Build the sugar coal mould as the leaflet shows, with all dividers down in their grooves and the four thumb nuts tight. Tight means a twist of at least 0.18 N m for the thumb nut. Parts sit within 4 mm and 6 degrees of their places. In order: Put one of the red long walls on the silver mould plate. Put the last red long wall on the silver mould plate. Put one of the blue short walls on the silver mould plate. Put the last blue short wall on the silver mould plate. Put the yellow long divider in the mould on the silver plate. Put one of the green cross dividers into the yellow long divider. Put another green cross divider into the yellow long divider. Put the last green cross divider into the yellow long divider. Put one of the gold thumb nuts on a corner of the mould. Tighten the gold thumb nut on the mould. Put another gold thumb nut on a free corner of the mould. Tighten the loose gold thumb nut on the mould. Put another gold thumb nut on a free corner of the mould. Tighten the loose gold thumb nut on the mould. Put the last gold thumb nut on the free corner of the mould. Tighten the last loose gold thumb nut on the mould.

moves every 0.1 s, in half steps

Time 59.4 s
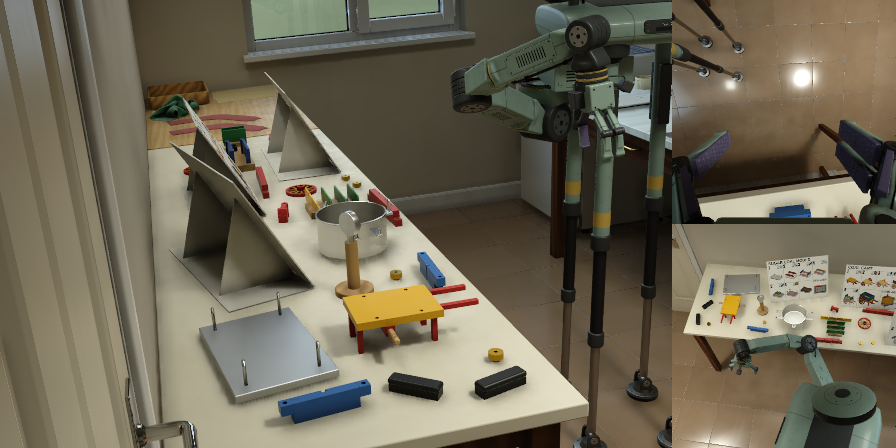C520 R630621662510599493514491401120e575598733

hold
R500494500
R500480500e500482500
R500464500e500464500
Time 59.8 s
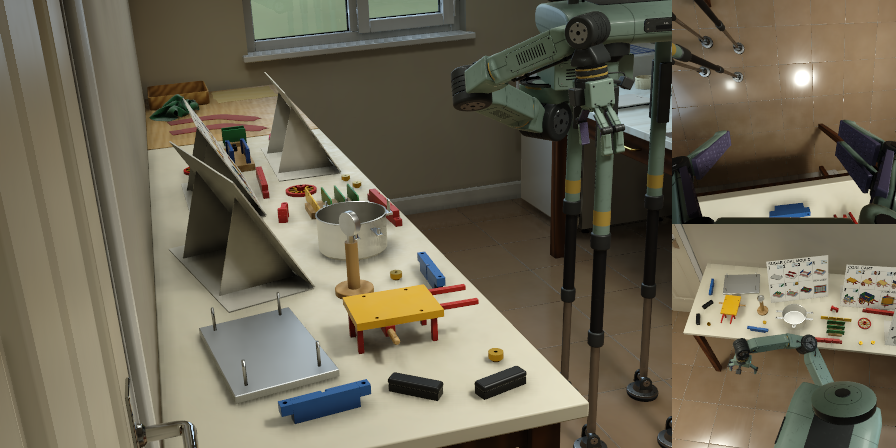C520 R630619662510599493514491401120e575596732

R500452500e500452500
R500448500e503450501
R500448500e503452501
R500458500e500458500
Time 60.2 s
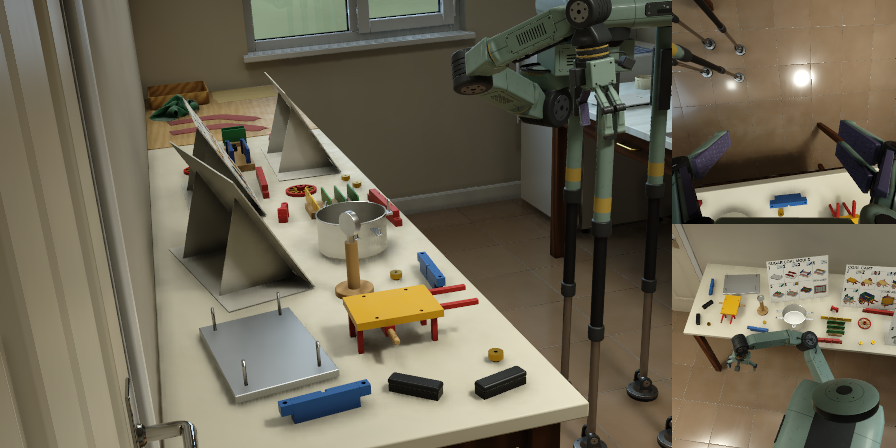C520 R630609662510599493514491401120e575586733

R500472500e496466501
hold
hold
hold
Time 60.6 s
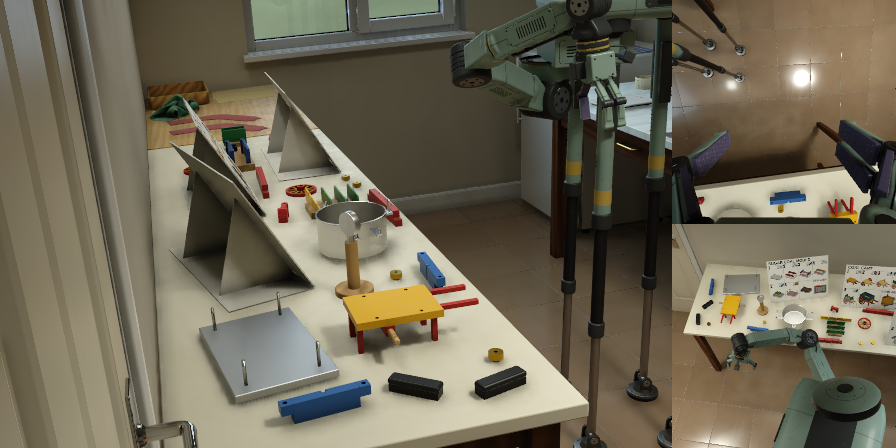C520 R630606662510599493514491401120e575582733

hold
hold
R496498508500504500460
R490498518501510497460
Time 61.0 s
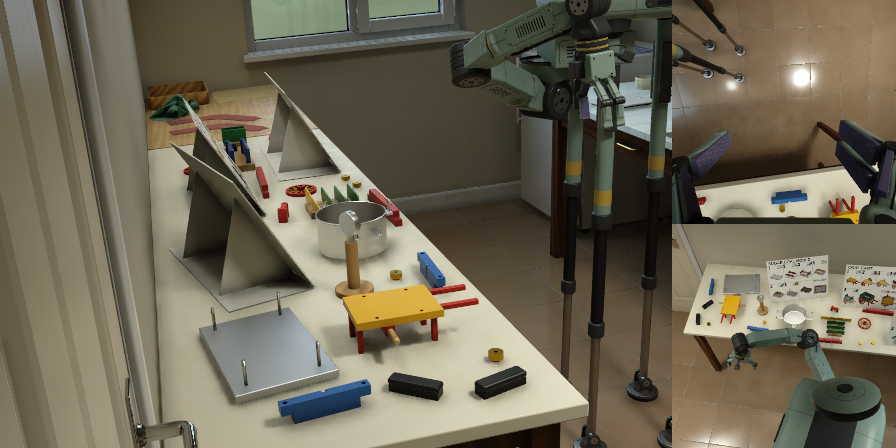C520 R629605663510599492512491401119e574582733

R484498537501518494460
R476498551500524493460
R471498565501530490460
R465498574501536490460
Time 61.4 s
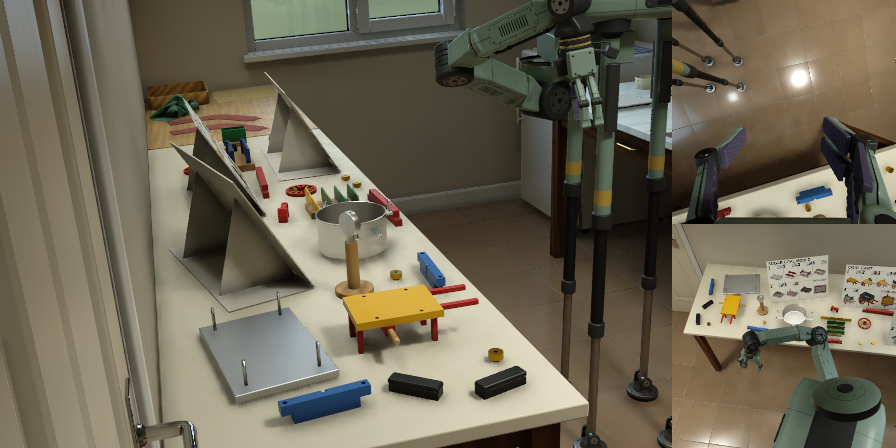C520 R624605674514598490493491401087e566583742

R462498577501538490460
R462496580500540488461
R462496580500540488500
R462496577500538488500
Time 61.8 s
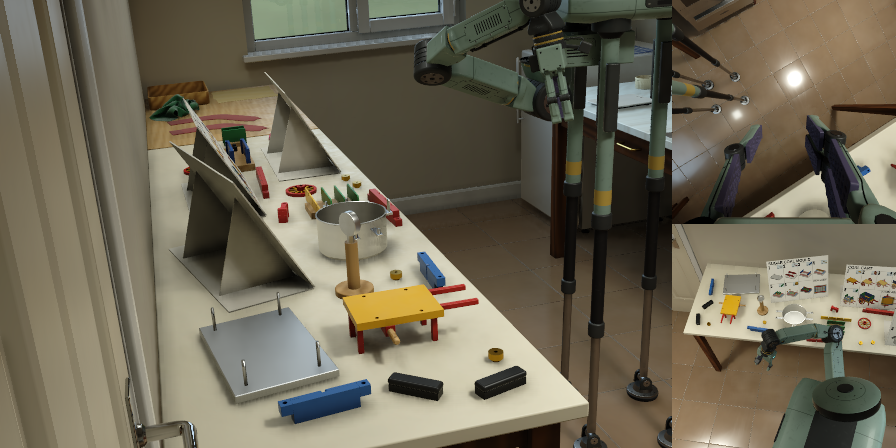C520 R617604690518597484465491407051e555584761

R464496576498538489500
R463496579498538489500
R462496580496538491500
R461498578496538491500e479524602
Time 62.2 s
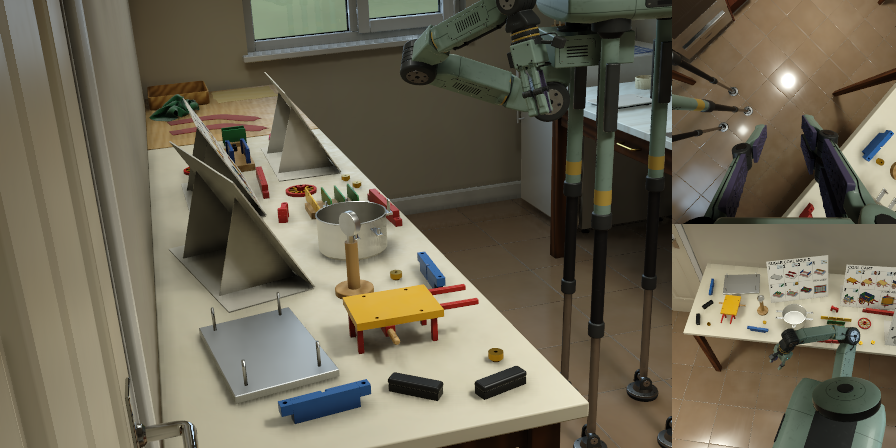C520 R609604706519595475441491420044e549587782

R462498577496538491500e484528604
R462498577496538491500e491528606
R462496577495538492500e499528608
R462496577493538493500
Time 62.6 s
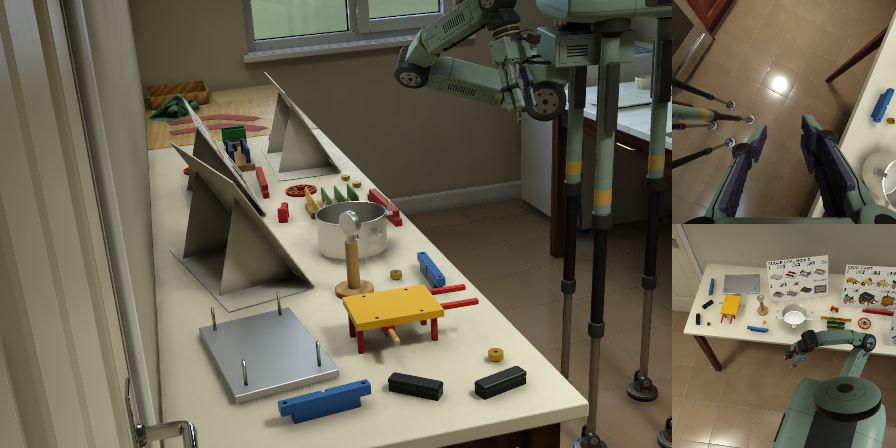C520 R602603722517592466421492439044e547592804

R461496578493540493500
R461496578493538493500
R462496577492538496500
R462498577492538496500
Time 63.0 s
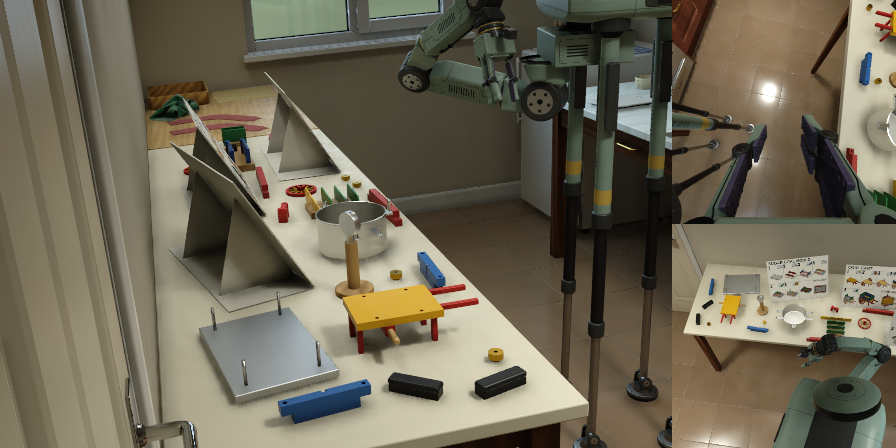C520 R594602738510589456407493464044e552600826

R461498578492540496500
R461498576492538496500
R462496577491538497500
R466496572492534498500e560536585
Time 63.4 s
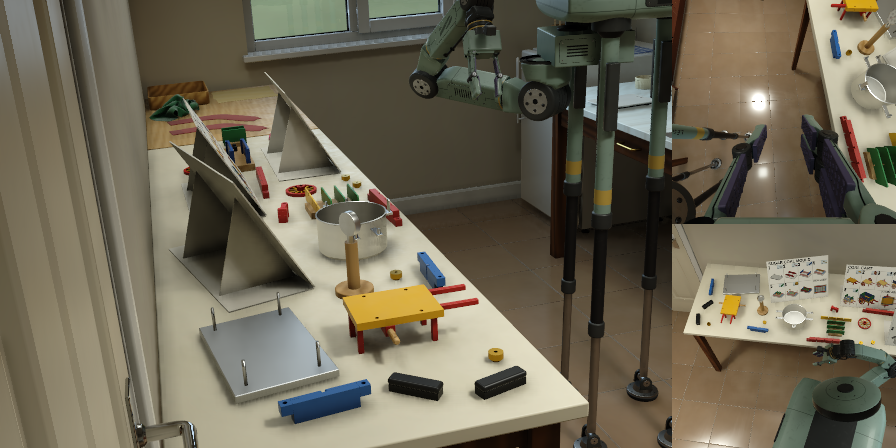C520 R587602754499586448401494491044e562609846

R477498549494524499500e545522557
Re521504525
hold
hold
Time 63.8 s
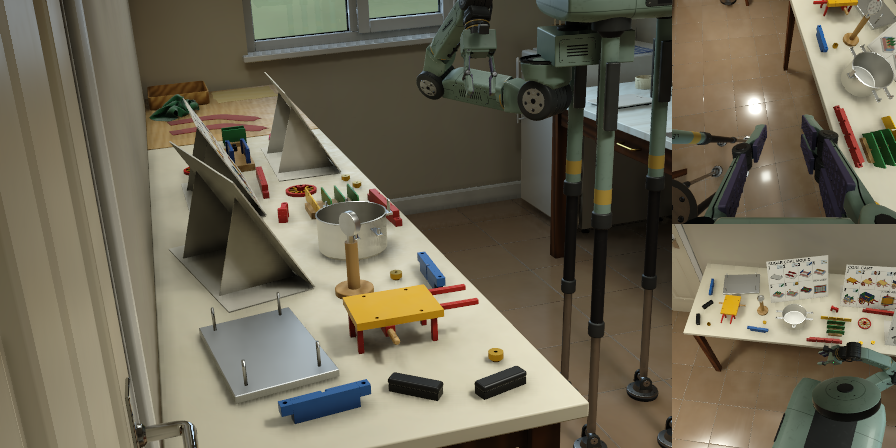C520 R585602758496585447400494498044e568612854

R486498530497514499500e532512534
R473498561492530498500e576524572
R468498579490538499500e592532578
R468496579490538499500e588536569
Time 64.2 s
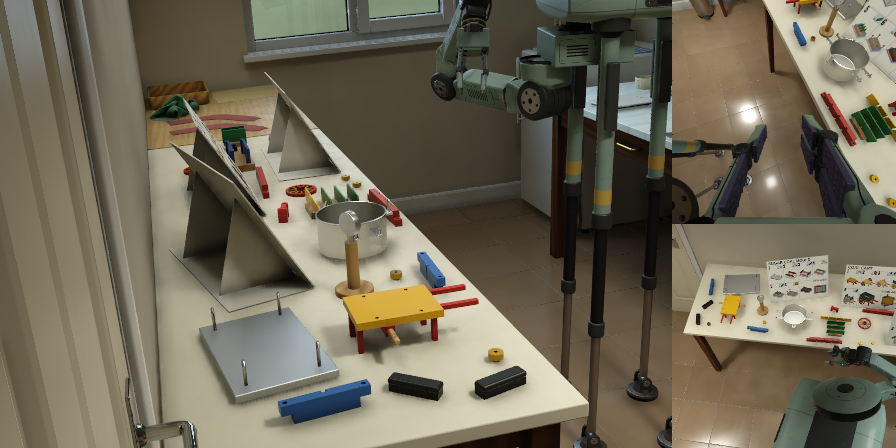C520 R580601770485582445402495518044e580616864

R468498576490538499500
R467498577489538502500e605532558
R467498577491538504500e611524552
R468496576491538504500e615518544
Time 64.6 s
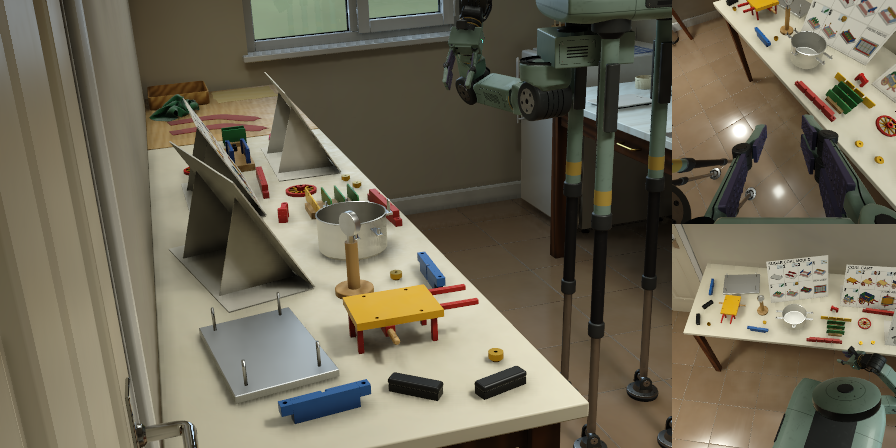C520 R573601786470577444410496544044e600623875

R468496576491538504500e595522528
R468498579491538504500e579530518
R467498577492538505500
R467498577492538505500e570522509
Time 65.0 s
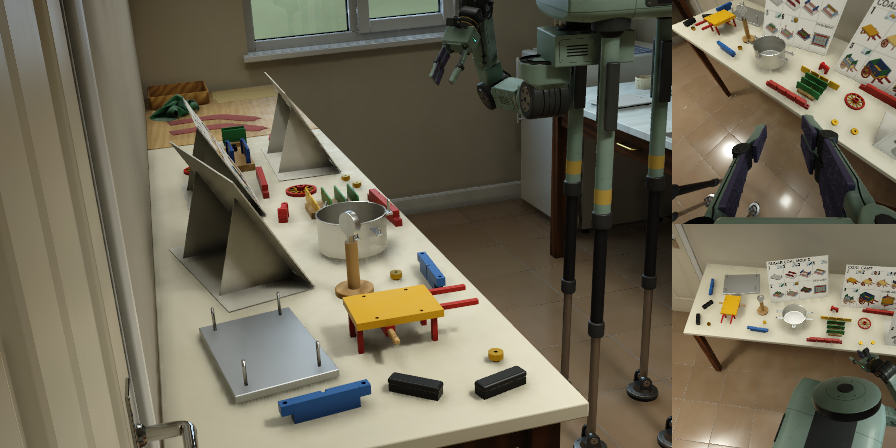C520 R567600802453572449425498566044e617629880

R468498579492538505500e588512510
R468496579493538507500
R468496579494538509500
R468498579494538509500
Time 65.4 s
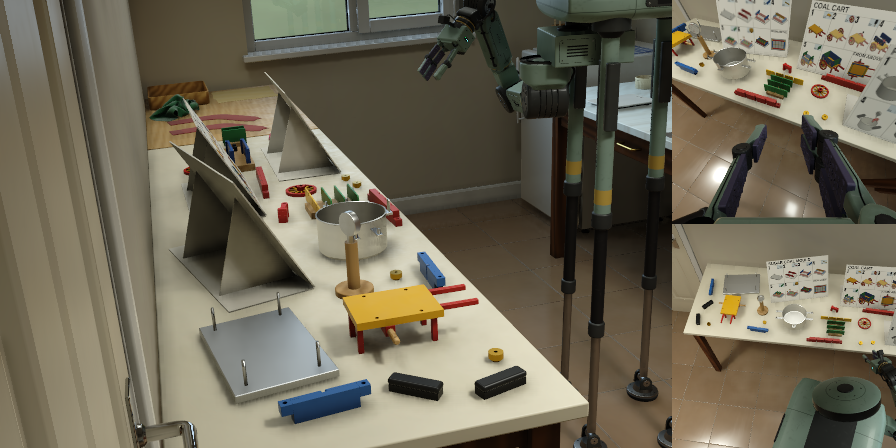C520 R560600818437567460445499584044e632633881

R468498576496538508500
R467498577496538508500
R467496577495538511500
R468496576495538511500
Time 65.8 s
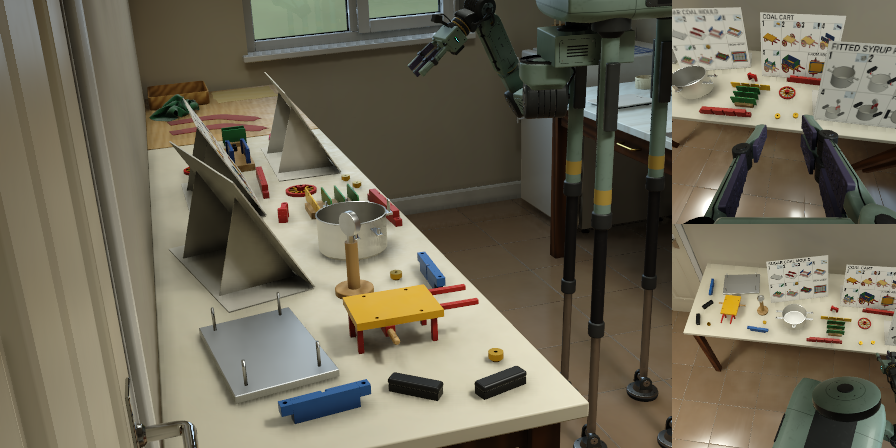C520 R554599834425561476469500595044e638637880

R473498568497534509500
R476498559498530508500
R481498544499522506500
R487498528499514503500
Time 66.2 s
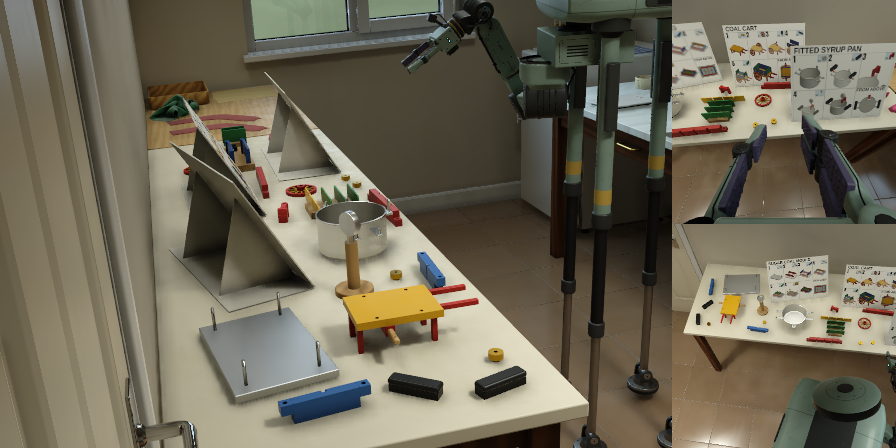C520 R550599845419558489486500599044e642638879

R494498513501508502500
hold
hold
hold
B500501500
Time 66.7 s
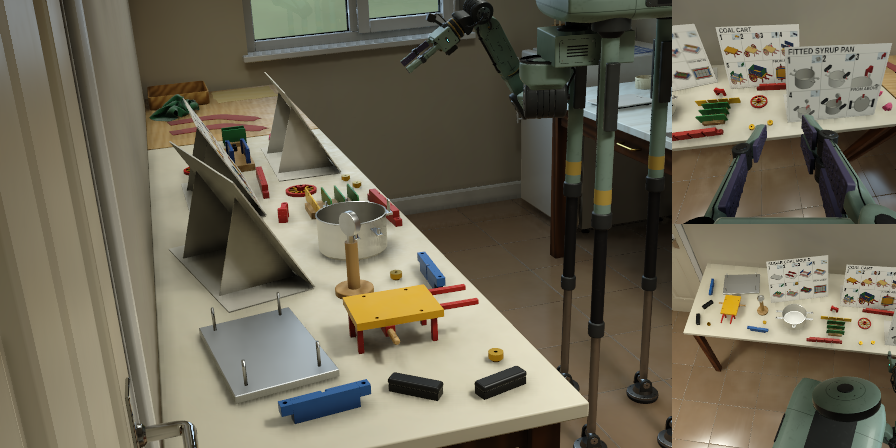C520 R549599846418557492490500599044e642638879

B501503501
B502506501
B503509501
B503512502
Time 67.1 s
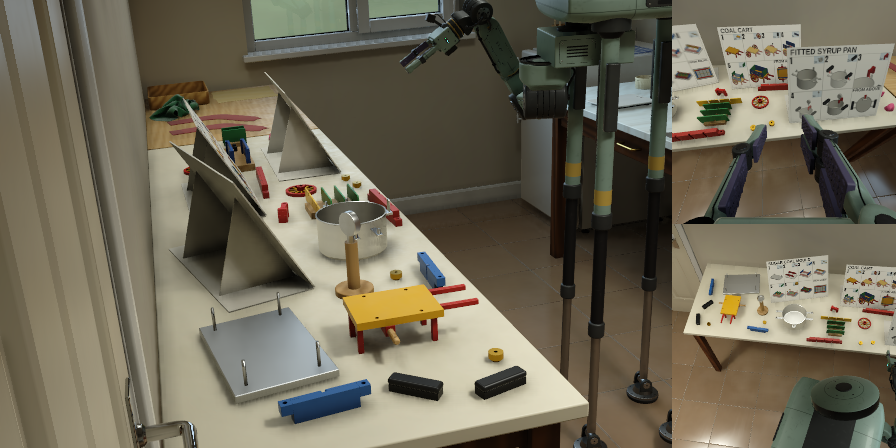C520 R548599844418557491489500599044e641638877

B504514502
B505516503
B506518503
B506521504
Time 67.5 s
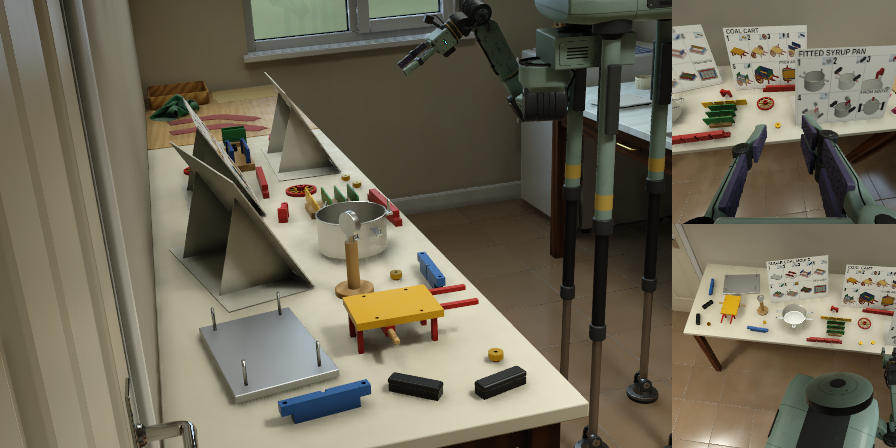C520 R546599838419557491489500599044e639638870

B507523504
B507525504
B508527504
B509530505
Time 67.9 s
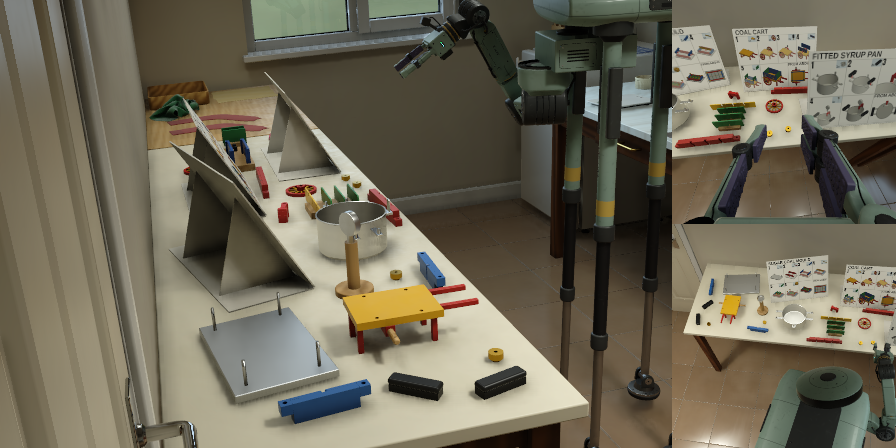C520 R542599825419557490488500599044e635638860

B510531505
B510533506
B510535506
B511537506
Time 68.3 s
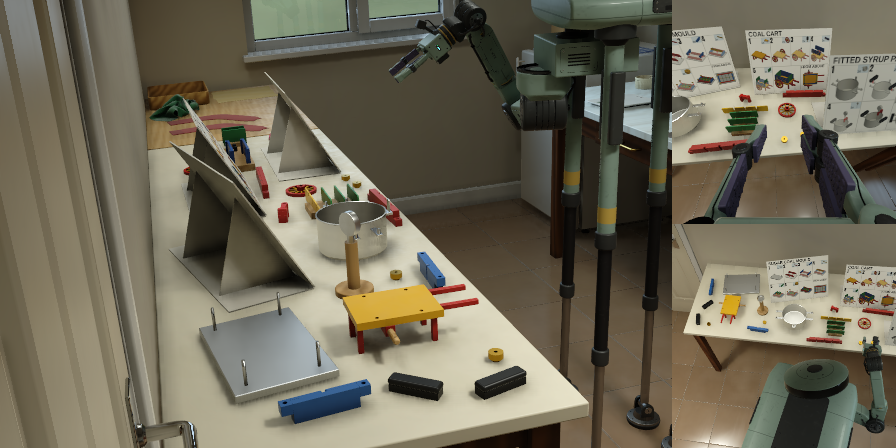C520 R538599809419557489486500599044e629638845

B511539506
B512540507
B512542507
B513543507
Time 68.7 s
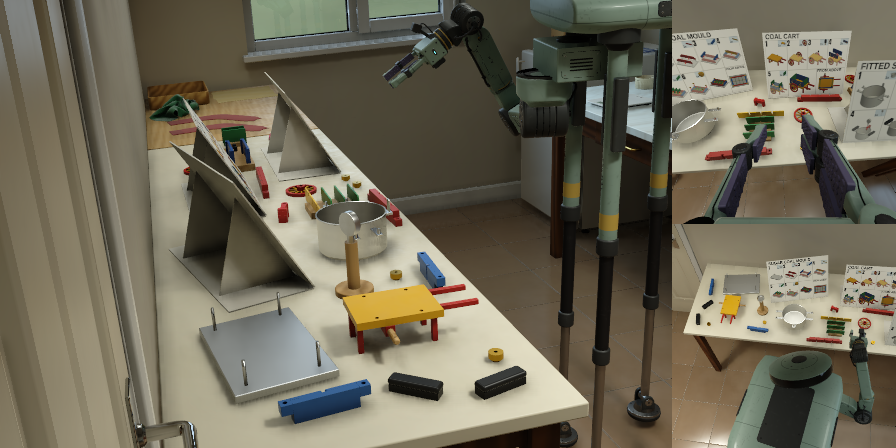C520 R533599790419557487484500599044e624638828

B513544507
B513544507
B513545508
B514547508
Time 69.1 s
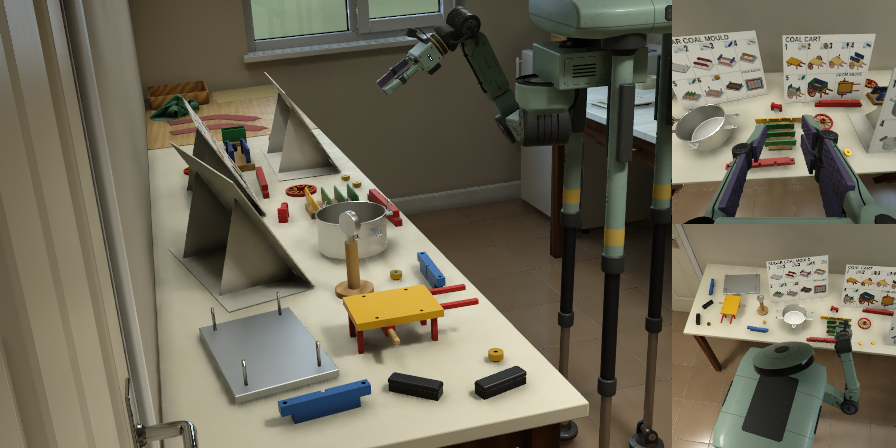C520 R527599768419557485482500598044e618638808

B514548508
B514548508
B514549508
B515549508
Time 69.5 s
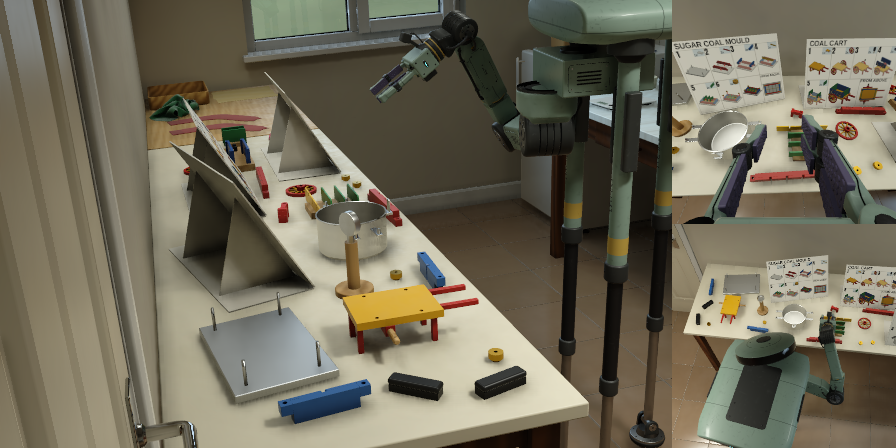C520 R522599744420557484480500598044e611638786

B515549508
B515550508
B514549508
B514548508
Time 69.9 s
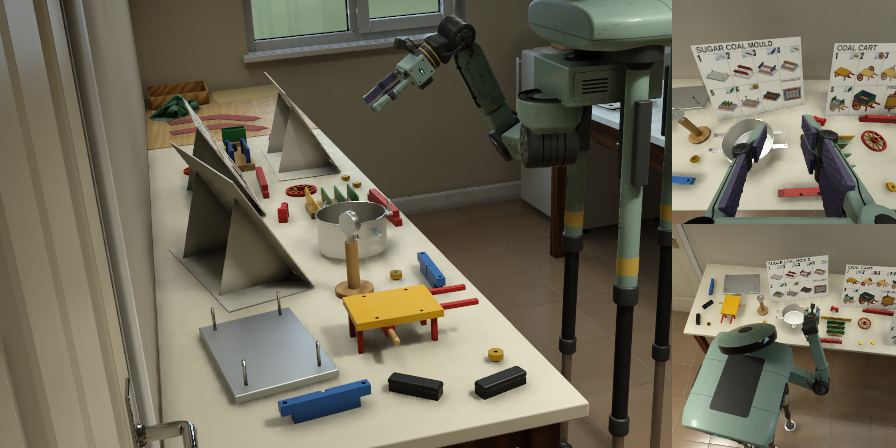C520 R517599720420557482478500597044e606638764

B514549508
B514549508
B514548508
R501500502 B514547508
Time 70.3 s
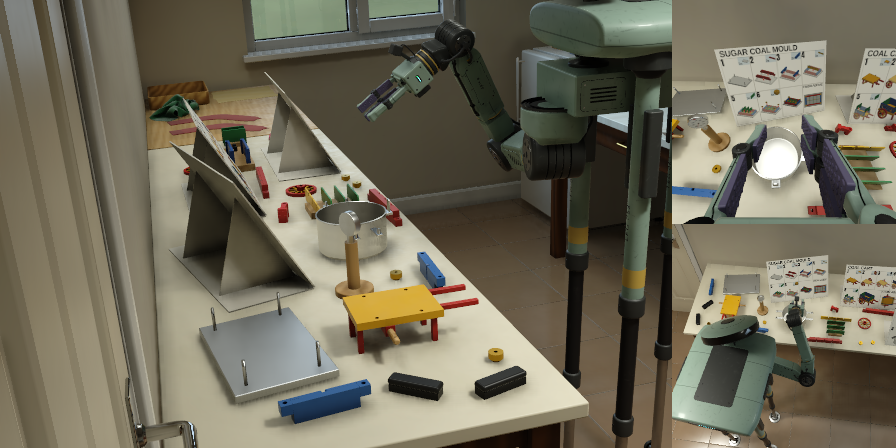C520 R513599696421557480475500597044e601638743

B514546508
B513545508
B513544507
B512542507
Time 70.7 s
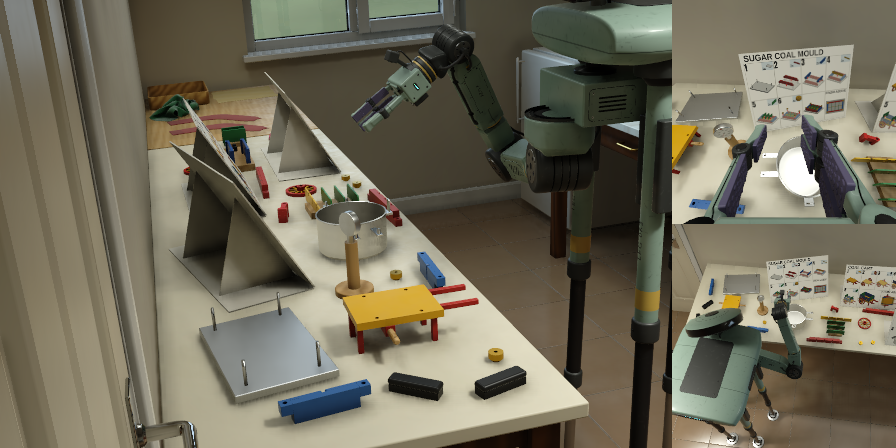C520 R510599674421557478473500596044e596638722

B512541507
B512539507
B512538506
B511536506
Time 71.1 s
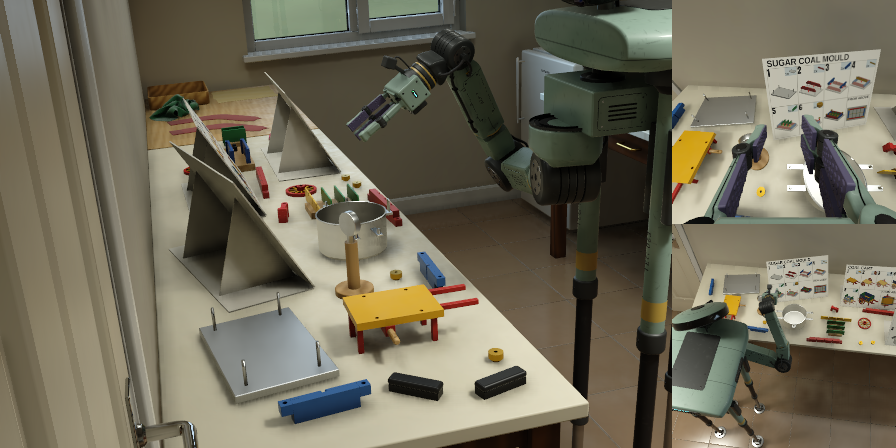C520 R507599654421557477471500596044e592638704

B510535506
B509533505
B509531505
B509529505
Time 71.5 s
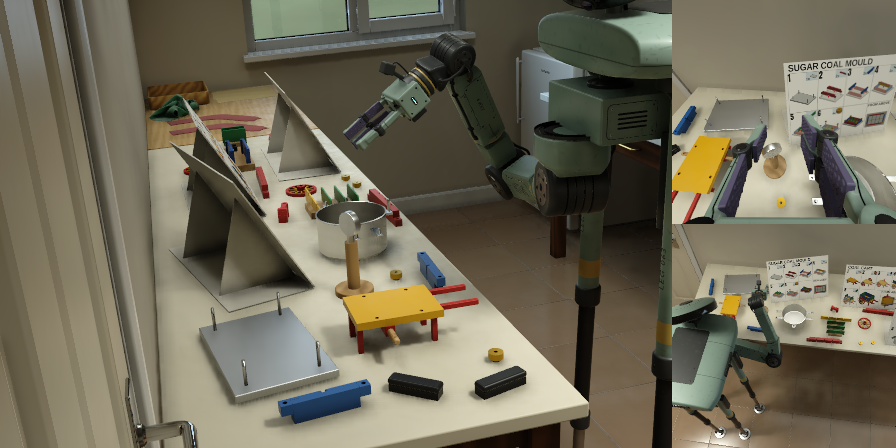C520 R506599638422557475470500595044e590638689

B508527505
B507525504
B507522503
B506520503
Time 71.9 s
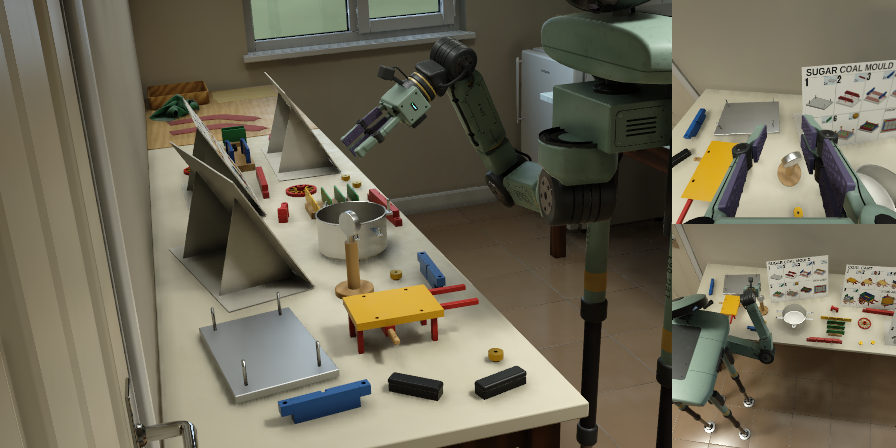C520 R504599625422557474469500595044e588638677

B505517503
B504515503
B504513502
B503510502
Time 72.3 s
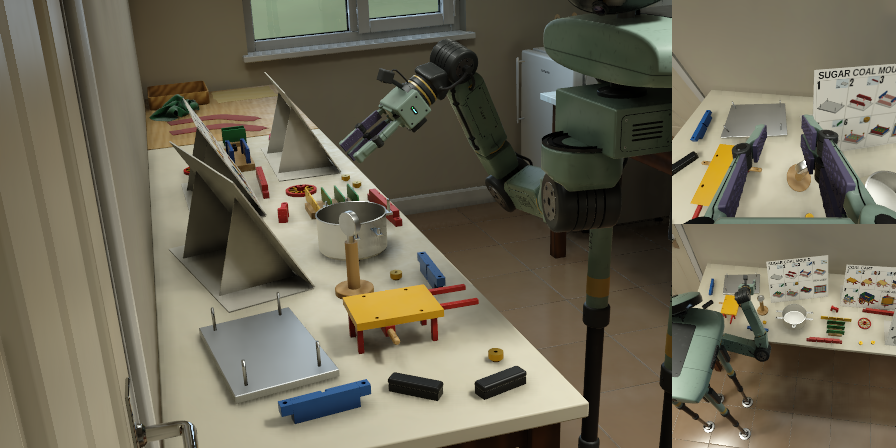C520 R504599617422557474468500595044e587638670

B503508501
B502505501
hold
hold
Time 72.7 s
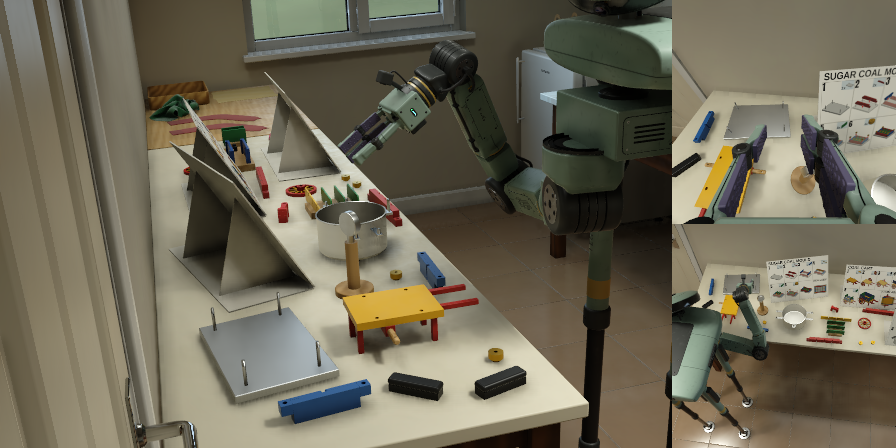C520 R503599614422557474468500595044e586638667

hold
R500504512500504500500
R502510525502508499500
R506518549501516497500
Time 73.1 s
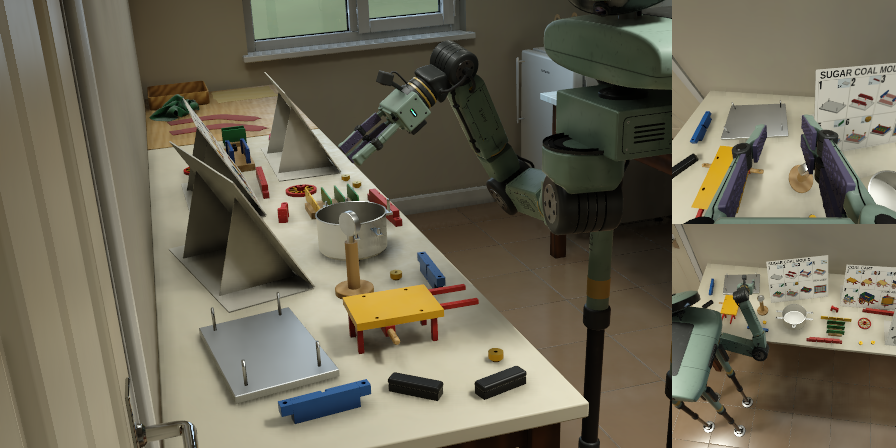C520 R503600617422558476470499596044e588639667

R507526569499524496500
R510532592501532494500
R512536602501536494500
R513540611501538494500
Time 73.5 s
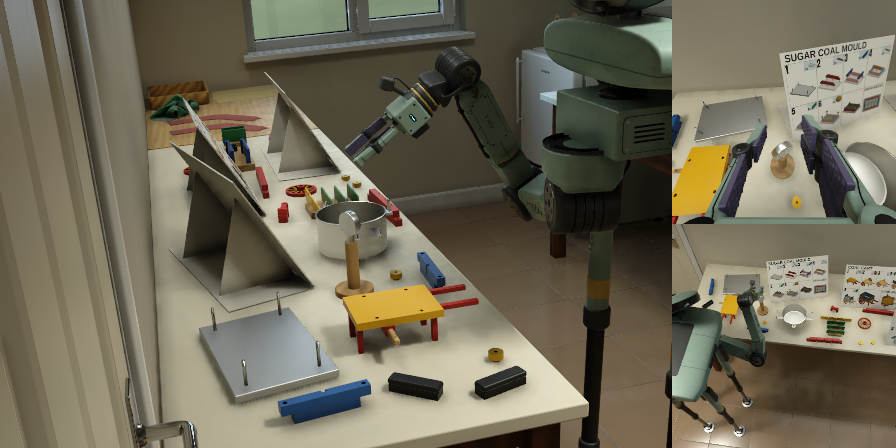C520 R505606634421560492490500600044e597644667

R513540611500538493500
R512540609500538493500
R514540608500538493500
R512540609500538493500
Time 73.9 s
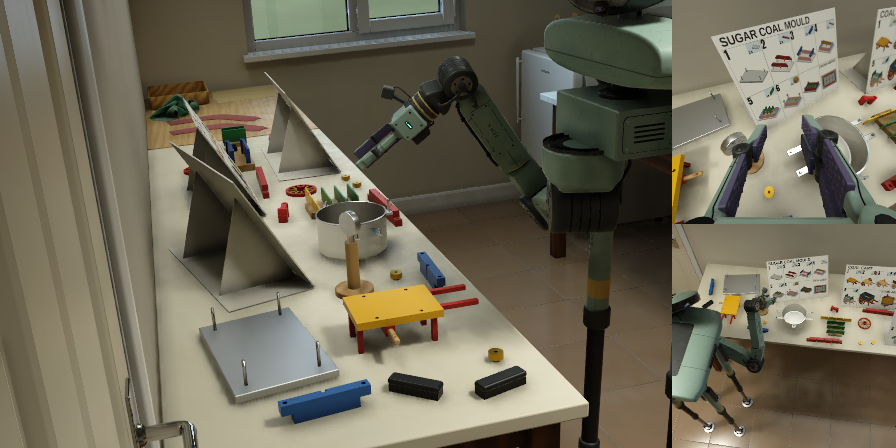C520 R508614656424564512516500599044e605648665

R514540613498540494500
R513540611498540494500
R513540611498540494500
R514540608499538496500
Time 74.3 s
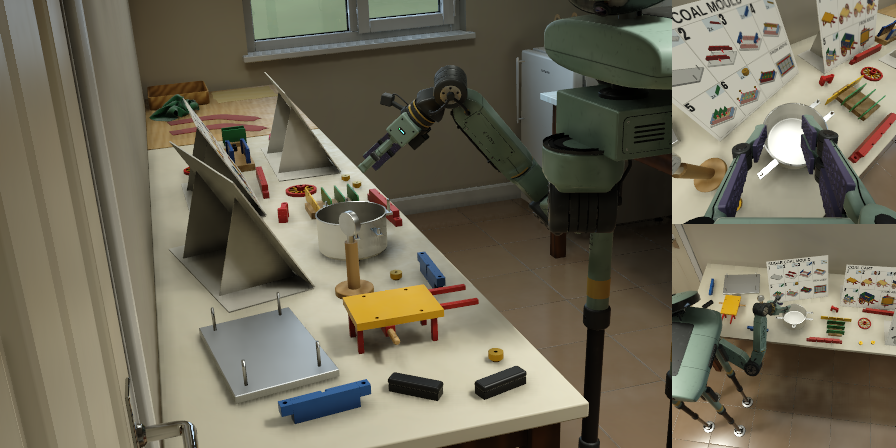C520 R511622679433567531542501591044e610651663

R513540607499538496500
R513542607499540496500
R513540607498540497500
R513542607498540497500
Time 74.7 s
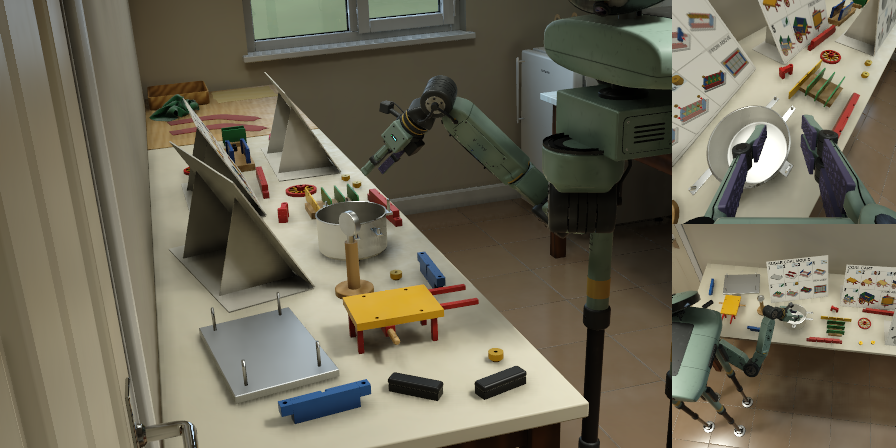C520 R514631701445570546565500576044e611652663

R512542609498542497500
R513542607498540497500
R513542607499540498500
R511540605499540498500
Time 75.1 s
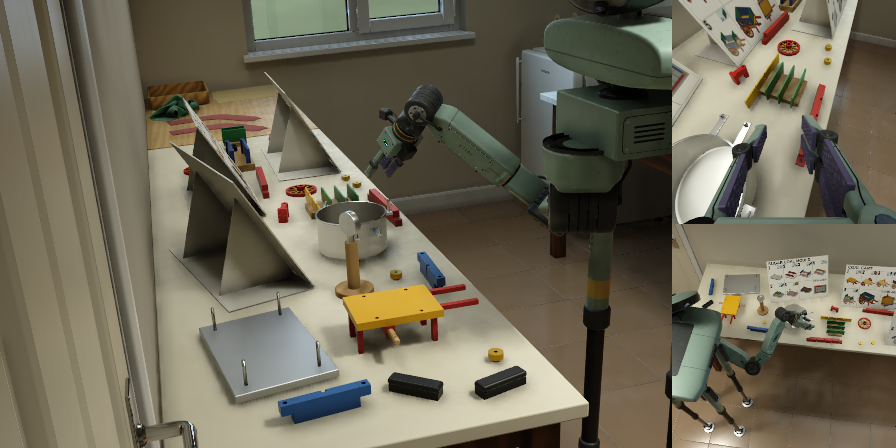C520 R517639721460572556582500558044e608651664

R511540605499540498500
R509536594499536498500
R507530579497530499500e473474510
R504522557500522500500e483470511
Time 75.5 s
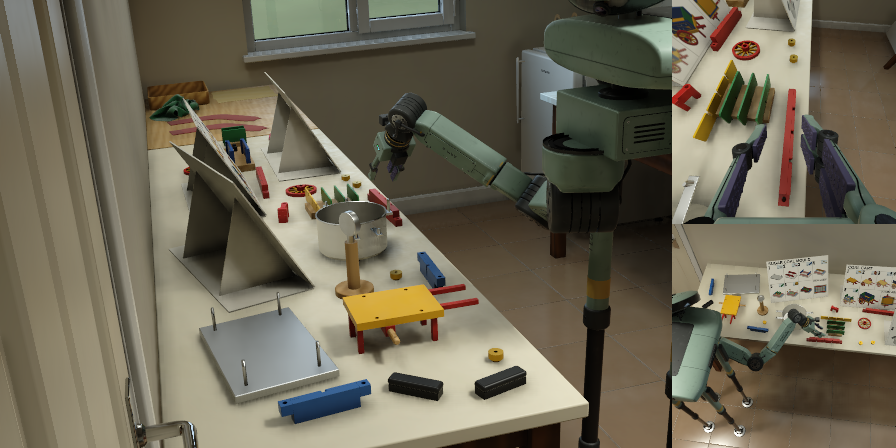C520 R520648743478574563595500532044e602647666

R504512538500516500500e496474508
R499504517
hold
hold
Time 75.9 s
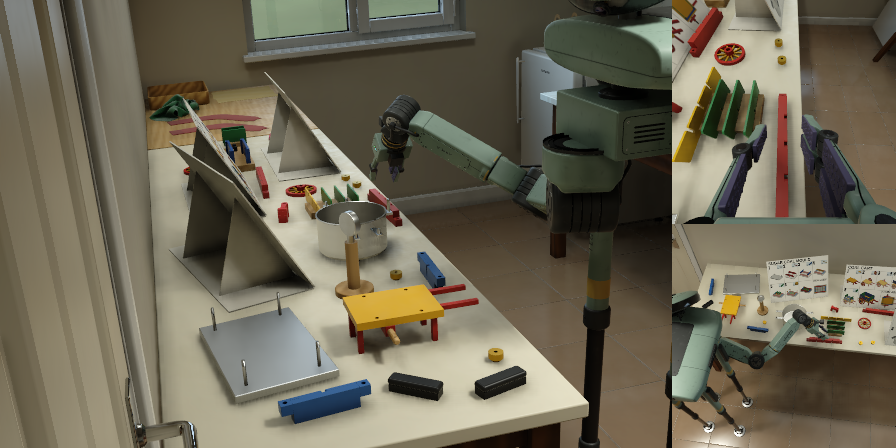C520 R521650748483575564597500526044e601643667

hold
R500500500
hold
R500504500
R499514498
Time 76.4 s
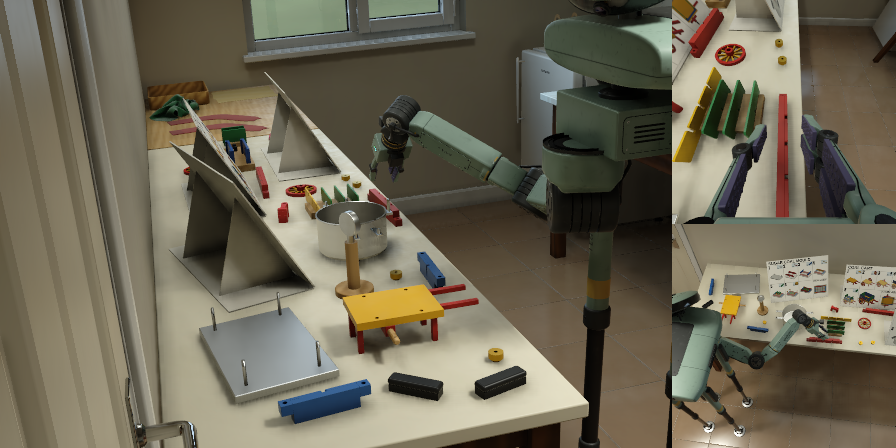C520 R520650748483574565597500526044e601644667

R497528499
R497544499
R497556499
R497558499
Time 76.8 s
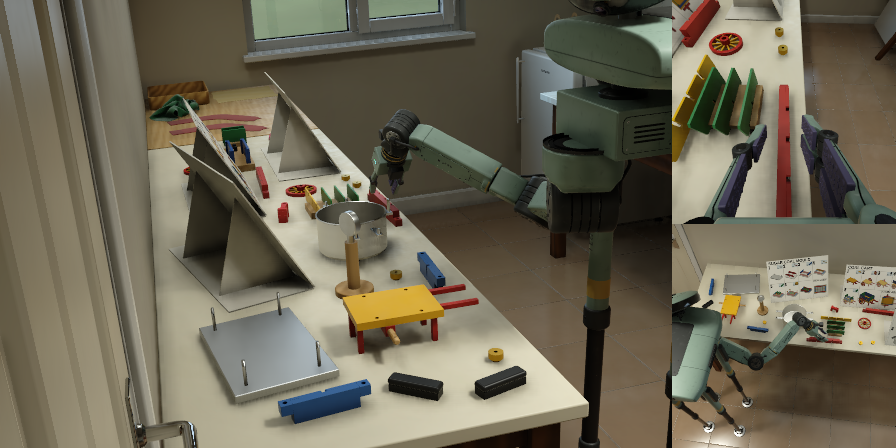C520 R520659748483574564597500526044e601648665

R499552498e516512495
R502544499e521502498
R503532501e513502498
R500520500
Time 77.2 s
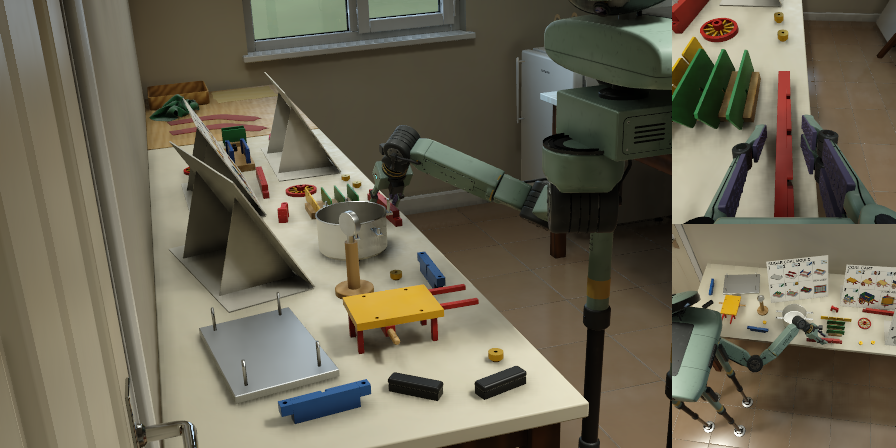C520 R520668748483574565597500526044e604650664

R500510500
R500504500
hold
hold
R500500500500500500465
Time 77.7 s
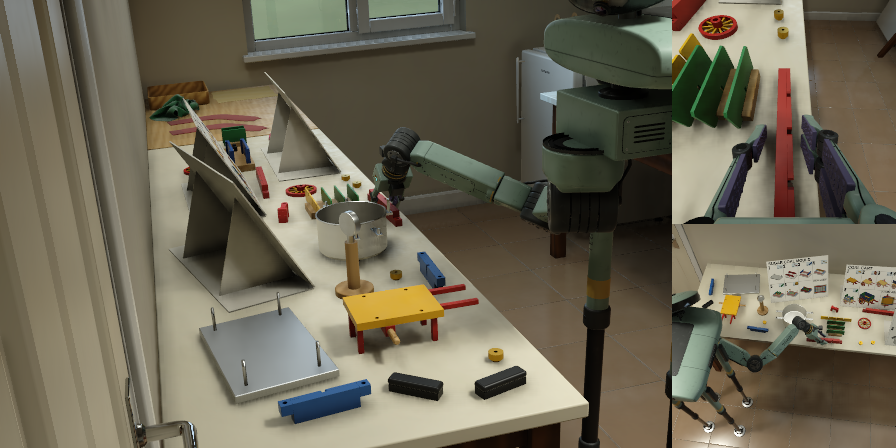C520 R520669748483574565597500526044e604651664

hold
hold
hold
hold
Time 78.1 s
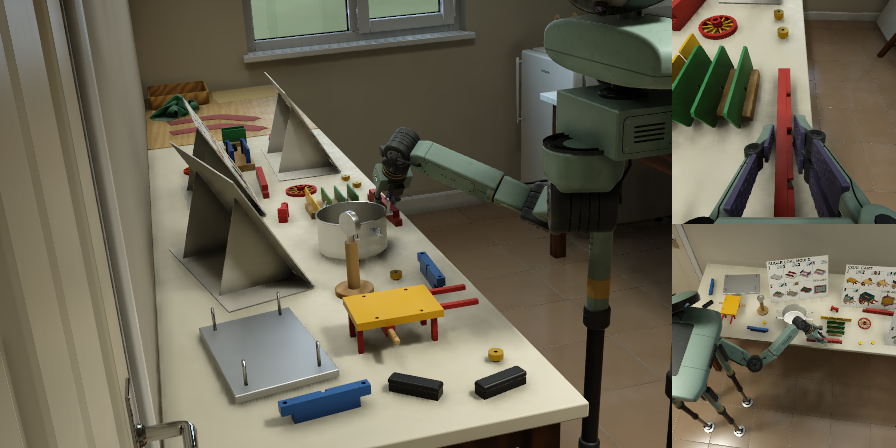C520 R520669748483574565597500526024e604651664

hold
hold
hold
R500498500
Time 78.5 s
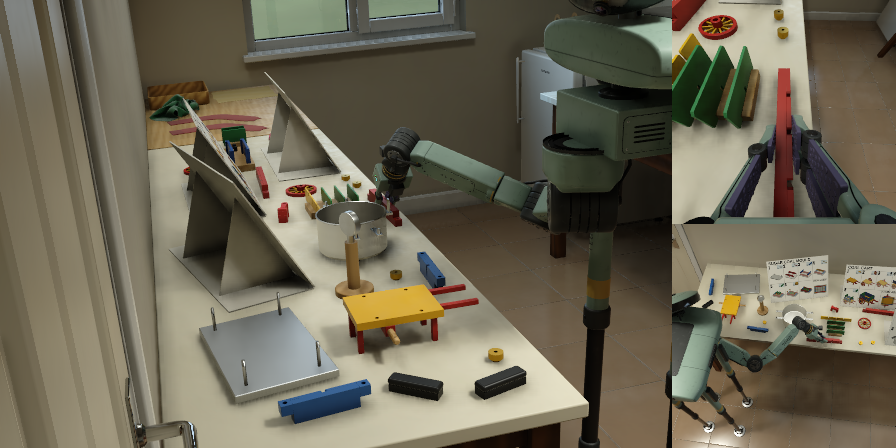C520 R520669748483574565597500526018e604651664

R500492500
R500482500
R500462500
R500446500
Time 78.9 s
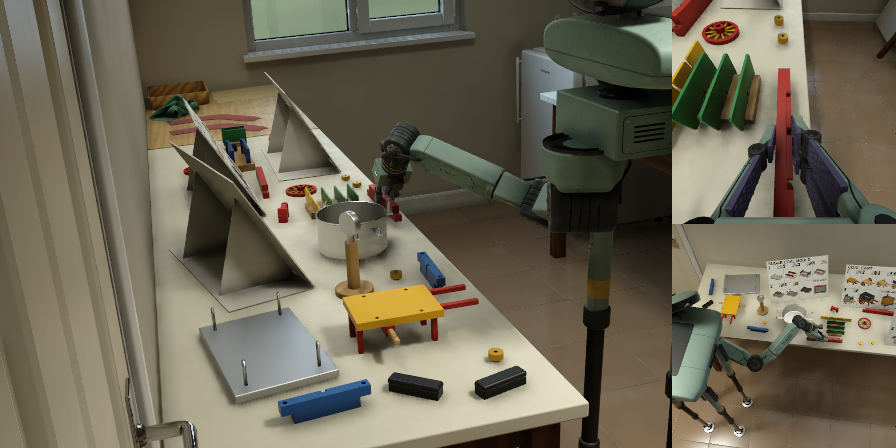C520 R520664748483574565597500526018e604649665

R499430498
R499430498
R500442500
R500462500
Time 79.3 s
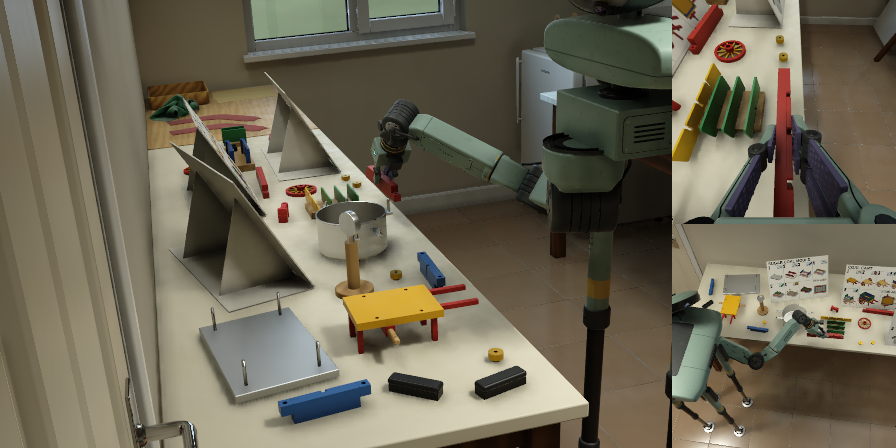C520 R520651748483575564597500526018e603642667

R500480500
hold
hold
hold
R496494491502496499500
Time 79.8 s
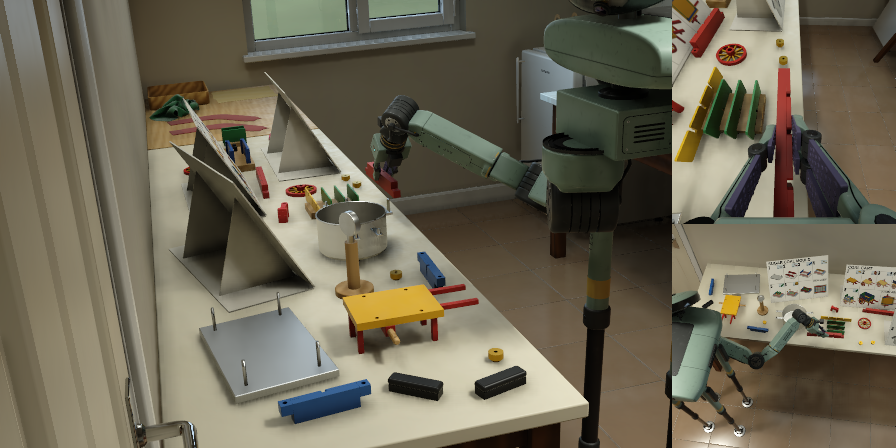C520 R520650748483574565597500526018e602641667

R490486478502494499500
R480474458500488500500
R470464443500484500500
R461454425500478500500
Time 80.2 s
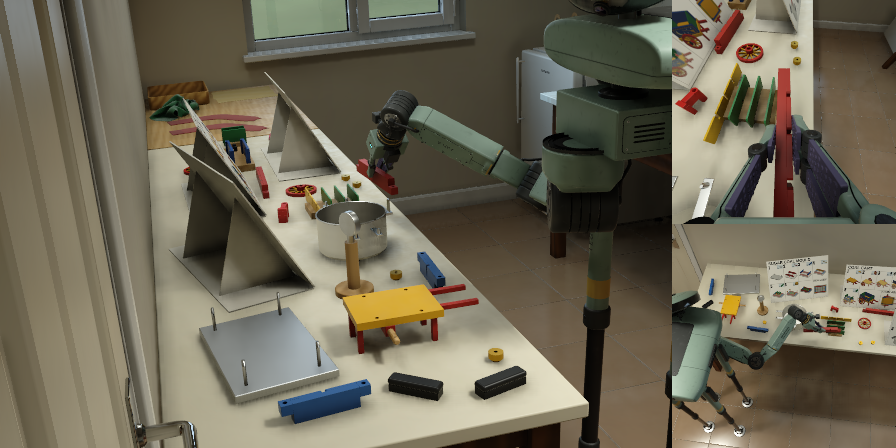C520 R515644738477574563594500535018e603640667

R456450414500474500500
R454446408500472500500
R453446406500472500500
R451446408498472501500
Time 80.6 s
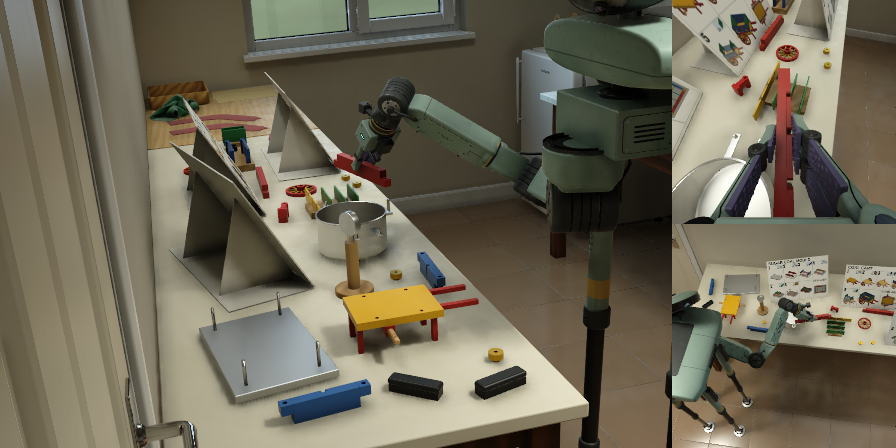C520 R505634720465574558585499552018e602637668

R451446408498472501500
R451444408500472500500
R453446406500472500500
R455448405500472500500
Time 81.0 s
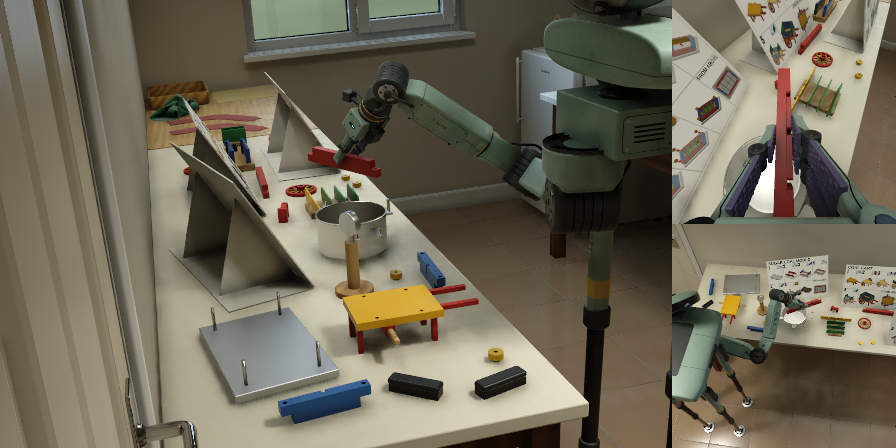C520 R496623701455574550574500567018e596632669

R462452405499474498500
R472456399500474500500
R484462396500476500500e501462504
R497470394500478500500e512458504
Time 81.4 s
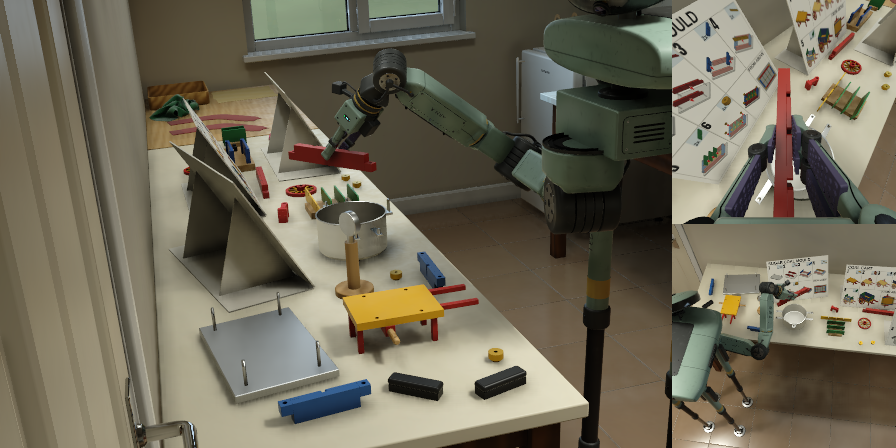C520 R490614681447574542561499579018e592626670

R507472387500478500500e522446505
R512478387497478499500e514458503
R511480390497478499500e513456501
R512476387498478501500e506450498
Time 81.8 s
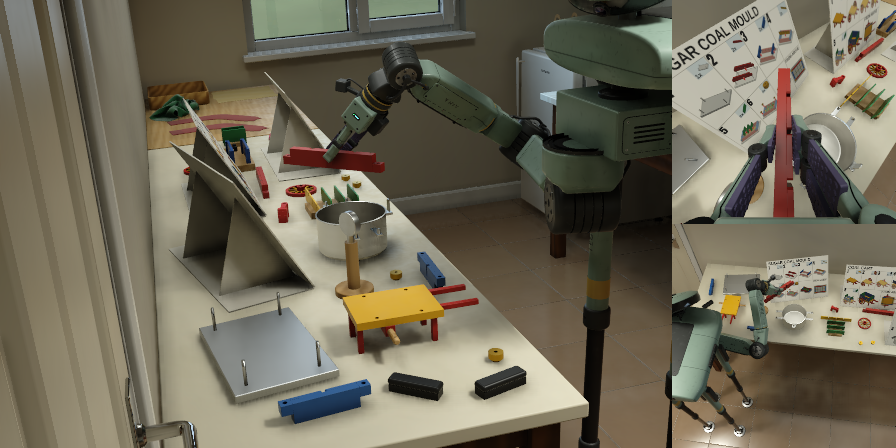C520 R492610660442574534550500587018e595617670

R514478386500478500500
R512478387499478498500
R512478387499478498500e483458497
R510478388498478501500e490444492
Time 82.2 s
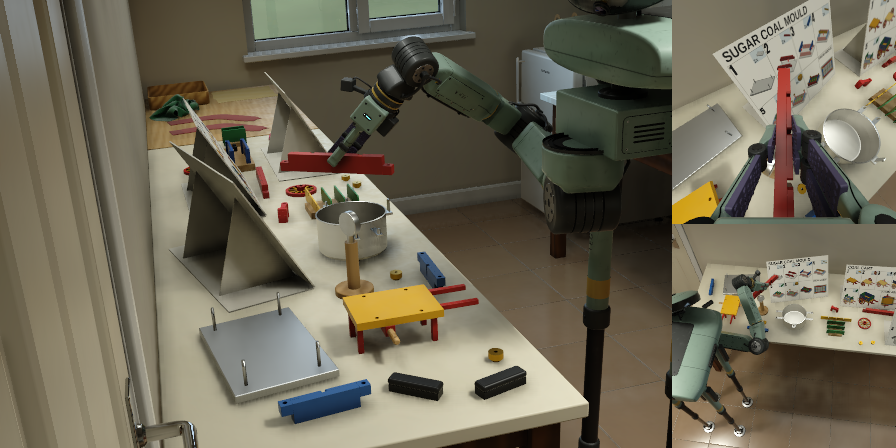C520 R494605634437574524534499594018e592608670

R512478391498480501500e482448490
R507486431497486499500e481472493
R501494473
hold
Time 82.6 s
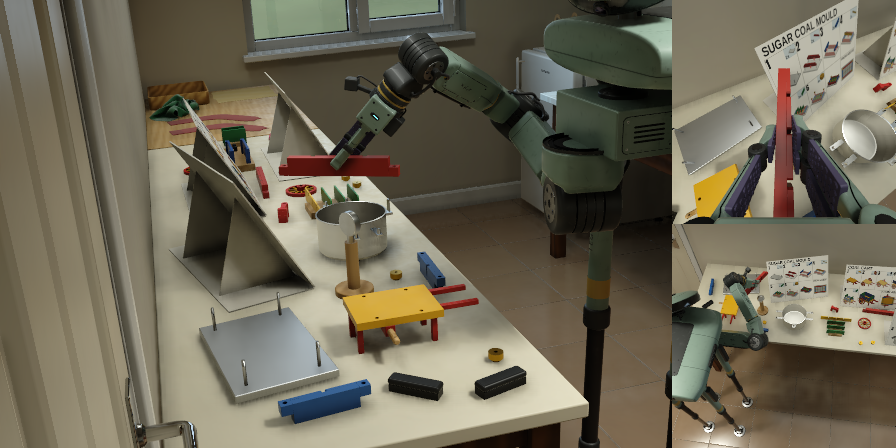C520 R496603622436575518526500596018e590601668

hold
R505490456501492502500
R508484411501486502500
R511488385503486501500
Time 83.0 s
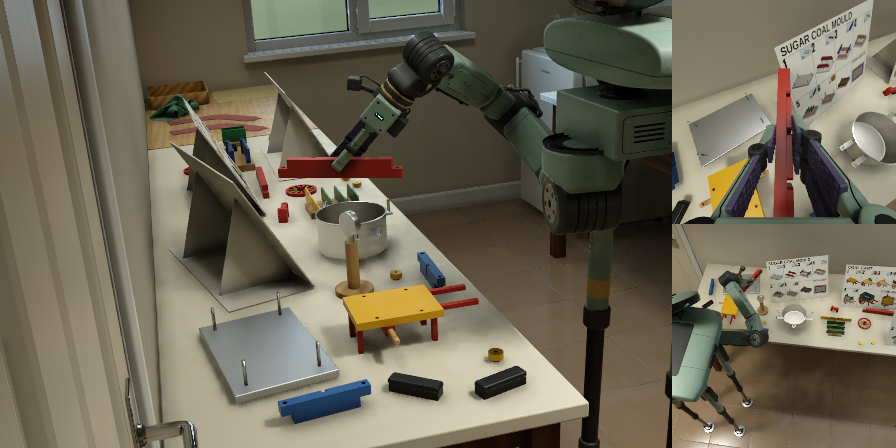C520 R497601611434574514521500598018e586598667

R506500393500492500500
R500522402499502498500
R495540408497514499500
R490560411500524500500
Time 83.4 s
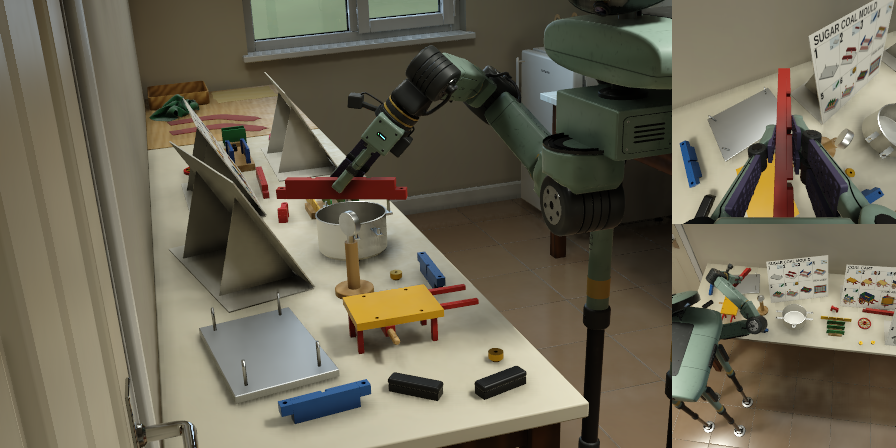C520 R496607591436575517525500597018e574587661

R488572417500532500500e404438434
R481576424498536501500e380468423
R473574429498536501500e375482415
R455564443500536500500e393482410
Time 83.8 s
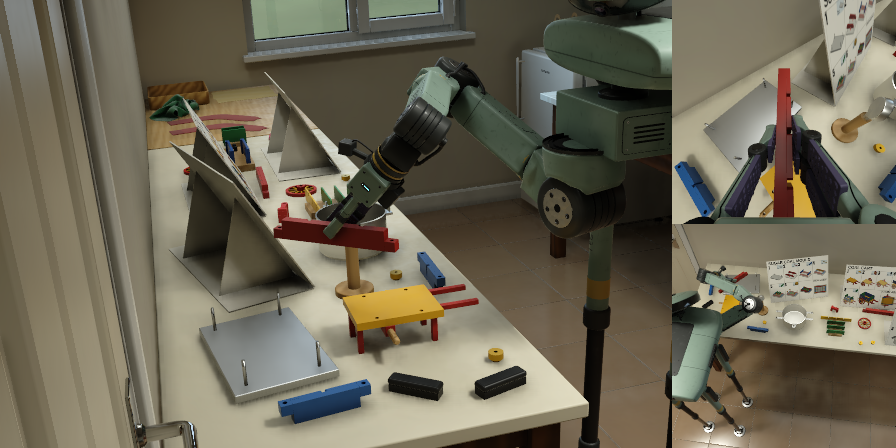C520 R491622576442574533549499587018e551578646

R438556452500536500500e406486408
R419552464498538501500
R408546472498538501500
R402542478498536501500
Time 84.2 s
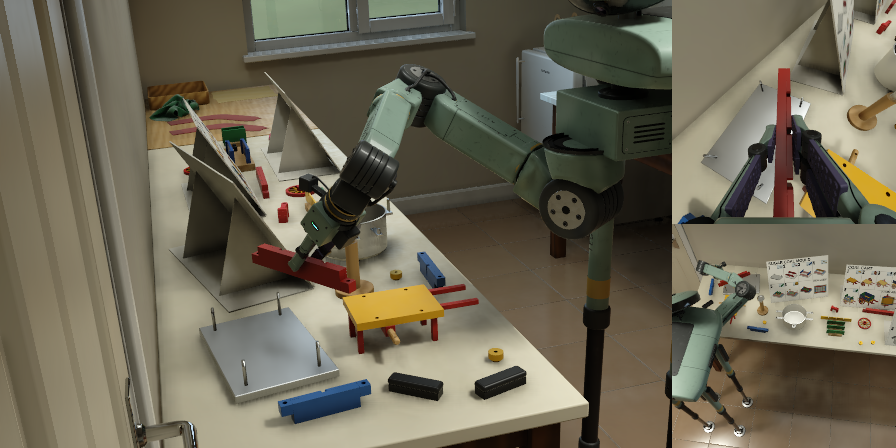C520 R474633569453574548571499571018e533577628

R398542479498536501500
R399542480499536503500e440534415
R399542480499536503500e444536408
R407542482501534502500
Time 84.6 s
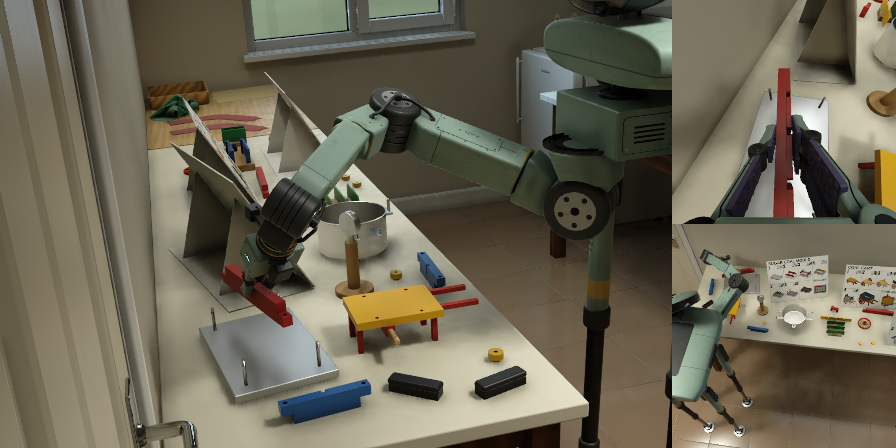C520 R456641566465574558585499552018e519584609

R420542483498530501500
R440540489498522501500
R460534493498512501500
R479524497
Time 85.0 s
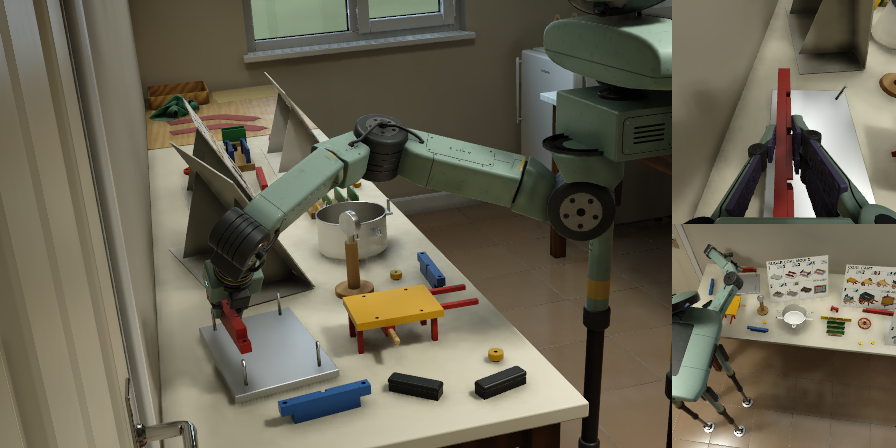C520 R442649563476574563593500537018e512592596

R491516501498502501500
hold
R501502502500500500500
hold
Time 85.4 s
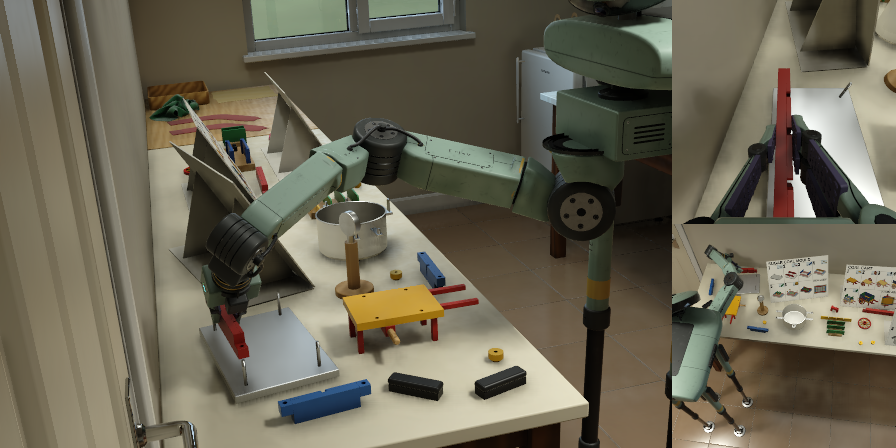C520 R442651563476574562593500536018e512594596

hold
R499500498
R498502497500502500500
R501504497
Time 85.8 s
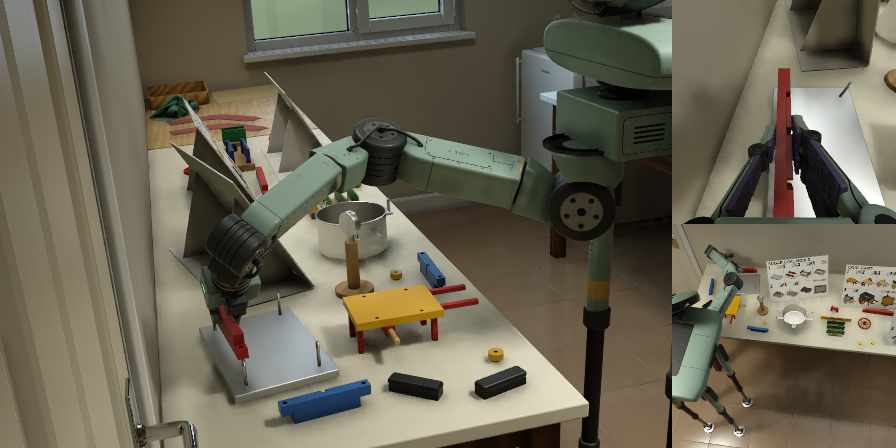C520 R442652563476574563593500536018e512594595

R500506500
R500508500
R500508500
R500512500
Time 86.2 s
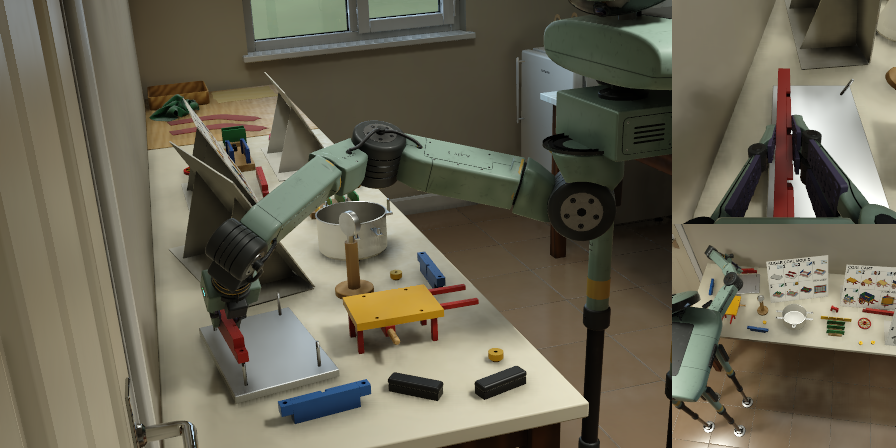C520 R442653563476574563593500536018e511595595

R500514500
R500516500
R500514500
hold
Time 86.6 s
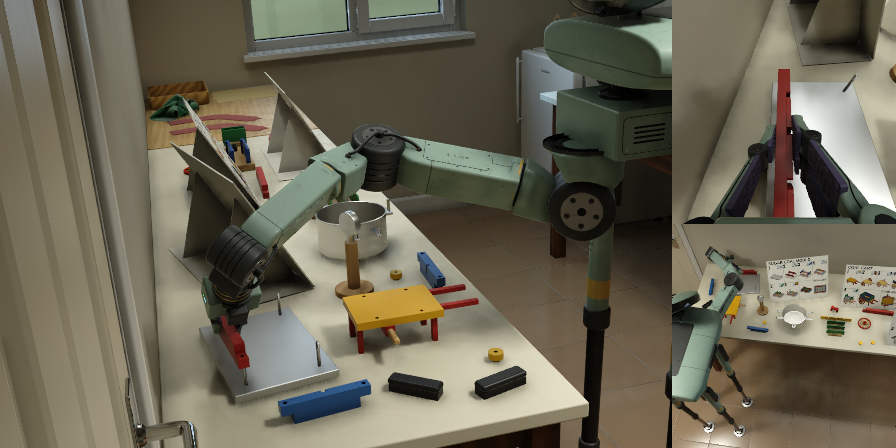C520 R442656563476575562593500536018e511596595

hold
hold
R500500500503500501500
R498498501504498502500
R497498502
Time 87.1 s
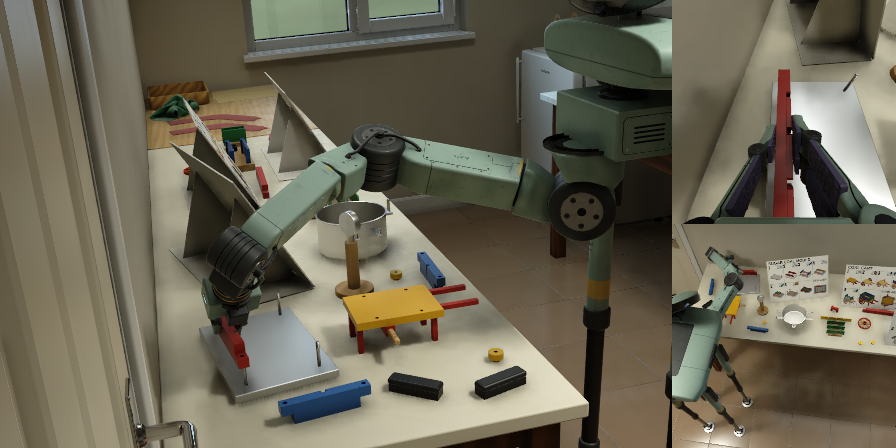C520 R442656563476574562593500536018e511597595

R495498503503498501500
R494498502503500501500
R497498502
R500498500
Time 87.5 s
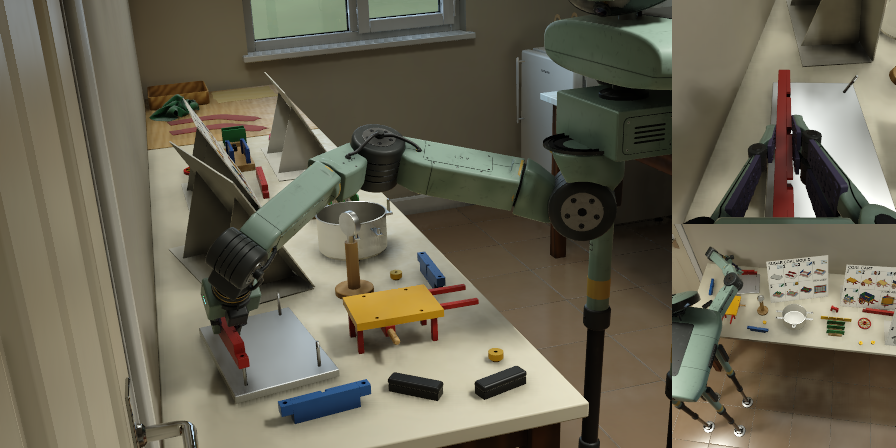C520 R441656563476574563593499536018e511597595

R506500498501502502500
hold
hold
R499498503
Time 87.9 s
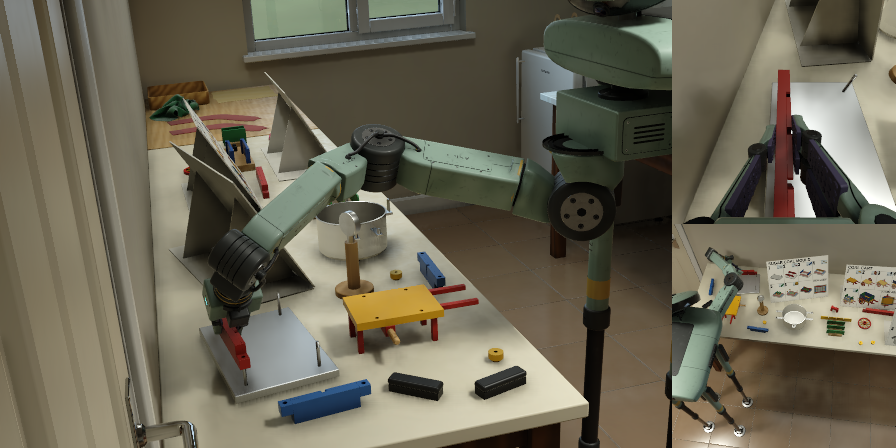C520 R442656563476573564593500536018e511597595

R499498506500500500500
R499500506500498500500
hold
R497500499
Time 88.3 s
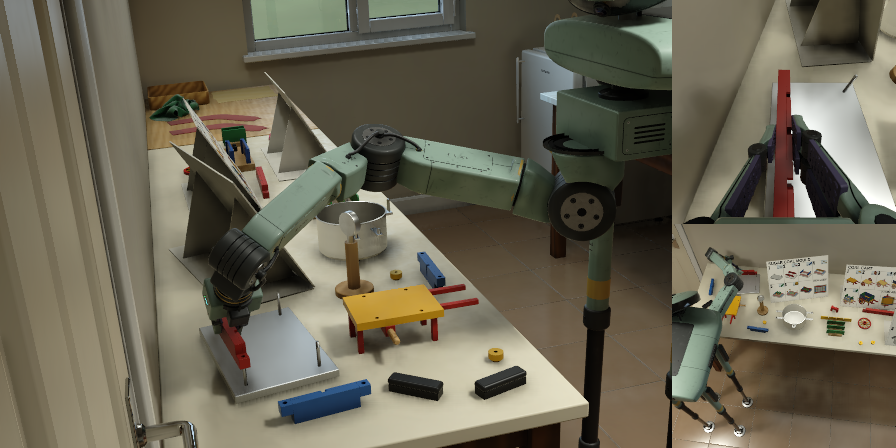C520 R442656563475573563593500536018e511597595

R497500495
R497500495
hold
R499500498
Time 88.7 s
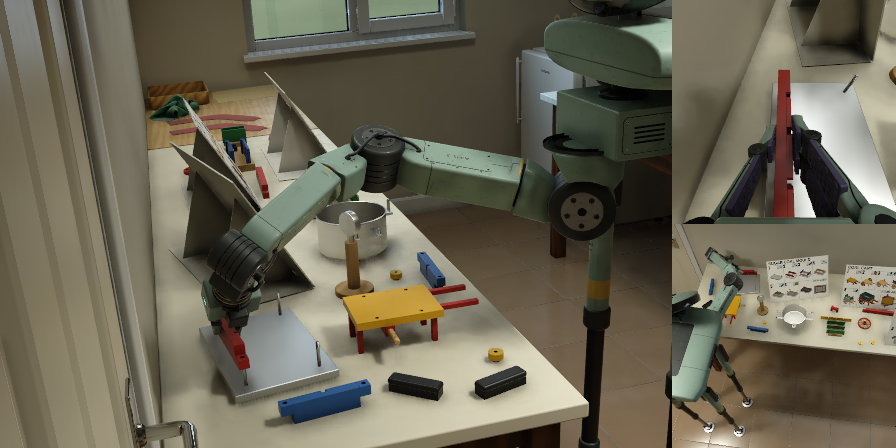C520 R442656563476573564593499536018e511597594

R501498502
hold
hold
hold
hold
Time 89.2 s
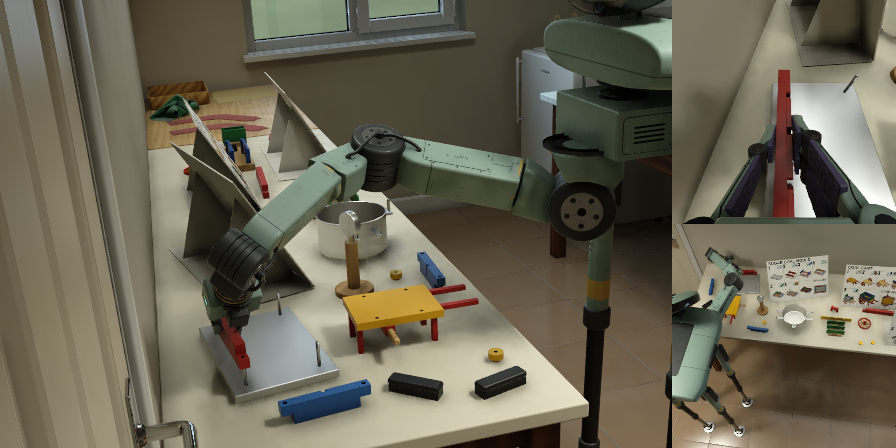C520 R442656563475573563593500536018e511597595

R500512500
R500524500
R500534500
R500530500
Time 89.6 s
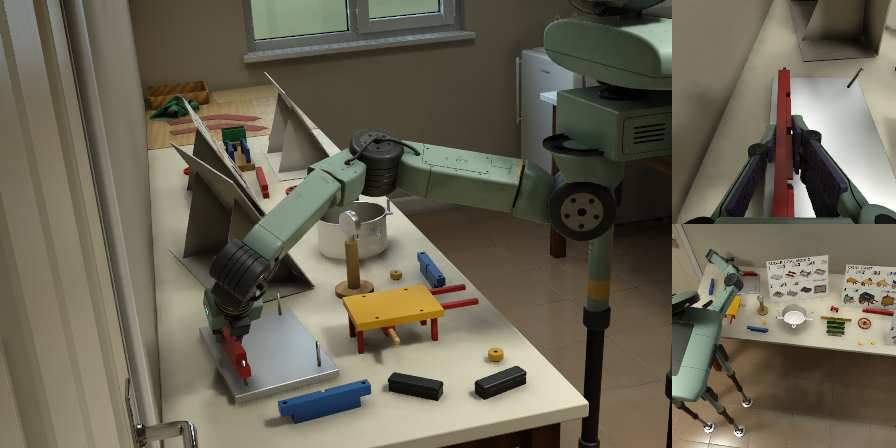C520 R442661563475573563593500536018e510599595

R500524500500500500500
R500516500
R500508500
hold
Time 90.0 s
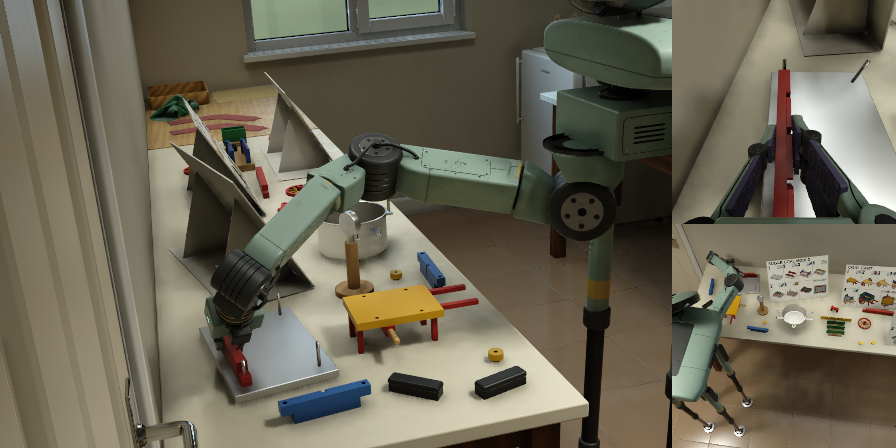C520 R442664563475573564593500536018e510601594

hold
R501502502500500500526
hold
hold
hold
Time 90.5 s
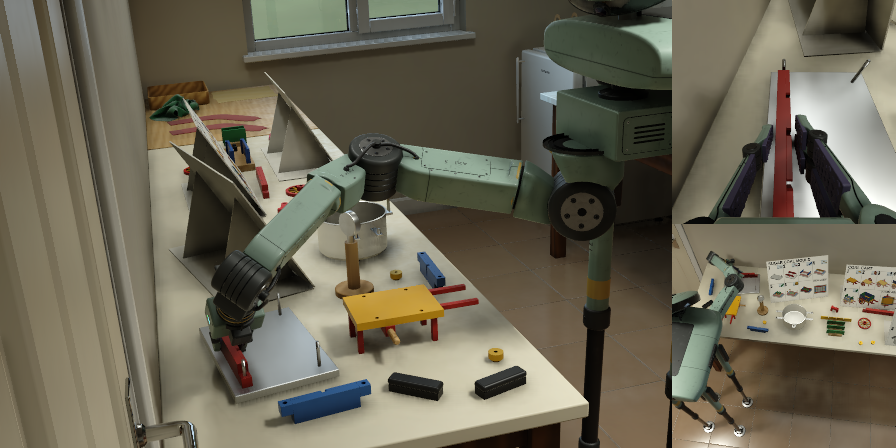C520 R442664563475573564593500536031e510601595

R499500498
hold
R500498500
R500490500
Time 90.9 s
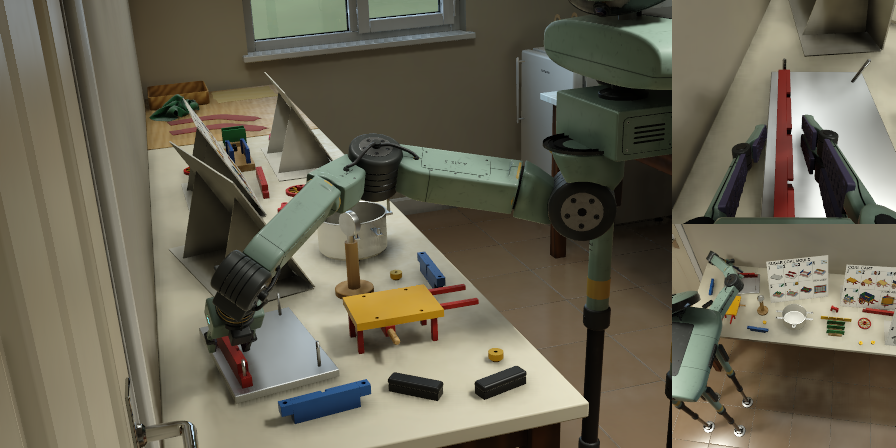C520 R442664563475573564593500536044e510601594

R500476500
R500456500
R500438500
R501430502
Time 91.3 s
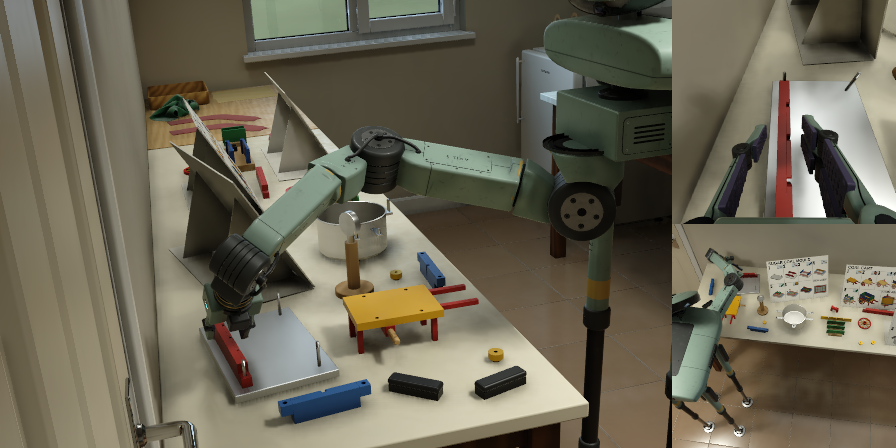C520 R442656563475573564593500536044e511596595

R500432500
R498448501
R500466500
R500484500
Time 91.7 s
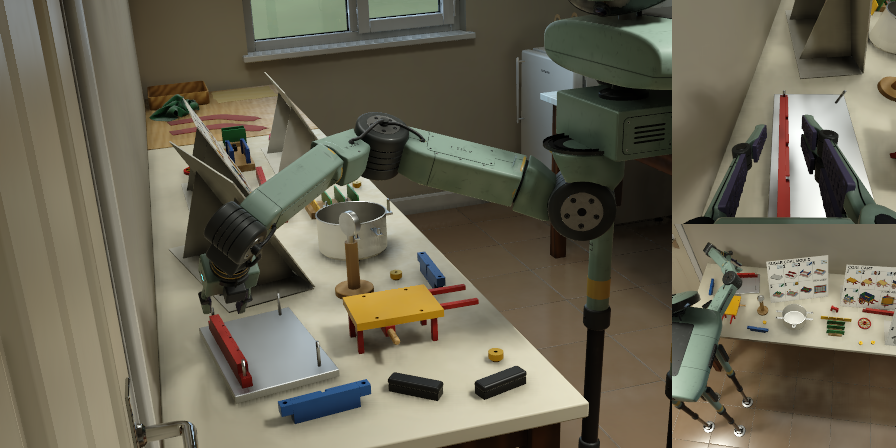C520 R442645563475573563593500536044e512591594

hold
hold
hold
R504500509500498500500
R511500521500494500500
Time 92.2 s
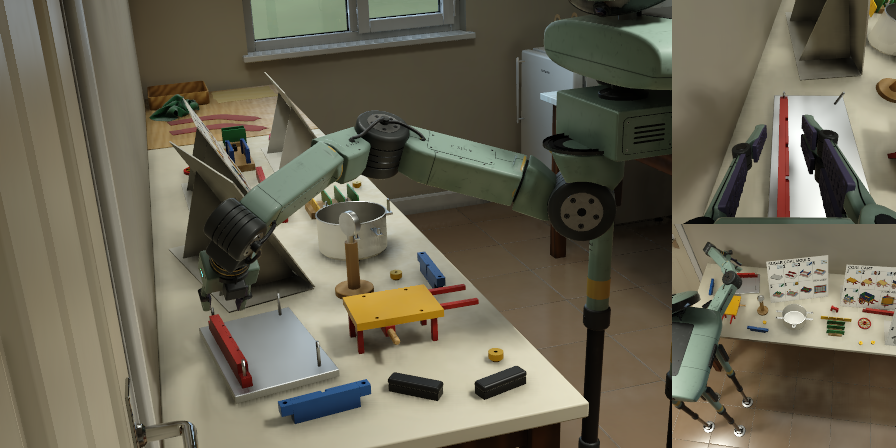C520 R442644563475573564593500536044e513590595

R522498541497486499500
R530500557497480499500
R539498577497476499500
R544498586498476497500
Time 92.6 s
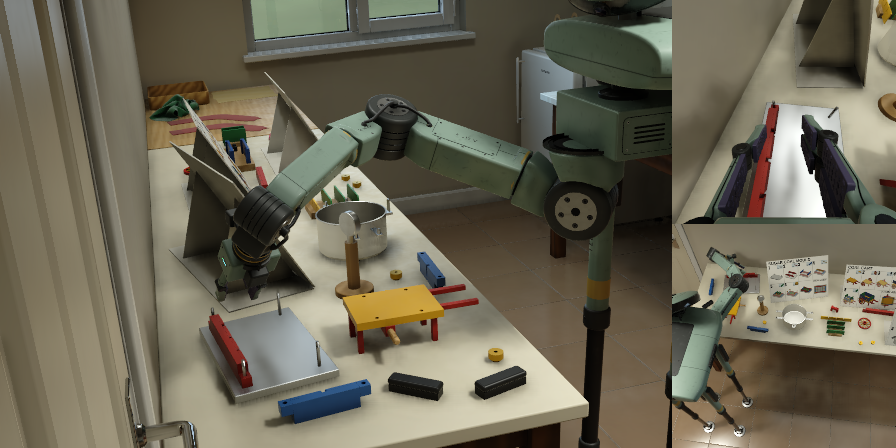C520 R448644574467574559587501548044e519586612

R549494592498480497500
R547492594499486498500e569484601
R545490597e564510597
R540486598503500501500e560514585
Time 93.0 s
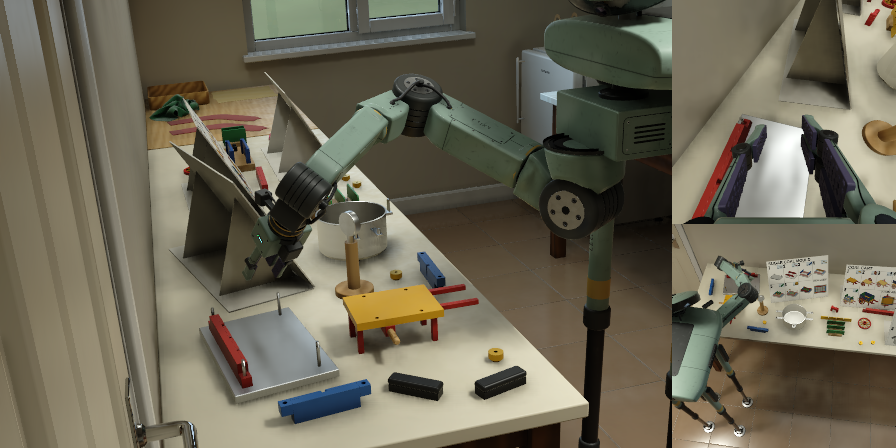C520 R457643591461575554581500558044e533583633

R540484601503506501500
R540482601504508502500
R539482596504508502500
R539482596504508499500
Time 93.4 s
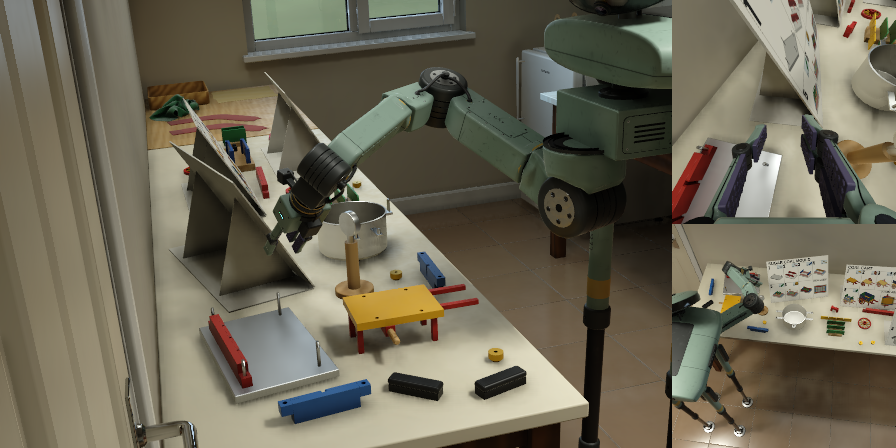C520 R466639613462573557584501555044e548582646

R534484585503508501500e562502543
R527488571503508501500e546526541
R521492551503506501500e532528531
R513494534
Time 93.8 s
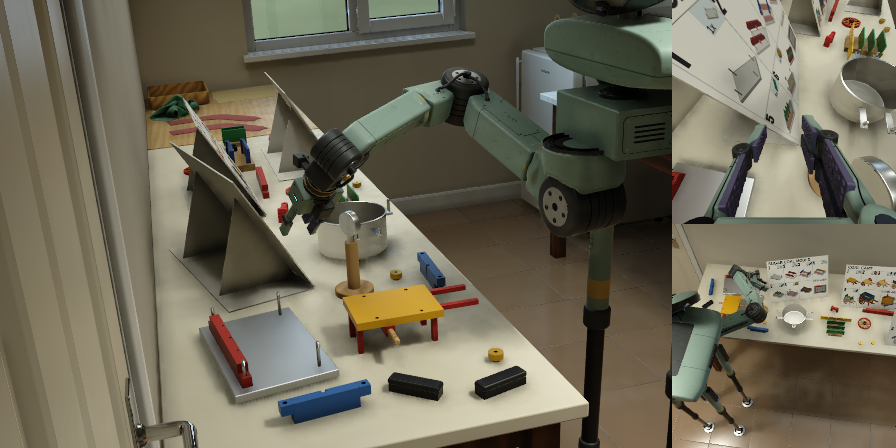C520 R472637628464572560586500551044e558585655

R505496516
hold
R500502500
hold
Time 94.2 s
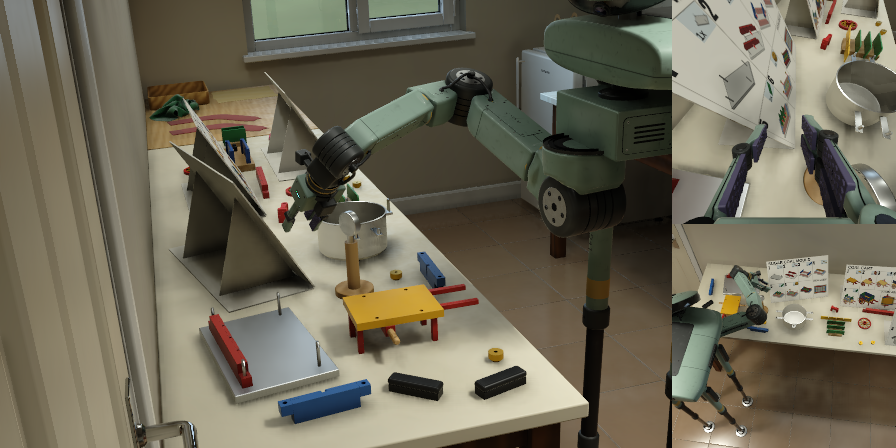C520 R473636630465571560586500551044e560585655

hold
B500498500
B501494500
B501489500
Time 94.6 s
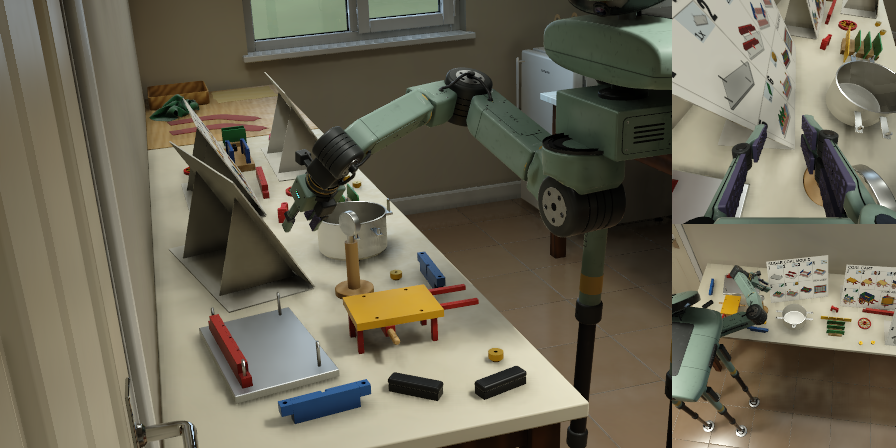C520 R473636631465571561586500551044e560585656

B501484500
B501479501
B502475501
B503471501
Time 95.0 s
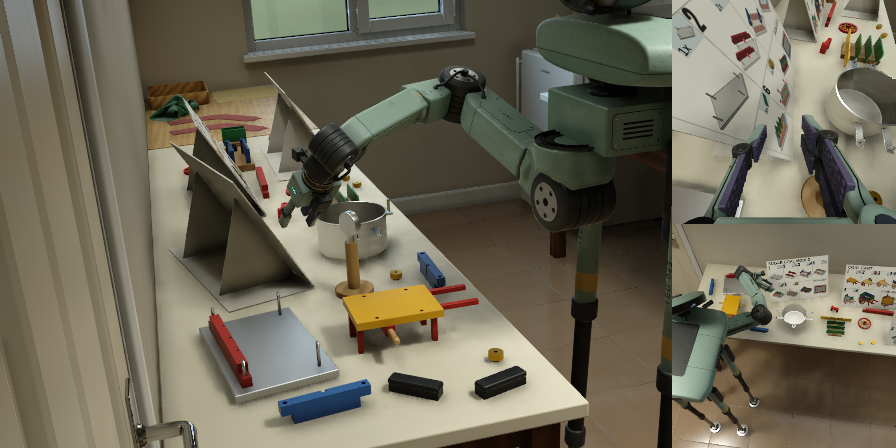C520 R471636638465571561586500551044e557585664

B503468500
B503464501
B503461501
R501500502 B503459501
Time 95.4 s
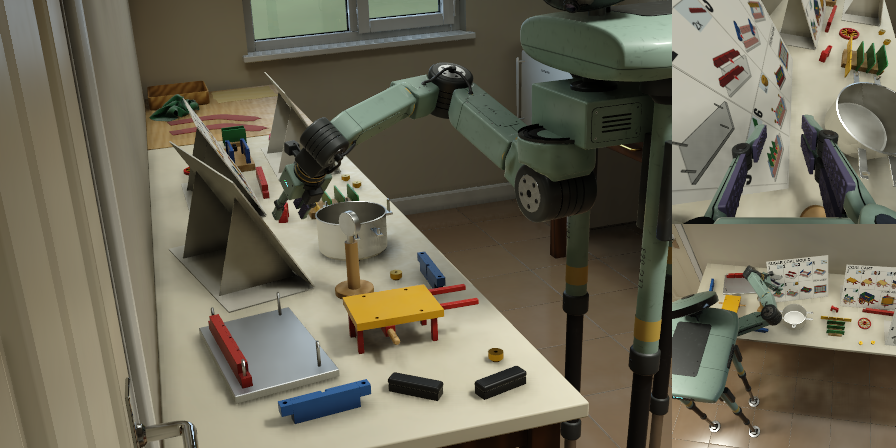C520 R466636652465571560586500551044e553585677

B503457501
B504455501
B504454501
B504454501
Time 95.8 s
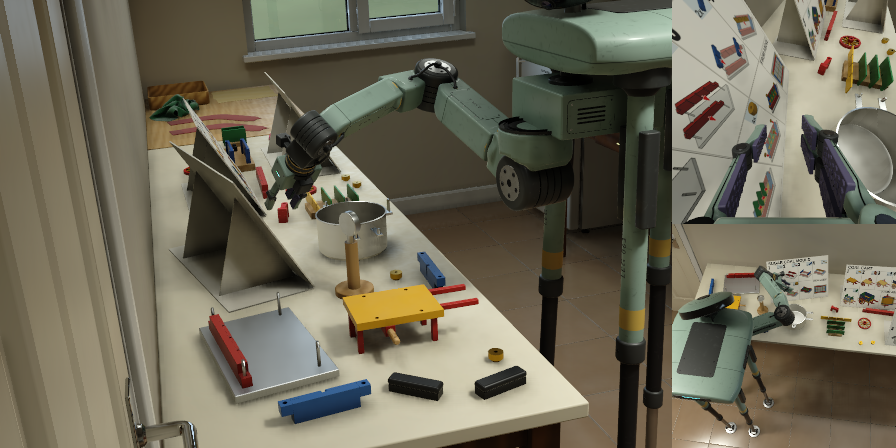C520 R461636668464571560586500551044e547585694

B503454501
B503454500
B503455500
B504456501
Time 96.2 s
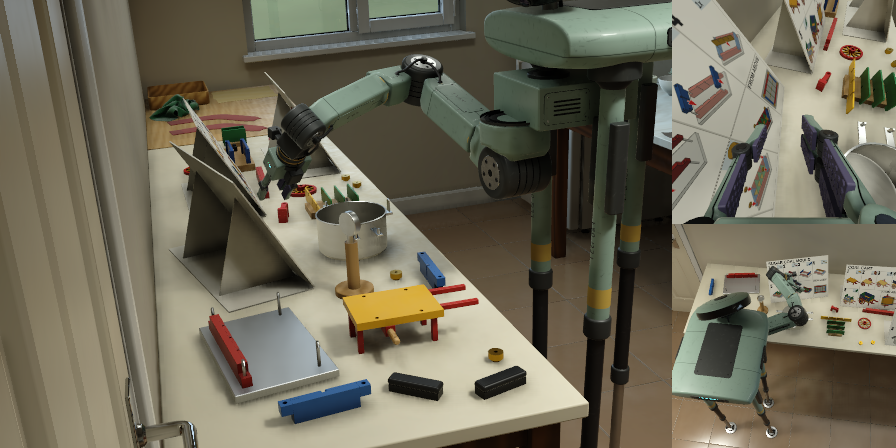C520 R455636686464571560586500551044e541585712

B504459501
B503460501
B503464501
B503466501
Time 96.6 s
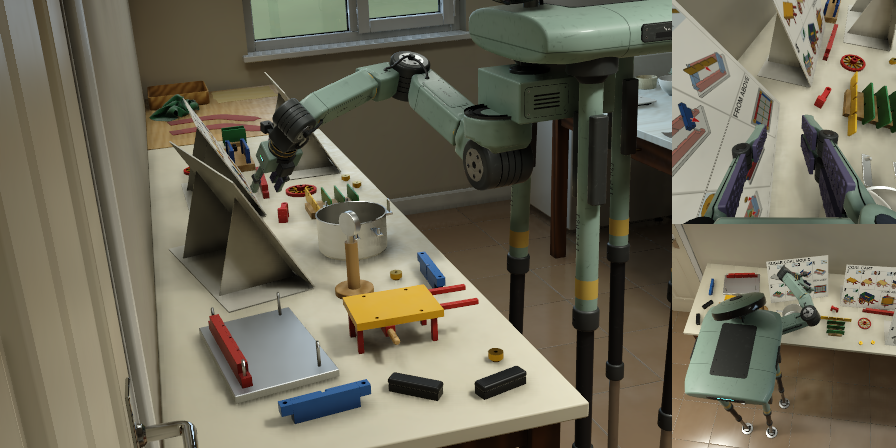C520 R450636700464571560586500551044e536585727

B503470501
B502474500
B501478500
B501482500
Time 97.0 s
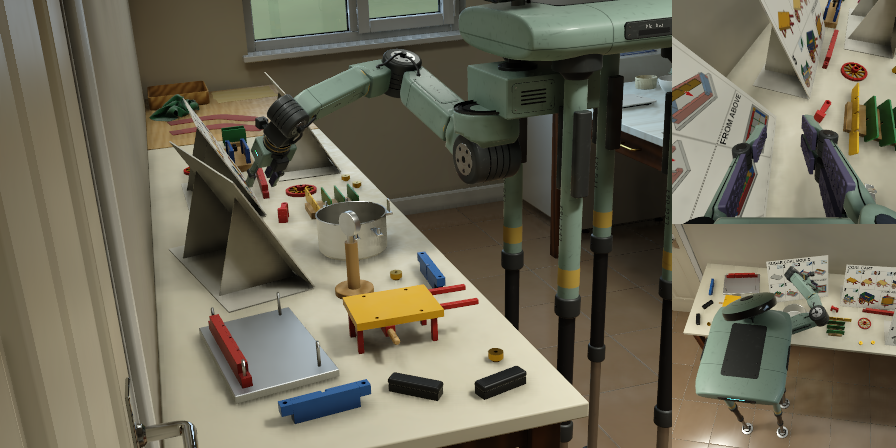C520 R446636712464571560586500552044e533585738

B501487501
B501492500
hold
hold
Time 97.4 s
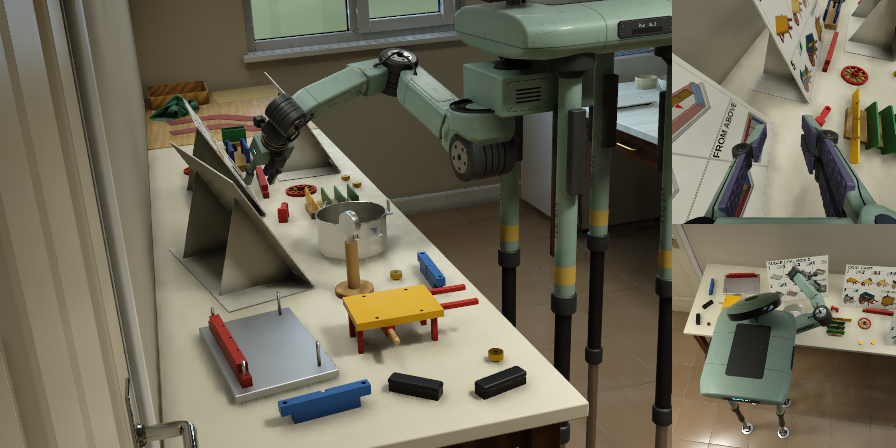C520 R445636715464571560586500552044e531585742

hold
hold
hold
R499502510
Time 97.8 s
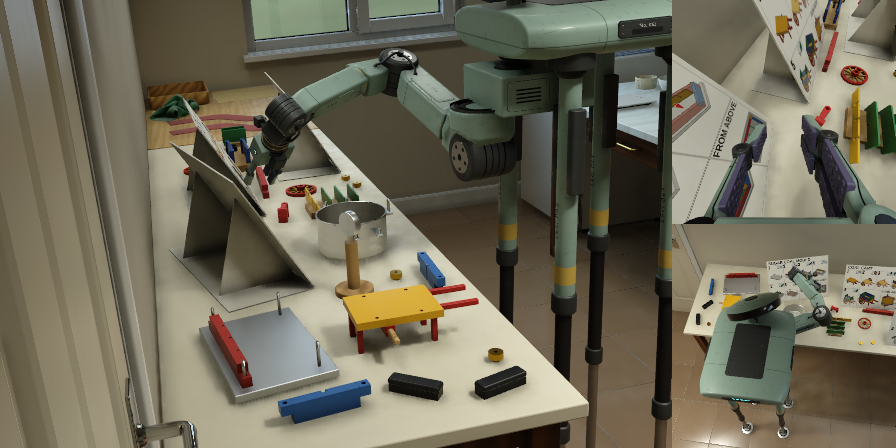C520 R445636715464571560586500552044e531585741

R496502524500502500500
R495504547500506500500
R492506565497508499500
R491510585497508499500
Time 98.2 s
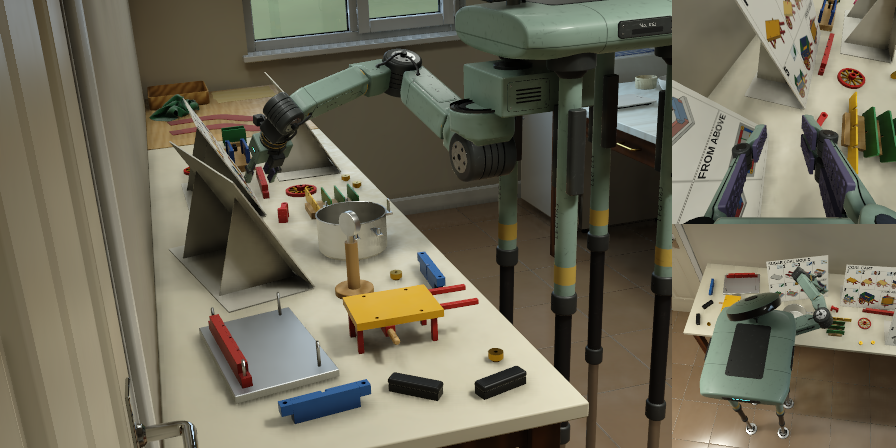C520 R444637724466572561587500549044e535586743

R488510599499510498500
R487512604500510500500
R486510607498510501500
R488510609498510501500
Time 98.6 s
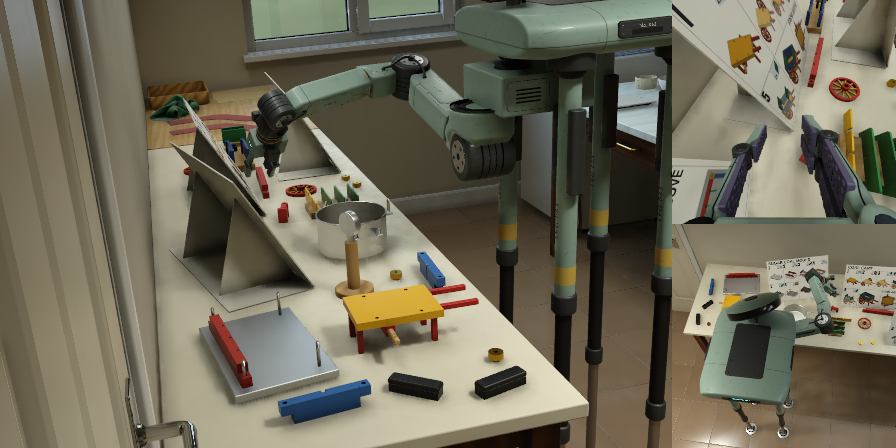C520 R442639745471573562591500542044e540590747

R488510606500510500500
R488512606500512500500
R488512606498512501500
R487512604498510501500
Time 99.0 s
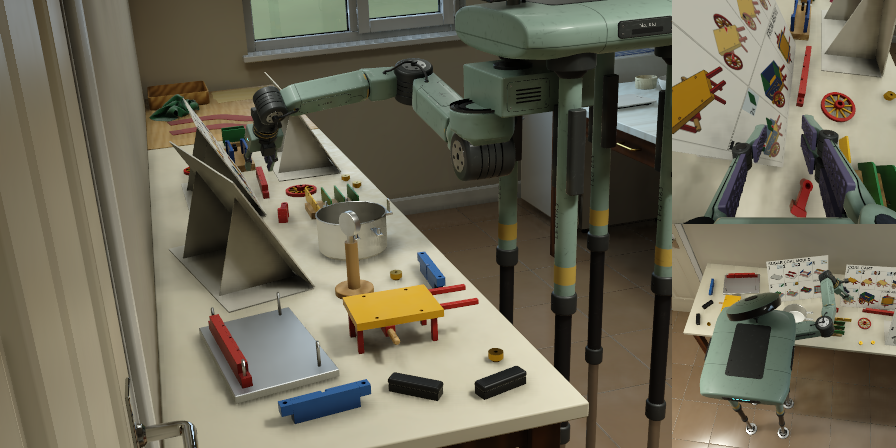C520 R440642766476574563594500535044e542593749

R486514607500510500500
R486516607500510500500
R487514604500508500500
R487514604500508500500
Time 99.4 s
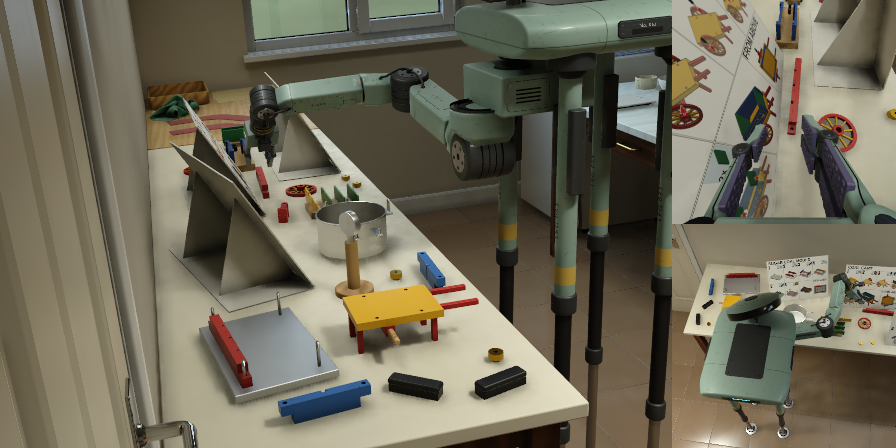C520 R437645789481575564596500528044e539598749

R486514603501508502500
R484516604501510502500
R487516600501510502500
R487514593501508502500
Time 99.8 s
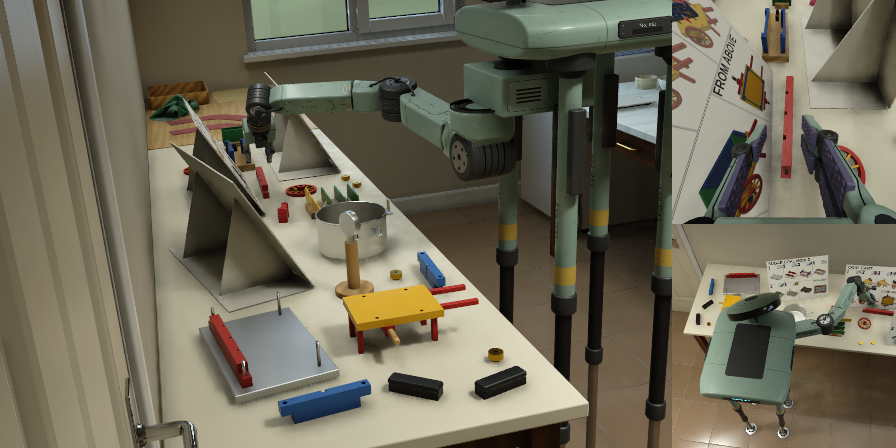C520 R435647807485575565597500522044e531603747

R488512577501506502500
R490506554
R495504532503502501500
R497500514
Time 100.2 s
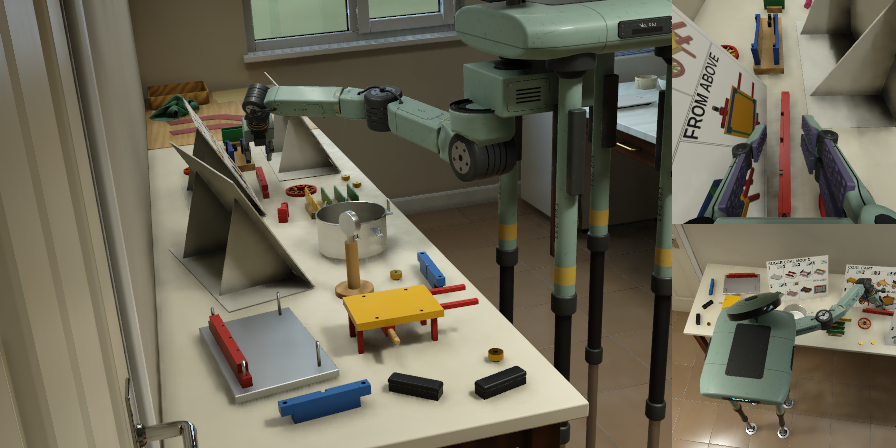C520 R434650823488575565598500518044e523607743

hold
R497500499500500500500
hold
hold
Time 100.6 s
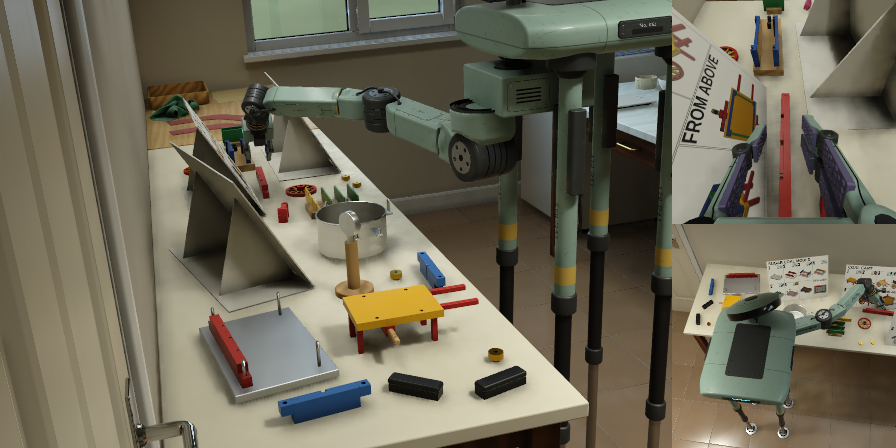C520 R433650823488574566598500518044e522607742

R500510500
R501520502
R501538502
R501550502500502500500
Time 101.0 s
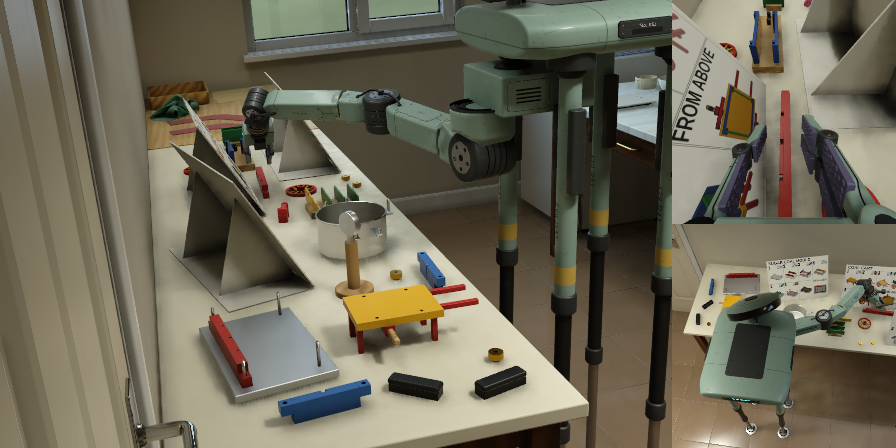C520 R434654823488574566598500518044e522609743

R502556499
R500556500
R500548500
R500536500
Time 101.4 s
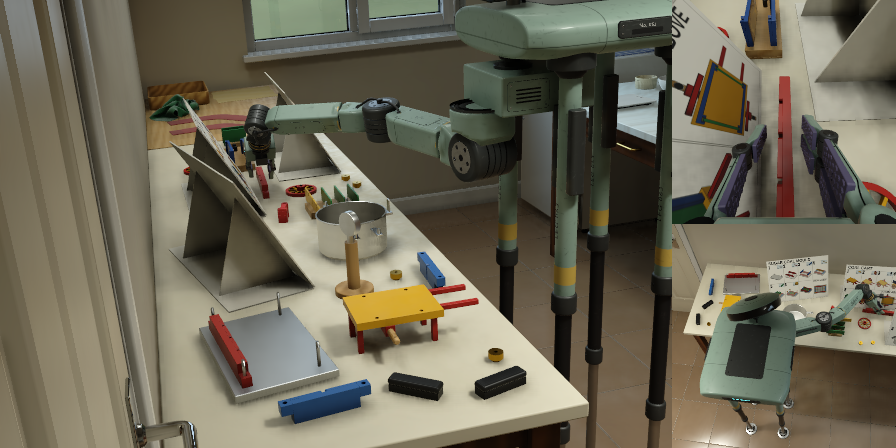C520 R434664823489574566599500517044e522615743

R499524498
R500514500
hold
hold
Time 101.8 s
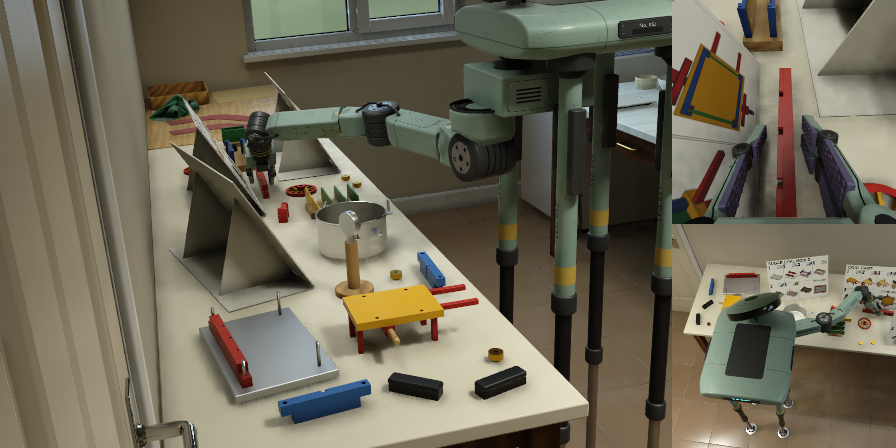C520 R434668823488574566599500517044e522616743

hold
R500500500500500500465
hold
hold
hold
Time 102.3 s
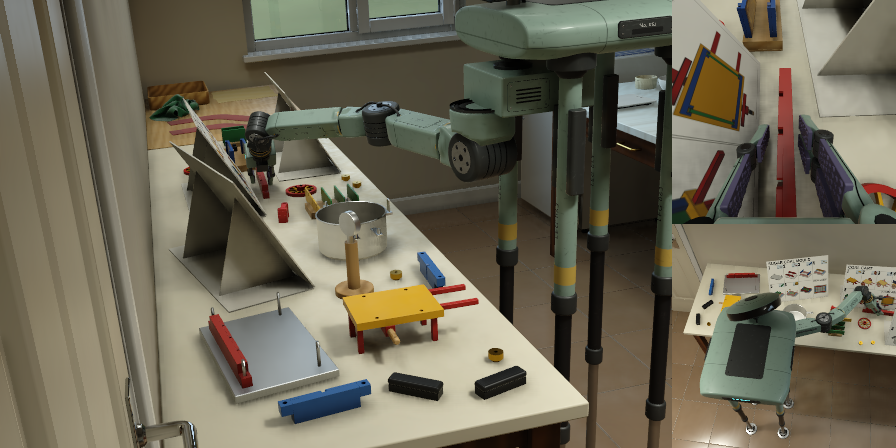C520 R434668823488574566598500517033e522616743

hold
hold
hold
hold
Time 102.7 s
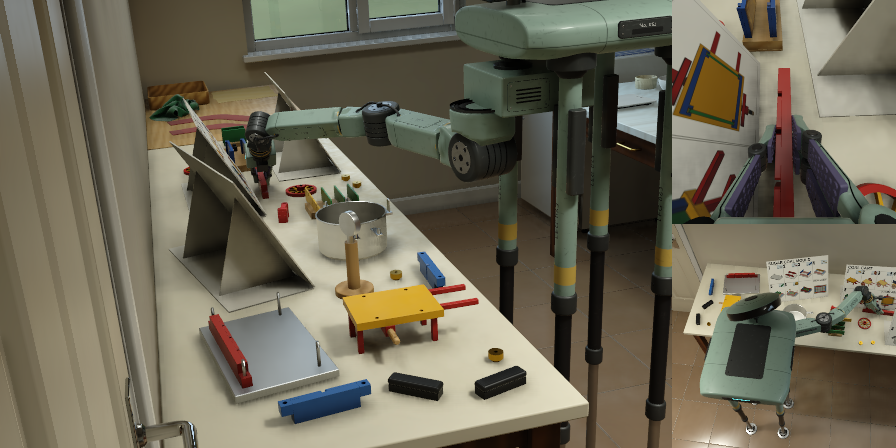C520 R434668823488574566599500517018e522616743

hold
R500494500
R500484500
R500464500
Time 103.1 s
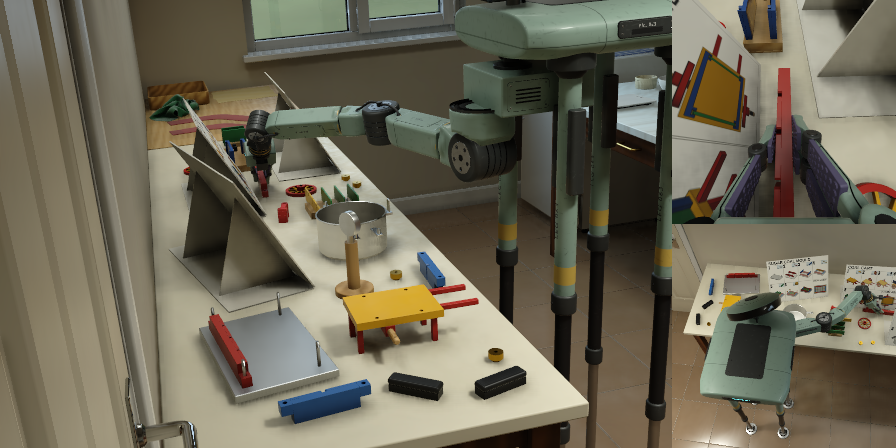C520 R434667823489575566599500517018e522616743

R502444499
R500428500
R500426500
R500442500
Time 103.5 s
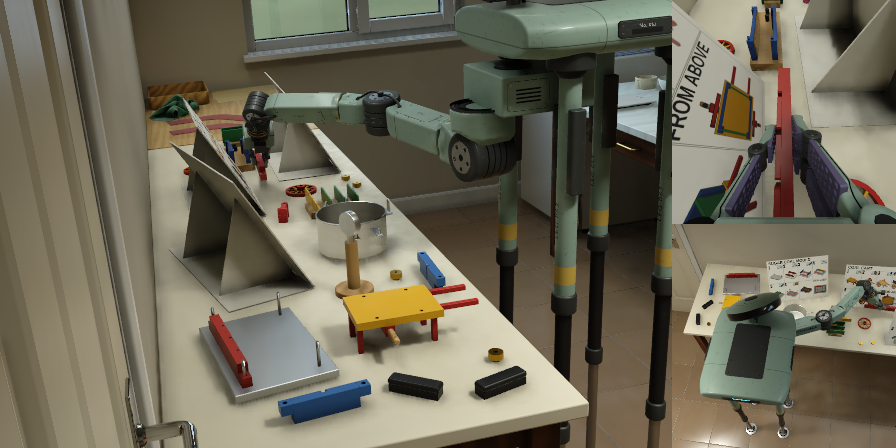C520 R434653823488575566598500517018e522610743

R500462500
R500482500
hold
hold
hold
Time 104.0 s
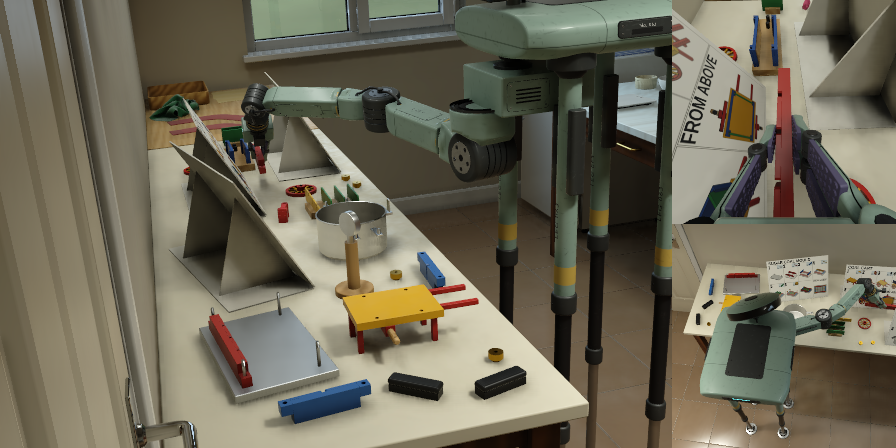C520 R434650823488574566599500517018e522607742

R499494491
R498488479
R497480459
R495472441500502500500
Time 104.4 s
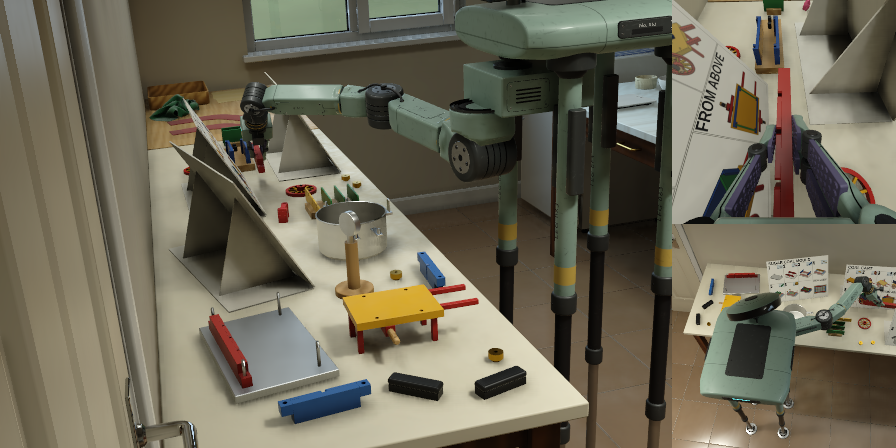C520 R433647817488574566598500517018e524606743

R492464422500504500500
R491460410
R490458404500502500500
R489456402500504500500
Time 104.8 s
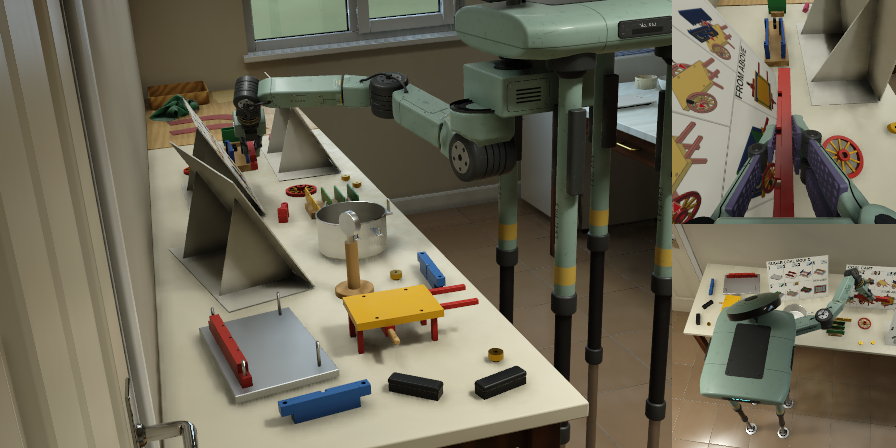C520 R431640801489574567599500516018e527599744

R489456400
R489456400
R489456400499502498500
R487454401
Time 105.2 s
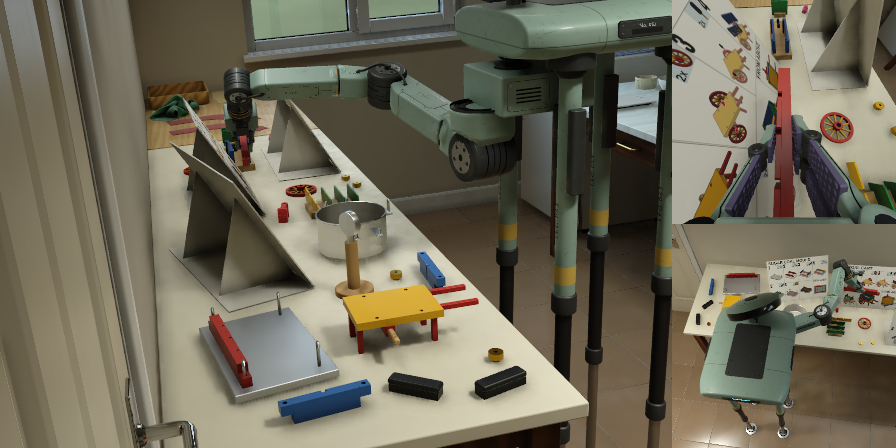C520 R429630779491574567599500513018e525593741

R486454399499502498500
R489456402
R489456402500502500500
R489456402
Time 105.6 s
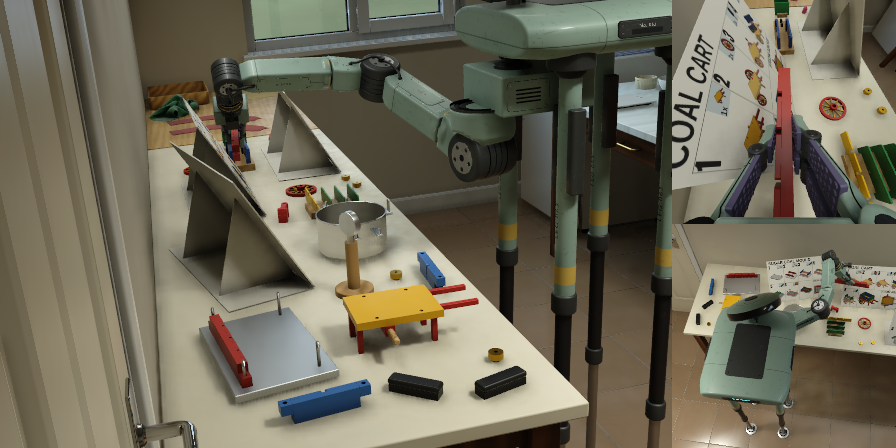C520 R426622759492574567599500512018e520587735

R488460412
R492468429
R493478449
R495484467
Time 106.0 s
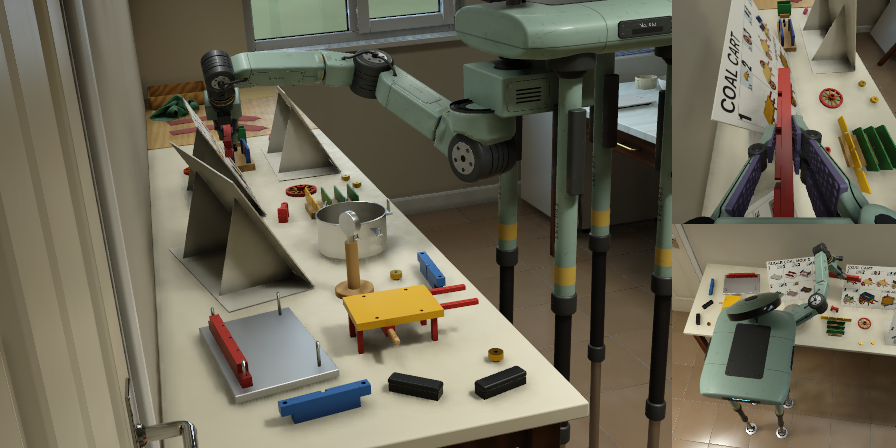C520 R424616746492574567599500512018e516583730

R497492485
hold
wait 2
B499502500
B497506500
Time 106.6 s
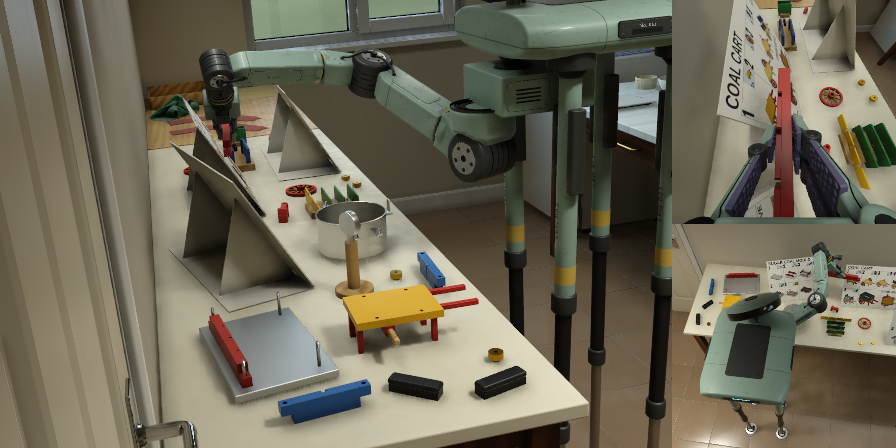C520 R424615744492574567599500512018e515582729

B495511500
B493515499
R502498499 B492519499
B490522499
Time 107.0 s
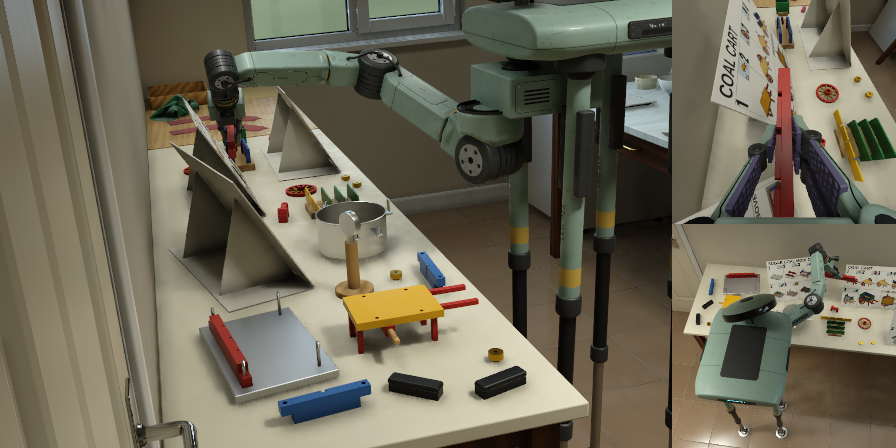C520 R428615740492574567599500512018e519582724

B488526499
B486530499
B484534499
B483536499
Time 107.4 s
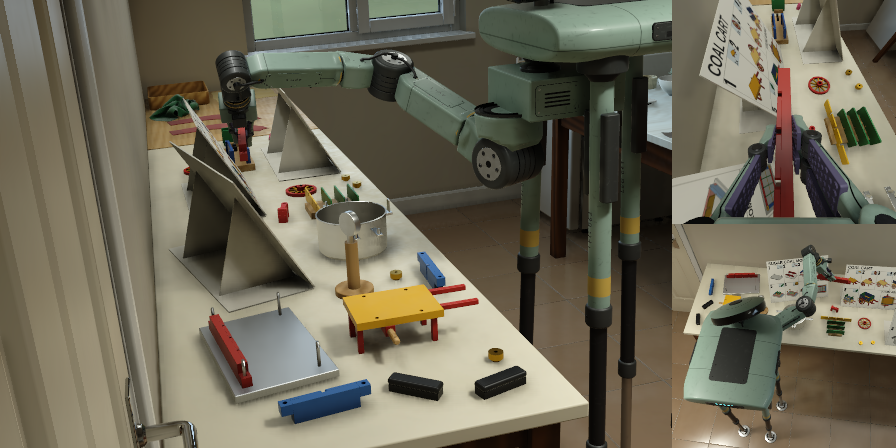C520 R436615730492574567599500512018e527582714

B482539498
B481541498
B480543498
B479545499
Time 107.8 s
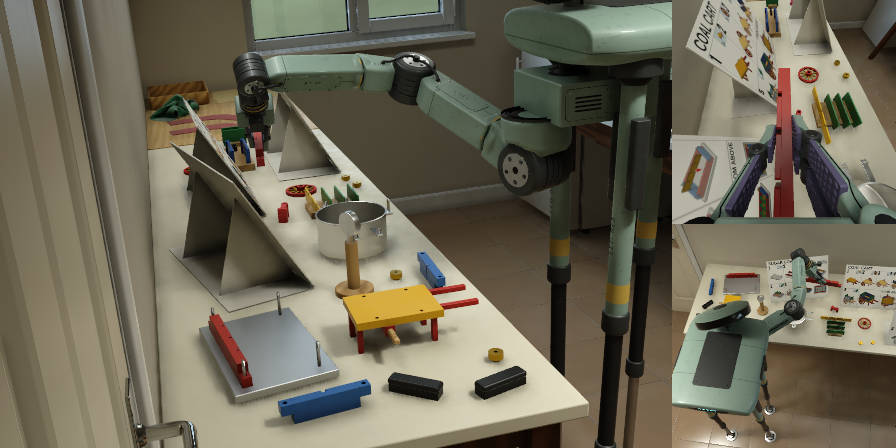C520 R448615717493574567599500511018e539582700

B479546499
B478548498
B479547498
B479546498
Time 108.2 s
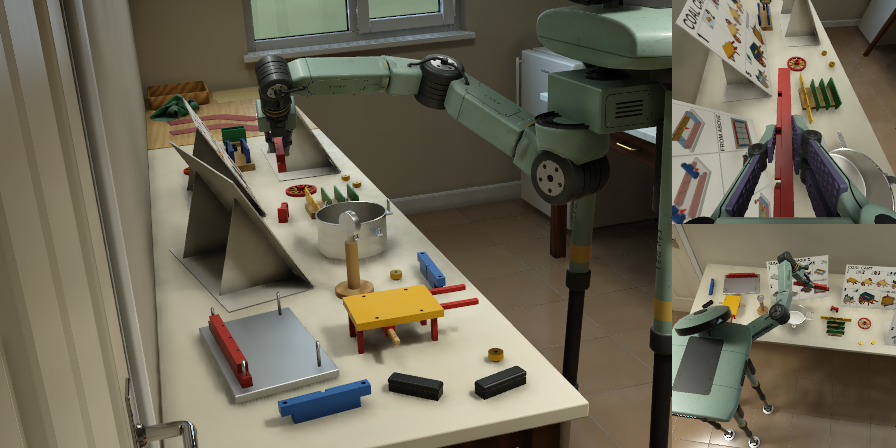C520 R461615701493574567599500511018e552582684

B479546498
B478546498
B479545499
B480543499
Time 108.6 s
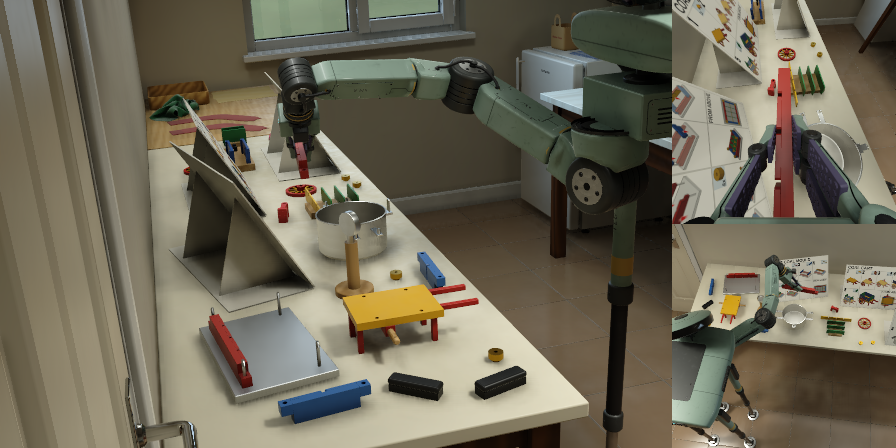C520 R472615688493574567599500510018e565582668

B481541498
B482539498
B484536499
B485532499
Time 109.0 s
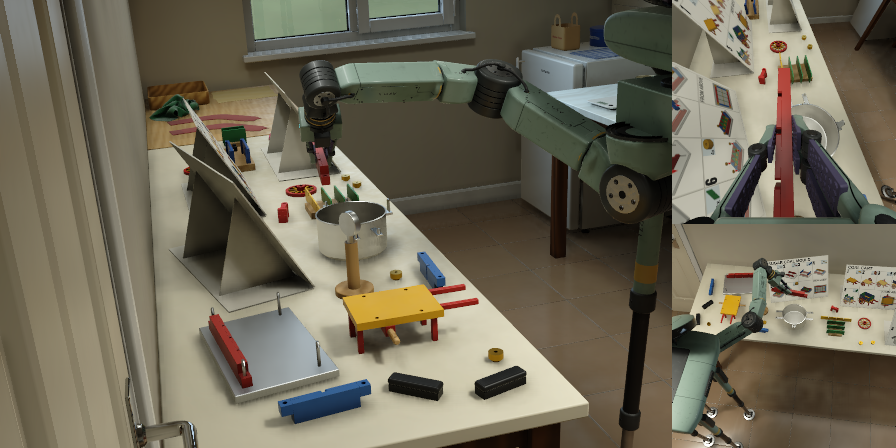C520 R485615672493574567599500510018e575582654

B486529499
B488525499
B490522499
B492518499
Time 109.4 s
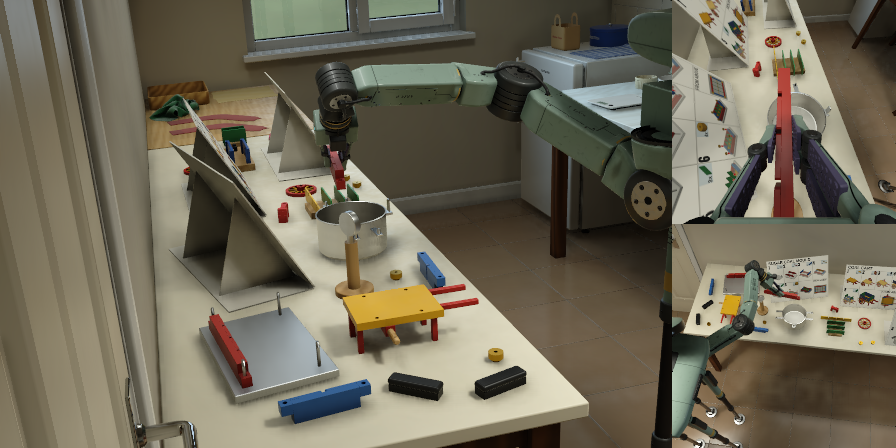C520 R492615663493574567600500510018e583582645

B494514500
B496510500
B497505500
hold
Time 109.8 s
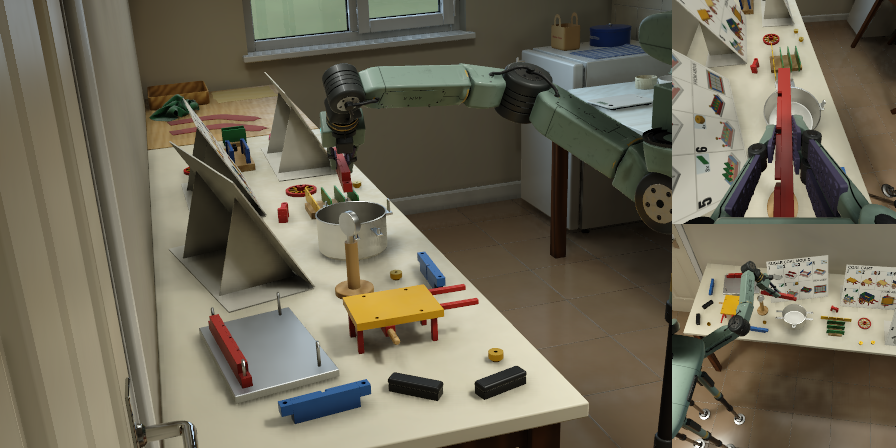C520 R495615659494574567600500510018e586582641

hold
hold
hold
hold
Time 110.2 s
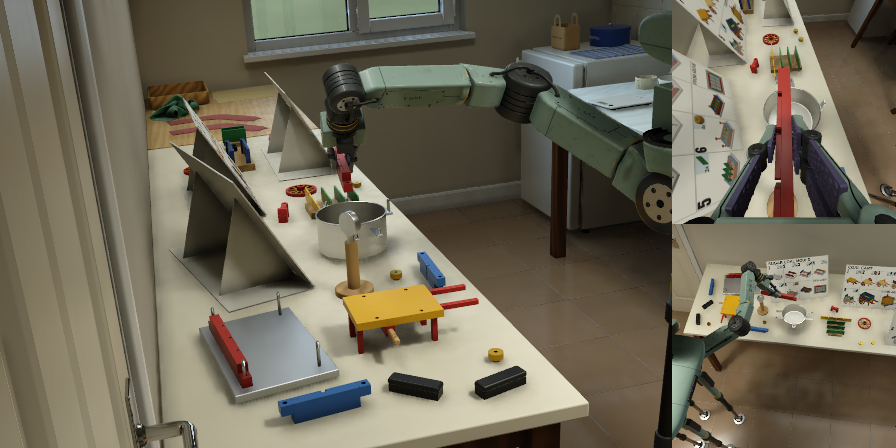C520 R495615660494574567600500510018e586582642

hold
R497500488500498500500
R492502474500494500500
R486506449500490500500
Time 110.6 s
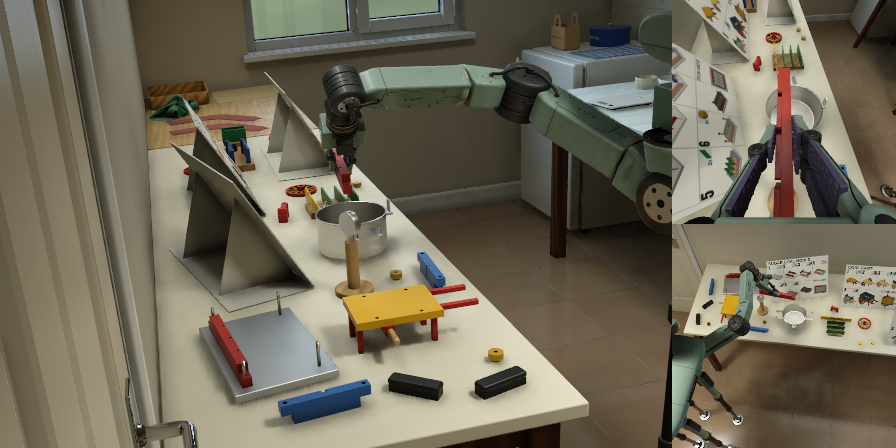C520 R494615656492574567599500512018e585582641

R480510429500486500500
R475514407500482500500
R470516395500480500500
R468516389500478500500
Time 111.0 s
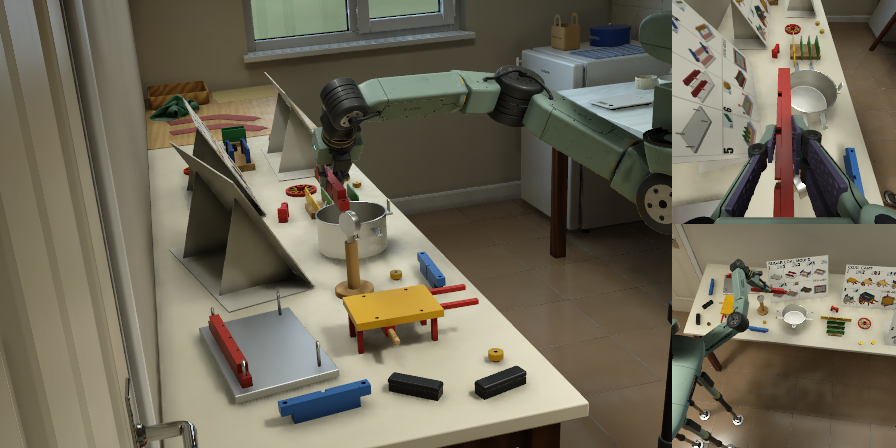C520 R489619637483574565597500525018e581583637

R468516389500478500500
R470520393500480500500
R471526390498484501500
R471534394498488501500
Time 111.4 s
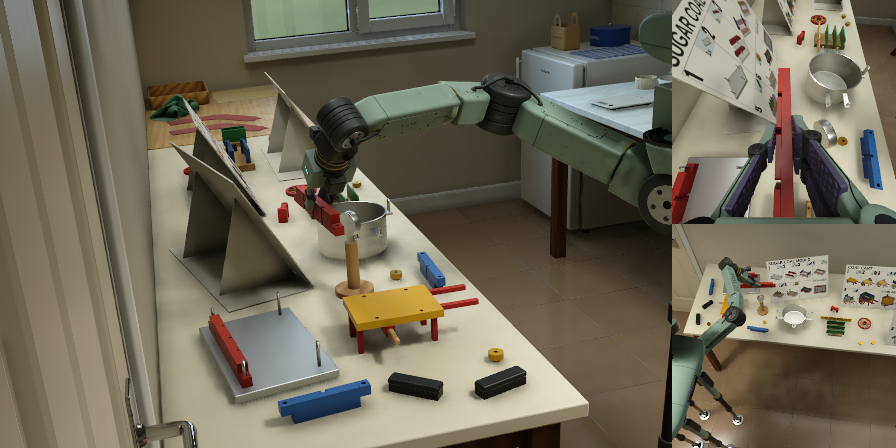C520 R483622618476574563593500536018e573584629

R472542396
R476548401
R477554400500500500500
R477556403500502500500
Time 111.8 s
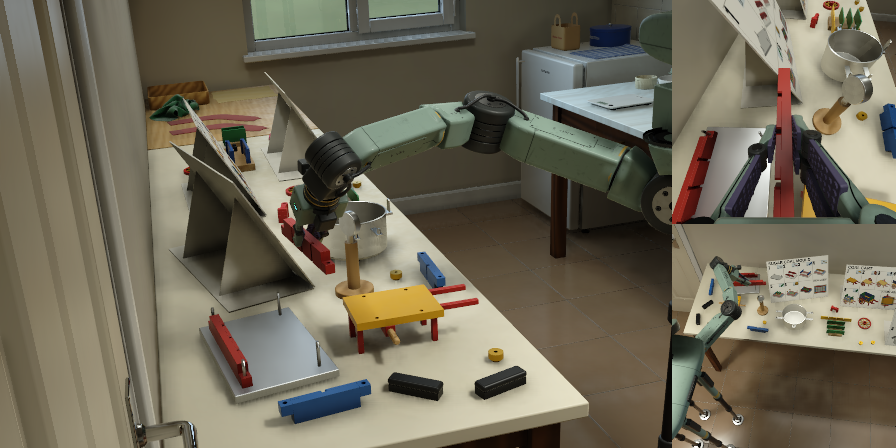C520 R477634595475574562593500538018e563589617

R477558403500502500500
R480556411500502500500
R483552423500502500500
R487546444
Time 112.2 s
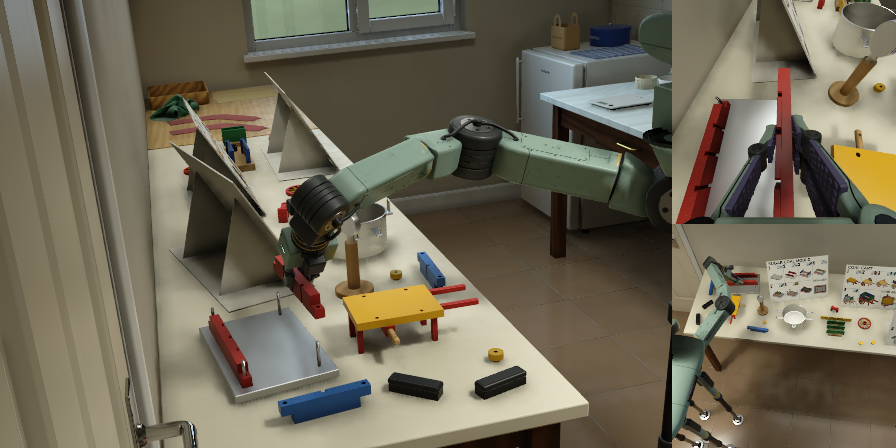C520 R472645578476574563593499536018e554597602

R492540462
R496526483e495506484
R499516491e499494491
Re501492497
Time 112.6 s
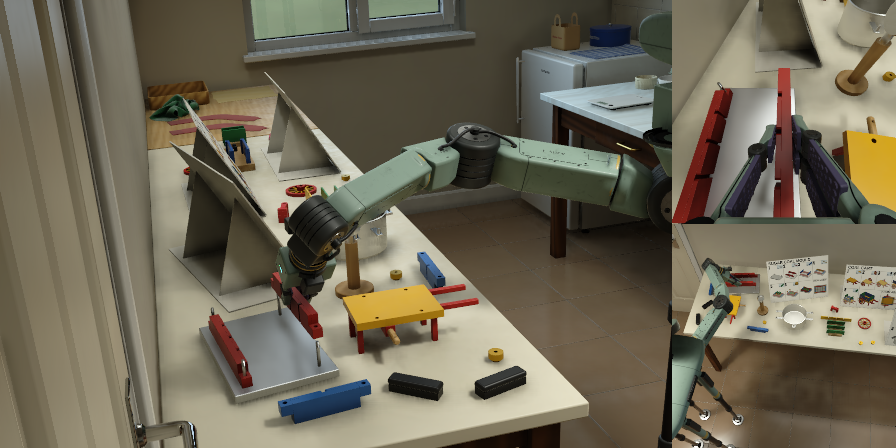C520 R472650574476574562593500536018e553599597

hold
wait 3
R499504503
R499508503501500502500
R499510503
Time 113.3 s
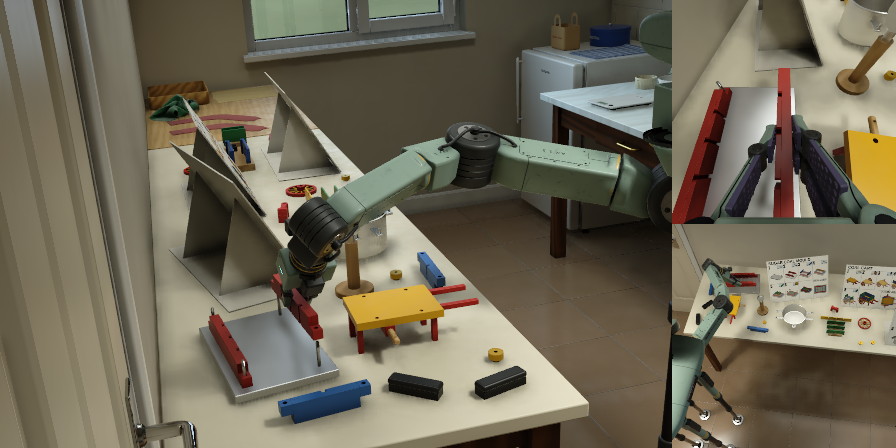C520 R472651574476574562593500536018e553599597

R500508500
R500508500
R502508499
R502510499
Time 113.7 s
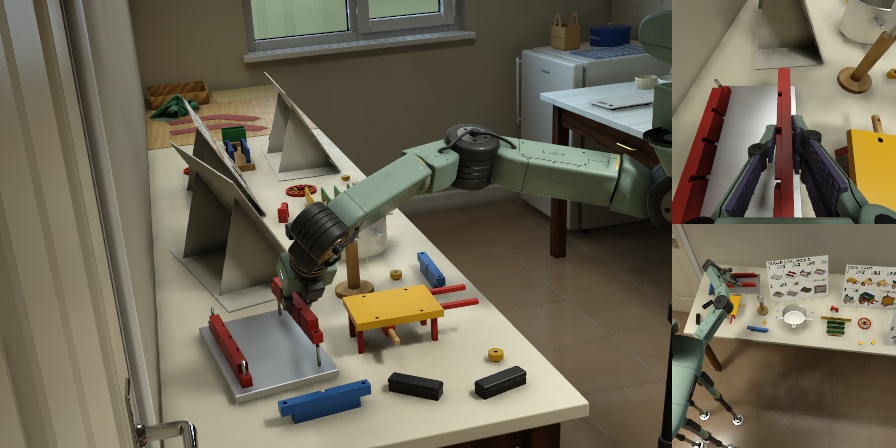C520 R471653574476574562593500536018e552600597

R500514500
R500516500
R500514500
hold
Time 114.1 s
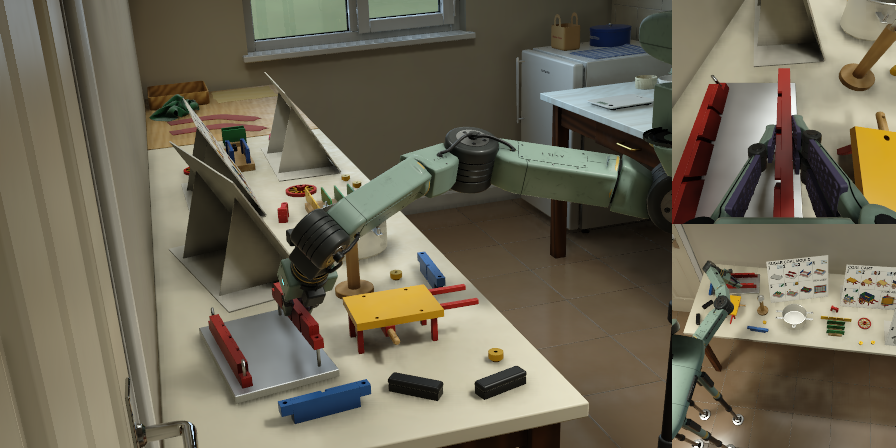C520 R471656574476574563593500536018e552601597

R500508500
hold
hold
R501504504
R502502506
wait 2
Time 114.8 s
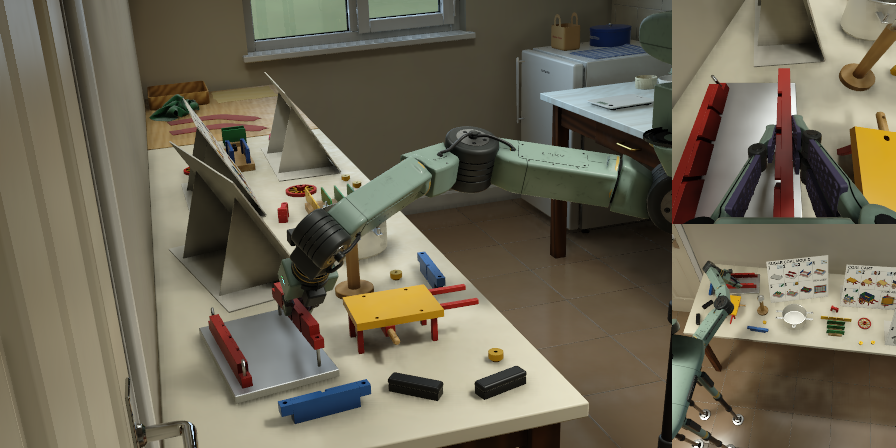C520 R472656574475574562593501536018e552601598

R500502500
R498502497500502500500
R497502495
R498504497
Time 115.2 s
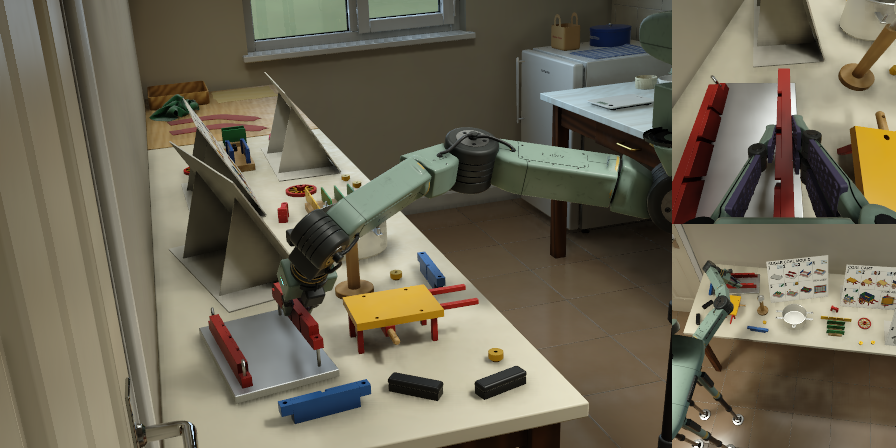C520 R471656574476574563593500536018e552601597

R497504502
R496504505
R496504505500498500500
hold
R501504502
R507504500
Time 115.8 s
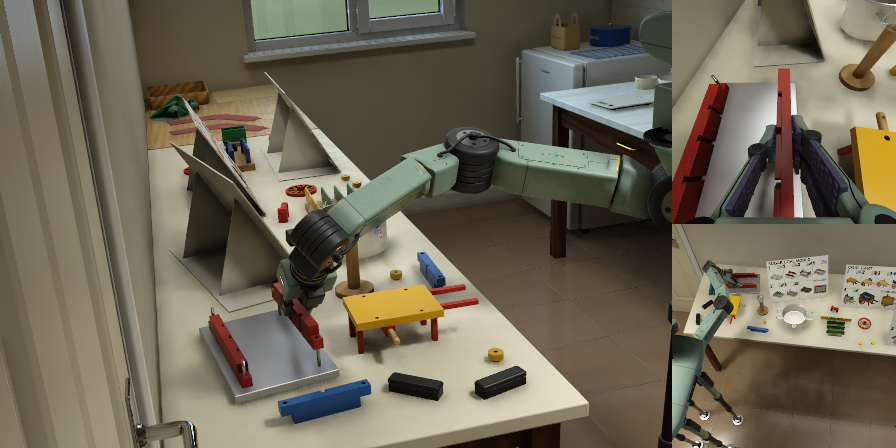C520 R471656574475574563593500536018e552601597

hold
R503506501
R500504500
R498504501
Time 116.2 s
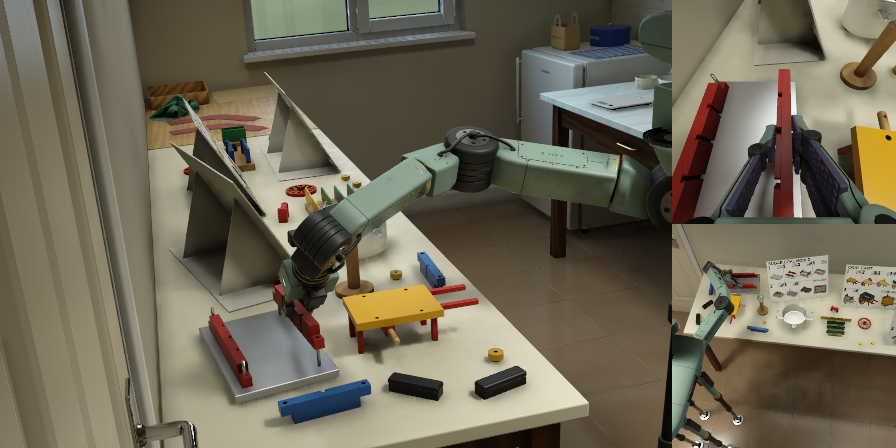C520 R472656574475574562593501537018e552601598

hold
hold
hold
R500498500504500502500
R501498502507500503500
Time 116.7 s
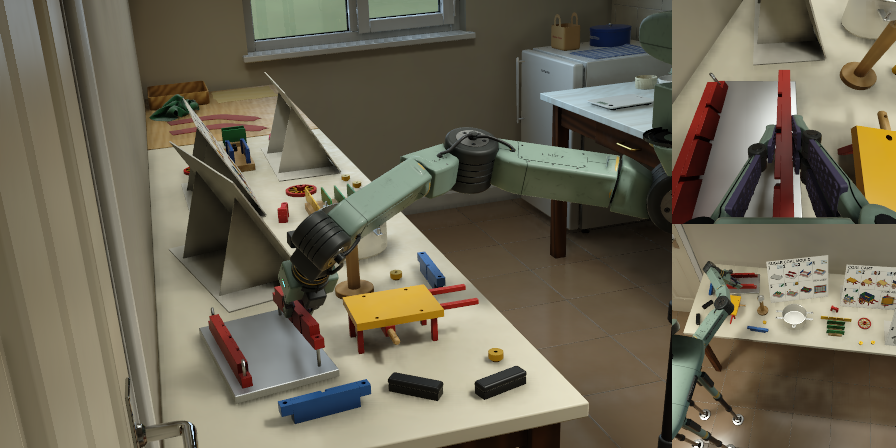C520 R472657575475574562593500537018e552602598

R502498503
R503498505
hold
hold
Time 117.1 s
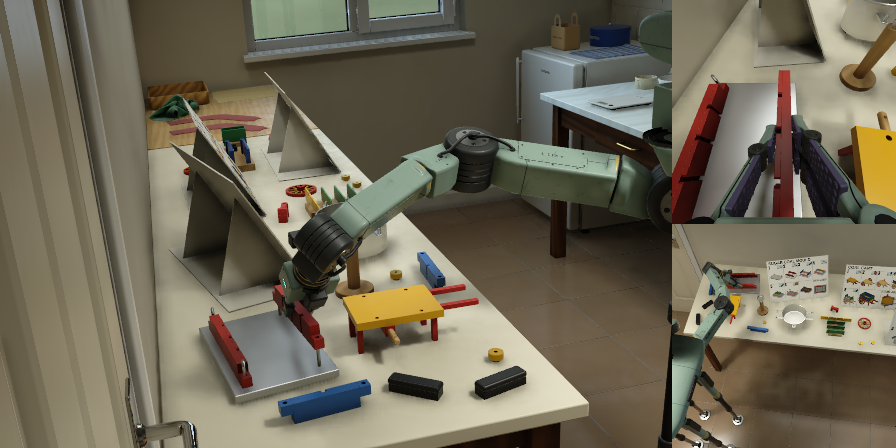C520 R472656574474573564593501537018e552601598

R500500500504502499500
R499500496
R498500494502502499500
R498500497500502500500
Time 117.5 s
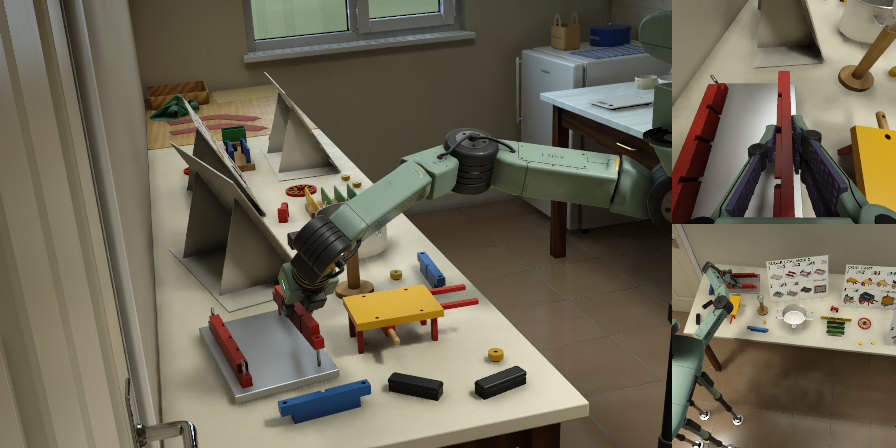C520 R472656574475572565593500536018e552602596

R497500502
R497498507501498502500
R497500507
R498500504500498500500
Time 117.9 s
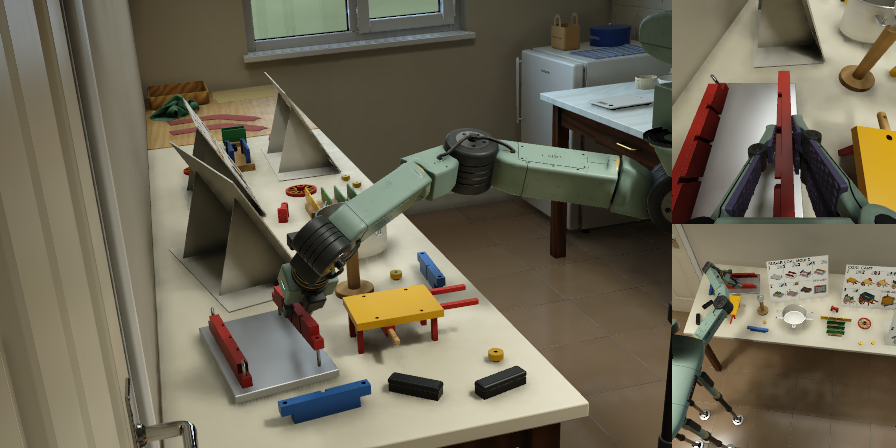C520 R471657574475572565593500536018e552602596

R503500501
R509500499
hold
R506498498500500500500
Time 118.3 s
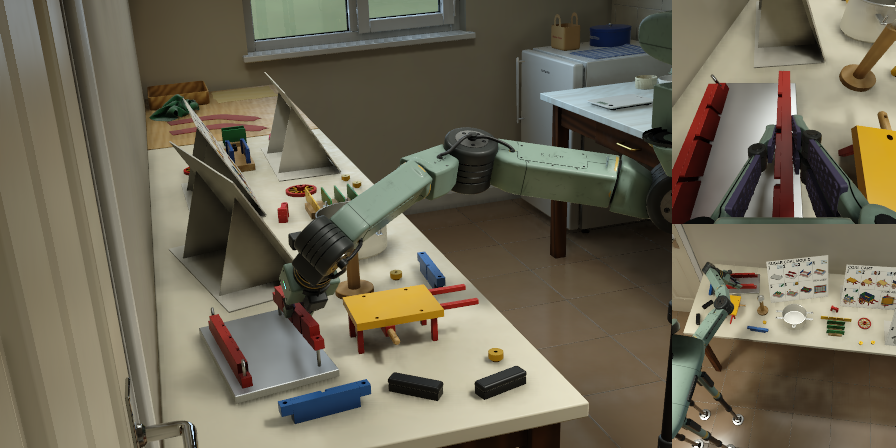C520 R472657574474572564593501537018e552601598

R503498501
R499498503
hold
hold
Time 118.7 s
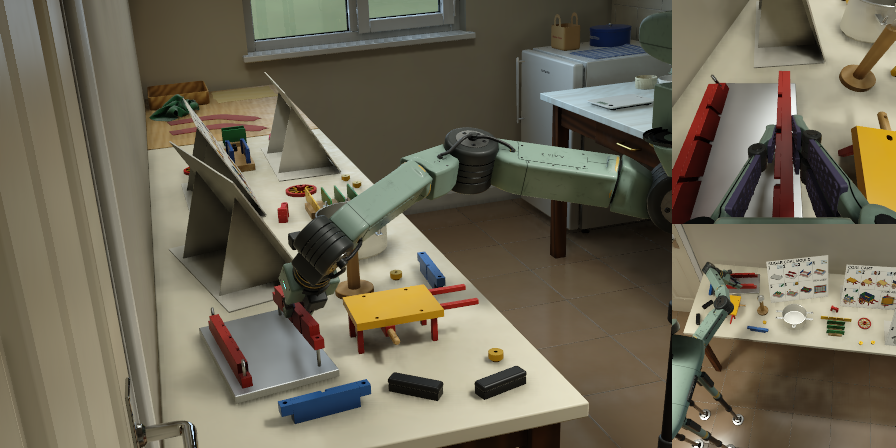C520 R472657574474572564593501537018e552602597

hold
R501512502
R501524502
R500532500
R501532502
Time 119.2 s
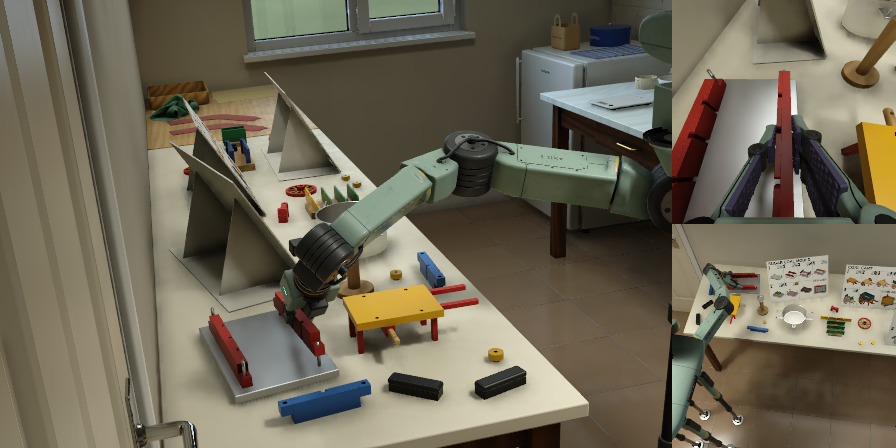C520 R472660574474572564593501537018e552603597

R501526502
R499518503
R499508503
hold
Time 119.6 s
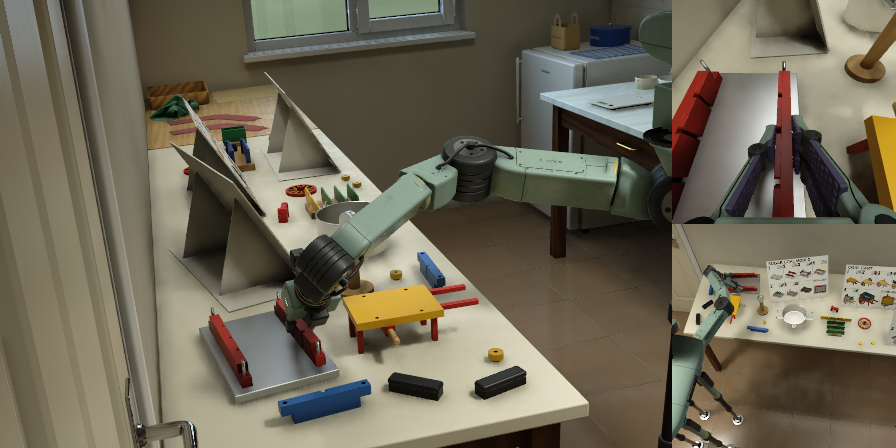C520 R472664574474572565593500537018e551605597

hold
R499504503499502498526
hold
hold
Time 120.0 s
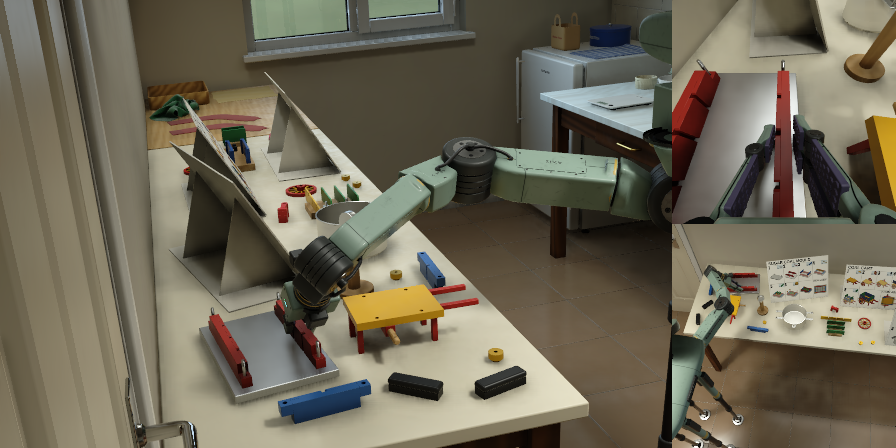C520 R472665575475572565593500536026e551606597

hold
hold
hold
hold
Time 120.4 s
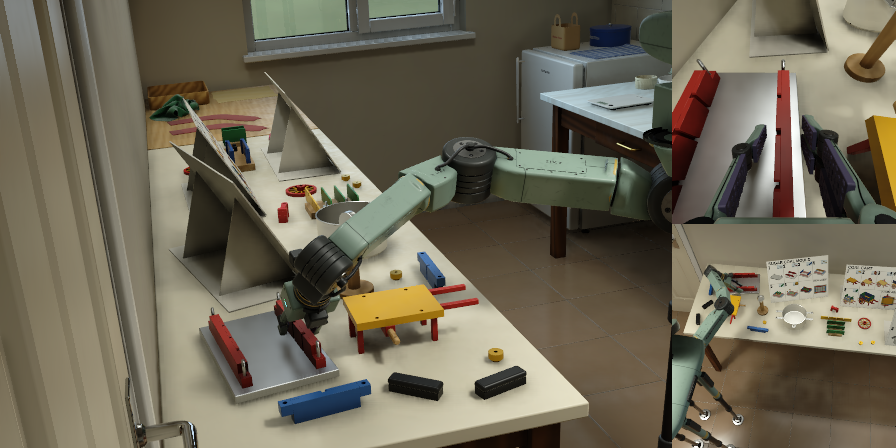C520 R472665575475572565593500536044e551606597

R500490500
R500476500
R500454500
R500438500
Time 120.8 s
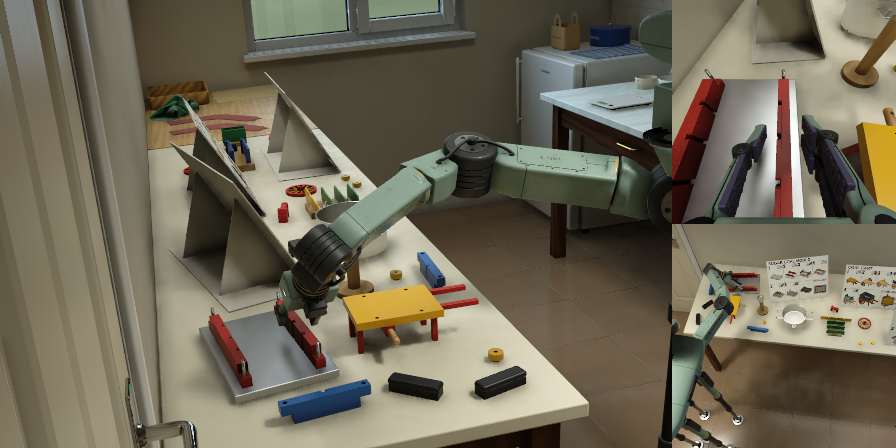C520 R472658575475572565593500536044e552603597

R502430499
R500432500
R500446500
R500466500500500500500
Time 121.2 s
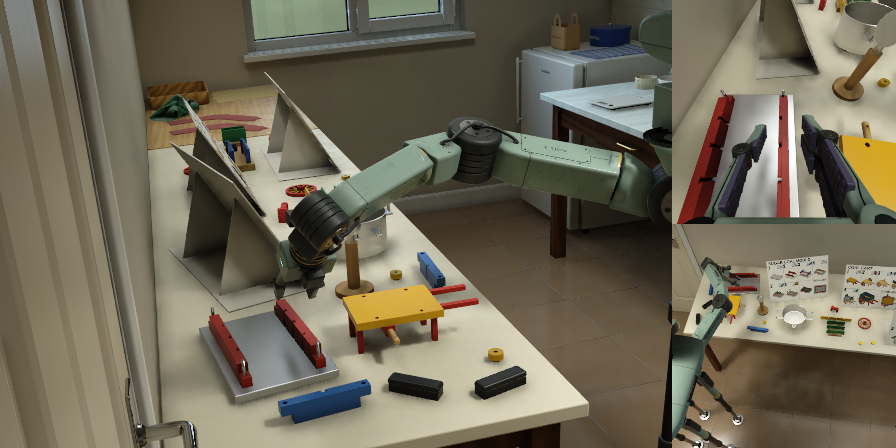C520 R472646575475572565593500536044e553597596

R500484500
hold
R500500500
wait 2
R499500496500496500500
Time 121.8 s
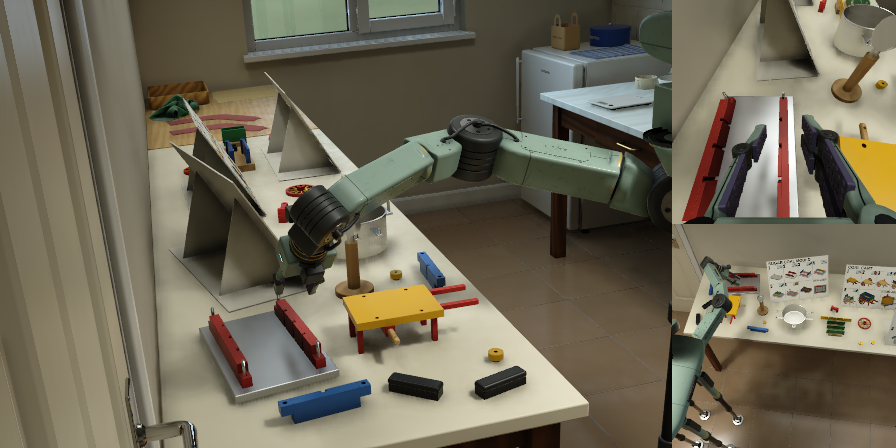C520 R472645575475572565593500536044e553596596

R502500492501490502500
R502500484503482501500
R501500480504476502500
R500502471504468502500
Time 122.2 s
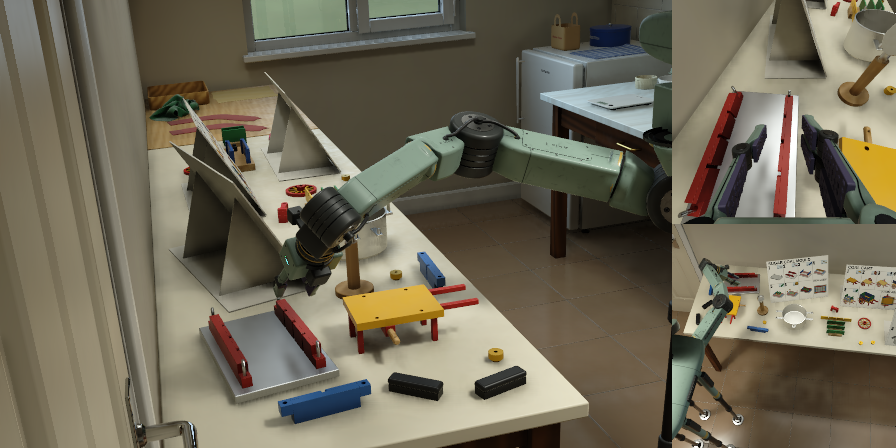C520 R472645572469571563590500544044e554594599

R502502467505464504500
R504502466505462504500
R503502465505462504500
R501502466505460504500
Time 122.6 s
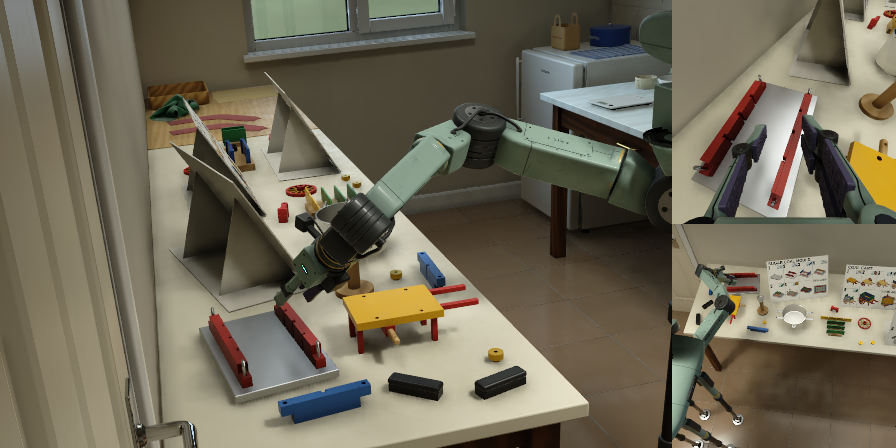C520 R472645565450567554573500568044e556592604

R503502465505460504500
R503502465503462505500
R503502465503462505500
R503502465503460505500
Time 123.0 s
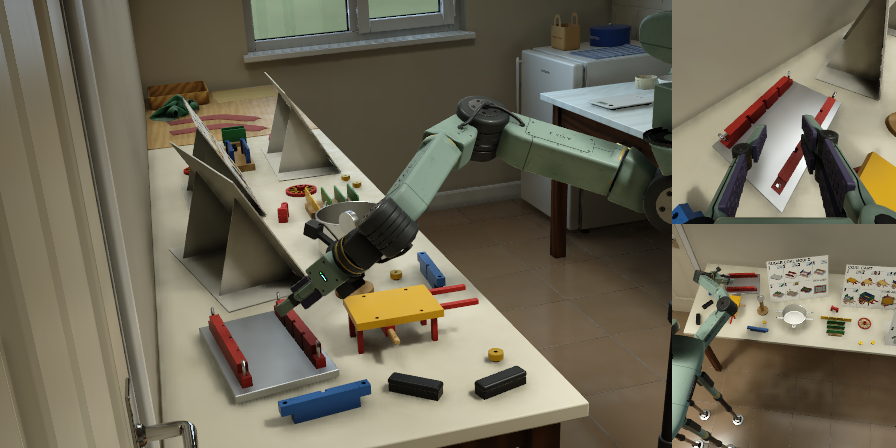C520 R473646558434564540552500585044e559590609

R503500465502460506500
R505500463502460506500
R505502463502462506500
R506504462501462504500
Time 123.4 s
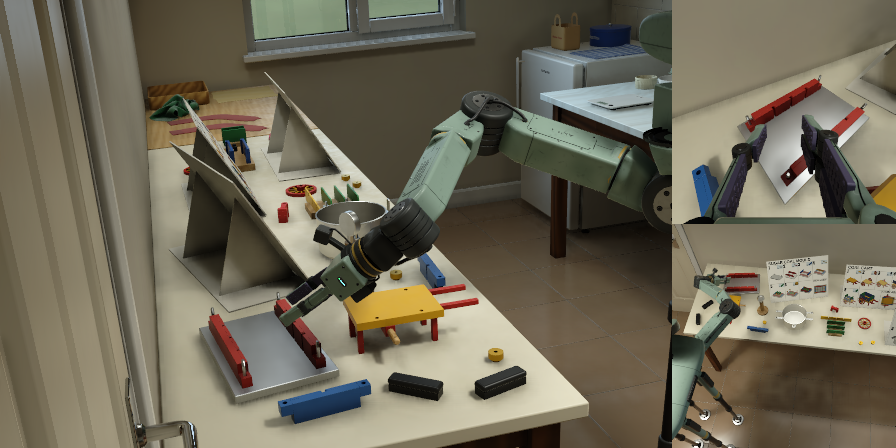C520 R474646550423560521526499596044e562589615

R507504460501460504500
R511504452501460504500e514498525
R519506442499460503500
R526510430500460500500
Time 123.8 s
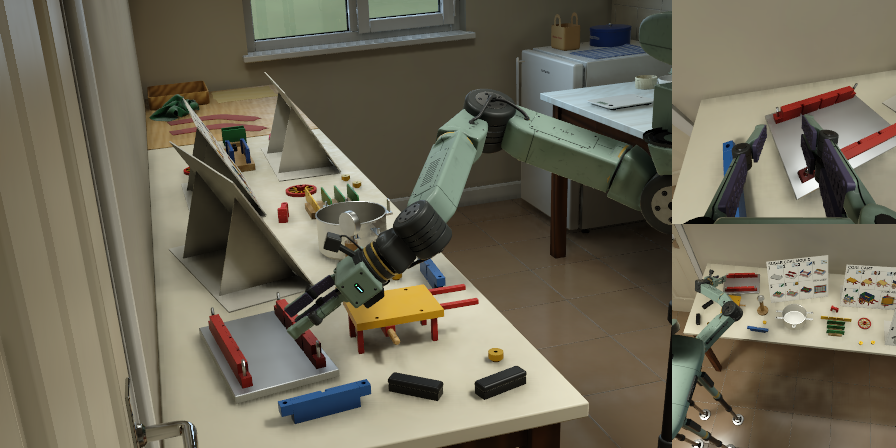C520 R476647540418558500499499600044e564590620

R530512425499460498500
R529512428499464496500
R528510436499470496500e496502493
R521508452501478497500e496496491
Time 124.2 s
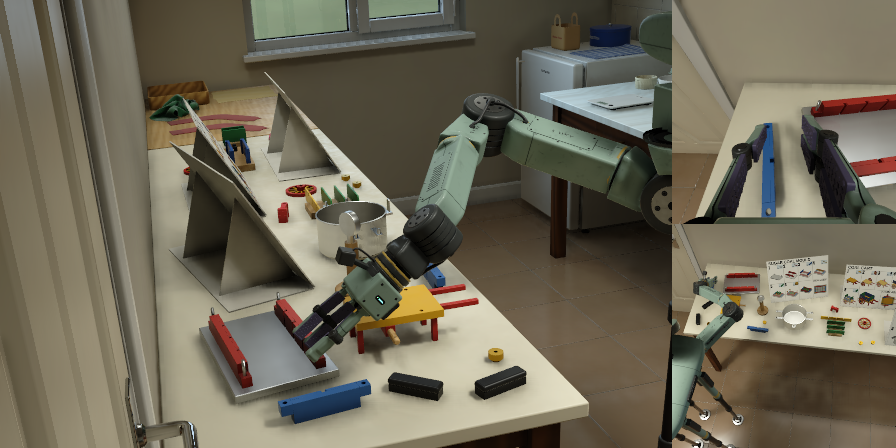C520 R481649527422559481476500597044e563591619

R512506471500486500500
R506502487500492500500
hold
hold
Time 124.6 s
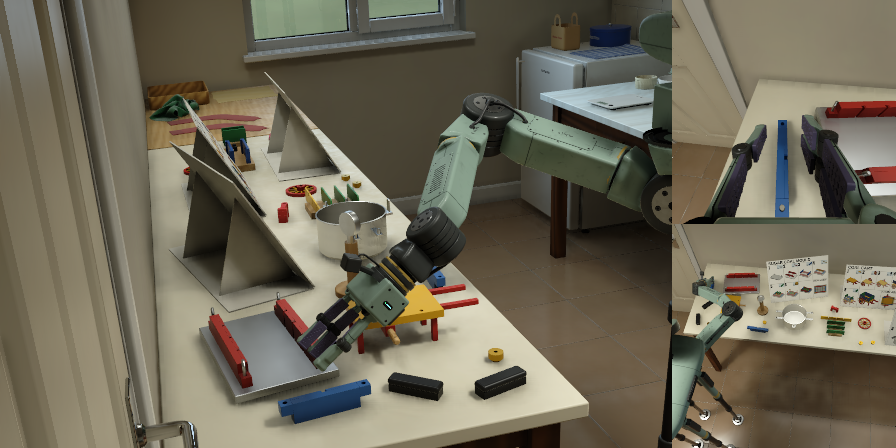C520 R483650522424560474468499595044e563591619

hold
R500510500
R499522498499500498500
R501540497
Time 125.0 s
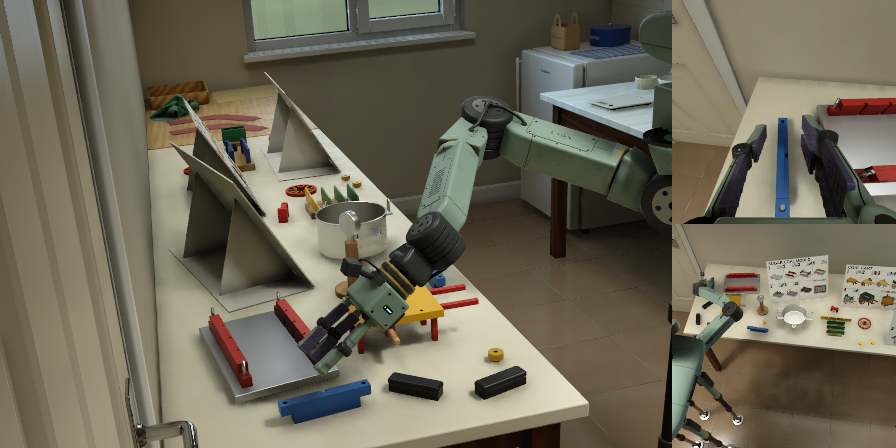C520 R484652522424560474468500595044e562593619

R501550497
R501556497
R501556497e489532495
R502548499e493530500
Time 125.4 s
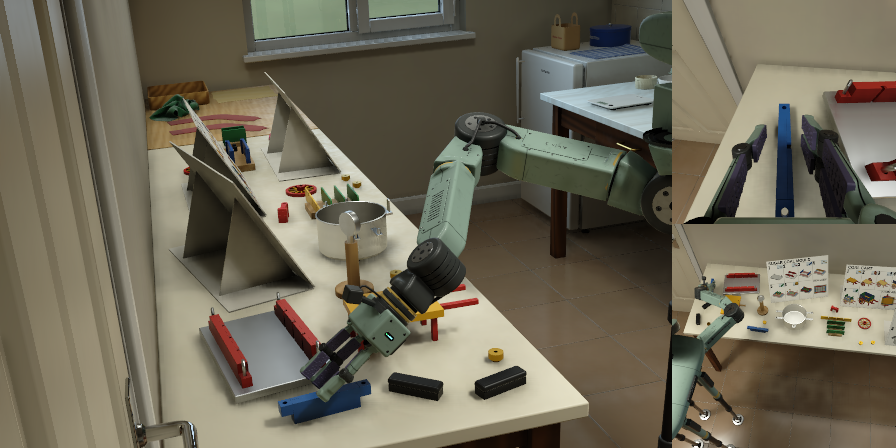C520 R484663521425560474467500595044e560600618

R500538500e494522499
R501526502e497518502
R500516500
hold
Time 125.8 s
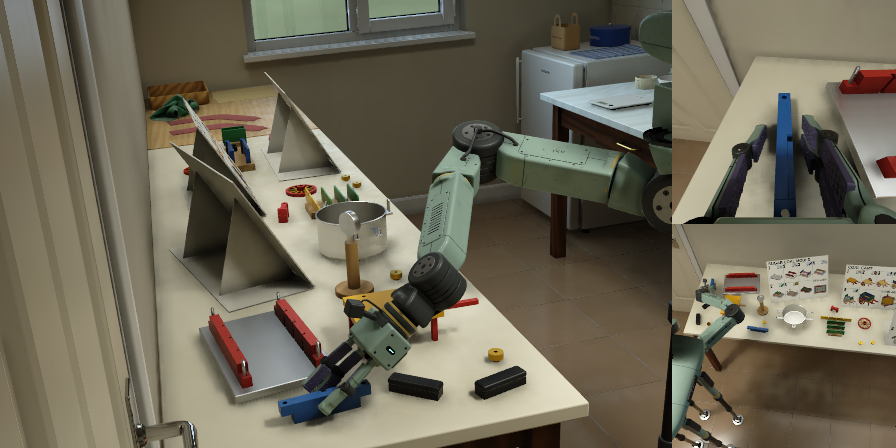C520 R484669521425560474467500595044e559604618

R500502500499500498500
hold
hold
R500500500500500500465
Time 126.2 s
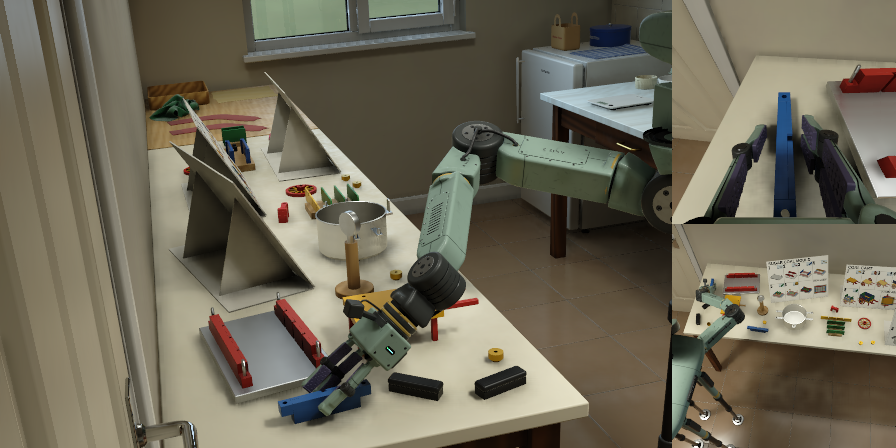C520 R484669521425561474467501595044e559604618

hold
hold
hold
hold
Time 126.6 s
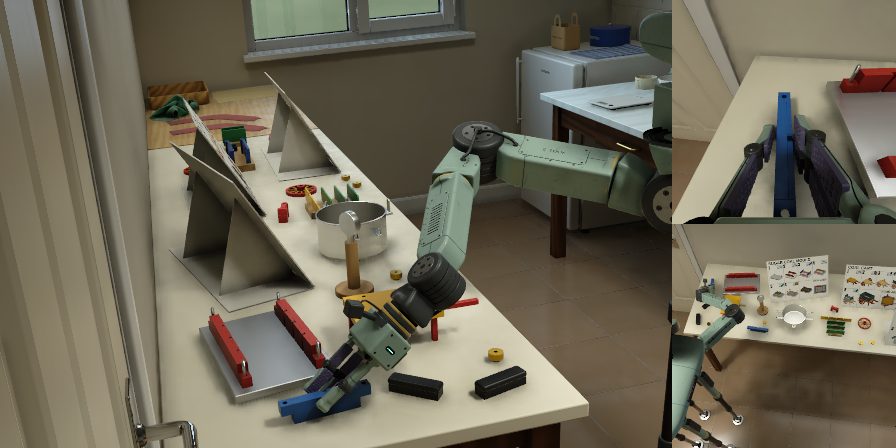C520 R484669521425561474467501595025e559604618

hold
hold
hold
hold
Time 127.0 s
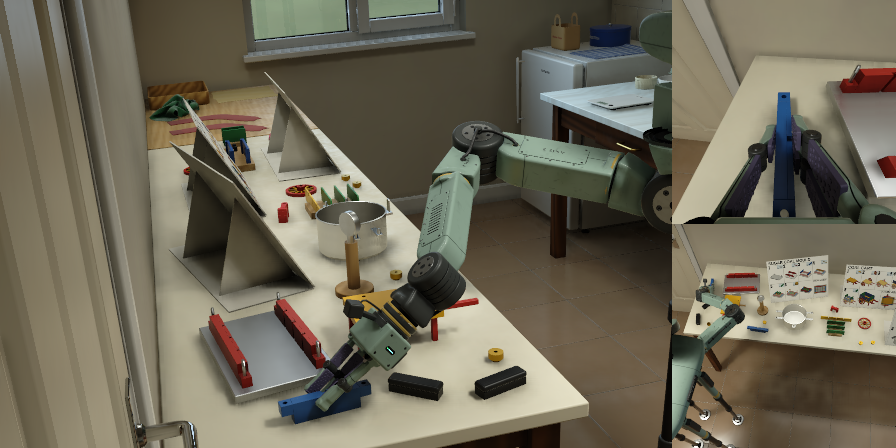C520 R484669521425561474467501595018e559604618

R500494500
R500484500
R500464500
R500446500
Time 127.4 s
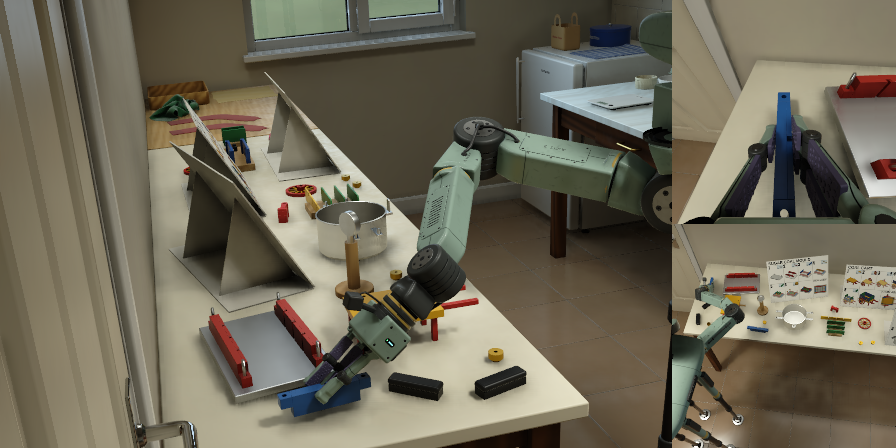C520 R484664521425561474467501595018e560602618

R500432500e513450501
R500430500e514448500
R500442500e512460500
R500460500e509474499
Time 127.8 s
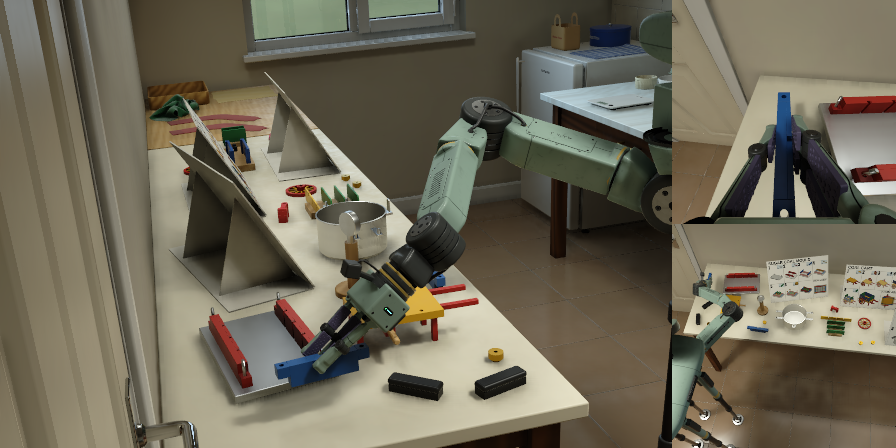C520 R484652521425561474467501595018e562593619

R497480499
hold
hold
hold
R494498509
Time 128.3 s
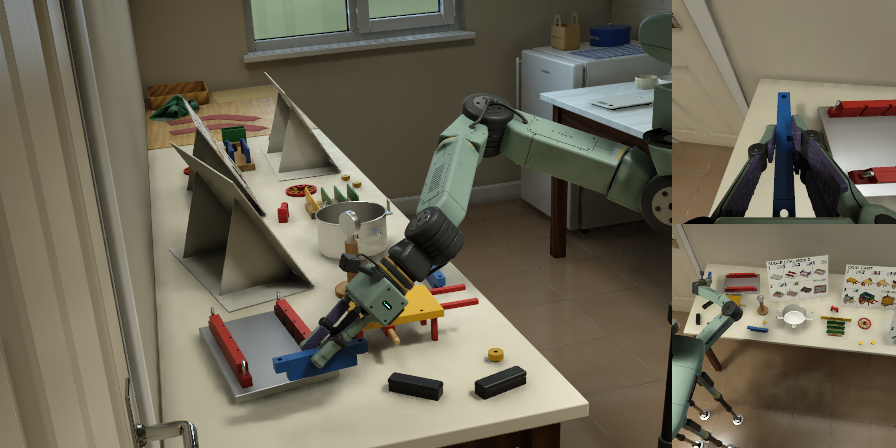C520 R483650521425561474467501595018e563591618

R486494519500498500500
R473490535
R462490549500498500500
R449496565500496500500e520494530
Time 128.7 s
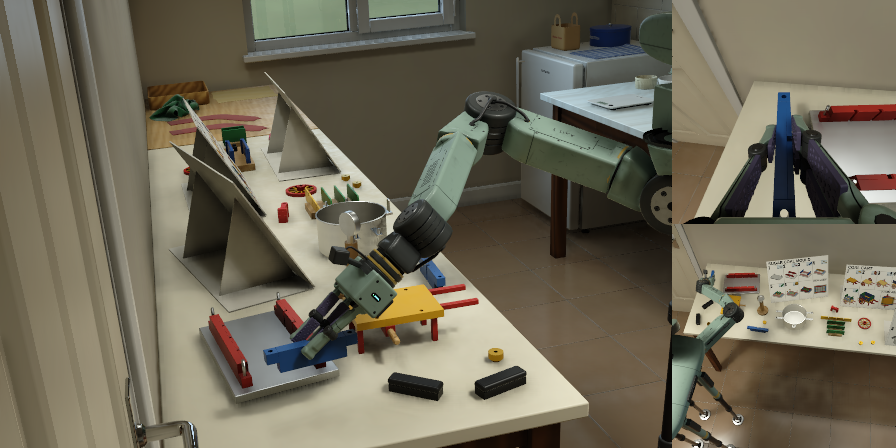C520 R479648527425561473466501594018e565591622

R445504572
R446512571500498500500
R456522560500498500500
R467526545
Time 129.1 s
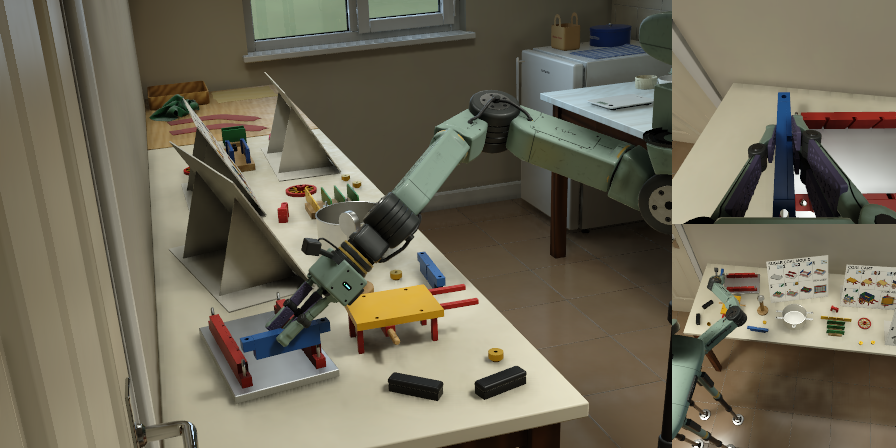C520 R468651541426561471464501593018e568592628

R480526528
R490518514
R498514504
hold
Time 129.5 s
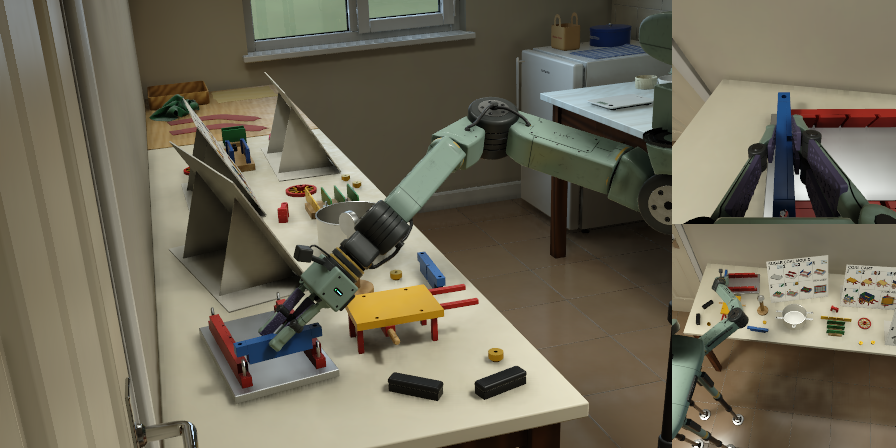C520 R465655545426561471464501593018e568596629

hold
hold
R502498499
R506498498503498501500
R506500498
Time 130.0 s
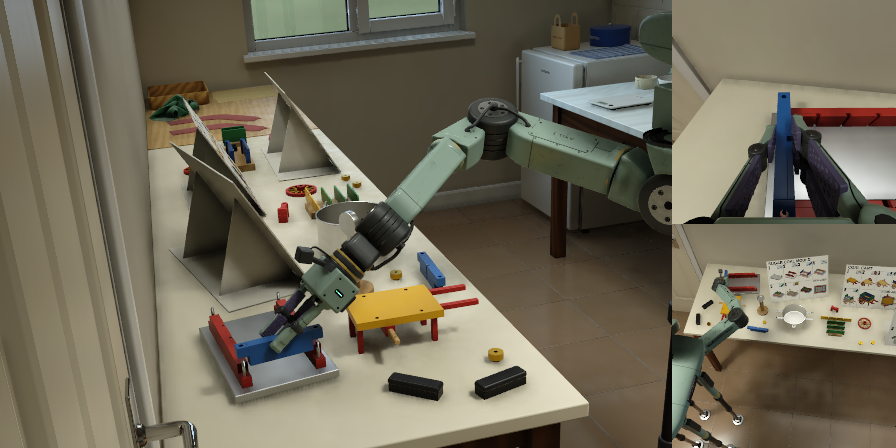C520 R466655545426561471464501593018e568596629

R503506501
R498510501e499500498
R498510504
R499506503
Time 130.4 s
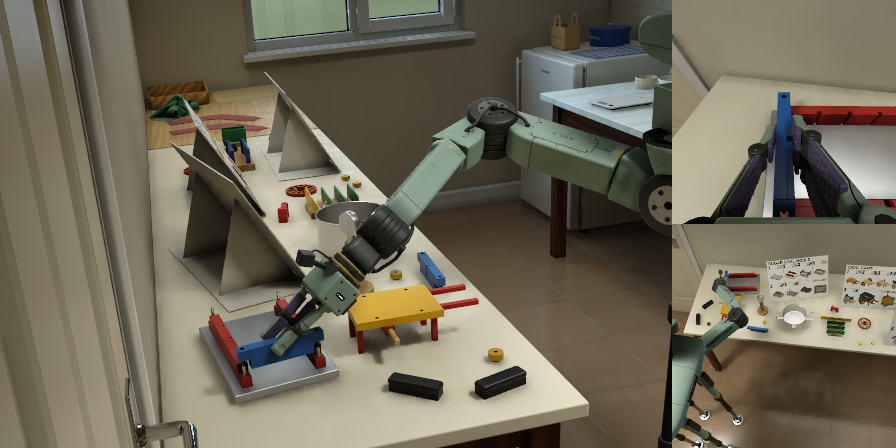C520 R466657545426561471463499593018e568596629

R501508502
R500512500
R502514499
R500520500
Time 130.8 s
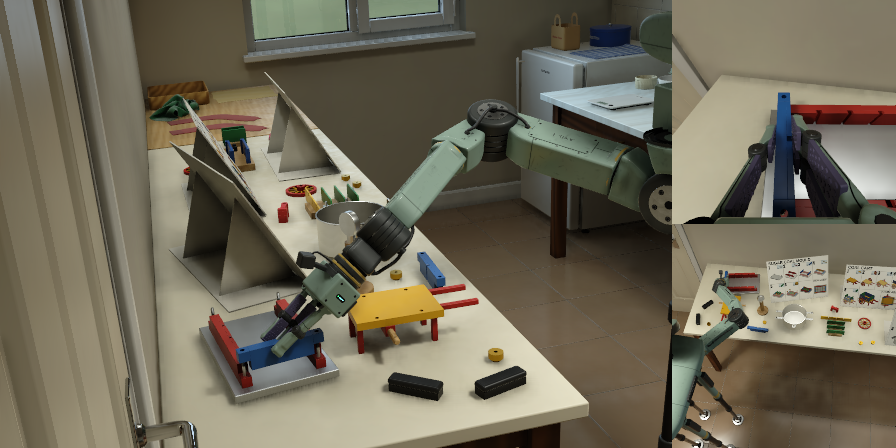C520 R466657545426560471463499593018e568597629

R500526500
R501524502
hold
hold
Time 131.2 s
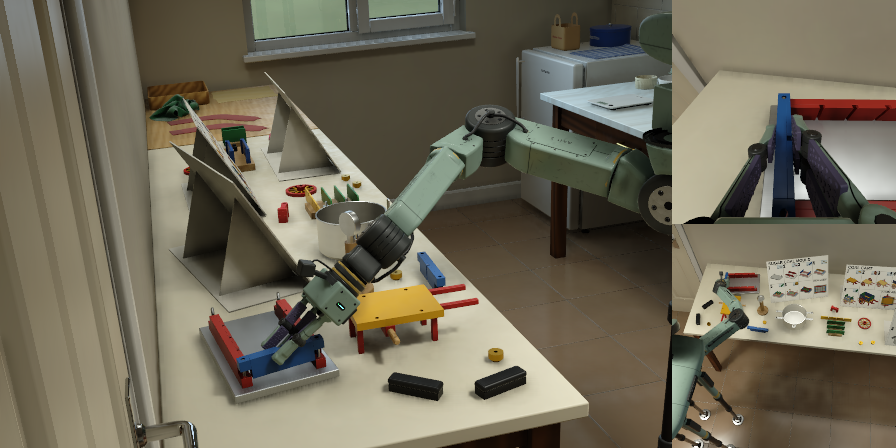C520 R466661545426561471463500593018e567599629

R501500502498500504500
R500498500497500507500
R498500501
R495500503
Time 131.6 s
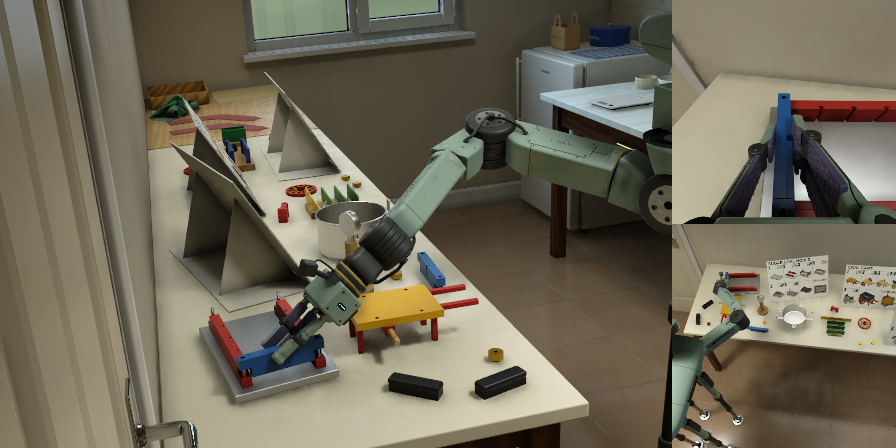C520 R466661545425559471463500593018e567601630

hold
hold
R503502501
R506502498501502502500
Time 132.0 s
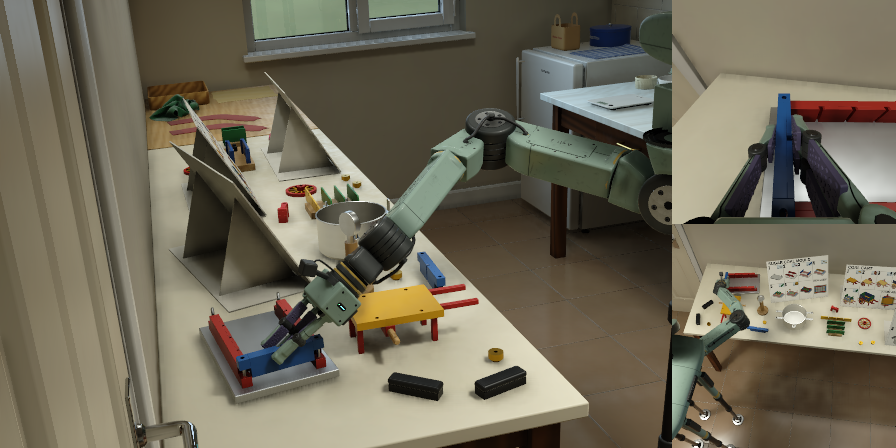C520 R466661545425559470463500593018e567601630

R506502498
hold
R502500499499500498500
R498500497
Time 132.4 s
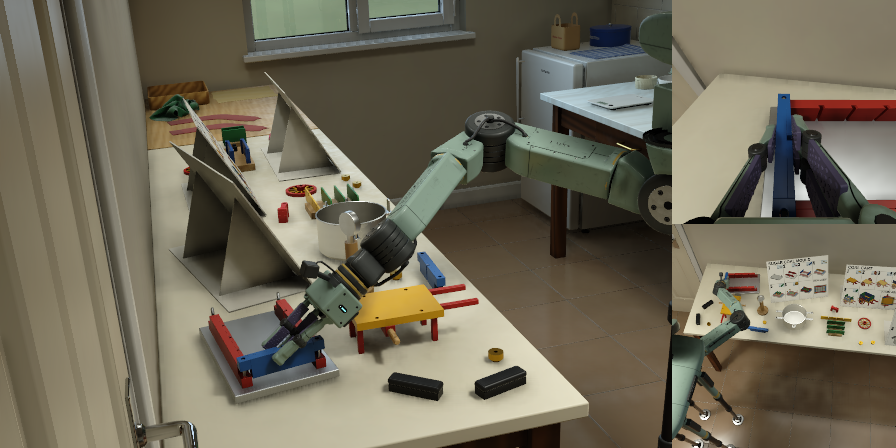C520 R466661545424558471464500593018e567602631

R496500498499498498500
R497498499
R501498504500498500500
R503498508
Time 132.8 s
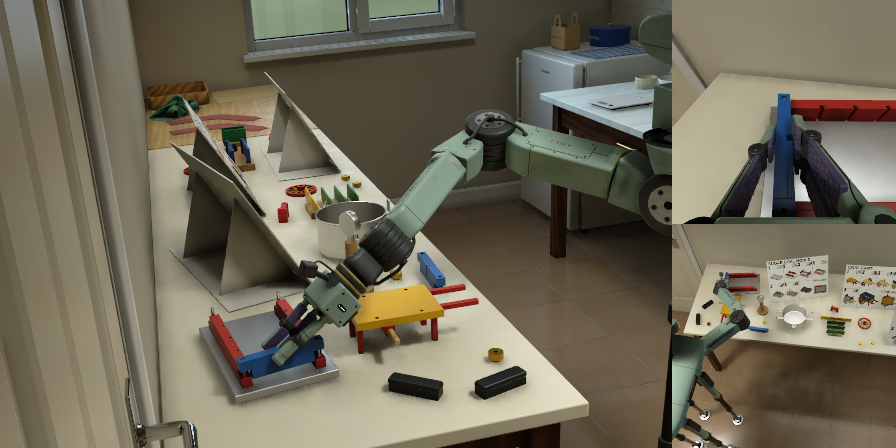C520 R466661545425559470463500593018e567602631

hold
R502500506
R499500503
R500498500e501490497
hold
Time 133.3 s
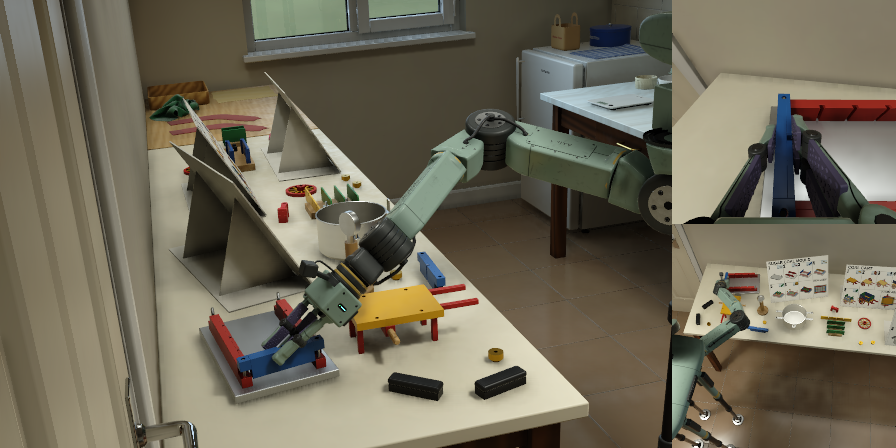C520 R466661545425558470463500593018e567602631

hold
hold
R501500502501500502500
R501500502499502503500
R502500503
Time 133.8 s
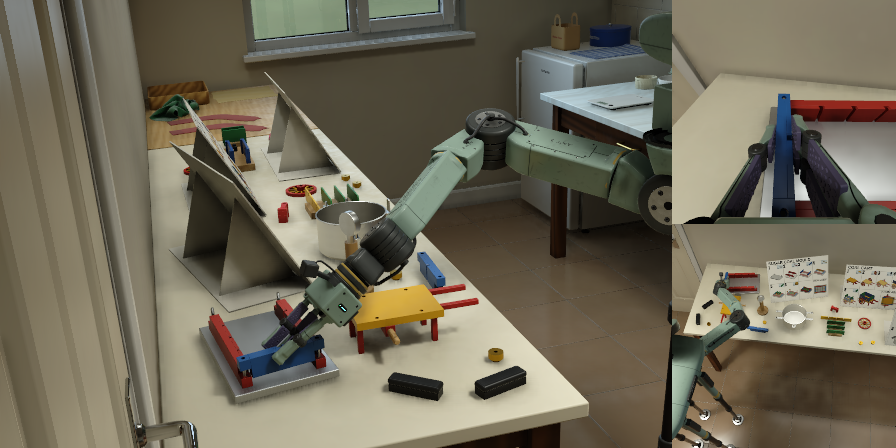C520 R466661545424558471464500593018e568602631

R504500507
hold
R503500505500500500500
R502500499
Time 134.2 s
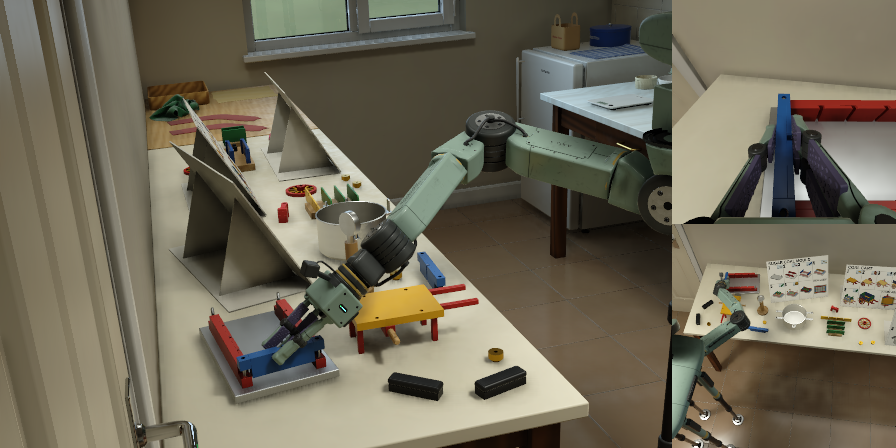C520 R466661545424557470464500593018e568603631

R499500496500498500500
R498500494
hold
R498498501
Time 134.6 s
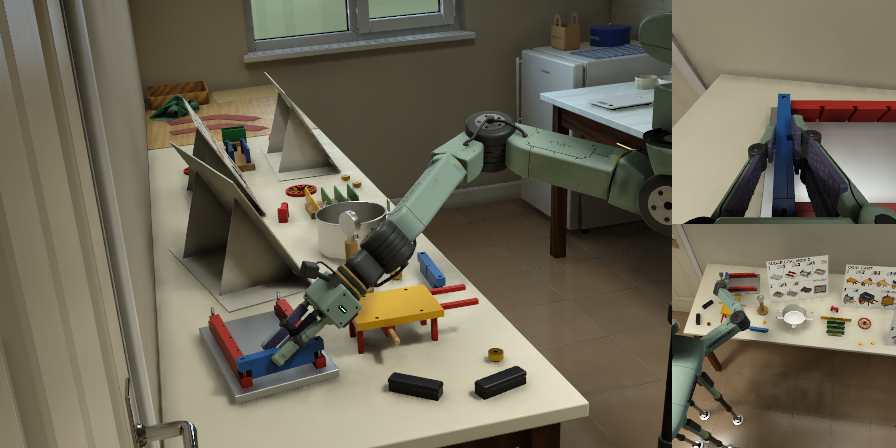C520 R466661545424557470463500593018e567603631

R497500507500500500500
R497500507501502502500
R498500504501504502500
R503500501
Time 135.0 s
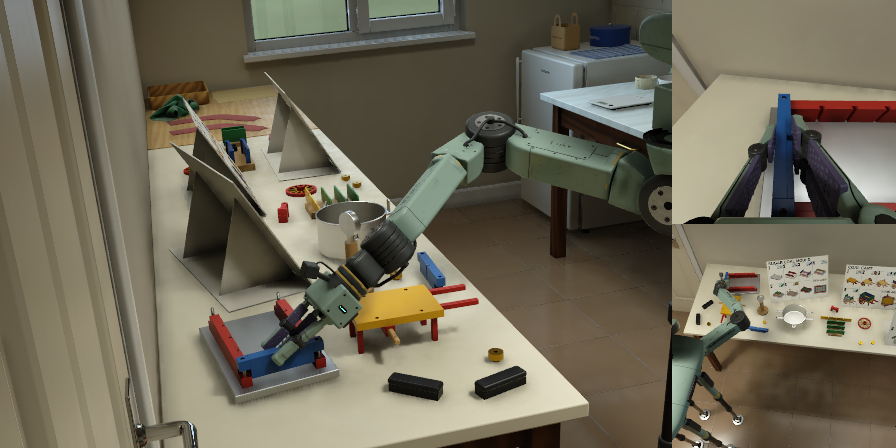C520 R466661545423557470464500593018e568603631

R509500499
hold
hold
R503498501
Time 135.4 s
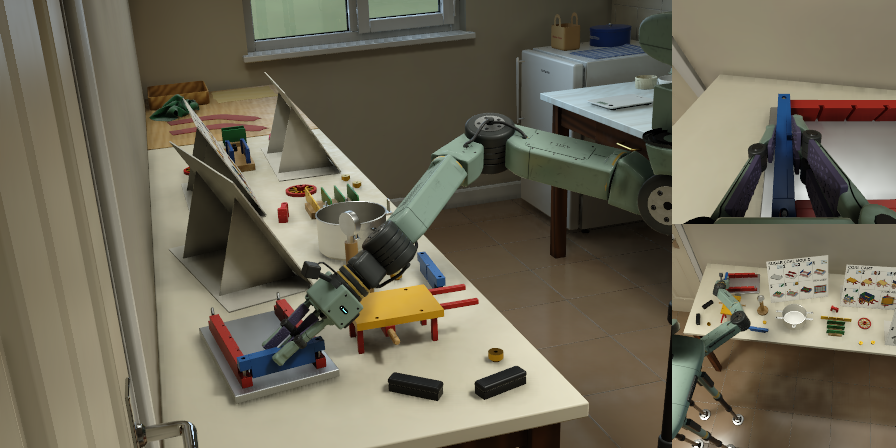C520 R466661545423557471464499593018e567604631

R501498502499498498500
hold
R501498502
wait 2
R501506502
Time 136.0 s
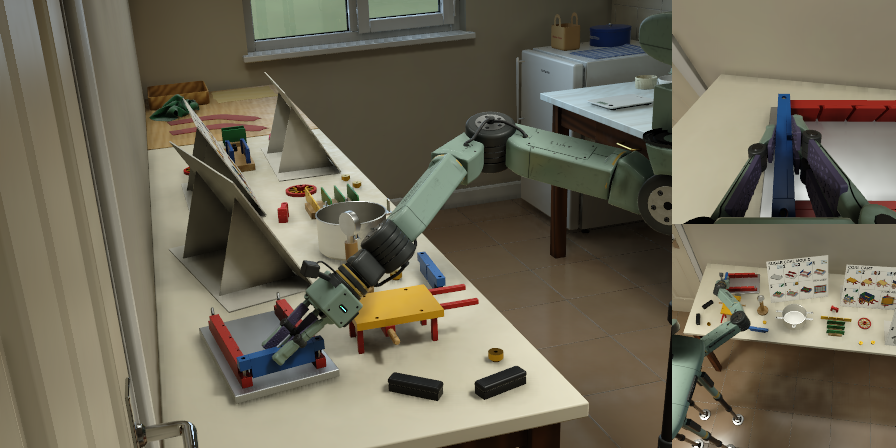C520 R466661545424557470464500593018e568603631

R501514502
R501518502
R501516502
R501508502
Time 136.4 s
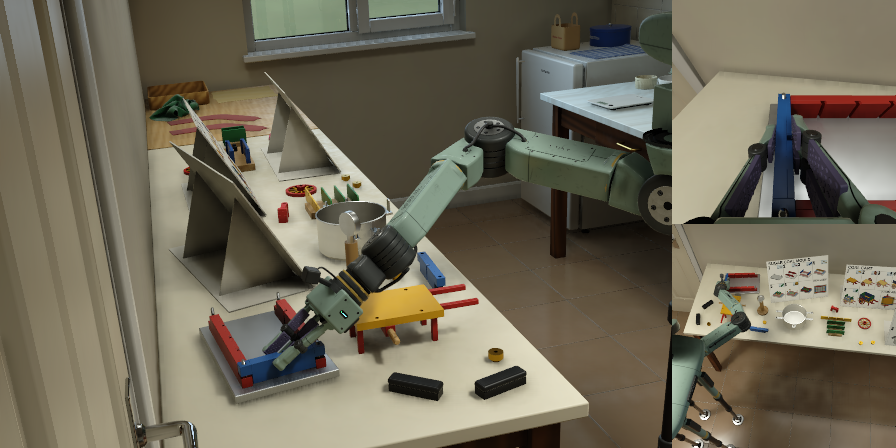C520 R466664545423557470464500593018e567606632

hold
hold
R501502502502500499526
hold
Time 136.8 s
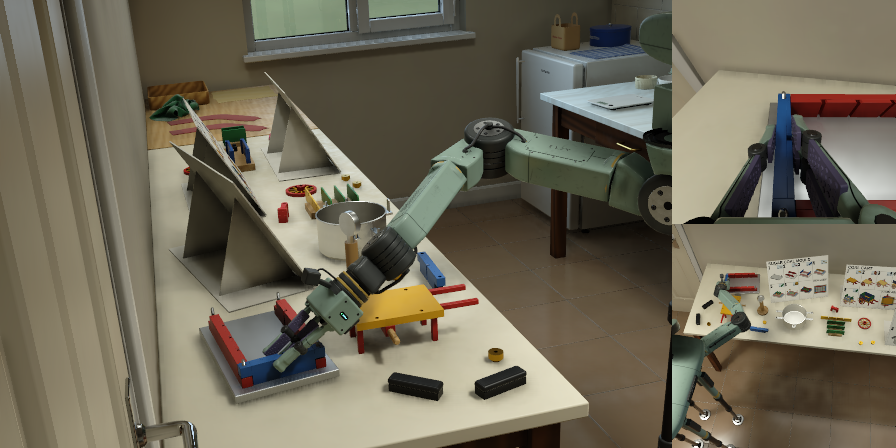C520 R466665545424557470464500593020e567606632

hold
hold
hold
hold
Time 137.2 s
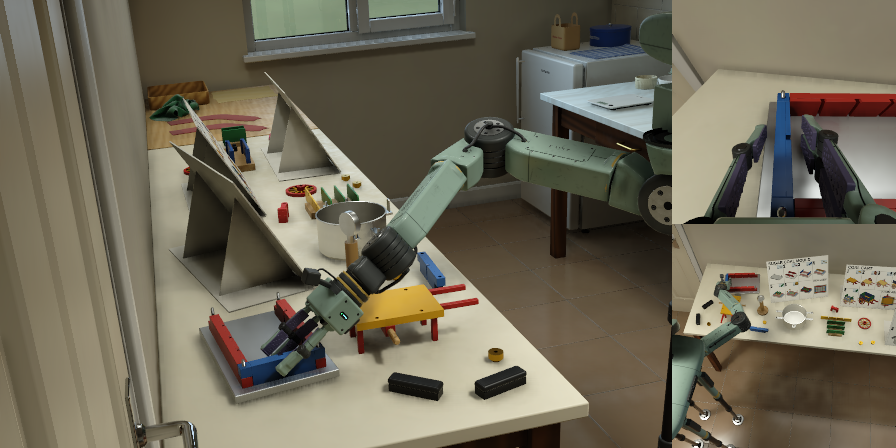C520 R466665545424557470464500593044e567606632

R499498498
R500490500e501486497
R500478500e504476499
R500460500e506466498
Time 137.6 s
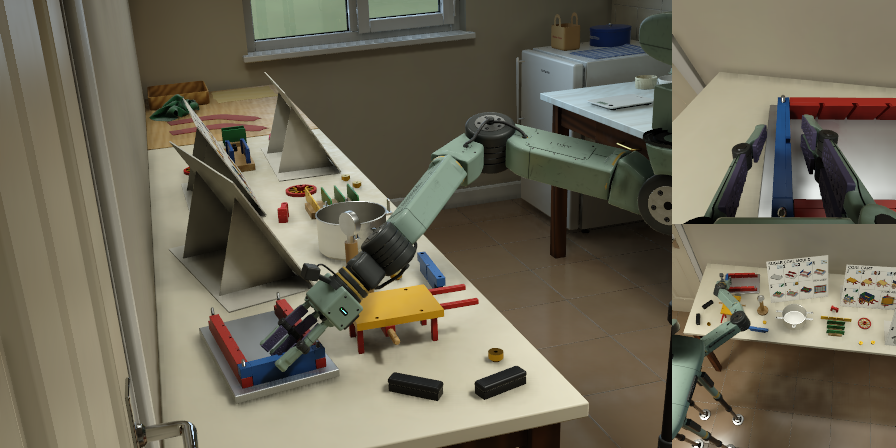C520 R466663545424557470464500593044e568603631

R502444499e508458497
R500432500e511446495
R500436500e511452495
R500450500e508464495
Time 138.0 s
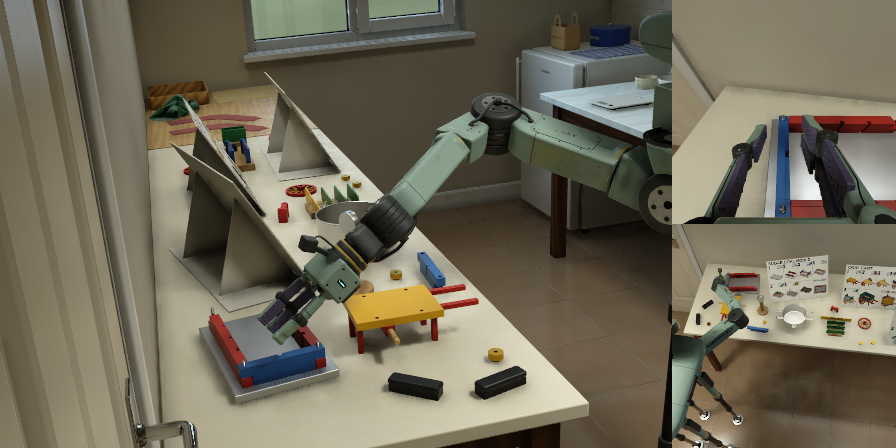C520 R466649545424557470464500593044e570594631

R499466498e507474496
R500484500
hold
hold
hold
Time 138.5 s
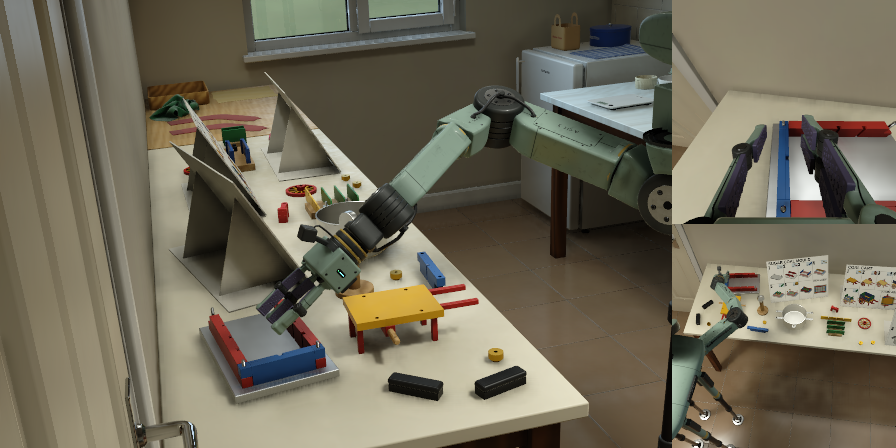C520 R466646545424557470464500593044e571591630

R505500508500504500500
R513498520500510500500
R526496536500518500500
R537494550500524500500
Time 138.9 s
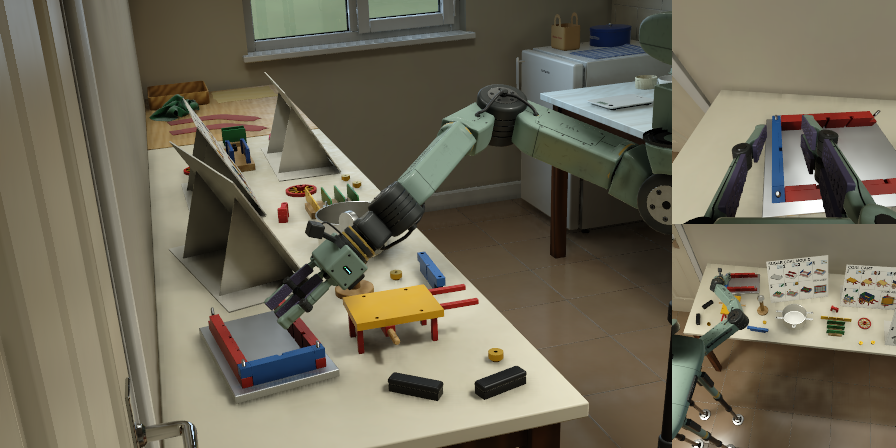C520 R470645550421557477472500596044e572590632

R548492566500532500500e530516542
R554492579500536500500e534516545
R557494583500538500500
R557494583502540499500
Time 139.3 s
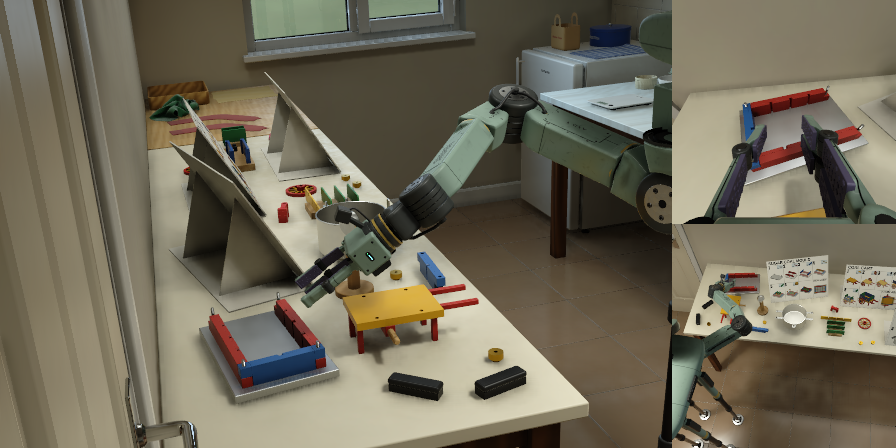C520 R480644564418557494493500600044e579592641

R557498580499540496500
R555500576500540493500e523500521
R551504574499540491500e518512520
R551506570499540491500e514508515
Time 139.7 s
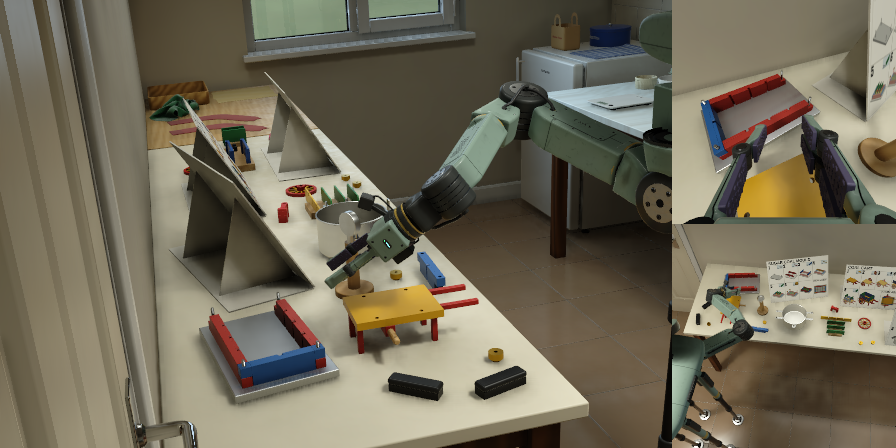C520 R492644581423561518523500597044e585592646

R549508568499540491500e514498510
R551506570498540489500
R548506566498538489500
R549508568496540491500
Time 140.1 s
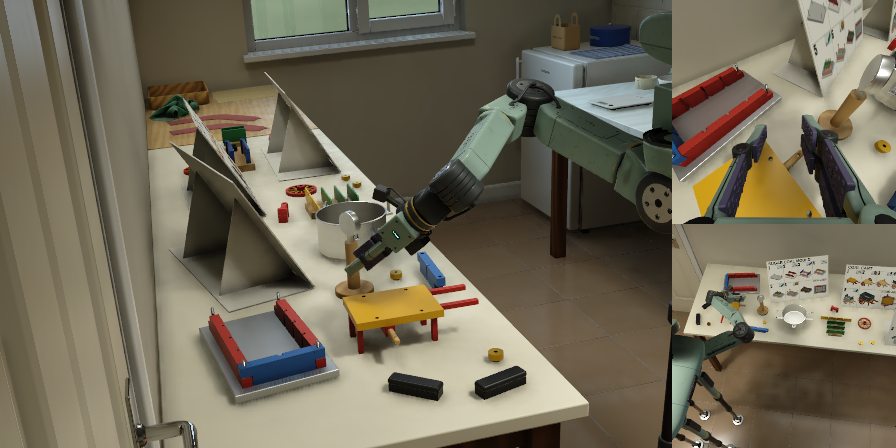C520 R501645593433565534545500589044e589591648

R551508567496540491500
R552506569495540492500
R551506567495538492500
R549508568495538492500
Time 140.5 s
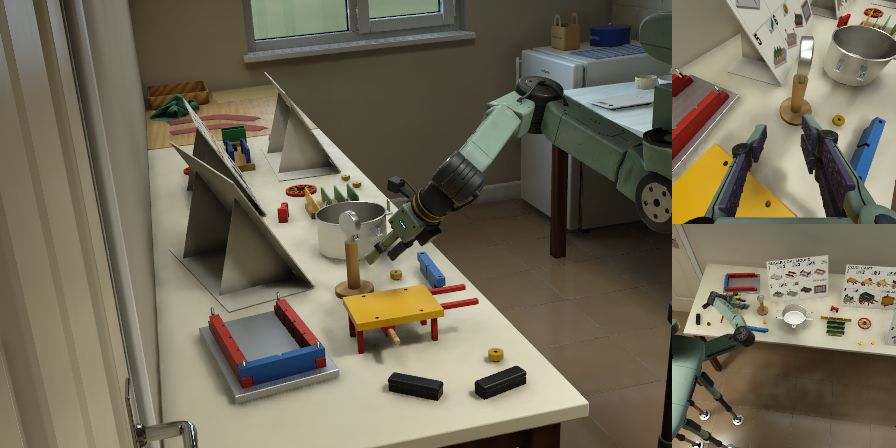C520 R513646608449571549570500571044e594591651

R549508568493538493500
R551508567493540493500e532484512
R551506567493540493500e535476510
R551506567493540493500e536488515
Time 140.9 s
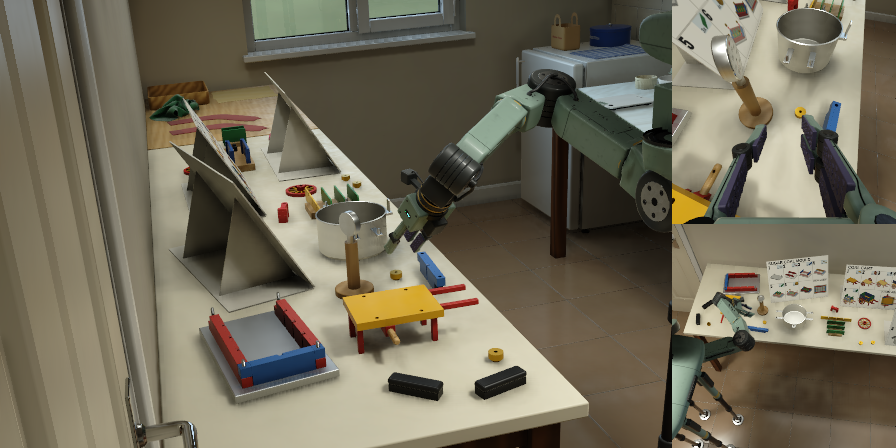C520 R524648622468576557587500549044e601589654

R551508567492538496500
R552506564492536496500
R546506559492534496500
R539504549493530497500
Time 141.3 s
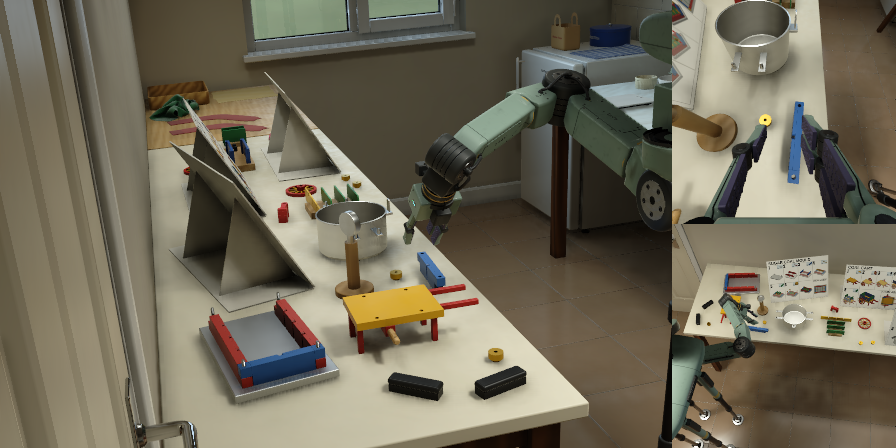C520 R534649634484580558596500526044e610590659

R527504535494522499500
R517502522497512499500
R509502511499506498500
hold
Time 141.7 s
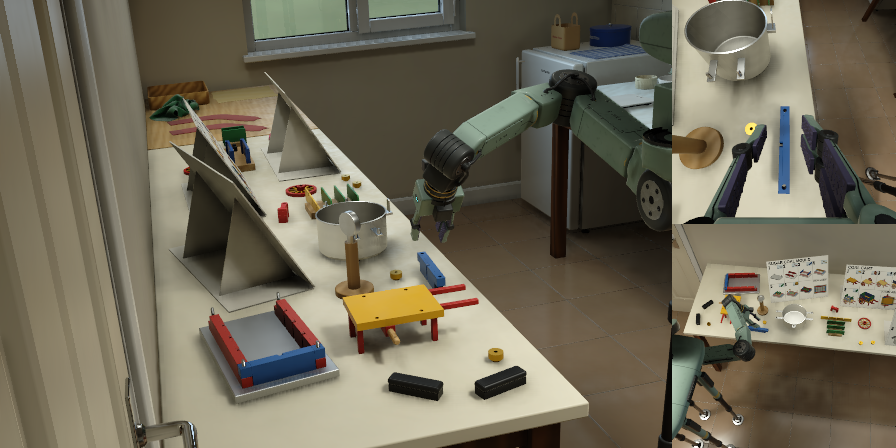C520 R538649638489581558598500518044e613591660

hold
hold
R500508500
R499522498
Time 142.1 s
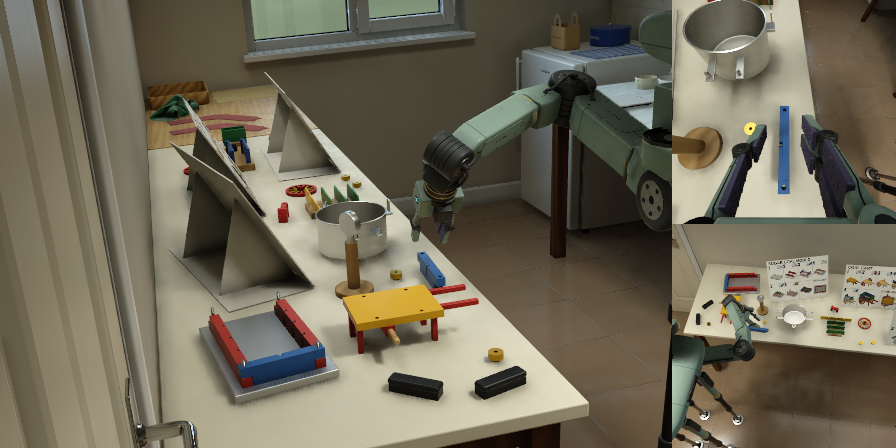C520 R538650638490581558598500518044e613591660

R499540498
R501552497500502500500
R501558497
R501558497
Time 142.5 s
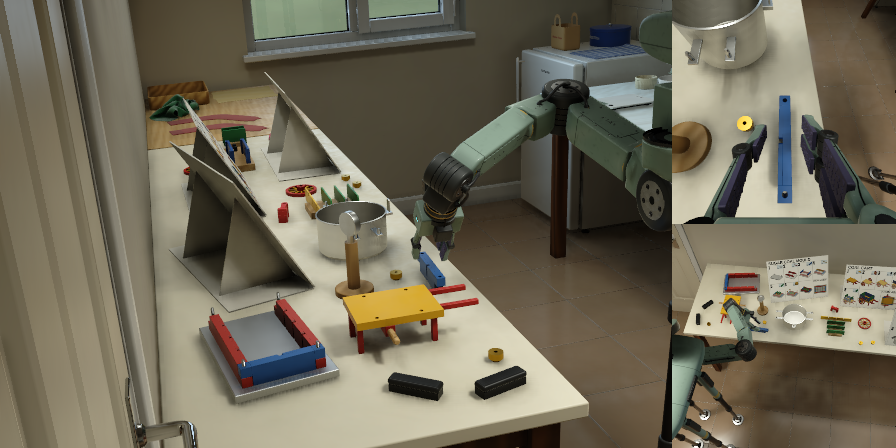C520 R537661638490581558599500517044e611595661

R500550500
R500540500
R500524500
R500514500
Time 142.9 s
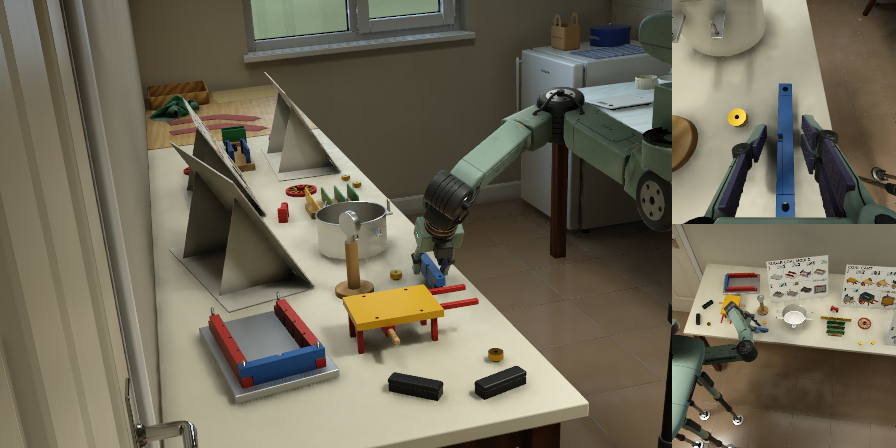C520 R537668638490581558599500517044e609599661

R500506500
hold
hold
R500500500500500500465
hold
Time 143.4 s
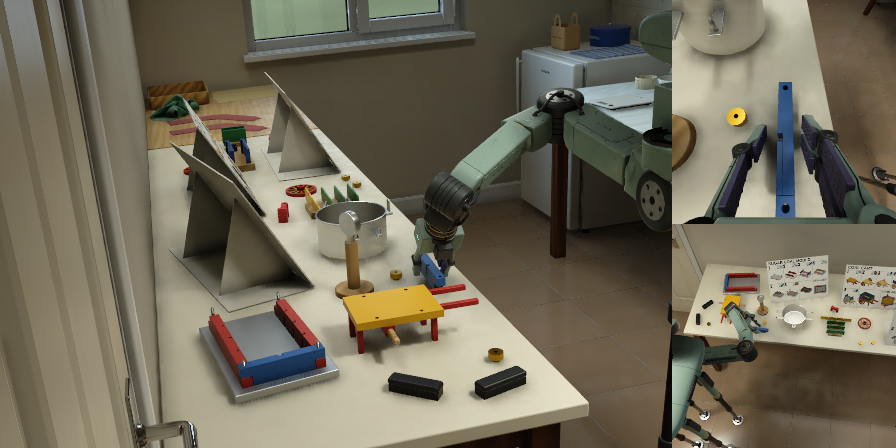C520 R537669638490581558598500517044e609600661

hold
hold
hold
hold
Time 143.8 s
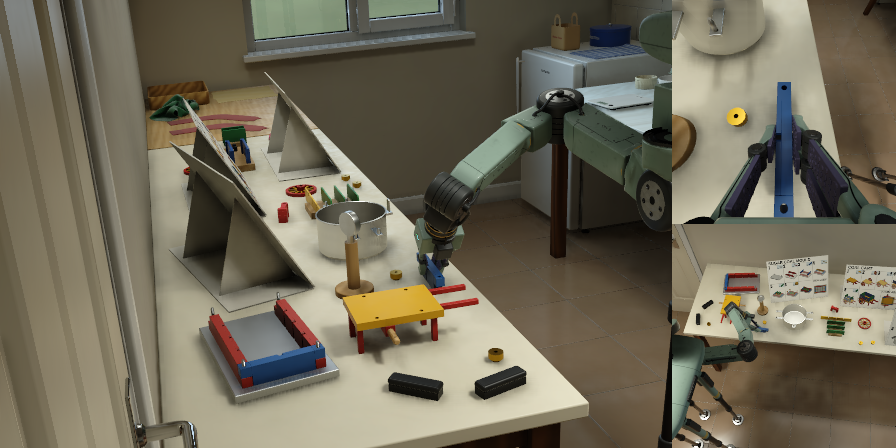C520 R537669638490581558598500517018e609600661

hold
hold
hold
R500494500
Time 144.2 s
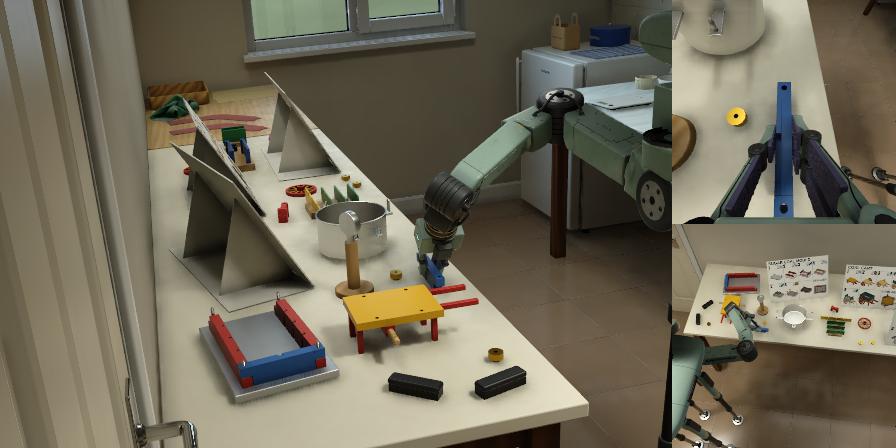C520 R537669638490581558598500517018e609600661

R500484500
R500464500
R500446500
R500434500
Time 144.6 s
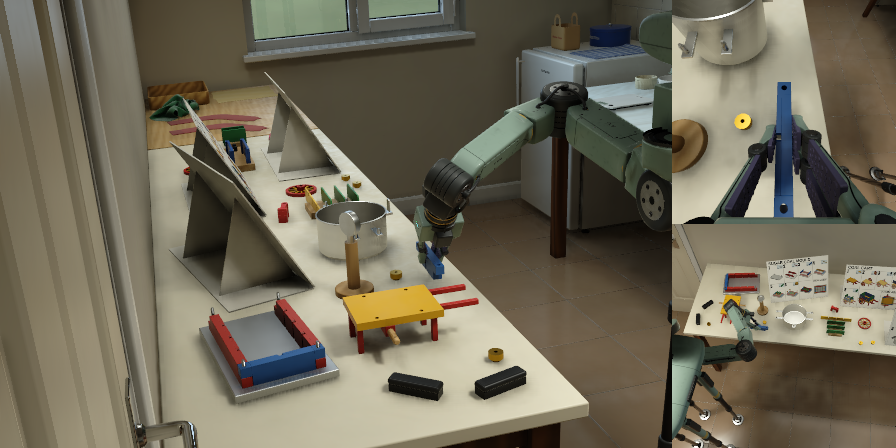C520 R537661638490581558598500517018e610596661

R500430500
R500442500
R500460500
R500482500
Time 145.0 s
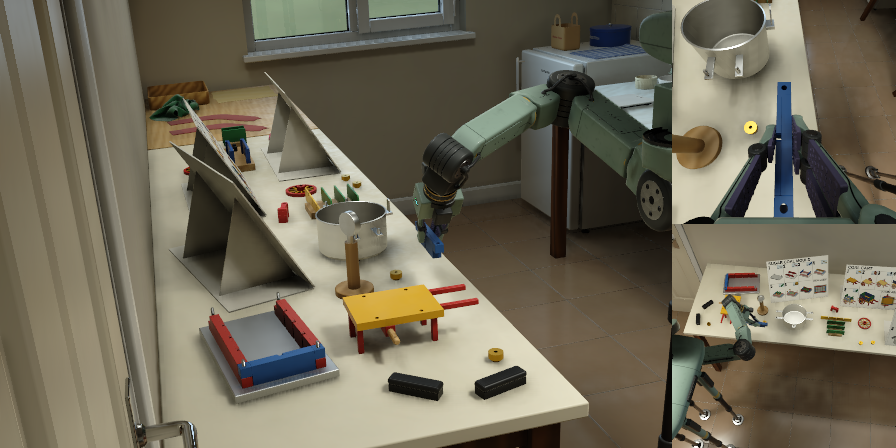C520 R537650638490581558598500517018e612591660

hold
hold
R496498491501496502500
R491494479501490502500
R485490462500484500500
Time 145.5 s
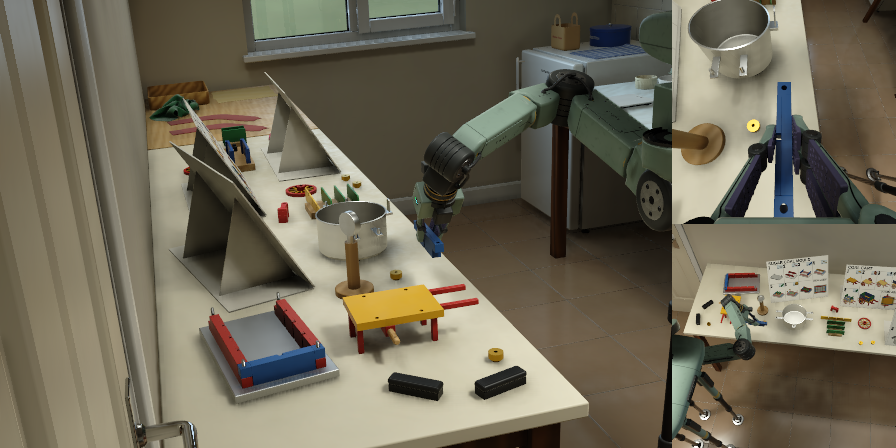C520 R537650636488580558598500520018e612590659

R478488448500478500500
R469484432500470500500
R465482420500464500500
R462480413500460500500
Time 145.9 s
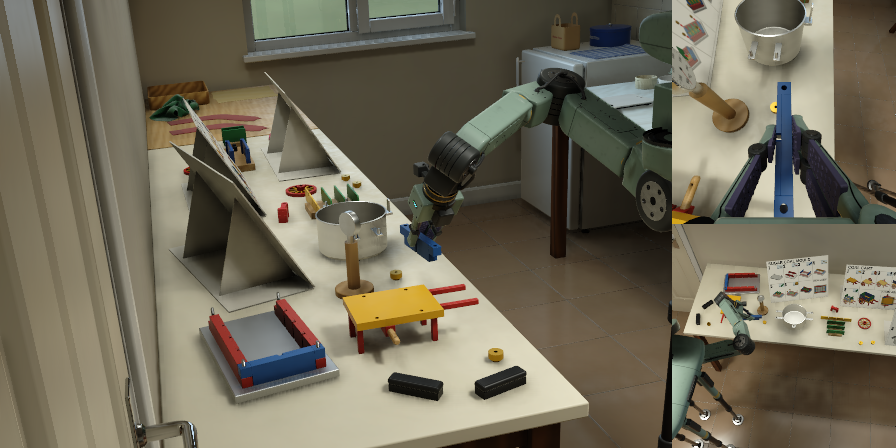C520 R531647623477580555592500539018e605588656

R461482415500462500500
R456484421500462500500
R448486429498462501500
R438490442498460501500
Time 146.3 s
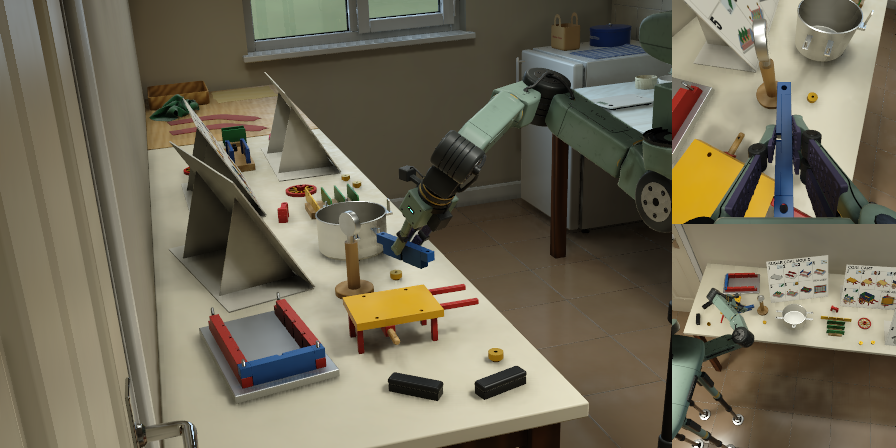C520 R521643607463580547578500562018e596587651

R428494459500460500500
R417500476500462500500
R409502485498462501500
R404502492498460501500
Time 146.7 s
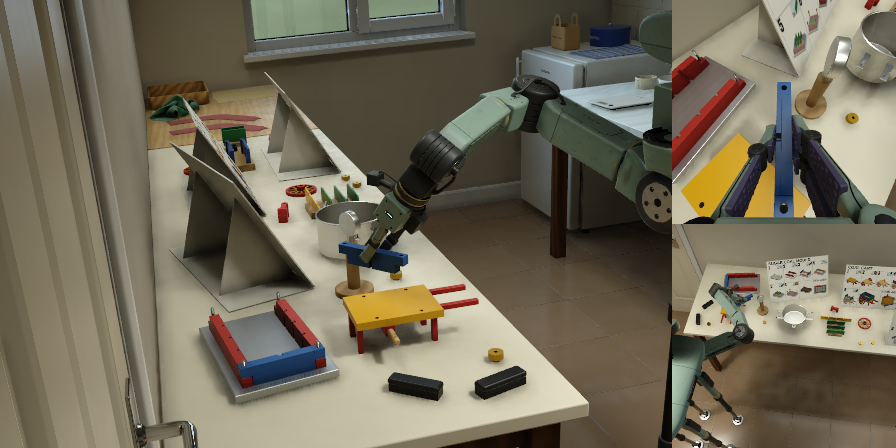C520 R505643600452581535558499581018e591590649

R406504492498460501500
R409504493501462502500
R412506493501462502500
R415508494499462503500
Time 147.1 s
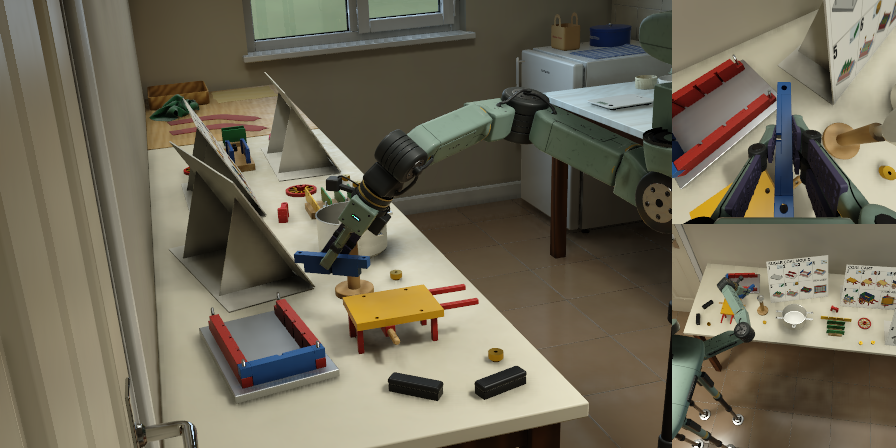C520 R488644599446581522537499593018e586595647

R420510495498462501500
R426512496499462503500
R428512497499462503500
R428514497501460502500
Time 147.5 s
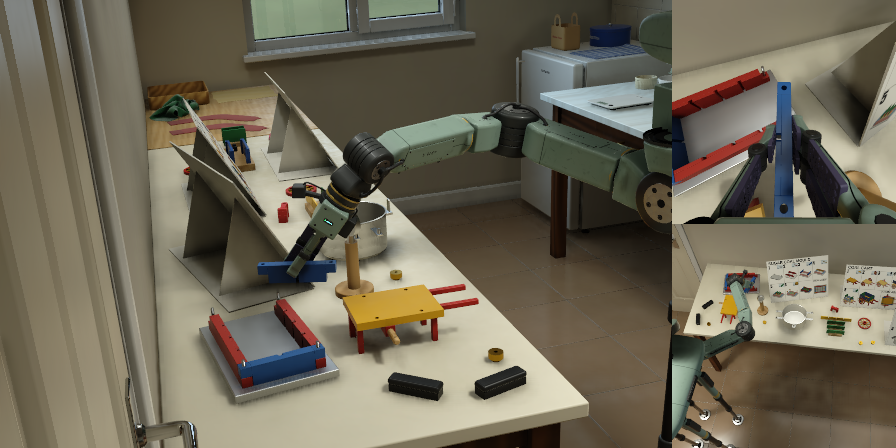C520 R470646597441581504507500600018e581602645

R430514496500462500500
R430514496500462500500
R430514496498462501500
R437518496498466501500
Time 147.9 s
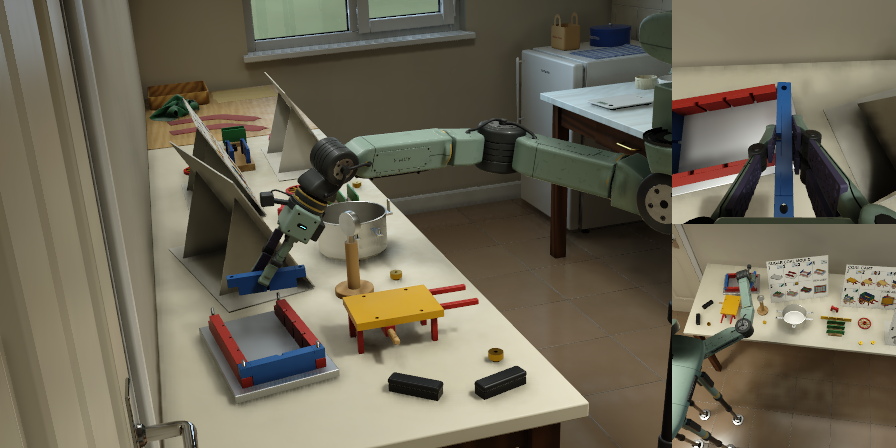C520 R456649596443581488480500598018e573609639

R446522497499472503500
R461524499501480502500
R475522502501486502500
R487518502
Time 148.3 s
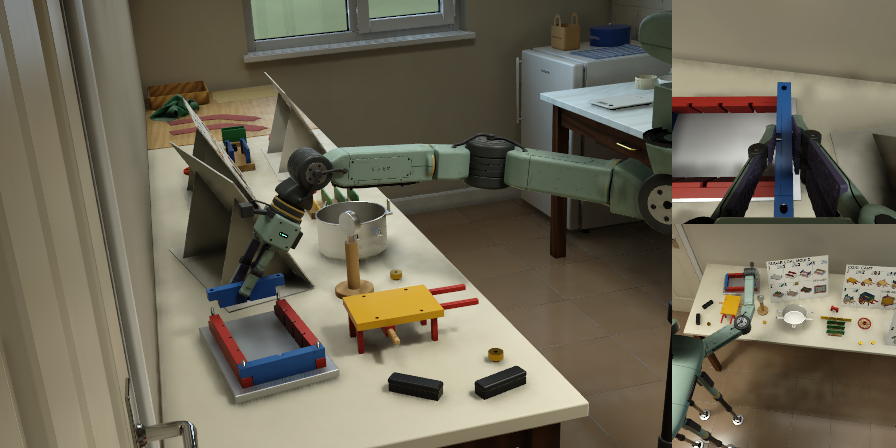C520 R447653595445581479464499593018e567614633

R497514502
hold
hold
hold
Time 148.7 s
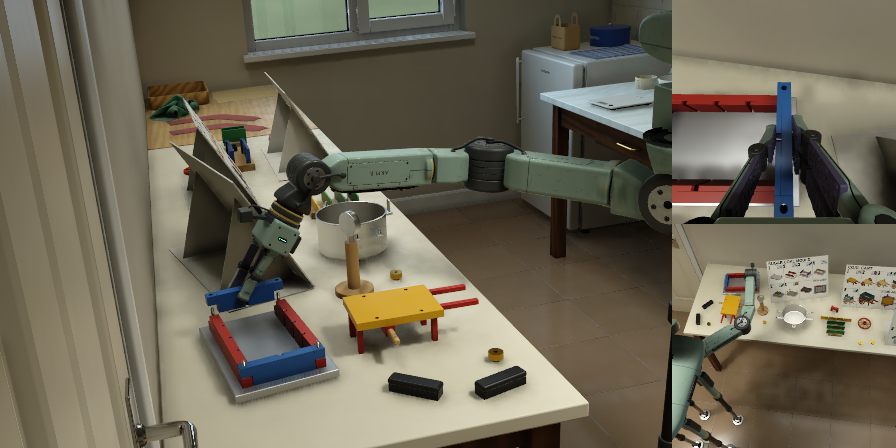C520 R446655596445581479463499593018e567615632

R498498501499500498500
hold
R498502501
R500508500
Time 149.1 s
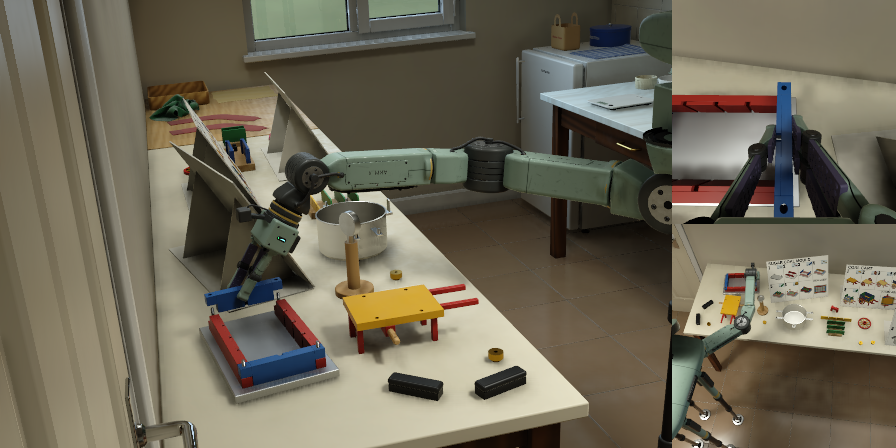C520 R446655596445581478463500593018e566615632

R502510499
R502508496
R501506497
R502508499
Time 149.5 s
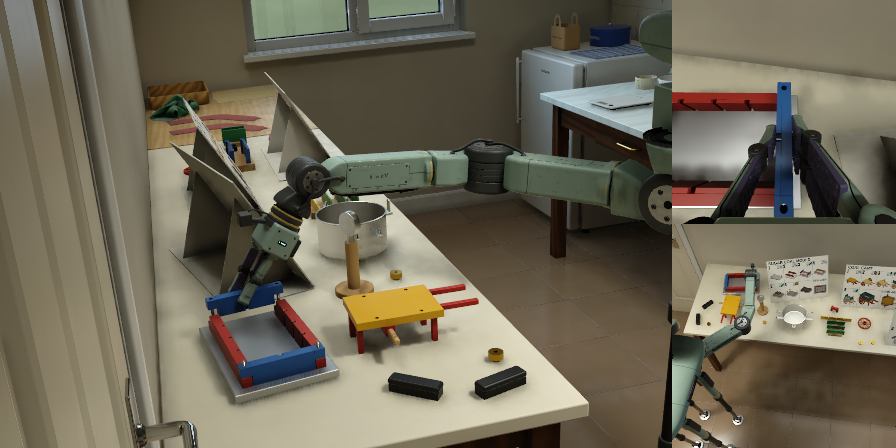C520 R446657595445581479463500593018e567616632

R500512500
R500514500
R500514500
R500514500
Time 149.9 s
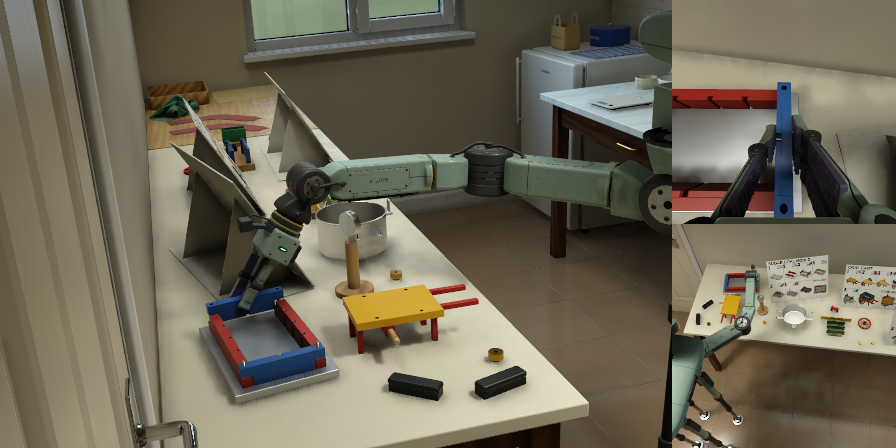C520 R446660595445581478463500593018e567617632

R500510500
R501508502499500498500
hold
hold
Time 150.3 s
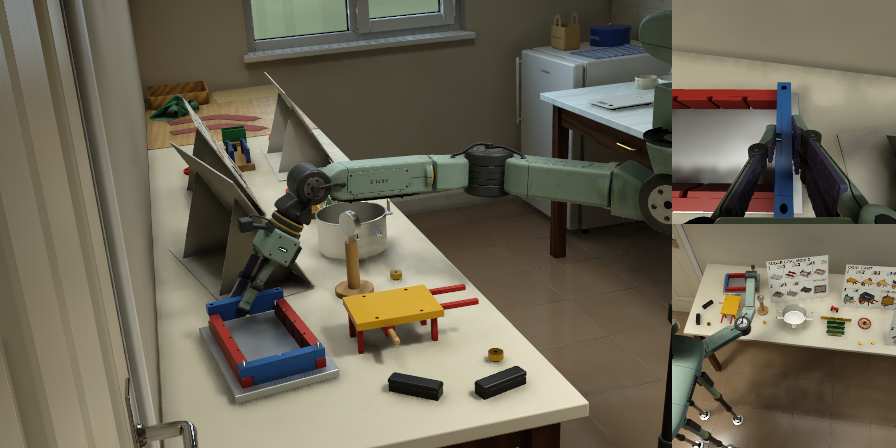C520 R446660595445580478463500593018e567618632

R498506501500502500500
R494502502
hold
R496502501
R501502497500498500500
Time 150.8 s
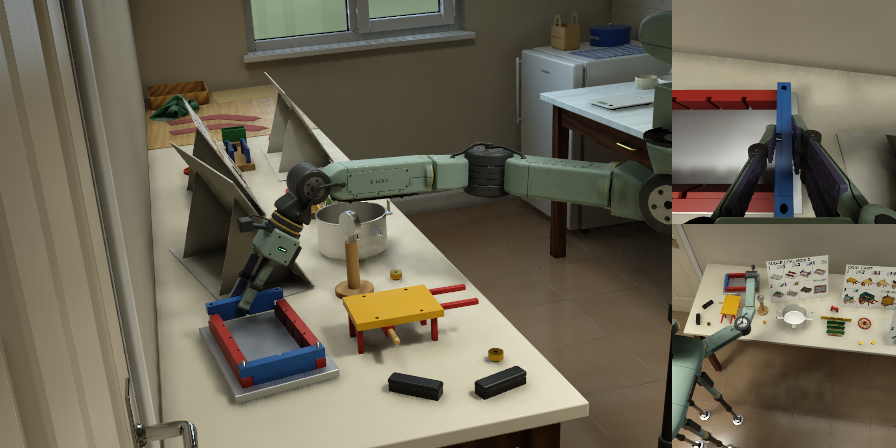C520 R446660596445580478464501593018e567618632

R505502497
R505504497
hold
R499502496
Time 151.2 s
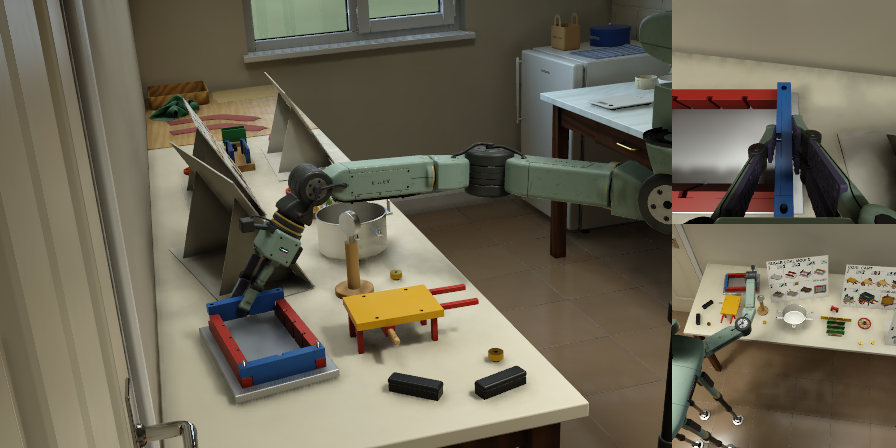C520 R446660596444580478464500593018e567618633

R497502495501500497500
hold
R498504497502502499500
R498504501
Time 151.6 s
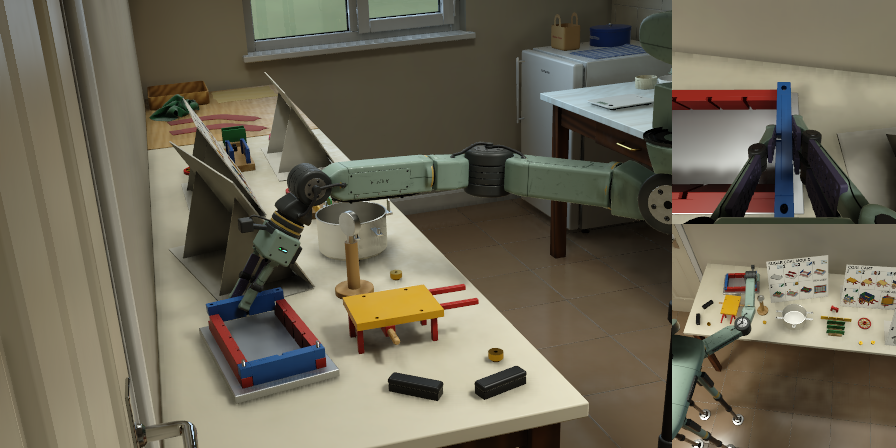C520 R446660595444580479464500593018e567618632

R501504504
R502504506499500498500
R501504504
R498506501
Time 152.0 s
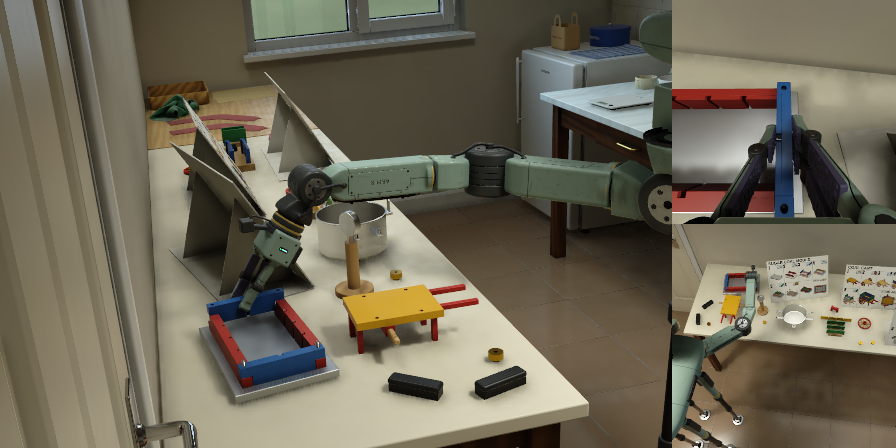C520 R446661596445581478464501593018e567618633

R498504497
hold
R499498498500498500500
hold
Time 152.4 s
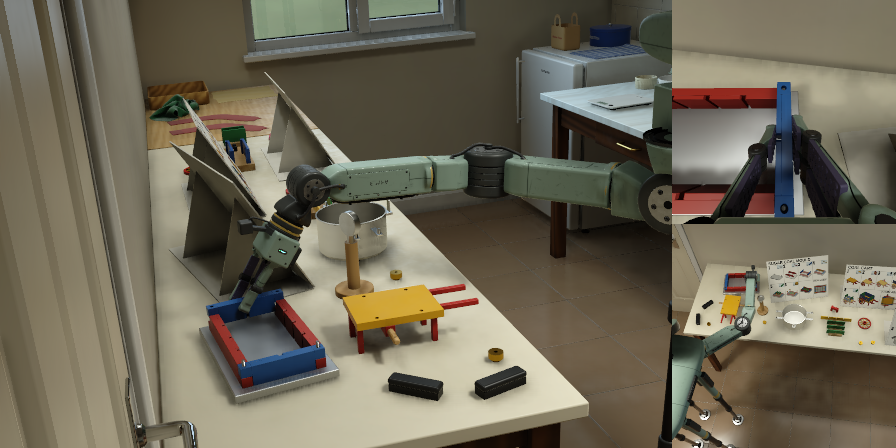C520 R446661596445581478464501593018e567618632

hold
R500506500
R500514500
R500520500
R500516500
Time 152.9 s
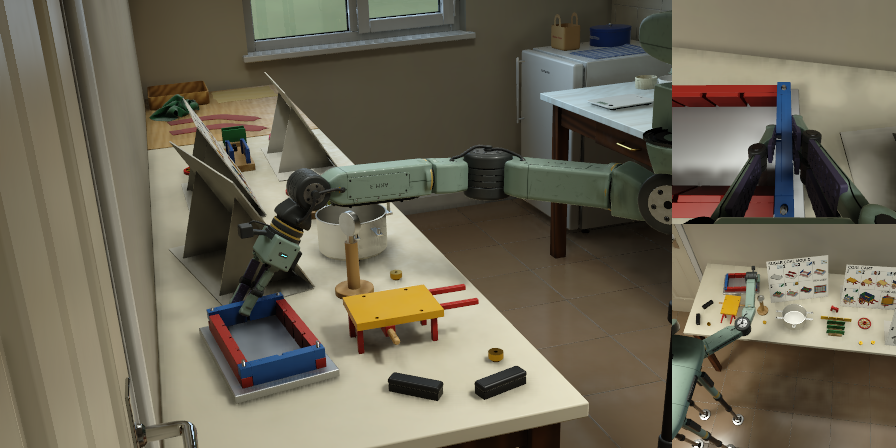C520 R446663596445581478464501593018e567619632

R500508500
R500504500
hold
hold
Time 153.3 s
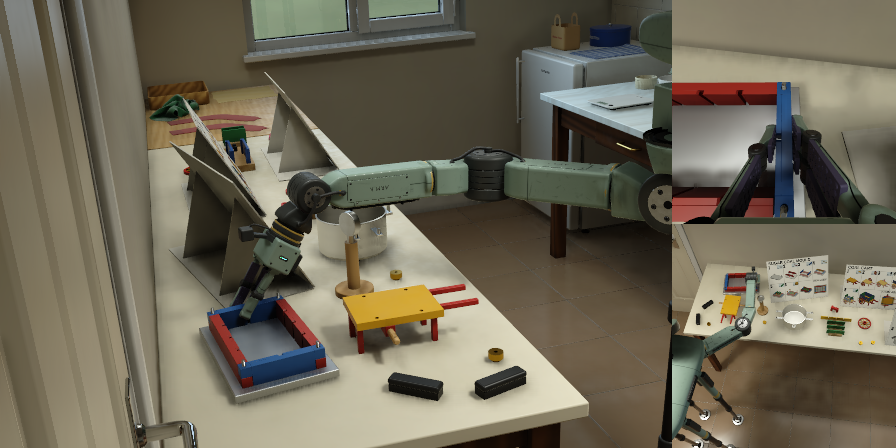C520 R446664596445581478464501593018e567620632

R500500500500500500526
hold
hold
hold
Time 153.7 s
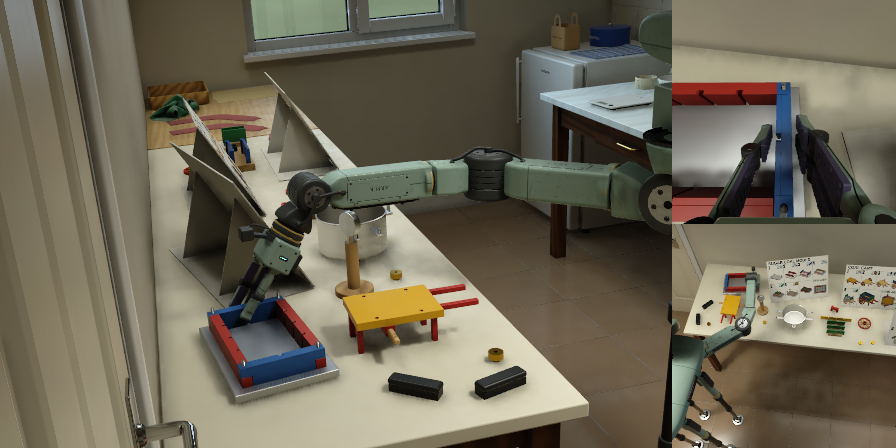C520 R446664596445581478464501593034e567620632

hold
hold
hold
R500492500
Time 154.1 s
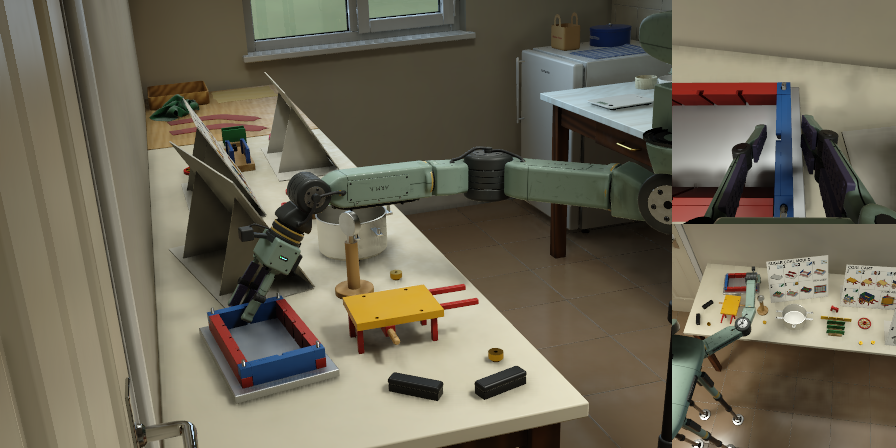C520 R446664596445581478464501593044e567620632

R500480500
R500458500
R500442500
R500432500
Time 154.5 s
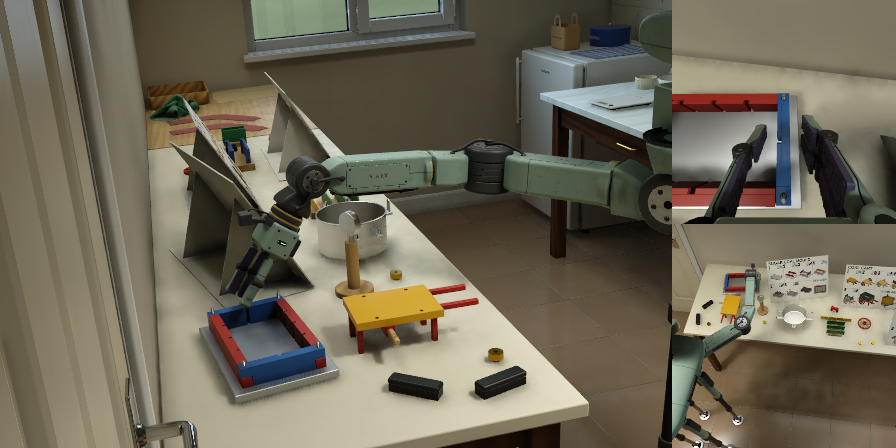C520 R446655596445581478464501593044e567616632

R499436498
R499450498
R500468500
R498484501
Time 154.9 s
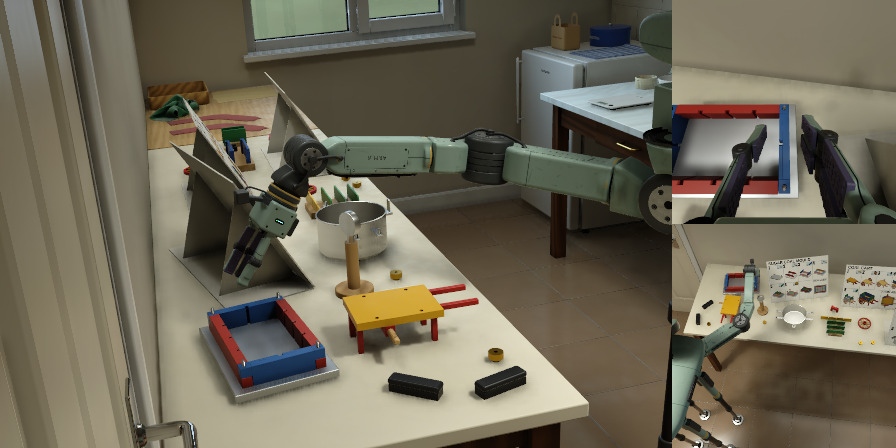C520 R446646596445581478464501593044e566611631

hold
R500500500
hold
R501500502500500500475
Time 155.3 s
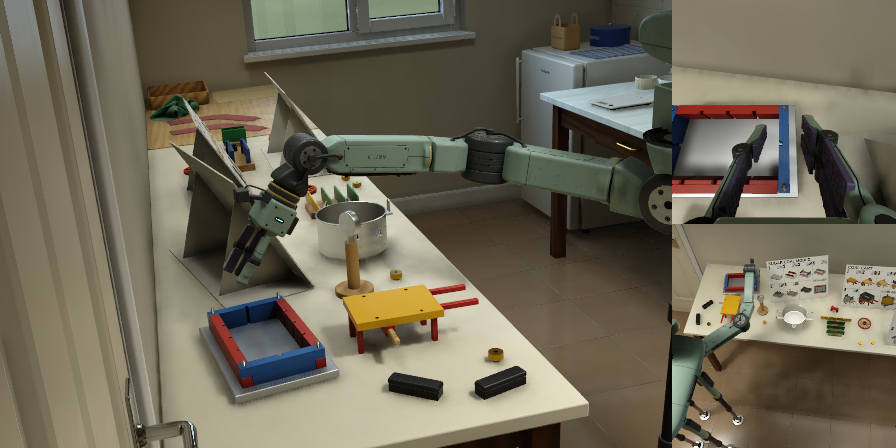C520 R446646596445581478464501593044e566610631

R507496507501504502500
R515492516499508503500
R527484530498514504500
R539478544497520507500
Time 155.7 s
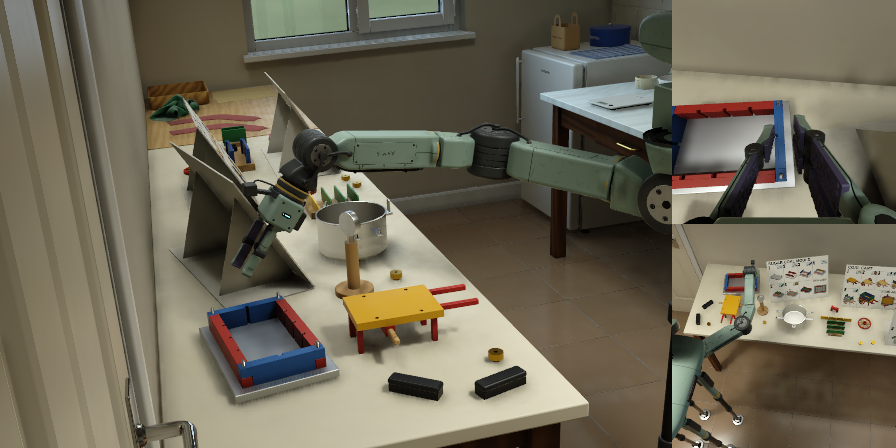C520 R450644600442579482471500596020e570609635

R552470557498526508500
R563466566498532508500
R567464573498534508500
R564464575499534510500
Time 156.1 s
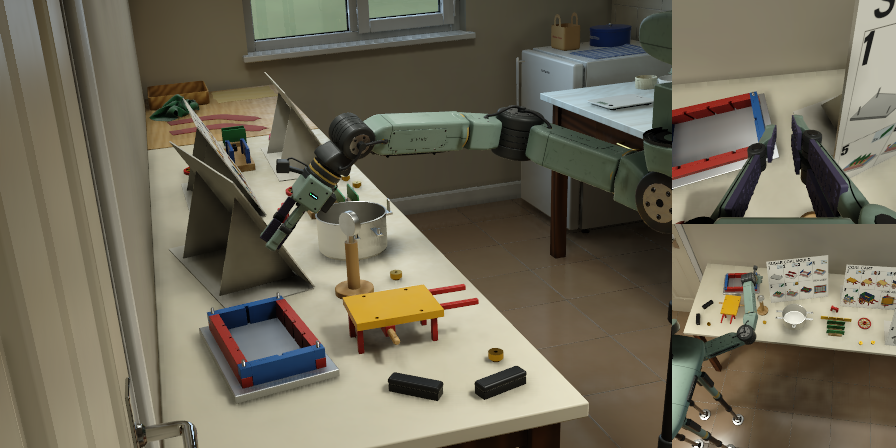C520 R463637613434575495493500600019e584604649

R559466579499534510500
R557466583500534512500e570484540
R550468587500534512500
R545468590502534513500
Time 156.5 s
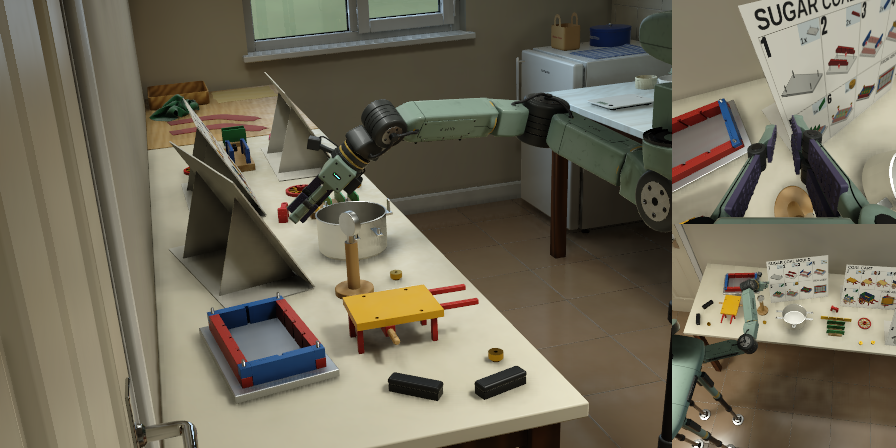C520 R474630630428569512517500599019e599600657

R541470592503534512500
R541470592503534512500
R535474580502530511500
R529478567504524509500
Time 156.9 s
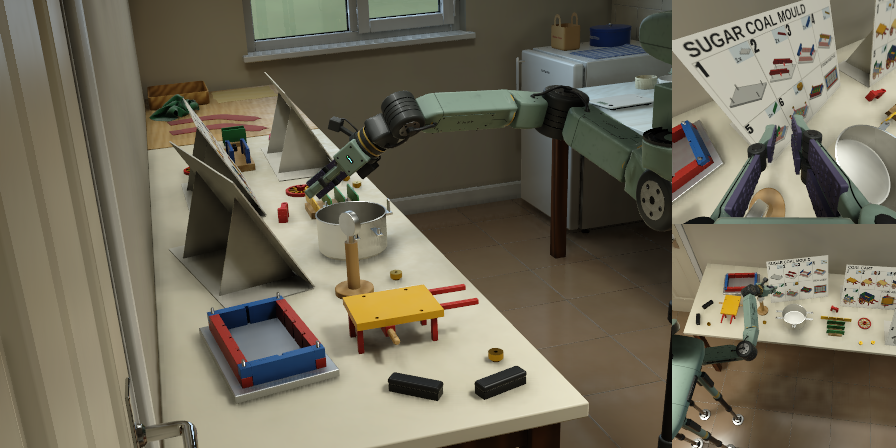C520 R482624648427562529538501592019e610598661

R522484548504518507500
R513490530502512503500
R507496514501506502500
hold
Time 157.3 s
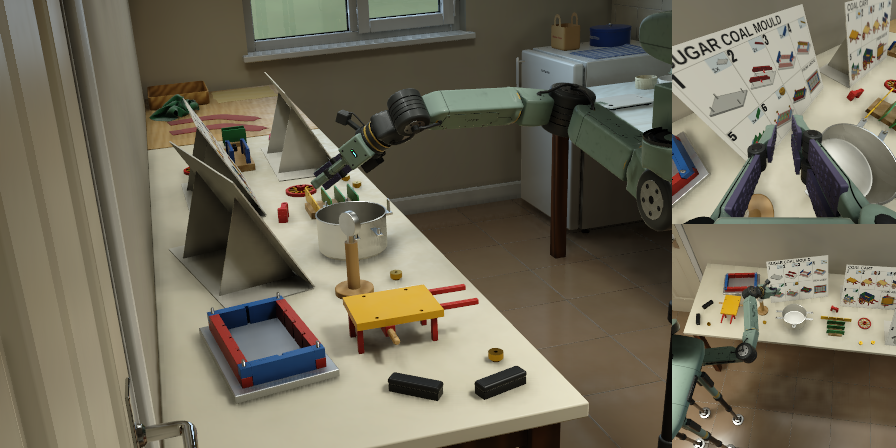C520 R485622653428560535544500590019e613597662

hold
hold
B502498500
B508493500
B516485501
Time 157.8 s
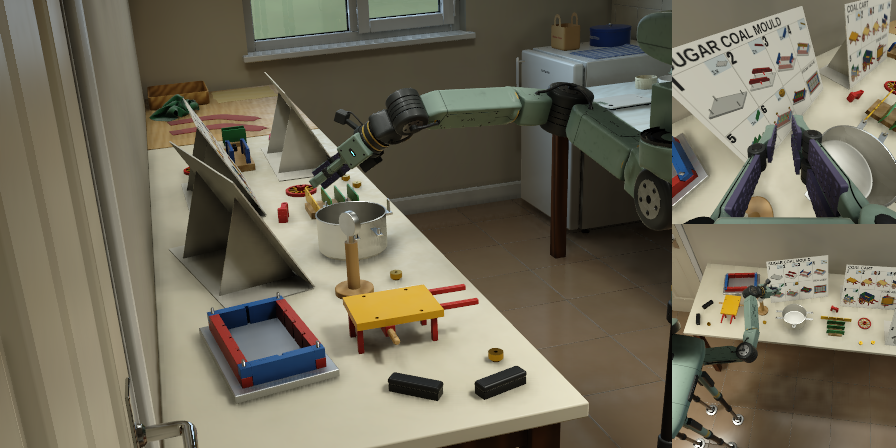C520 R483622654428559536544500590019e612597663

B524476502
B531470502
B536465502
B540461502
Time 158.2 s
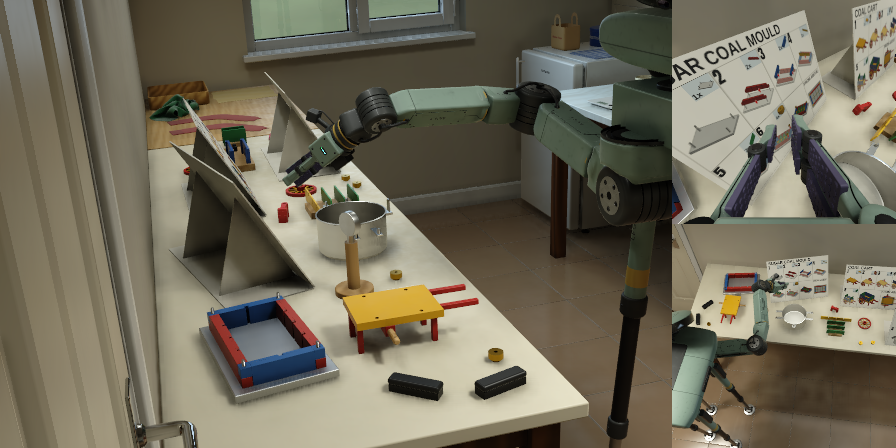C520 R467622663428560535544500590019e598597671

B542459502
B542460502
B539462502
B536466502
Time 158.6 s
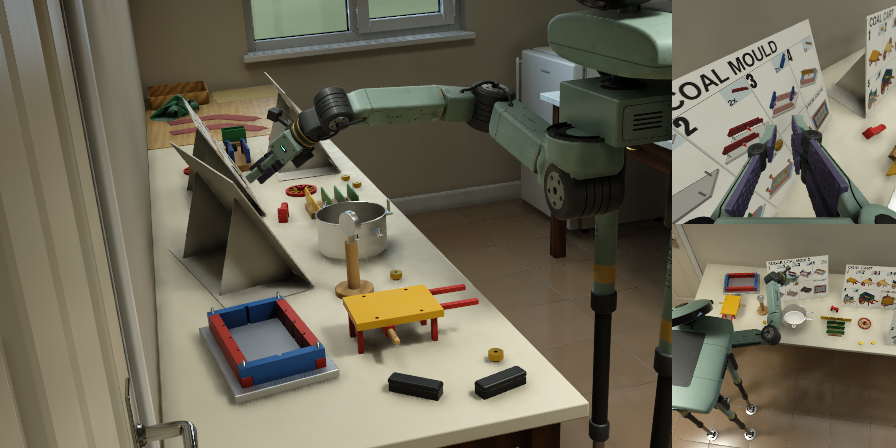C520 R447622674428560535543500590019e577597683

B530471501
B523478501
B514486501
R502496499
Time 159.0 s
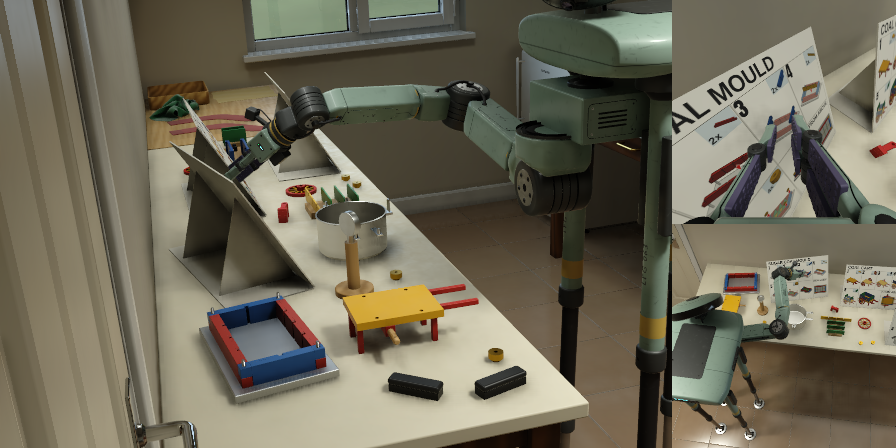C520 R436623680428560534543500590019e565597690

hold
hold
hold
hold
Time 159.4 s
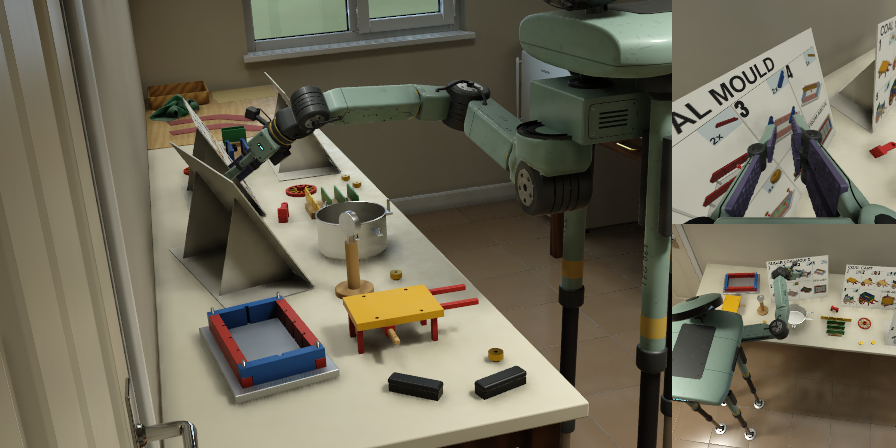C520 R437622679428560534543500590019e565597690

hold
hold
R504502509499504498500
R510508522498508497500
R520512542497514492500
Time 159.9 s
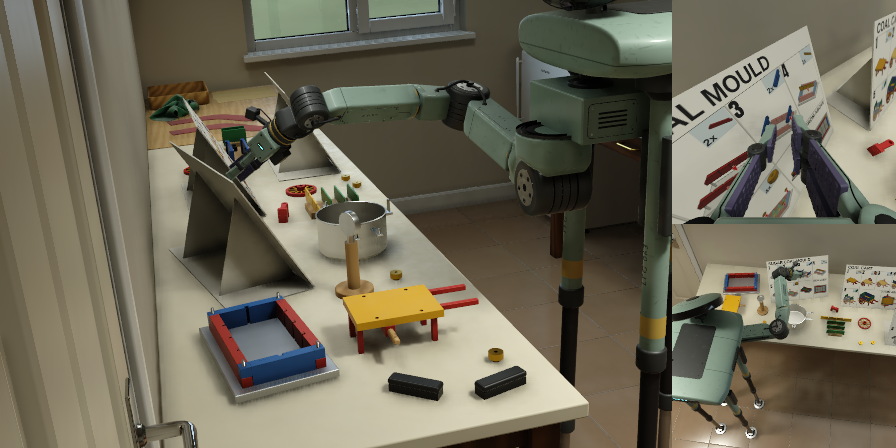C520 R437623681429561536545500589019e565597690

R530518560495518489500
R537522578490526485500
R541528588489530483500
R544528593489532483500
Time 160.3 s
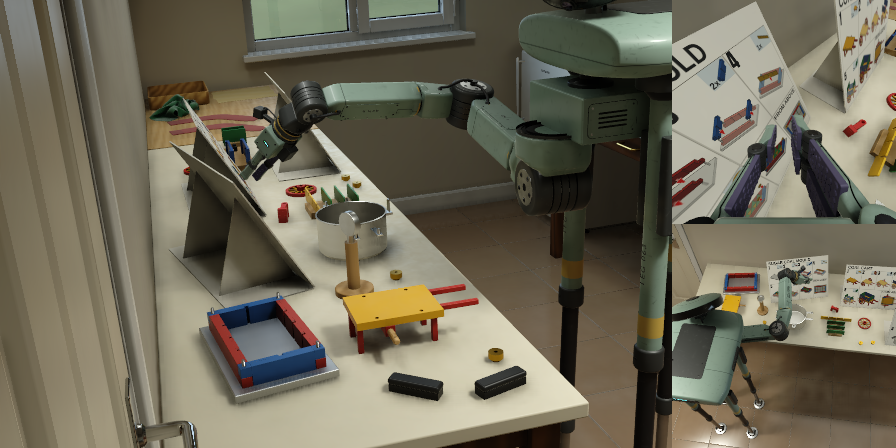C520 R445627696442569543560500580019e567597691

R548530598487532484500
R545528595486532485500
R546530596485532484500
R545530595485532484500
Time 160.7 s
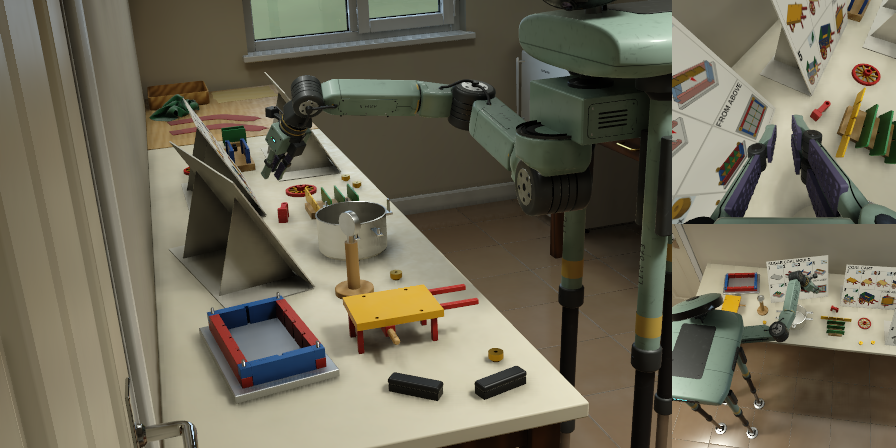C520 R454633715460579546576500565019e568598691

R545530595484532487500
R544530593483532489500
R544530593483532489500
R543530594483532489500
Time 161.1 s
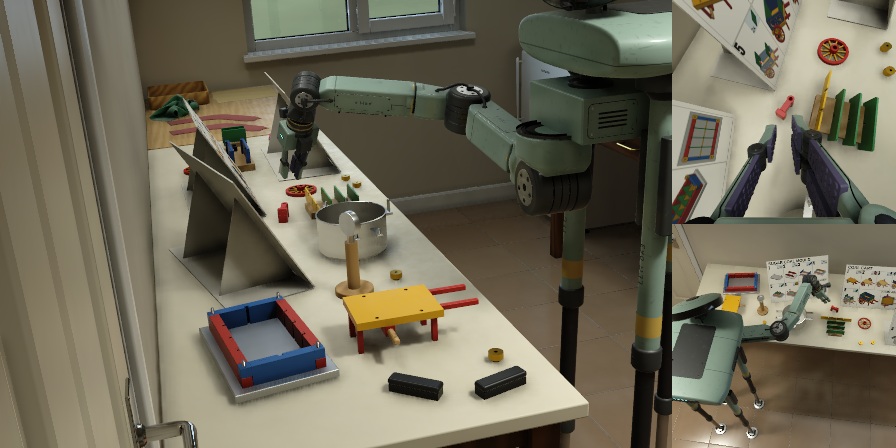C520 R464640735478587543589500546019e565600691

R540530591483530492500
R538528580484528494500
R532522567487524494500
R522514548491516497500
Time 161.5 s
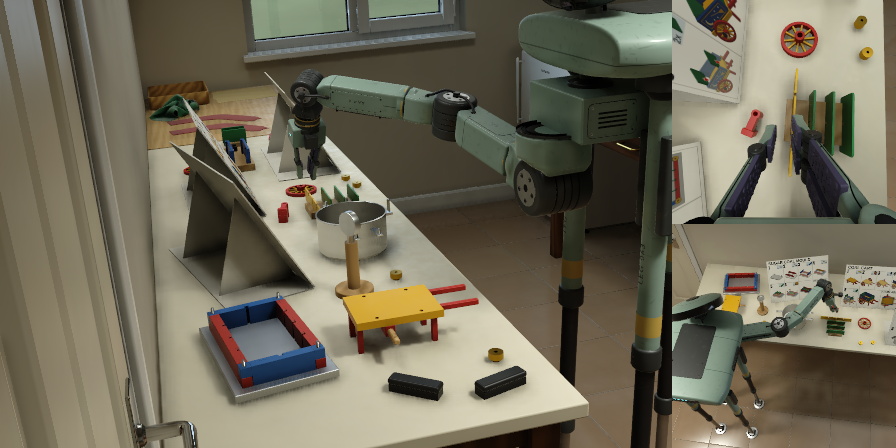C520 R472645751490593535596500528019e557603688

R514508532494510499500
R505504516499506498500
hold
hold
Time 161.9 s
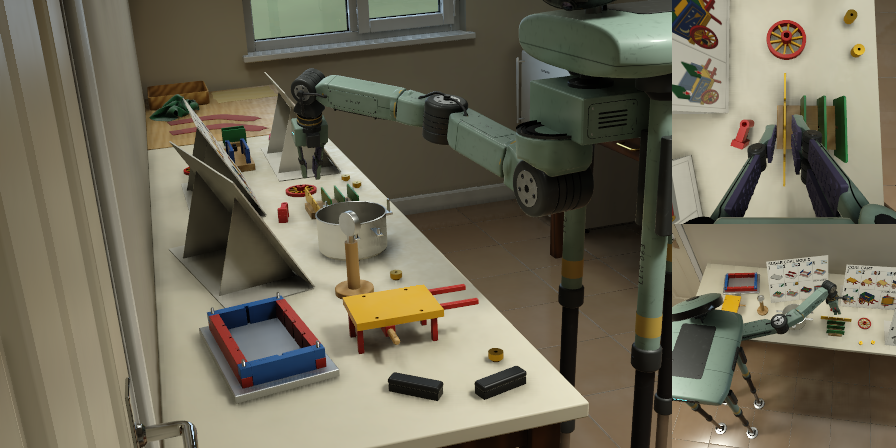C520 R474646756493594533597500523019e553603687

hold
R501508502
R501520502
R501540502
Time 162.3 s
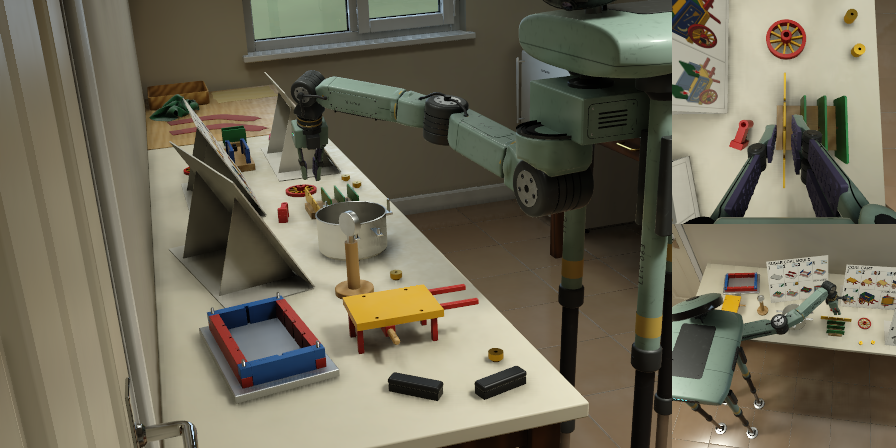C520 R474648756493594533597500523019e553604687

R501552502501500502500
R499556503
R501554502
R500548500
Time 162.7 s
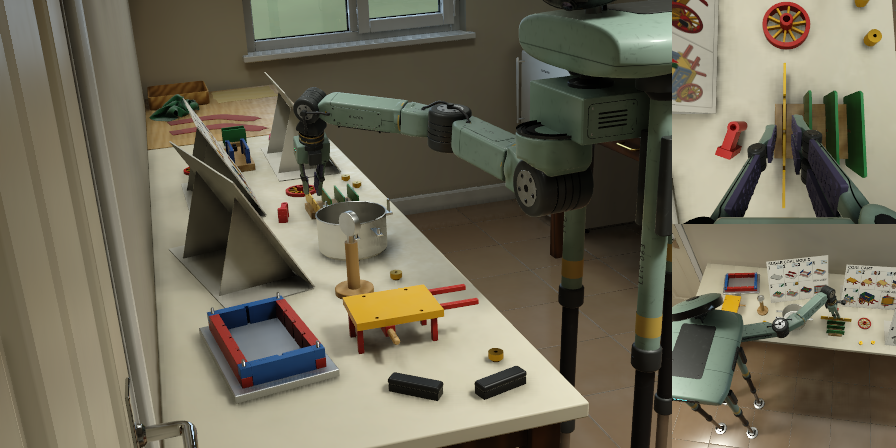C520 R474659756492594534597500523019e556609689

R500538500
R500526500
R500514500
R500506500
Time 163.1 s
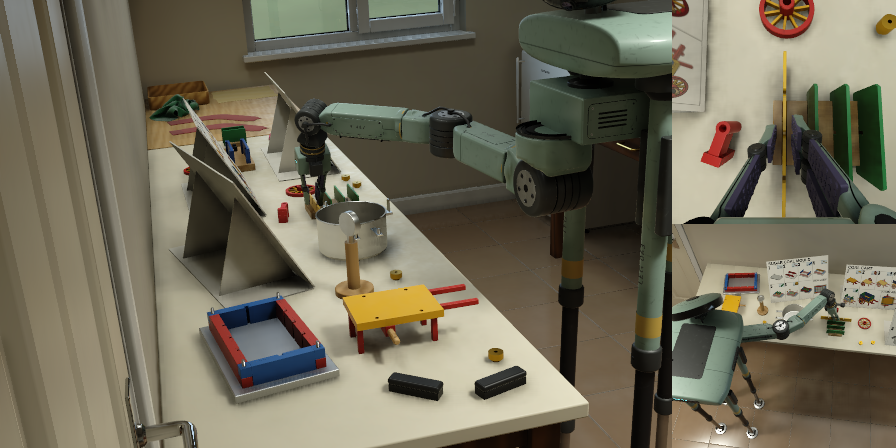C520 R474665756492594534597500523019e556612689

hold
hold
R500500500500500500481
hold
hold
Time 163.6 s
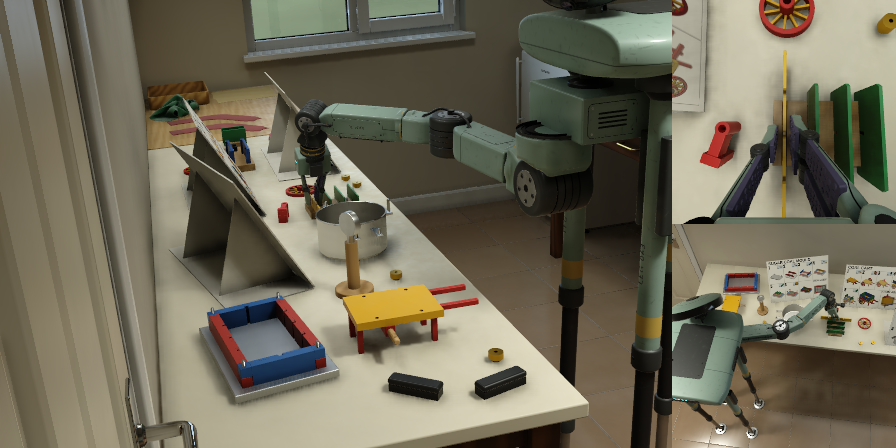C520 R474665756492594534597500523014e556612689

hold
hold
hold
R500496500
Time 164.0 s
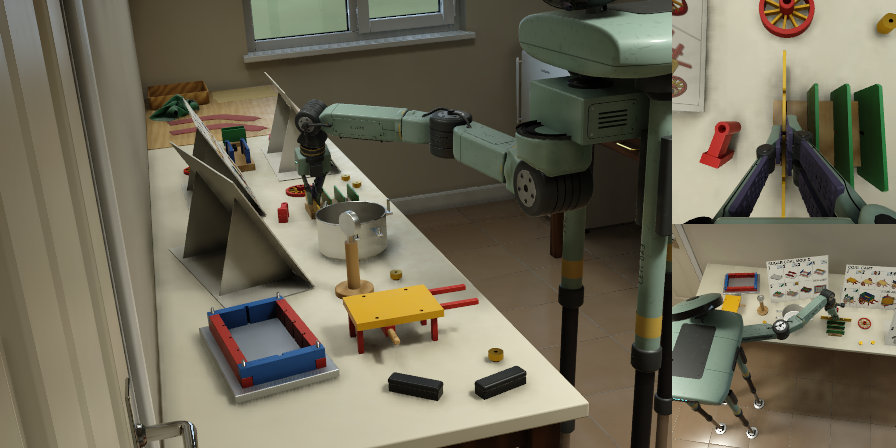C520 R474665756492594534597500523004e556612689

R500490500
R500474500
R499456498
R499438498
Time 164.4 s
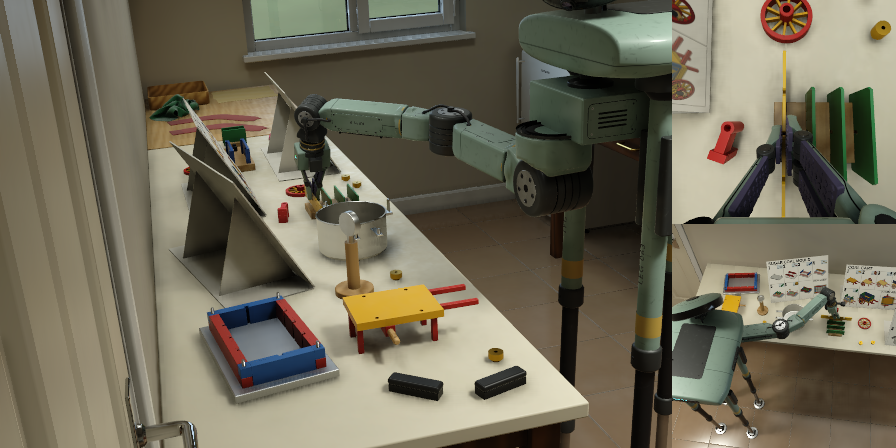C520 R474660756492594534597500523004e556610689

R500430500
R502438499
R500452500
R500472500
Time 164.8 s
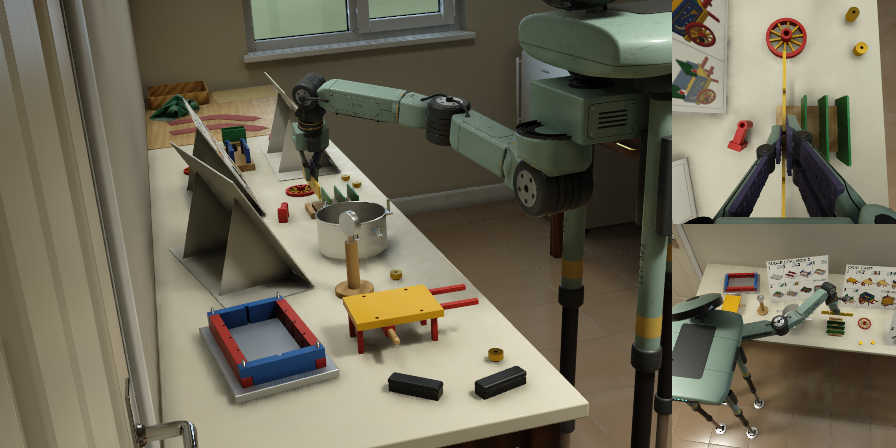C520 R474648756492594534597500523004e554604687

hold
R500498500
hold
hold
R498496489500502500500
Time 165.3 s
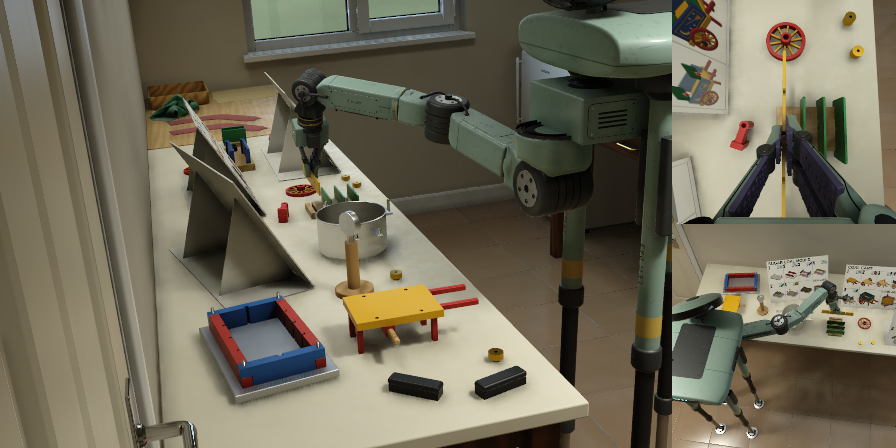C520 R474646756492594534597500523004e554603687

R498490475
R496480454500504500500
R497472437500508500500
R493466416500510500500
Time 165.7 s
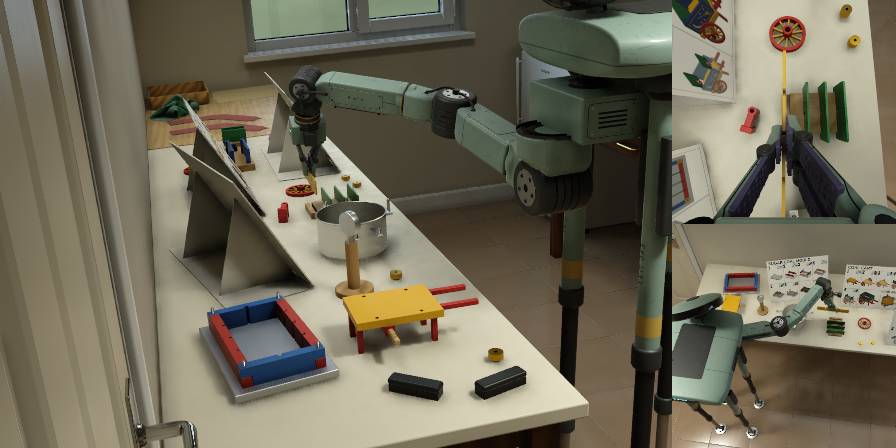C520 R473642746493593535598500519004e558601688

R491462403497510499500
R491458396497510499500
R493458395497510499500
R493462395499510498500
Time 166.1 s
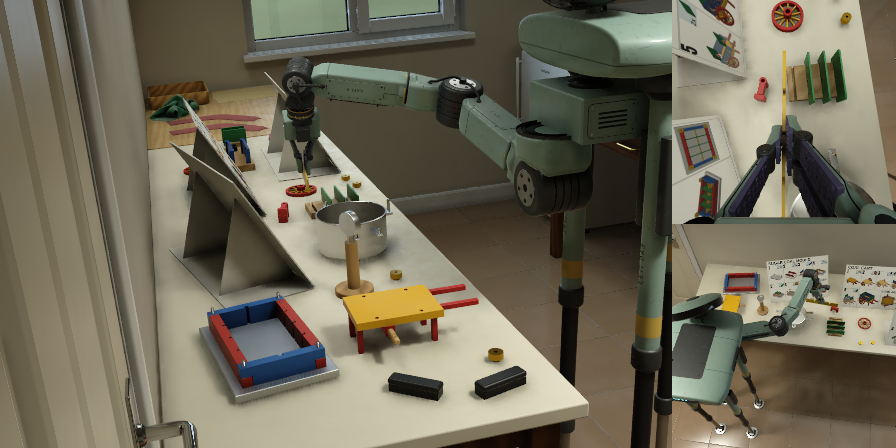C520 R471634725495594535599501512004e561595688

R495468393499510498500
R496476392
R501484389497504499500
R506494389e495496496
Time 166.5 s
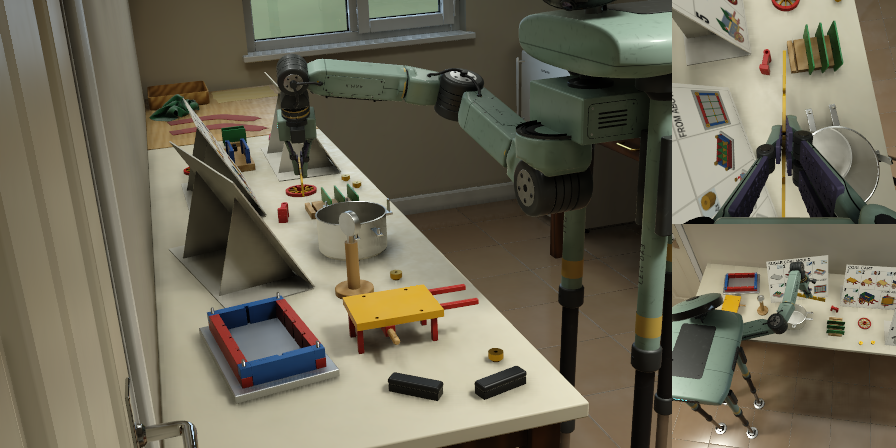C520 R471630702497594535600500508003e561590687

R507502387
R509508389
R509508386
R508506385500500500500
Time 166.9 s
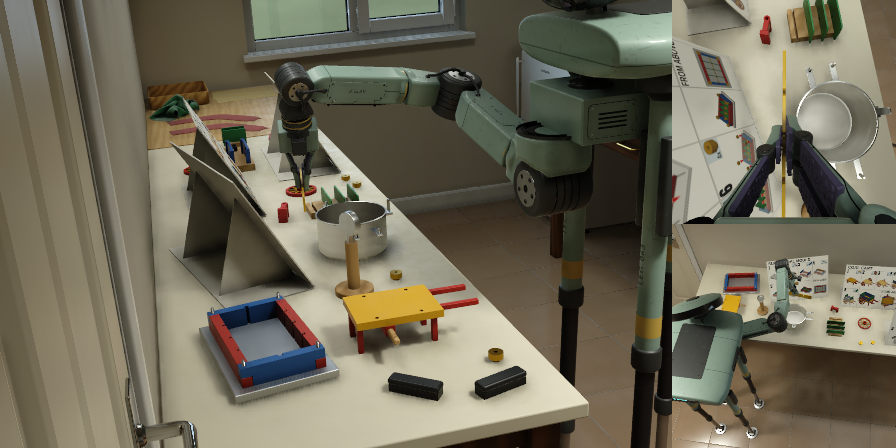C520 R472631680497594535600500508003e559590686

R508506385
R507508387
R507510387497498499500
R506510389
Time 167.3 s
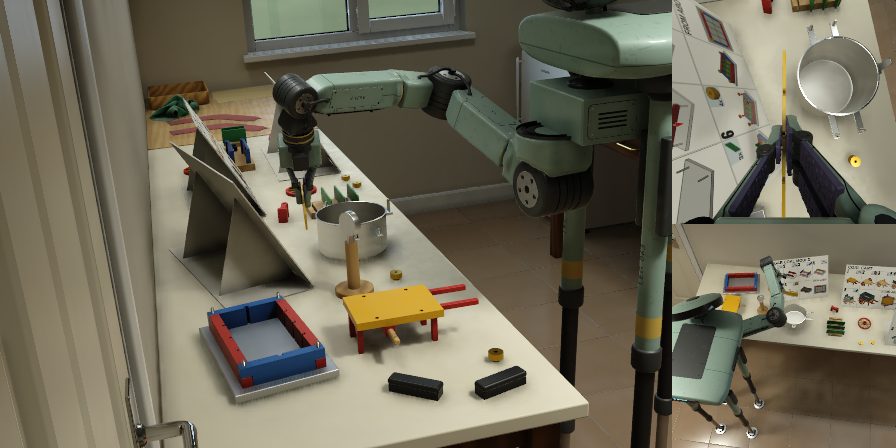C520 R474632659497594535600501508003e553588682

R506512389499496498500e451502472
R504512390499496498500
R506514389499496498500
R505514387500496500500
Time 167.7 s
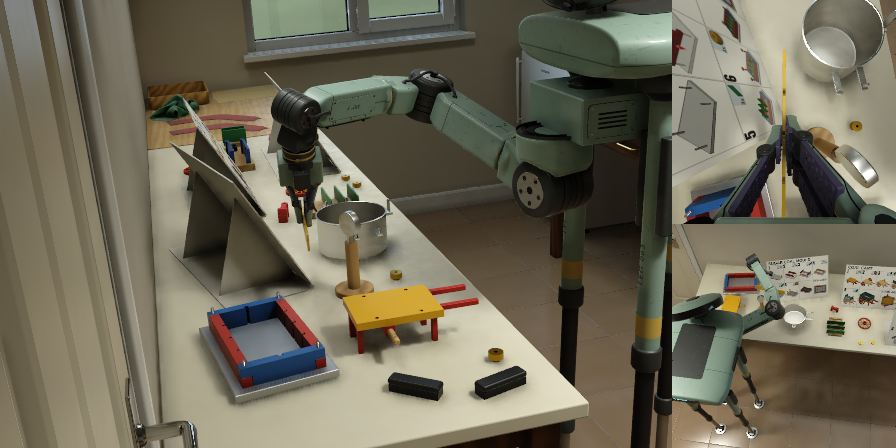C520 R475635633496594535599500511003e543587676

R504514390500494500500
R503514388498494501500
R501514389498494501500
R494516392500492500500e438508438
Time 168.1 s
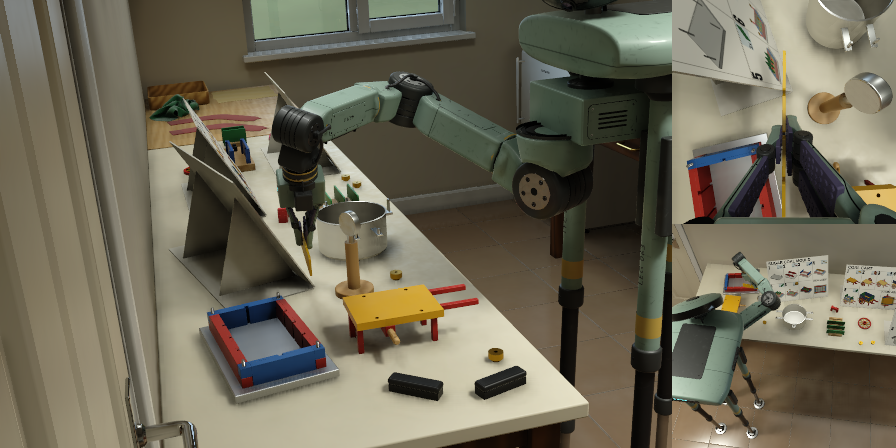C520 R475638610494593535599500515003e531586665

R483518394499490498500
R470520395497486499500
R460522399498484501500
R454522401501482502500
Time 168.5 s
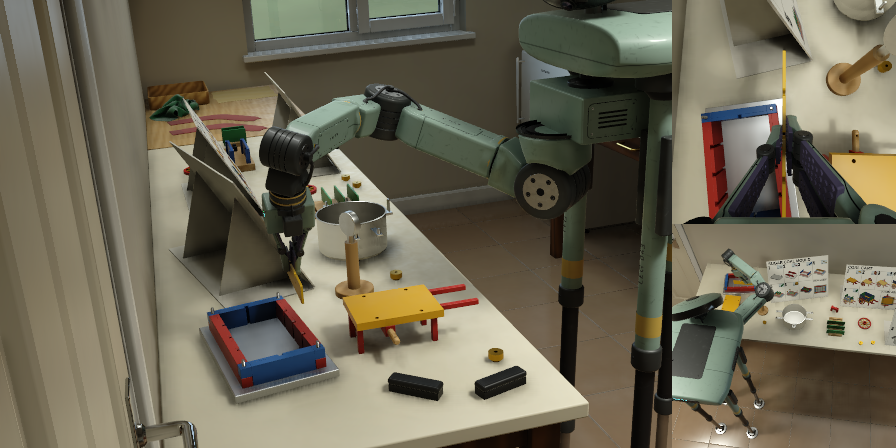C520 R469642592492594534597500523004e518589650

R451524403500482500500
R455528410498484501500
R460530424498486501500
R472528447499488503500
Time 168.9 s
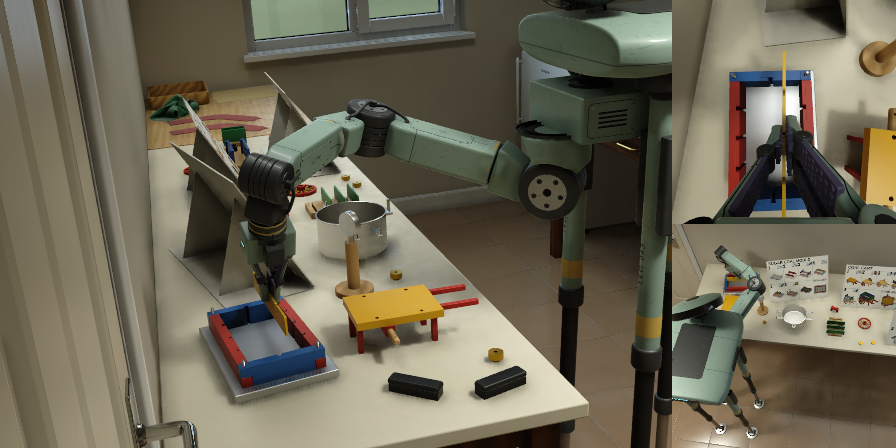C520 R459648572489594534594499534004e509592633

R480524465499492503500
R489522483
R494514494
R498506501
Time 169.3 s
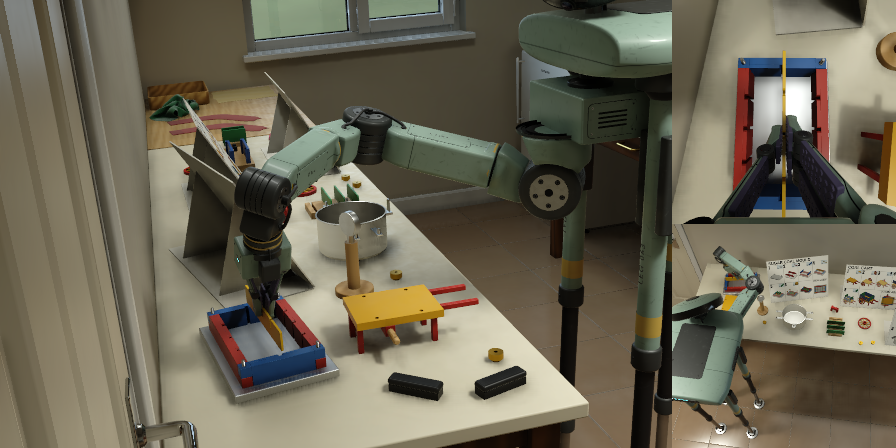C520 R457652569487593533593500537004e507594629

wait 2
R500500500
hold
R497502499
R494502499
R496506501497500499500
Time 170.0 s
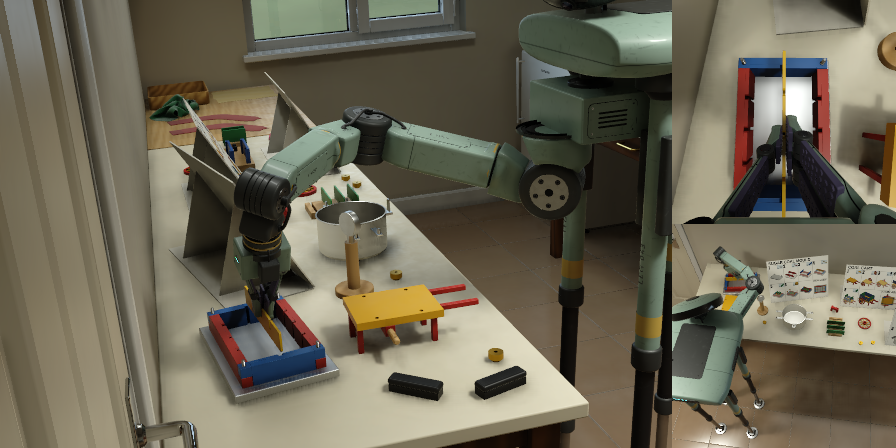C520 R457652569487594533593500537004e507595628

R498508501
R500508500
R500508500
R502510499
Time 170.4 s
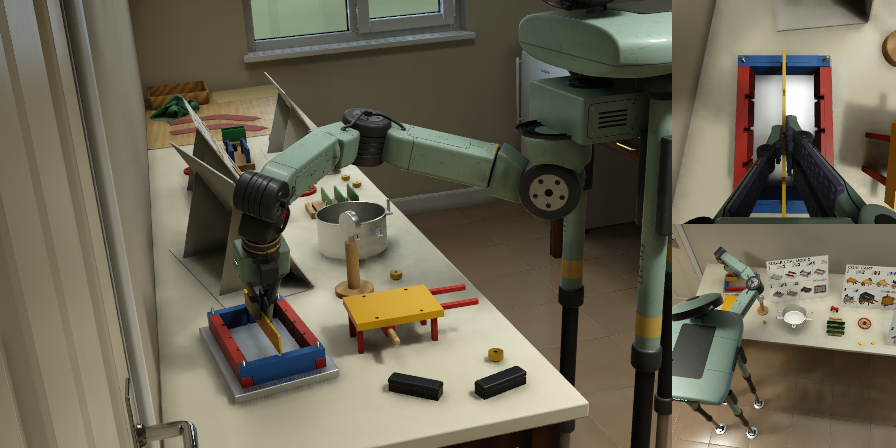C520 R456654569487594532593500537004e507596629

R500512500
R500508500
hold
R502502499503500501500
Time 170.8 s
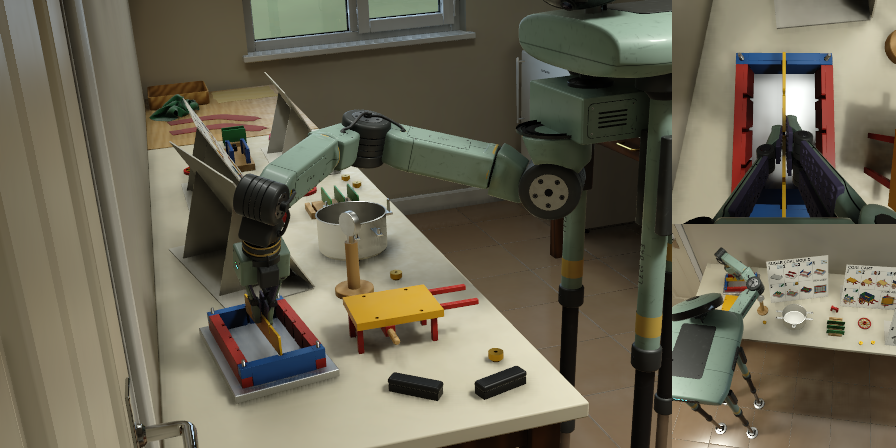C520 R456655569487594531593500537004e507596629

hold
R502504499
R500512500
R500522500
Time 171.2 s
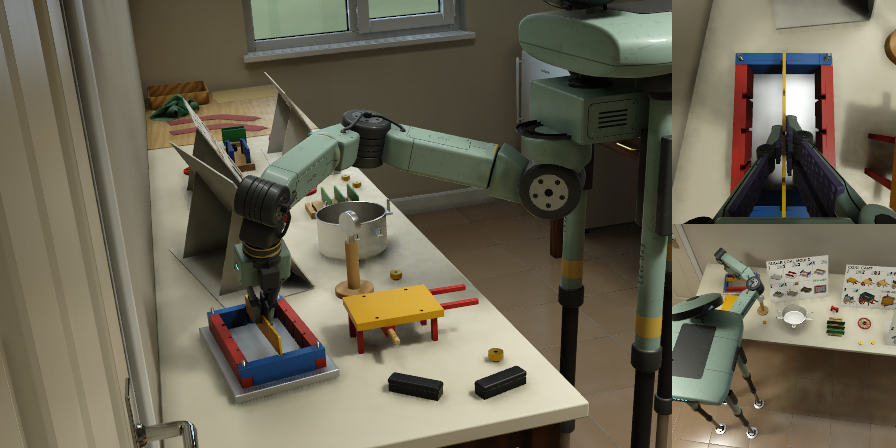C520 R457656569487594532593500536004e507597629

R500530500
R501530497
R501524497
R501520497
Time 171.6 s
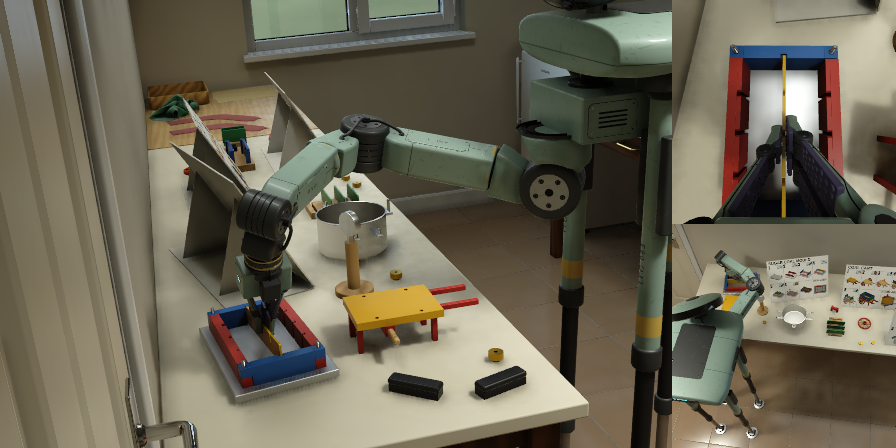C520 R457661569487593534593500536004e506599629

R500514500
hold
hold
hold
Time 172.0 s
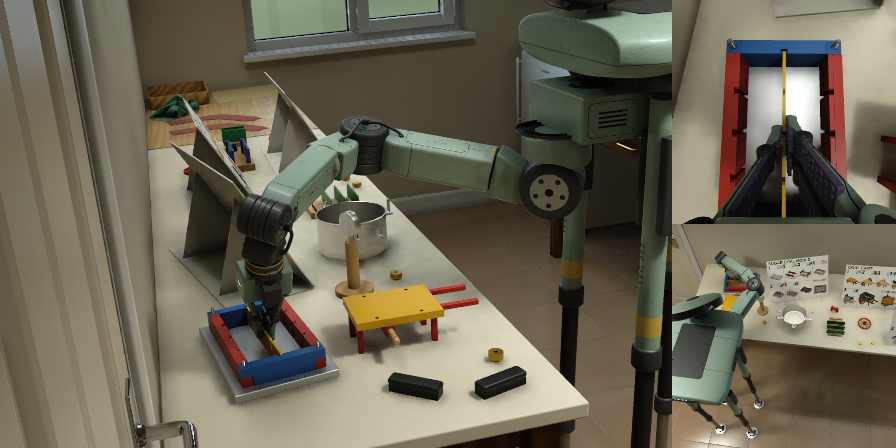C520 R457663569487593533593500537004e506600629

R500502500497500499514
R500502500497500499513
hold
hold
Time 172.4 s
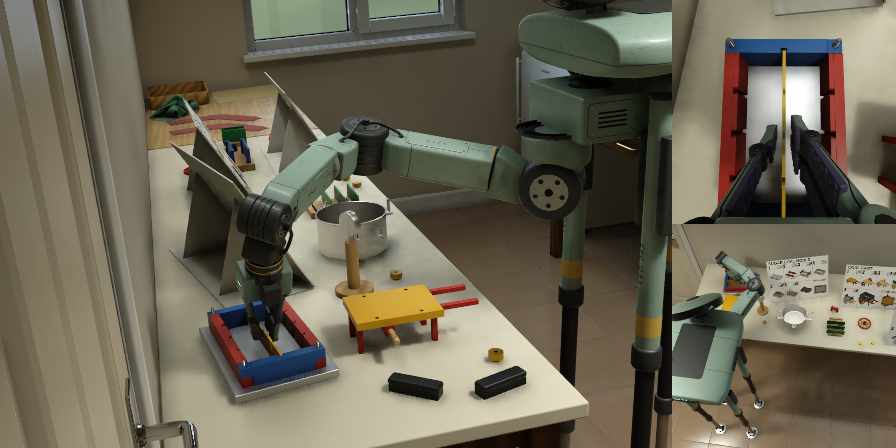C520 R457663569487594532593500537017e506600630

R500496500
R500490500
R500480500
R500462500
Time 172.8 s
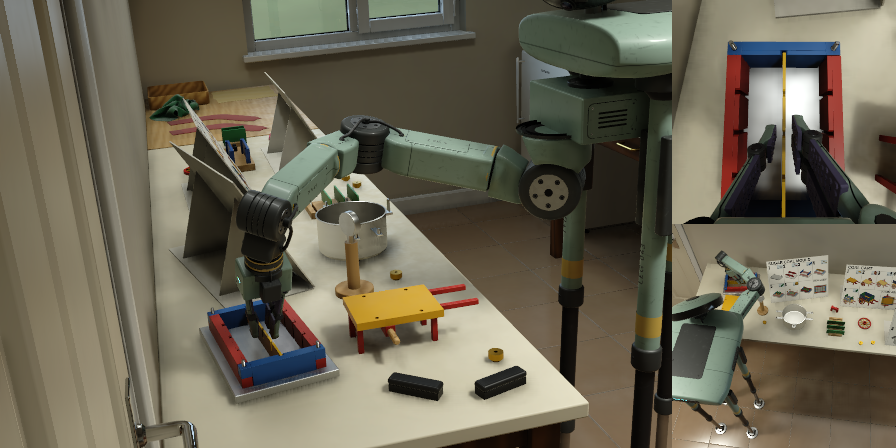C520 R457661569487594532593500537019e506599630

R500446500
R498438501e504478495
R500440500
R500454500
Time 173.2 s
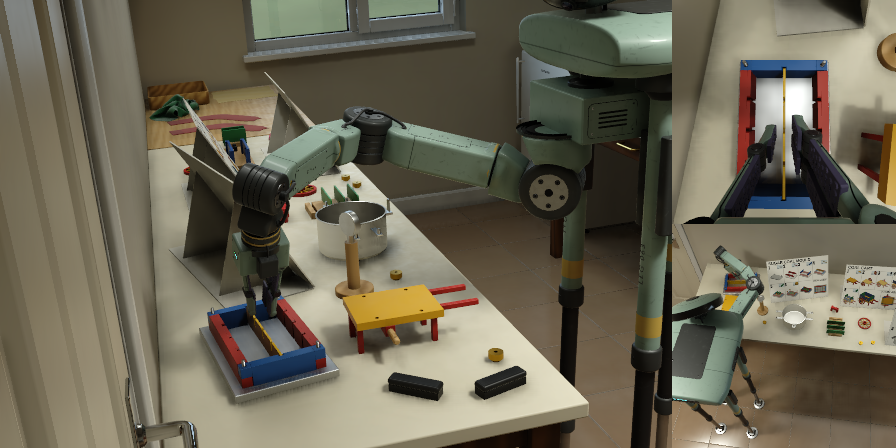C520 R457651569487594532593500537019e508594629

R500470500
R500486500
hold
hold
hold
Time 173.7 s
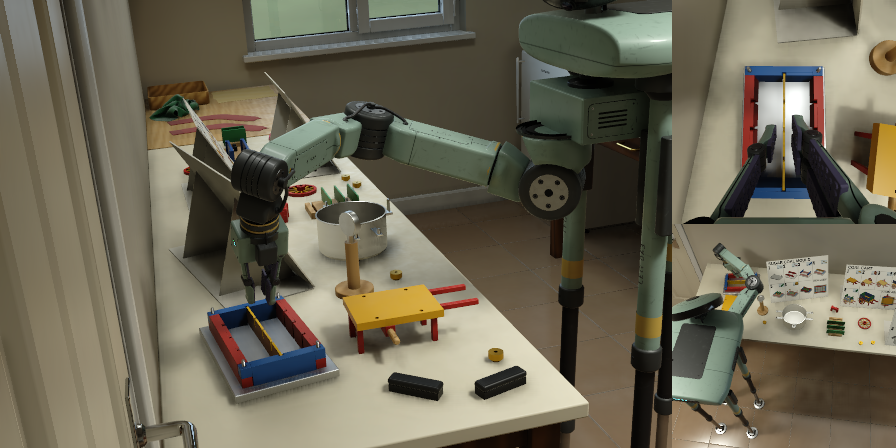C520 R457645569487594532593500537019e508592629

R503498512
R508498526
R514494551500502500500
R520490571500504500500
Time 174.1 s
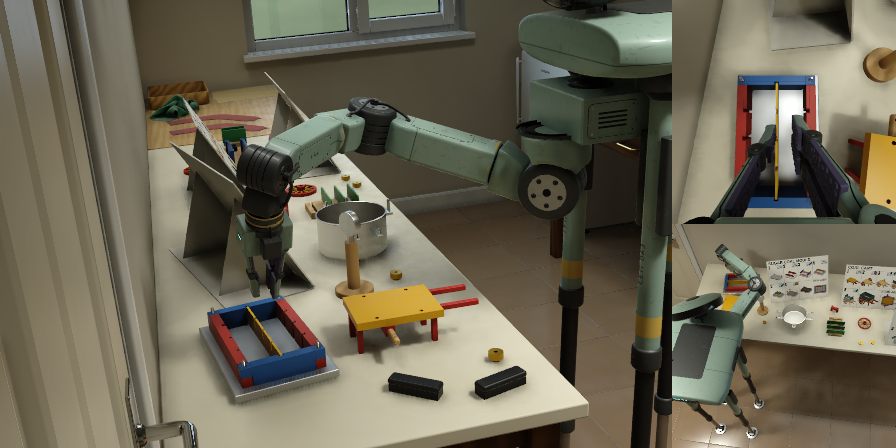C520 R459645576487594532593501536019e510591634

R526488591500506500500
R530486605499506498500
R531486609501506497500
R531486609501506497500
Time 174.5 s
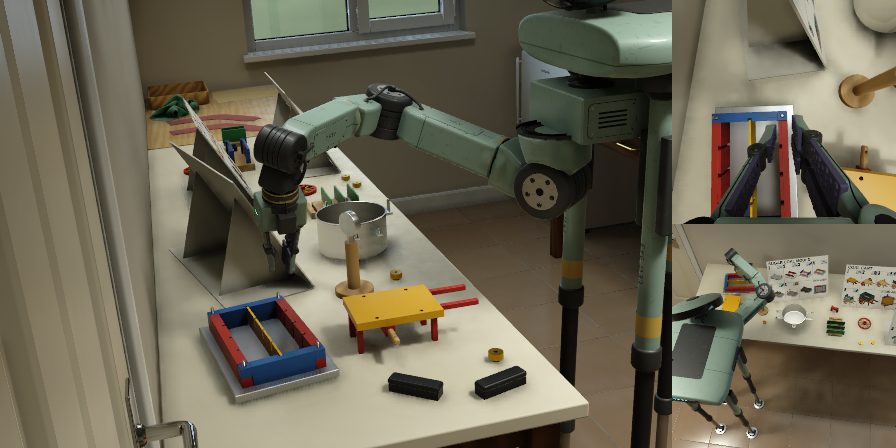C520 R465642597489594532595500532019e519589652

R529486610502506499500
R526486612500506500500e564500580
R522484614500506500500e568502575
R520486611e566502564
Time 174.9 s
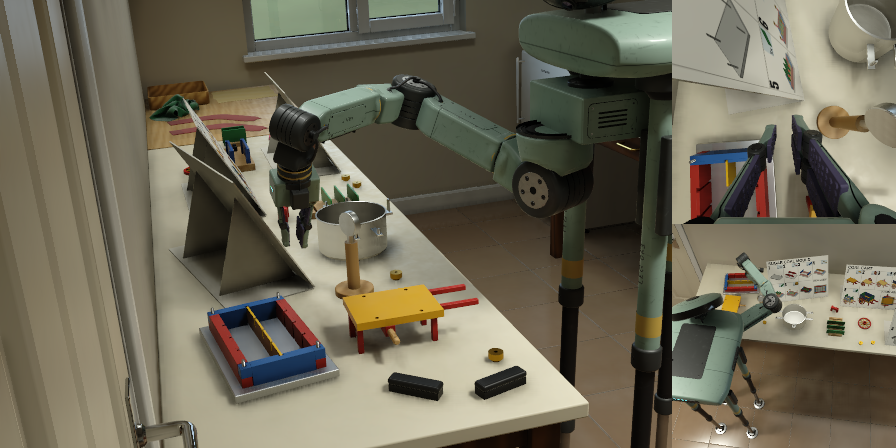C520 R471639620489594532596501529019e533588668

R519486612502504499500e569500558
R517484611502506499500e567502552
R516486602502506499500
R514488584502504499500
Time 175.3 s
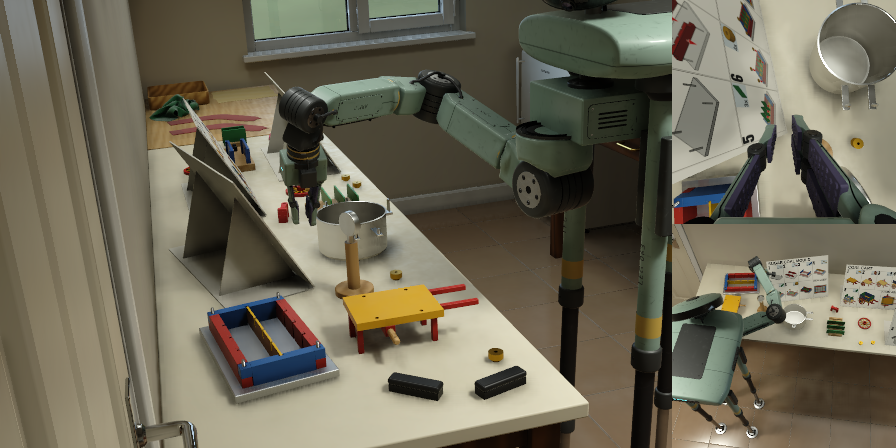C520 R474636642491594533597501526019e547589679

R509492561
R507494541502502499500
R503498519
hold
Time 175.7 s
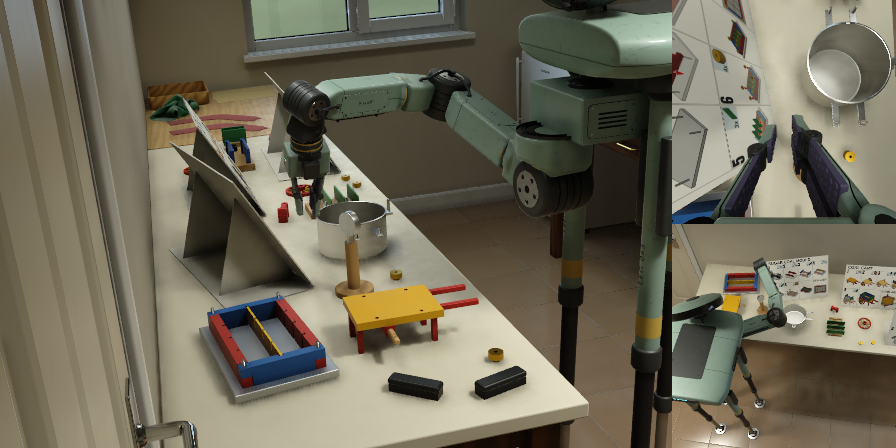C520 R476635649492594533597500525019e553589682

hold
hold
B499498500
B496491500
B492482500
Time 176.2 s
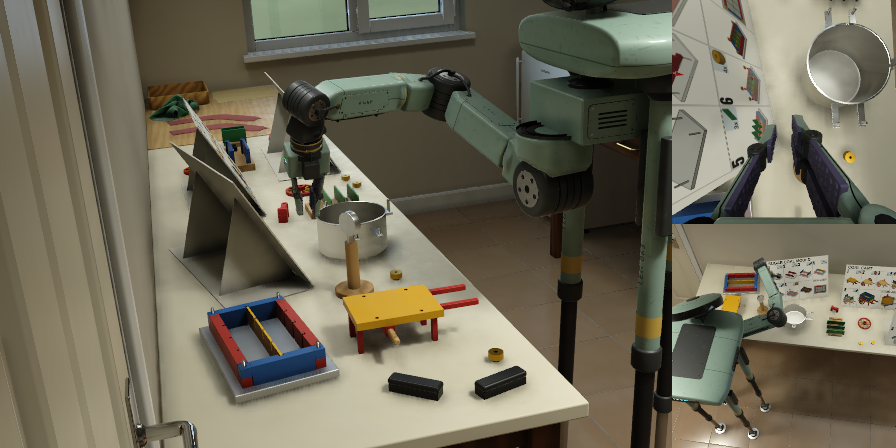C520 R476635649492594534597500524019e553589684

B488472501
B485466501
B484464501
B485465500
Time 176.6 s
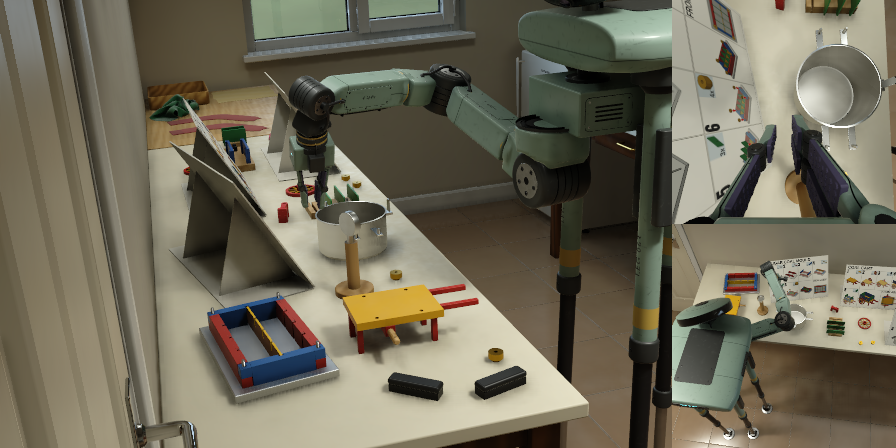C520 R479635663492594534597500525019e555589697

B487470500
B491479500
B495488501
hold
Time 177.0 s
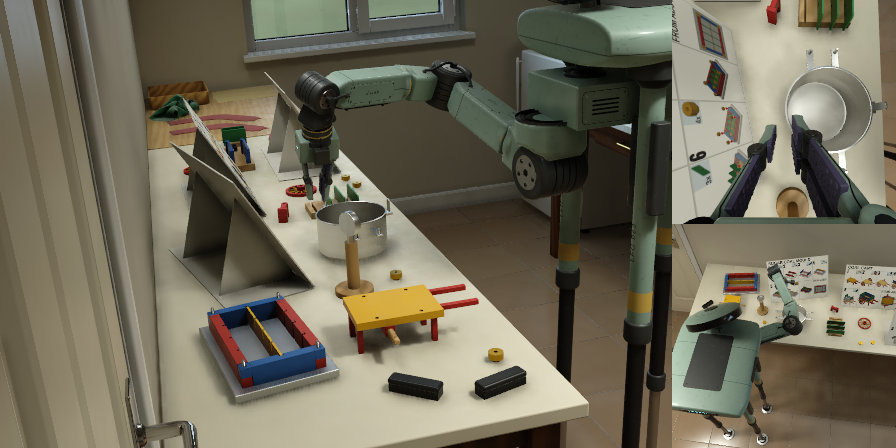C520 R480635674491594533597500525019e557589707

hold
hold
hold
hold
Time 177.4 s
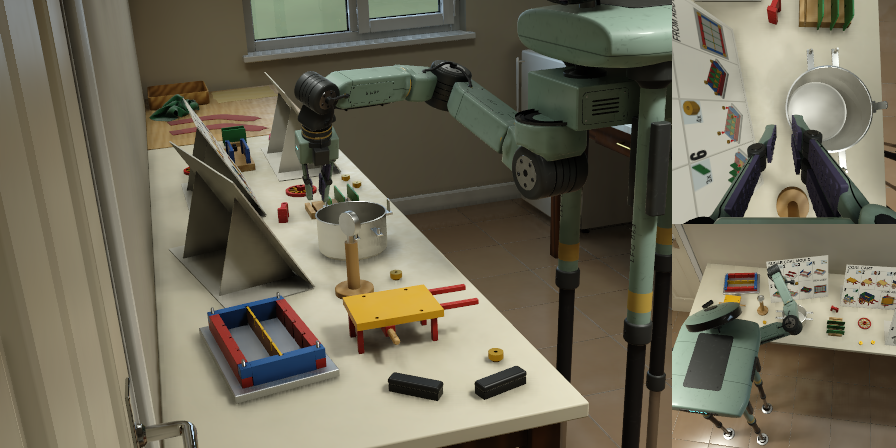C520 R480635673492594534597500525019e557589707

R500502512
R502504525497500499500
R504506550494502499500
R506508570492502498500
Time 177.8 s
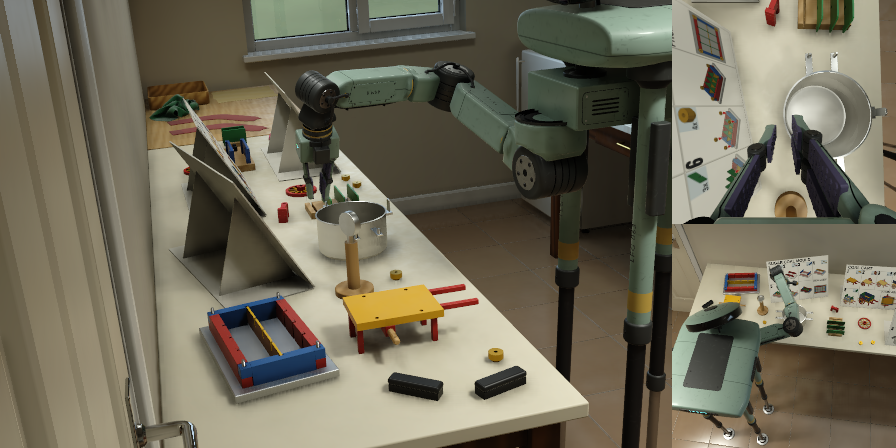C520 R481635678492594532597500525019e560590709

R505512592491502497500
R506514604489502498500e555500521
R508516610489504498500e553496518
R509512609489504498500
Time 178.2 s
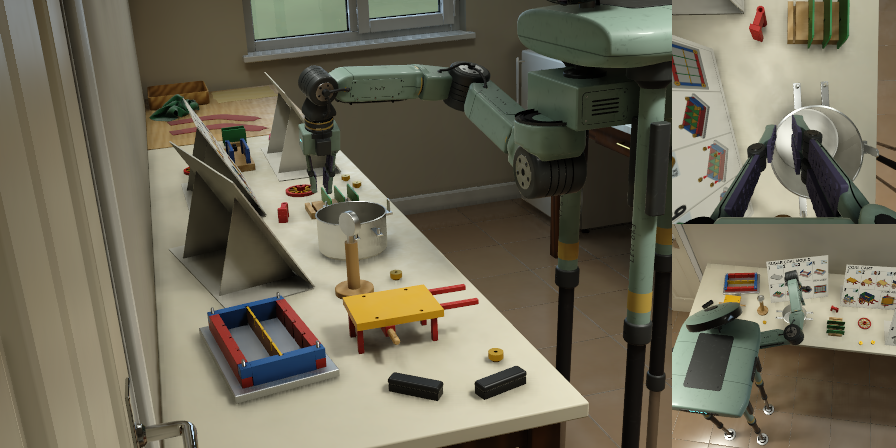C520 R482638699494597525597500522019e570591713

R511514608489502498500
R515514610489502498500
R521510608489502498500
R527508607489500498500
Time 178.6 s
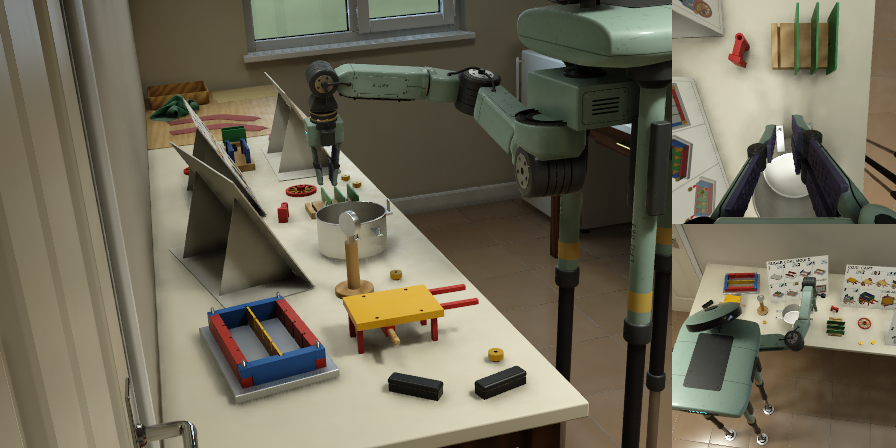C520 R485641721497599516598500521019e576596717

R533508605489500498500
R538508605489500498500
R538506602489498498500
R539506603489498498500
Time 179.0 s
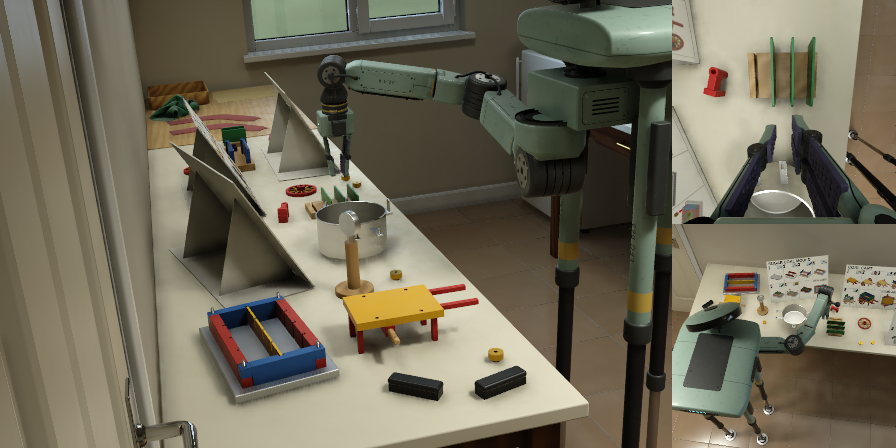C520 R493642743498600507598500522019e580599718

R536504591491498497500
R529504577492500498500
R519502555494500499500
R514502536
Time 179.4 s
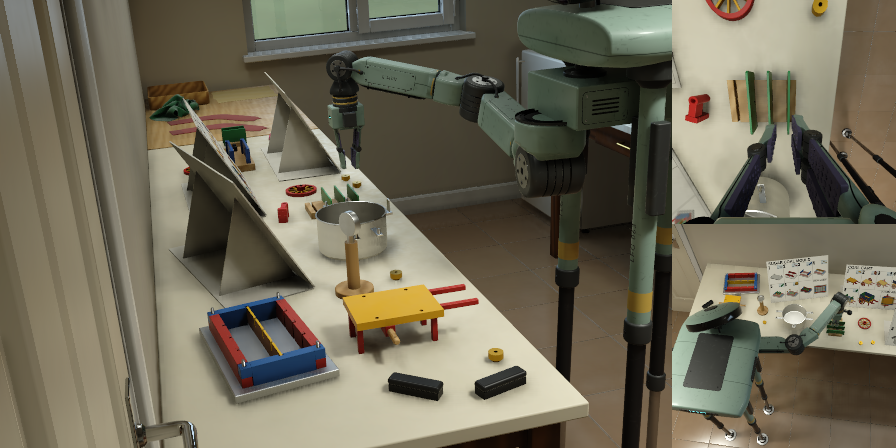C520 R500643759499600500598501522019e578600718

R507502517
hold
R500500500500500500500
R499500498
hold
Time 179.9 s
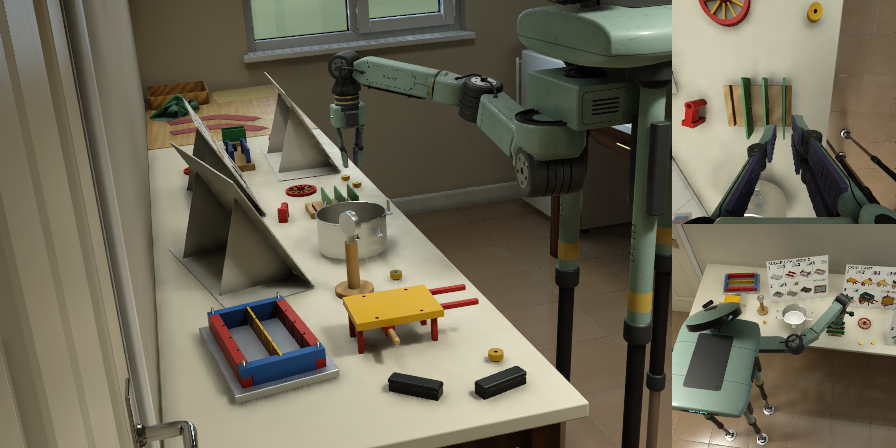C520 R500643761500600500597500522019e578600718

hold
hold
R500508500
R500520500
R500538500
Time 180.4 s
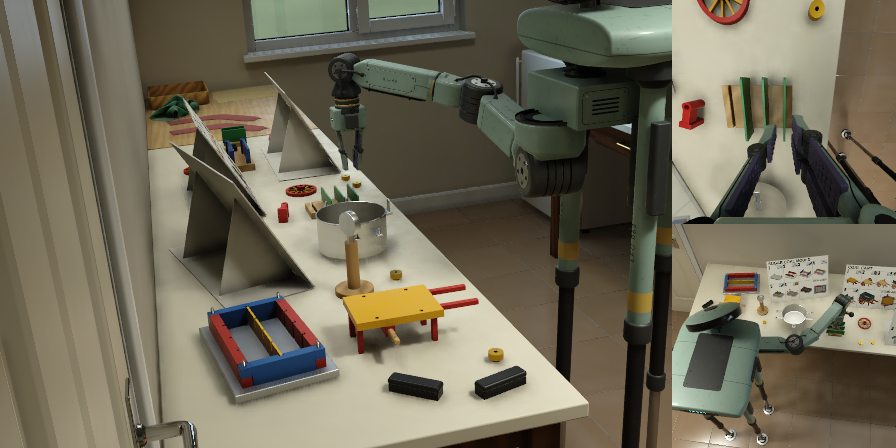C520 R500645761500600500598500522019e578601718

R499550498
R499556498
R500556500
R500548500
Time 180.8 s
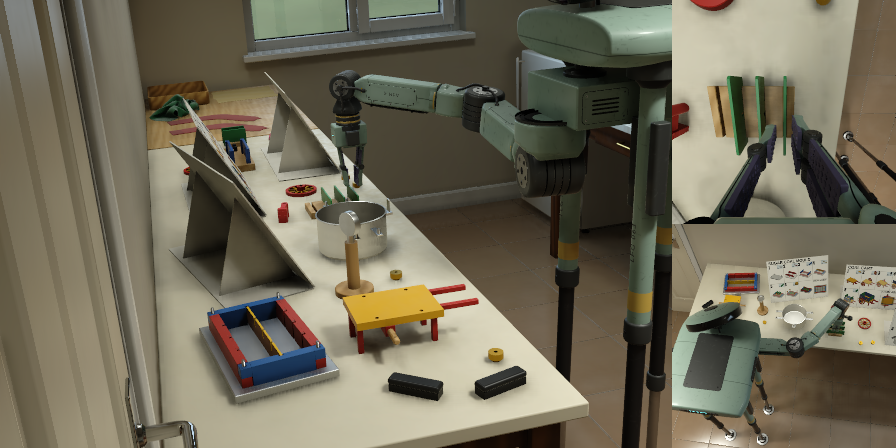C520 R500656761500600500597500522019e580607719

R500538500
R500524500
R500514500
hold
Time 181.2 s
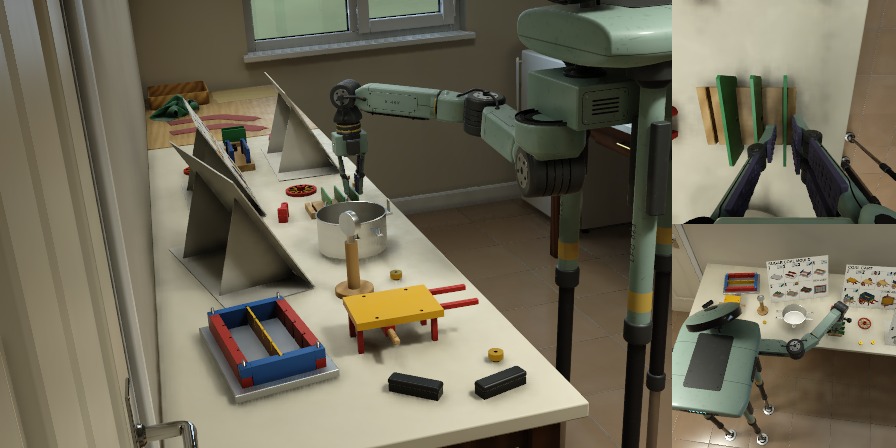C520 R500662761500600500598500522019e580609720

R500502500
hold
hold
R500500500500500500481
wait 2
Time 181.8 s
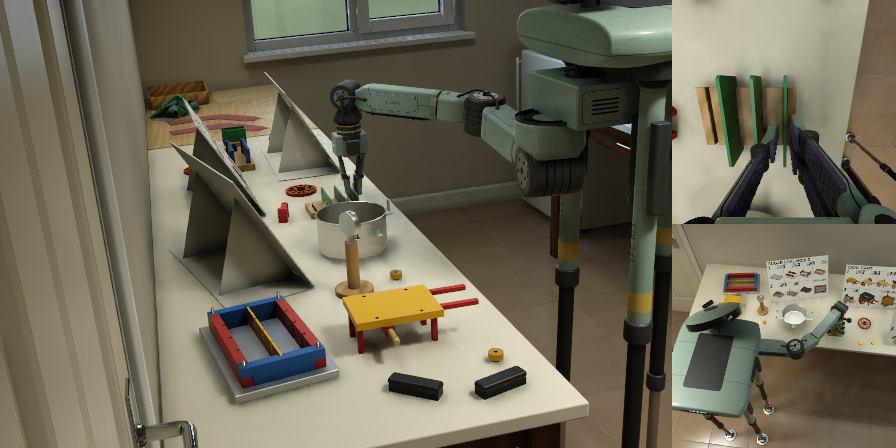C520 R500662761500600500598500522010e580610720

hold
hold
hold
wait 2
R500496500
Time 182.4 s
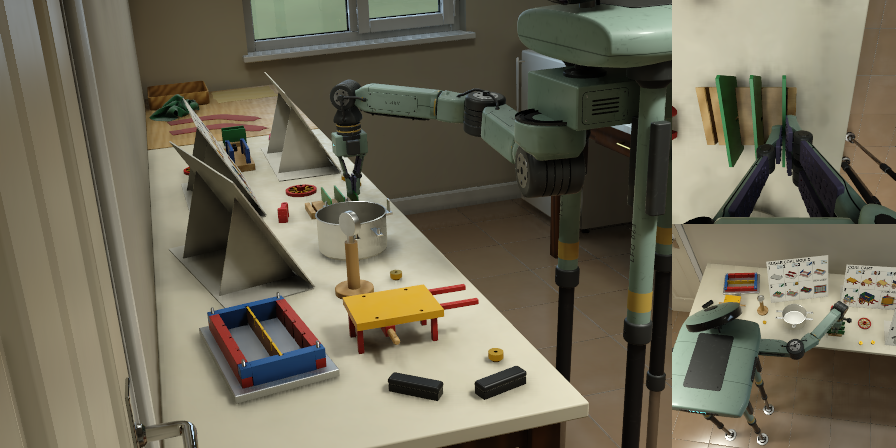C520 R500662761500600500598500522003e580610720

R500490500
R500474500
R500456500
R500440500
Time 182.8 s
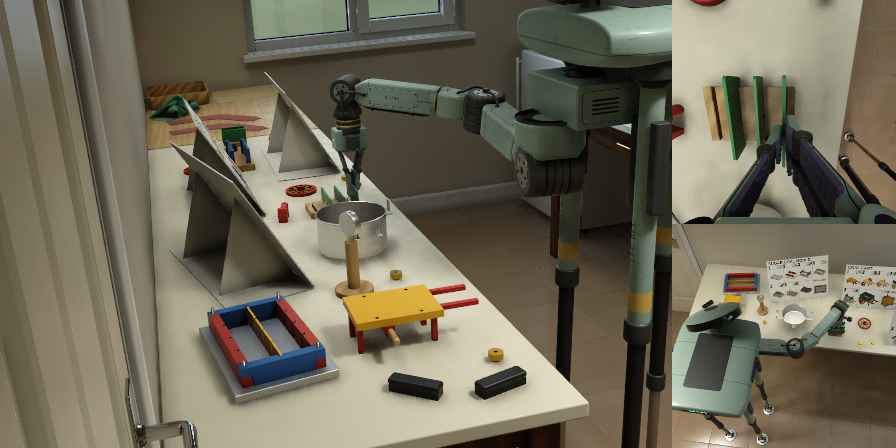C520 R500658761500600500598500522003e580607719

R500430500
R500434500
R499450498
R499474498
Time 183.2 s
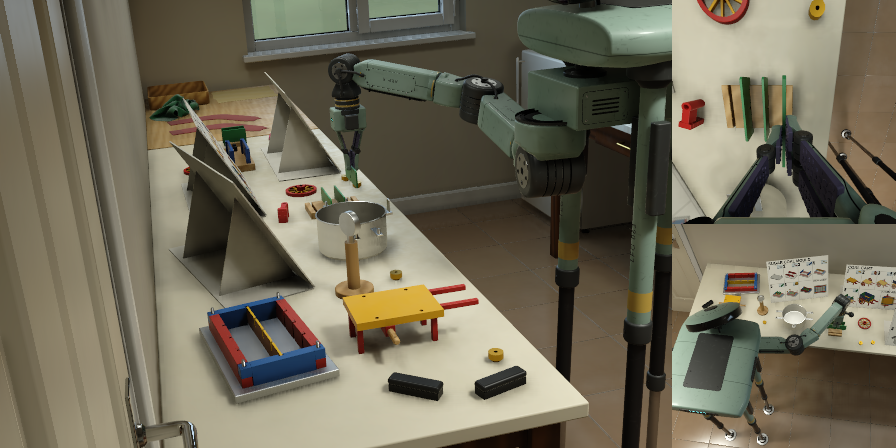C520 R500644761499600500598501522003e578601718

R500490500
hold
hold
hold
R498498489502496499500
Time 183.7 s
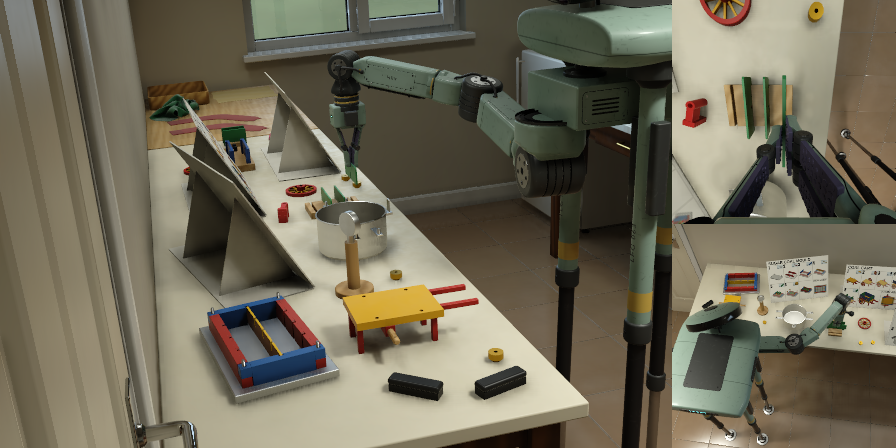C520 R500643761500600500597500522003e578600718

R494492476502490499500
R488484453500482500500
R483478434497476499500
R480474415499470498500
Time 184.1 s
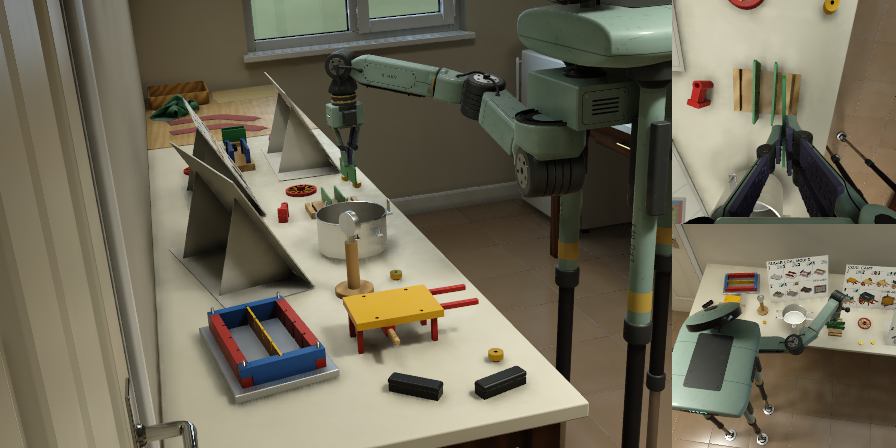C520 R498640752500600500594500533003e579599718

R476470401500464500500e506470494
R474468395500462500500e502468492
R473466393497460499500
R474468395497462499500
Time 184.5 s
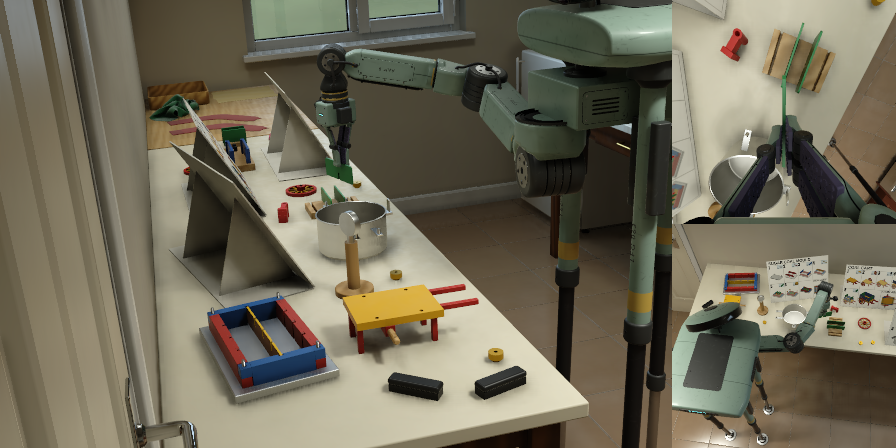C520 R493634732500600501583499556003e579593716

R475468392497460499500
R477468393500462500500
R477470393497462499500
R477472393497462499500
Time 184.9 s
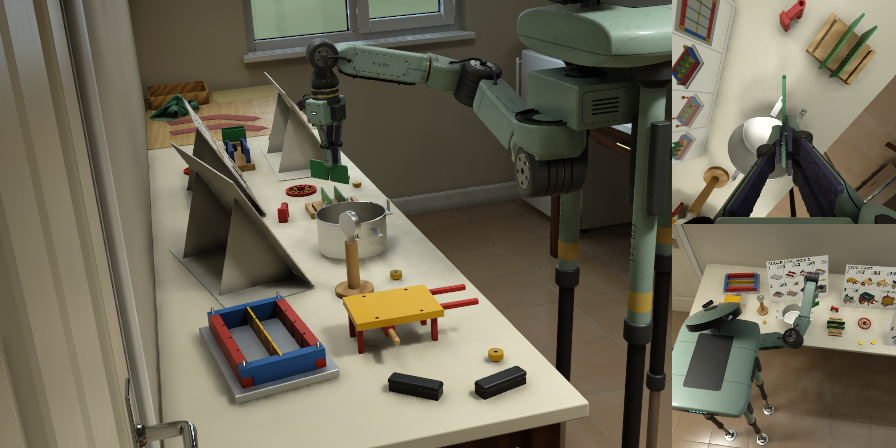C520 R488628710500600501564499577003e575590714

R479474392499460498500
R481474391500460500500
R484476391500460500500
R481474391498462501500
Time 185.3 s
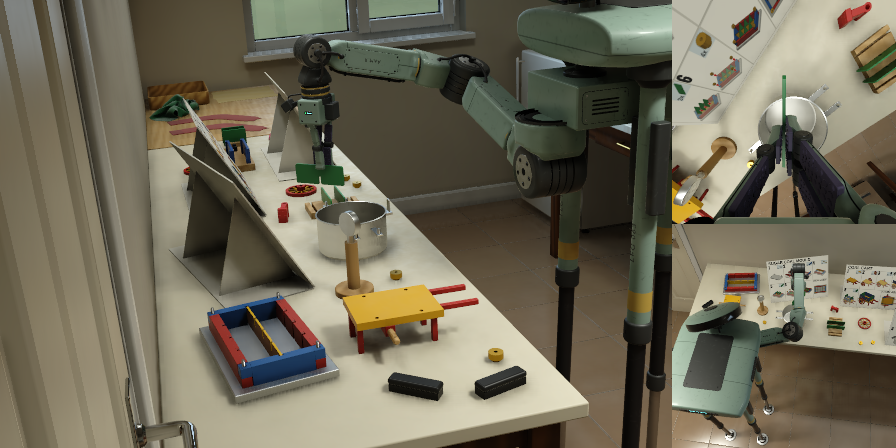C520 R483622687500600501540499592003e567586711

R482474392497462499500
R484478391497464499500
R484482388500464500500
R486486392500470500500
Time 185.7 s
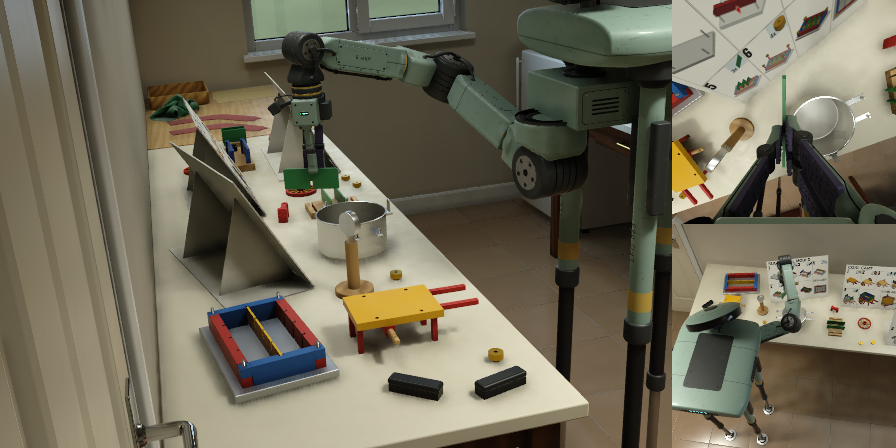C520 R480618665500600500516500599003e556584704

R486490387500472500500
R490496390498476501500
R490500387498476501500
R490502390498478501500
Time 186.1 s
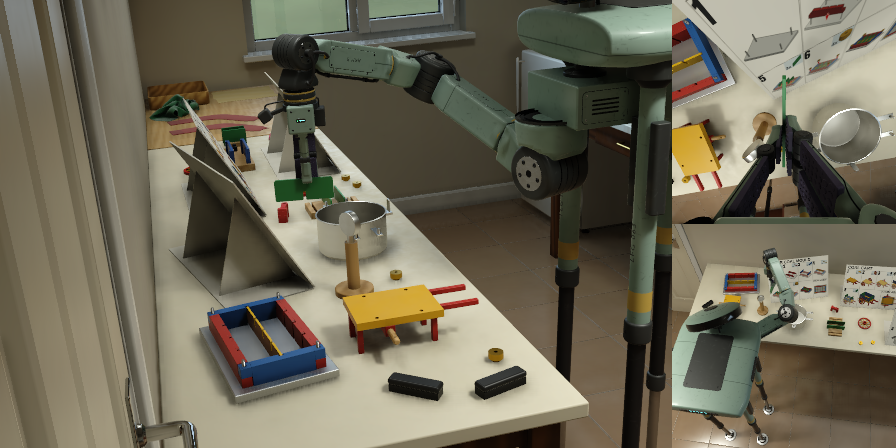C520 R477617642500600500497500600003e545581696

R487504389500480500500
R481514395500480500500
R475526399498482501500
R466540408498484501500
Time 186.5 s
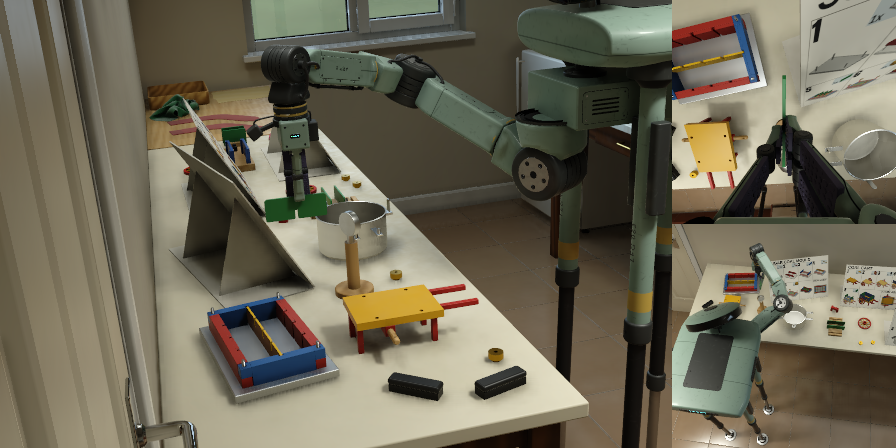C520 R473619620501600501483499598003e533581684

R460550409498486501500
R456556411500486500500
R454558415498488501500
R454560415498488501500
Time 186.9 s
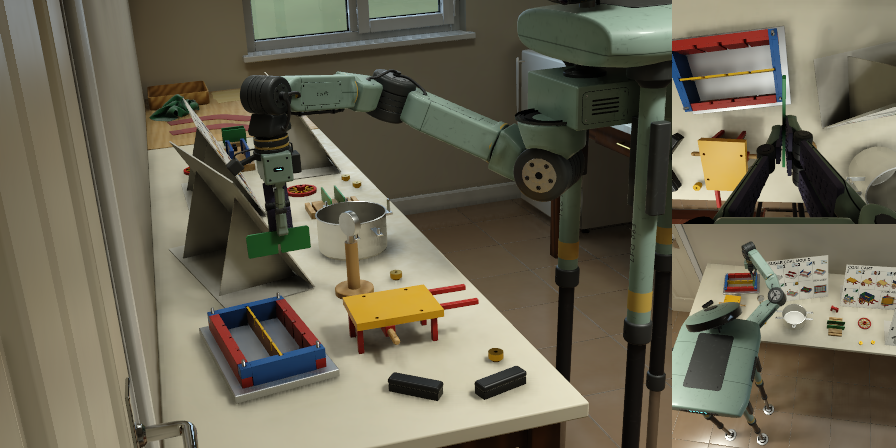C520 R464630602501600500473500596003e521586670

R454560415499488503500
R458558425499488503500
R464554435499490503500
R473548455498494501500
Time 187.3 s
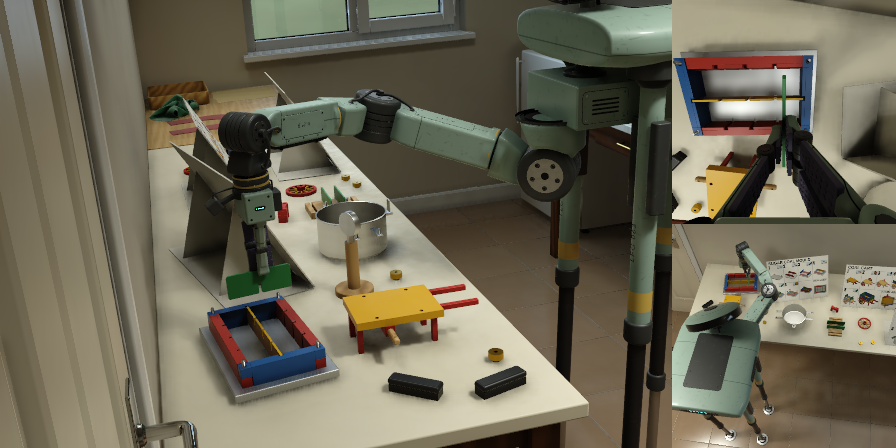C520 R456642587501600500465500594003e513593655

R483540470498496501500
R490528488
R497516495
R498508501
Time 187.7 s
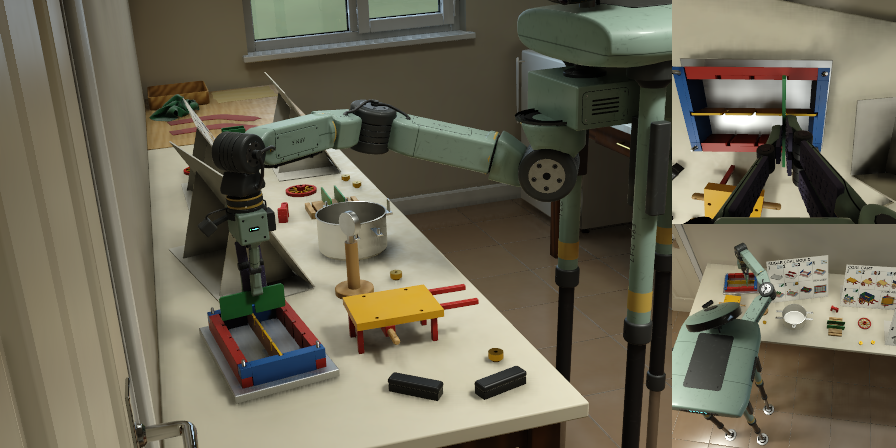C520 R453648582501600500463500593003e511596651

hold
hold
R500498500
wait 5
R500502500501500502500
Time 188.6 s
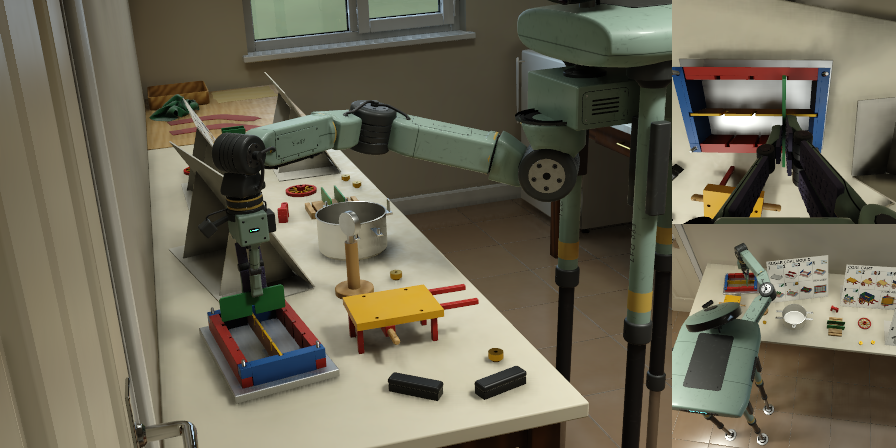C520 R453648582500600500463500593003e511596651

R500504500
R500506500
R500508500
R500510500
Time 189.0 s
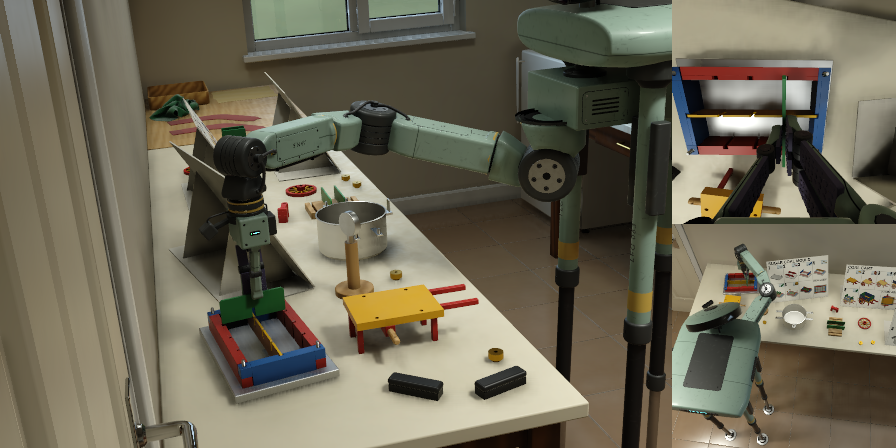C520 R453650582500600500463500593003e511597651

R500510500
R500510500
R500510500
R500508500
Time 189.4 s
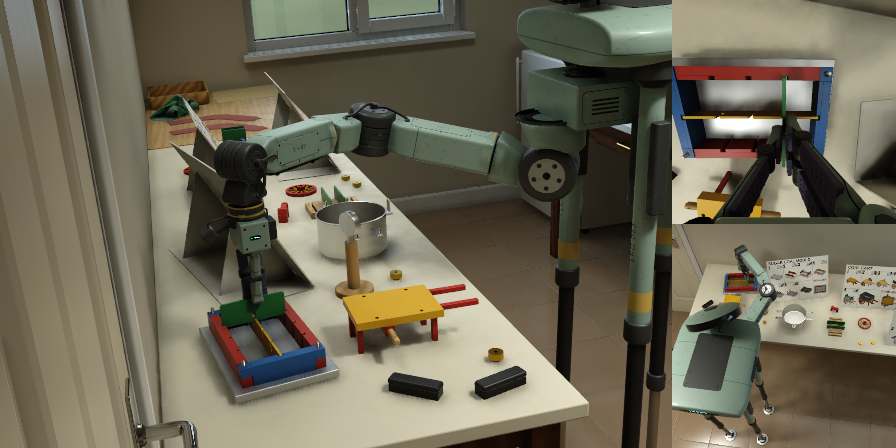C520 R453652582500600500463500593003e511598652

hold
hold
hold
R500510500
R500522500
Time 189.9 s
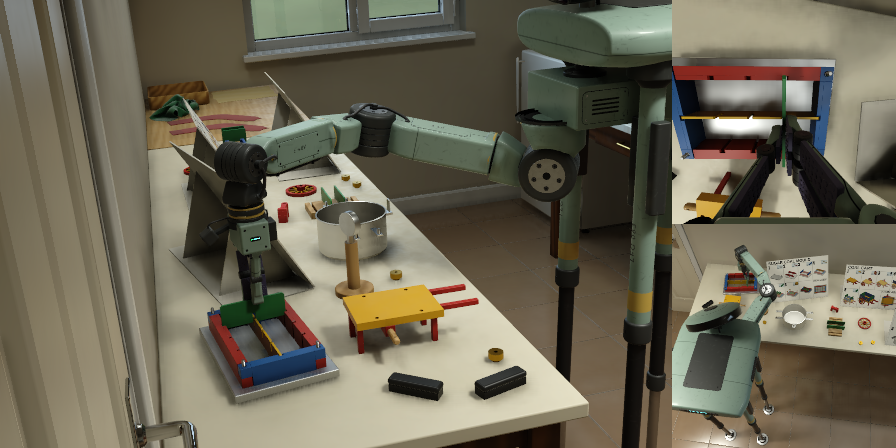C520 R453652582500600500463500593003e511598652

R500530500
R499528498
R499522498
R502516499
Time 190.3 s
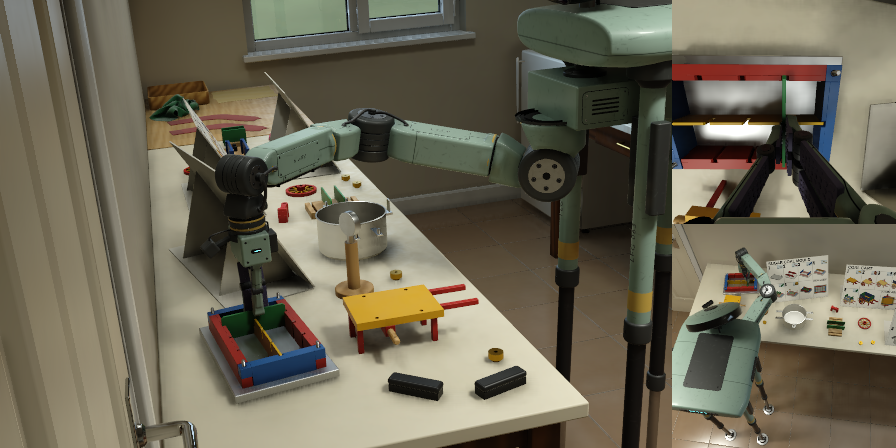C520 R453658582500600500464500593003e510601652

R500508500
R500504500
hold
hold
R502502499500500500514
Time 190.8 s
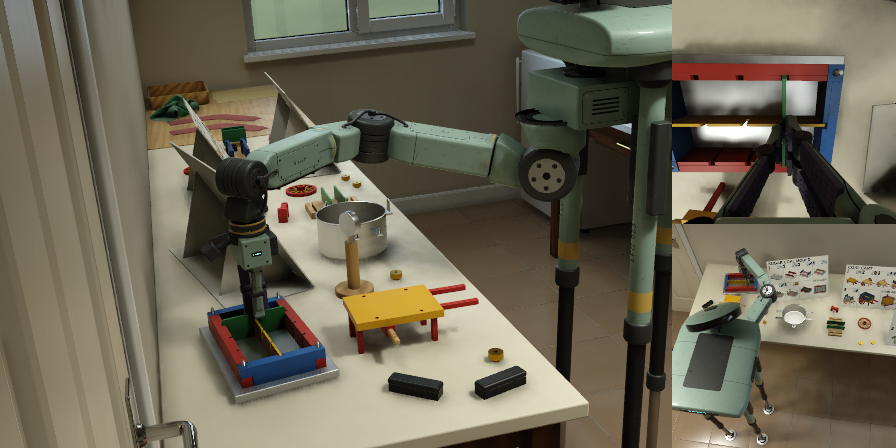C520 R453659582500600500463500593003e510601652

R502502499500500500513
hold
hold
hold
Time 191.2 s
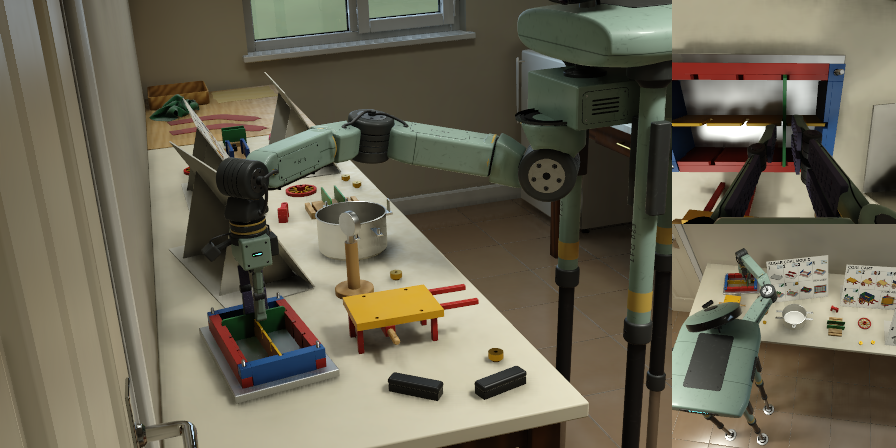C520 R453659582500600500463500593019e510601652

hold
R500494500
R500482500
R500460500
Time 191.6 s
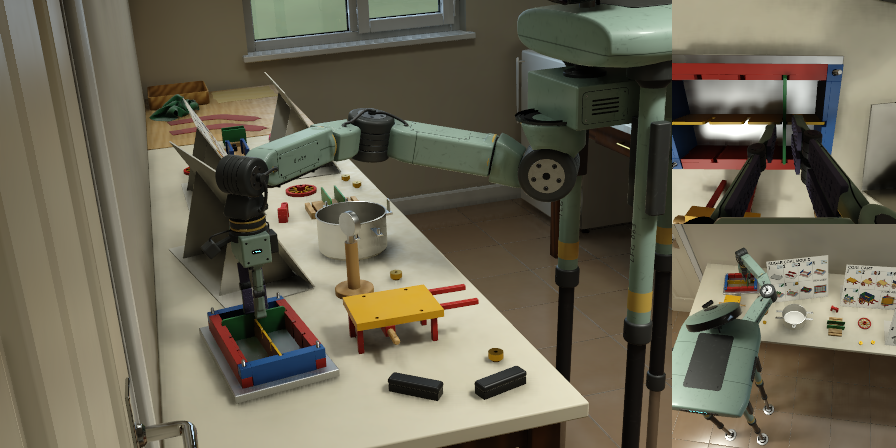C520 R453657582500600500463500593019e510600652

R500436500e502480492
R500432500e503476491
R498448501
R498470501
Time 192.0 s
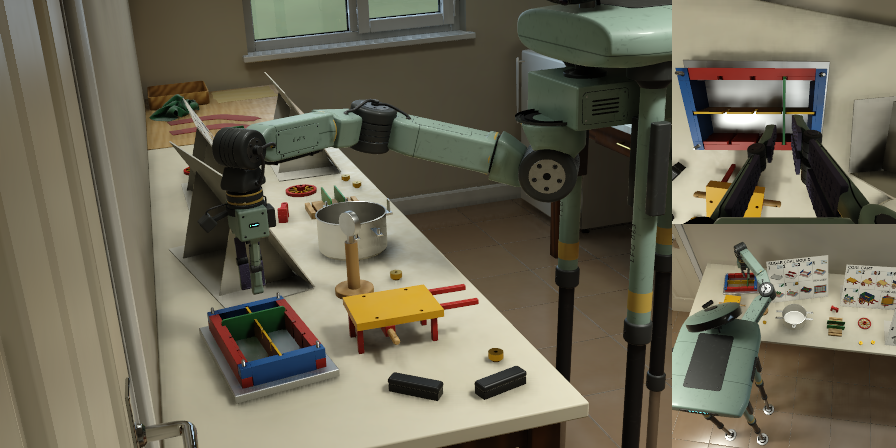C520 R453645582500600500463500593019e511596651

hold
hold
R500500500
hold
R502498506501502502500
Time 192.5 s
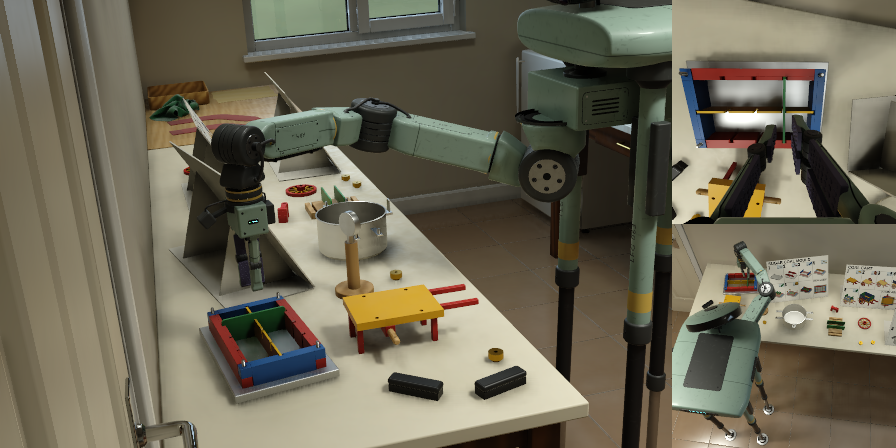C520 R453644582500600500464500593019e511595651

R505496516499504503500
R512492533497510507500
R521486553494514513500
R529480574495520518500
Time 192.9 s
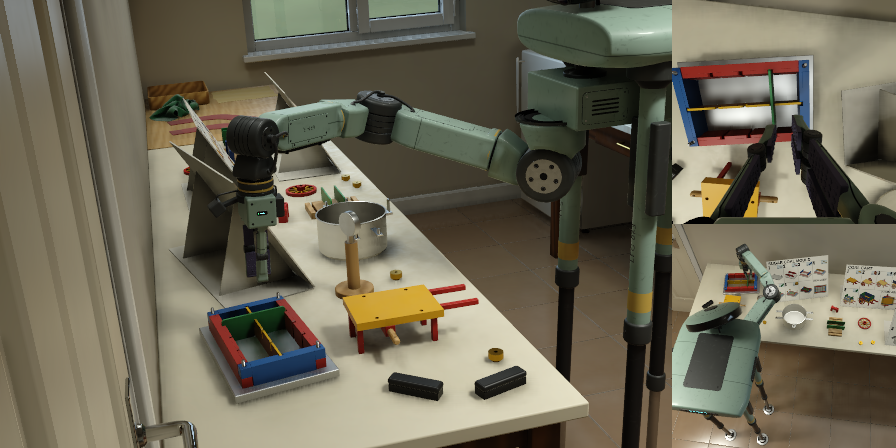C520 R456643590493600499471499596019e514593660

R535476590494526520500
R539474599494528523500
R538474602495528522500
R536476603496530524500
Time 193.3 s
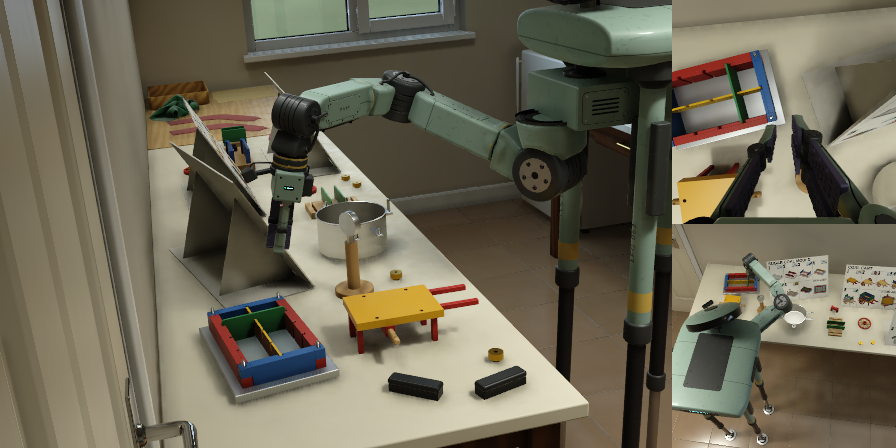C520 R464637610476597498490499600019e528588683

R530478605498530523500
R524482609499530524500
R515486610501528523500
R507490613504528524500e573520564
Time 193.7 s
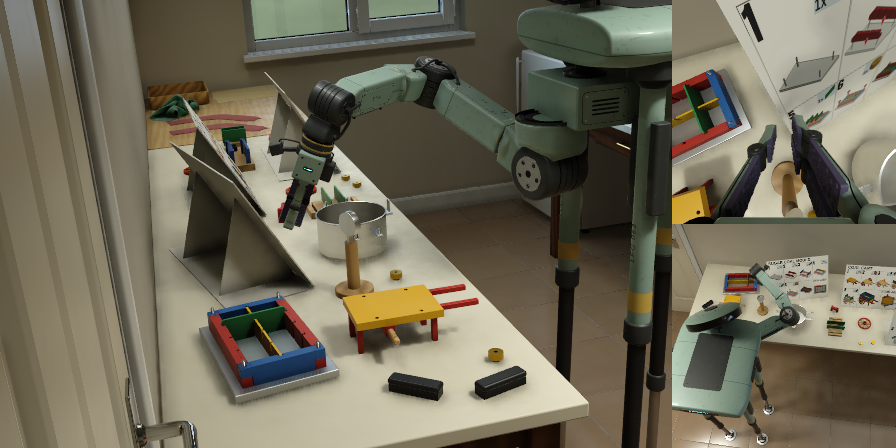C520 R469634630461592504509500600019e547585699

R503490610504530524500e562540558
R501494614505530523500e565534551
R501494614507530522500
R504496615505530516500
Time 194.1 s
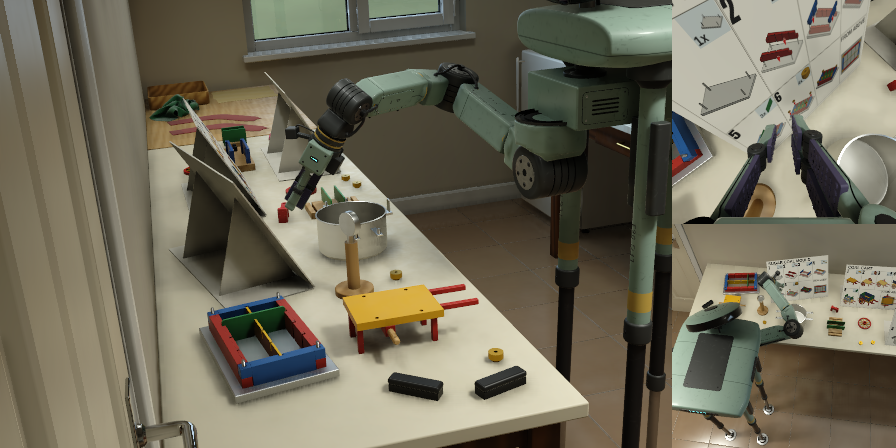C520 R470632656447583518532500595019e561591710

R508498610503530508500
R511504612500532500500
R515506614496532491500
R519510612492532484500
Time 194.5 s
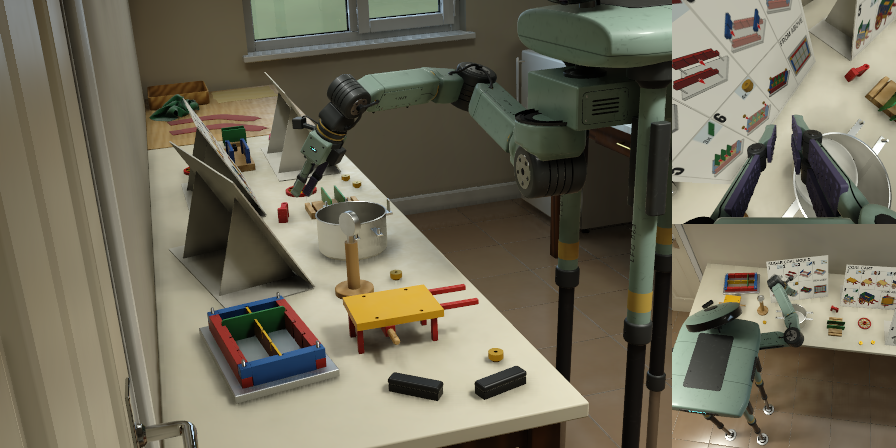C520 R472633679454585527552500586019e572592714

R519510609491530482500
R519512609488532482500
R521512608486532483500
R522512610486532483500
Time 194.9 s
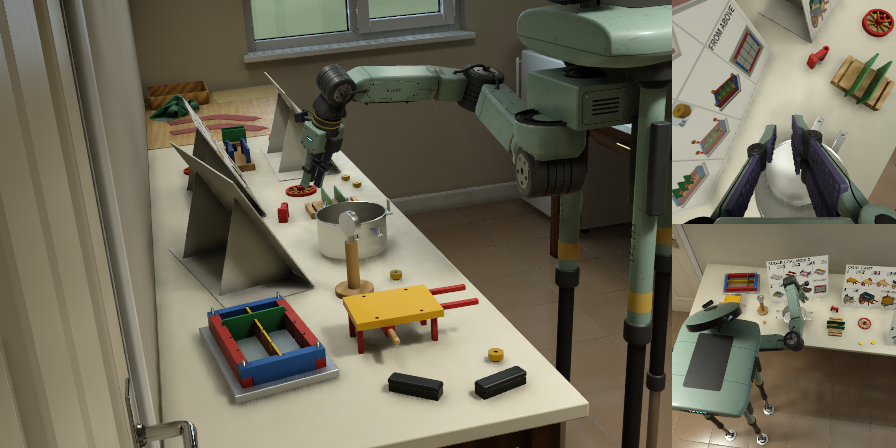C520 R477635701471592527569500572019e577593716

R522512610485532484500
R524512609483532485500e508498502
R525514608484532487500
R526512609485532488500
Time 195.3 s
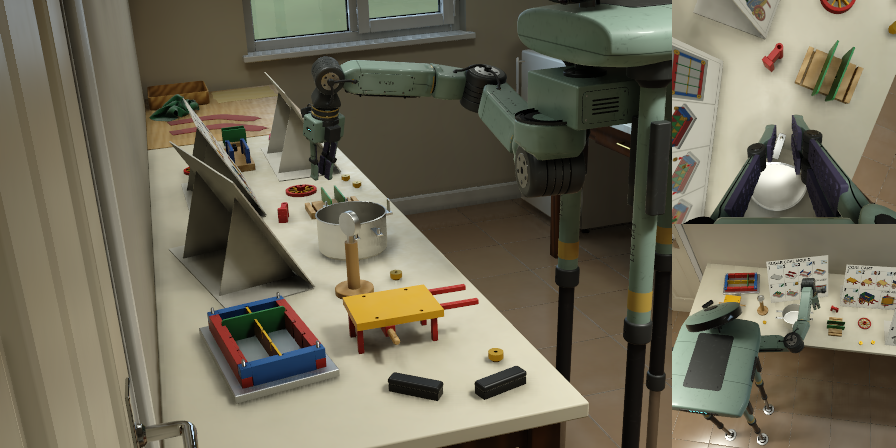C520 R481638721485597521582500557019e579594717

R527514607483530489500
R528514608482530490500
R527514607482530490500
R524512599483528492500
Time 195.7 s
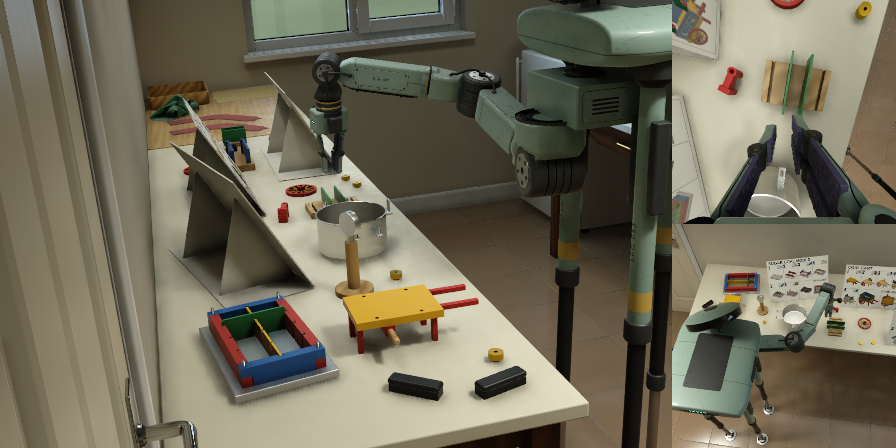C520 R488641745497600508593500536019e577597717

R521510587484526494500
R516508568488520496500
R508506545493512497500
R505502526499508498500
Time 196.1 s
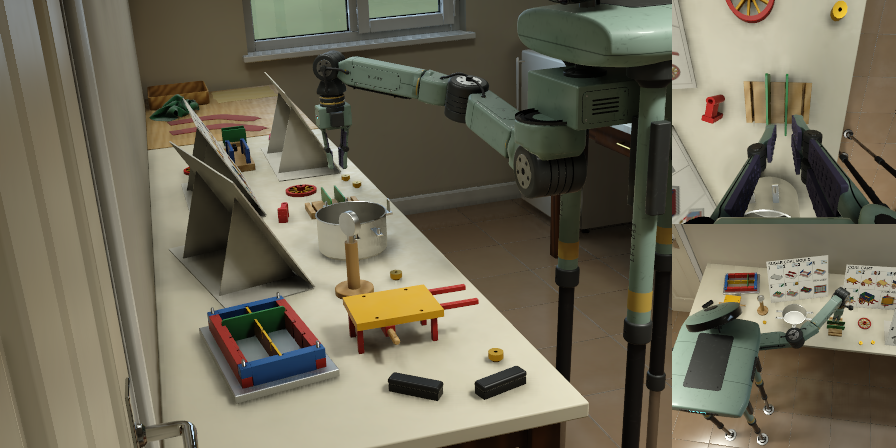C520 R491642758500600500597500523019e569599715

hold
R499500503
hold
hold
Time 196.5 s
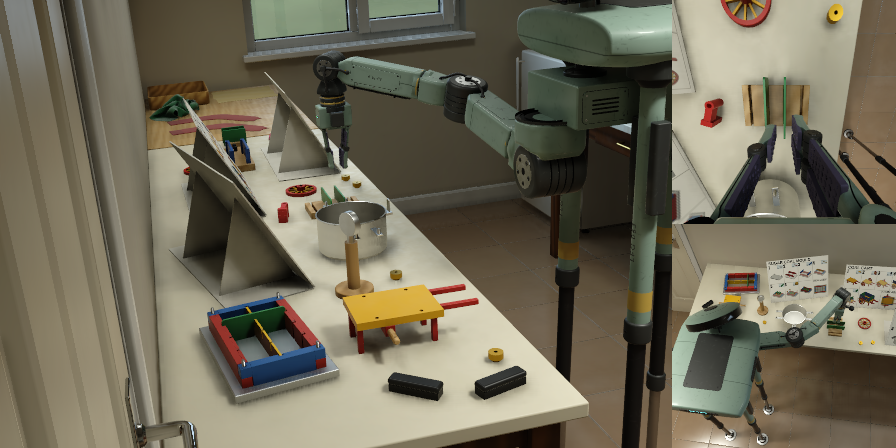C520 R491642759500600500597500522019e569599715

hold
R500508500
R500520500
R500538500
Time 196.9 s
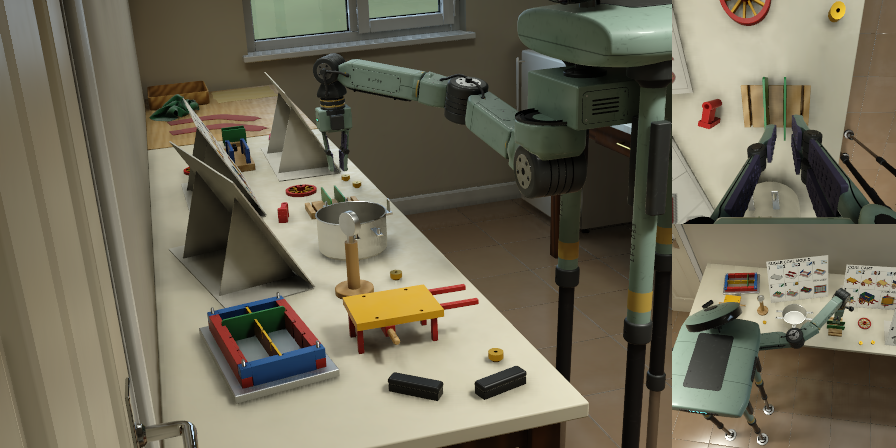C520 R491645759500600501597500522019e569600715

R502552499
R502560499498500501500
R500558500
R500550500
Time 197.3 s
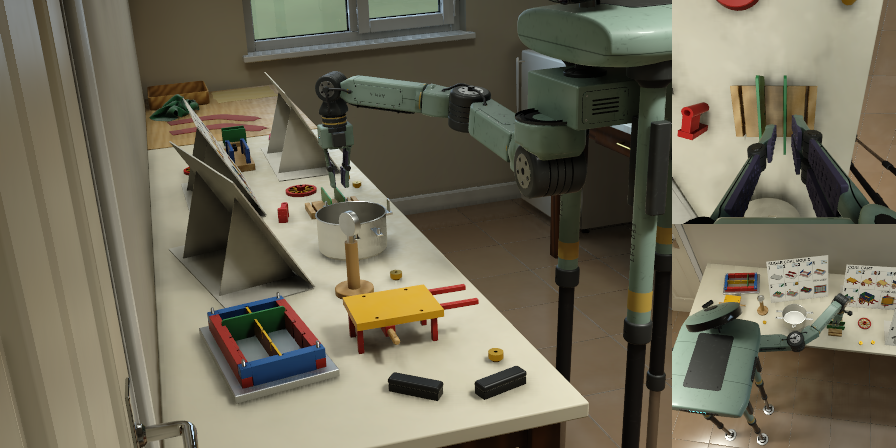C520 R491657759500600500597500522019e571605717

R500540500
R500526500
R500514500
R500506500
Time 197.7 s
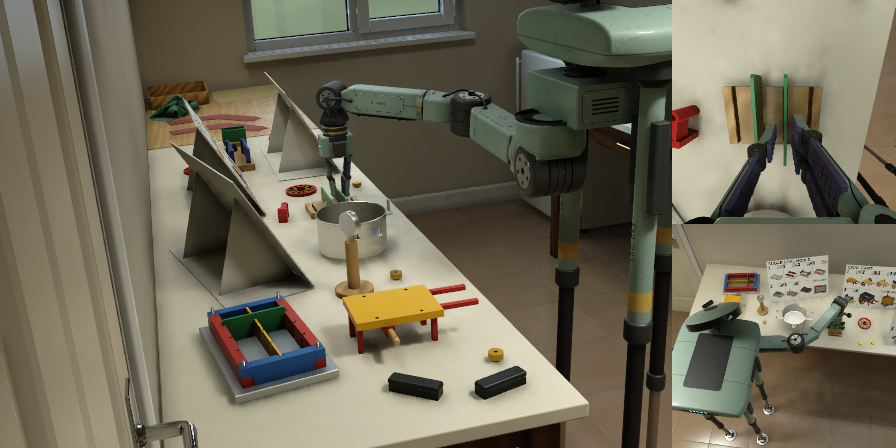C520 R491662759500600500597500522019e572608718

hold
R500500500
hold
R500498500500500500481
hold
R500500500
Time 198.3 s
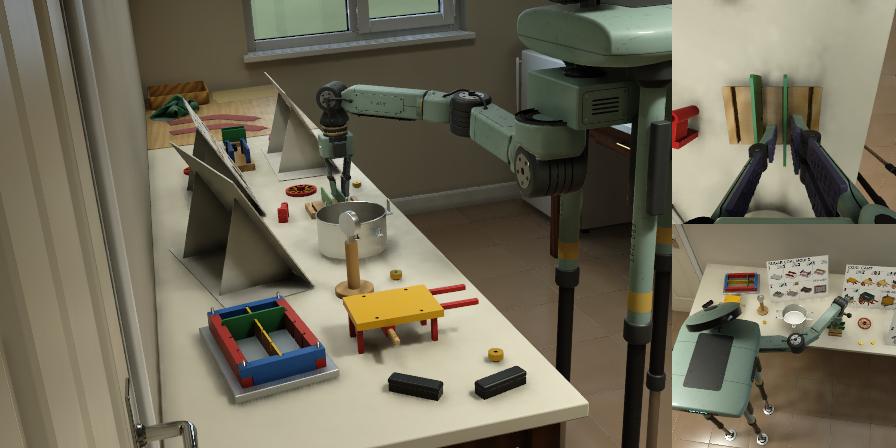C520 R491662759500600500597500522014e572608718

hold
hold
hold
hold
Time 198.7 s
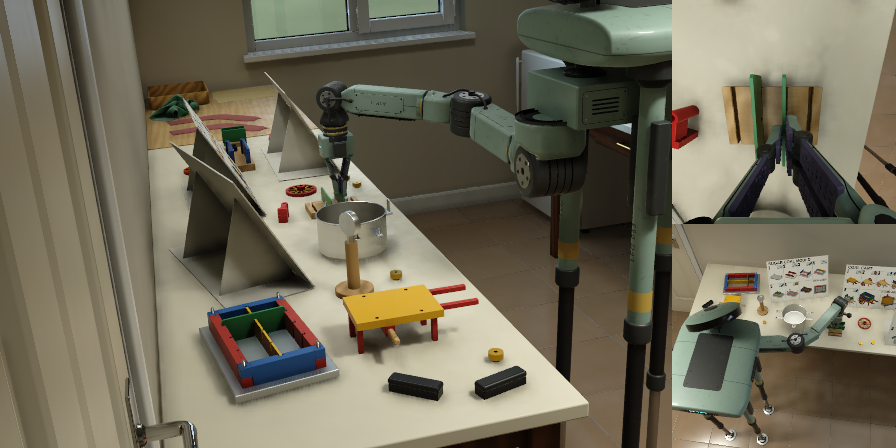C520 R492662759500600500597500522003e572608718

R500494500
R500484500
R500464500
R500446500
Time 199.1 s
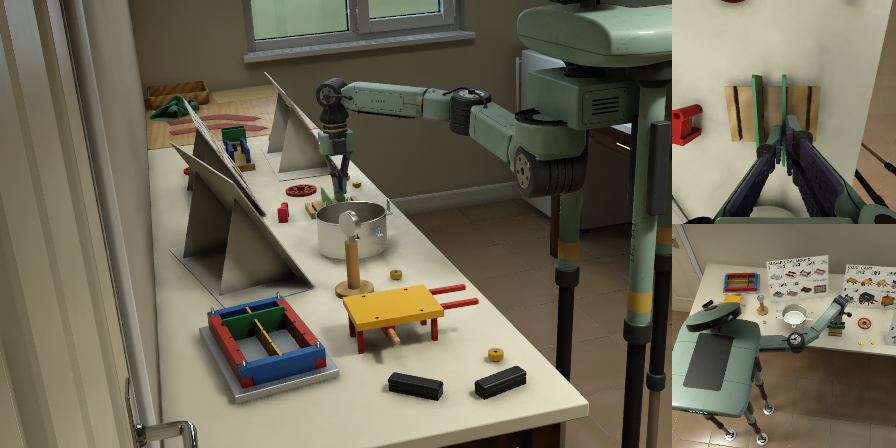C520 R492660759500600500597500522003e572607717

R500432500
R500432500
R499444498
R500460500
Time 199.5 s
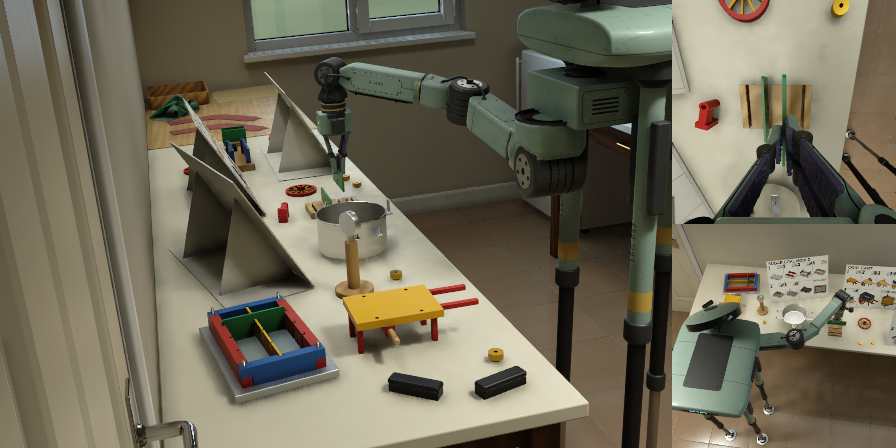C520 R491645759499600500597501522003e570600716

R500482500
hold
hold
hold
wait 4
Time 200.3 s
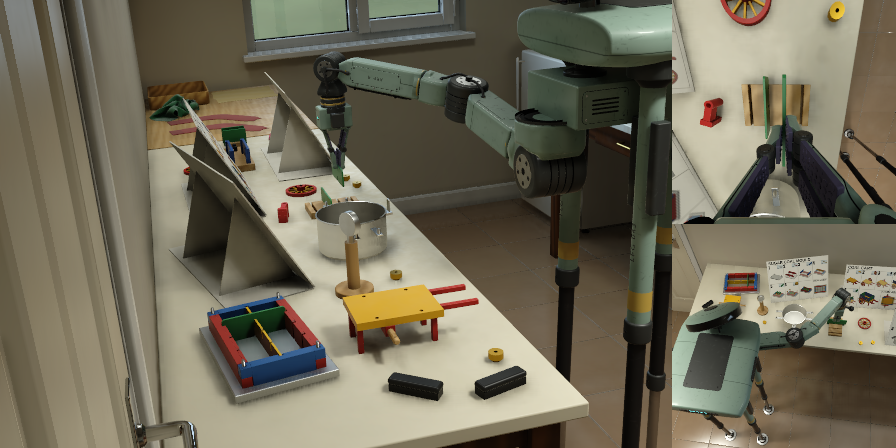C520 R491643759500600500597500522003e569599715

R498498489500496500500
R496492476500492500500
R493484452500484500500
R488476431499478498500
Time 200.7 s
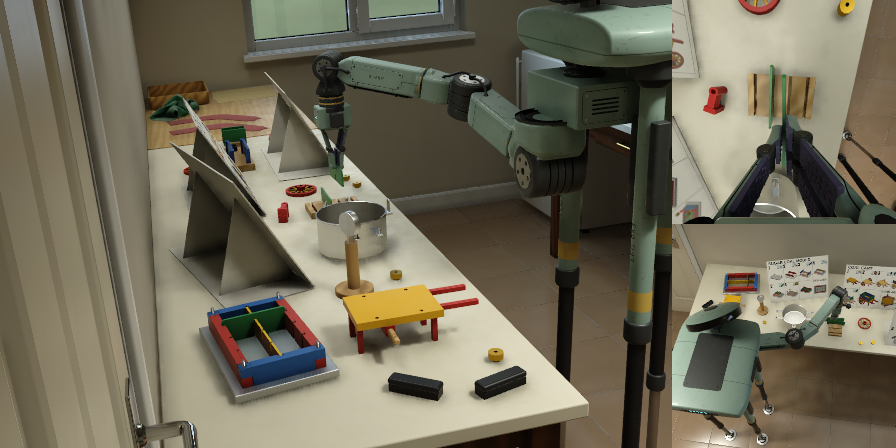C520 R490641752500600500595500530003e571598716

R484472410499472498500
R484468398500468500500
R484466391498464501500
R485464393497466499500
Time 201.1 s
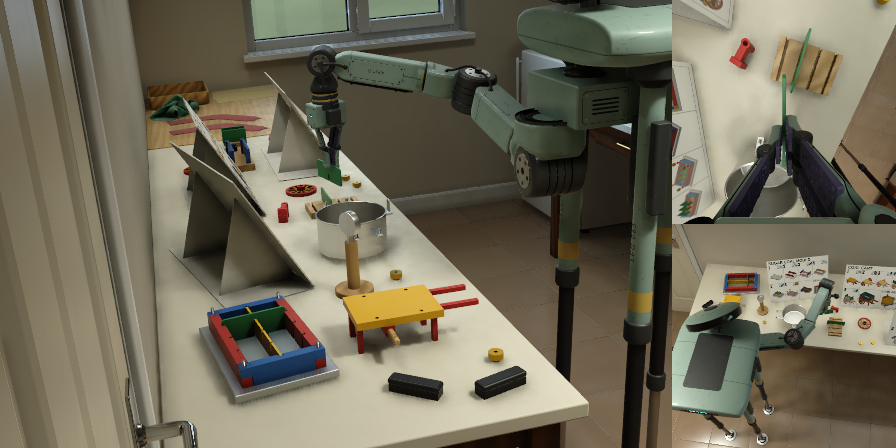C520 R487634731499600500586500551003e574595716

R481466391497466499500e486490493
R482468392499466498500
R484468391500466500500
R484466388500466500500
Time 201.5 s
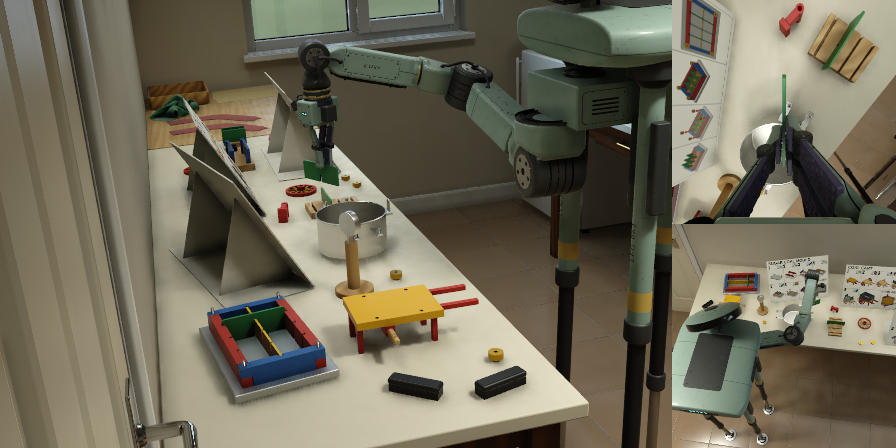C520 R483628712500600501573500568003e570592714

R484470388497466499500
R483472389497466499500
R484472391500466500500
R484470391500466500500
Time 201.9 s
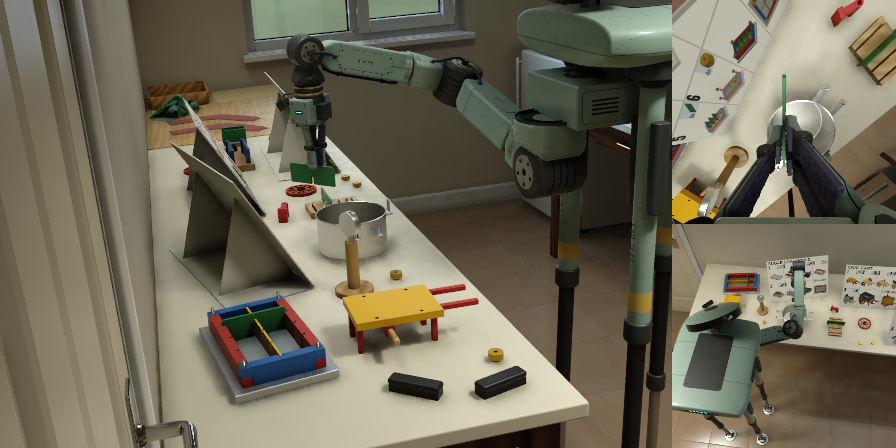C520 R479622686500600501552499585003e564588710

R485474390497466499500
R487478389497468499500
R491482388500470500500
R494488385500470500500
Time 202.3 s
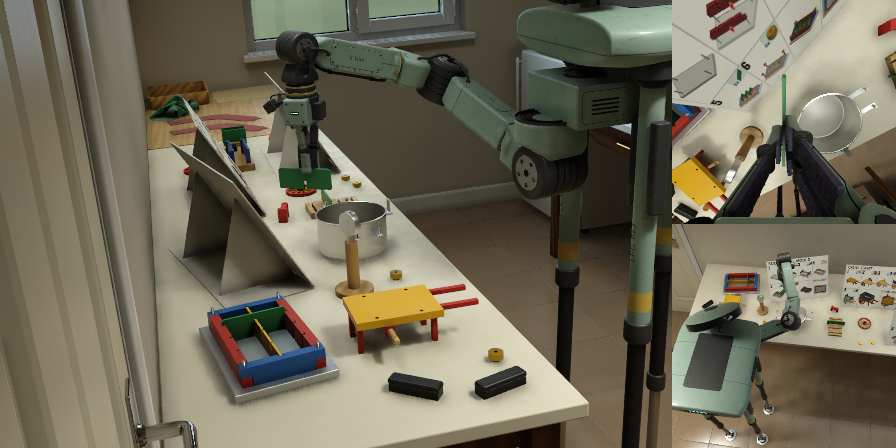C520 R477617663500600501532499595003e554585704

R495494386498472501500
R496498385498472501500
R499500386500472500500
R499502386500472500500e445500452
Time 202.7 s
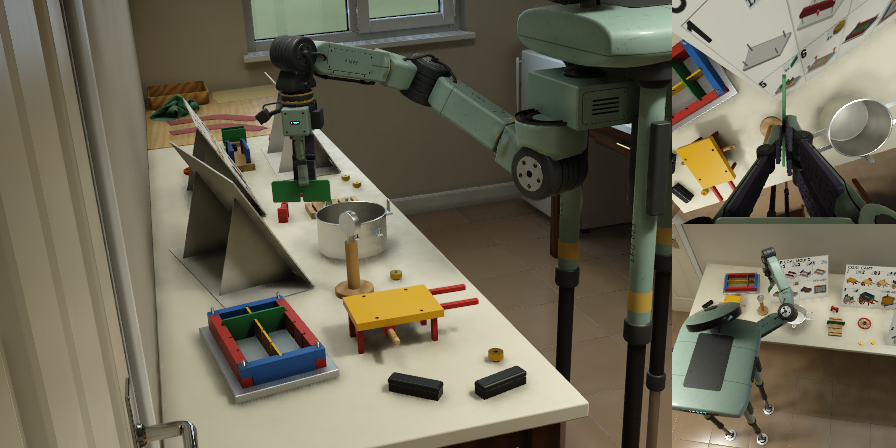C520 R476617640500600501512499599003e544583696

R496506388498474501500e443504449
R490514387498474501500
R485524393500476500500
R480534396500478500500
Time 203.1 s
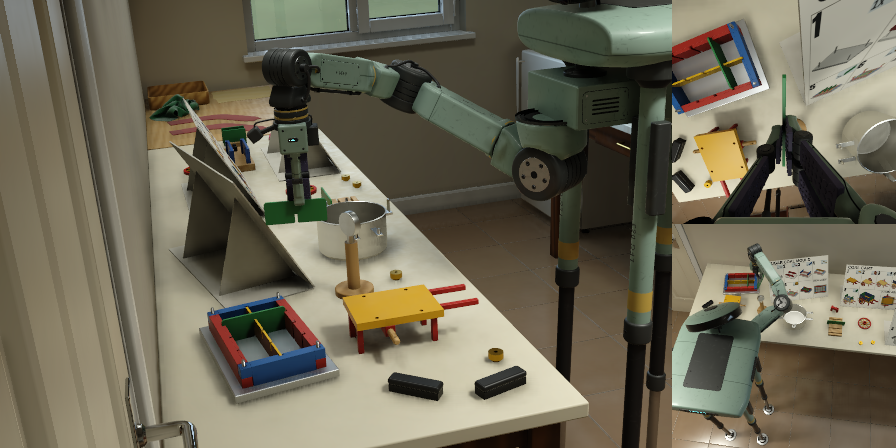C520 R473620617500600501494499600003e532583684

R474542398498480501500
R470546400498480501500
R467550402498482501500
R467552402498482501500
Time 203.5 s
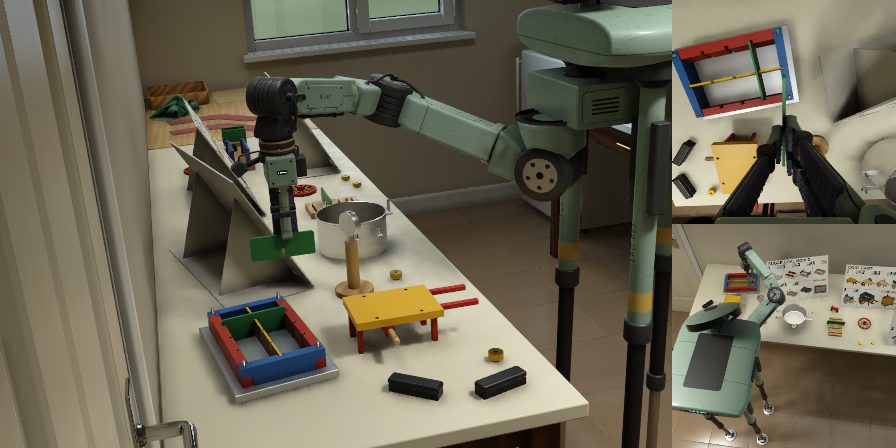C520 R468629599500600500482500598003e521587670

R467552402498480501500
R468550404498480501500
R470550410498482501500
R475550421499486503500
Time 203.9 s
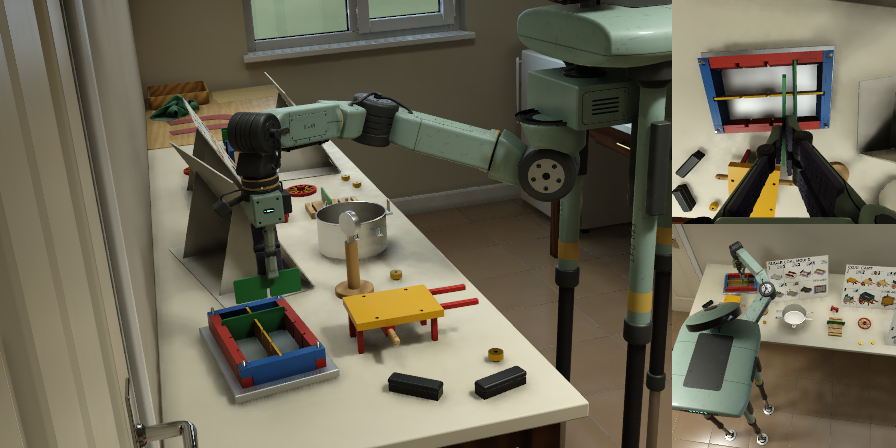C520 R461639579501600500469500595003e512593652

R480544444499490503500
R488536463499492503500
R492526484
R497516495
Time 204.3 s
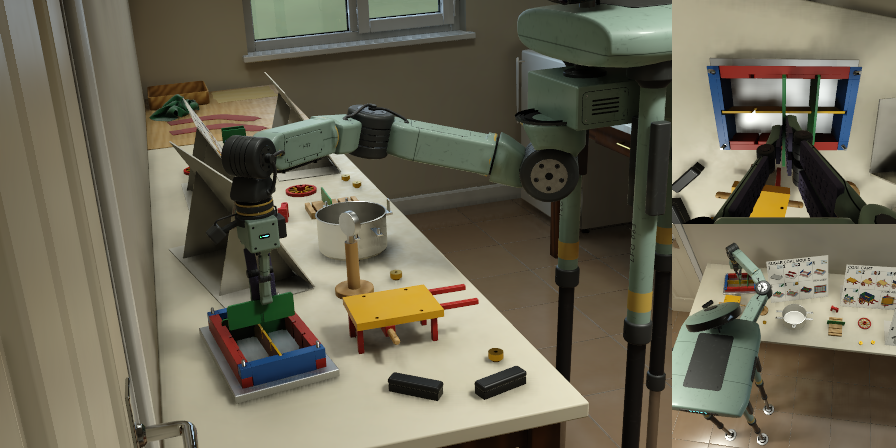C520 R458647571500600500463500593003e510597644

R500508500
hold
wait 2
R497502502
R496506501499500498500
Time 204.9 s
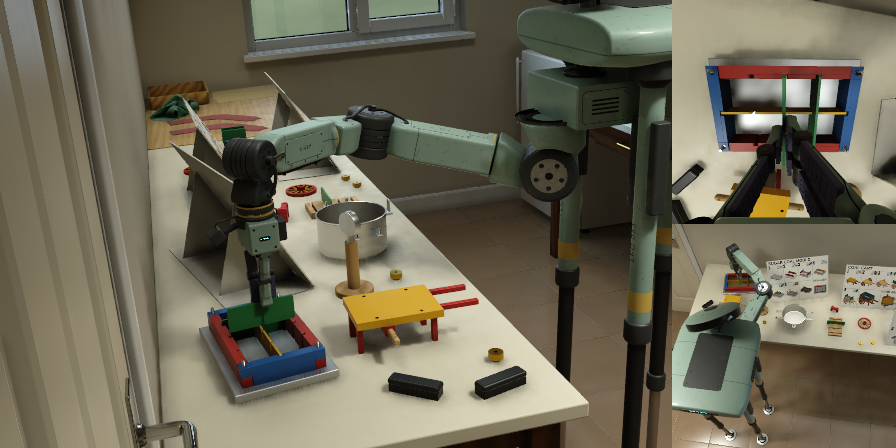C520 R458648571499600500463500593003e510597645

R496510501
R500510500
R500508500
R500508500
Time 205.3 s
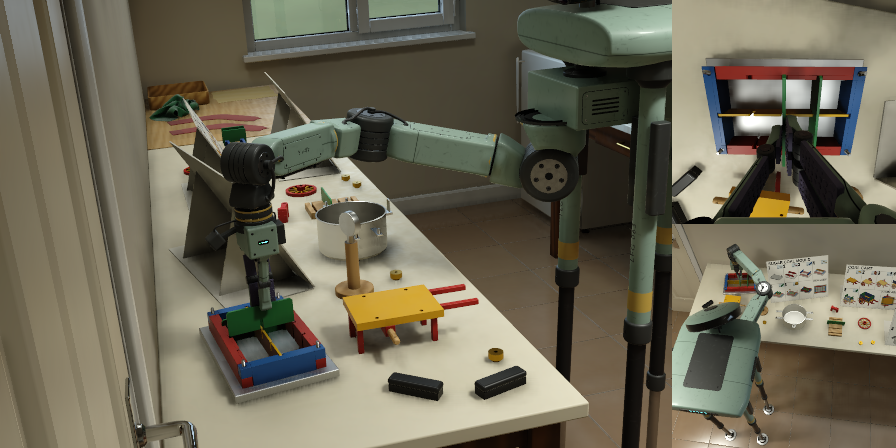C520 R458650571500600499463501593003e509598645

R500510500
R500512500
hold
hold
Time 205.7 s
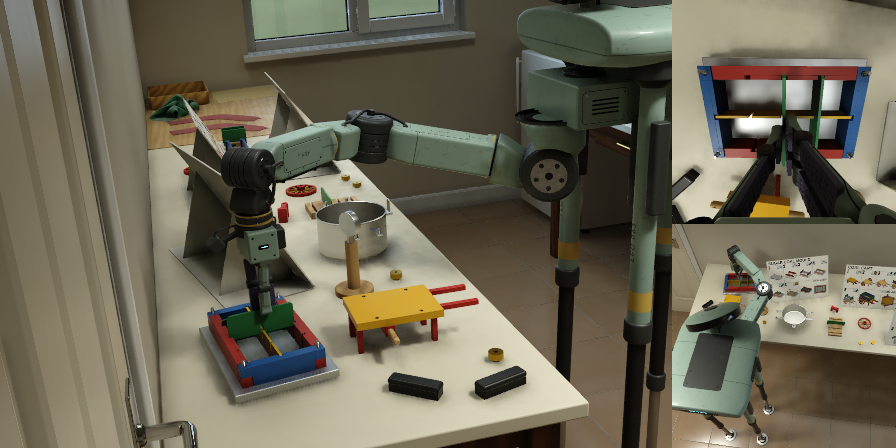C520 R458652571500600500463501593003e509599645

R500500500
hold
R500502500
R500510500
R500522500
R498528501
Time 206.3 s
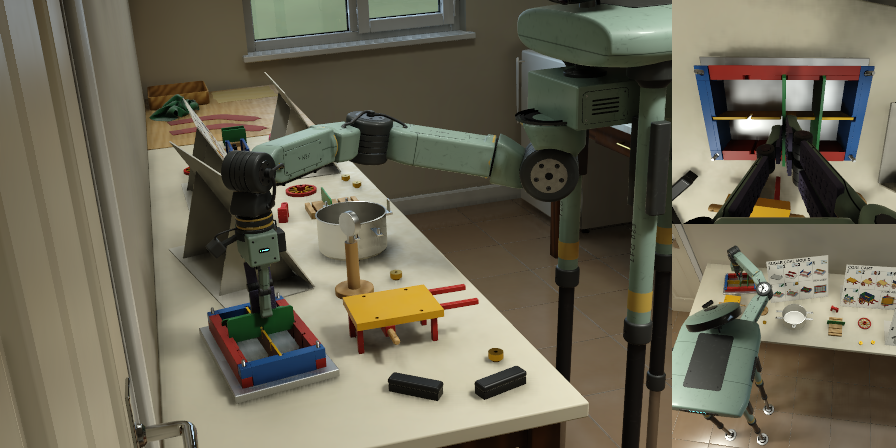C520 R458654571500600500463500593003e509600645

R498526501
R500522500
R500518500
hold
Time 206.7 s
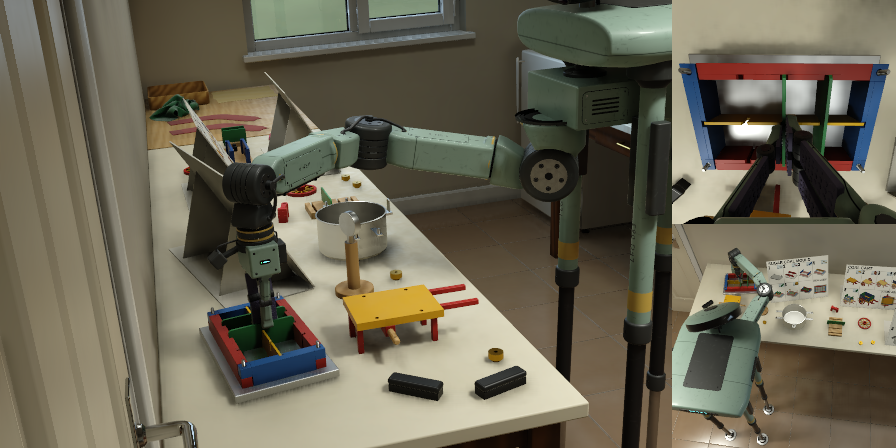C520 R458659571500600500464501593003e509603646

hold
hold
R500502500500500500514
R500502500500500500513
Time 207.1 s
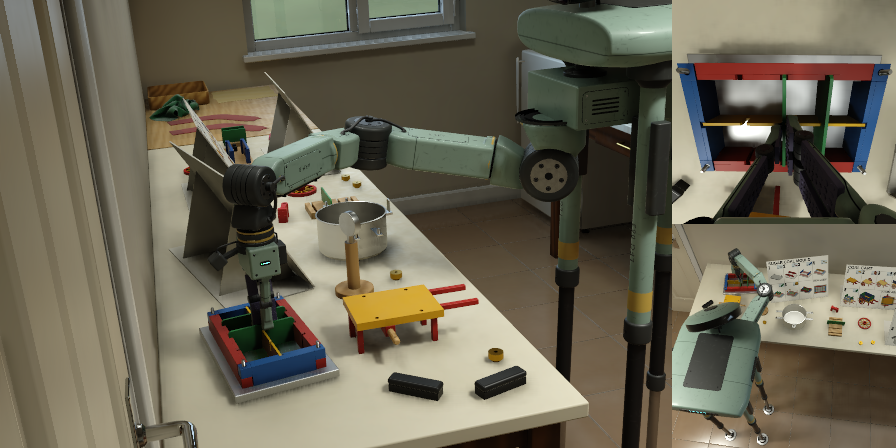C520 R458659571500600499464501593008e509603646

hold
hold
hold
hold
R500492500
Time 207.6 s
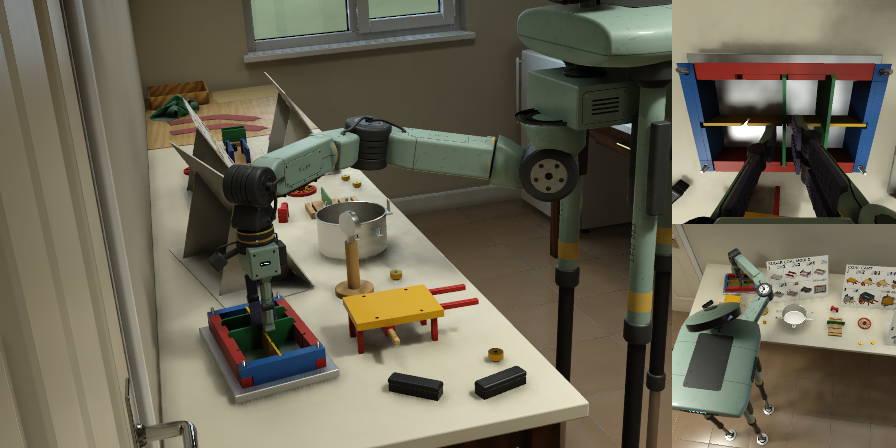C520 R458659571500600499464501593019e509603646

R500480500
R500460500
R500440500
R500434500
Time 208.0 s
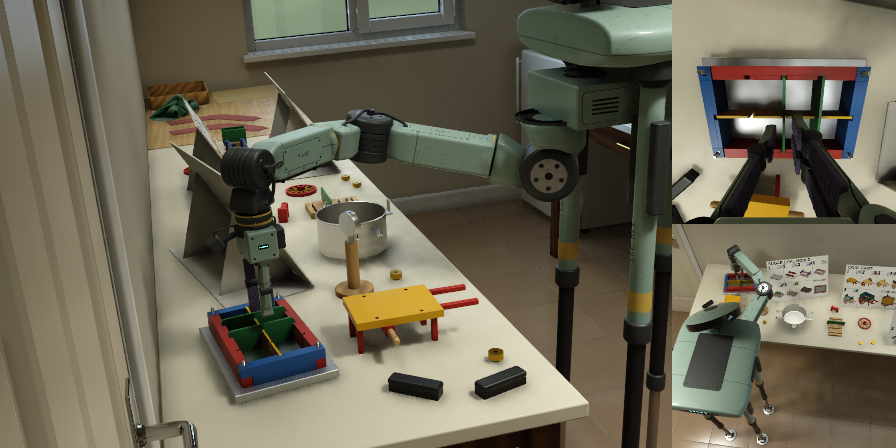C520 R458650571500600499463501593019e509599645

R500448500
R500470500
R499486498
hold
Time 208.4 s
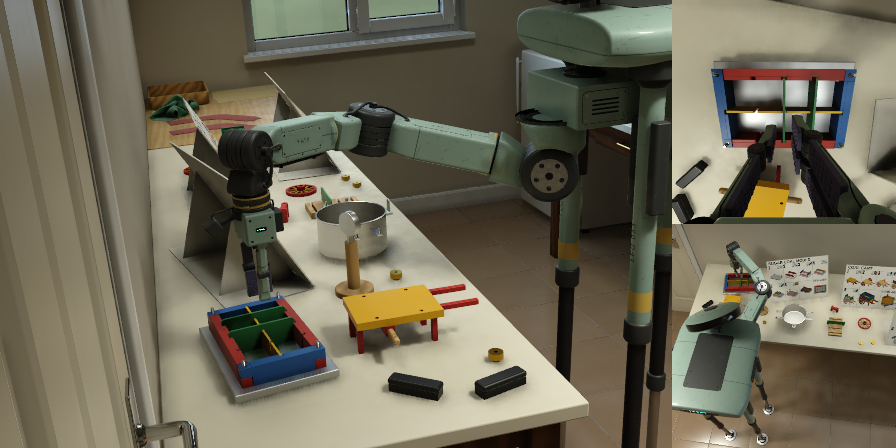C520 R458644571500600499464501593019e510596644

hold
hold
R503498512499504503500
R506496527499508506500
R510490551498514511500
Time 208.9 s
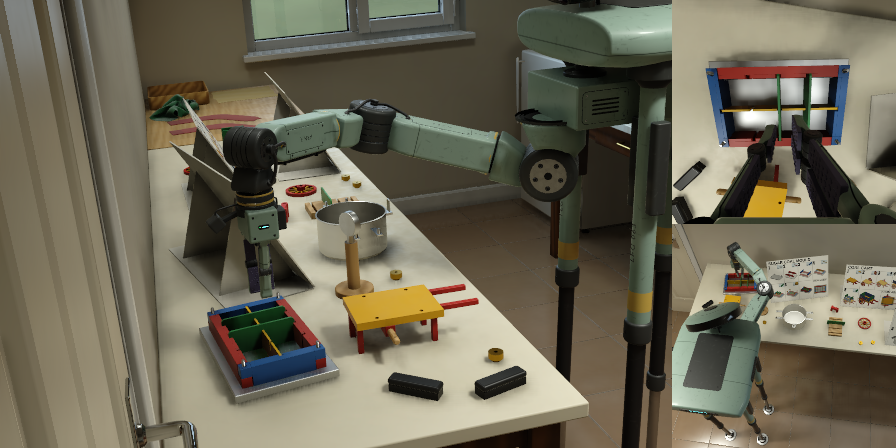C520 R458644573498600499466500594019e511595647

R516486571495520515500e524492592
R522482591495526518500
R523480604494530520500
R524480613495532522500
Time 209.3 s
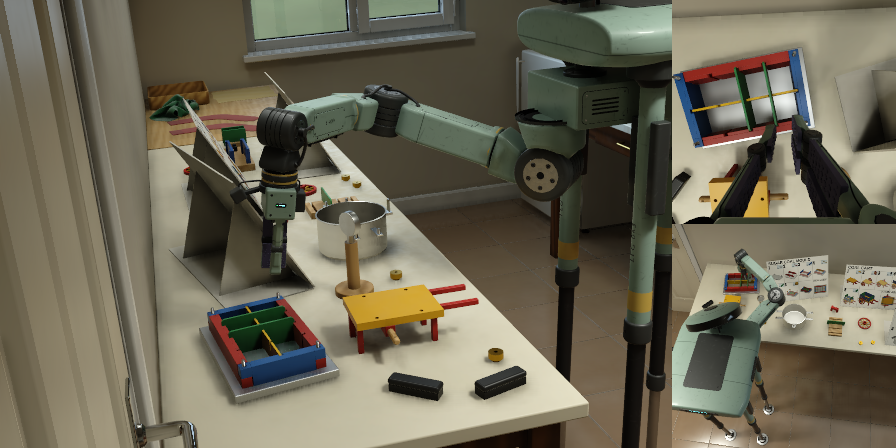C520 R463640593483599497485500599019e518592669

R523480612497532521500
R521482613500532522500
R520482611500532522500
R517484613503532522500
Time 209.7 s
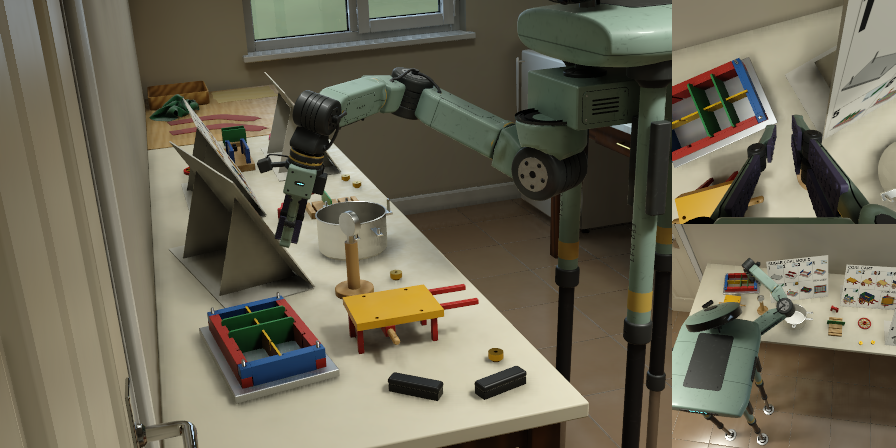C520 R468637616467594502508501600019e534588689

R512486617504532524500
R506490615505532523500
R504492615505530523500
R501492614508530523500
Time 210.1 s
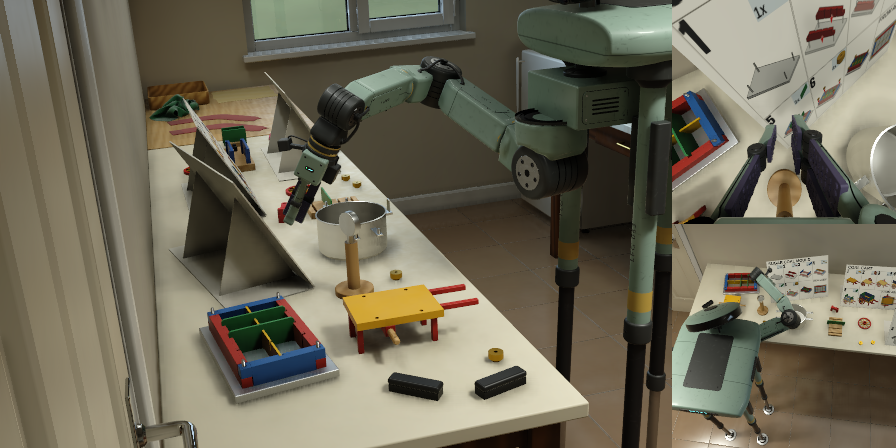C520 R469634640453587514530500596019e551586702

R502492616508530523500
R502494616510532522500e557524539
R503494618509532518500e547544539
R504498615507530510500
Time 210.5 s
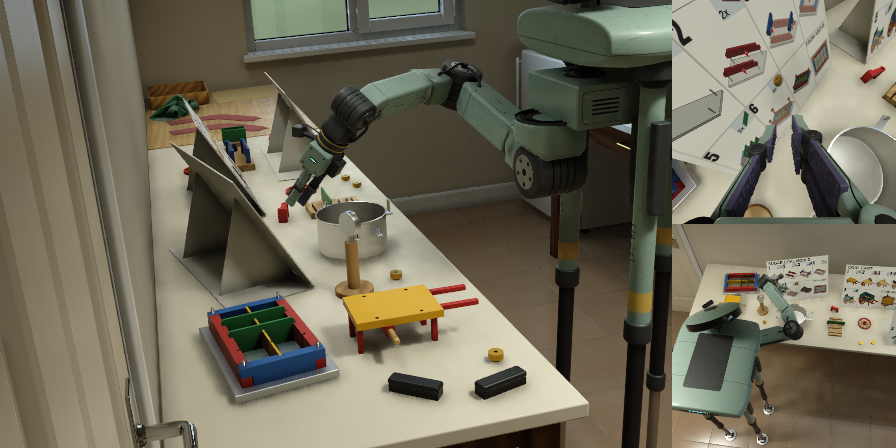C520 R470633664446579530550501587019e564590711

R506502615503530501500
R511508615497530492500
R512512614490530485500
R514514615485530481500
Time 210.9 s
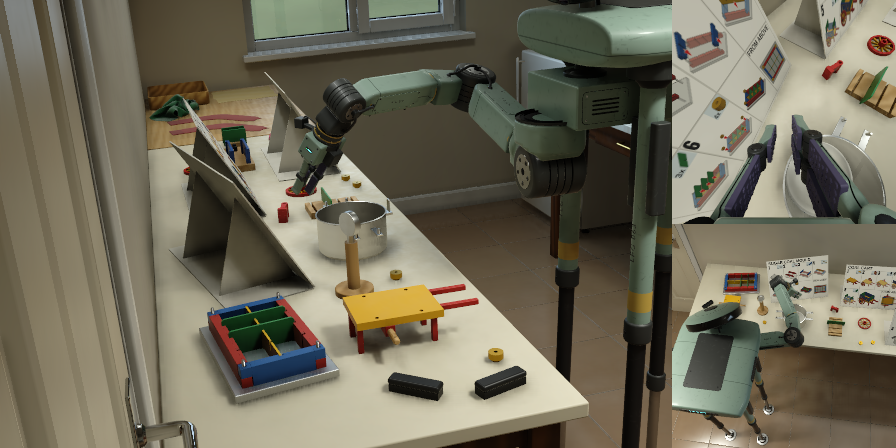C520 R473635688459583537567500574019e572593714

R514514613482528480500
R514514613481528482500
R513514611479528483500e509504503
R514514613479530483500e503500501
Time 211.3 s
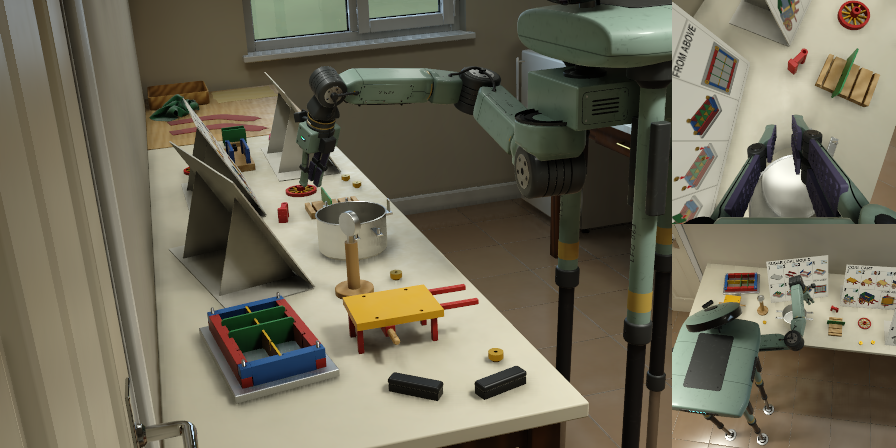C520 R476638711477593530581500559019e576595716

R514512613479530483500
R515514610478528485500
R515514610478528488500
R517514613476528489500
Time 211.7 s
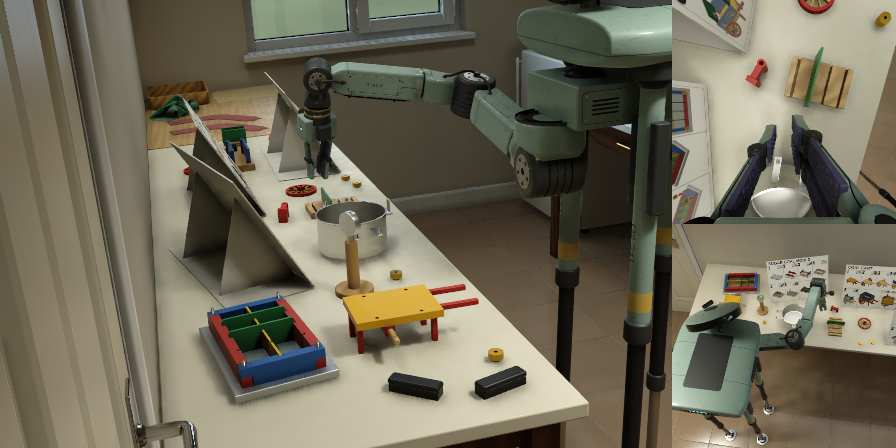C520 R479640734492598517591500541019e573597716

R515512607476528489500
R513512599477526491500
R510512584481522493500
R506508561488516496500
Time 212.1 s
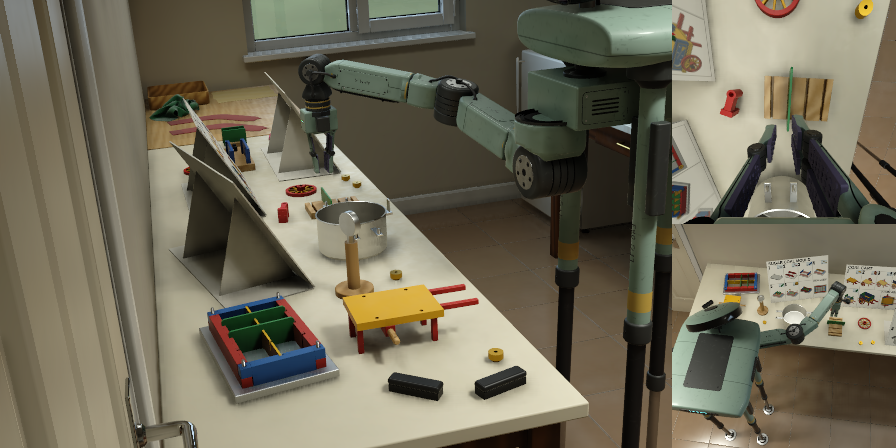C520 R482643753499600501597500525019e563600713

R505504540493510497500
R500502519
hold
hold
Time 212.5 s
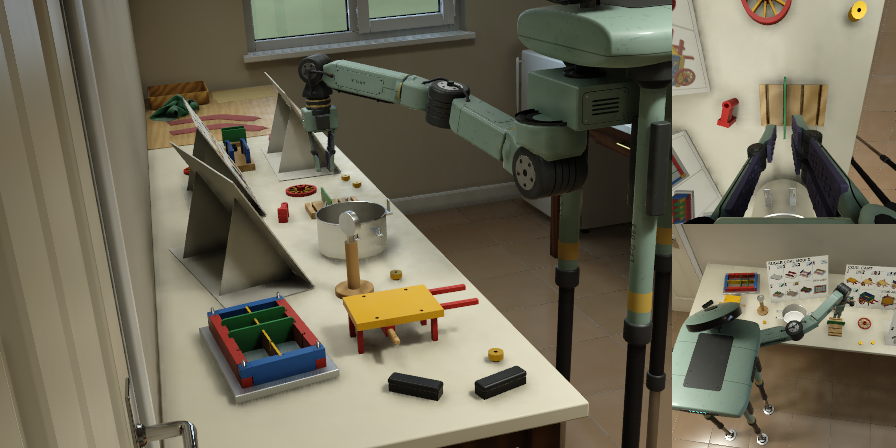C520 R483643757500600499597500523019e558600711

hold
R500508500
R500520500
R500538500
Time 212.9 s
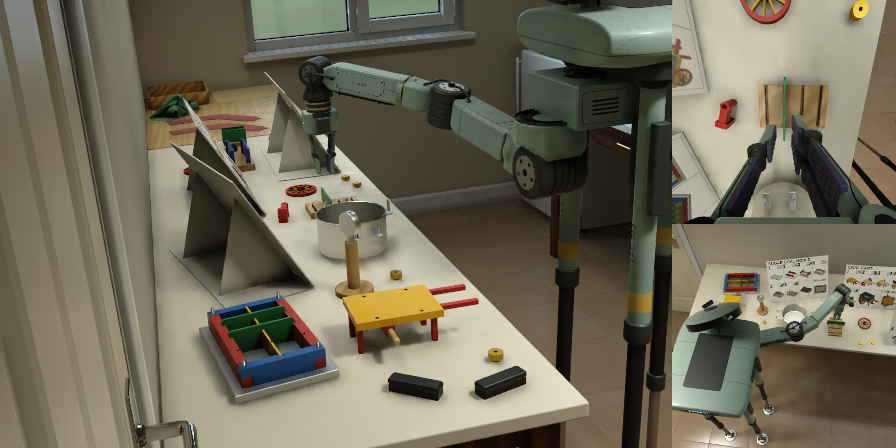C520 R483646757500600500597500523019e558601711

R500550500501502502500
R502556499
R502556499
R500548500
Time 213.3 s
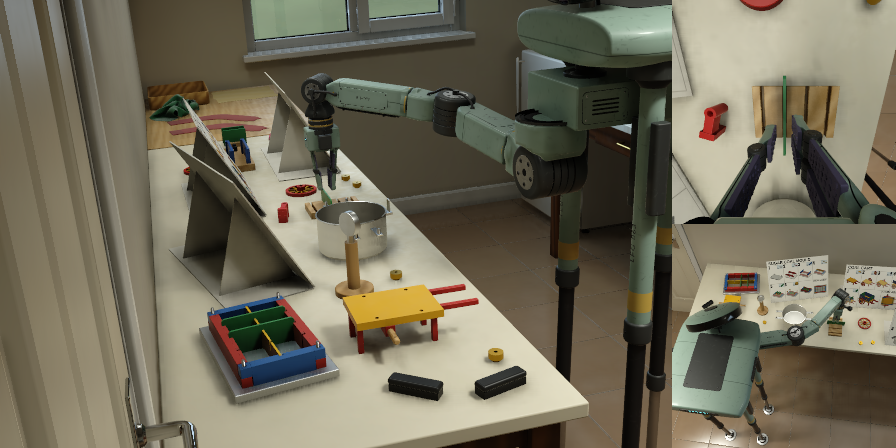C520 R483657757500600500598500522019e562606714

R498538501
R501524502
R500514500
hold
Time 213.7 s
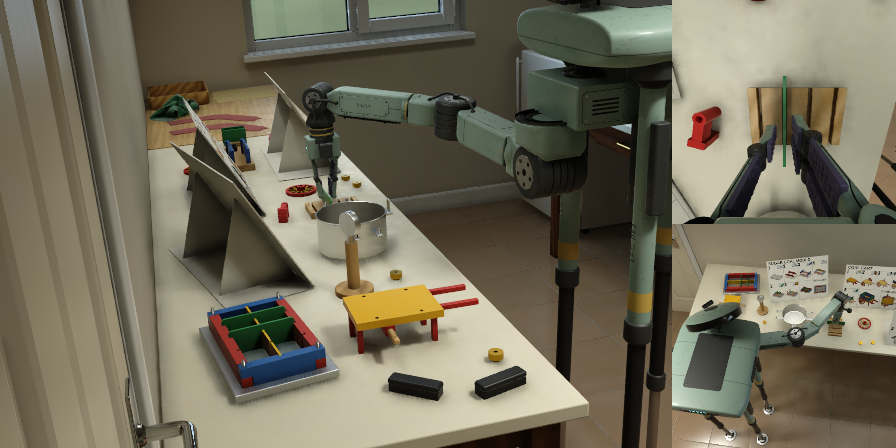C520 R483662757500600500598500522019e562609714

hold
hold
R500500500500500500481
hold
hold
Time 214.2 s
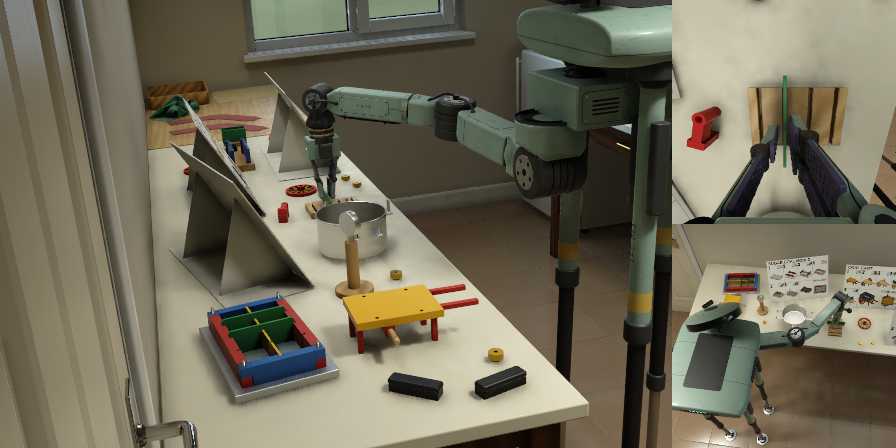C520 R483662757500600500598500522014e562609714

hold
hold
hold
R500498500
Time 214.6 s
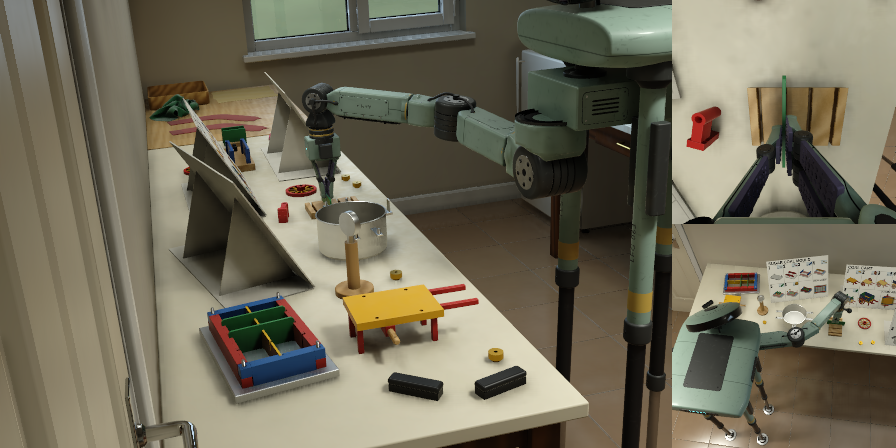C520 R483662757500600500598500522003e562609714

R500492500
R500484500
R500466500
R500448500
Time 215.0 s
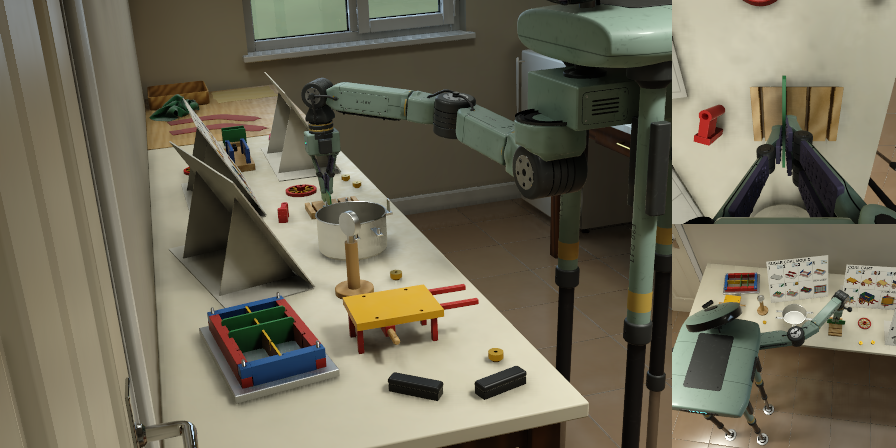C520 R483659757500600500598500522003e562608714

R500432500
R502430499
R499442498
R499462498
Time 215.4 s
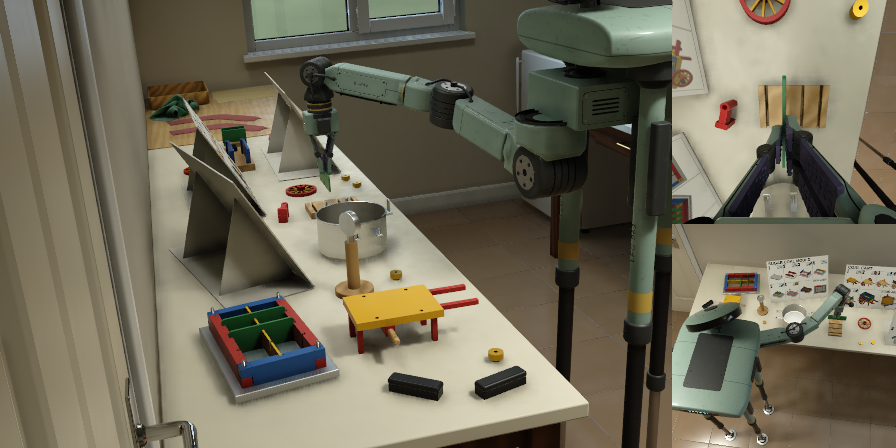C520 R483644757499600500598500522003e560601712

R500482500
hold
hold
hold
R498496489500496500500
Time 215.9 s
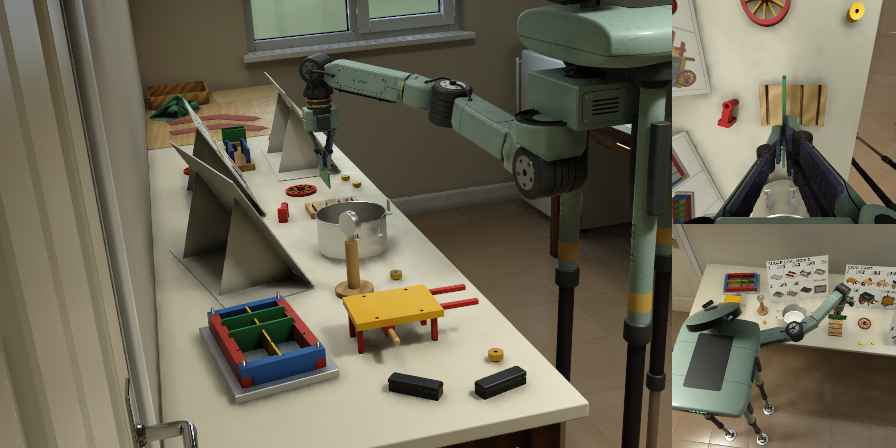C520 R483643757500600500598500522003e559600712

R498492475500492500500
R497486452500484500500
R496480431500478500500
R494474411499472498500
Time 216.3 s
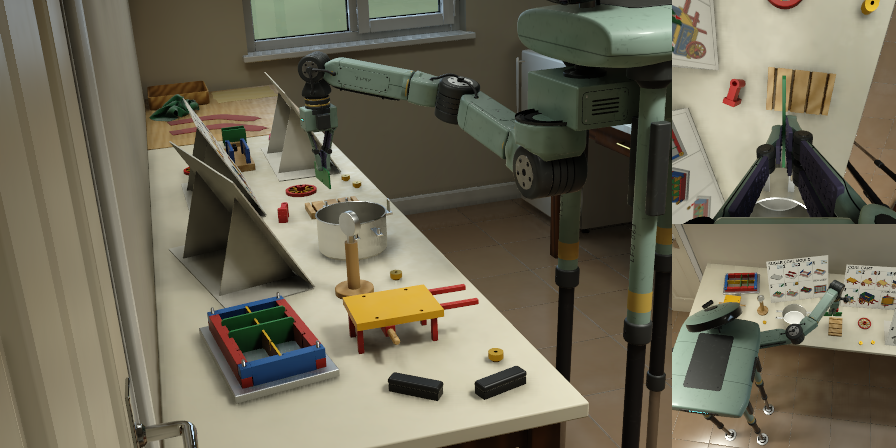C520 R482640746500600501594500534003e564599713

R492470397499468498500
R494470392499468498500
R492468390497466499500e511472495
R492468390497466499500e506466491
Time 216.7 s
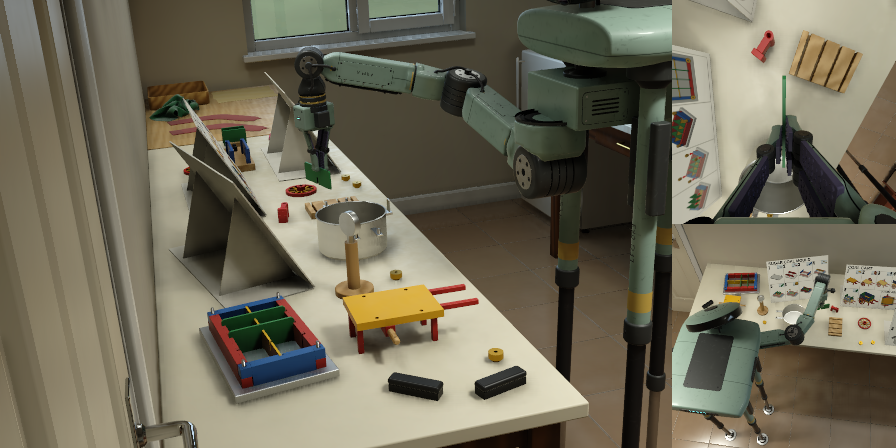C520 R480634724500600501584500555003e567594713

R492468390497466499500e496472491
R492470390497466499500
R494470392499466498500
R494470389500466500500
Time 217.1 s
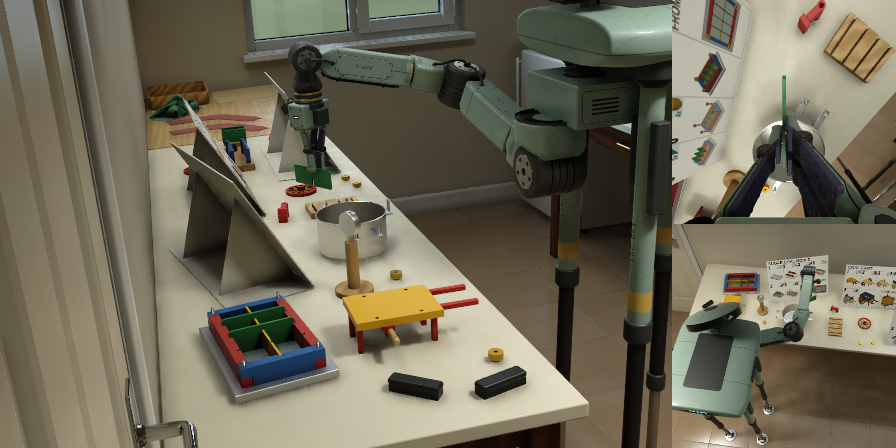C520 R478627701500600501568499573003e566589711

R496472388500466500500
R497476390497466499500
R498478391497466499500
R500478387499466498500
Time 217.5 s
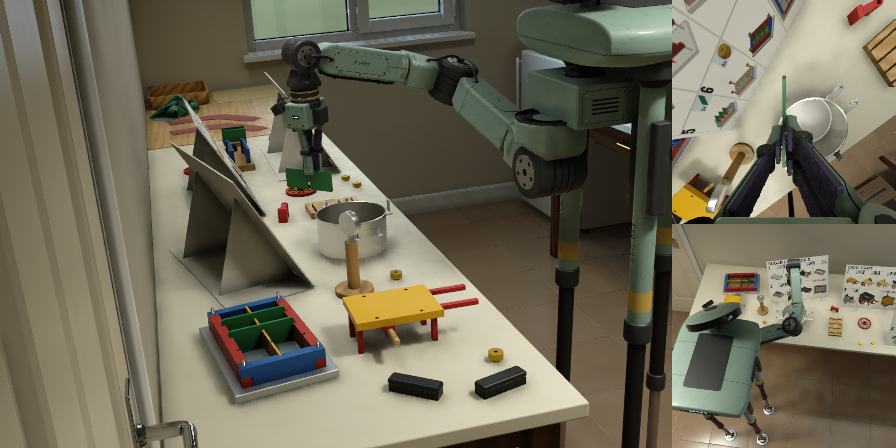C520 R478623679500600501548500587003e561586708

R501478389500468500500
R501478389500468500500
R500478387498466501500
R500478390499468498500
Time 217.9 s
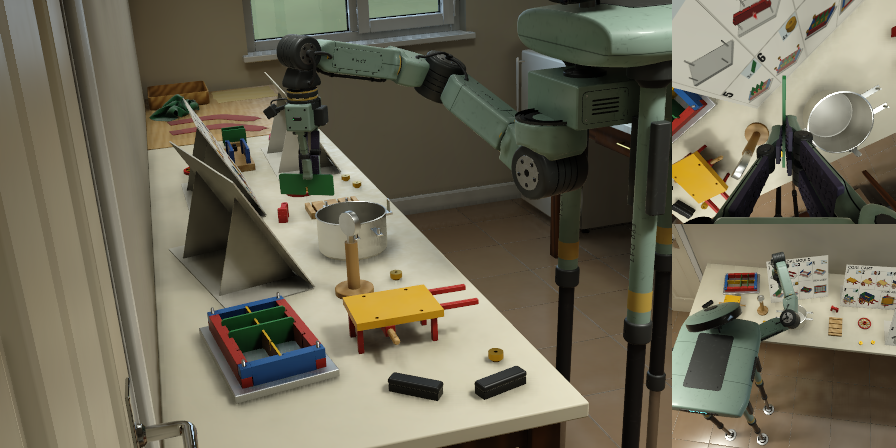C520 R478618656499600501527499596003e553583702

R500480390499468498500
R499486388500470500500
R496494388498472501500
R492508390498474501500
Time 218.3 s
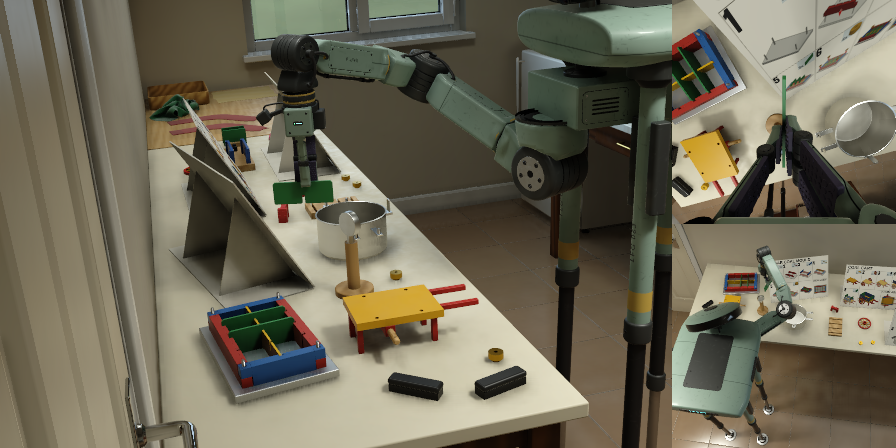C520 R477616633500600501506499600003e542580693

R489520392497478499500e442510447
R486530394500480500500e442516445
R485534393498482501500
R486538394498484501500
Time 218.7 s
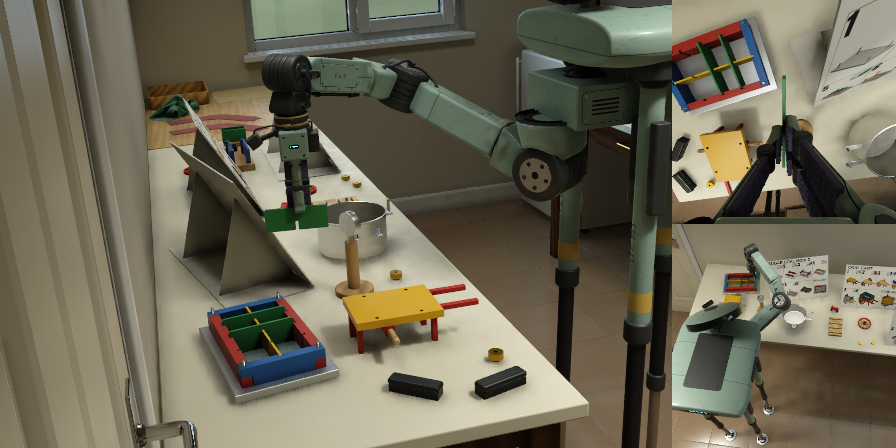C520 R474622611500600501492499600003e530582681

R484538396498484501500
R481540395498484501500
R480540396498484501500
R478544397498484501500
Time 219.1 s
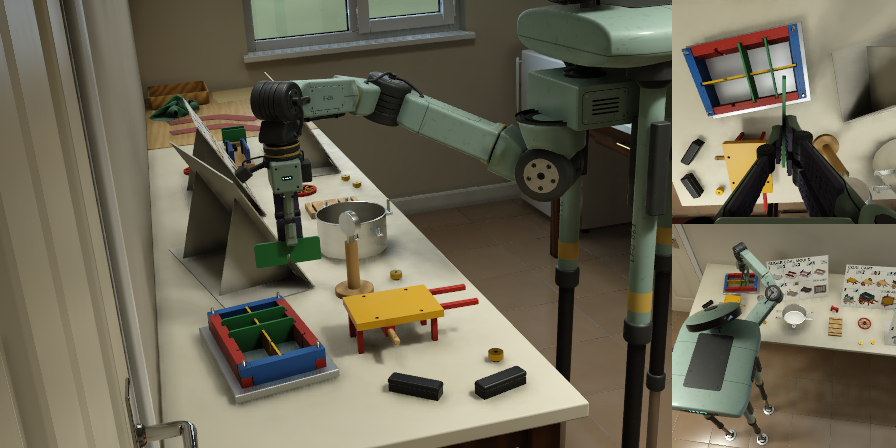C520 R470630590500600500481500598003e520585666

R476544401499484503500
R476546401499484503500
R474546402499484503500
R476546413498486501500
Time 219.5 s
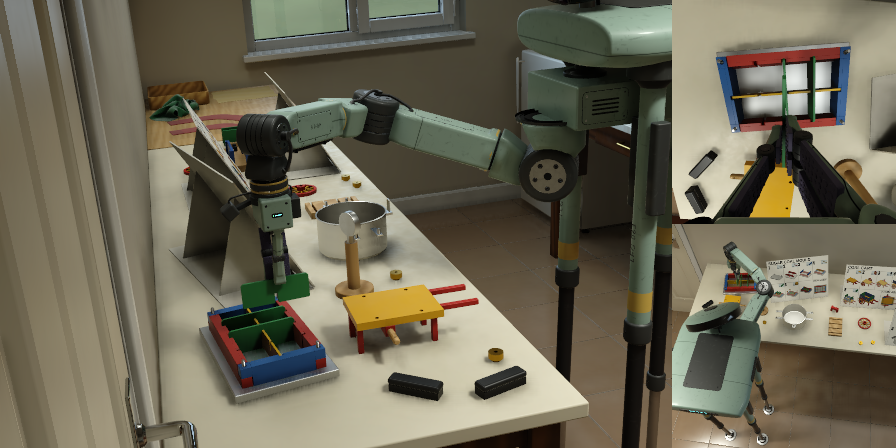C520 R465640570500600501470499595003e512590648

R479544425498488501500
R484540443498490501500
R489534462
R493526483
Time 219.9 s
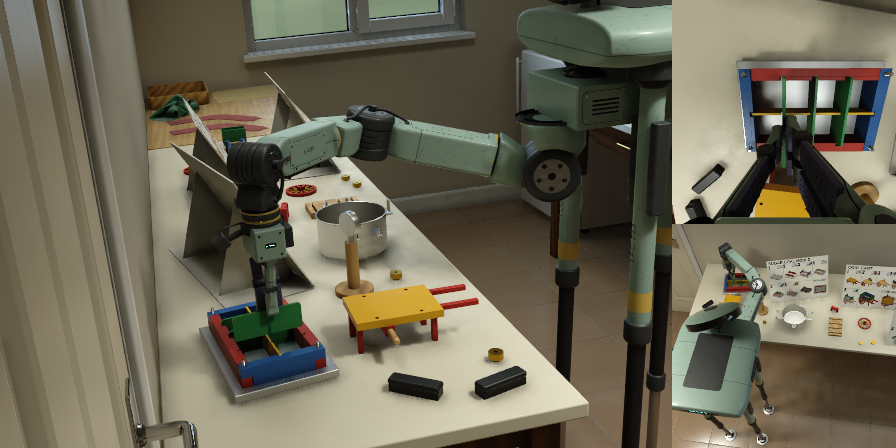C520 R462648559500600500464500593003e509595636

R497516495
R498508501
R500502500500498500500
hold
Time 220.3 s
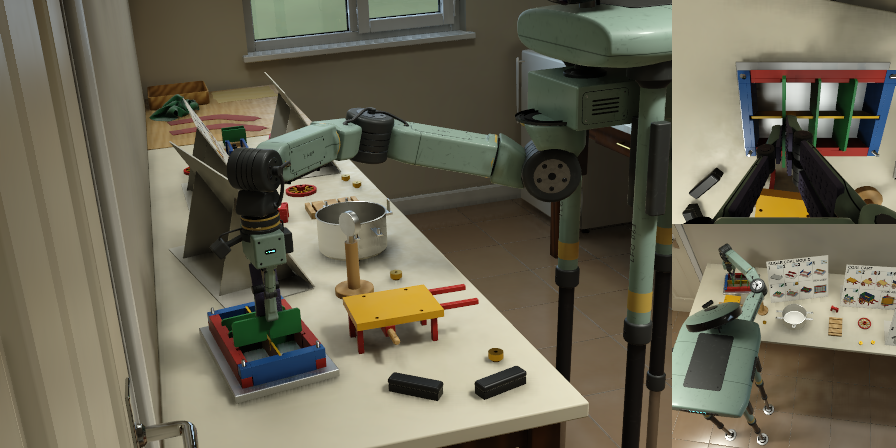C520 R462649559500600500464500593003e509597636

hold
R504500502
R505500504
R504502502
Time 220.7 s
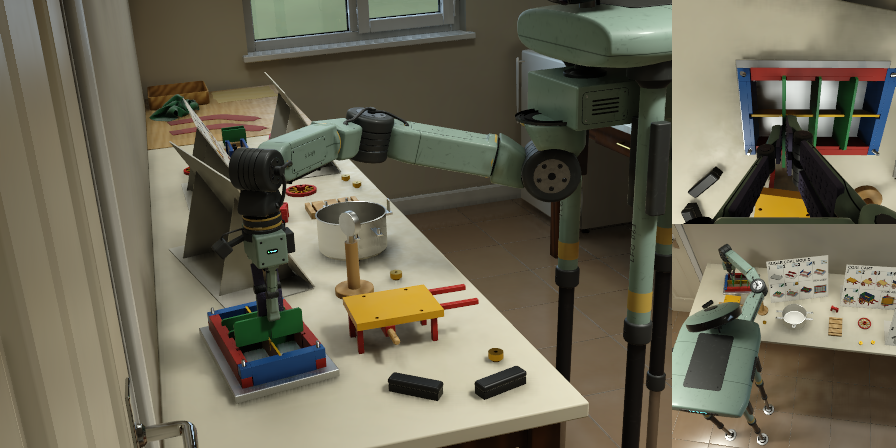C520 R462649559499600500464500593003e509596636

R500506500
R500510500
R500510500
R500510500
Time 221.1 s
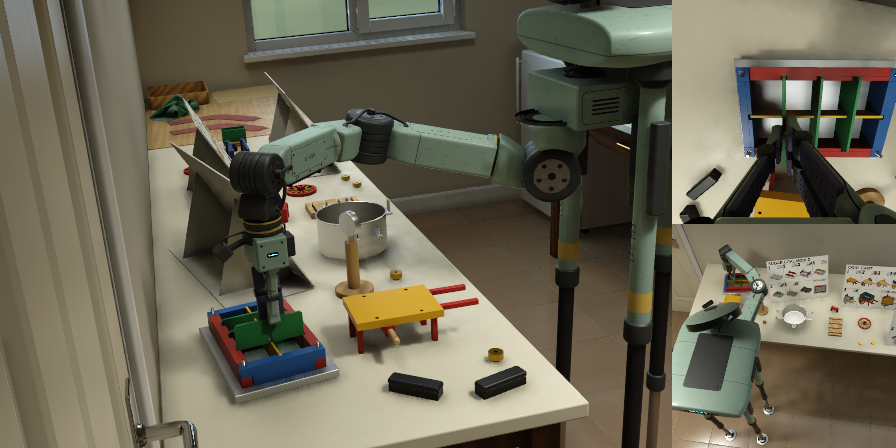C520 R462651559500600500464500593003e509597637

R500510500
R500508500
hold
hold
hold
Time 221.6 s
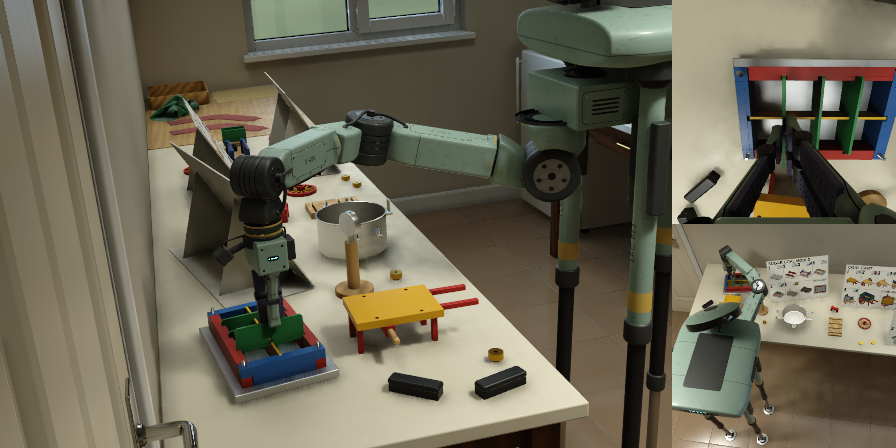C520 R462652559500600500464500593003e509598637

R500510500
R500522500
R500528500
R500528500
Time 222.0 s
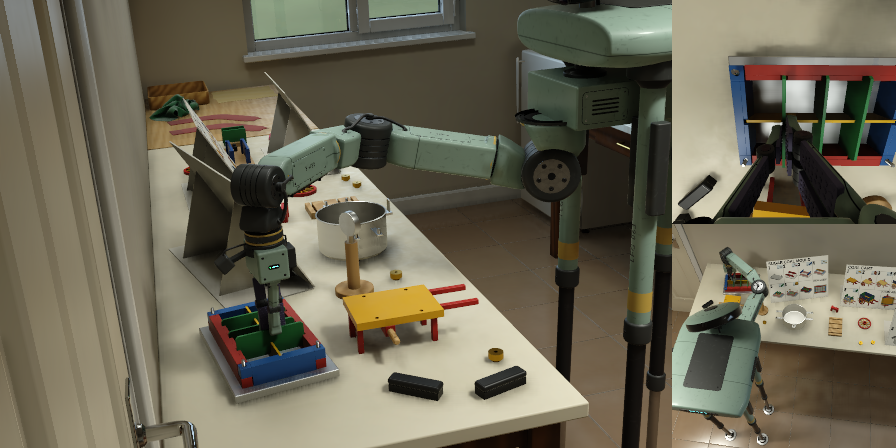C520 R462657559500600500464500593003e508600637

R500522500
R498516501
R498508501
hold
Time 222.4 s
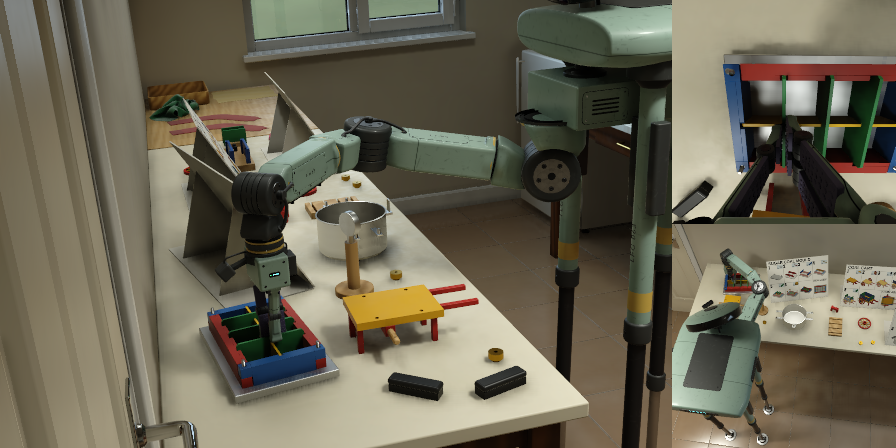C520 R462659559500600500464500593003e508601637

hold
R500502500501500502514
R500502500501500502513
hold
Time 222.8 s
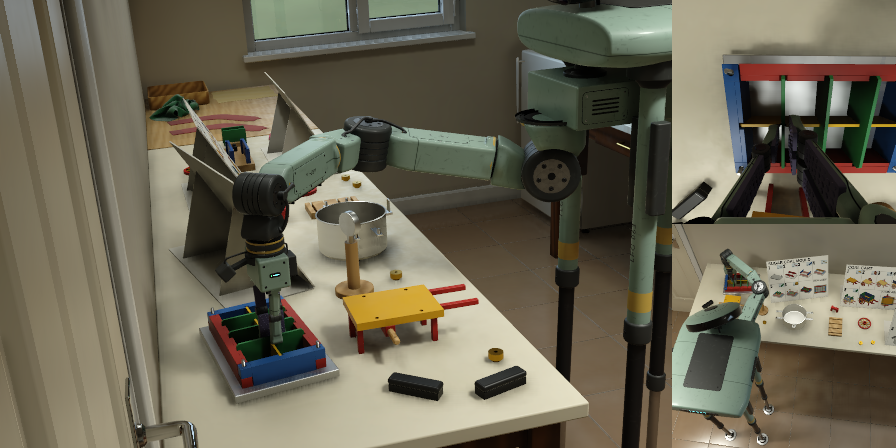C520 R462660559499600500464499593012e508601637

hold
hold
hold
R502494499
R500482500
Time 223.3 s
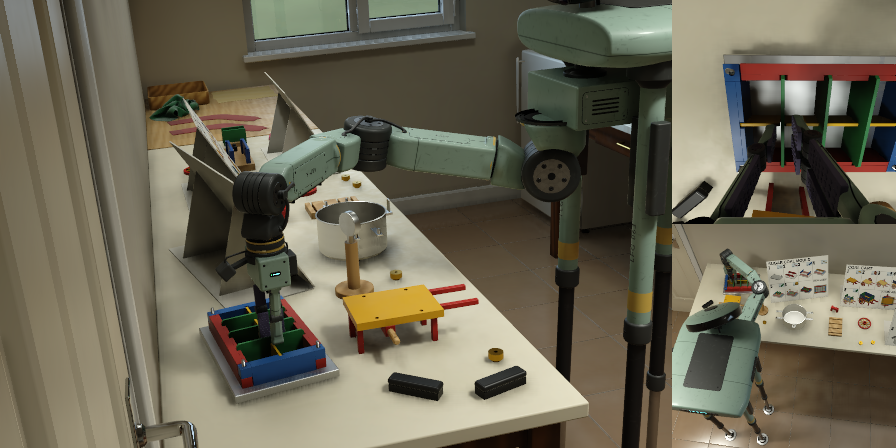C520 R462659559499600500464499593019e508601637

R500460500
R500438500
R500434500
R500448500
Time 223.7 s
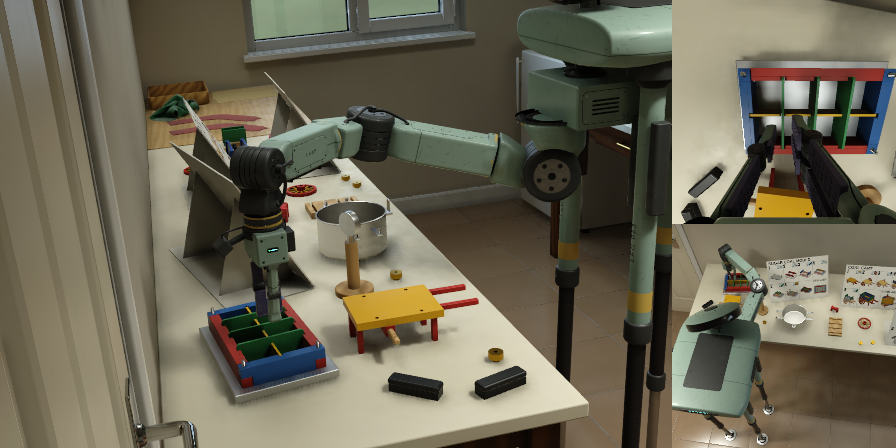C520 R462647559499600500464500593019e509596636

R500468500
hold
hold
hold
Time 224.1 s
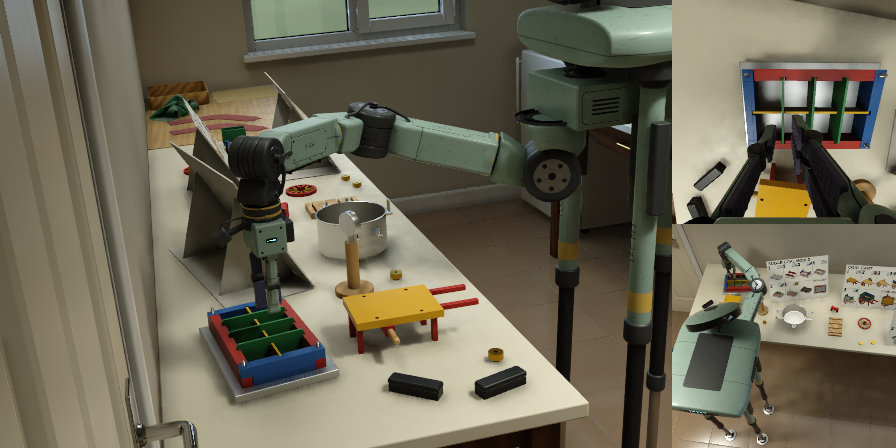C520 R462645559499600500464500593019e509594636

R511500498498498501529
R526500495498494504500
R551500493495490511500
R570500490494484516500
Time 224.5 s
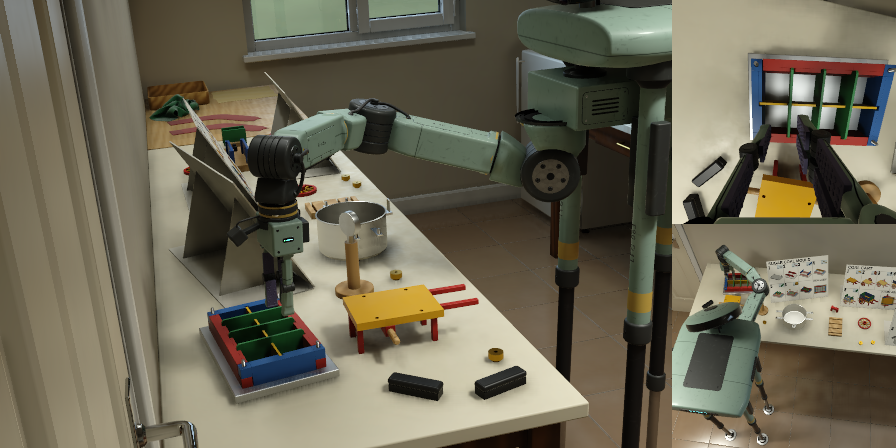C520 R469645558494600498459500591037e510593640

R591500488490478518500e511492560
R606502483487476520500e511494557
R610504485485476522500
R615504486485474522500
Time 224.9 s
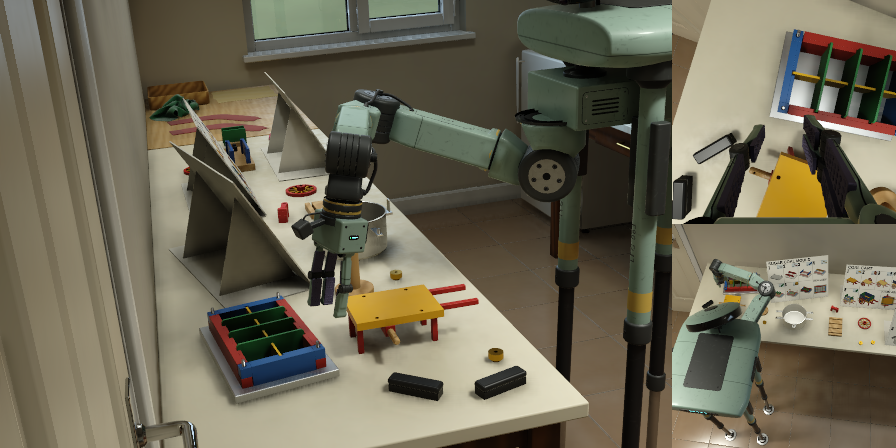C520 R491645555479597487444499583048e513591651

R612504489486474519500
R610506490487476513500
R614510492493476504500
R615512496502478496500
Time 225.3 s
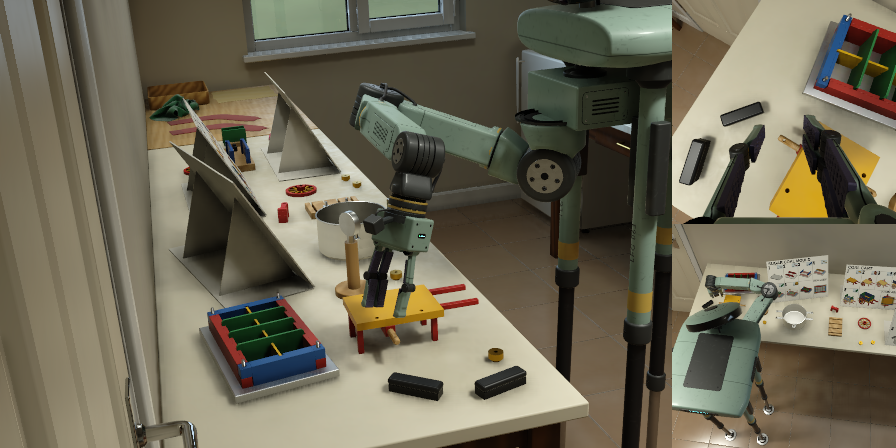C520 R514647553475594477431499572048e515589656

R614514499513478487500
R617516500520478480500
R614516499525478479500
R615516501525478479500e487502425
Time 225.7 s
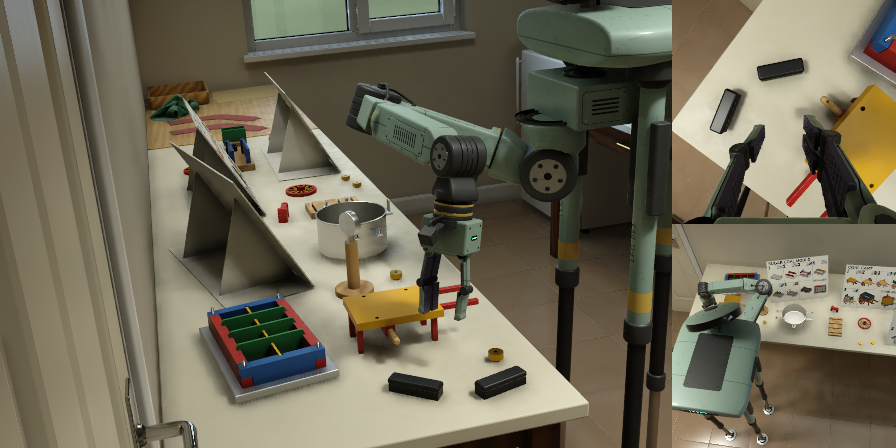C520 R537650552489598487421499561048e513587647

R604514501524480482500
R588514502521484484500
R563510502517488489500
R539506501512492492500
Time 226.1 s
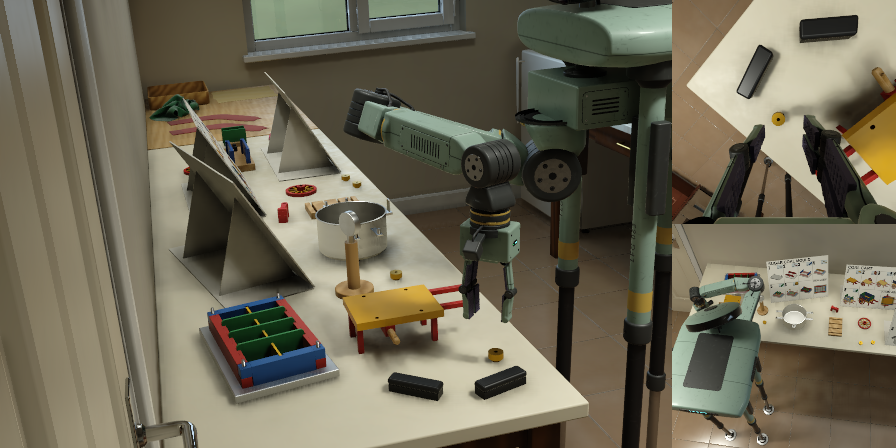C520 R554652553498600499415499552048e512587634

R519502500
hold
hold
hold
R500510500
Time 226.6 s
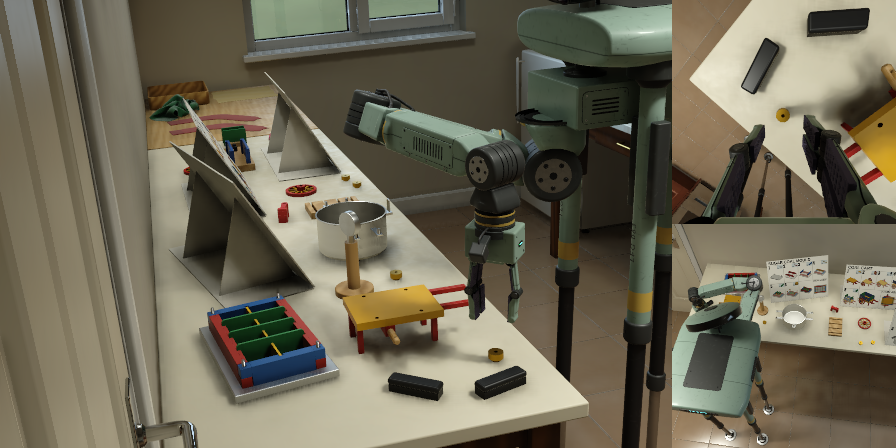C520 R555653553500600500414500551048e512587632

R502520499
R502538499
R502550499499500498500
R503558501
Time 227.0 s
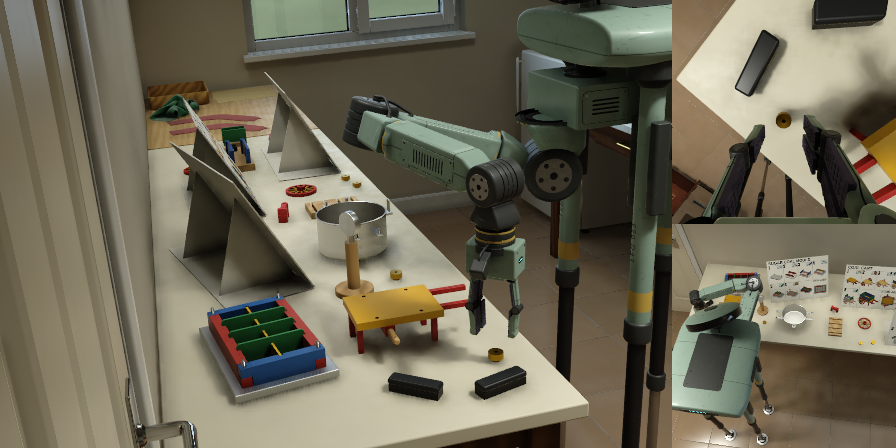C520 R555661553500600500414500551048e511590631

R502554499
R502546499
R500538500
R500526500
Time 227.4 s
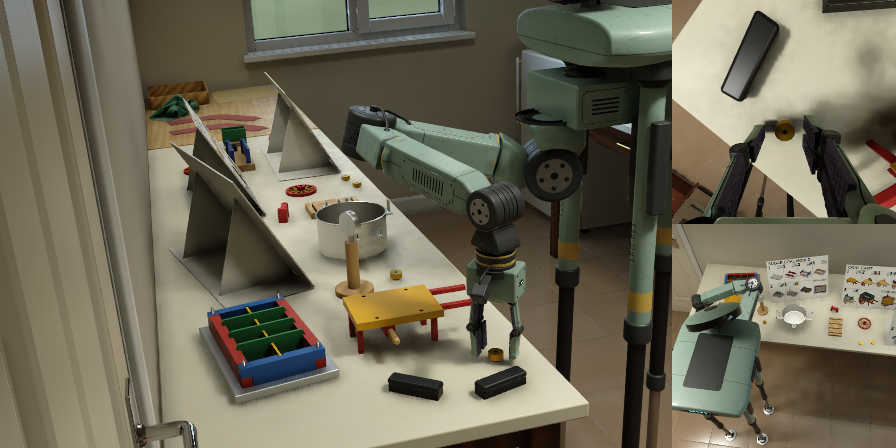C520 R556670553501600500414500551048e509594629

R500514500
hold
hold
hold
R500500500500500500460
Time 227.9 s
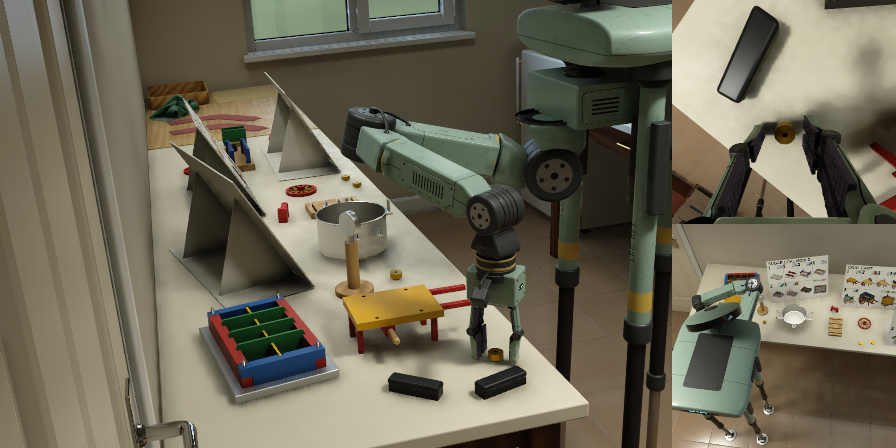C520 R556671552500600500414500551048e509595629

R500500500500500500460
R500500500500500500460
R500500500500500500460
R500500500500500500466
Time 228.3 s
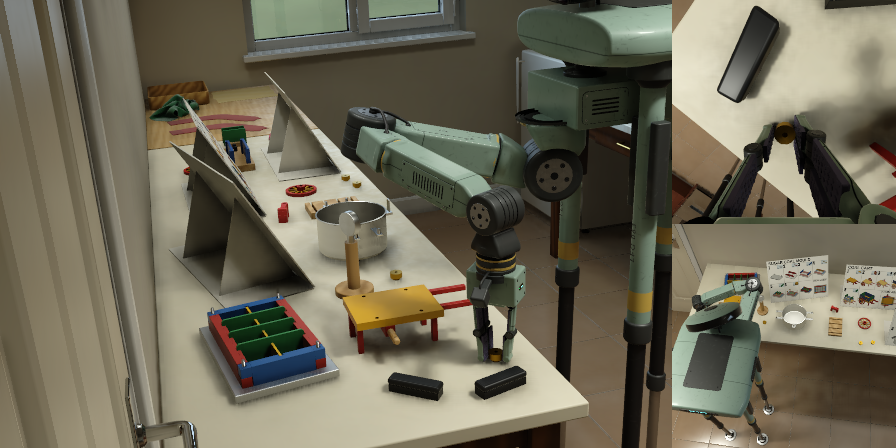C520 R556671552500600500414500551024e509595629

hold
hold
hold
R500496500
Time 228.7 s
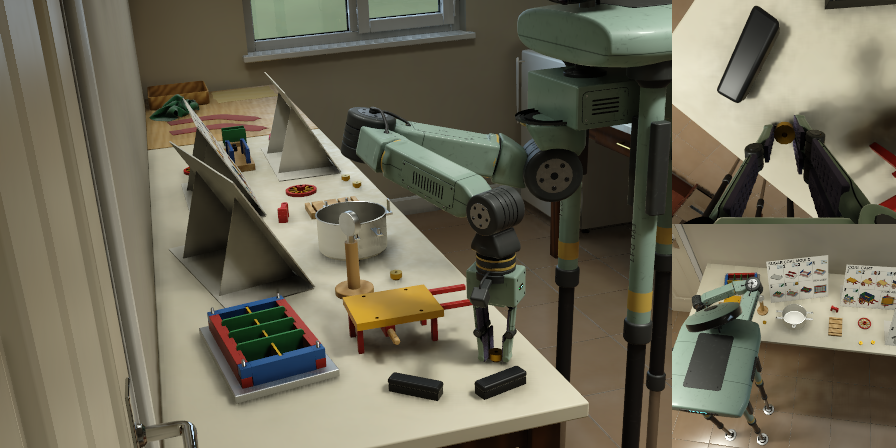C520 R556671552500600500414500551023e509595629

R500490500
R500474500
R498456501
R498440501e507480510
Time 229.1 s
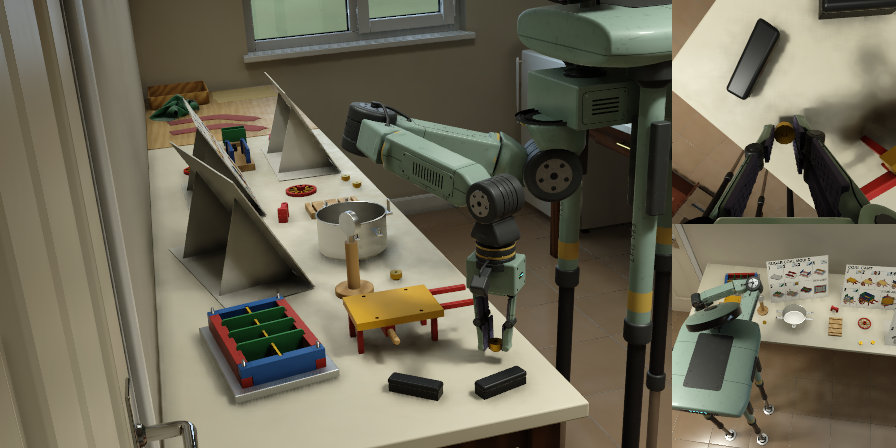C520 R555665553500600500414500551023e510592630

R500430500
R502436499
R500454500
R500474500
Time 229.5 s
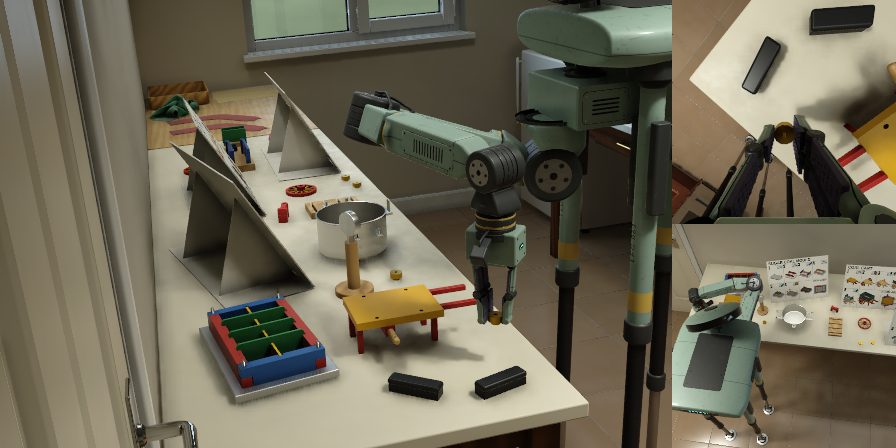C520 R556653553500600500414500551023e511588632

hold
hold
hold
R487498499500496500500
R472496494500490500500
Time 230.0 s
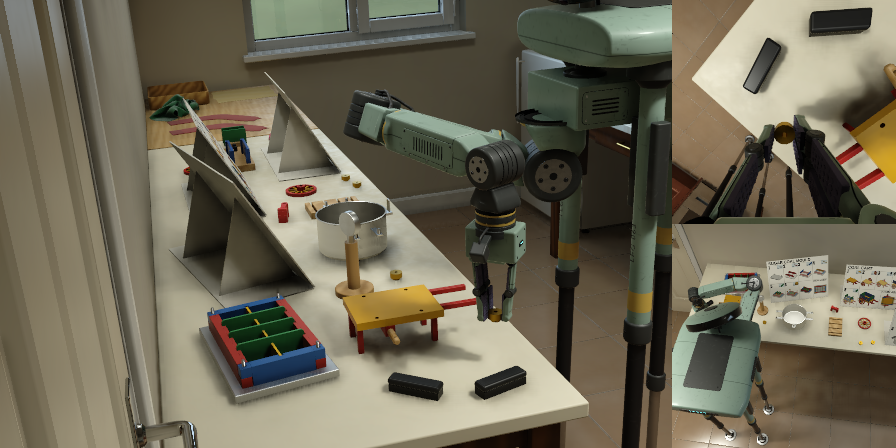C520 R555652552500600500414500550023e511587632

R449494488500484500500
R430492484500476500500
R408488479500470500500
R396486477500466500500
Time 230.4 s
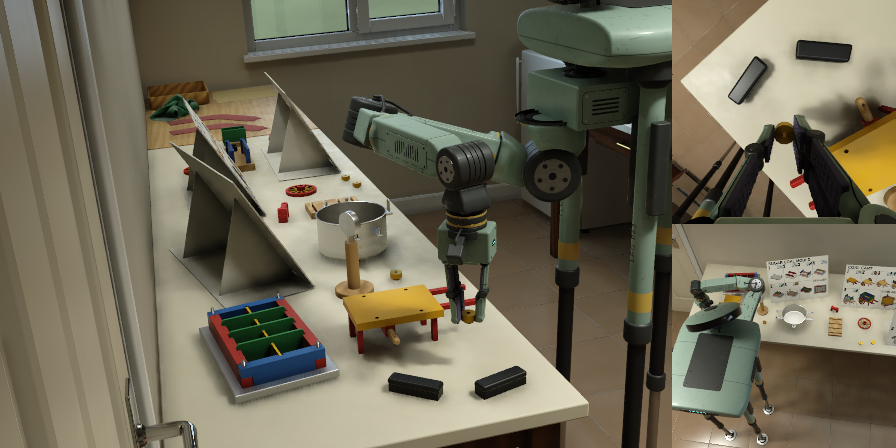C520 R541651550501600500407501536023e510591635

R389486477501464502500
R389486477499462503500
R389486477499462503500
R390486479498464501500
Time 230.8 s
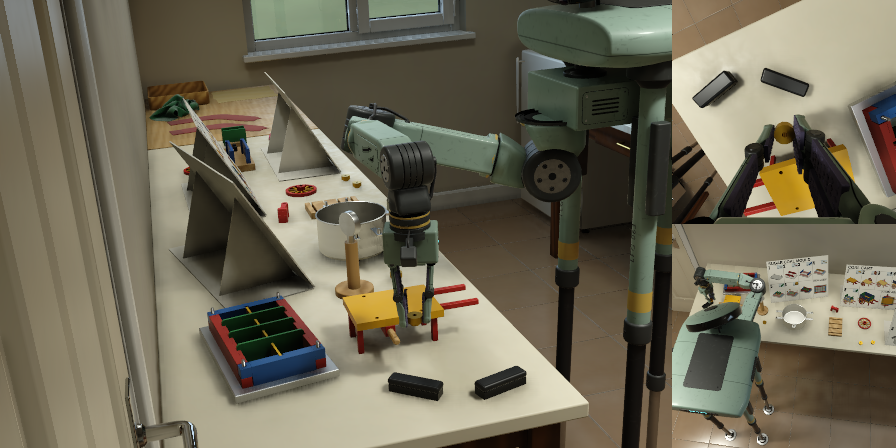C520 R519648545501600500401501511023e509595634

R386486479498464501500
R387486481499464503500
R388488483499464503500
R385488485499464503500
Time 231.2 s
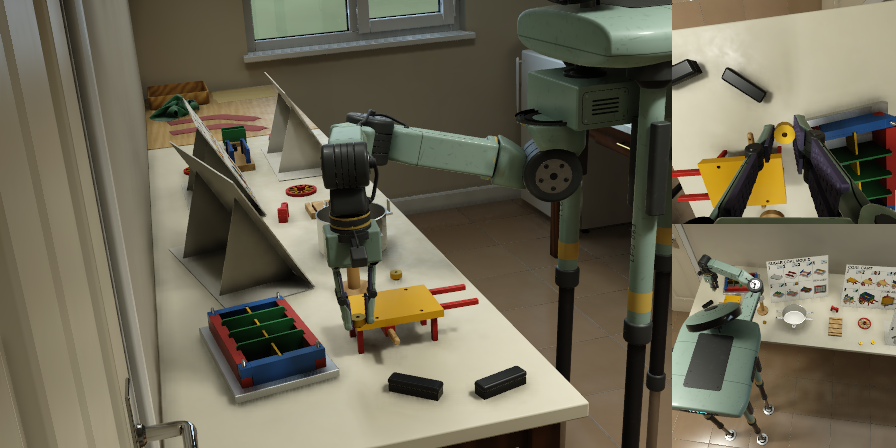C520 R496645542501600500401501485023e509597630

R386488486499466503500
R389488487499468503500
R388488490499468503500
R388490490499470503500
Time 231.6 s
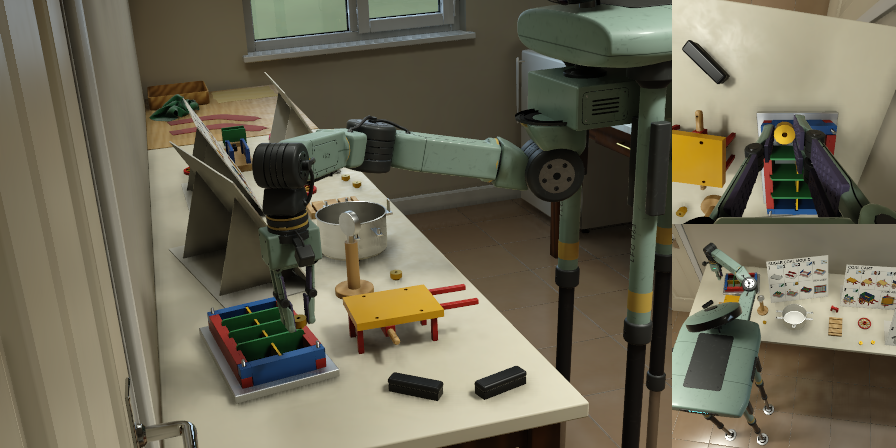C520 R472643540502600500407502462023e509598620

R398496490499472503500
R412502490499476503500
R432508492499482503500
R455512494499488503500
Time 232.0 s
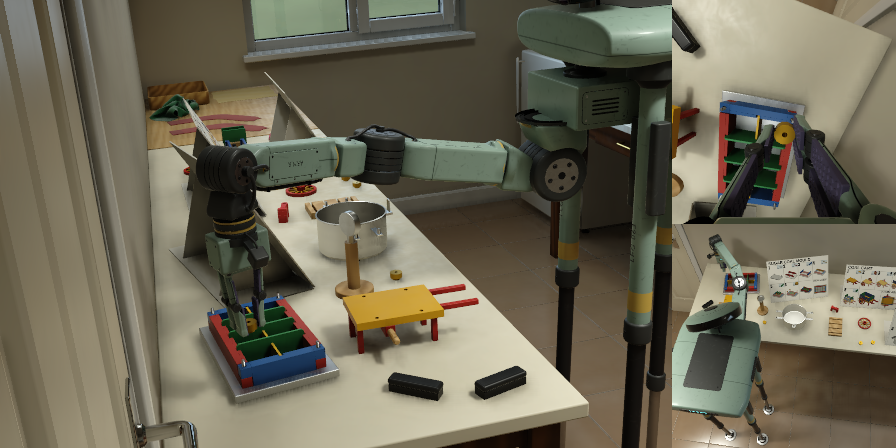C520 R455643539502600500414502448023e512599604

R478514495
R492510496
R499506498
hold
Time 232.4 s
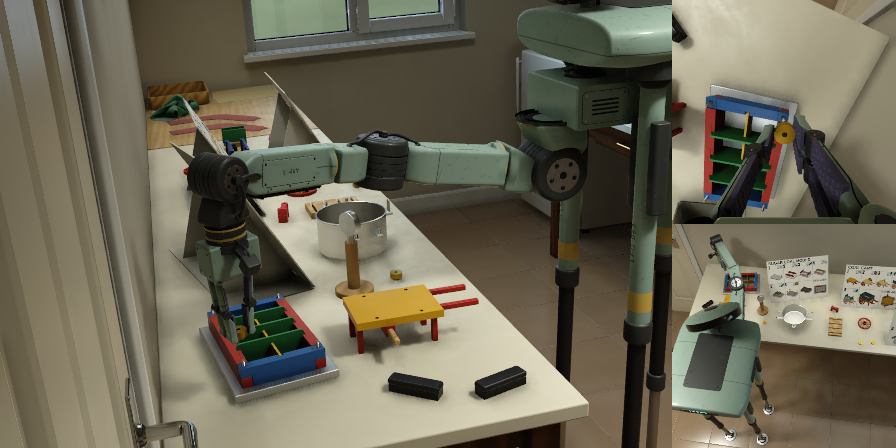C520 R451645538500600500416501445023e513600601

hold
hold
R500508500
R501518502
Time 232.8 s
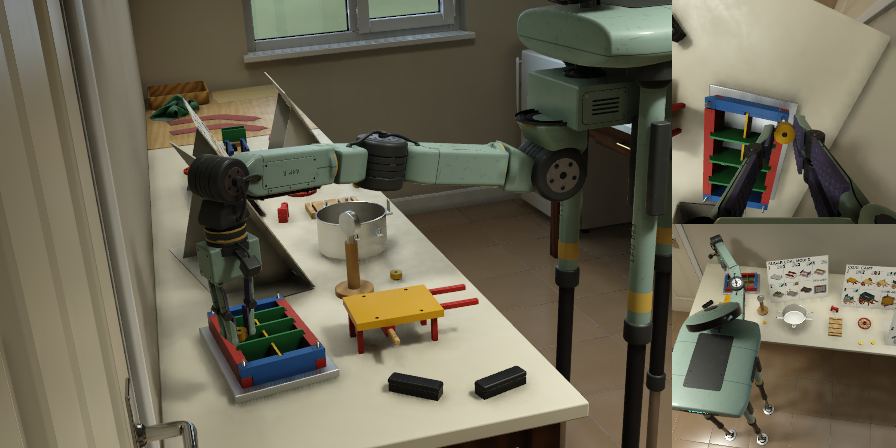C520 R451646538500600500416500445023e513601602

R499530503
R499536503
R501536502
R501530502
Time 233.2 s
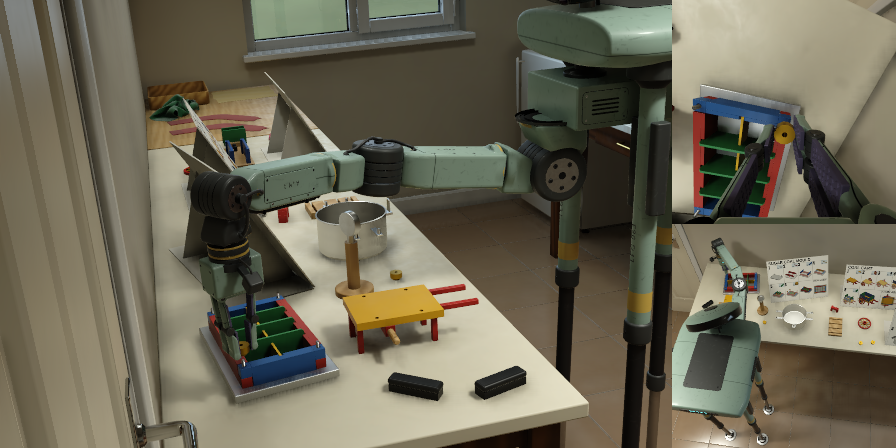C520 R451652539500600500416501445023e511604605

R500524500
R500516500
R500510500
hold
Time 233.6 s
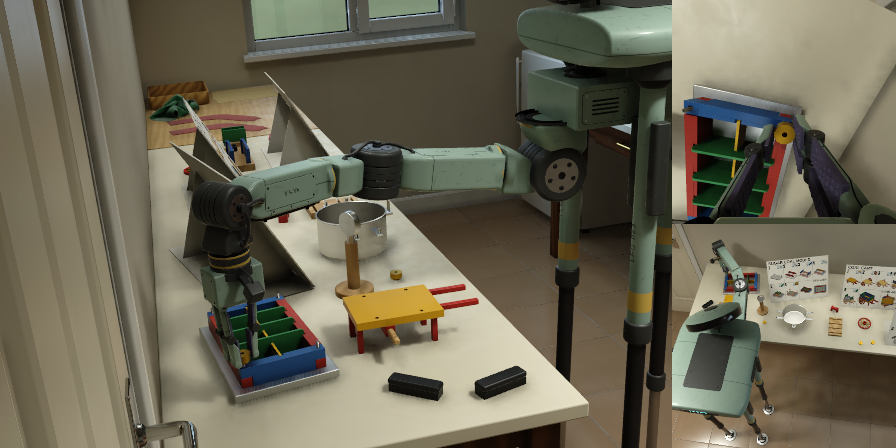C520 R451656539500600500416500445023e511606606

R500502500
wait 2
R500502500
R500506500
R500508500
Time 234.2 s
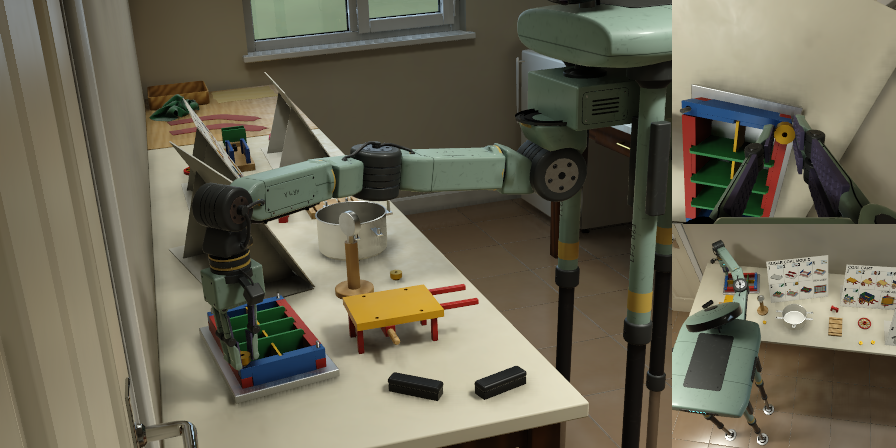C520 R451657539501600500416500445023e511606606

R502506499500506500500
R501506497500542500500
R501506497500580500500
R499506498500600500500
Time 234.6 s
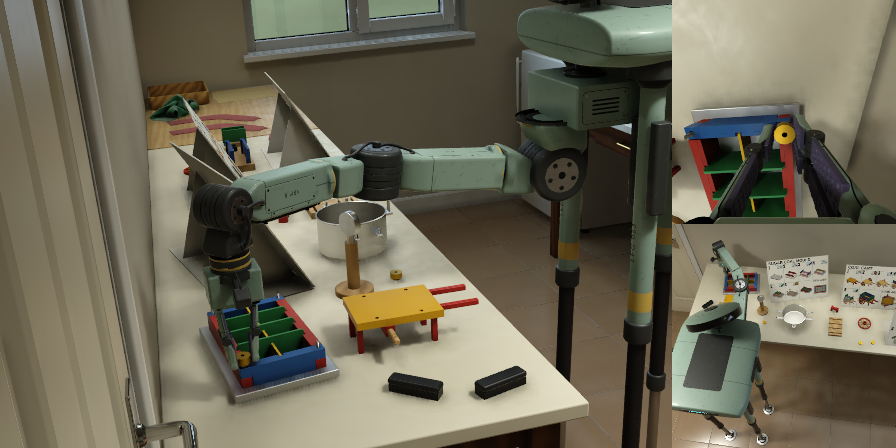C520 R451657539500600500402500479023e511606606

R499506498500606500500
R499506498501608502500
R500506500501608502500
R500506500500606500500
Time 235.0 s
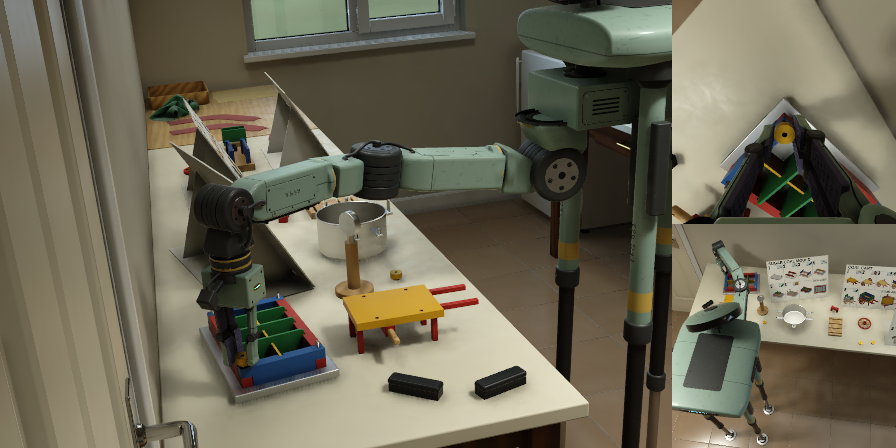C520 R451657539500600500414500551023e511606606

R500506500500608500500
R500506500500610500500
R500506500500608500500
R500504500500608500500
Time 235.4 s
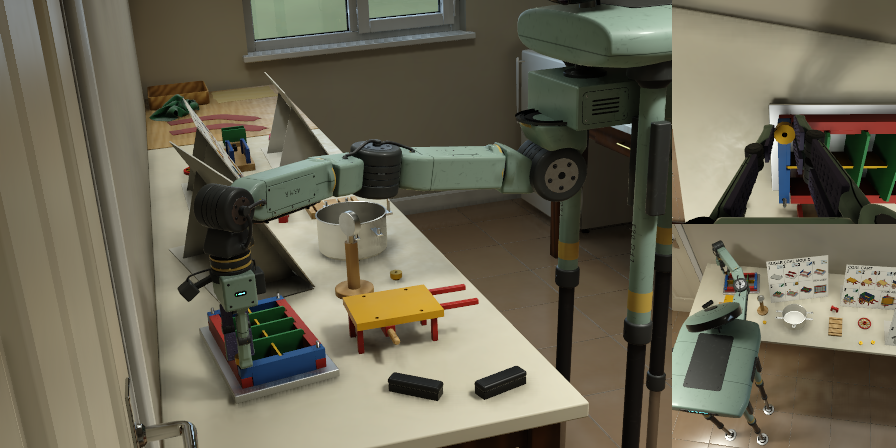C520 R451657539500600500473500596023e510605606

R500504500502608499500
R500504500502608499500
R501504502500608500500
R501504502500608500500e498508504
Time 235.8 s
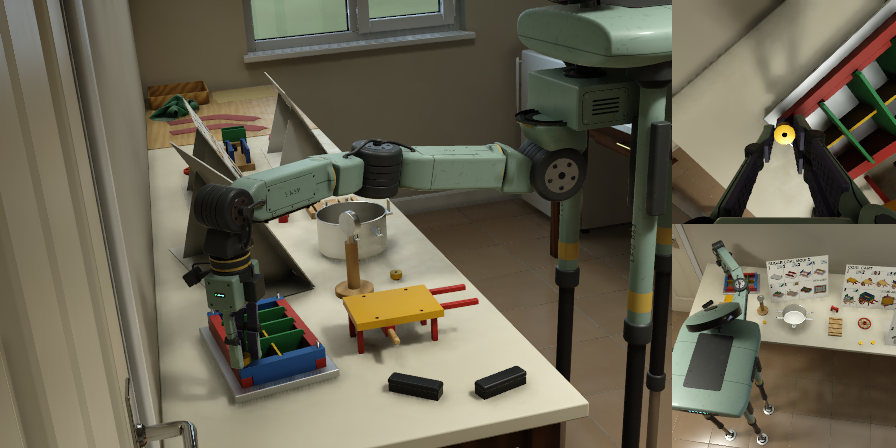C520 R451657539499600500547501588023e511605606

R503504501500608500500
R503504501499608498500
R503504501499610498500
R503504501501608497500
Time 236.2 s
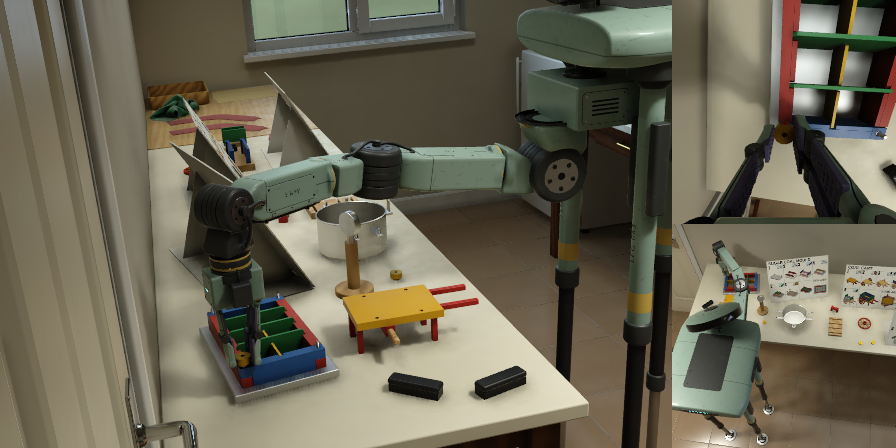C520 R451657539499600499595501532023e510606607

R503504501502608499500
R503504501502606499500
R503504501499600498500
R503504501499566498500
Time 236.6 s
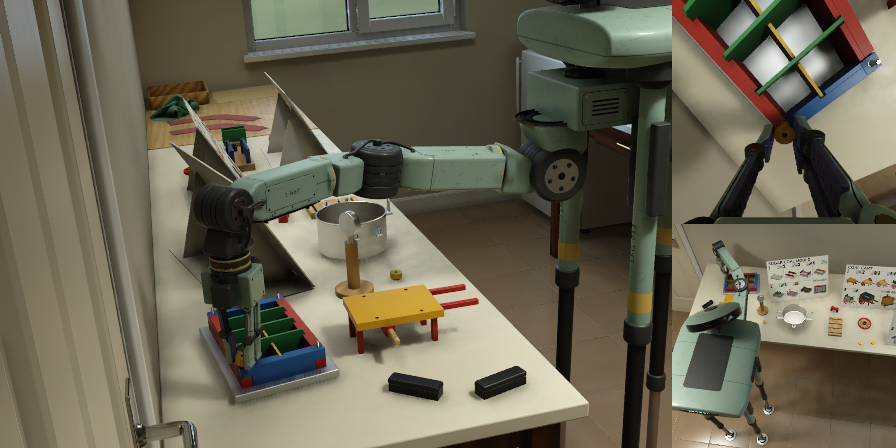C520 R451658539499600500593500462023e511605606

R503504498499526498500
R503504498502506499500
hold
hold
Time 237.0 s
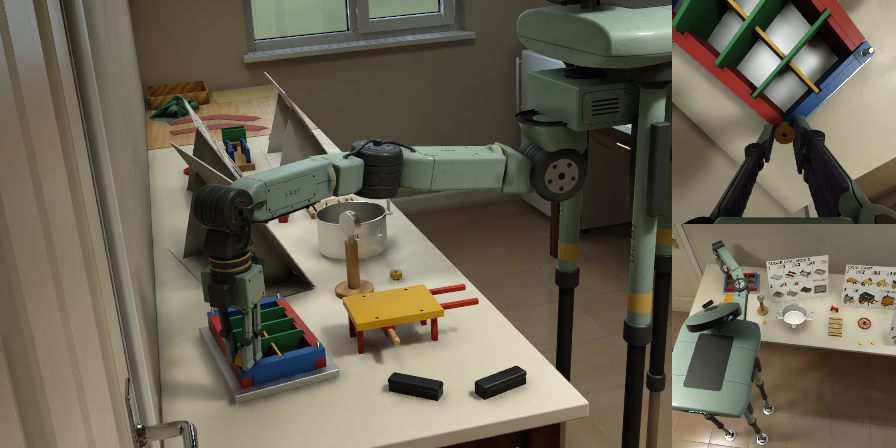C520 R451658539499600500590501457023e511605606

R502504499499500498515
R502504499499500498510
hold
hold
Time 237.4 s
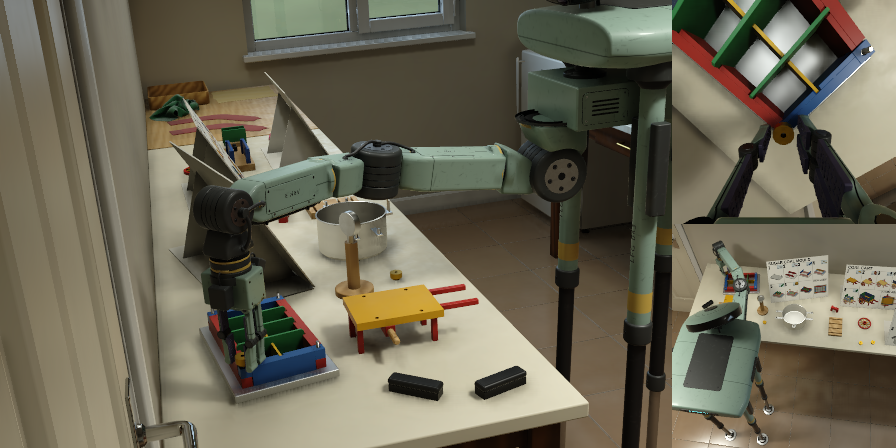C520 R451658539500600500590500457034e511605606

R501500502500492500500
R500500500500454500500
R500500500500412500500
R500500500500390500500
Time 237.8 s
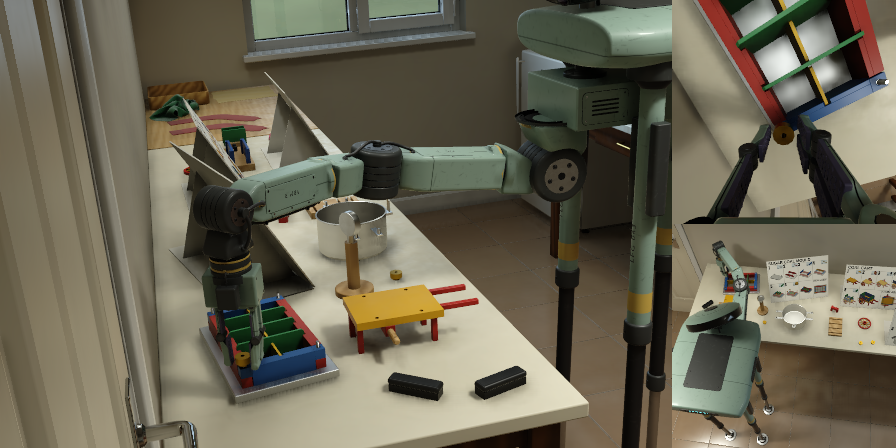C520 R451658539500600500600500497034e511606606

R500500500500386500500
R500500500500384500500
R502500499500382500500
R500500500500384500500
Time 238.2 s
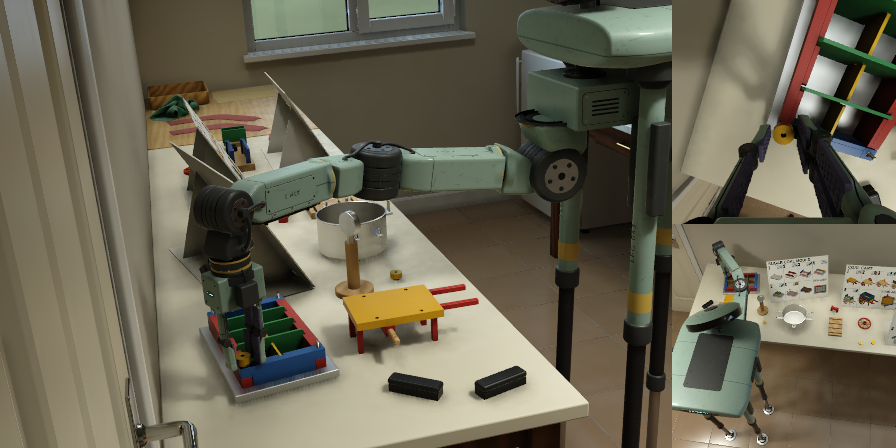C520 R451658539500600500571500571034e511606606

R500500500500382500500
R500500500500384500500
R500500500498384501500
R500500500498384501500
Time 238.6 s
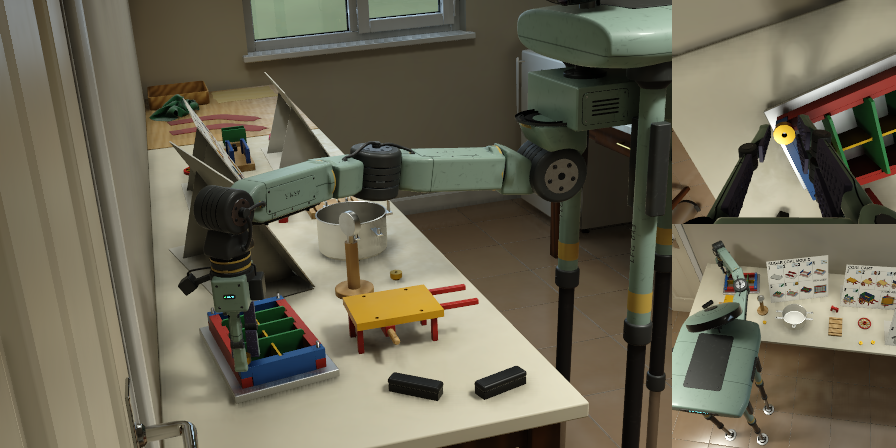C520 R451658539500600500496500600034e510606606

R500500500500386500500
R500500500500382500500
R500500500500384500500
R500500500500384500500
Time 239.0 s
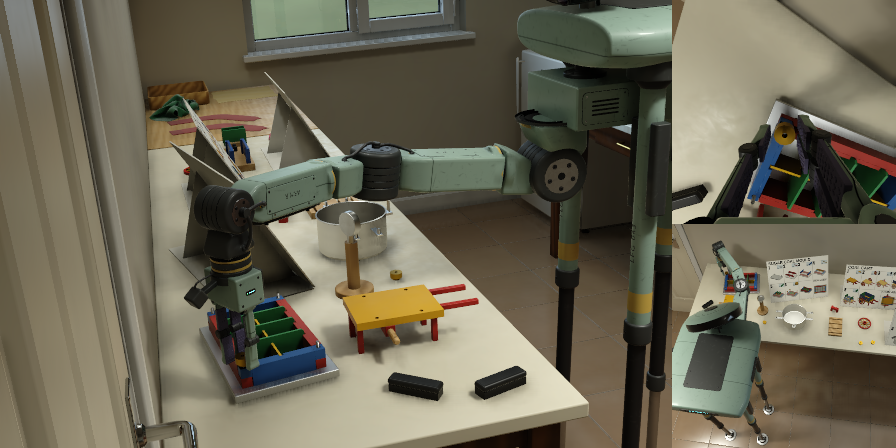C520 R451658539500600500424500565034e510606607

R500500500500384500500
R500500500500386500500
R500500500500386500500
R500500500500384500500
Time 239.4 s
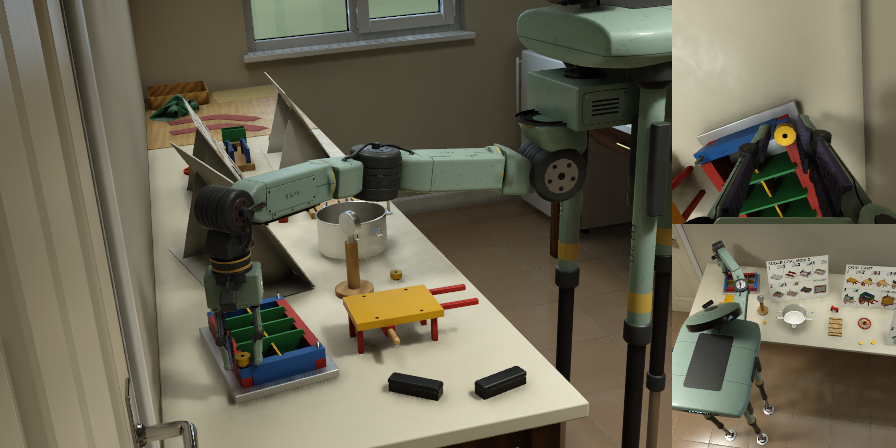C520 R451658539500600500401500489034e510607606

R500500500500382500500
R500500500500382500500
R500500500500384500500
R500500500500384500500
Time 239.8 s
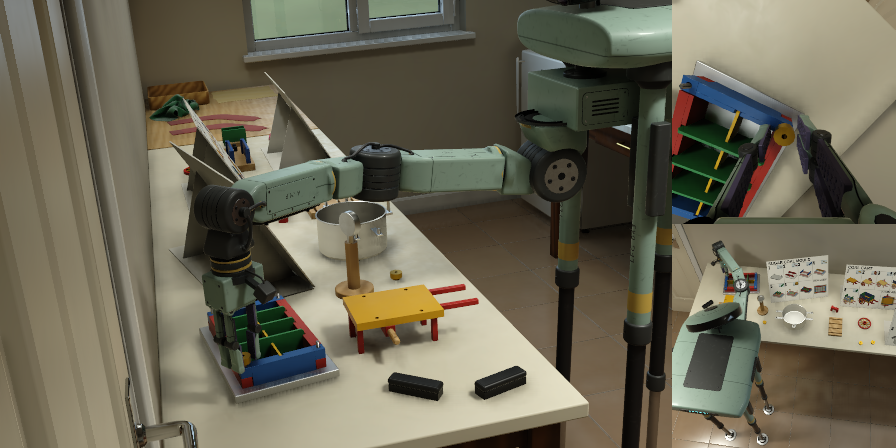C520 R451658539500600500441500419034e510607606

R500502500500384500500
R500502500500384500500
R500500500500382500500
R500500500500384500500
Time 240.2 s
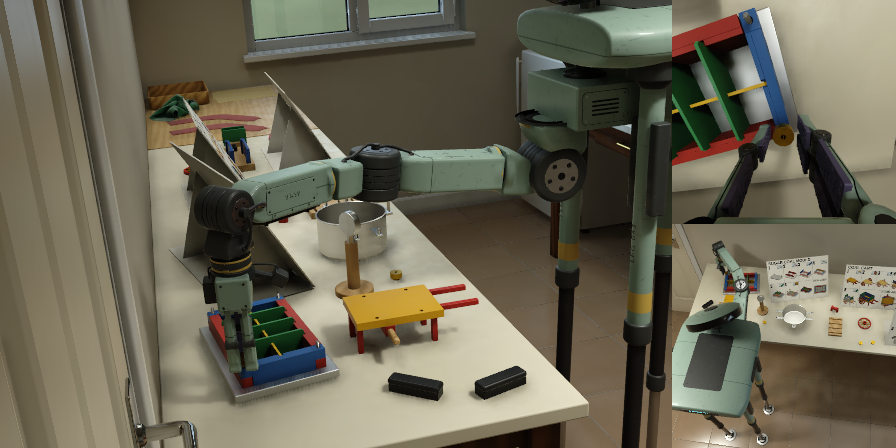C520 R451658539500600500519500402034e510607607

R500500500500390500500
R500500500500430500500
hold
R500500500500496500500
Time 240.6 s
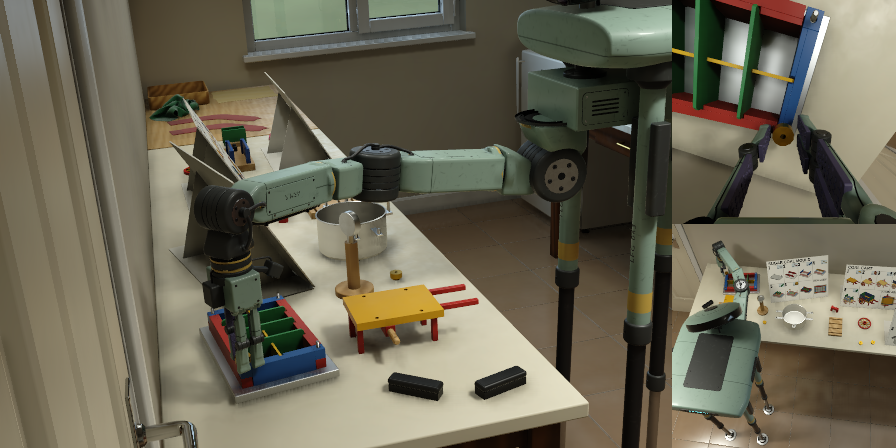C520 R451658539500600500557500418034e510607606

hold
R500500500500500500467
hold
hold
hold
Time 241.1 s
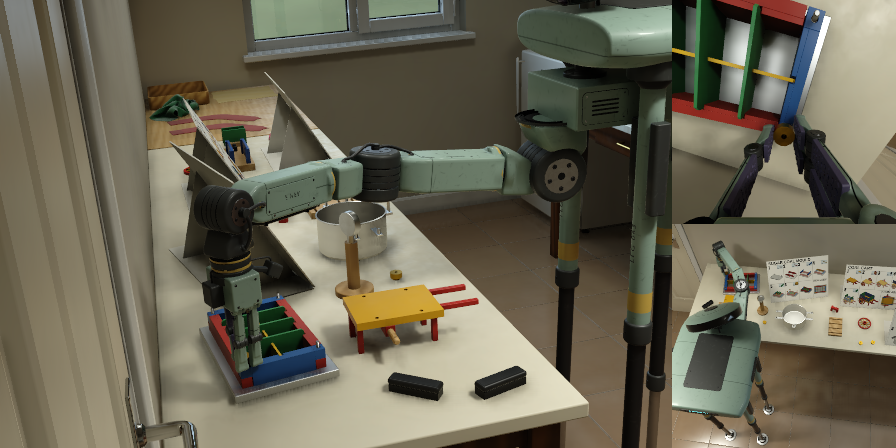C520 R451658539500600500557500418024e510607607

hold
hold
R499500498500508500500
R499500498500546500500
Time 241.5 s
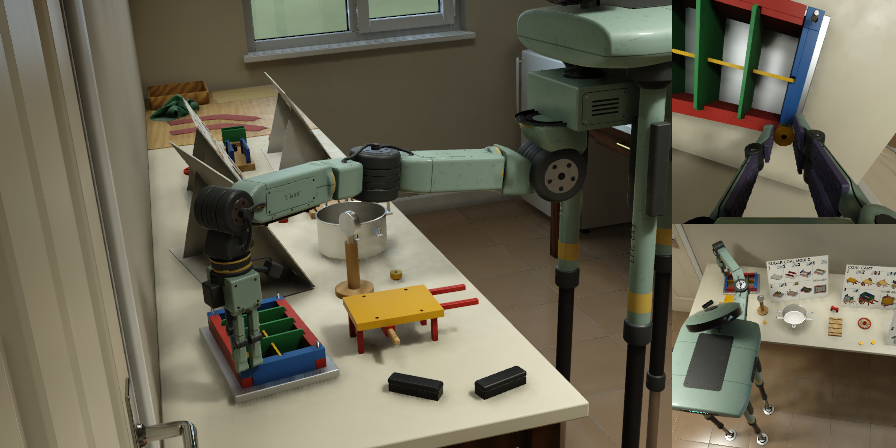C520 R451658539500600500556500417023e510607606

R499500498500588500500
R499500498500612500500
R499498498500618500500
R500498500500616500500
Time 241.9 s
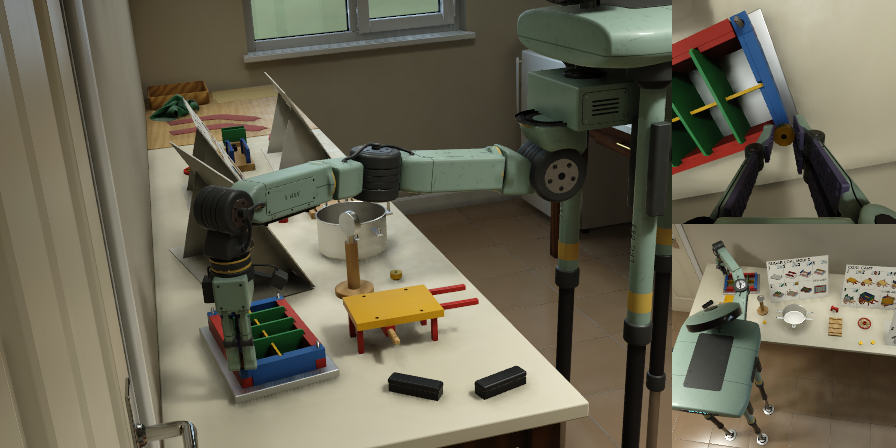C520 R451658539500600500490500400023e510607606

R500498500500618500500
R500498500500616500500
R500498500500616500500
R500498500500616500500
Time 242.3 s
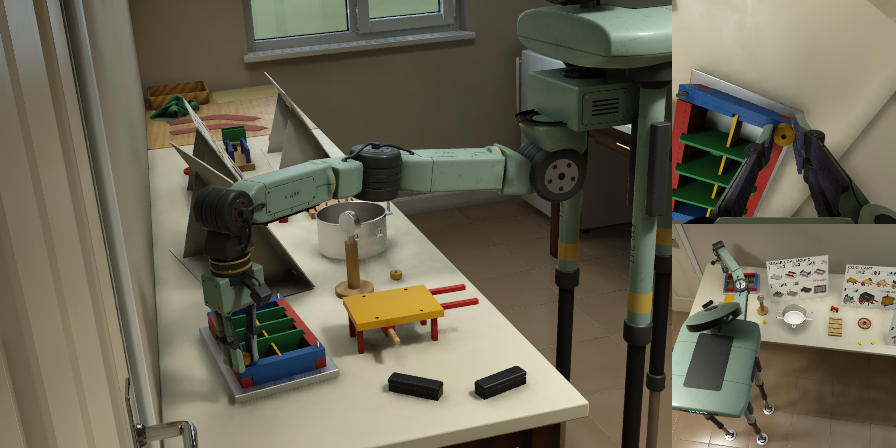C520 R451658539500600500420500440023e510607606

R500498500500614500500
R500498500500618500500
R500498500502618499500
R501498502502618499500
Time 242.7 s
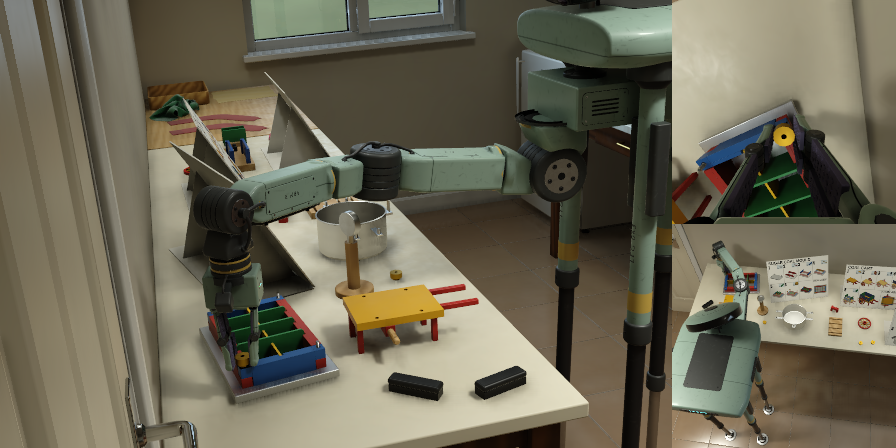C520 R451658539500600500402500517023e510606606

R503498501500616500500
R503498501500614500500
R503498501500616500500e497506499
R503498501500616500500
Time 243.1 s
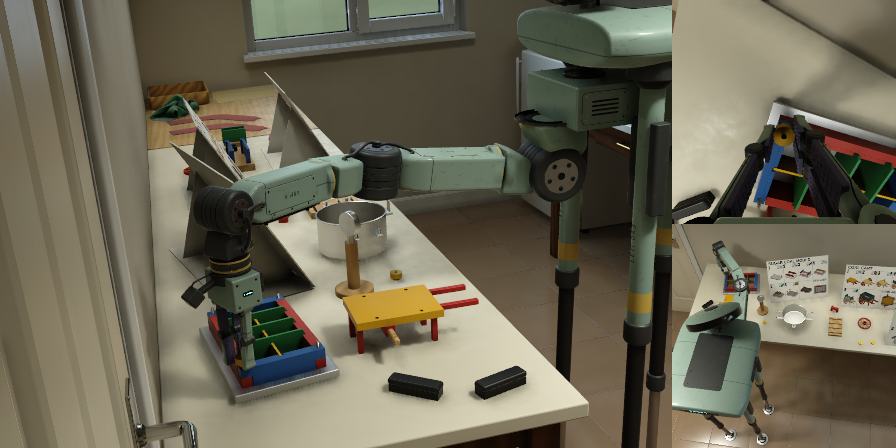C520 R451658539500600500446500584023e510606606

R503498501500614500500
R503498501500616500500
R503498501499616498500
R502498499499618498500
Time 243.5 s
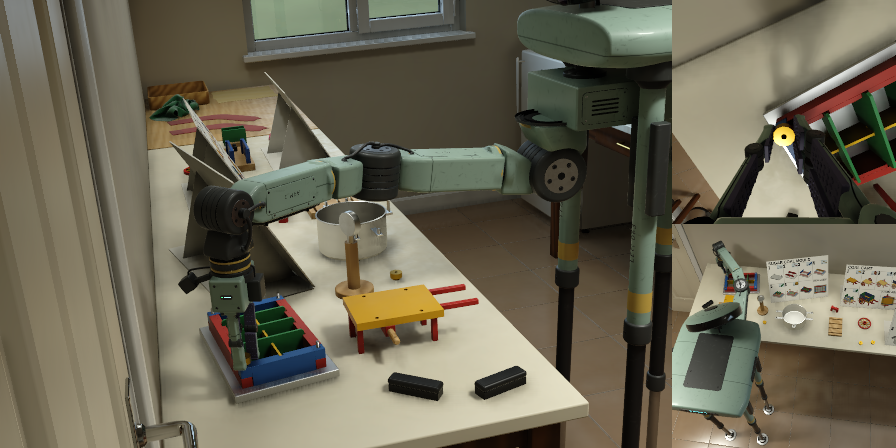C520 R451658539499600500524500597023e510606607

R503498498500616500500
R503498498500616500500
R503498498499616498500
R502498499499618498500
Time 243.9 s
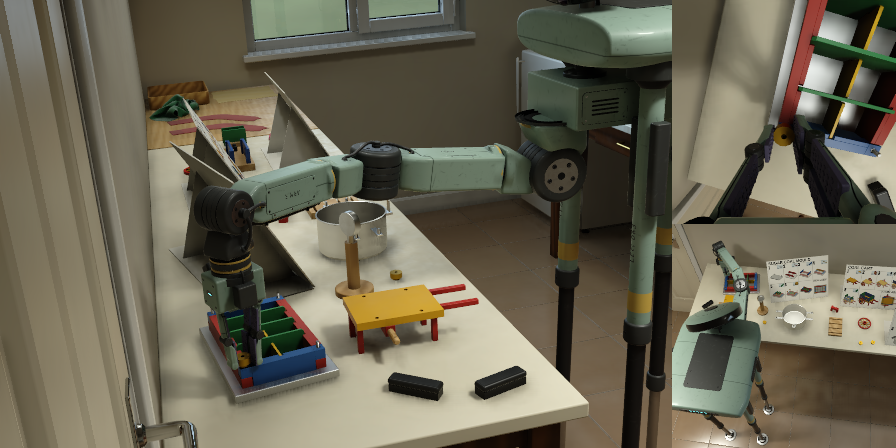C520 R451658539500600500588500548023e510606607

R502498499500616500500
R502498499500616500500
R501498497500610500500
R501498497500572500500
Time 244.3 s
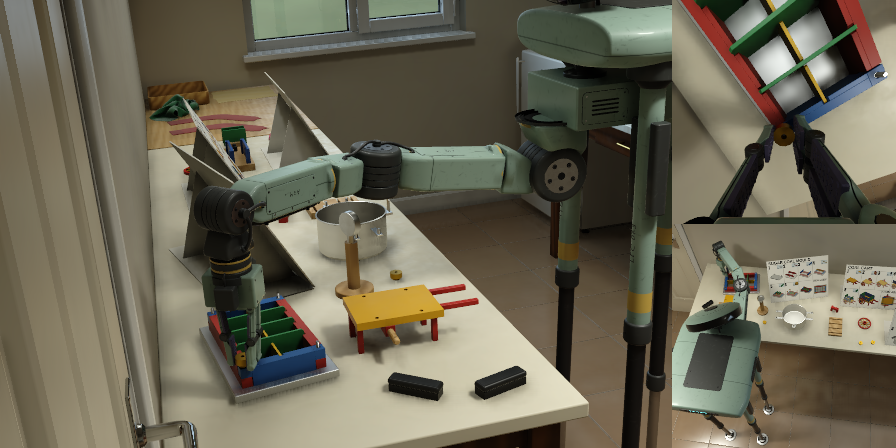C520 R451658539500600500596500471023e511605606

hold
hold
hold
R501498497500500500514
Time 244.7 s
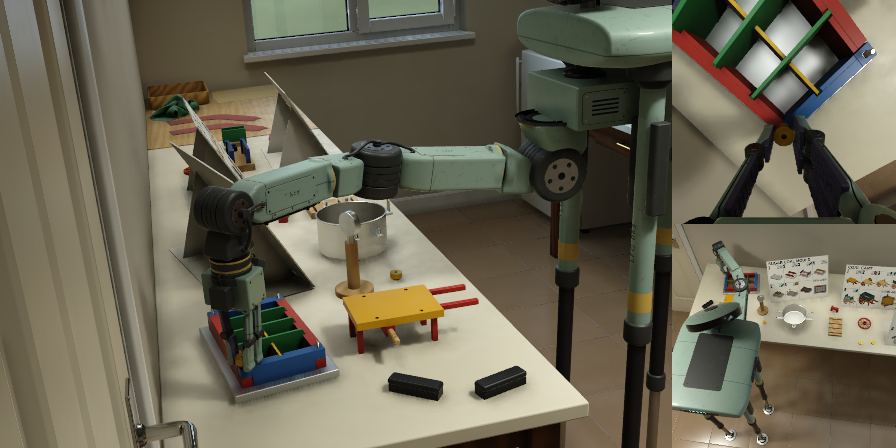C520 R451658539500600500591500458023e511605606

R501498497500500500510
hold
hold
hold
hold
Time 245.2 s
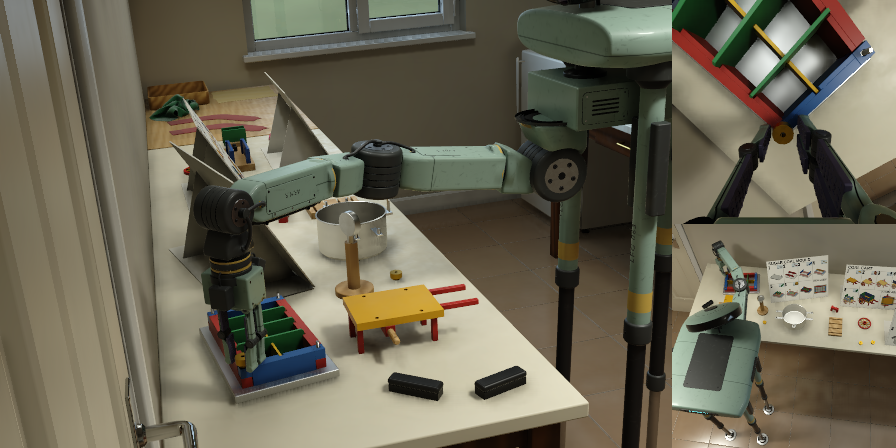C520 R451658539500600500591500458033e511605606

R500500500500474500500
R500500500500432500500
R500500500500398500500
R501500502500386500500
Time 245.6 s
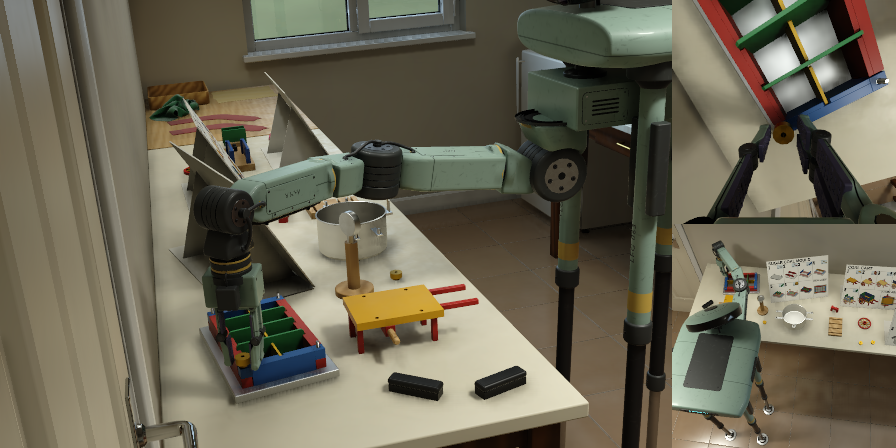C520 R451658539500600500599500487033e511605606

R501500502499382498500
R500500500499384498500
R499500498500384500500
R499500498500384500500
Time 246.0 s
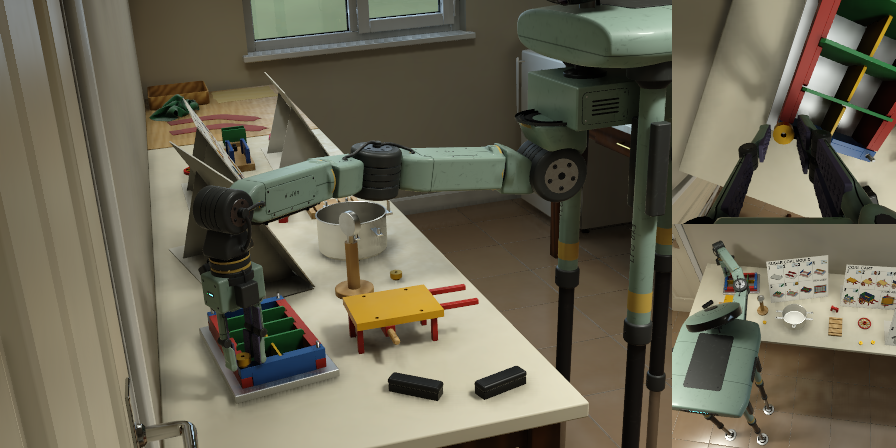C520 R451658539500600500569500572033e511606606

R500500500500384500500
R500500500498384501500
R500500500498382501500
R500500500500384500500
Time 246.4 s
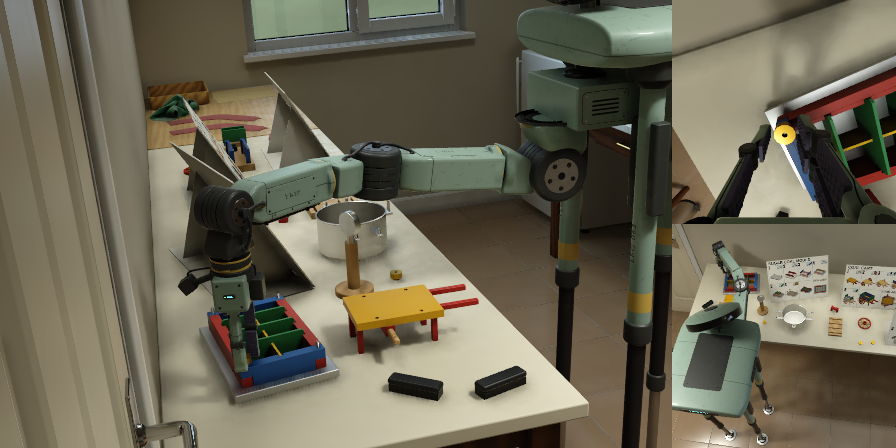C520 R451658539500600500494500600033e510606606

R500500500500386500500
R500500500500382500500
R500500500500382500500
R500500500500384500500
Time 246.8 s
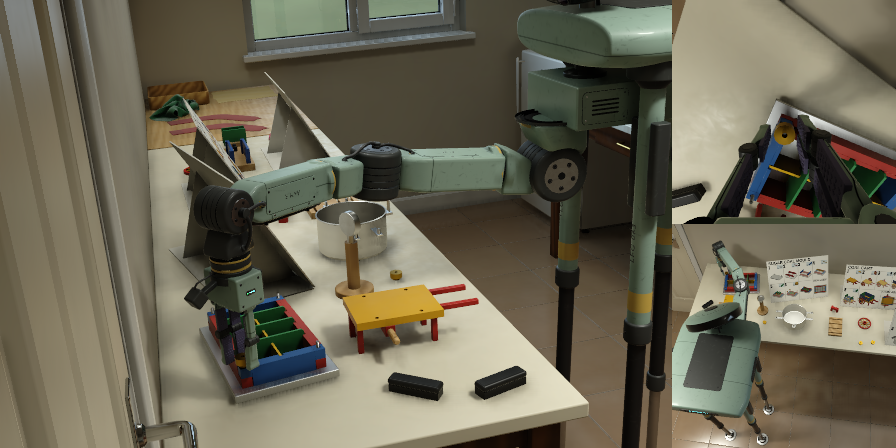C520 R451658539500600500423500564033e510606606

R500500500500386500500
R500500500500386500500
R500500500500384500500
R500500500500382500500
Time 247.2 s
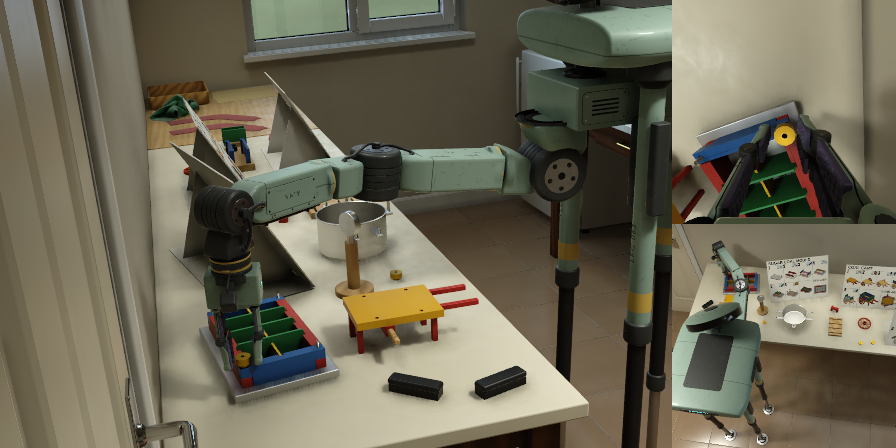C520 R451658539500600500401500488033e510607606

R500500500500382500500
R500500500500384500500
R500500500500384500500
R500500500500384500500
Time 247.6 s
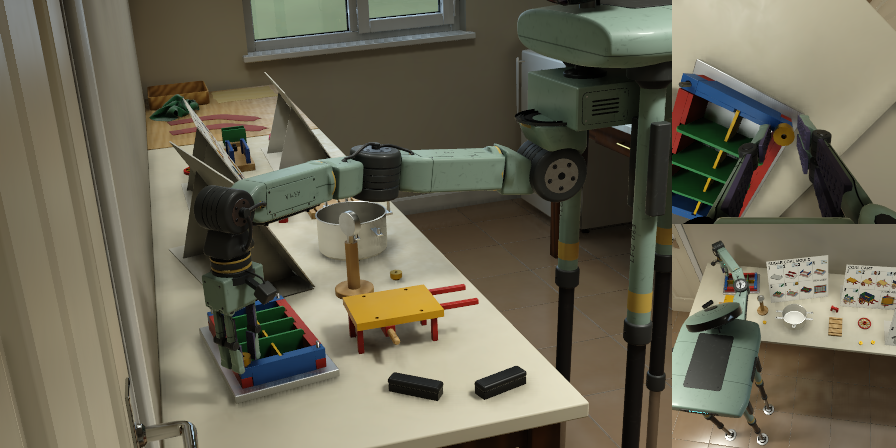C520 R451658539500600500442500418033e510607606

R500500500500386500500
R500500500500386500500
R500500500500382500500
R498500501500382500500
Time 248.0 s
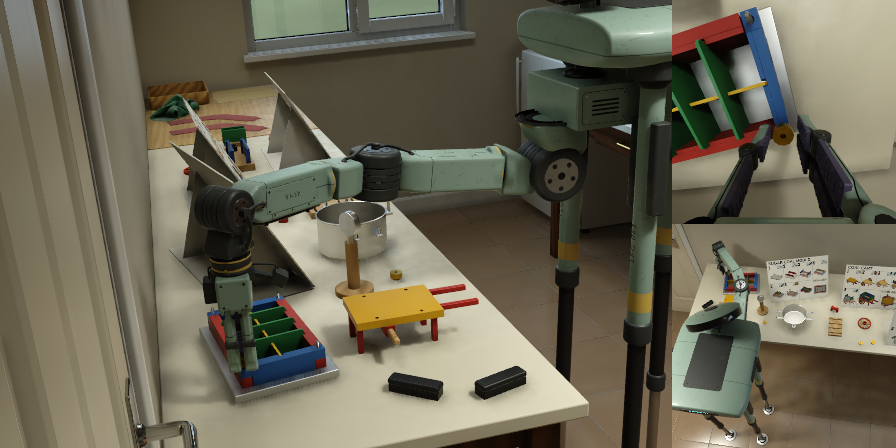C520 R451658539500600500520500402033e510607606

R500500500500408500500
R500500500500454500500
hold
hold
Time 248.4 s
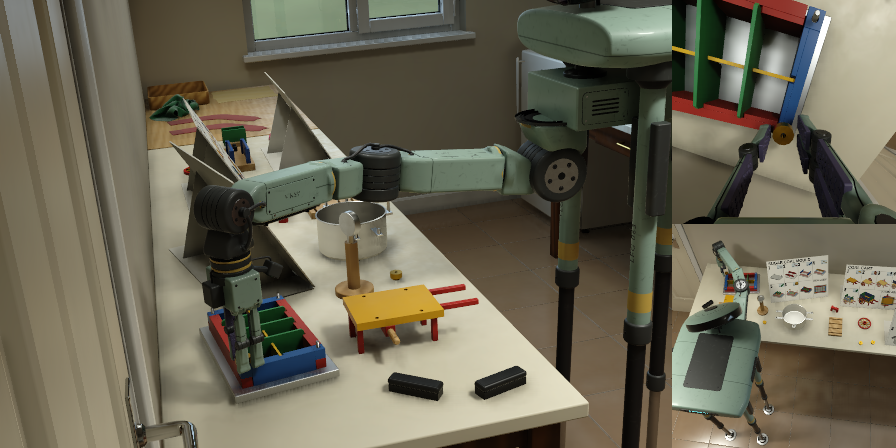C520 R451658539500600500558500419033e510607606

hold
R500500500500500500467
hold
hold
hold
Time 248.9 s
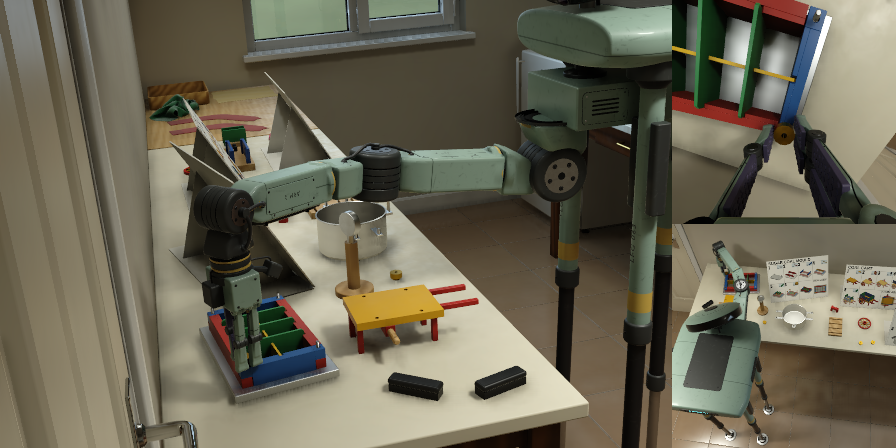C520 R451658539500600500558500419025e510607607

hold
hold
R502500499500526500500
R502500499500568500500
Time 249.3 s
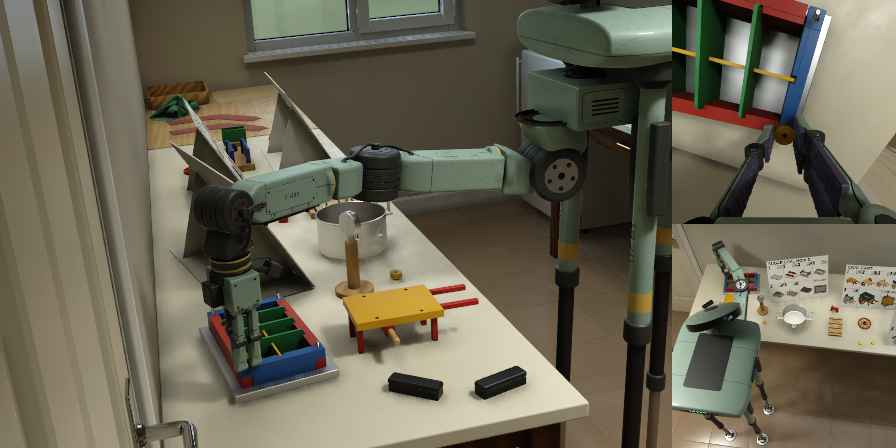C520 R451658539500600500554500416023e510607607

R502500499500604500500
R502500499500616500500
R501500497500618500500
R501500497500618500500
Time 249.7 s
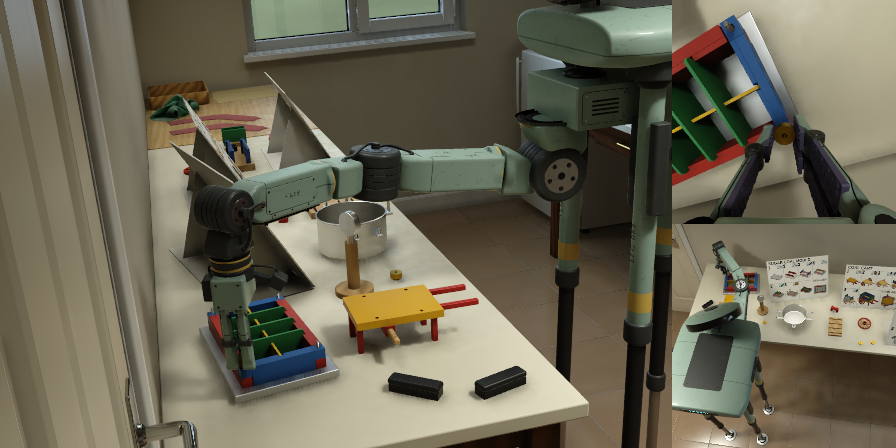C520 R451658539500600500480500402023e510607607

R501500497500616500500
R501500497500614500500
R501500497500614500500
R501500497500616500500
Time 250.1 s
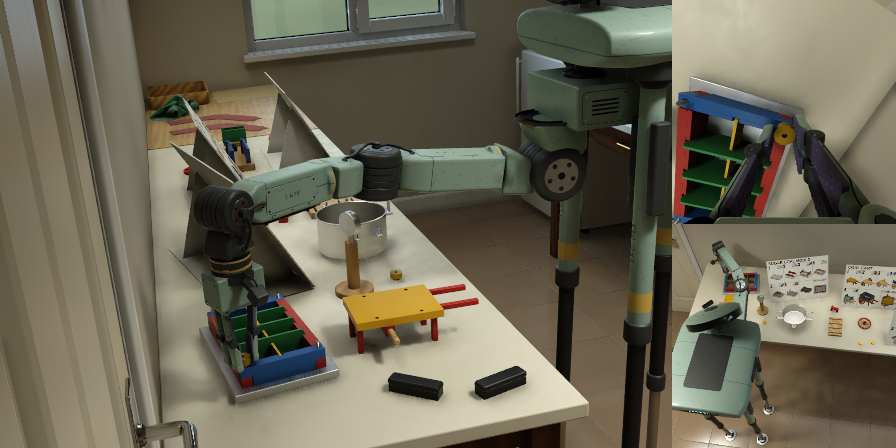C520 R451658539500600500415500447023e510606606

R499500498500618500500
R500500500500618500500
R500500500500618500500
R500500500500618500500
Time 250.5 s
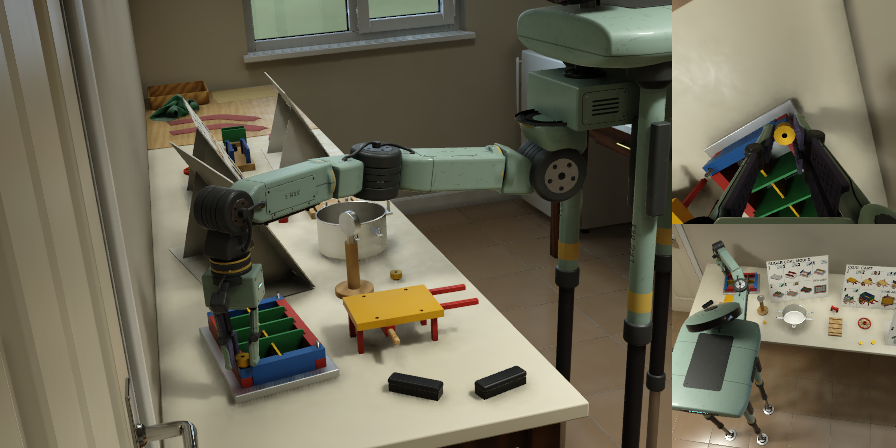C520 R451658539500600500404500527023e510606606

R500500500500616500500e499506503
R500500500500616500500
R500498500500616500500
R500498500500616500500
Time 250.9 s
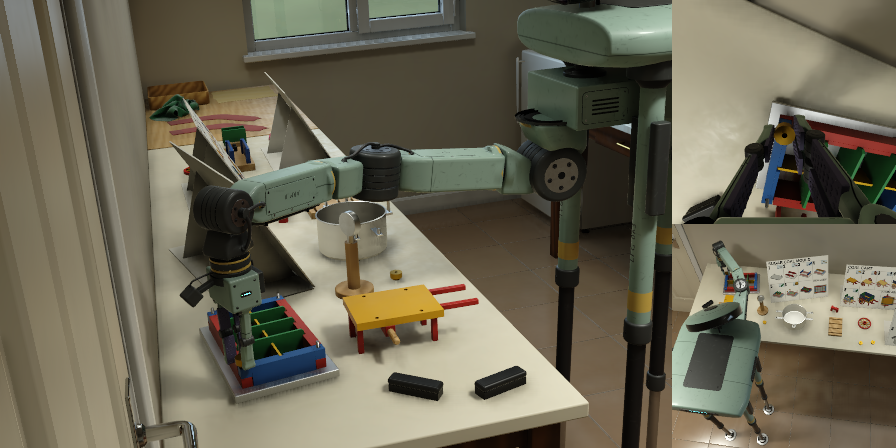C520 R451658539500600500454500589023e510607606

R500498500500618500500
R501498502500618500500
R503498501500616500500
R503498501500618500500
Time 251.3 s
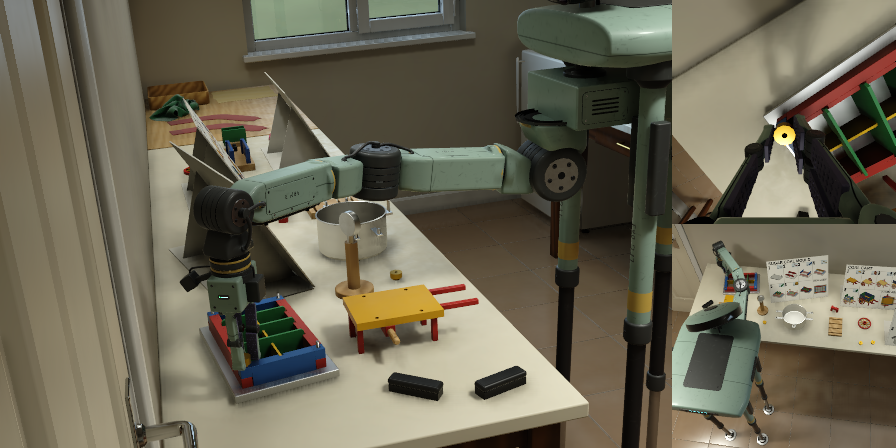C520 R451658539500600500524500597023e510606607

R503498501502618499500
R503498501502616499500
R503498501500616500500
R503498501500616500500
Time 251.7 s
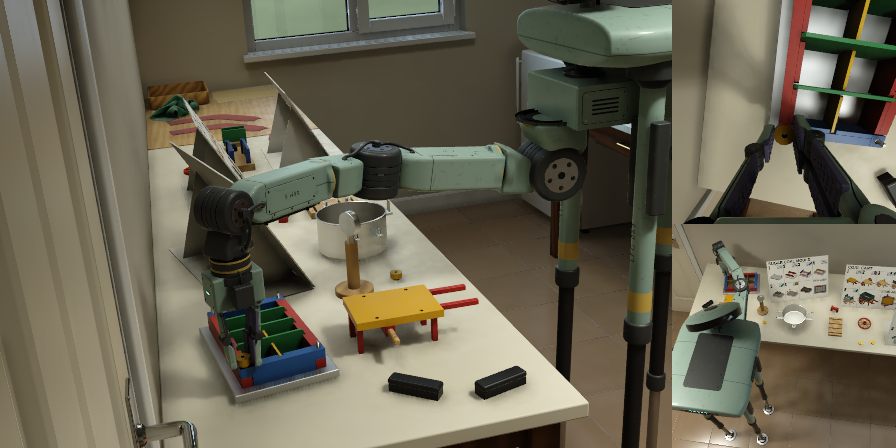C520 R451658539499600500592501539023e510606606

R503498501499616498500
R502498499499618498500
R502498499499594498500
R503498498500550500500
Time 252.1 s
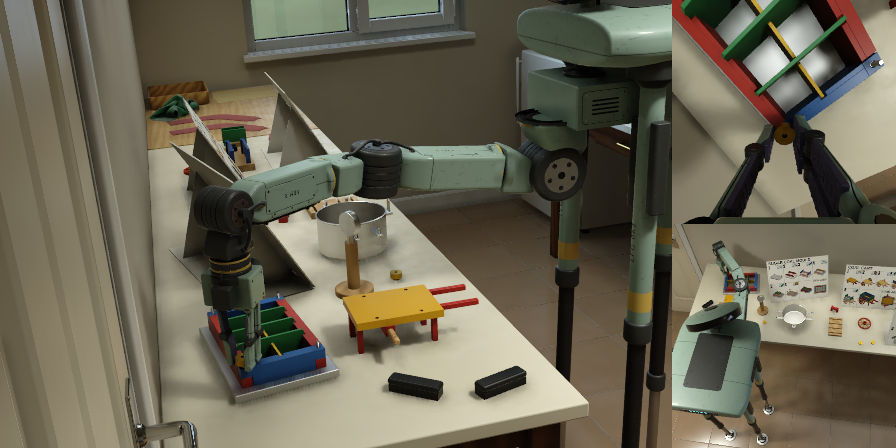C520 R451658539500600500593500463023e510605607

hold
hold
hold
R502498499499498498514
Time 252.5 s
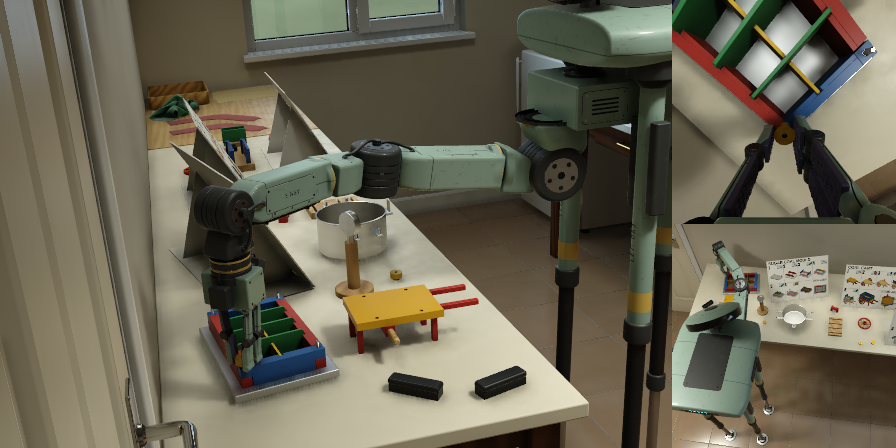C520 R451658539499600500590501457023e510605607

R502498499499498498510
hold
hold
R500502500500476500500
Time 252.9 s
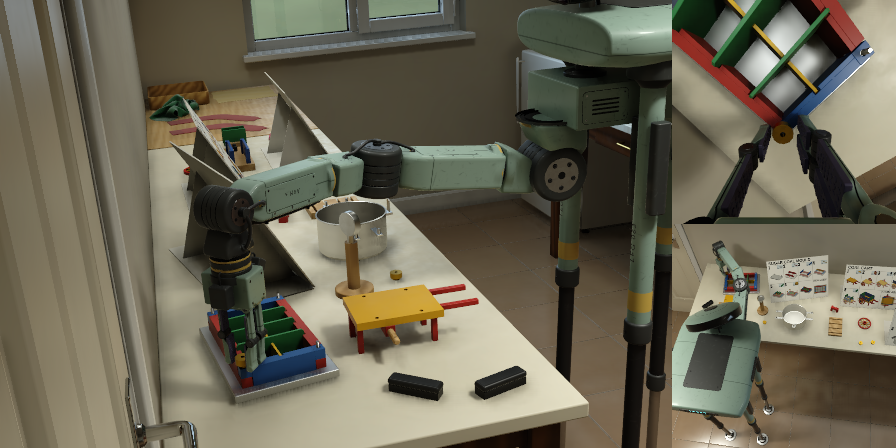C520 R451658539500600499591500458034e511605606

R500500500500434500500
R500500500500402500500
R500500500500390500500
R500500500500392500500
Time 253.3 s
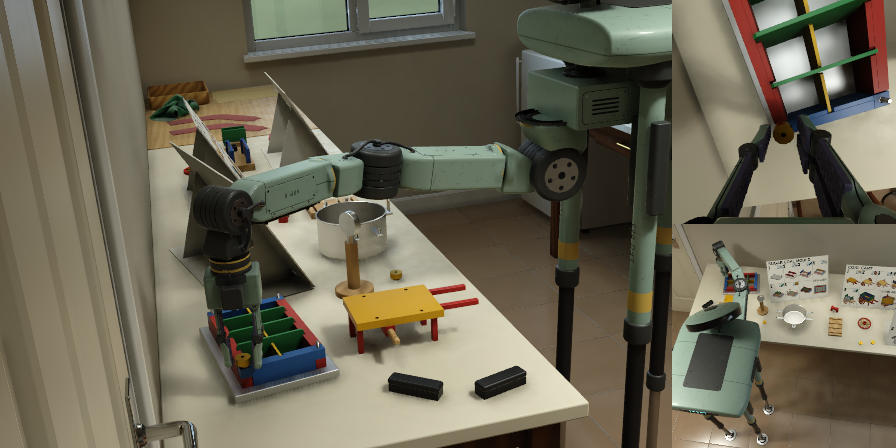C520 R451658539500600500599500515034e511605606

R500500500500388500500
R500500500500390500500
R500500500500388500500
R500500500498390501500
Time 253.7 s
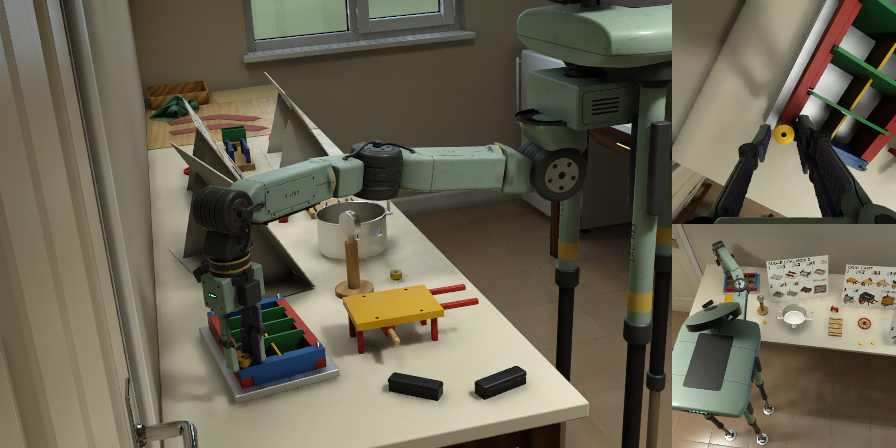C520 R451658539500600500559500581034e511606606

R500500500498390501500
R500500500500388500500
R500500500500390500500
R500500500500388500500
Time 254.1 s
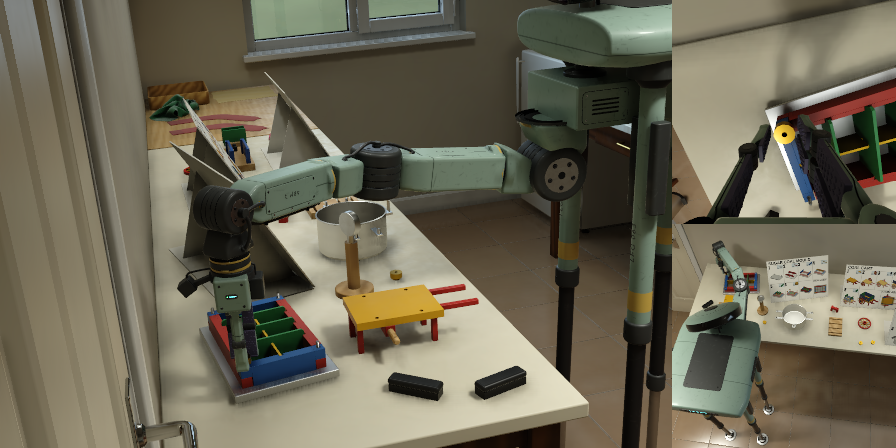C520 R451658539500600500496500600034e510606606

R500500500500388500500
R500500500500388500500
R500500500500390500500
R500500500500388500500
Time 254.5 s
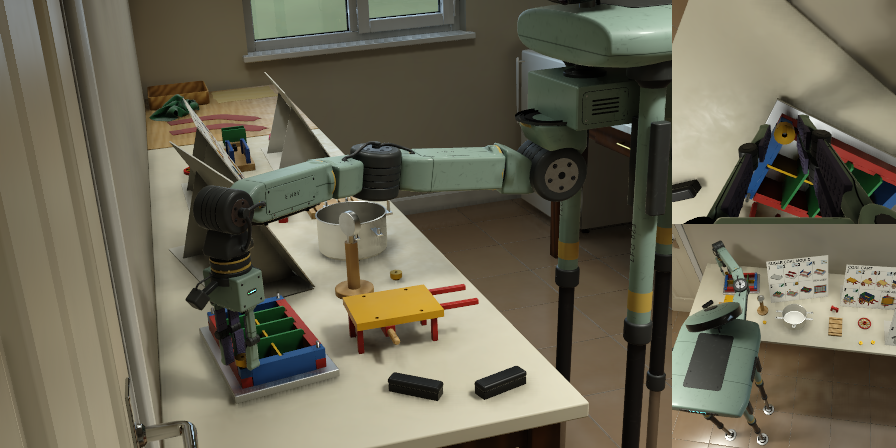C520 R451658539500600500420500560034e510606606

R500500500500388500500
R500500500500388500500
R500500500500386500500
R500500500500388500500
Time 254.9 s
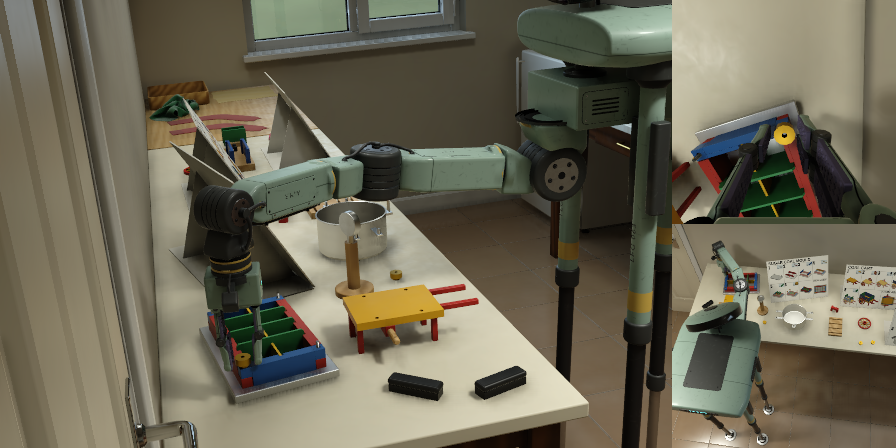C520 R451658539500600500401500486034e510606606

R500500500499388498500
R500500500499390498500
R500500500500390500500
R500500500500412500500
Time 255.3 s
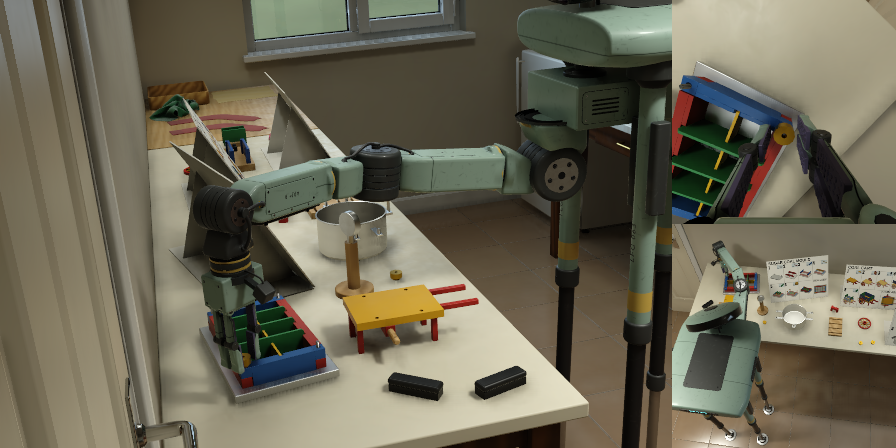C520 R451658539500600500440500420034e510607606

R500500500500452500500
hold
hold
hold
R500500500500502500467
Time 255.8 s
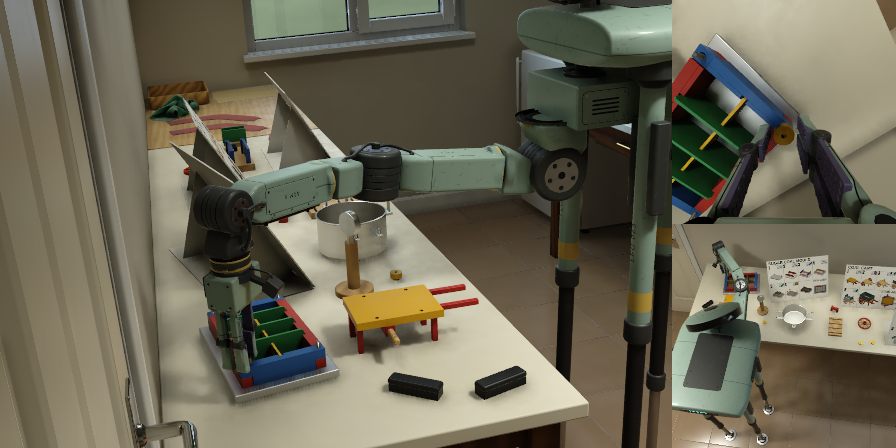C520 R451658539500600500458500409034e510607606

hold
R500500500500500500500
hold
hold
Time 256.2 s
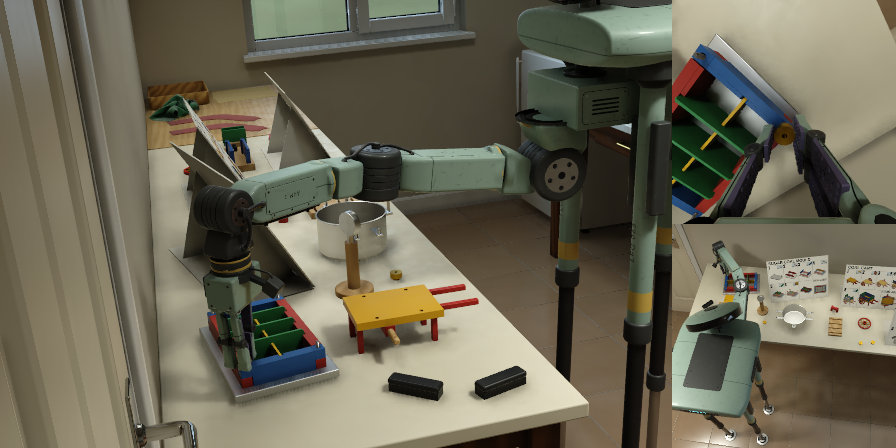C520 R451658539500600500458500409024e510607606

hold
R499500498500524500500
R499500498500566500500
R499500498500600500500
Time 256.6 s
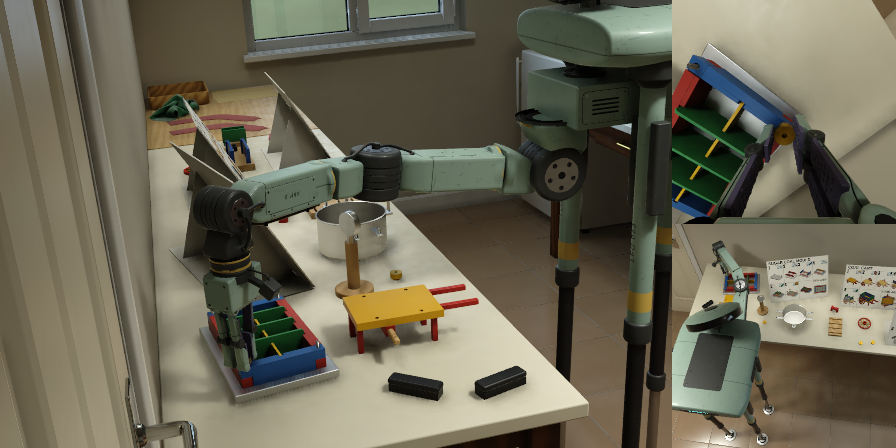C520 R451658539500600500441500419023e510607606

R500500500501612502500
R500500500501614502500
R500500500500614500500
R500500500500612500500
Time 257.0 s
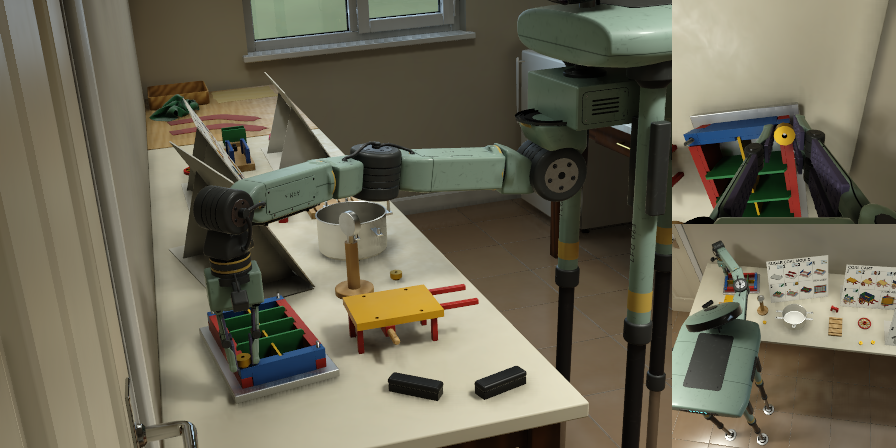C520 R451658539500600500401500486023e510606606

R500500500500612500500
R500500500500614500500
R501500502500612500500
R501500502500612500500
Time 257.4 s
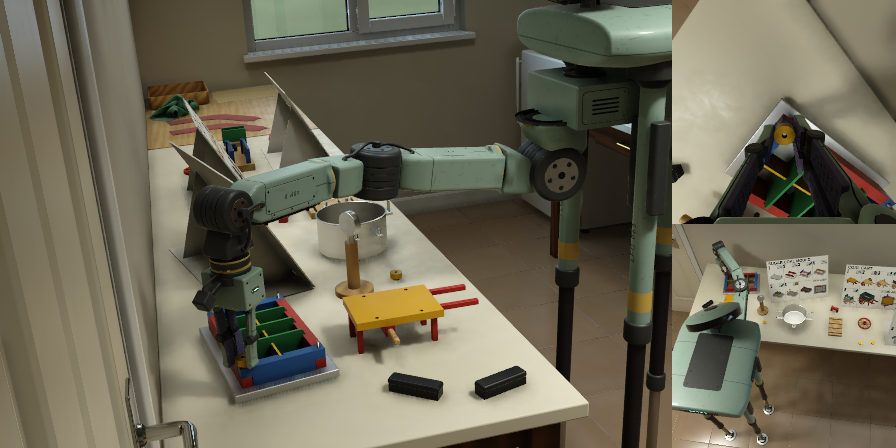C520 R451658539500600499420500560023e510606606

R501500502502614499500e501506497
R501500502502614499500
R503500501502612499500
R503500501500612500500
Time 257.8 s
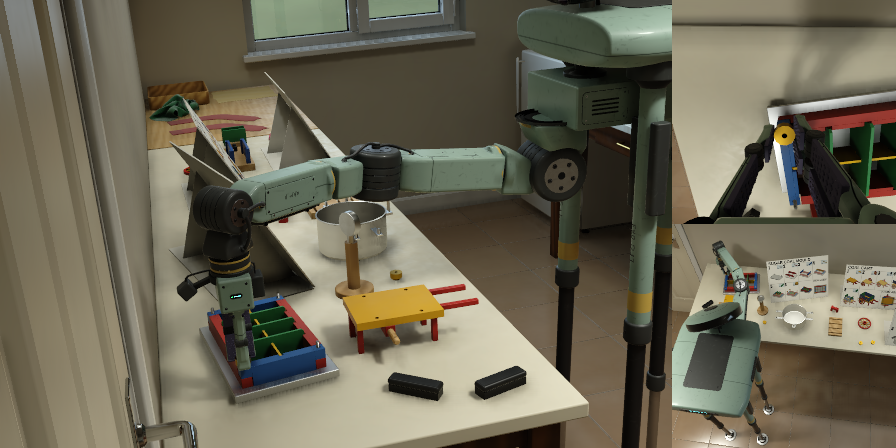C520 R451658539500600500487500599023e510606606

R503500501500612500500
R503500501502612499500
R503498501501612497500
R503498501499590498500
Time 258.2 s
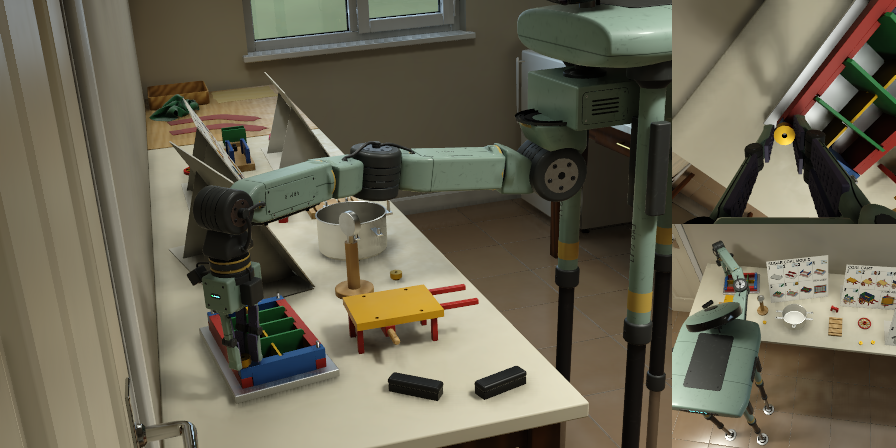C520 R451658539500600500553500585023e510606606

R503498501500546500500
hold
R503500498
hold
R503500498499500498515
R503500498499500498510
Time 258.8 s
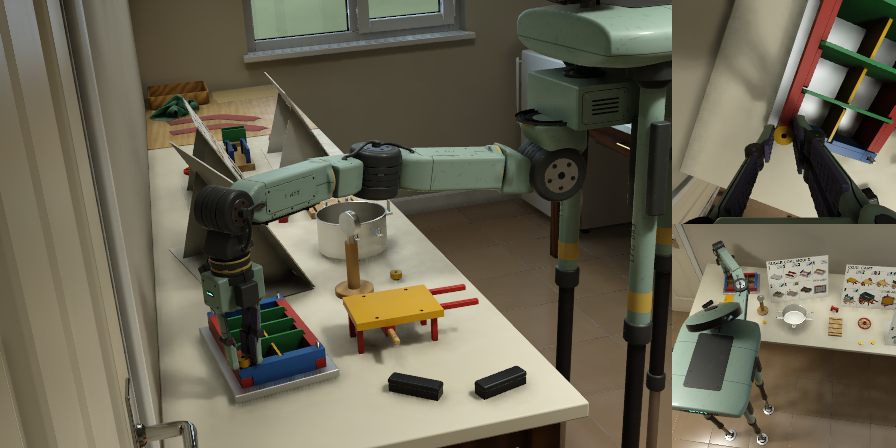C520 R451658539500600500576500565023e510606607

hold
hold
hold
hold
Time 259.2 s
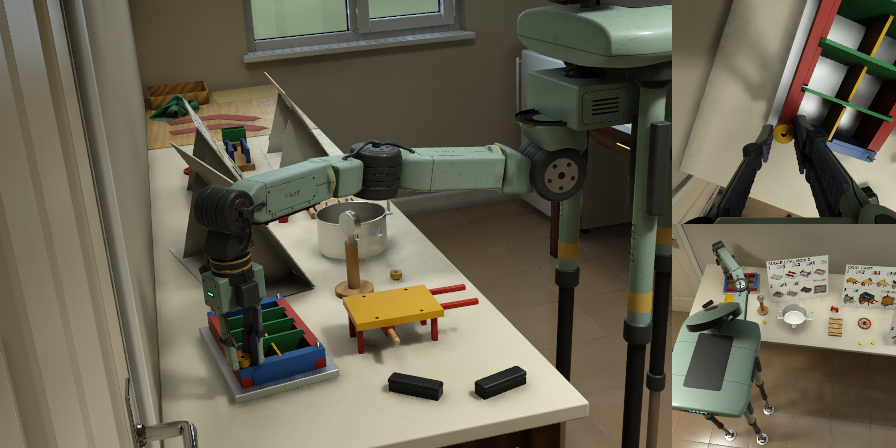C520 R451658539500600500576500565030e510606607

hold
hold
R498500501500484500500
R500500500500456500500
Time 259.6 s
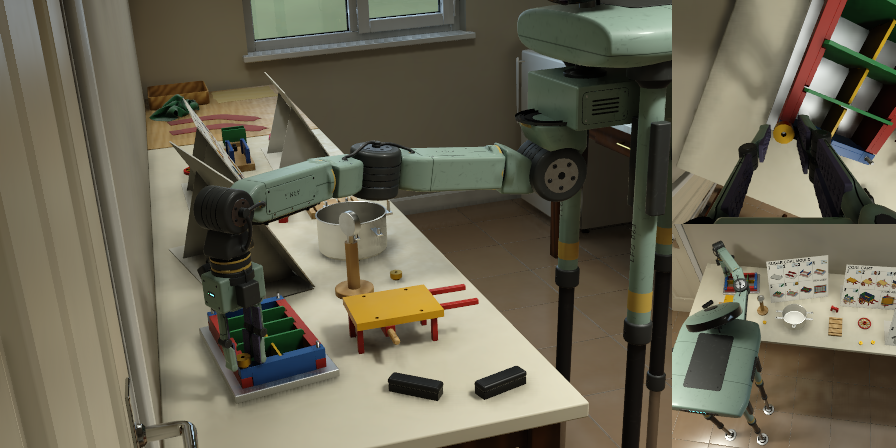C520 R451658539500600500571500570033e510606606

R500500500500434500500
R500500500500428500500
R500500500500444500500
R500500500500470500500
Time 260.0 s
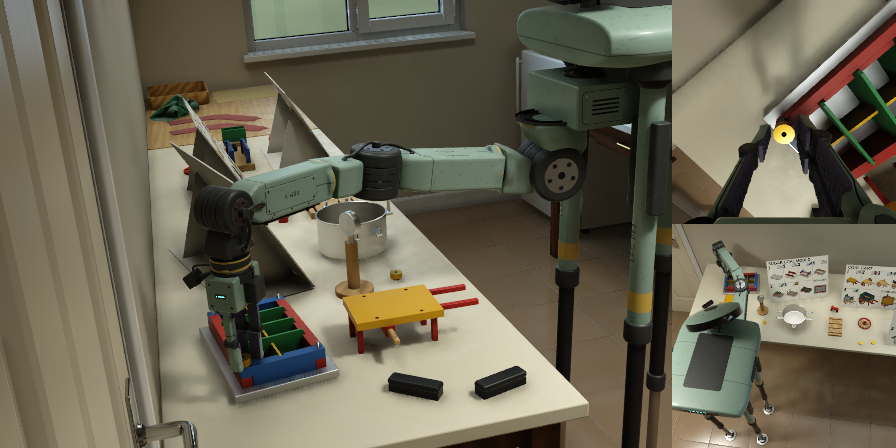C520 R451658539500600500537500593033e510606606

hold
hold
R500500500500500500467
hold
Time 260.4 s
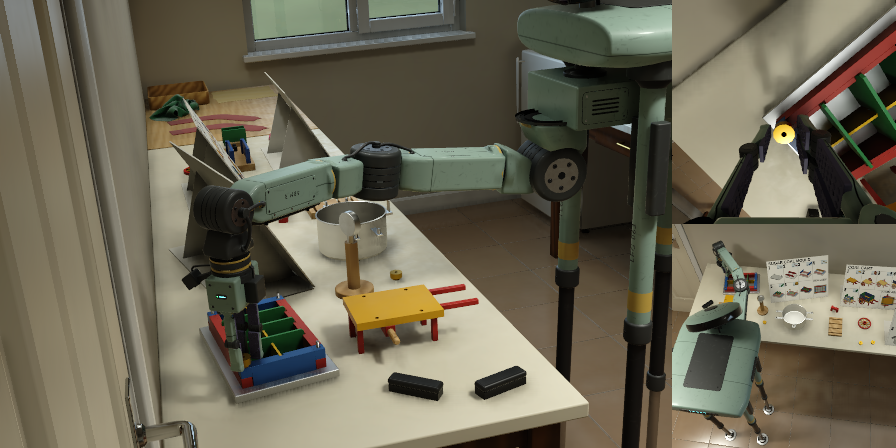C520 R451658539500600500534500594033e510606606

hold
hold
hold
hold
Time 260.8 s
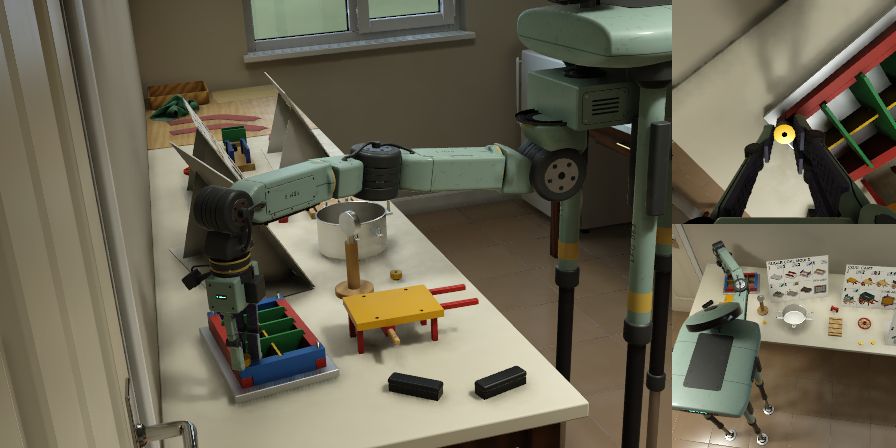C520 R451658539500600500534500594024e510606606

R500498500500508500500
R500498500500540500500
R500498500500576500500
R501500502500596500500
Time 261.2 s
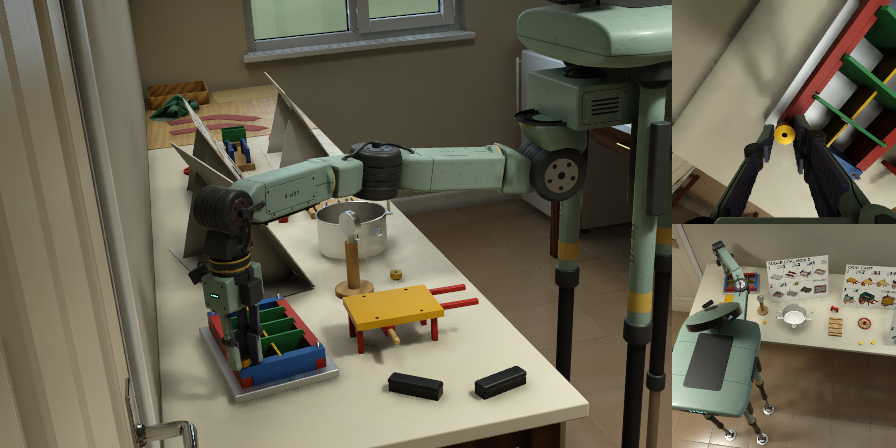C520 R451658539500600499557501582024e510606606

R503500501502592499500
R503500501502562499500
hold
hold
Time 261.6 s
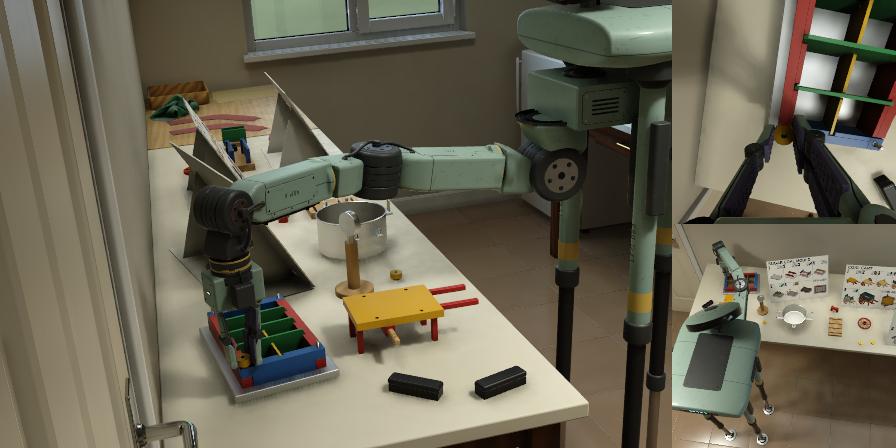C520 R451658539500600500586500551024e510606606

hold
R503500498500526500500
R503500498500550500500
R503500498500562500500
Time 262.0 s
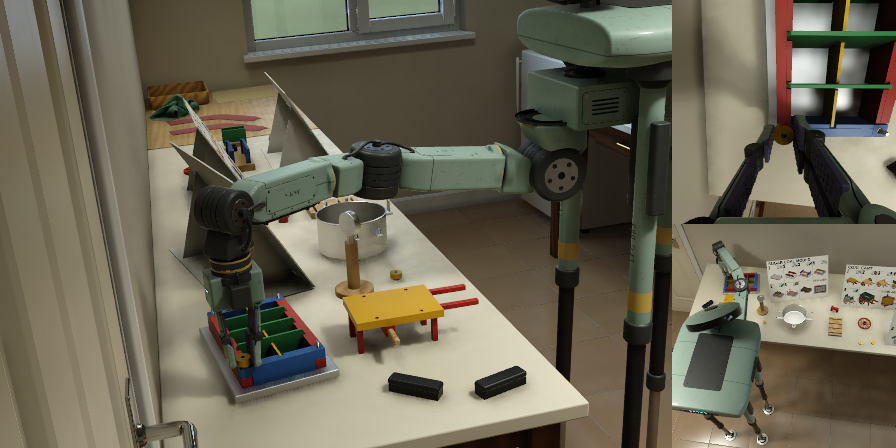C520 R451658539500600500595500531024e510606606

R502500499499566498500
R503500501499566498500
R503500501500566500500
R502498499502566499500
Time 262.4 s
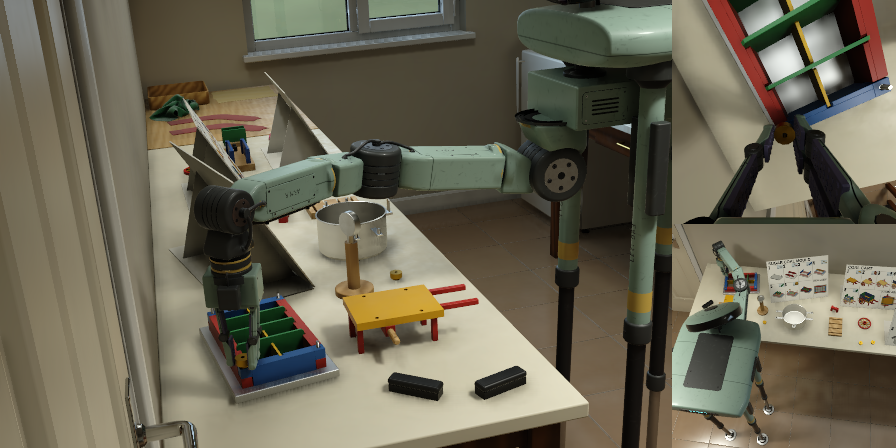C520 R451658539499600500599501486024e510605607

R502498499501562497500
R503500498499540498500
hold
R501500497
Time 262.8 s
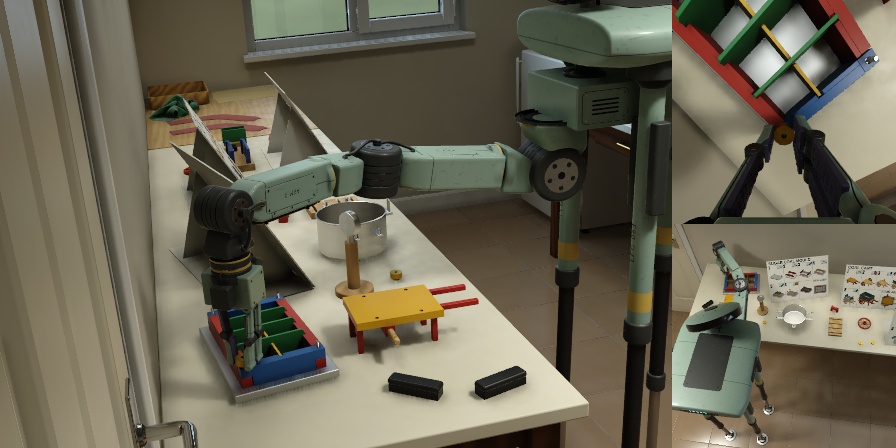C520 R451658539500600500593500464023e511605606

hold
hold
R501500497500500500515
R501500497500500500510
hold
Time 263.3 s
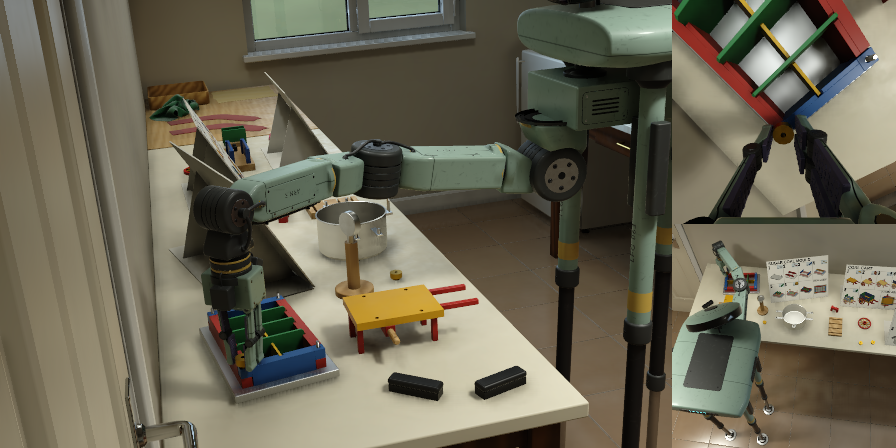C520 R451658539500600500593500464030e511605606

hold
R500500500500496500500
R500500500500472500500
R500500500500444500500
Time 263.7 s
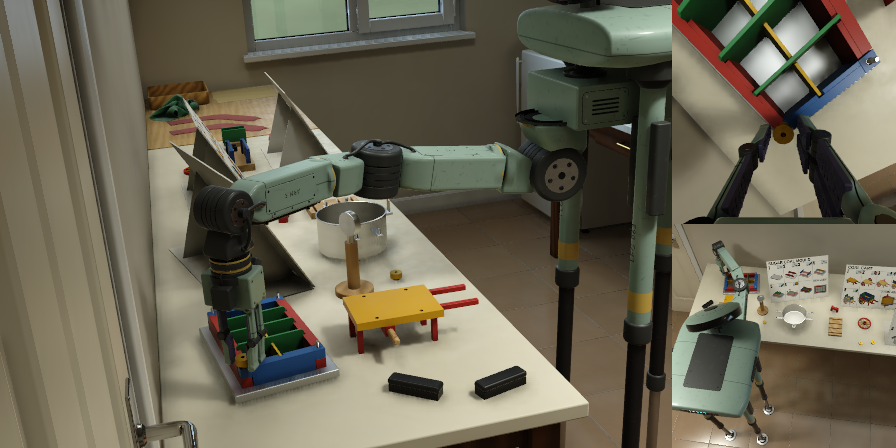C520 R451658539500600500596500471034e511605606

R500500500500430500500
R500500500500432500500
R500500500500454500500
hold
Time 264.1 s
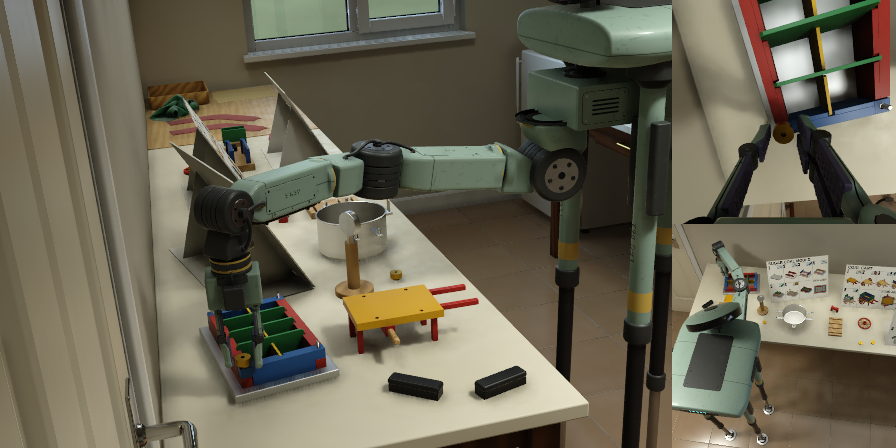C520 R451658539500600500599500512034e511605606

hold
hold
R500500500500500500467
hold
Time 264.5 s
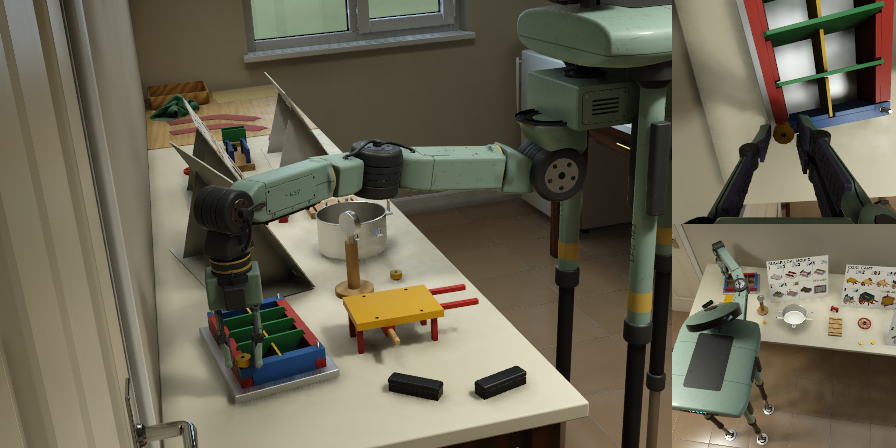C520 R451658539500600500599500515030e511605606

hold
hold
hold
hold
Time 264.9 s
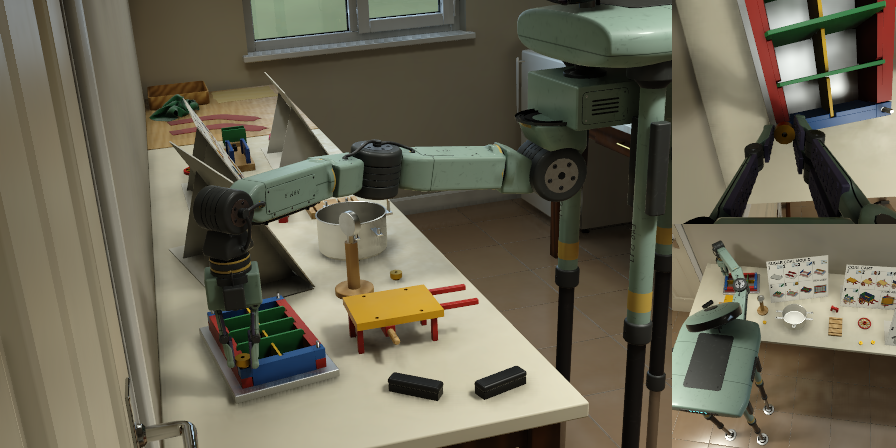C520 R451658539500600500599500515024e511605606

R503500501499512498500
R503500501499534498500
R503500501500550500500
R503500501500556500500
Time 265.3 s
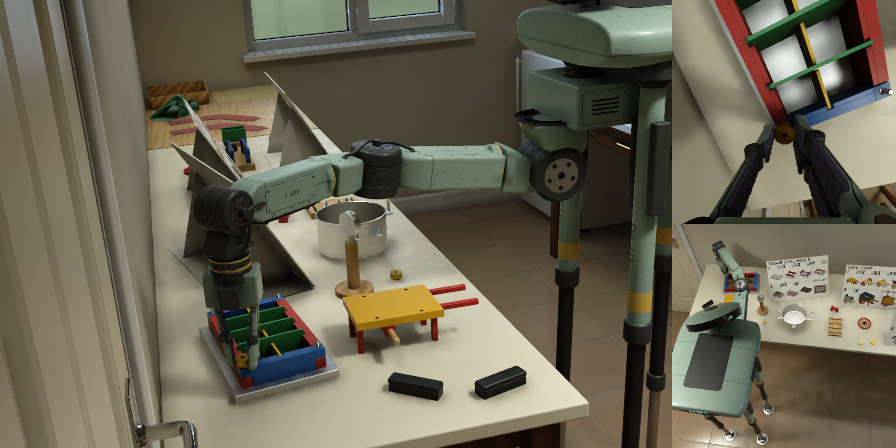C520 R451658539499600500600501491024e510605607

R502500499500558500500
R502500499499560498500
R501500497499546498500
R501500497500524500500
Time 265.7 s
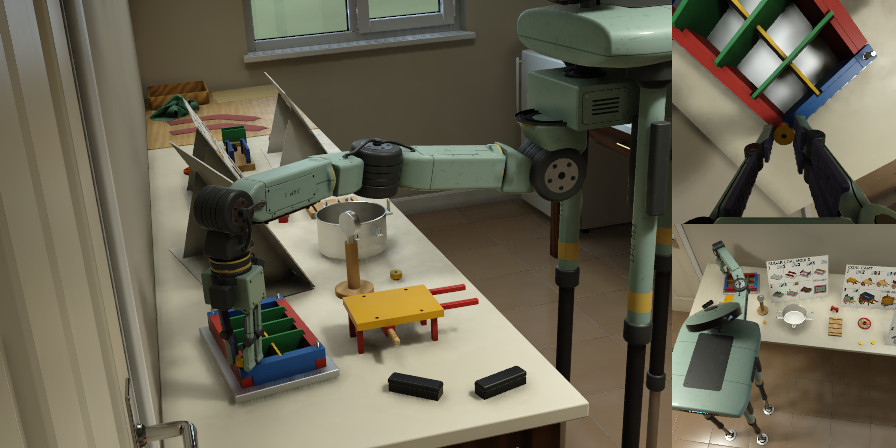C520 R451658539500600500591500458024e511605607

hold
hold
R501500497500502500518
hold
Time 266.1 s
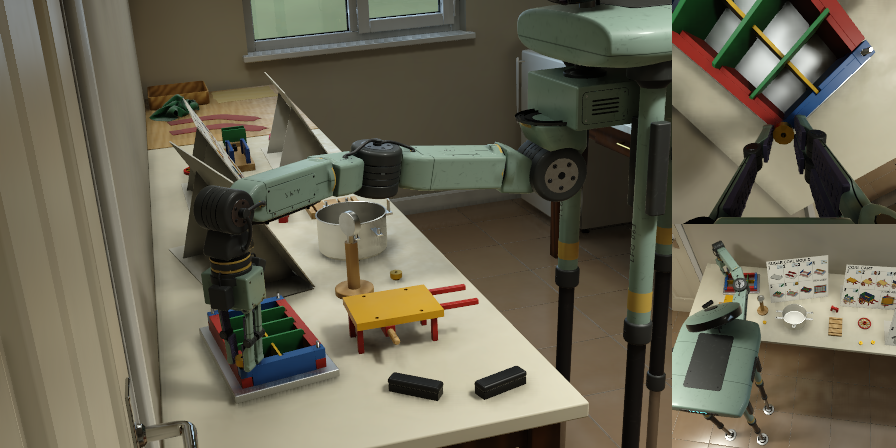C520 R451658539500600500590500457029e511605606

hold
hold
hold
hold
R500496500
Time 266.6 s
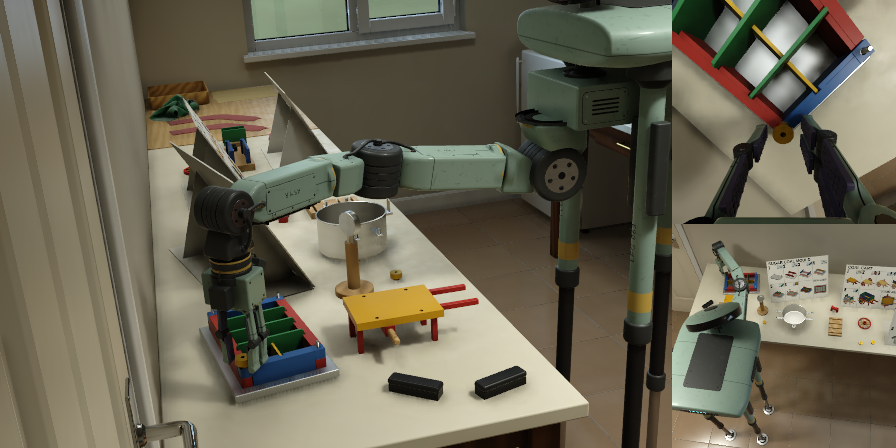C520 R451658539500600500590500457042e511605606

R500486500
R500470500
R500450500
R501434502
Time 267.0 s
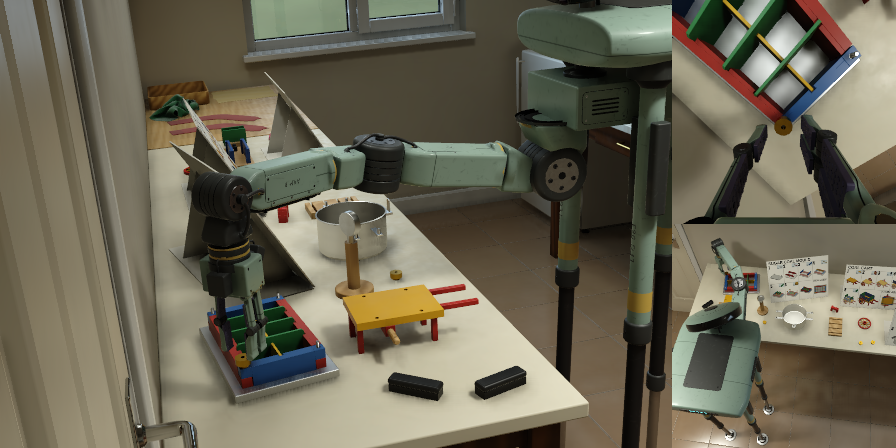C520 R451651539500600500590500457042e511602605

R500440500
R500458500
R500480500
hold
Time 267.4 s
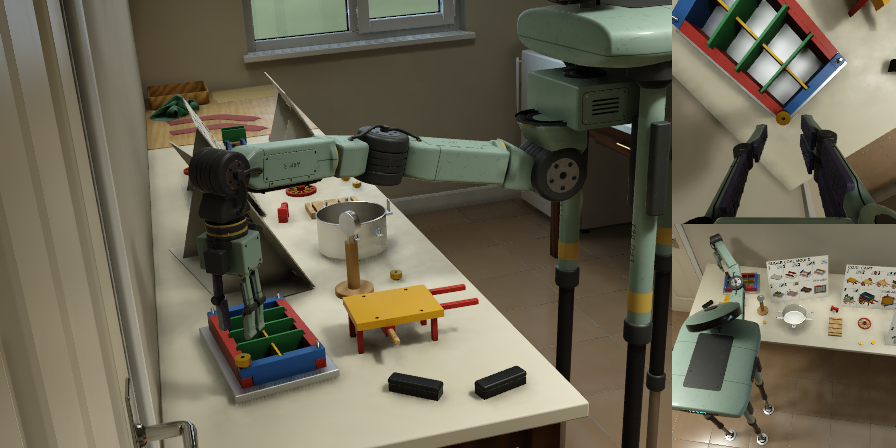C520 R451643539500600500590500457042e513598602

hold
R500500500
R501500502500500500506
R507500510502496499500
R514500522503492498500
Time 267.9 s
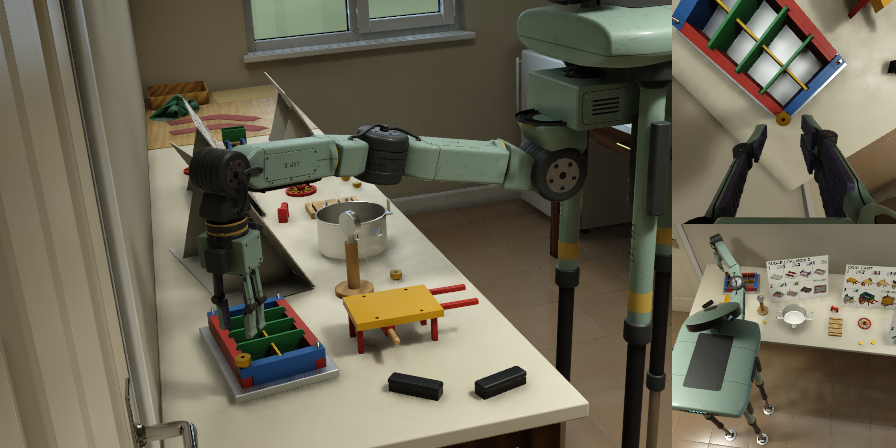C520 R452643539500600501591500457045e513598604

R527498542505484497500
R539498563509478496500
R552498583514472496500
R560498592516466495500e494472600
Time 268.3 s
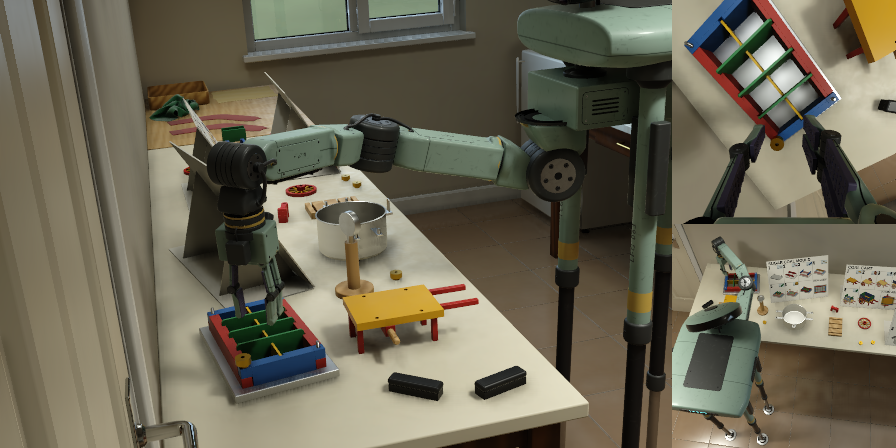C520 R458643549501600506595501468048e510595620

R565500599518464495500e502468602
R565500599518464495500
R567500595518464495500
R570500595517464496500
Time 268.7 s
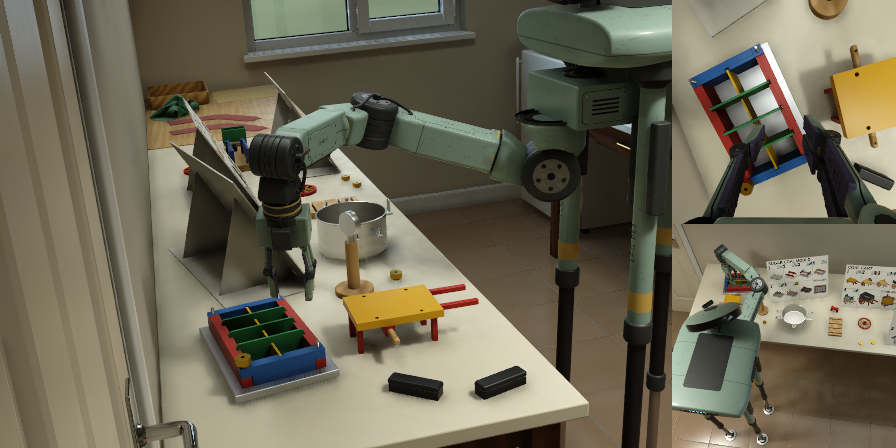C520 R473643570500598519600501496048e511589640

R573500593516464499500
R573500589516464499500
R576502587516464499500
R577504588514464500500
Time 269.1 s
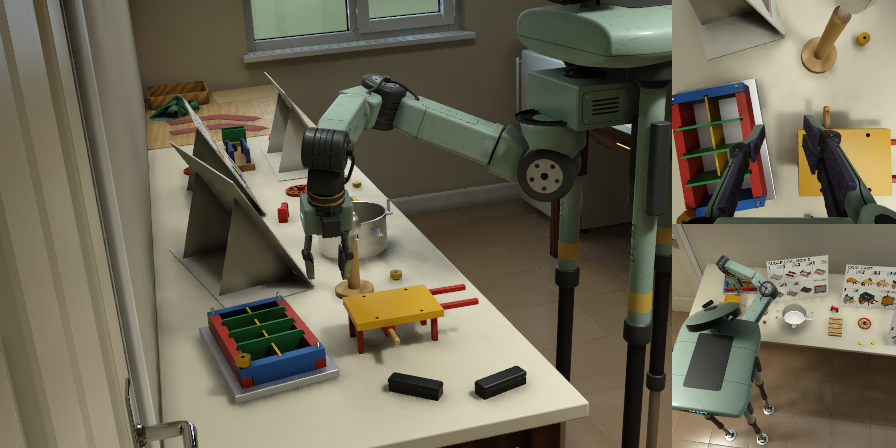C520 R488643589492596529598501522048e517584658

R575504585513464501500e538488580
R577502588511464502500e544492586
R576502587504468499500e551502593
R574504588497470495500
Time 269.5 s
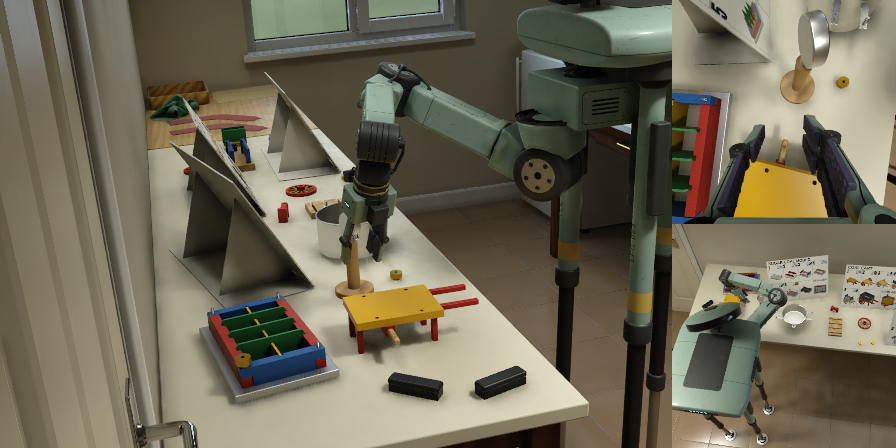C520 R504644606483593532589501545048e527582676

R570510588488474489500
R562514591480478484500
R547518594475482480500e620552625
R533524598474484479500e633562616
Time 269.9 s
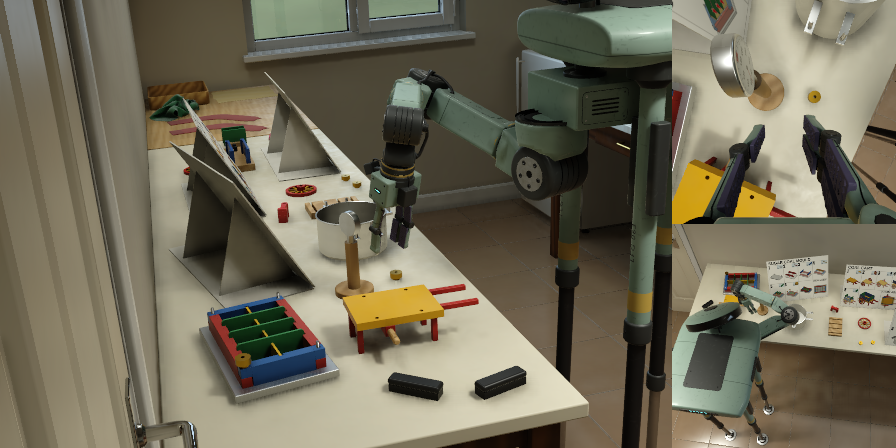C520 R517647624487598517580501559048e546592702

R519526591477486479500
R510528577481486482500e597560561
R501520557487490487500e572522534
R501512538492494491500e547502517
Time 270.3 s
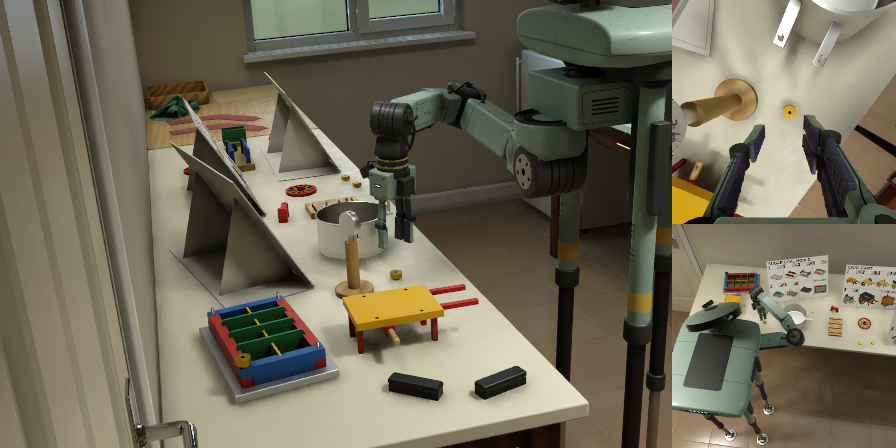C520 R519652640498600501574501567048e568603716

R499506517
hold
hold
hold
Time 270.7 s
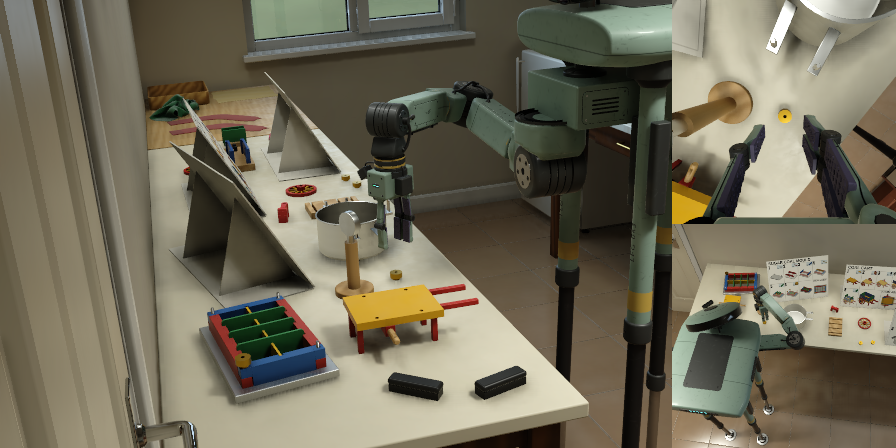C520 R519653643500600499574501568048e571603717

R501508502
R502520499502500499500
R502536499
R502548499
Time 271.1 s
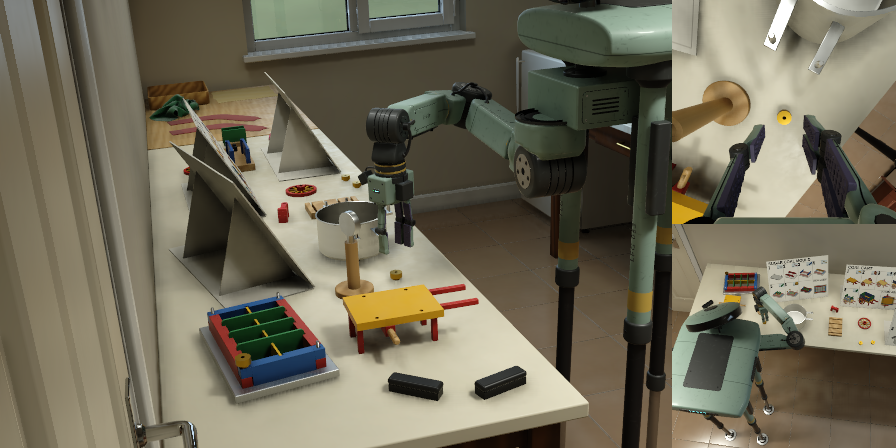C520 R520656642500600500574499568048e570604717

R502556499
R502554499
R502548499
R500538500
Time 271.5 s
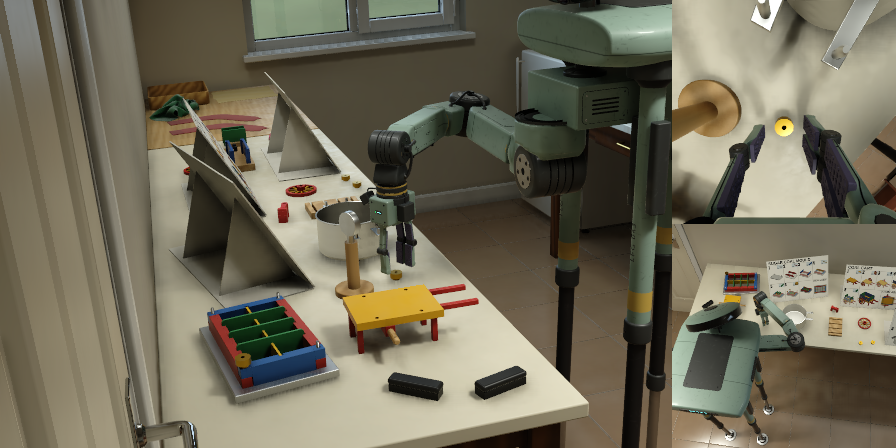C520 R520666642500600500574499568048e570609717

R500524500
R500514500
hold
hold
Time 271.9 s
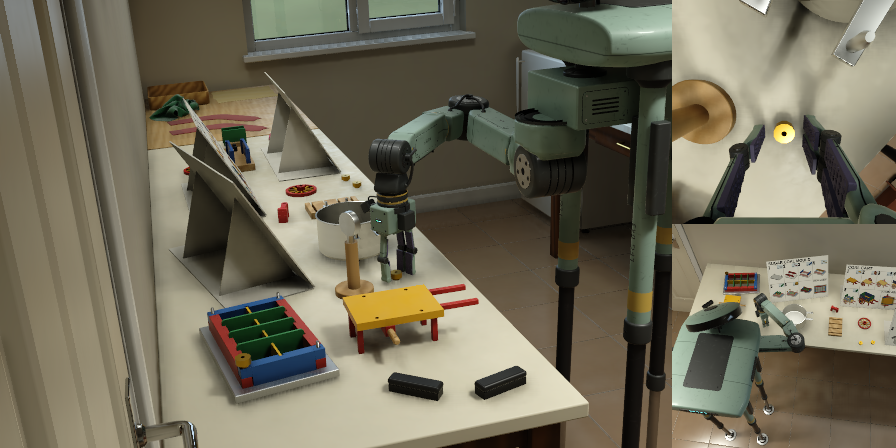C520 R520671642500600500574500568048e570610717

hold
R500500500500500500460
R500500500500500500460
R500500500500500500460
R500500500500500500460
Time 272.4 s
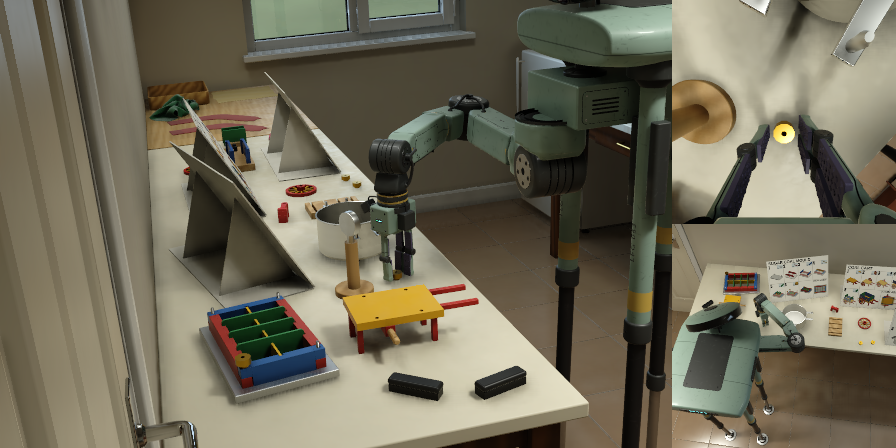C520 R520671642500600500574500568036e570610717

hold
hold
hold
hold
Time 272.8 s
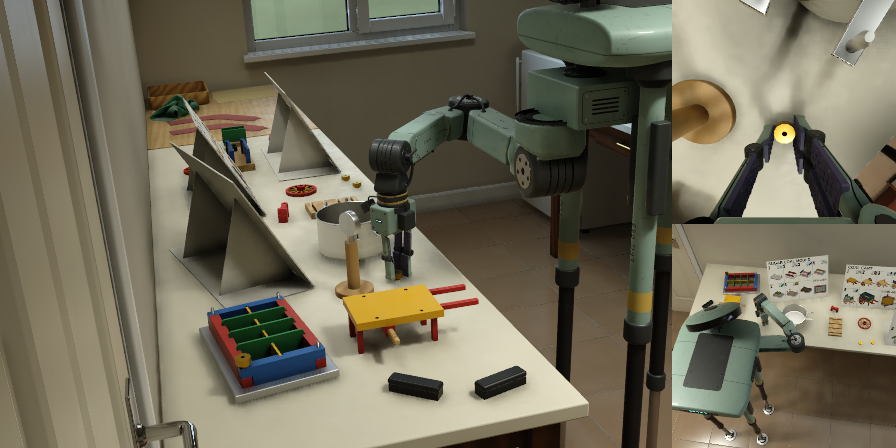C520 R520671642500600500574500568024e570610717

R500496500
R500490500
R500476500
R500456500
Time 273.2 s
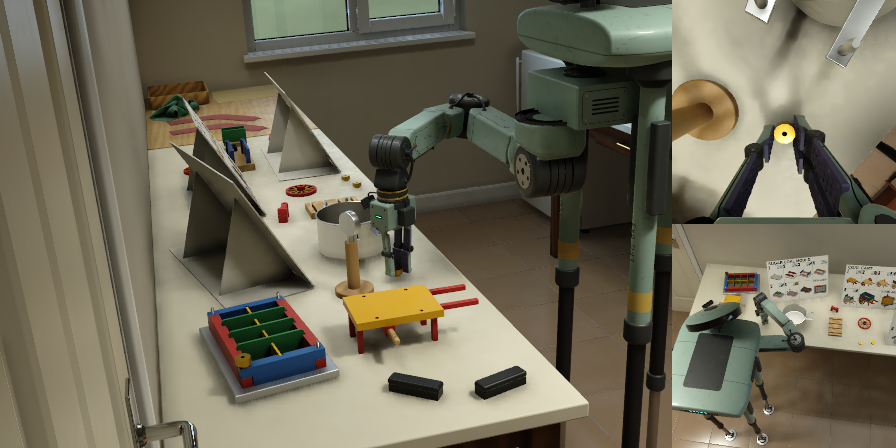C520 R520669642500600500574500568024e570609717

R500440500
R500430500
R500438500e498474494
R499452498e497482495
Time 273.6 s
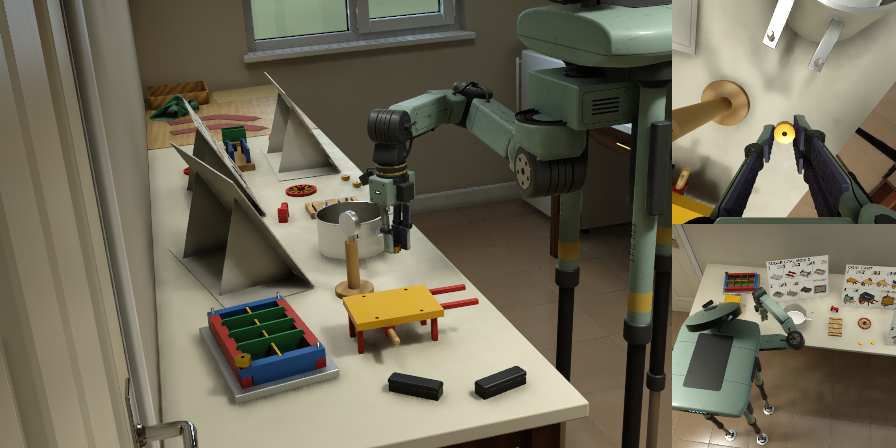C520 R520656642500600500574500567024e571603717

R499472498e494490494
hold
hold
hold
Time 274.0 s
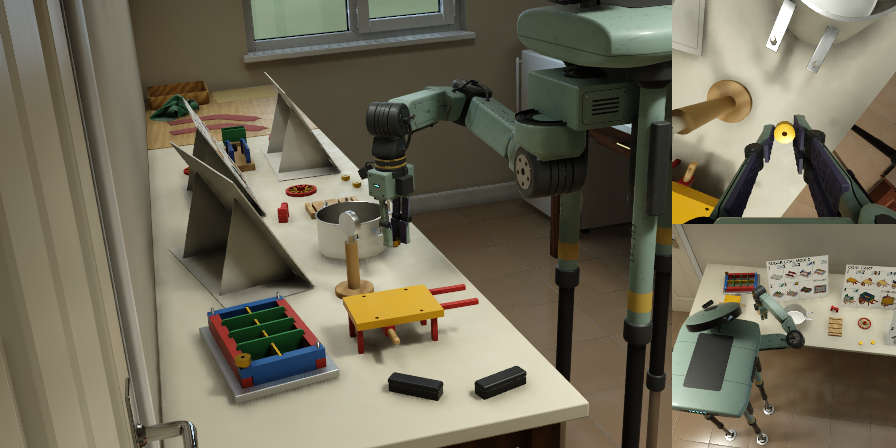C520 R520652642500600500574500567024e570602716

hold
R499498491500496500500
R497494478500492500500
R494488454500484500500
R490484434500476500500
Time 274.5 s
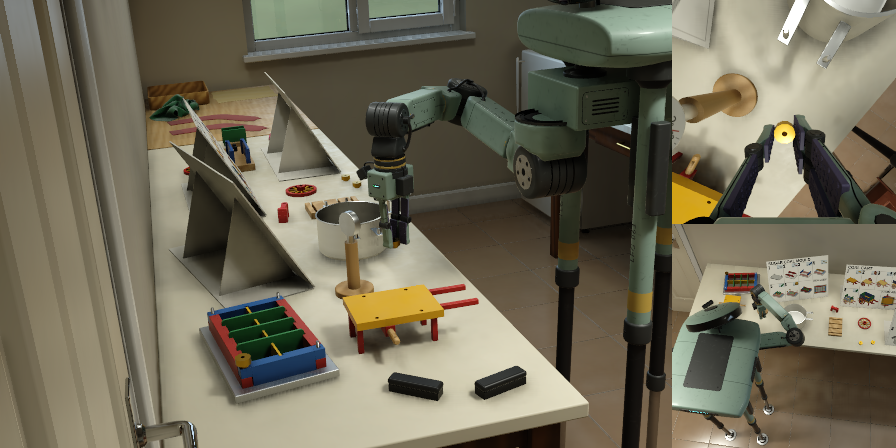C520 R519651638500600500570500572024e565600714

R485482414500470500500
R479480402500464500500
R469482401500462500500
R460486409498462501500
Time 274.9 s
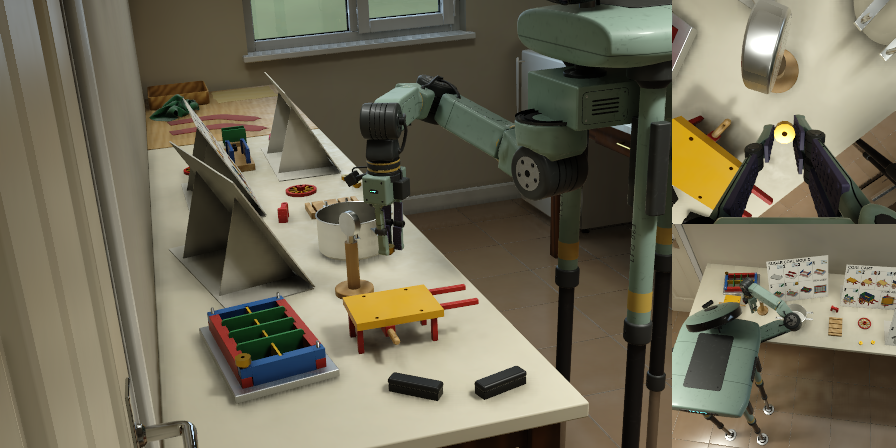C520 R516648621501600501554499584024e546595702

R443490425497464499500e421506435
R427490440498464501500e433514441
R409492457498462501500
R400494468498462501500
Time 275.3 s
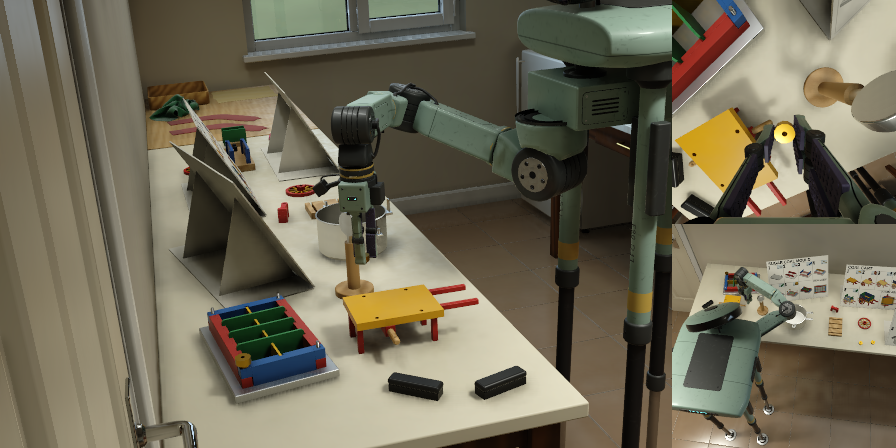C520 R500645606501600501526499597024e531597689

R395494475500462500500
R394494476501462502500
R392494478499462503500
R395494478499462503500
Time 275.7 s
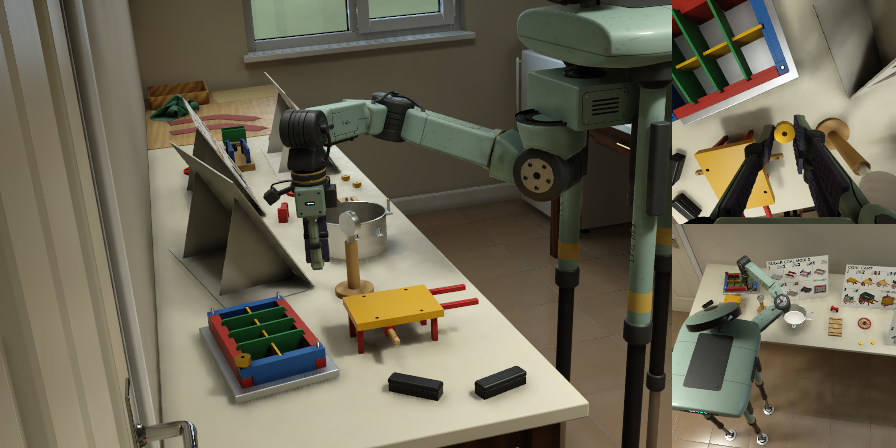C520 R478644601502600501499499600024e521598678

R399492480499462503500
R399492478499462503500
R402494478499464503500
R402494478499462503500
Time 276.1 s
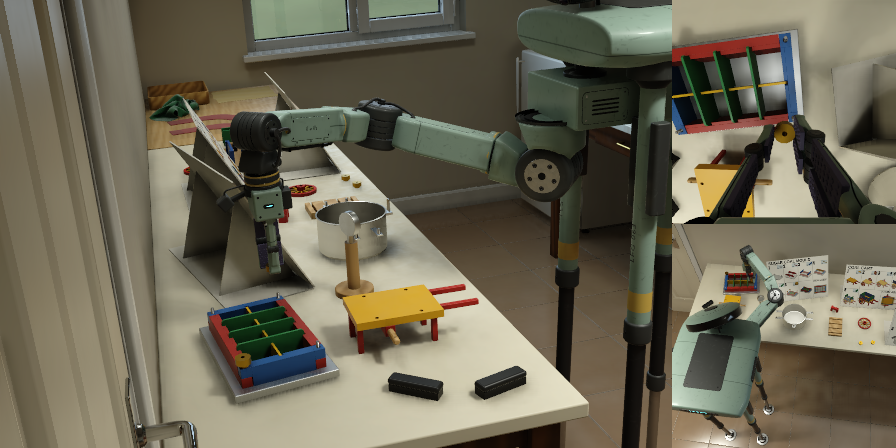C520 R458643596502600501472500596024e514599663

R403492480499462503500
R406494480499464503500
R413498480499466503500
R424504483499470503500
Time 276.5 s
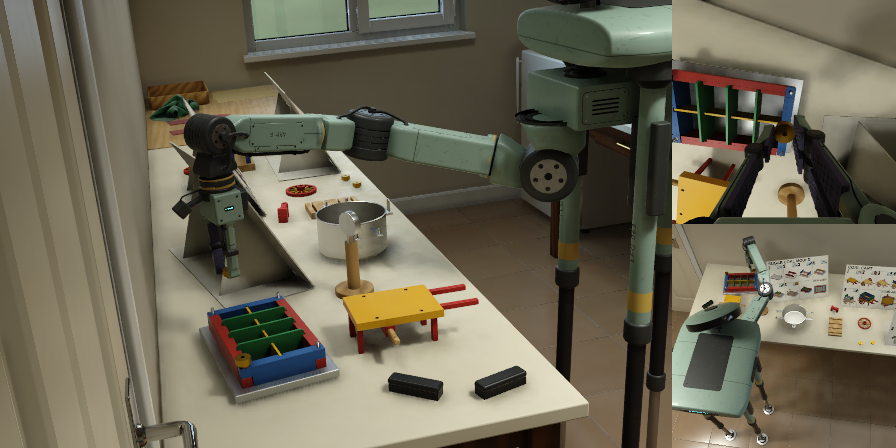C520 R439641591502600500448501586024e509599644

R446512490501480504500
R463516495502486503500
R481514500
R492510503
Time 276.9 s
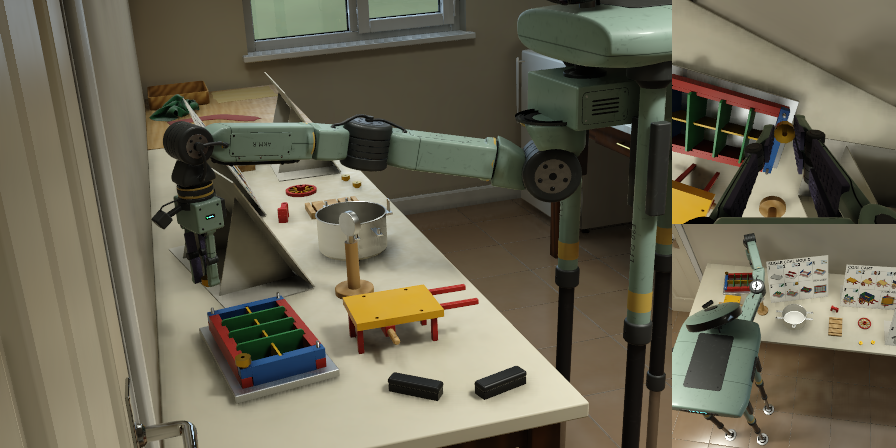C520 R431644590501600501439500579024e508600633

R498506501
hold
R500502500
hold
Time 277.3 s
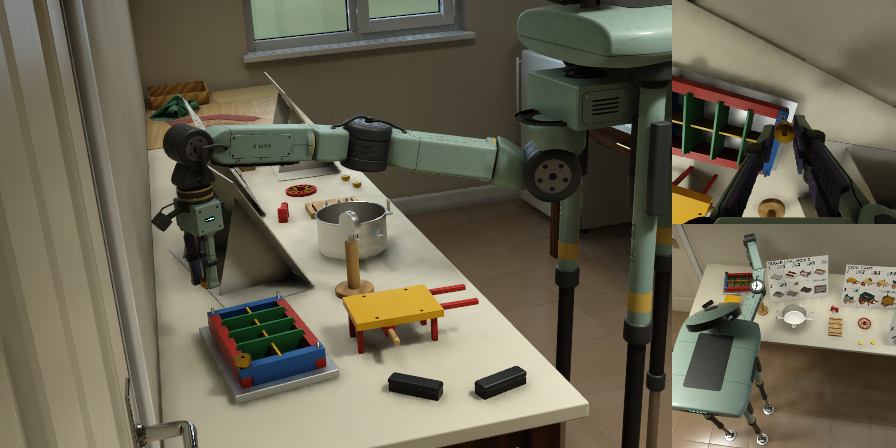C520 R431645590500600501439499579024e508601633

hold
hold
R502506499
R502516499497500499500
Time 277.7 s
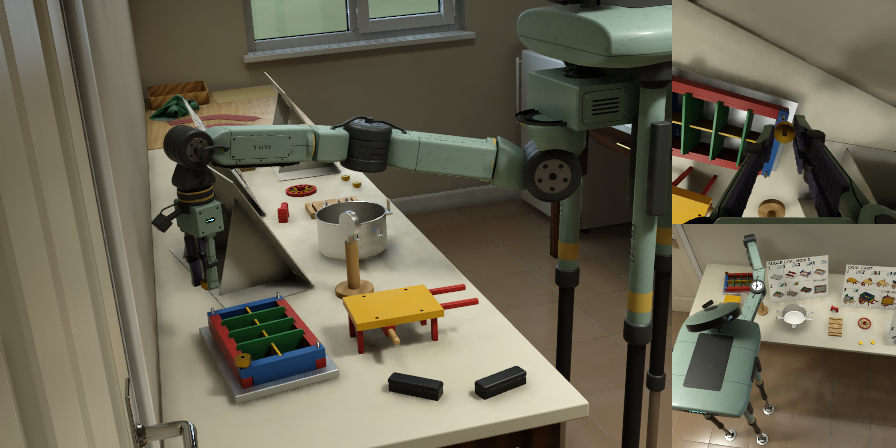C520 R431646590500600501439499579024e508601634

R502530499
R501538502
R501538502
R500532500
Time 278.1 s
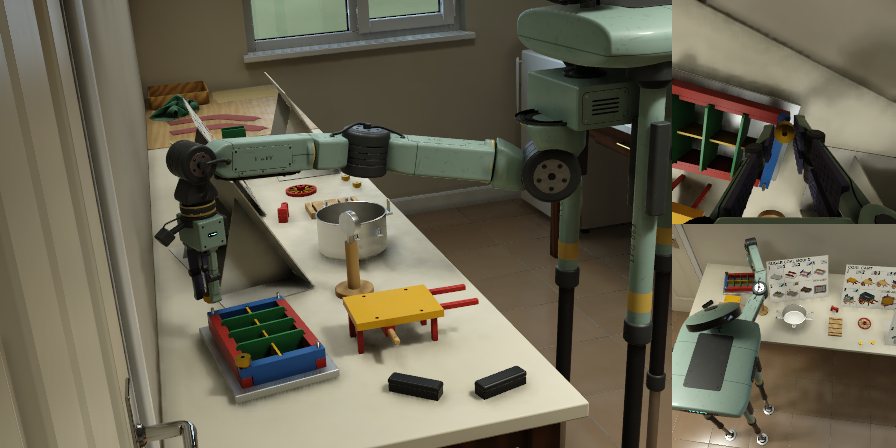C520 R431653590500600500439500580024e507604637

R502524499
R500514500
R500508500
R500506500
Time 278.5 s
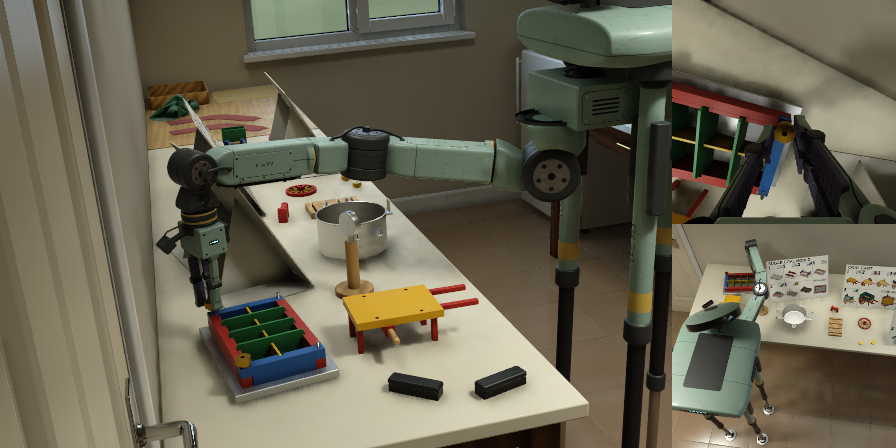C520 R431656590500600500439500580024e507606637

hold
hold
hold
R500502500
R500506500
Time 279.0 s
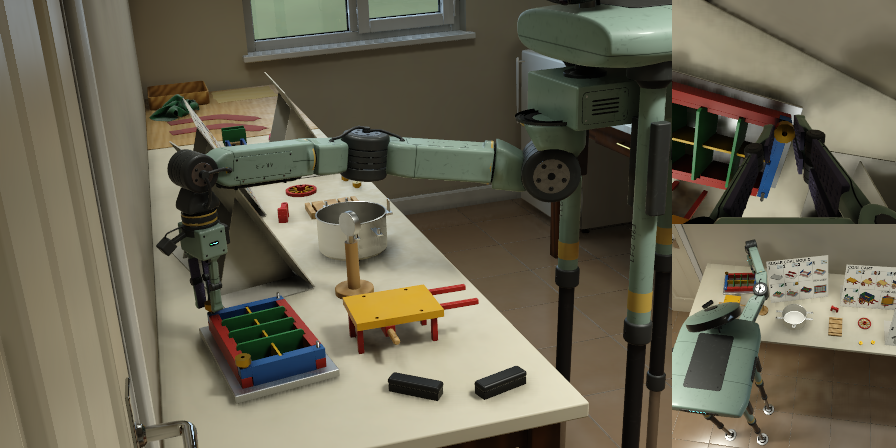C520 R431657590500600500439500580024e507607638

R500508500
R500506500500506500500
R500506500500540500500
R500506500500578500500
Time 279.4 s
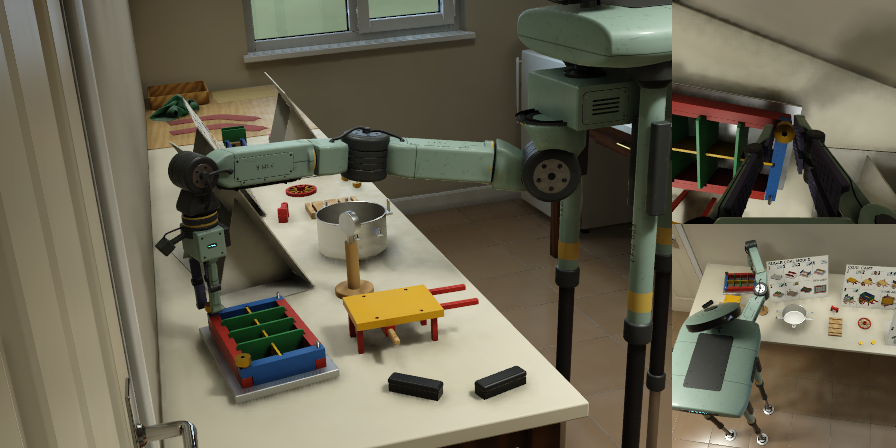C520 R431657590500600500455500589024e507607638

R501506502500600500500
R501506502500604500500
R501506502502606499500
R501504502501606497500
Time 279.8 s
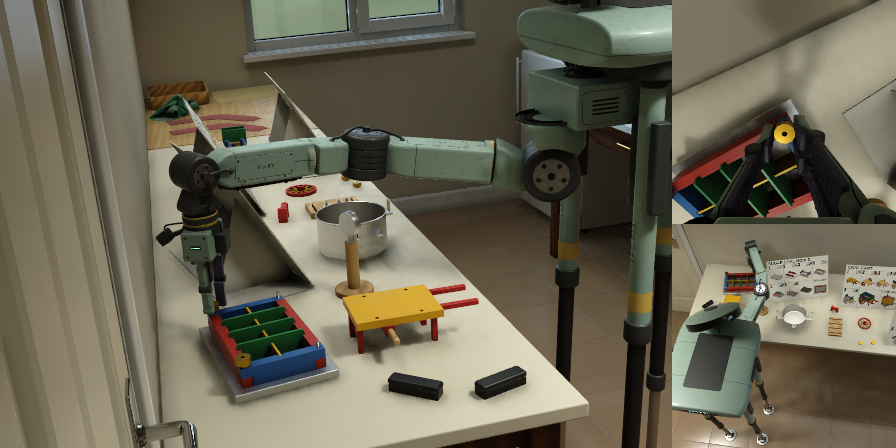C520 R431657589499600500526500597024e507606638

R501504502501604497500
R501504502501604497500
R502504503502606499500
R502504503502608499500e498510501
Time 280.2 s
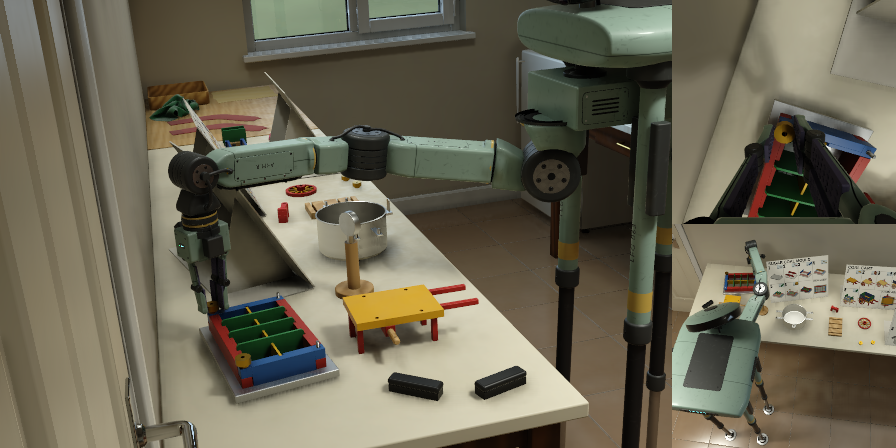C520 R431657589499600500584501555024e507606638

R502504503502606499500
R502504503501604497500
R502504503501604497500
R504504502501606497500
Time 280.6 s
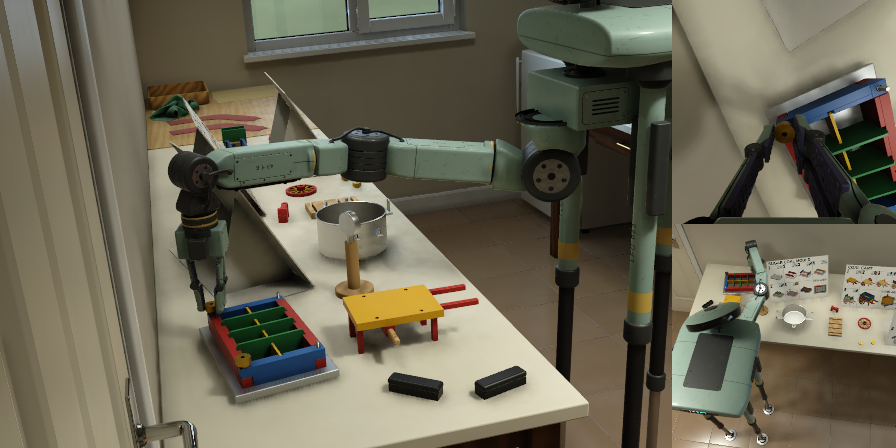C520 R431657590500600499599500485024e507607638

R504504502501606497500
R504504502501600497500
R504504502501564497500
R504504502502526499500
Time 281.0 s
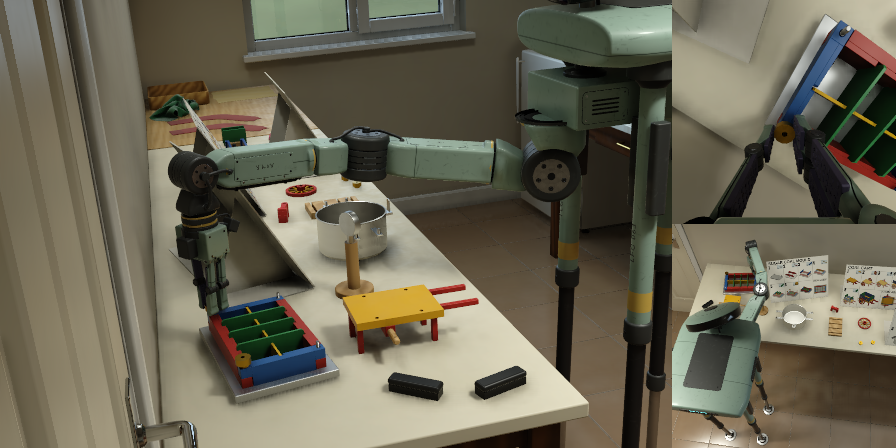C520 R431657590500600499576500435024e507607638

hold
hold
R503504501501502497515
R503504501501502497509
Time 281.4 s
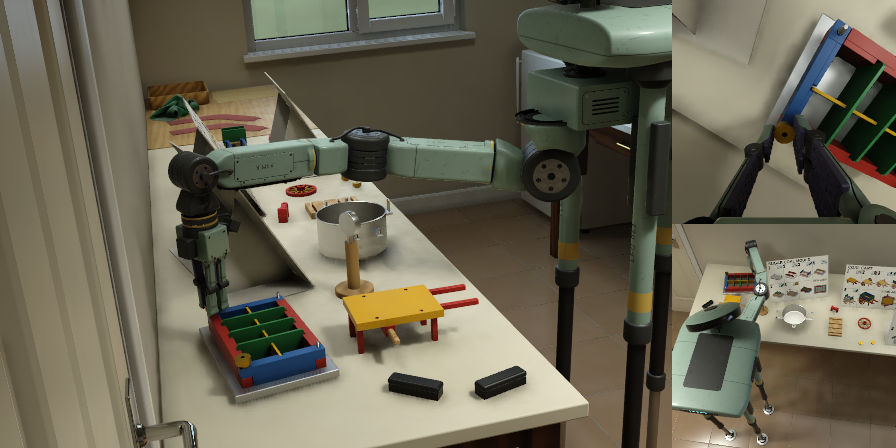C520 R431658590500600500575500434025e507607638

hold
hold
R500500500500492500500
R502500499500454500500
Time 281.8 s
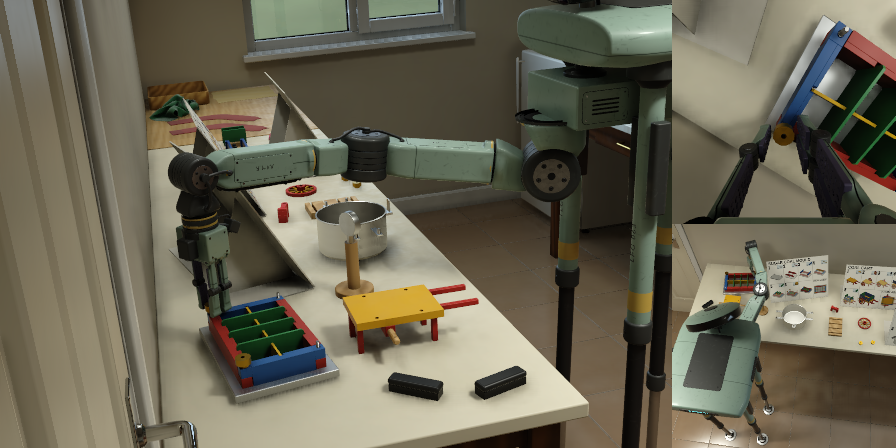C520 R431658590500600500578500438033e507607638

R500500500500412500500
R500500500500390500500
R500500500498384501500
R500500500498384501500
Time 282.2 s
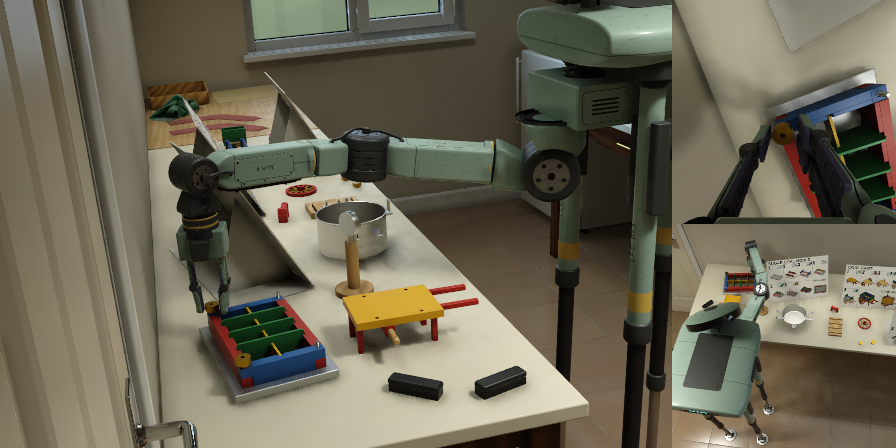C520 R431658590500600500600500510033e507607638

R500500500500382500500
R500500500500384500500
R500500500500386500500
R500500500500386500500
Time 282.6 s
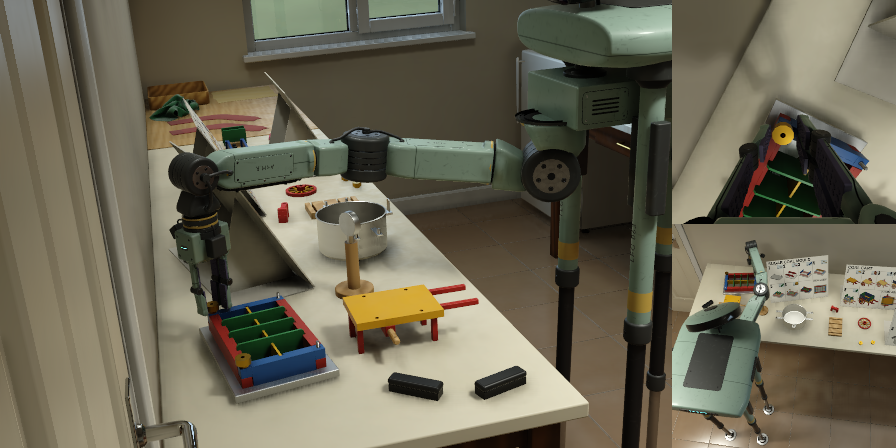C520 R431658590500600500561500580033e507607638

R500500500500384500500
R500500500500384500500
R500500500500384500500
R500500500498382501500
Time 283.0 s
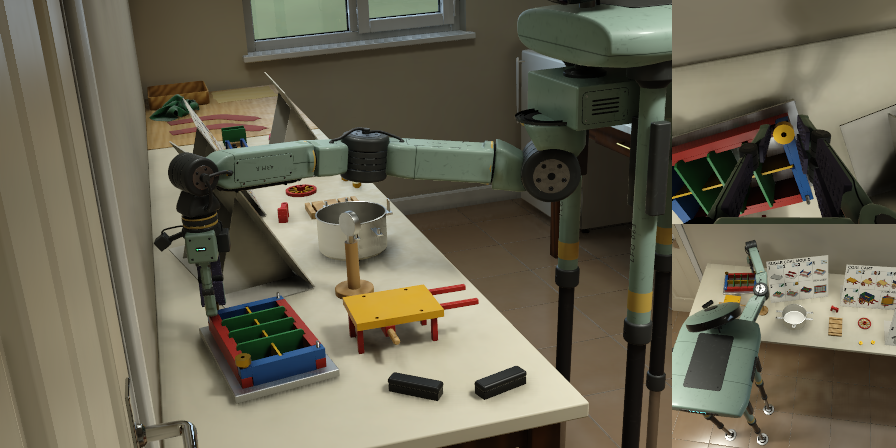C520 R431658590500600500483500599033e507607638

R500500500498382501500
R499500503500384500500
R500500500500382500500
R500500500500384500500
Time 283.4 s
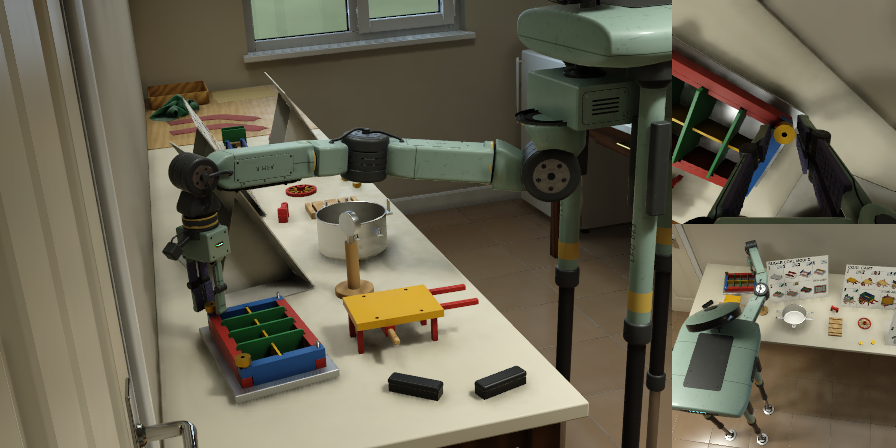C520 R431658590500600500416500554033e507607638

R500500500500384500500
R500500500500386500500
R500500500500382500500
R500500500500382500500
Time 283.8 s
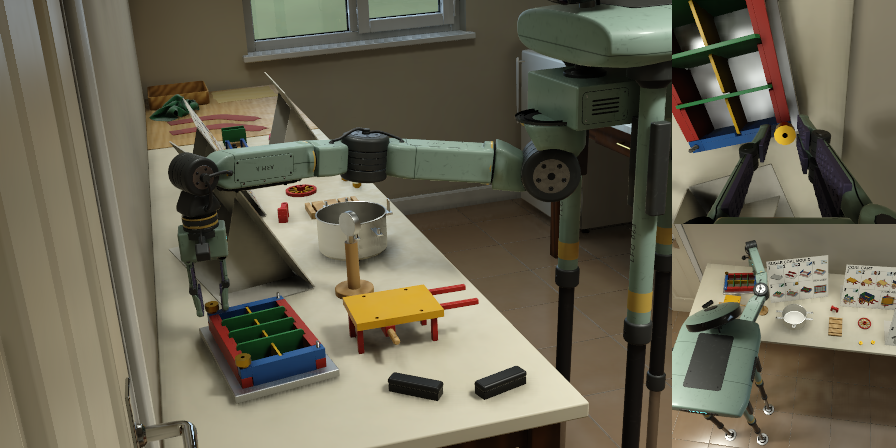C520 R431658590500600500403500475033e507607638

R500500500500384500500
R500500500500386500500
R500500500500384500500
R500500500500382500500
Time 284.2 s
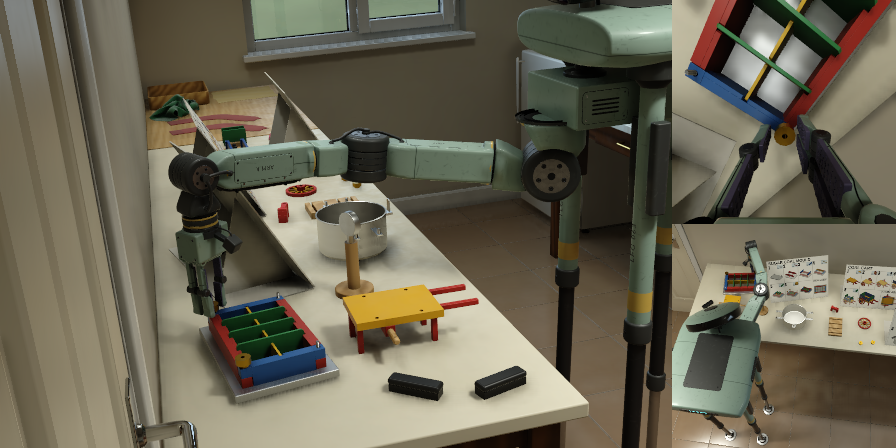C520 R431658590500600500452500412033e507607638

R500500500500382500500
R500500500500384500500
R500500500500392500500
R500500500500430500500
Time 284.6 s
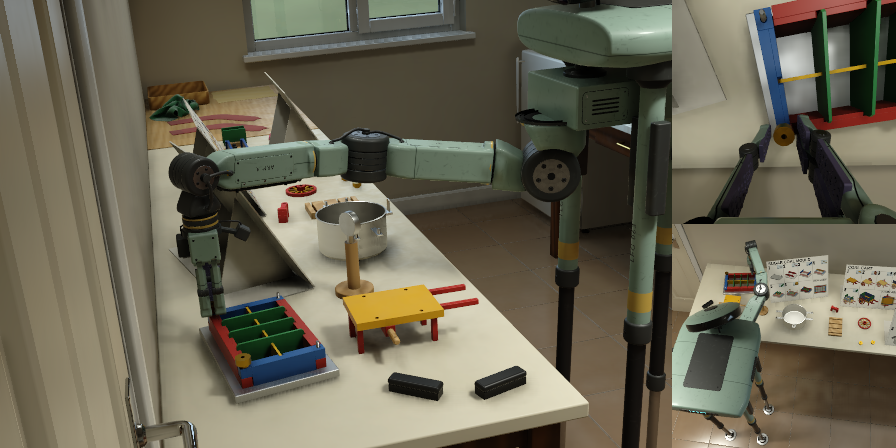C520 R431658590500600500520500402033e507608638

hold
hold
hold
R500500500500500500467
hold
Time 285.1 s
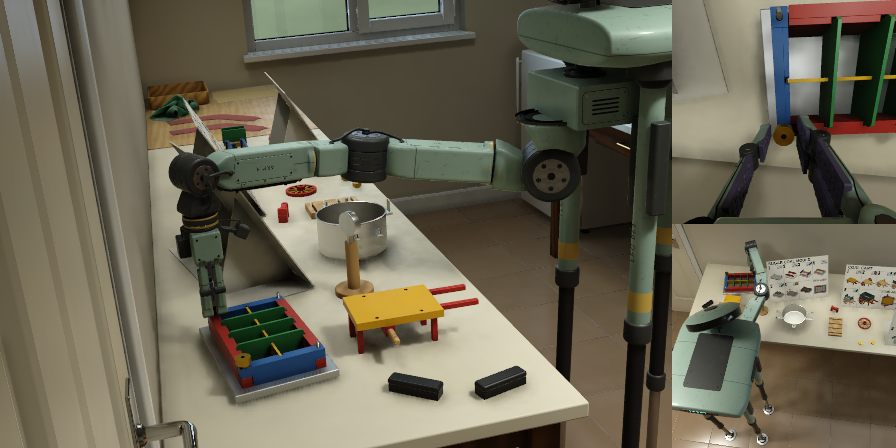C520 R431658590500600500533500405031e507608638

hold
hold
hold
hold
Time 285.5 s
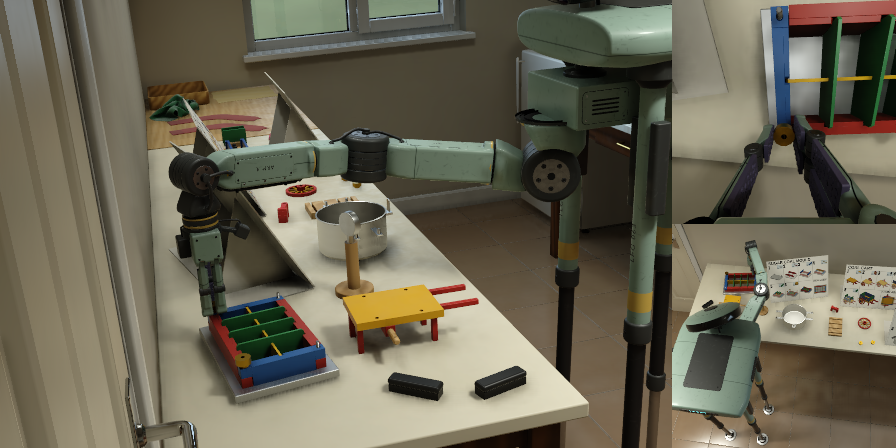C520 R431658590500600500533500405024e507608638

R500500500500524500500
R500500500500568500500
R500500500500602500500
R500500500500614500500
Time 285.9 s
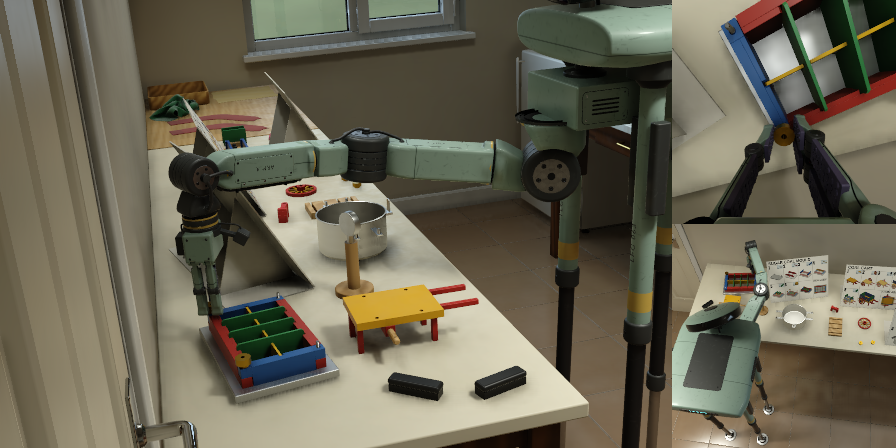C520 R431658590500600500492500400023e507607638

R500500500500614500500
R499500503500616500500
R499500503500616500500e497506499
R499500503500618500500
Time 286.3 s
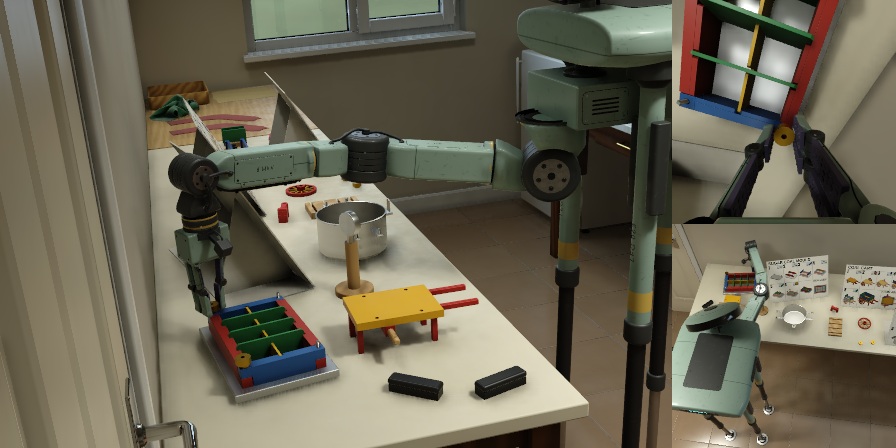C520 R431658589500600500416500446023e507608638

R501500502500616500500
R501500502500616500500
R502500503500616500500
R502500503500618500500
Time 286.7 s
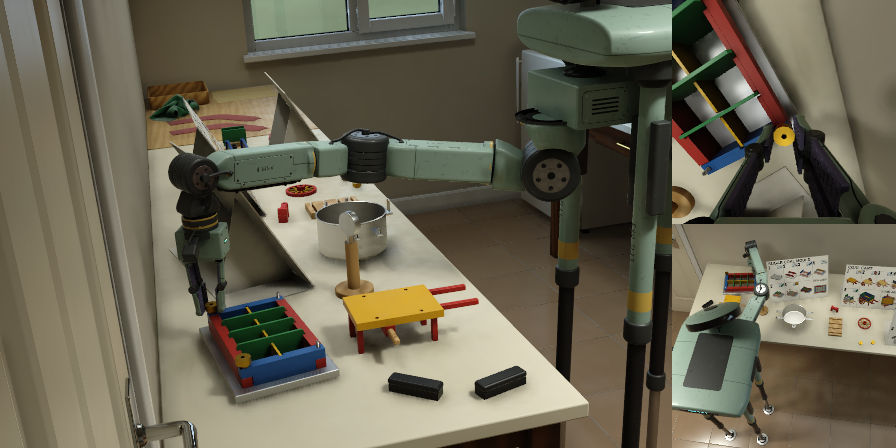C520 R431658589499600499403500524023e507608638

R502498503502618499500
R502498503501618497500
R504498502501616497500
R504498502501616497500
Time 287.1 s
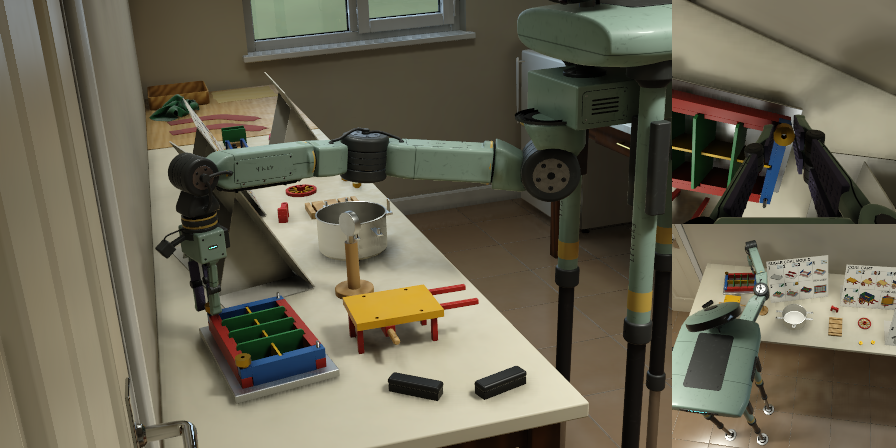C520 R431658590499600499452500588023e507607638

R504498502501618497500
R504498502501618497500
R504498502502614499500
R506498501502614499500
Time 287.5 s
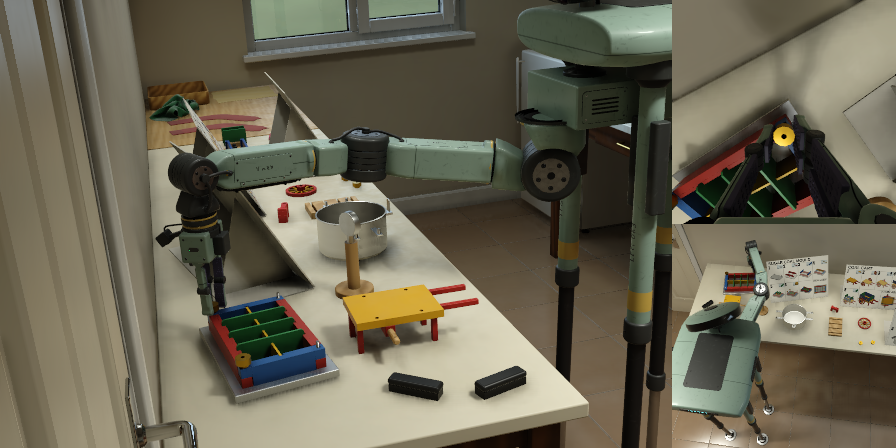C520 R431658590500600500522500598023e507607638

R506498501501616497500
R504498499499616498500
R504498499499616498500
R504498499499618498500
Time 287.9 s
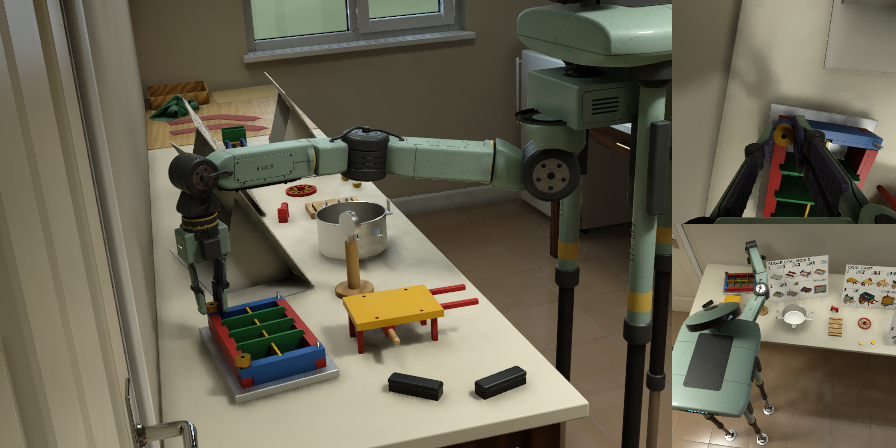C520 R431658590500600500591501542023e507607638

R503498498499616498500
R503498498501616497500
R502498499501614497500
R502498499499618498500e498504497
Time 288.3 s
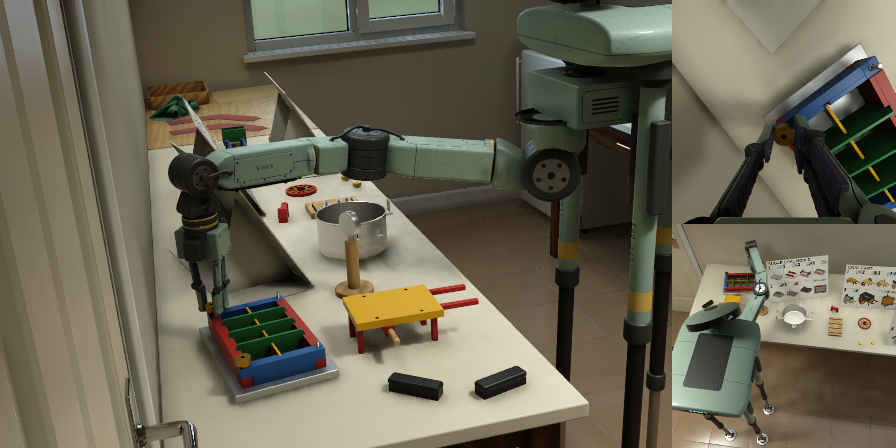C520 R431658590500600500593500462023e507606638

R502498499500590500500
R502498499500550500500
hold
hold
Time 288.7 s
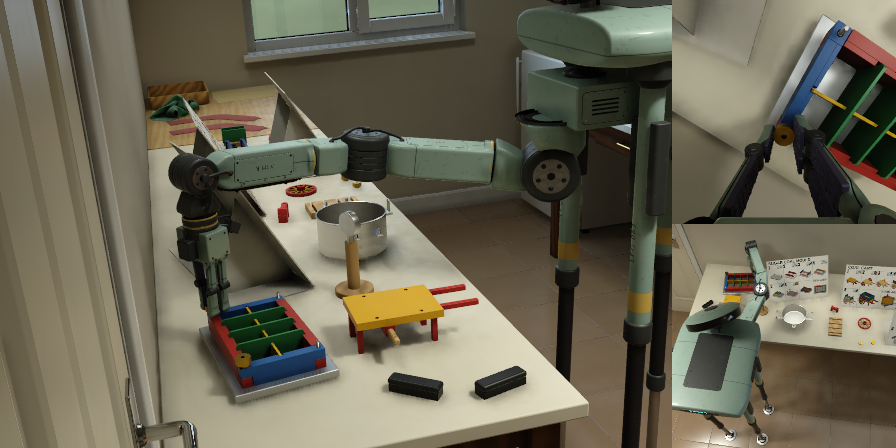C520 R431658590500600500576500435023e507607638

hold
R502498499500500500515
R502498499500500500510
hold
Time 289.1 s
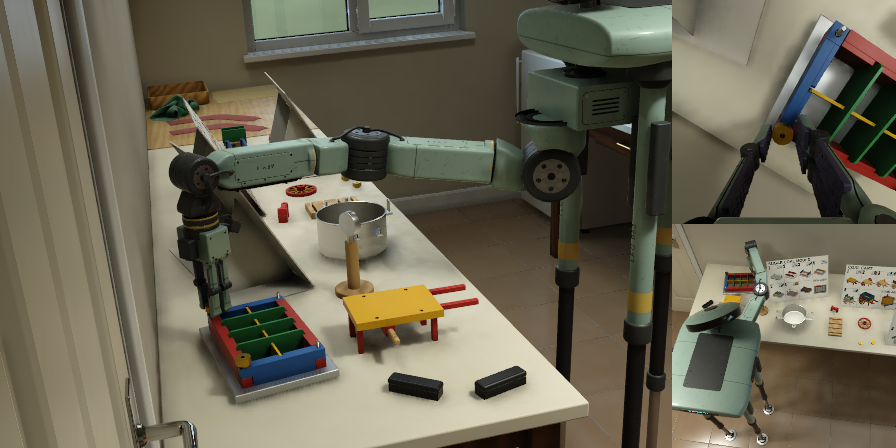C520 R432658590500600500576500435033e507606638

hold
R498500501500474500500
R498500501500432500500
R500500500500398500500
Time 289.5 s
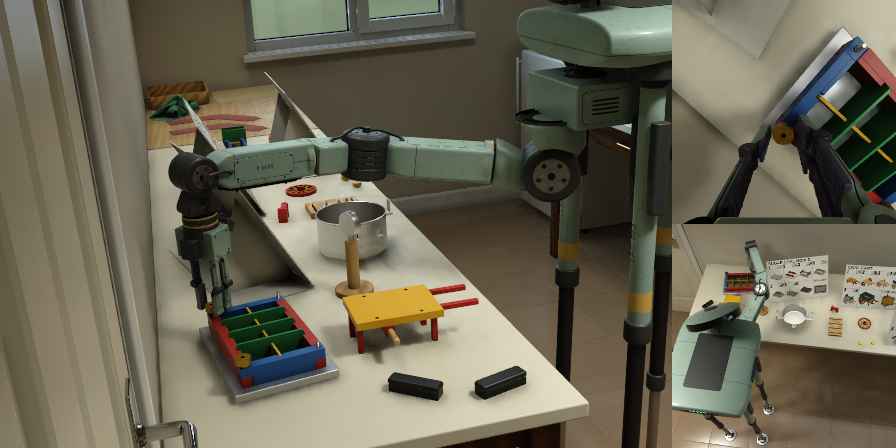C520 R431658590500600500592500461034e507606638

R500502500500386500500
R500500500500384500500
R500500500500384500500
R500500500500382500500
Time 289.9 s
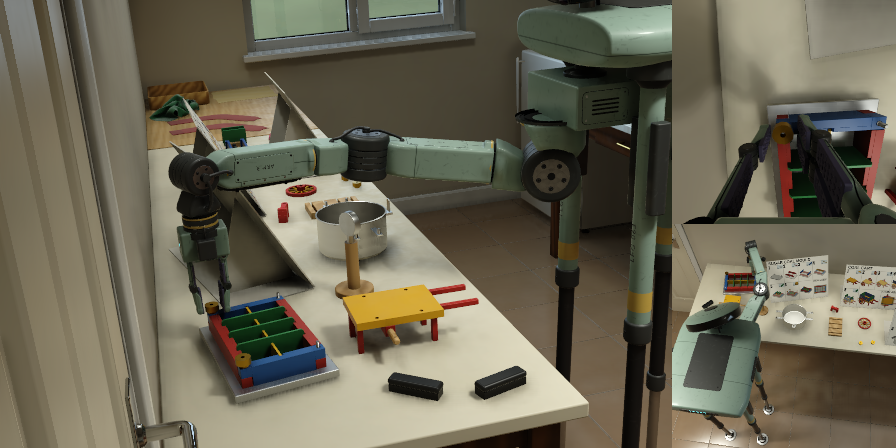C520 R431658590500600500591500541034e507607638

R500500500499382498500
R500500500499386498500
R500500500498382501500
R500500500498384501500
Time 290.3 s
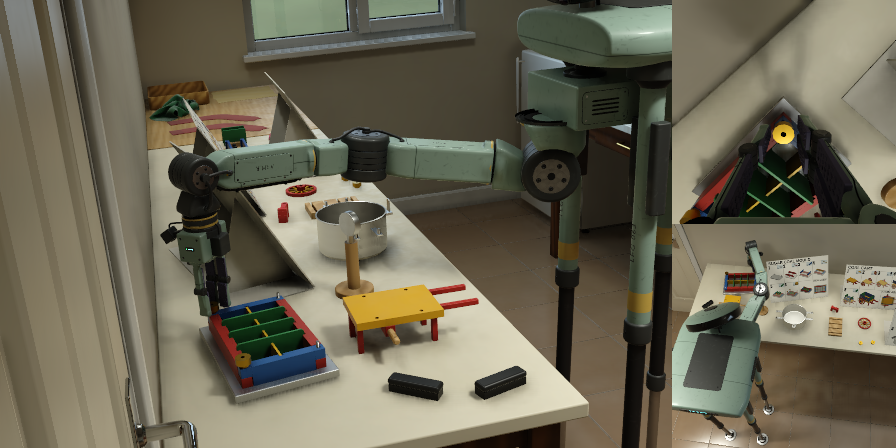C520 R431658590500600500542500591034e507607638

R500500500500384500500
R500500500500384500500
R500500500500384500500
R500500500500386500500
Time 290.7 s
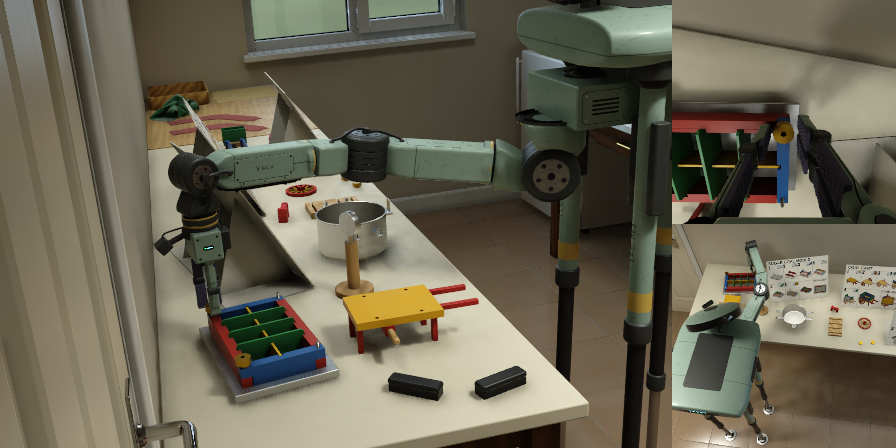C520 R431658590500600500453500588034e507607638

R500500500500382500500
R500500500498384501500
R500500500498382501500
R500500500500384500500
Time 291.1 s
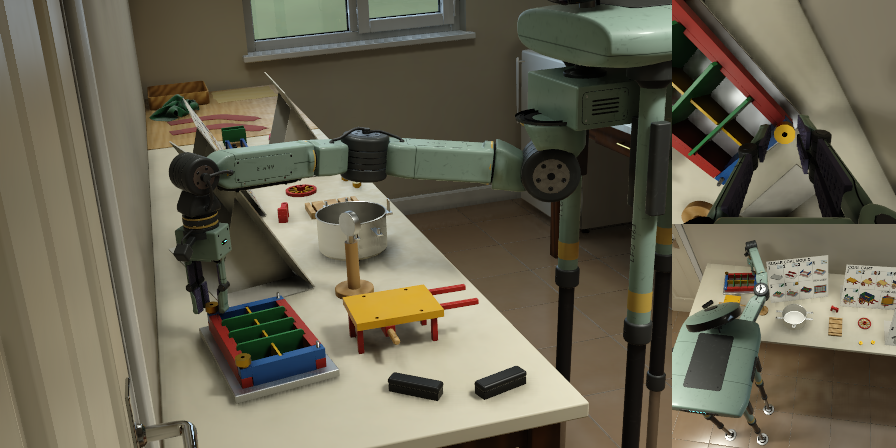C520 R431658590500600499403500525034e507607639

R500500500500386500500
R500500500500384500500
R500500500500382500500
R500500500500382500500
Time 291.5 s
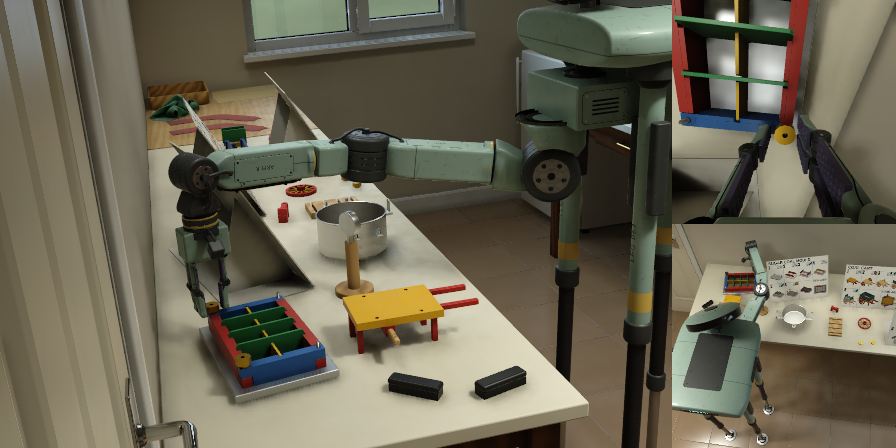C520 R431658590500600500416500447034e507607638

R500500500500386500500
R500500500500382500500
R500500500500384500500
R500500500500386500500
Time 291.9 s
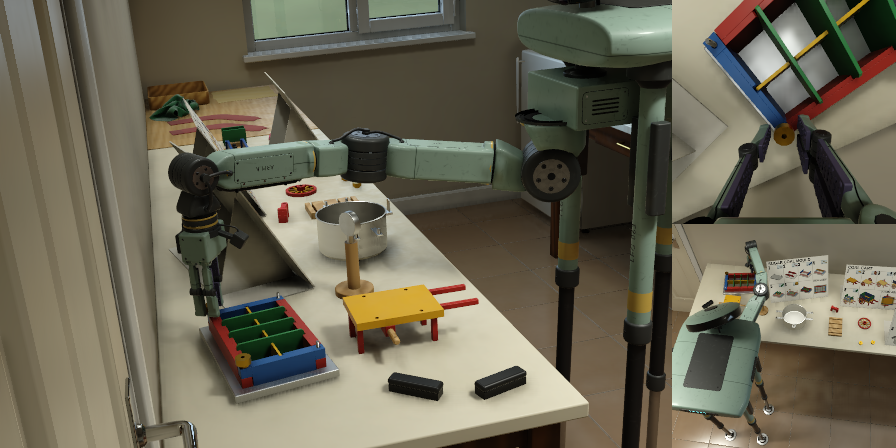C520 R431658590500600500482500402034e507608638

R498500501500386500500
R500500500500408500500
R500500500500452500500
hold
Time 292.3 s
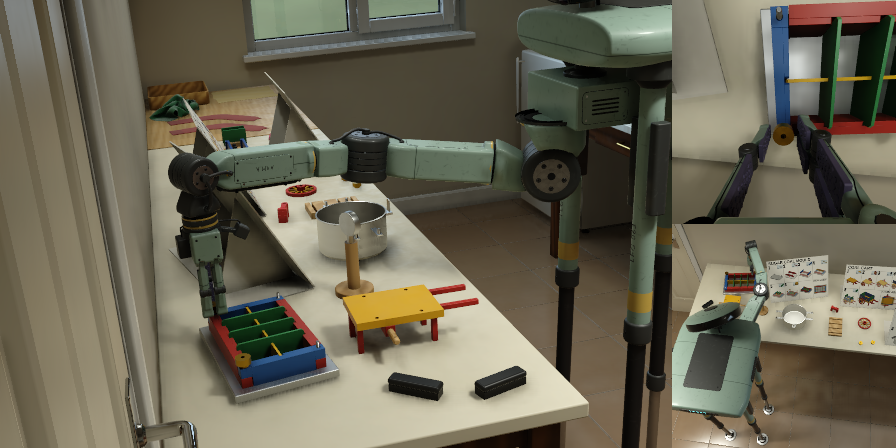C520 R431658590500600500534500406034e507608638

hold
hold
R500500500500500500467
hold
hold
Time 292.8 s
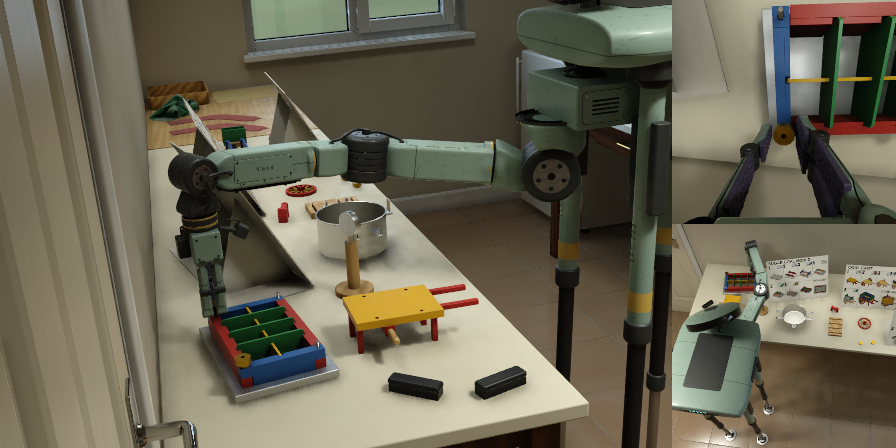C520 R431658590500600500534500406028e507608638

hold
hold
hold
R502500499500526500500
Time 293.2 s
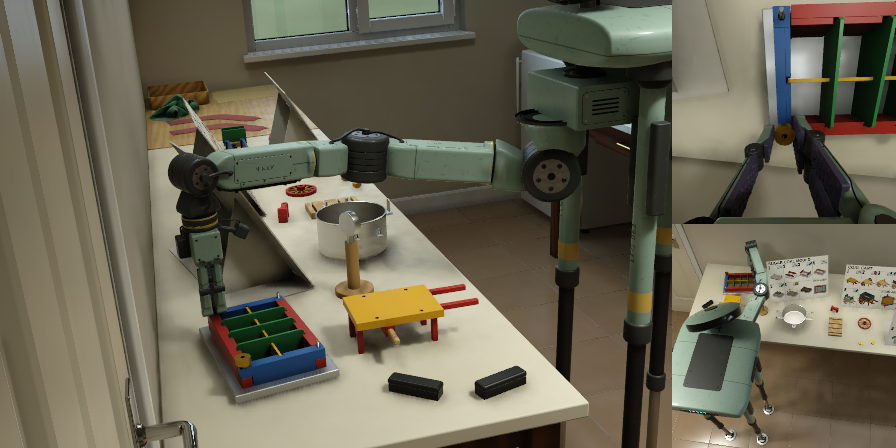C520 R431658590500600500534500406024e507608638

R502500499500570500500
R500500500500602500500
R500500500500614500500
R500500500500616500500e501504502
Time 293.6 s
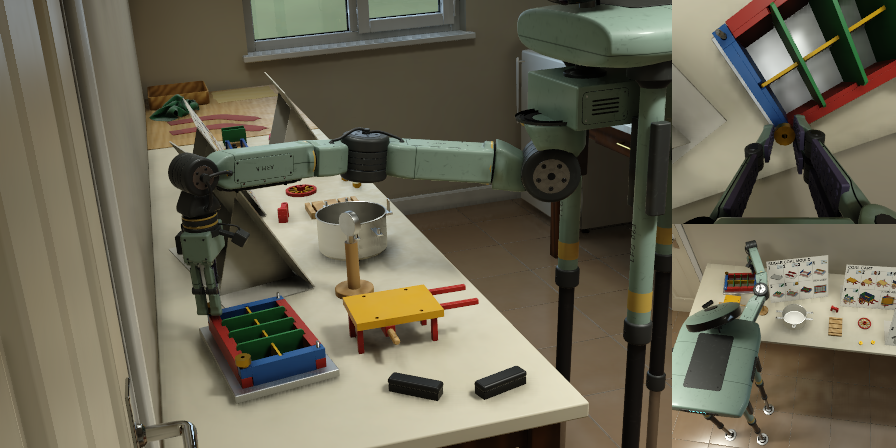C520 R431658590500600500473500404024e507607638

R500498500500616500500
R500498500500616500500
R500498500500618500500
R500498500500618500500
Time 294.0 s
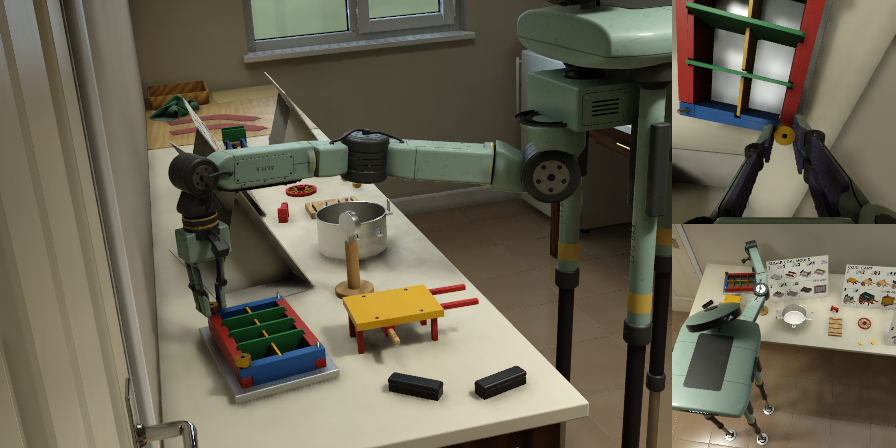C520 R431658590500600500417500445024e507608638

R501498502500618500500
R501498502502616499500
R501498502502616499500
R501498502502618499500
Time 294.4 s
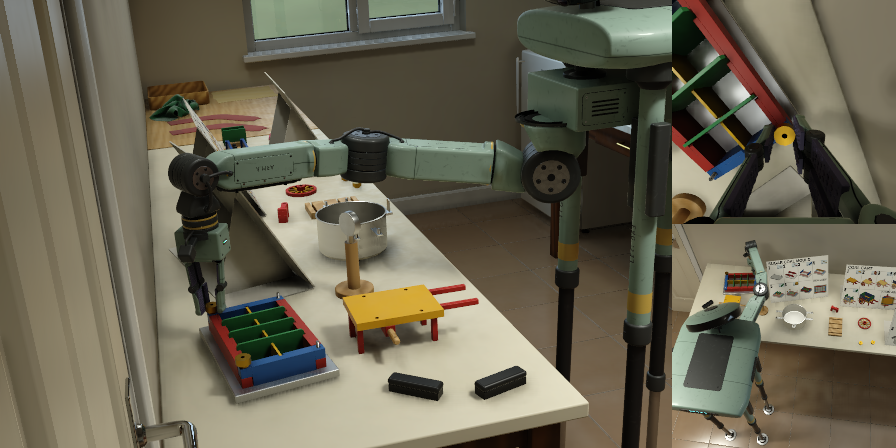C520 R431658589500600500406500533024e507607638

R502498503500620500500
R502498503500616500500
R502498503502616499500e500506500
R502498503501616497500
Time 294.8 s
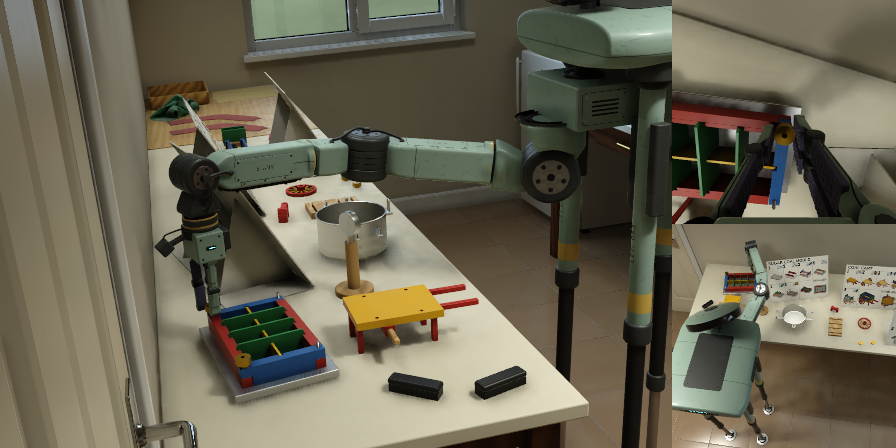C520 R431658589499600500462500592023e507607638

R504498502501616497500
R504498502501616497500
R504498502502616499500
R504498502502618499500
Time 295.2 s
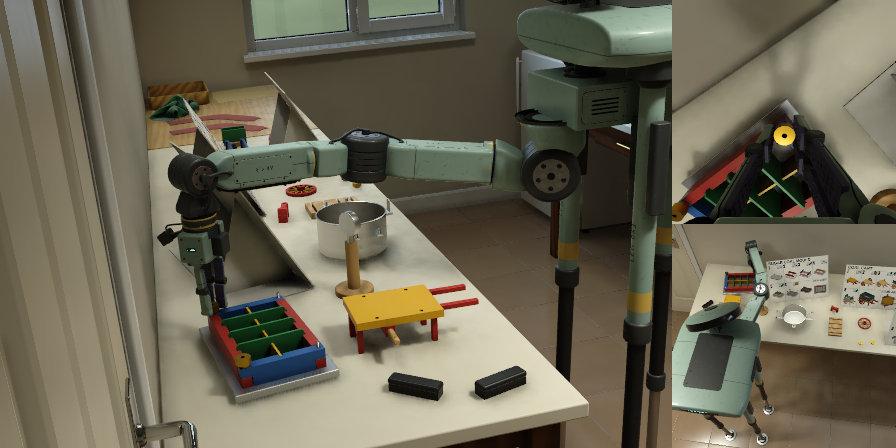C520 R431658590500600500541500591023e507607638

R504498502502618499500
R504498502499616498500
R504498502499618498500
R503498501499618498500
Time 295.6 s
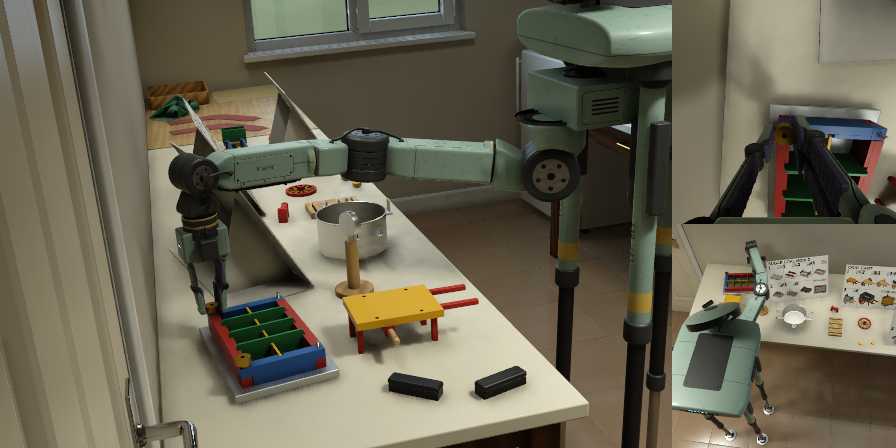C520 R431658590499600499595501531023e507607639

R504498499501616497500
R504498499501618497500
R504498499501616497500
R503498501499590498500
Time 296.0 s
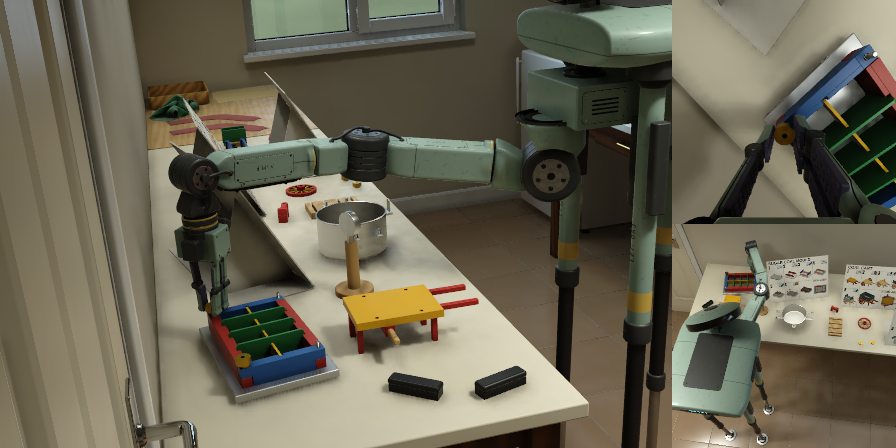C520 R431658590500600500588500452023e507607638

R502498499499550498500
hold
hold
hold
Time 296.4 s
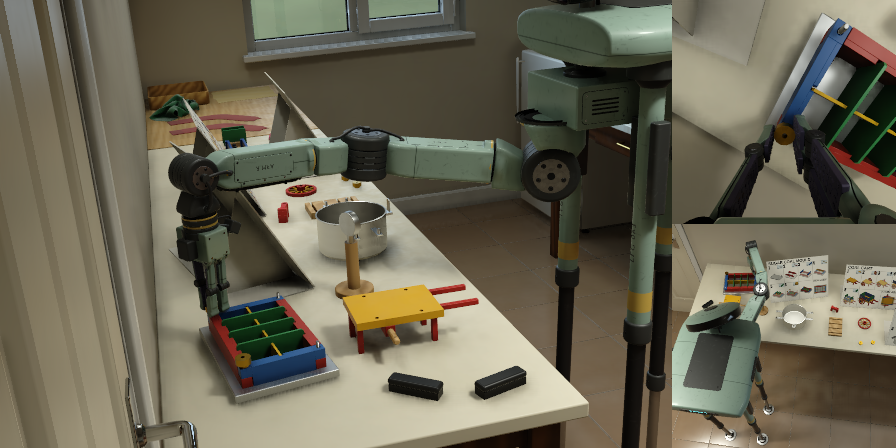C520 R431658590500600500575500434023e507606638

R502498499500498500514
R502498499500500500510
hold
hold
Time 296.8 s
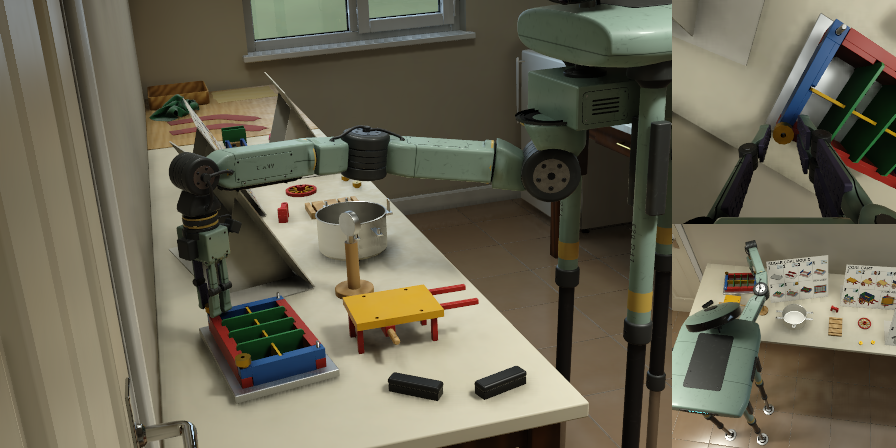C520 R431658590500600500575500434034e507606638

R500500500500474500500
R500500500500430500500
R501500502500398500500
R500500500500386500500
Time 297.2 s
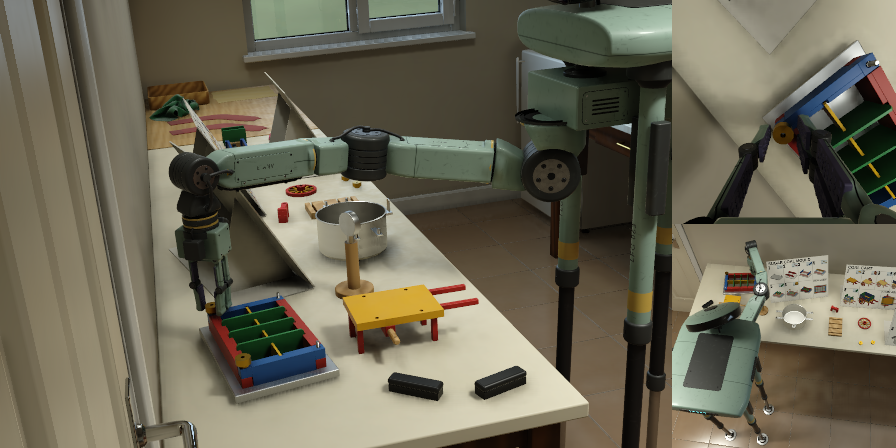C520 R431658590500600500595500468034e507606638

R500500500500382500500
R500500500500382500500
R500502500500382500500
R500500500500386500500
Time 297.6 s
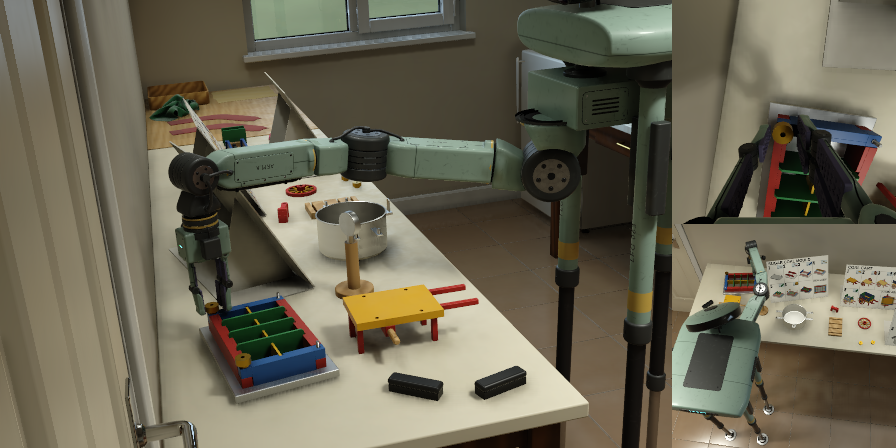C520 R431658590500600500582500558034e507607638

R500500500500386500500
R500500500500384500500
R500500500500384500500
R500500500498382501500
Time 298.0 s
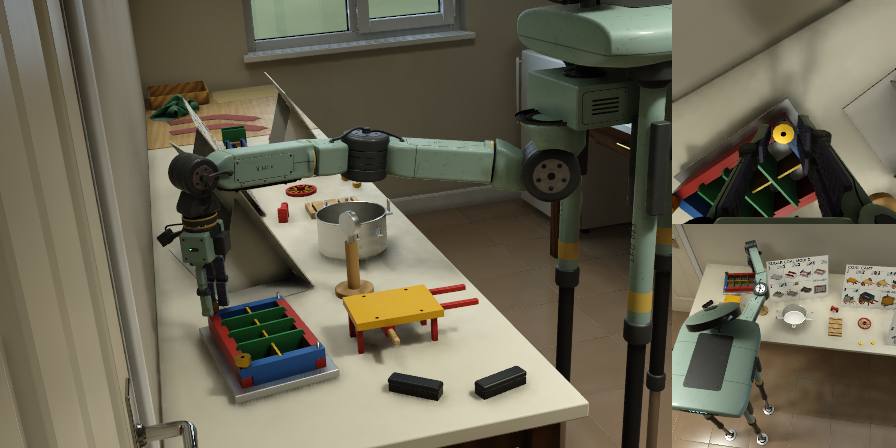C520 R431658590500600500513500599034e507607638

R500500500498382501500
R500500500500384500500
R499500498500384500500
R500500500500384500500
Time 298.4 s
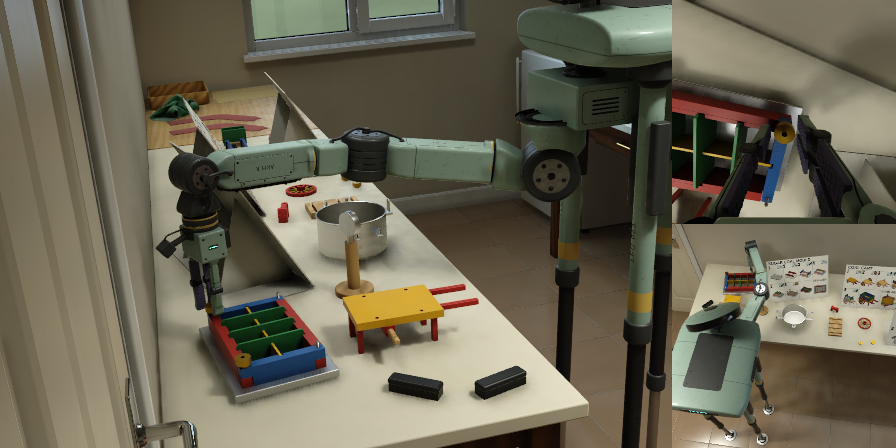C520 R431658590500600500437500578034e507607638

R501500502500386500500
R500500500500382500500
R500500500500384500500
R500500500500384500500
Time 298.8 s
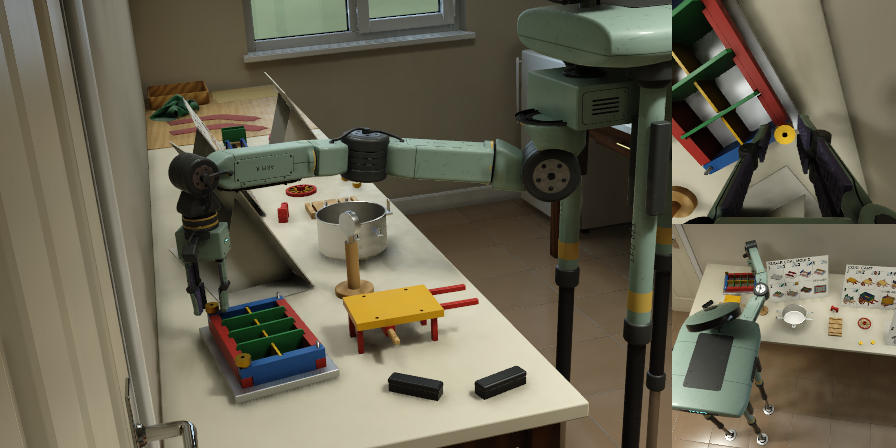C520 R431658590500600500401500515034e507607638

R500500500500386500500
R500500500500384500500
R500500500500384500500
R500498500500384500500
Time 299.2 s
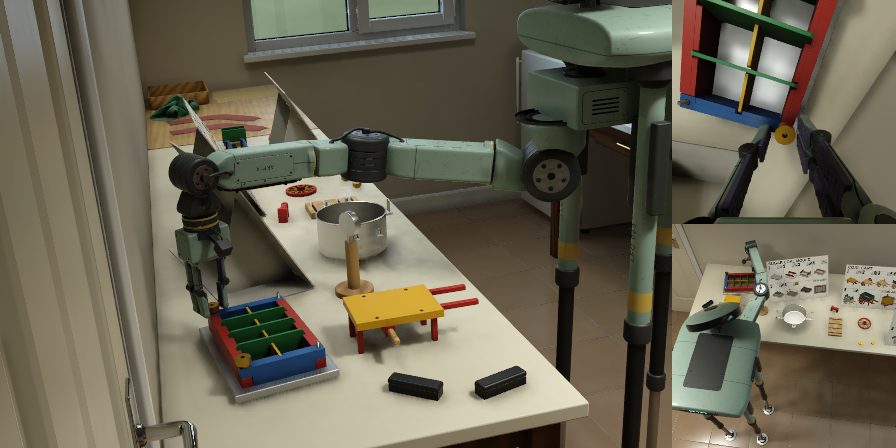C520 R431658590500600500427500431034e507607638

R500500500500386500500
R500500500500382500500
R498500501500382500500
R500500500500384500500
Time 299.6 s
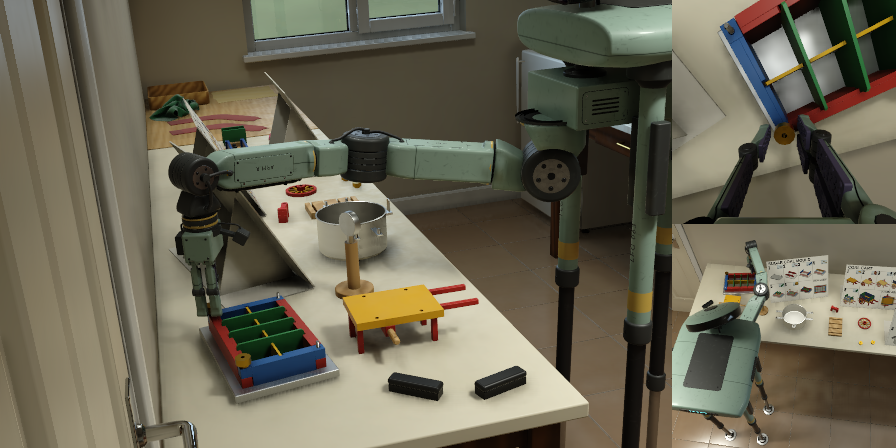C520 R431658590500600500502500400034e507607638

R500500500500408500500
R500500500500454500500
R500500500500486500500
R500500500
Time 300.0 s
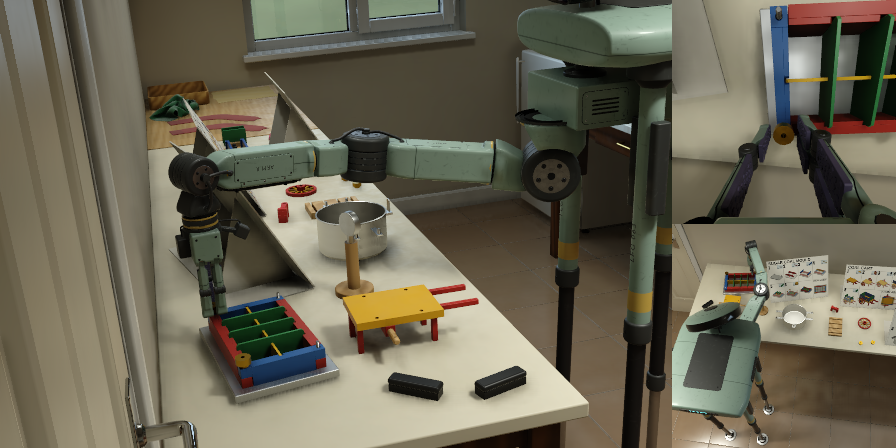C520 R431658590500600500532500405034e507607638

hold
R500500500500500500467
R500500500
hold
hold
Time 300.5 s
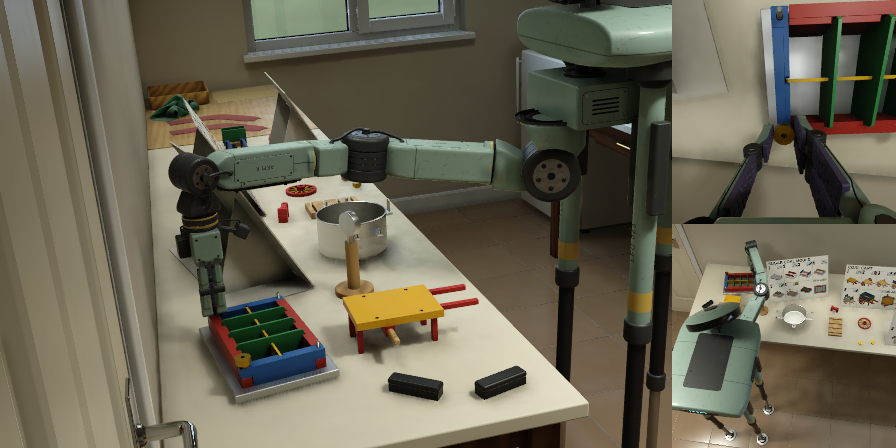C520 R431658590500600500533500405025e507607638

hold
hold
R500500500500524500500
R502500499500566500500
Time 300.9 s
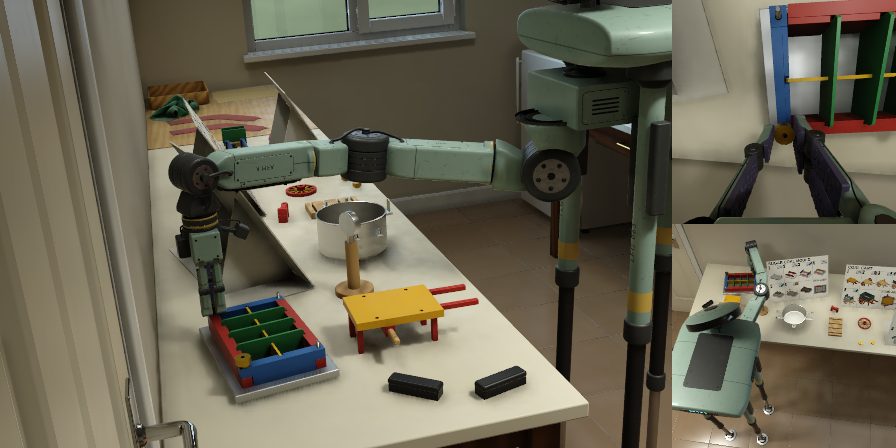C520 R431658590500600500527500404024e507607638

R502500499500598500500
R502500499500612500500e499504498
R500500500499612498500
R500500500499612498500
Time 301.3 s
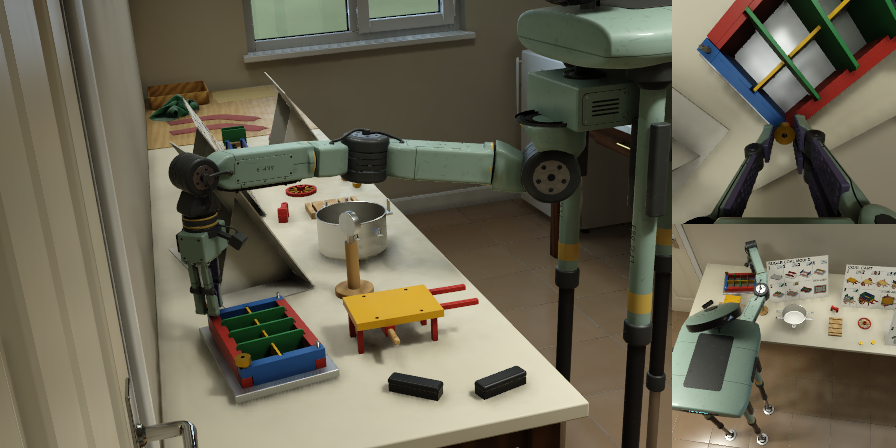C520 R431658590500600500456500410024e507608638

R500500500500614500500
R500500500500612500500
R500500500502614499500
R500500500502614499500
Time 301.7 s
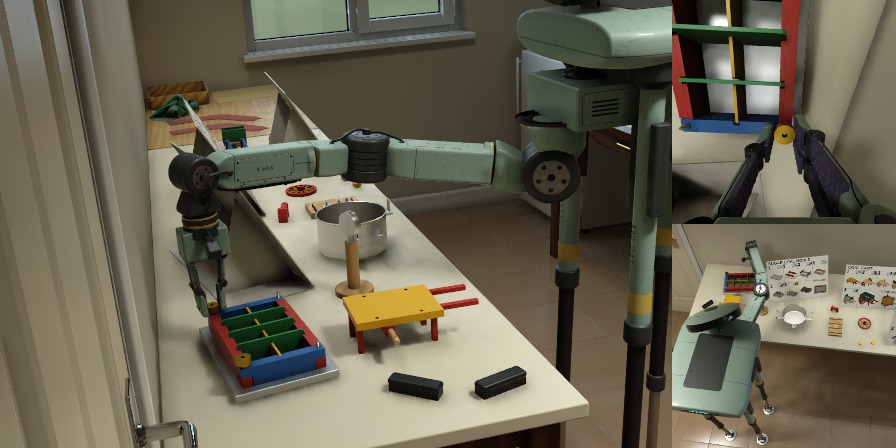C520 R431658590500600499405500470024e507608638

R501498502500612500500
R501498502500610500500
R501498502500614500500
R501498502502614499500
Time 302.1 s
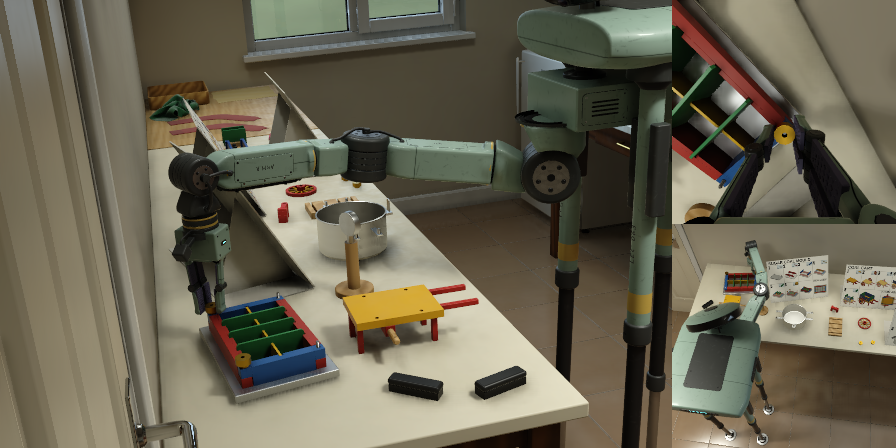C520 R431658590500600499411500546024e507607638

R501498502502614499500e498508497
R501498502502612499500
R501498502500614500500
R501498502500614500500
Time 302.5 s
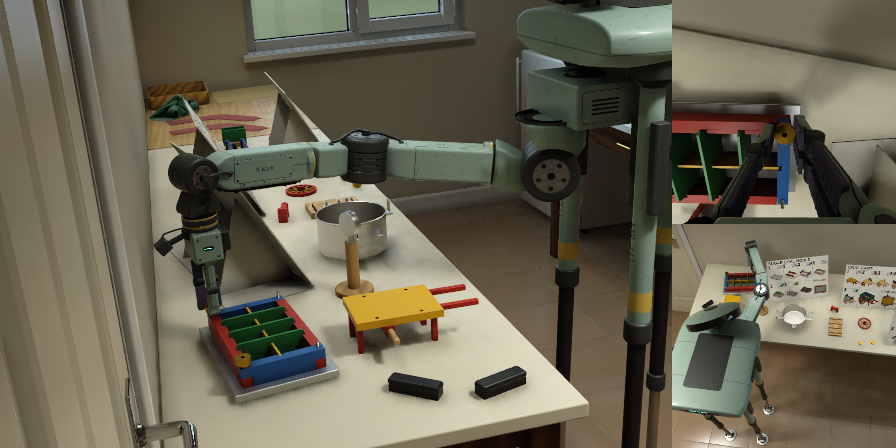C520 R431658589500600500472500596024e507608638

R502498503502614499500
R502498503501614497500
R502498503501614497500
R504498502502614499500
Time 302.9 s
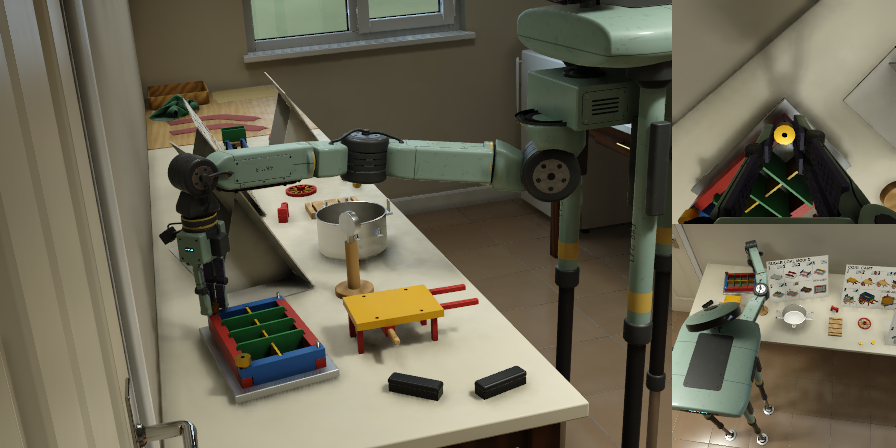C520 R431658590500600499549501587023e507608638

R504498502502612499500
R504498502502612499500
R504498502499590498500
R504498502499550498500
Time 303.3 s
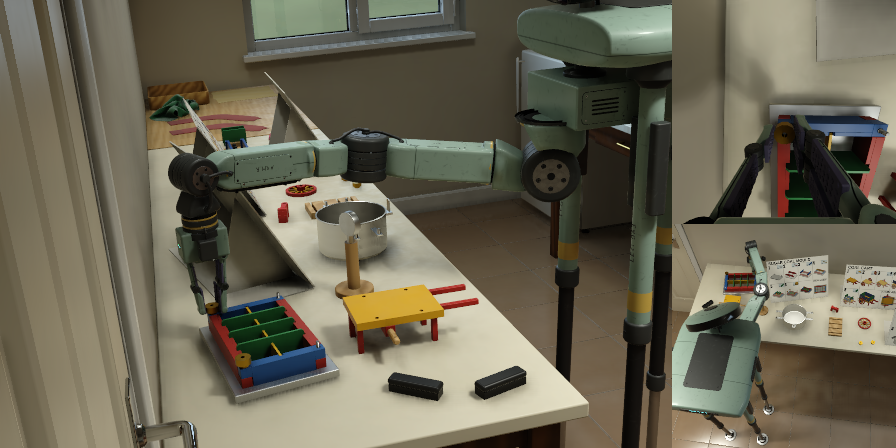C520 R431658590499600499595501532024e507607638

hold
R503498501502502499500
hold
R503498501502512499500
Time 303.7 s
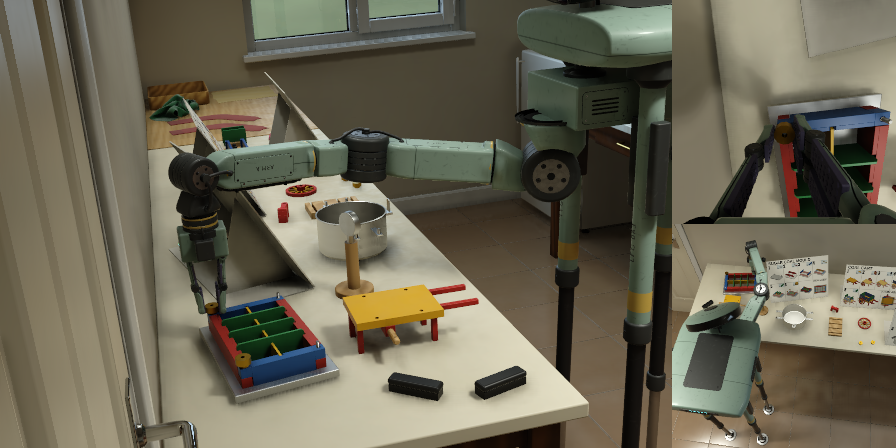C520 R431658590499600499597501525023e507607638

R503498501502536499500
R503498501501556497500
R504498499499562498500
R502498499500564500500
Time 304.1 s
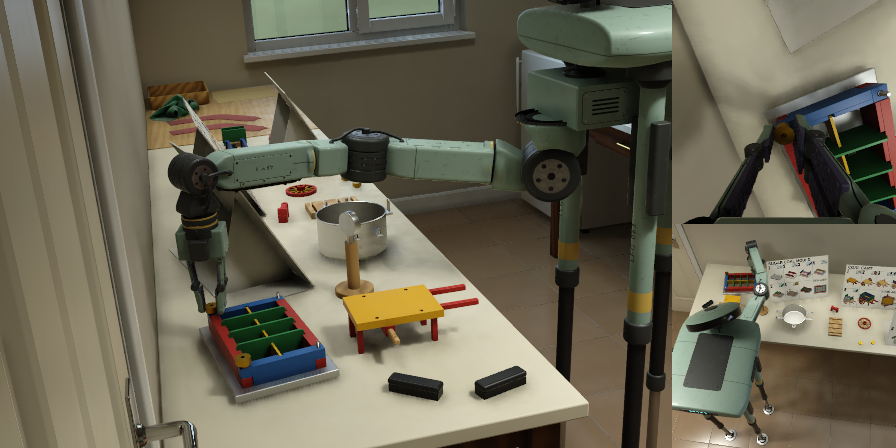C520 R431658590500600500600500498024e507607638

R502498499500564500500
R502498499500564500500
R502498499500564500500
R502500499500552500500
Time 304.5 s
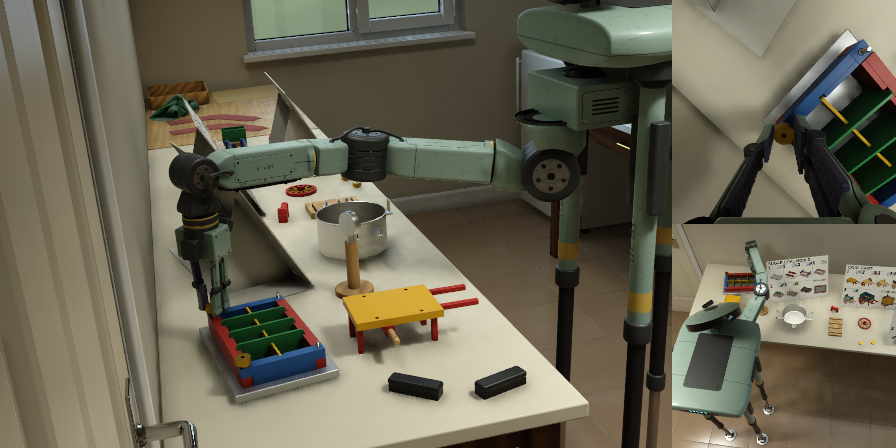C520 R431658590499600500587500450024e507607638

R502500499499528498500
hold
hold
R503500501502500499518
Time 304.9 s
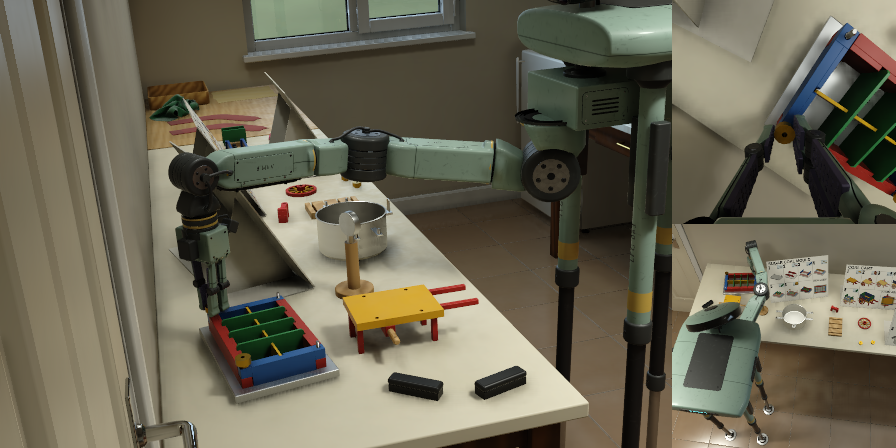C520 R431658590500600499580500440024e507607638

hold
hold
R500500500
hold
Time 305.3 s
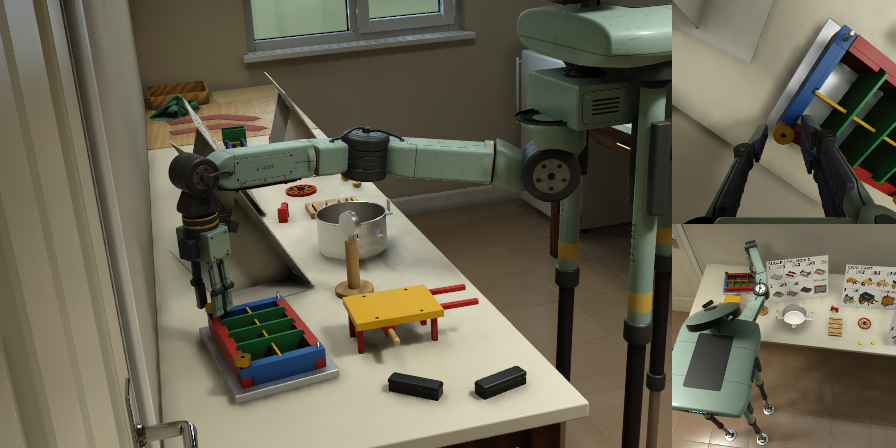C520 R431658590500600500580500440042e507607638

hold
R500498500
R500486500
R500470500
R500448500
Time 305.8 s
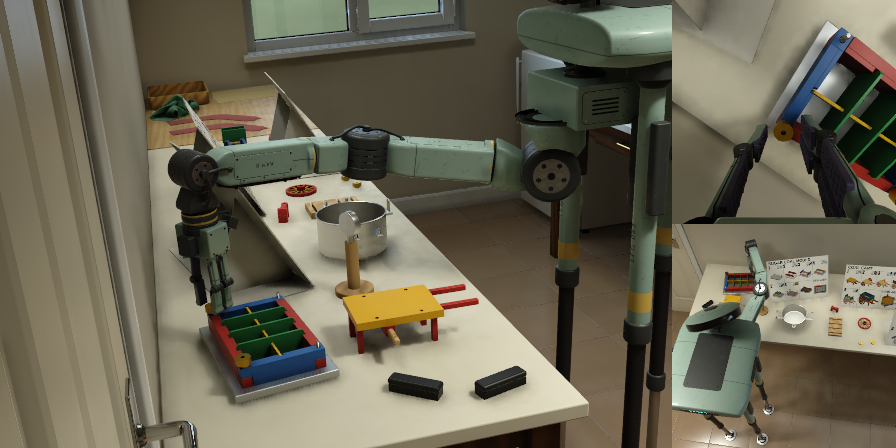C520 R431655590500600500580500440042e507605638

R500434500
R500440500
R500458500
R500480500
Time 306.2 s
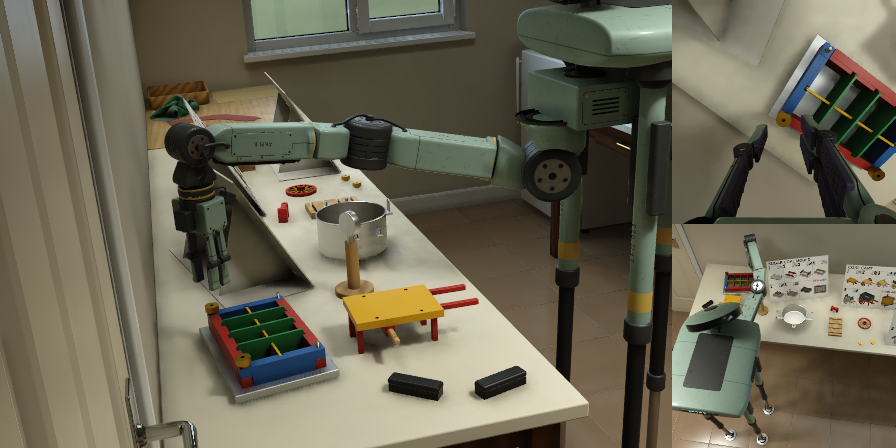C520 R431644590500600500580500440042e508600634

hold
hold
hold
R509496506500496500506
R522492515502490499500
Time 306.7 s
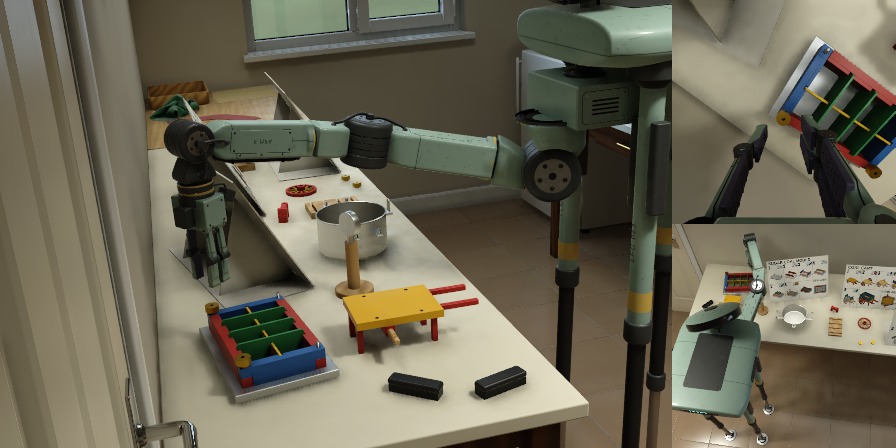C520 R432643590500600500580500441043e508599635

R543482529502482499500
R560474537503476498500
R576468550503468498500e524470599
R588466557504464495500e535462601
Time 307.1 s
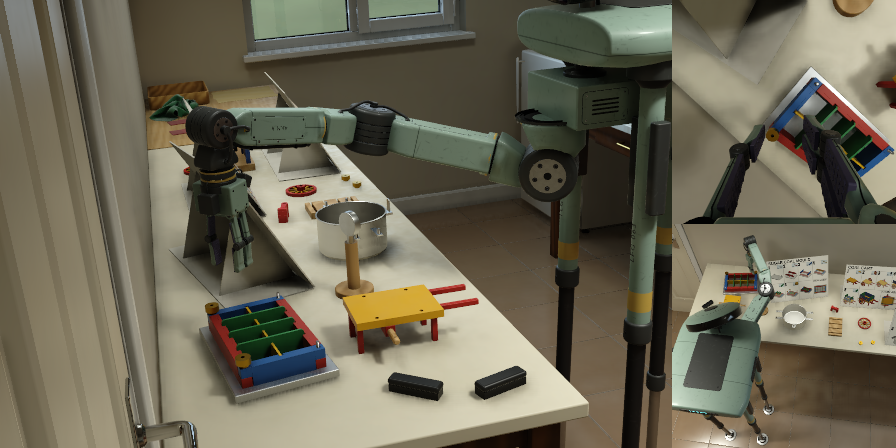C520 R443638597500600502589501454048e511596652

R591472569504462495500e546462606
R587478574504462495500e548478602
R581488583502462496500
R578494585501464497500
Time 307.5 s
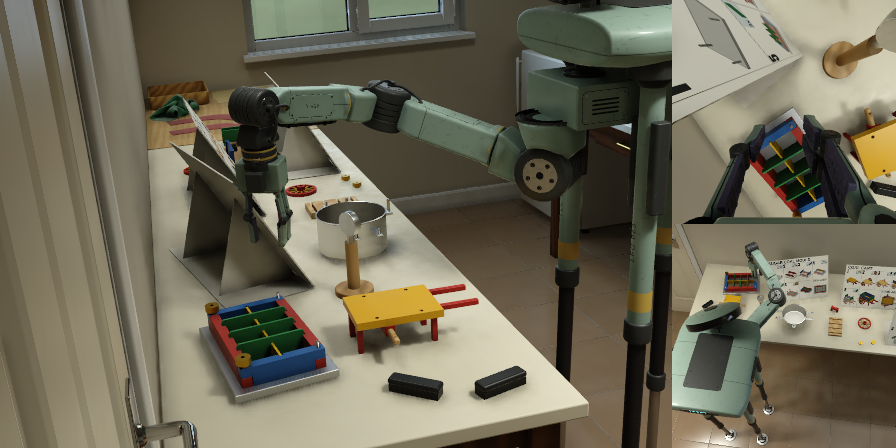C520 R461634611500600505598501480048e521590673

R570498581501470497500
R558498570501474497500
R541500552501480497500
R526502533501486497500
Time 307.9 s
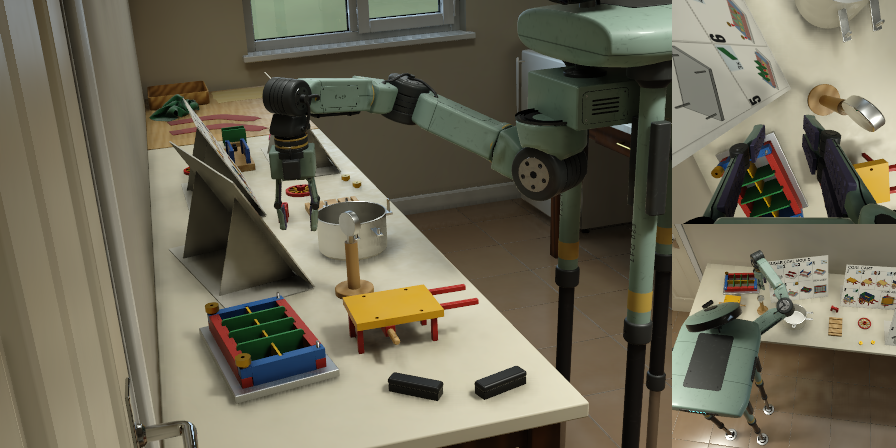C520 R473633626499600505600501498048e532591689

R513500516
hold
hold
hold
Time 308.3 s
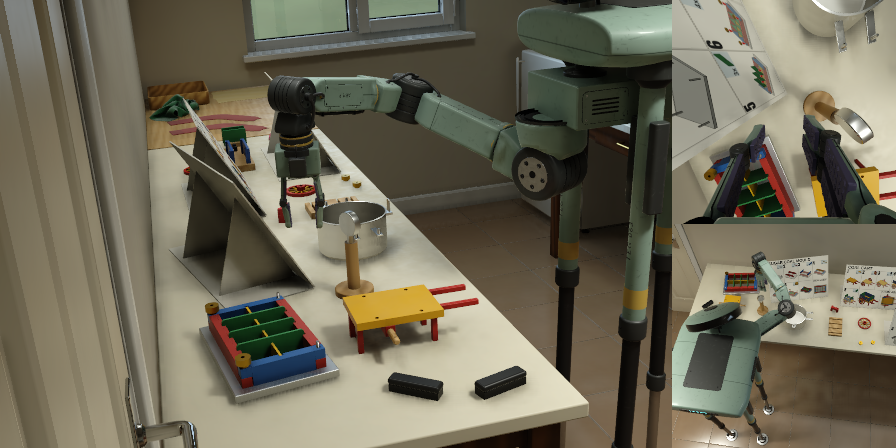C520 R475633628500600505600500501048e534591690

B500499500
B500494500
B500487500
B501480501
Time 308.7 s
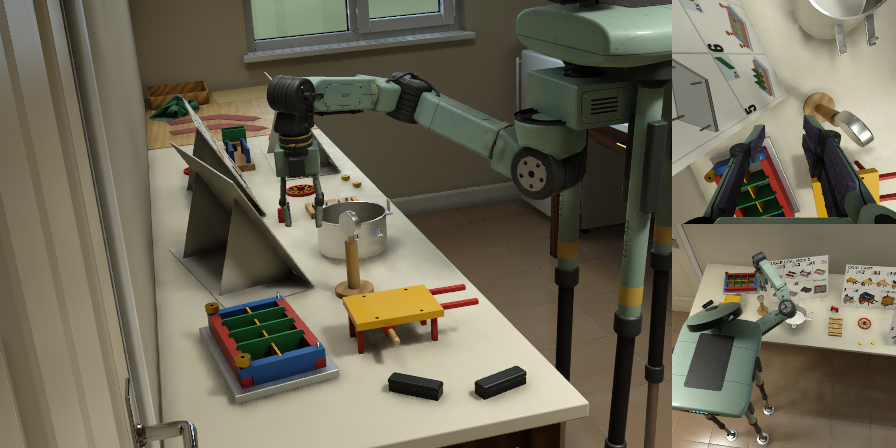C520 R474633630500600506600500501048e533591692

B501474501
B501468501
B501463500
B501460500
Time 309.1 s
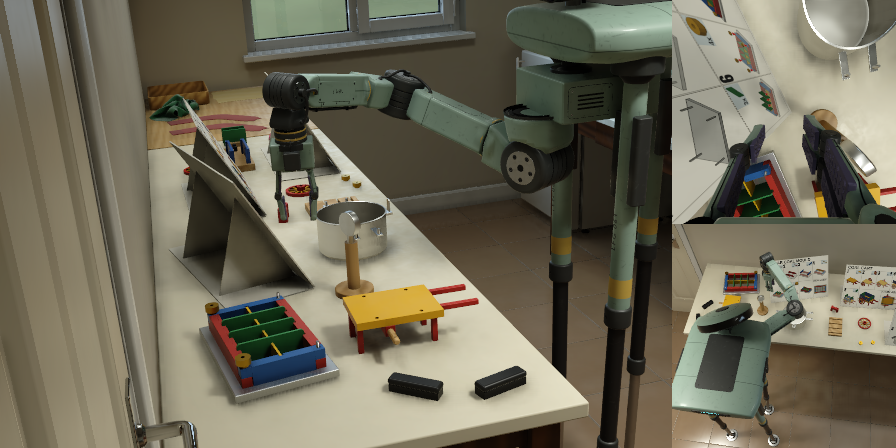C520 R471633641500600506600500501048e530591704

B501458501
B501457501
B501458501
B500459501
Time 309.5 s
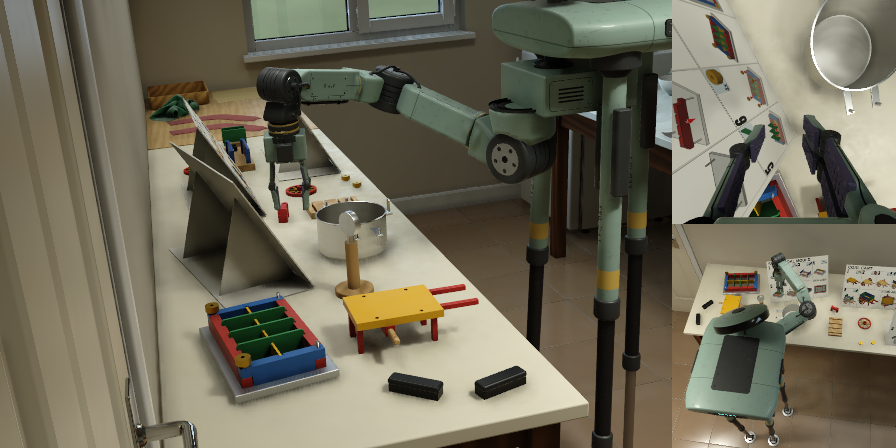C520 R467633658500600505600500501048e525591721

B500462501
B501466501
B501471500
B501477500
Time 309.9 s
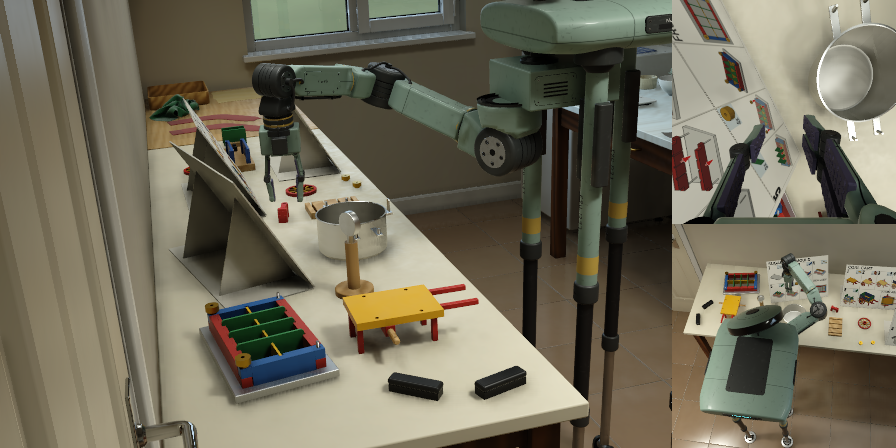C520 R463633672500600505600500501048e521591735

B500483500
B500490501
hold
hold
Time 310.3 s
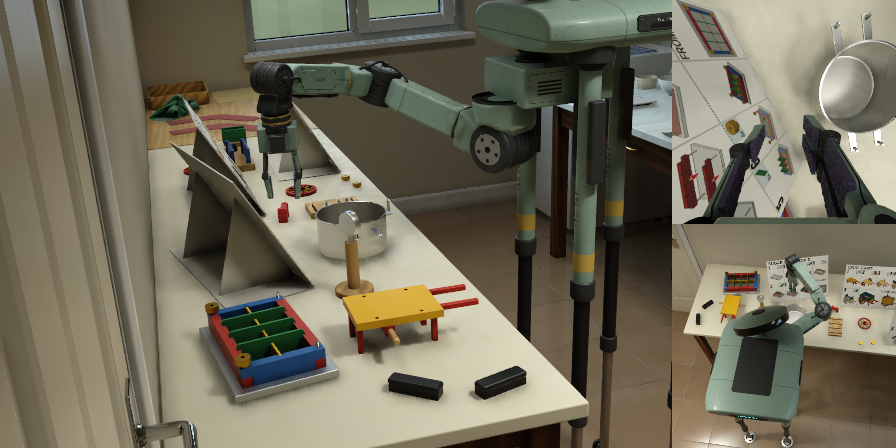C520 R462633676500600505600500502048e520591739

hold
hold
hold
R500502512
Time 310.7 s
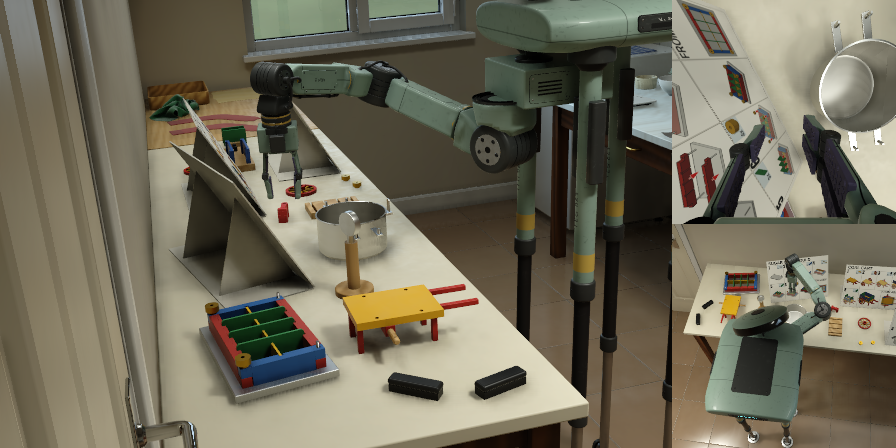C520 R462633676500600506600500502048e520591739

R503504527500498500500
R508506552e532502534
R511508574498496501500e552484543
R512510595497494499500e566488553
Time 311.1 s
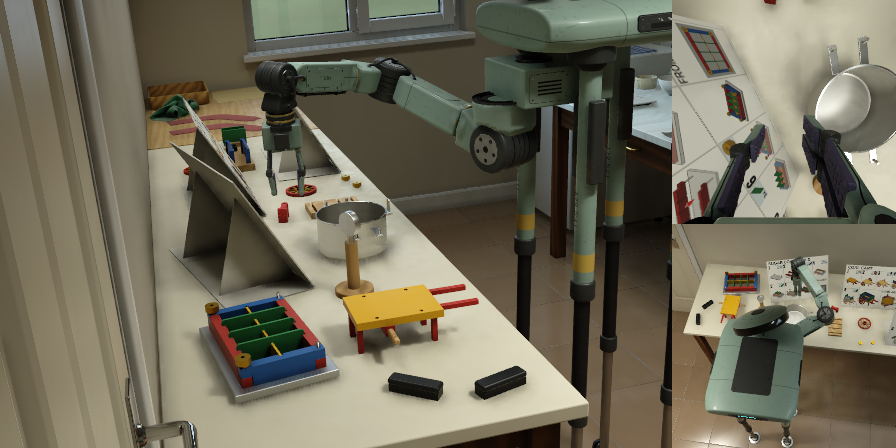C520 R464635688500600505600500504048e527590745

R514512608497494499500e568506556
R516514616499494498500e565522555
R515514614500494500500
R516514612500494500500
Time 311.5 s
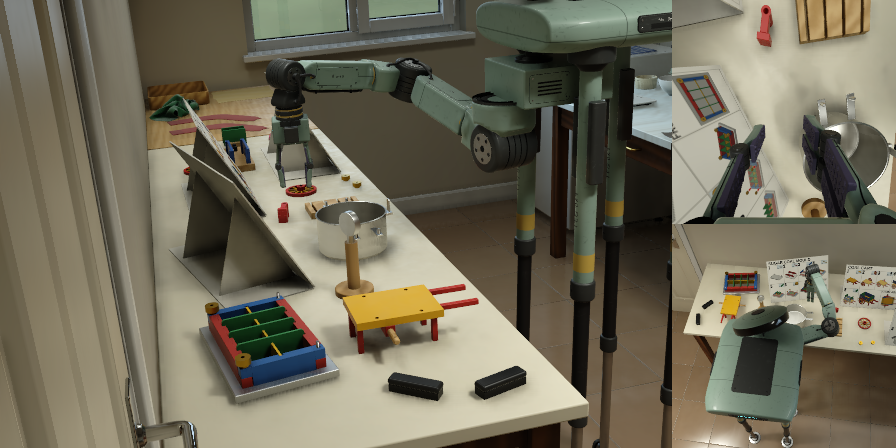C520 R467638711500600503600500508048e540593756

R515514614500494500500
R514516613499494498500e564492528
R515516614499494498500e564492525
R516512616500494500500e558500522
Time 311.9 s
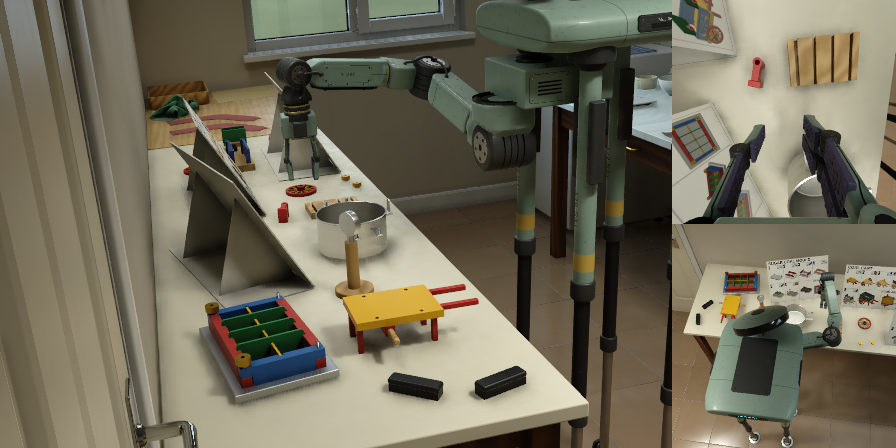C520 R471641734500600502599500513048e553594762

R516514616500494500500
R519514612500494500500
R521516613500494500500
R526514609500496500500
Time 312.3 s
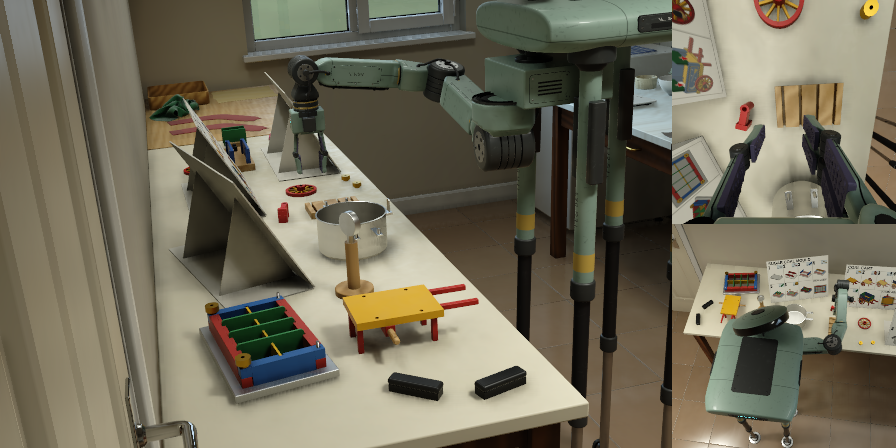C520 R475644758500600501599500517048e563597766

R529514610500496500500
R531514613500496500500
R532514611500496500500
R532514608500496500500
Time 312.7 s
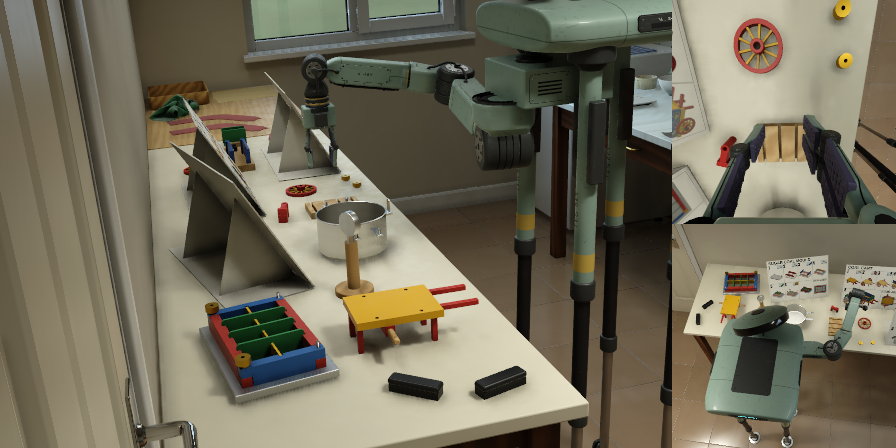C520 R482646780500600500598500520048e570600768

R531514609500496500500
R532514611500496500500
R532516611502496499500
R533516612503496501500
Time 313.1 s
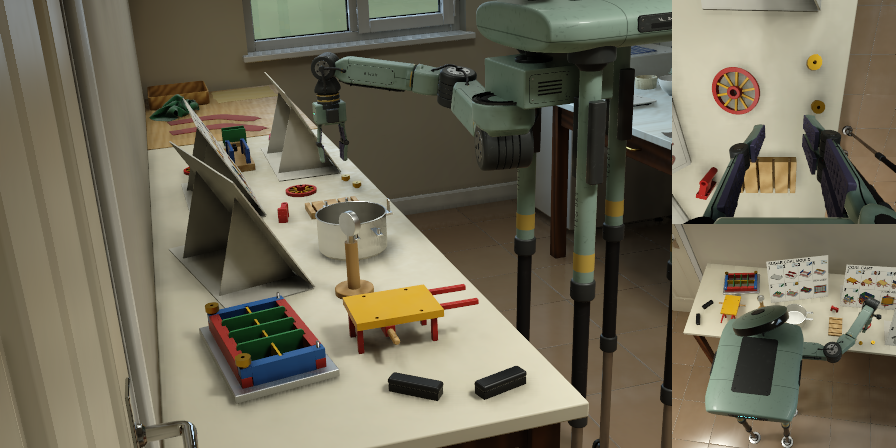C520 R489650803500600500597500523048e571602769

R530514607501496502500
R529512598500496500500
R523512583
R515508559
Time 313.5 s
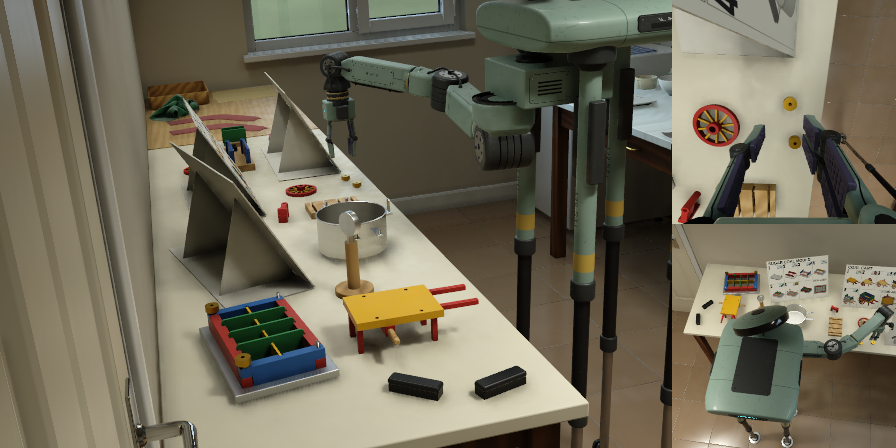C520 R495652822500600499597500525048e566604768

R508504538503498501500
R501500516
R499500506
hold
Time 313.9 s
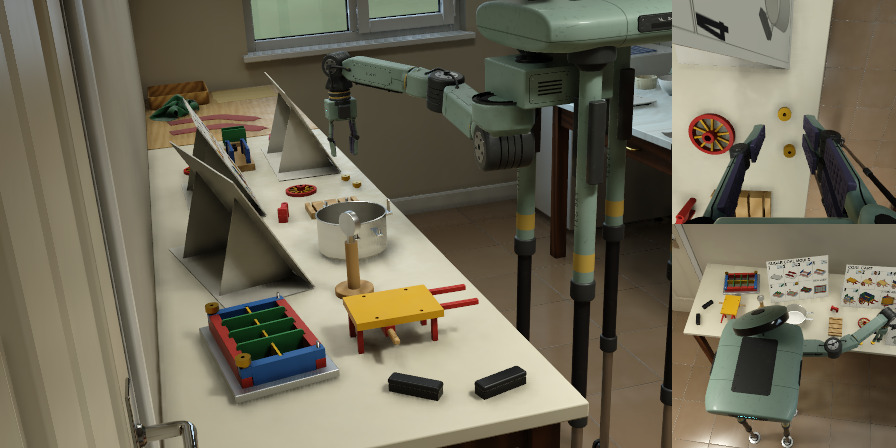C520 R496652826500600500597500526048e564604768

hold
R500500500
hold
R500506500
R500514500
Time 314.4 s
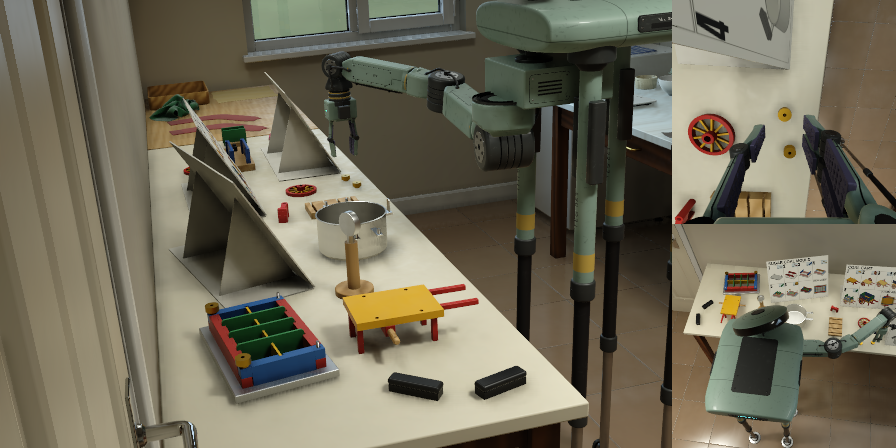C520 R495653826500600500597500526048e564604768

R500528500
R501544502
R501554502
R500558500
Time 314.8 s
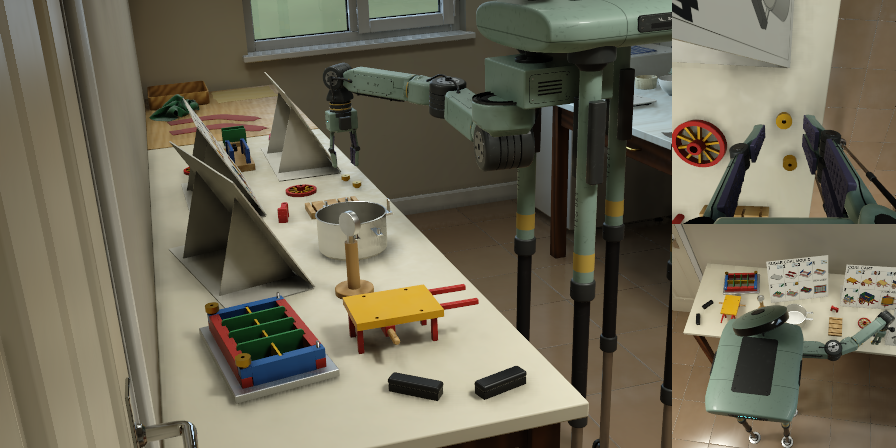C520 R496662826500600500597500526048e565608769

R498552501
R500544500
R500532500
R500520500
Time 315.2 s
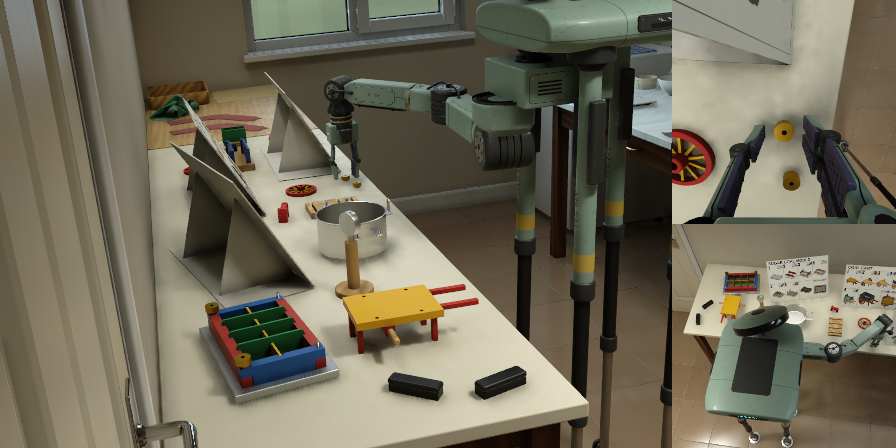C520 R496670826500600500597500526048e566613769

R500510500
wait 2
R500500500
hold
R500500500500500500460
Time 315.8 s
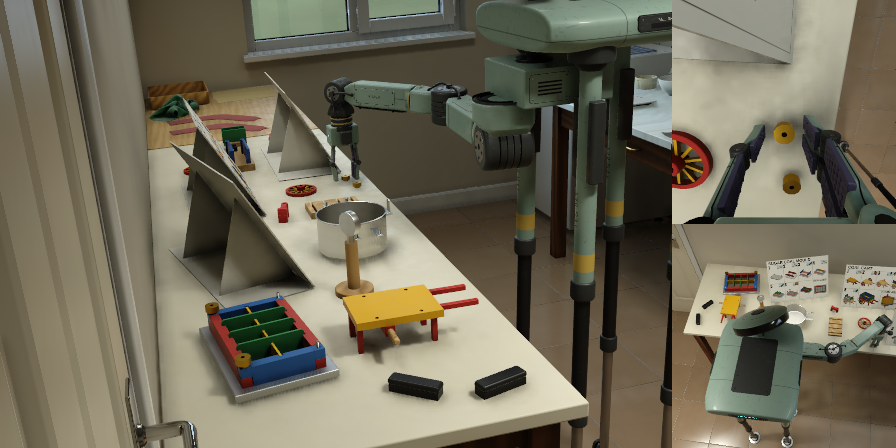C520 R496671826500600500597500526048e566614769

R500500500500500500460
R500500500500500500460
R500500500500500500460
R500500500500500500466
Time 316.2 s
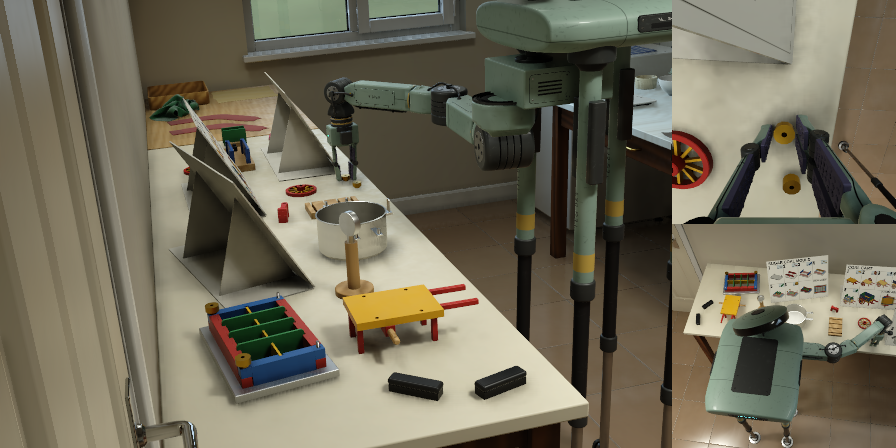C520 R496671826500600500597500526026e566614769

hold
hold
hold
R500496500
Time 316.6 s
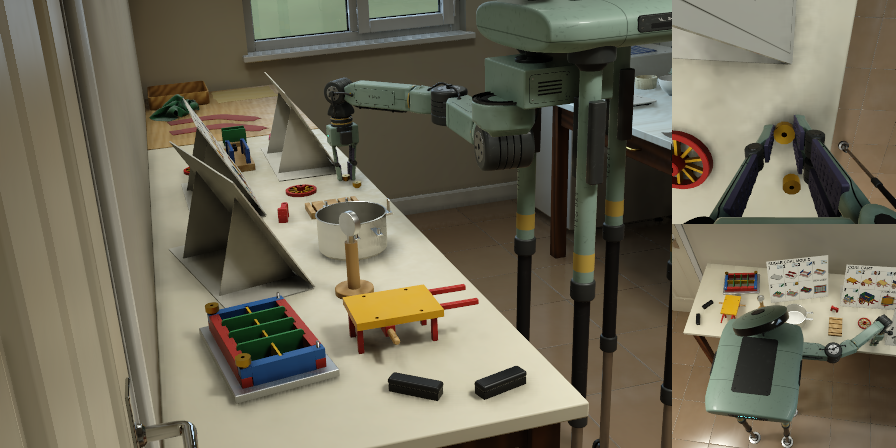C520 R496671826500600500597500526023e566614769

R500490500
R500474500
R500454500
R499438498
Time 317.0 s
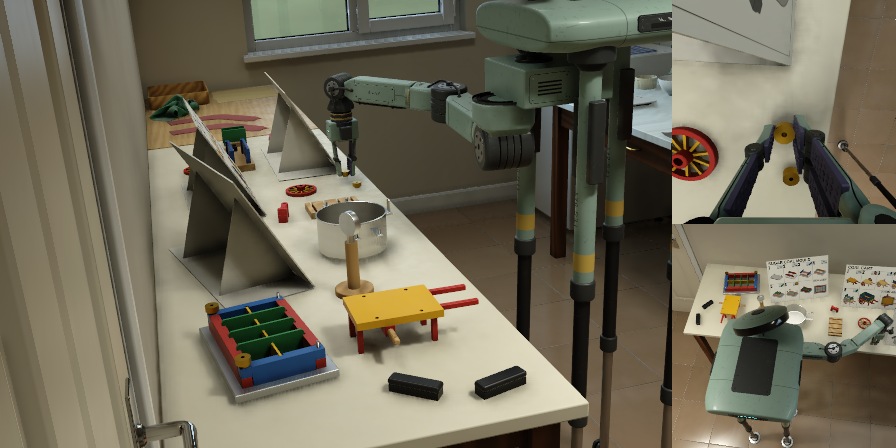C520 R496666826500600500597500526023e566611769

R499430498
R500438500
R500454500
R500472500
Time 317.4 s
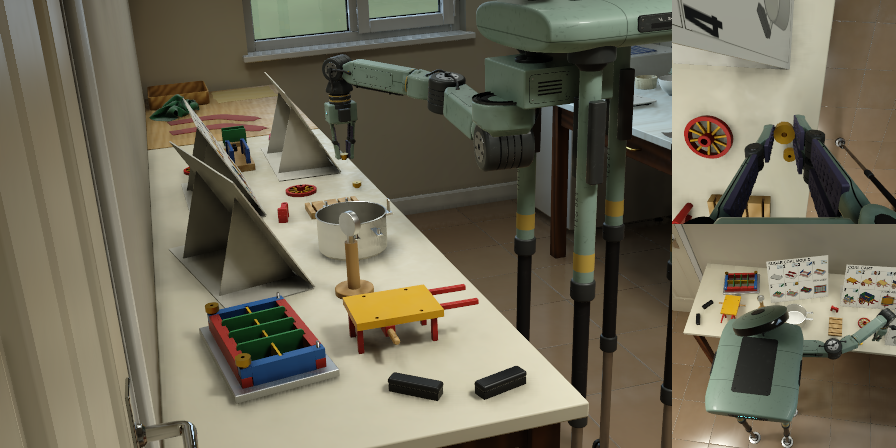C520 R496654826500600500597500526023e564605768

hold
hold
hold
R496500491500496500500
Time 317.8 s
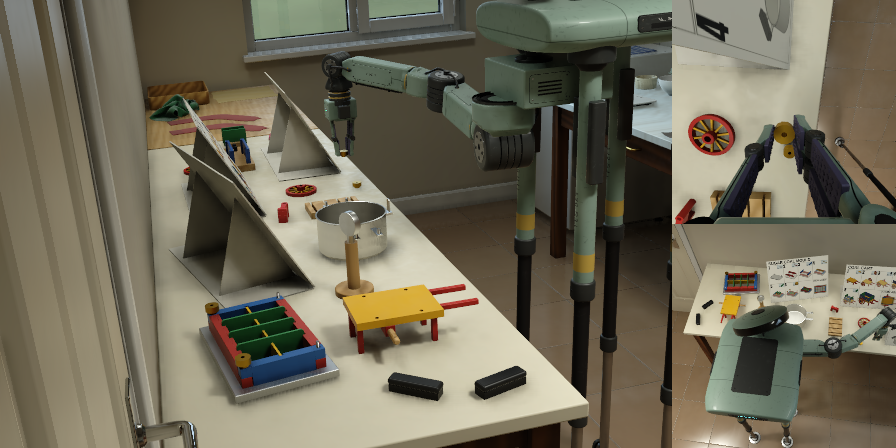C520 R495653826500600500597500526023e564604768

R491498475500492500500
R484494453500484500500
R476492434500476500500
R466490412499466498500e518504502
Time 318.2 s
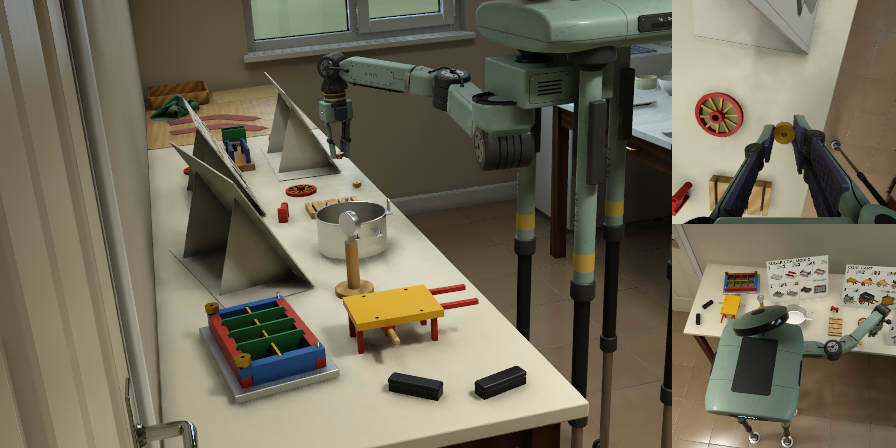C520 R491651815500600501592500539023e568604768

R462490398499462498500e513502501
R460490392497460499500
R461488394497462499500
R460488395497462499500
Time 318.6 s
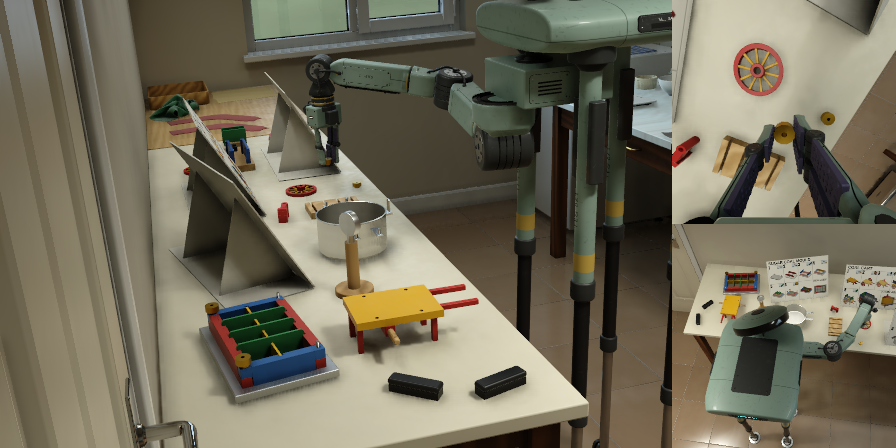C520 R484650796500600500580500560023e569603769

R460490395500460500500
R460490395500460500500
R460490392498460501500
R464490390497460499500
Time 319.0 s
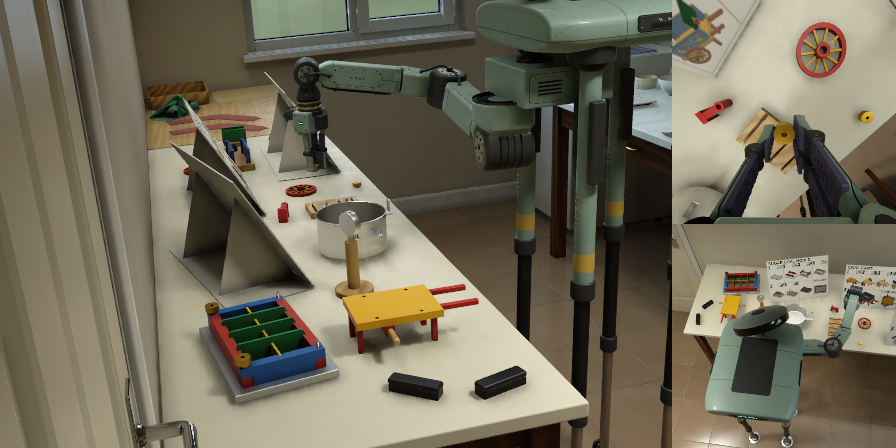C520 R475647772500600501557500582023e564602768

R470490393497462499500
R478490390499462498500
R485490390500460500500
R491492388500460500500e476484489
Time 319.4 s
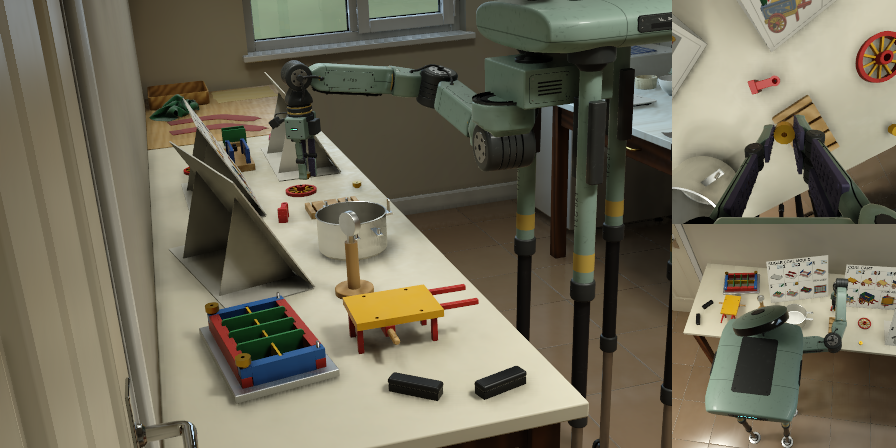C520 R470645749500600501532499595023e558601766

R496492385498460501500e477474487
R499494386497462499500e473476484
R499494386497460499500
R498494387497460499500
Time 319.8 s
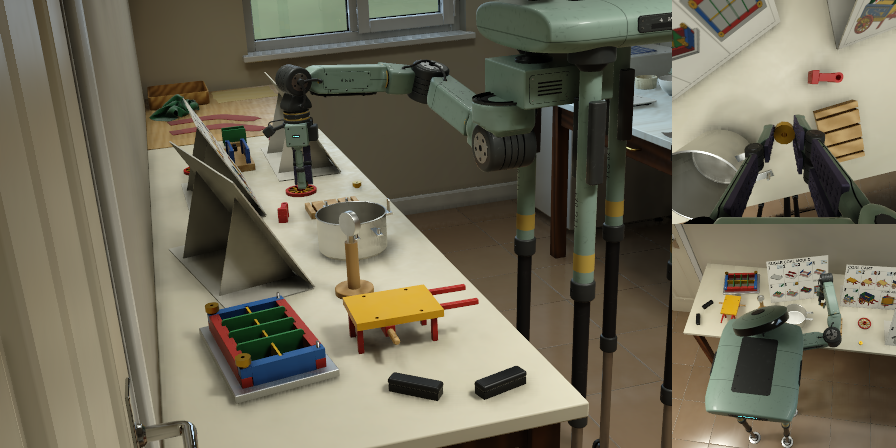C520 R470644729500600500509500600023e552596763

R499492388500460500500
R499492386500462500500
R500492387500462500500
R501494385497460499500
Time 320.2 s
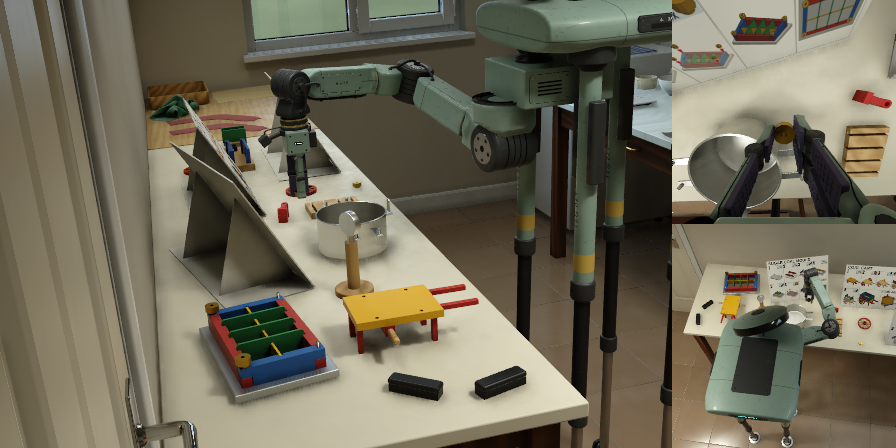C520 R469643703500600501477499597023e542595757

R502494386497460499500
R504496385500460500500
R506498396500464500500
R504500430498476501500
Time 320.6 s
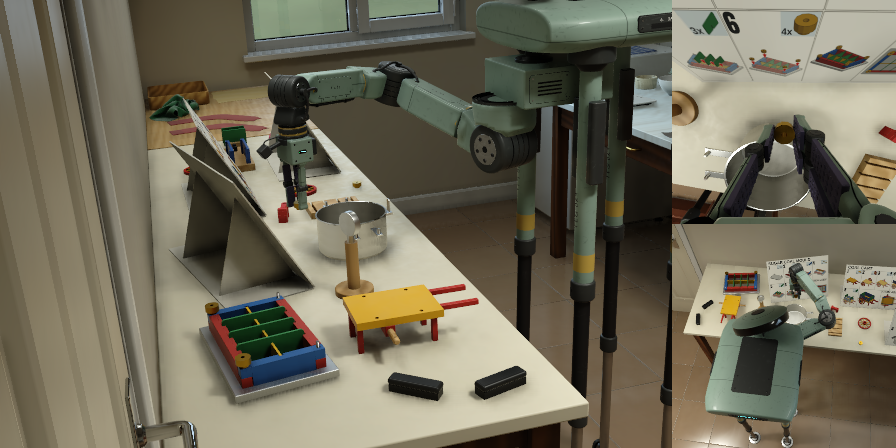C520 R470642680500600501452500588023e529593748

R504500476
hold
hold
R502500456502484499500
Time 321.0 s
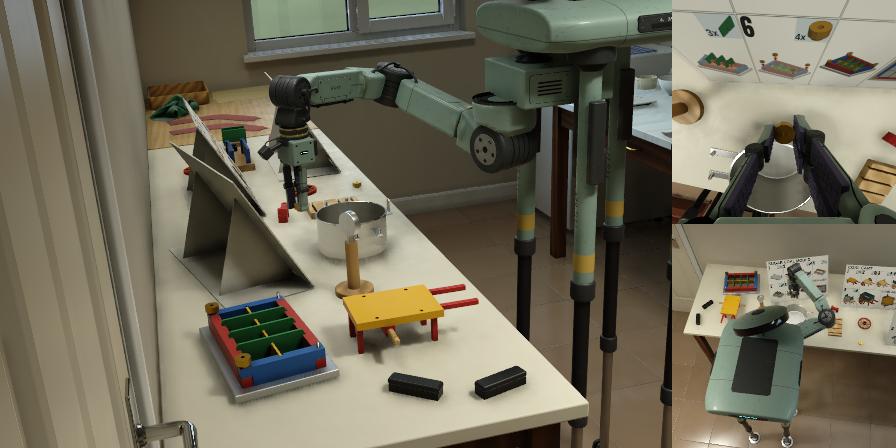C520 R470642679500600500451500587023e528594748

R507498409502470499500
R511498382502460499500
R511498385500460500500
R511498390497462499500
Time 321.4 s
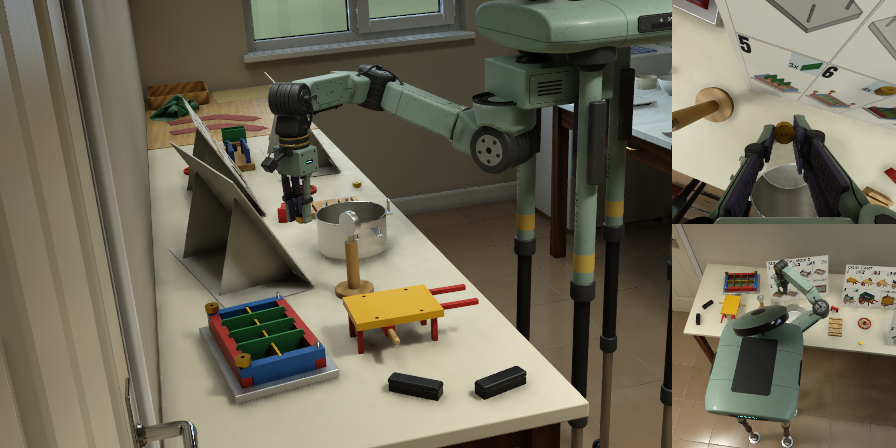C520 R472642656501600501429500570023e517592735

R511498385497462499500e443510425
R511500385498460501500
R511500385498460501500
R510498388498462501500
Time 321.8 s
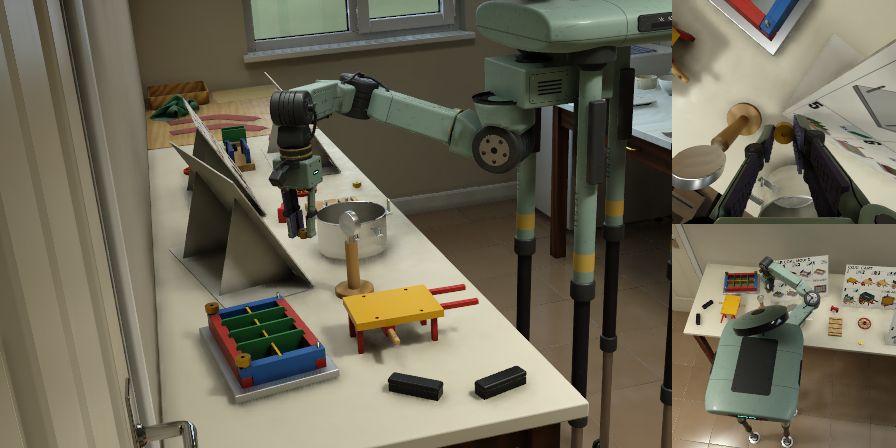C520 R474642632501600500412501548023e506593719

R511498385498460501500
R510500388500460500500
R510498388500462500500
R510498388498462501500
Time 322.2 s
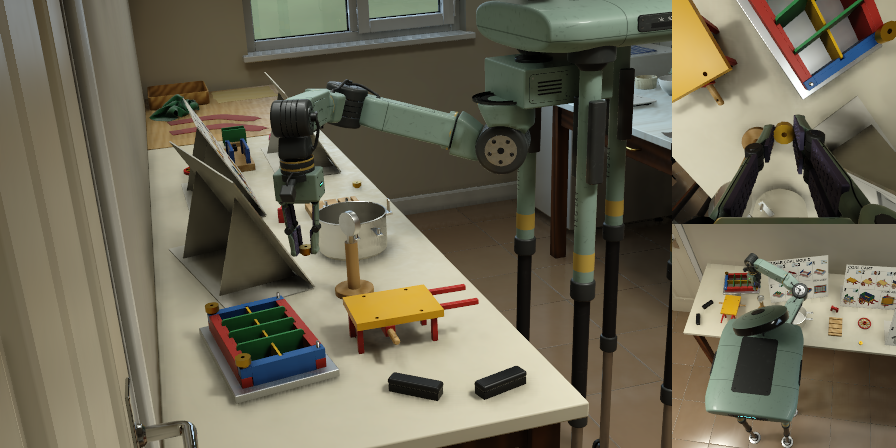C520 R476641609501600501402501522023e498593697

R510498388498462501500
R510500388498460501500
R510500388498462501500
R509500389498462501500
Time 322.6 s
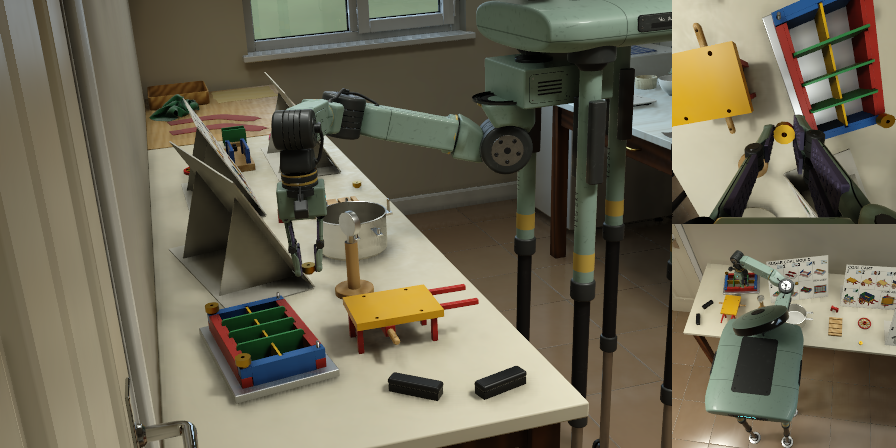C520 R478641586501600501400501494023e497594675

R509498386498460501500
R509498386498460501500
R509500389498462501500
R509504396498466501500
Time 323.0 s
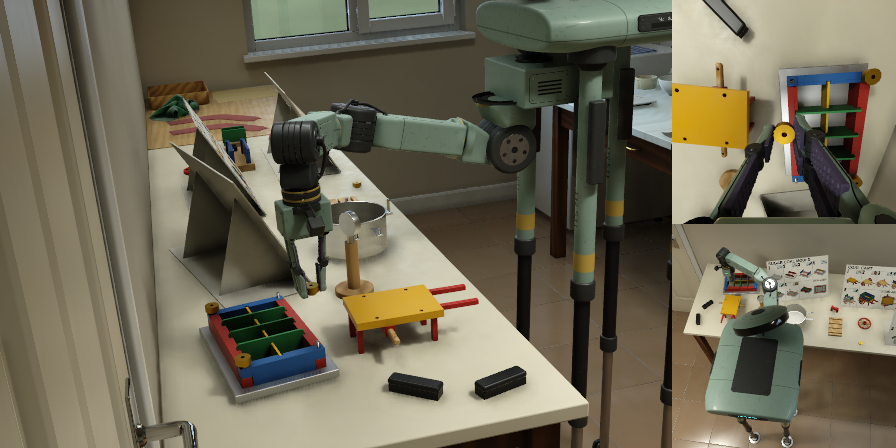C520 R480641563501600501406502467023e501596651

R506510410497470502500
R503514436497478502500
R501516458498484501500
R498516479
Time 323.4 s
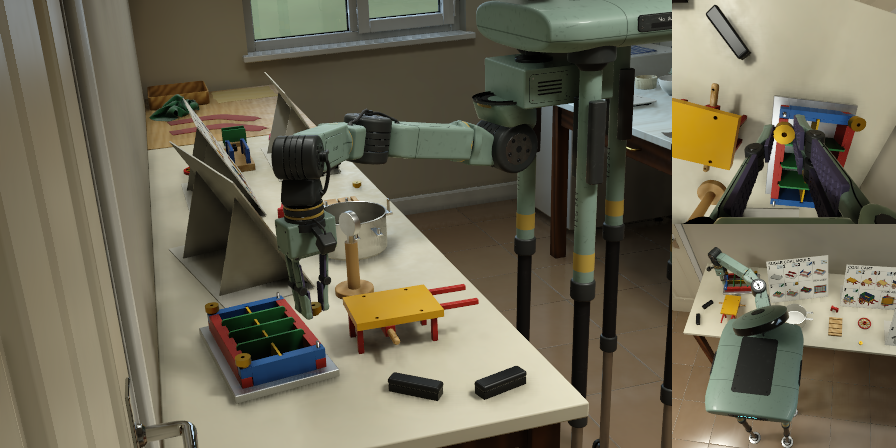C520 R480644551501600500412501453023e508598635

R500514493
R499508498
R498502501
hold
hold
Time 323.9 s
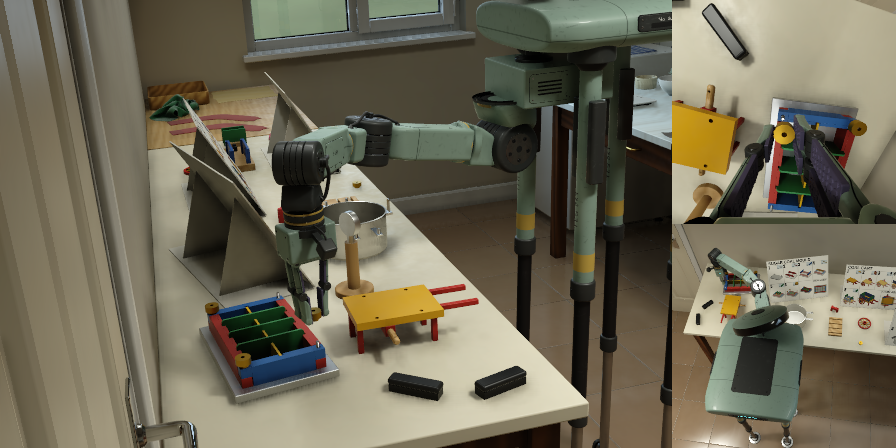C520 R480645550501600500412501453023e508599635

R501508502
R503518501
R503530501499500503500
R501536502
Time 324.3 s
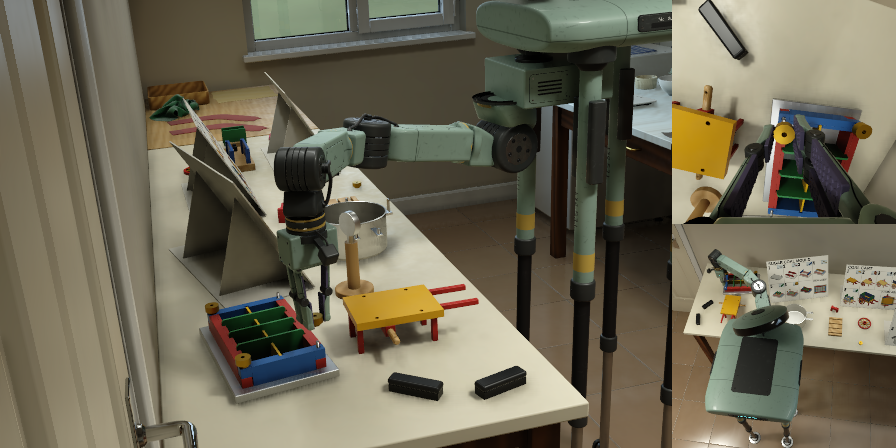C520 R481649550500600500412500453023e507600636

R501536502
R501532502
R500522500
R500514500
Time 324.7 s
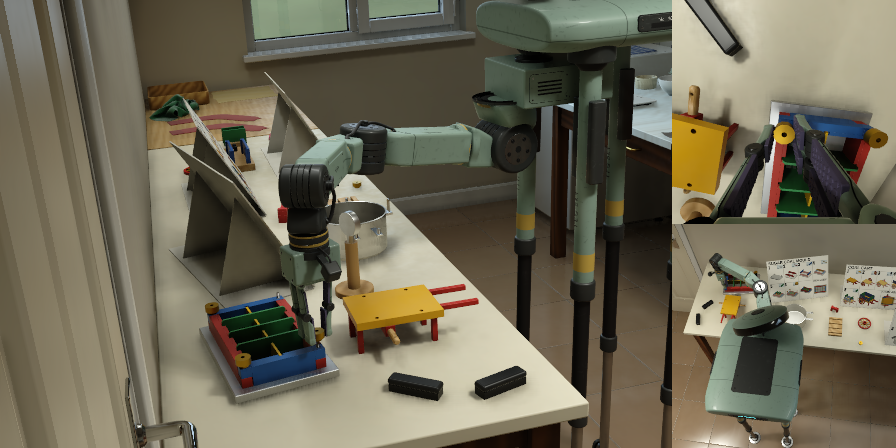C520 R481655551499600500412499453023e506603637

R500510500
hold
R500504500
hold
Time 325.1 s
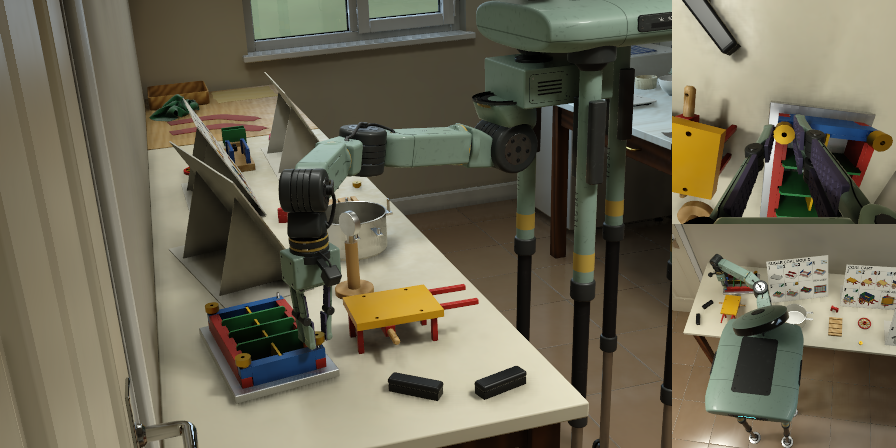C520 R481657551499600500412499453023e506604637

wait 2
R500502500
R500504500
R500506500
R500506500500508500500
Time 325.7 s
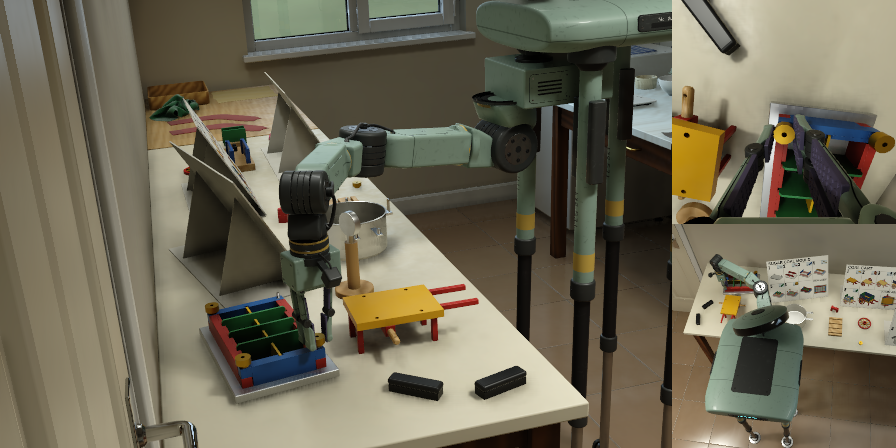C520 R481658551499600500412499453023e506605637

R500504500500544500500
R500504500500584500500
R500504500500608500500
R500504500500614500500
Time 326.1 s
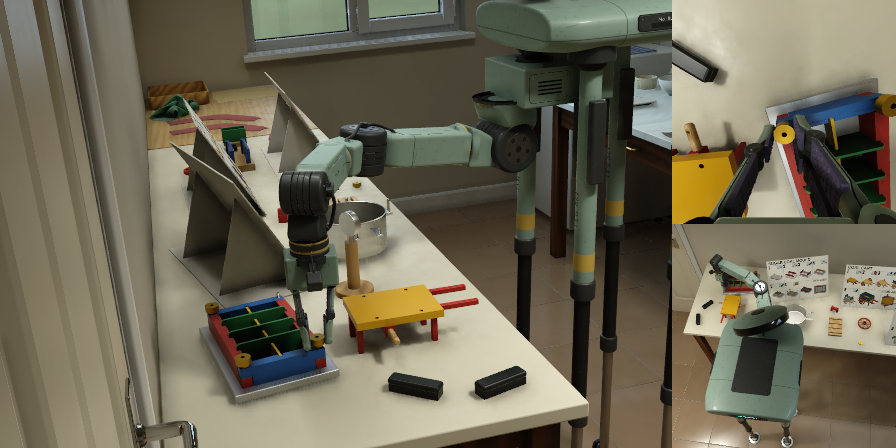C520 R481658551500600500400500500023e506604637

R500504500500614500500
R500504500500616500500
R500504500500614500500
R498504501500616500500
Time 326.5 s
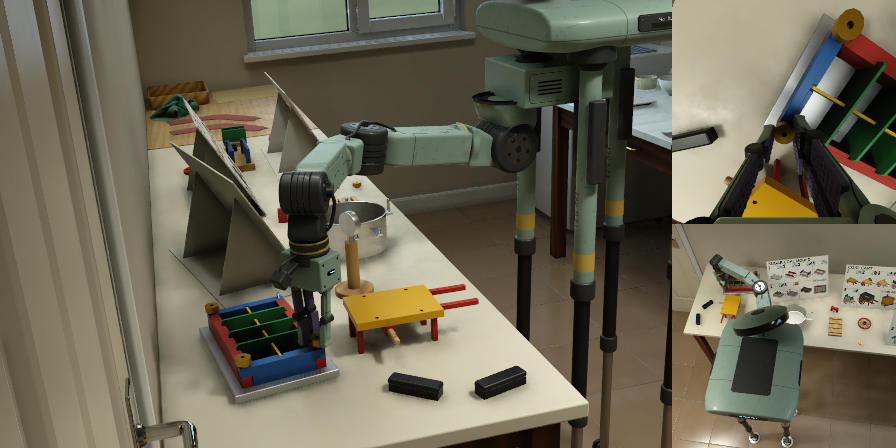C520 R481658550500600500430500572023e506603637

R498504501500616500500
R498504501500614500500
R498504501500616500500
R499504503500614500500
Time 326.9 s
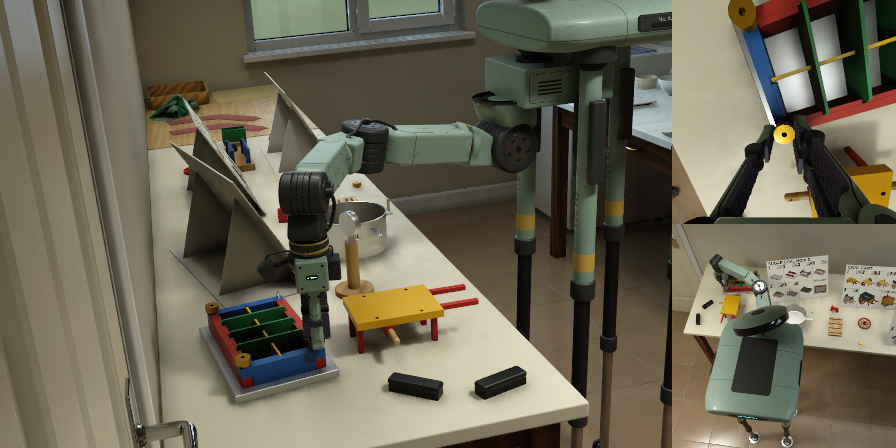C520 R481658550500600500504500600023e506602637

R499504503500614500500
R499504503500616500500e498500501
R499504503500614500500
R499504503500616500500
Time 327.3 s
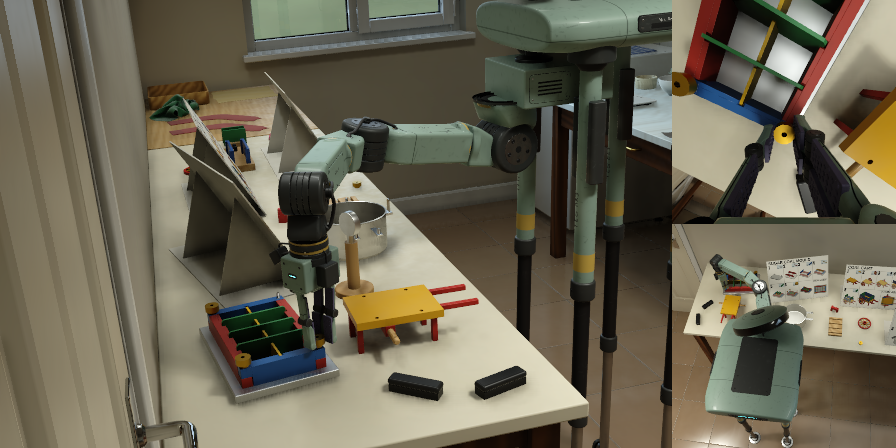C520 R481658550500600500574500567023e506601637

R499504503500616500500
R499502503500610500500
R499502503502572499500
hold
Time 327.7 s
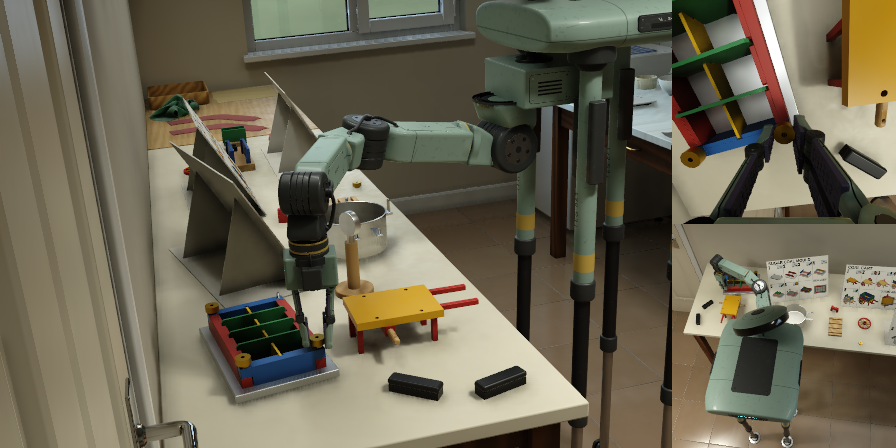C520 R481658550500600499600500504023e507600637

hold
hold
R502504503501500502514
R502504503501500502510
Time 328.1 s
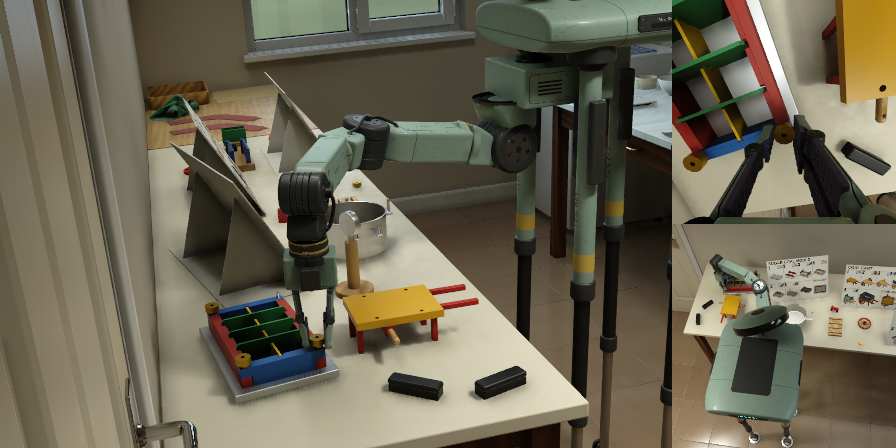C520 R481658550499600500600501502026e507600637

hold
hold
R499498498502476499500
R500500500502432499500
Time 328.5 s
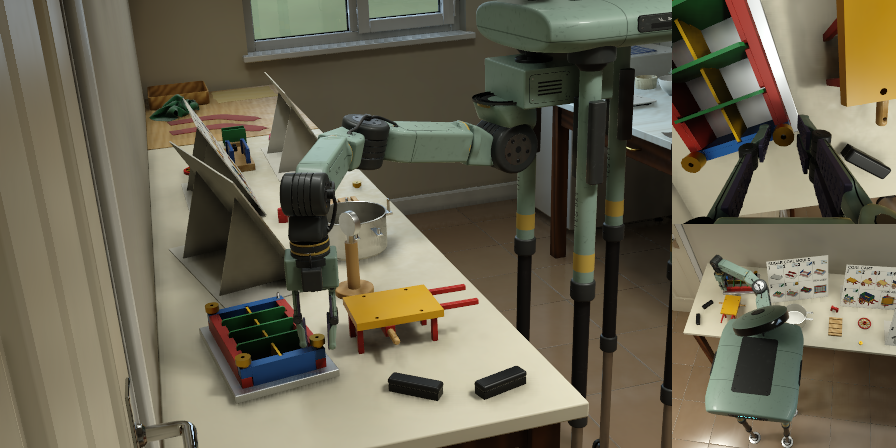C520 R481658551499600500600501507034e507600637

R500500500500398500500
R500500500500386500500
R500498500500386500500
R500500500502382499500
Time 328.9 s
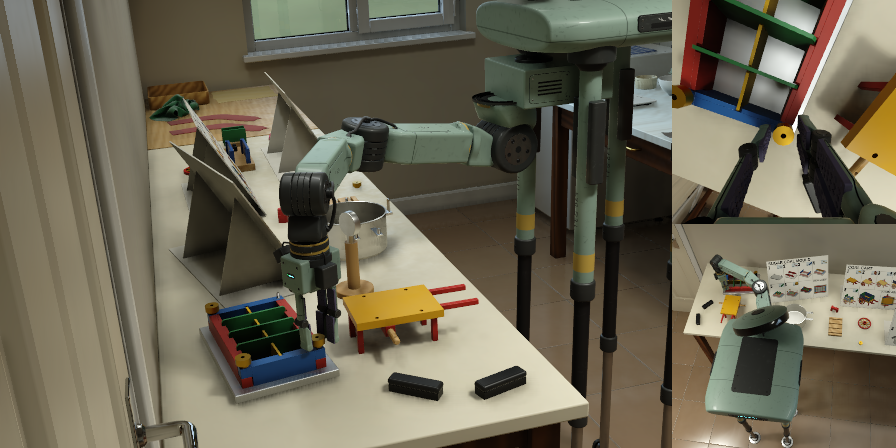C520 R481658551499600500575500567034e506601637

R498502501500384500500
R500500500500386500500
R500500500500384500500
R502500499500382500500
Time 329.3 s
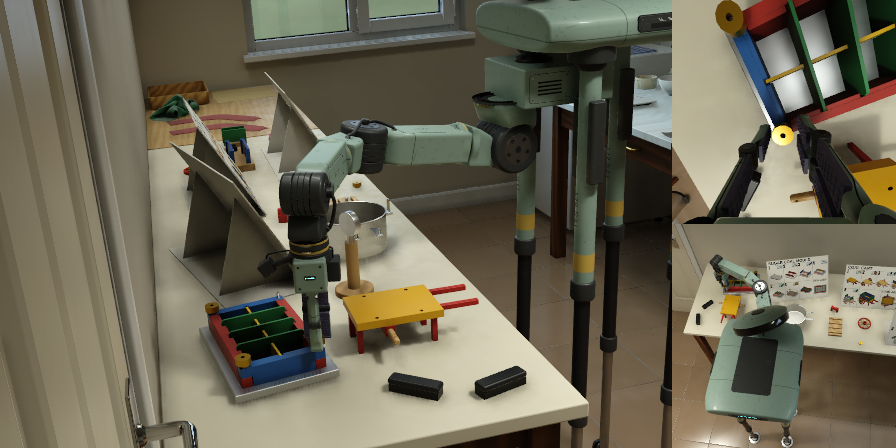C520 R481658551499600500492500600034e506602637

R500502500500384500500
R500500500500386500500
R498498501502384499500
R500500500502384499500
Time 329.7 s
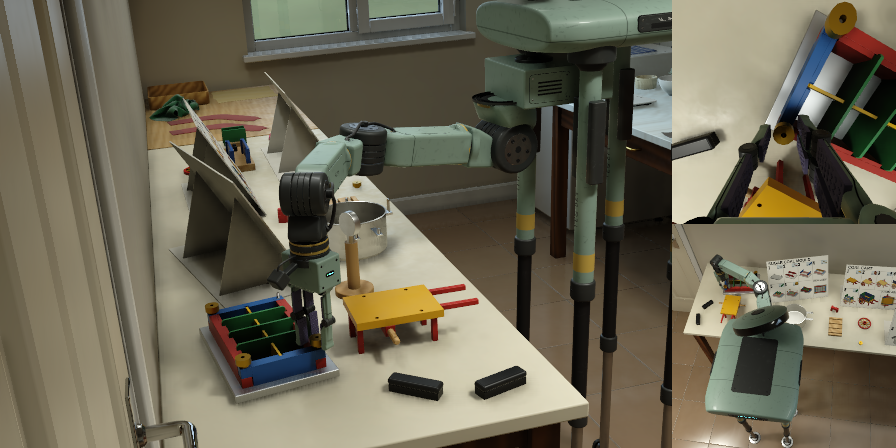C520 R481658551500600500421500562034e506604637

R500500500500384500500
R500500500500382500500
R500500500500382500500
R502502499500384500500
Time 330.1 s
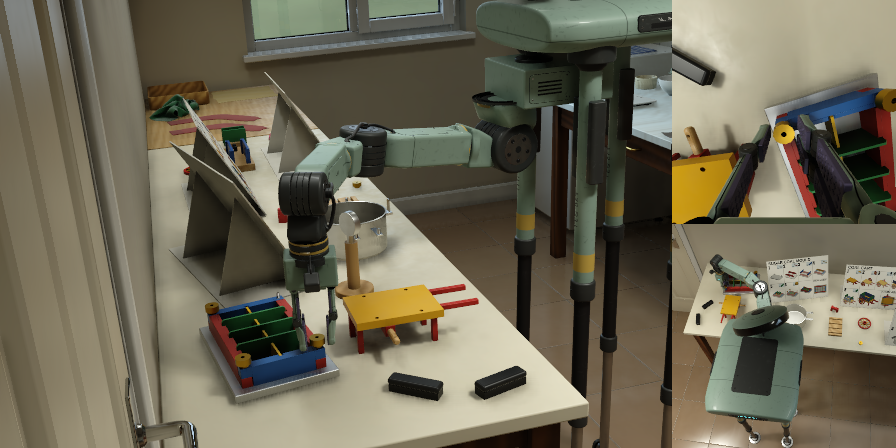C520 R481658551500600500401500485034e506604637

R500502500500384500500
R498500501500386500500
R500500500500382500500
R500500500500382500500
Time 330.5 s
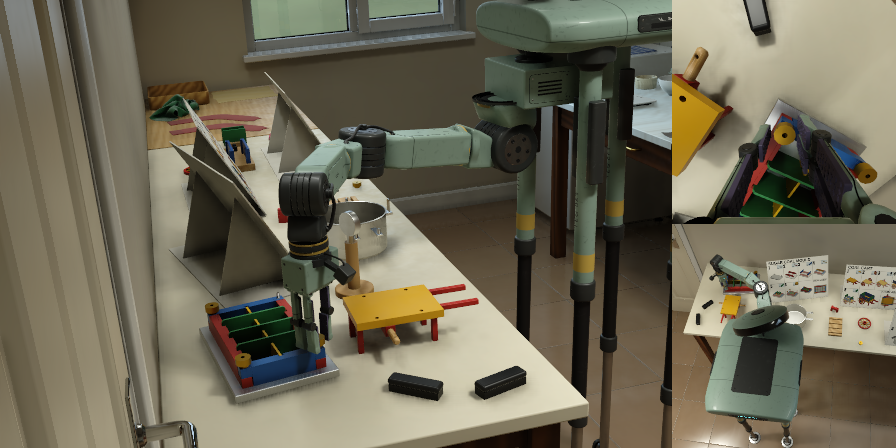C520 R481658551500600500444500417034e505605637

R500500500500384500500
R500498500500386500500
R500498500500384500500
R500500500501382502500
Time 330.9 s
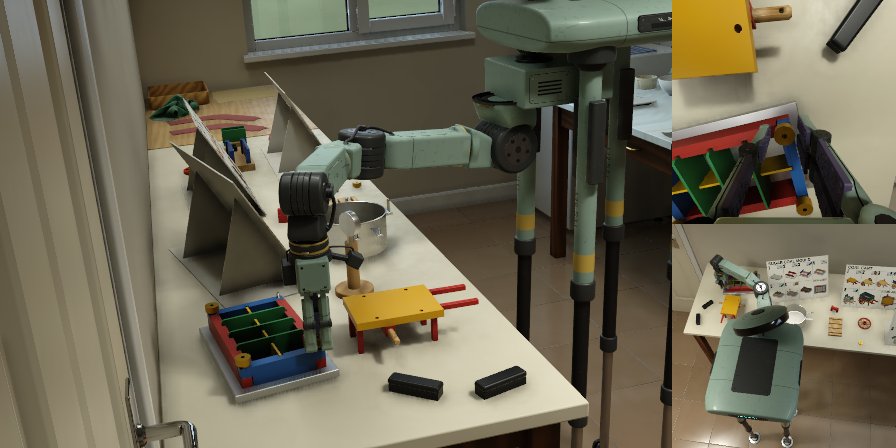C520 R481658551500600499523499403034e505606637

R500502500501384502500
R500502500502384499500
R500500500502406499500
R500500500500452500500
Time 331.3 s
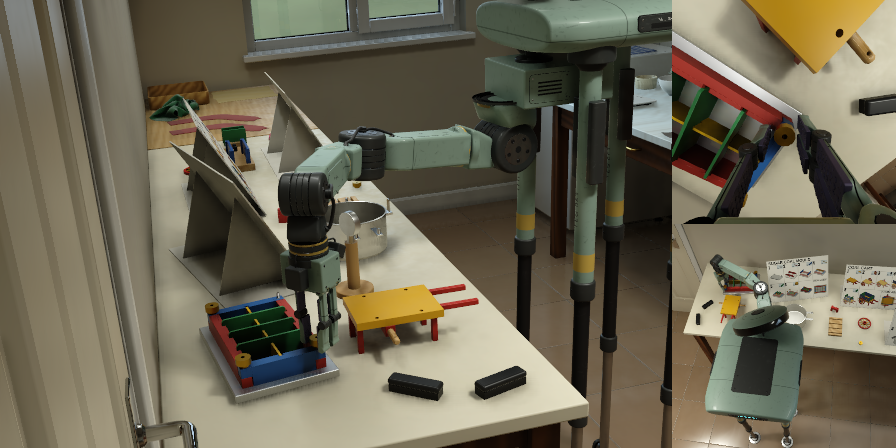C520 R481658551500600500581500441034e506606637

hold
hold
hold
R500500500500500500467
hold
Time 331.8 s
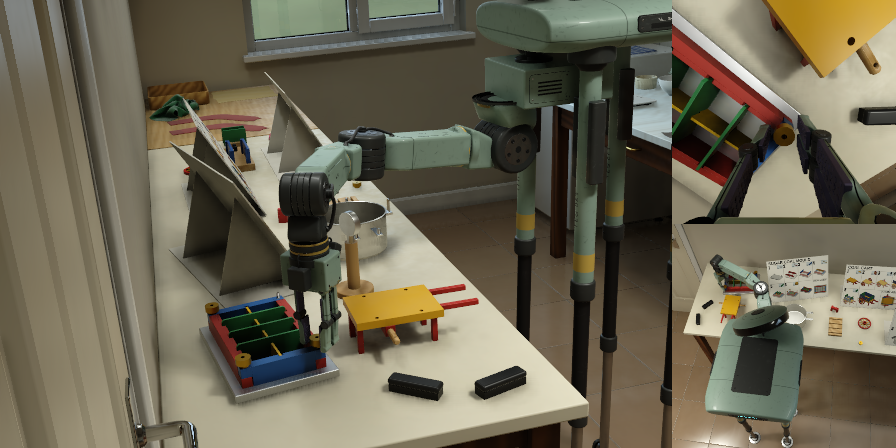C520 R481658551500600500587500451034e505606637

hold
hold
hold
hold
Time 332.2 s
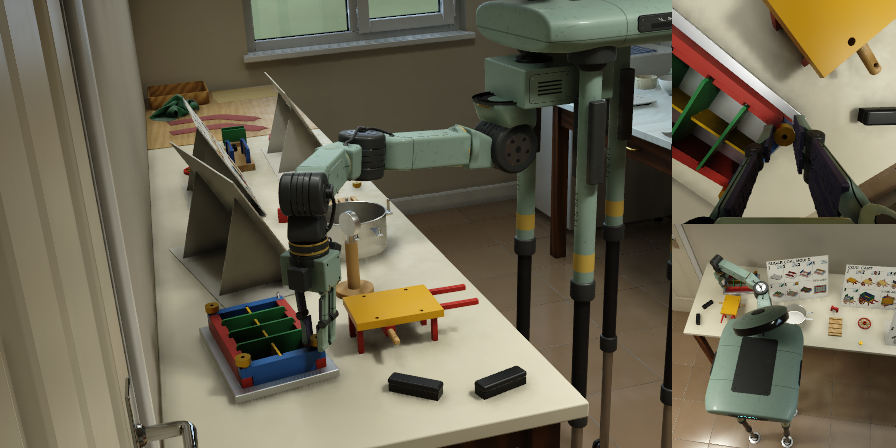C520 R481658551500600500587500451023e505606637

R500500500500524500500
R500500500500568500500
R500500500500604500500
R500500500500614500500
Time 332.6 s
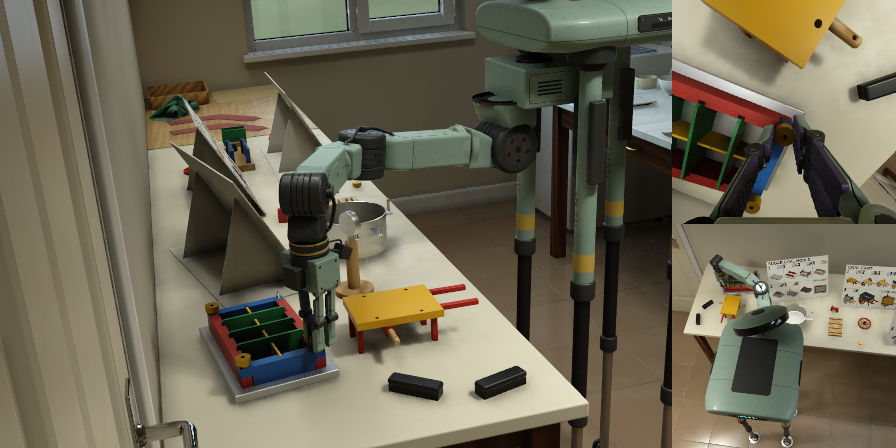C520 R481658551500600500569500427023e505606637

R500500500500616500500
R500500500500618500500
R498500501500616500500
R498500501500614500500
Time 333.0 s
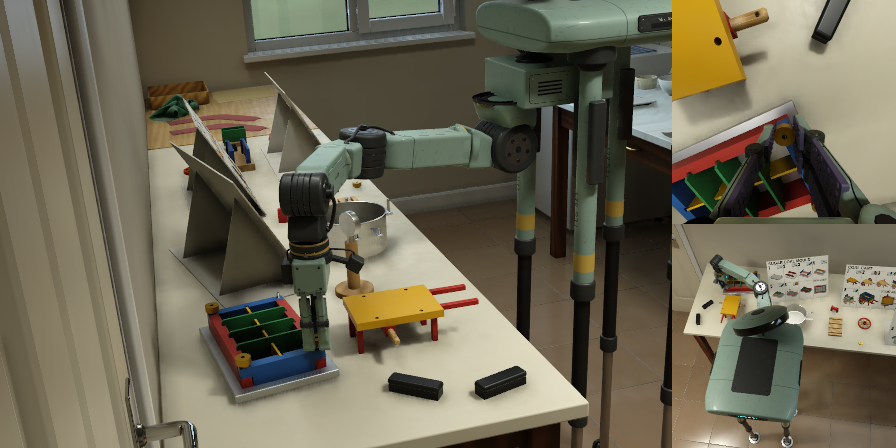C520 R481658550500600500483500401023e506605637

R498500501500616500500e499504498
R498500501500618500500
R498498501500618500500
R498498501501616502500
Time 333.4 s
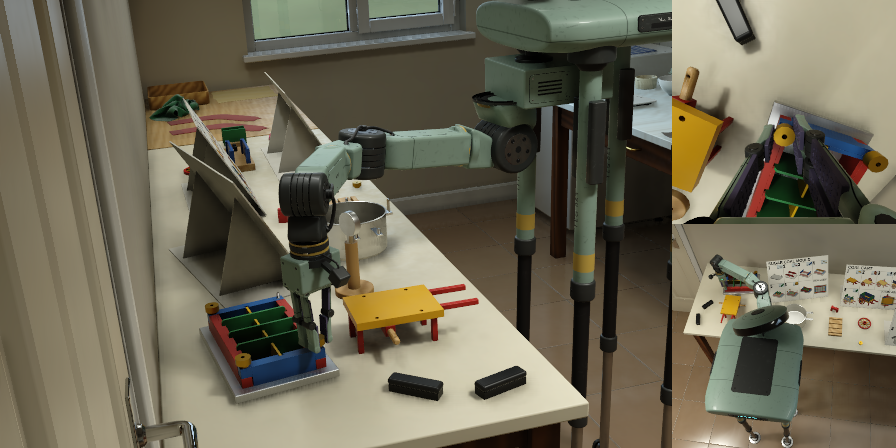C520 R481658550500600499417500444023e506606637

R499498503501618502500
R499498503500620500500
R499498503500616500500
R499498503500618500500
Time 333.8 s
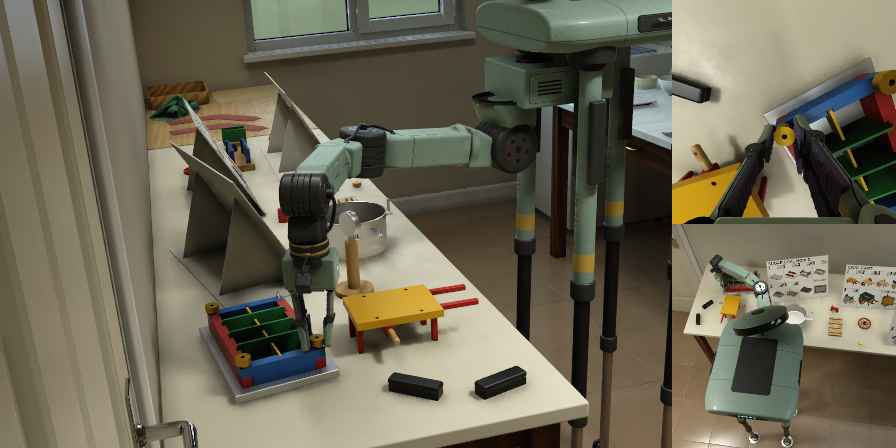C520 R481658550500600499403500524023e506605637

R499498503502618499500
R501498504502616499500
R501498504500616500500
R501498504500614500500
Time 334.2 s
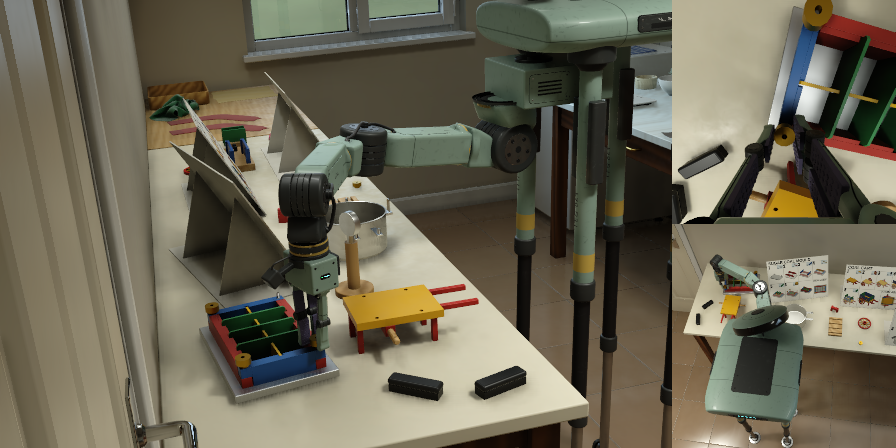C520 R481658550499600500452500588023e506603637

R502498503502616499500
R502498503502616499500
R502498503500616500500
R502498503500616500500
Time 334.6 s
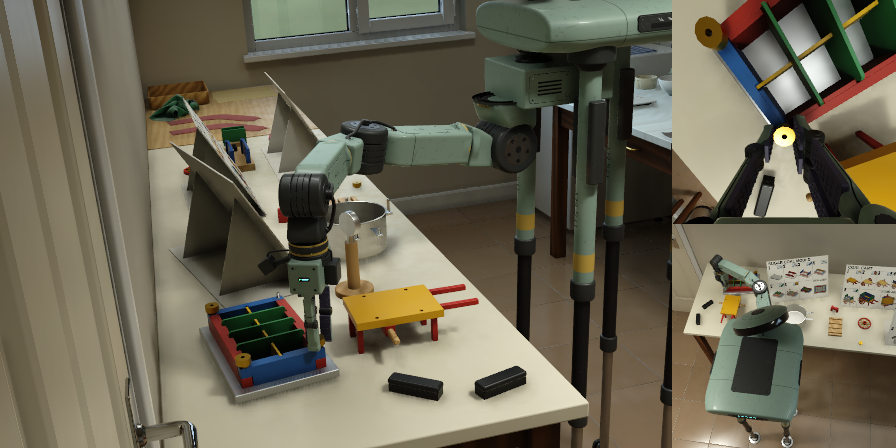C520 R480658550499600500532500595023e506602637

R502498503500616500500
R501498502499618498500
R503498501499616498500
R503498501500616500500
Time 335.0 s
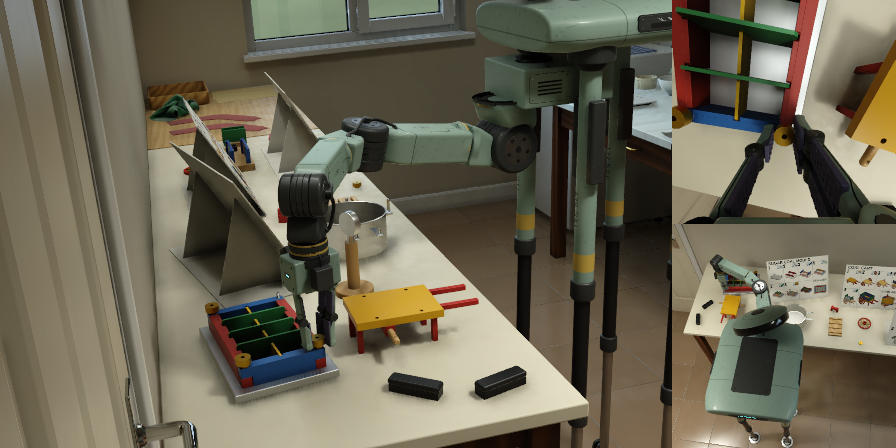C520 R480658551500600500591500542023e506601637

R503498501500594500500
R503498501500548500500
hold
hold
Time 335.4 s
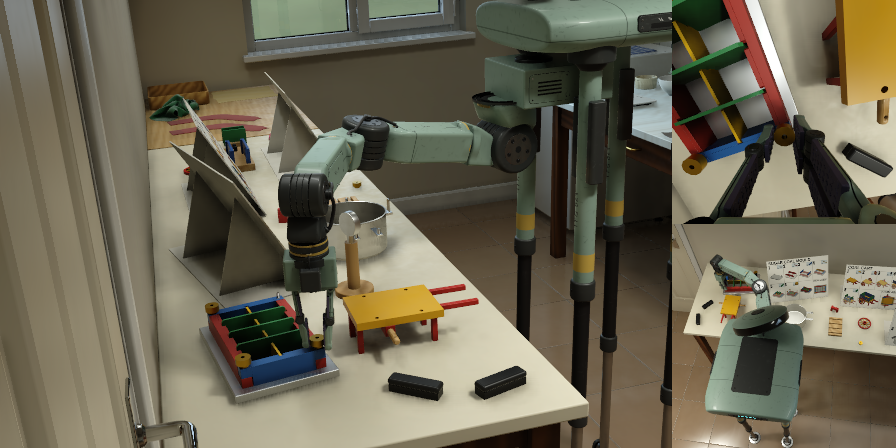C520 R481658551500600500600500501023e507600637

R502498499500500500515
R502498499500500500510
hold
hold
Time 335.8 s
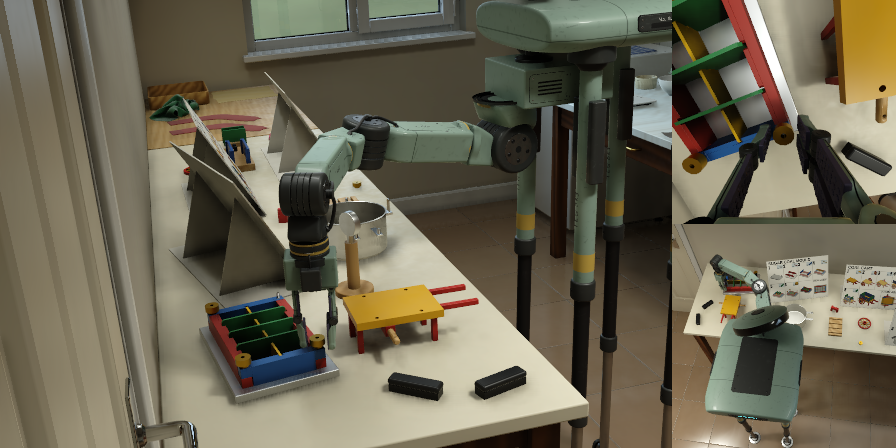C520 R481658550500600500600500501033e507600637

R500500500500492500500
R500500500500454500500
R500500500500412500500
R498500501500388500500
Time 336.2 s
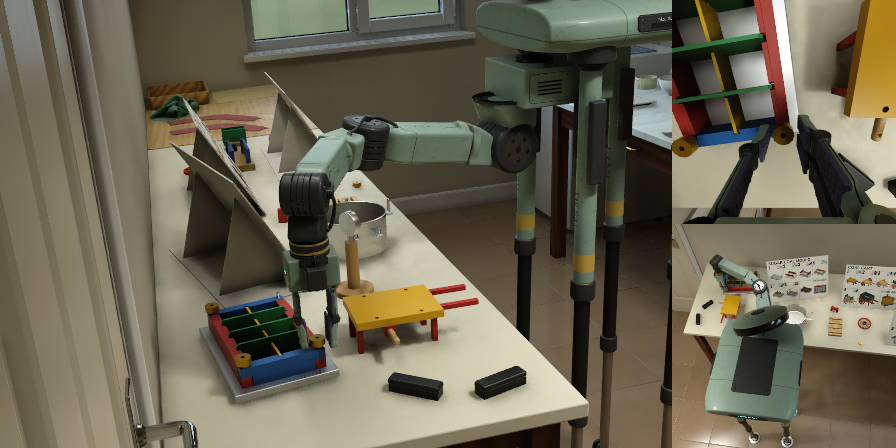C520 R481658550500600500595500531033e507601637

R498500501500384500500
R500500500500382500500
R500500500500384500500
R500500500500384500500
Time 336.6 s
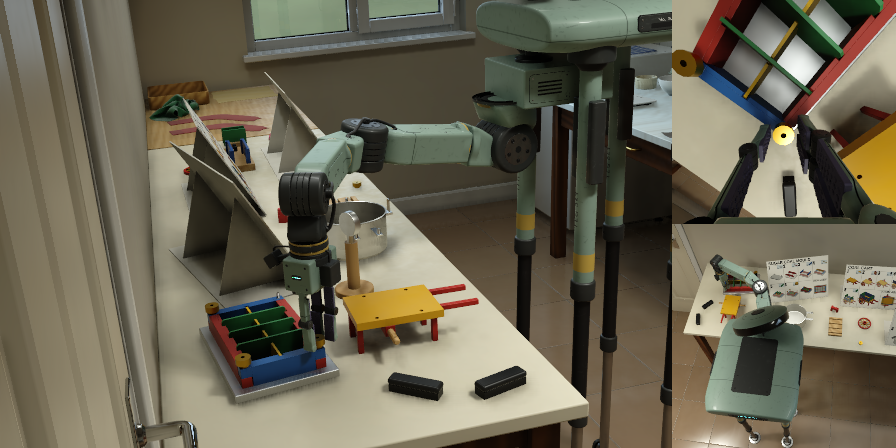C520 R481658551500600500542500591033e506602637

R500500500500384500500
R500502500500382500500
R500500500500384500500
R500500500501382502500
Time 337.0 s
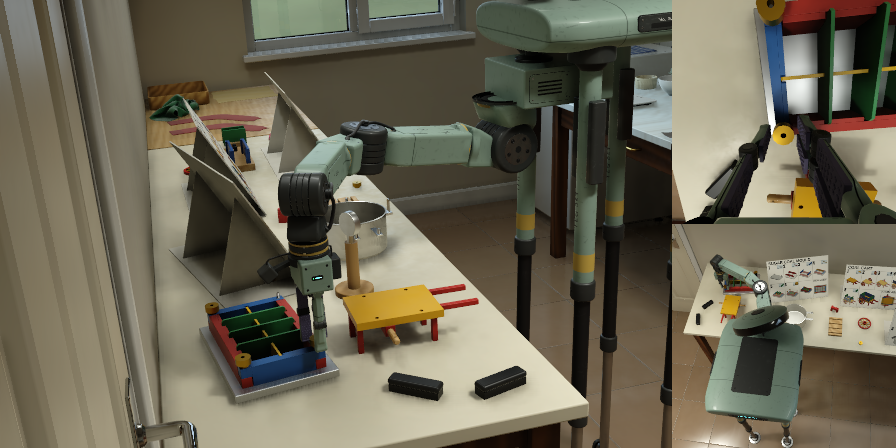C520 R481658551500600500463500593033e506603637

R500498500501382502500
R500500500500384500500
R500500500502386499500
R500502500502384499500
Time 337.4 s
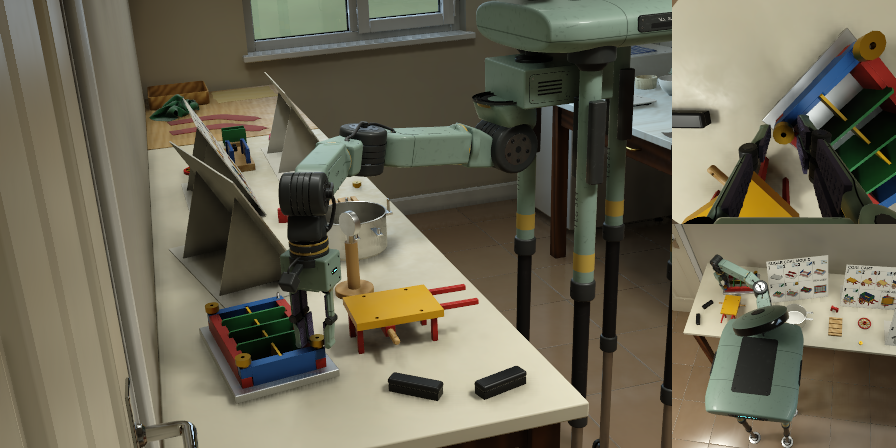C520 R481658551500600500411500545033e506604637

R502500499500384500500
R500500500500384500500
R500500500500384500500
R500500500500382500500
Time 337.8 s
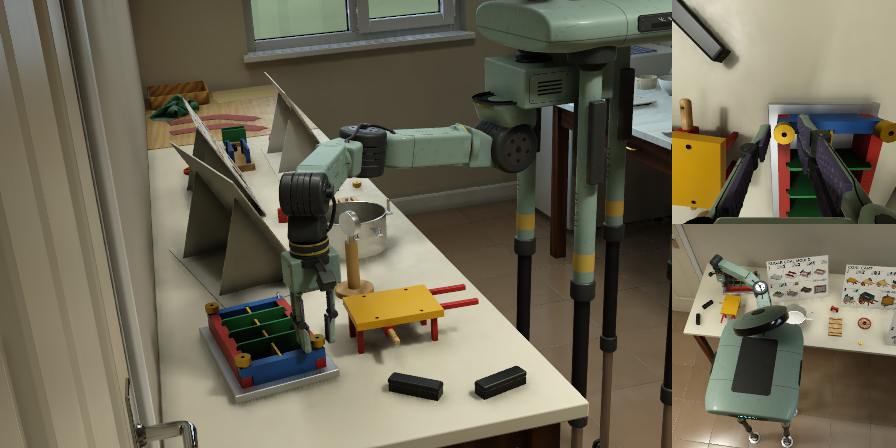C520 R481658551499600500411500455033e506605637

R500500500500384500500
R498500501500382500500
R500500500502384499500
R500500500502384499500
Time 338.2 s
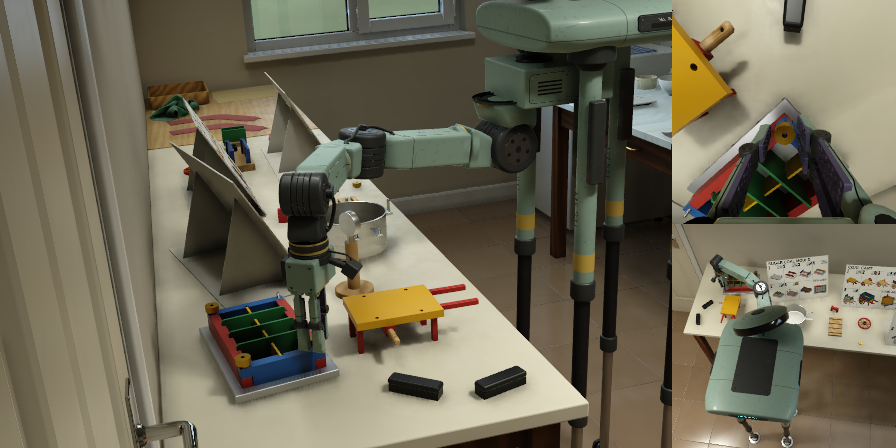C520 R481658551500600500473500404033e506605637

R500500500500386500500
R500500500500384500500
R500500500500382500500
R500500500500384500500
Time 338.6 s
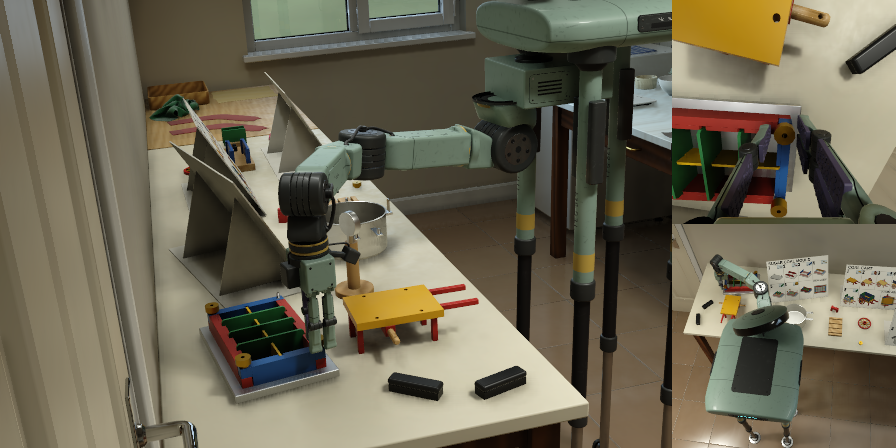C520 R481658551500600500551500414033e506606637

R500500500500390500500
R500500500500430500500
hold
R500500500500496500500
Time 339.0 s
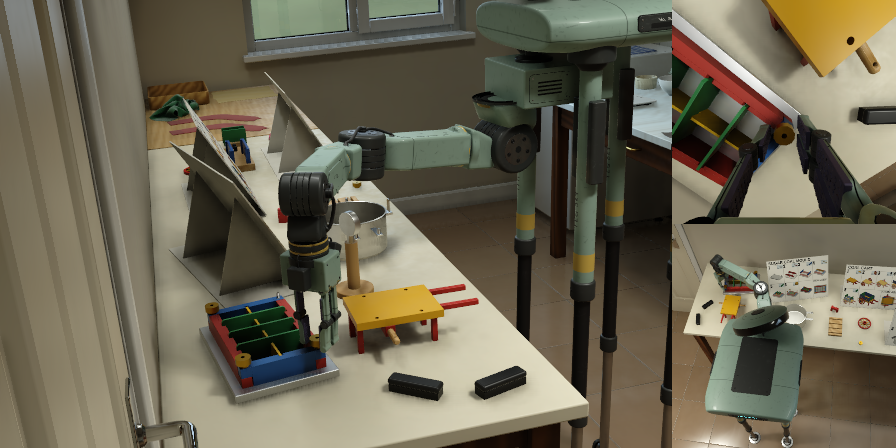C520 R481658551500600500587500451033e505606637

hold
R500500500500500500467
hold
hold
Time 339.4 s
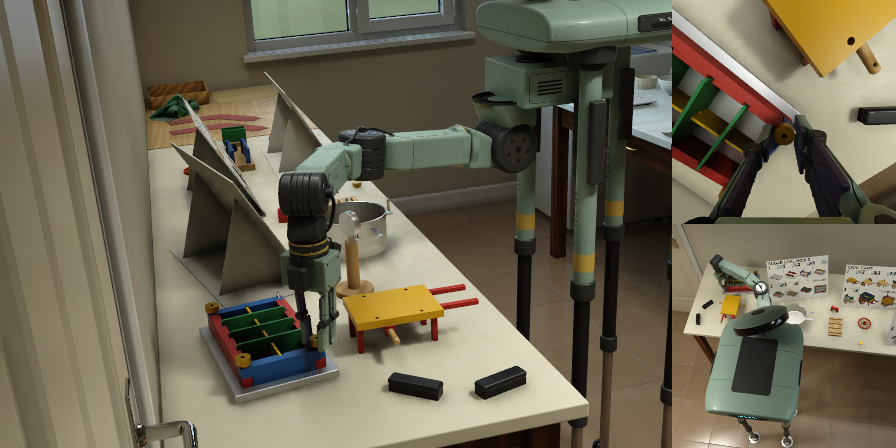C520 R481658551500600500587500451024e505606637

hold
hold
hold
R500500500500508500500
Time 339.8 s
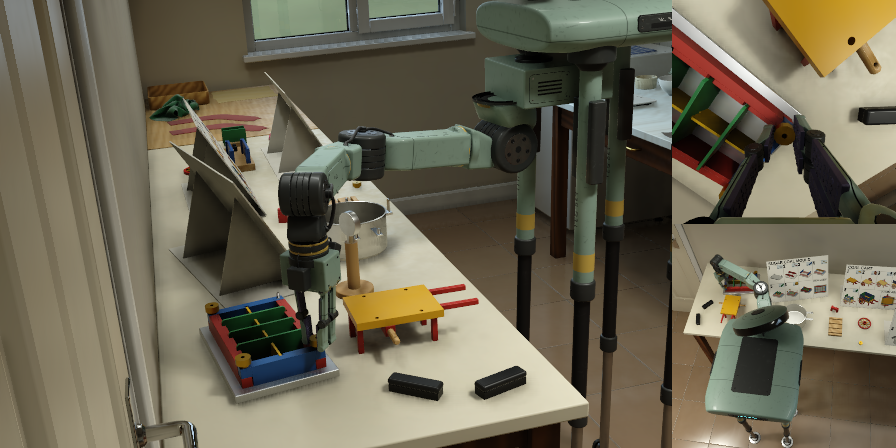C520 R481658551500600500587500451024e505606637

R500500500500546500500
R500500500500588500500
R500500500500612500500
R500500500500618500500
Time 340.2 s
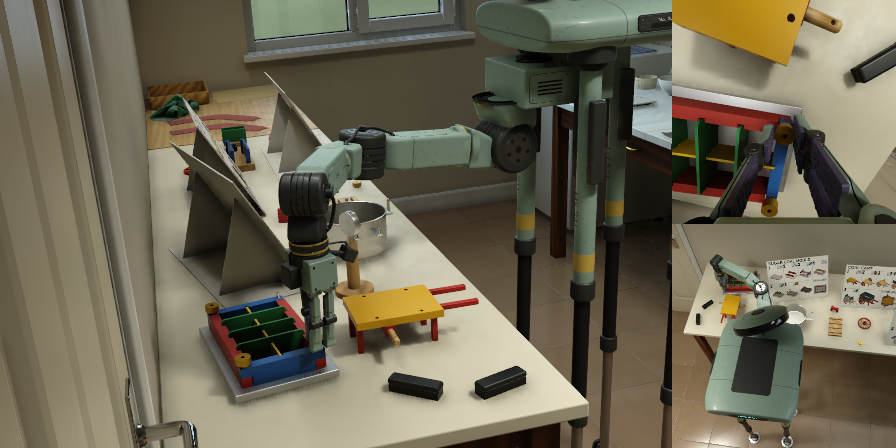C520 R481658551500600500544500410024e506606637

R500500500500614500500
R500500500500618500500
R500500500500614500500e500504500
R500500500500616500500
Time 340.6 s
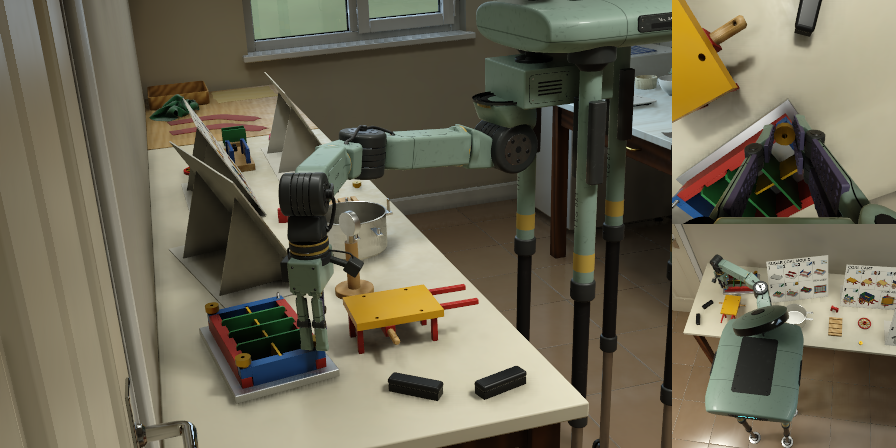C520 R481658550500600500464500407024e506606637

R498500501500618500500
R498500501500616500500
R498500501500618500500
R498500501501616502500
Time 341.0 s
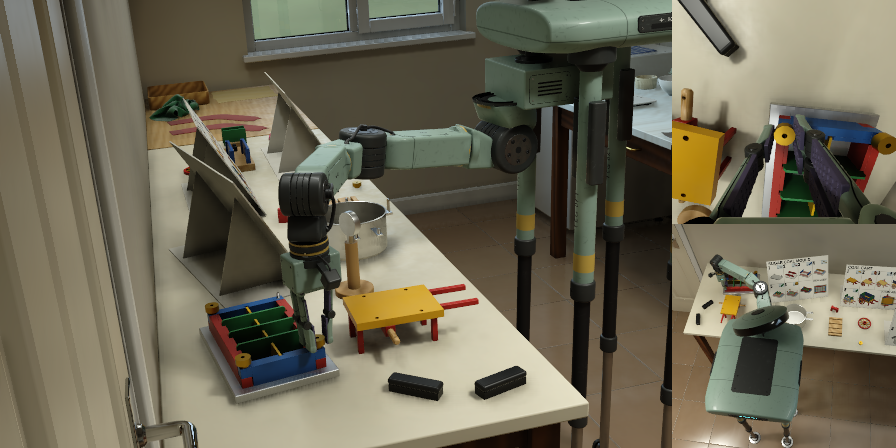C520 R481658550500600500407500463024e506605637

R498500501501616502500
R499500503500618500500
R499500503500616500500
R499500503500616500500
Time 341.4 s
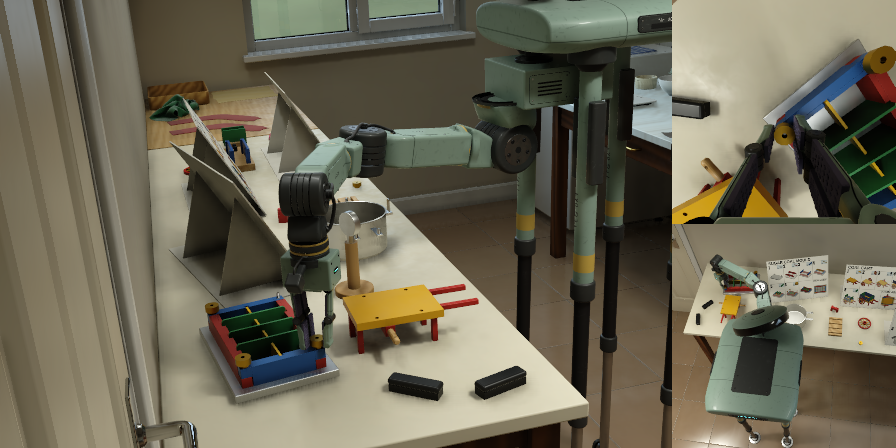C520 R481658550500600499410500543024e506604637

R499500503500618500500
R499500503500616500500
R499500503502616499500
R499500503502616499500
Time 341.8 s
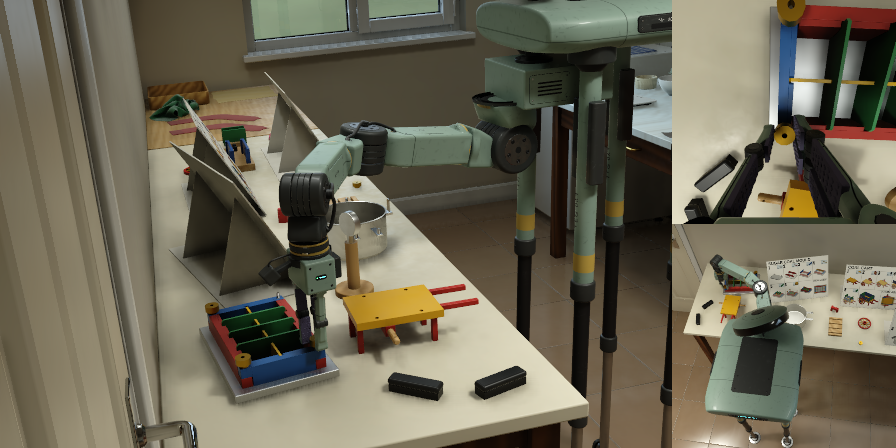C520 R481658550499600499460500592024e506603637

R499498503502618499500
R501498504500616500500
R502498503500618500500
R502498503500616500500
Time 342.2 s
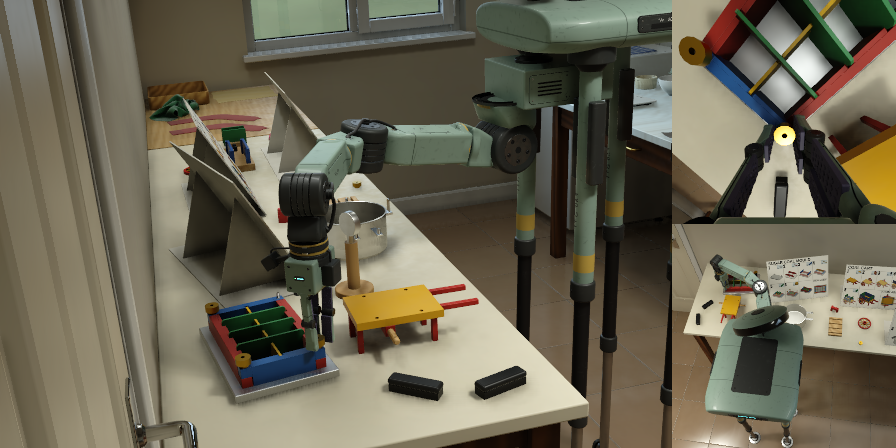C520 R481658550499600499549501587024e506602637

R502498503502616499500
R501498502502618499500
R501498502500618500500
R501498502500608500500
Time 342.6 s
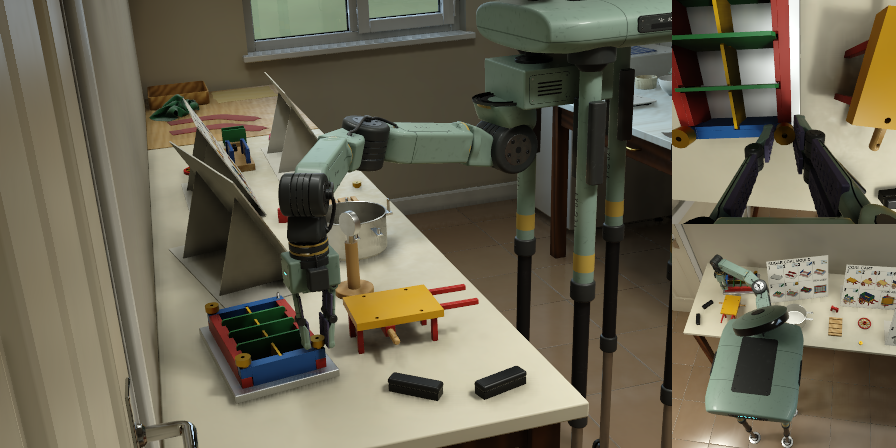C520 R481658550499600500595501532024e507600637

R501498502500570500500
R501498502500528500500
hold
hold
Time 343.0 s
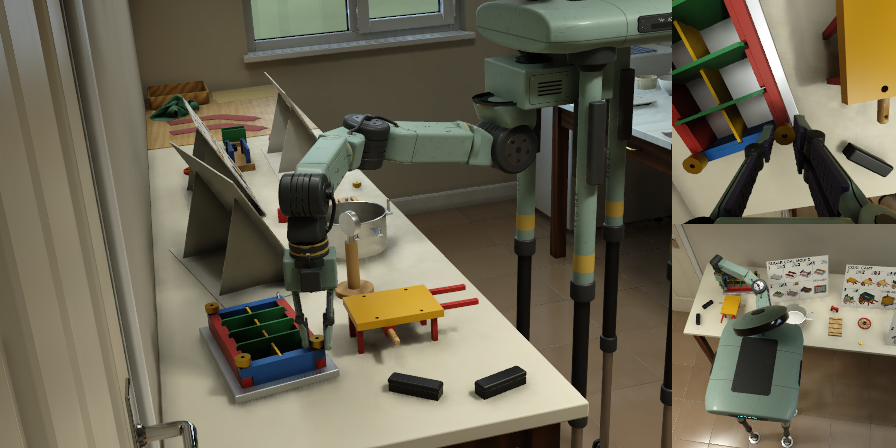C520 R481658550499600500600501501024e507600637

R503498501500500500514
R503498501500500500509
hold
hold
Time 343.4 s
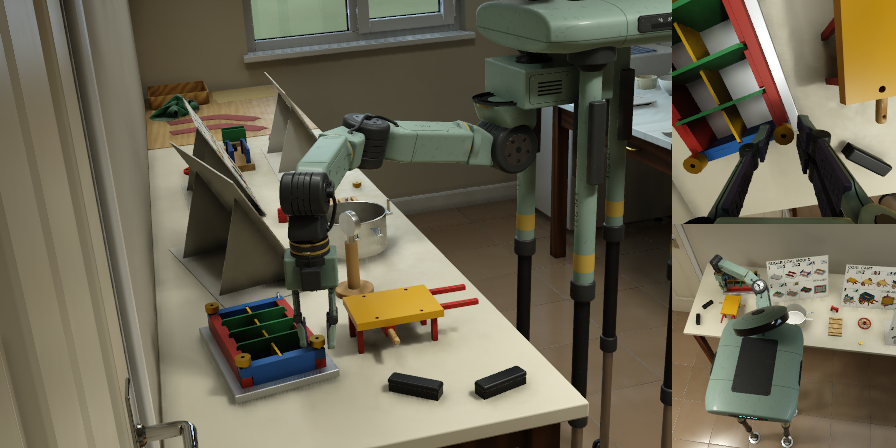C520 R481658551499600500600501501033e507600637

R500502500500492500500
R500500500500454500500
R500500500500414500500
R500500500502390499500
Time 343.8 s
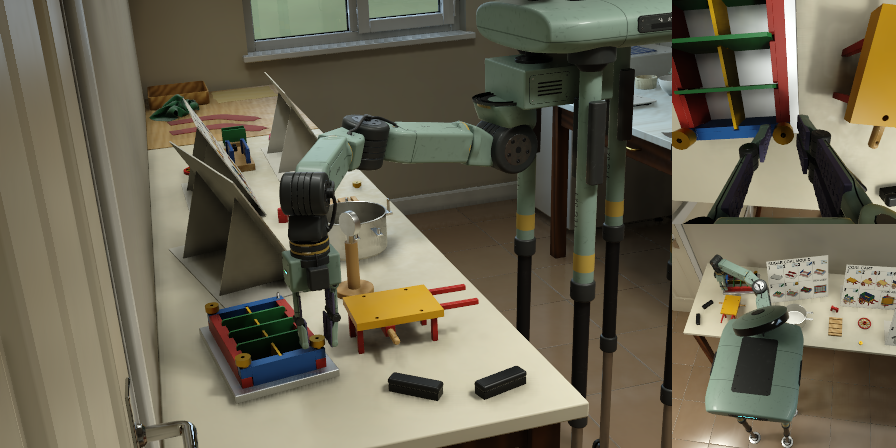C520 R481658551499600500592501539033e506600637

R500502500502384499500
R500500500500386500500
R500500500500386500500
R500500500500386500500
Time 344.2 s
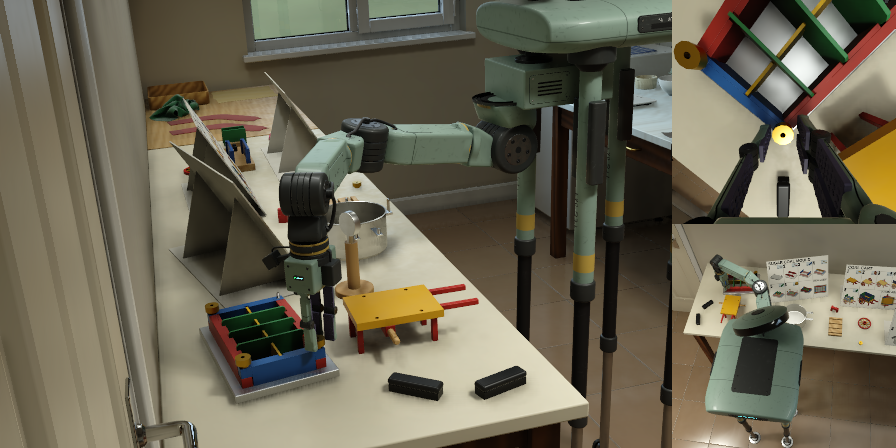C520 R481658551500600500545500590033e506602637

R500500500500384500500
R500500500500384500500
R500500500500386500500
R500500500500386500500
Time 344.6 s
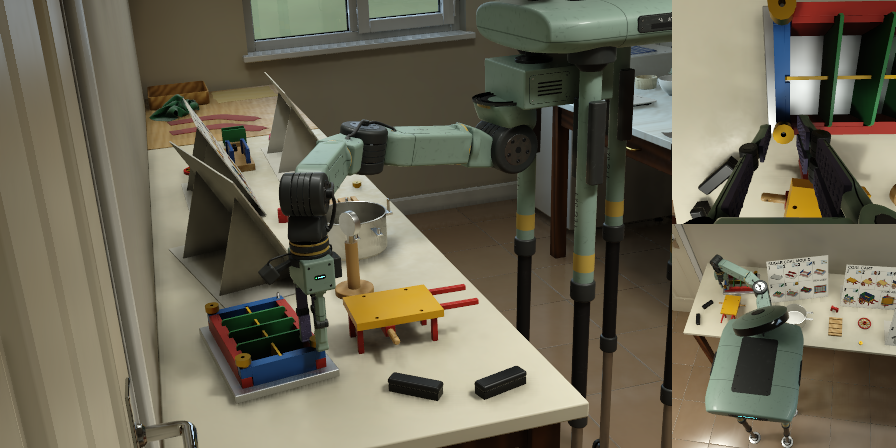C520 R481658551500600500456500590033e506603637

R500500500500388500500
R498500501500386500500
R500500500500388500500
R500500500500384500500
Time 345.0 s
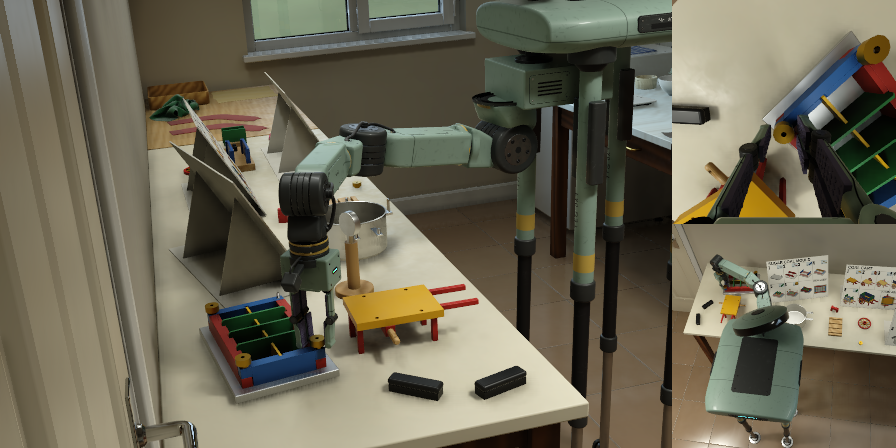C520 R481658551500600500405500531033e506604638

R500500500500386500500
R500500500500386500500
R500500500501386502500
R500500500501388502500
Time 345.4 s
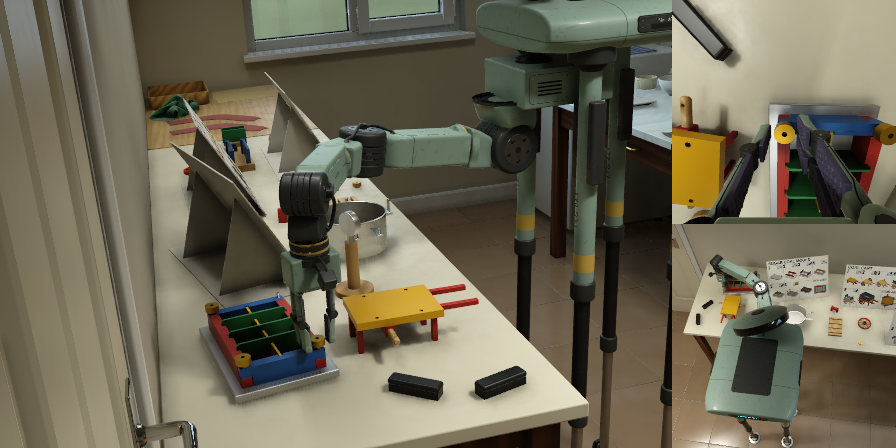C520 R481658551499600500412499452033e506605637

R500500500502386499500
R500500500502388499500
R500500500500388500500
R500500500500386500500
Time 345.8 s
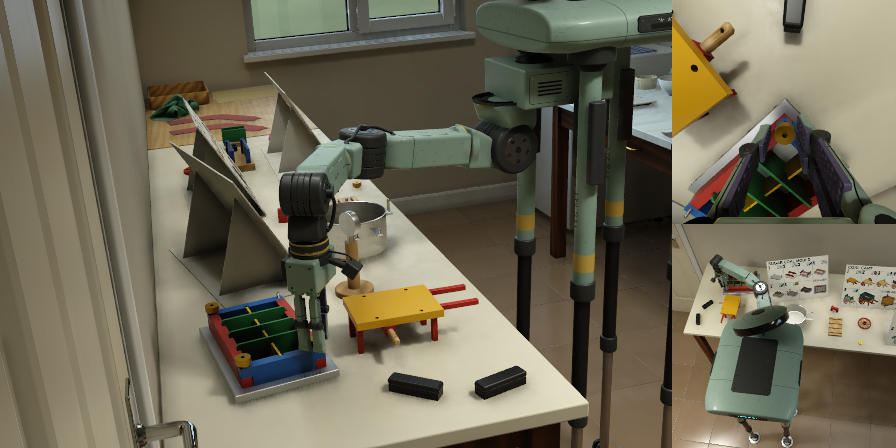C520 R481658551500600500472500404033e506605637

R500500500500384500500
R500500500500384500500
R500500500500394500500
R500500500500432500500
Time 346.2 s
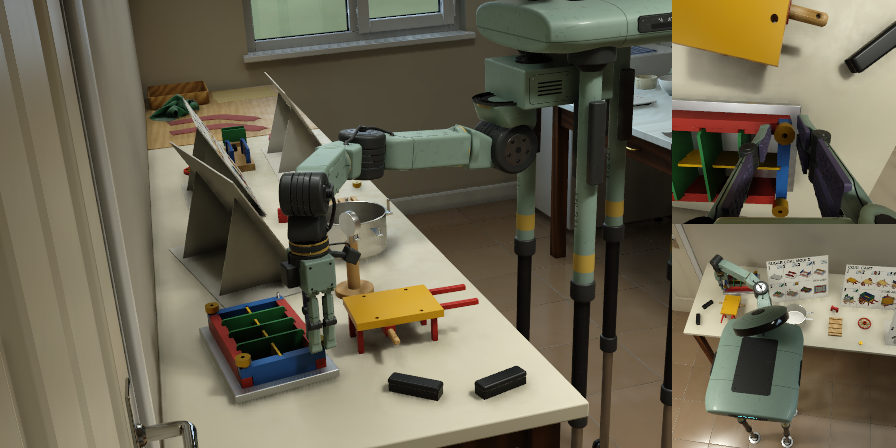C520 R481658551500600500547500412033e505606637

R500500500500472500500
hold
hold
R500500500500502500467
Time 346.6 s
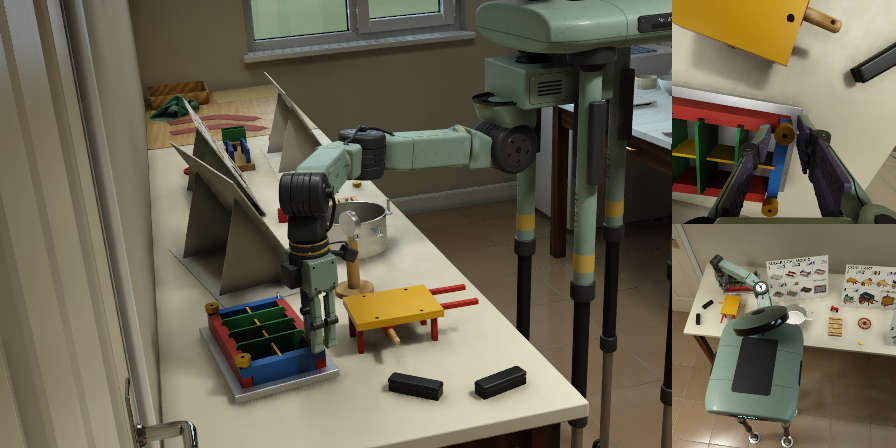C520 R481658551500600500551500414032e505606637

hold
hold
hold
hold
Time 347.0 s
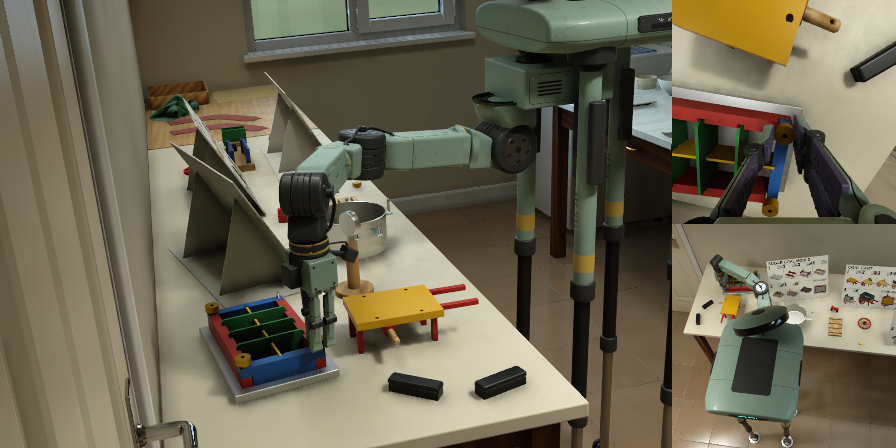C520 R481658551500600500551500414024e505606637

hold
R500500500500506500500
R500500500500544500500
R500500500500588500500
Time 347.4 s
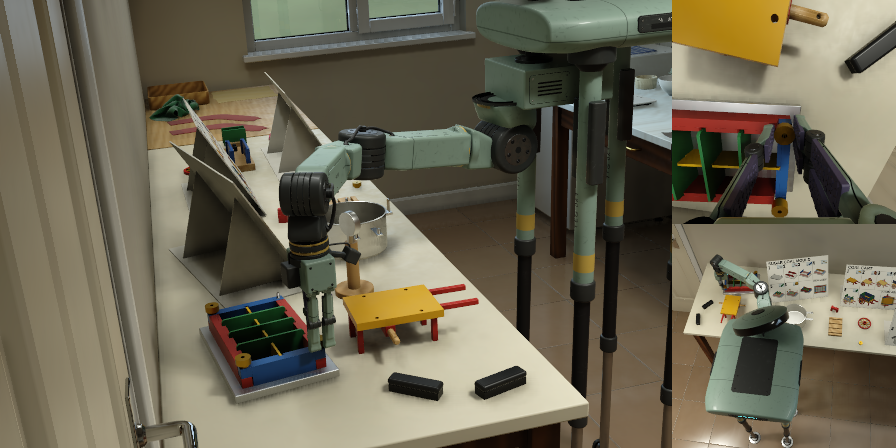C520 R481658551500600500533500406023e505606637

R500500500500612500500
R500500500500616500500
R498500501500614500500
R498500501500618500500
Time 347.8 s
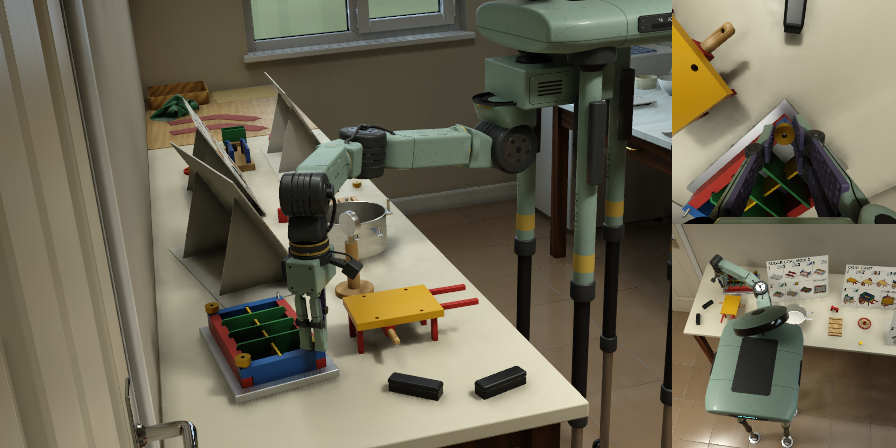C520 R481658550500600500454500411023e506605637

R498500501500618500500e499506498
R498500501500616500500
R498500501500616500500
R499500503500616500500
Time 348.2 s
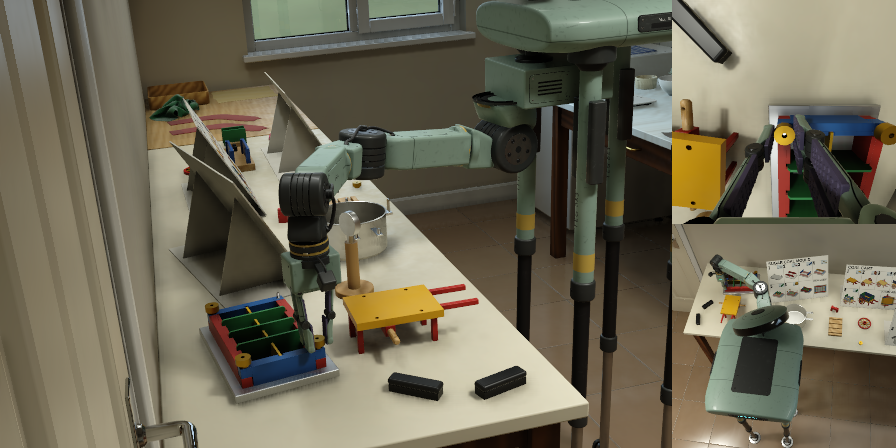C520 R481658550500600500404500473023e506606637

R499500503500616500500
R499500503500618500500
R499500503500614500500
R499500503502616499500
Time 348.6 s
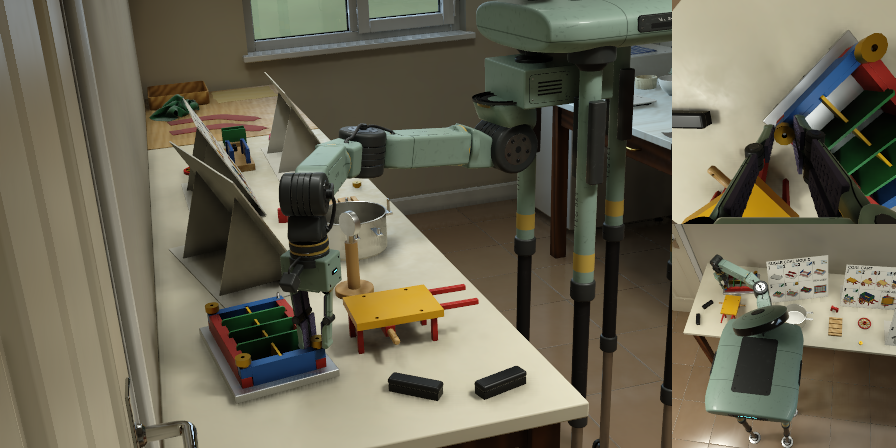C520 R481658550500600499415500553023e506605637

R499500503502616499500
R501500504502618499500
R501500504500614500500
R501500504500618500500
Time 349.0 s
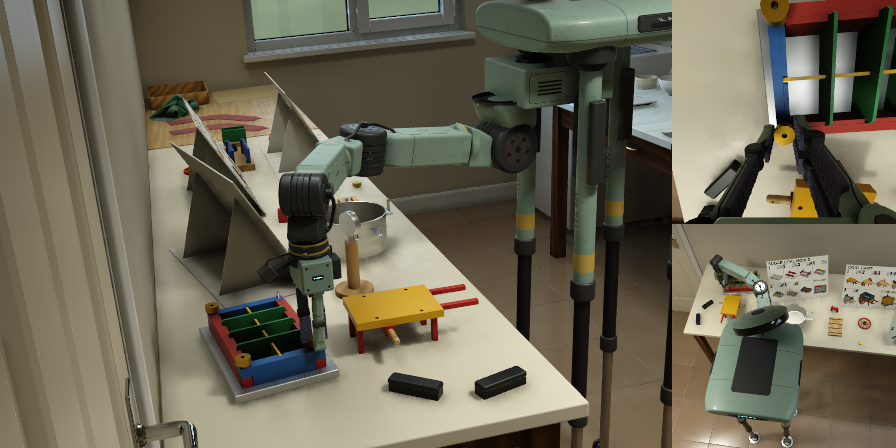C520 R481658550499600499481501598023e506604637

R502500503502616499500
R502500503502610499500
R501498502502572499500
R501498502500530500500
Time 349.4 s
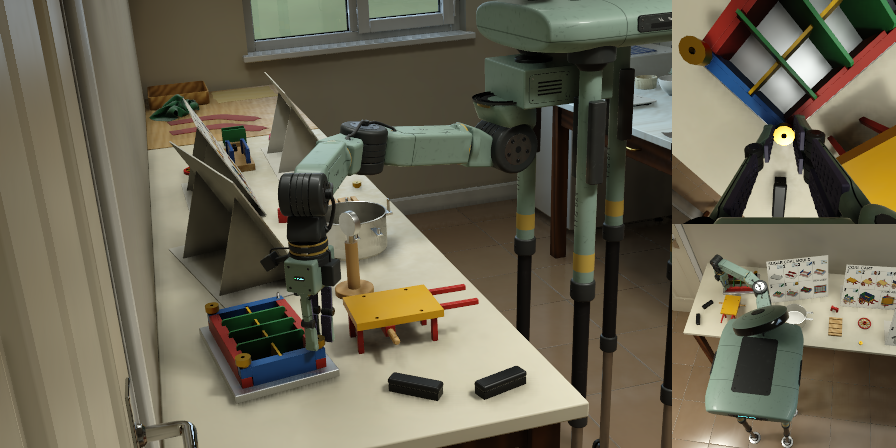C520 R480658550500600500540500592024e506603637

R501498502500506500500
hold
R503498501500504500500
R503498501500524500500
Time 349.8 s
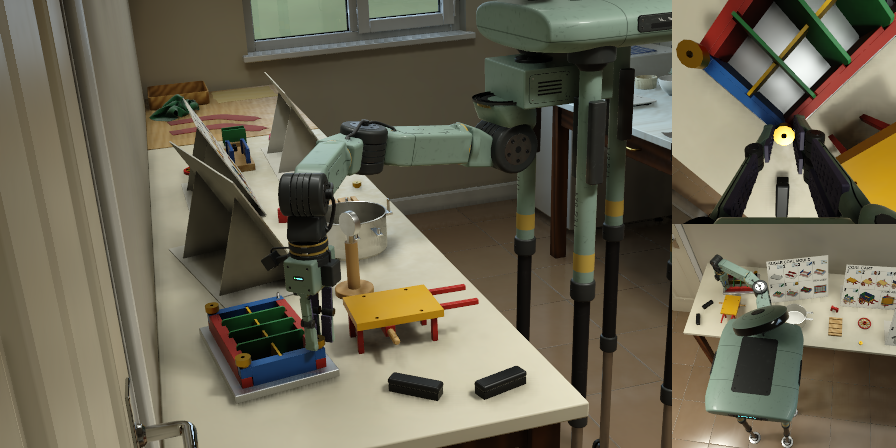C520 R481658550499600500544500590023e506603637

R503498501500548500500
R503498501500562500500
R503498501500564500500
R503498501499564498500
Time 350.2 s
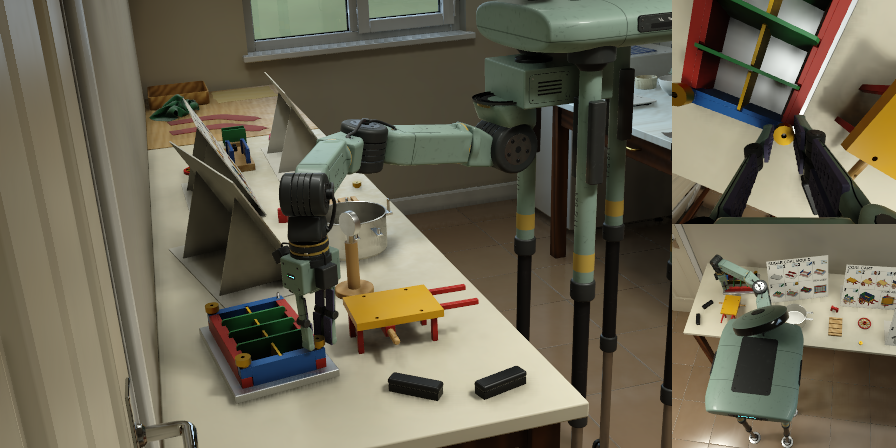C520 R481658551499600500576501564025e506602637

R503500501499566498500
R501500502500564500500
R501500502502560499500
R501500502502540499500
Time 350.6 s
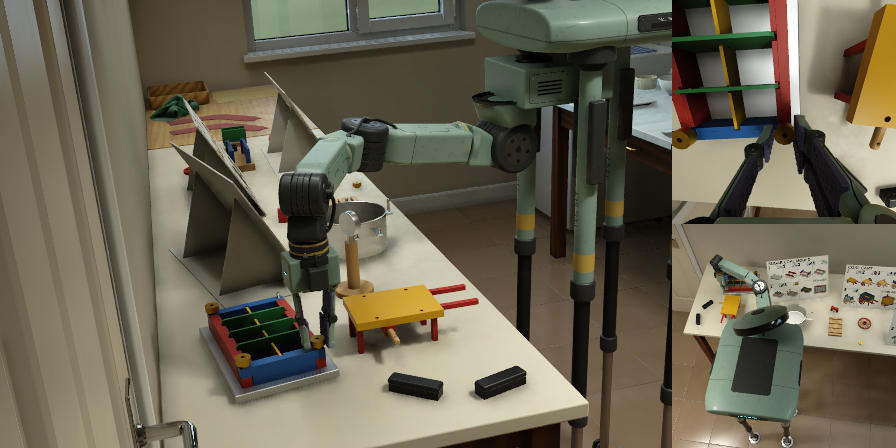C520 R480658551500600500596500526024e506601637

hold
hold
hold
R503500501500500500515
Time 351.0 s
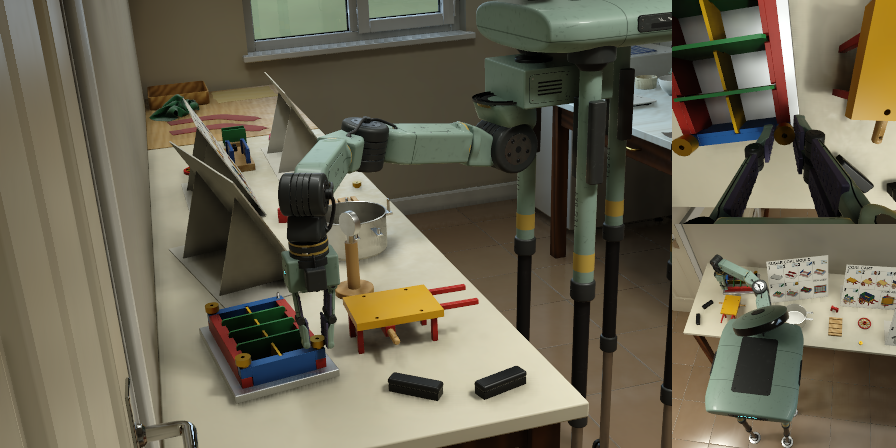C520 R481658551500600500597500524023e506601637

R503500501500500500510
hold
hold
R498500501500484500500
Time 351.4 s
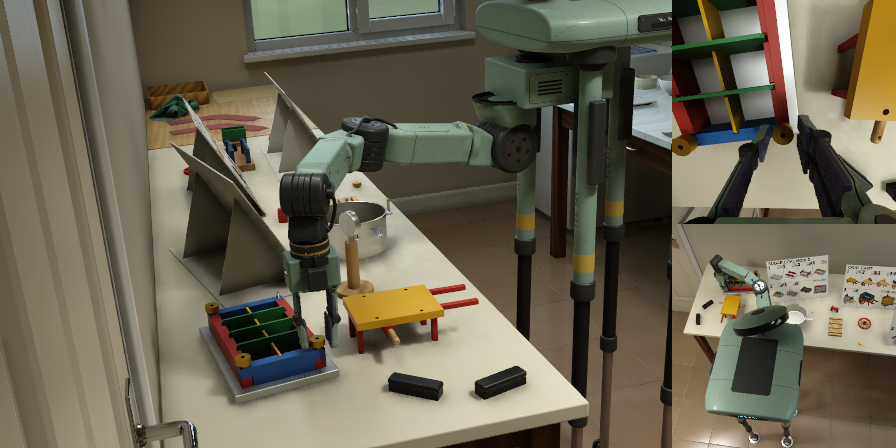C520 R481658551500600500597500524034e506601637

R498500501500456500500
R500500500500436500500
R500500500500428500500
R500500500500442500500
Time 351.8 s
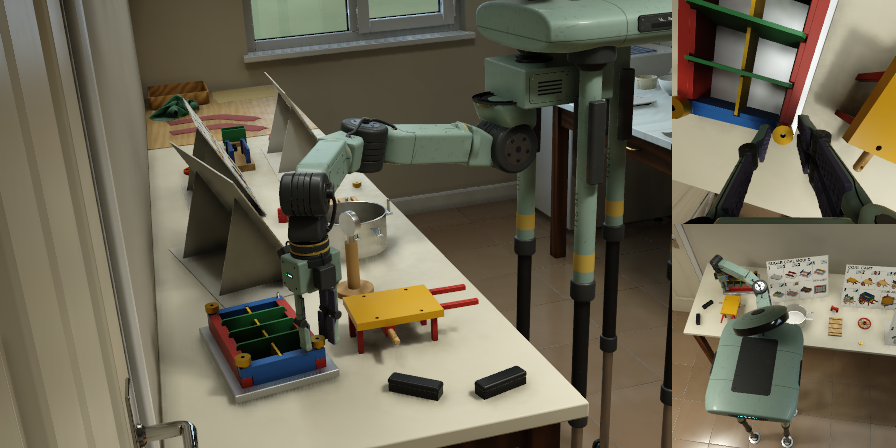C520 R481658551499600500577500563034e506602638

R500500500500470500500
hold
hold
R499500498500500500467
hold
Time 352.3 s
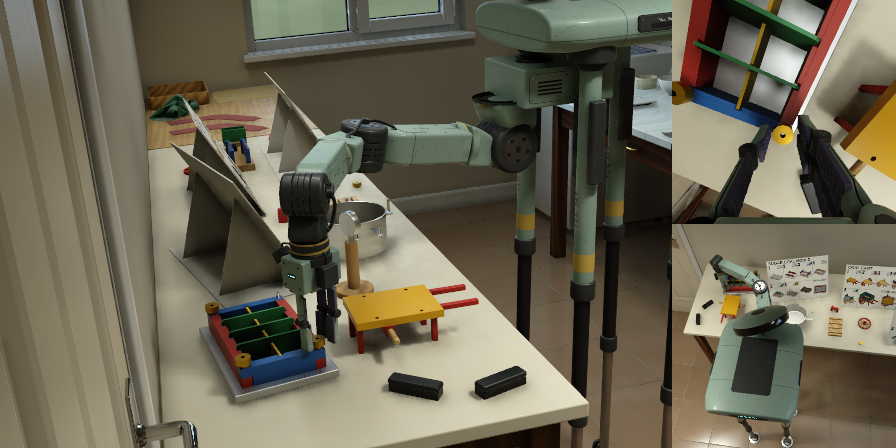C520 R481658551499600500572501569033e506602637

R500500500
hold
hold
hold
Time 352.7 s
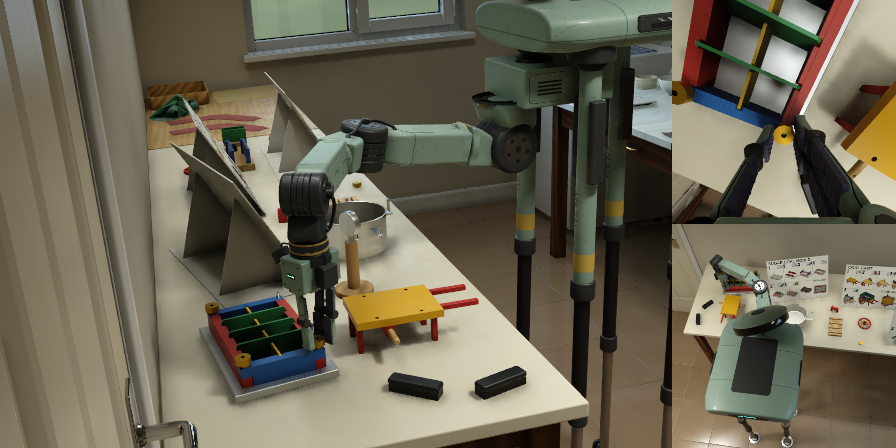C520 R481658550499600500572501569024e506602637

R501500502500504500500
R501500502500524500500
R501500502500544500500
R501500502502556499500
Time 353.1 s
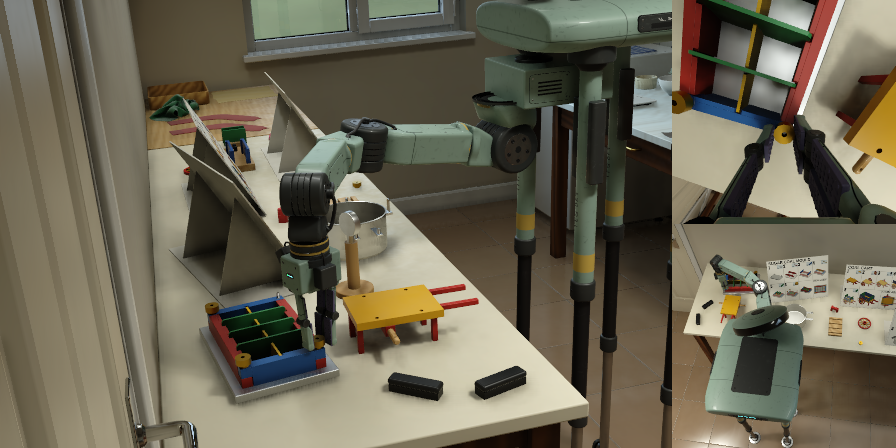C520 R481658550499600499581501558024e506602637

R501500502502558499500
R501500502502560499500
R501500502500554500500
R501500502500536500500
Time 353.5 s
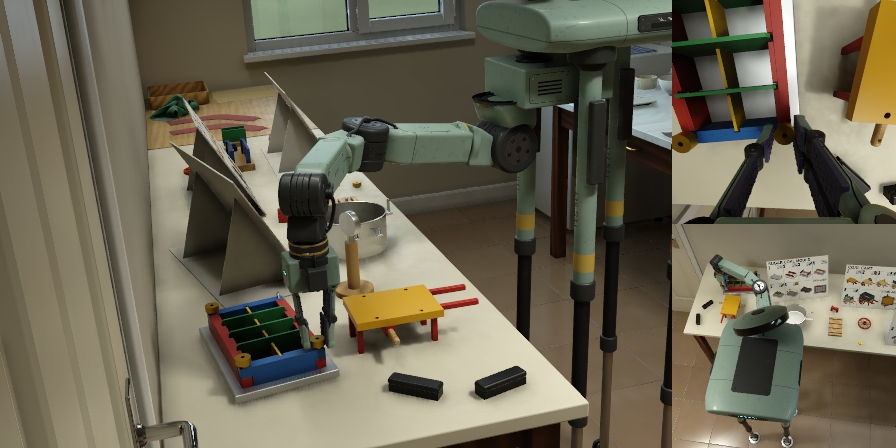C520 R481658551499600500597501523024e506601637

hold
hold
hold
hold
R502500499500502500519
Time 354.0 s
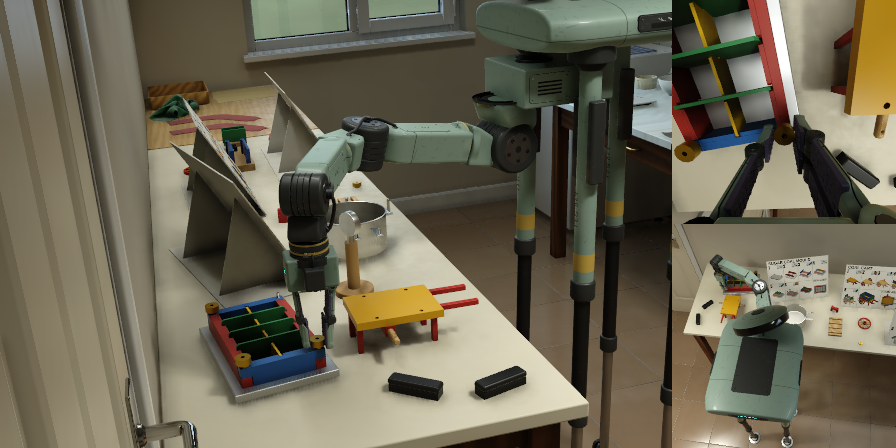C520 R481658551499600500599501517023e506601637

hold
hold
hold
hold
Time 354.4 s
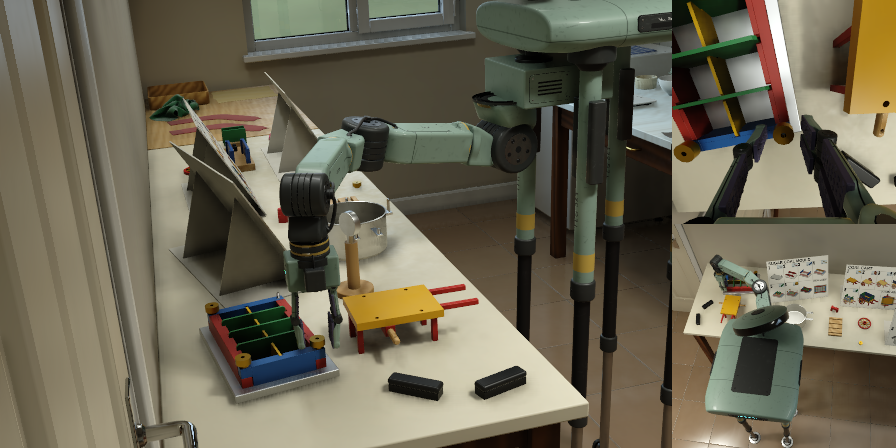C520 R481658550499600500599501516042e506601637

hold
R500496500
R500486500
R500470500
R500448500
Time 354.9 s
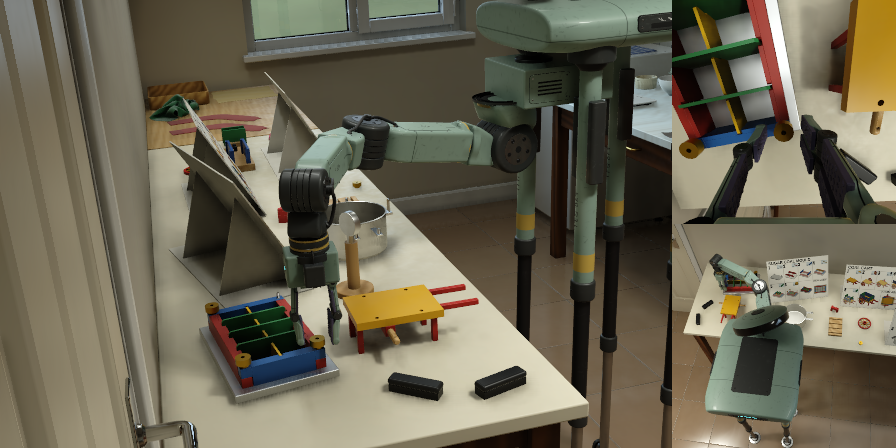C520 R481656551499600500599501516042e507600637

R500434500
R500442500
R500458500
R500480500
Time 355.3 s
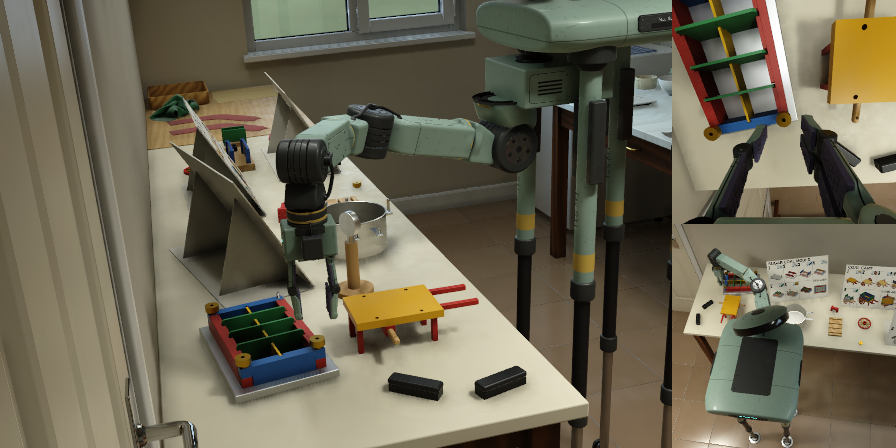C520 R481644551499600500599501516042e509594636

R500492500
hold
hold
R499498513502496499506
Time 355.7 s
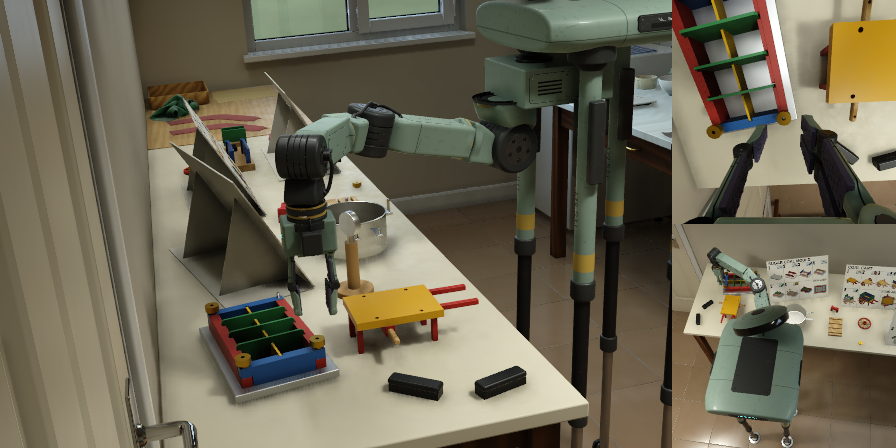C520 R481643551499600500599501516042e509594636

R499494527502490499500
R500486550503482501500
R499480572506476501500
R499474594507470503500
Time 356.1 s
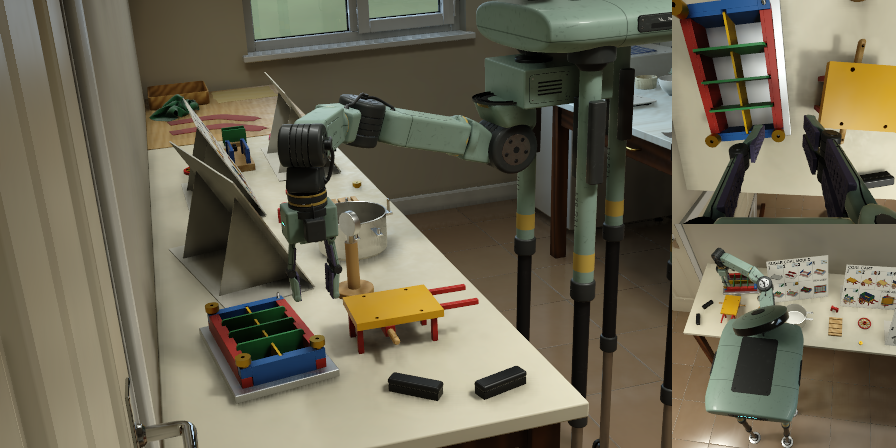C520 R481640562498600503596501529048e505591645

R500472605508464502500
R500470613509462503500
R500468613509462503500e485478601
R500470613509462503500
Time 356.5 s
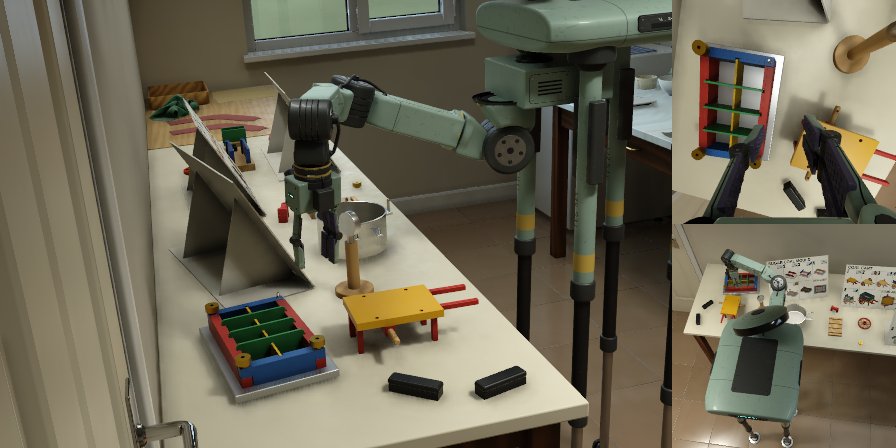C520 R481634585494600507584502554048e501585666

R499470615509460503500
R500470613509462503500
R498468614508462504500
R498468614508462504500
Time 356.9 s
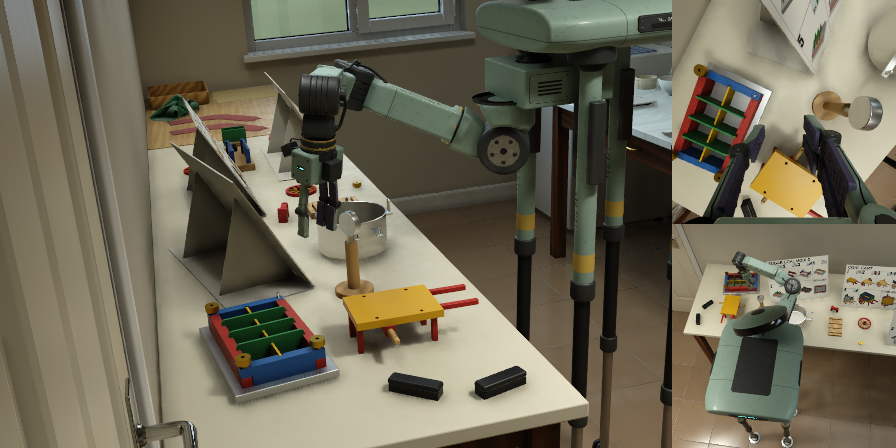C520 R481629605489599509569501572048e502581688

R498470614508460504500
R499470611507462507500e525498603
R500470613507462507500
R500474613507464510500
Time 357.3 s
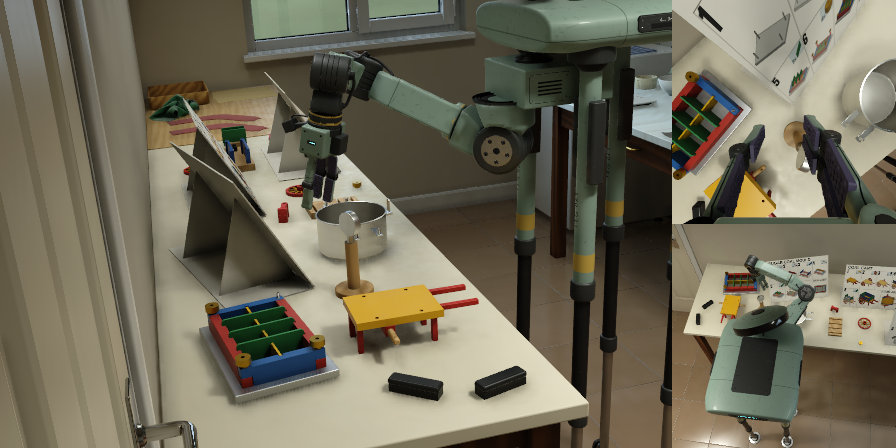C520 R482623628481598509547501588048e507580710

R502476616508464512500
R502482613508468516500
R504484615509470521500e560526609
R504486615506470524500
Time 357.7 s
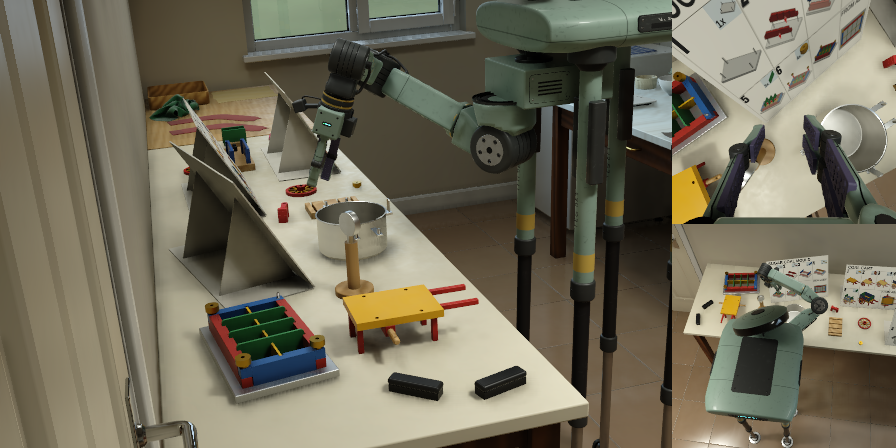C520 R483618654465593507522501597048e518583732

R505488617506470524500e593534616
R504488615504470524500e615532613
R504488612504472524500
R507488613502472525500
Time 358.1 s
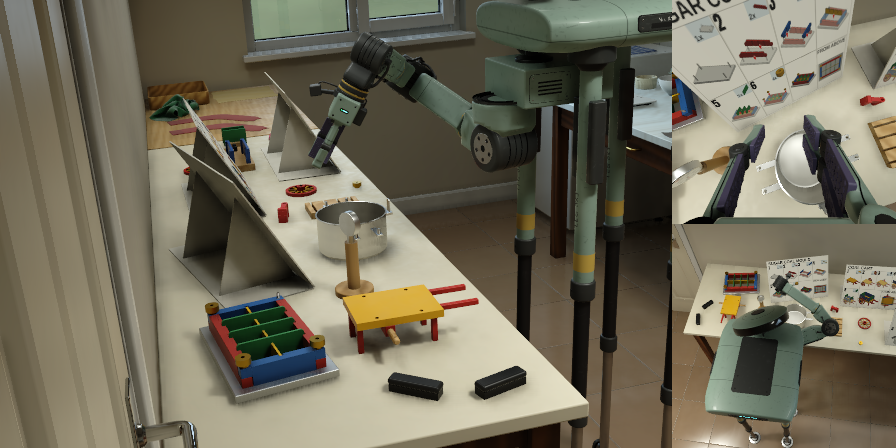C520 R484616678448585500501500600048e540592756

R507490605501474523500
R503492567500482514500
R500498526
hold
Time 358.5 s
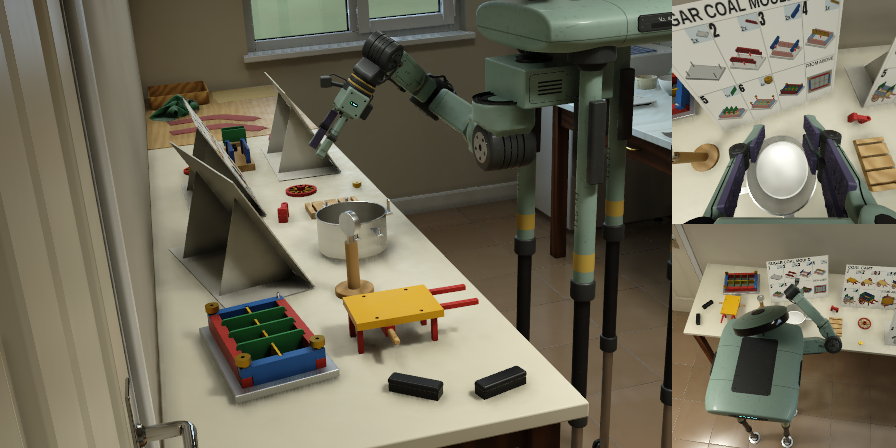C520 R485614689441580494490500599048e555607766

hold
R502494544499490510500
R505490588496478519500
R506488615495470525500
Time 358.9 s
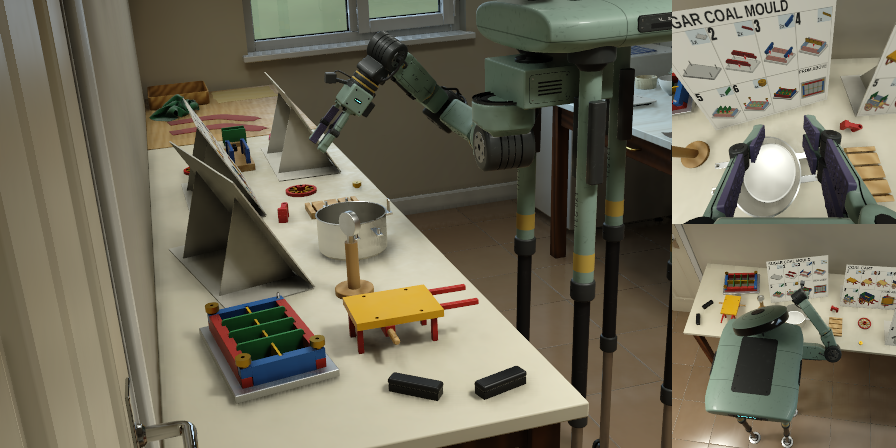C520 R485613701435575486480500598048e564616769

R508488614495470525500
R508490610494472523500
R508492614493474519500
R510504610496480512500
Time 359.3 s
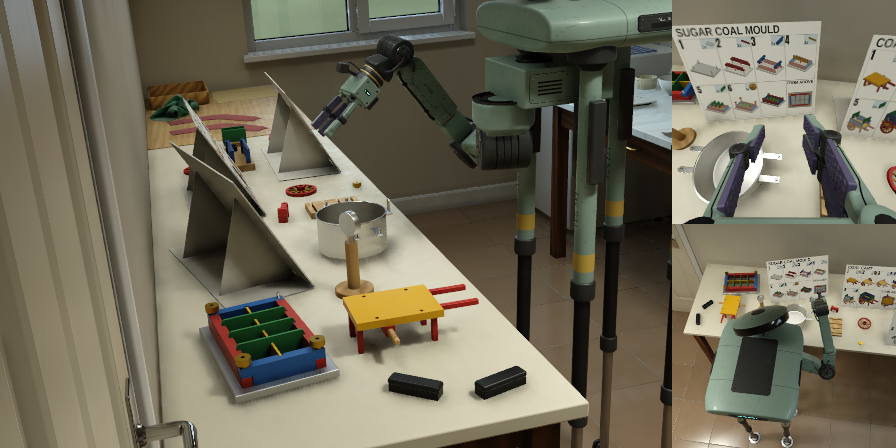C520 R487611724429563470461500592048e581641768

R514518608501490502500
R519532605505500489500
R521544598510510479500
R523552597512516471500
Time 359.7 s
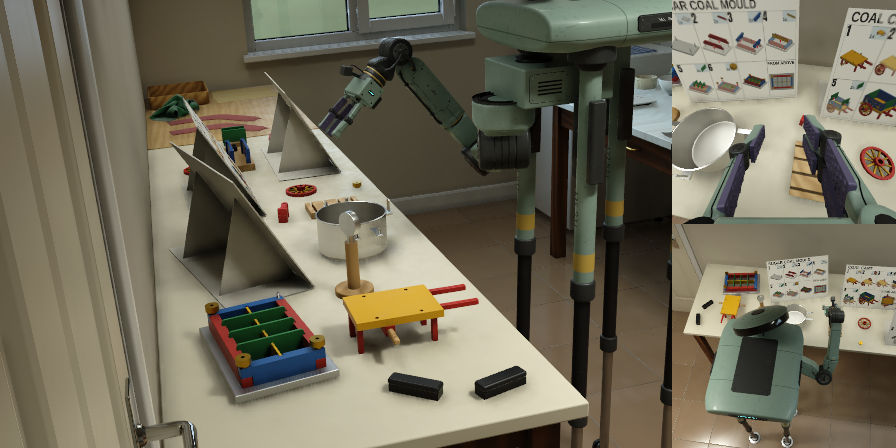C520 R492619745434570473462500593048e588646766

R526556598514518467500e545452511
R526556598513518465500e556430513
R524556599513520465500e548426511
R521556601513518465500e533422510
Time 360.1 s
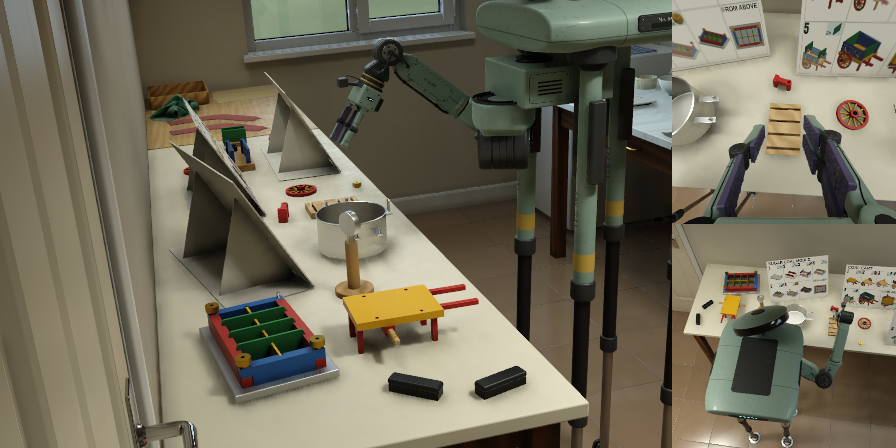C520 R497630765450586486474501597048e597635768

R518556603512516463500e517426508
R515554603509516463500e496430508
R510552599507514464500e481424508
R509556604508514461500e466434506
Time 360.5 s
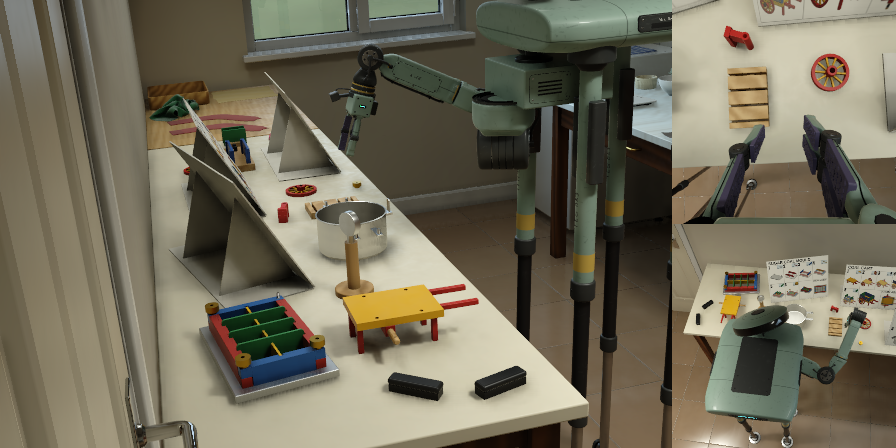C520 R500640783470595494483501599048e598621770

R508552600507512464500e453436505
R508546588507512467500e451444501
R506538578506510472500e445454500
R504530557506506480500e452482500
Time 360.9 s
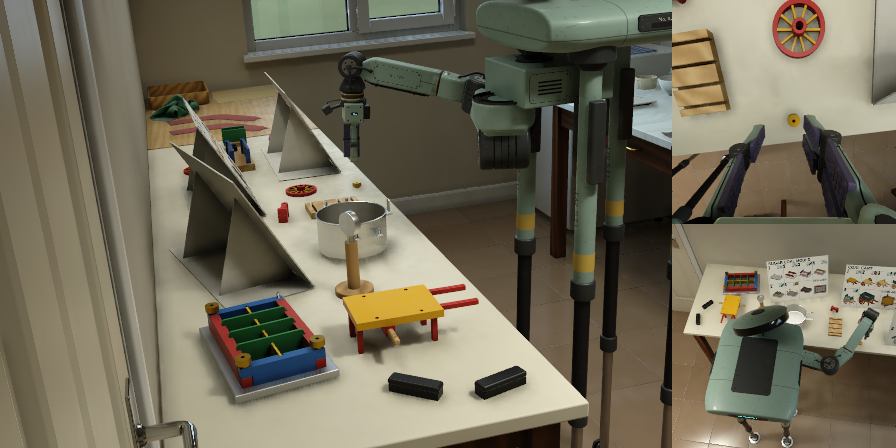C520 R502651804495600498492501600048e587609771

R500518533504504488500
R498506516503502493500
hold
hold
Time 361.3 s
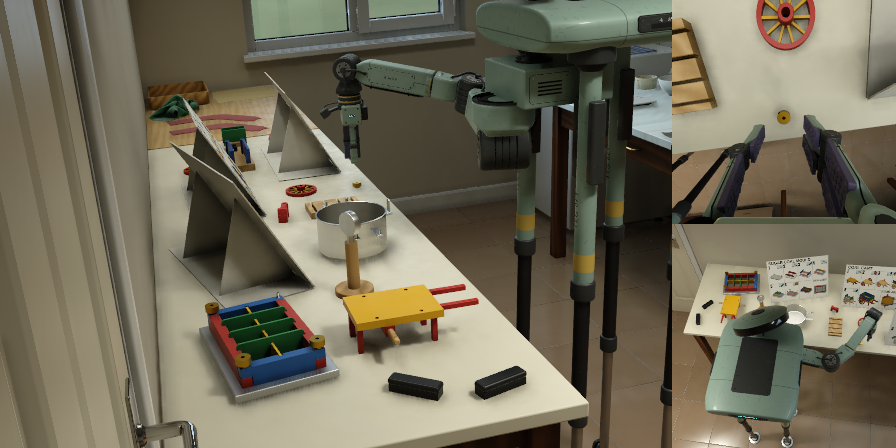C520 R502652807500600500493500600048e583609771

hold
hold
hold
R502510499
R504522499
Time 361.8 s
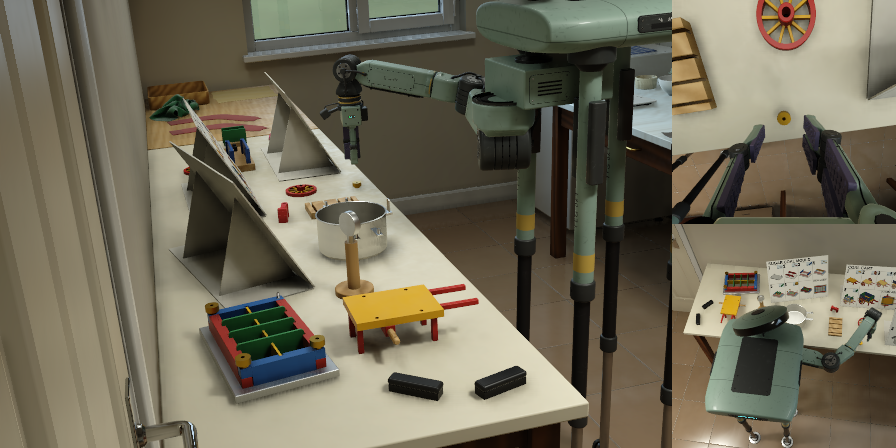C520 R502654807500600500493500600048e583609771

R504538499
R504550499
R504556499
R504556499
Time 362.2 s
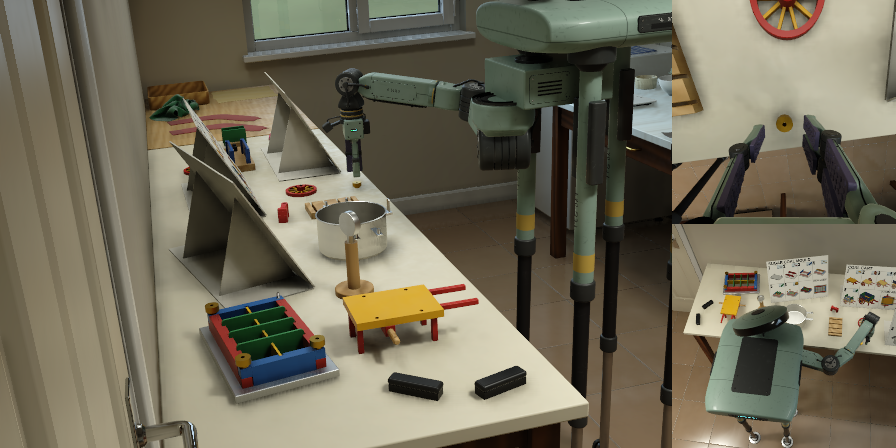C520 R503664807500600500493500600048e585614771

R502548499
R500540500
R500526500
R500514500
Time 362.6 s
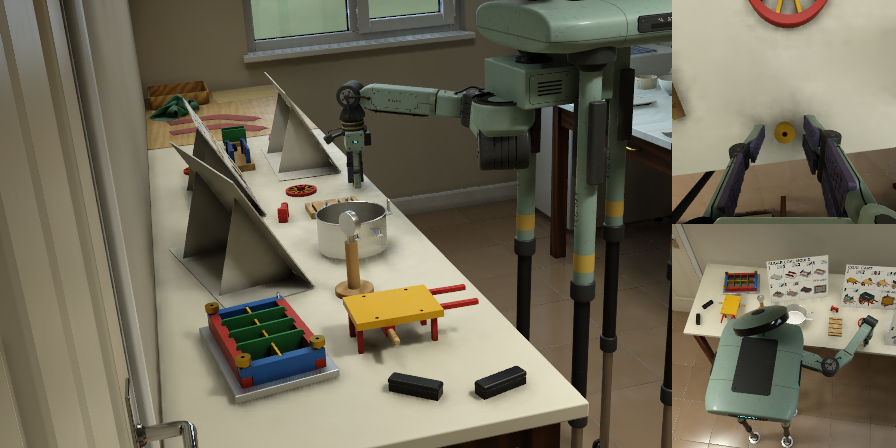C520 R503671807500600500493500600048e586618771

R500506500
hold
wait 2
R500500500500500500460
R500500500500500500460
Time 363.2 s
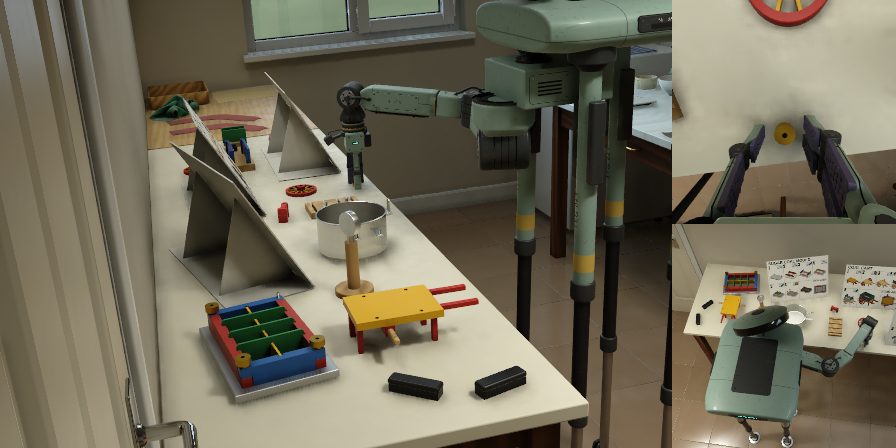C520 R503671807500600500493500600048e586618771

R500500500500500500460
R500500500500500500460
R500500500500500500463
hold
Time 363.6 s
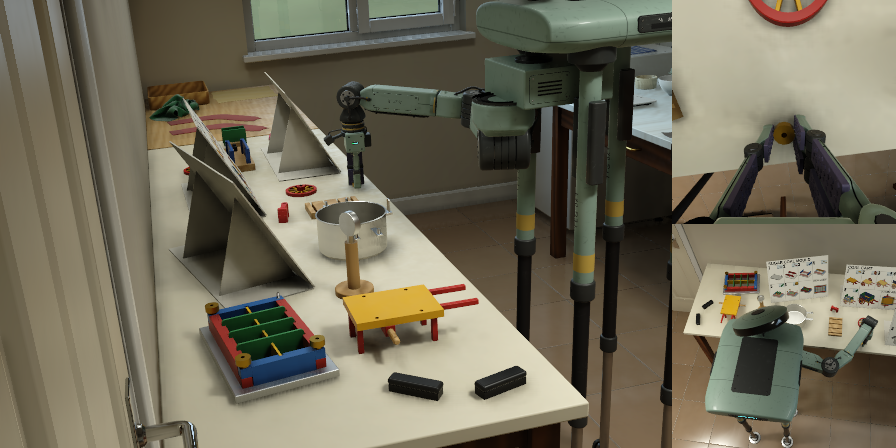C520 R503671807500600500493500600024e586618771

hold
hold
R500496500
R500488500
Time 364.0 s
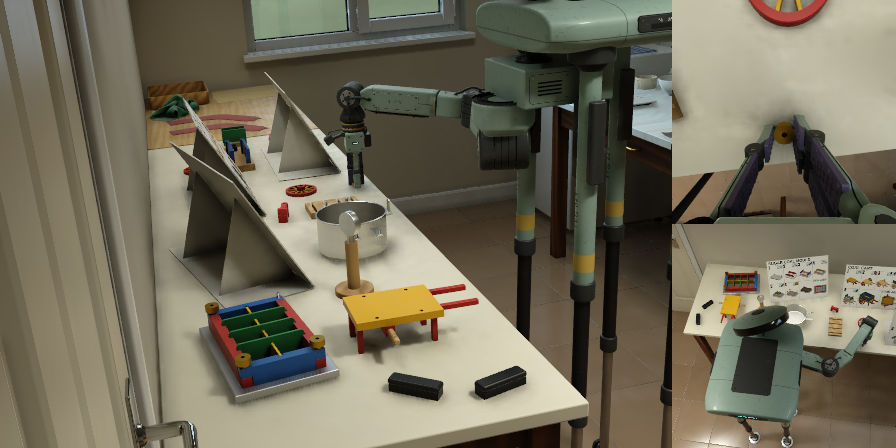C520 R504671807500600500493500600023e586618771

R500474500
R500456500
R500440500
R500430500
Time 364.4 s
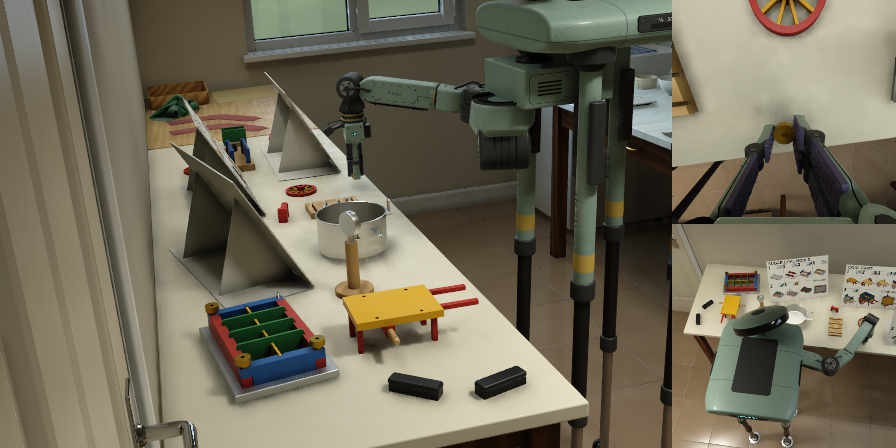C520 R503665807499600500493500600023e586614771

R500436500
R500452500
R499474498
R500488500
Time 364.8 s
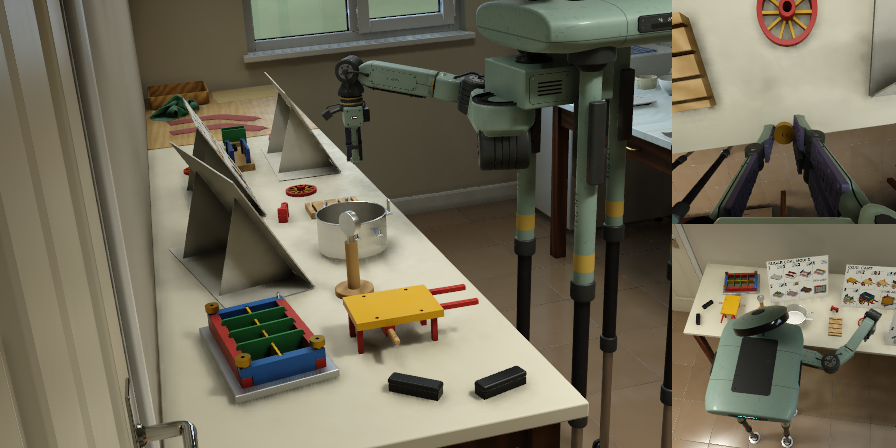C520 R503653807499600500493500600023e585609771

hold
hold
hold
R495500489500496500500
R488498474500490500500
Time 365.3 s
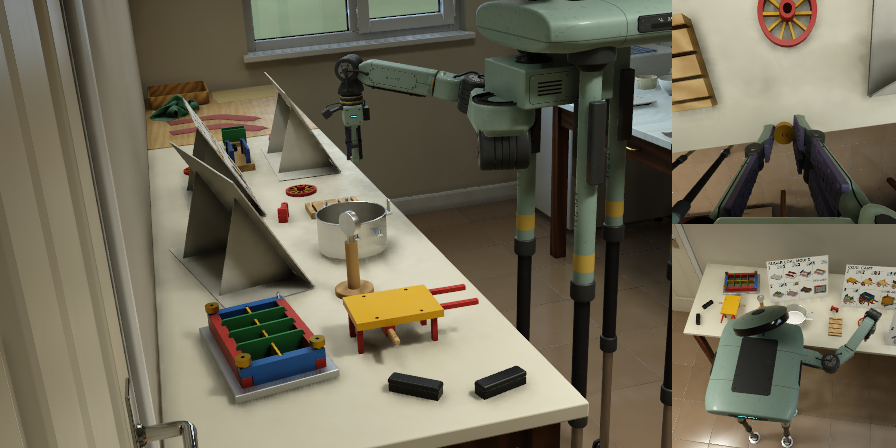C520 R504653807500600500493500600023e585608771

R478494452500482500500
R468490433499474498500e491476497
R459490412499466498500e485468495
R454488401500462500500e481476496
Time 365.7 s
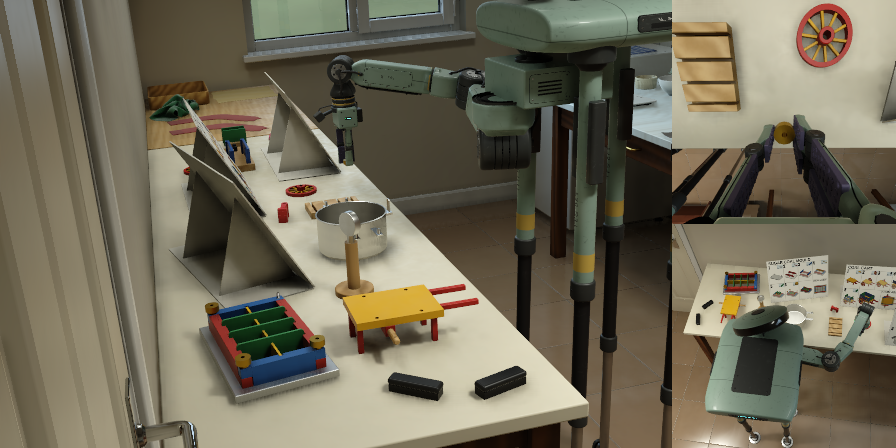C520 R497651794500600500475500597023e583605770

R453488395500460500500e470496498
R451486393500460500500e465496497
R453488395497460499500
R451488393498460501500
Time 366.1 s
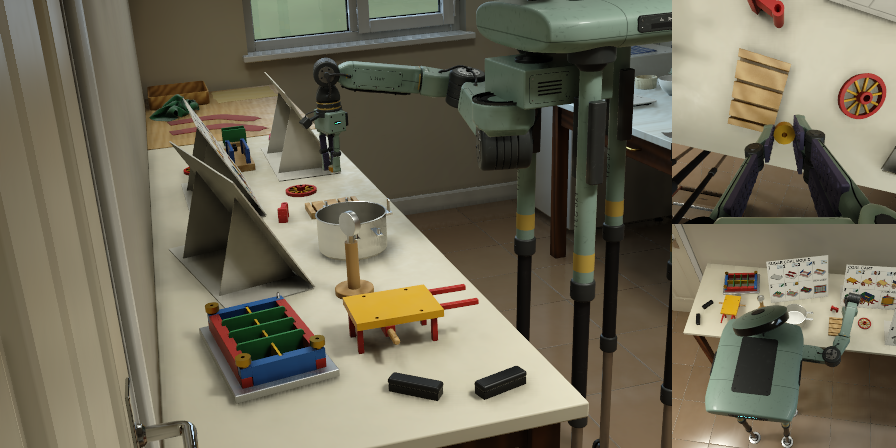C520 R487649772500600501449500586023e576603769

R456486393498460501500
R462486391500460500500
R473484393499460498500e460466486
R483482389497460499500e466460484
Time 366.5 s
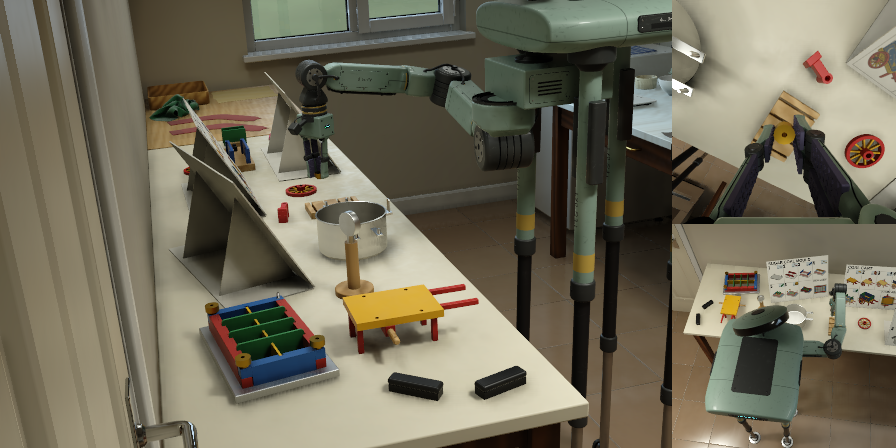C520 R479646750500600500427500568023e566600767

R491480388498460501500
R495480383498460501500
R496480385500460500500
R498480387500460500500
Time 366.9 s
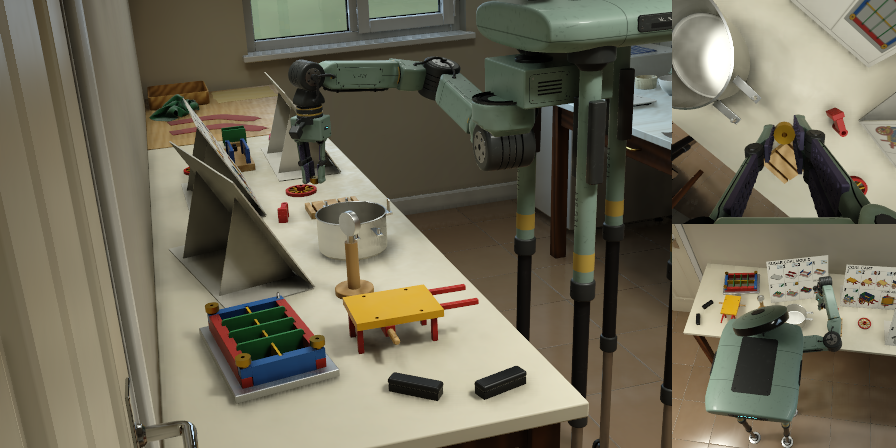C520 R478642729500600500412500548023e558595764

R499480388499460498500
R498480384497460499500
R497480382497460499500
R499484386498460501500
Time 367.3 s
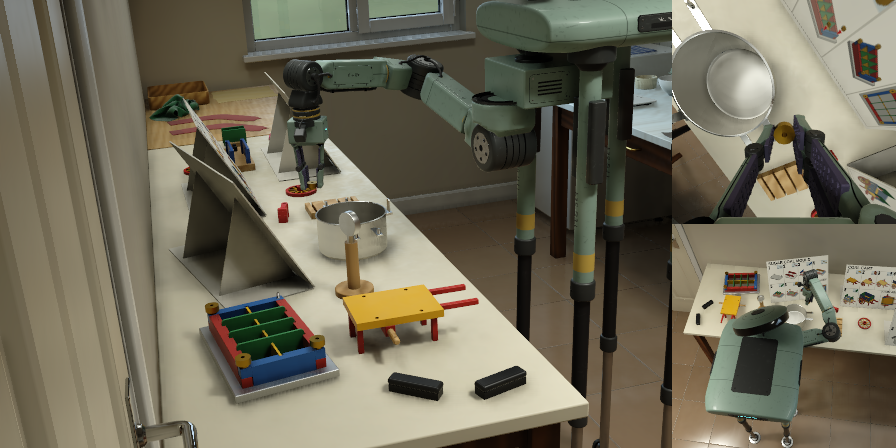C520 R477638706500600500402500521023e546592759

R501486385500460500500
R503490384500460500500
R504492385500460500500
R505494384497460499500
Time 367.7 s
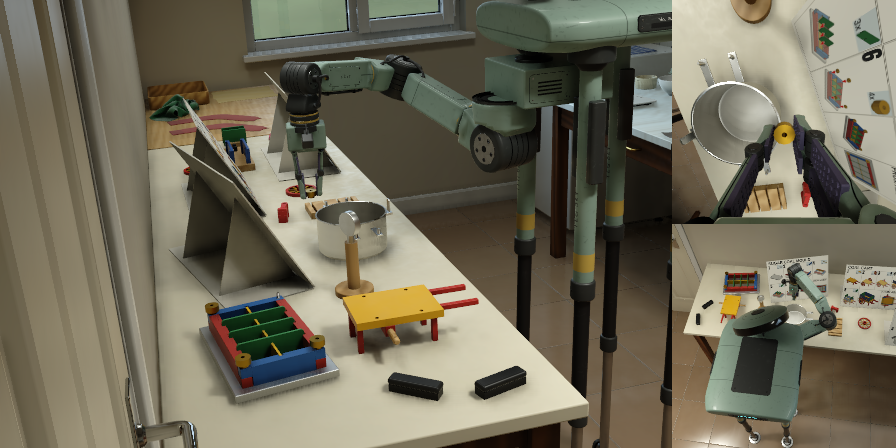C520 R477635679500600501401500489023e532590749

R504496385497462499500
R504496382498460501500
R501498385500460500500
R498498387500460500500
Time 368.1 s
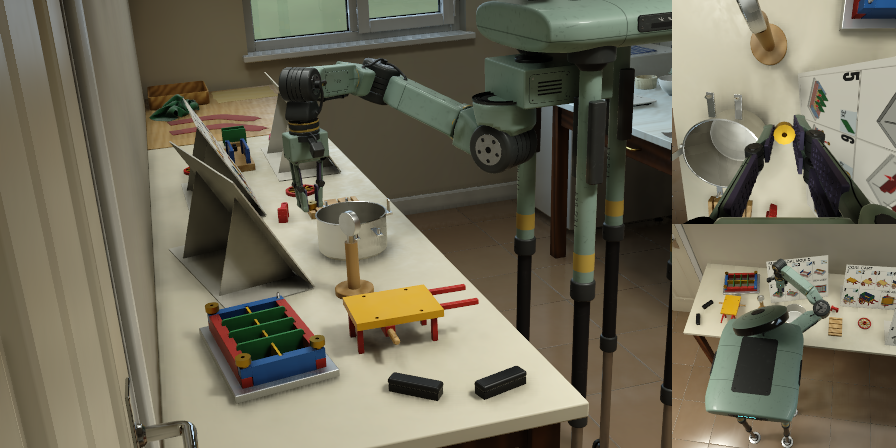C520 R477635655500600500408501461023e517589734

R487504389498460501500
R477508388498460501500
R468512389498460501500
R463514393498462501500
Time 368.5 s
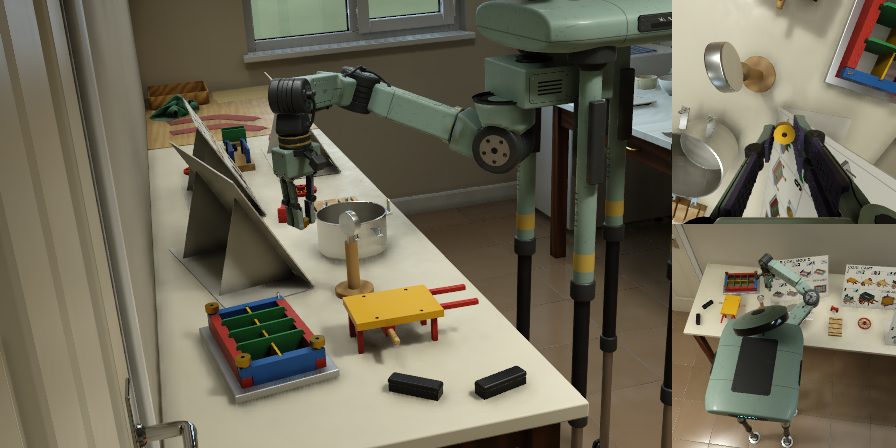C520 R473636632501600500423501437023e505590715

R460516395498462501500
R457516394498460501500
R460520402498462501500
R465522413498468501500
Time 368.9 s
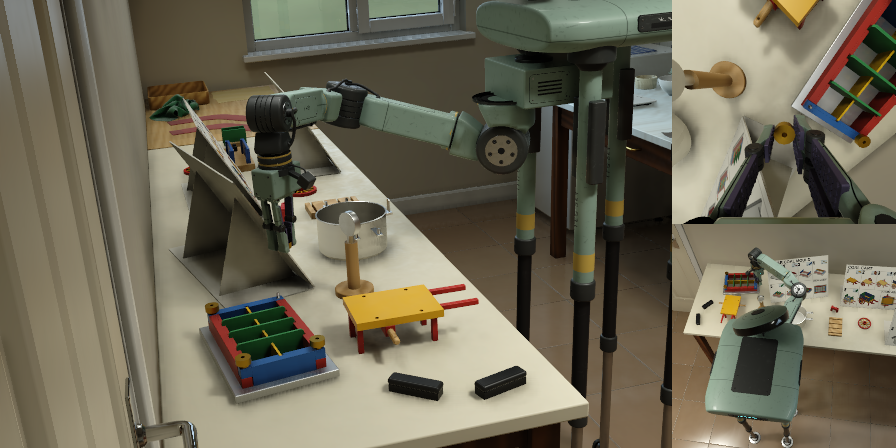C520 R465639611502600500443501418023e498594693

R474524438499478503500
R483524459499484503500
R490520481
R496514493
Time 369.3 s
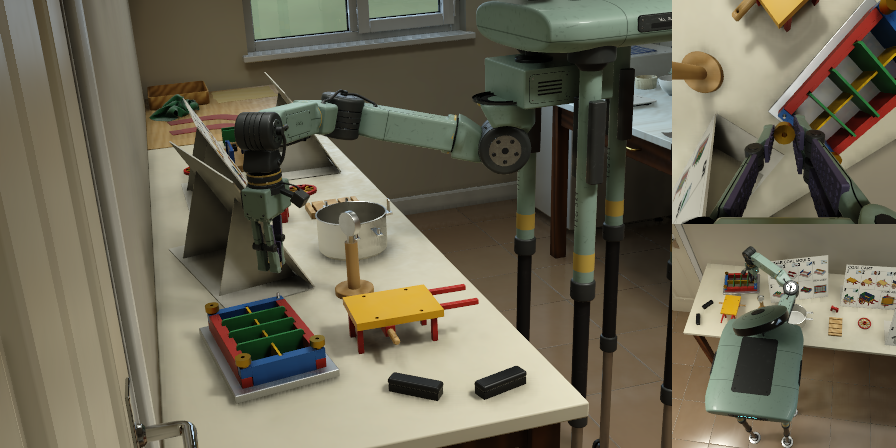C520 R461644601501600500453501412023e496596683

R498508501
hold
hold
hold
R500508500
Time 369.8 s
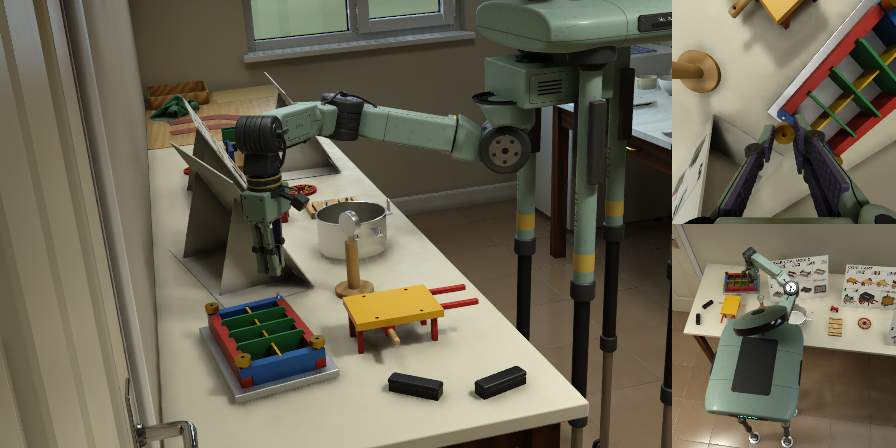C520 R460645601500600500453500412023e496597683

R503518501
R503532501
R501538502
R501538502
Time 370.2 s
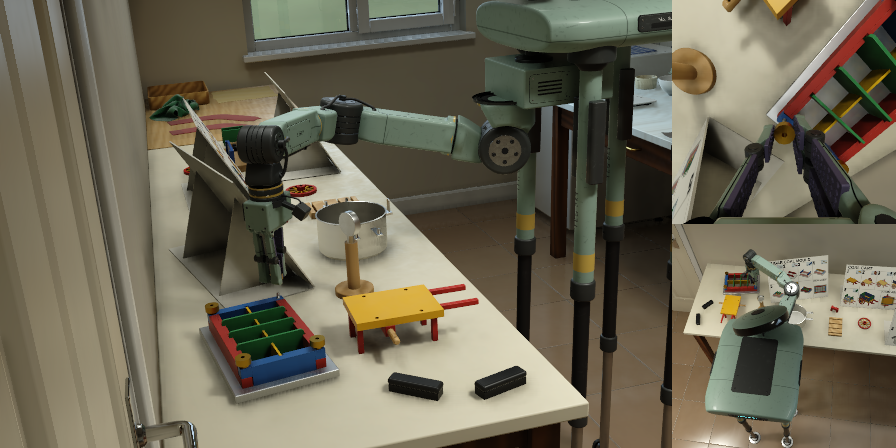C520 R461651601500600500453500412023e495600684

R500530500
R500522500
R500516500
R500510500
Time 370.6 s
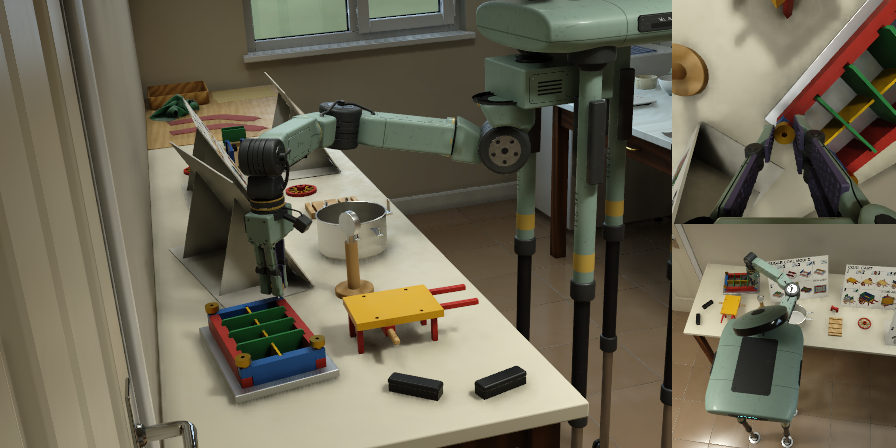C520 R461656601500600500453500412023e495602685

R500506500
hold
hold
hold
R500502500
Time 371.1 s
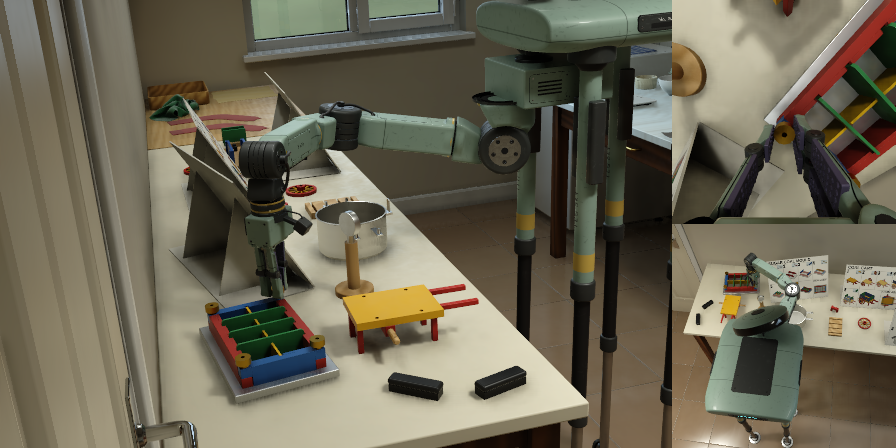C520 R461657601500600500453500412023e495603685

R500506500
R500508500
R500506500500506500500
R500504500500542500500
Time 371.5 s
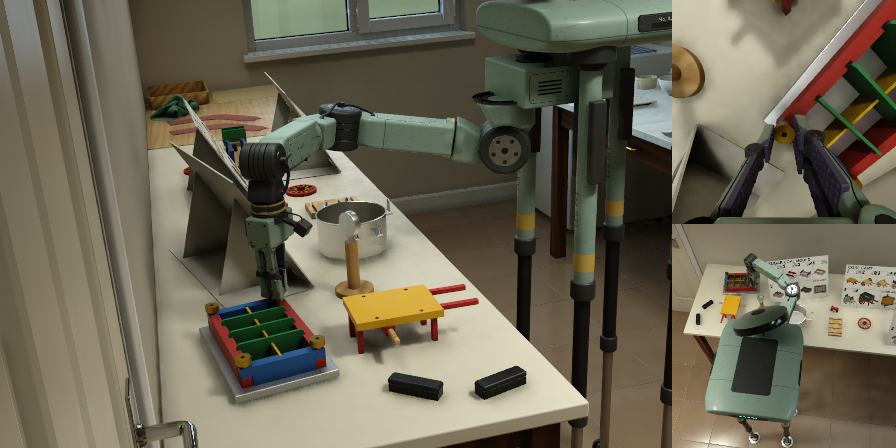C520 R461658601500600500450500413023e495603685

R500504500500582500500
R500504500500606500500
R500504500501610502500
R500504500501610502500
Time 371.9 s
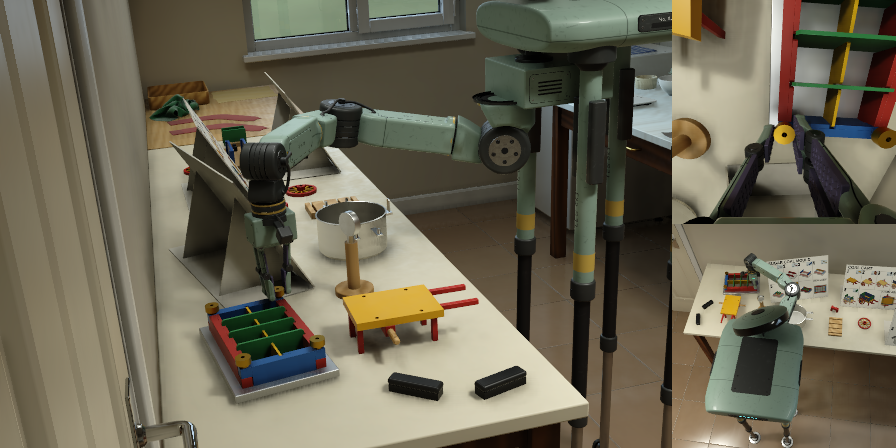C520 R461658601500600500406500467023e495601685

R498504501500612500500
R497504499500612500500
R497504499500612500500
R497504499500612500500
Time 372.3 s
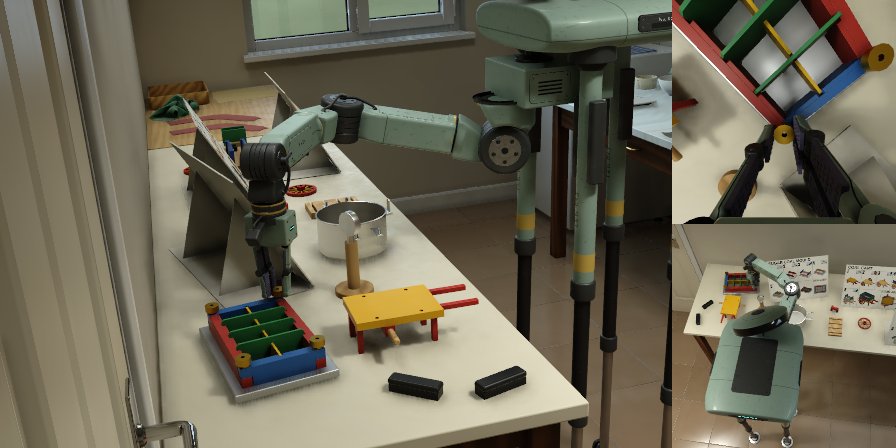C520 R461658601500600500410500543023e496598685

R497504499500610500500
R498504501500610500500
R498504501500610500500
R498504501500612500500
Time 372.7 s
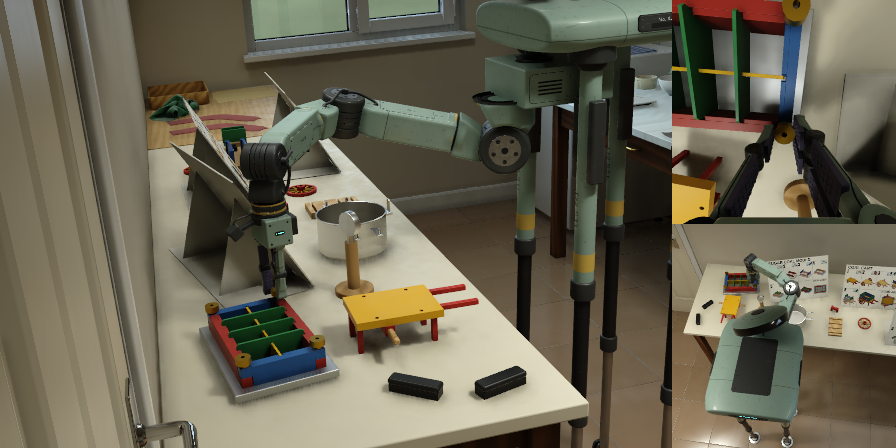C520 R461658601500600500465500594023e496595685

R498504501500610500500
R498504501500612500500
R498504501500610500500
R497504502502612499500
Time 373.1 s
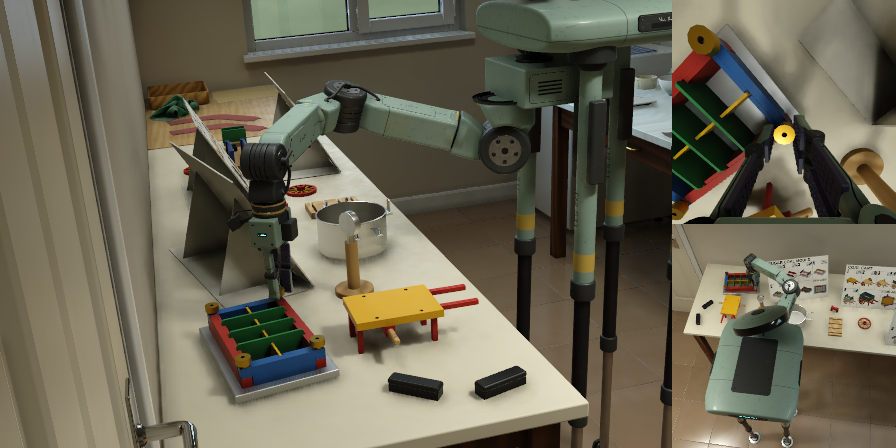C520 R461658601500600500541500591023e497592684

R498504501502606499500
R499504503500568500500
R499504503
hold
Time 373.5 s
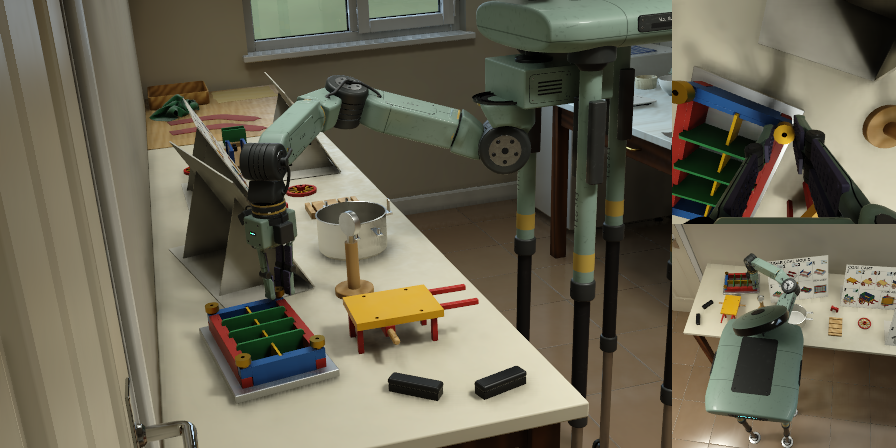C520 R461658601500600500573500569023e498589683

hold
R499504503502502499515
R499504503500502500510
R498504501500500500500
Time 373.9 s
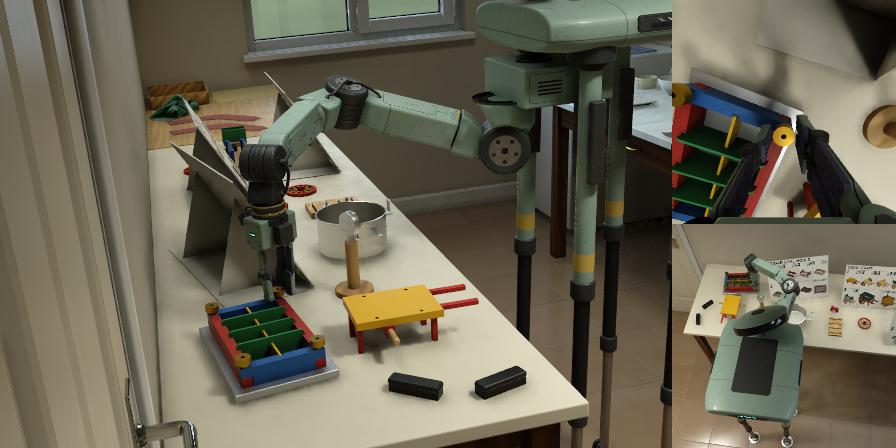C520 R461658601500600500573500568033e498589683

R500500500
R500500500500476500500
R500500500500436500500
R500500500500404500500
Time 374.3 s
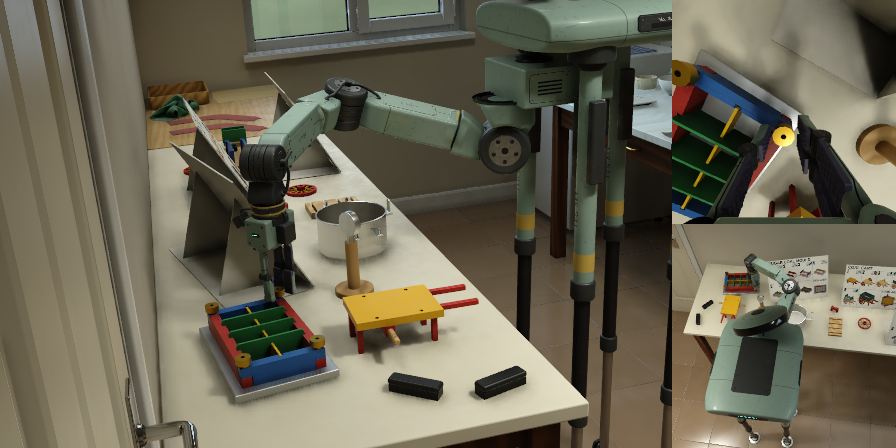C520 R461658601500600500551500586033e498590684

R500500500500388500500
R500500500500388500500
R500500500500388500500
R500500500500390500500
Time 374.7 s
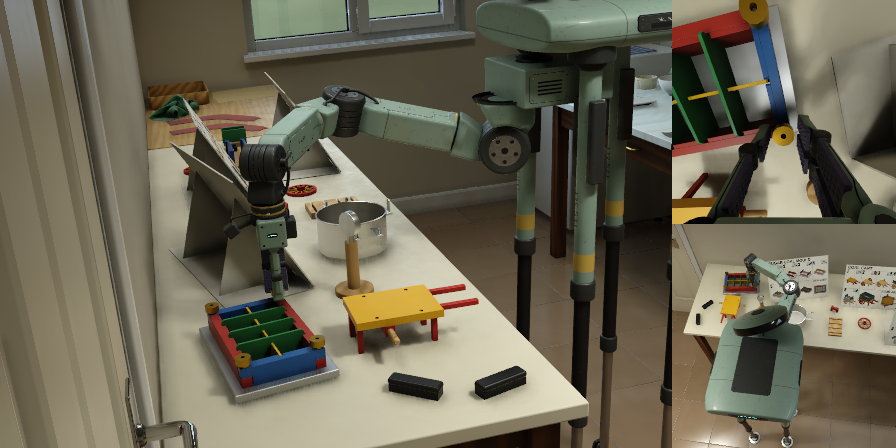C520 R461658601500600500474500597033e497594684

R500500500500388500500
R500500500500390500500
R500500500500390500500
R500502500500390500500
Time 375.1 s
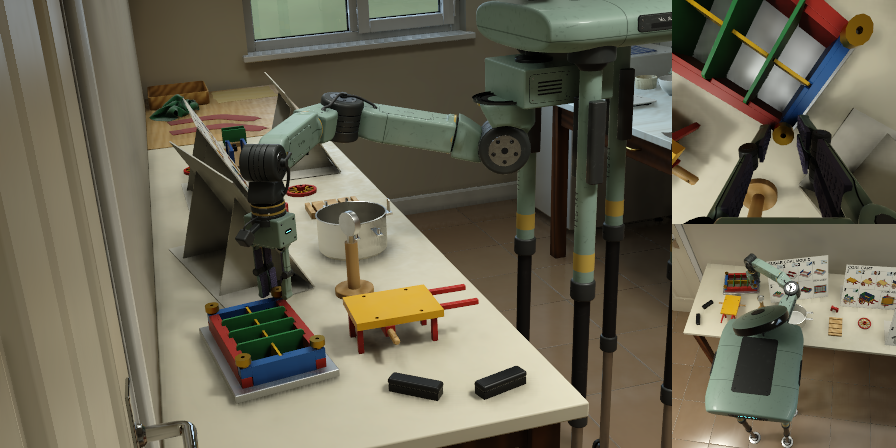C520 R461658601500600500419500558033e496597685

R500500500500390500500
R500500500500390500500
R500500500500390500500
R500500500500390500500
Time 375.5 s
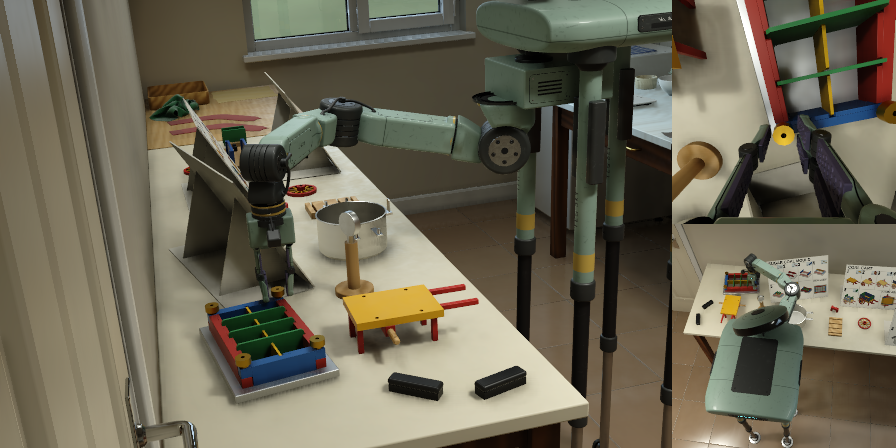C520 R461658601500600500403500474033e495600685

R500500500500388500500
R500500500500390500500
R500500500500390500500
R500500500500390500500
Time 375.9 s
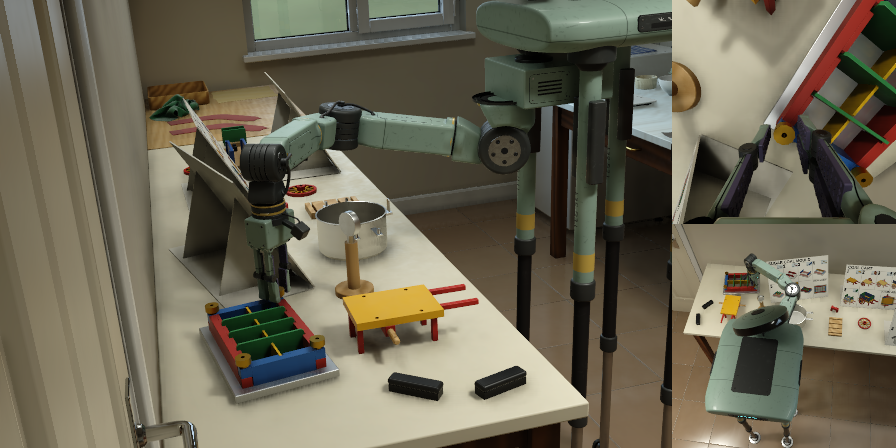C520 R461658601500600500449500414033e495602685

R500500500500388500500
R500500500500388500500
R500500500500390500500
R500500500500388500500
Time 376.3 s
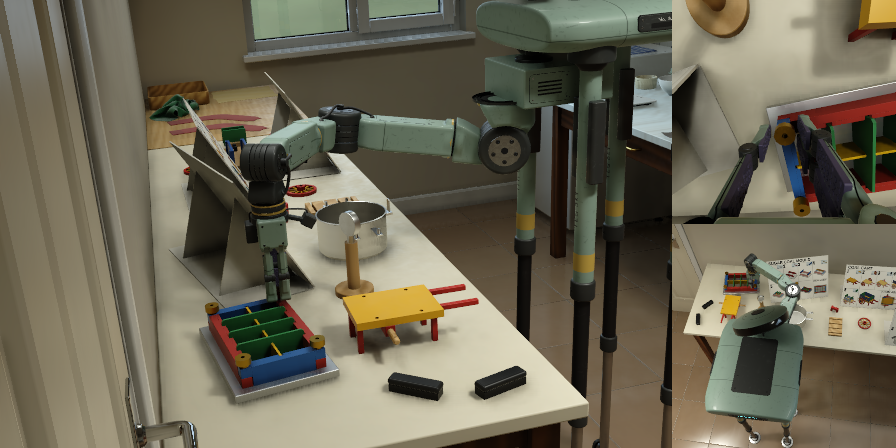C520 R461658601500600500516500401033e495604685

R500500500500390500500
R500500500500412500500
R500500500500452500500
hold
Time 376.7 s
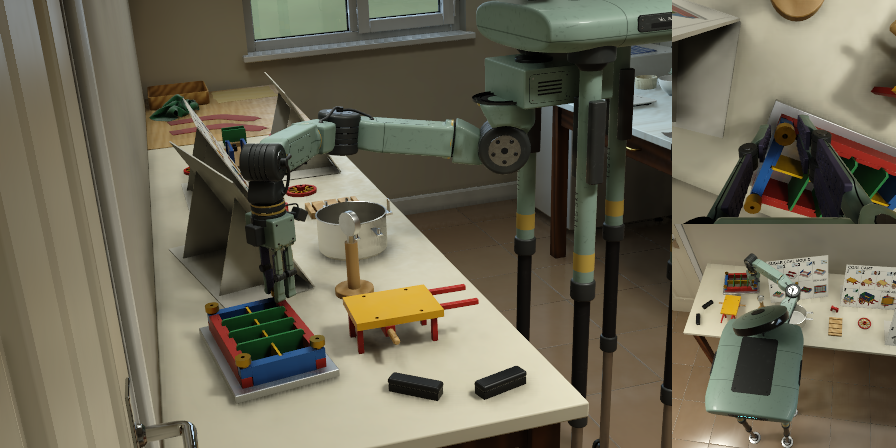C520 R461658601500600500569500428033e494606685

hold
hold
R500500500500502500467
hold
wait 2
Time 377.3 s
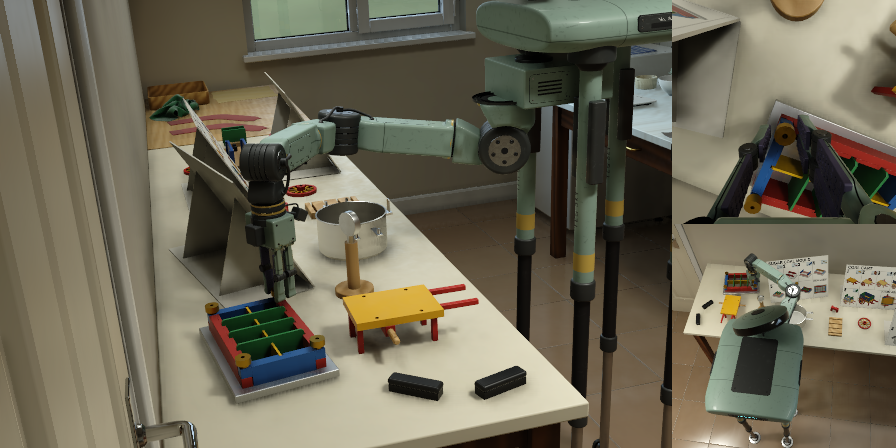C520 R461658601500600500568500427033e494606685

hold
hold
hold
hold
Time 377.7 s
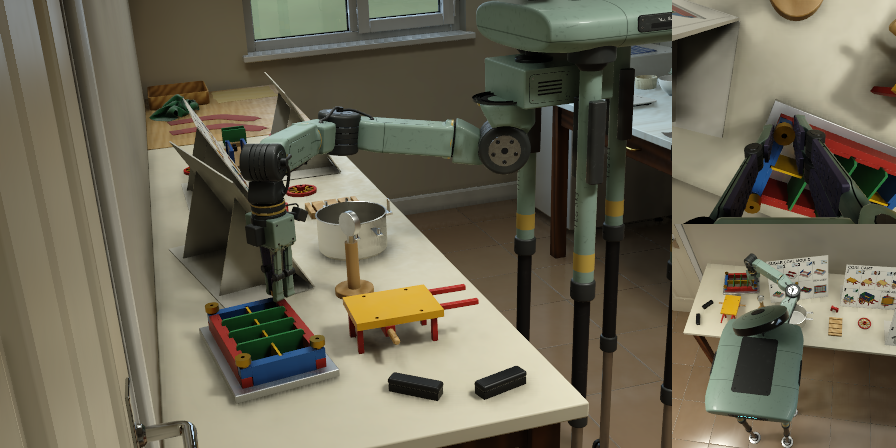C520 R461658601500600500568499427024e494606685

hold
hold
R500500500501522502500
R500500500500564500500
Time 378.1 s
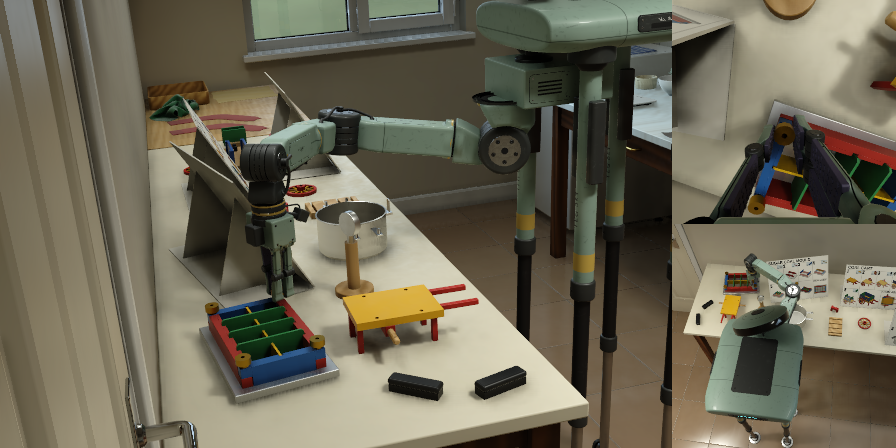C520 R461658601500600500560500420023e494605685

R498500501500598500500
R498500501500610500500
R498500501500612500500
R498500501500610500500
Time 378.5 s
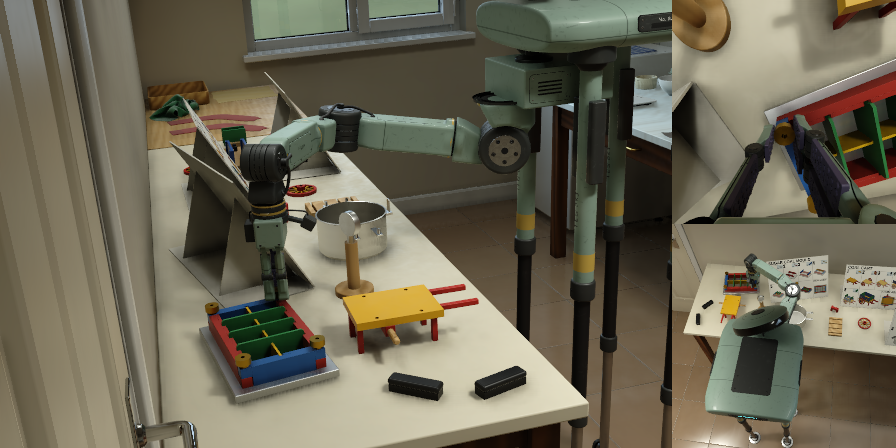C520 R461658601500600500488500401023e495604685

R498500501500612500500
R498500501500612500500e499494496
R498500501500614500500
R498500501500614500500
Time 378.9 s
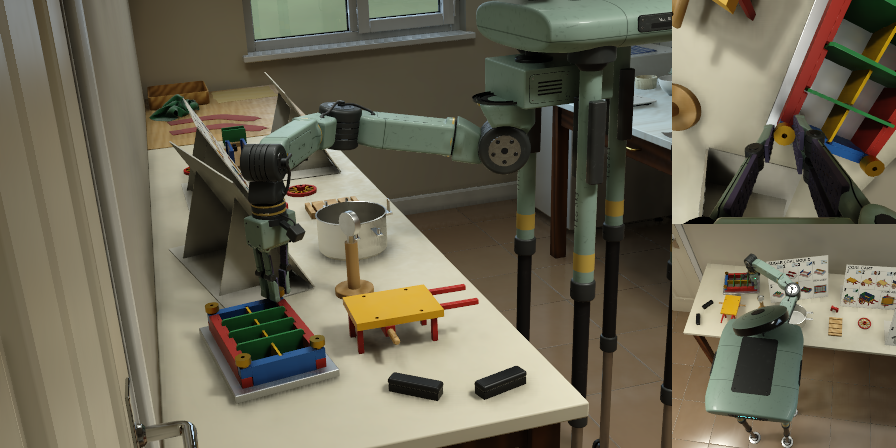C520 R461658601500600500427500431023e495602685

R498500501500612500500
R498500501502610499500
R498500501502610499500
R498500501500610500500
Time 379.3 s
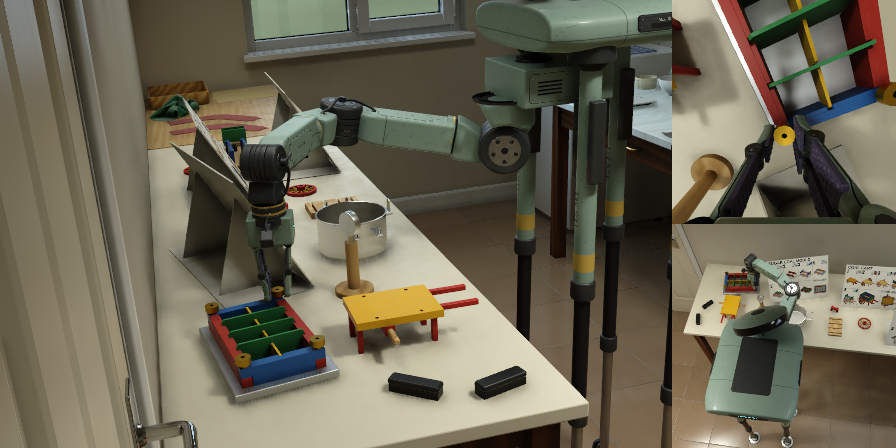C520 R461658601500600500401500512023e495600685

R498500501501614502500
R498500501501612502500
R498500501500612500500
R498500501500610500500
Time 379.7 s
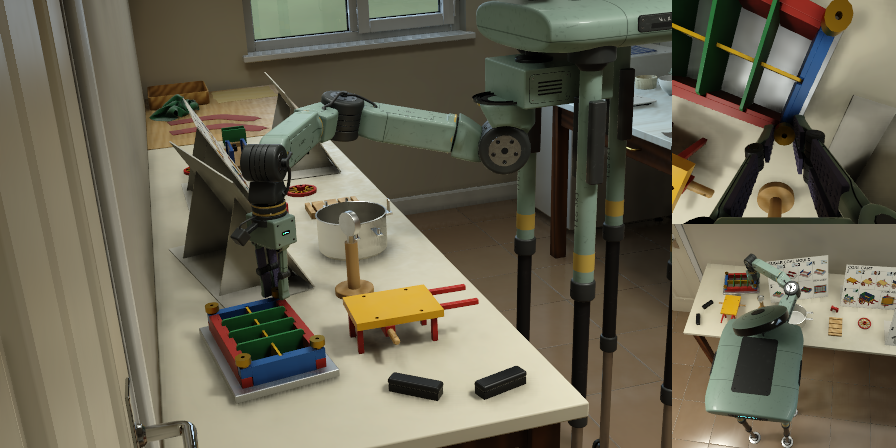C520 R461658601500600500439500579023e496597685

R498500501500612500500
R498500501502612499500
R498500501502612499500
R498500501500610500500
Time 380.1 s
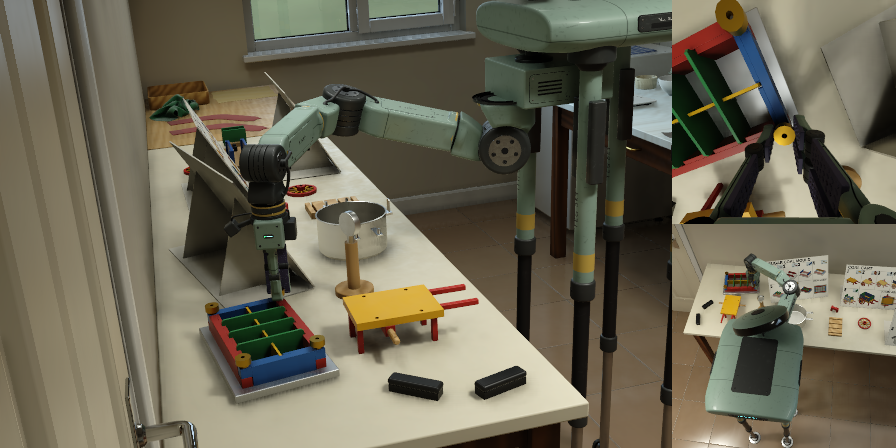C520 R461658601500600500512500599023e497593684

R498500501501612502500
R499500503501612502500
R499498503500588500500
R499498503500548500500
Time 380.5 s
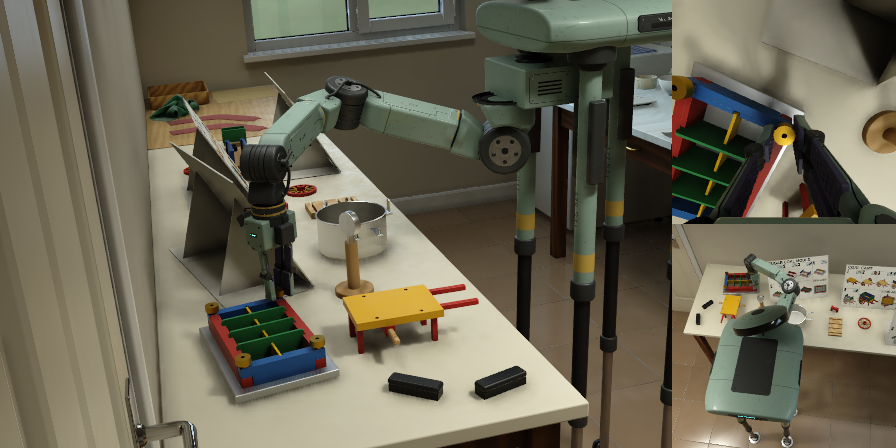C520 R461659601500600500572500569023e498589683

hold
hold
R499498503500500500515
R499498503500500500510
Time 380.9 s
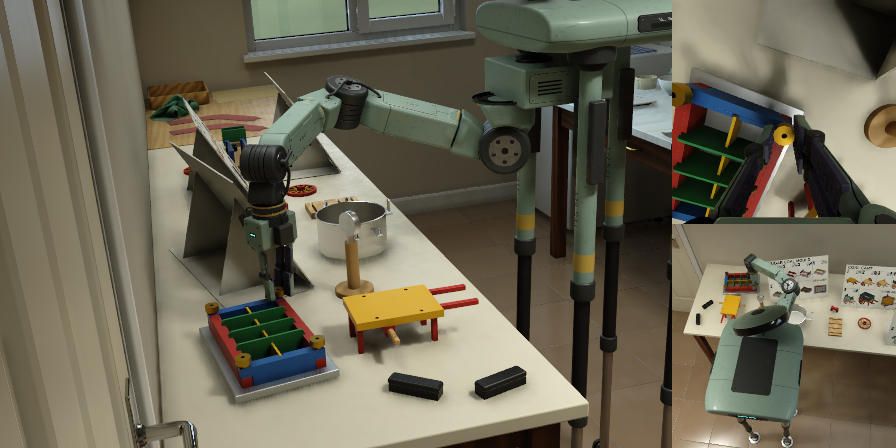C520 R461659601500600500574500568024e498589683

hold
hold
R499502498500492500500
R500502500500456500500
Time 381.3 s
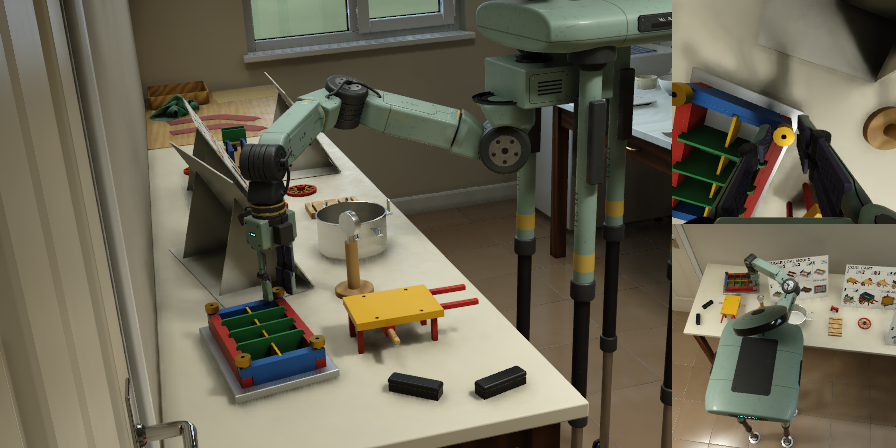C520 R461658601500600500570500571033e498589684

R500500500500416500500
R500500500500394500500
R500500500500388500500
R500500500500390500500
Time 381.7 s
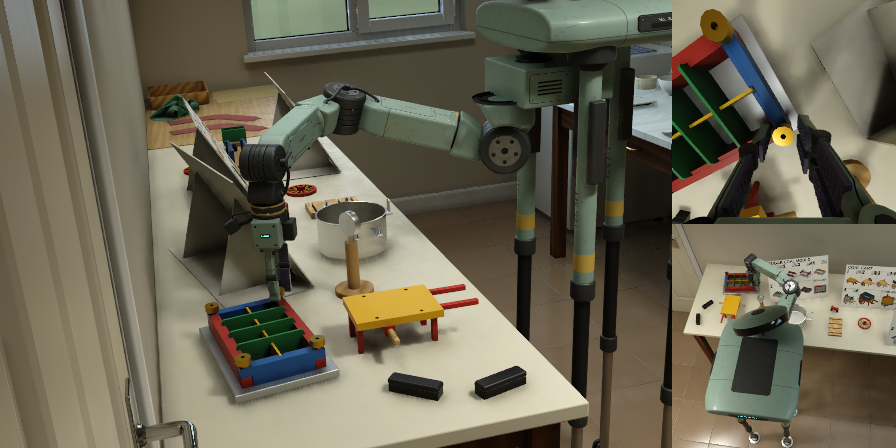C520 R461658602500600500505500600033e497593684

R500500500500388500500
R500500500500388500500
R500500500500390500500
R500500500500388500500
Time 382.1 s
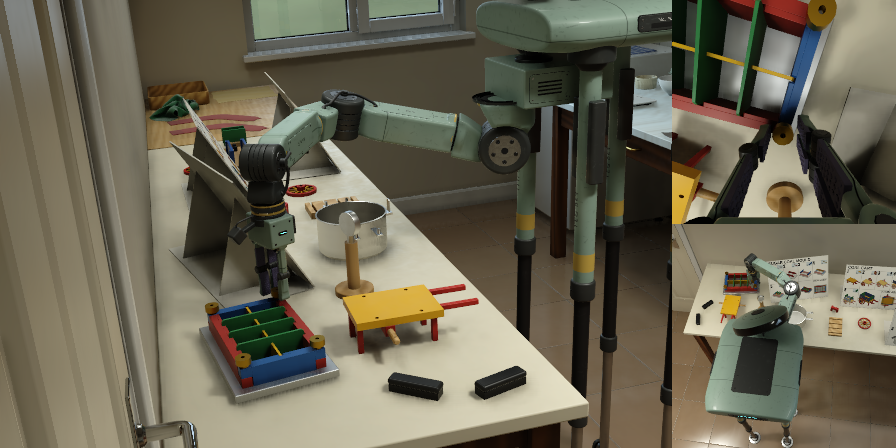C520 R461658602500600500432500574033e496596685

R500500500500390500500
R502502499500388500500
R500500500500388500500
R500500500500390500500
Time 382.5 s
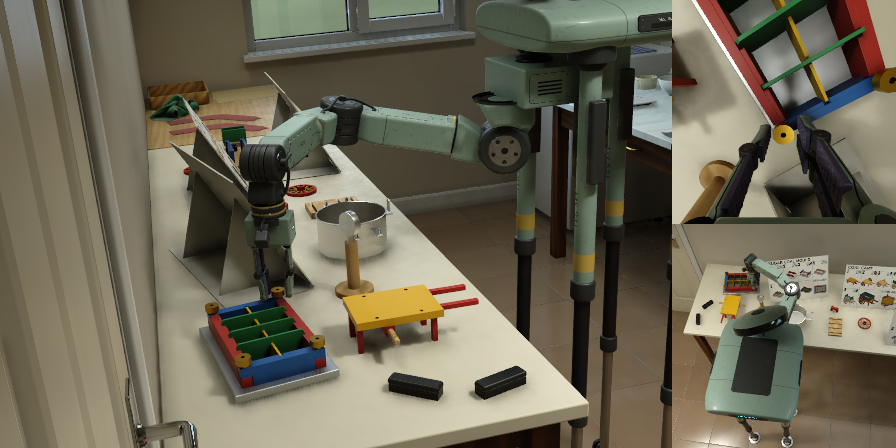C520 R461658602500600500400500504033e495599685

R500500500500390500500
R500500500500390500500
R500500500500390500500
R500500500500388500500
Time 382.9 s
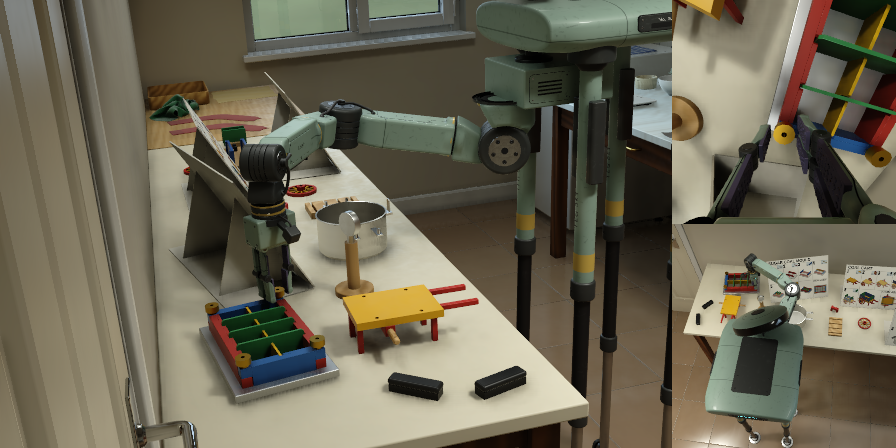C520 R461658601500600500426500433033e495602685

R500500500500388500500
R500500500500388500500
R500500500500390500500
R500500500500388500500
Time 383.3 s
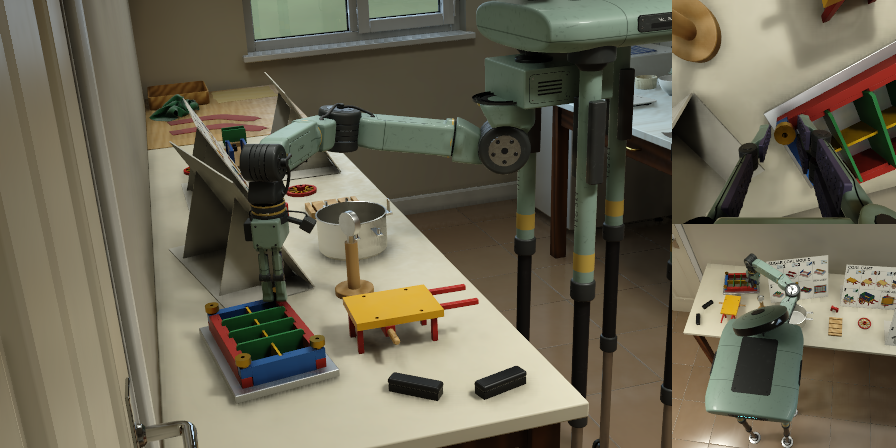C520 R461658601500600500486500401033e495604685

R500500500500388500500
R500500500500392500500
R500500500500396500500
R500500500500432500500
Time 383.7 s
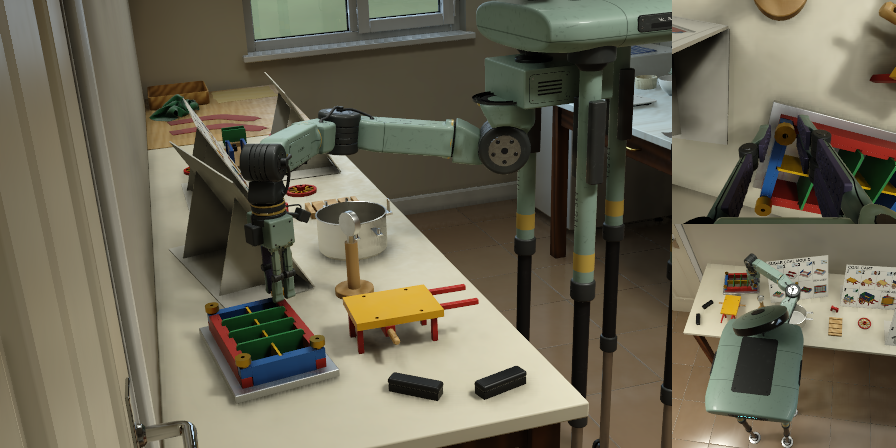C520 R461658602500600500564500423033e494605685

hold
hold
hold
R500500500500500500467
hold
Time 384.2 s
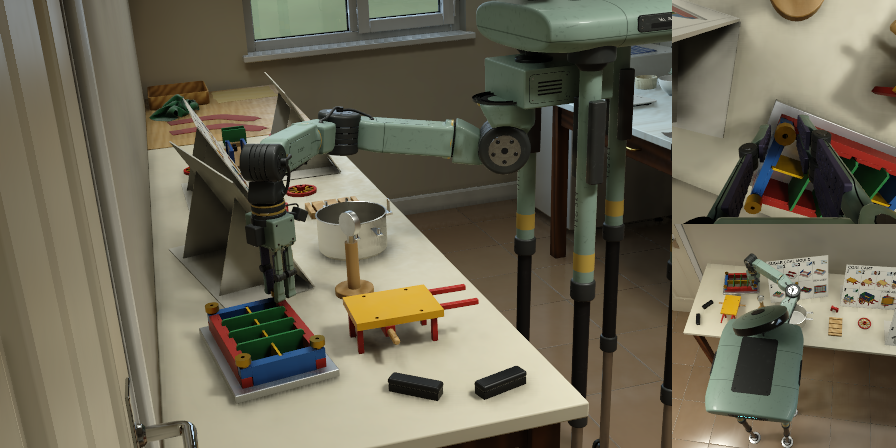C520 R461658602500600500568500427033e494606685

hold
hold
R498500501
hold
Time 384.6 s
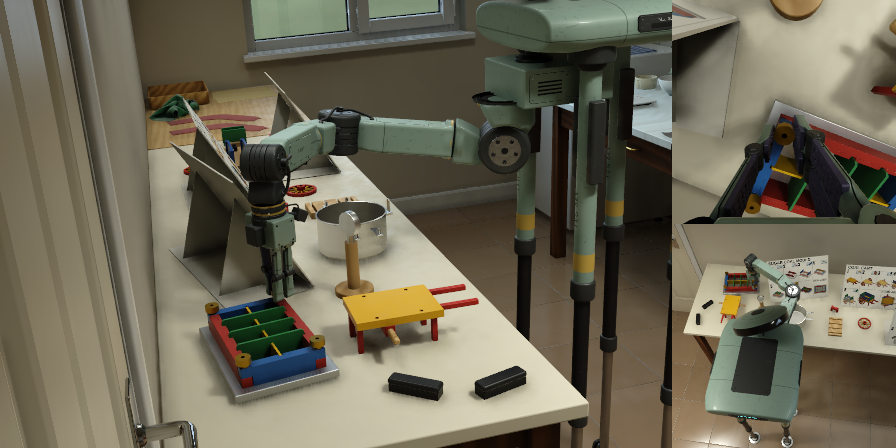C520 R461658601500600500568500427024e494606685

R500500500500524500500
R500500500500566500500
R498500501500598500500
R498500501500610500500
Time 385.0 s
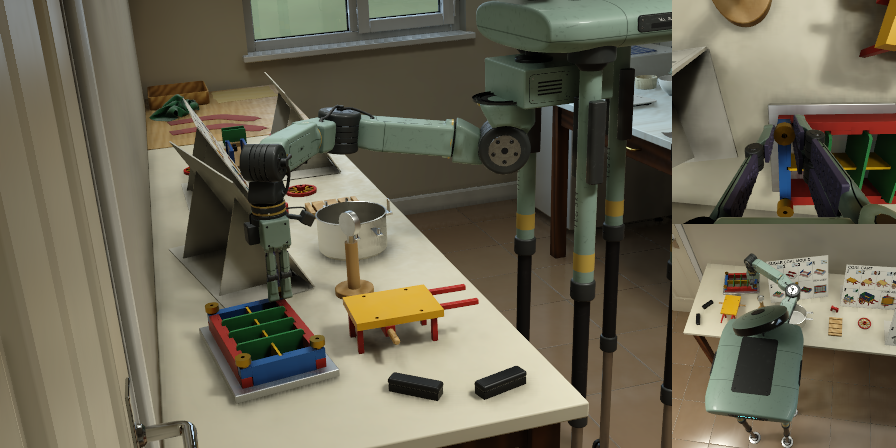C520 R461658601500600500527500404023e494605685

R498500501500610500500
R498500501500612500500e500498500
R498500501500610500500
R498500501500612500500
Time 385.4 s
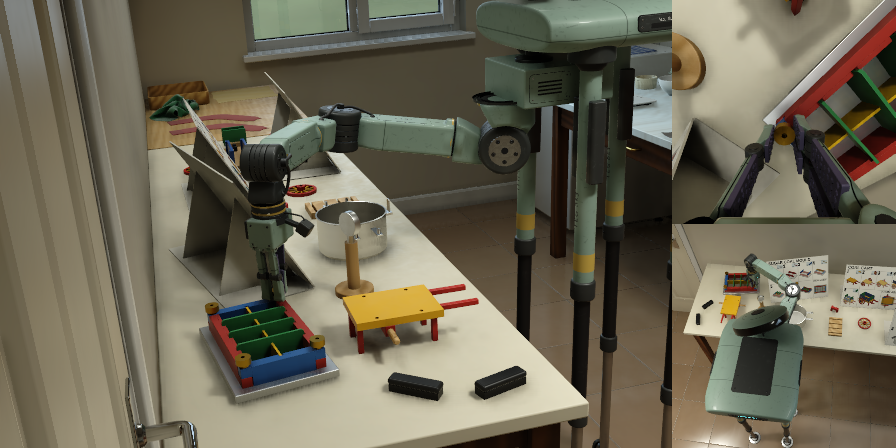C520 R461658601500600499450500413023e495604685

R498500501501612502500
R498500501502610499500
R498500501500610500500
R498500501500612500500
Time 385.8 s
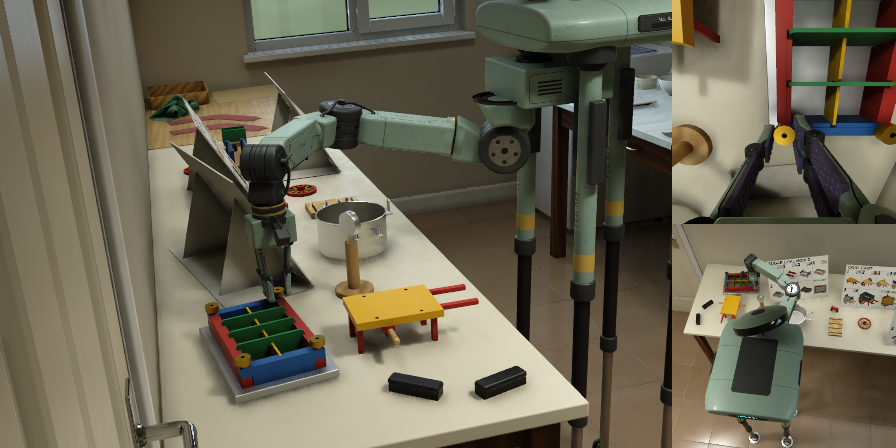C520 R461658601500600500404500473023e495602685

R498498501501612502500
R498498501500612500500
R498498501500612500500
R498498501500612500500
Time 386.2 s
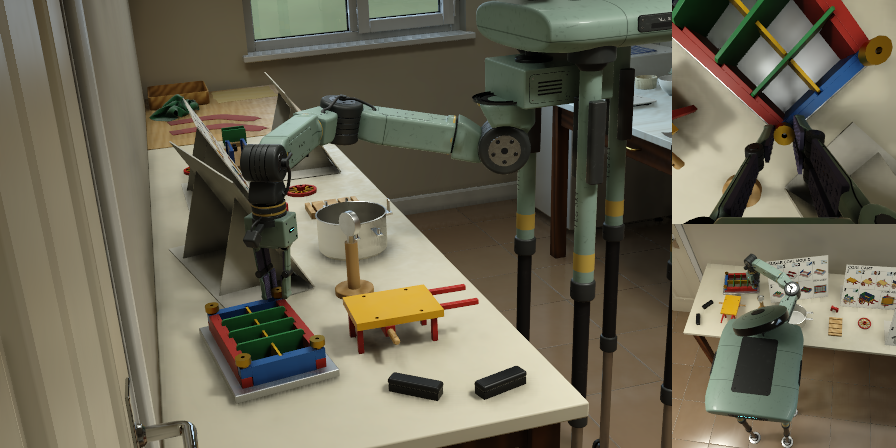C520 R461659601500600499413500549023e496599685

R498498501502612499500
R498498501502612499500
R498498501500610500500
R498498501501612502500
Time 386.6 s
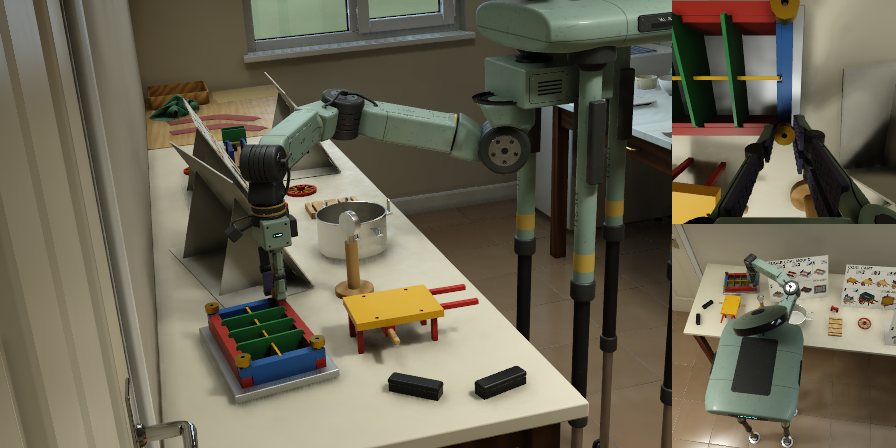C520 R461659601500600500473501596023e496596685

R498498501501612502500
R498498501500612500500
R498498501500610500500
R498498501500610500500
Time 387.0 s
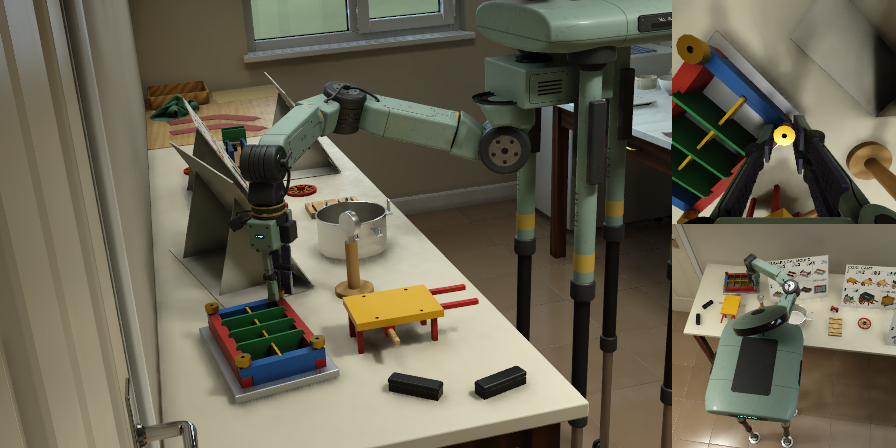C520 R461659601500600499550500587023e497592684

R499498503500588500500
R499498503500544500500
hold
R499498503502502499500
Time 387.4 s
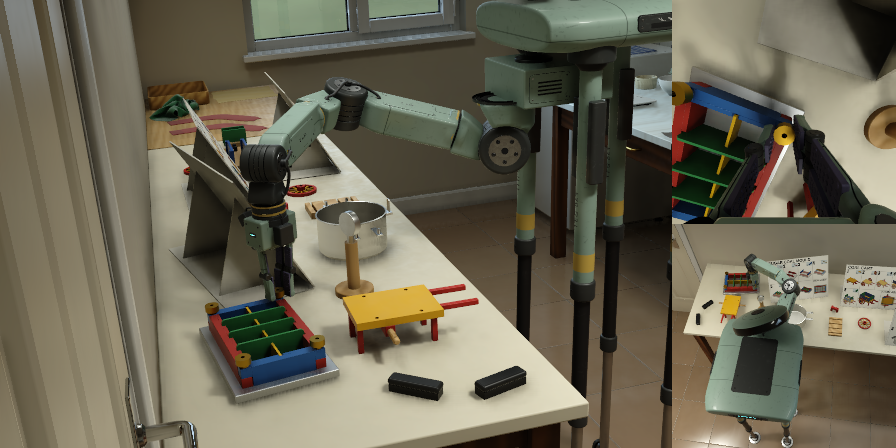C520 R461659601500600499573500569023e498590684

hold
hold
R499498503501498502514
R499498503501498502510
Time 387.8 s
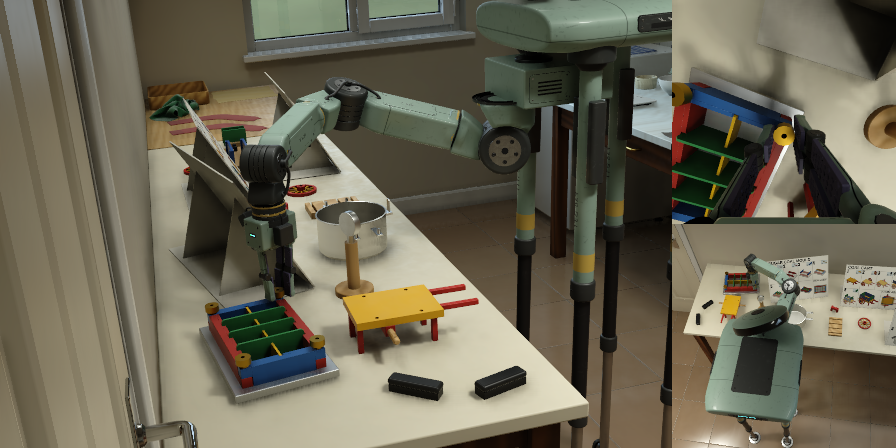C520 R461659601500600500573500568027e498590684

hold
hold
R499500498500476500500
R500500500500434500500
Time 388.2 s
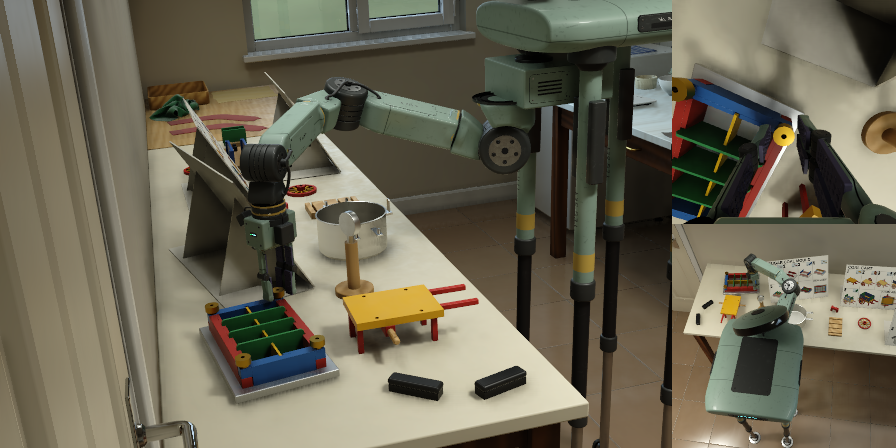C520 R461658601499600500564500576033e498590684

R500500500500402500500
R500500500502392499500
R500500500500390500500
R502500499500388500500
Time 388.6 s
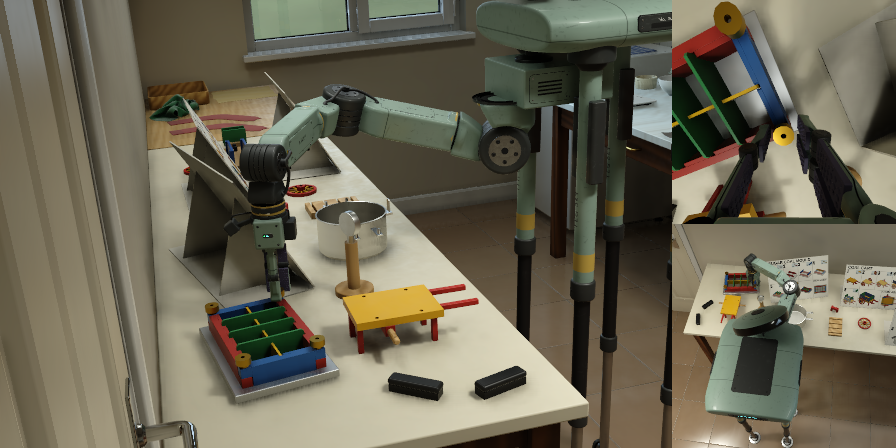C520 R461658601500600500494500600033e497594684

R500500500500388500500
R502502499500390500500
R500500500500388500500
R500500500500388500500
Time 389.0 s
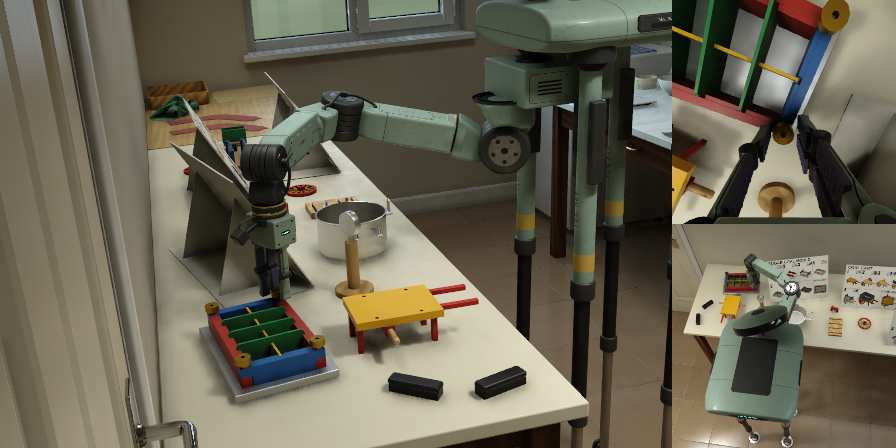C520 R461658601500600500425500566033e496597685

R500500500500388500500
R500500500500390500500
R500500500502388499500
R500500500500388500500
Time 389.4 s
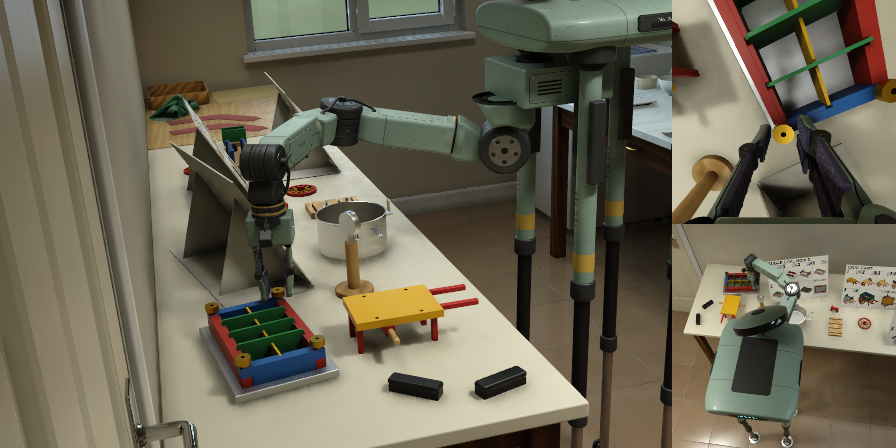C520 R461658601500600500400500494033e495600685

R500500500500388500500
R500500500500388500500
R500500500500388500500
R500500500500388500500
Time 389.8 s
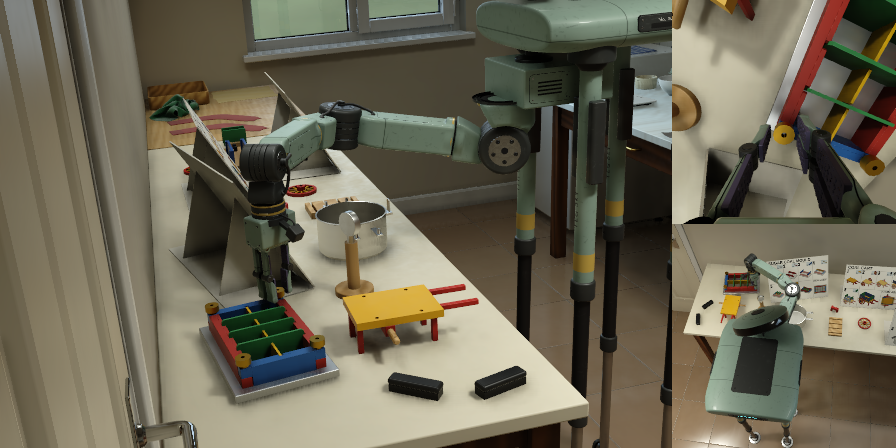C520 R461658601500600500434500425033e495602685

R500500500500390500500
R500500500500390500500
R500502500500388500500
R500500500500388500500
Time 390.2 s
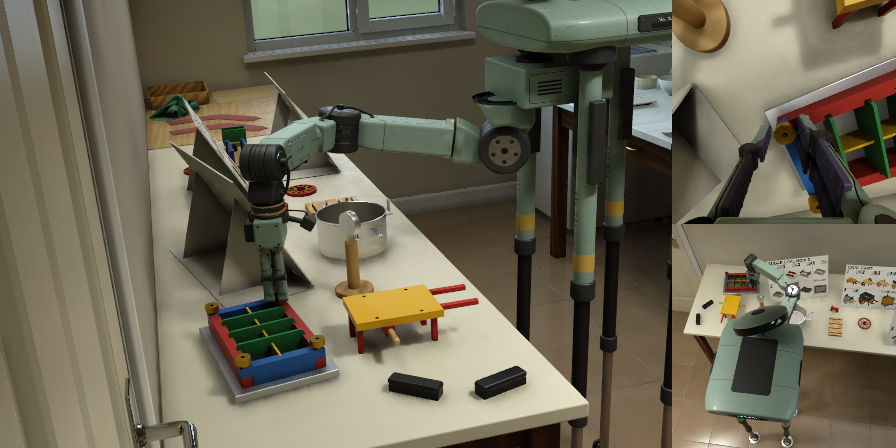C520 R461658601500600500506500400033e495604685

R500500500500390500500
R500500500500390500500
R500500500500414500500
R500500500500452500500
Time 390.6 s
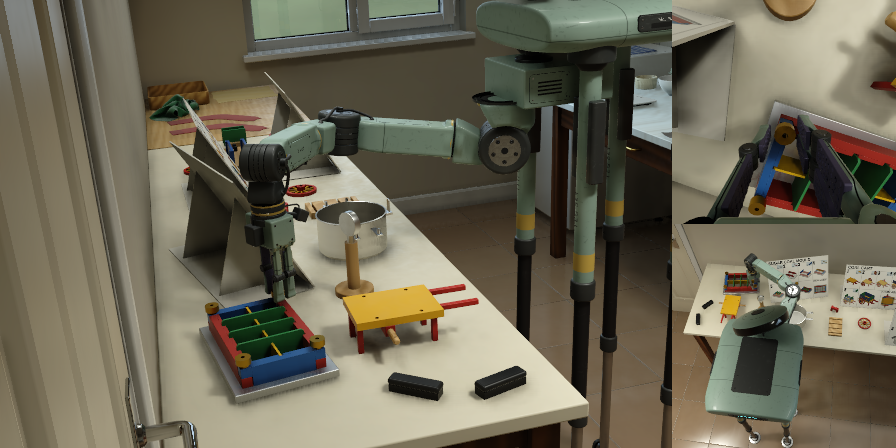C520 R461658601500600500567500426033e494606685

hold
hold
hold
R500500500500502500467
hold
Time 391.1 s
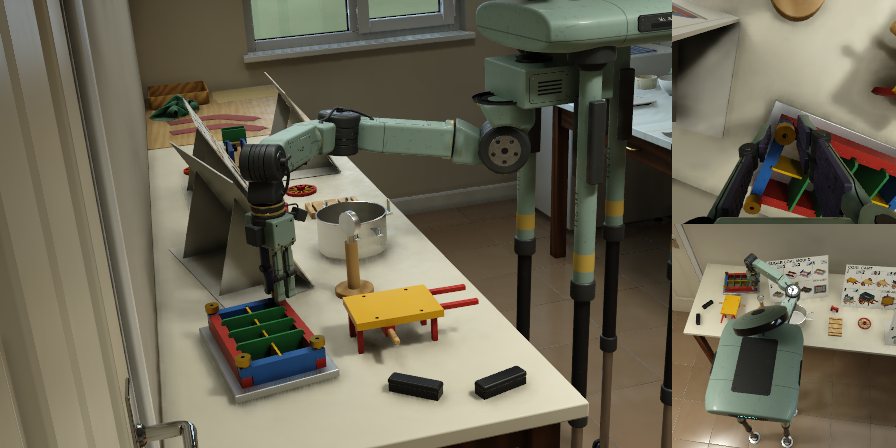C520 R461658601500600500568500427032e494606685

hold
hold
hold
hold
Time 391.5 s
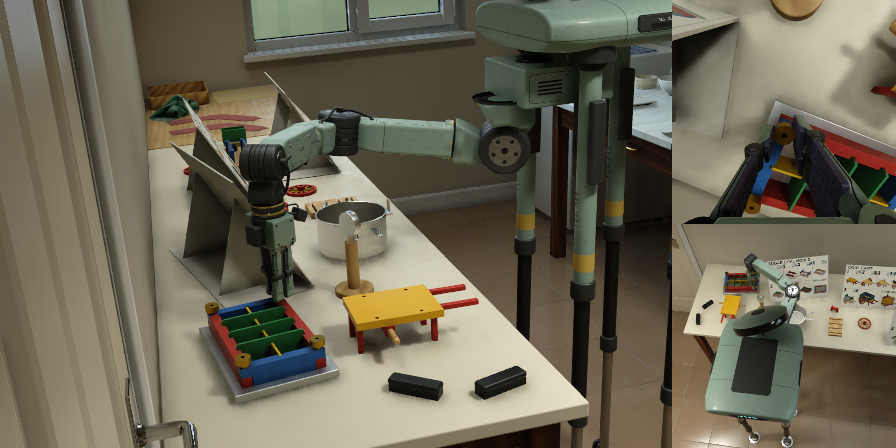C520 R461658601500600500568500427024e494606685

R500500500501522502500
R500500500501564502500
R500500500500596500500
R498500501500610500500
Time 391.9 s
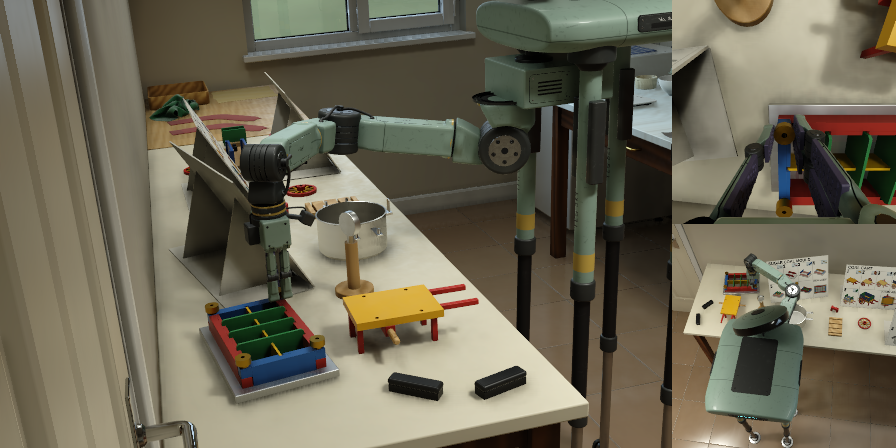C520 R461658601500600500536500407023e494605685

R498500501500610500500
R498500501500610500500
R498500501500610500500e500498500
R498500501500612500500
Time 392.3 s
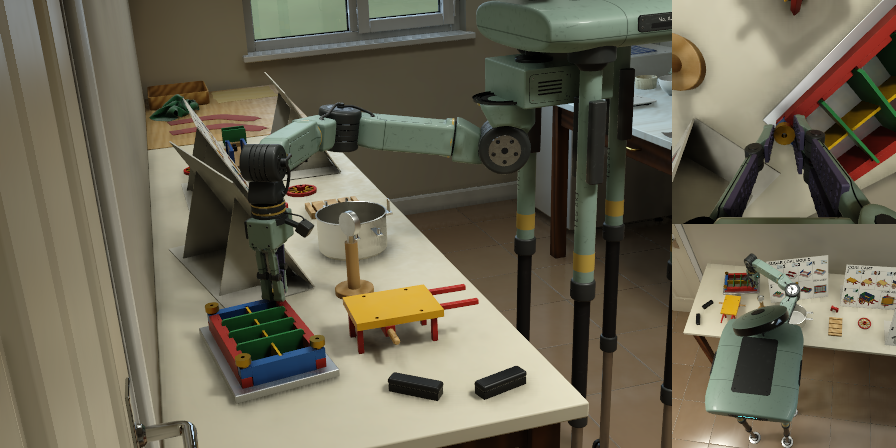C520 R461658601500600500451500413023e495603685

R498500501500610500500
R498500501500614500500
R498500501501612502500
R498500501501614502500
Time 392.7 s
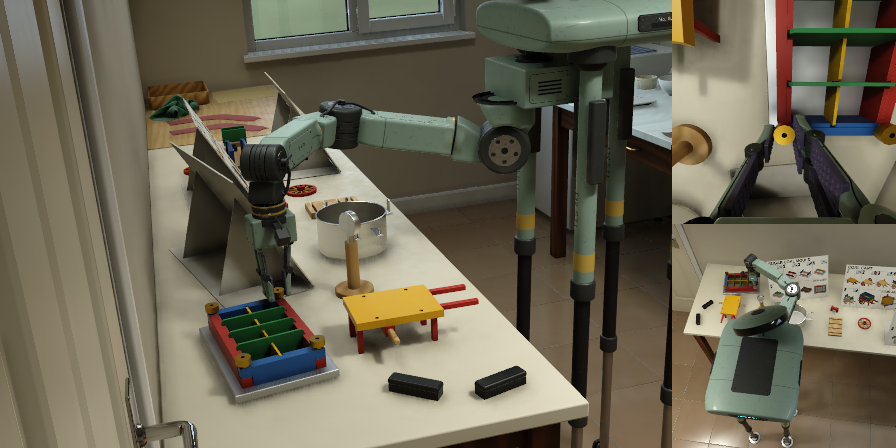C520 R461658601500600500404500473023e495602685

R498500501500612500500
R498500501500612500500
R498500501500610500500
R498500501500612500500
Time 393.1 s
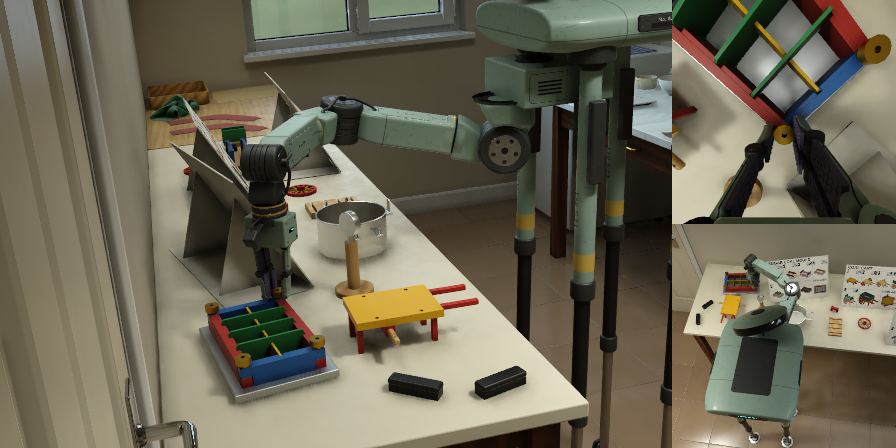C520 R461658601500600500413500550023e495599685

R498500501500610500500
R498500501500610500500
R498500501502612499500
R498500501502612499500
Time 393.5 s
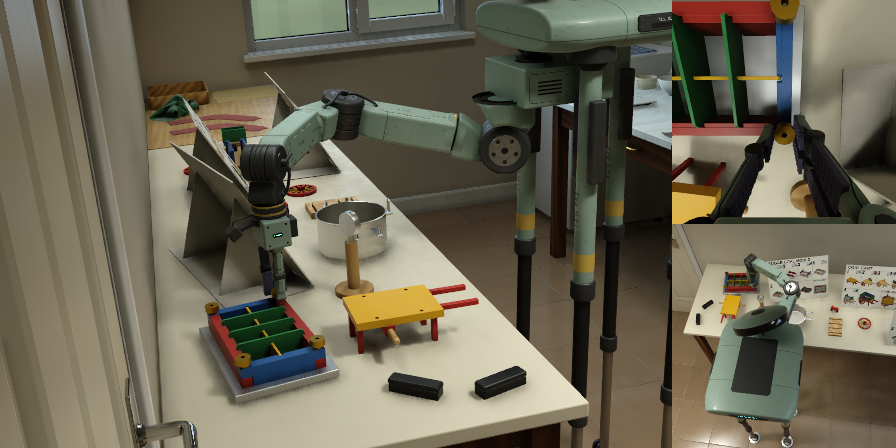C520 R461658601500600500474500597023e496596685

R498500501500612500500
R498500501501610502500
R498500501501612502500
R498500501500612500500
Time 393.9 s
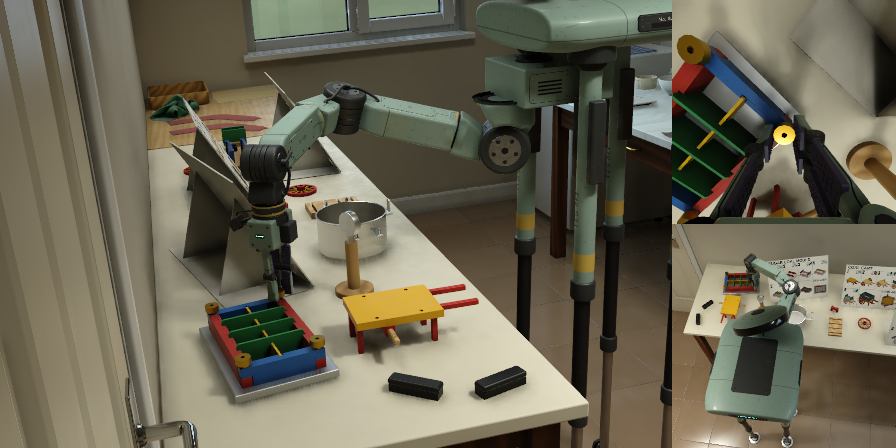C520 R461658601500600500549500587023e497592684

R499498503500588500500
R499498503500548500500
hold
hold
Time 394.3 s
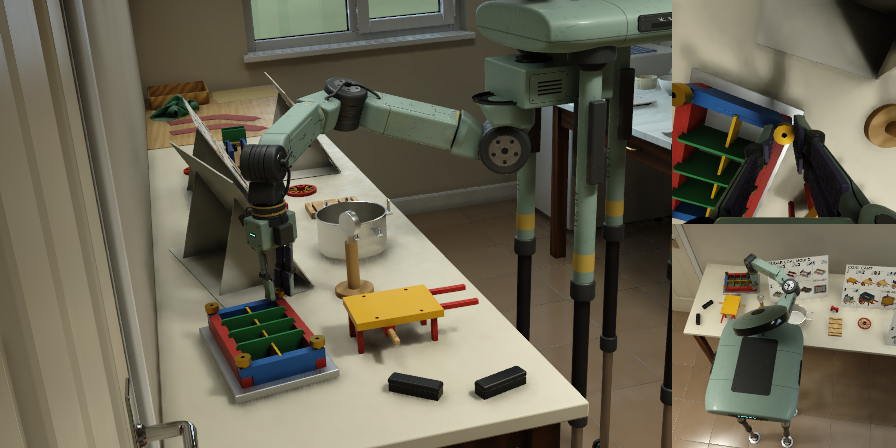C520 R461659601500600499574500568023e498590684

hold
R499498503502498499515
R499498503502498499510
hold
R500500500
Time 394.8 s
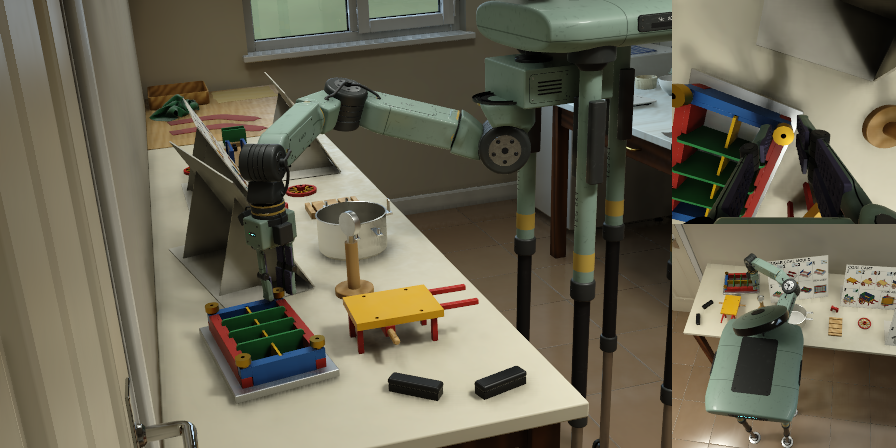C520 R461658602500600500573500568033e498590684

hold
hold
R500500500500478500500
R500500500500438500500
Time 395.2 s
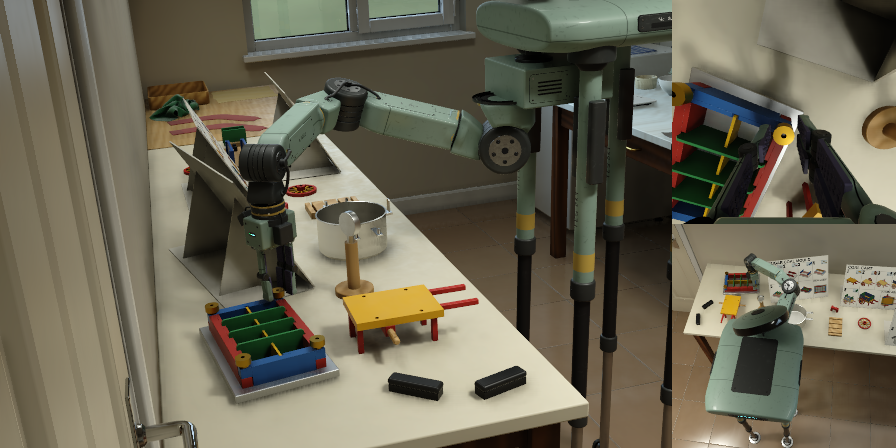C520 R461658601500600500570500572034e498591683

R500500500500408500500
R500500500498396501500
R500500500498394501500
R500500500500394500500
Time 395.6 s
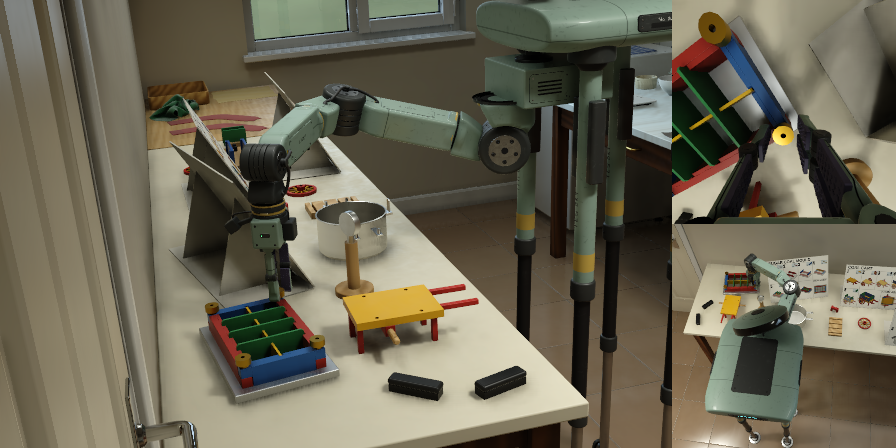C520 R461658602500600500508500600034e497594685

R500502500500394500500
R500502500500394500500
R500500500500394500500
R500500500500394500500
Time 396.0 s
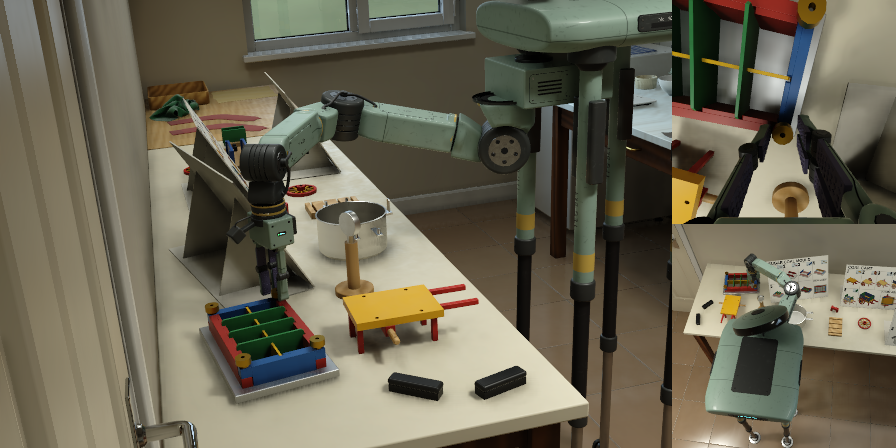C520 R461658602500600500446500584034e496597685

R501500497500394500500
R500500500500394500500
R500500500500394500500
R500500500500396500500
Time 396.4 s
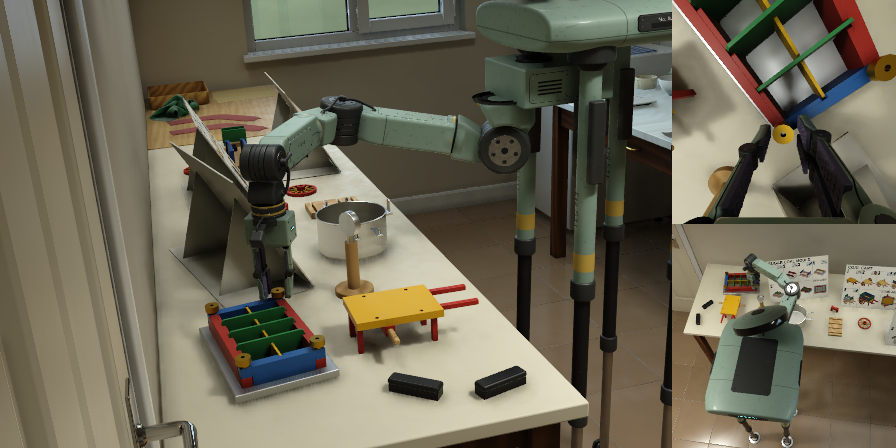C520 R461658602500600500401500515034e495600685

R500500500500418500500
R500500500500458500500
R500500500500486500500
hold
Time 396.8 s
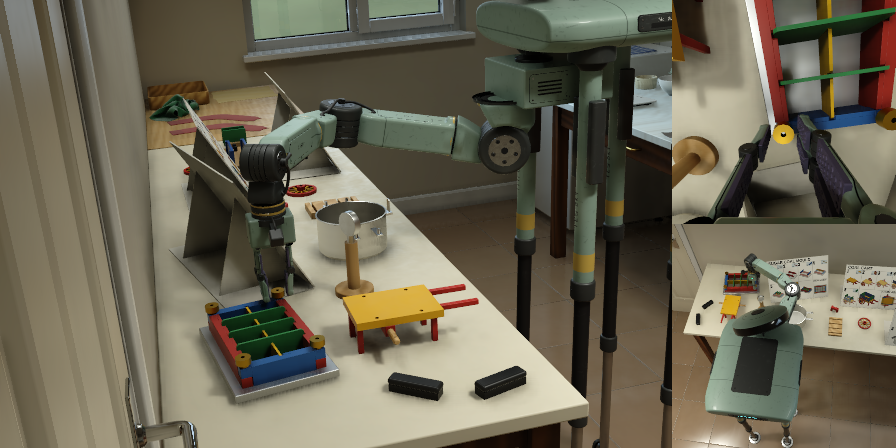C520 R461658601500600500403500477034e495601685

hold
R500500500500502500467
hold
hold
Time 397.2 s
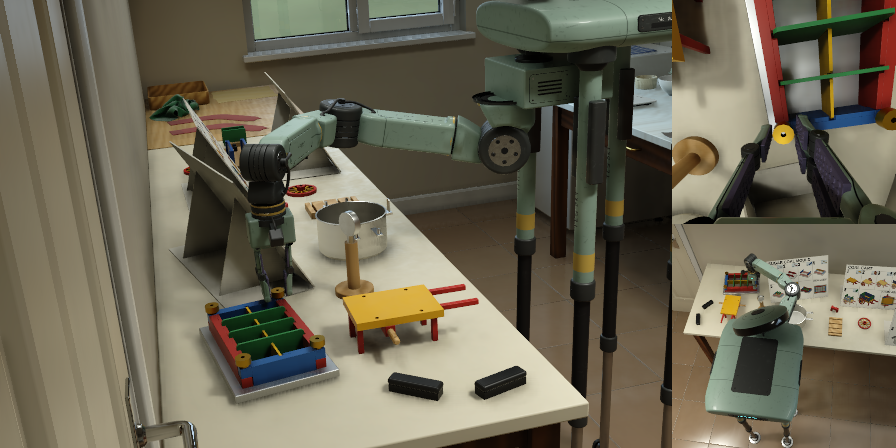C520 R461658601500600500402500478026e495601685

hold
hold
hold
R498500501500524500500
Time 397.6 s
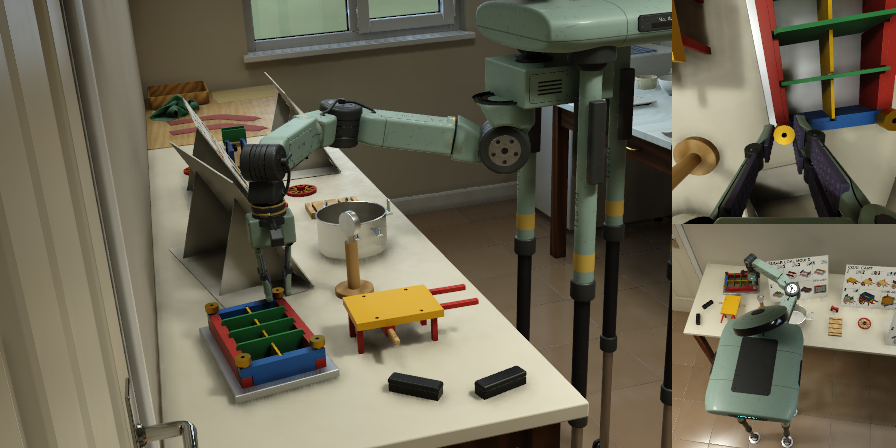C520 R461658601500600500402500478024e495601685

R498500501500568500500
R498500501501602502500
R498500501501614502500
R498500501500616500500
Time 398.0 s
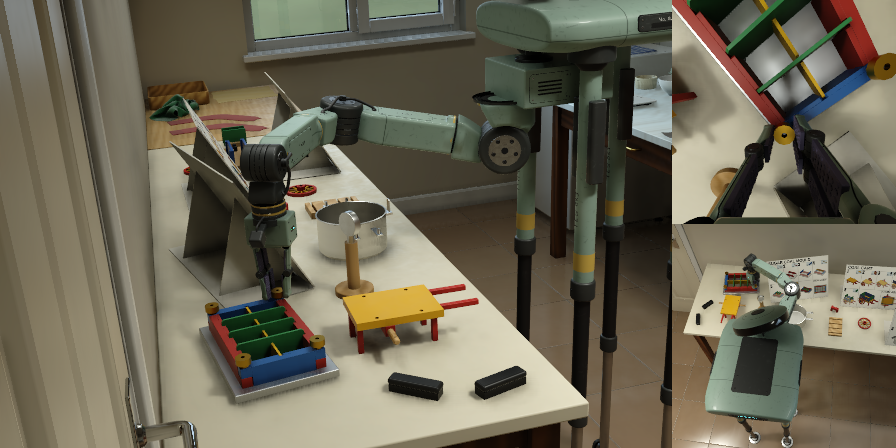C520 R461658601500600500407500536023e496599685

R498500501500618500500
R498500501500618500500
R499500503502618499500
R499500503502592499500e502494499
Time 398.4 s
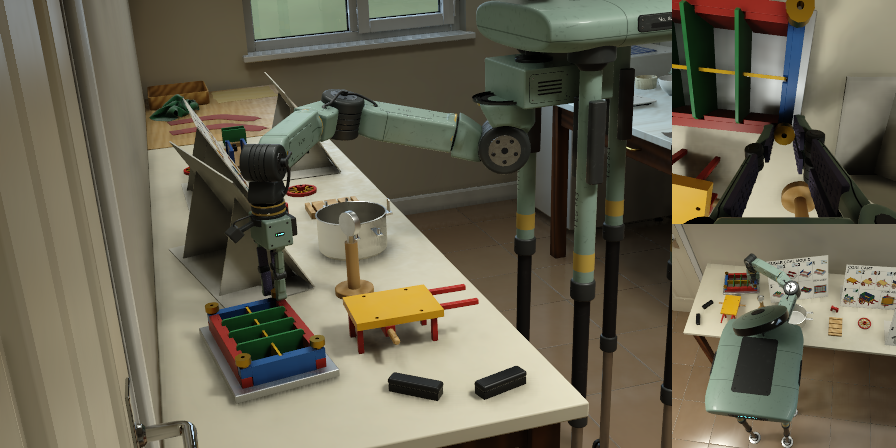C520 R461658601500600499463501593023e496596685

R499500503502548499500
R501500502
hold
R501500502501502502500
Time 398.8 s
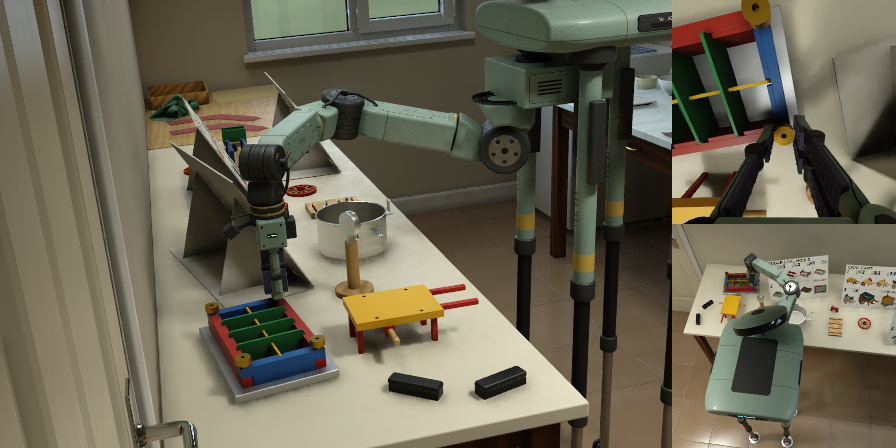C520 R461658601500600500483500599023e496596684

hold
hold
hold
R501500502502524499500
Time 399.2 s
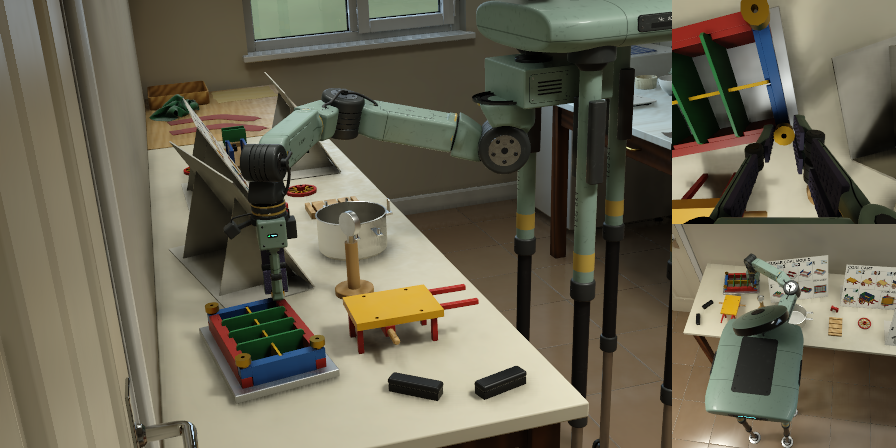C520 R461658601500600500484500599023e496595685

R501500502502550499500
R501500502500562500500
R501500502500564500500
R501500502500566500500
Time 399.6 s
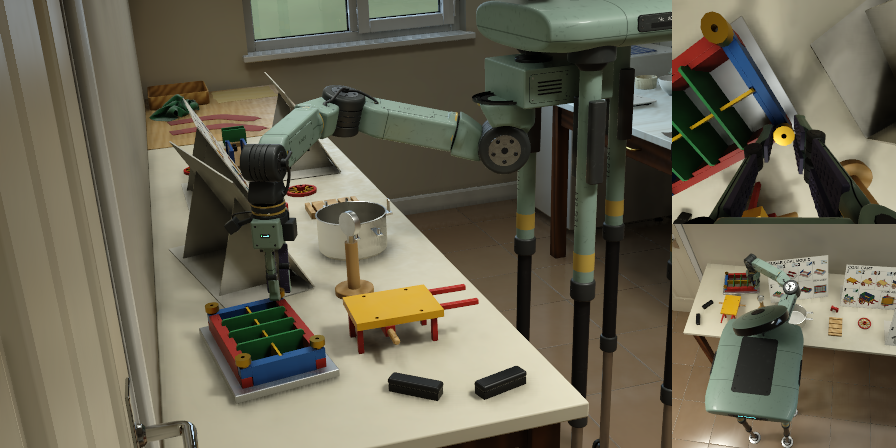C520 R461658601500600500522500598025e497594684

R500500500502566499500
R499500503500566500500
R499500503500560500500
R499500503500538500500
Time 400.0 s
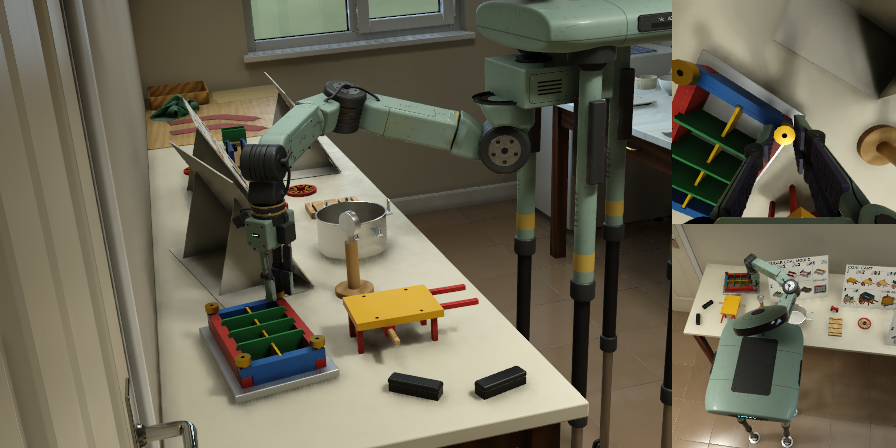C520 R461658601500600499558501581024e497592684

R501500502502516499500
hold
hold
R501500502500498500514
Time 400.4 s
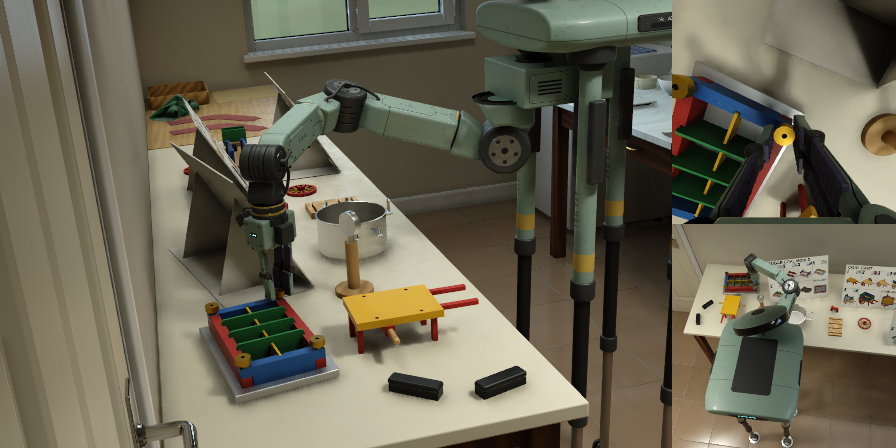C520 R461658601500600500568500574023e497591684

R501500502500498500510
hold
hold
R501500497500496500500
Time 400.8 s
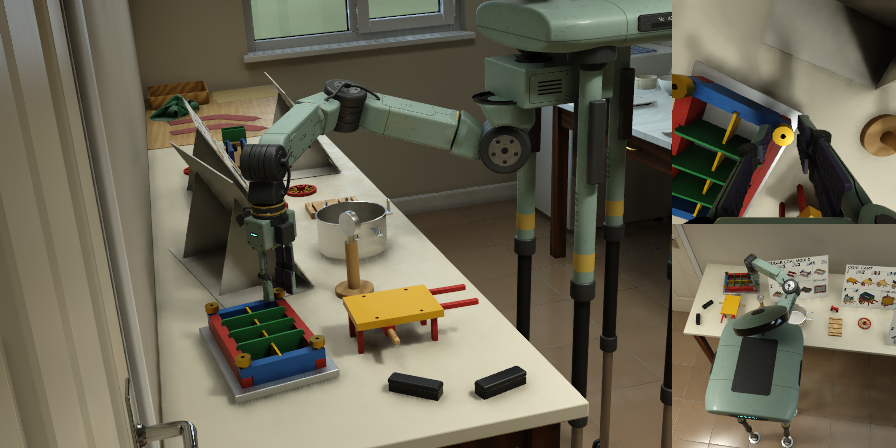C520 R461658602500600500567500574033e498591684

R499500498500472500500
R500500500500444500500
R500500500500428500500
R500500500500430500500
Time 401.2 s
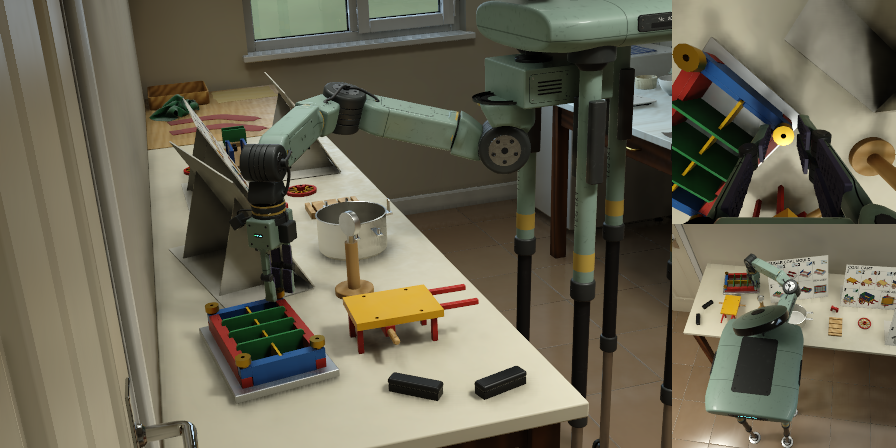C520 R461658601500600500540500592033e497593684

R500500500500456500500
hold
hold
R500500500500500500500
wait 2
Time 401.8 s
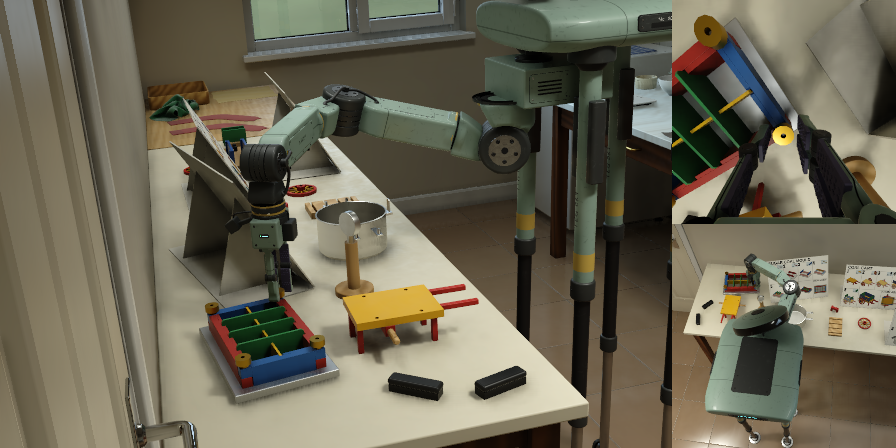C520 R461658601500600500521500598033e497594684

R500500500500500500467
hold
hold
hold
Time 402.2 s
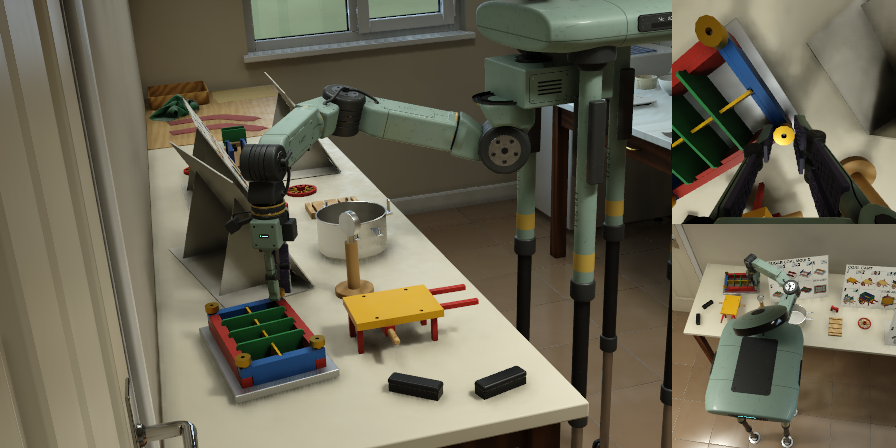C520 R461658601500600500521500598025e497594684

hold
hold
R500500500500504500500
R500500500500522500500
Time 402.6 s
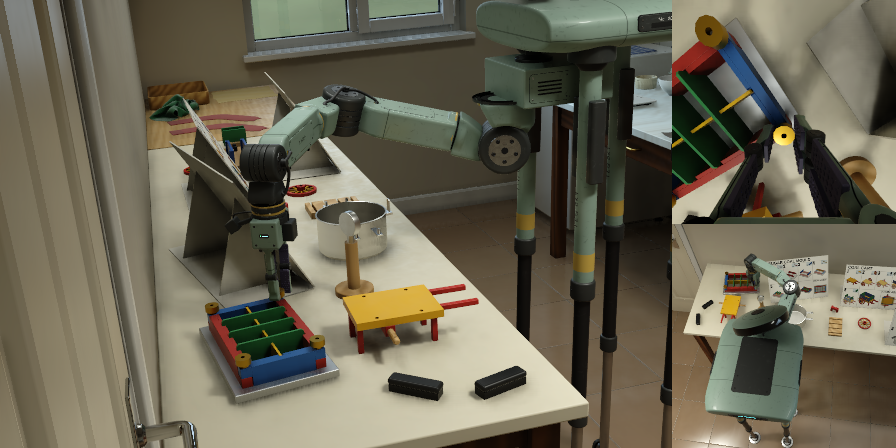C520 R461658601500600500521500598024e497594684

R500500500500544500500
R498500501502556499500
R499500503502558499500
R499500503500558500500
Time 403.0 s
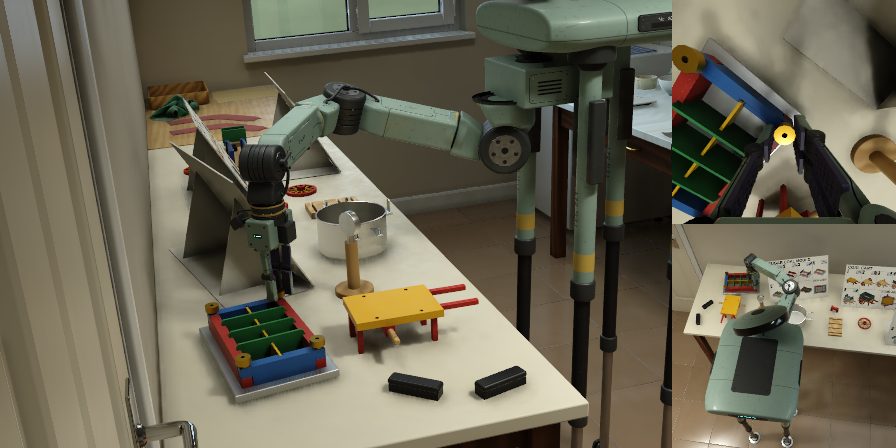C520 R461658601500600500553500585024e497592684

R501500502501554502500
R501500502500536500500
R501500502502514499500
hold
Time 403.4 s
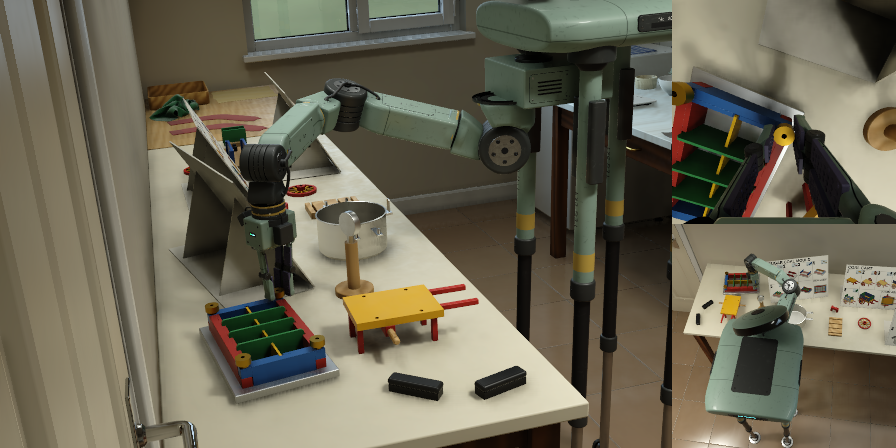C520 R461658601500600500572500569023e498591684

hold
R500500500500502500521
hold
R500500500500500500500
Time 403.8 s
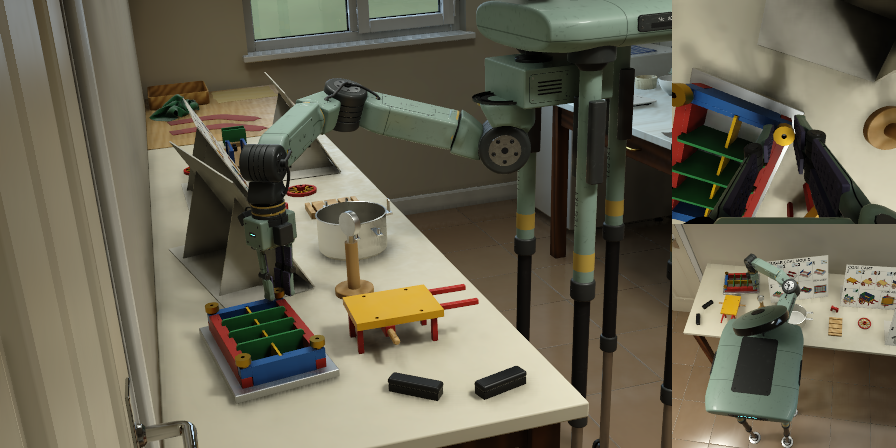C520 R461658601500600500573500568027e498591684

hold
hold
hold
R502498499
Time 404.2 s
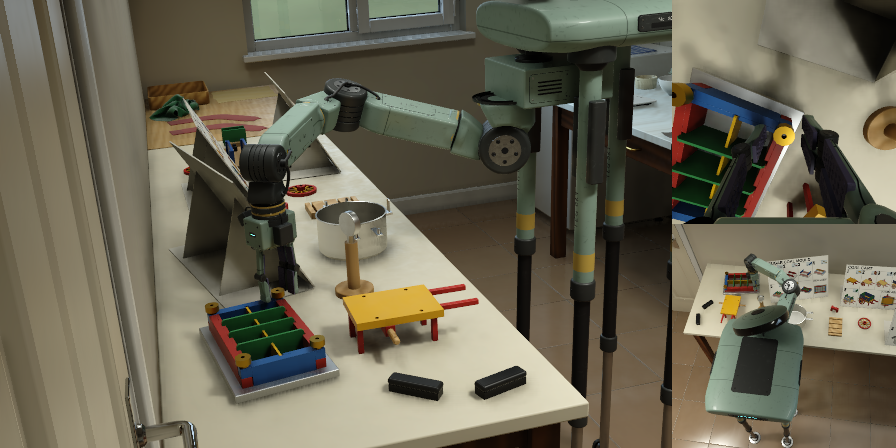C520 R461658601500600500573500569045e498591684

R500496500500496500500
R500492500500490500500
R500484500500480500500
R502476499500472500500
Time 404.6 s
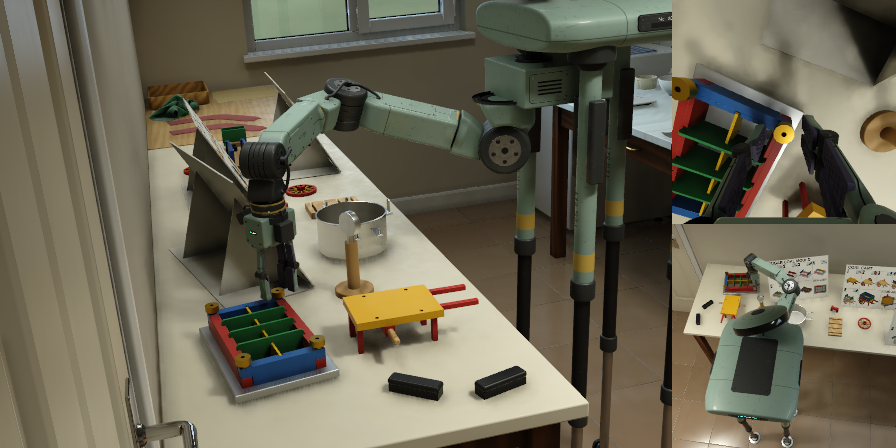C520 R461657601500600500568500574045e498590684

R506470494502468503500
R510468489504466507500
R518466481508466512500
R525464476508468516500e505486482
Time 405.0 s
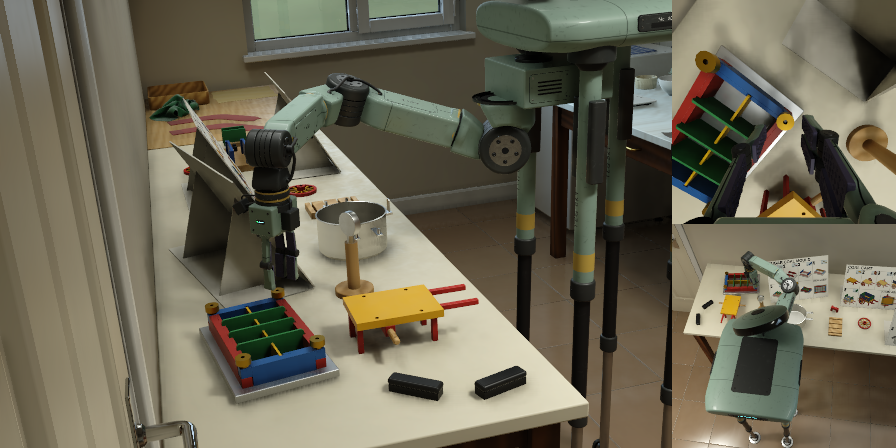C520 R463650599495600502549500587045e499587682

R529462471508470519500e502494482
R529462471509470521500e504490481
R528462470509470521500e506488480
R530460469507470522500e504492481
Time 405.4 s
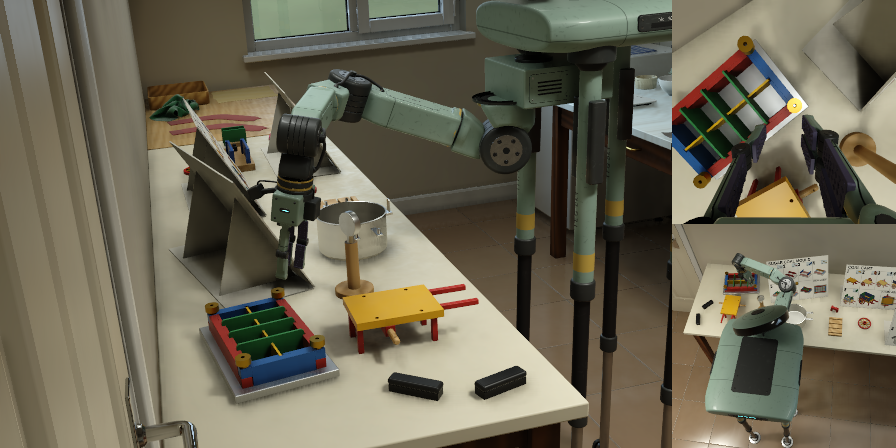C520 R468642593480598506529500596045e500585678

R530462469504470521500e505492485
R526462471503472522500e504492488
R528462470502472521500e502498489
R527466472502474518500e502496489
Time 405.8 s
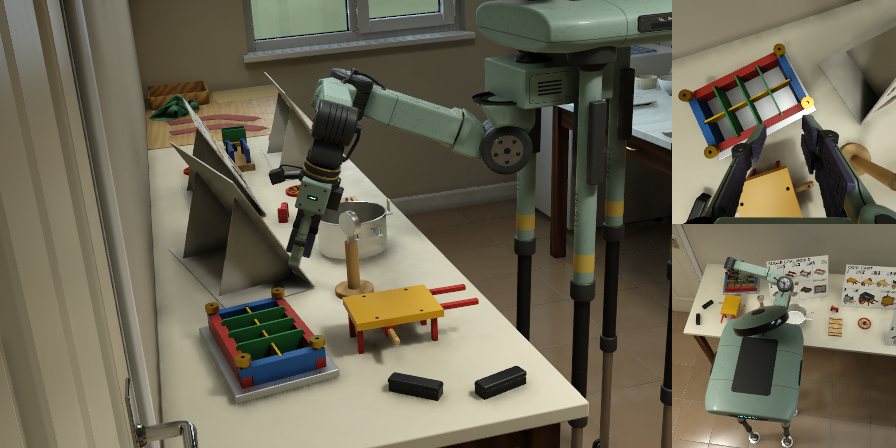C520 R474634587465594503508500600045e500583675

R518476481502480513500
R511484488499488510500
R506492494499494506500
hold
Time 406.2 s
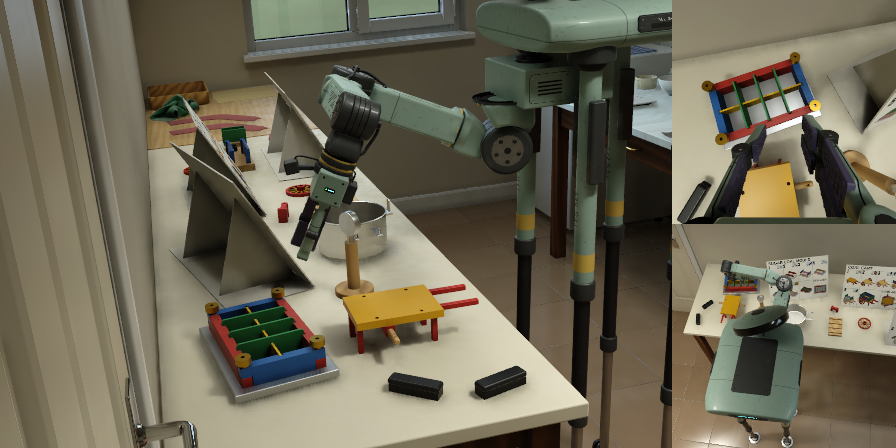C520 R477631584458591499498500600045e501582675

hold
hold
hold
hold
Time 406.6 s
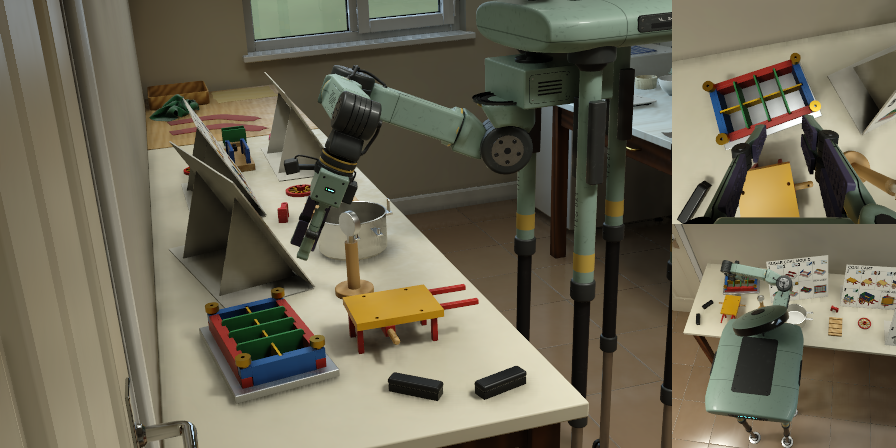C520 R477631584458591499498500600045e501582675

hold
hold
hold
hold
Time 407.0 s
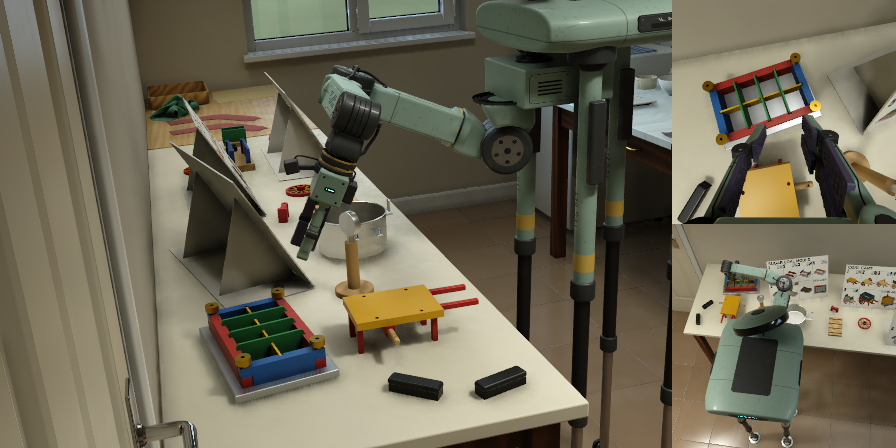C520 R477631584458591499498500600045e501582675

done
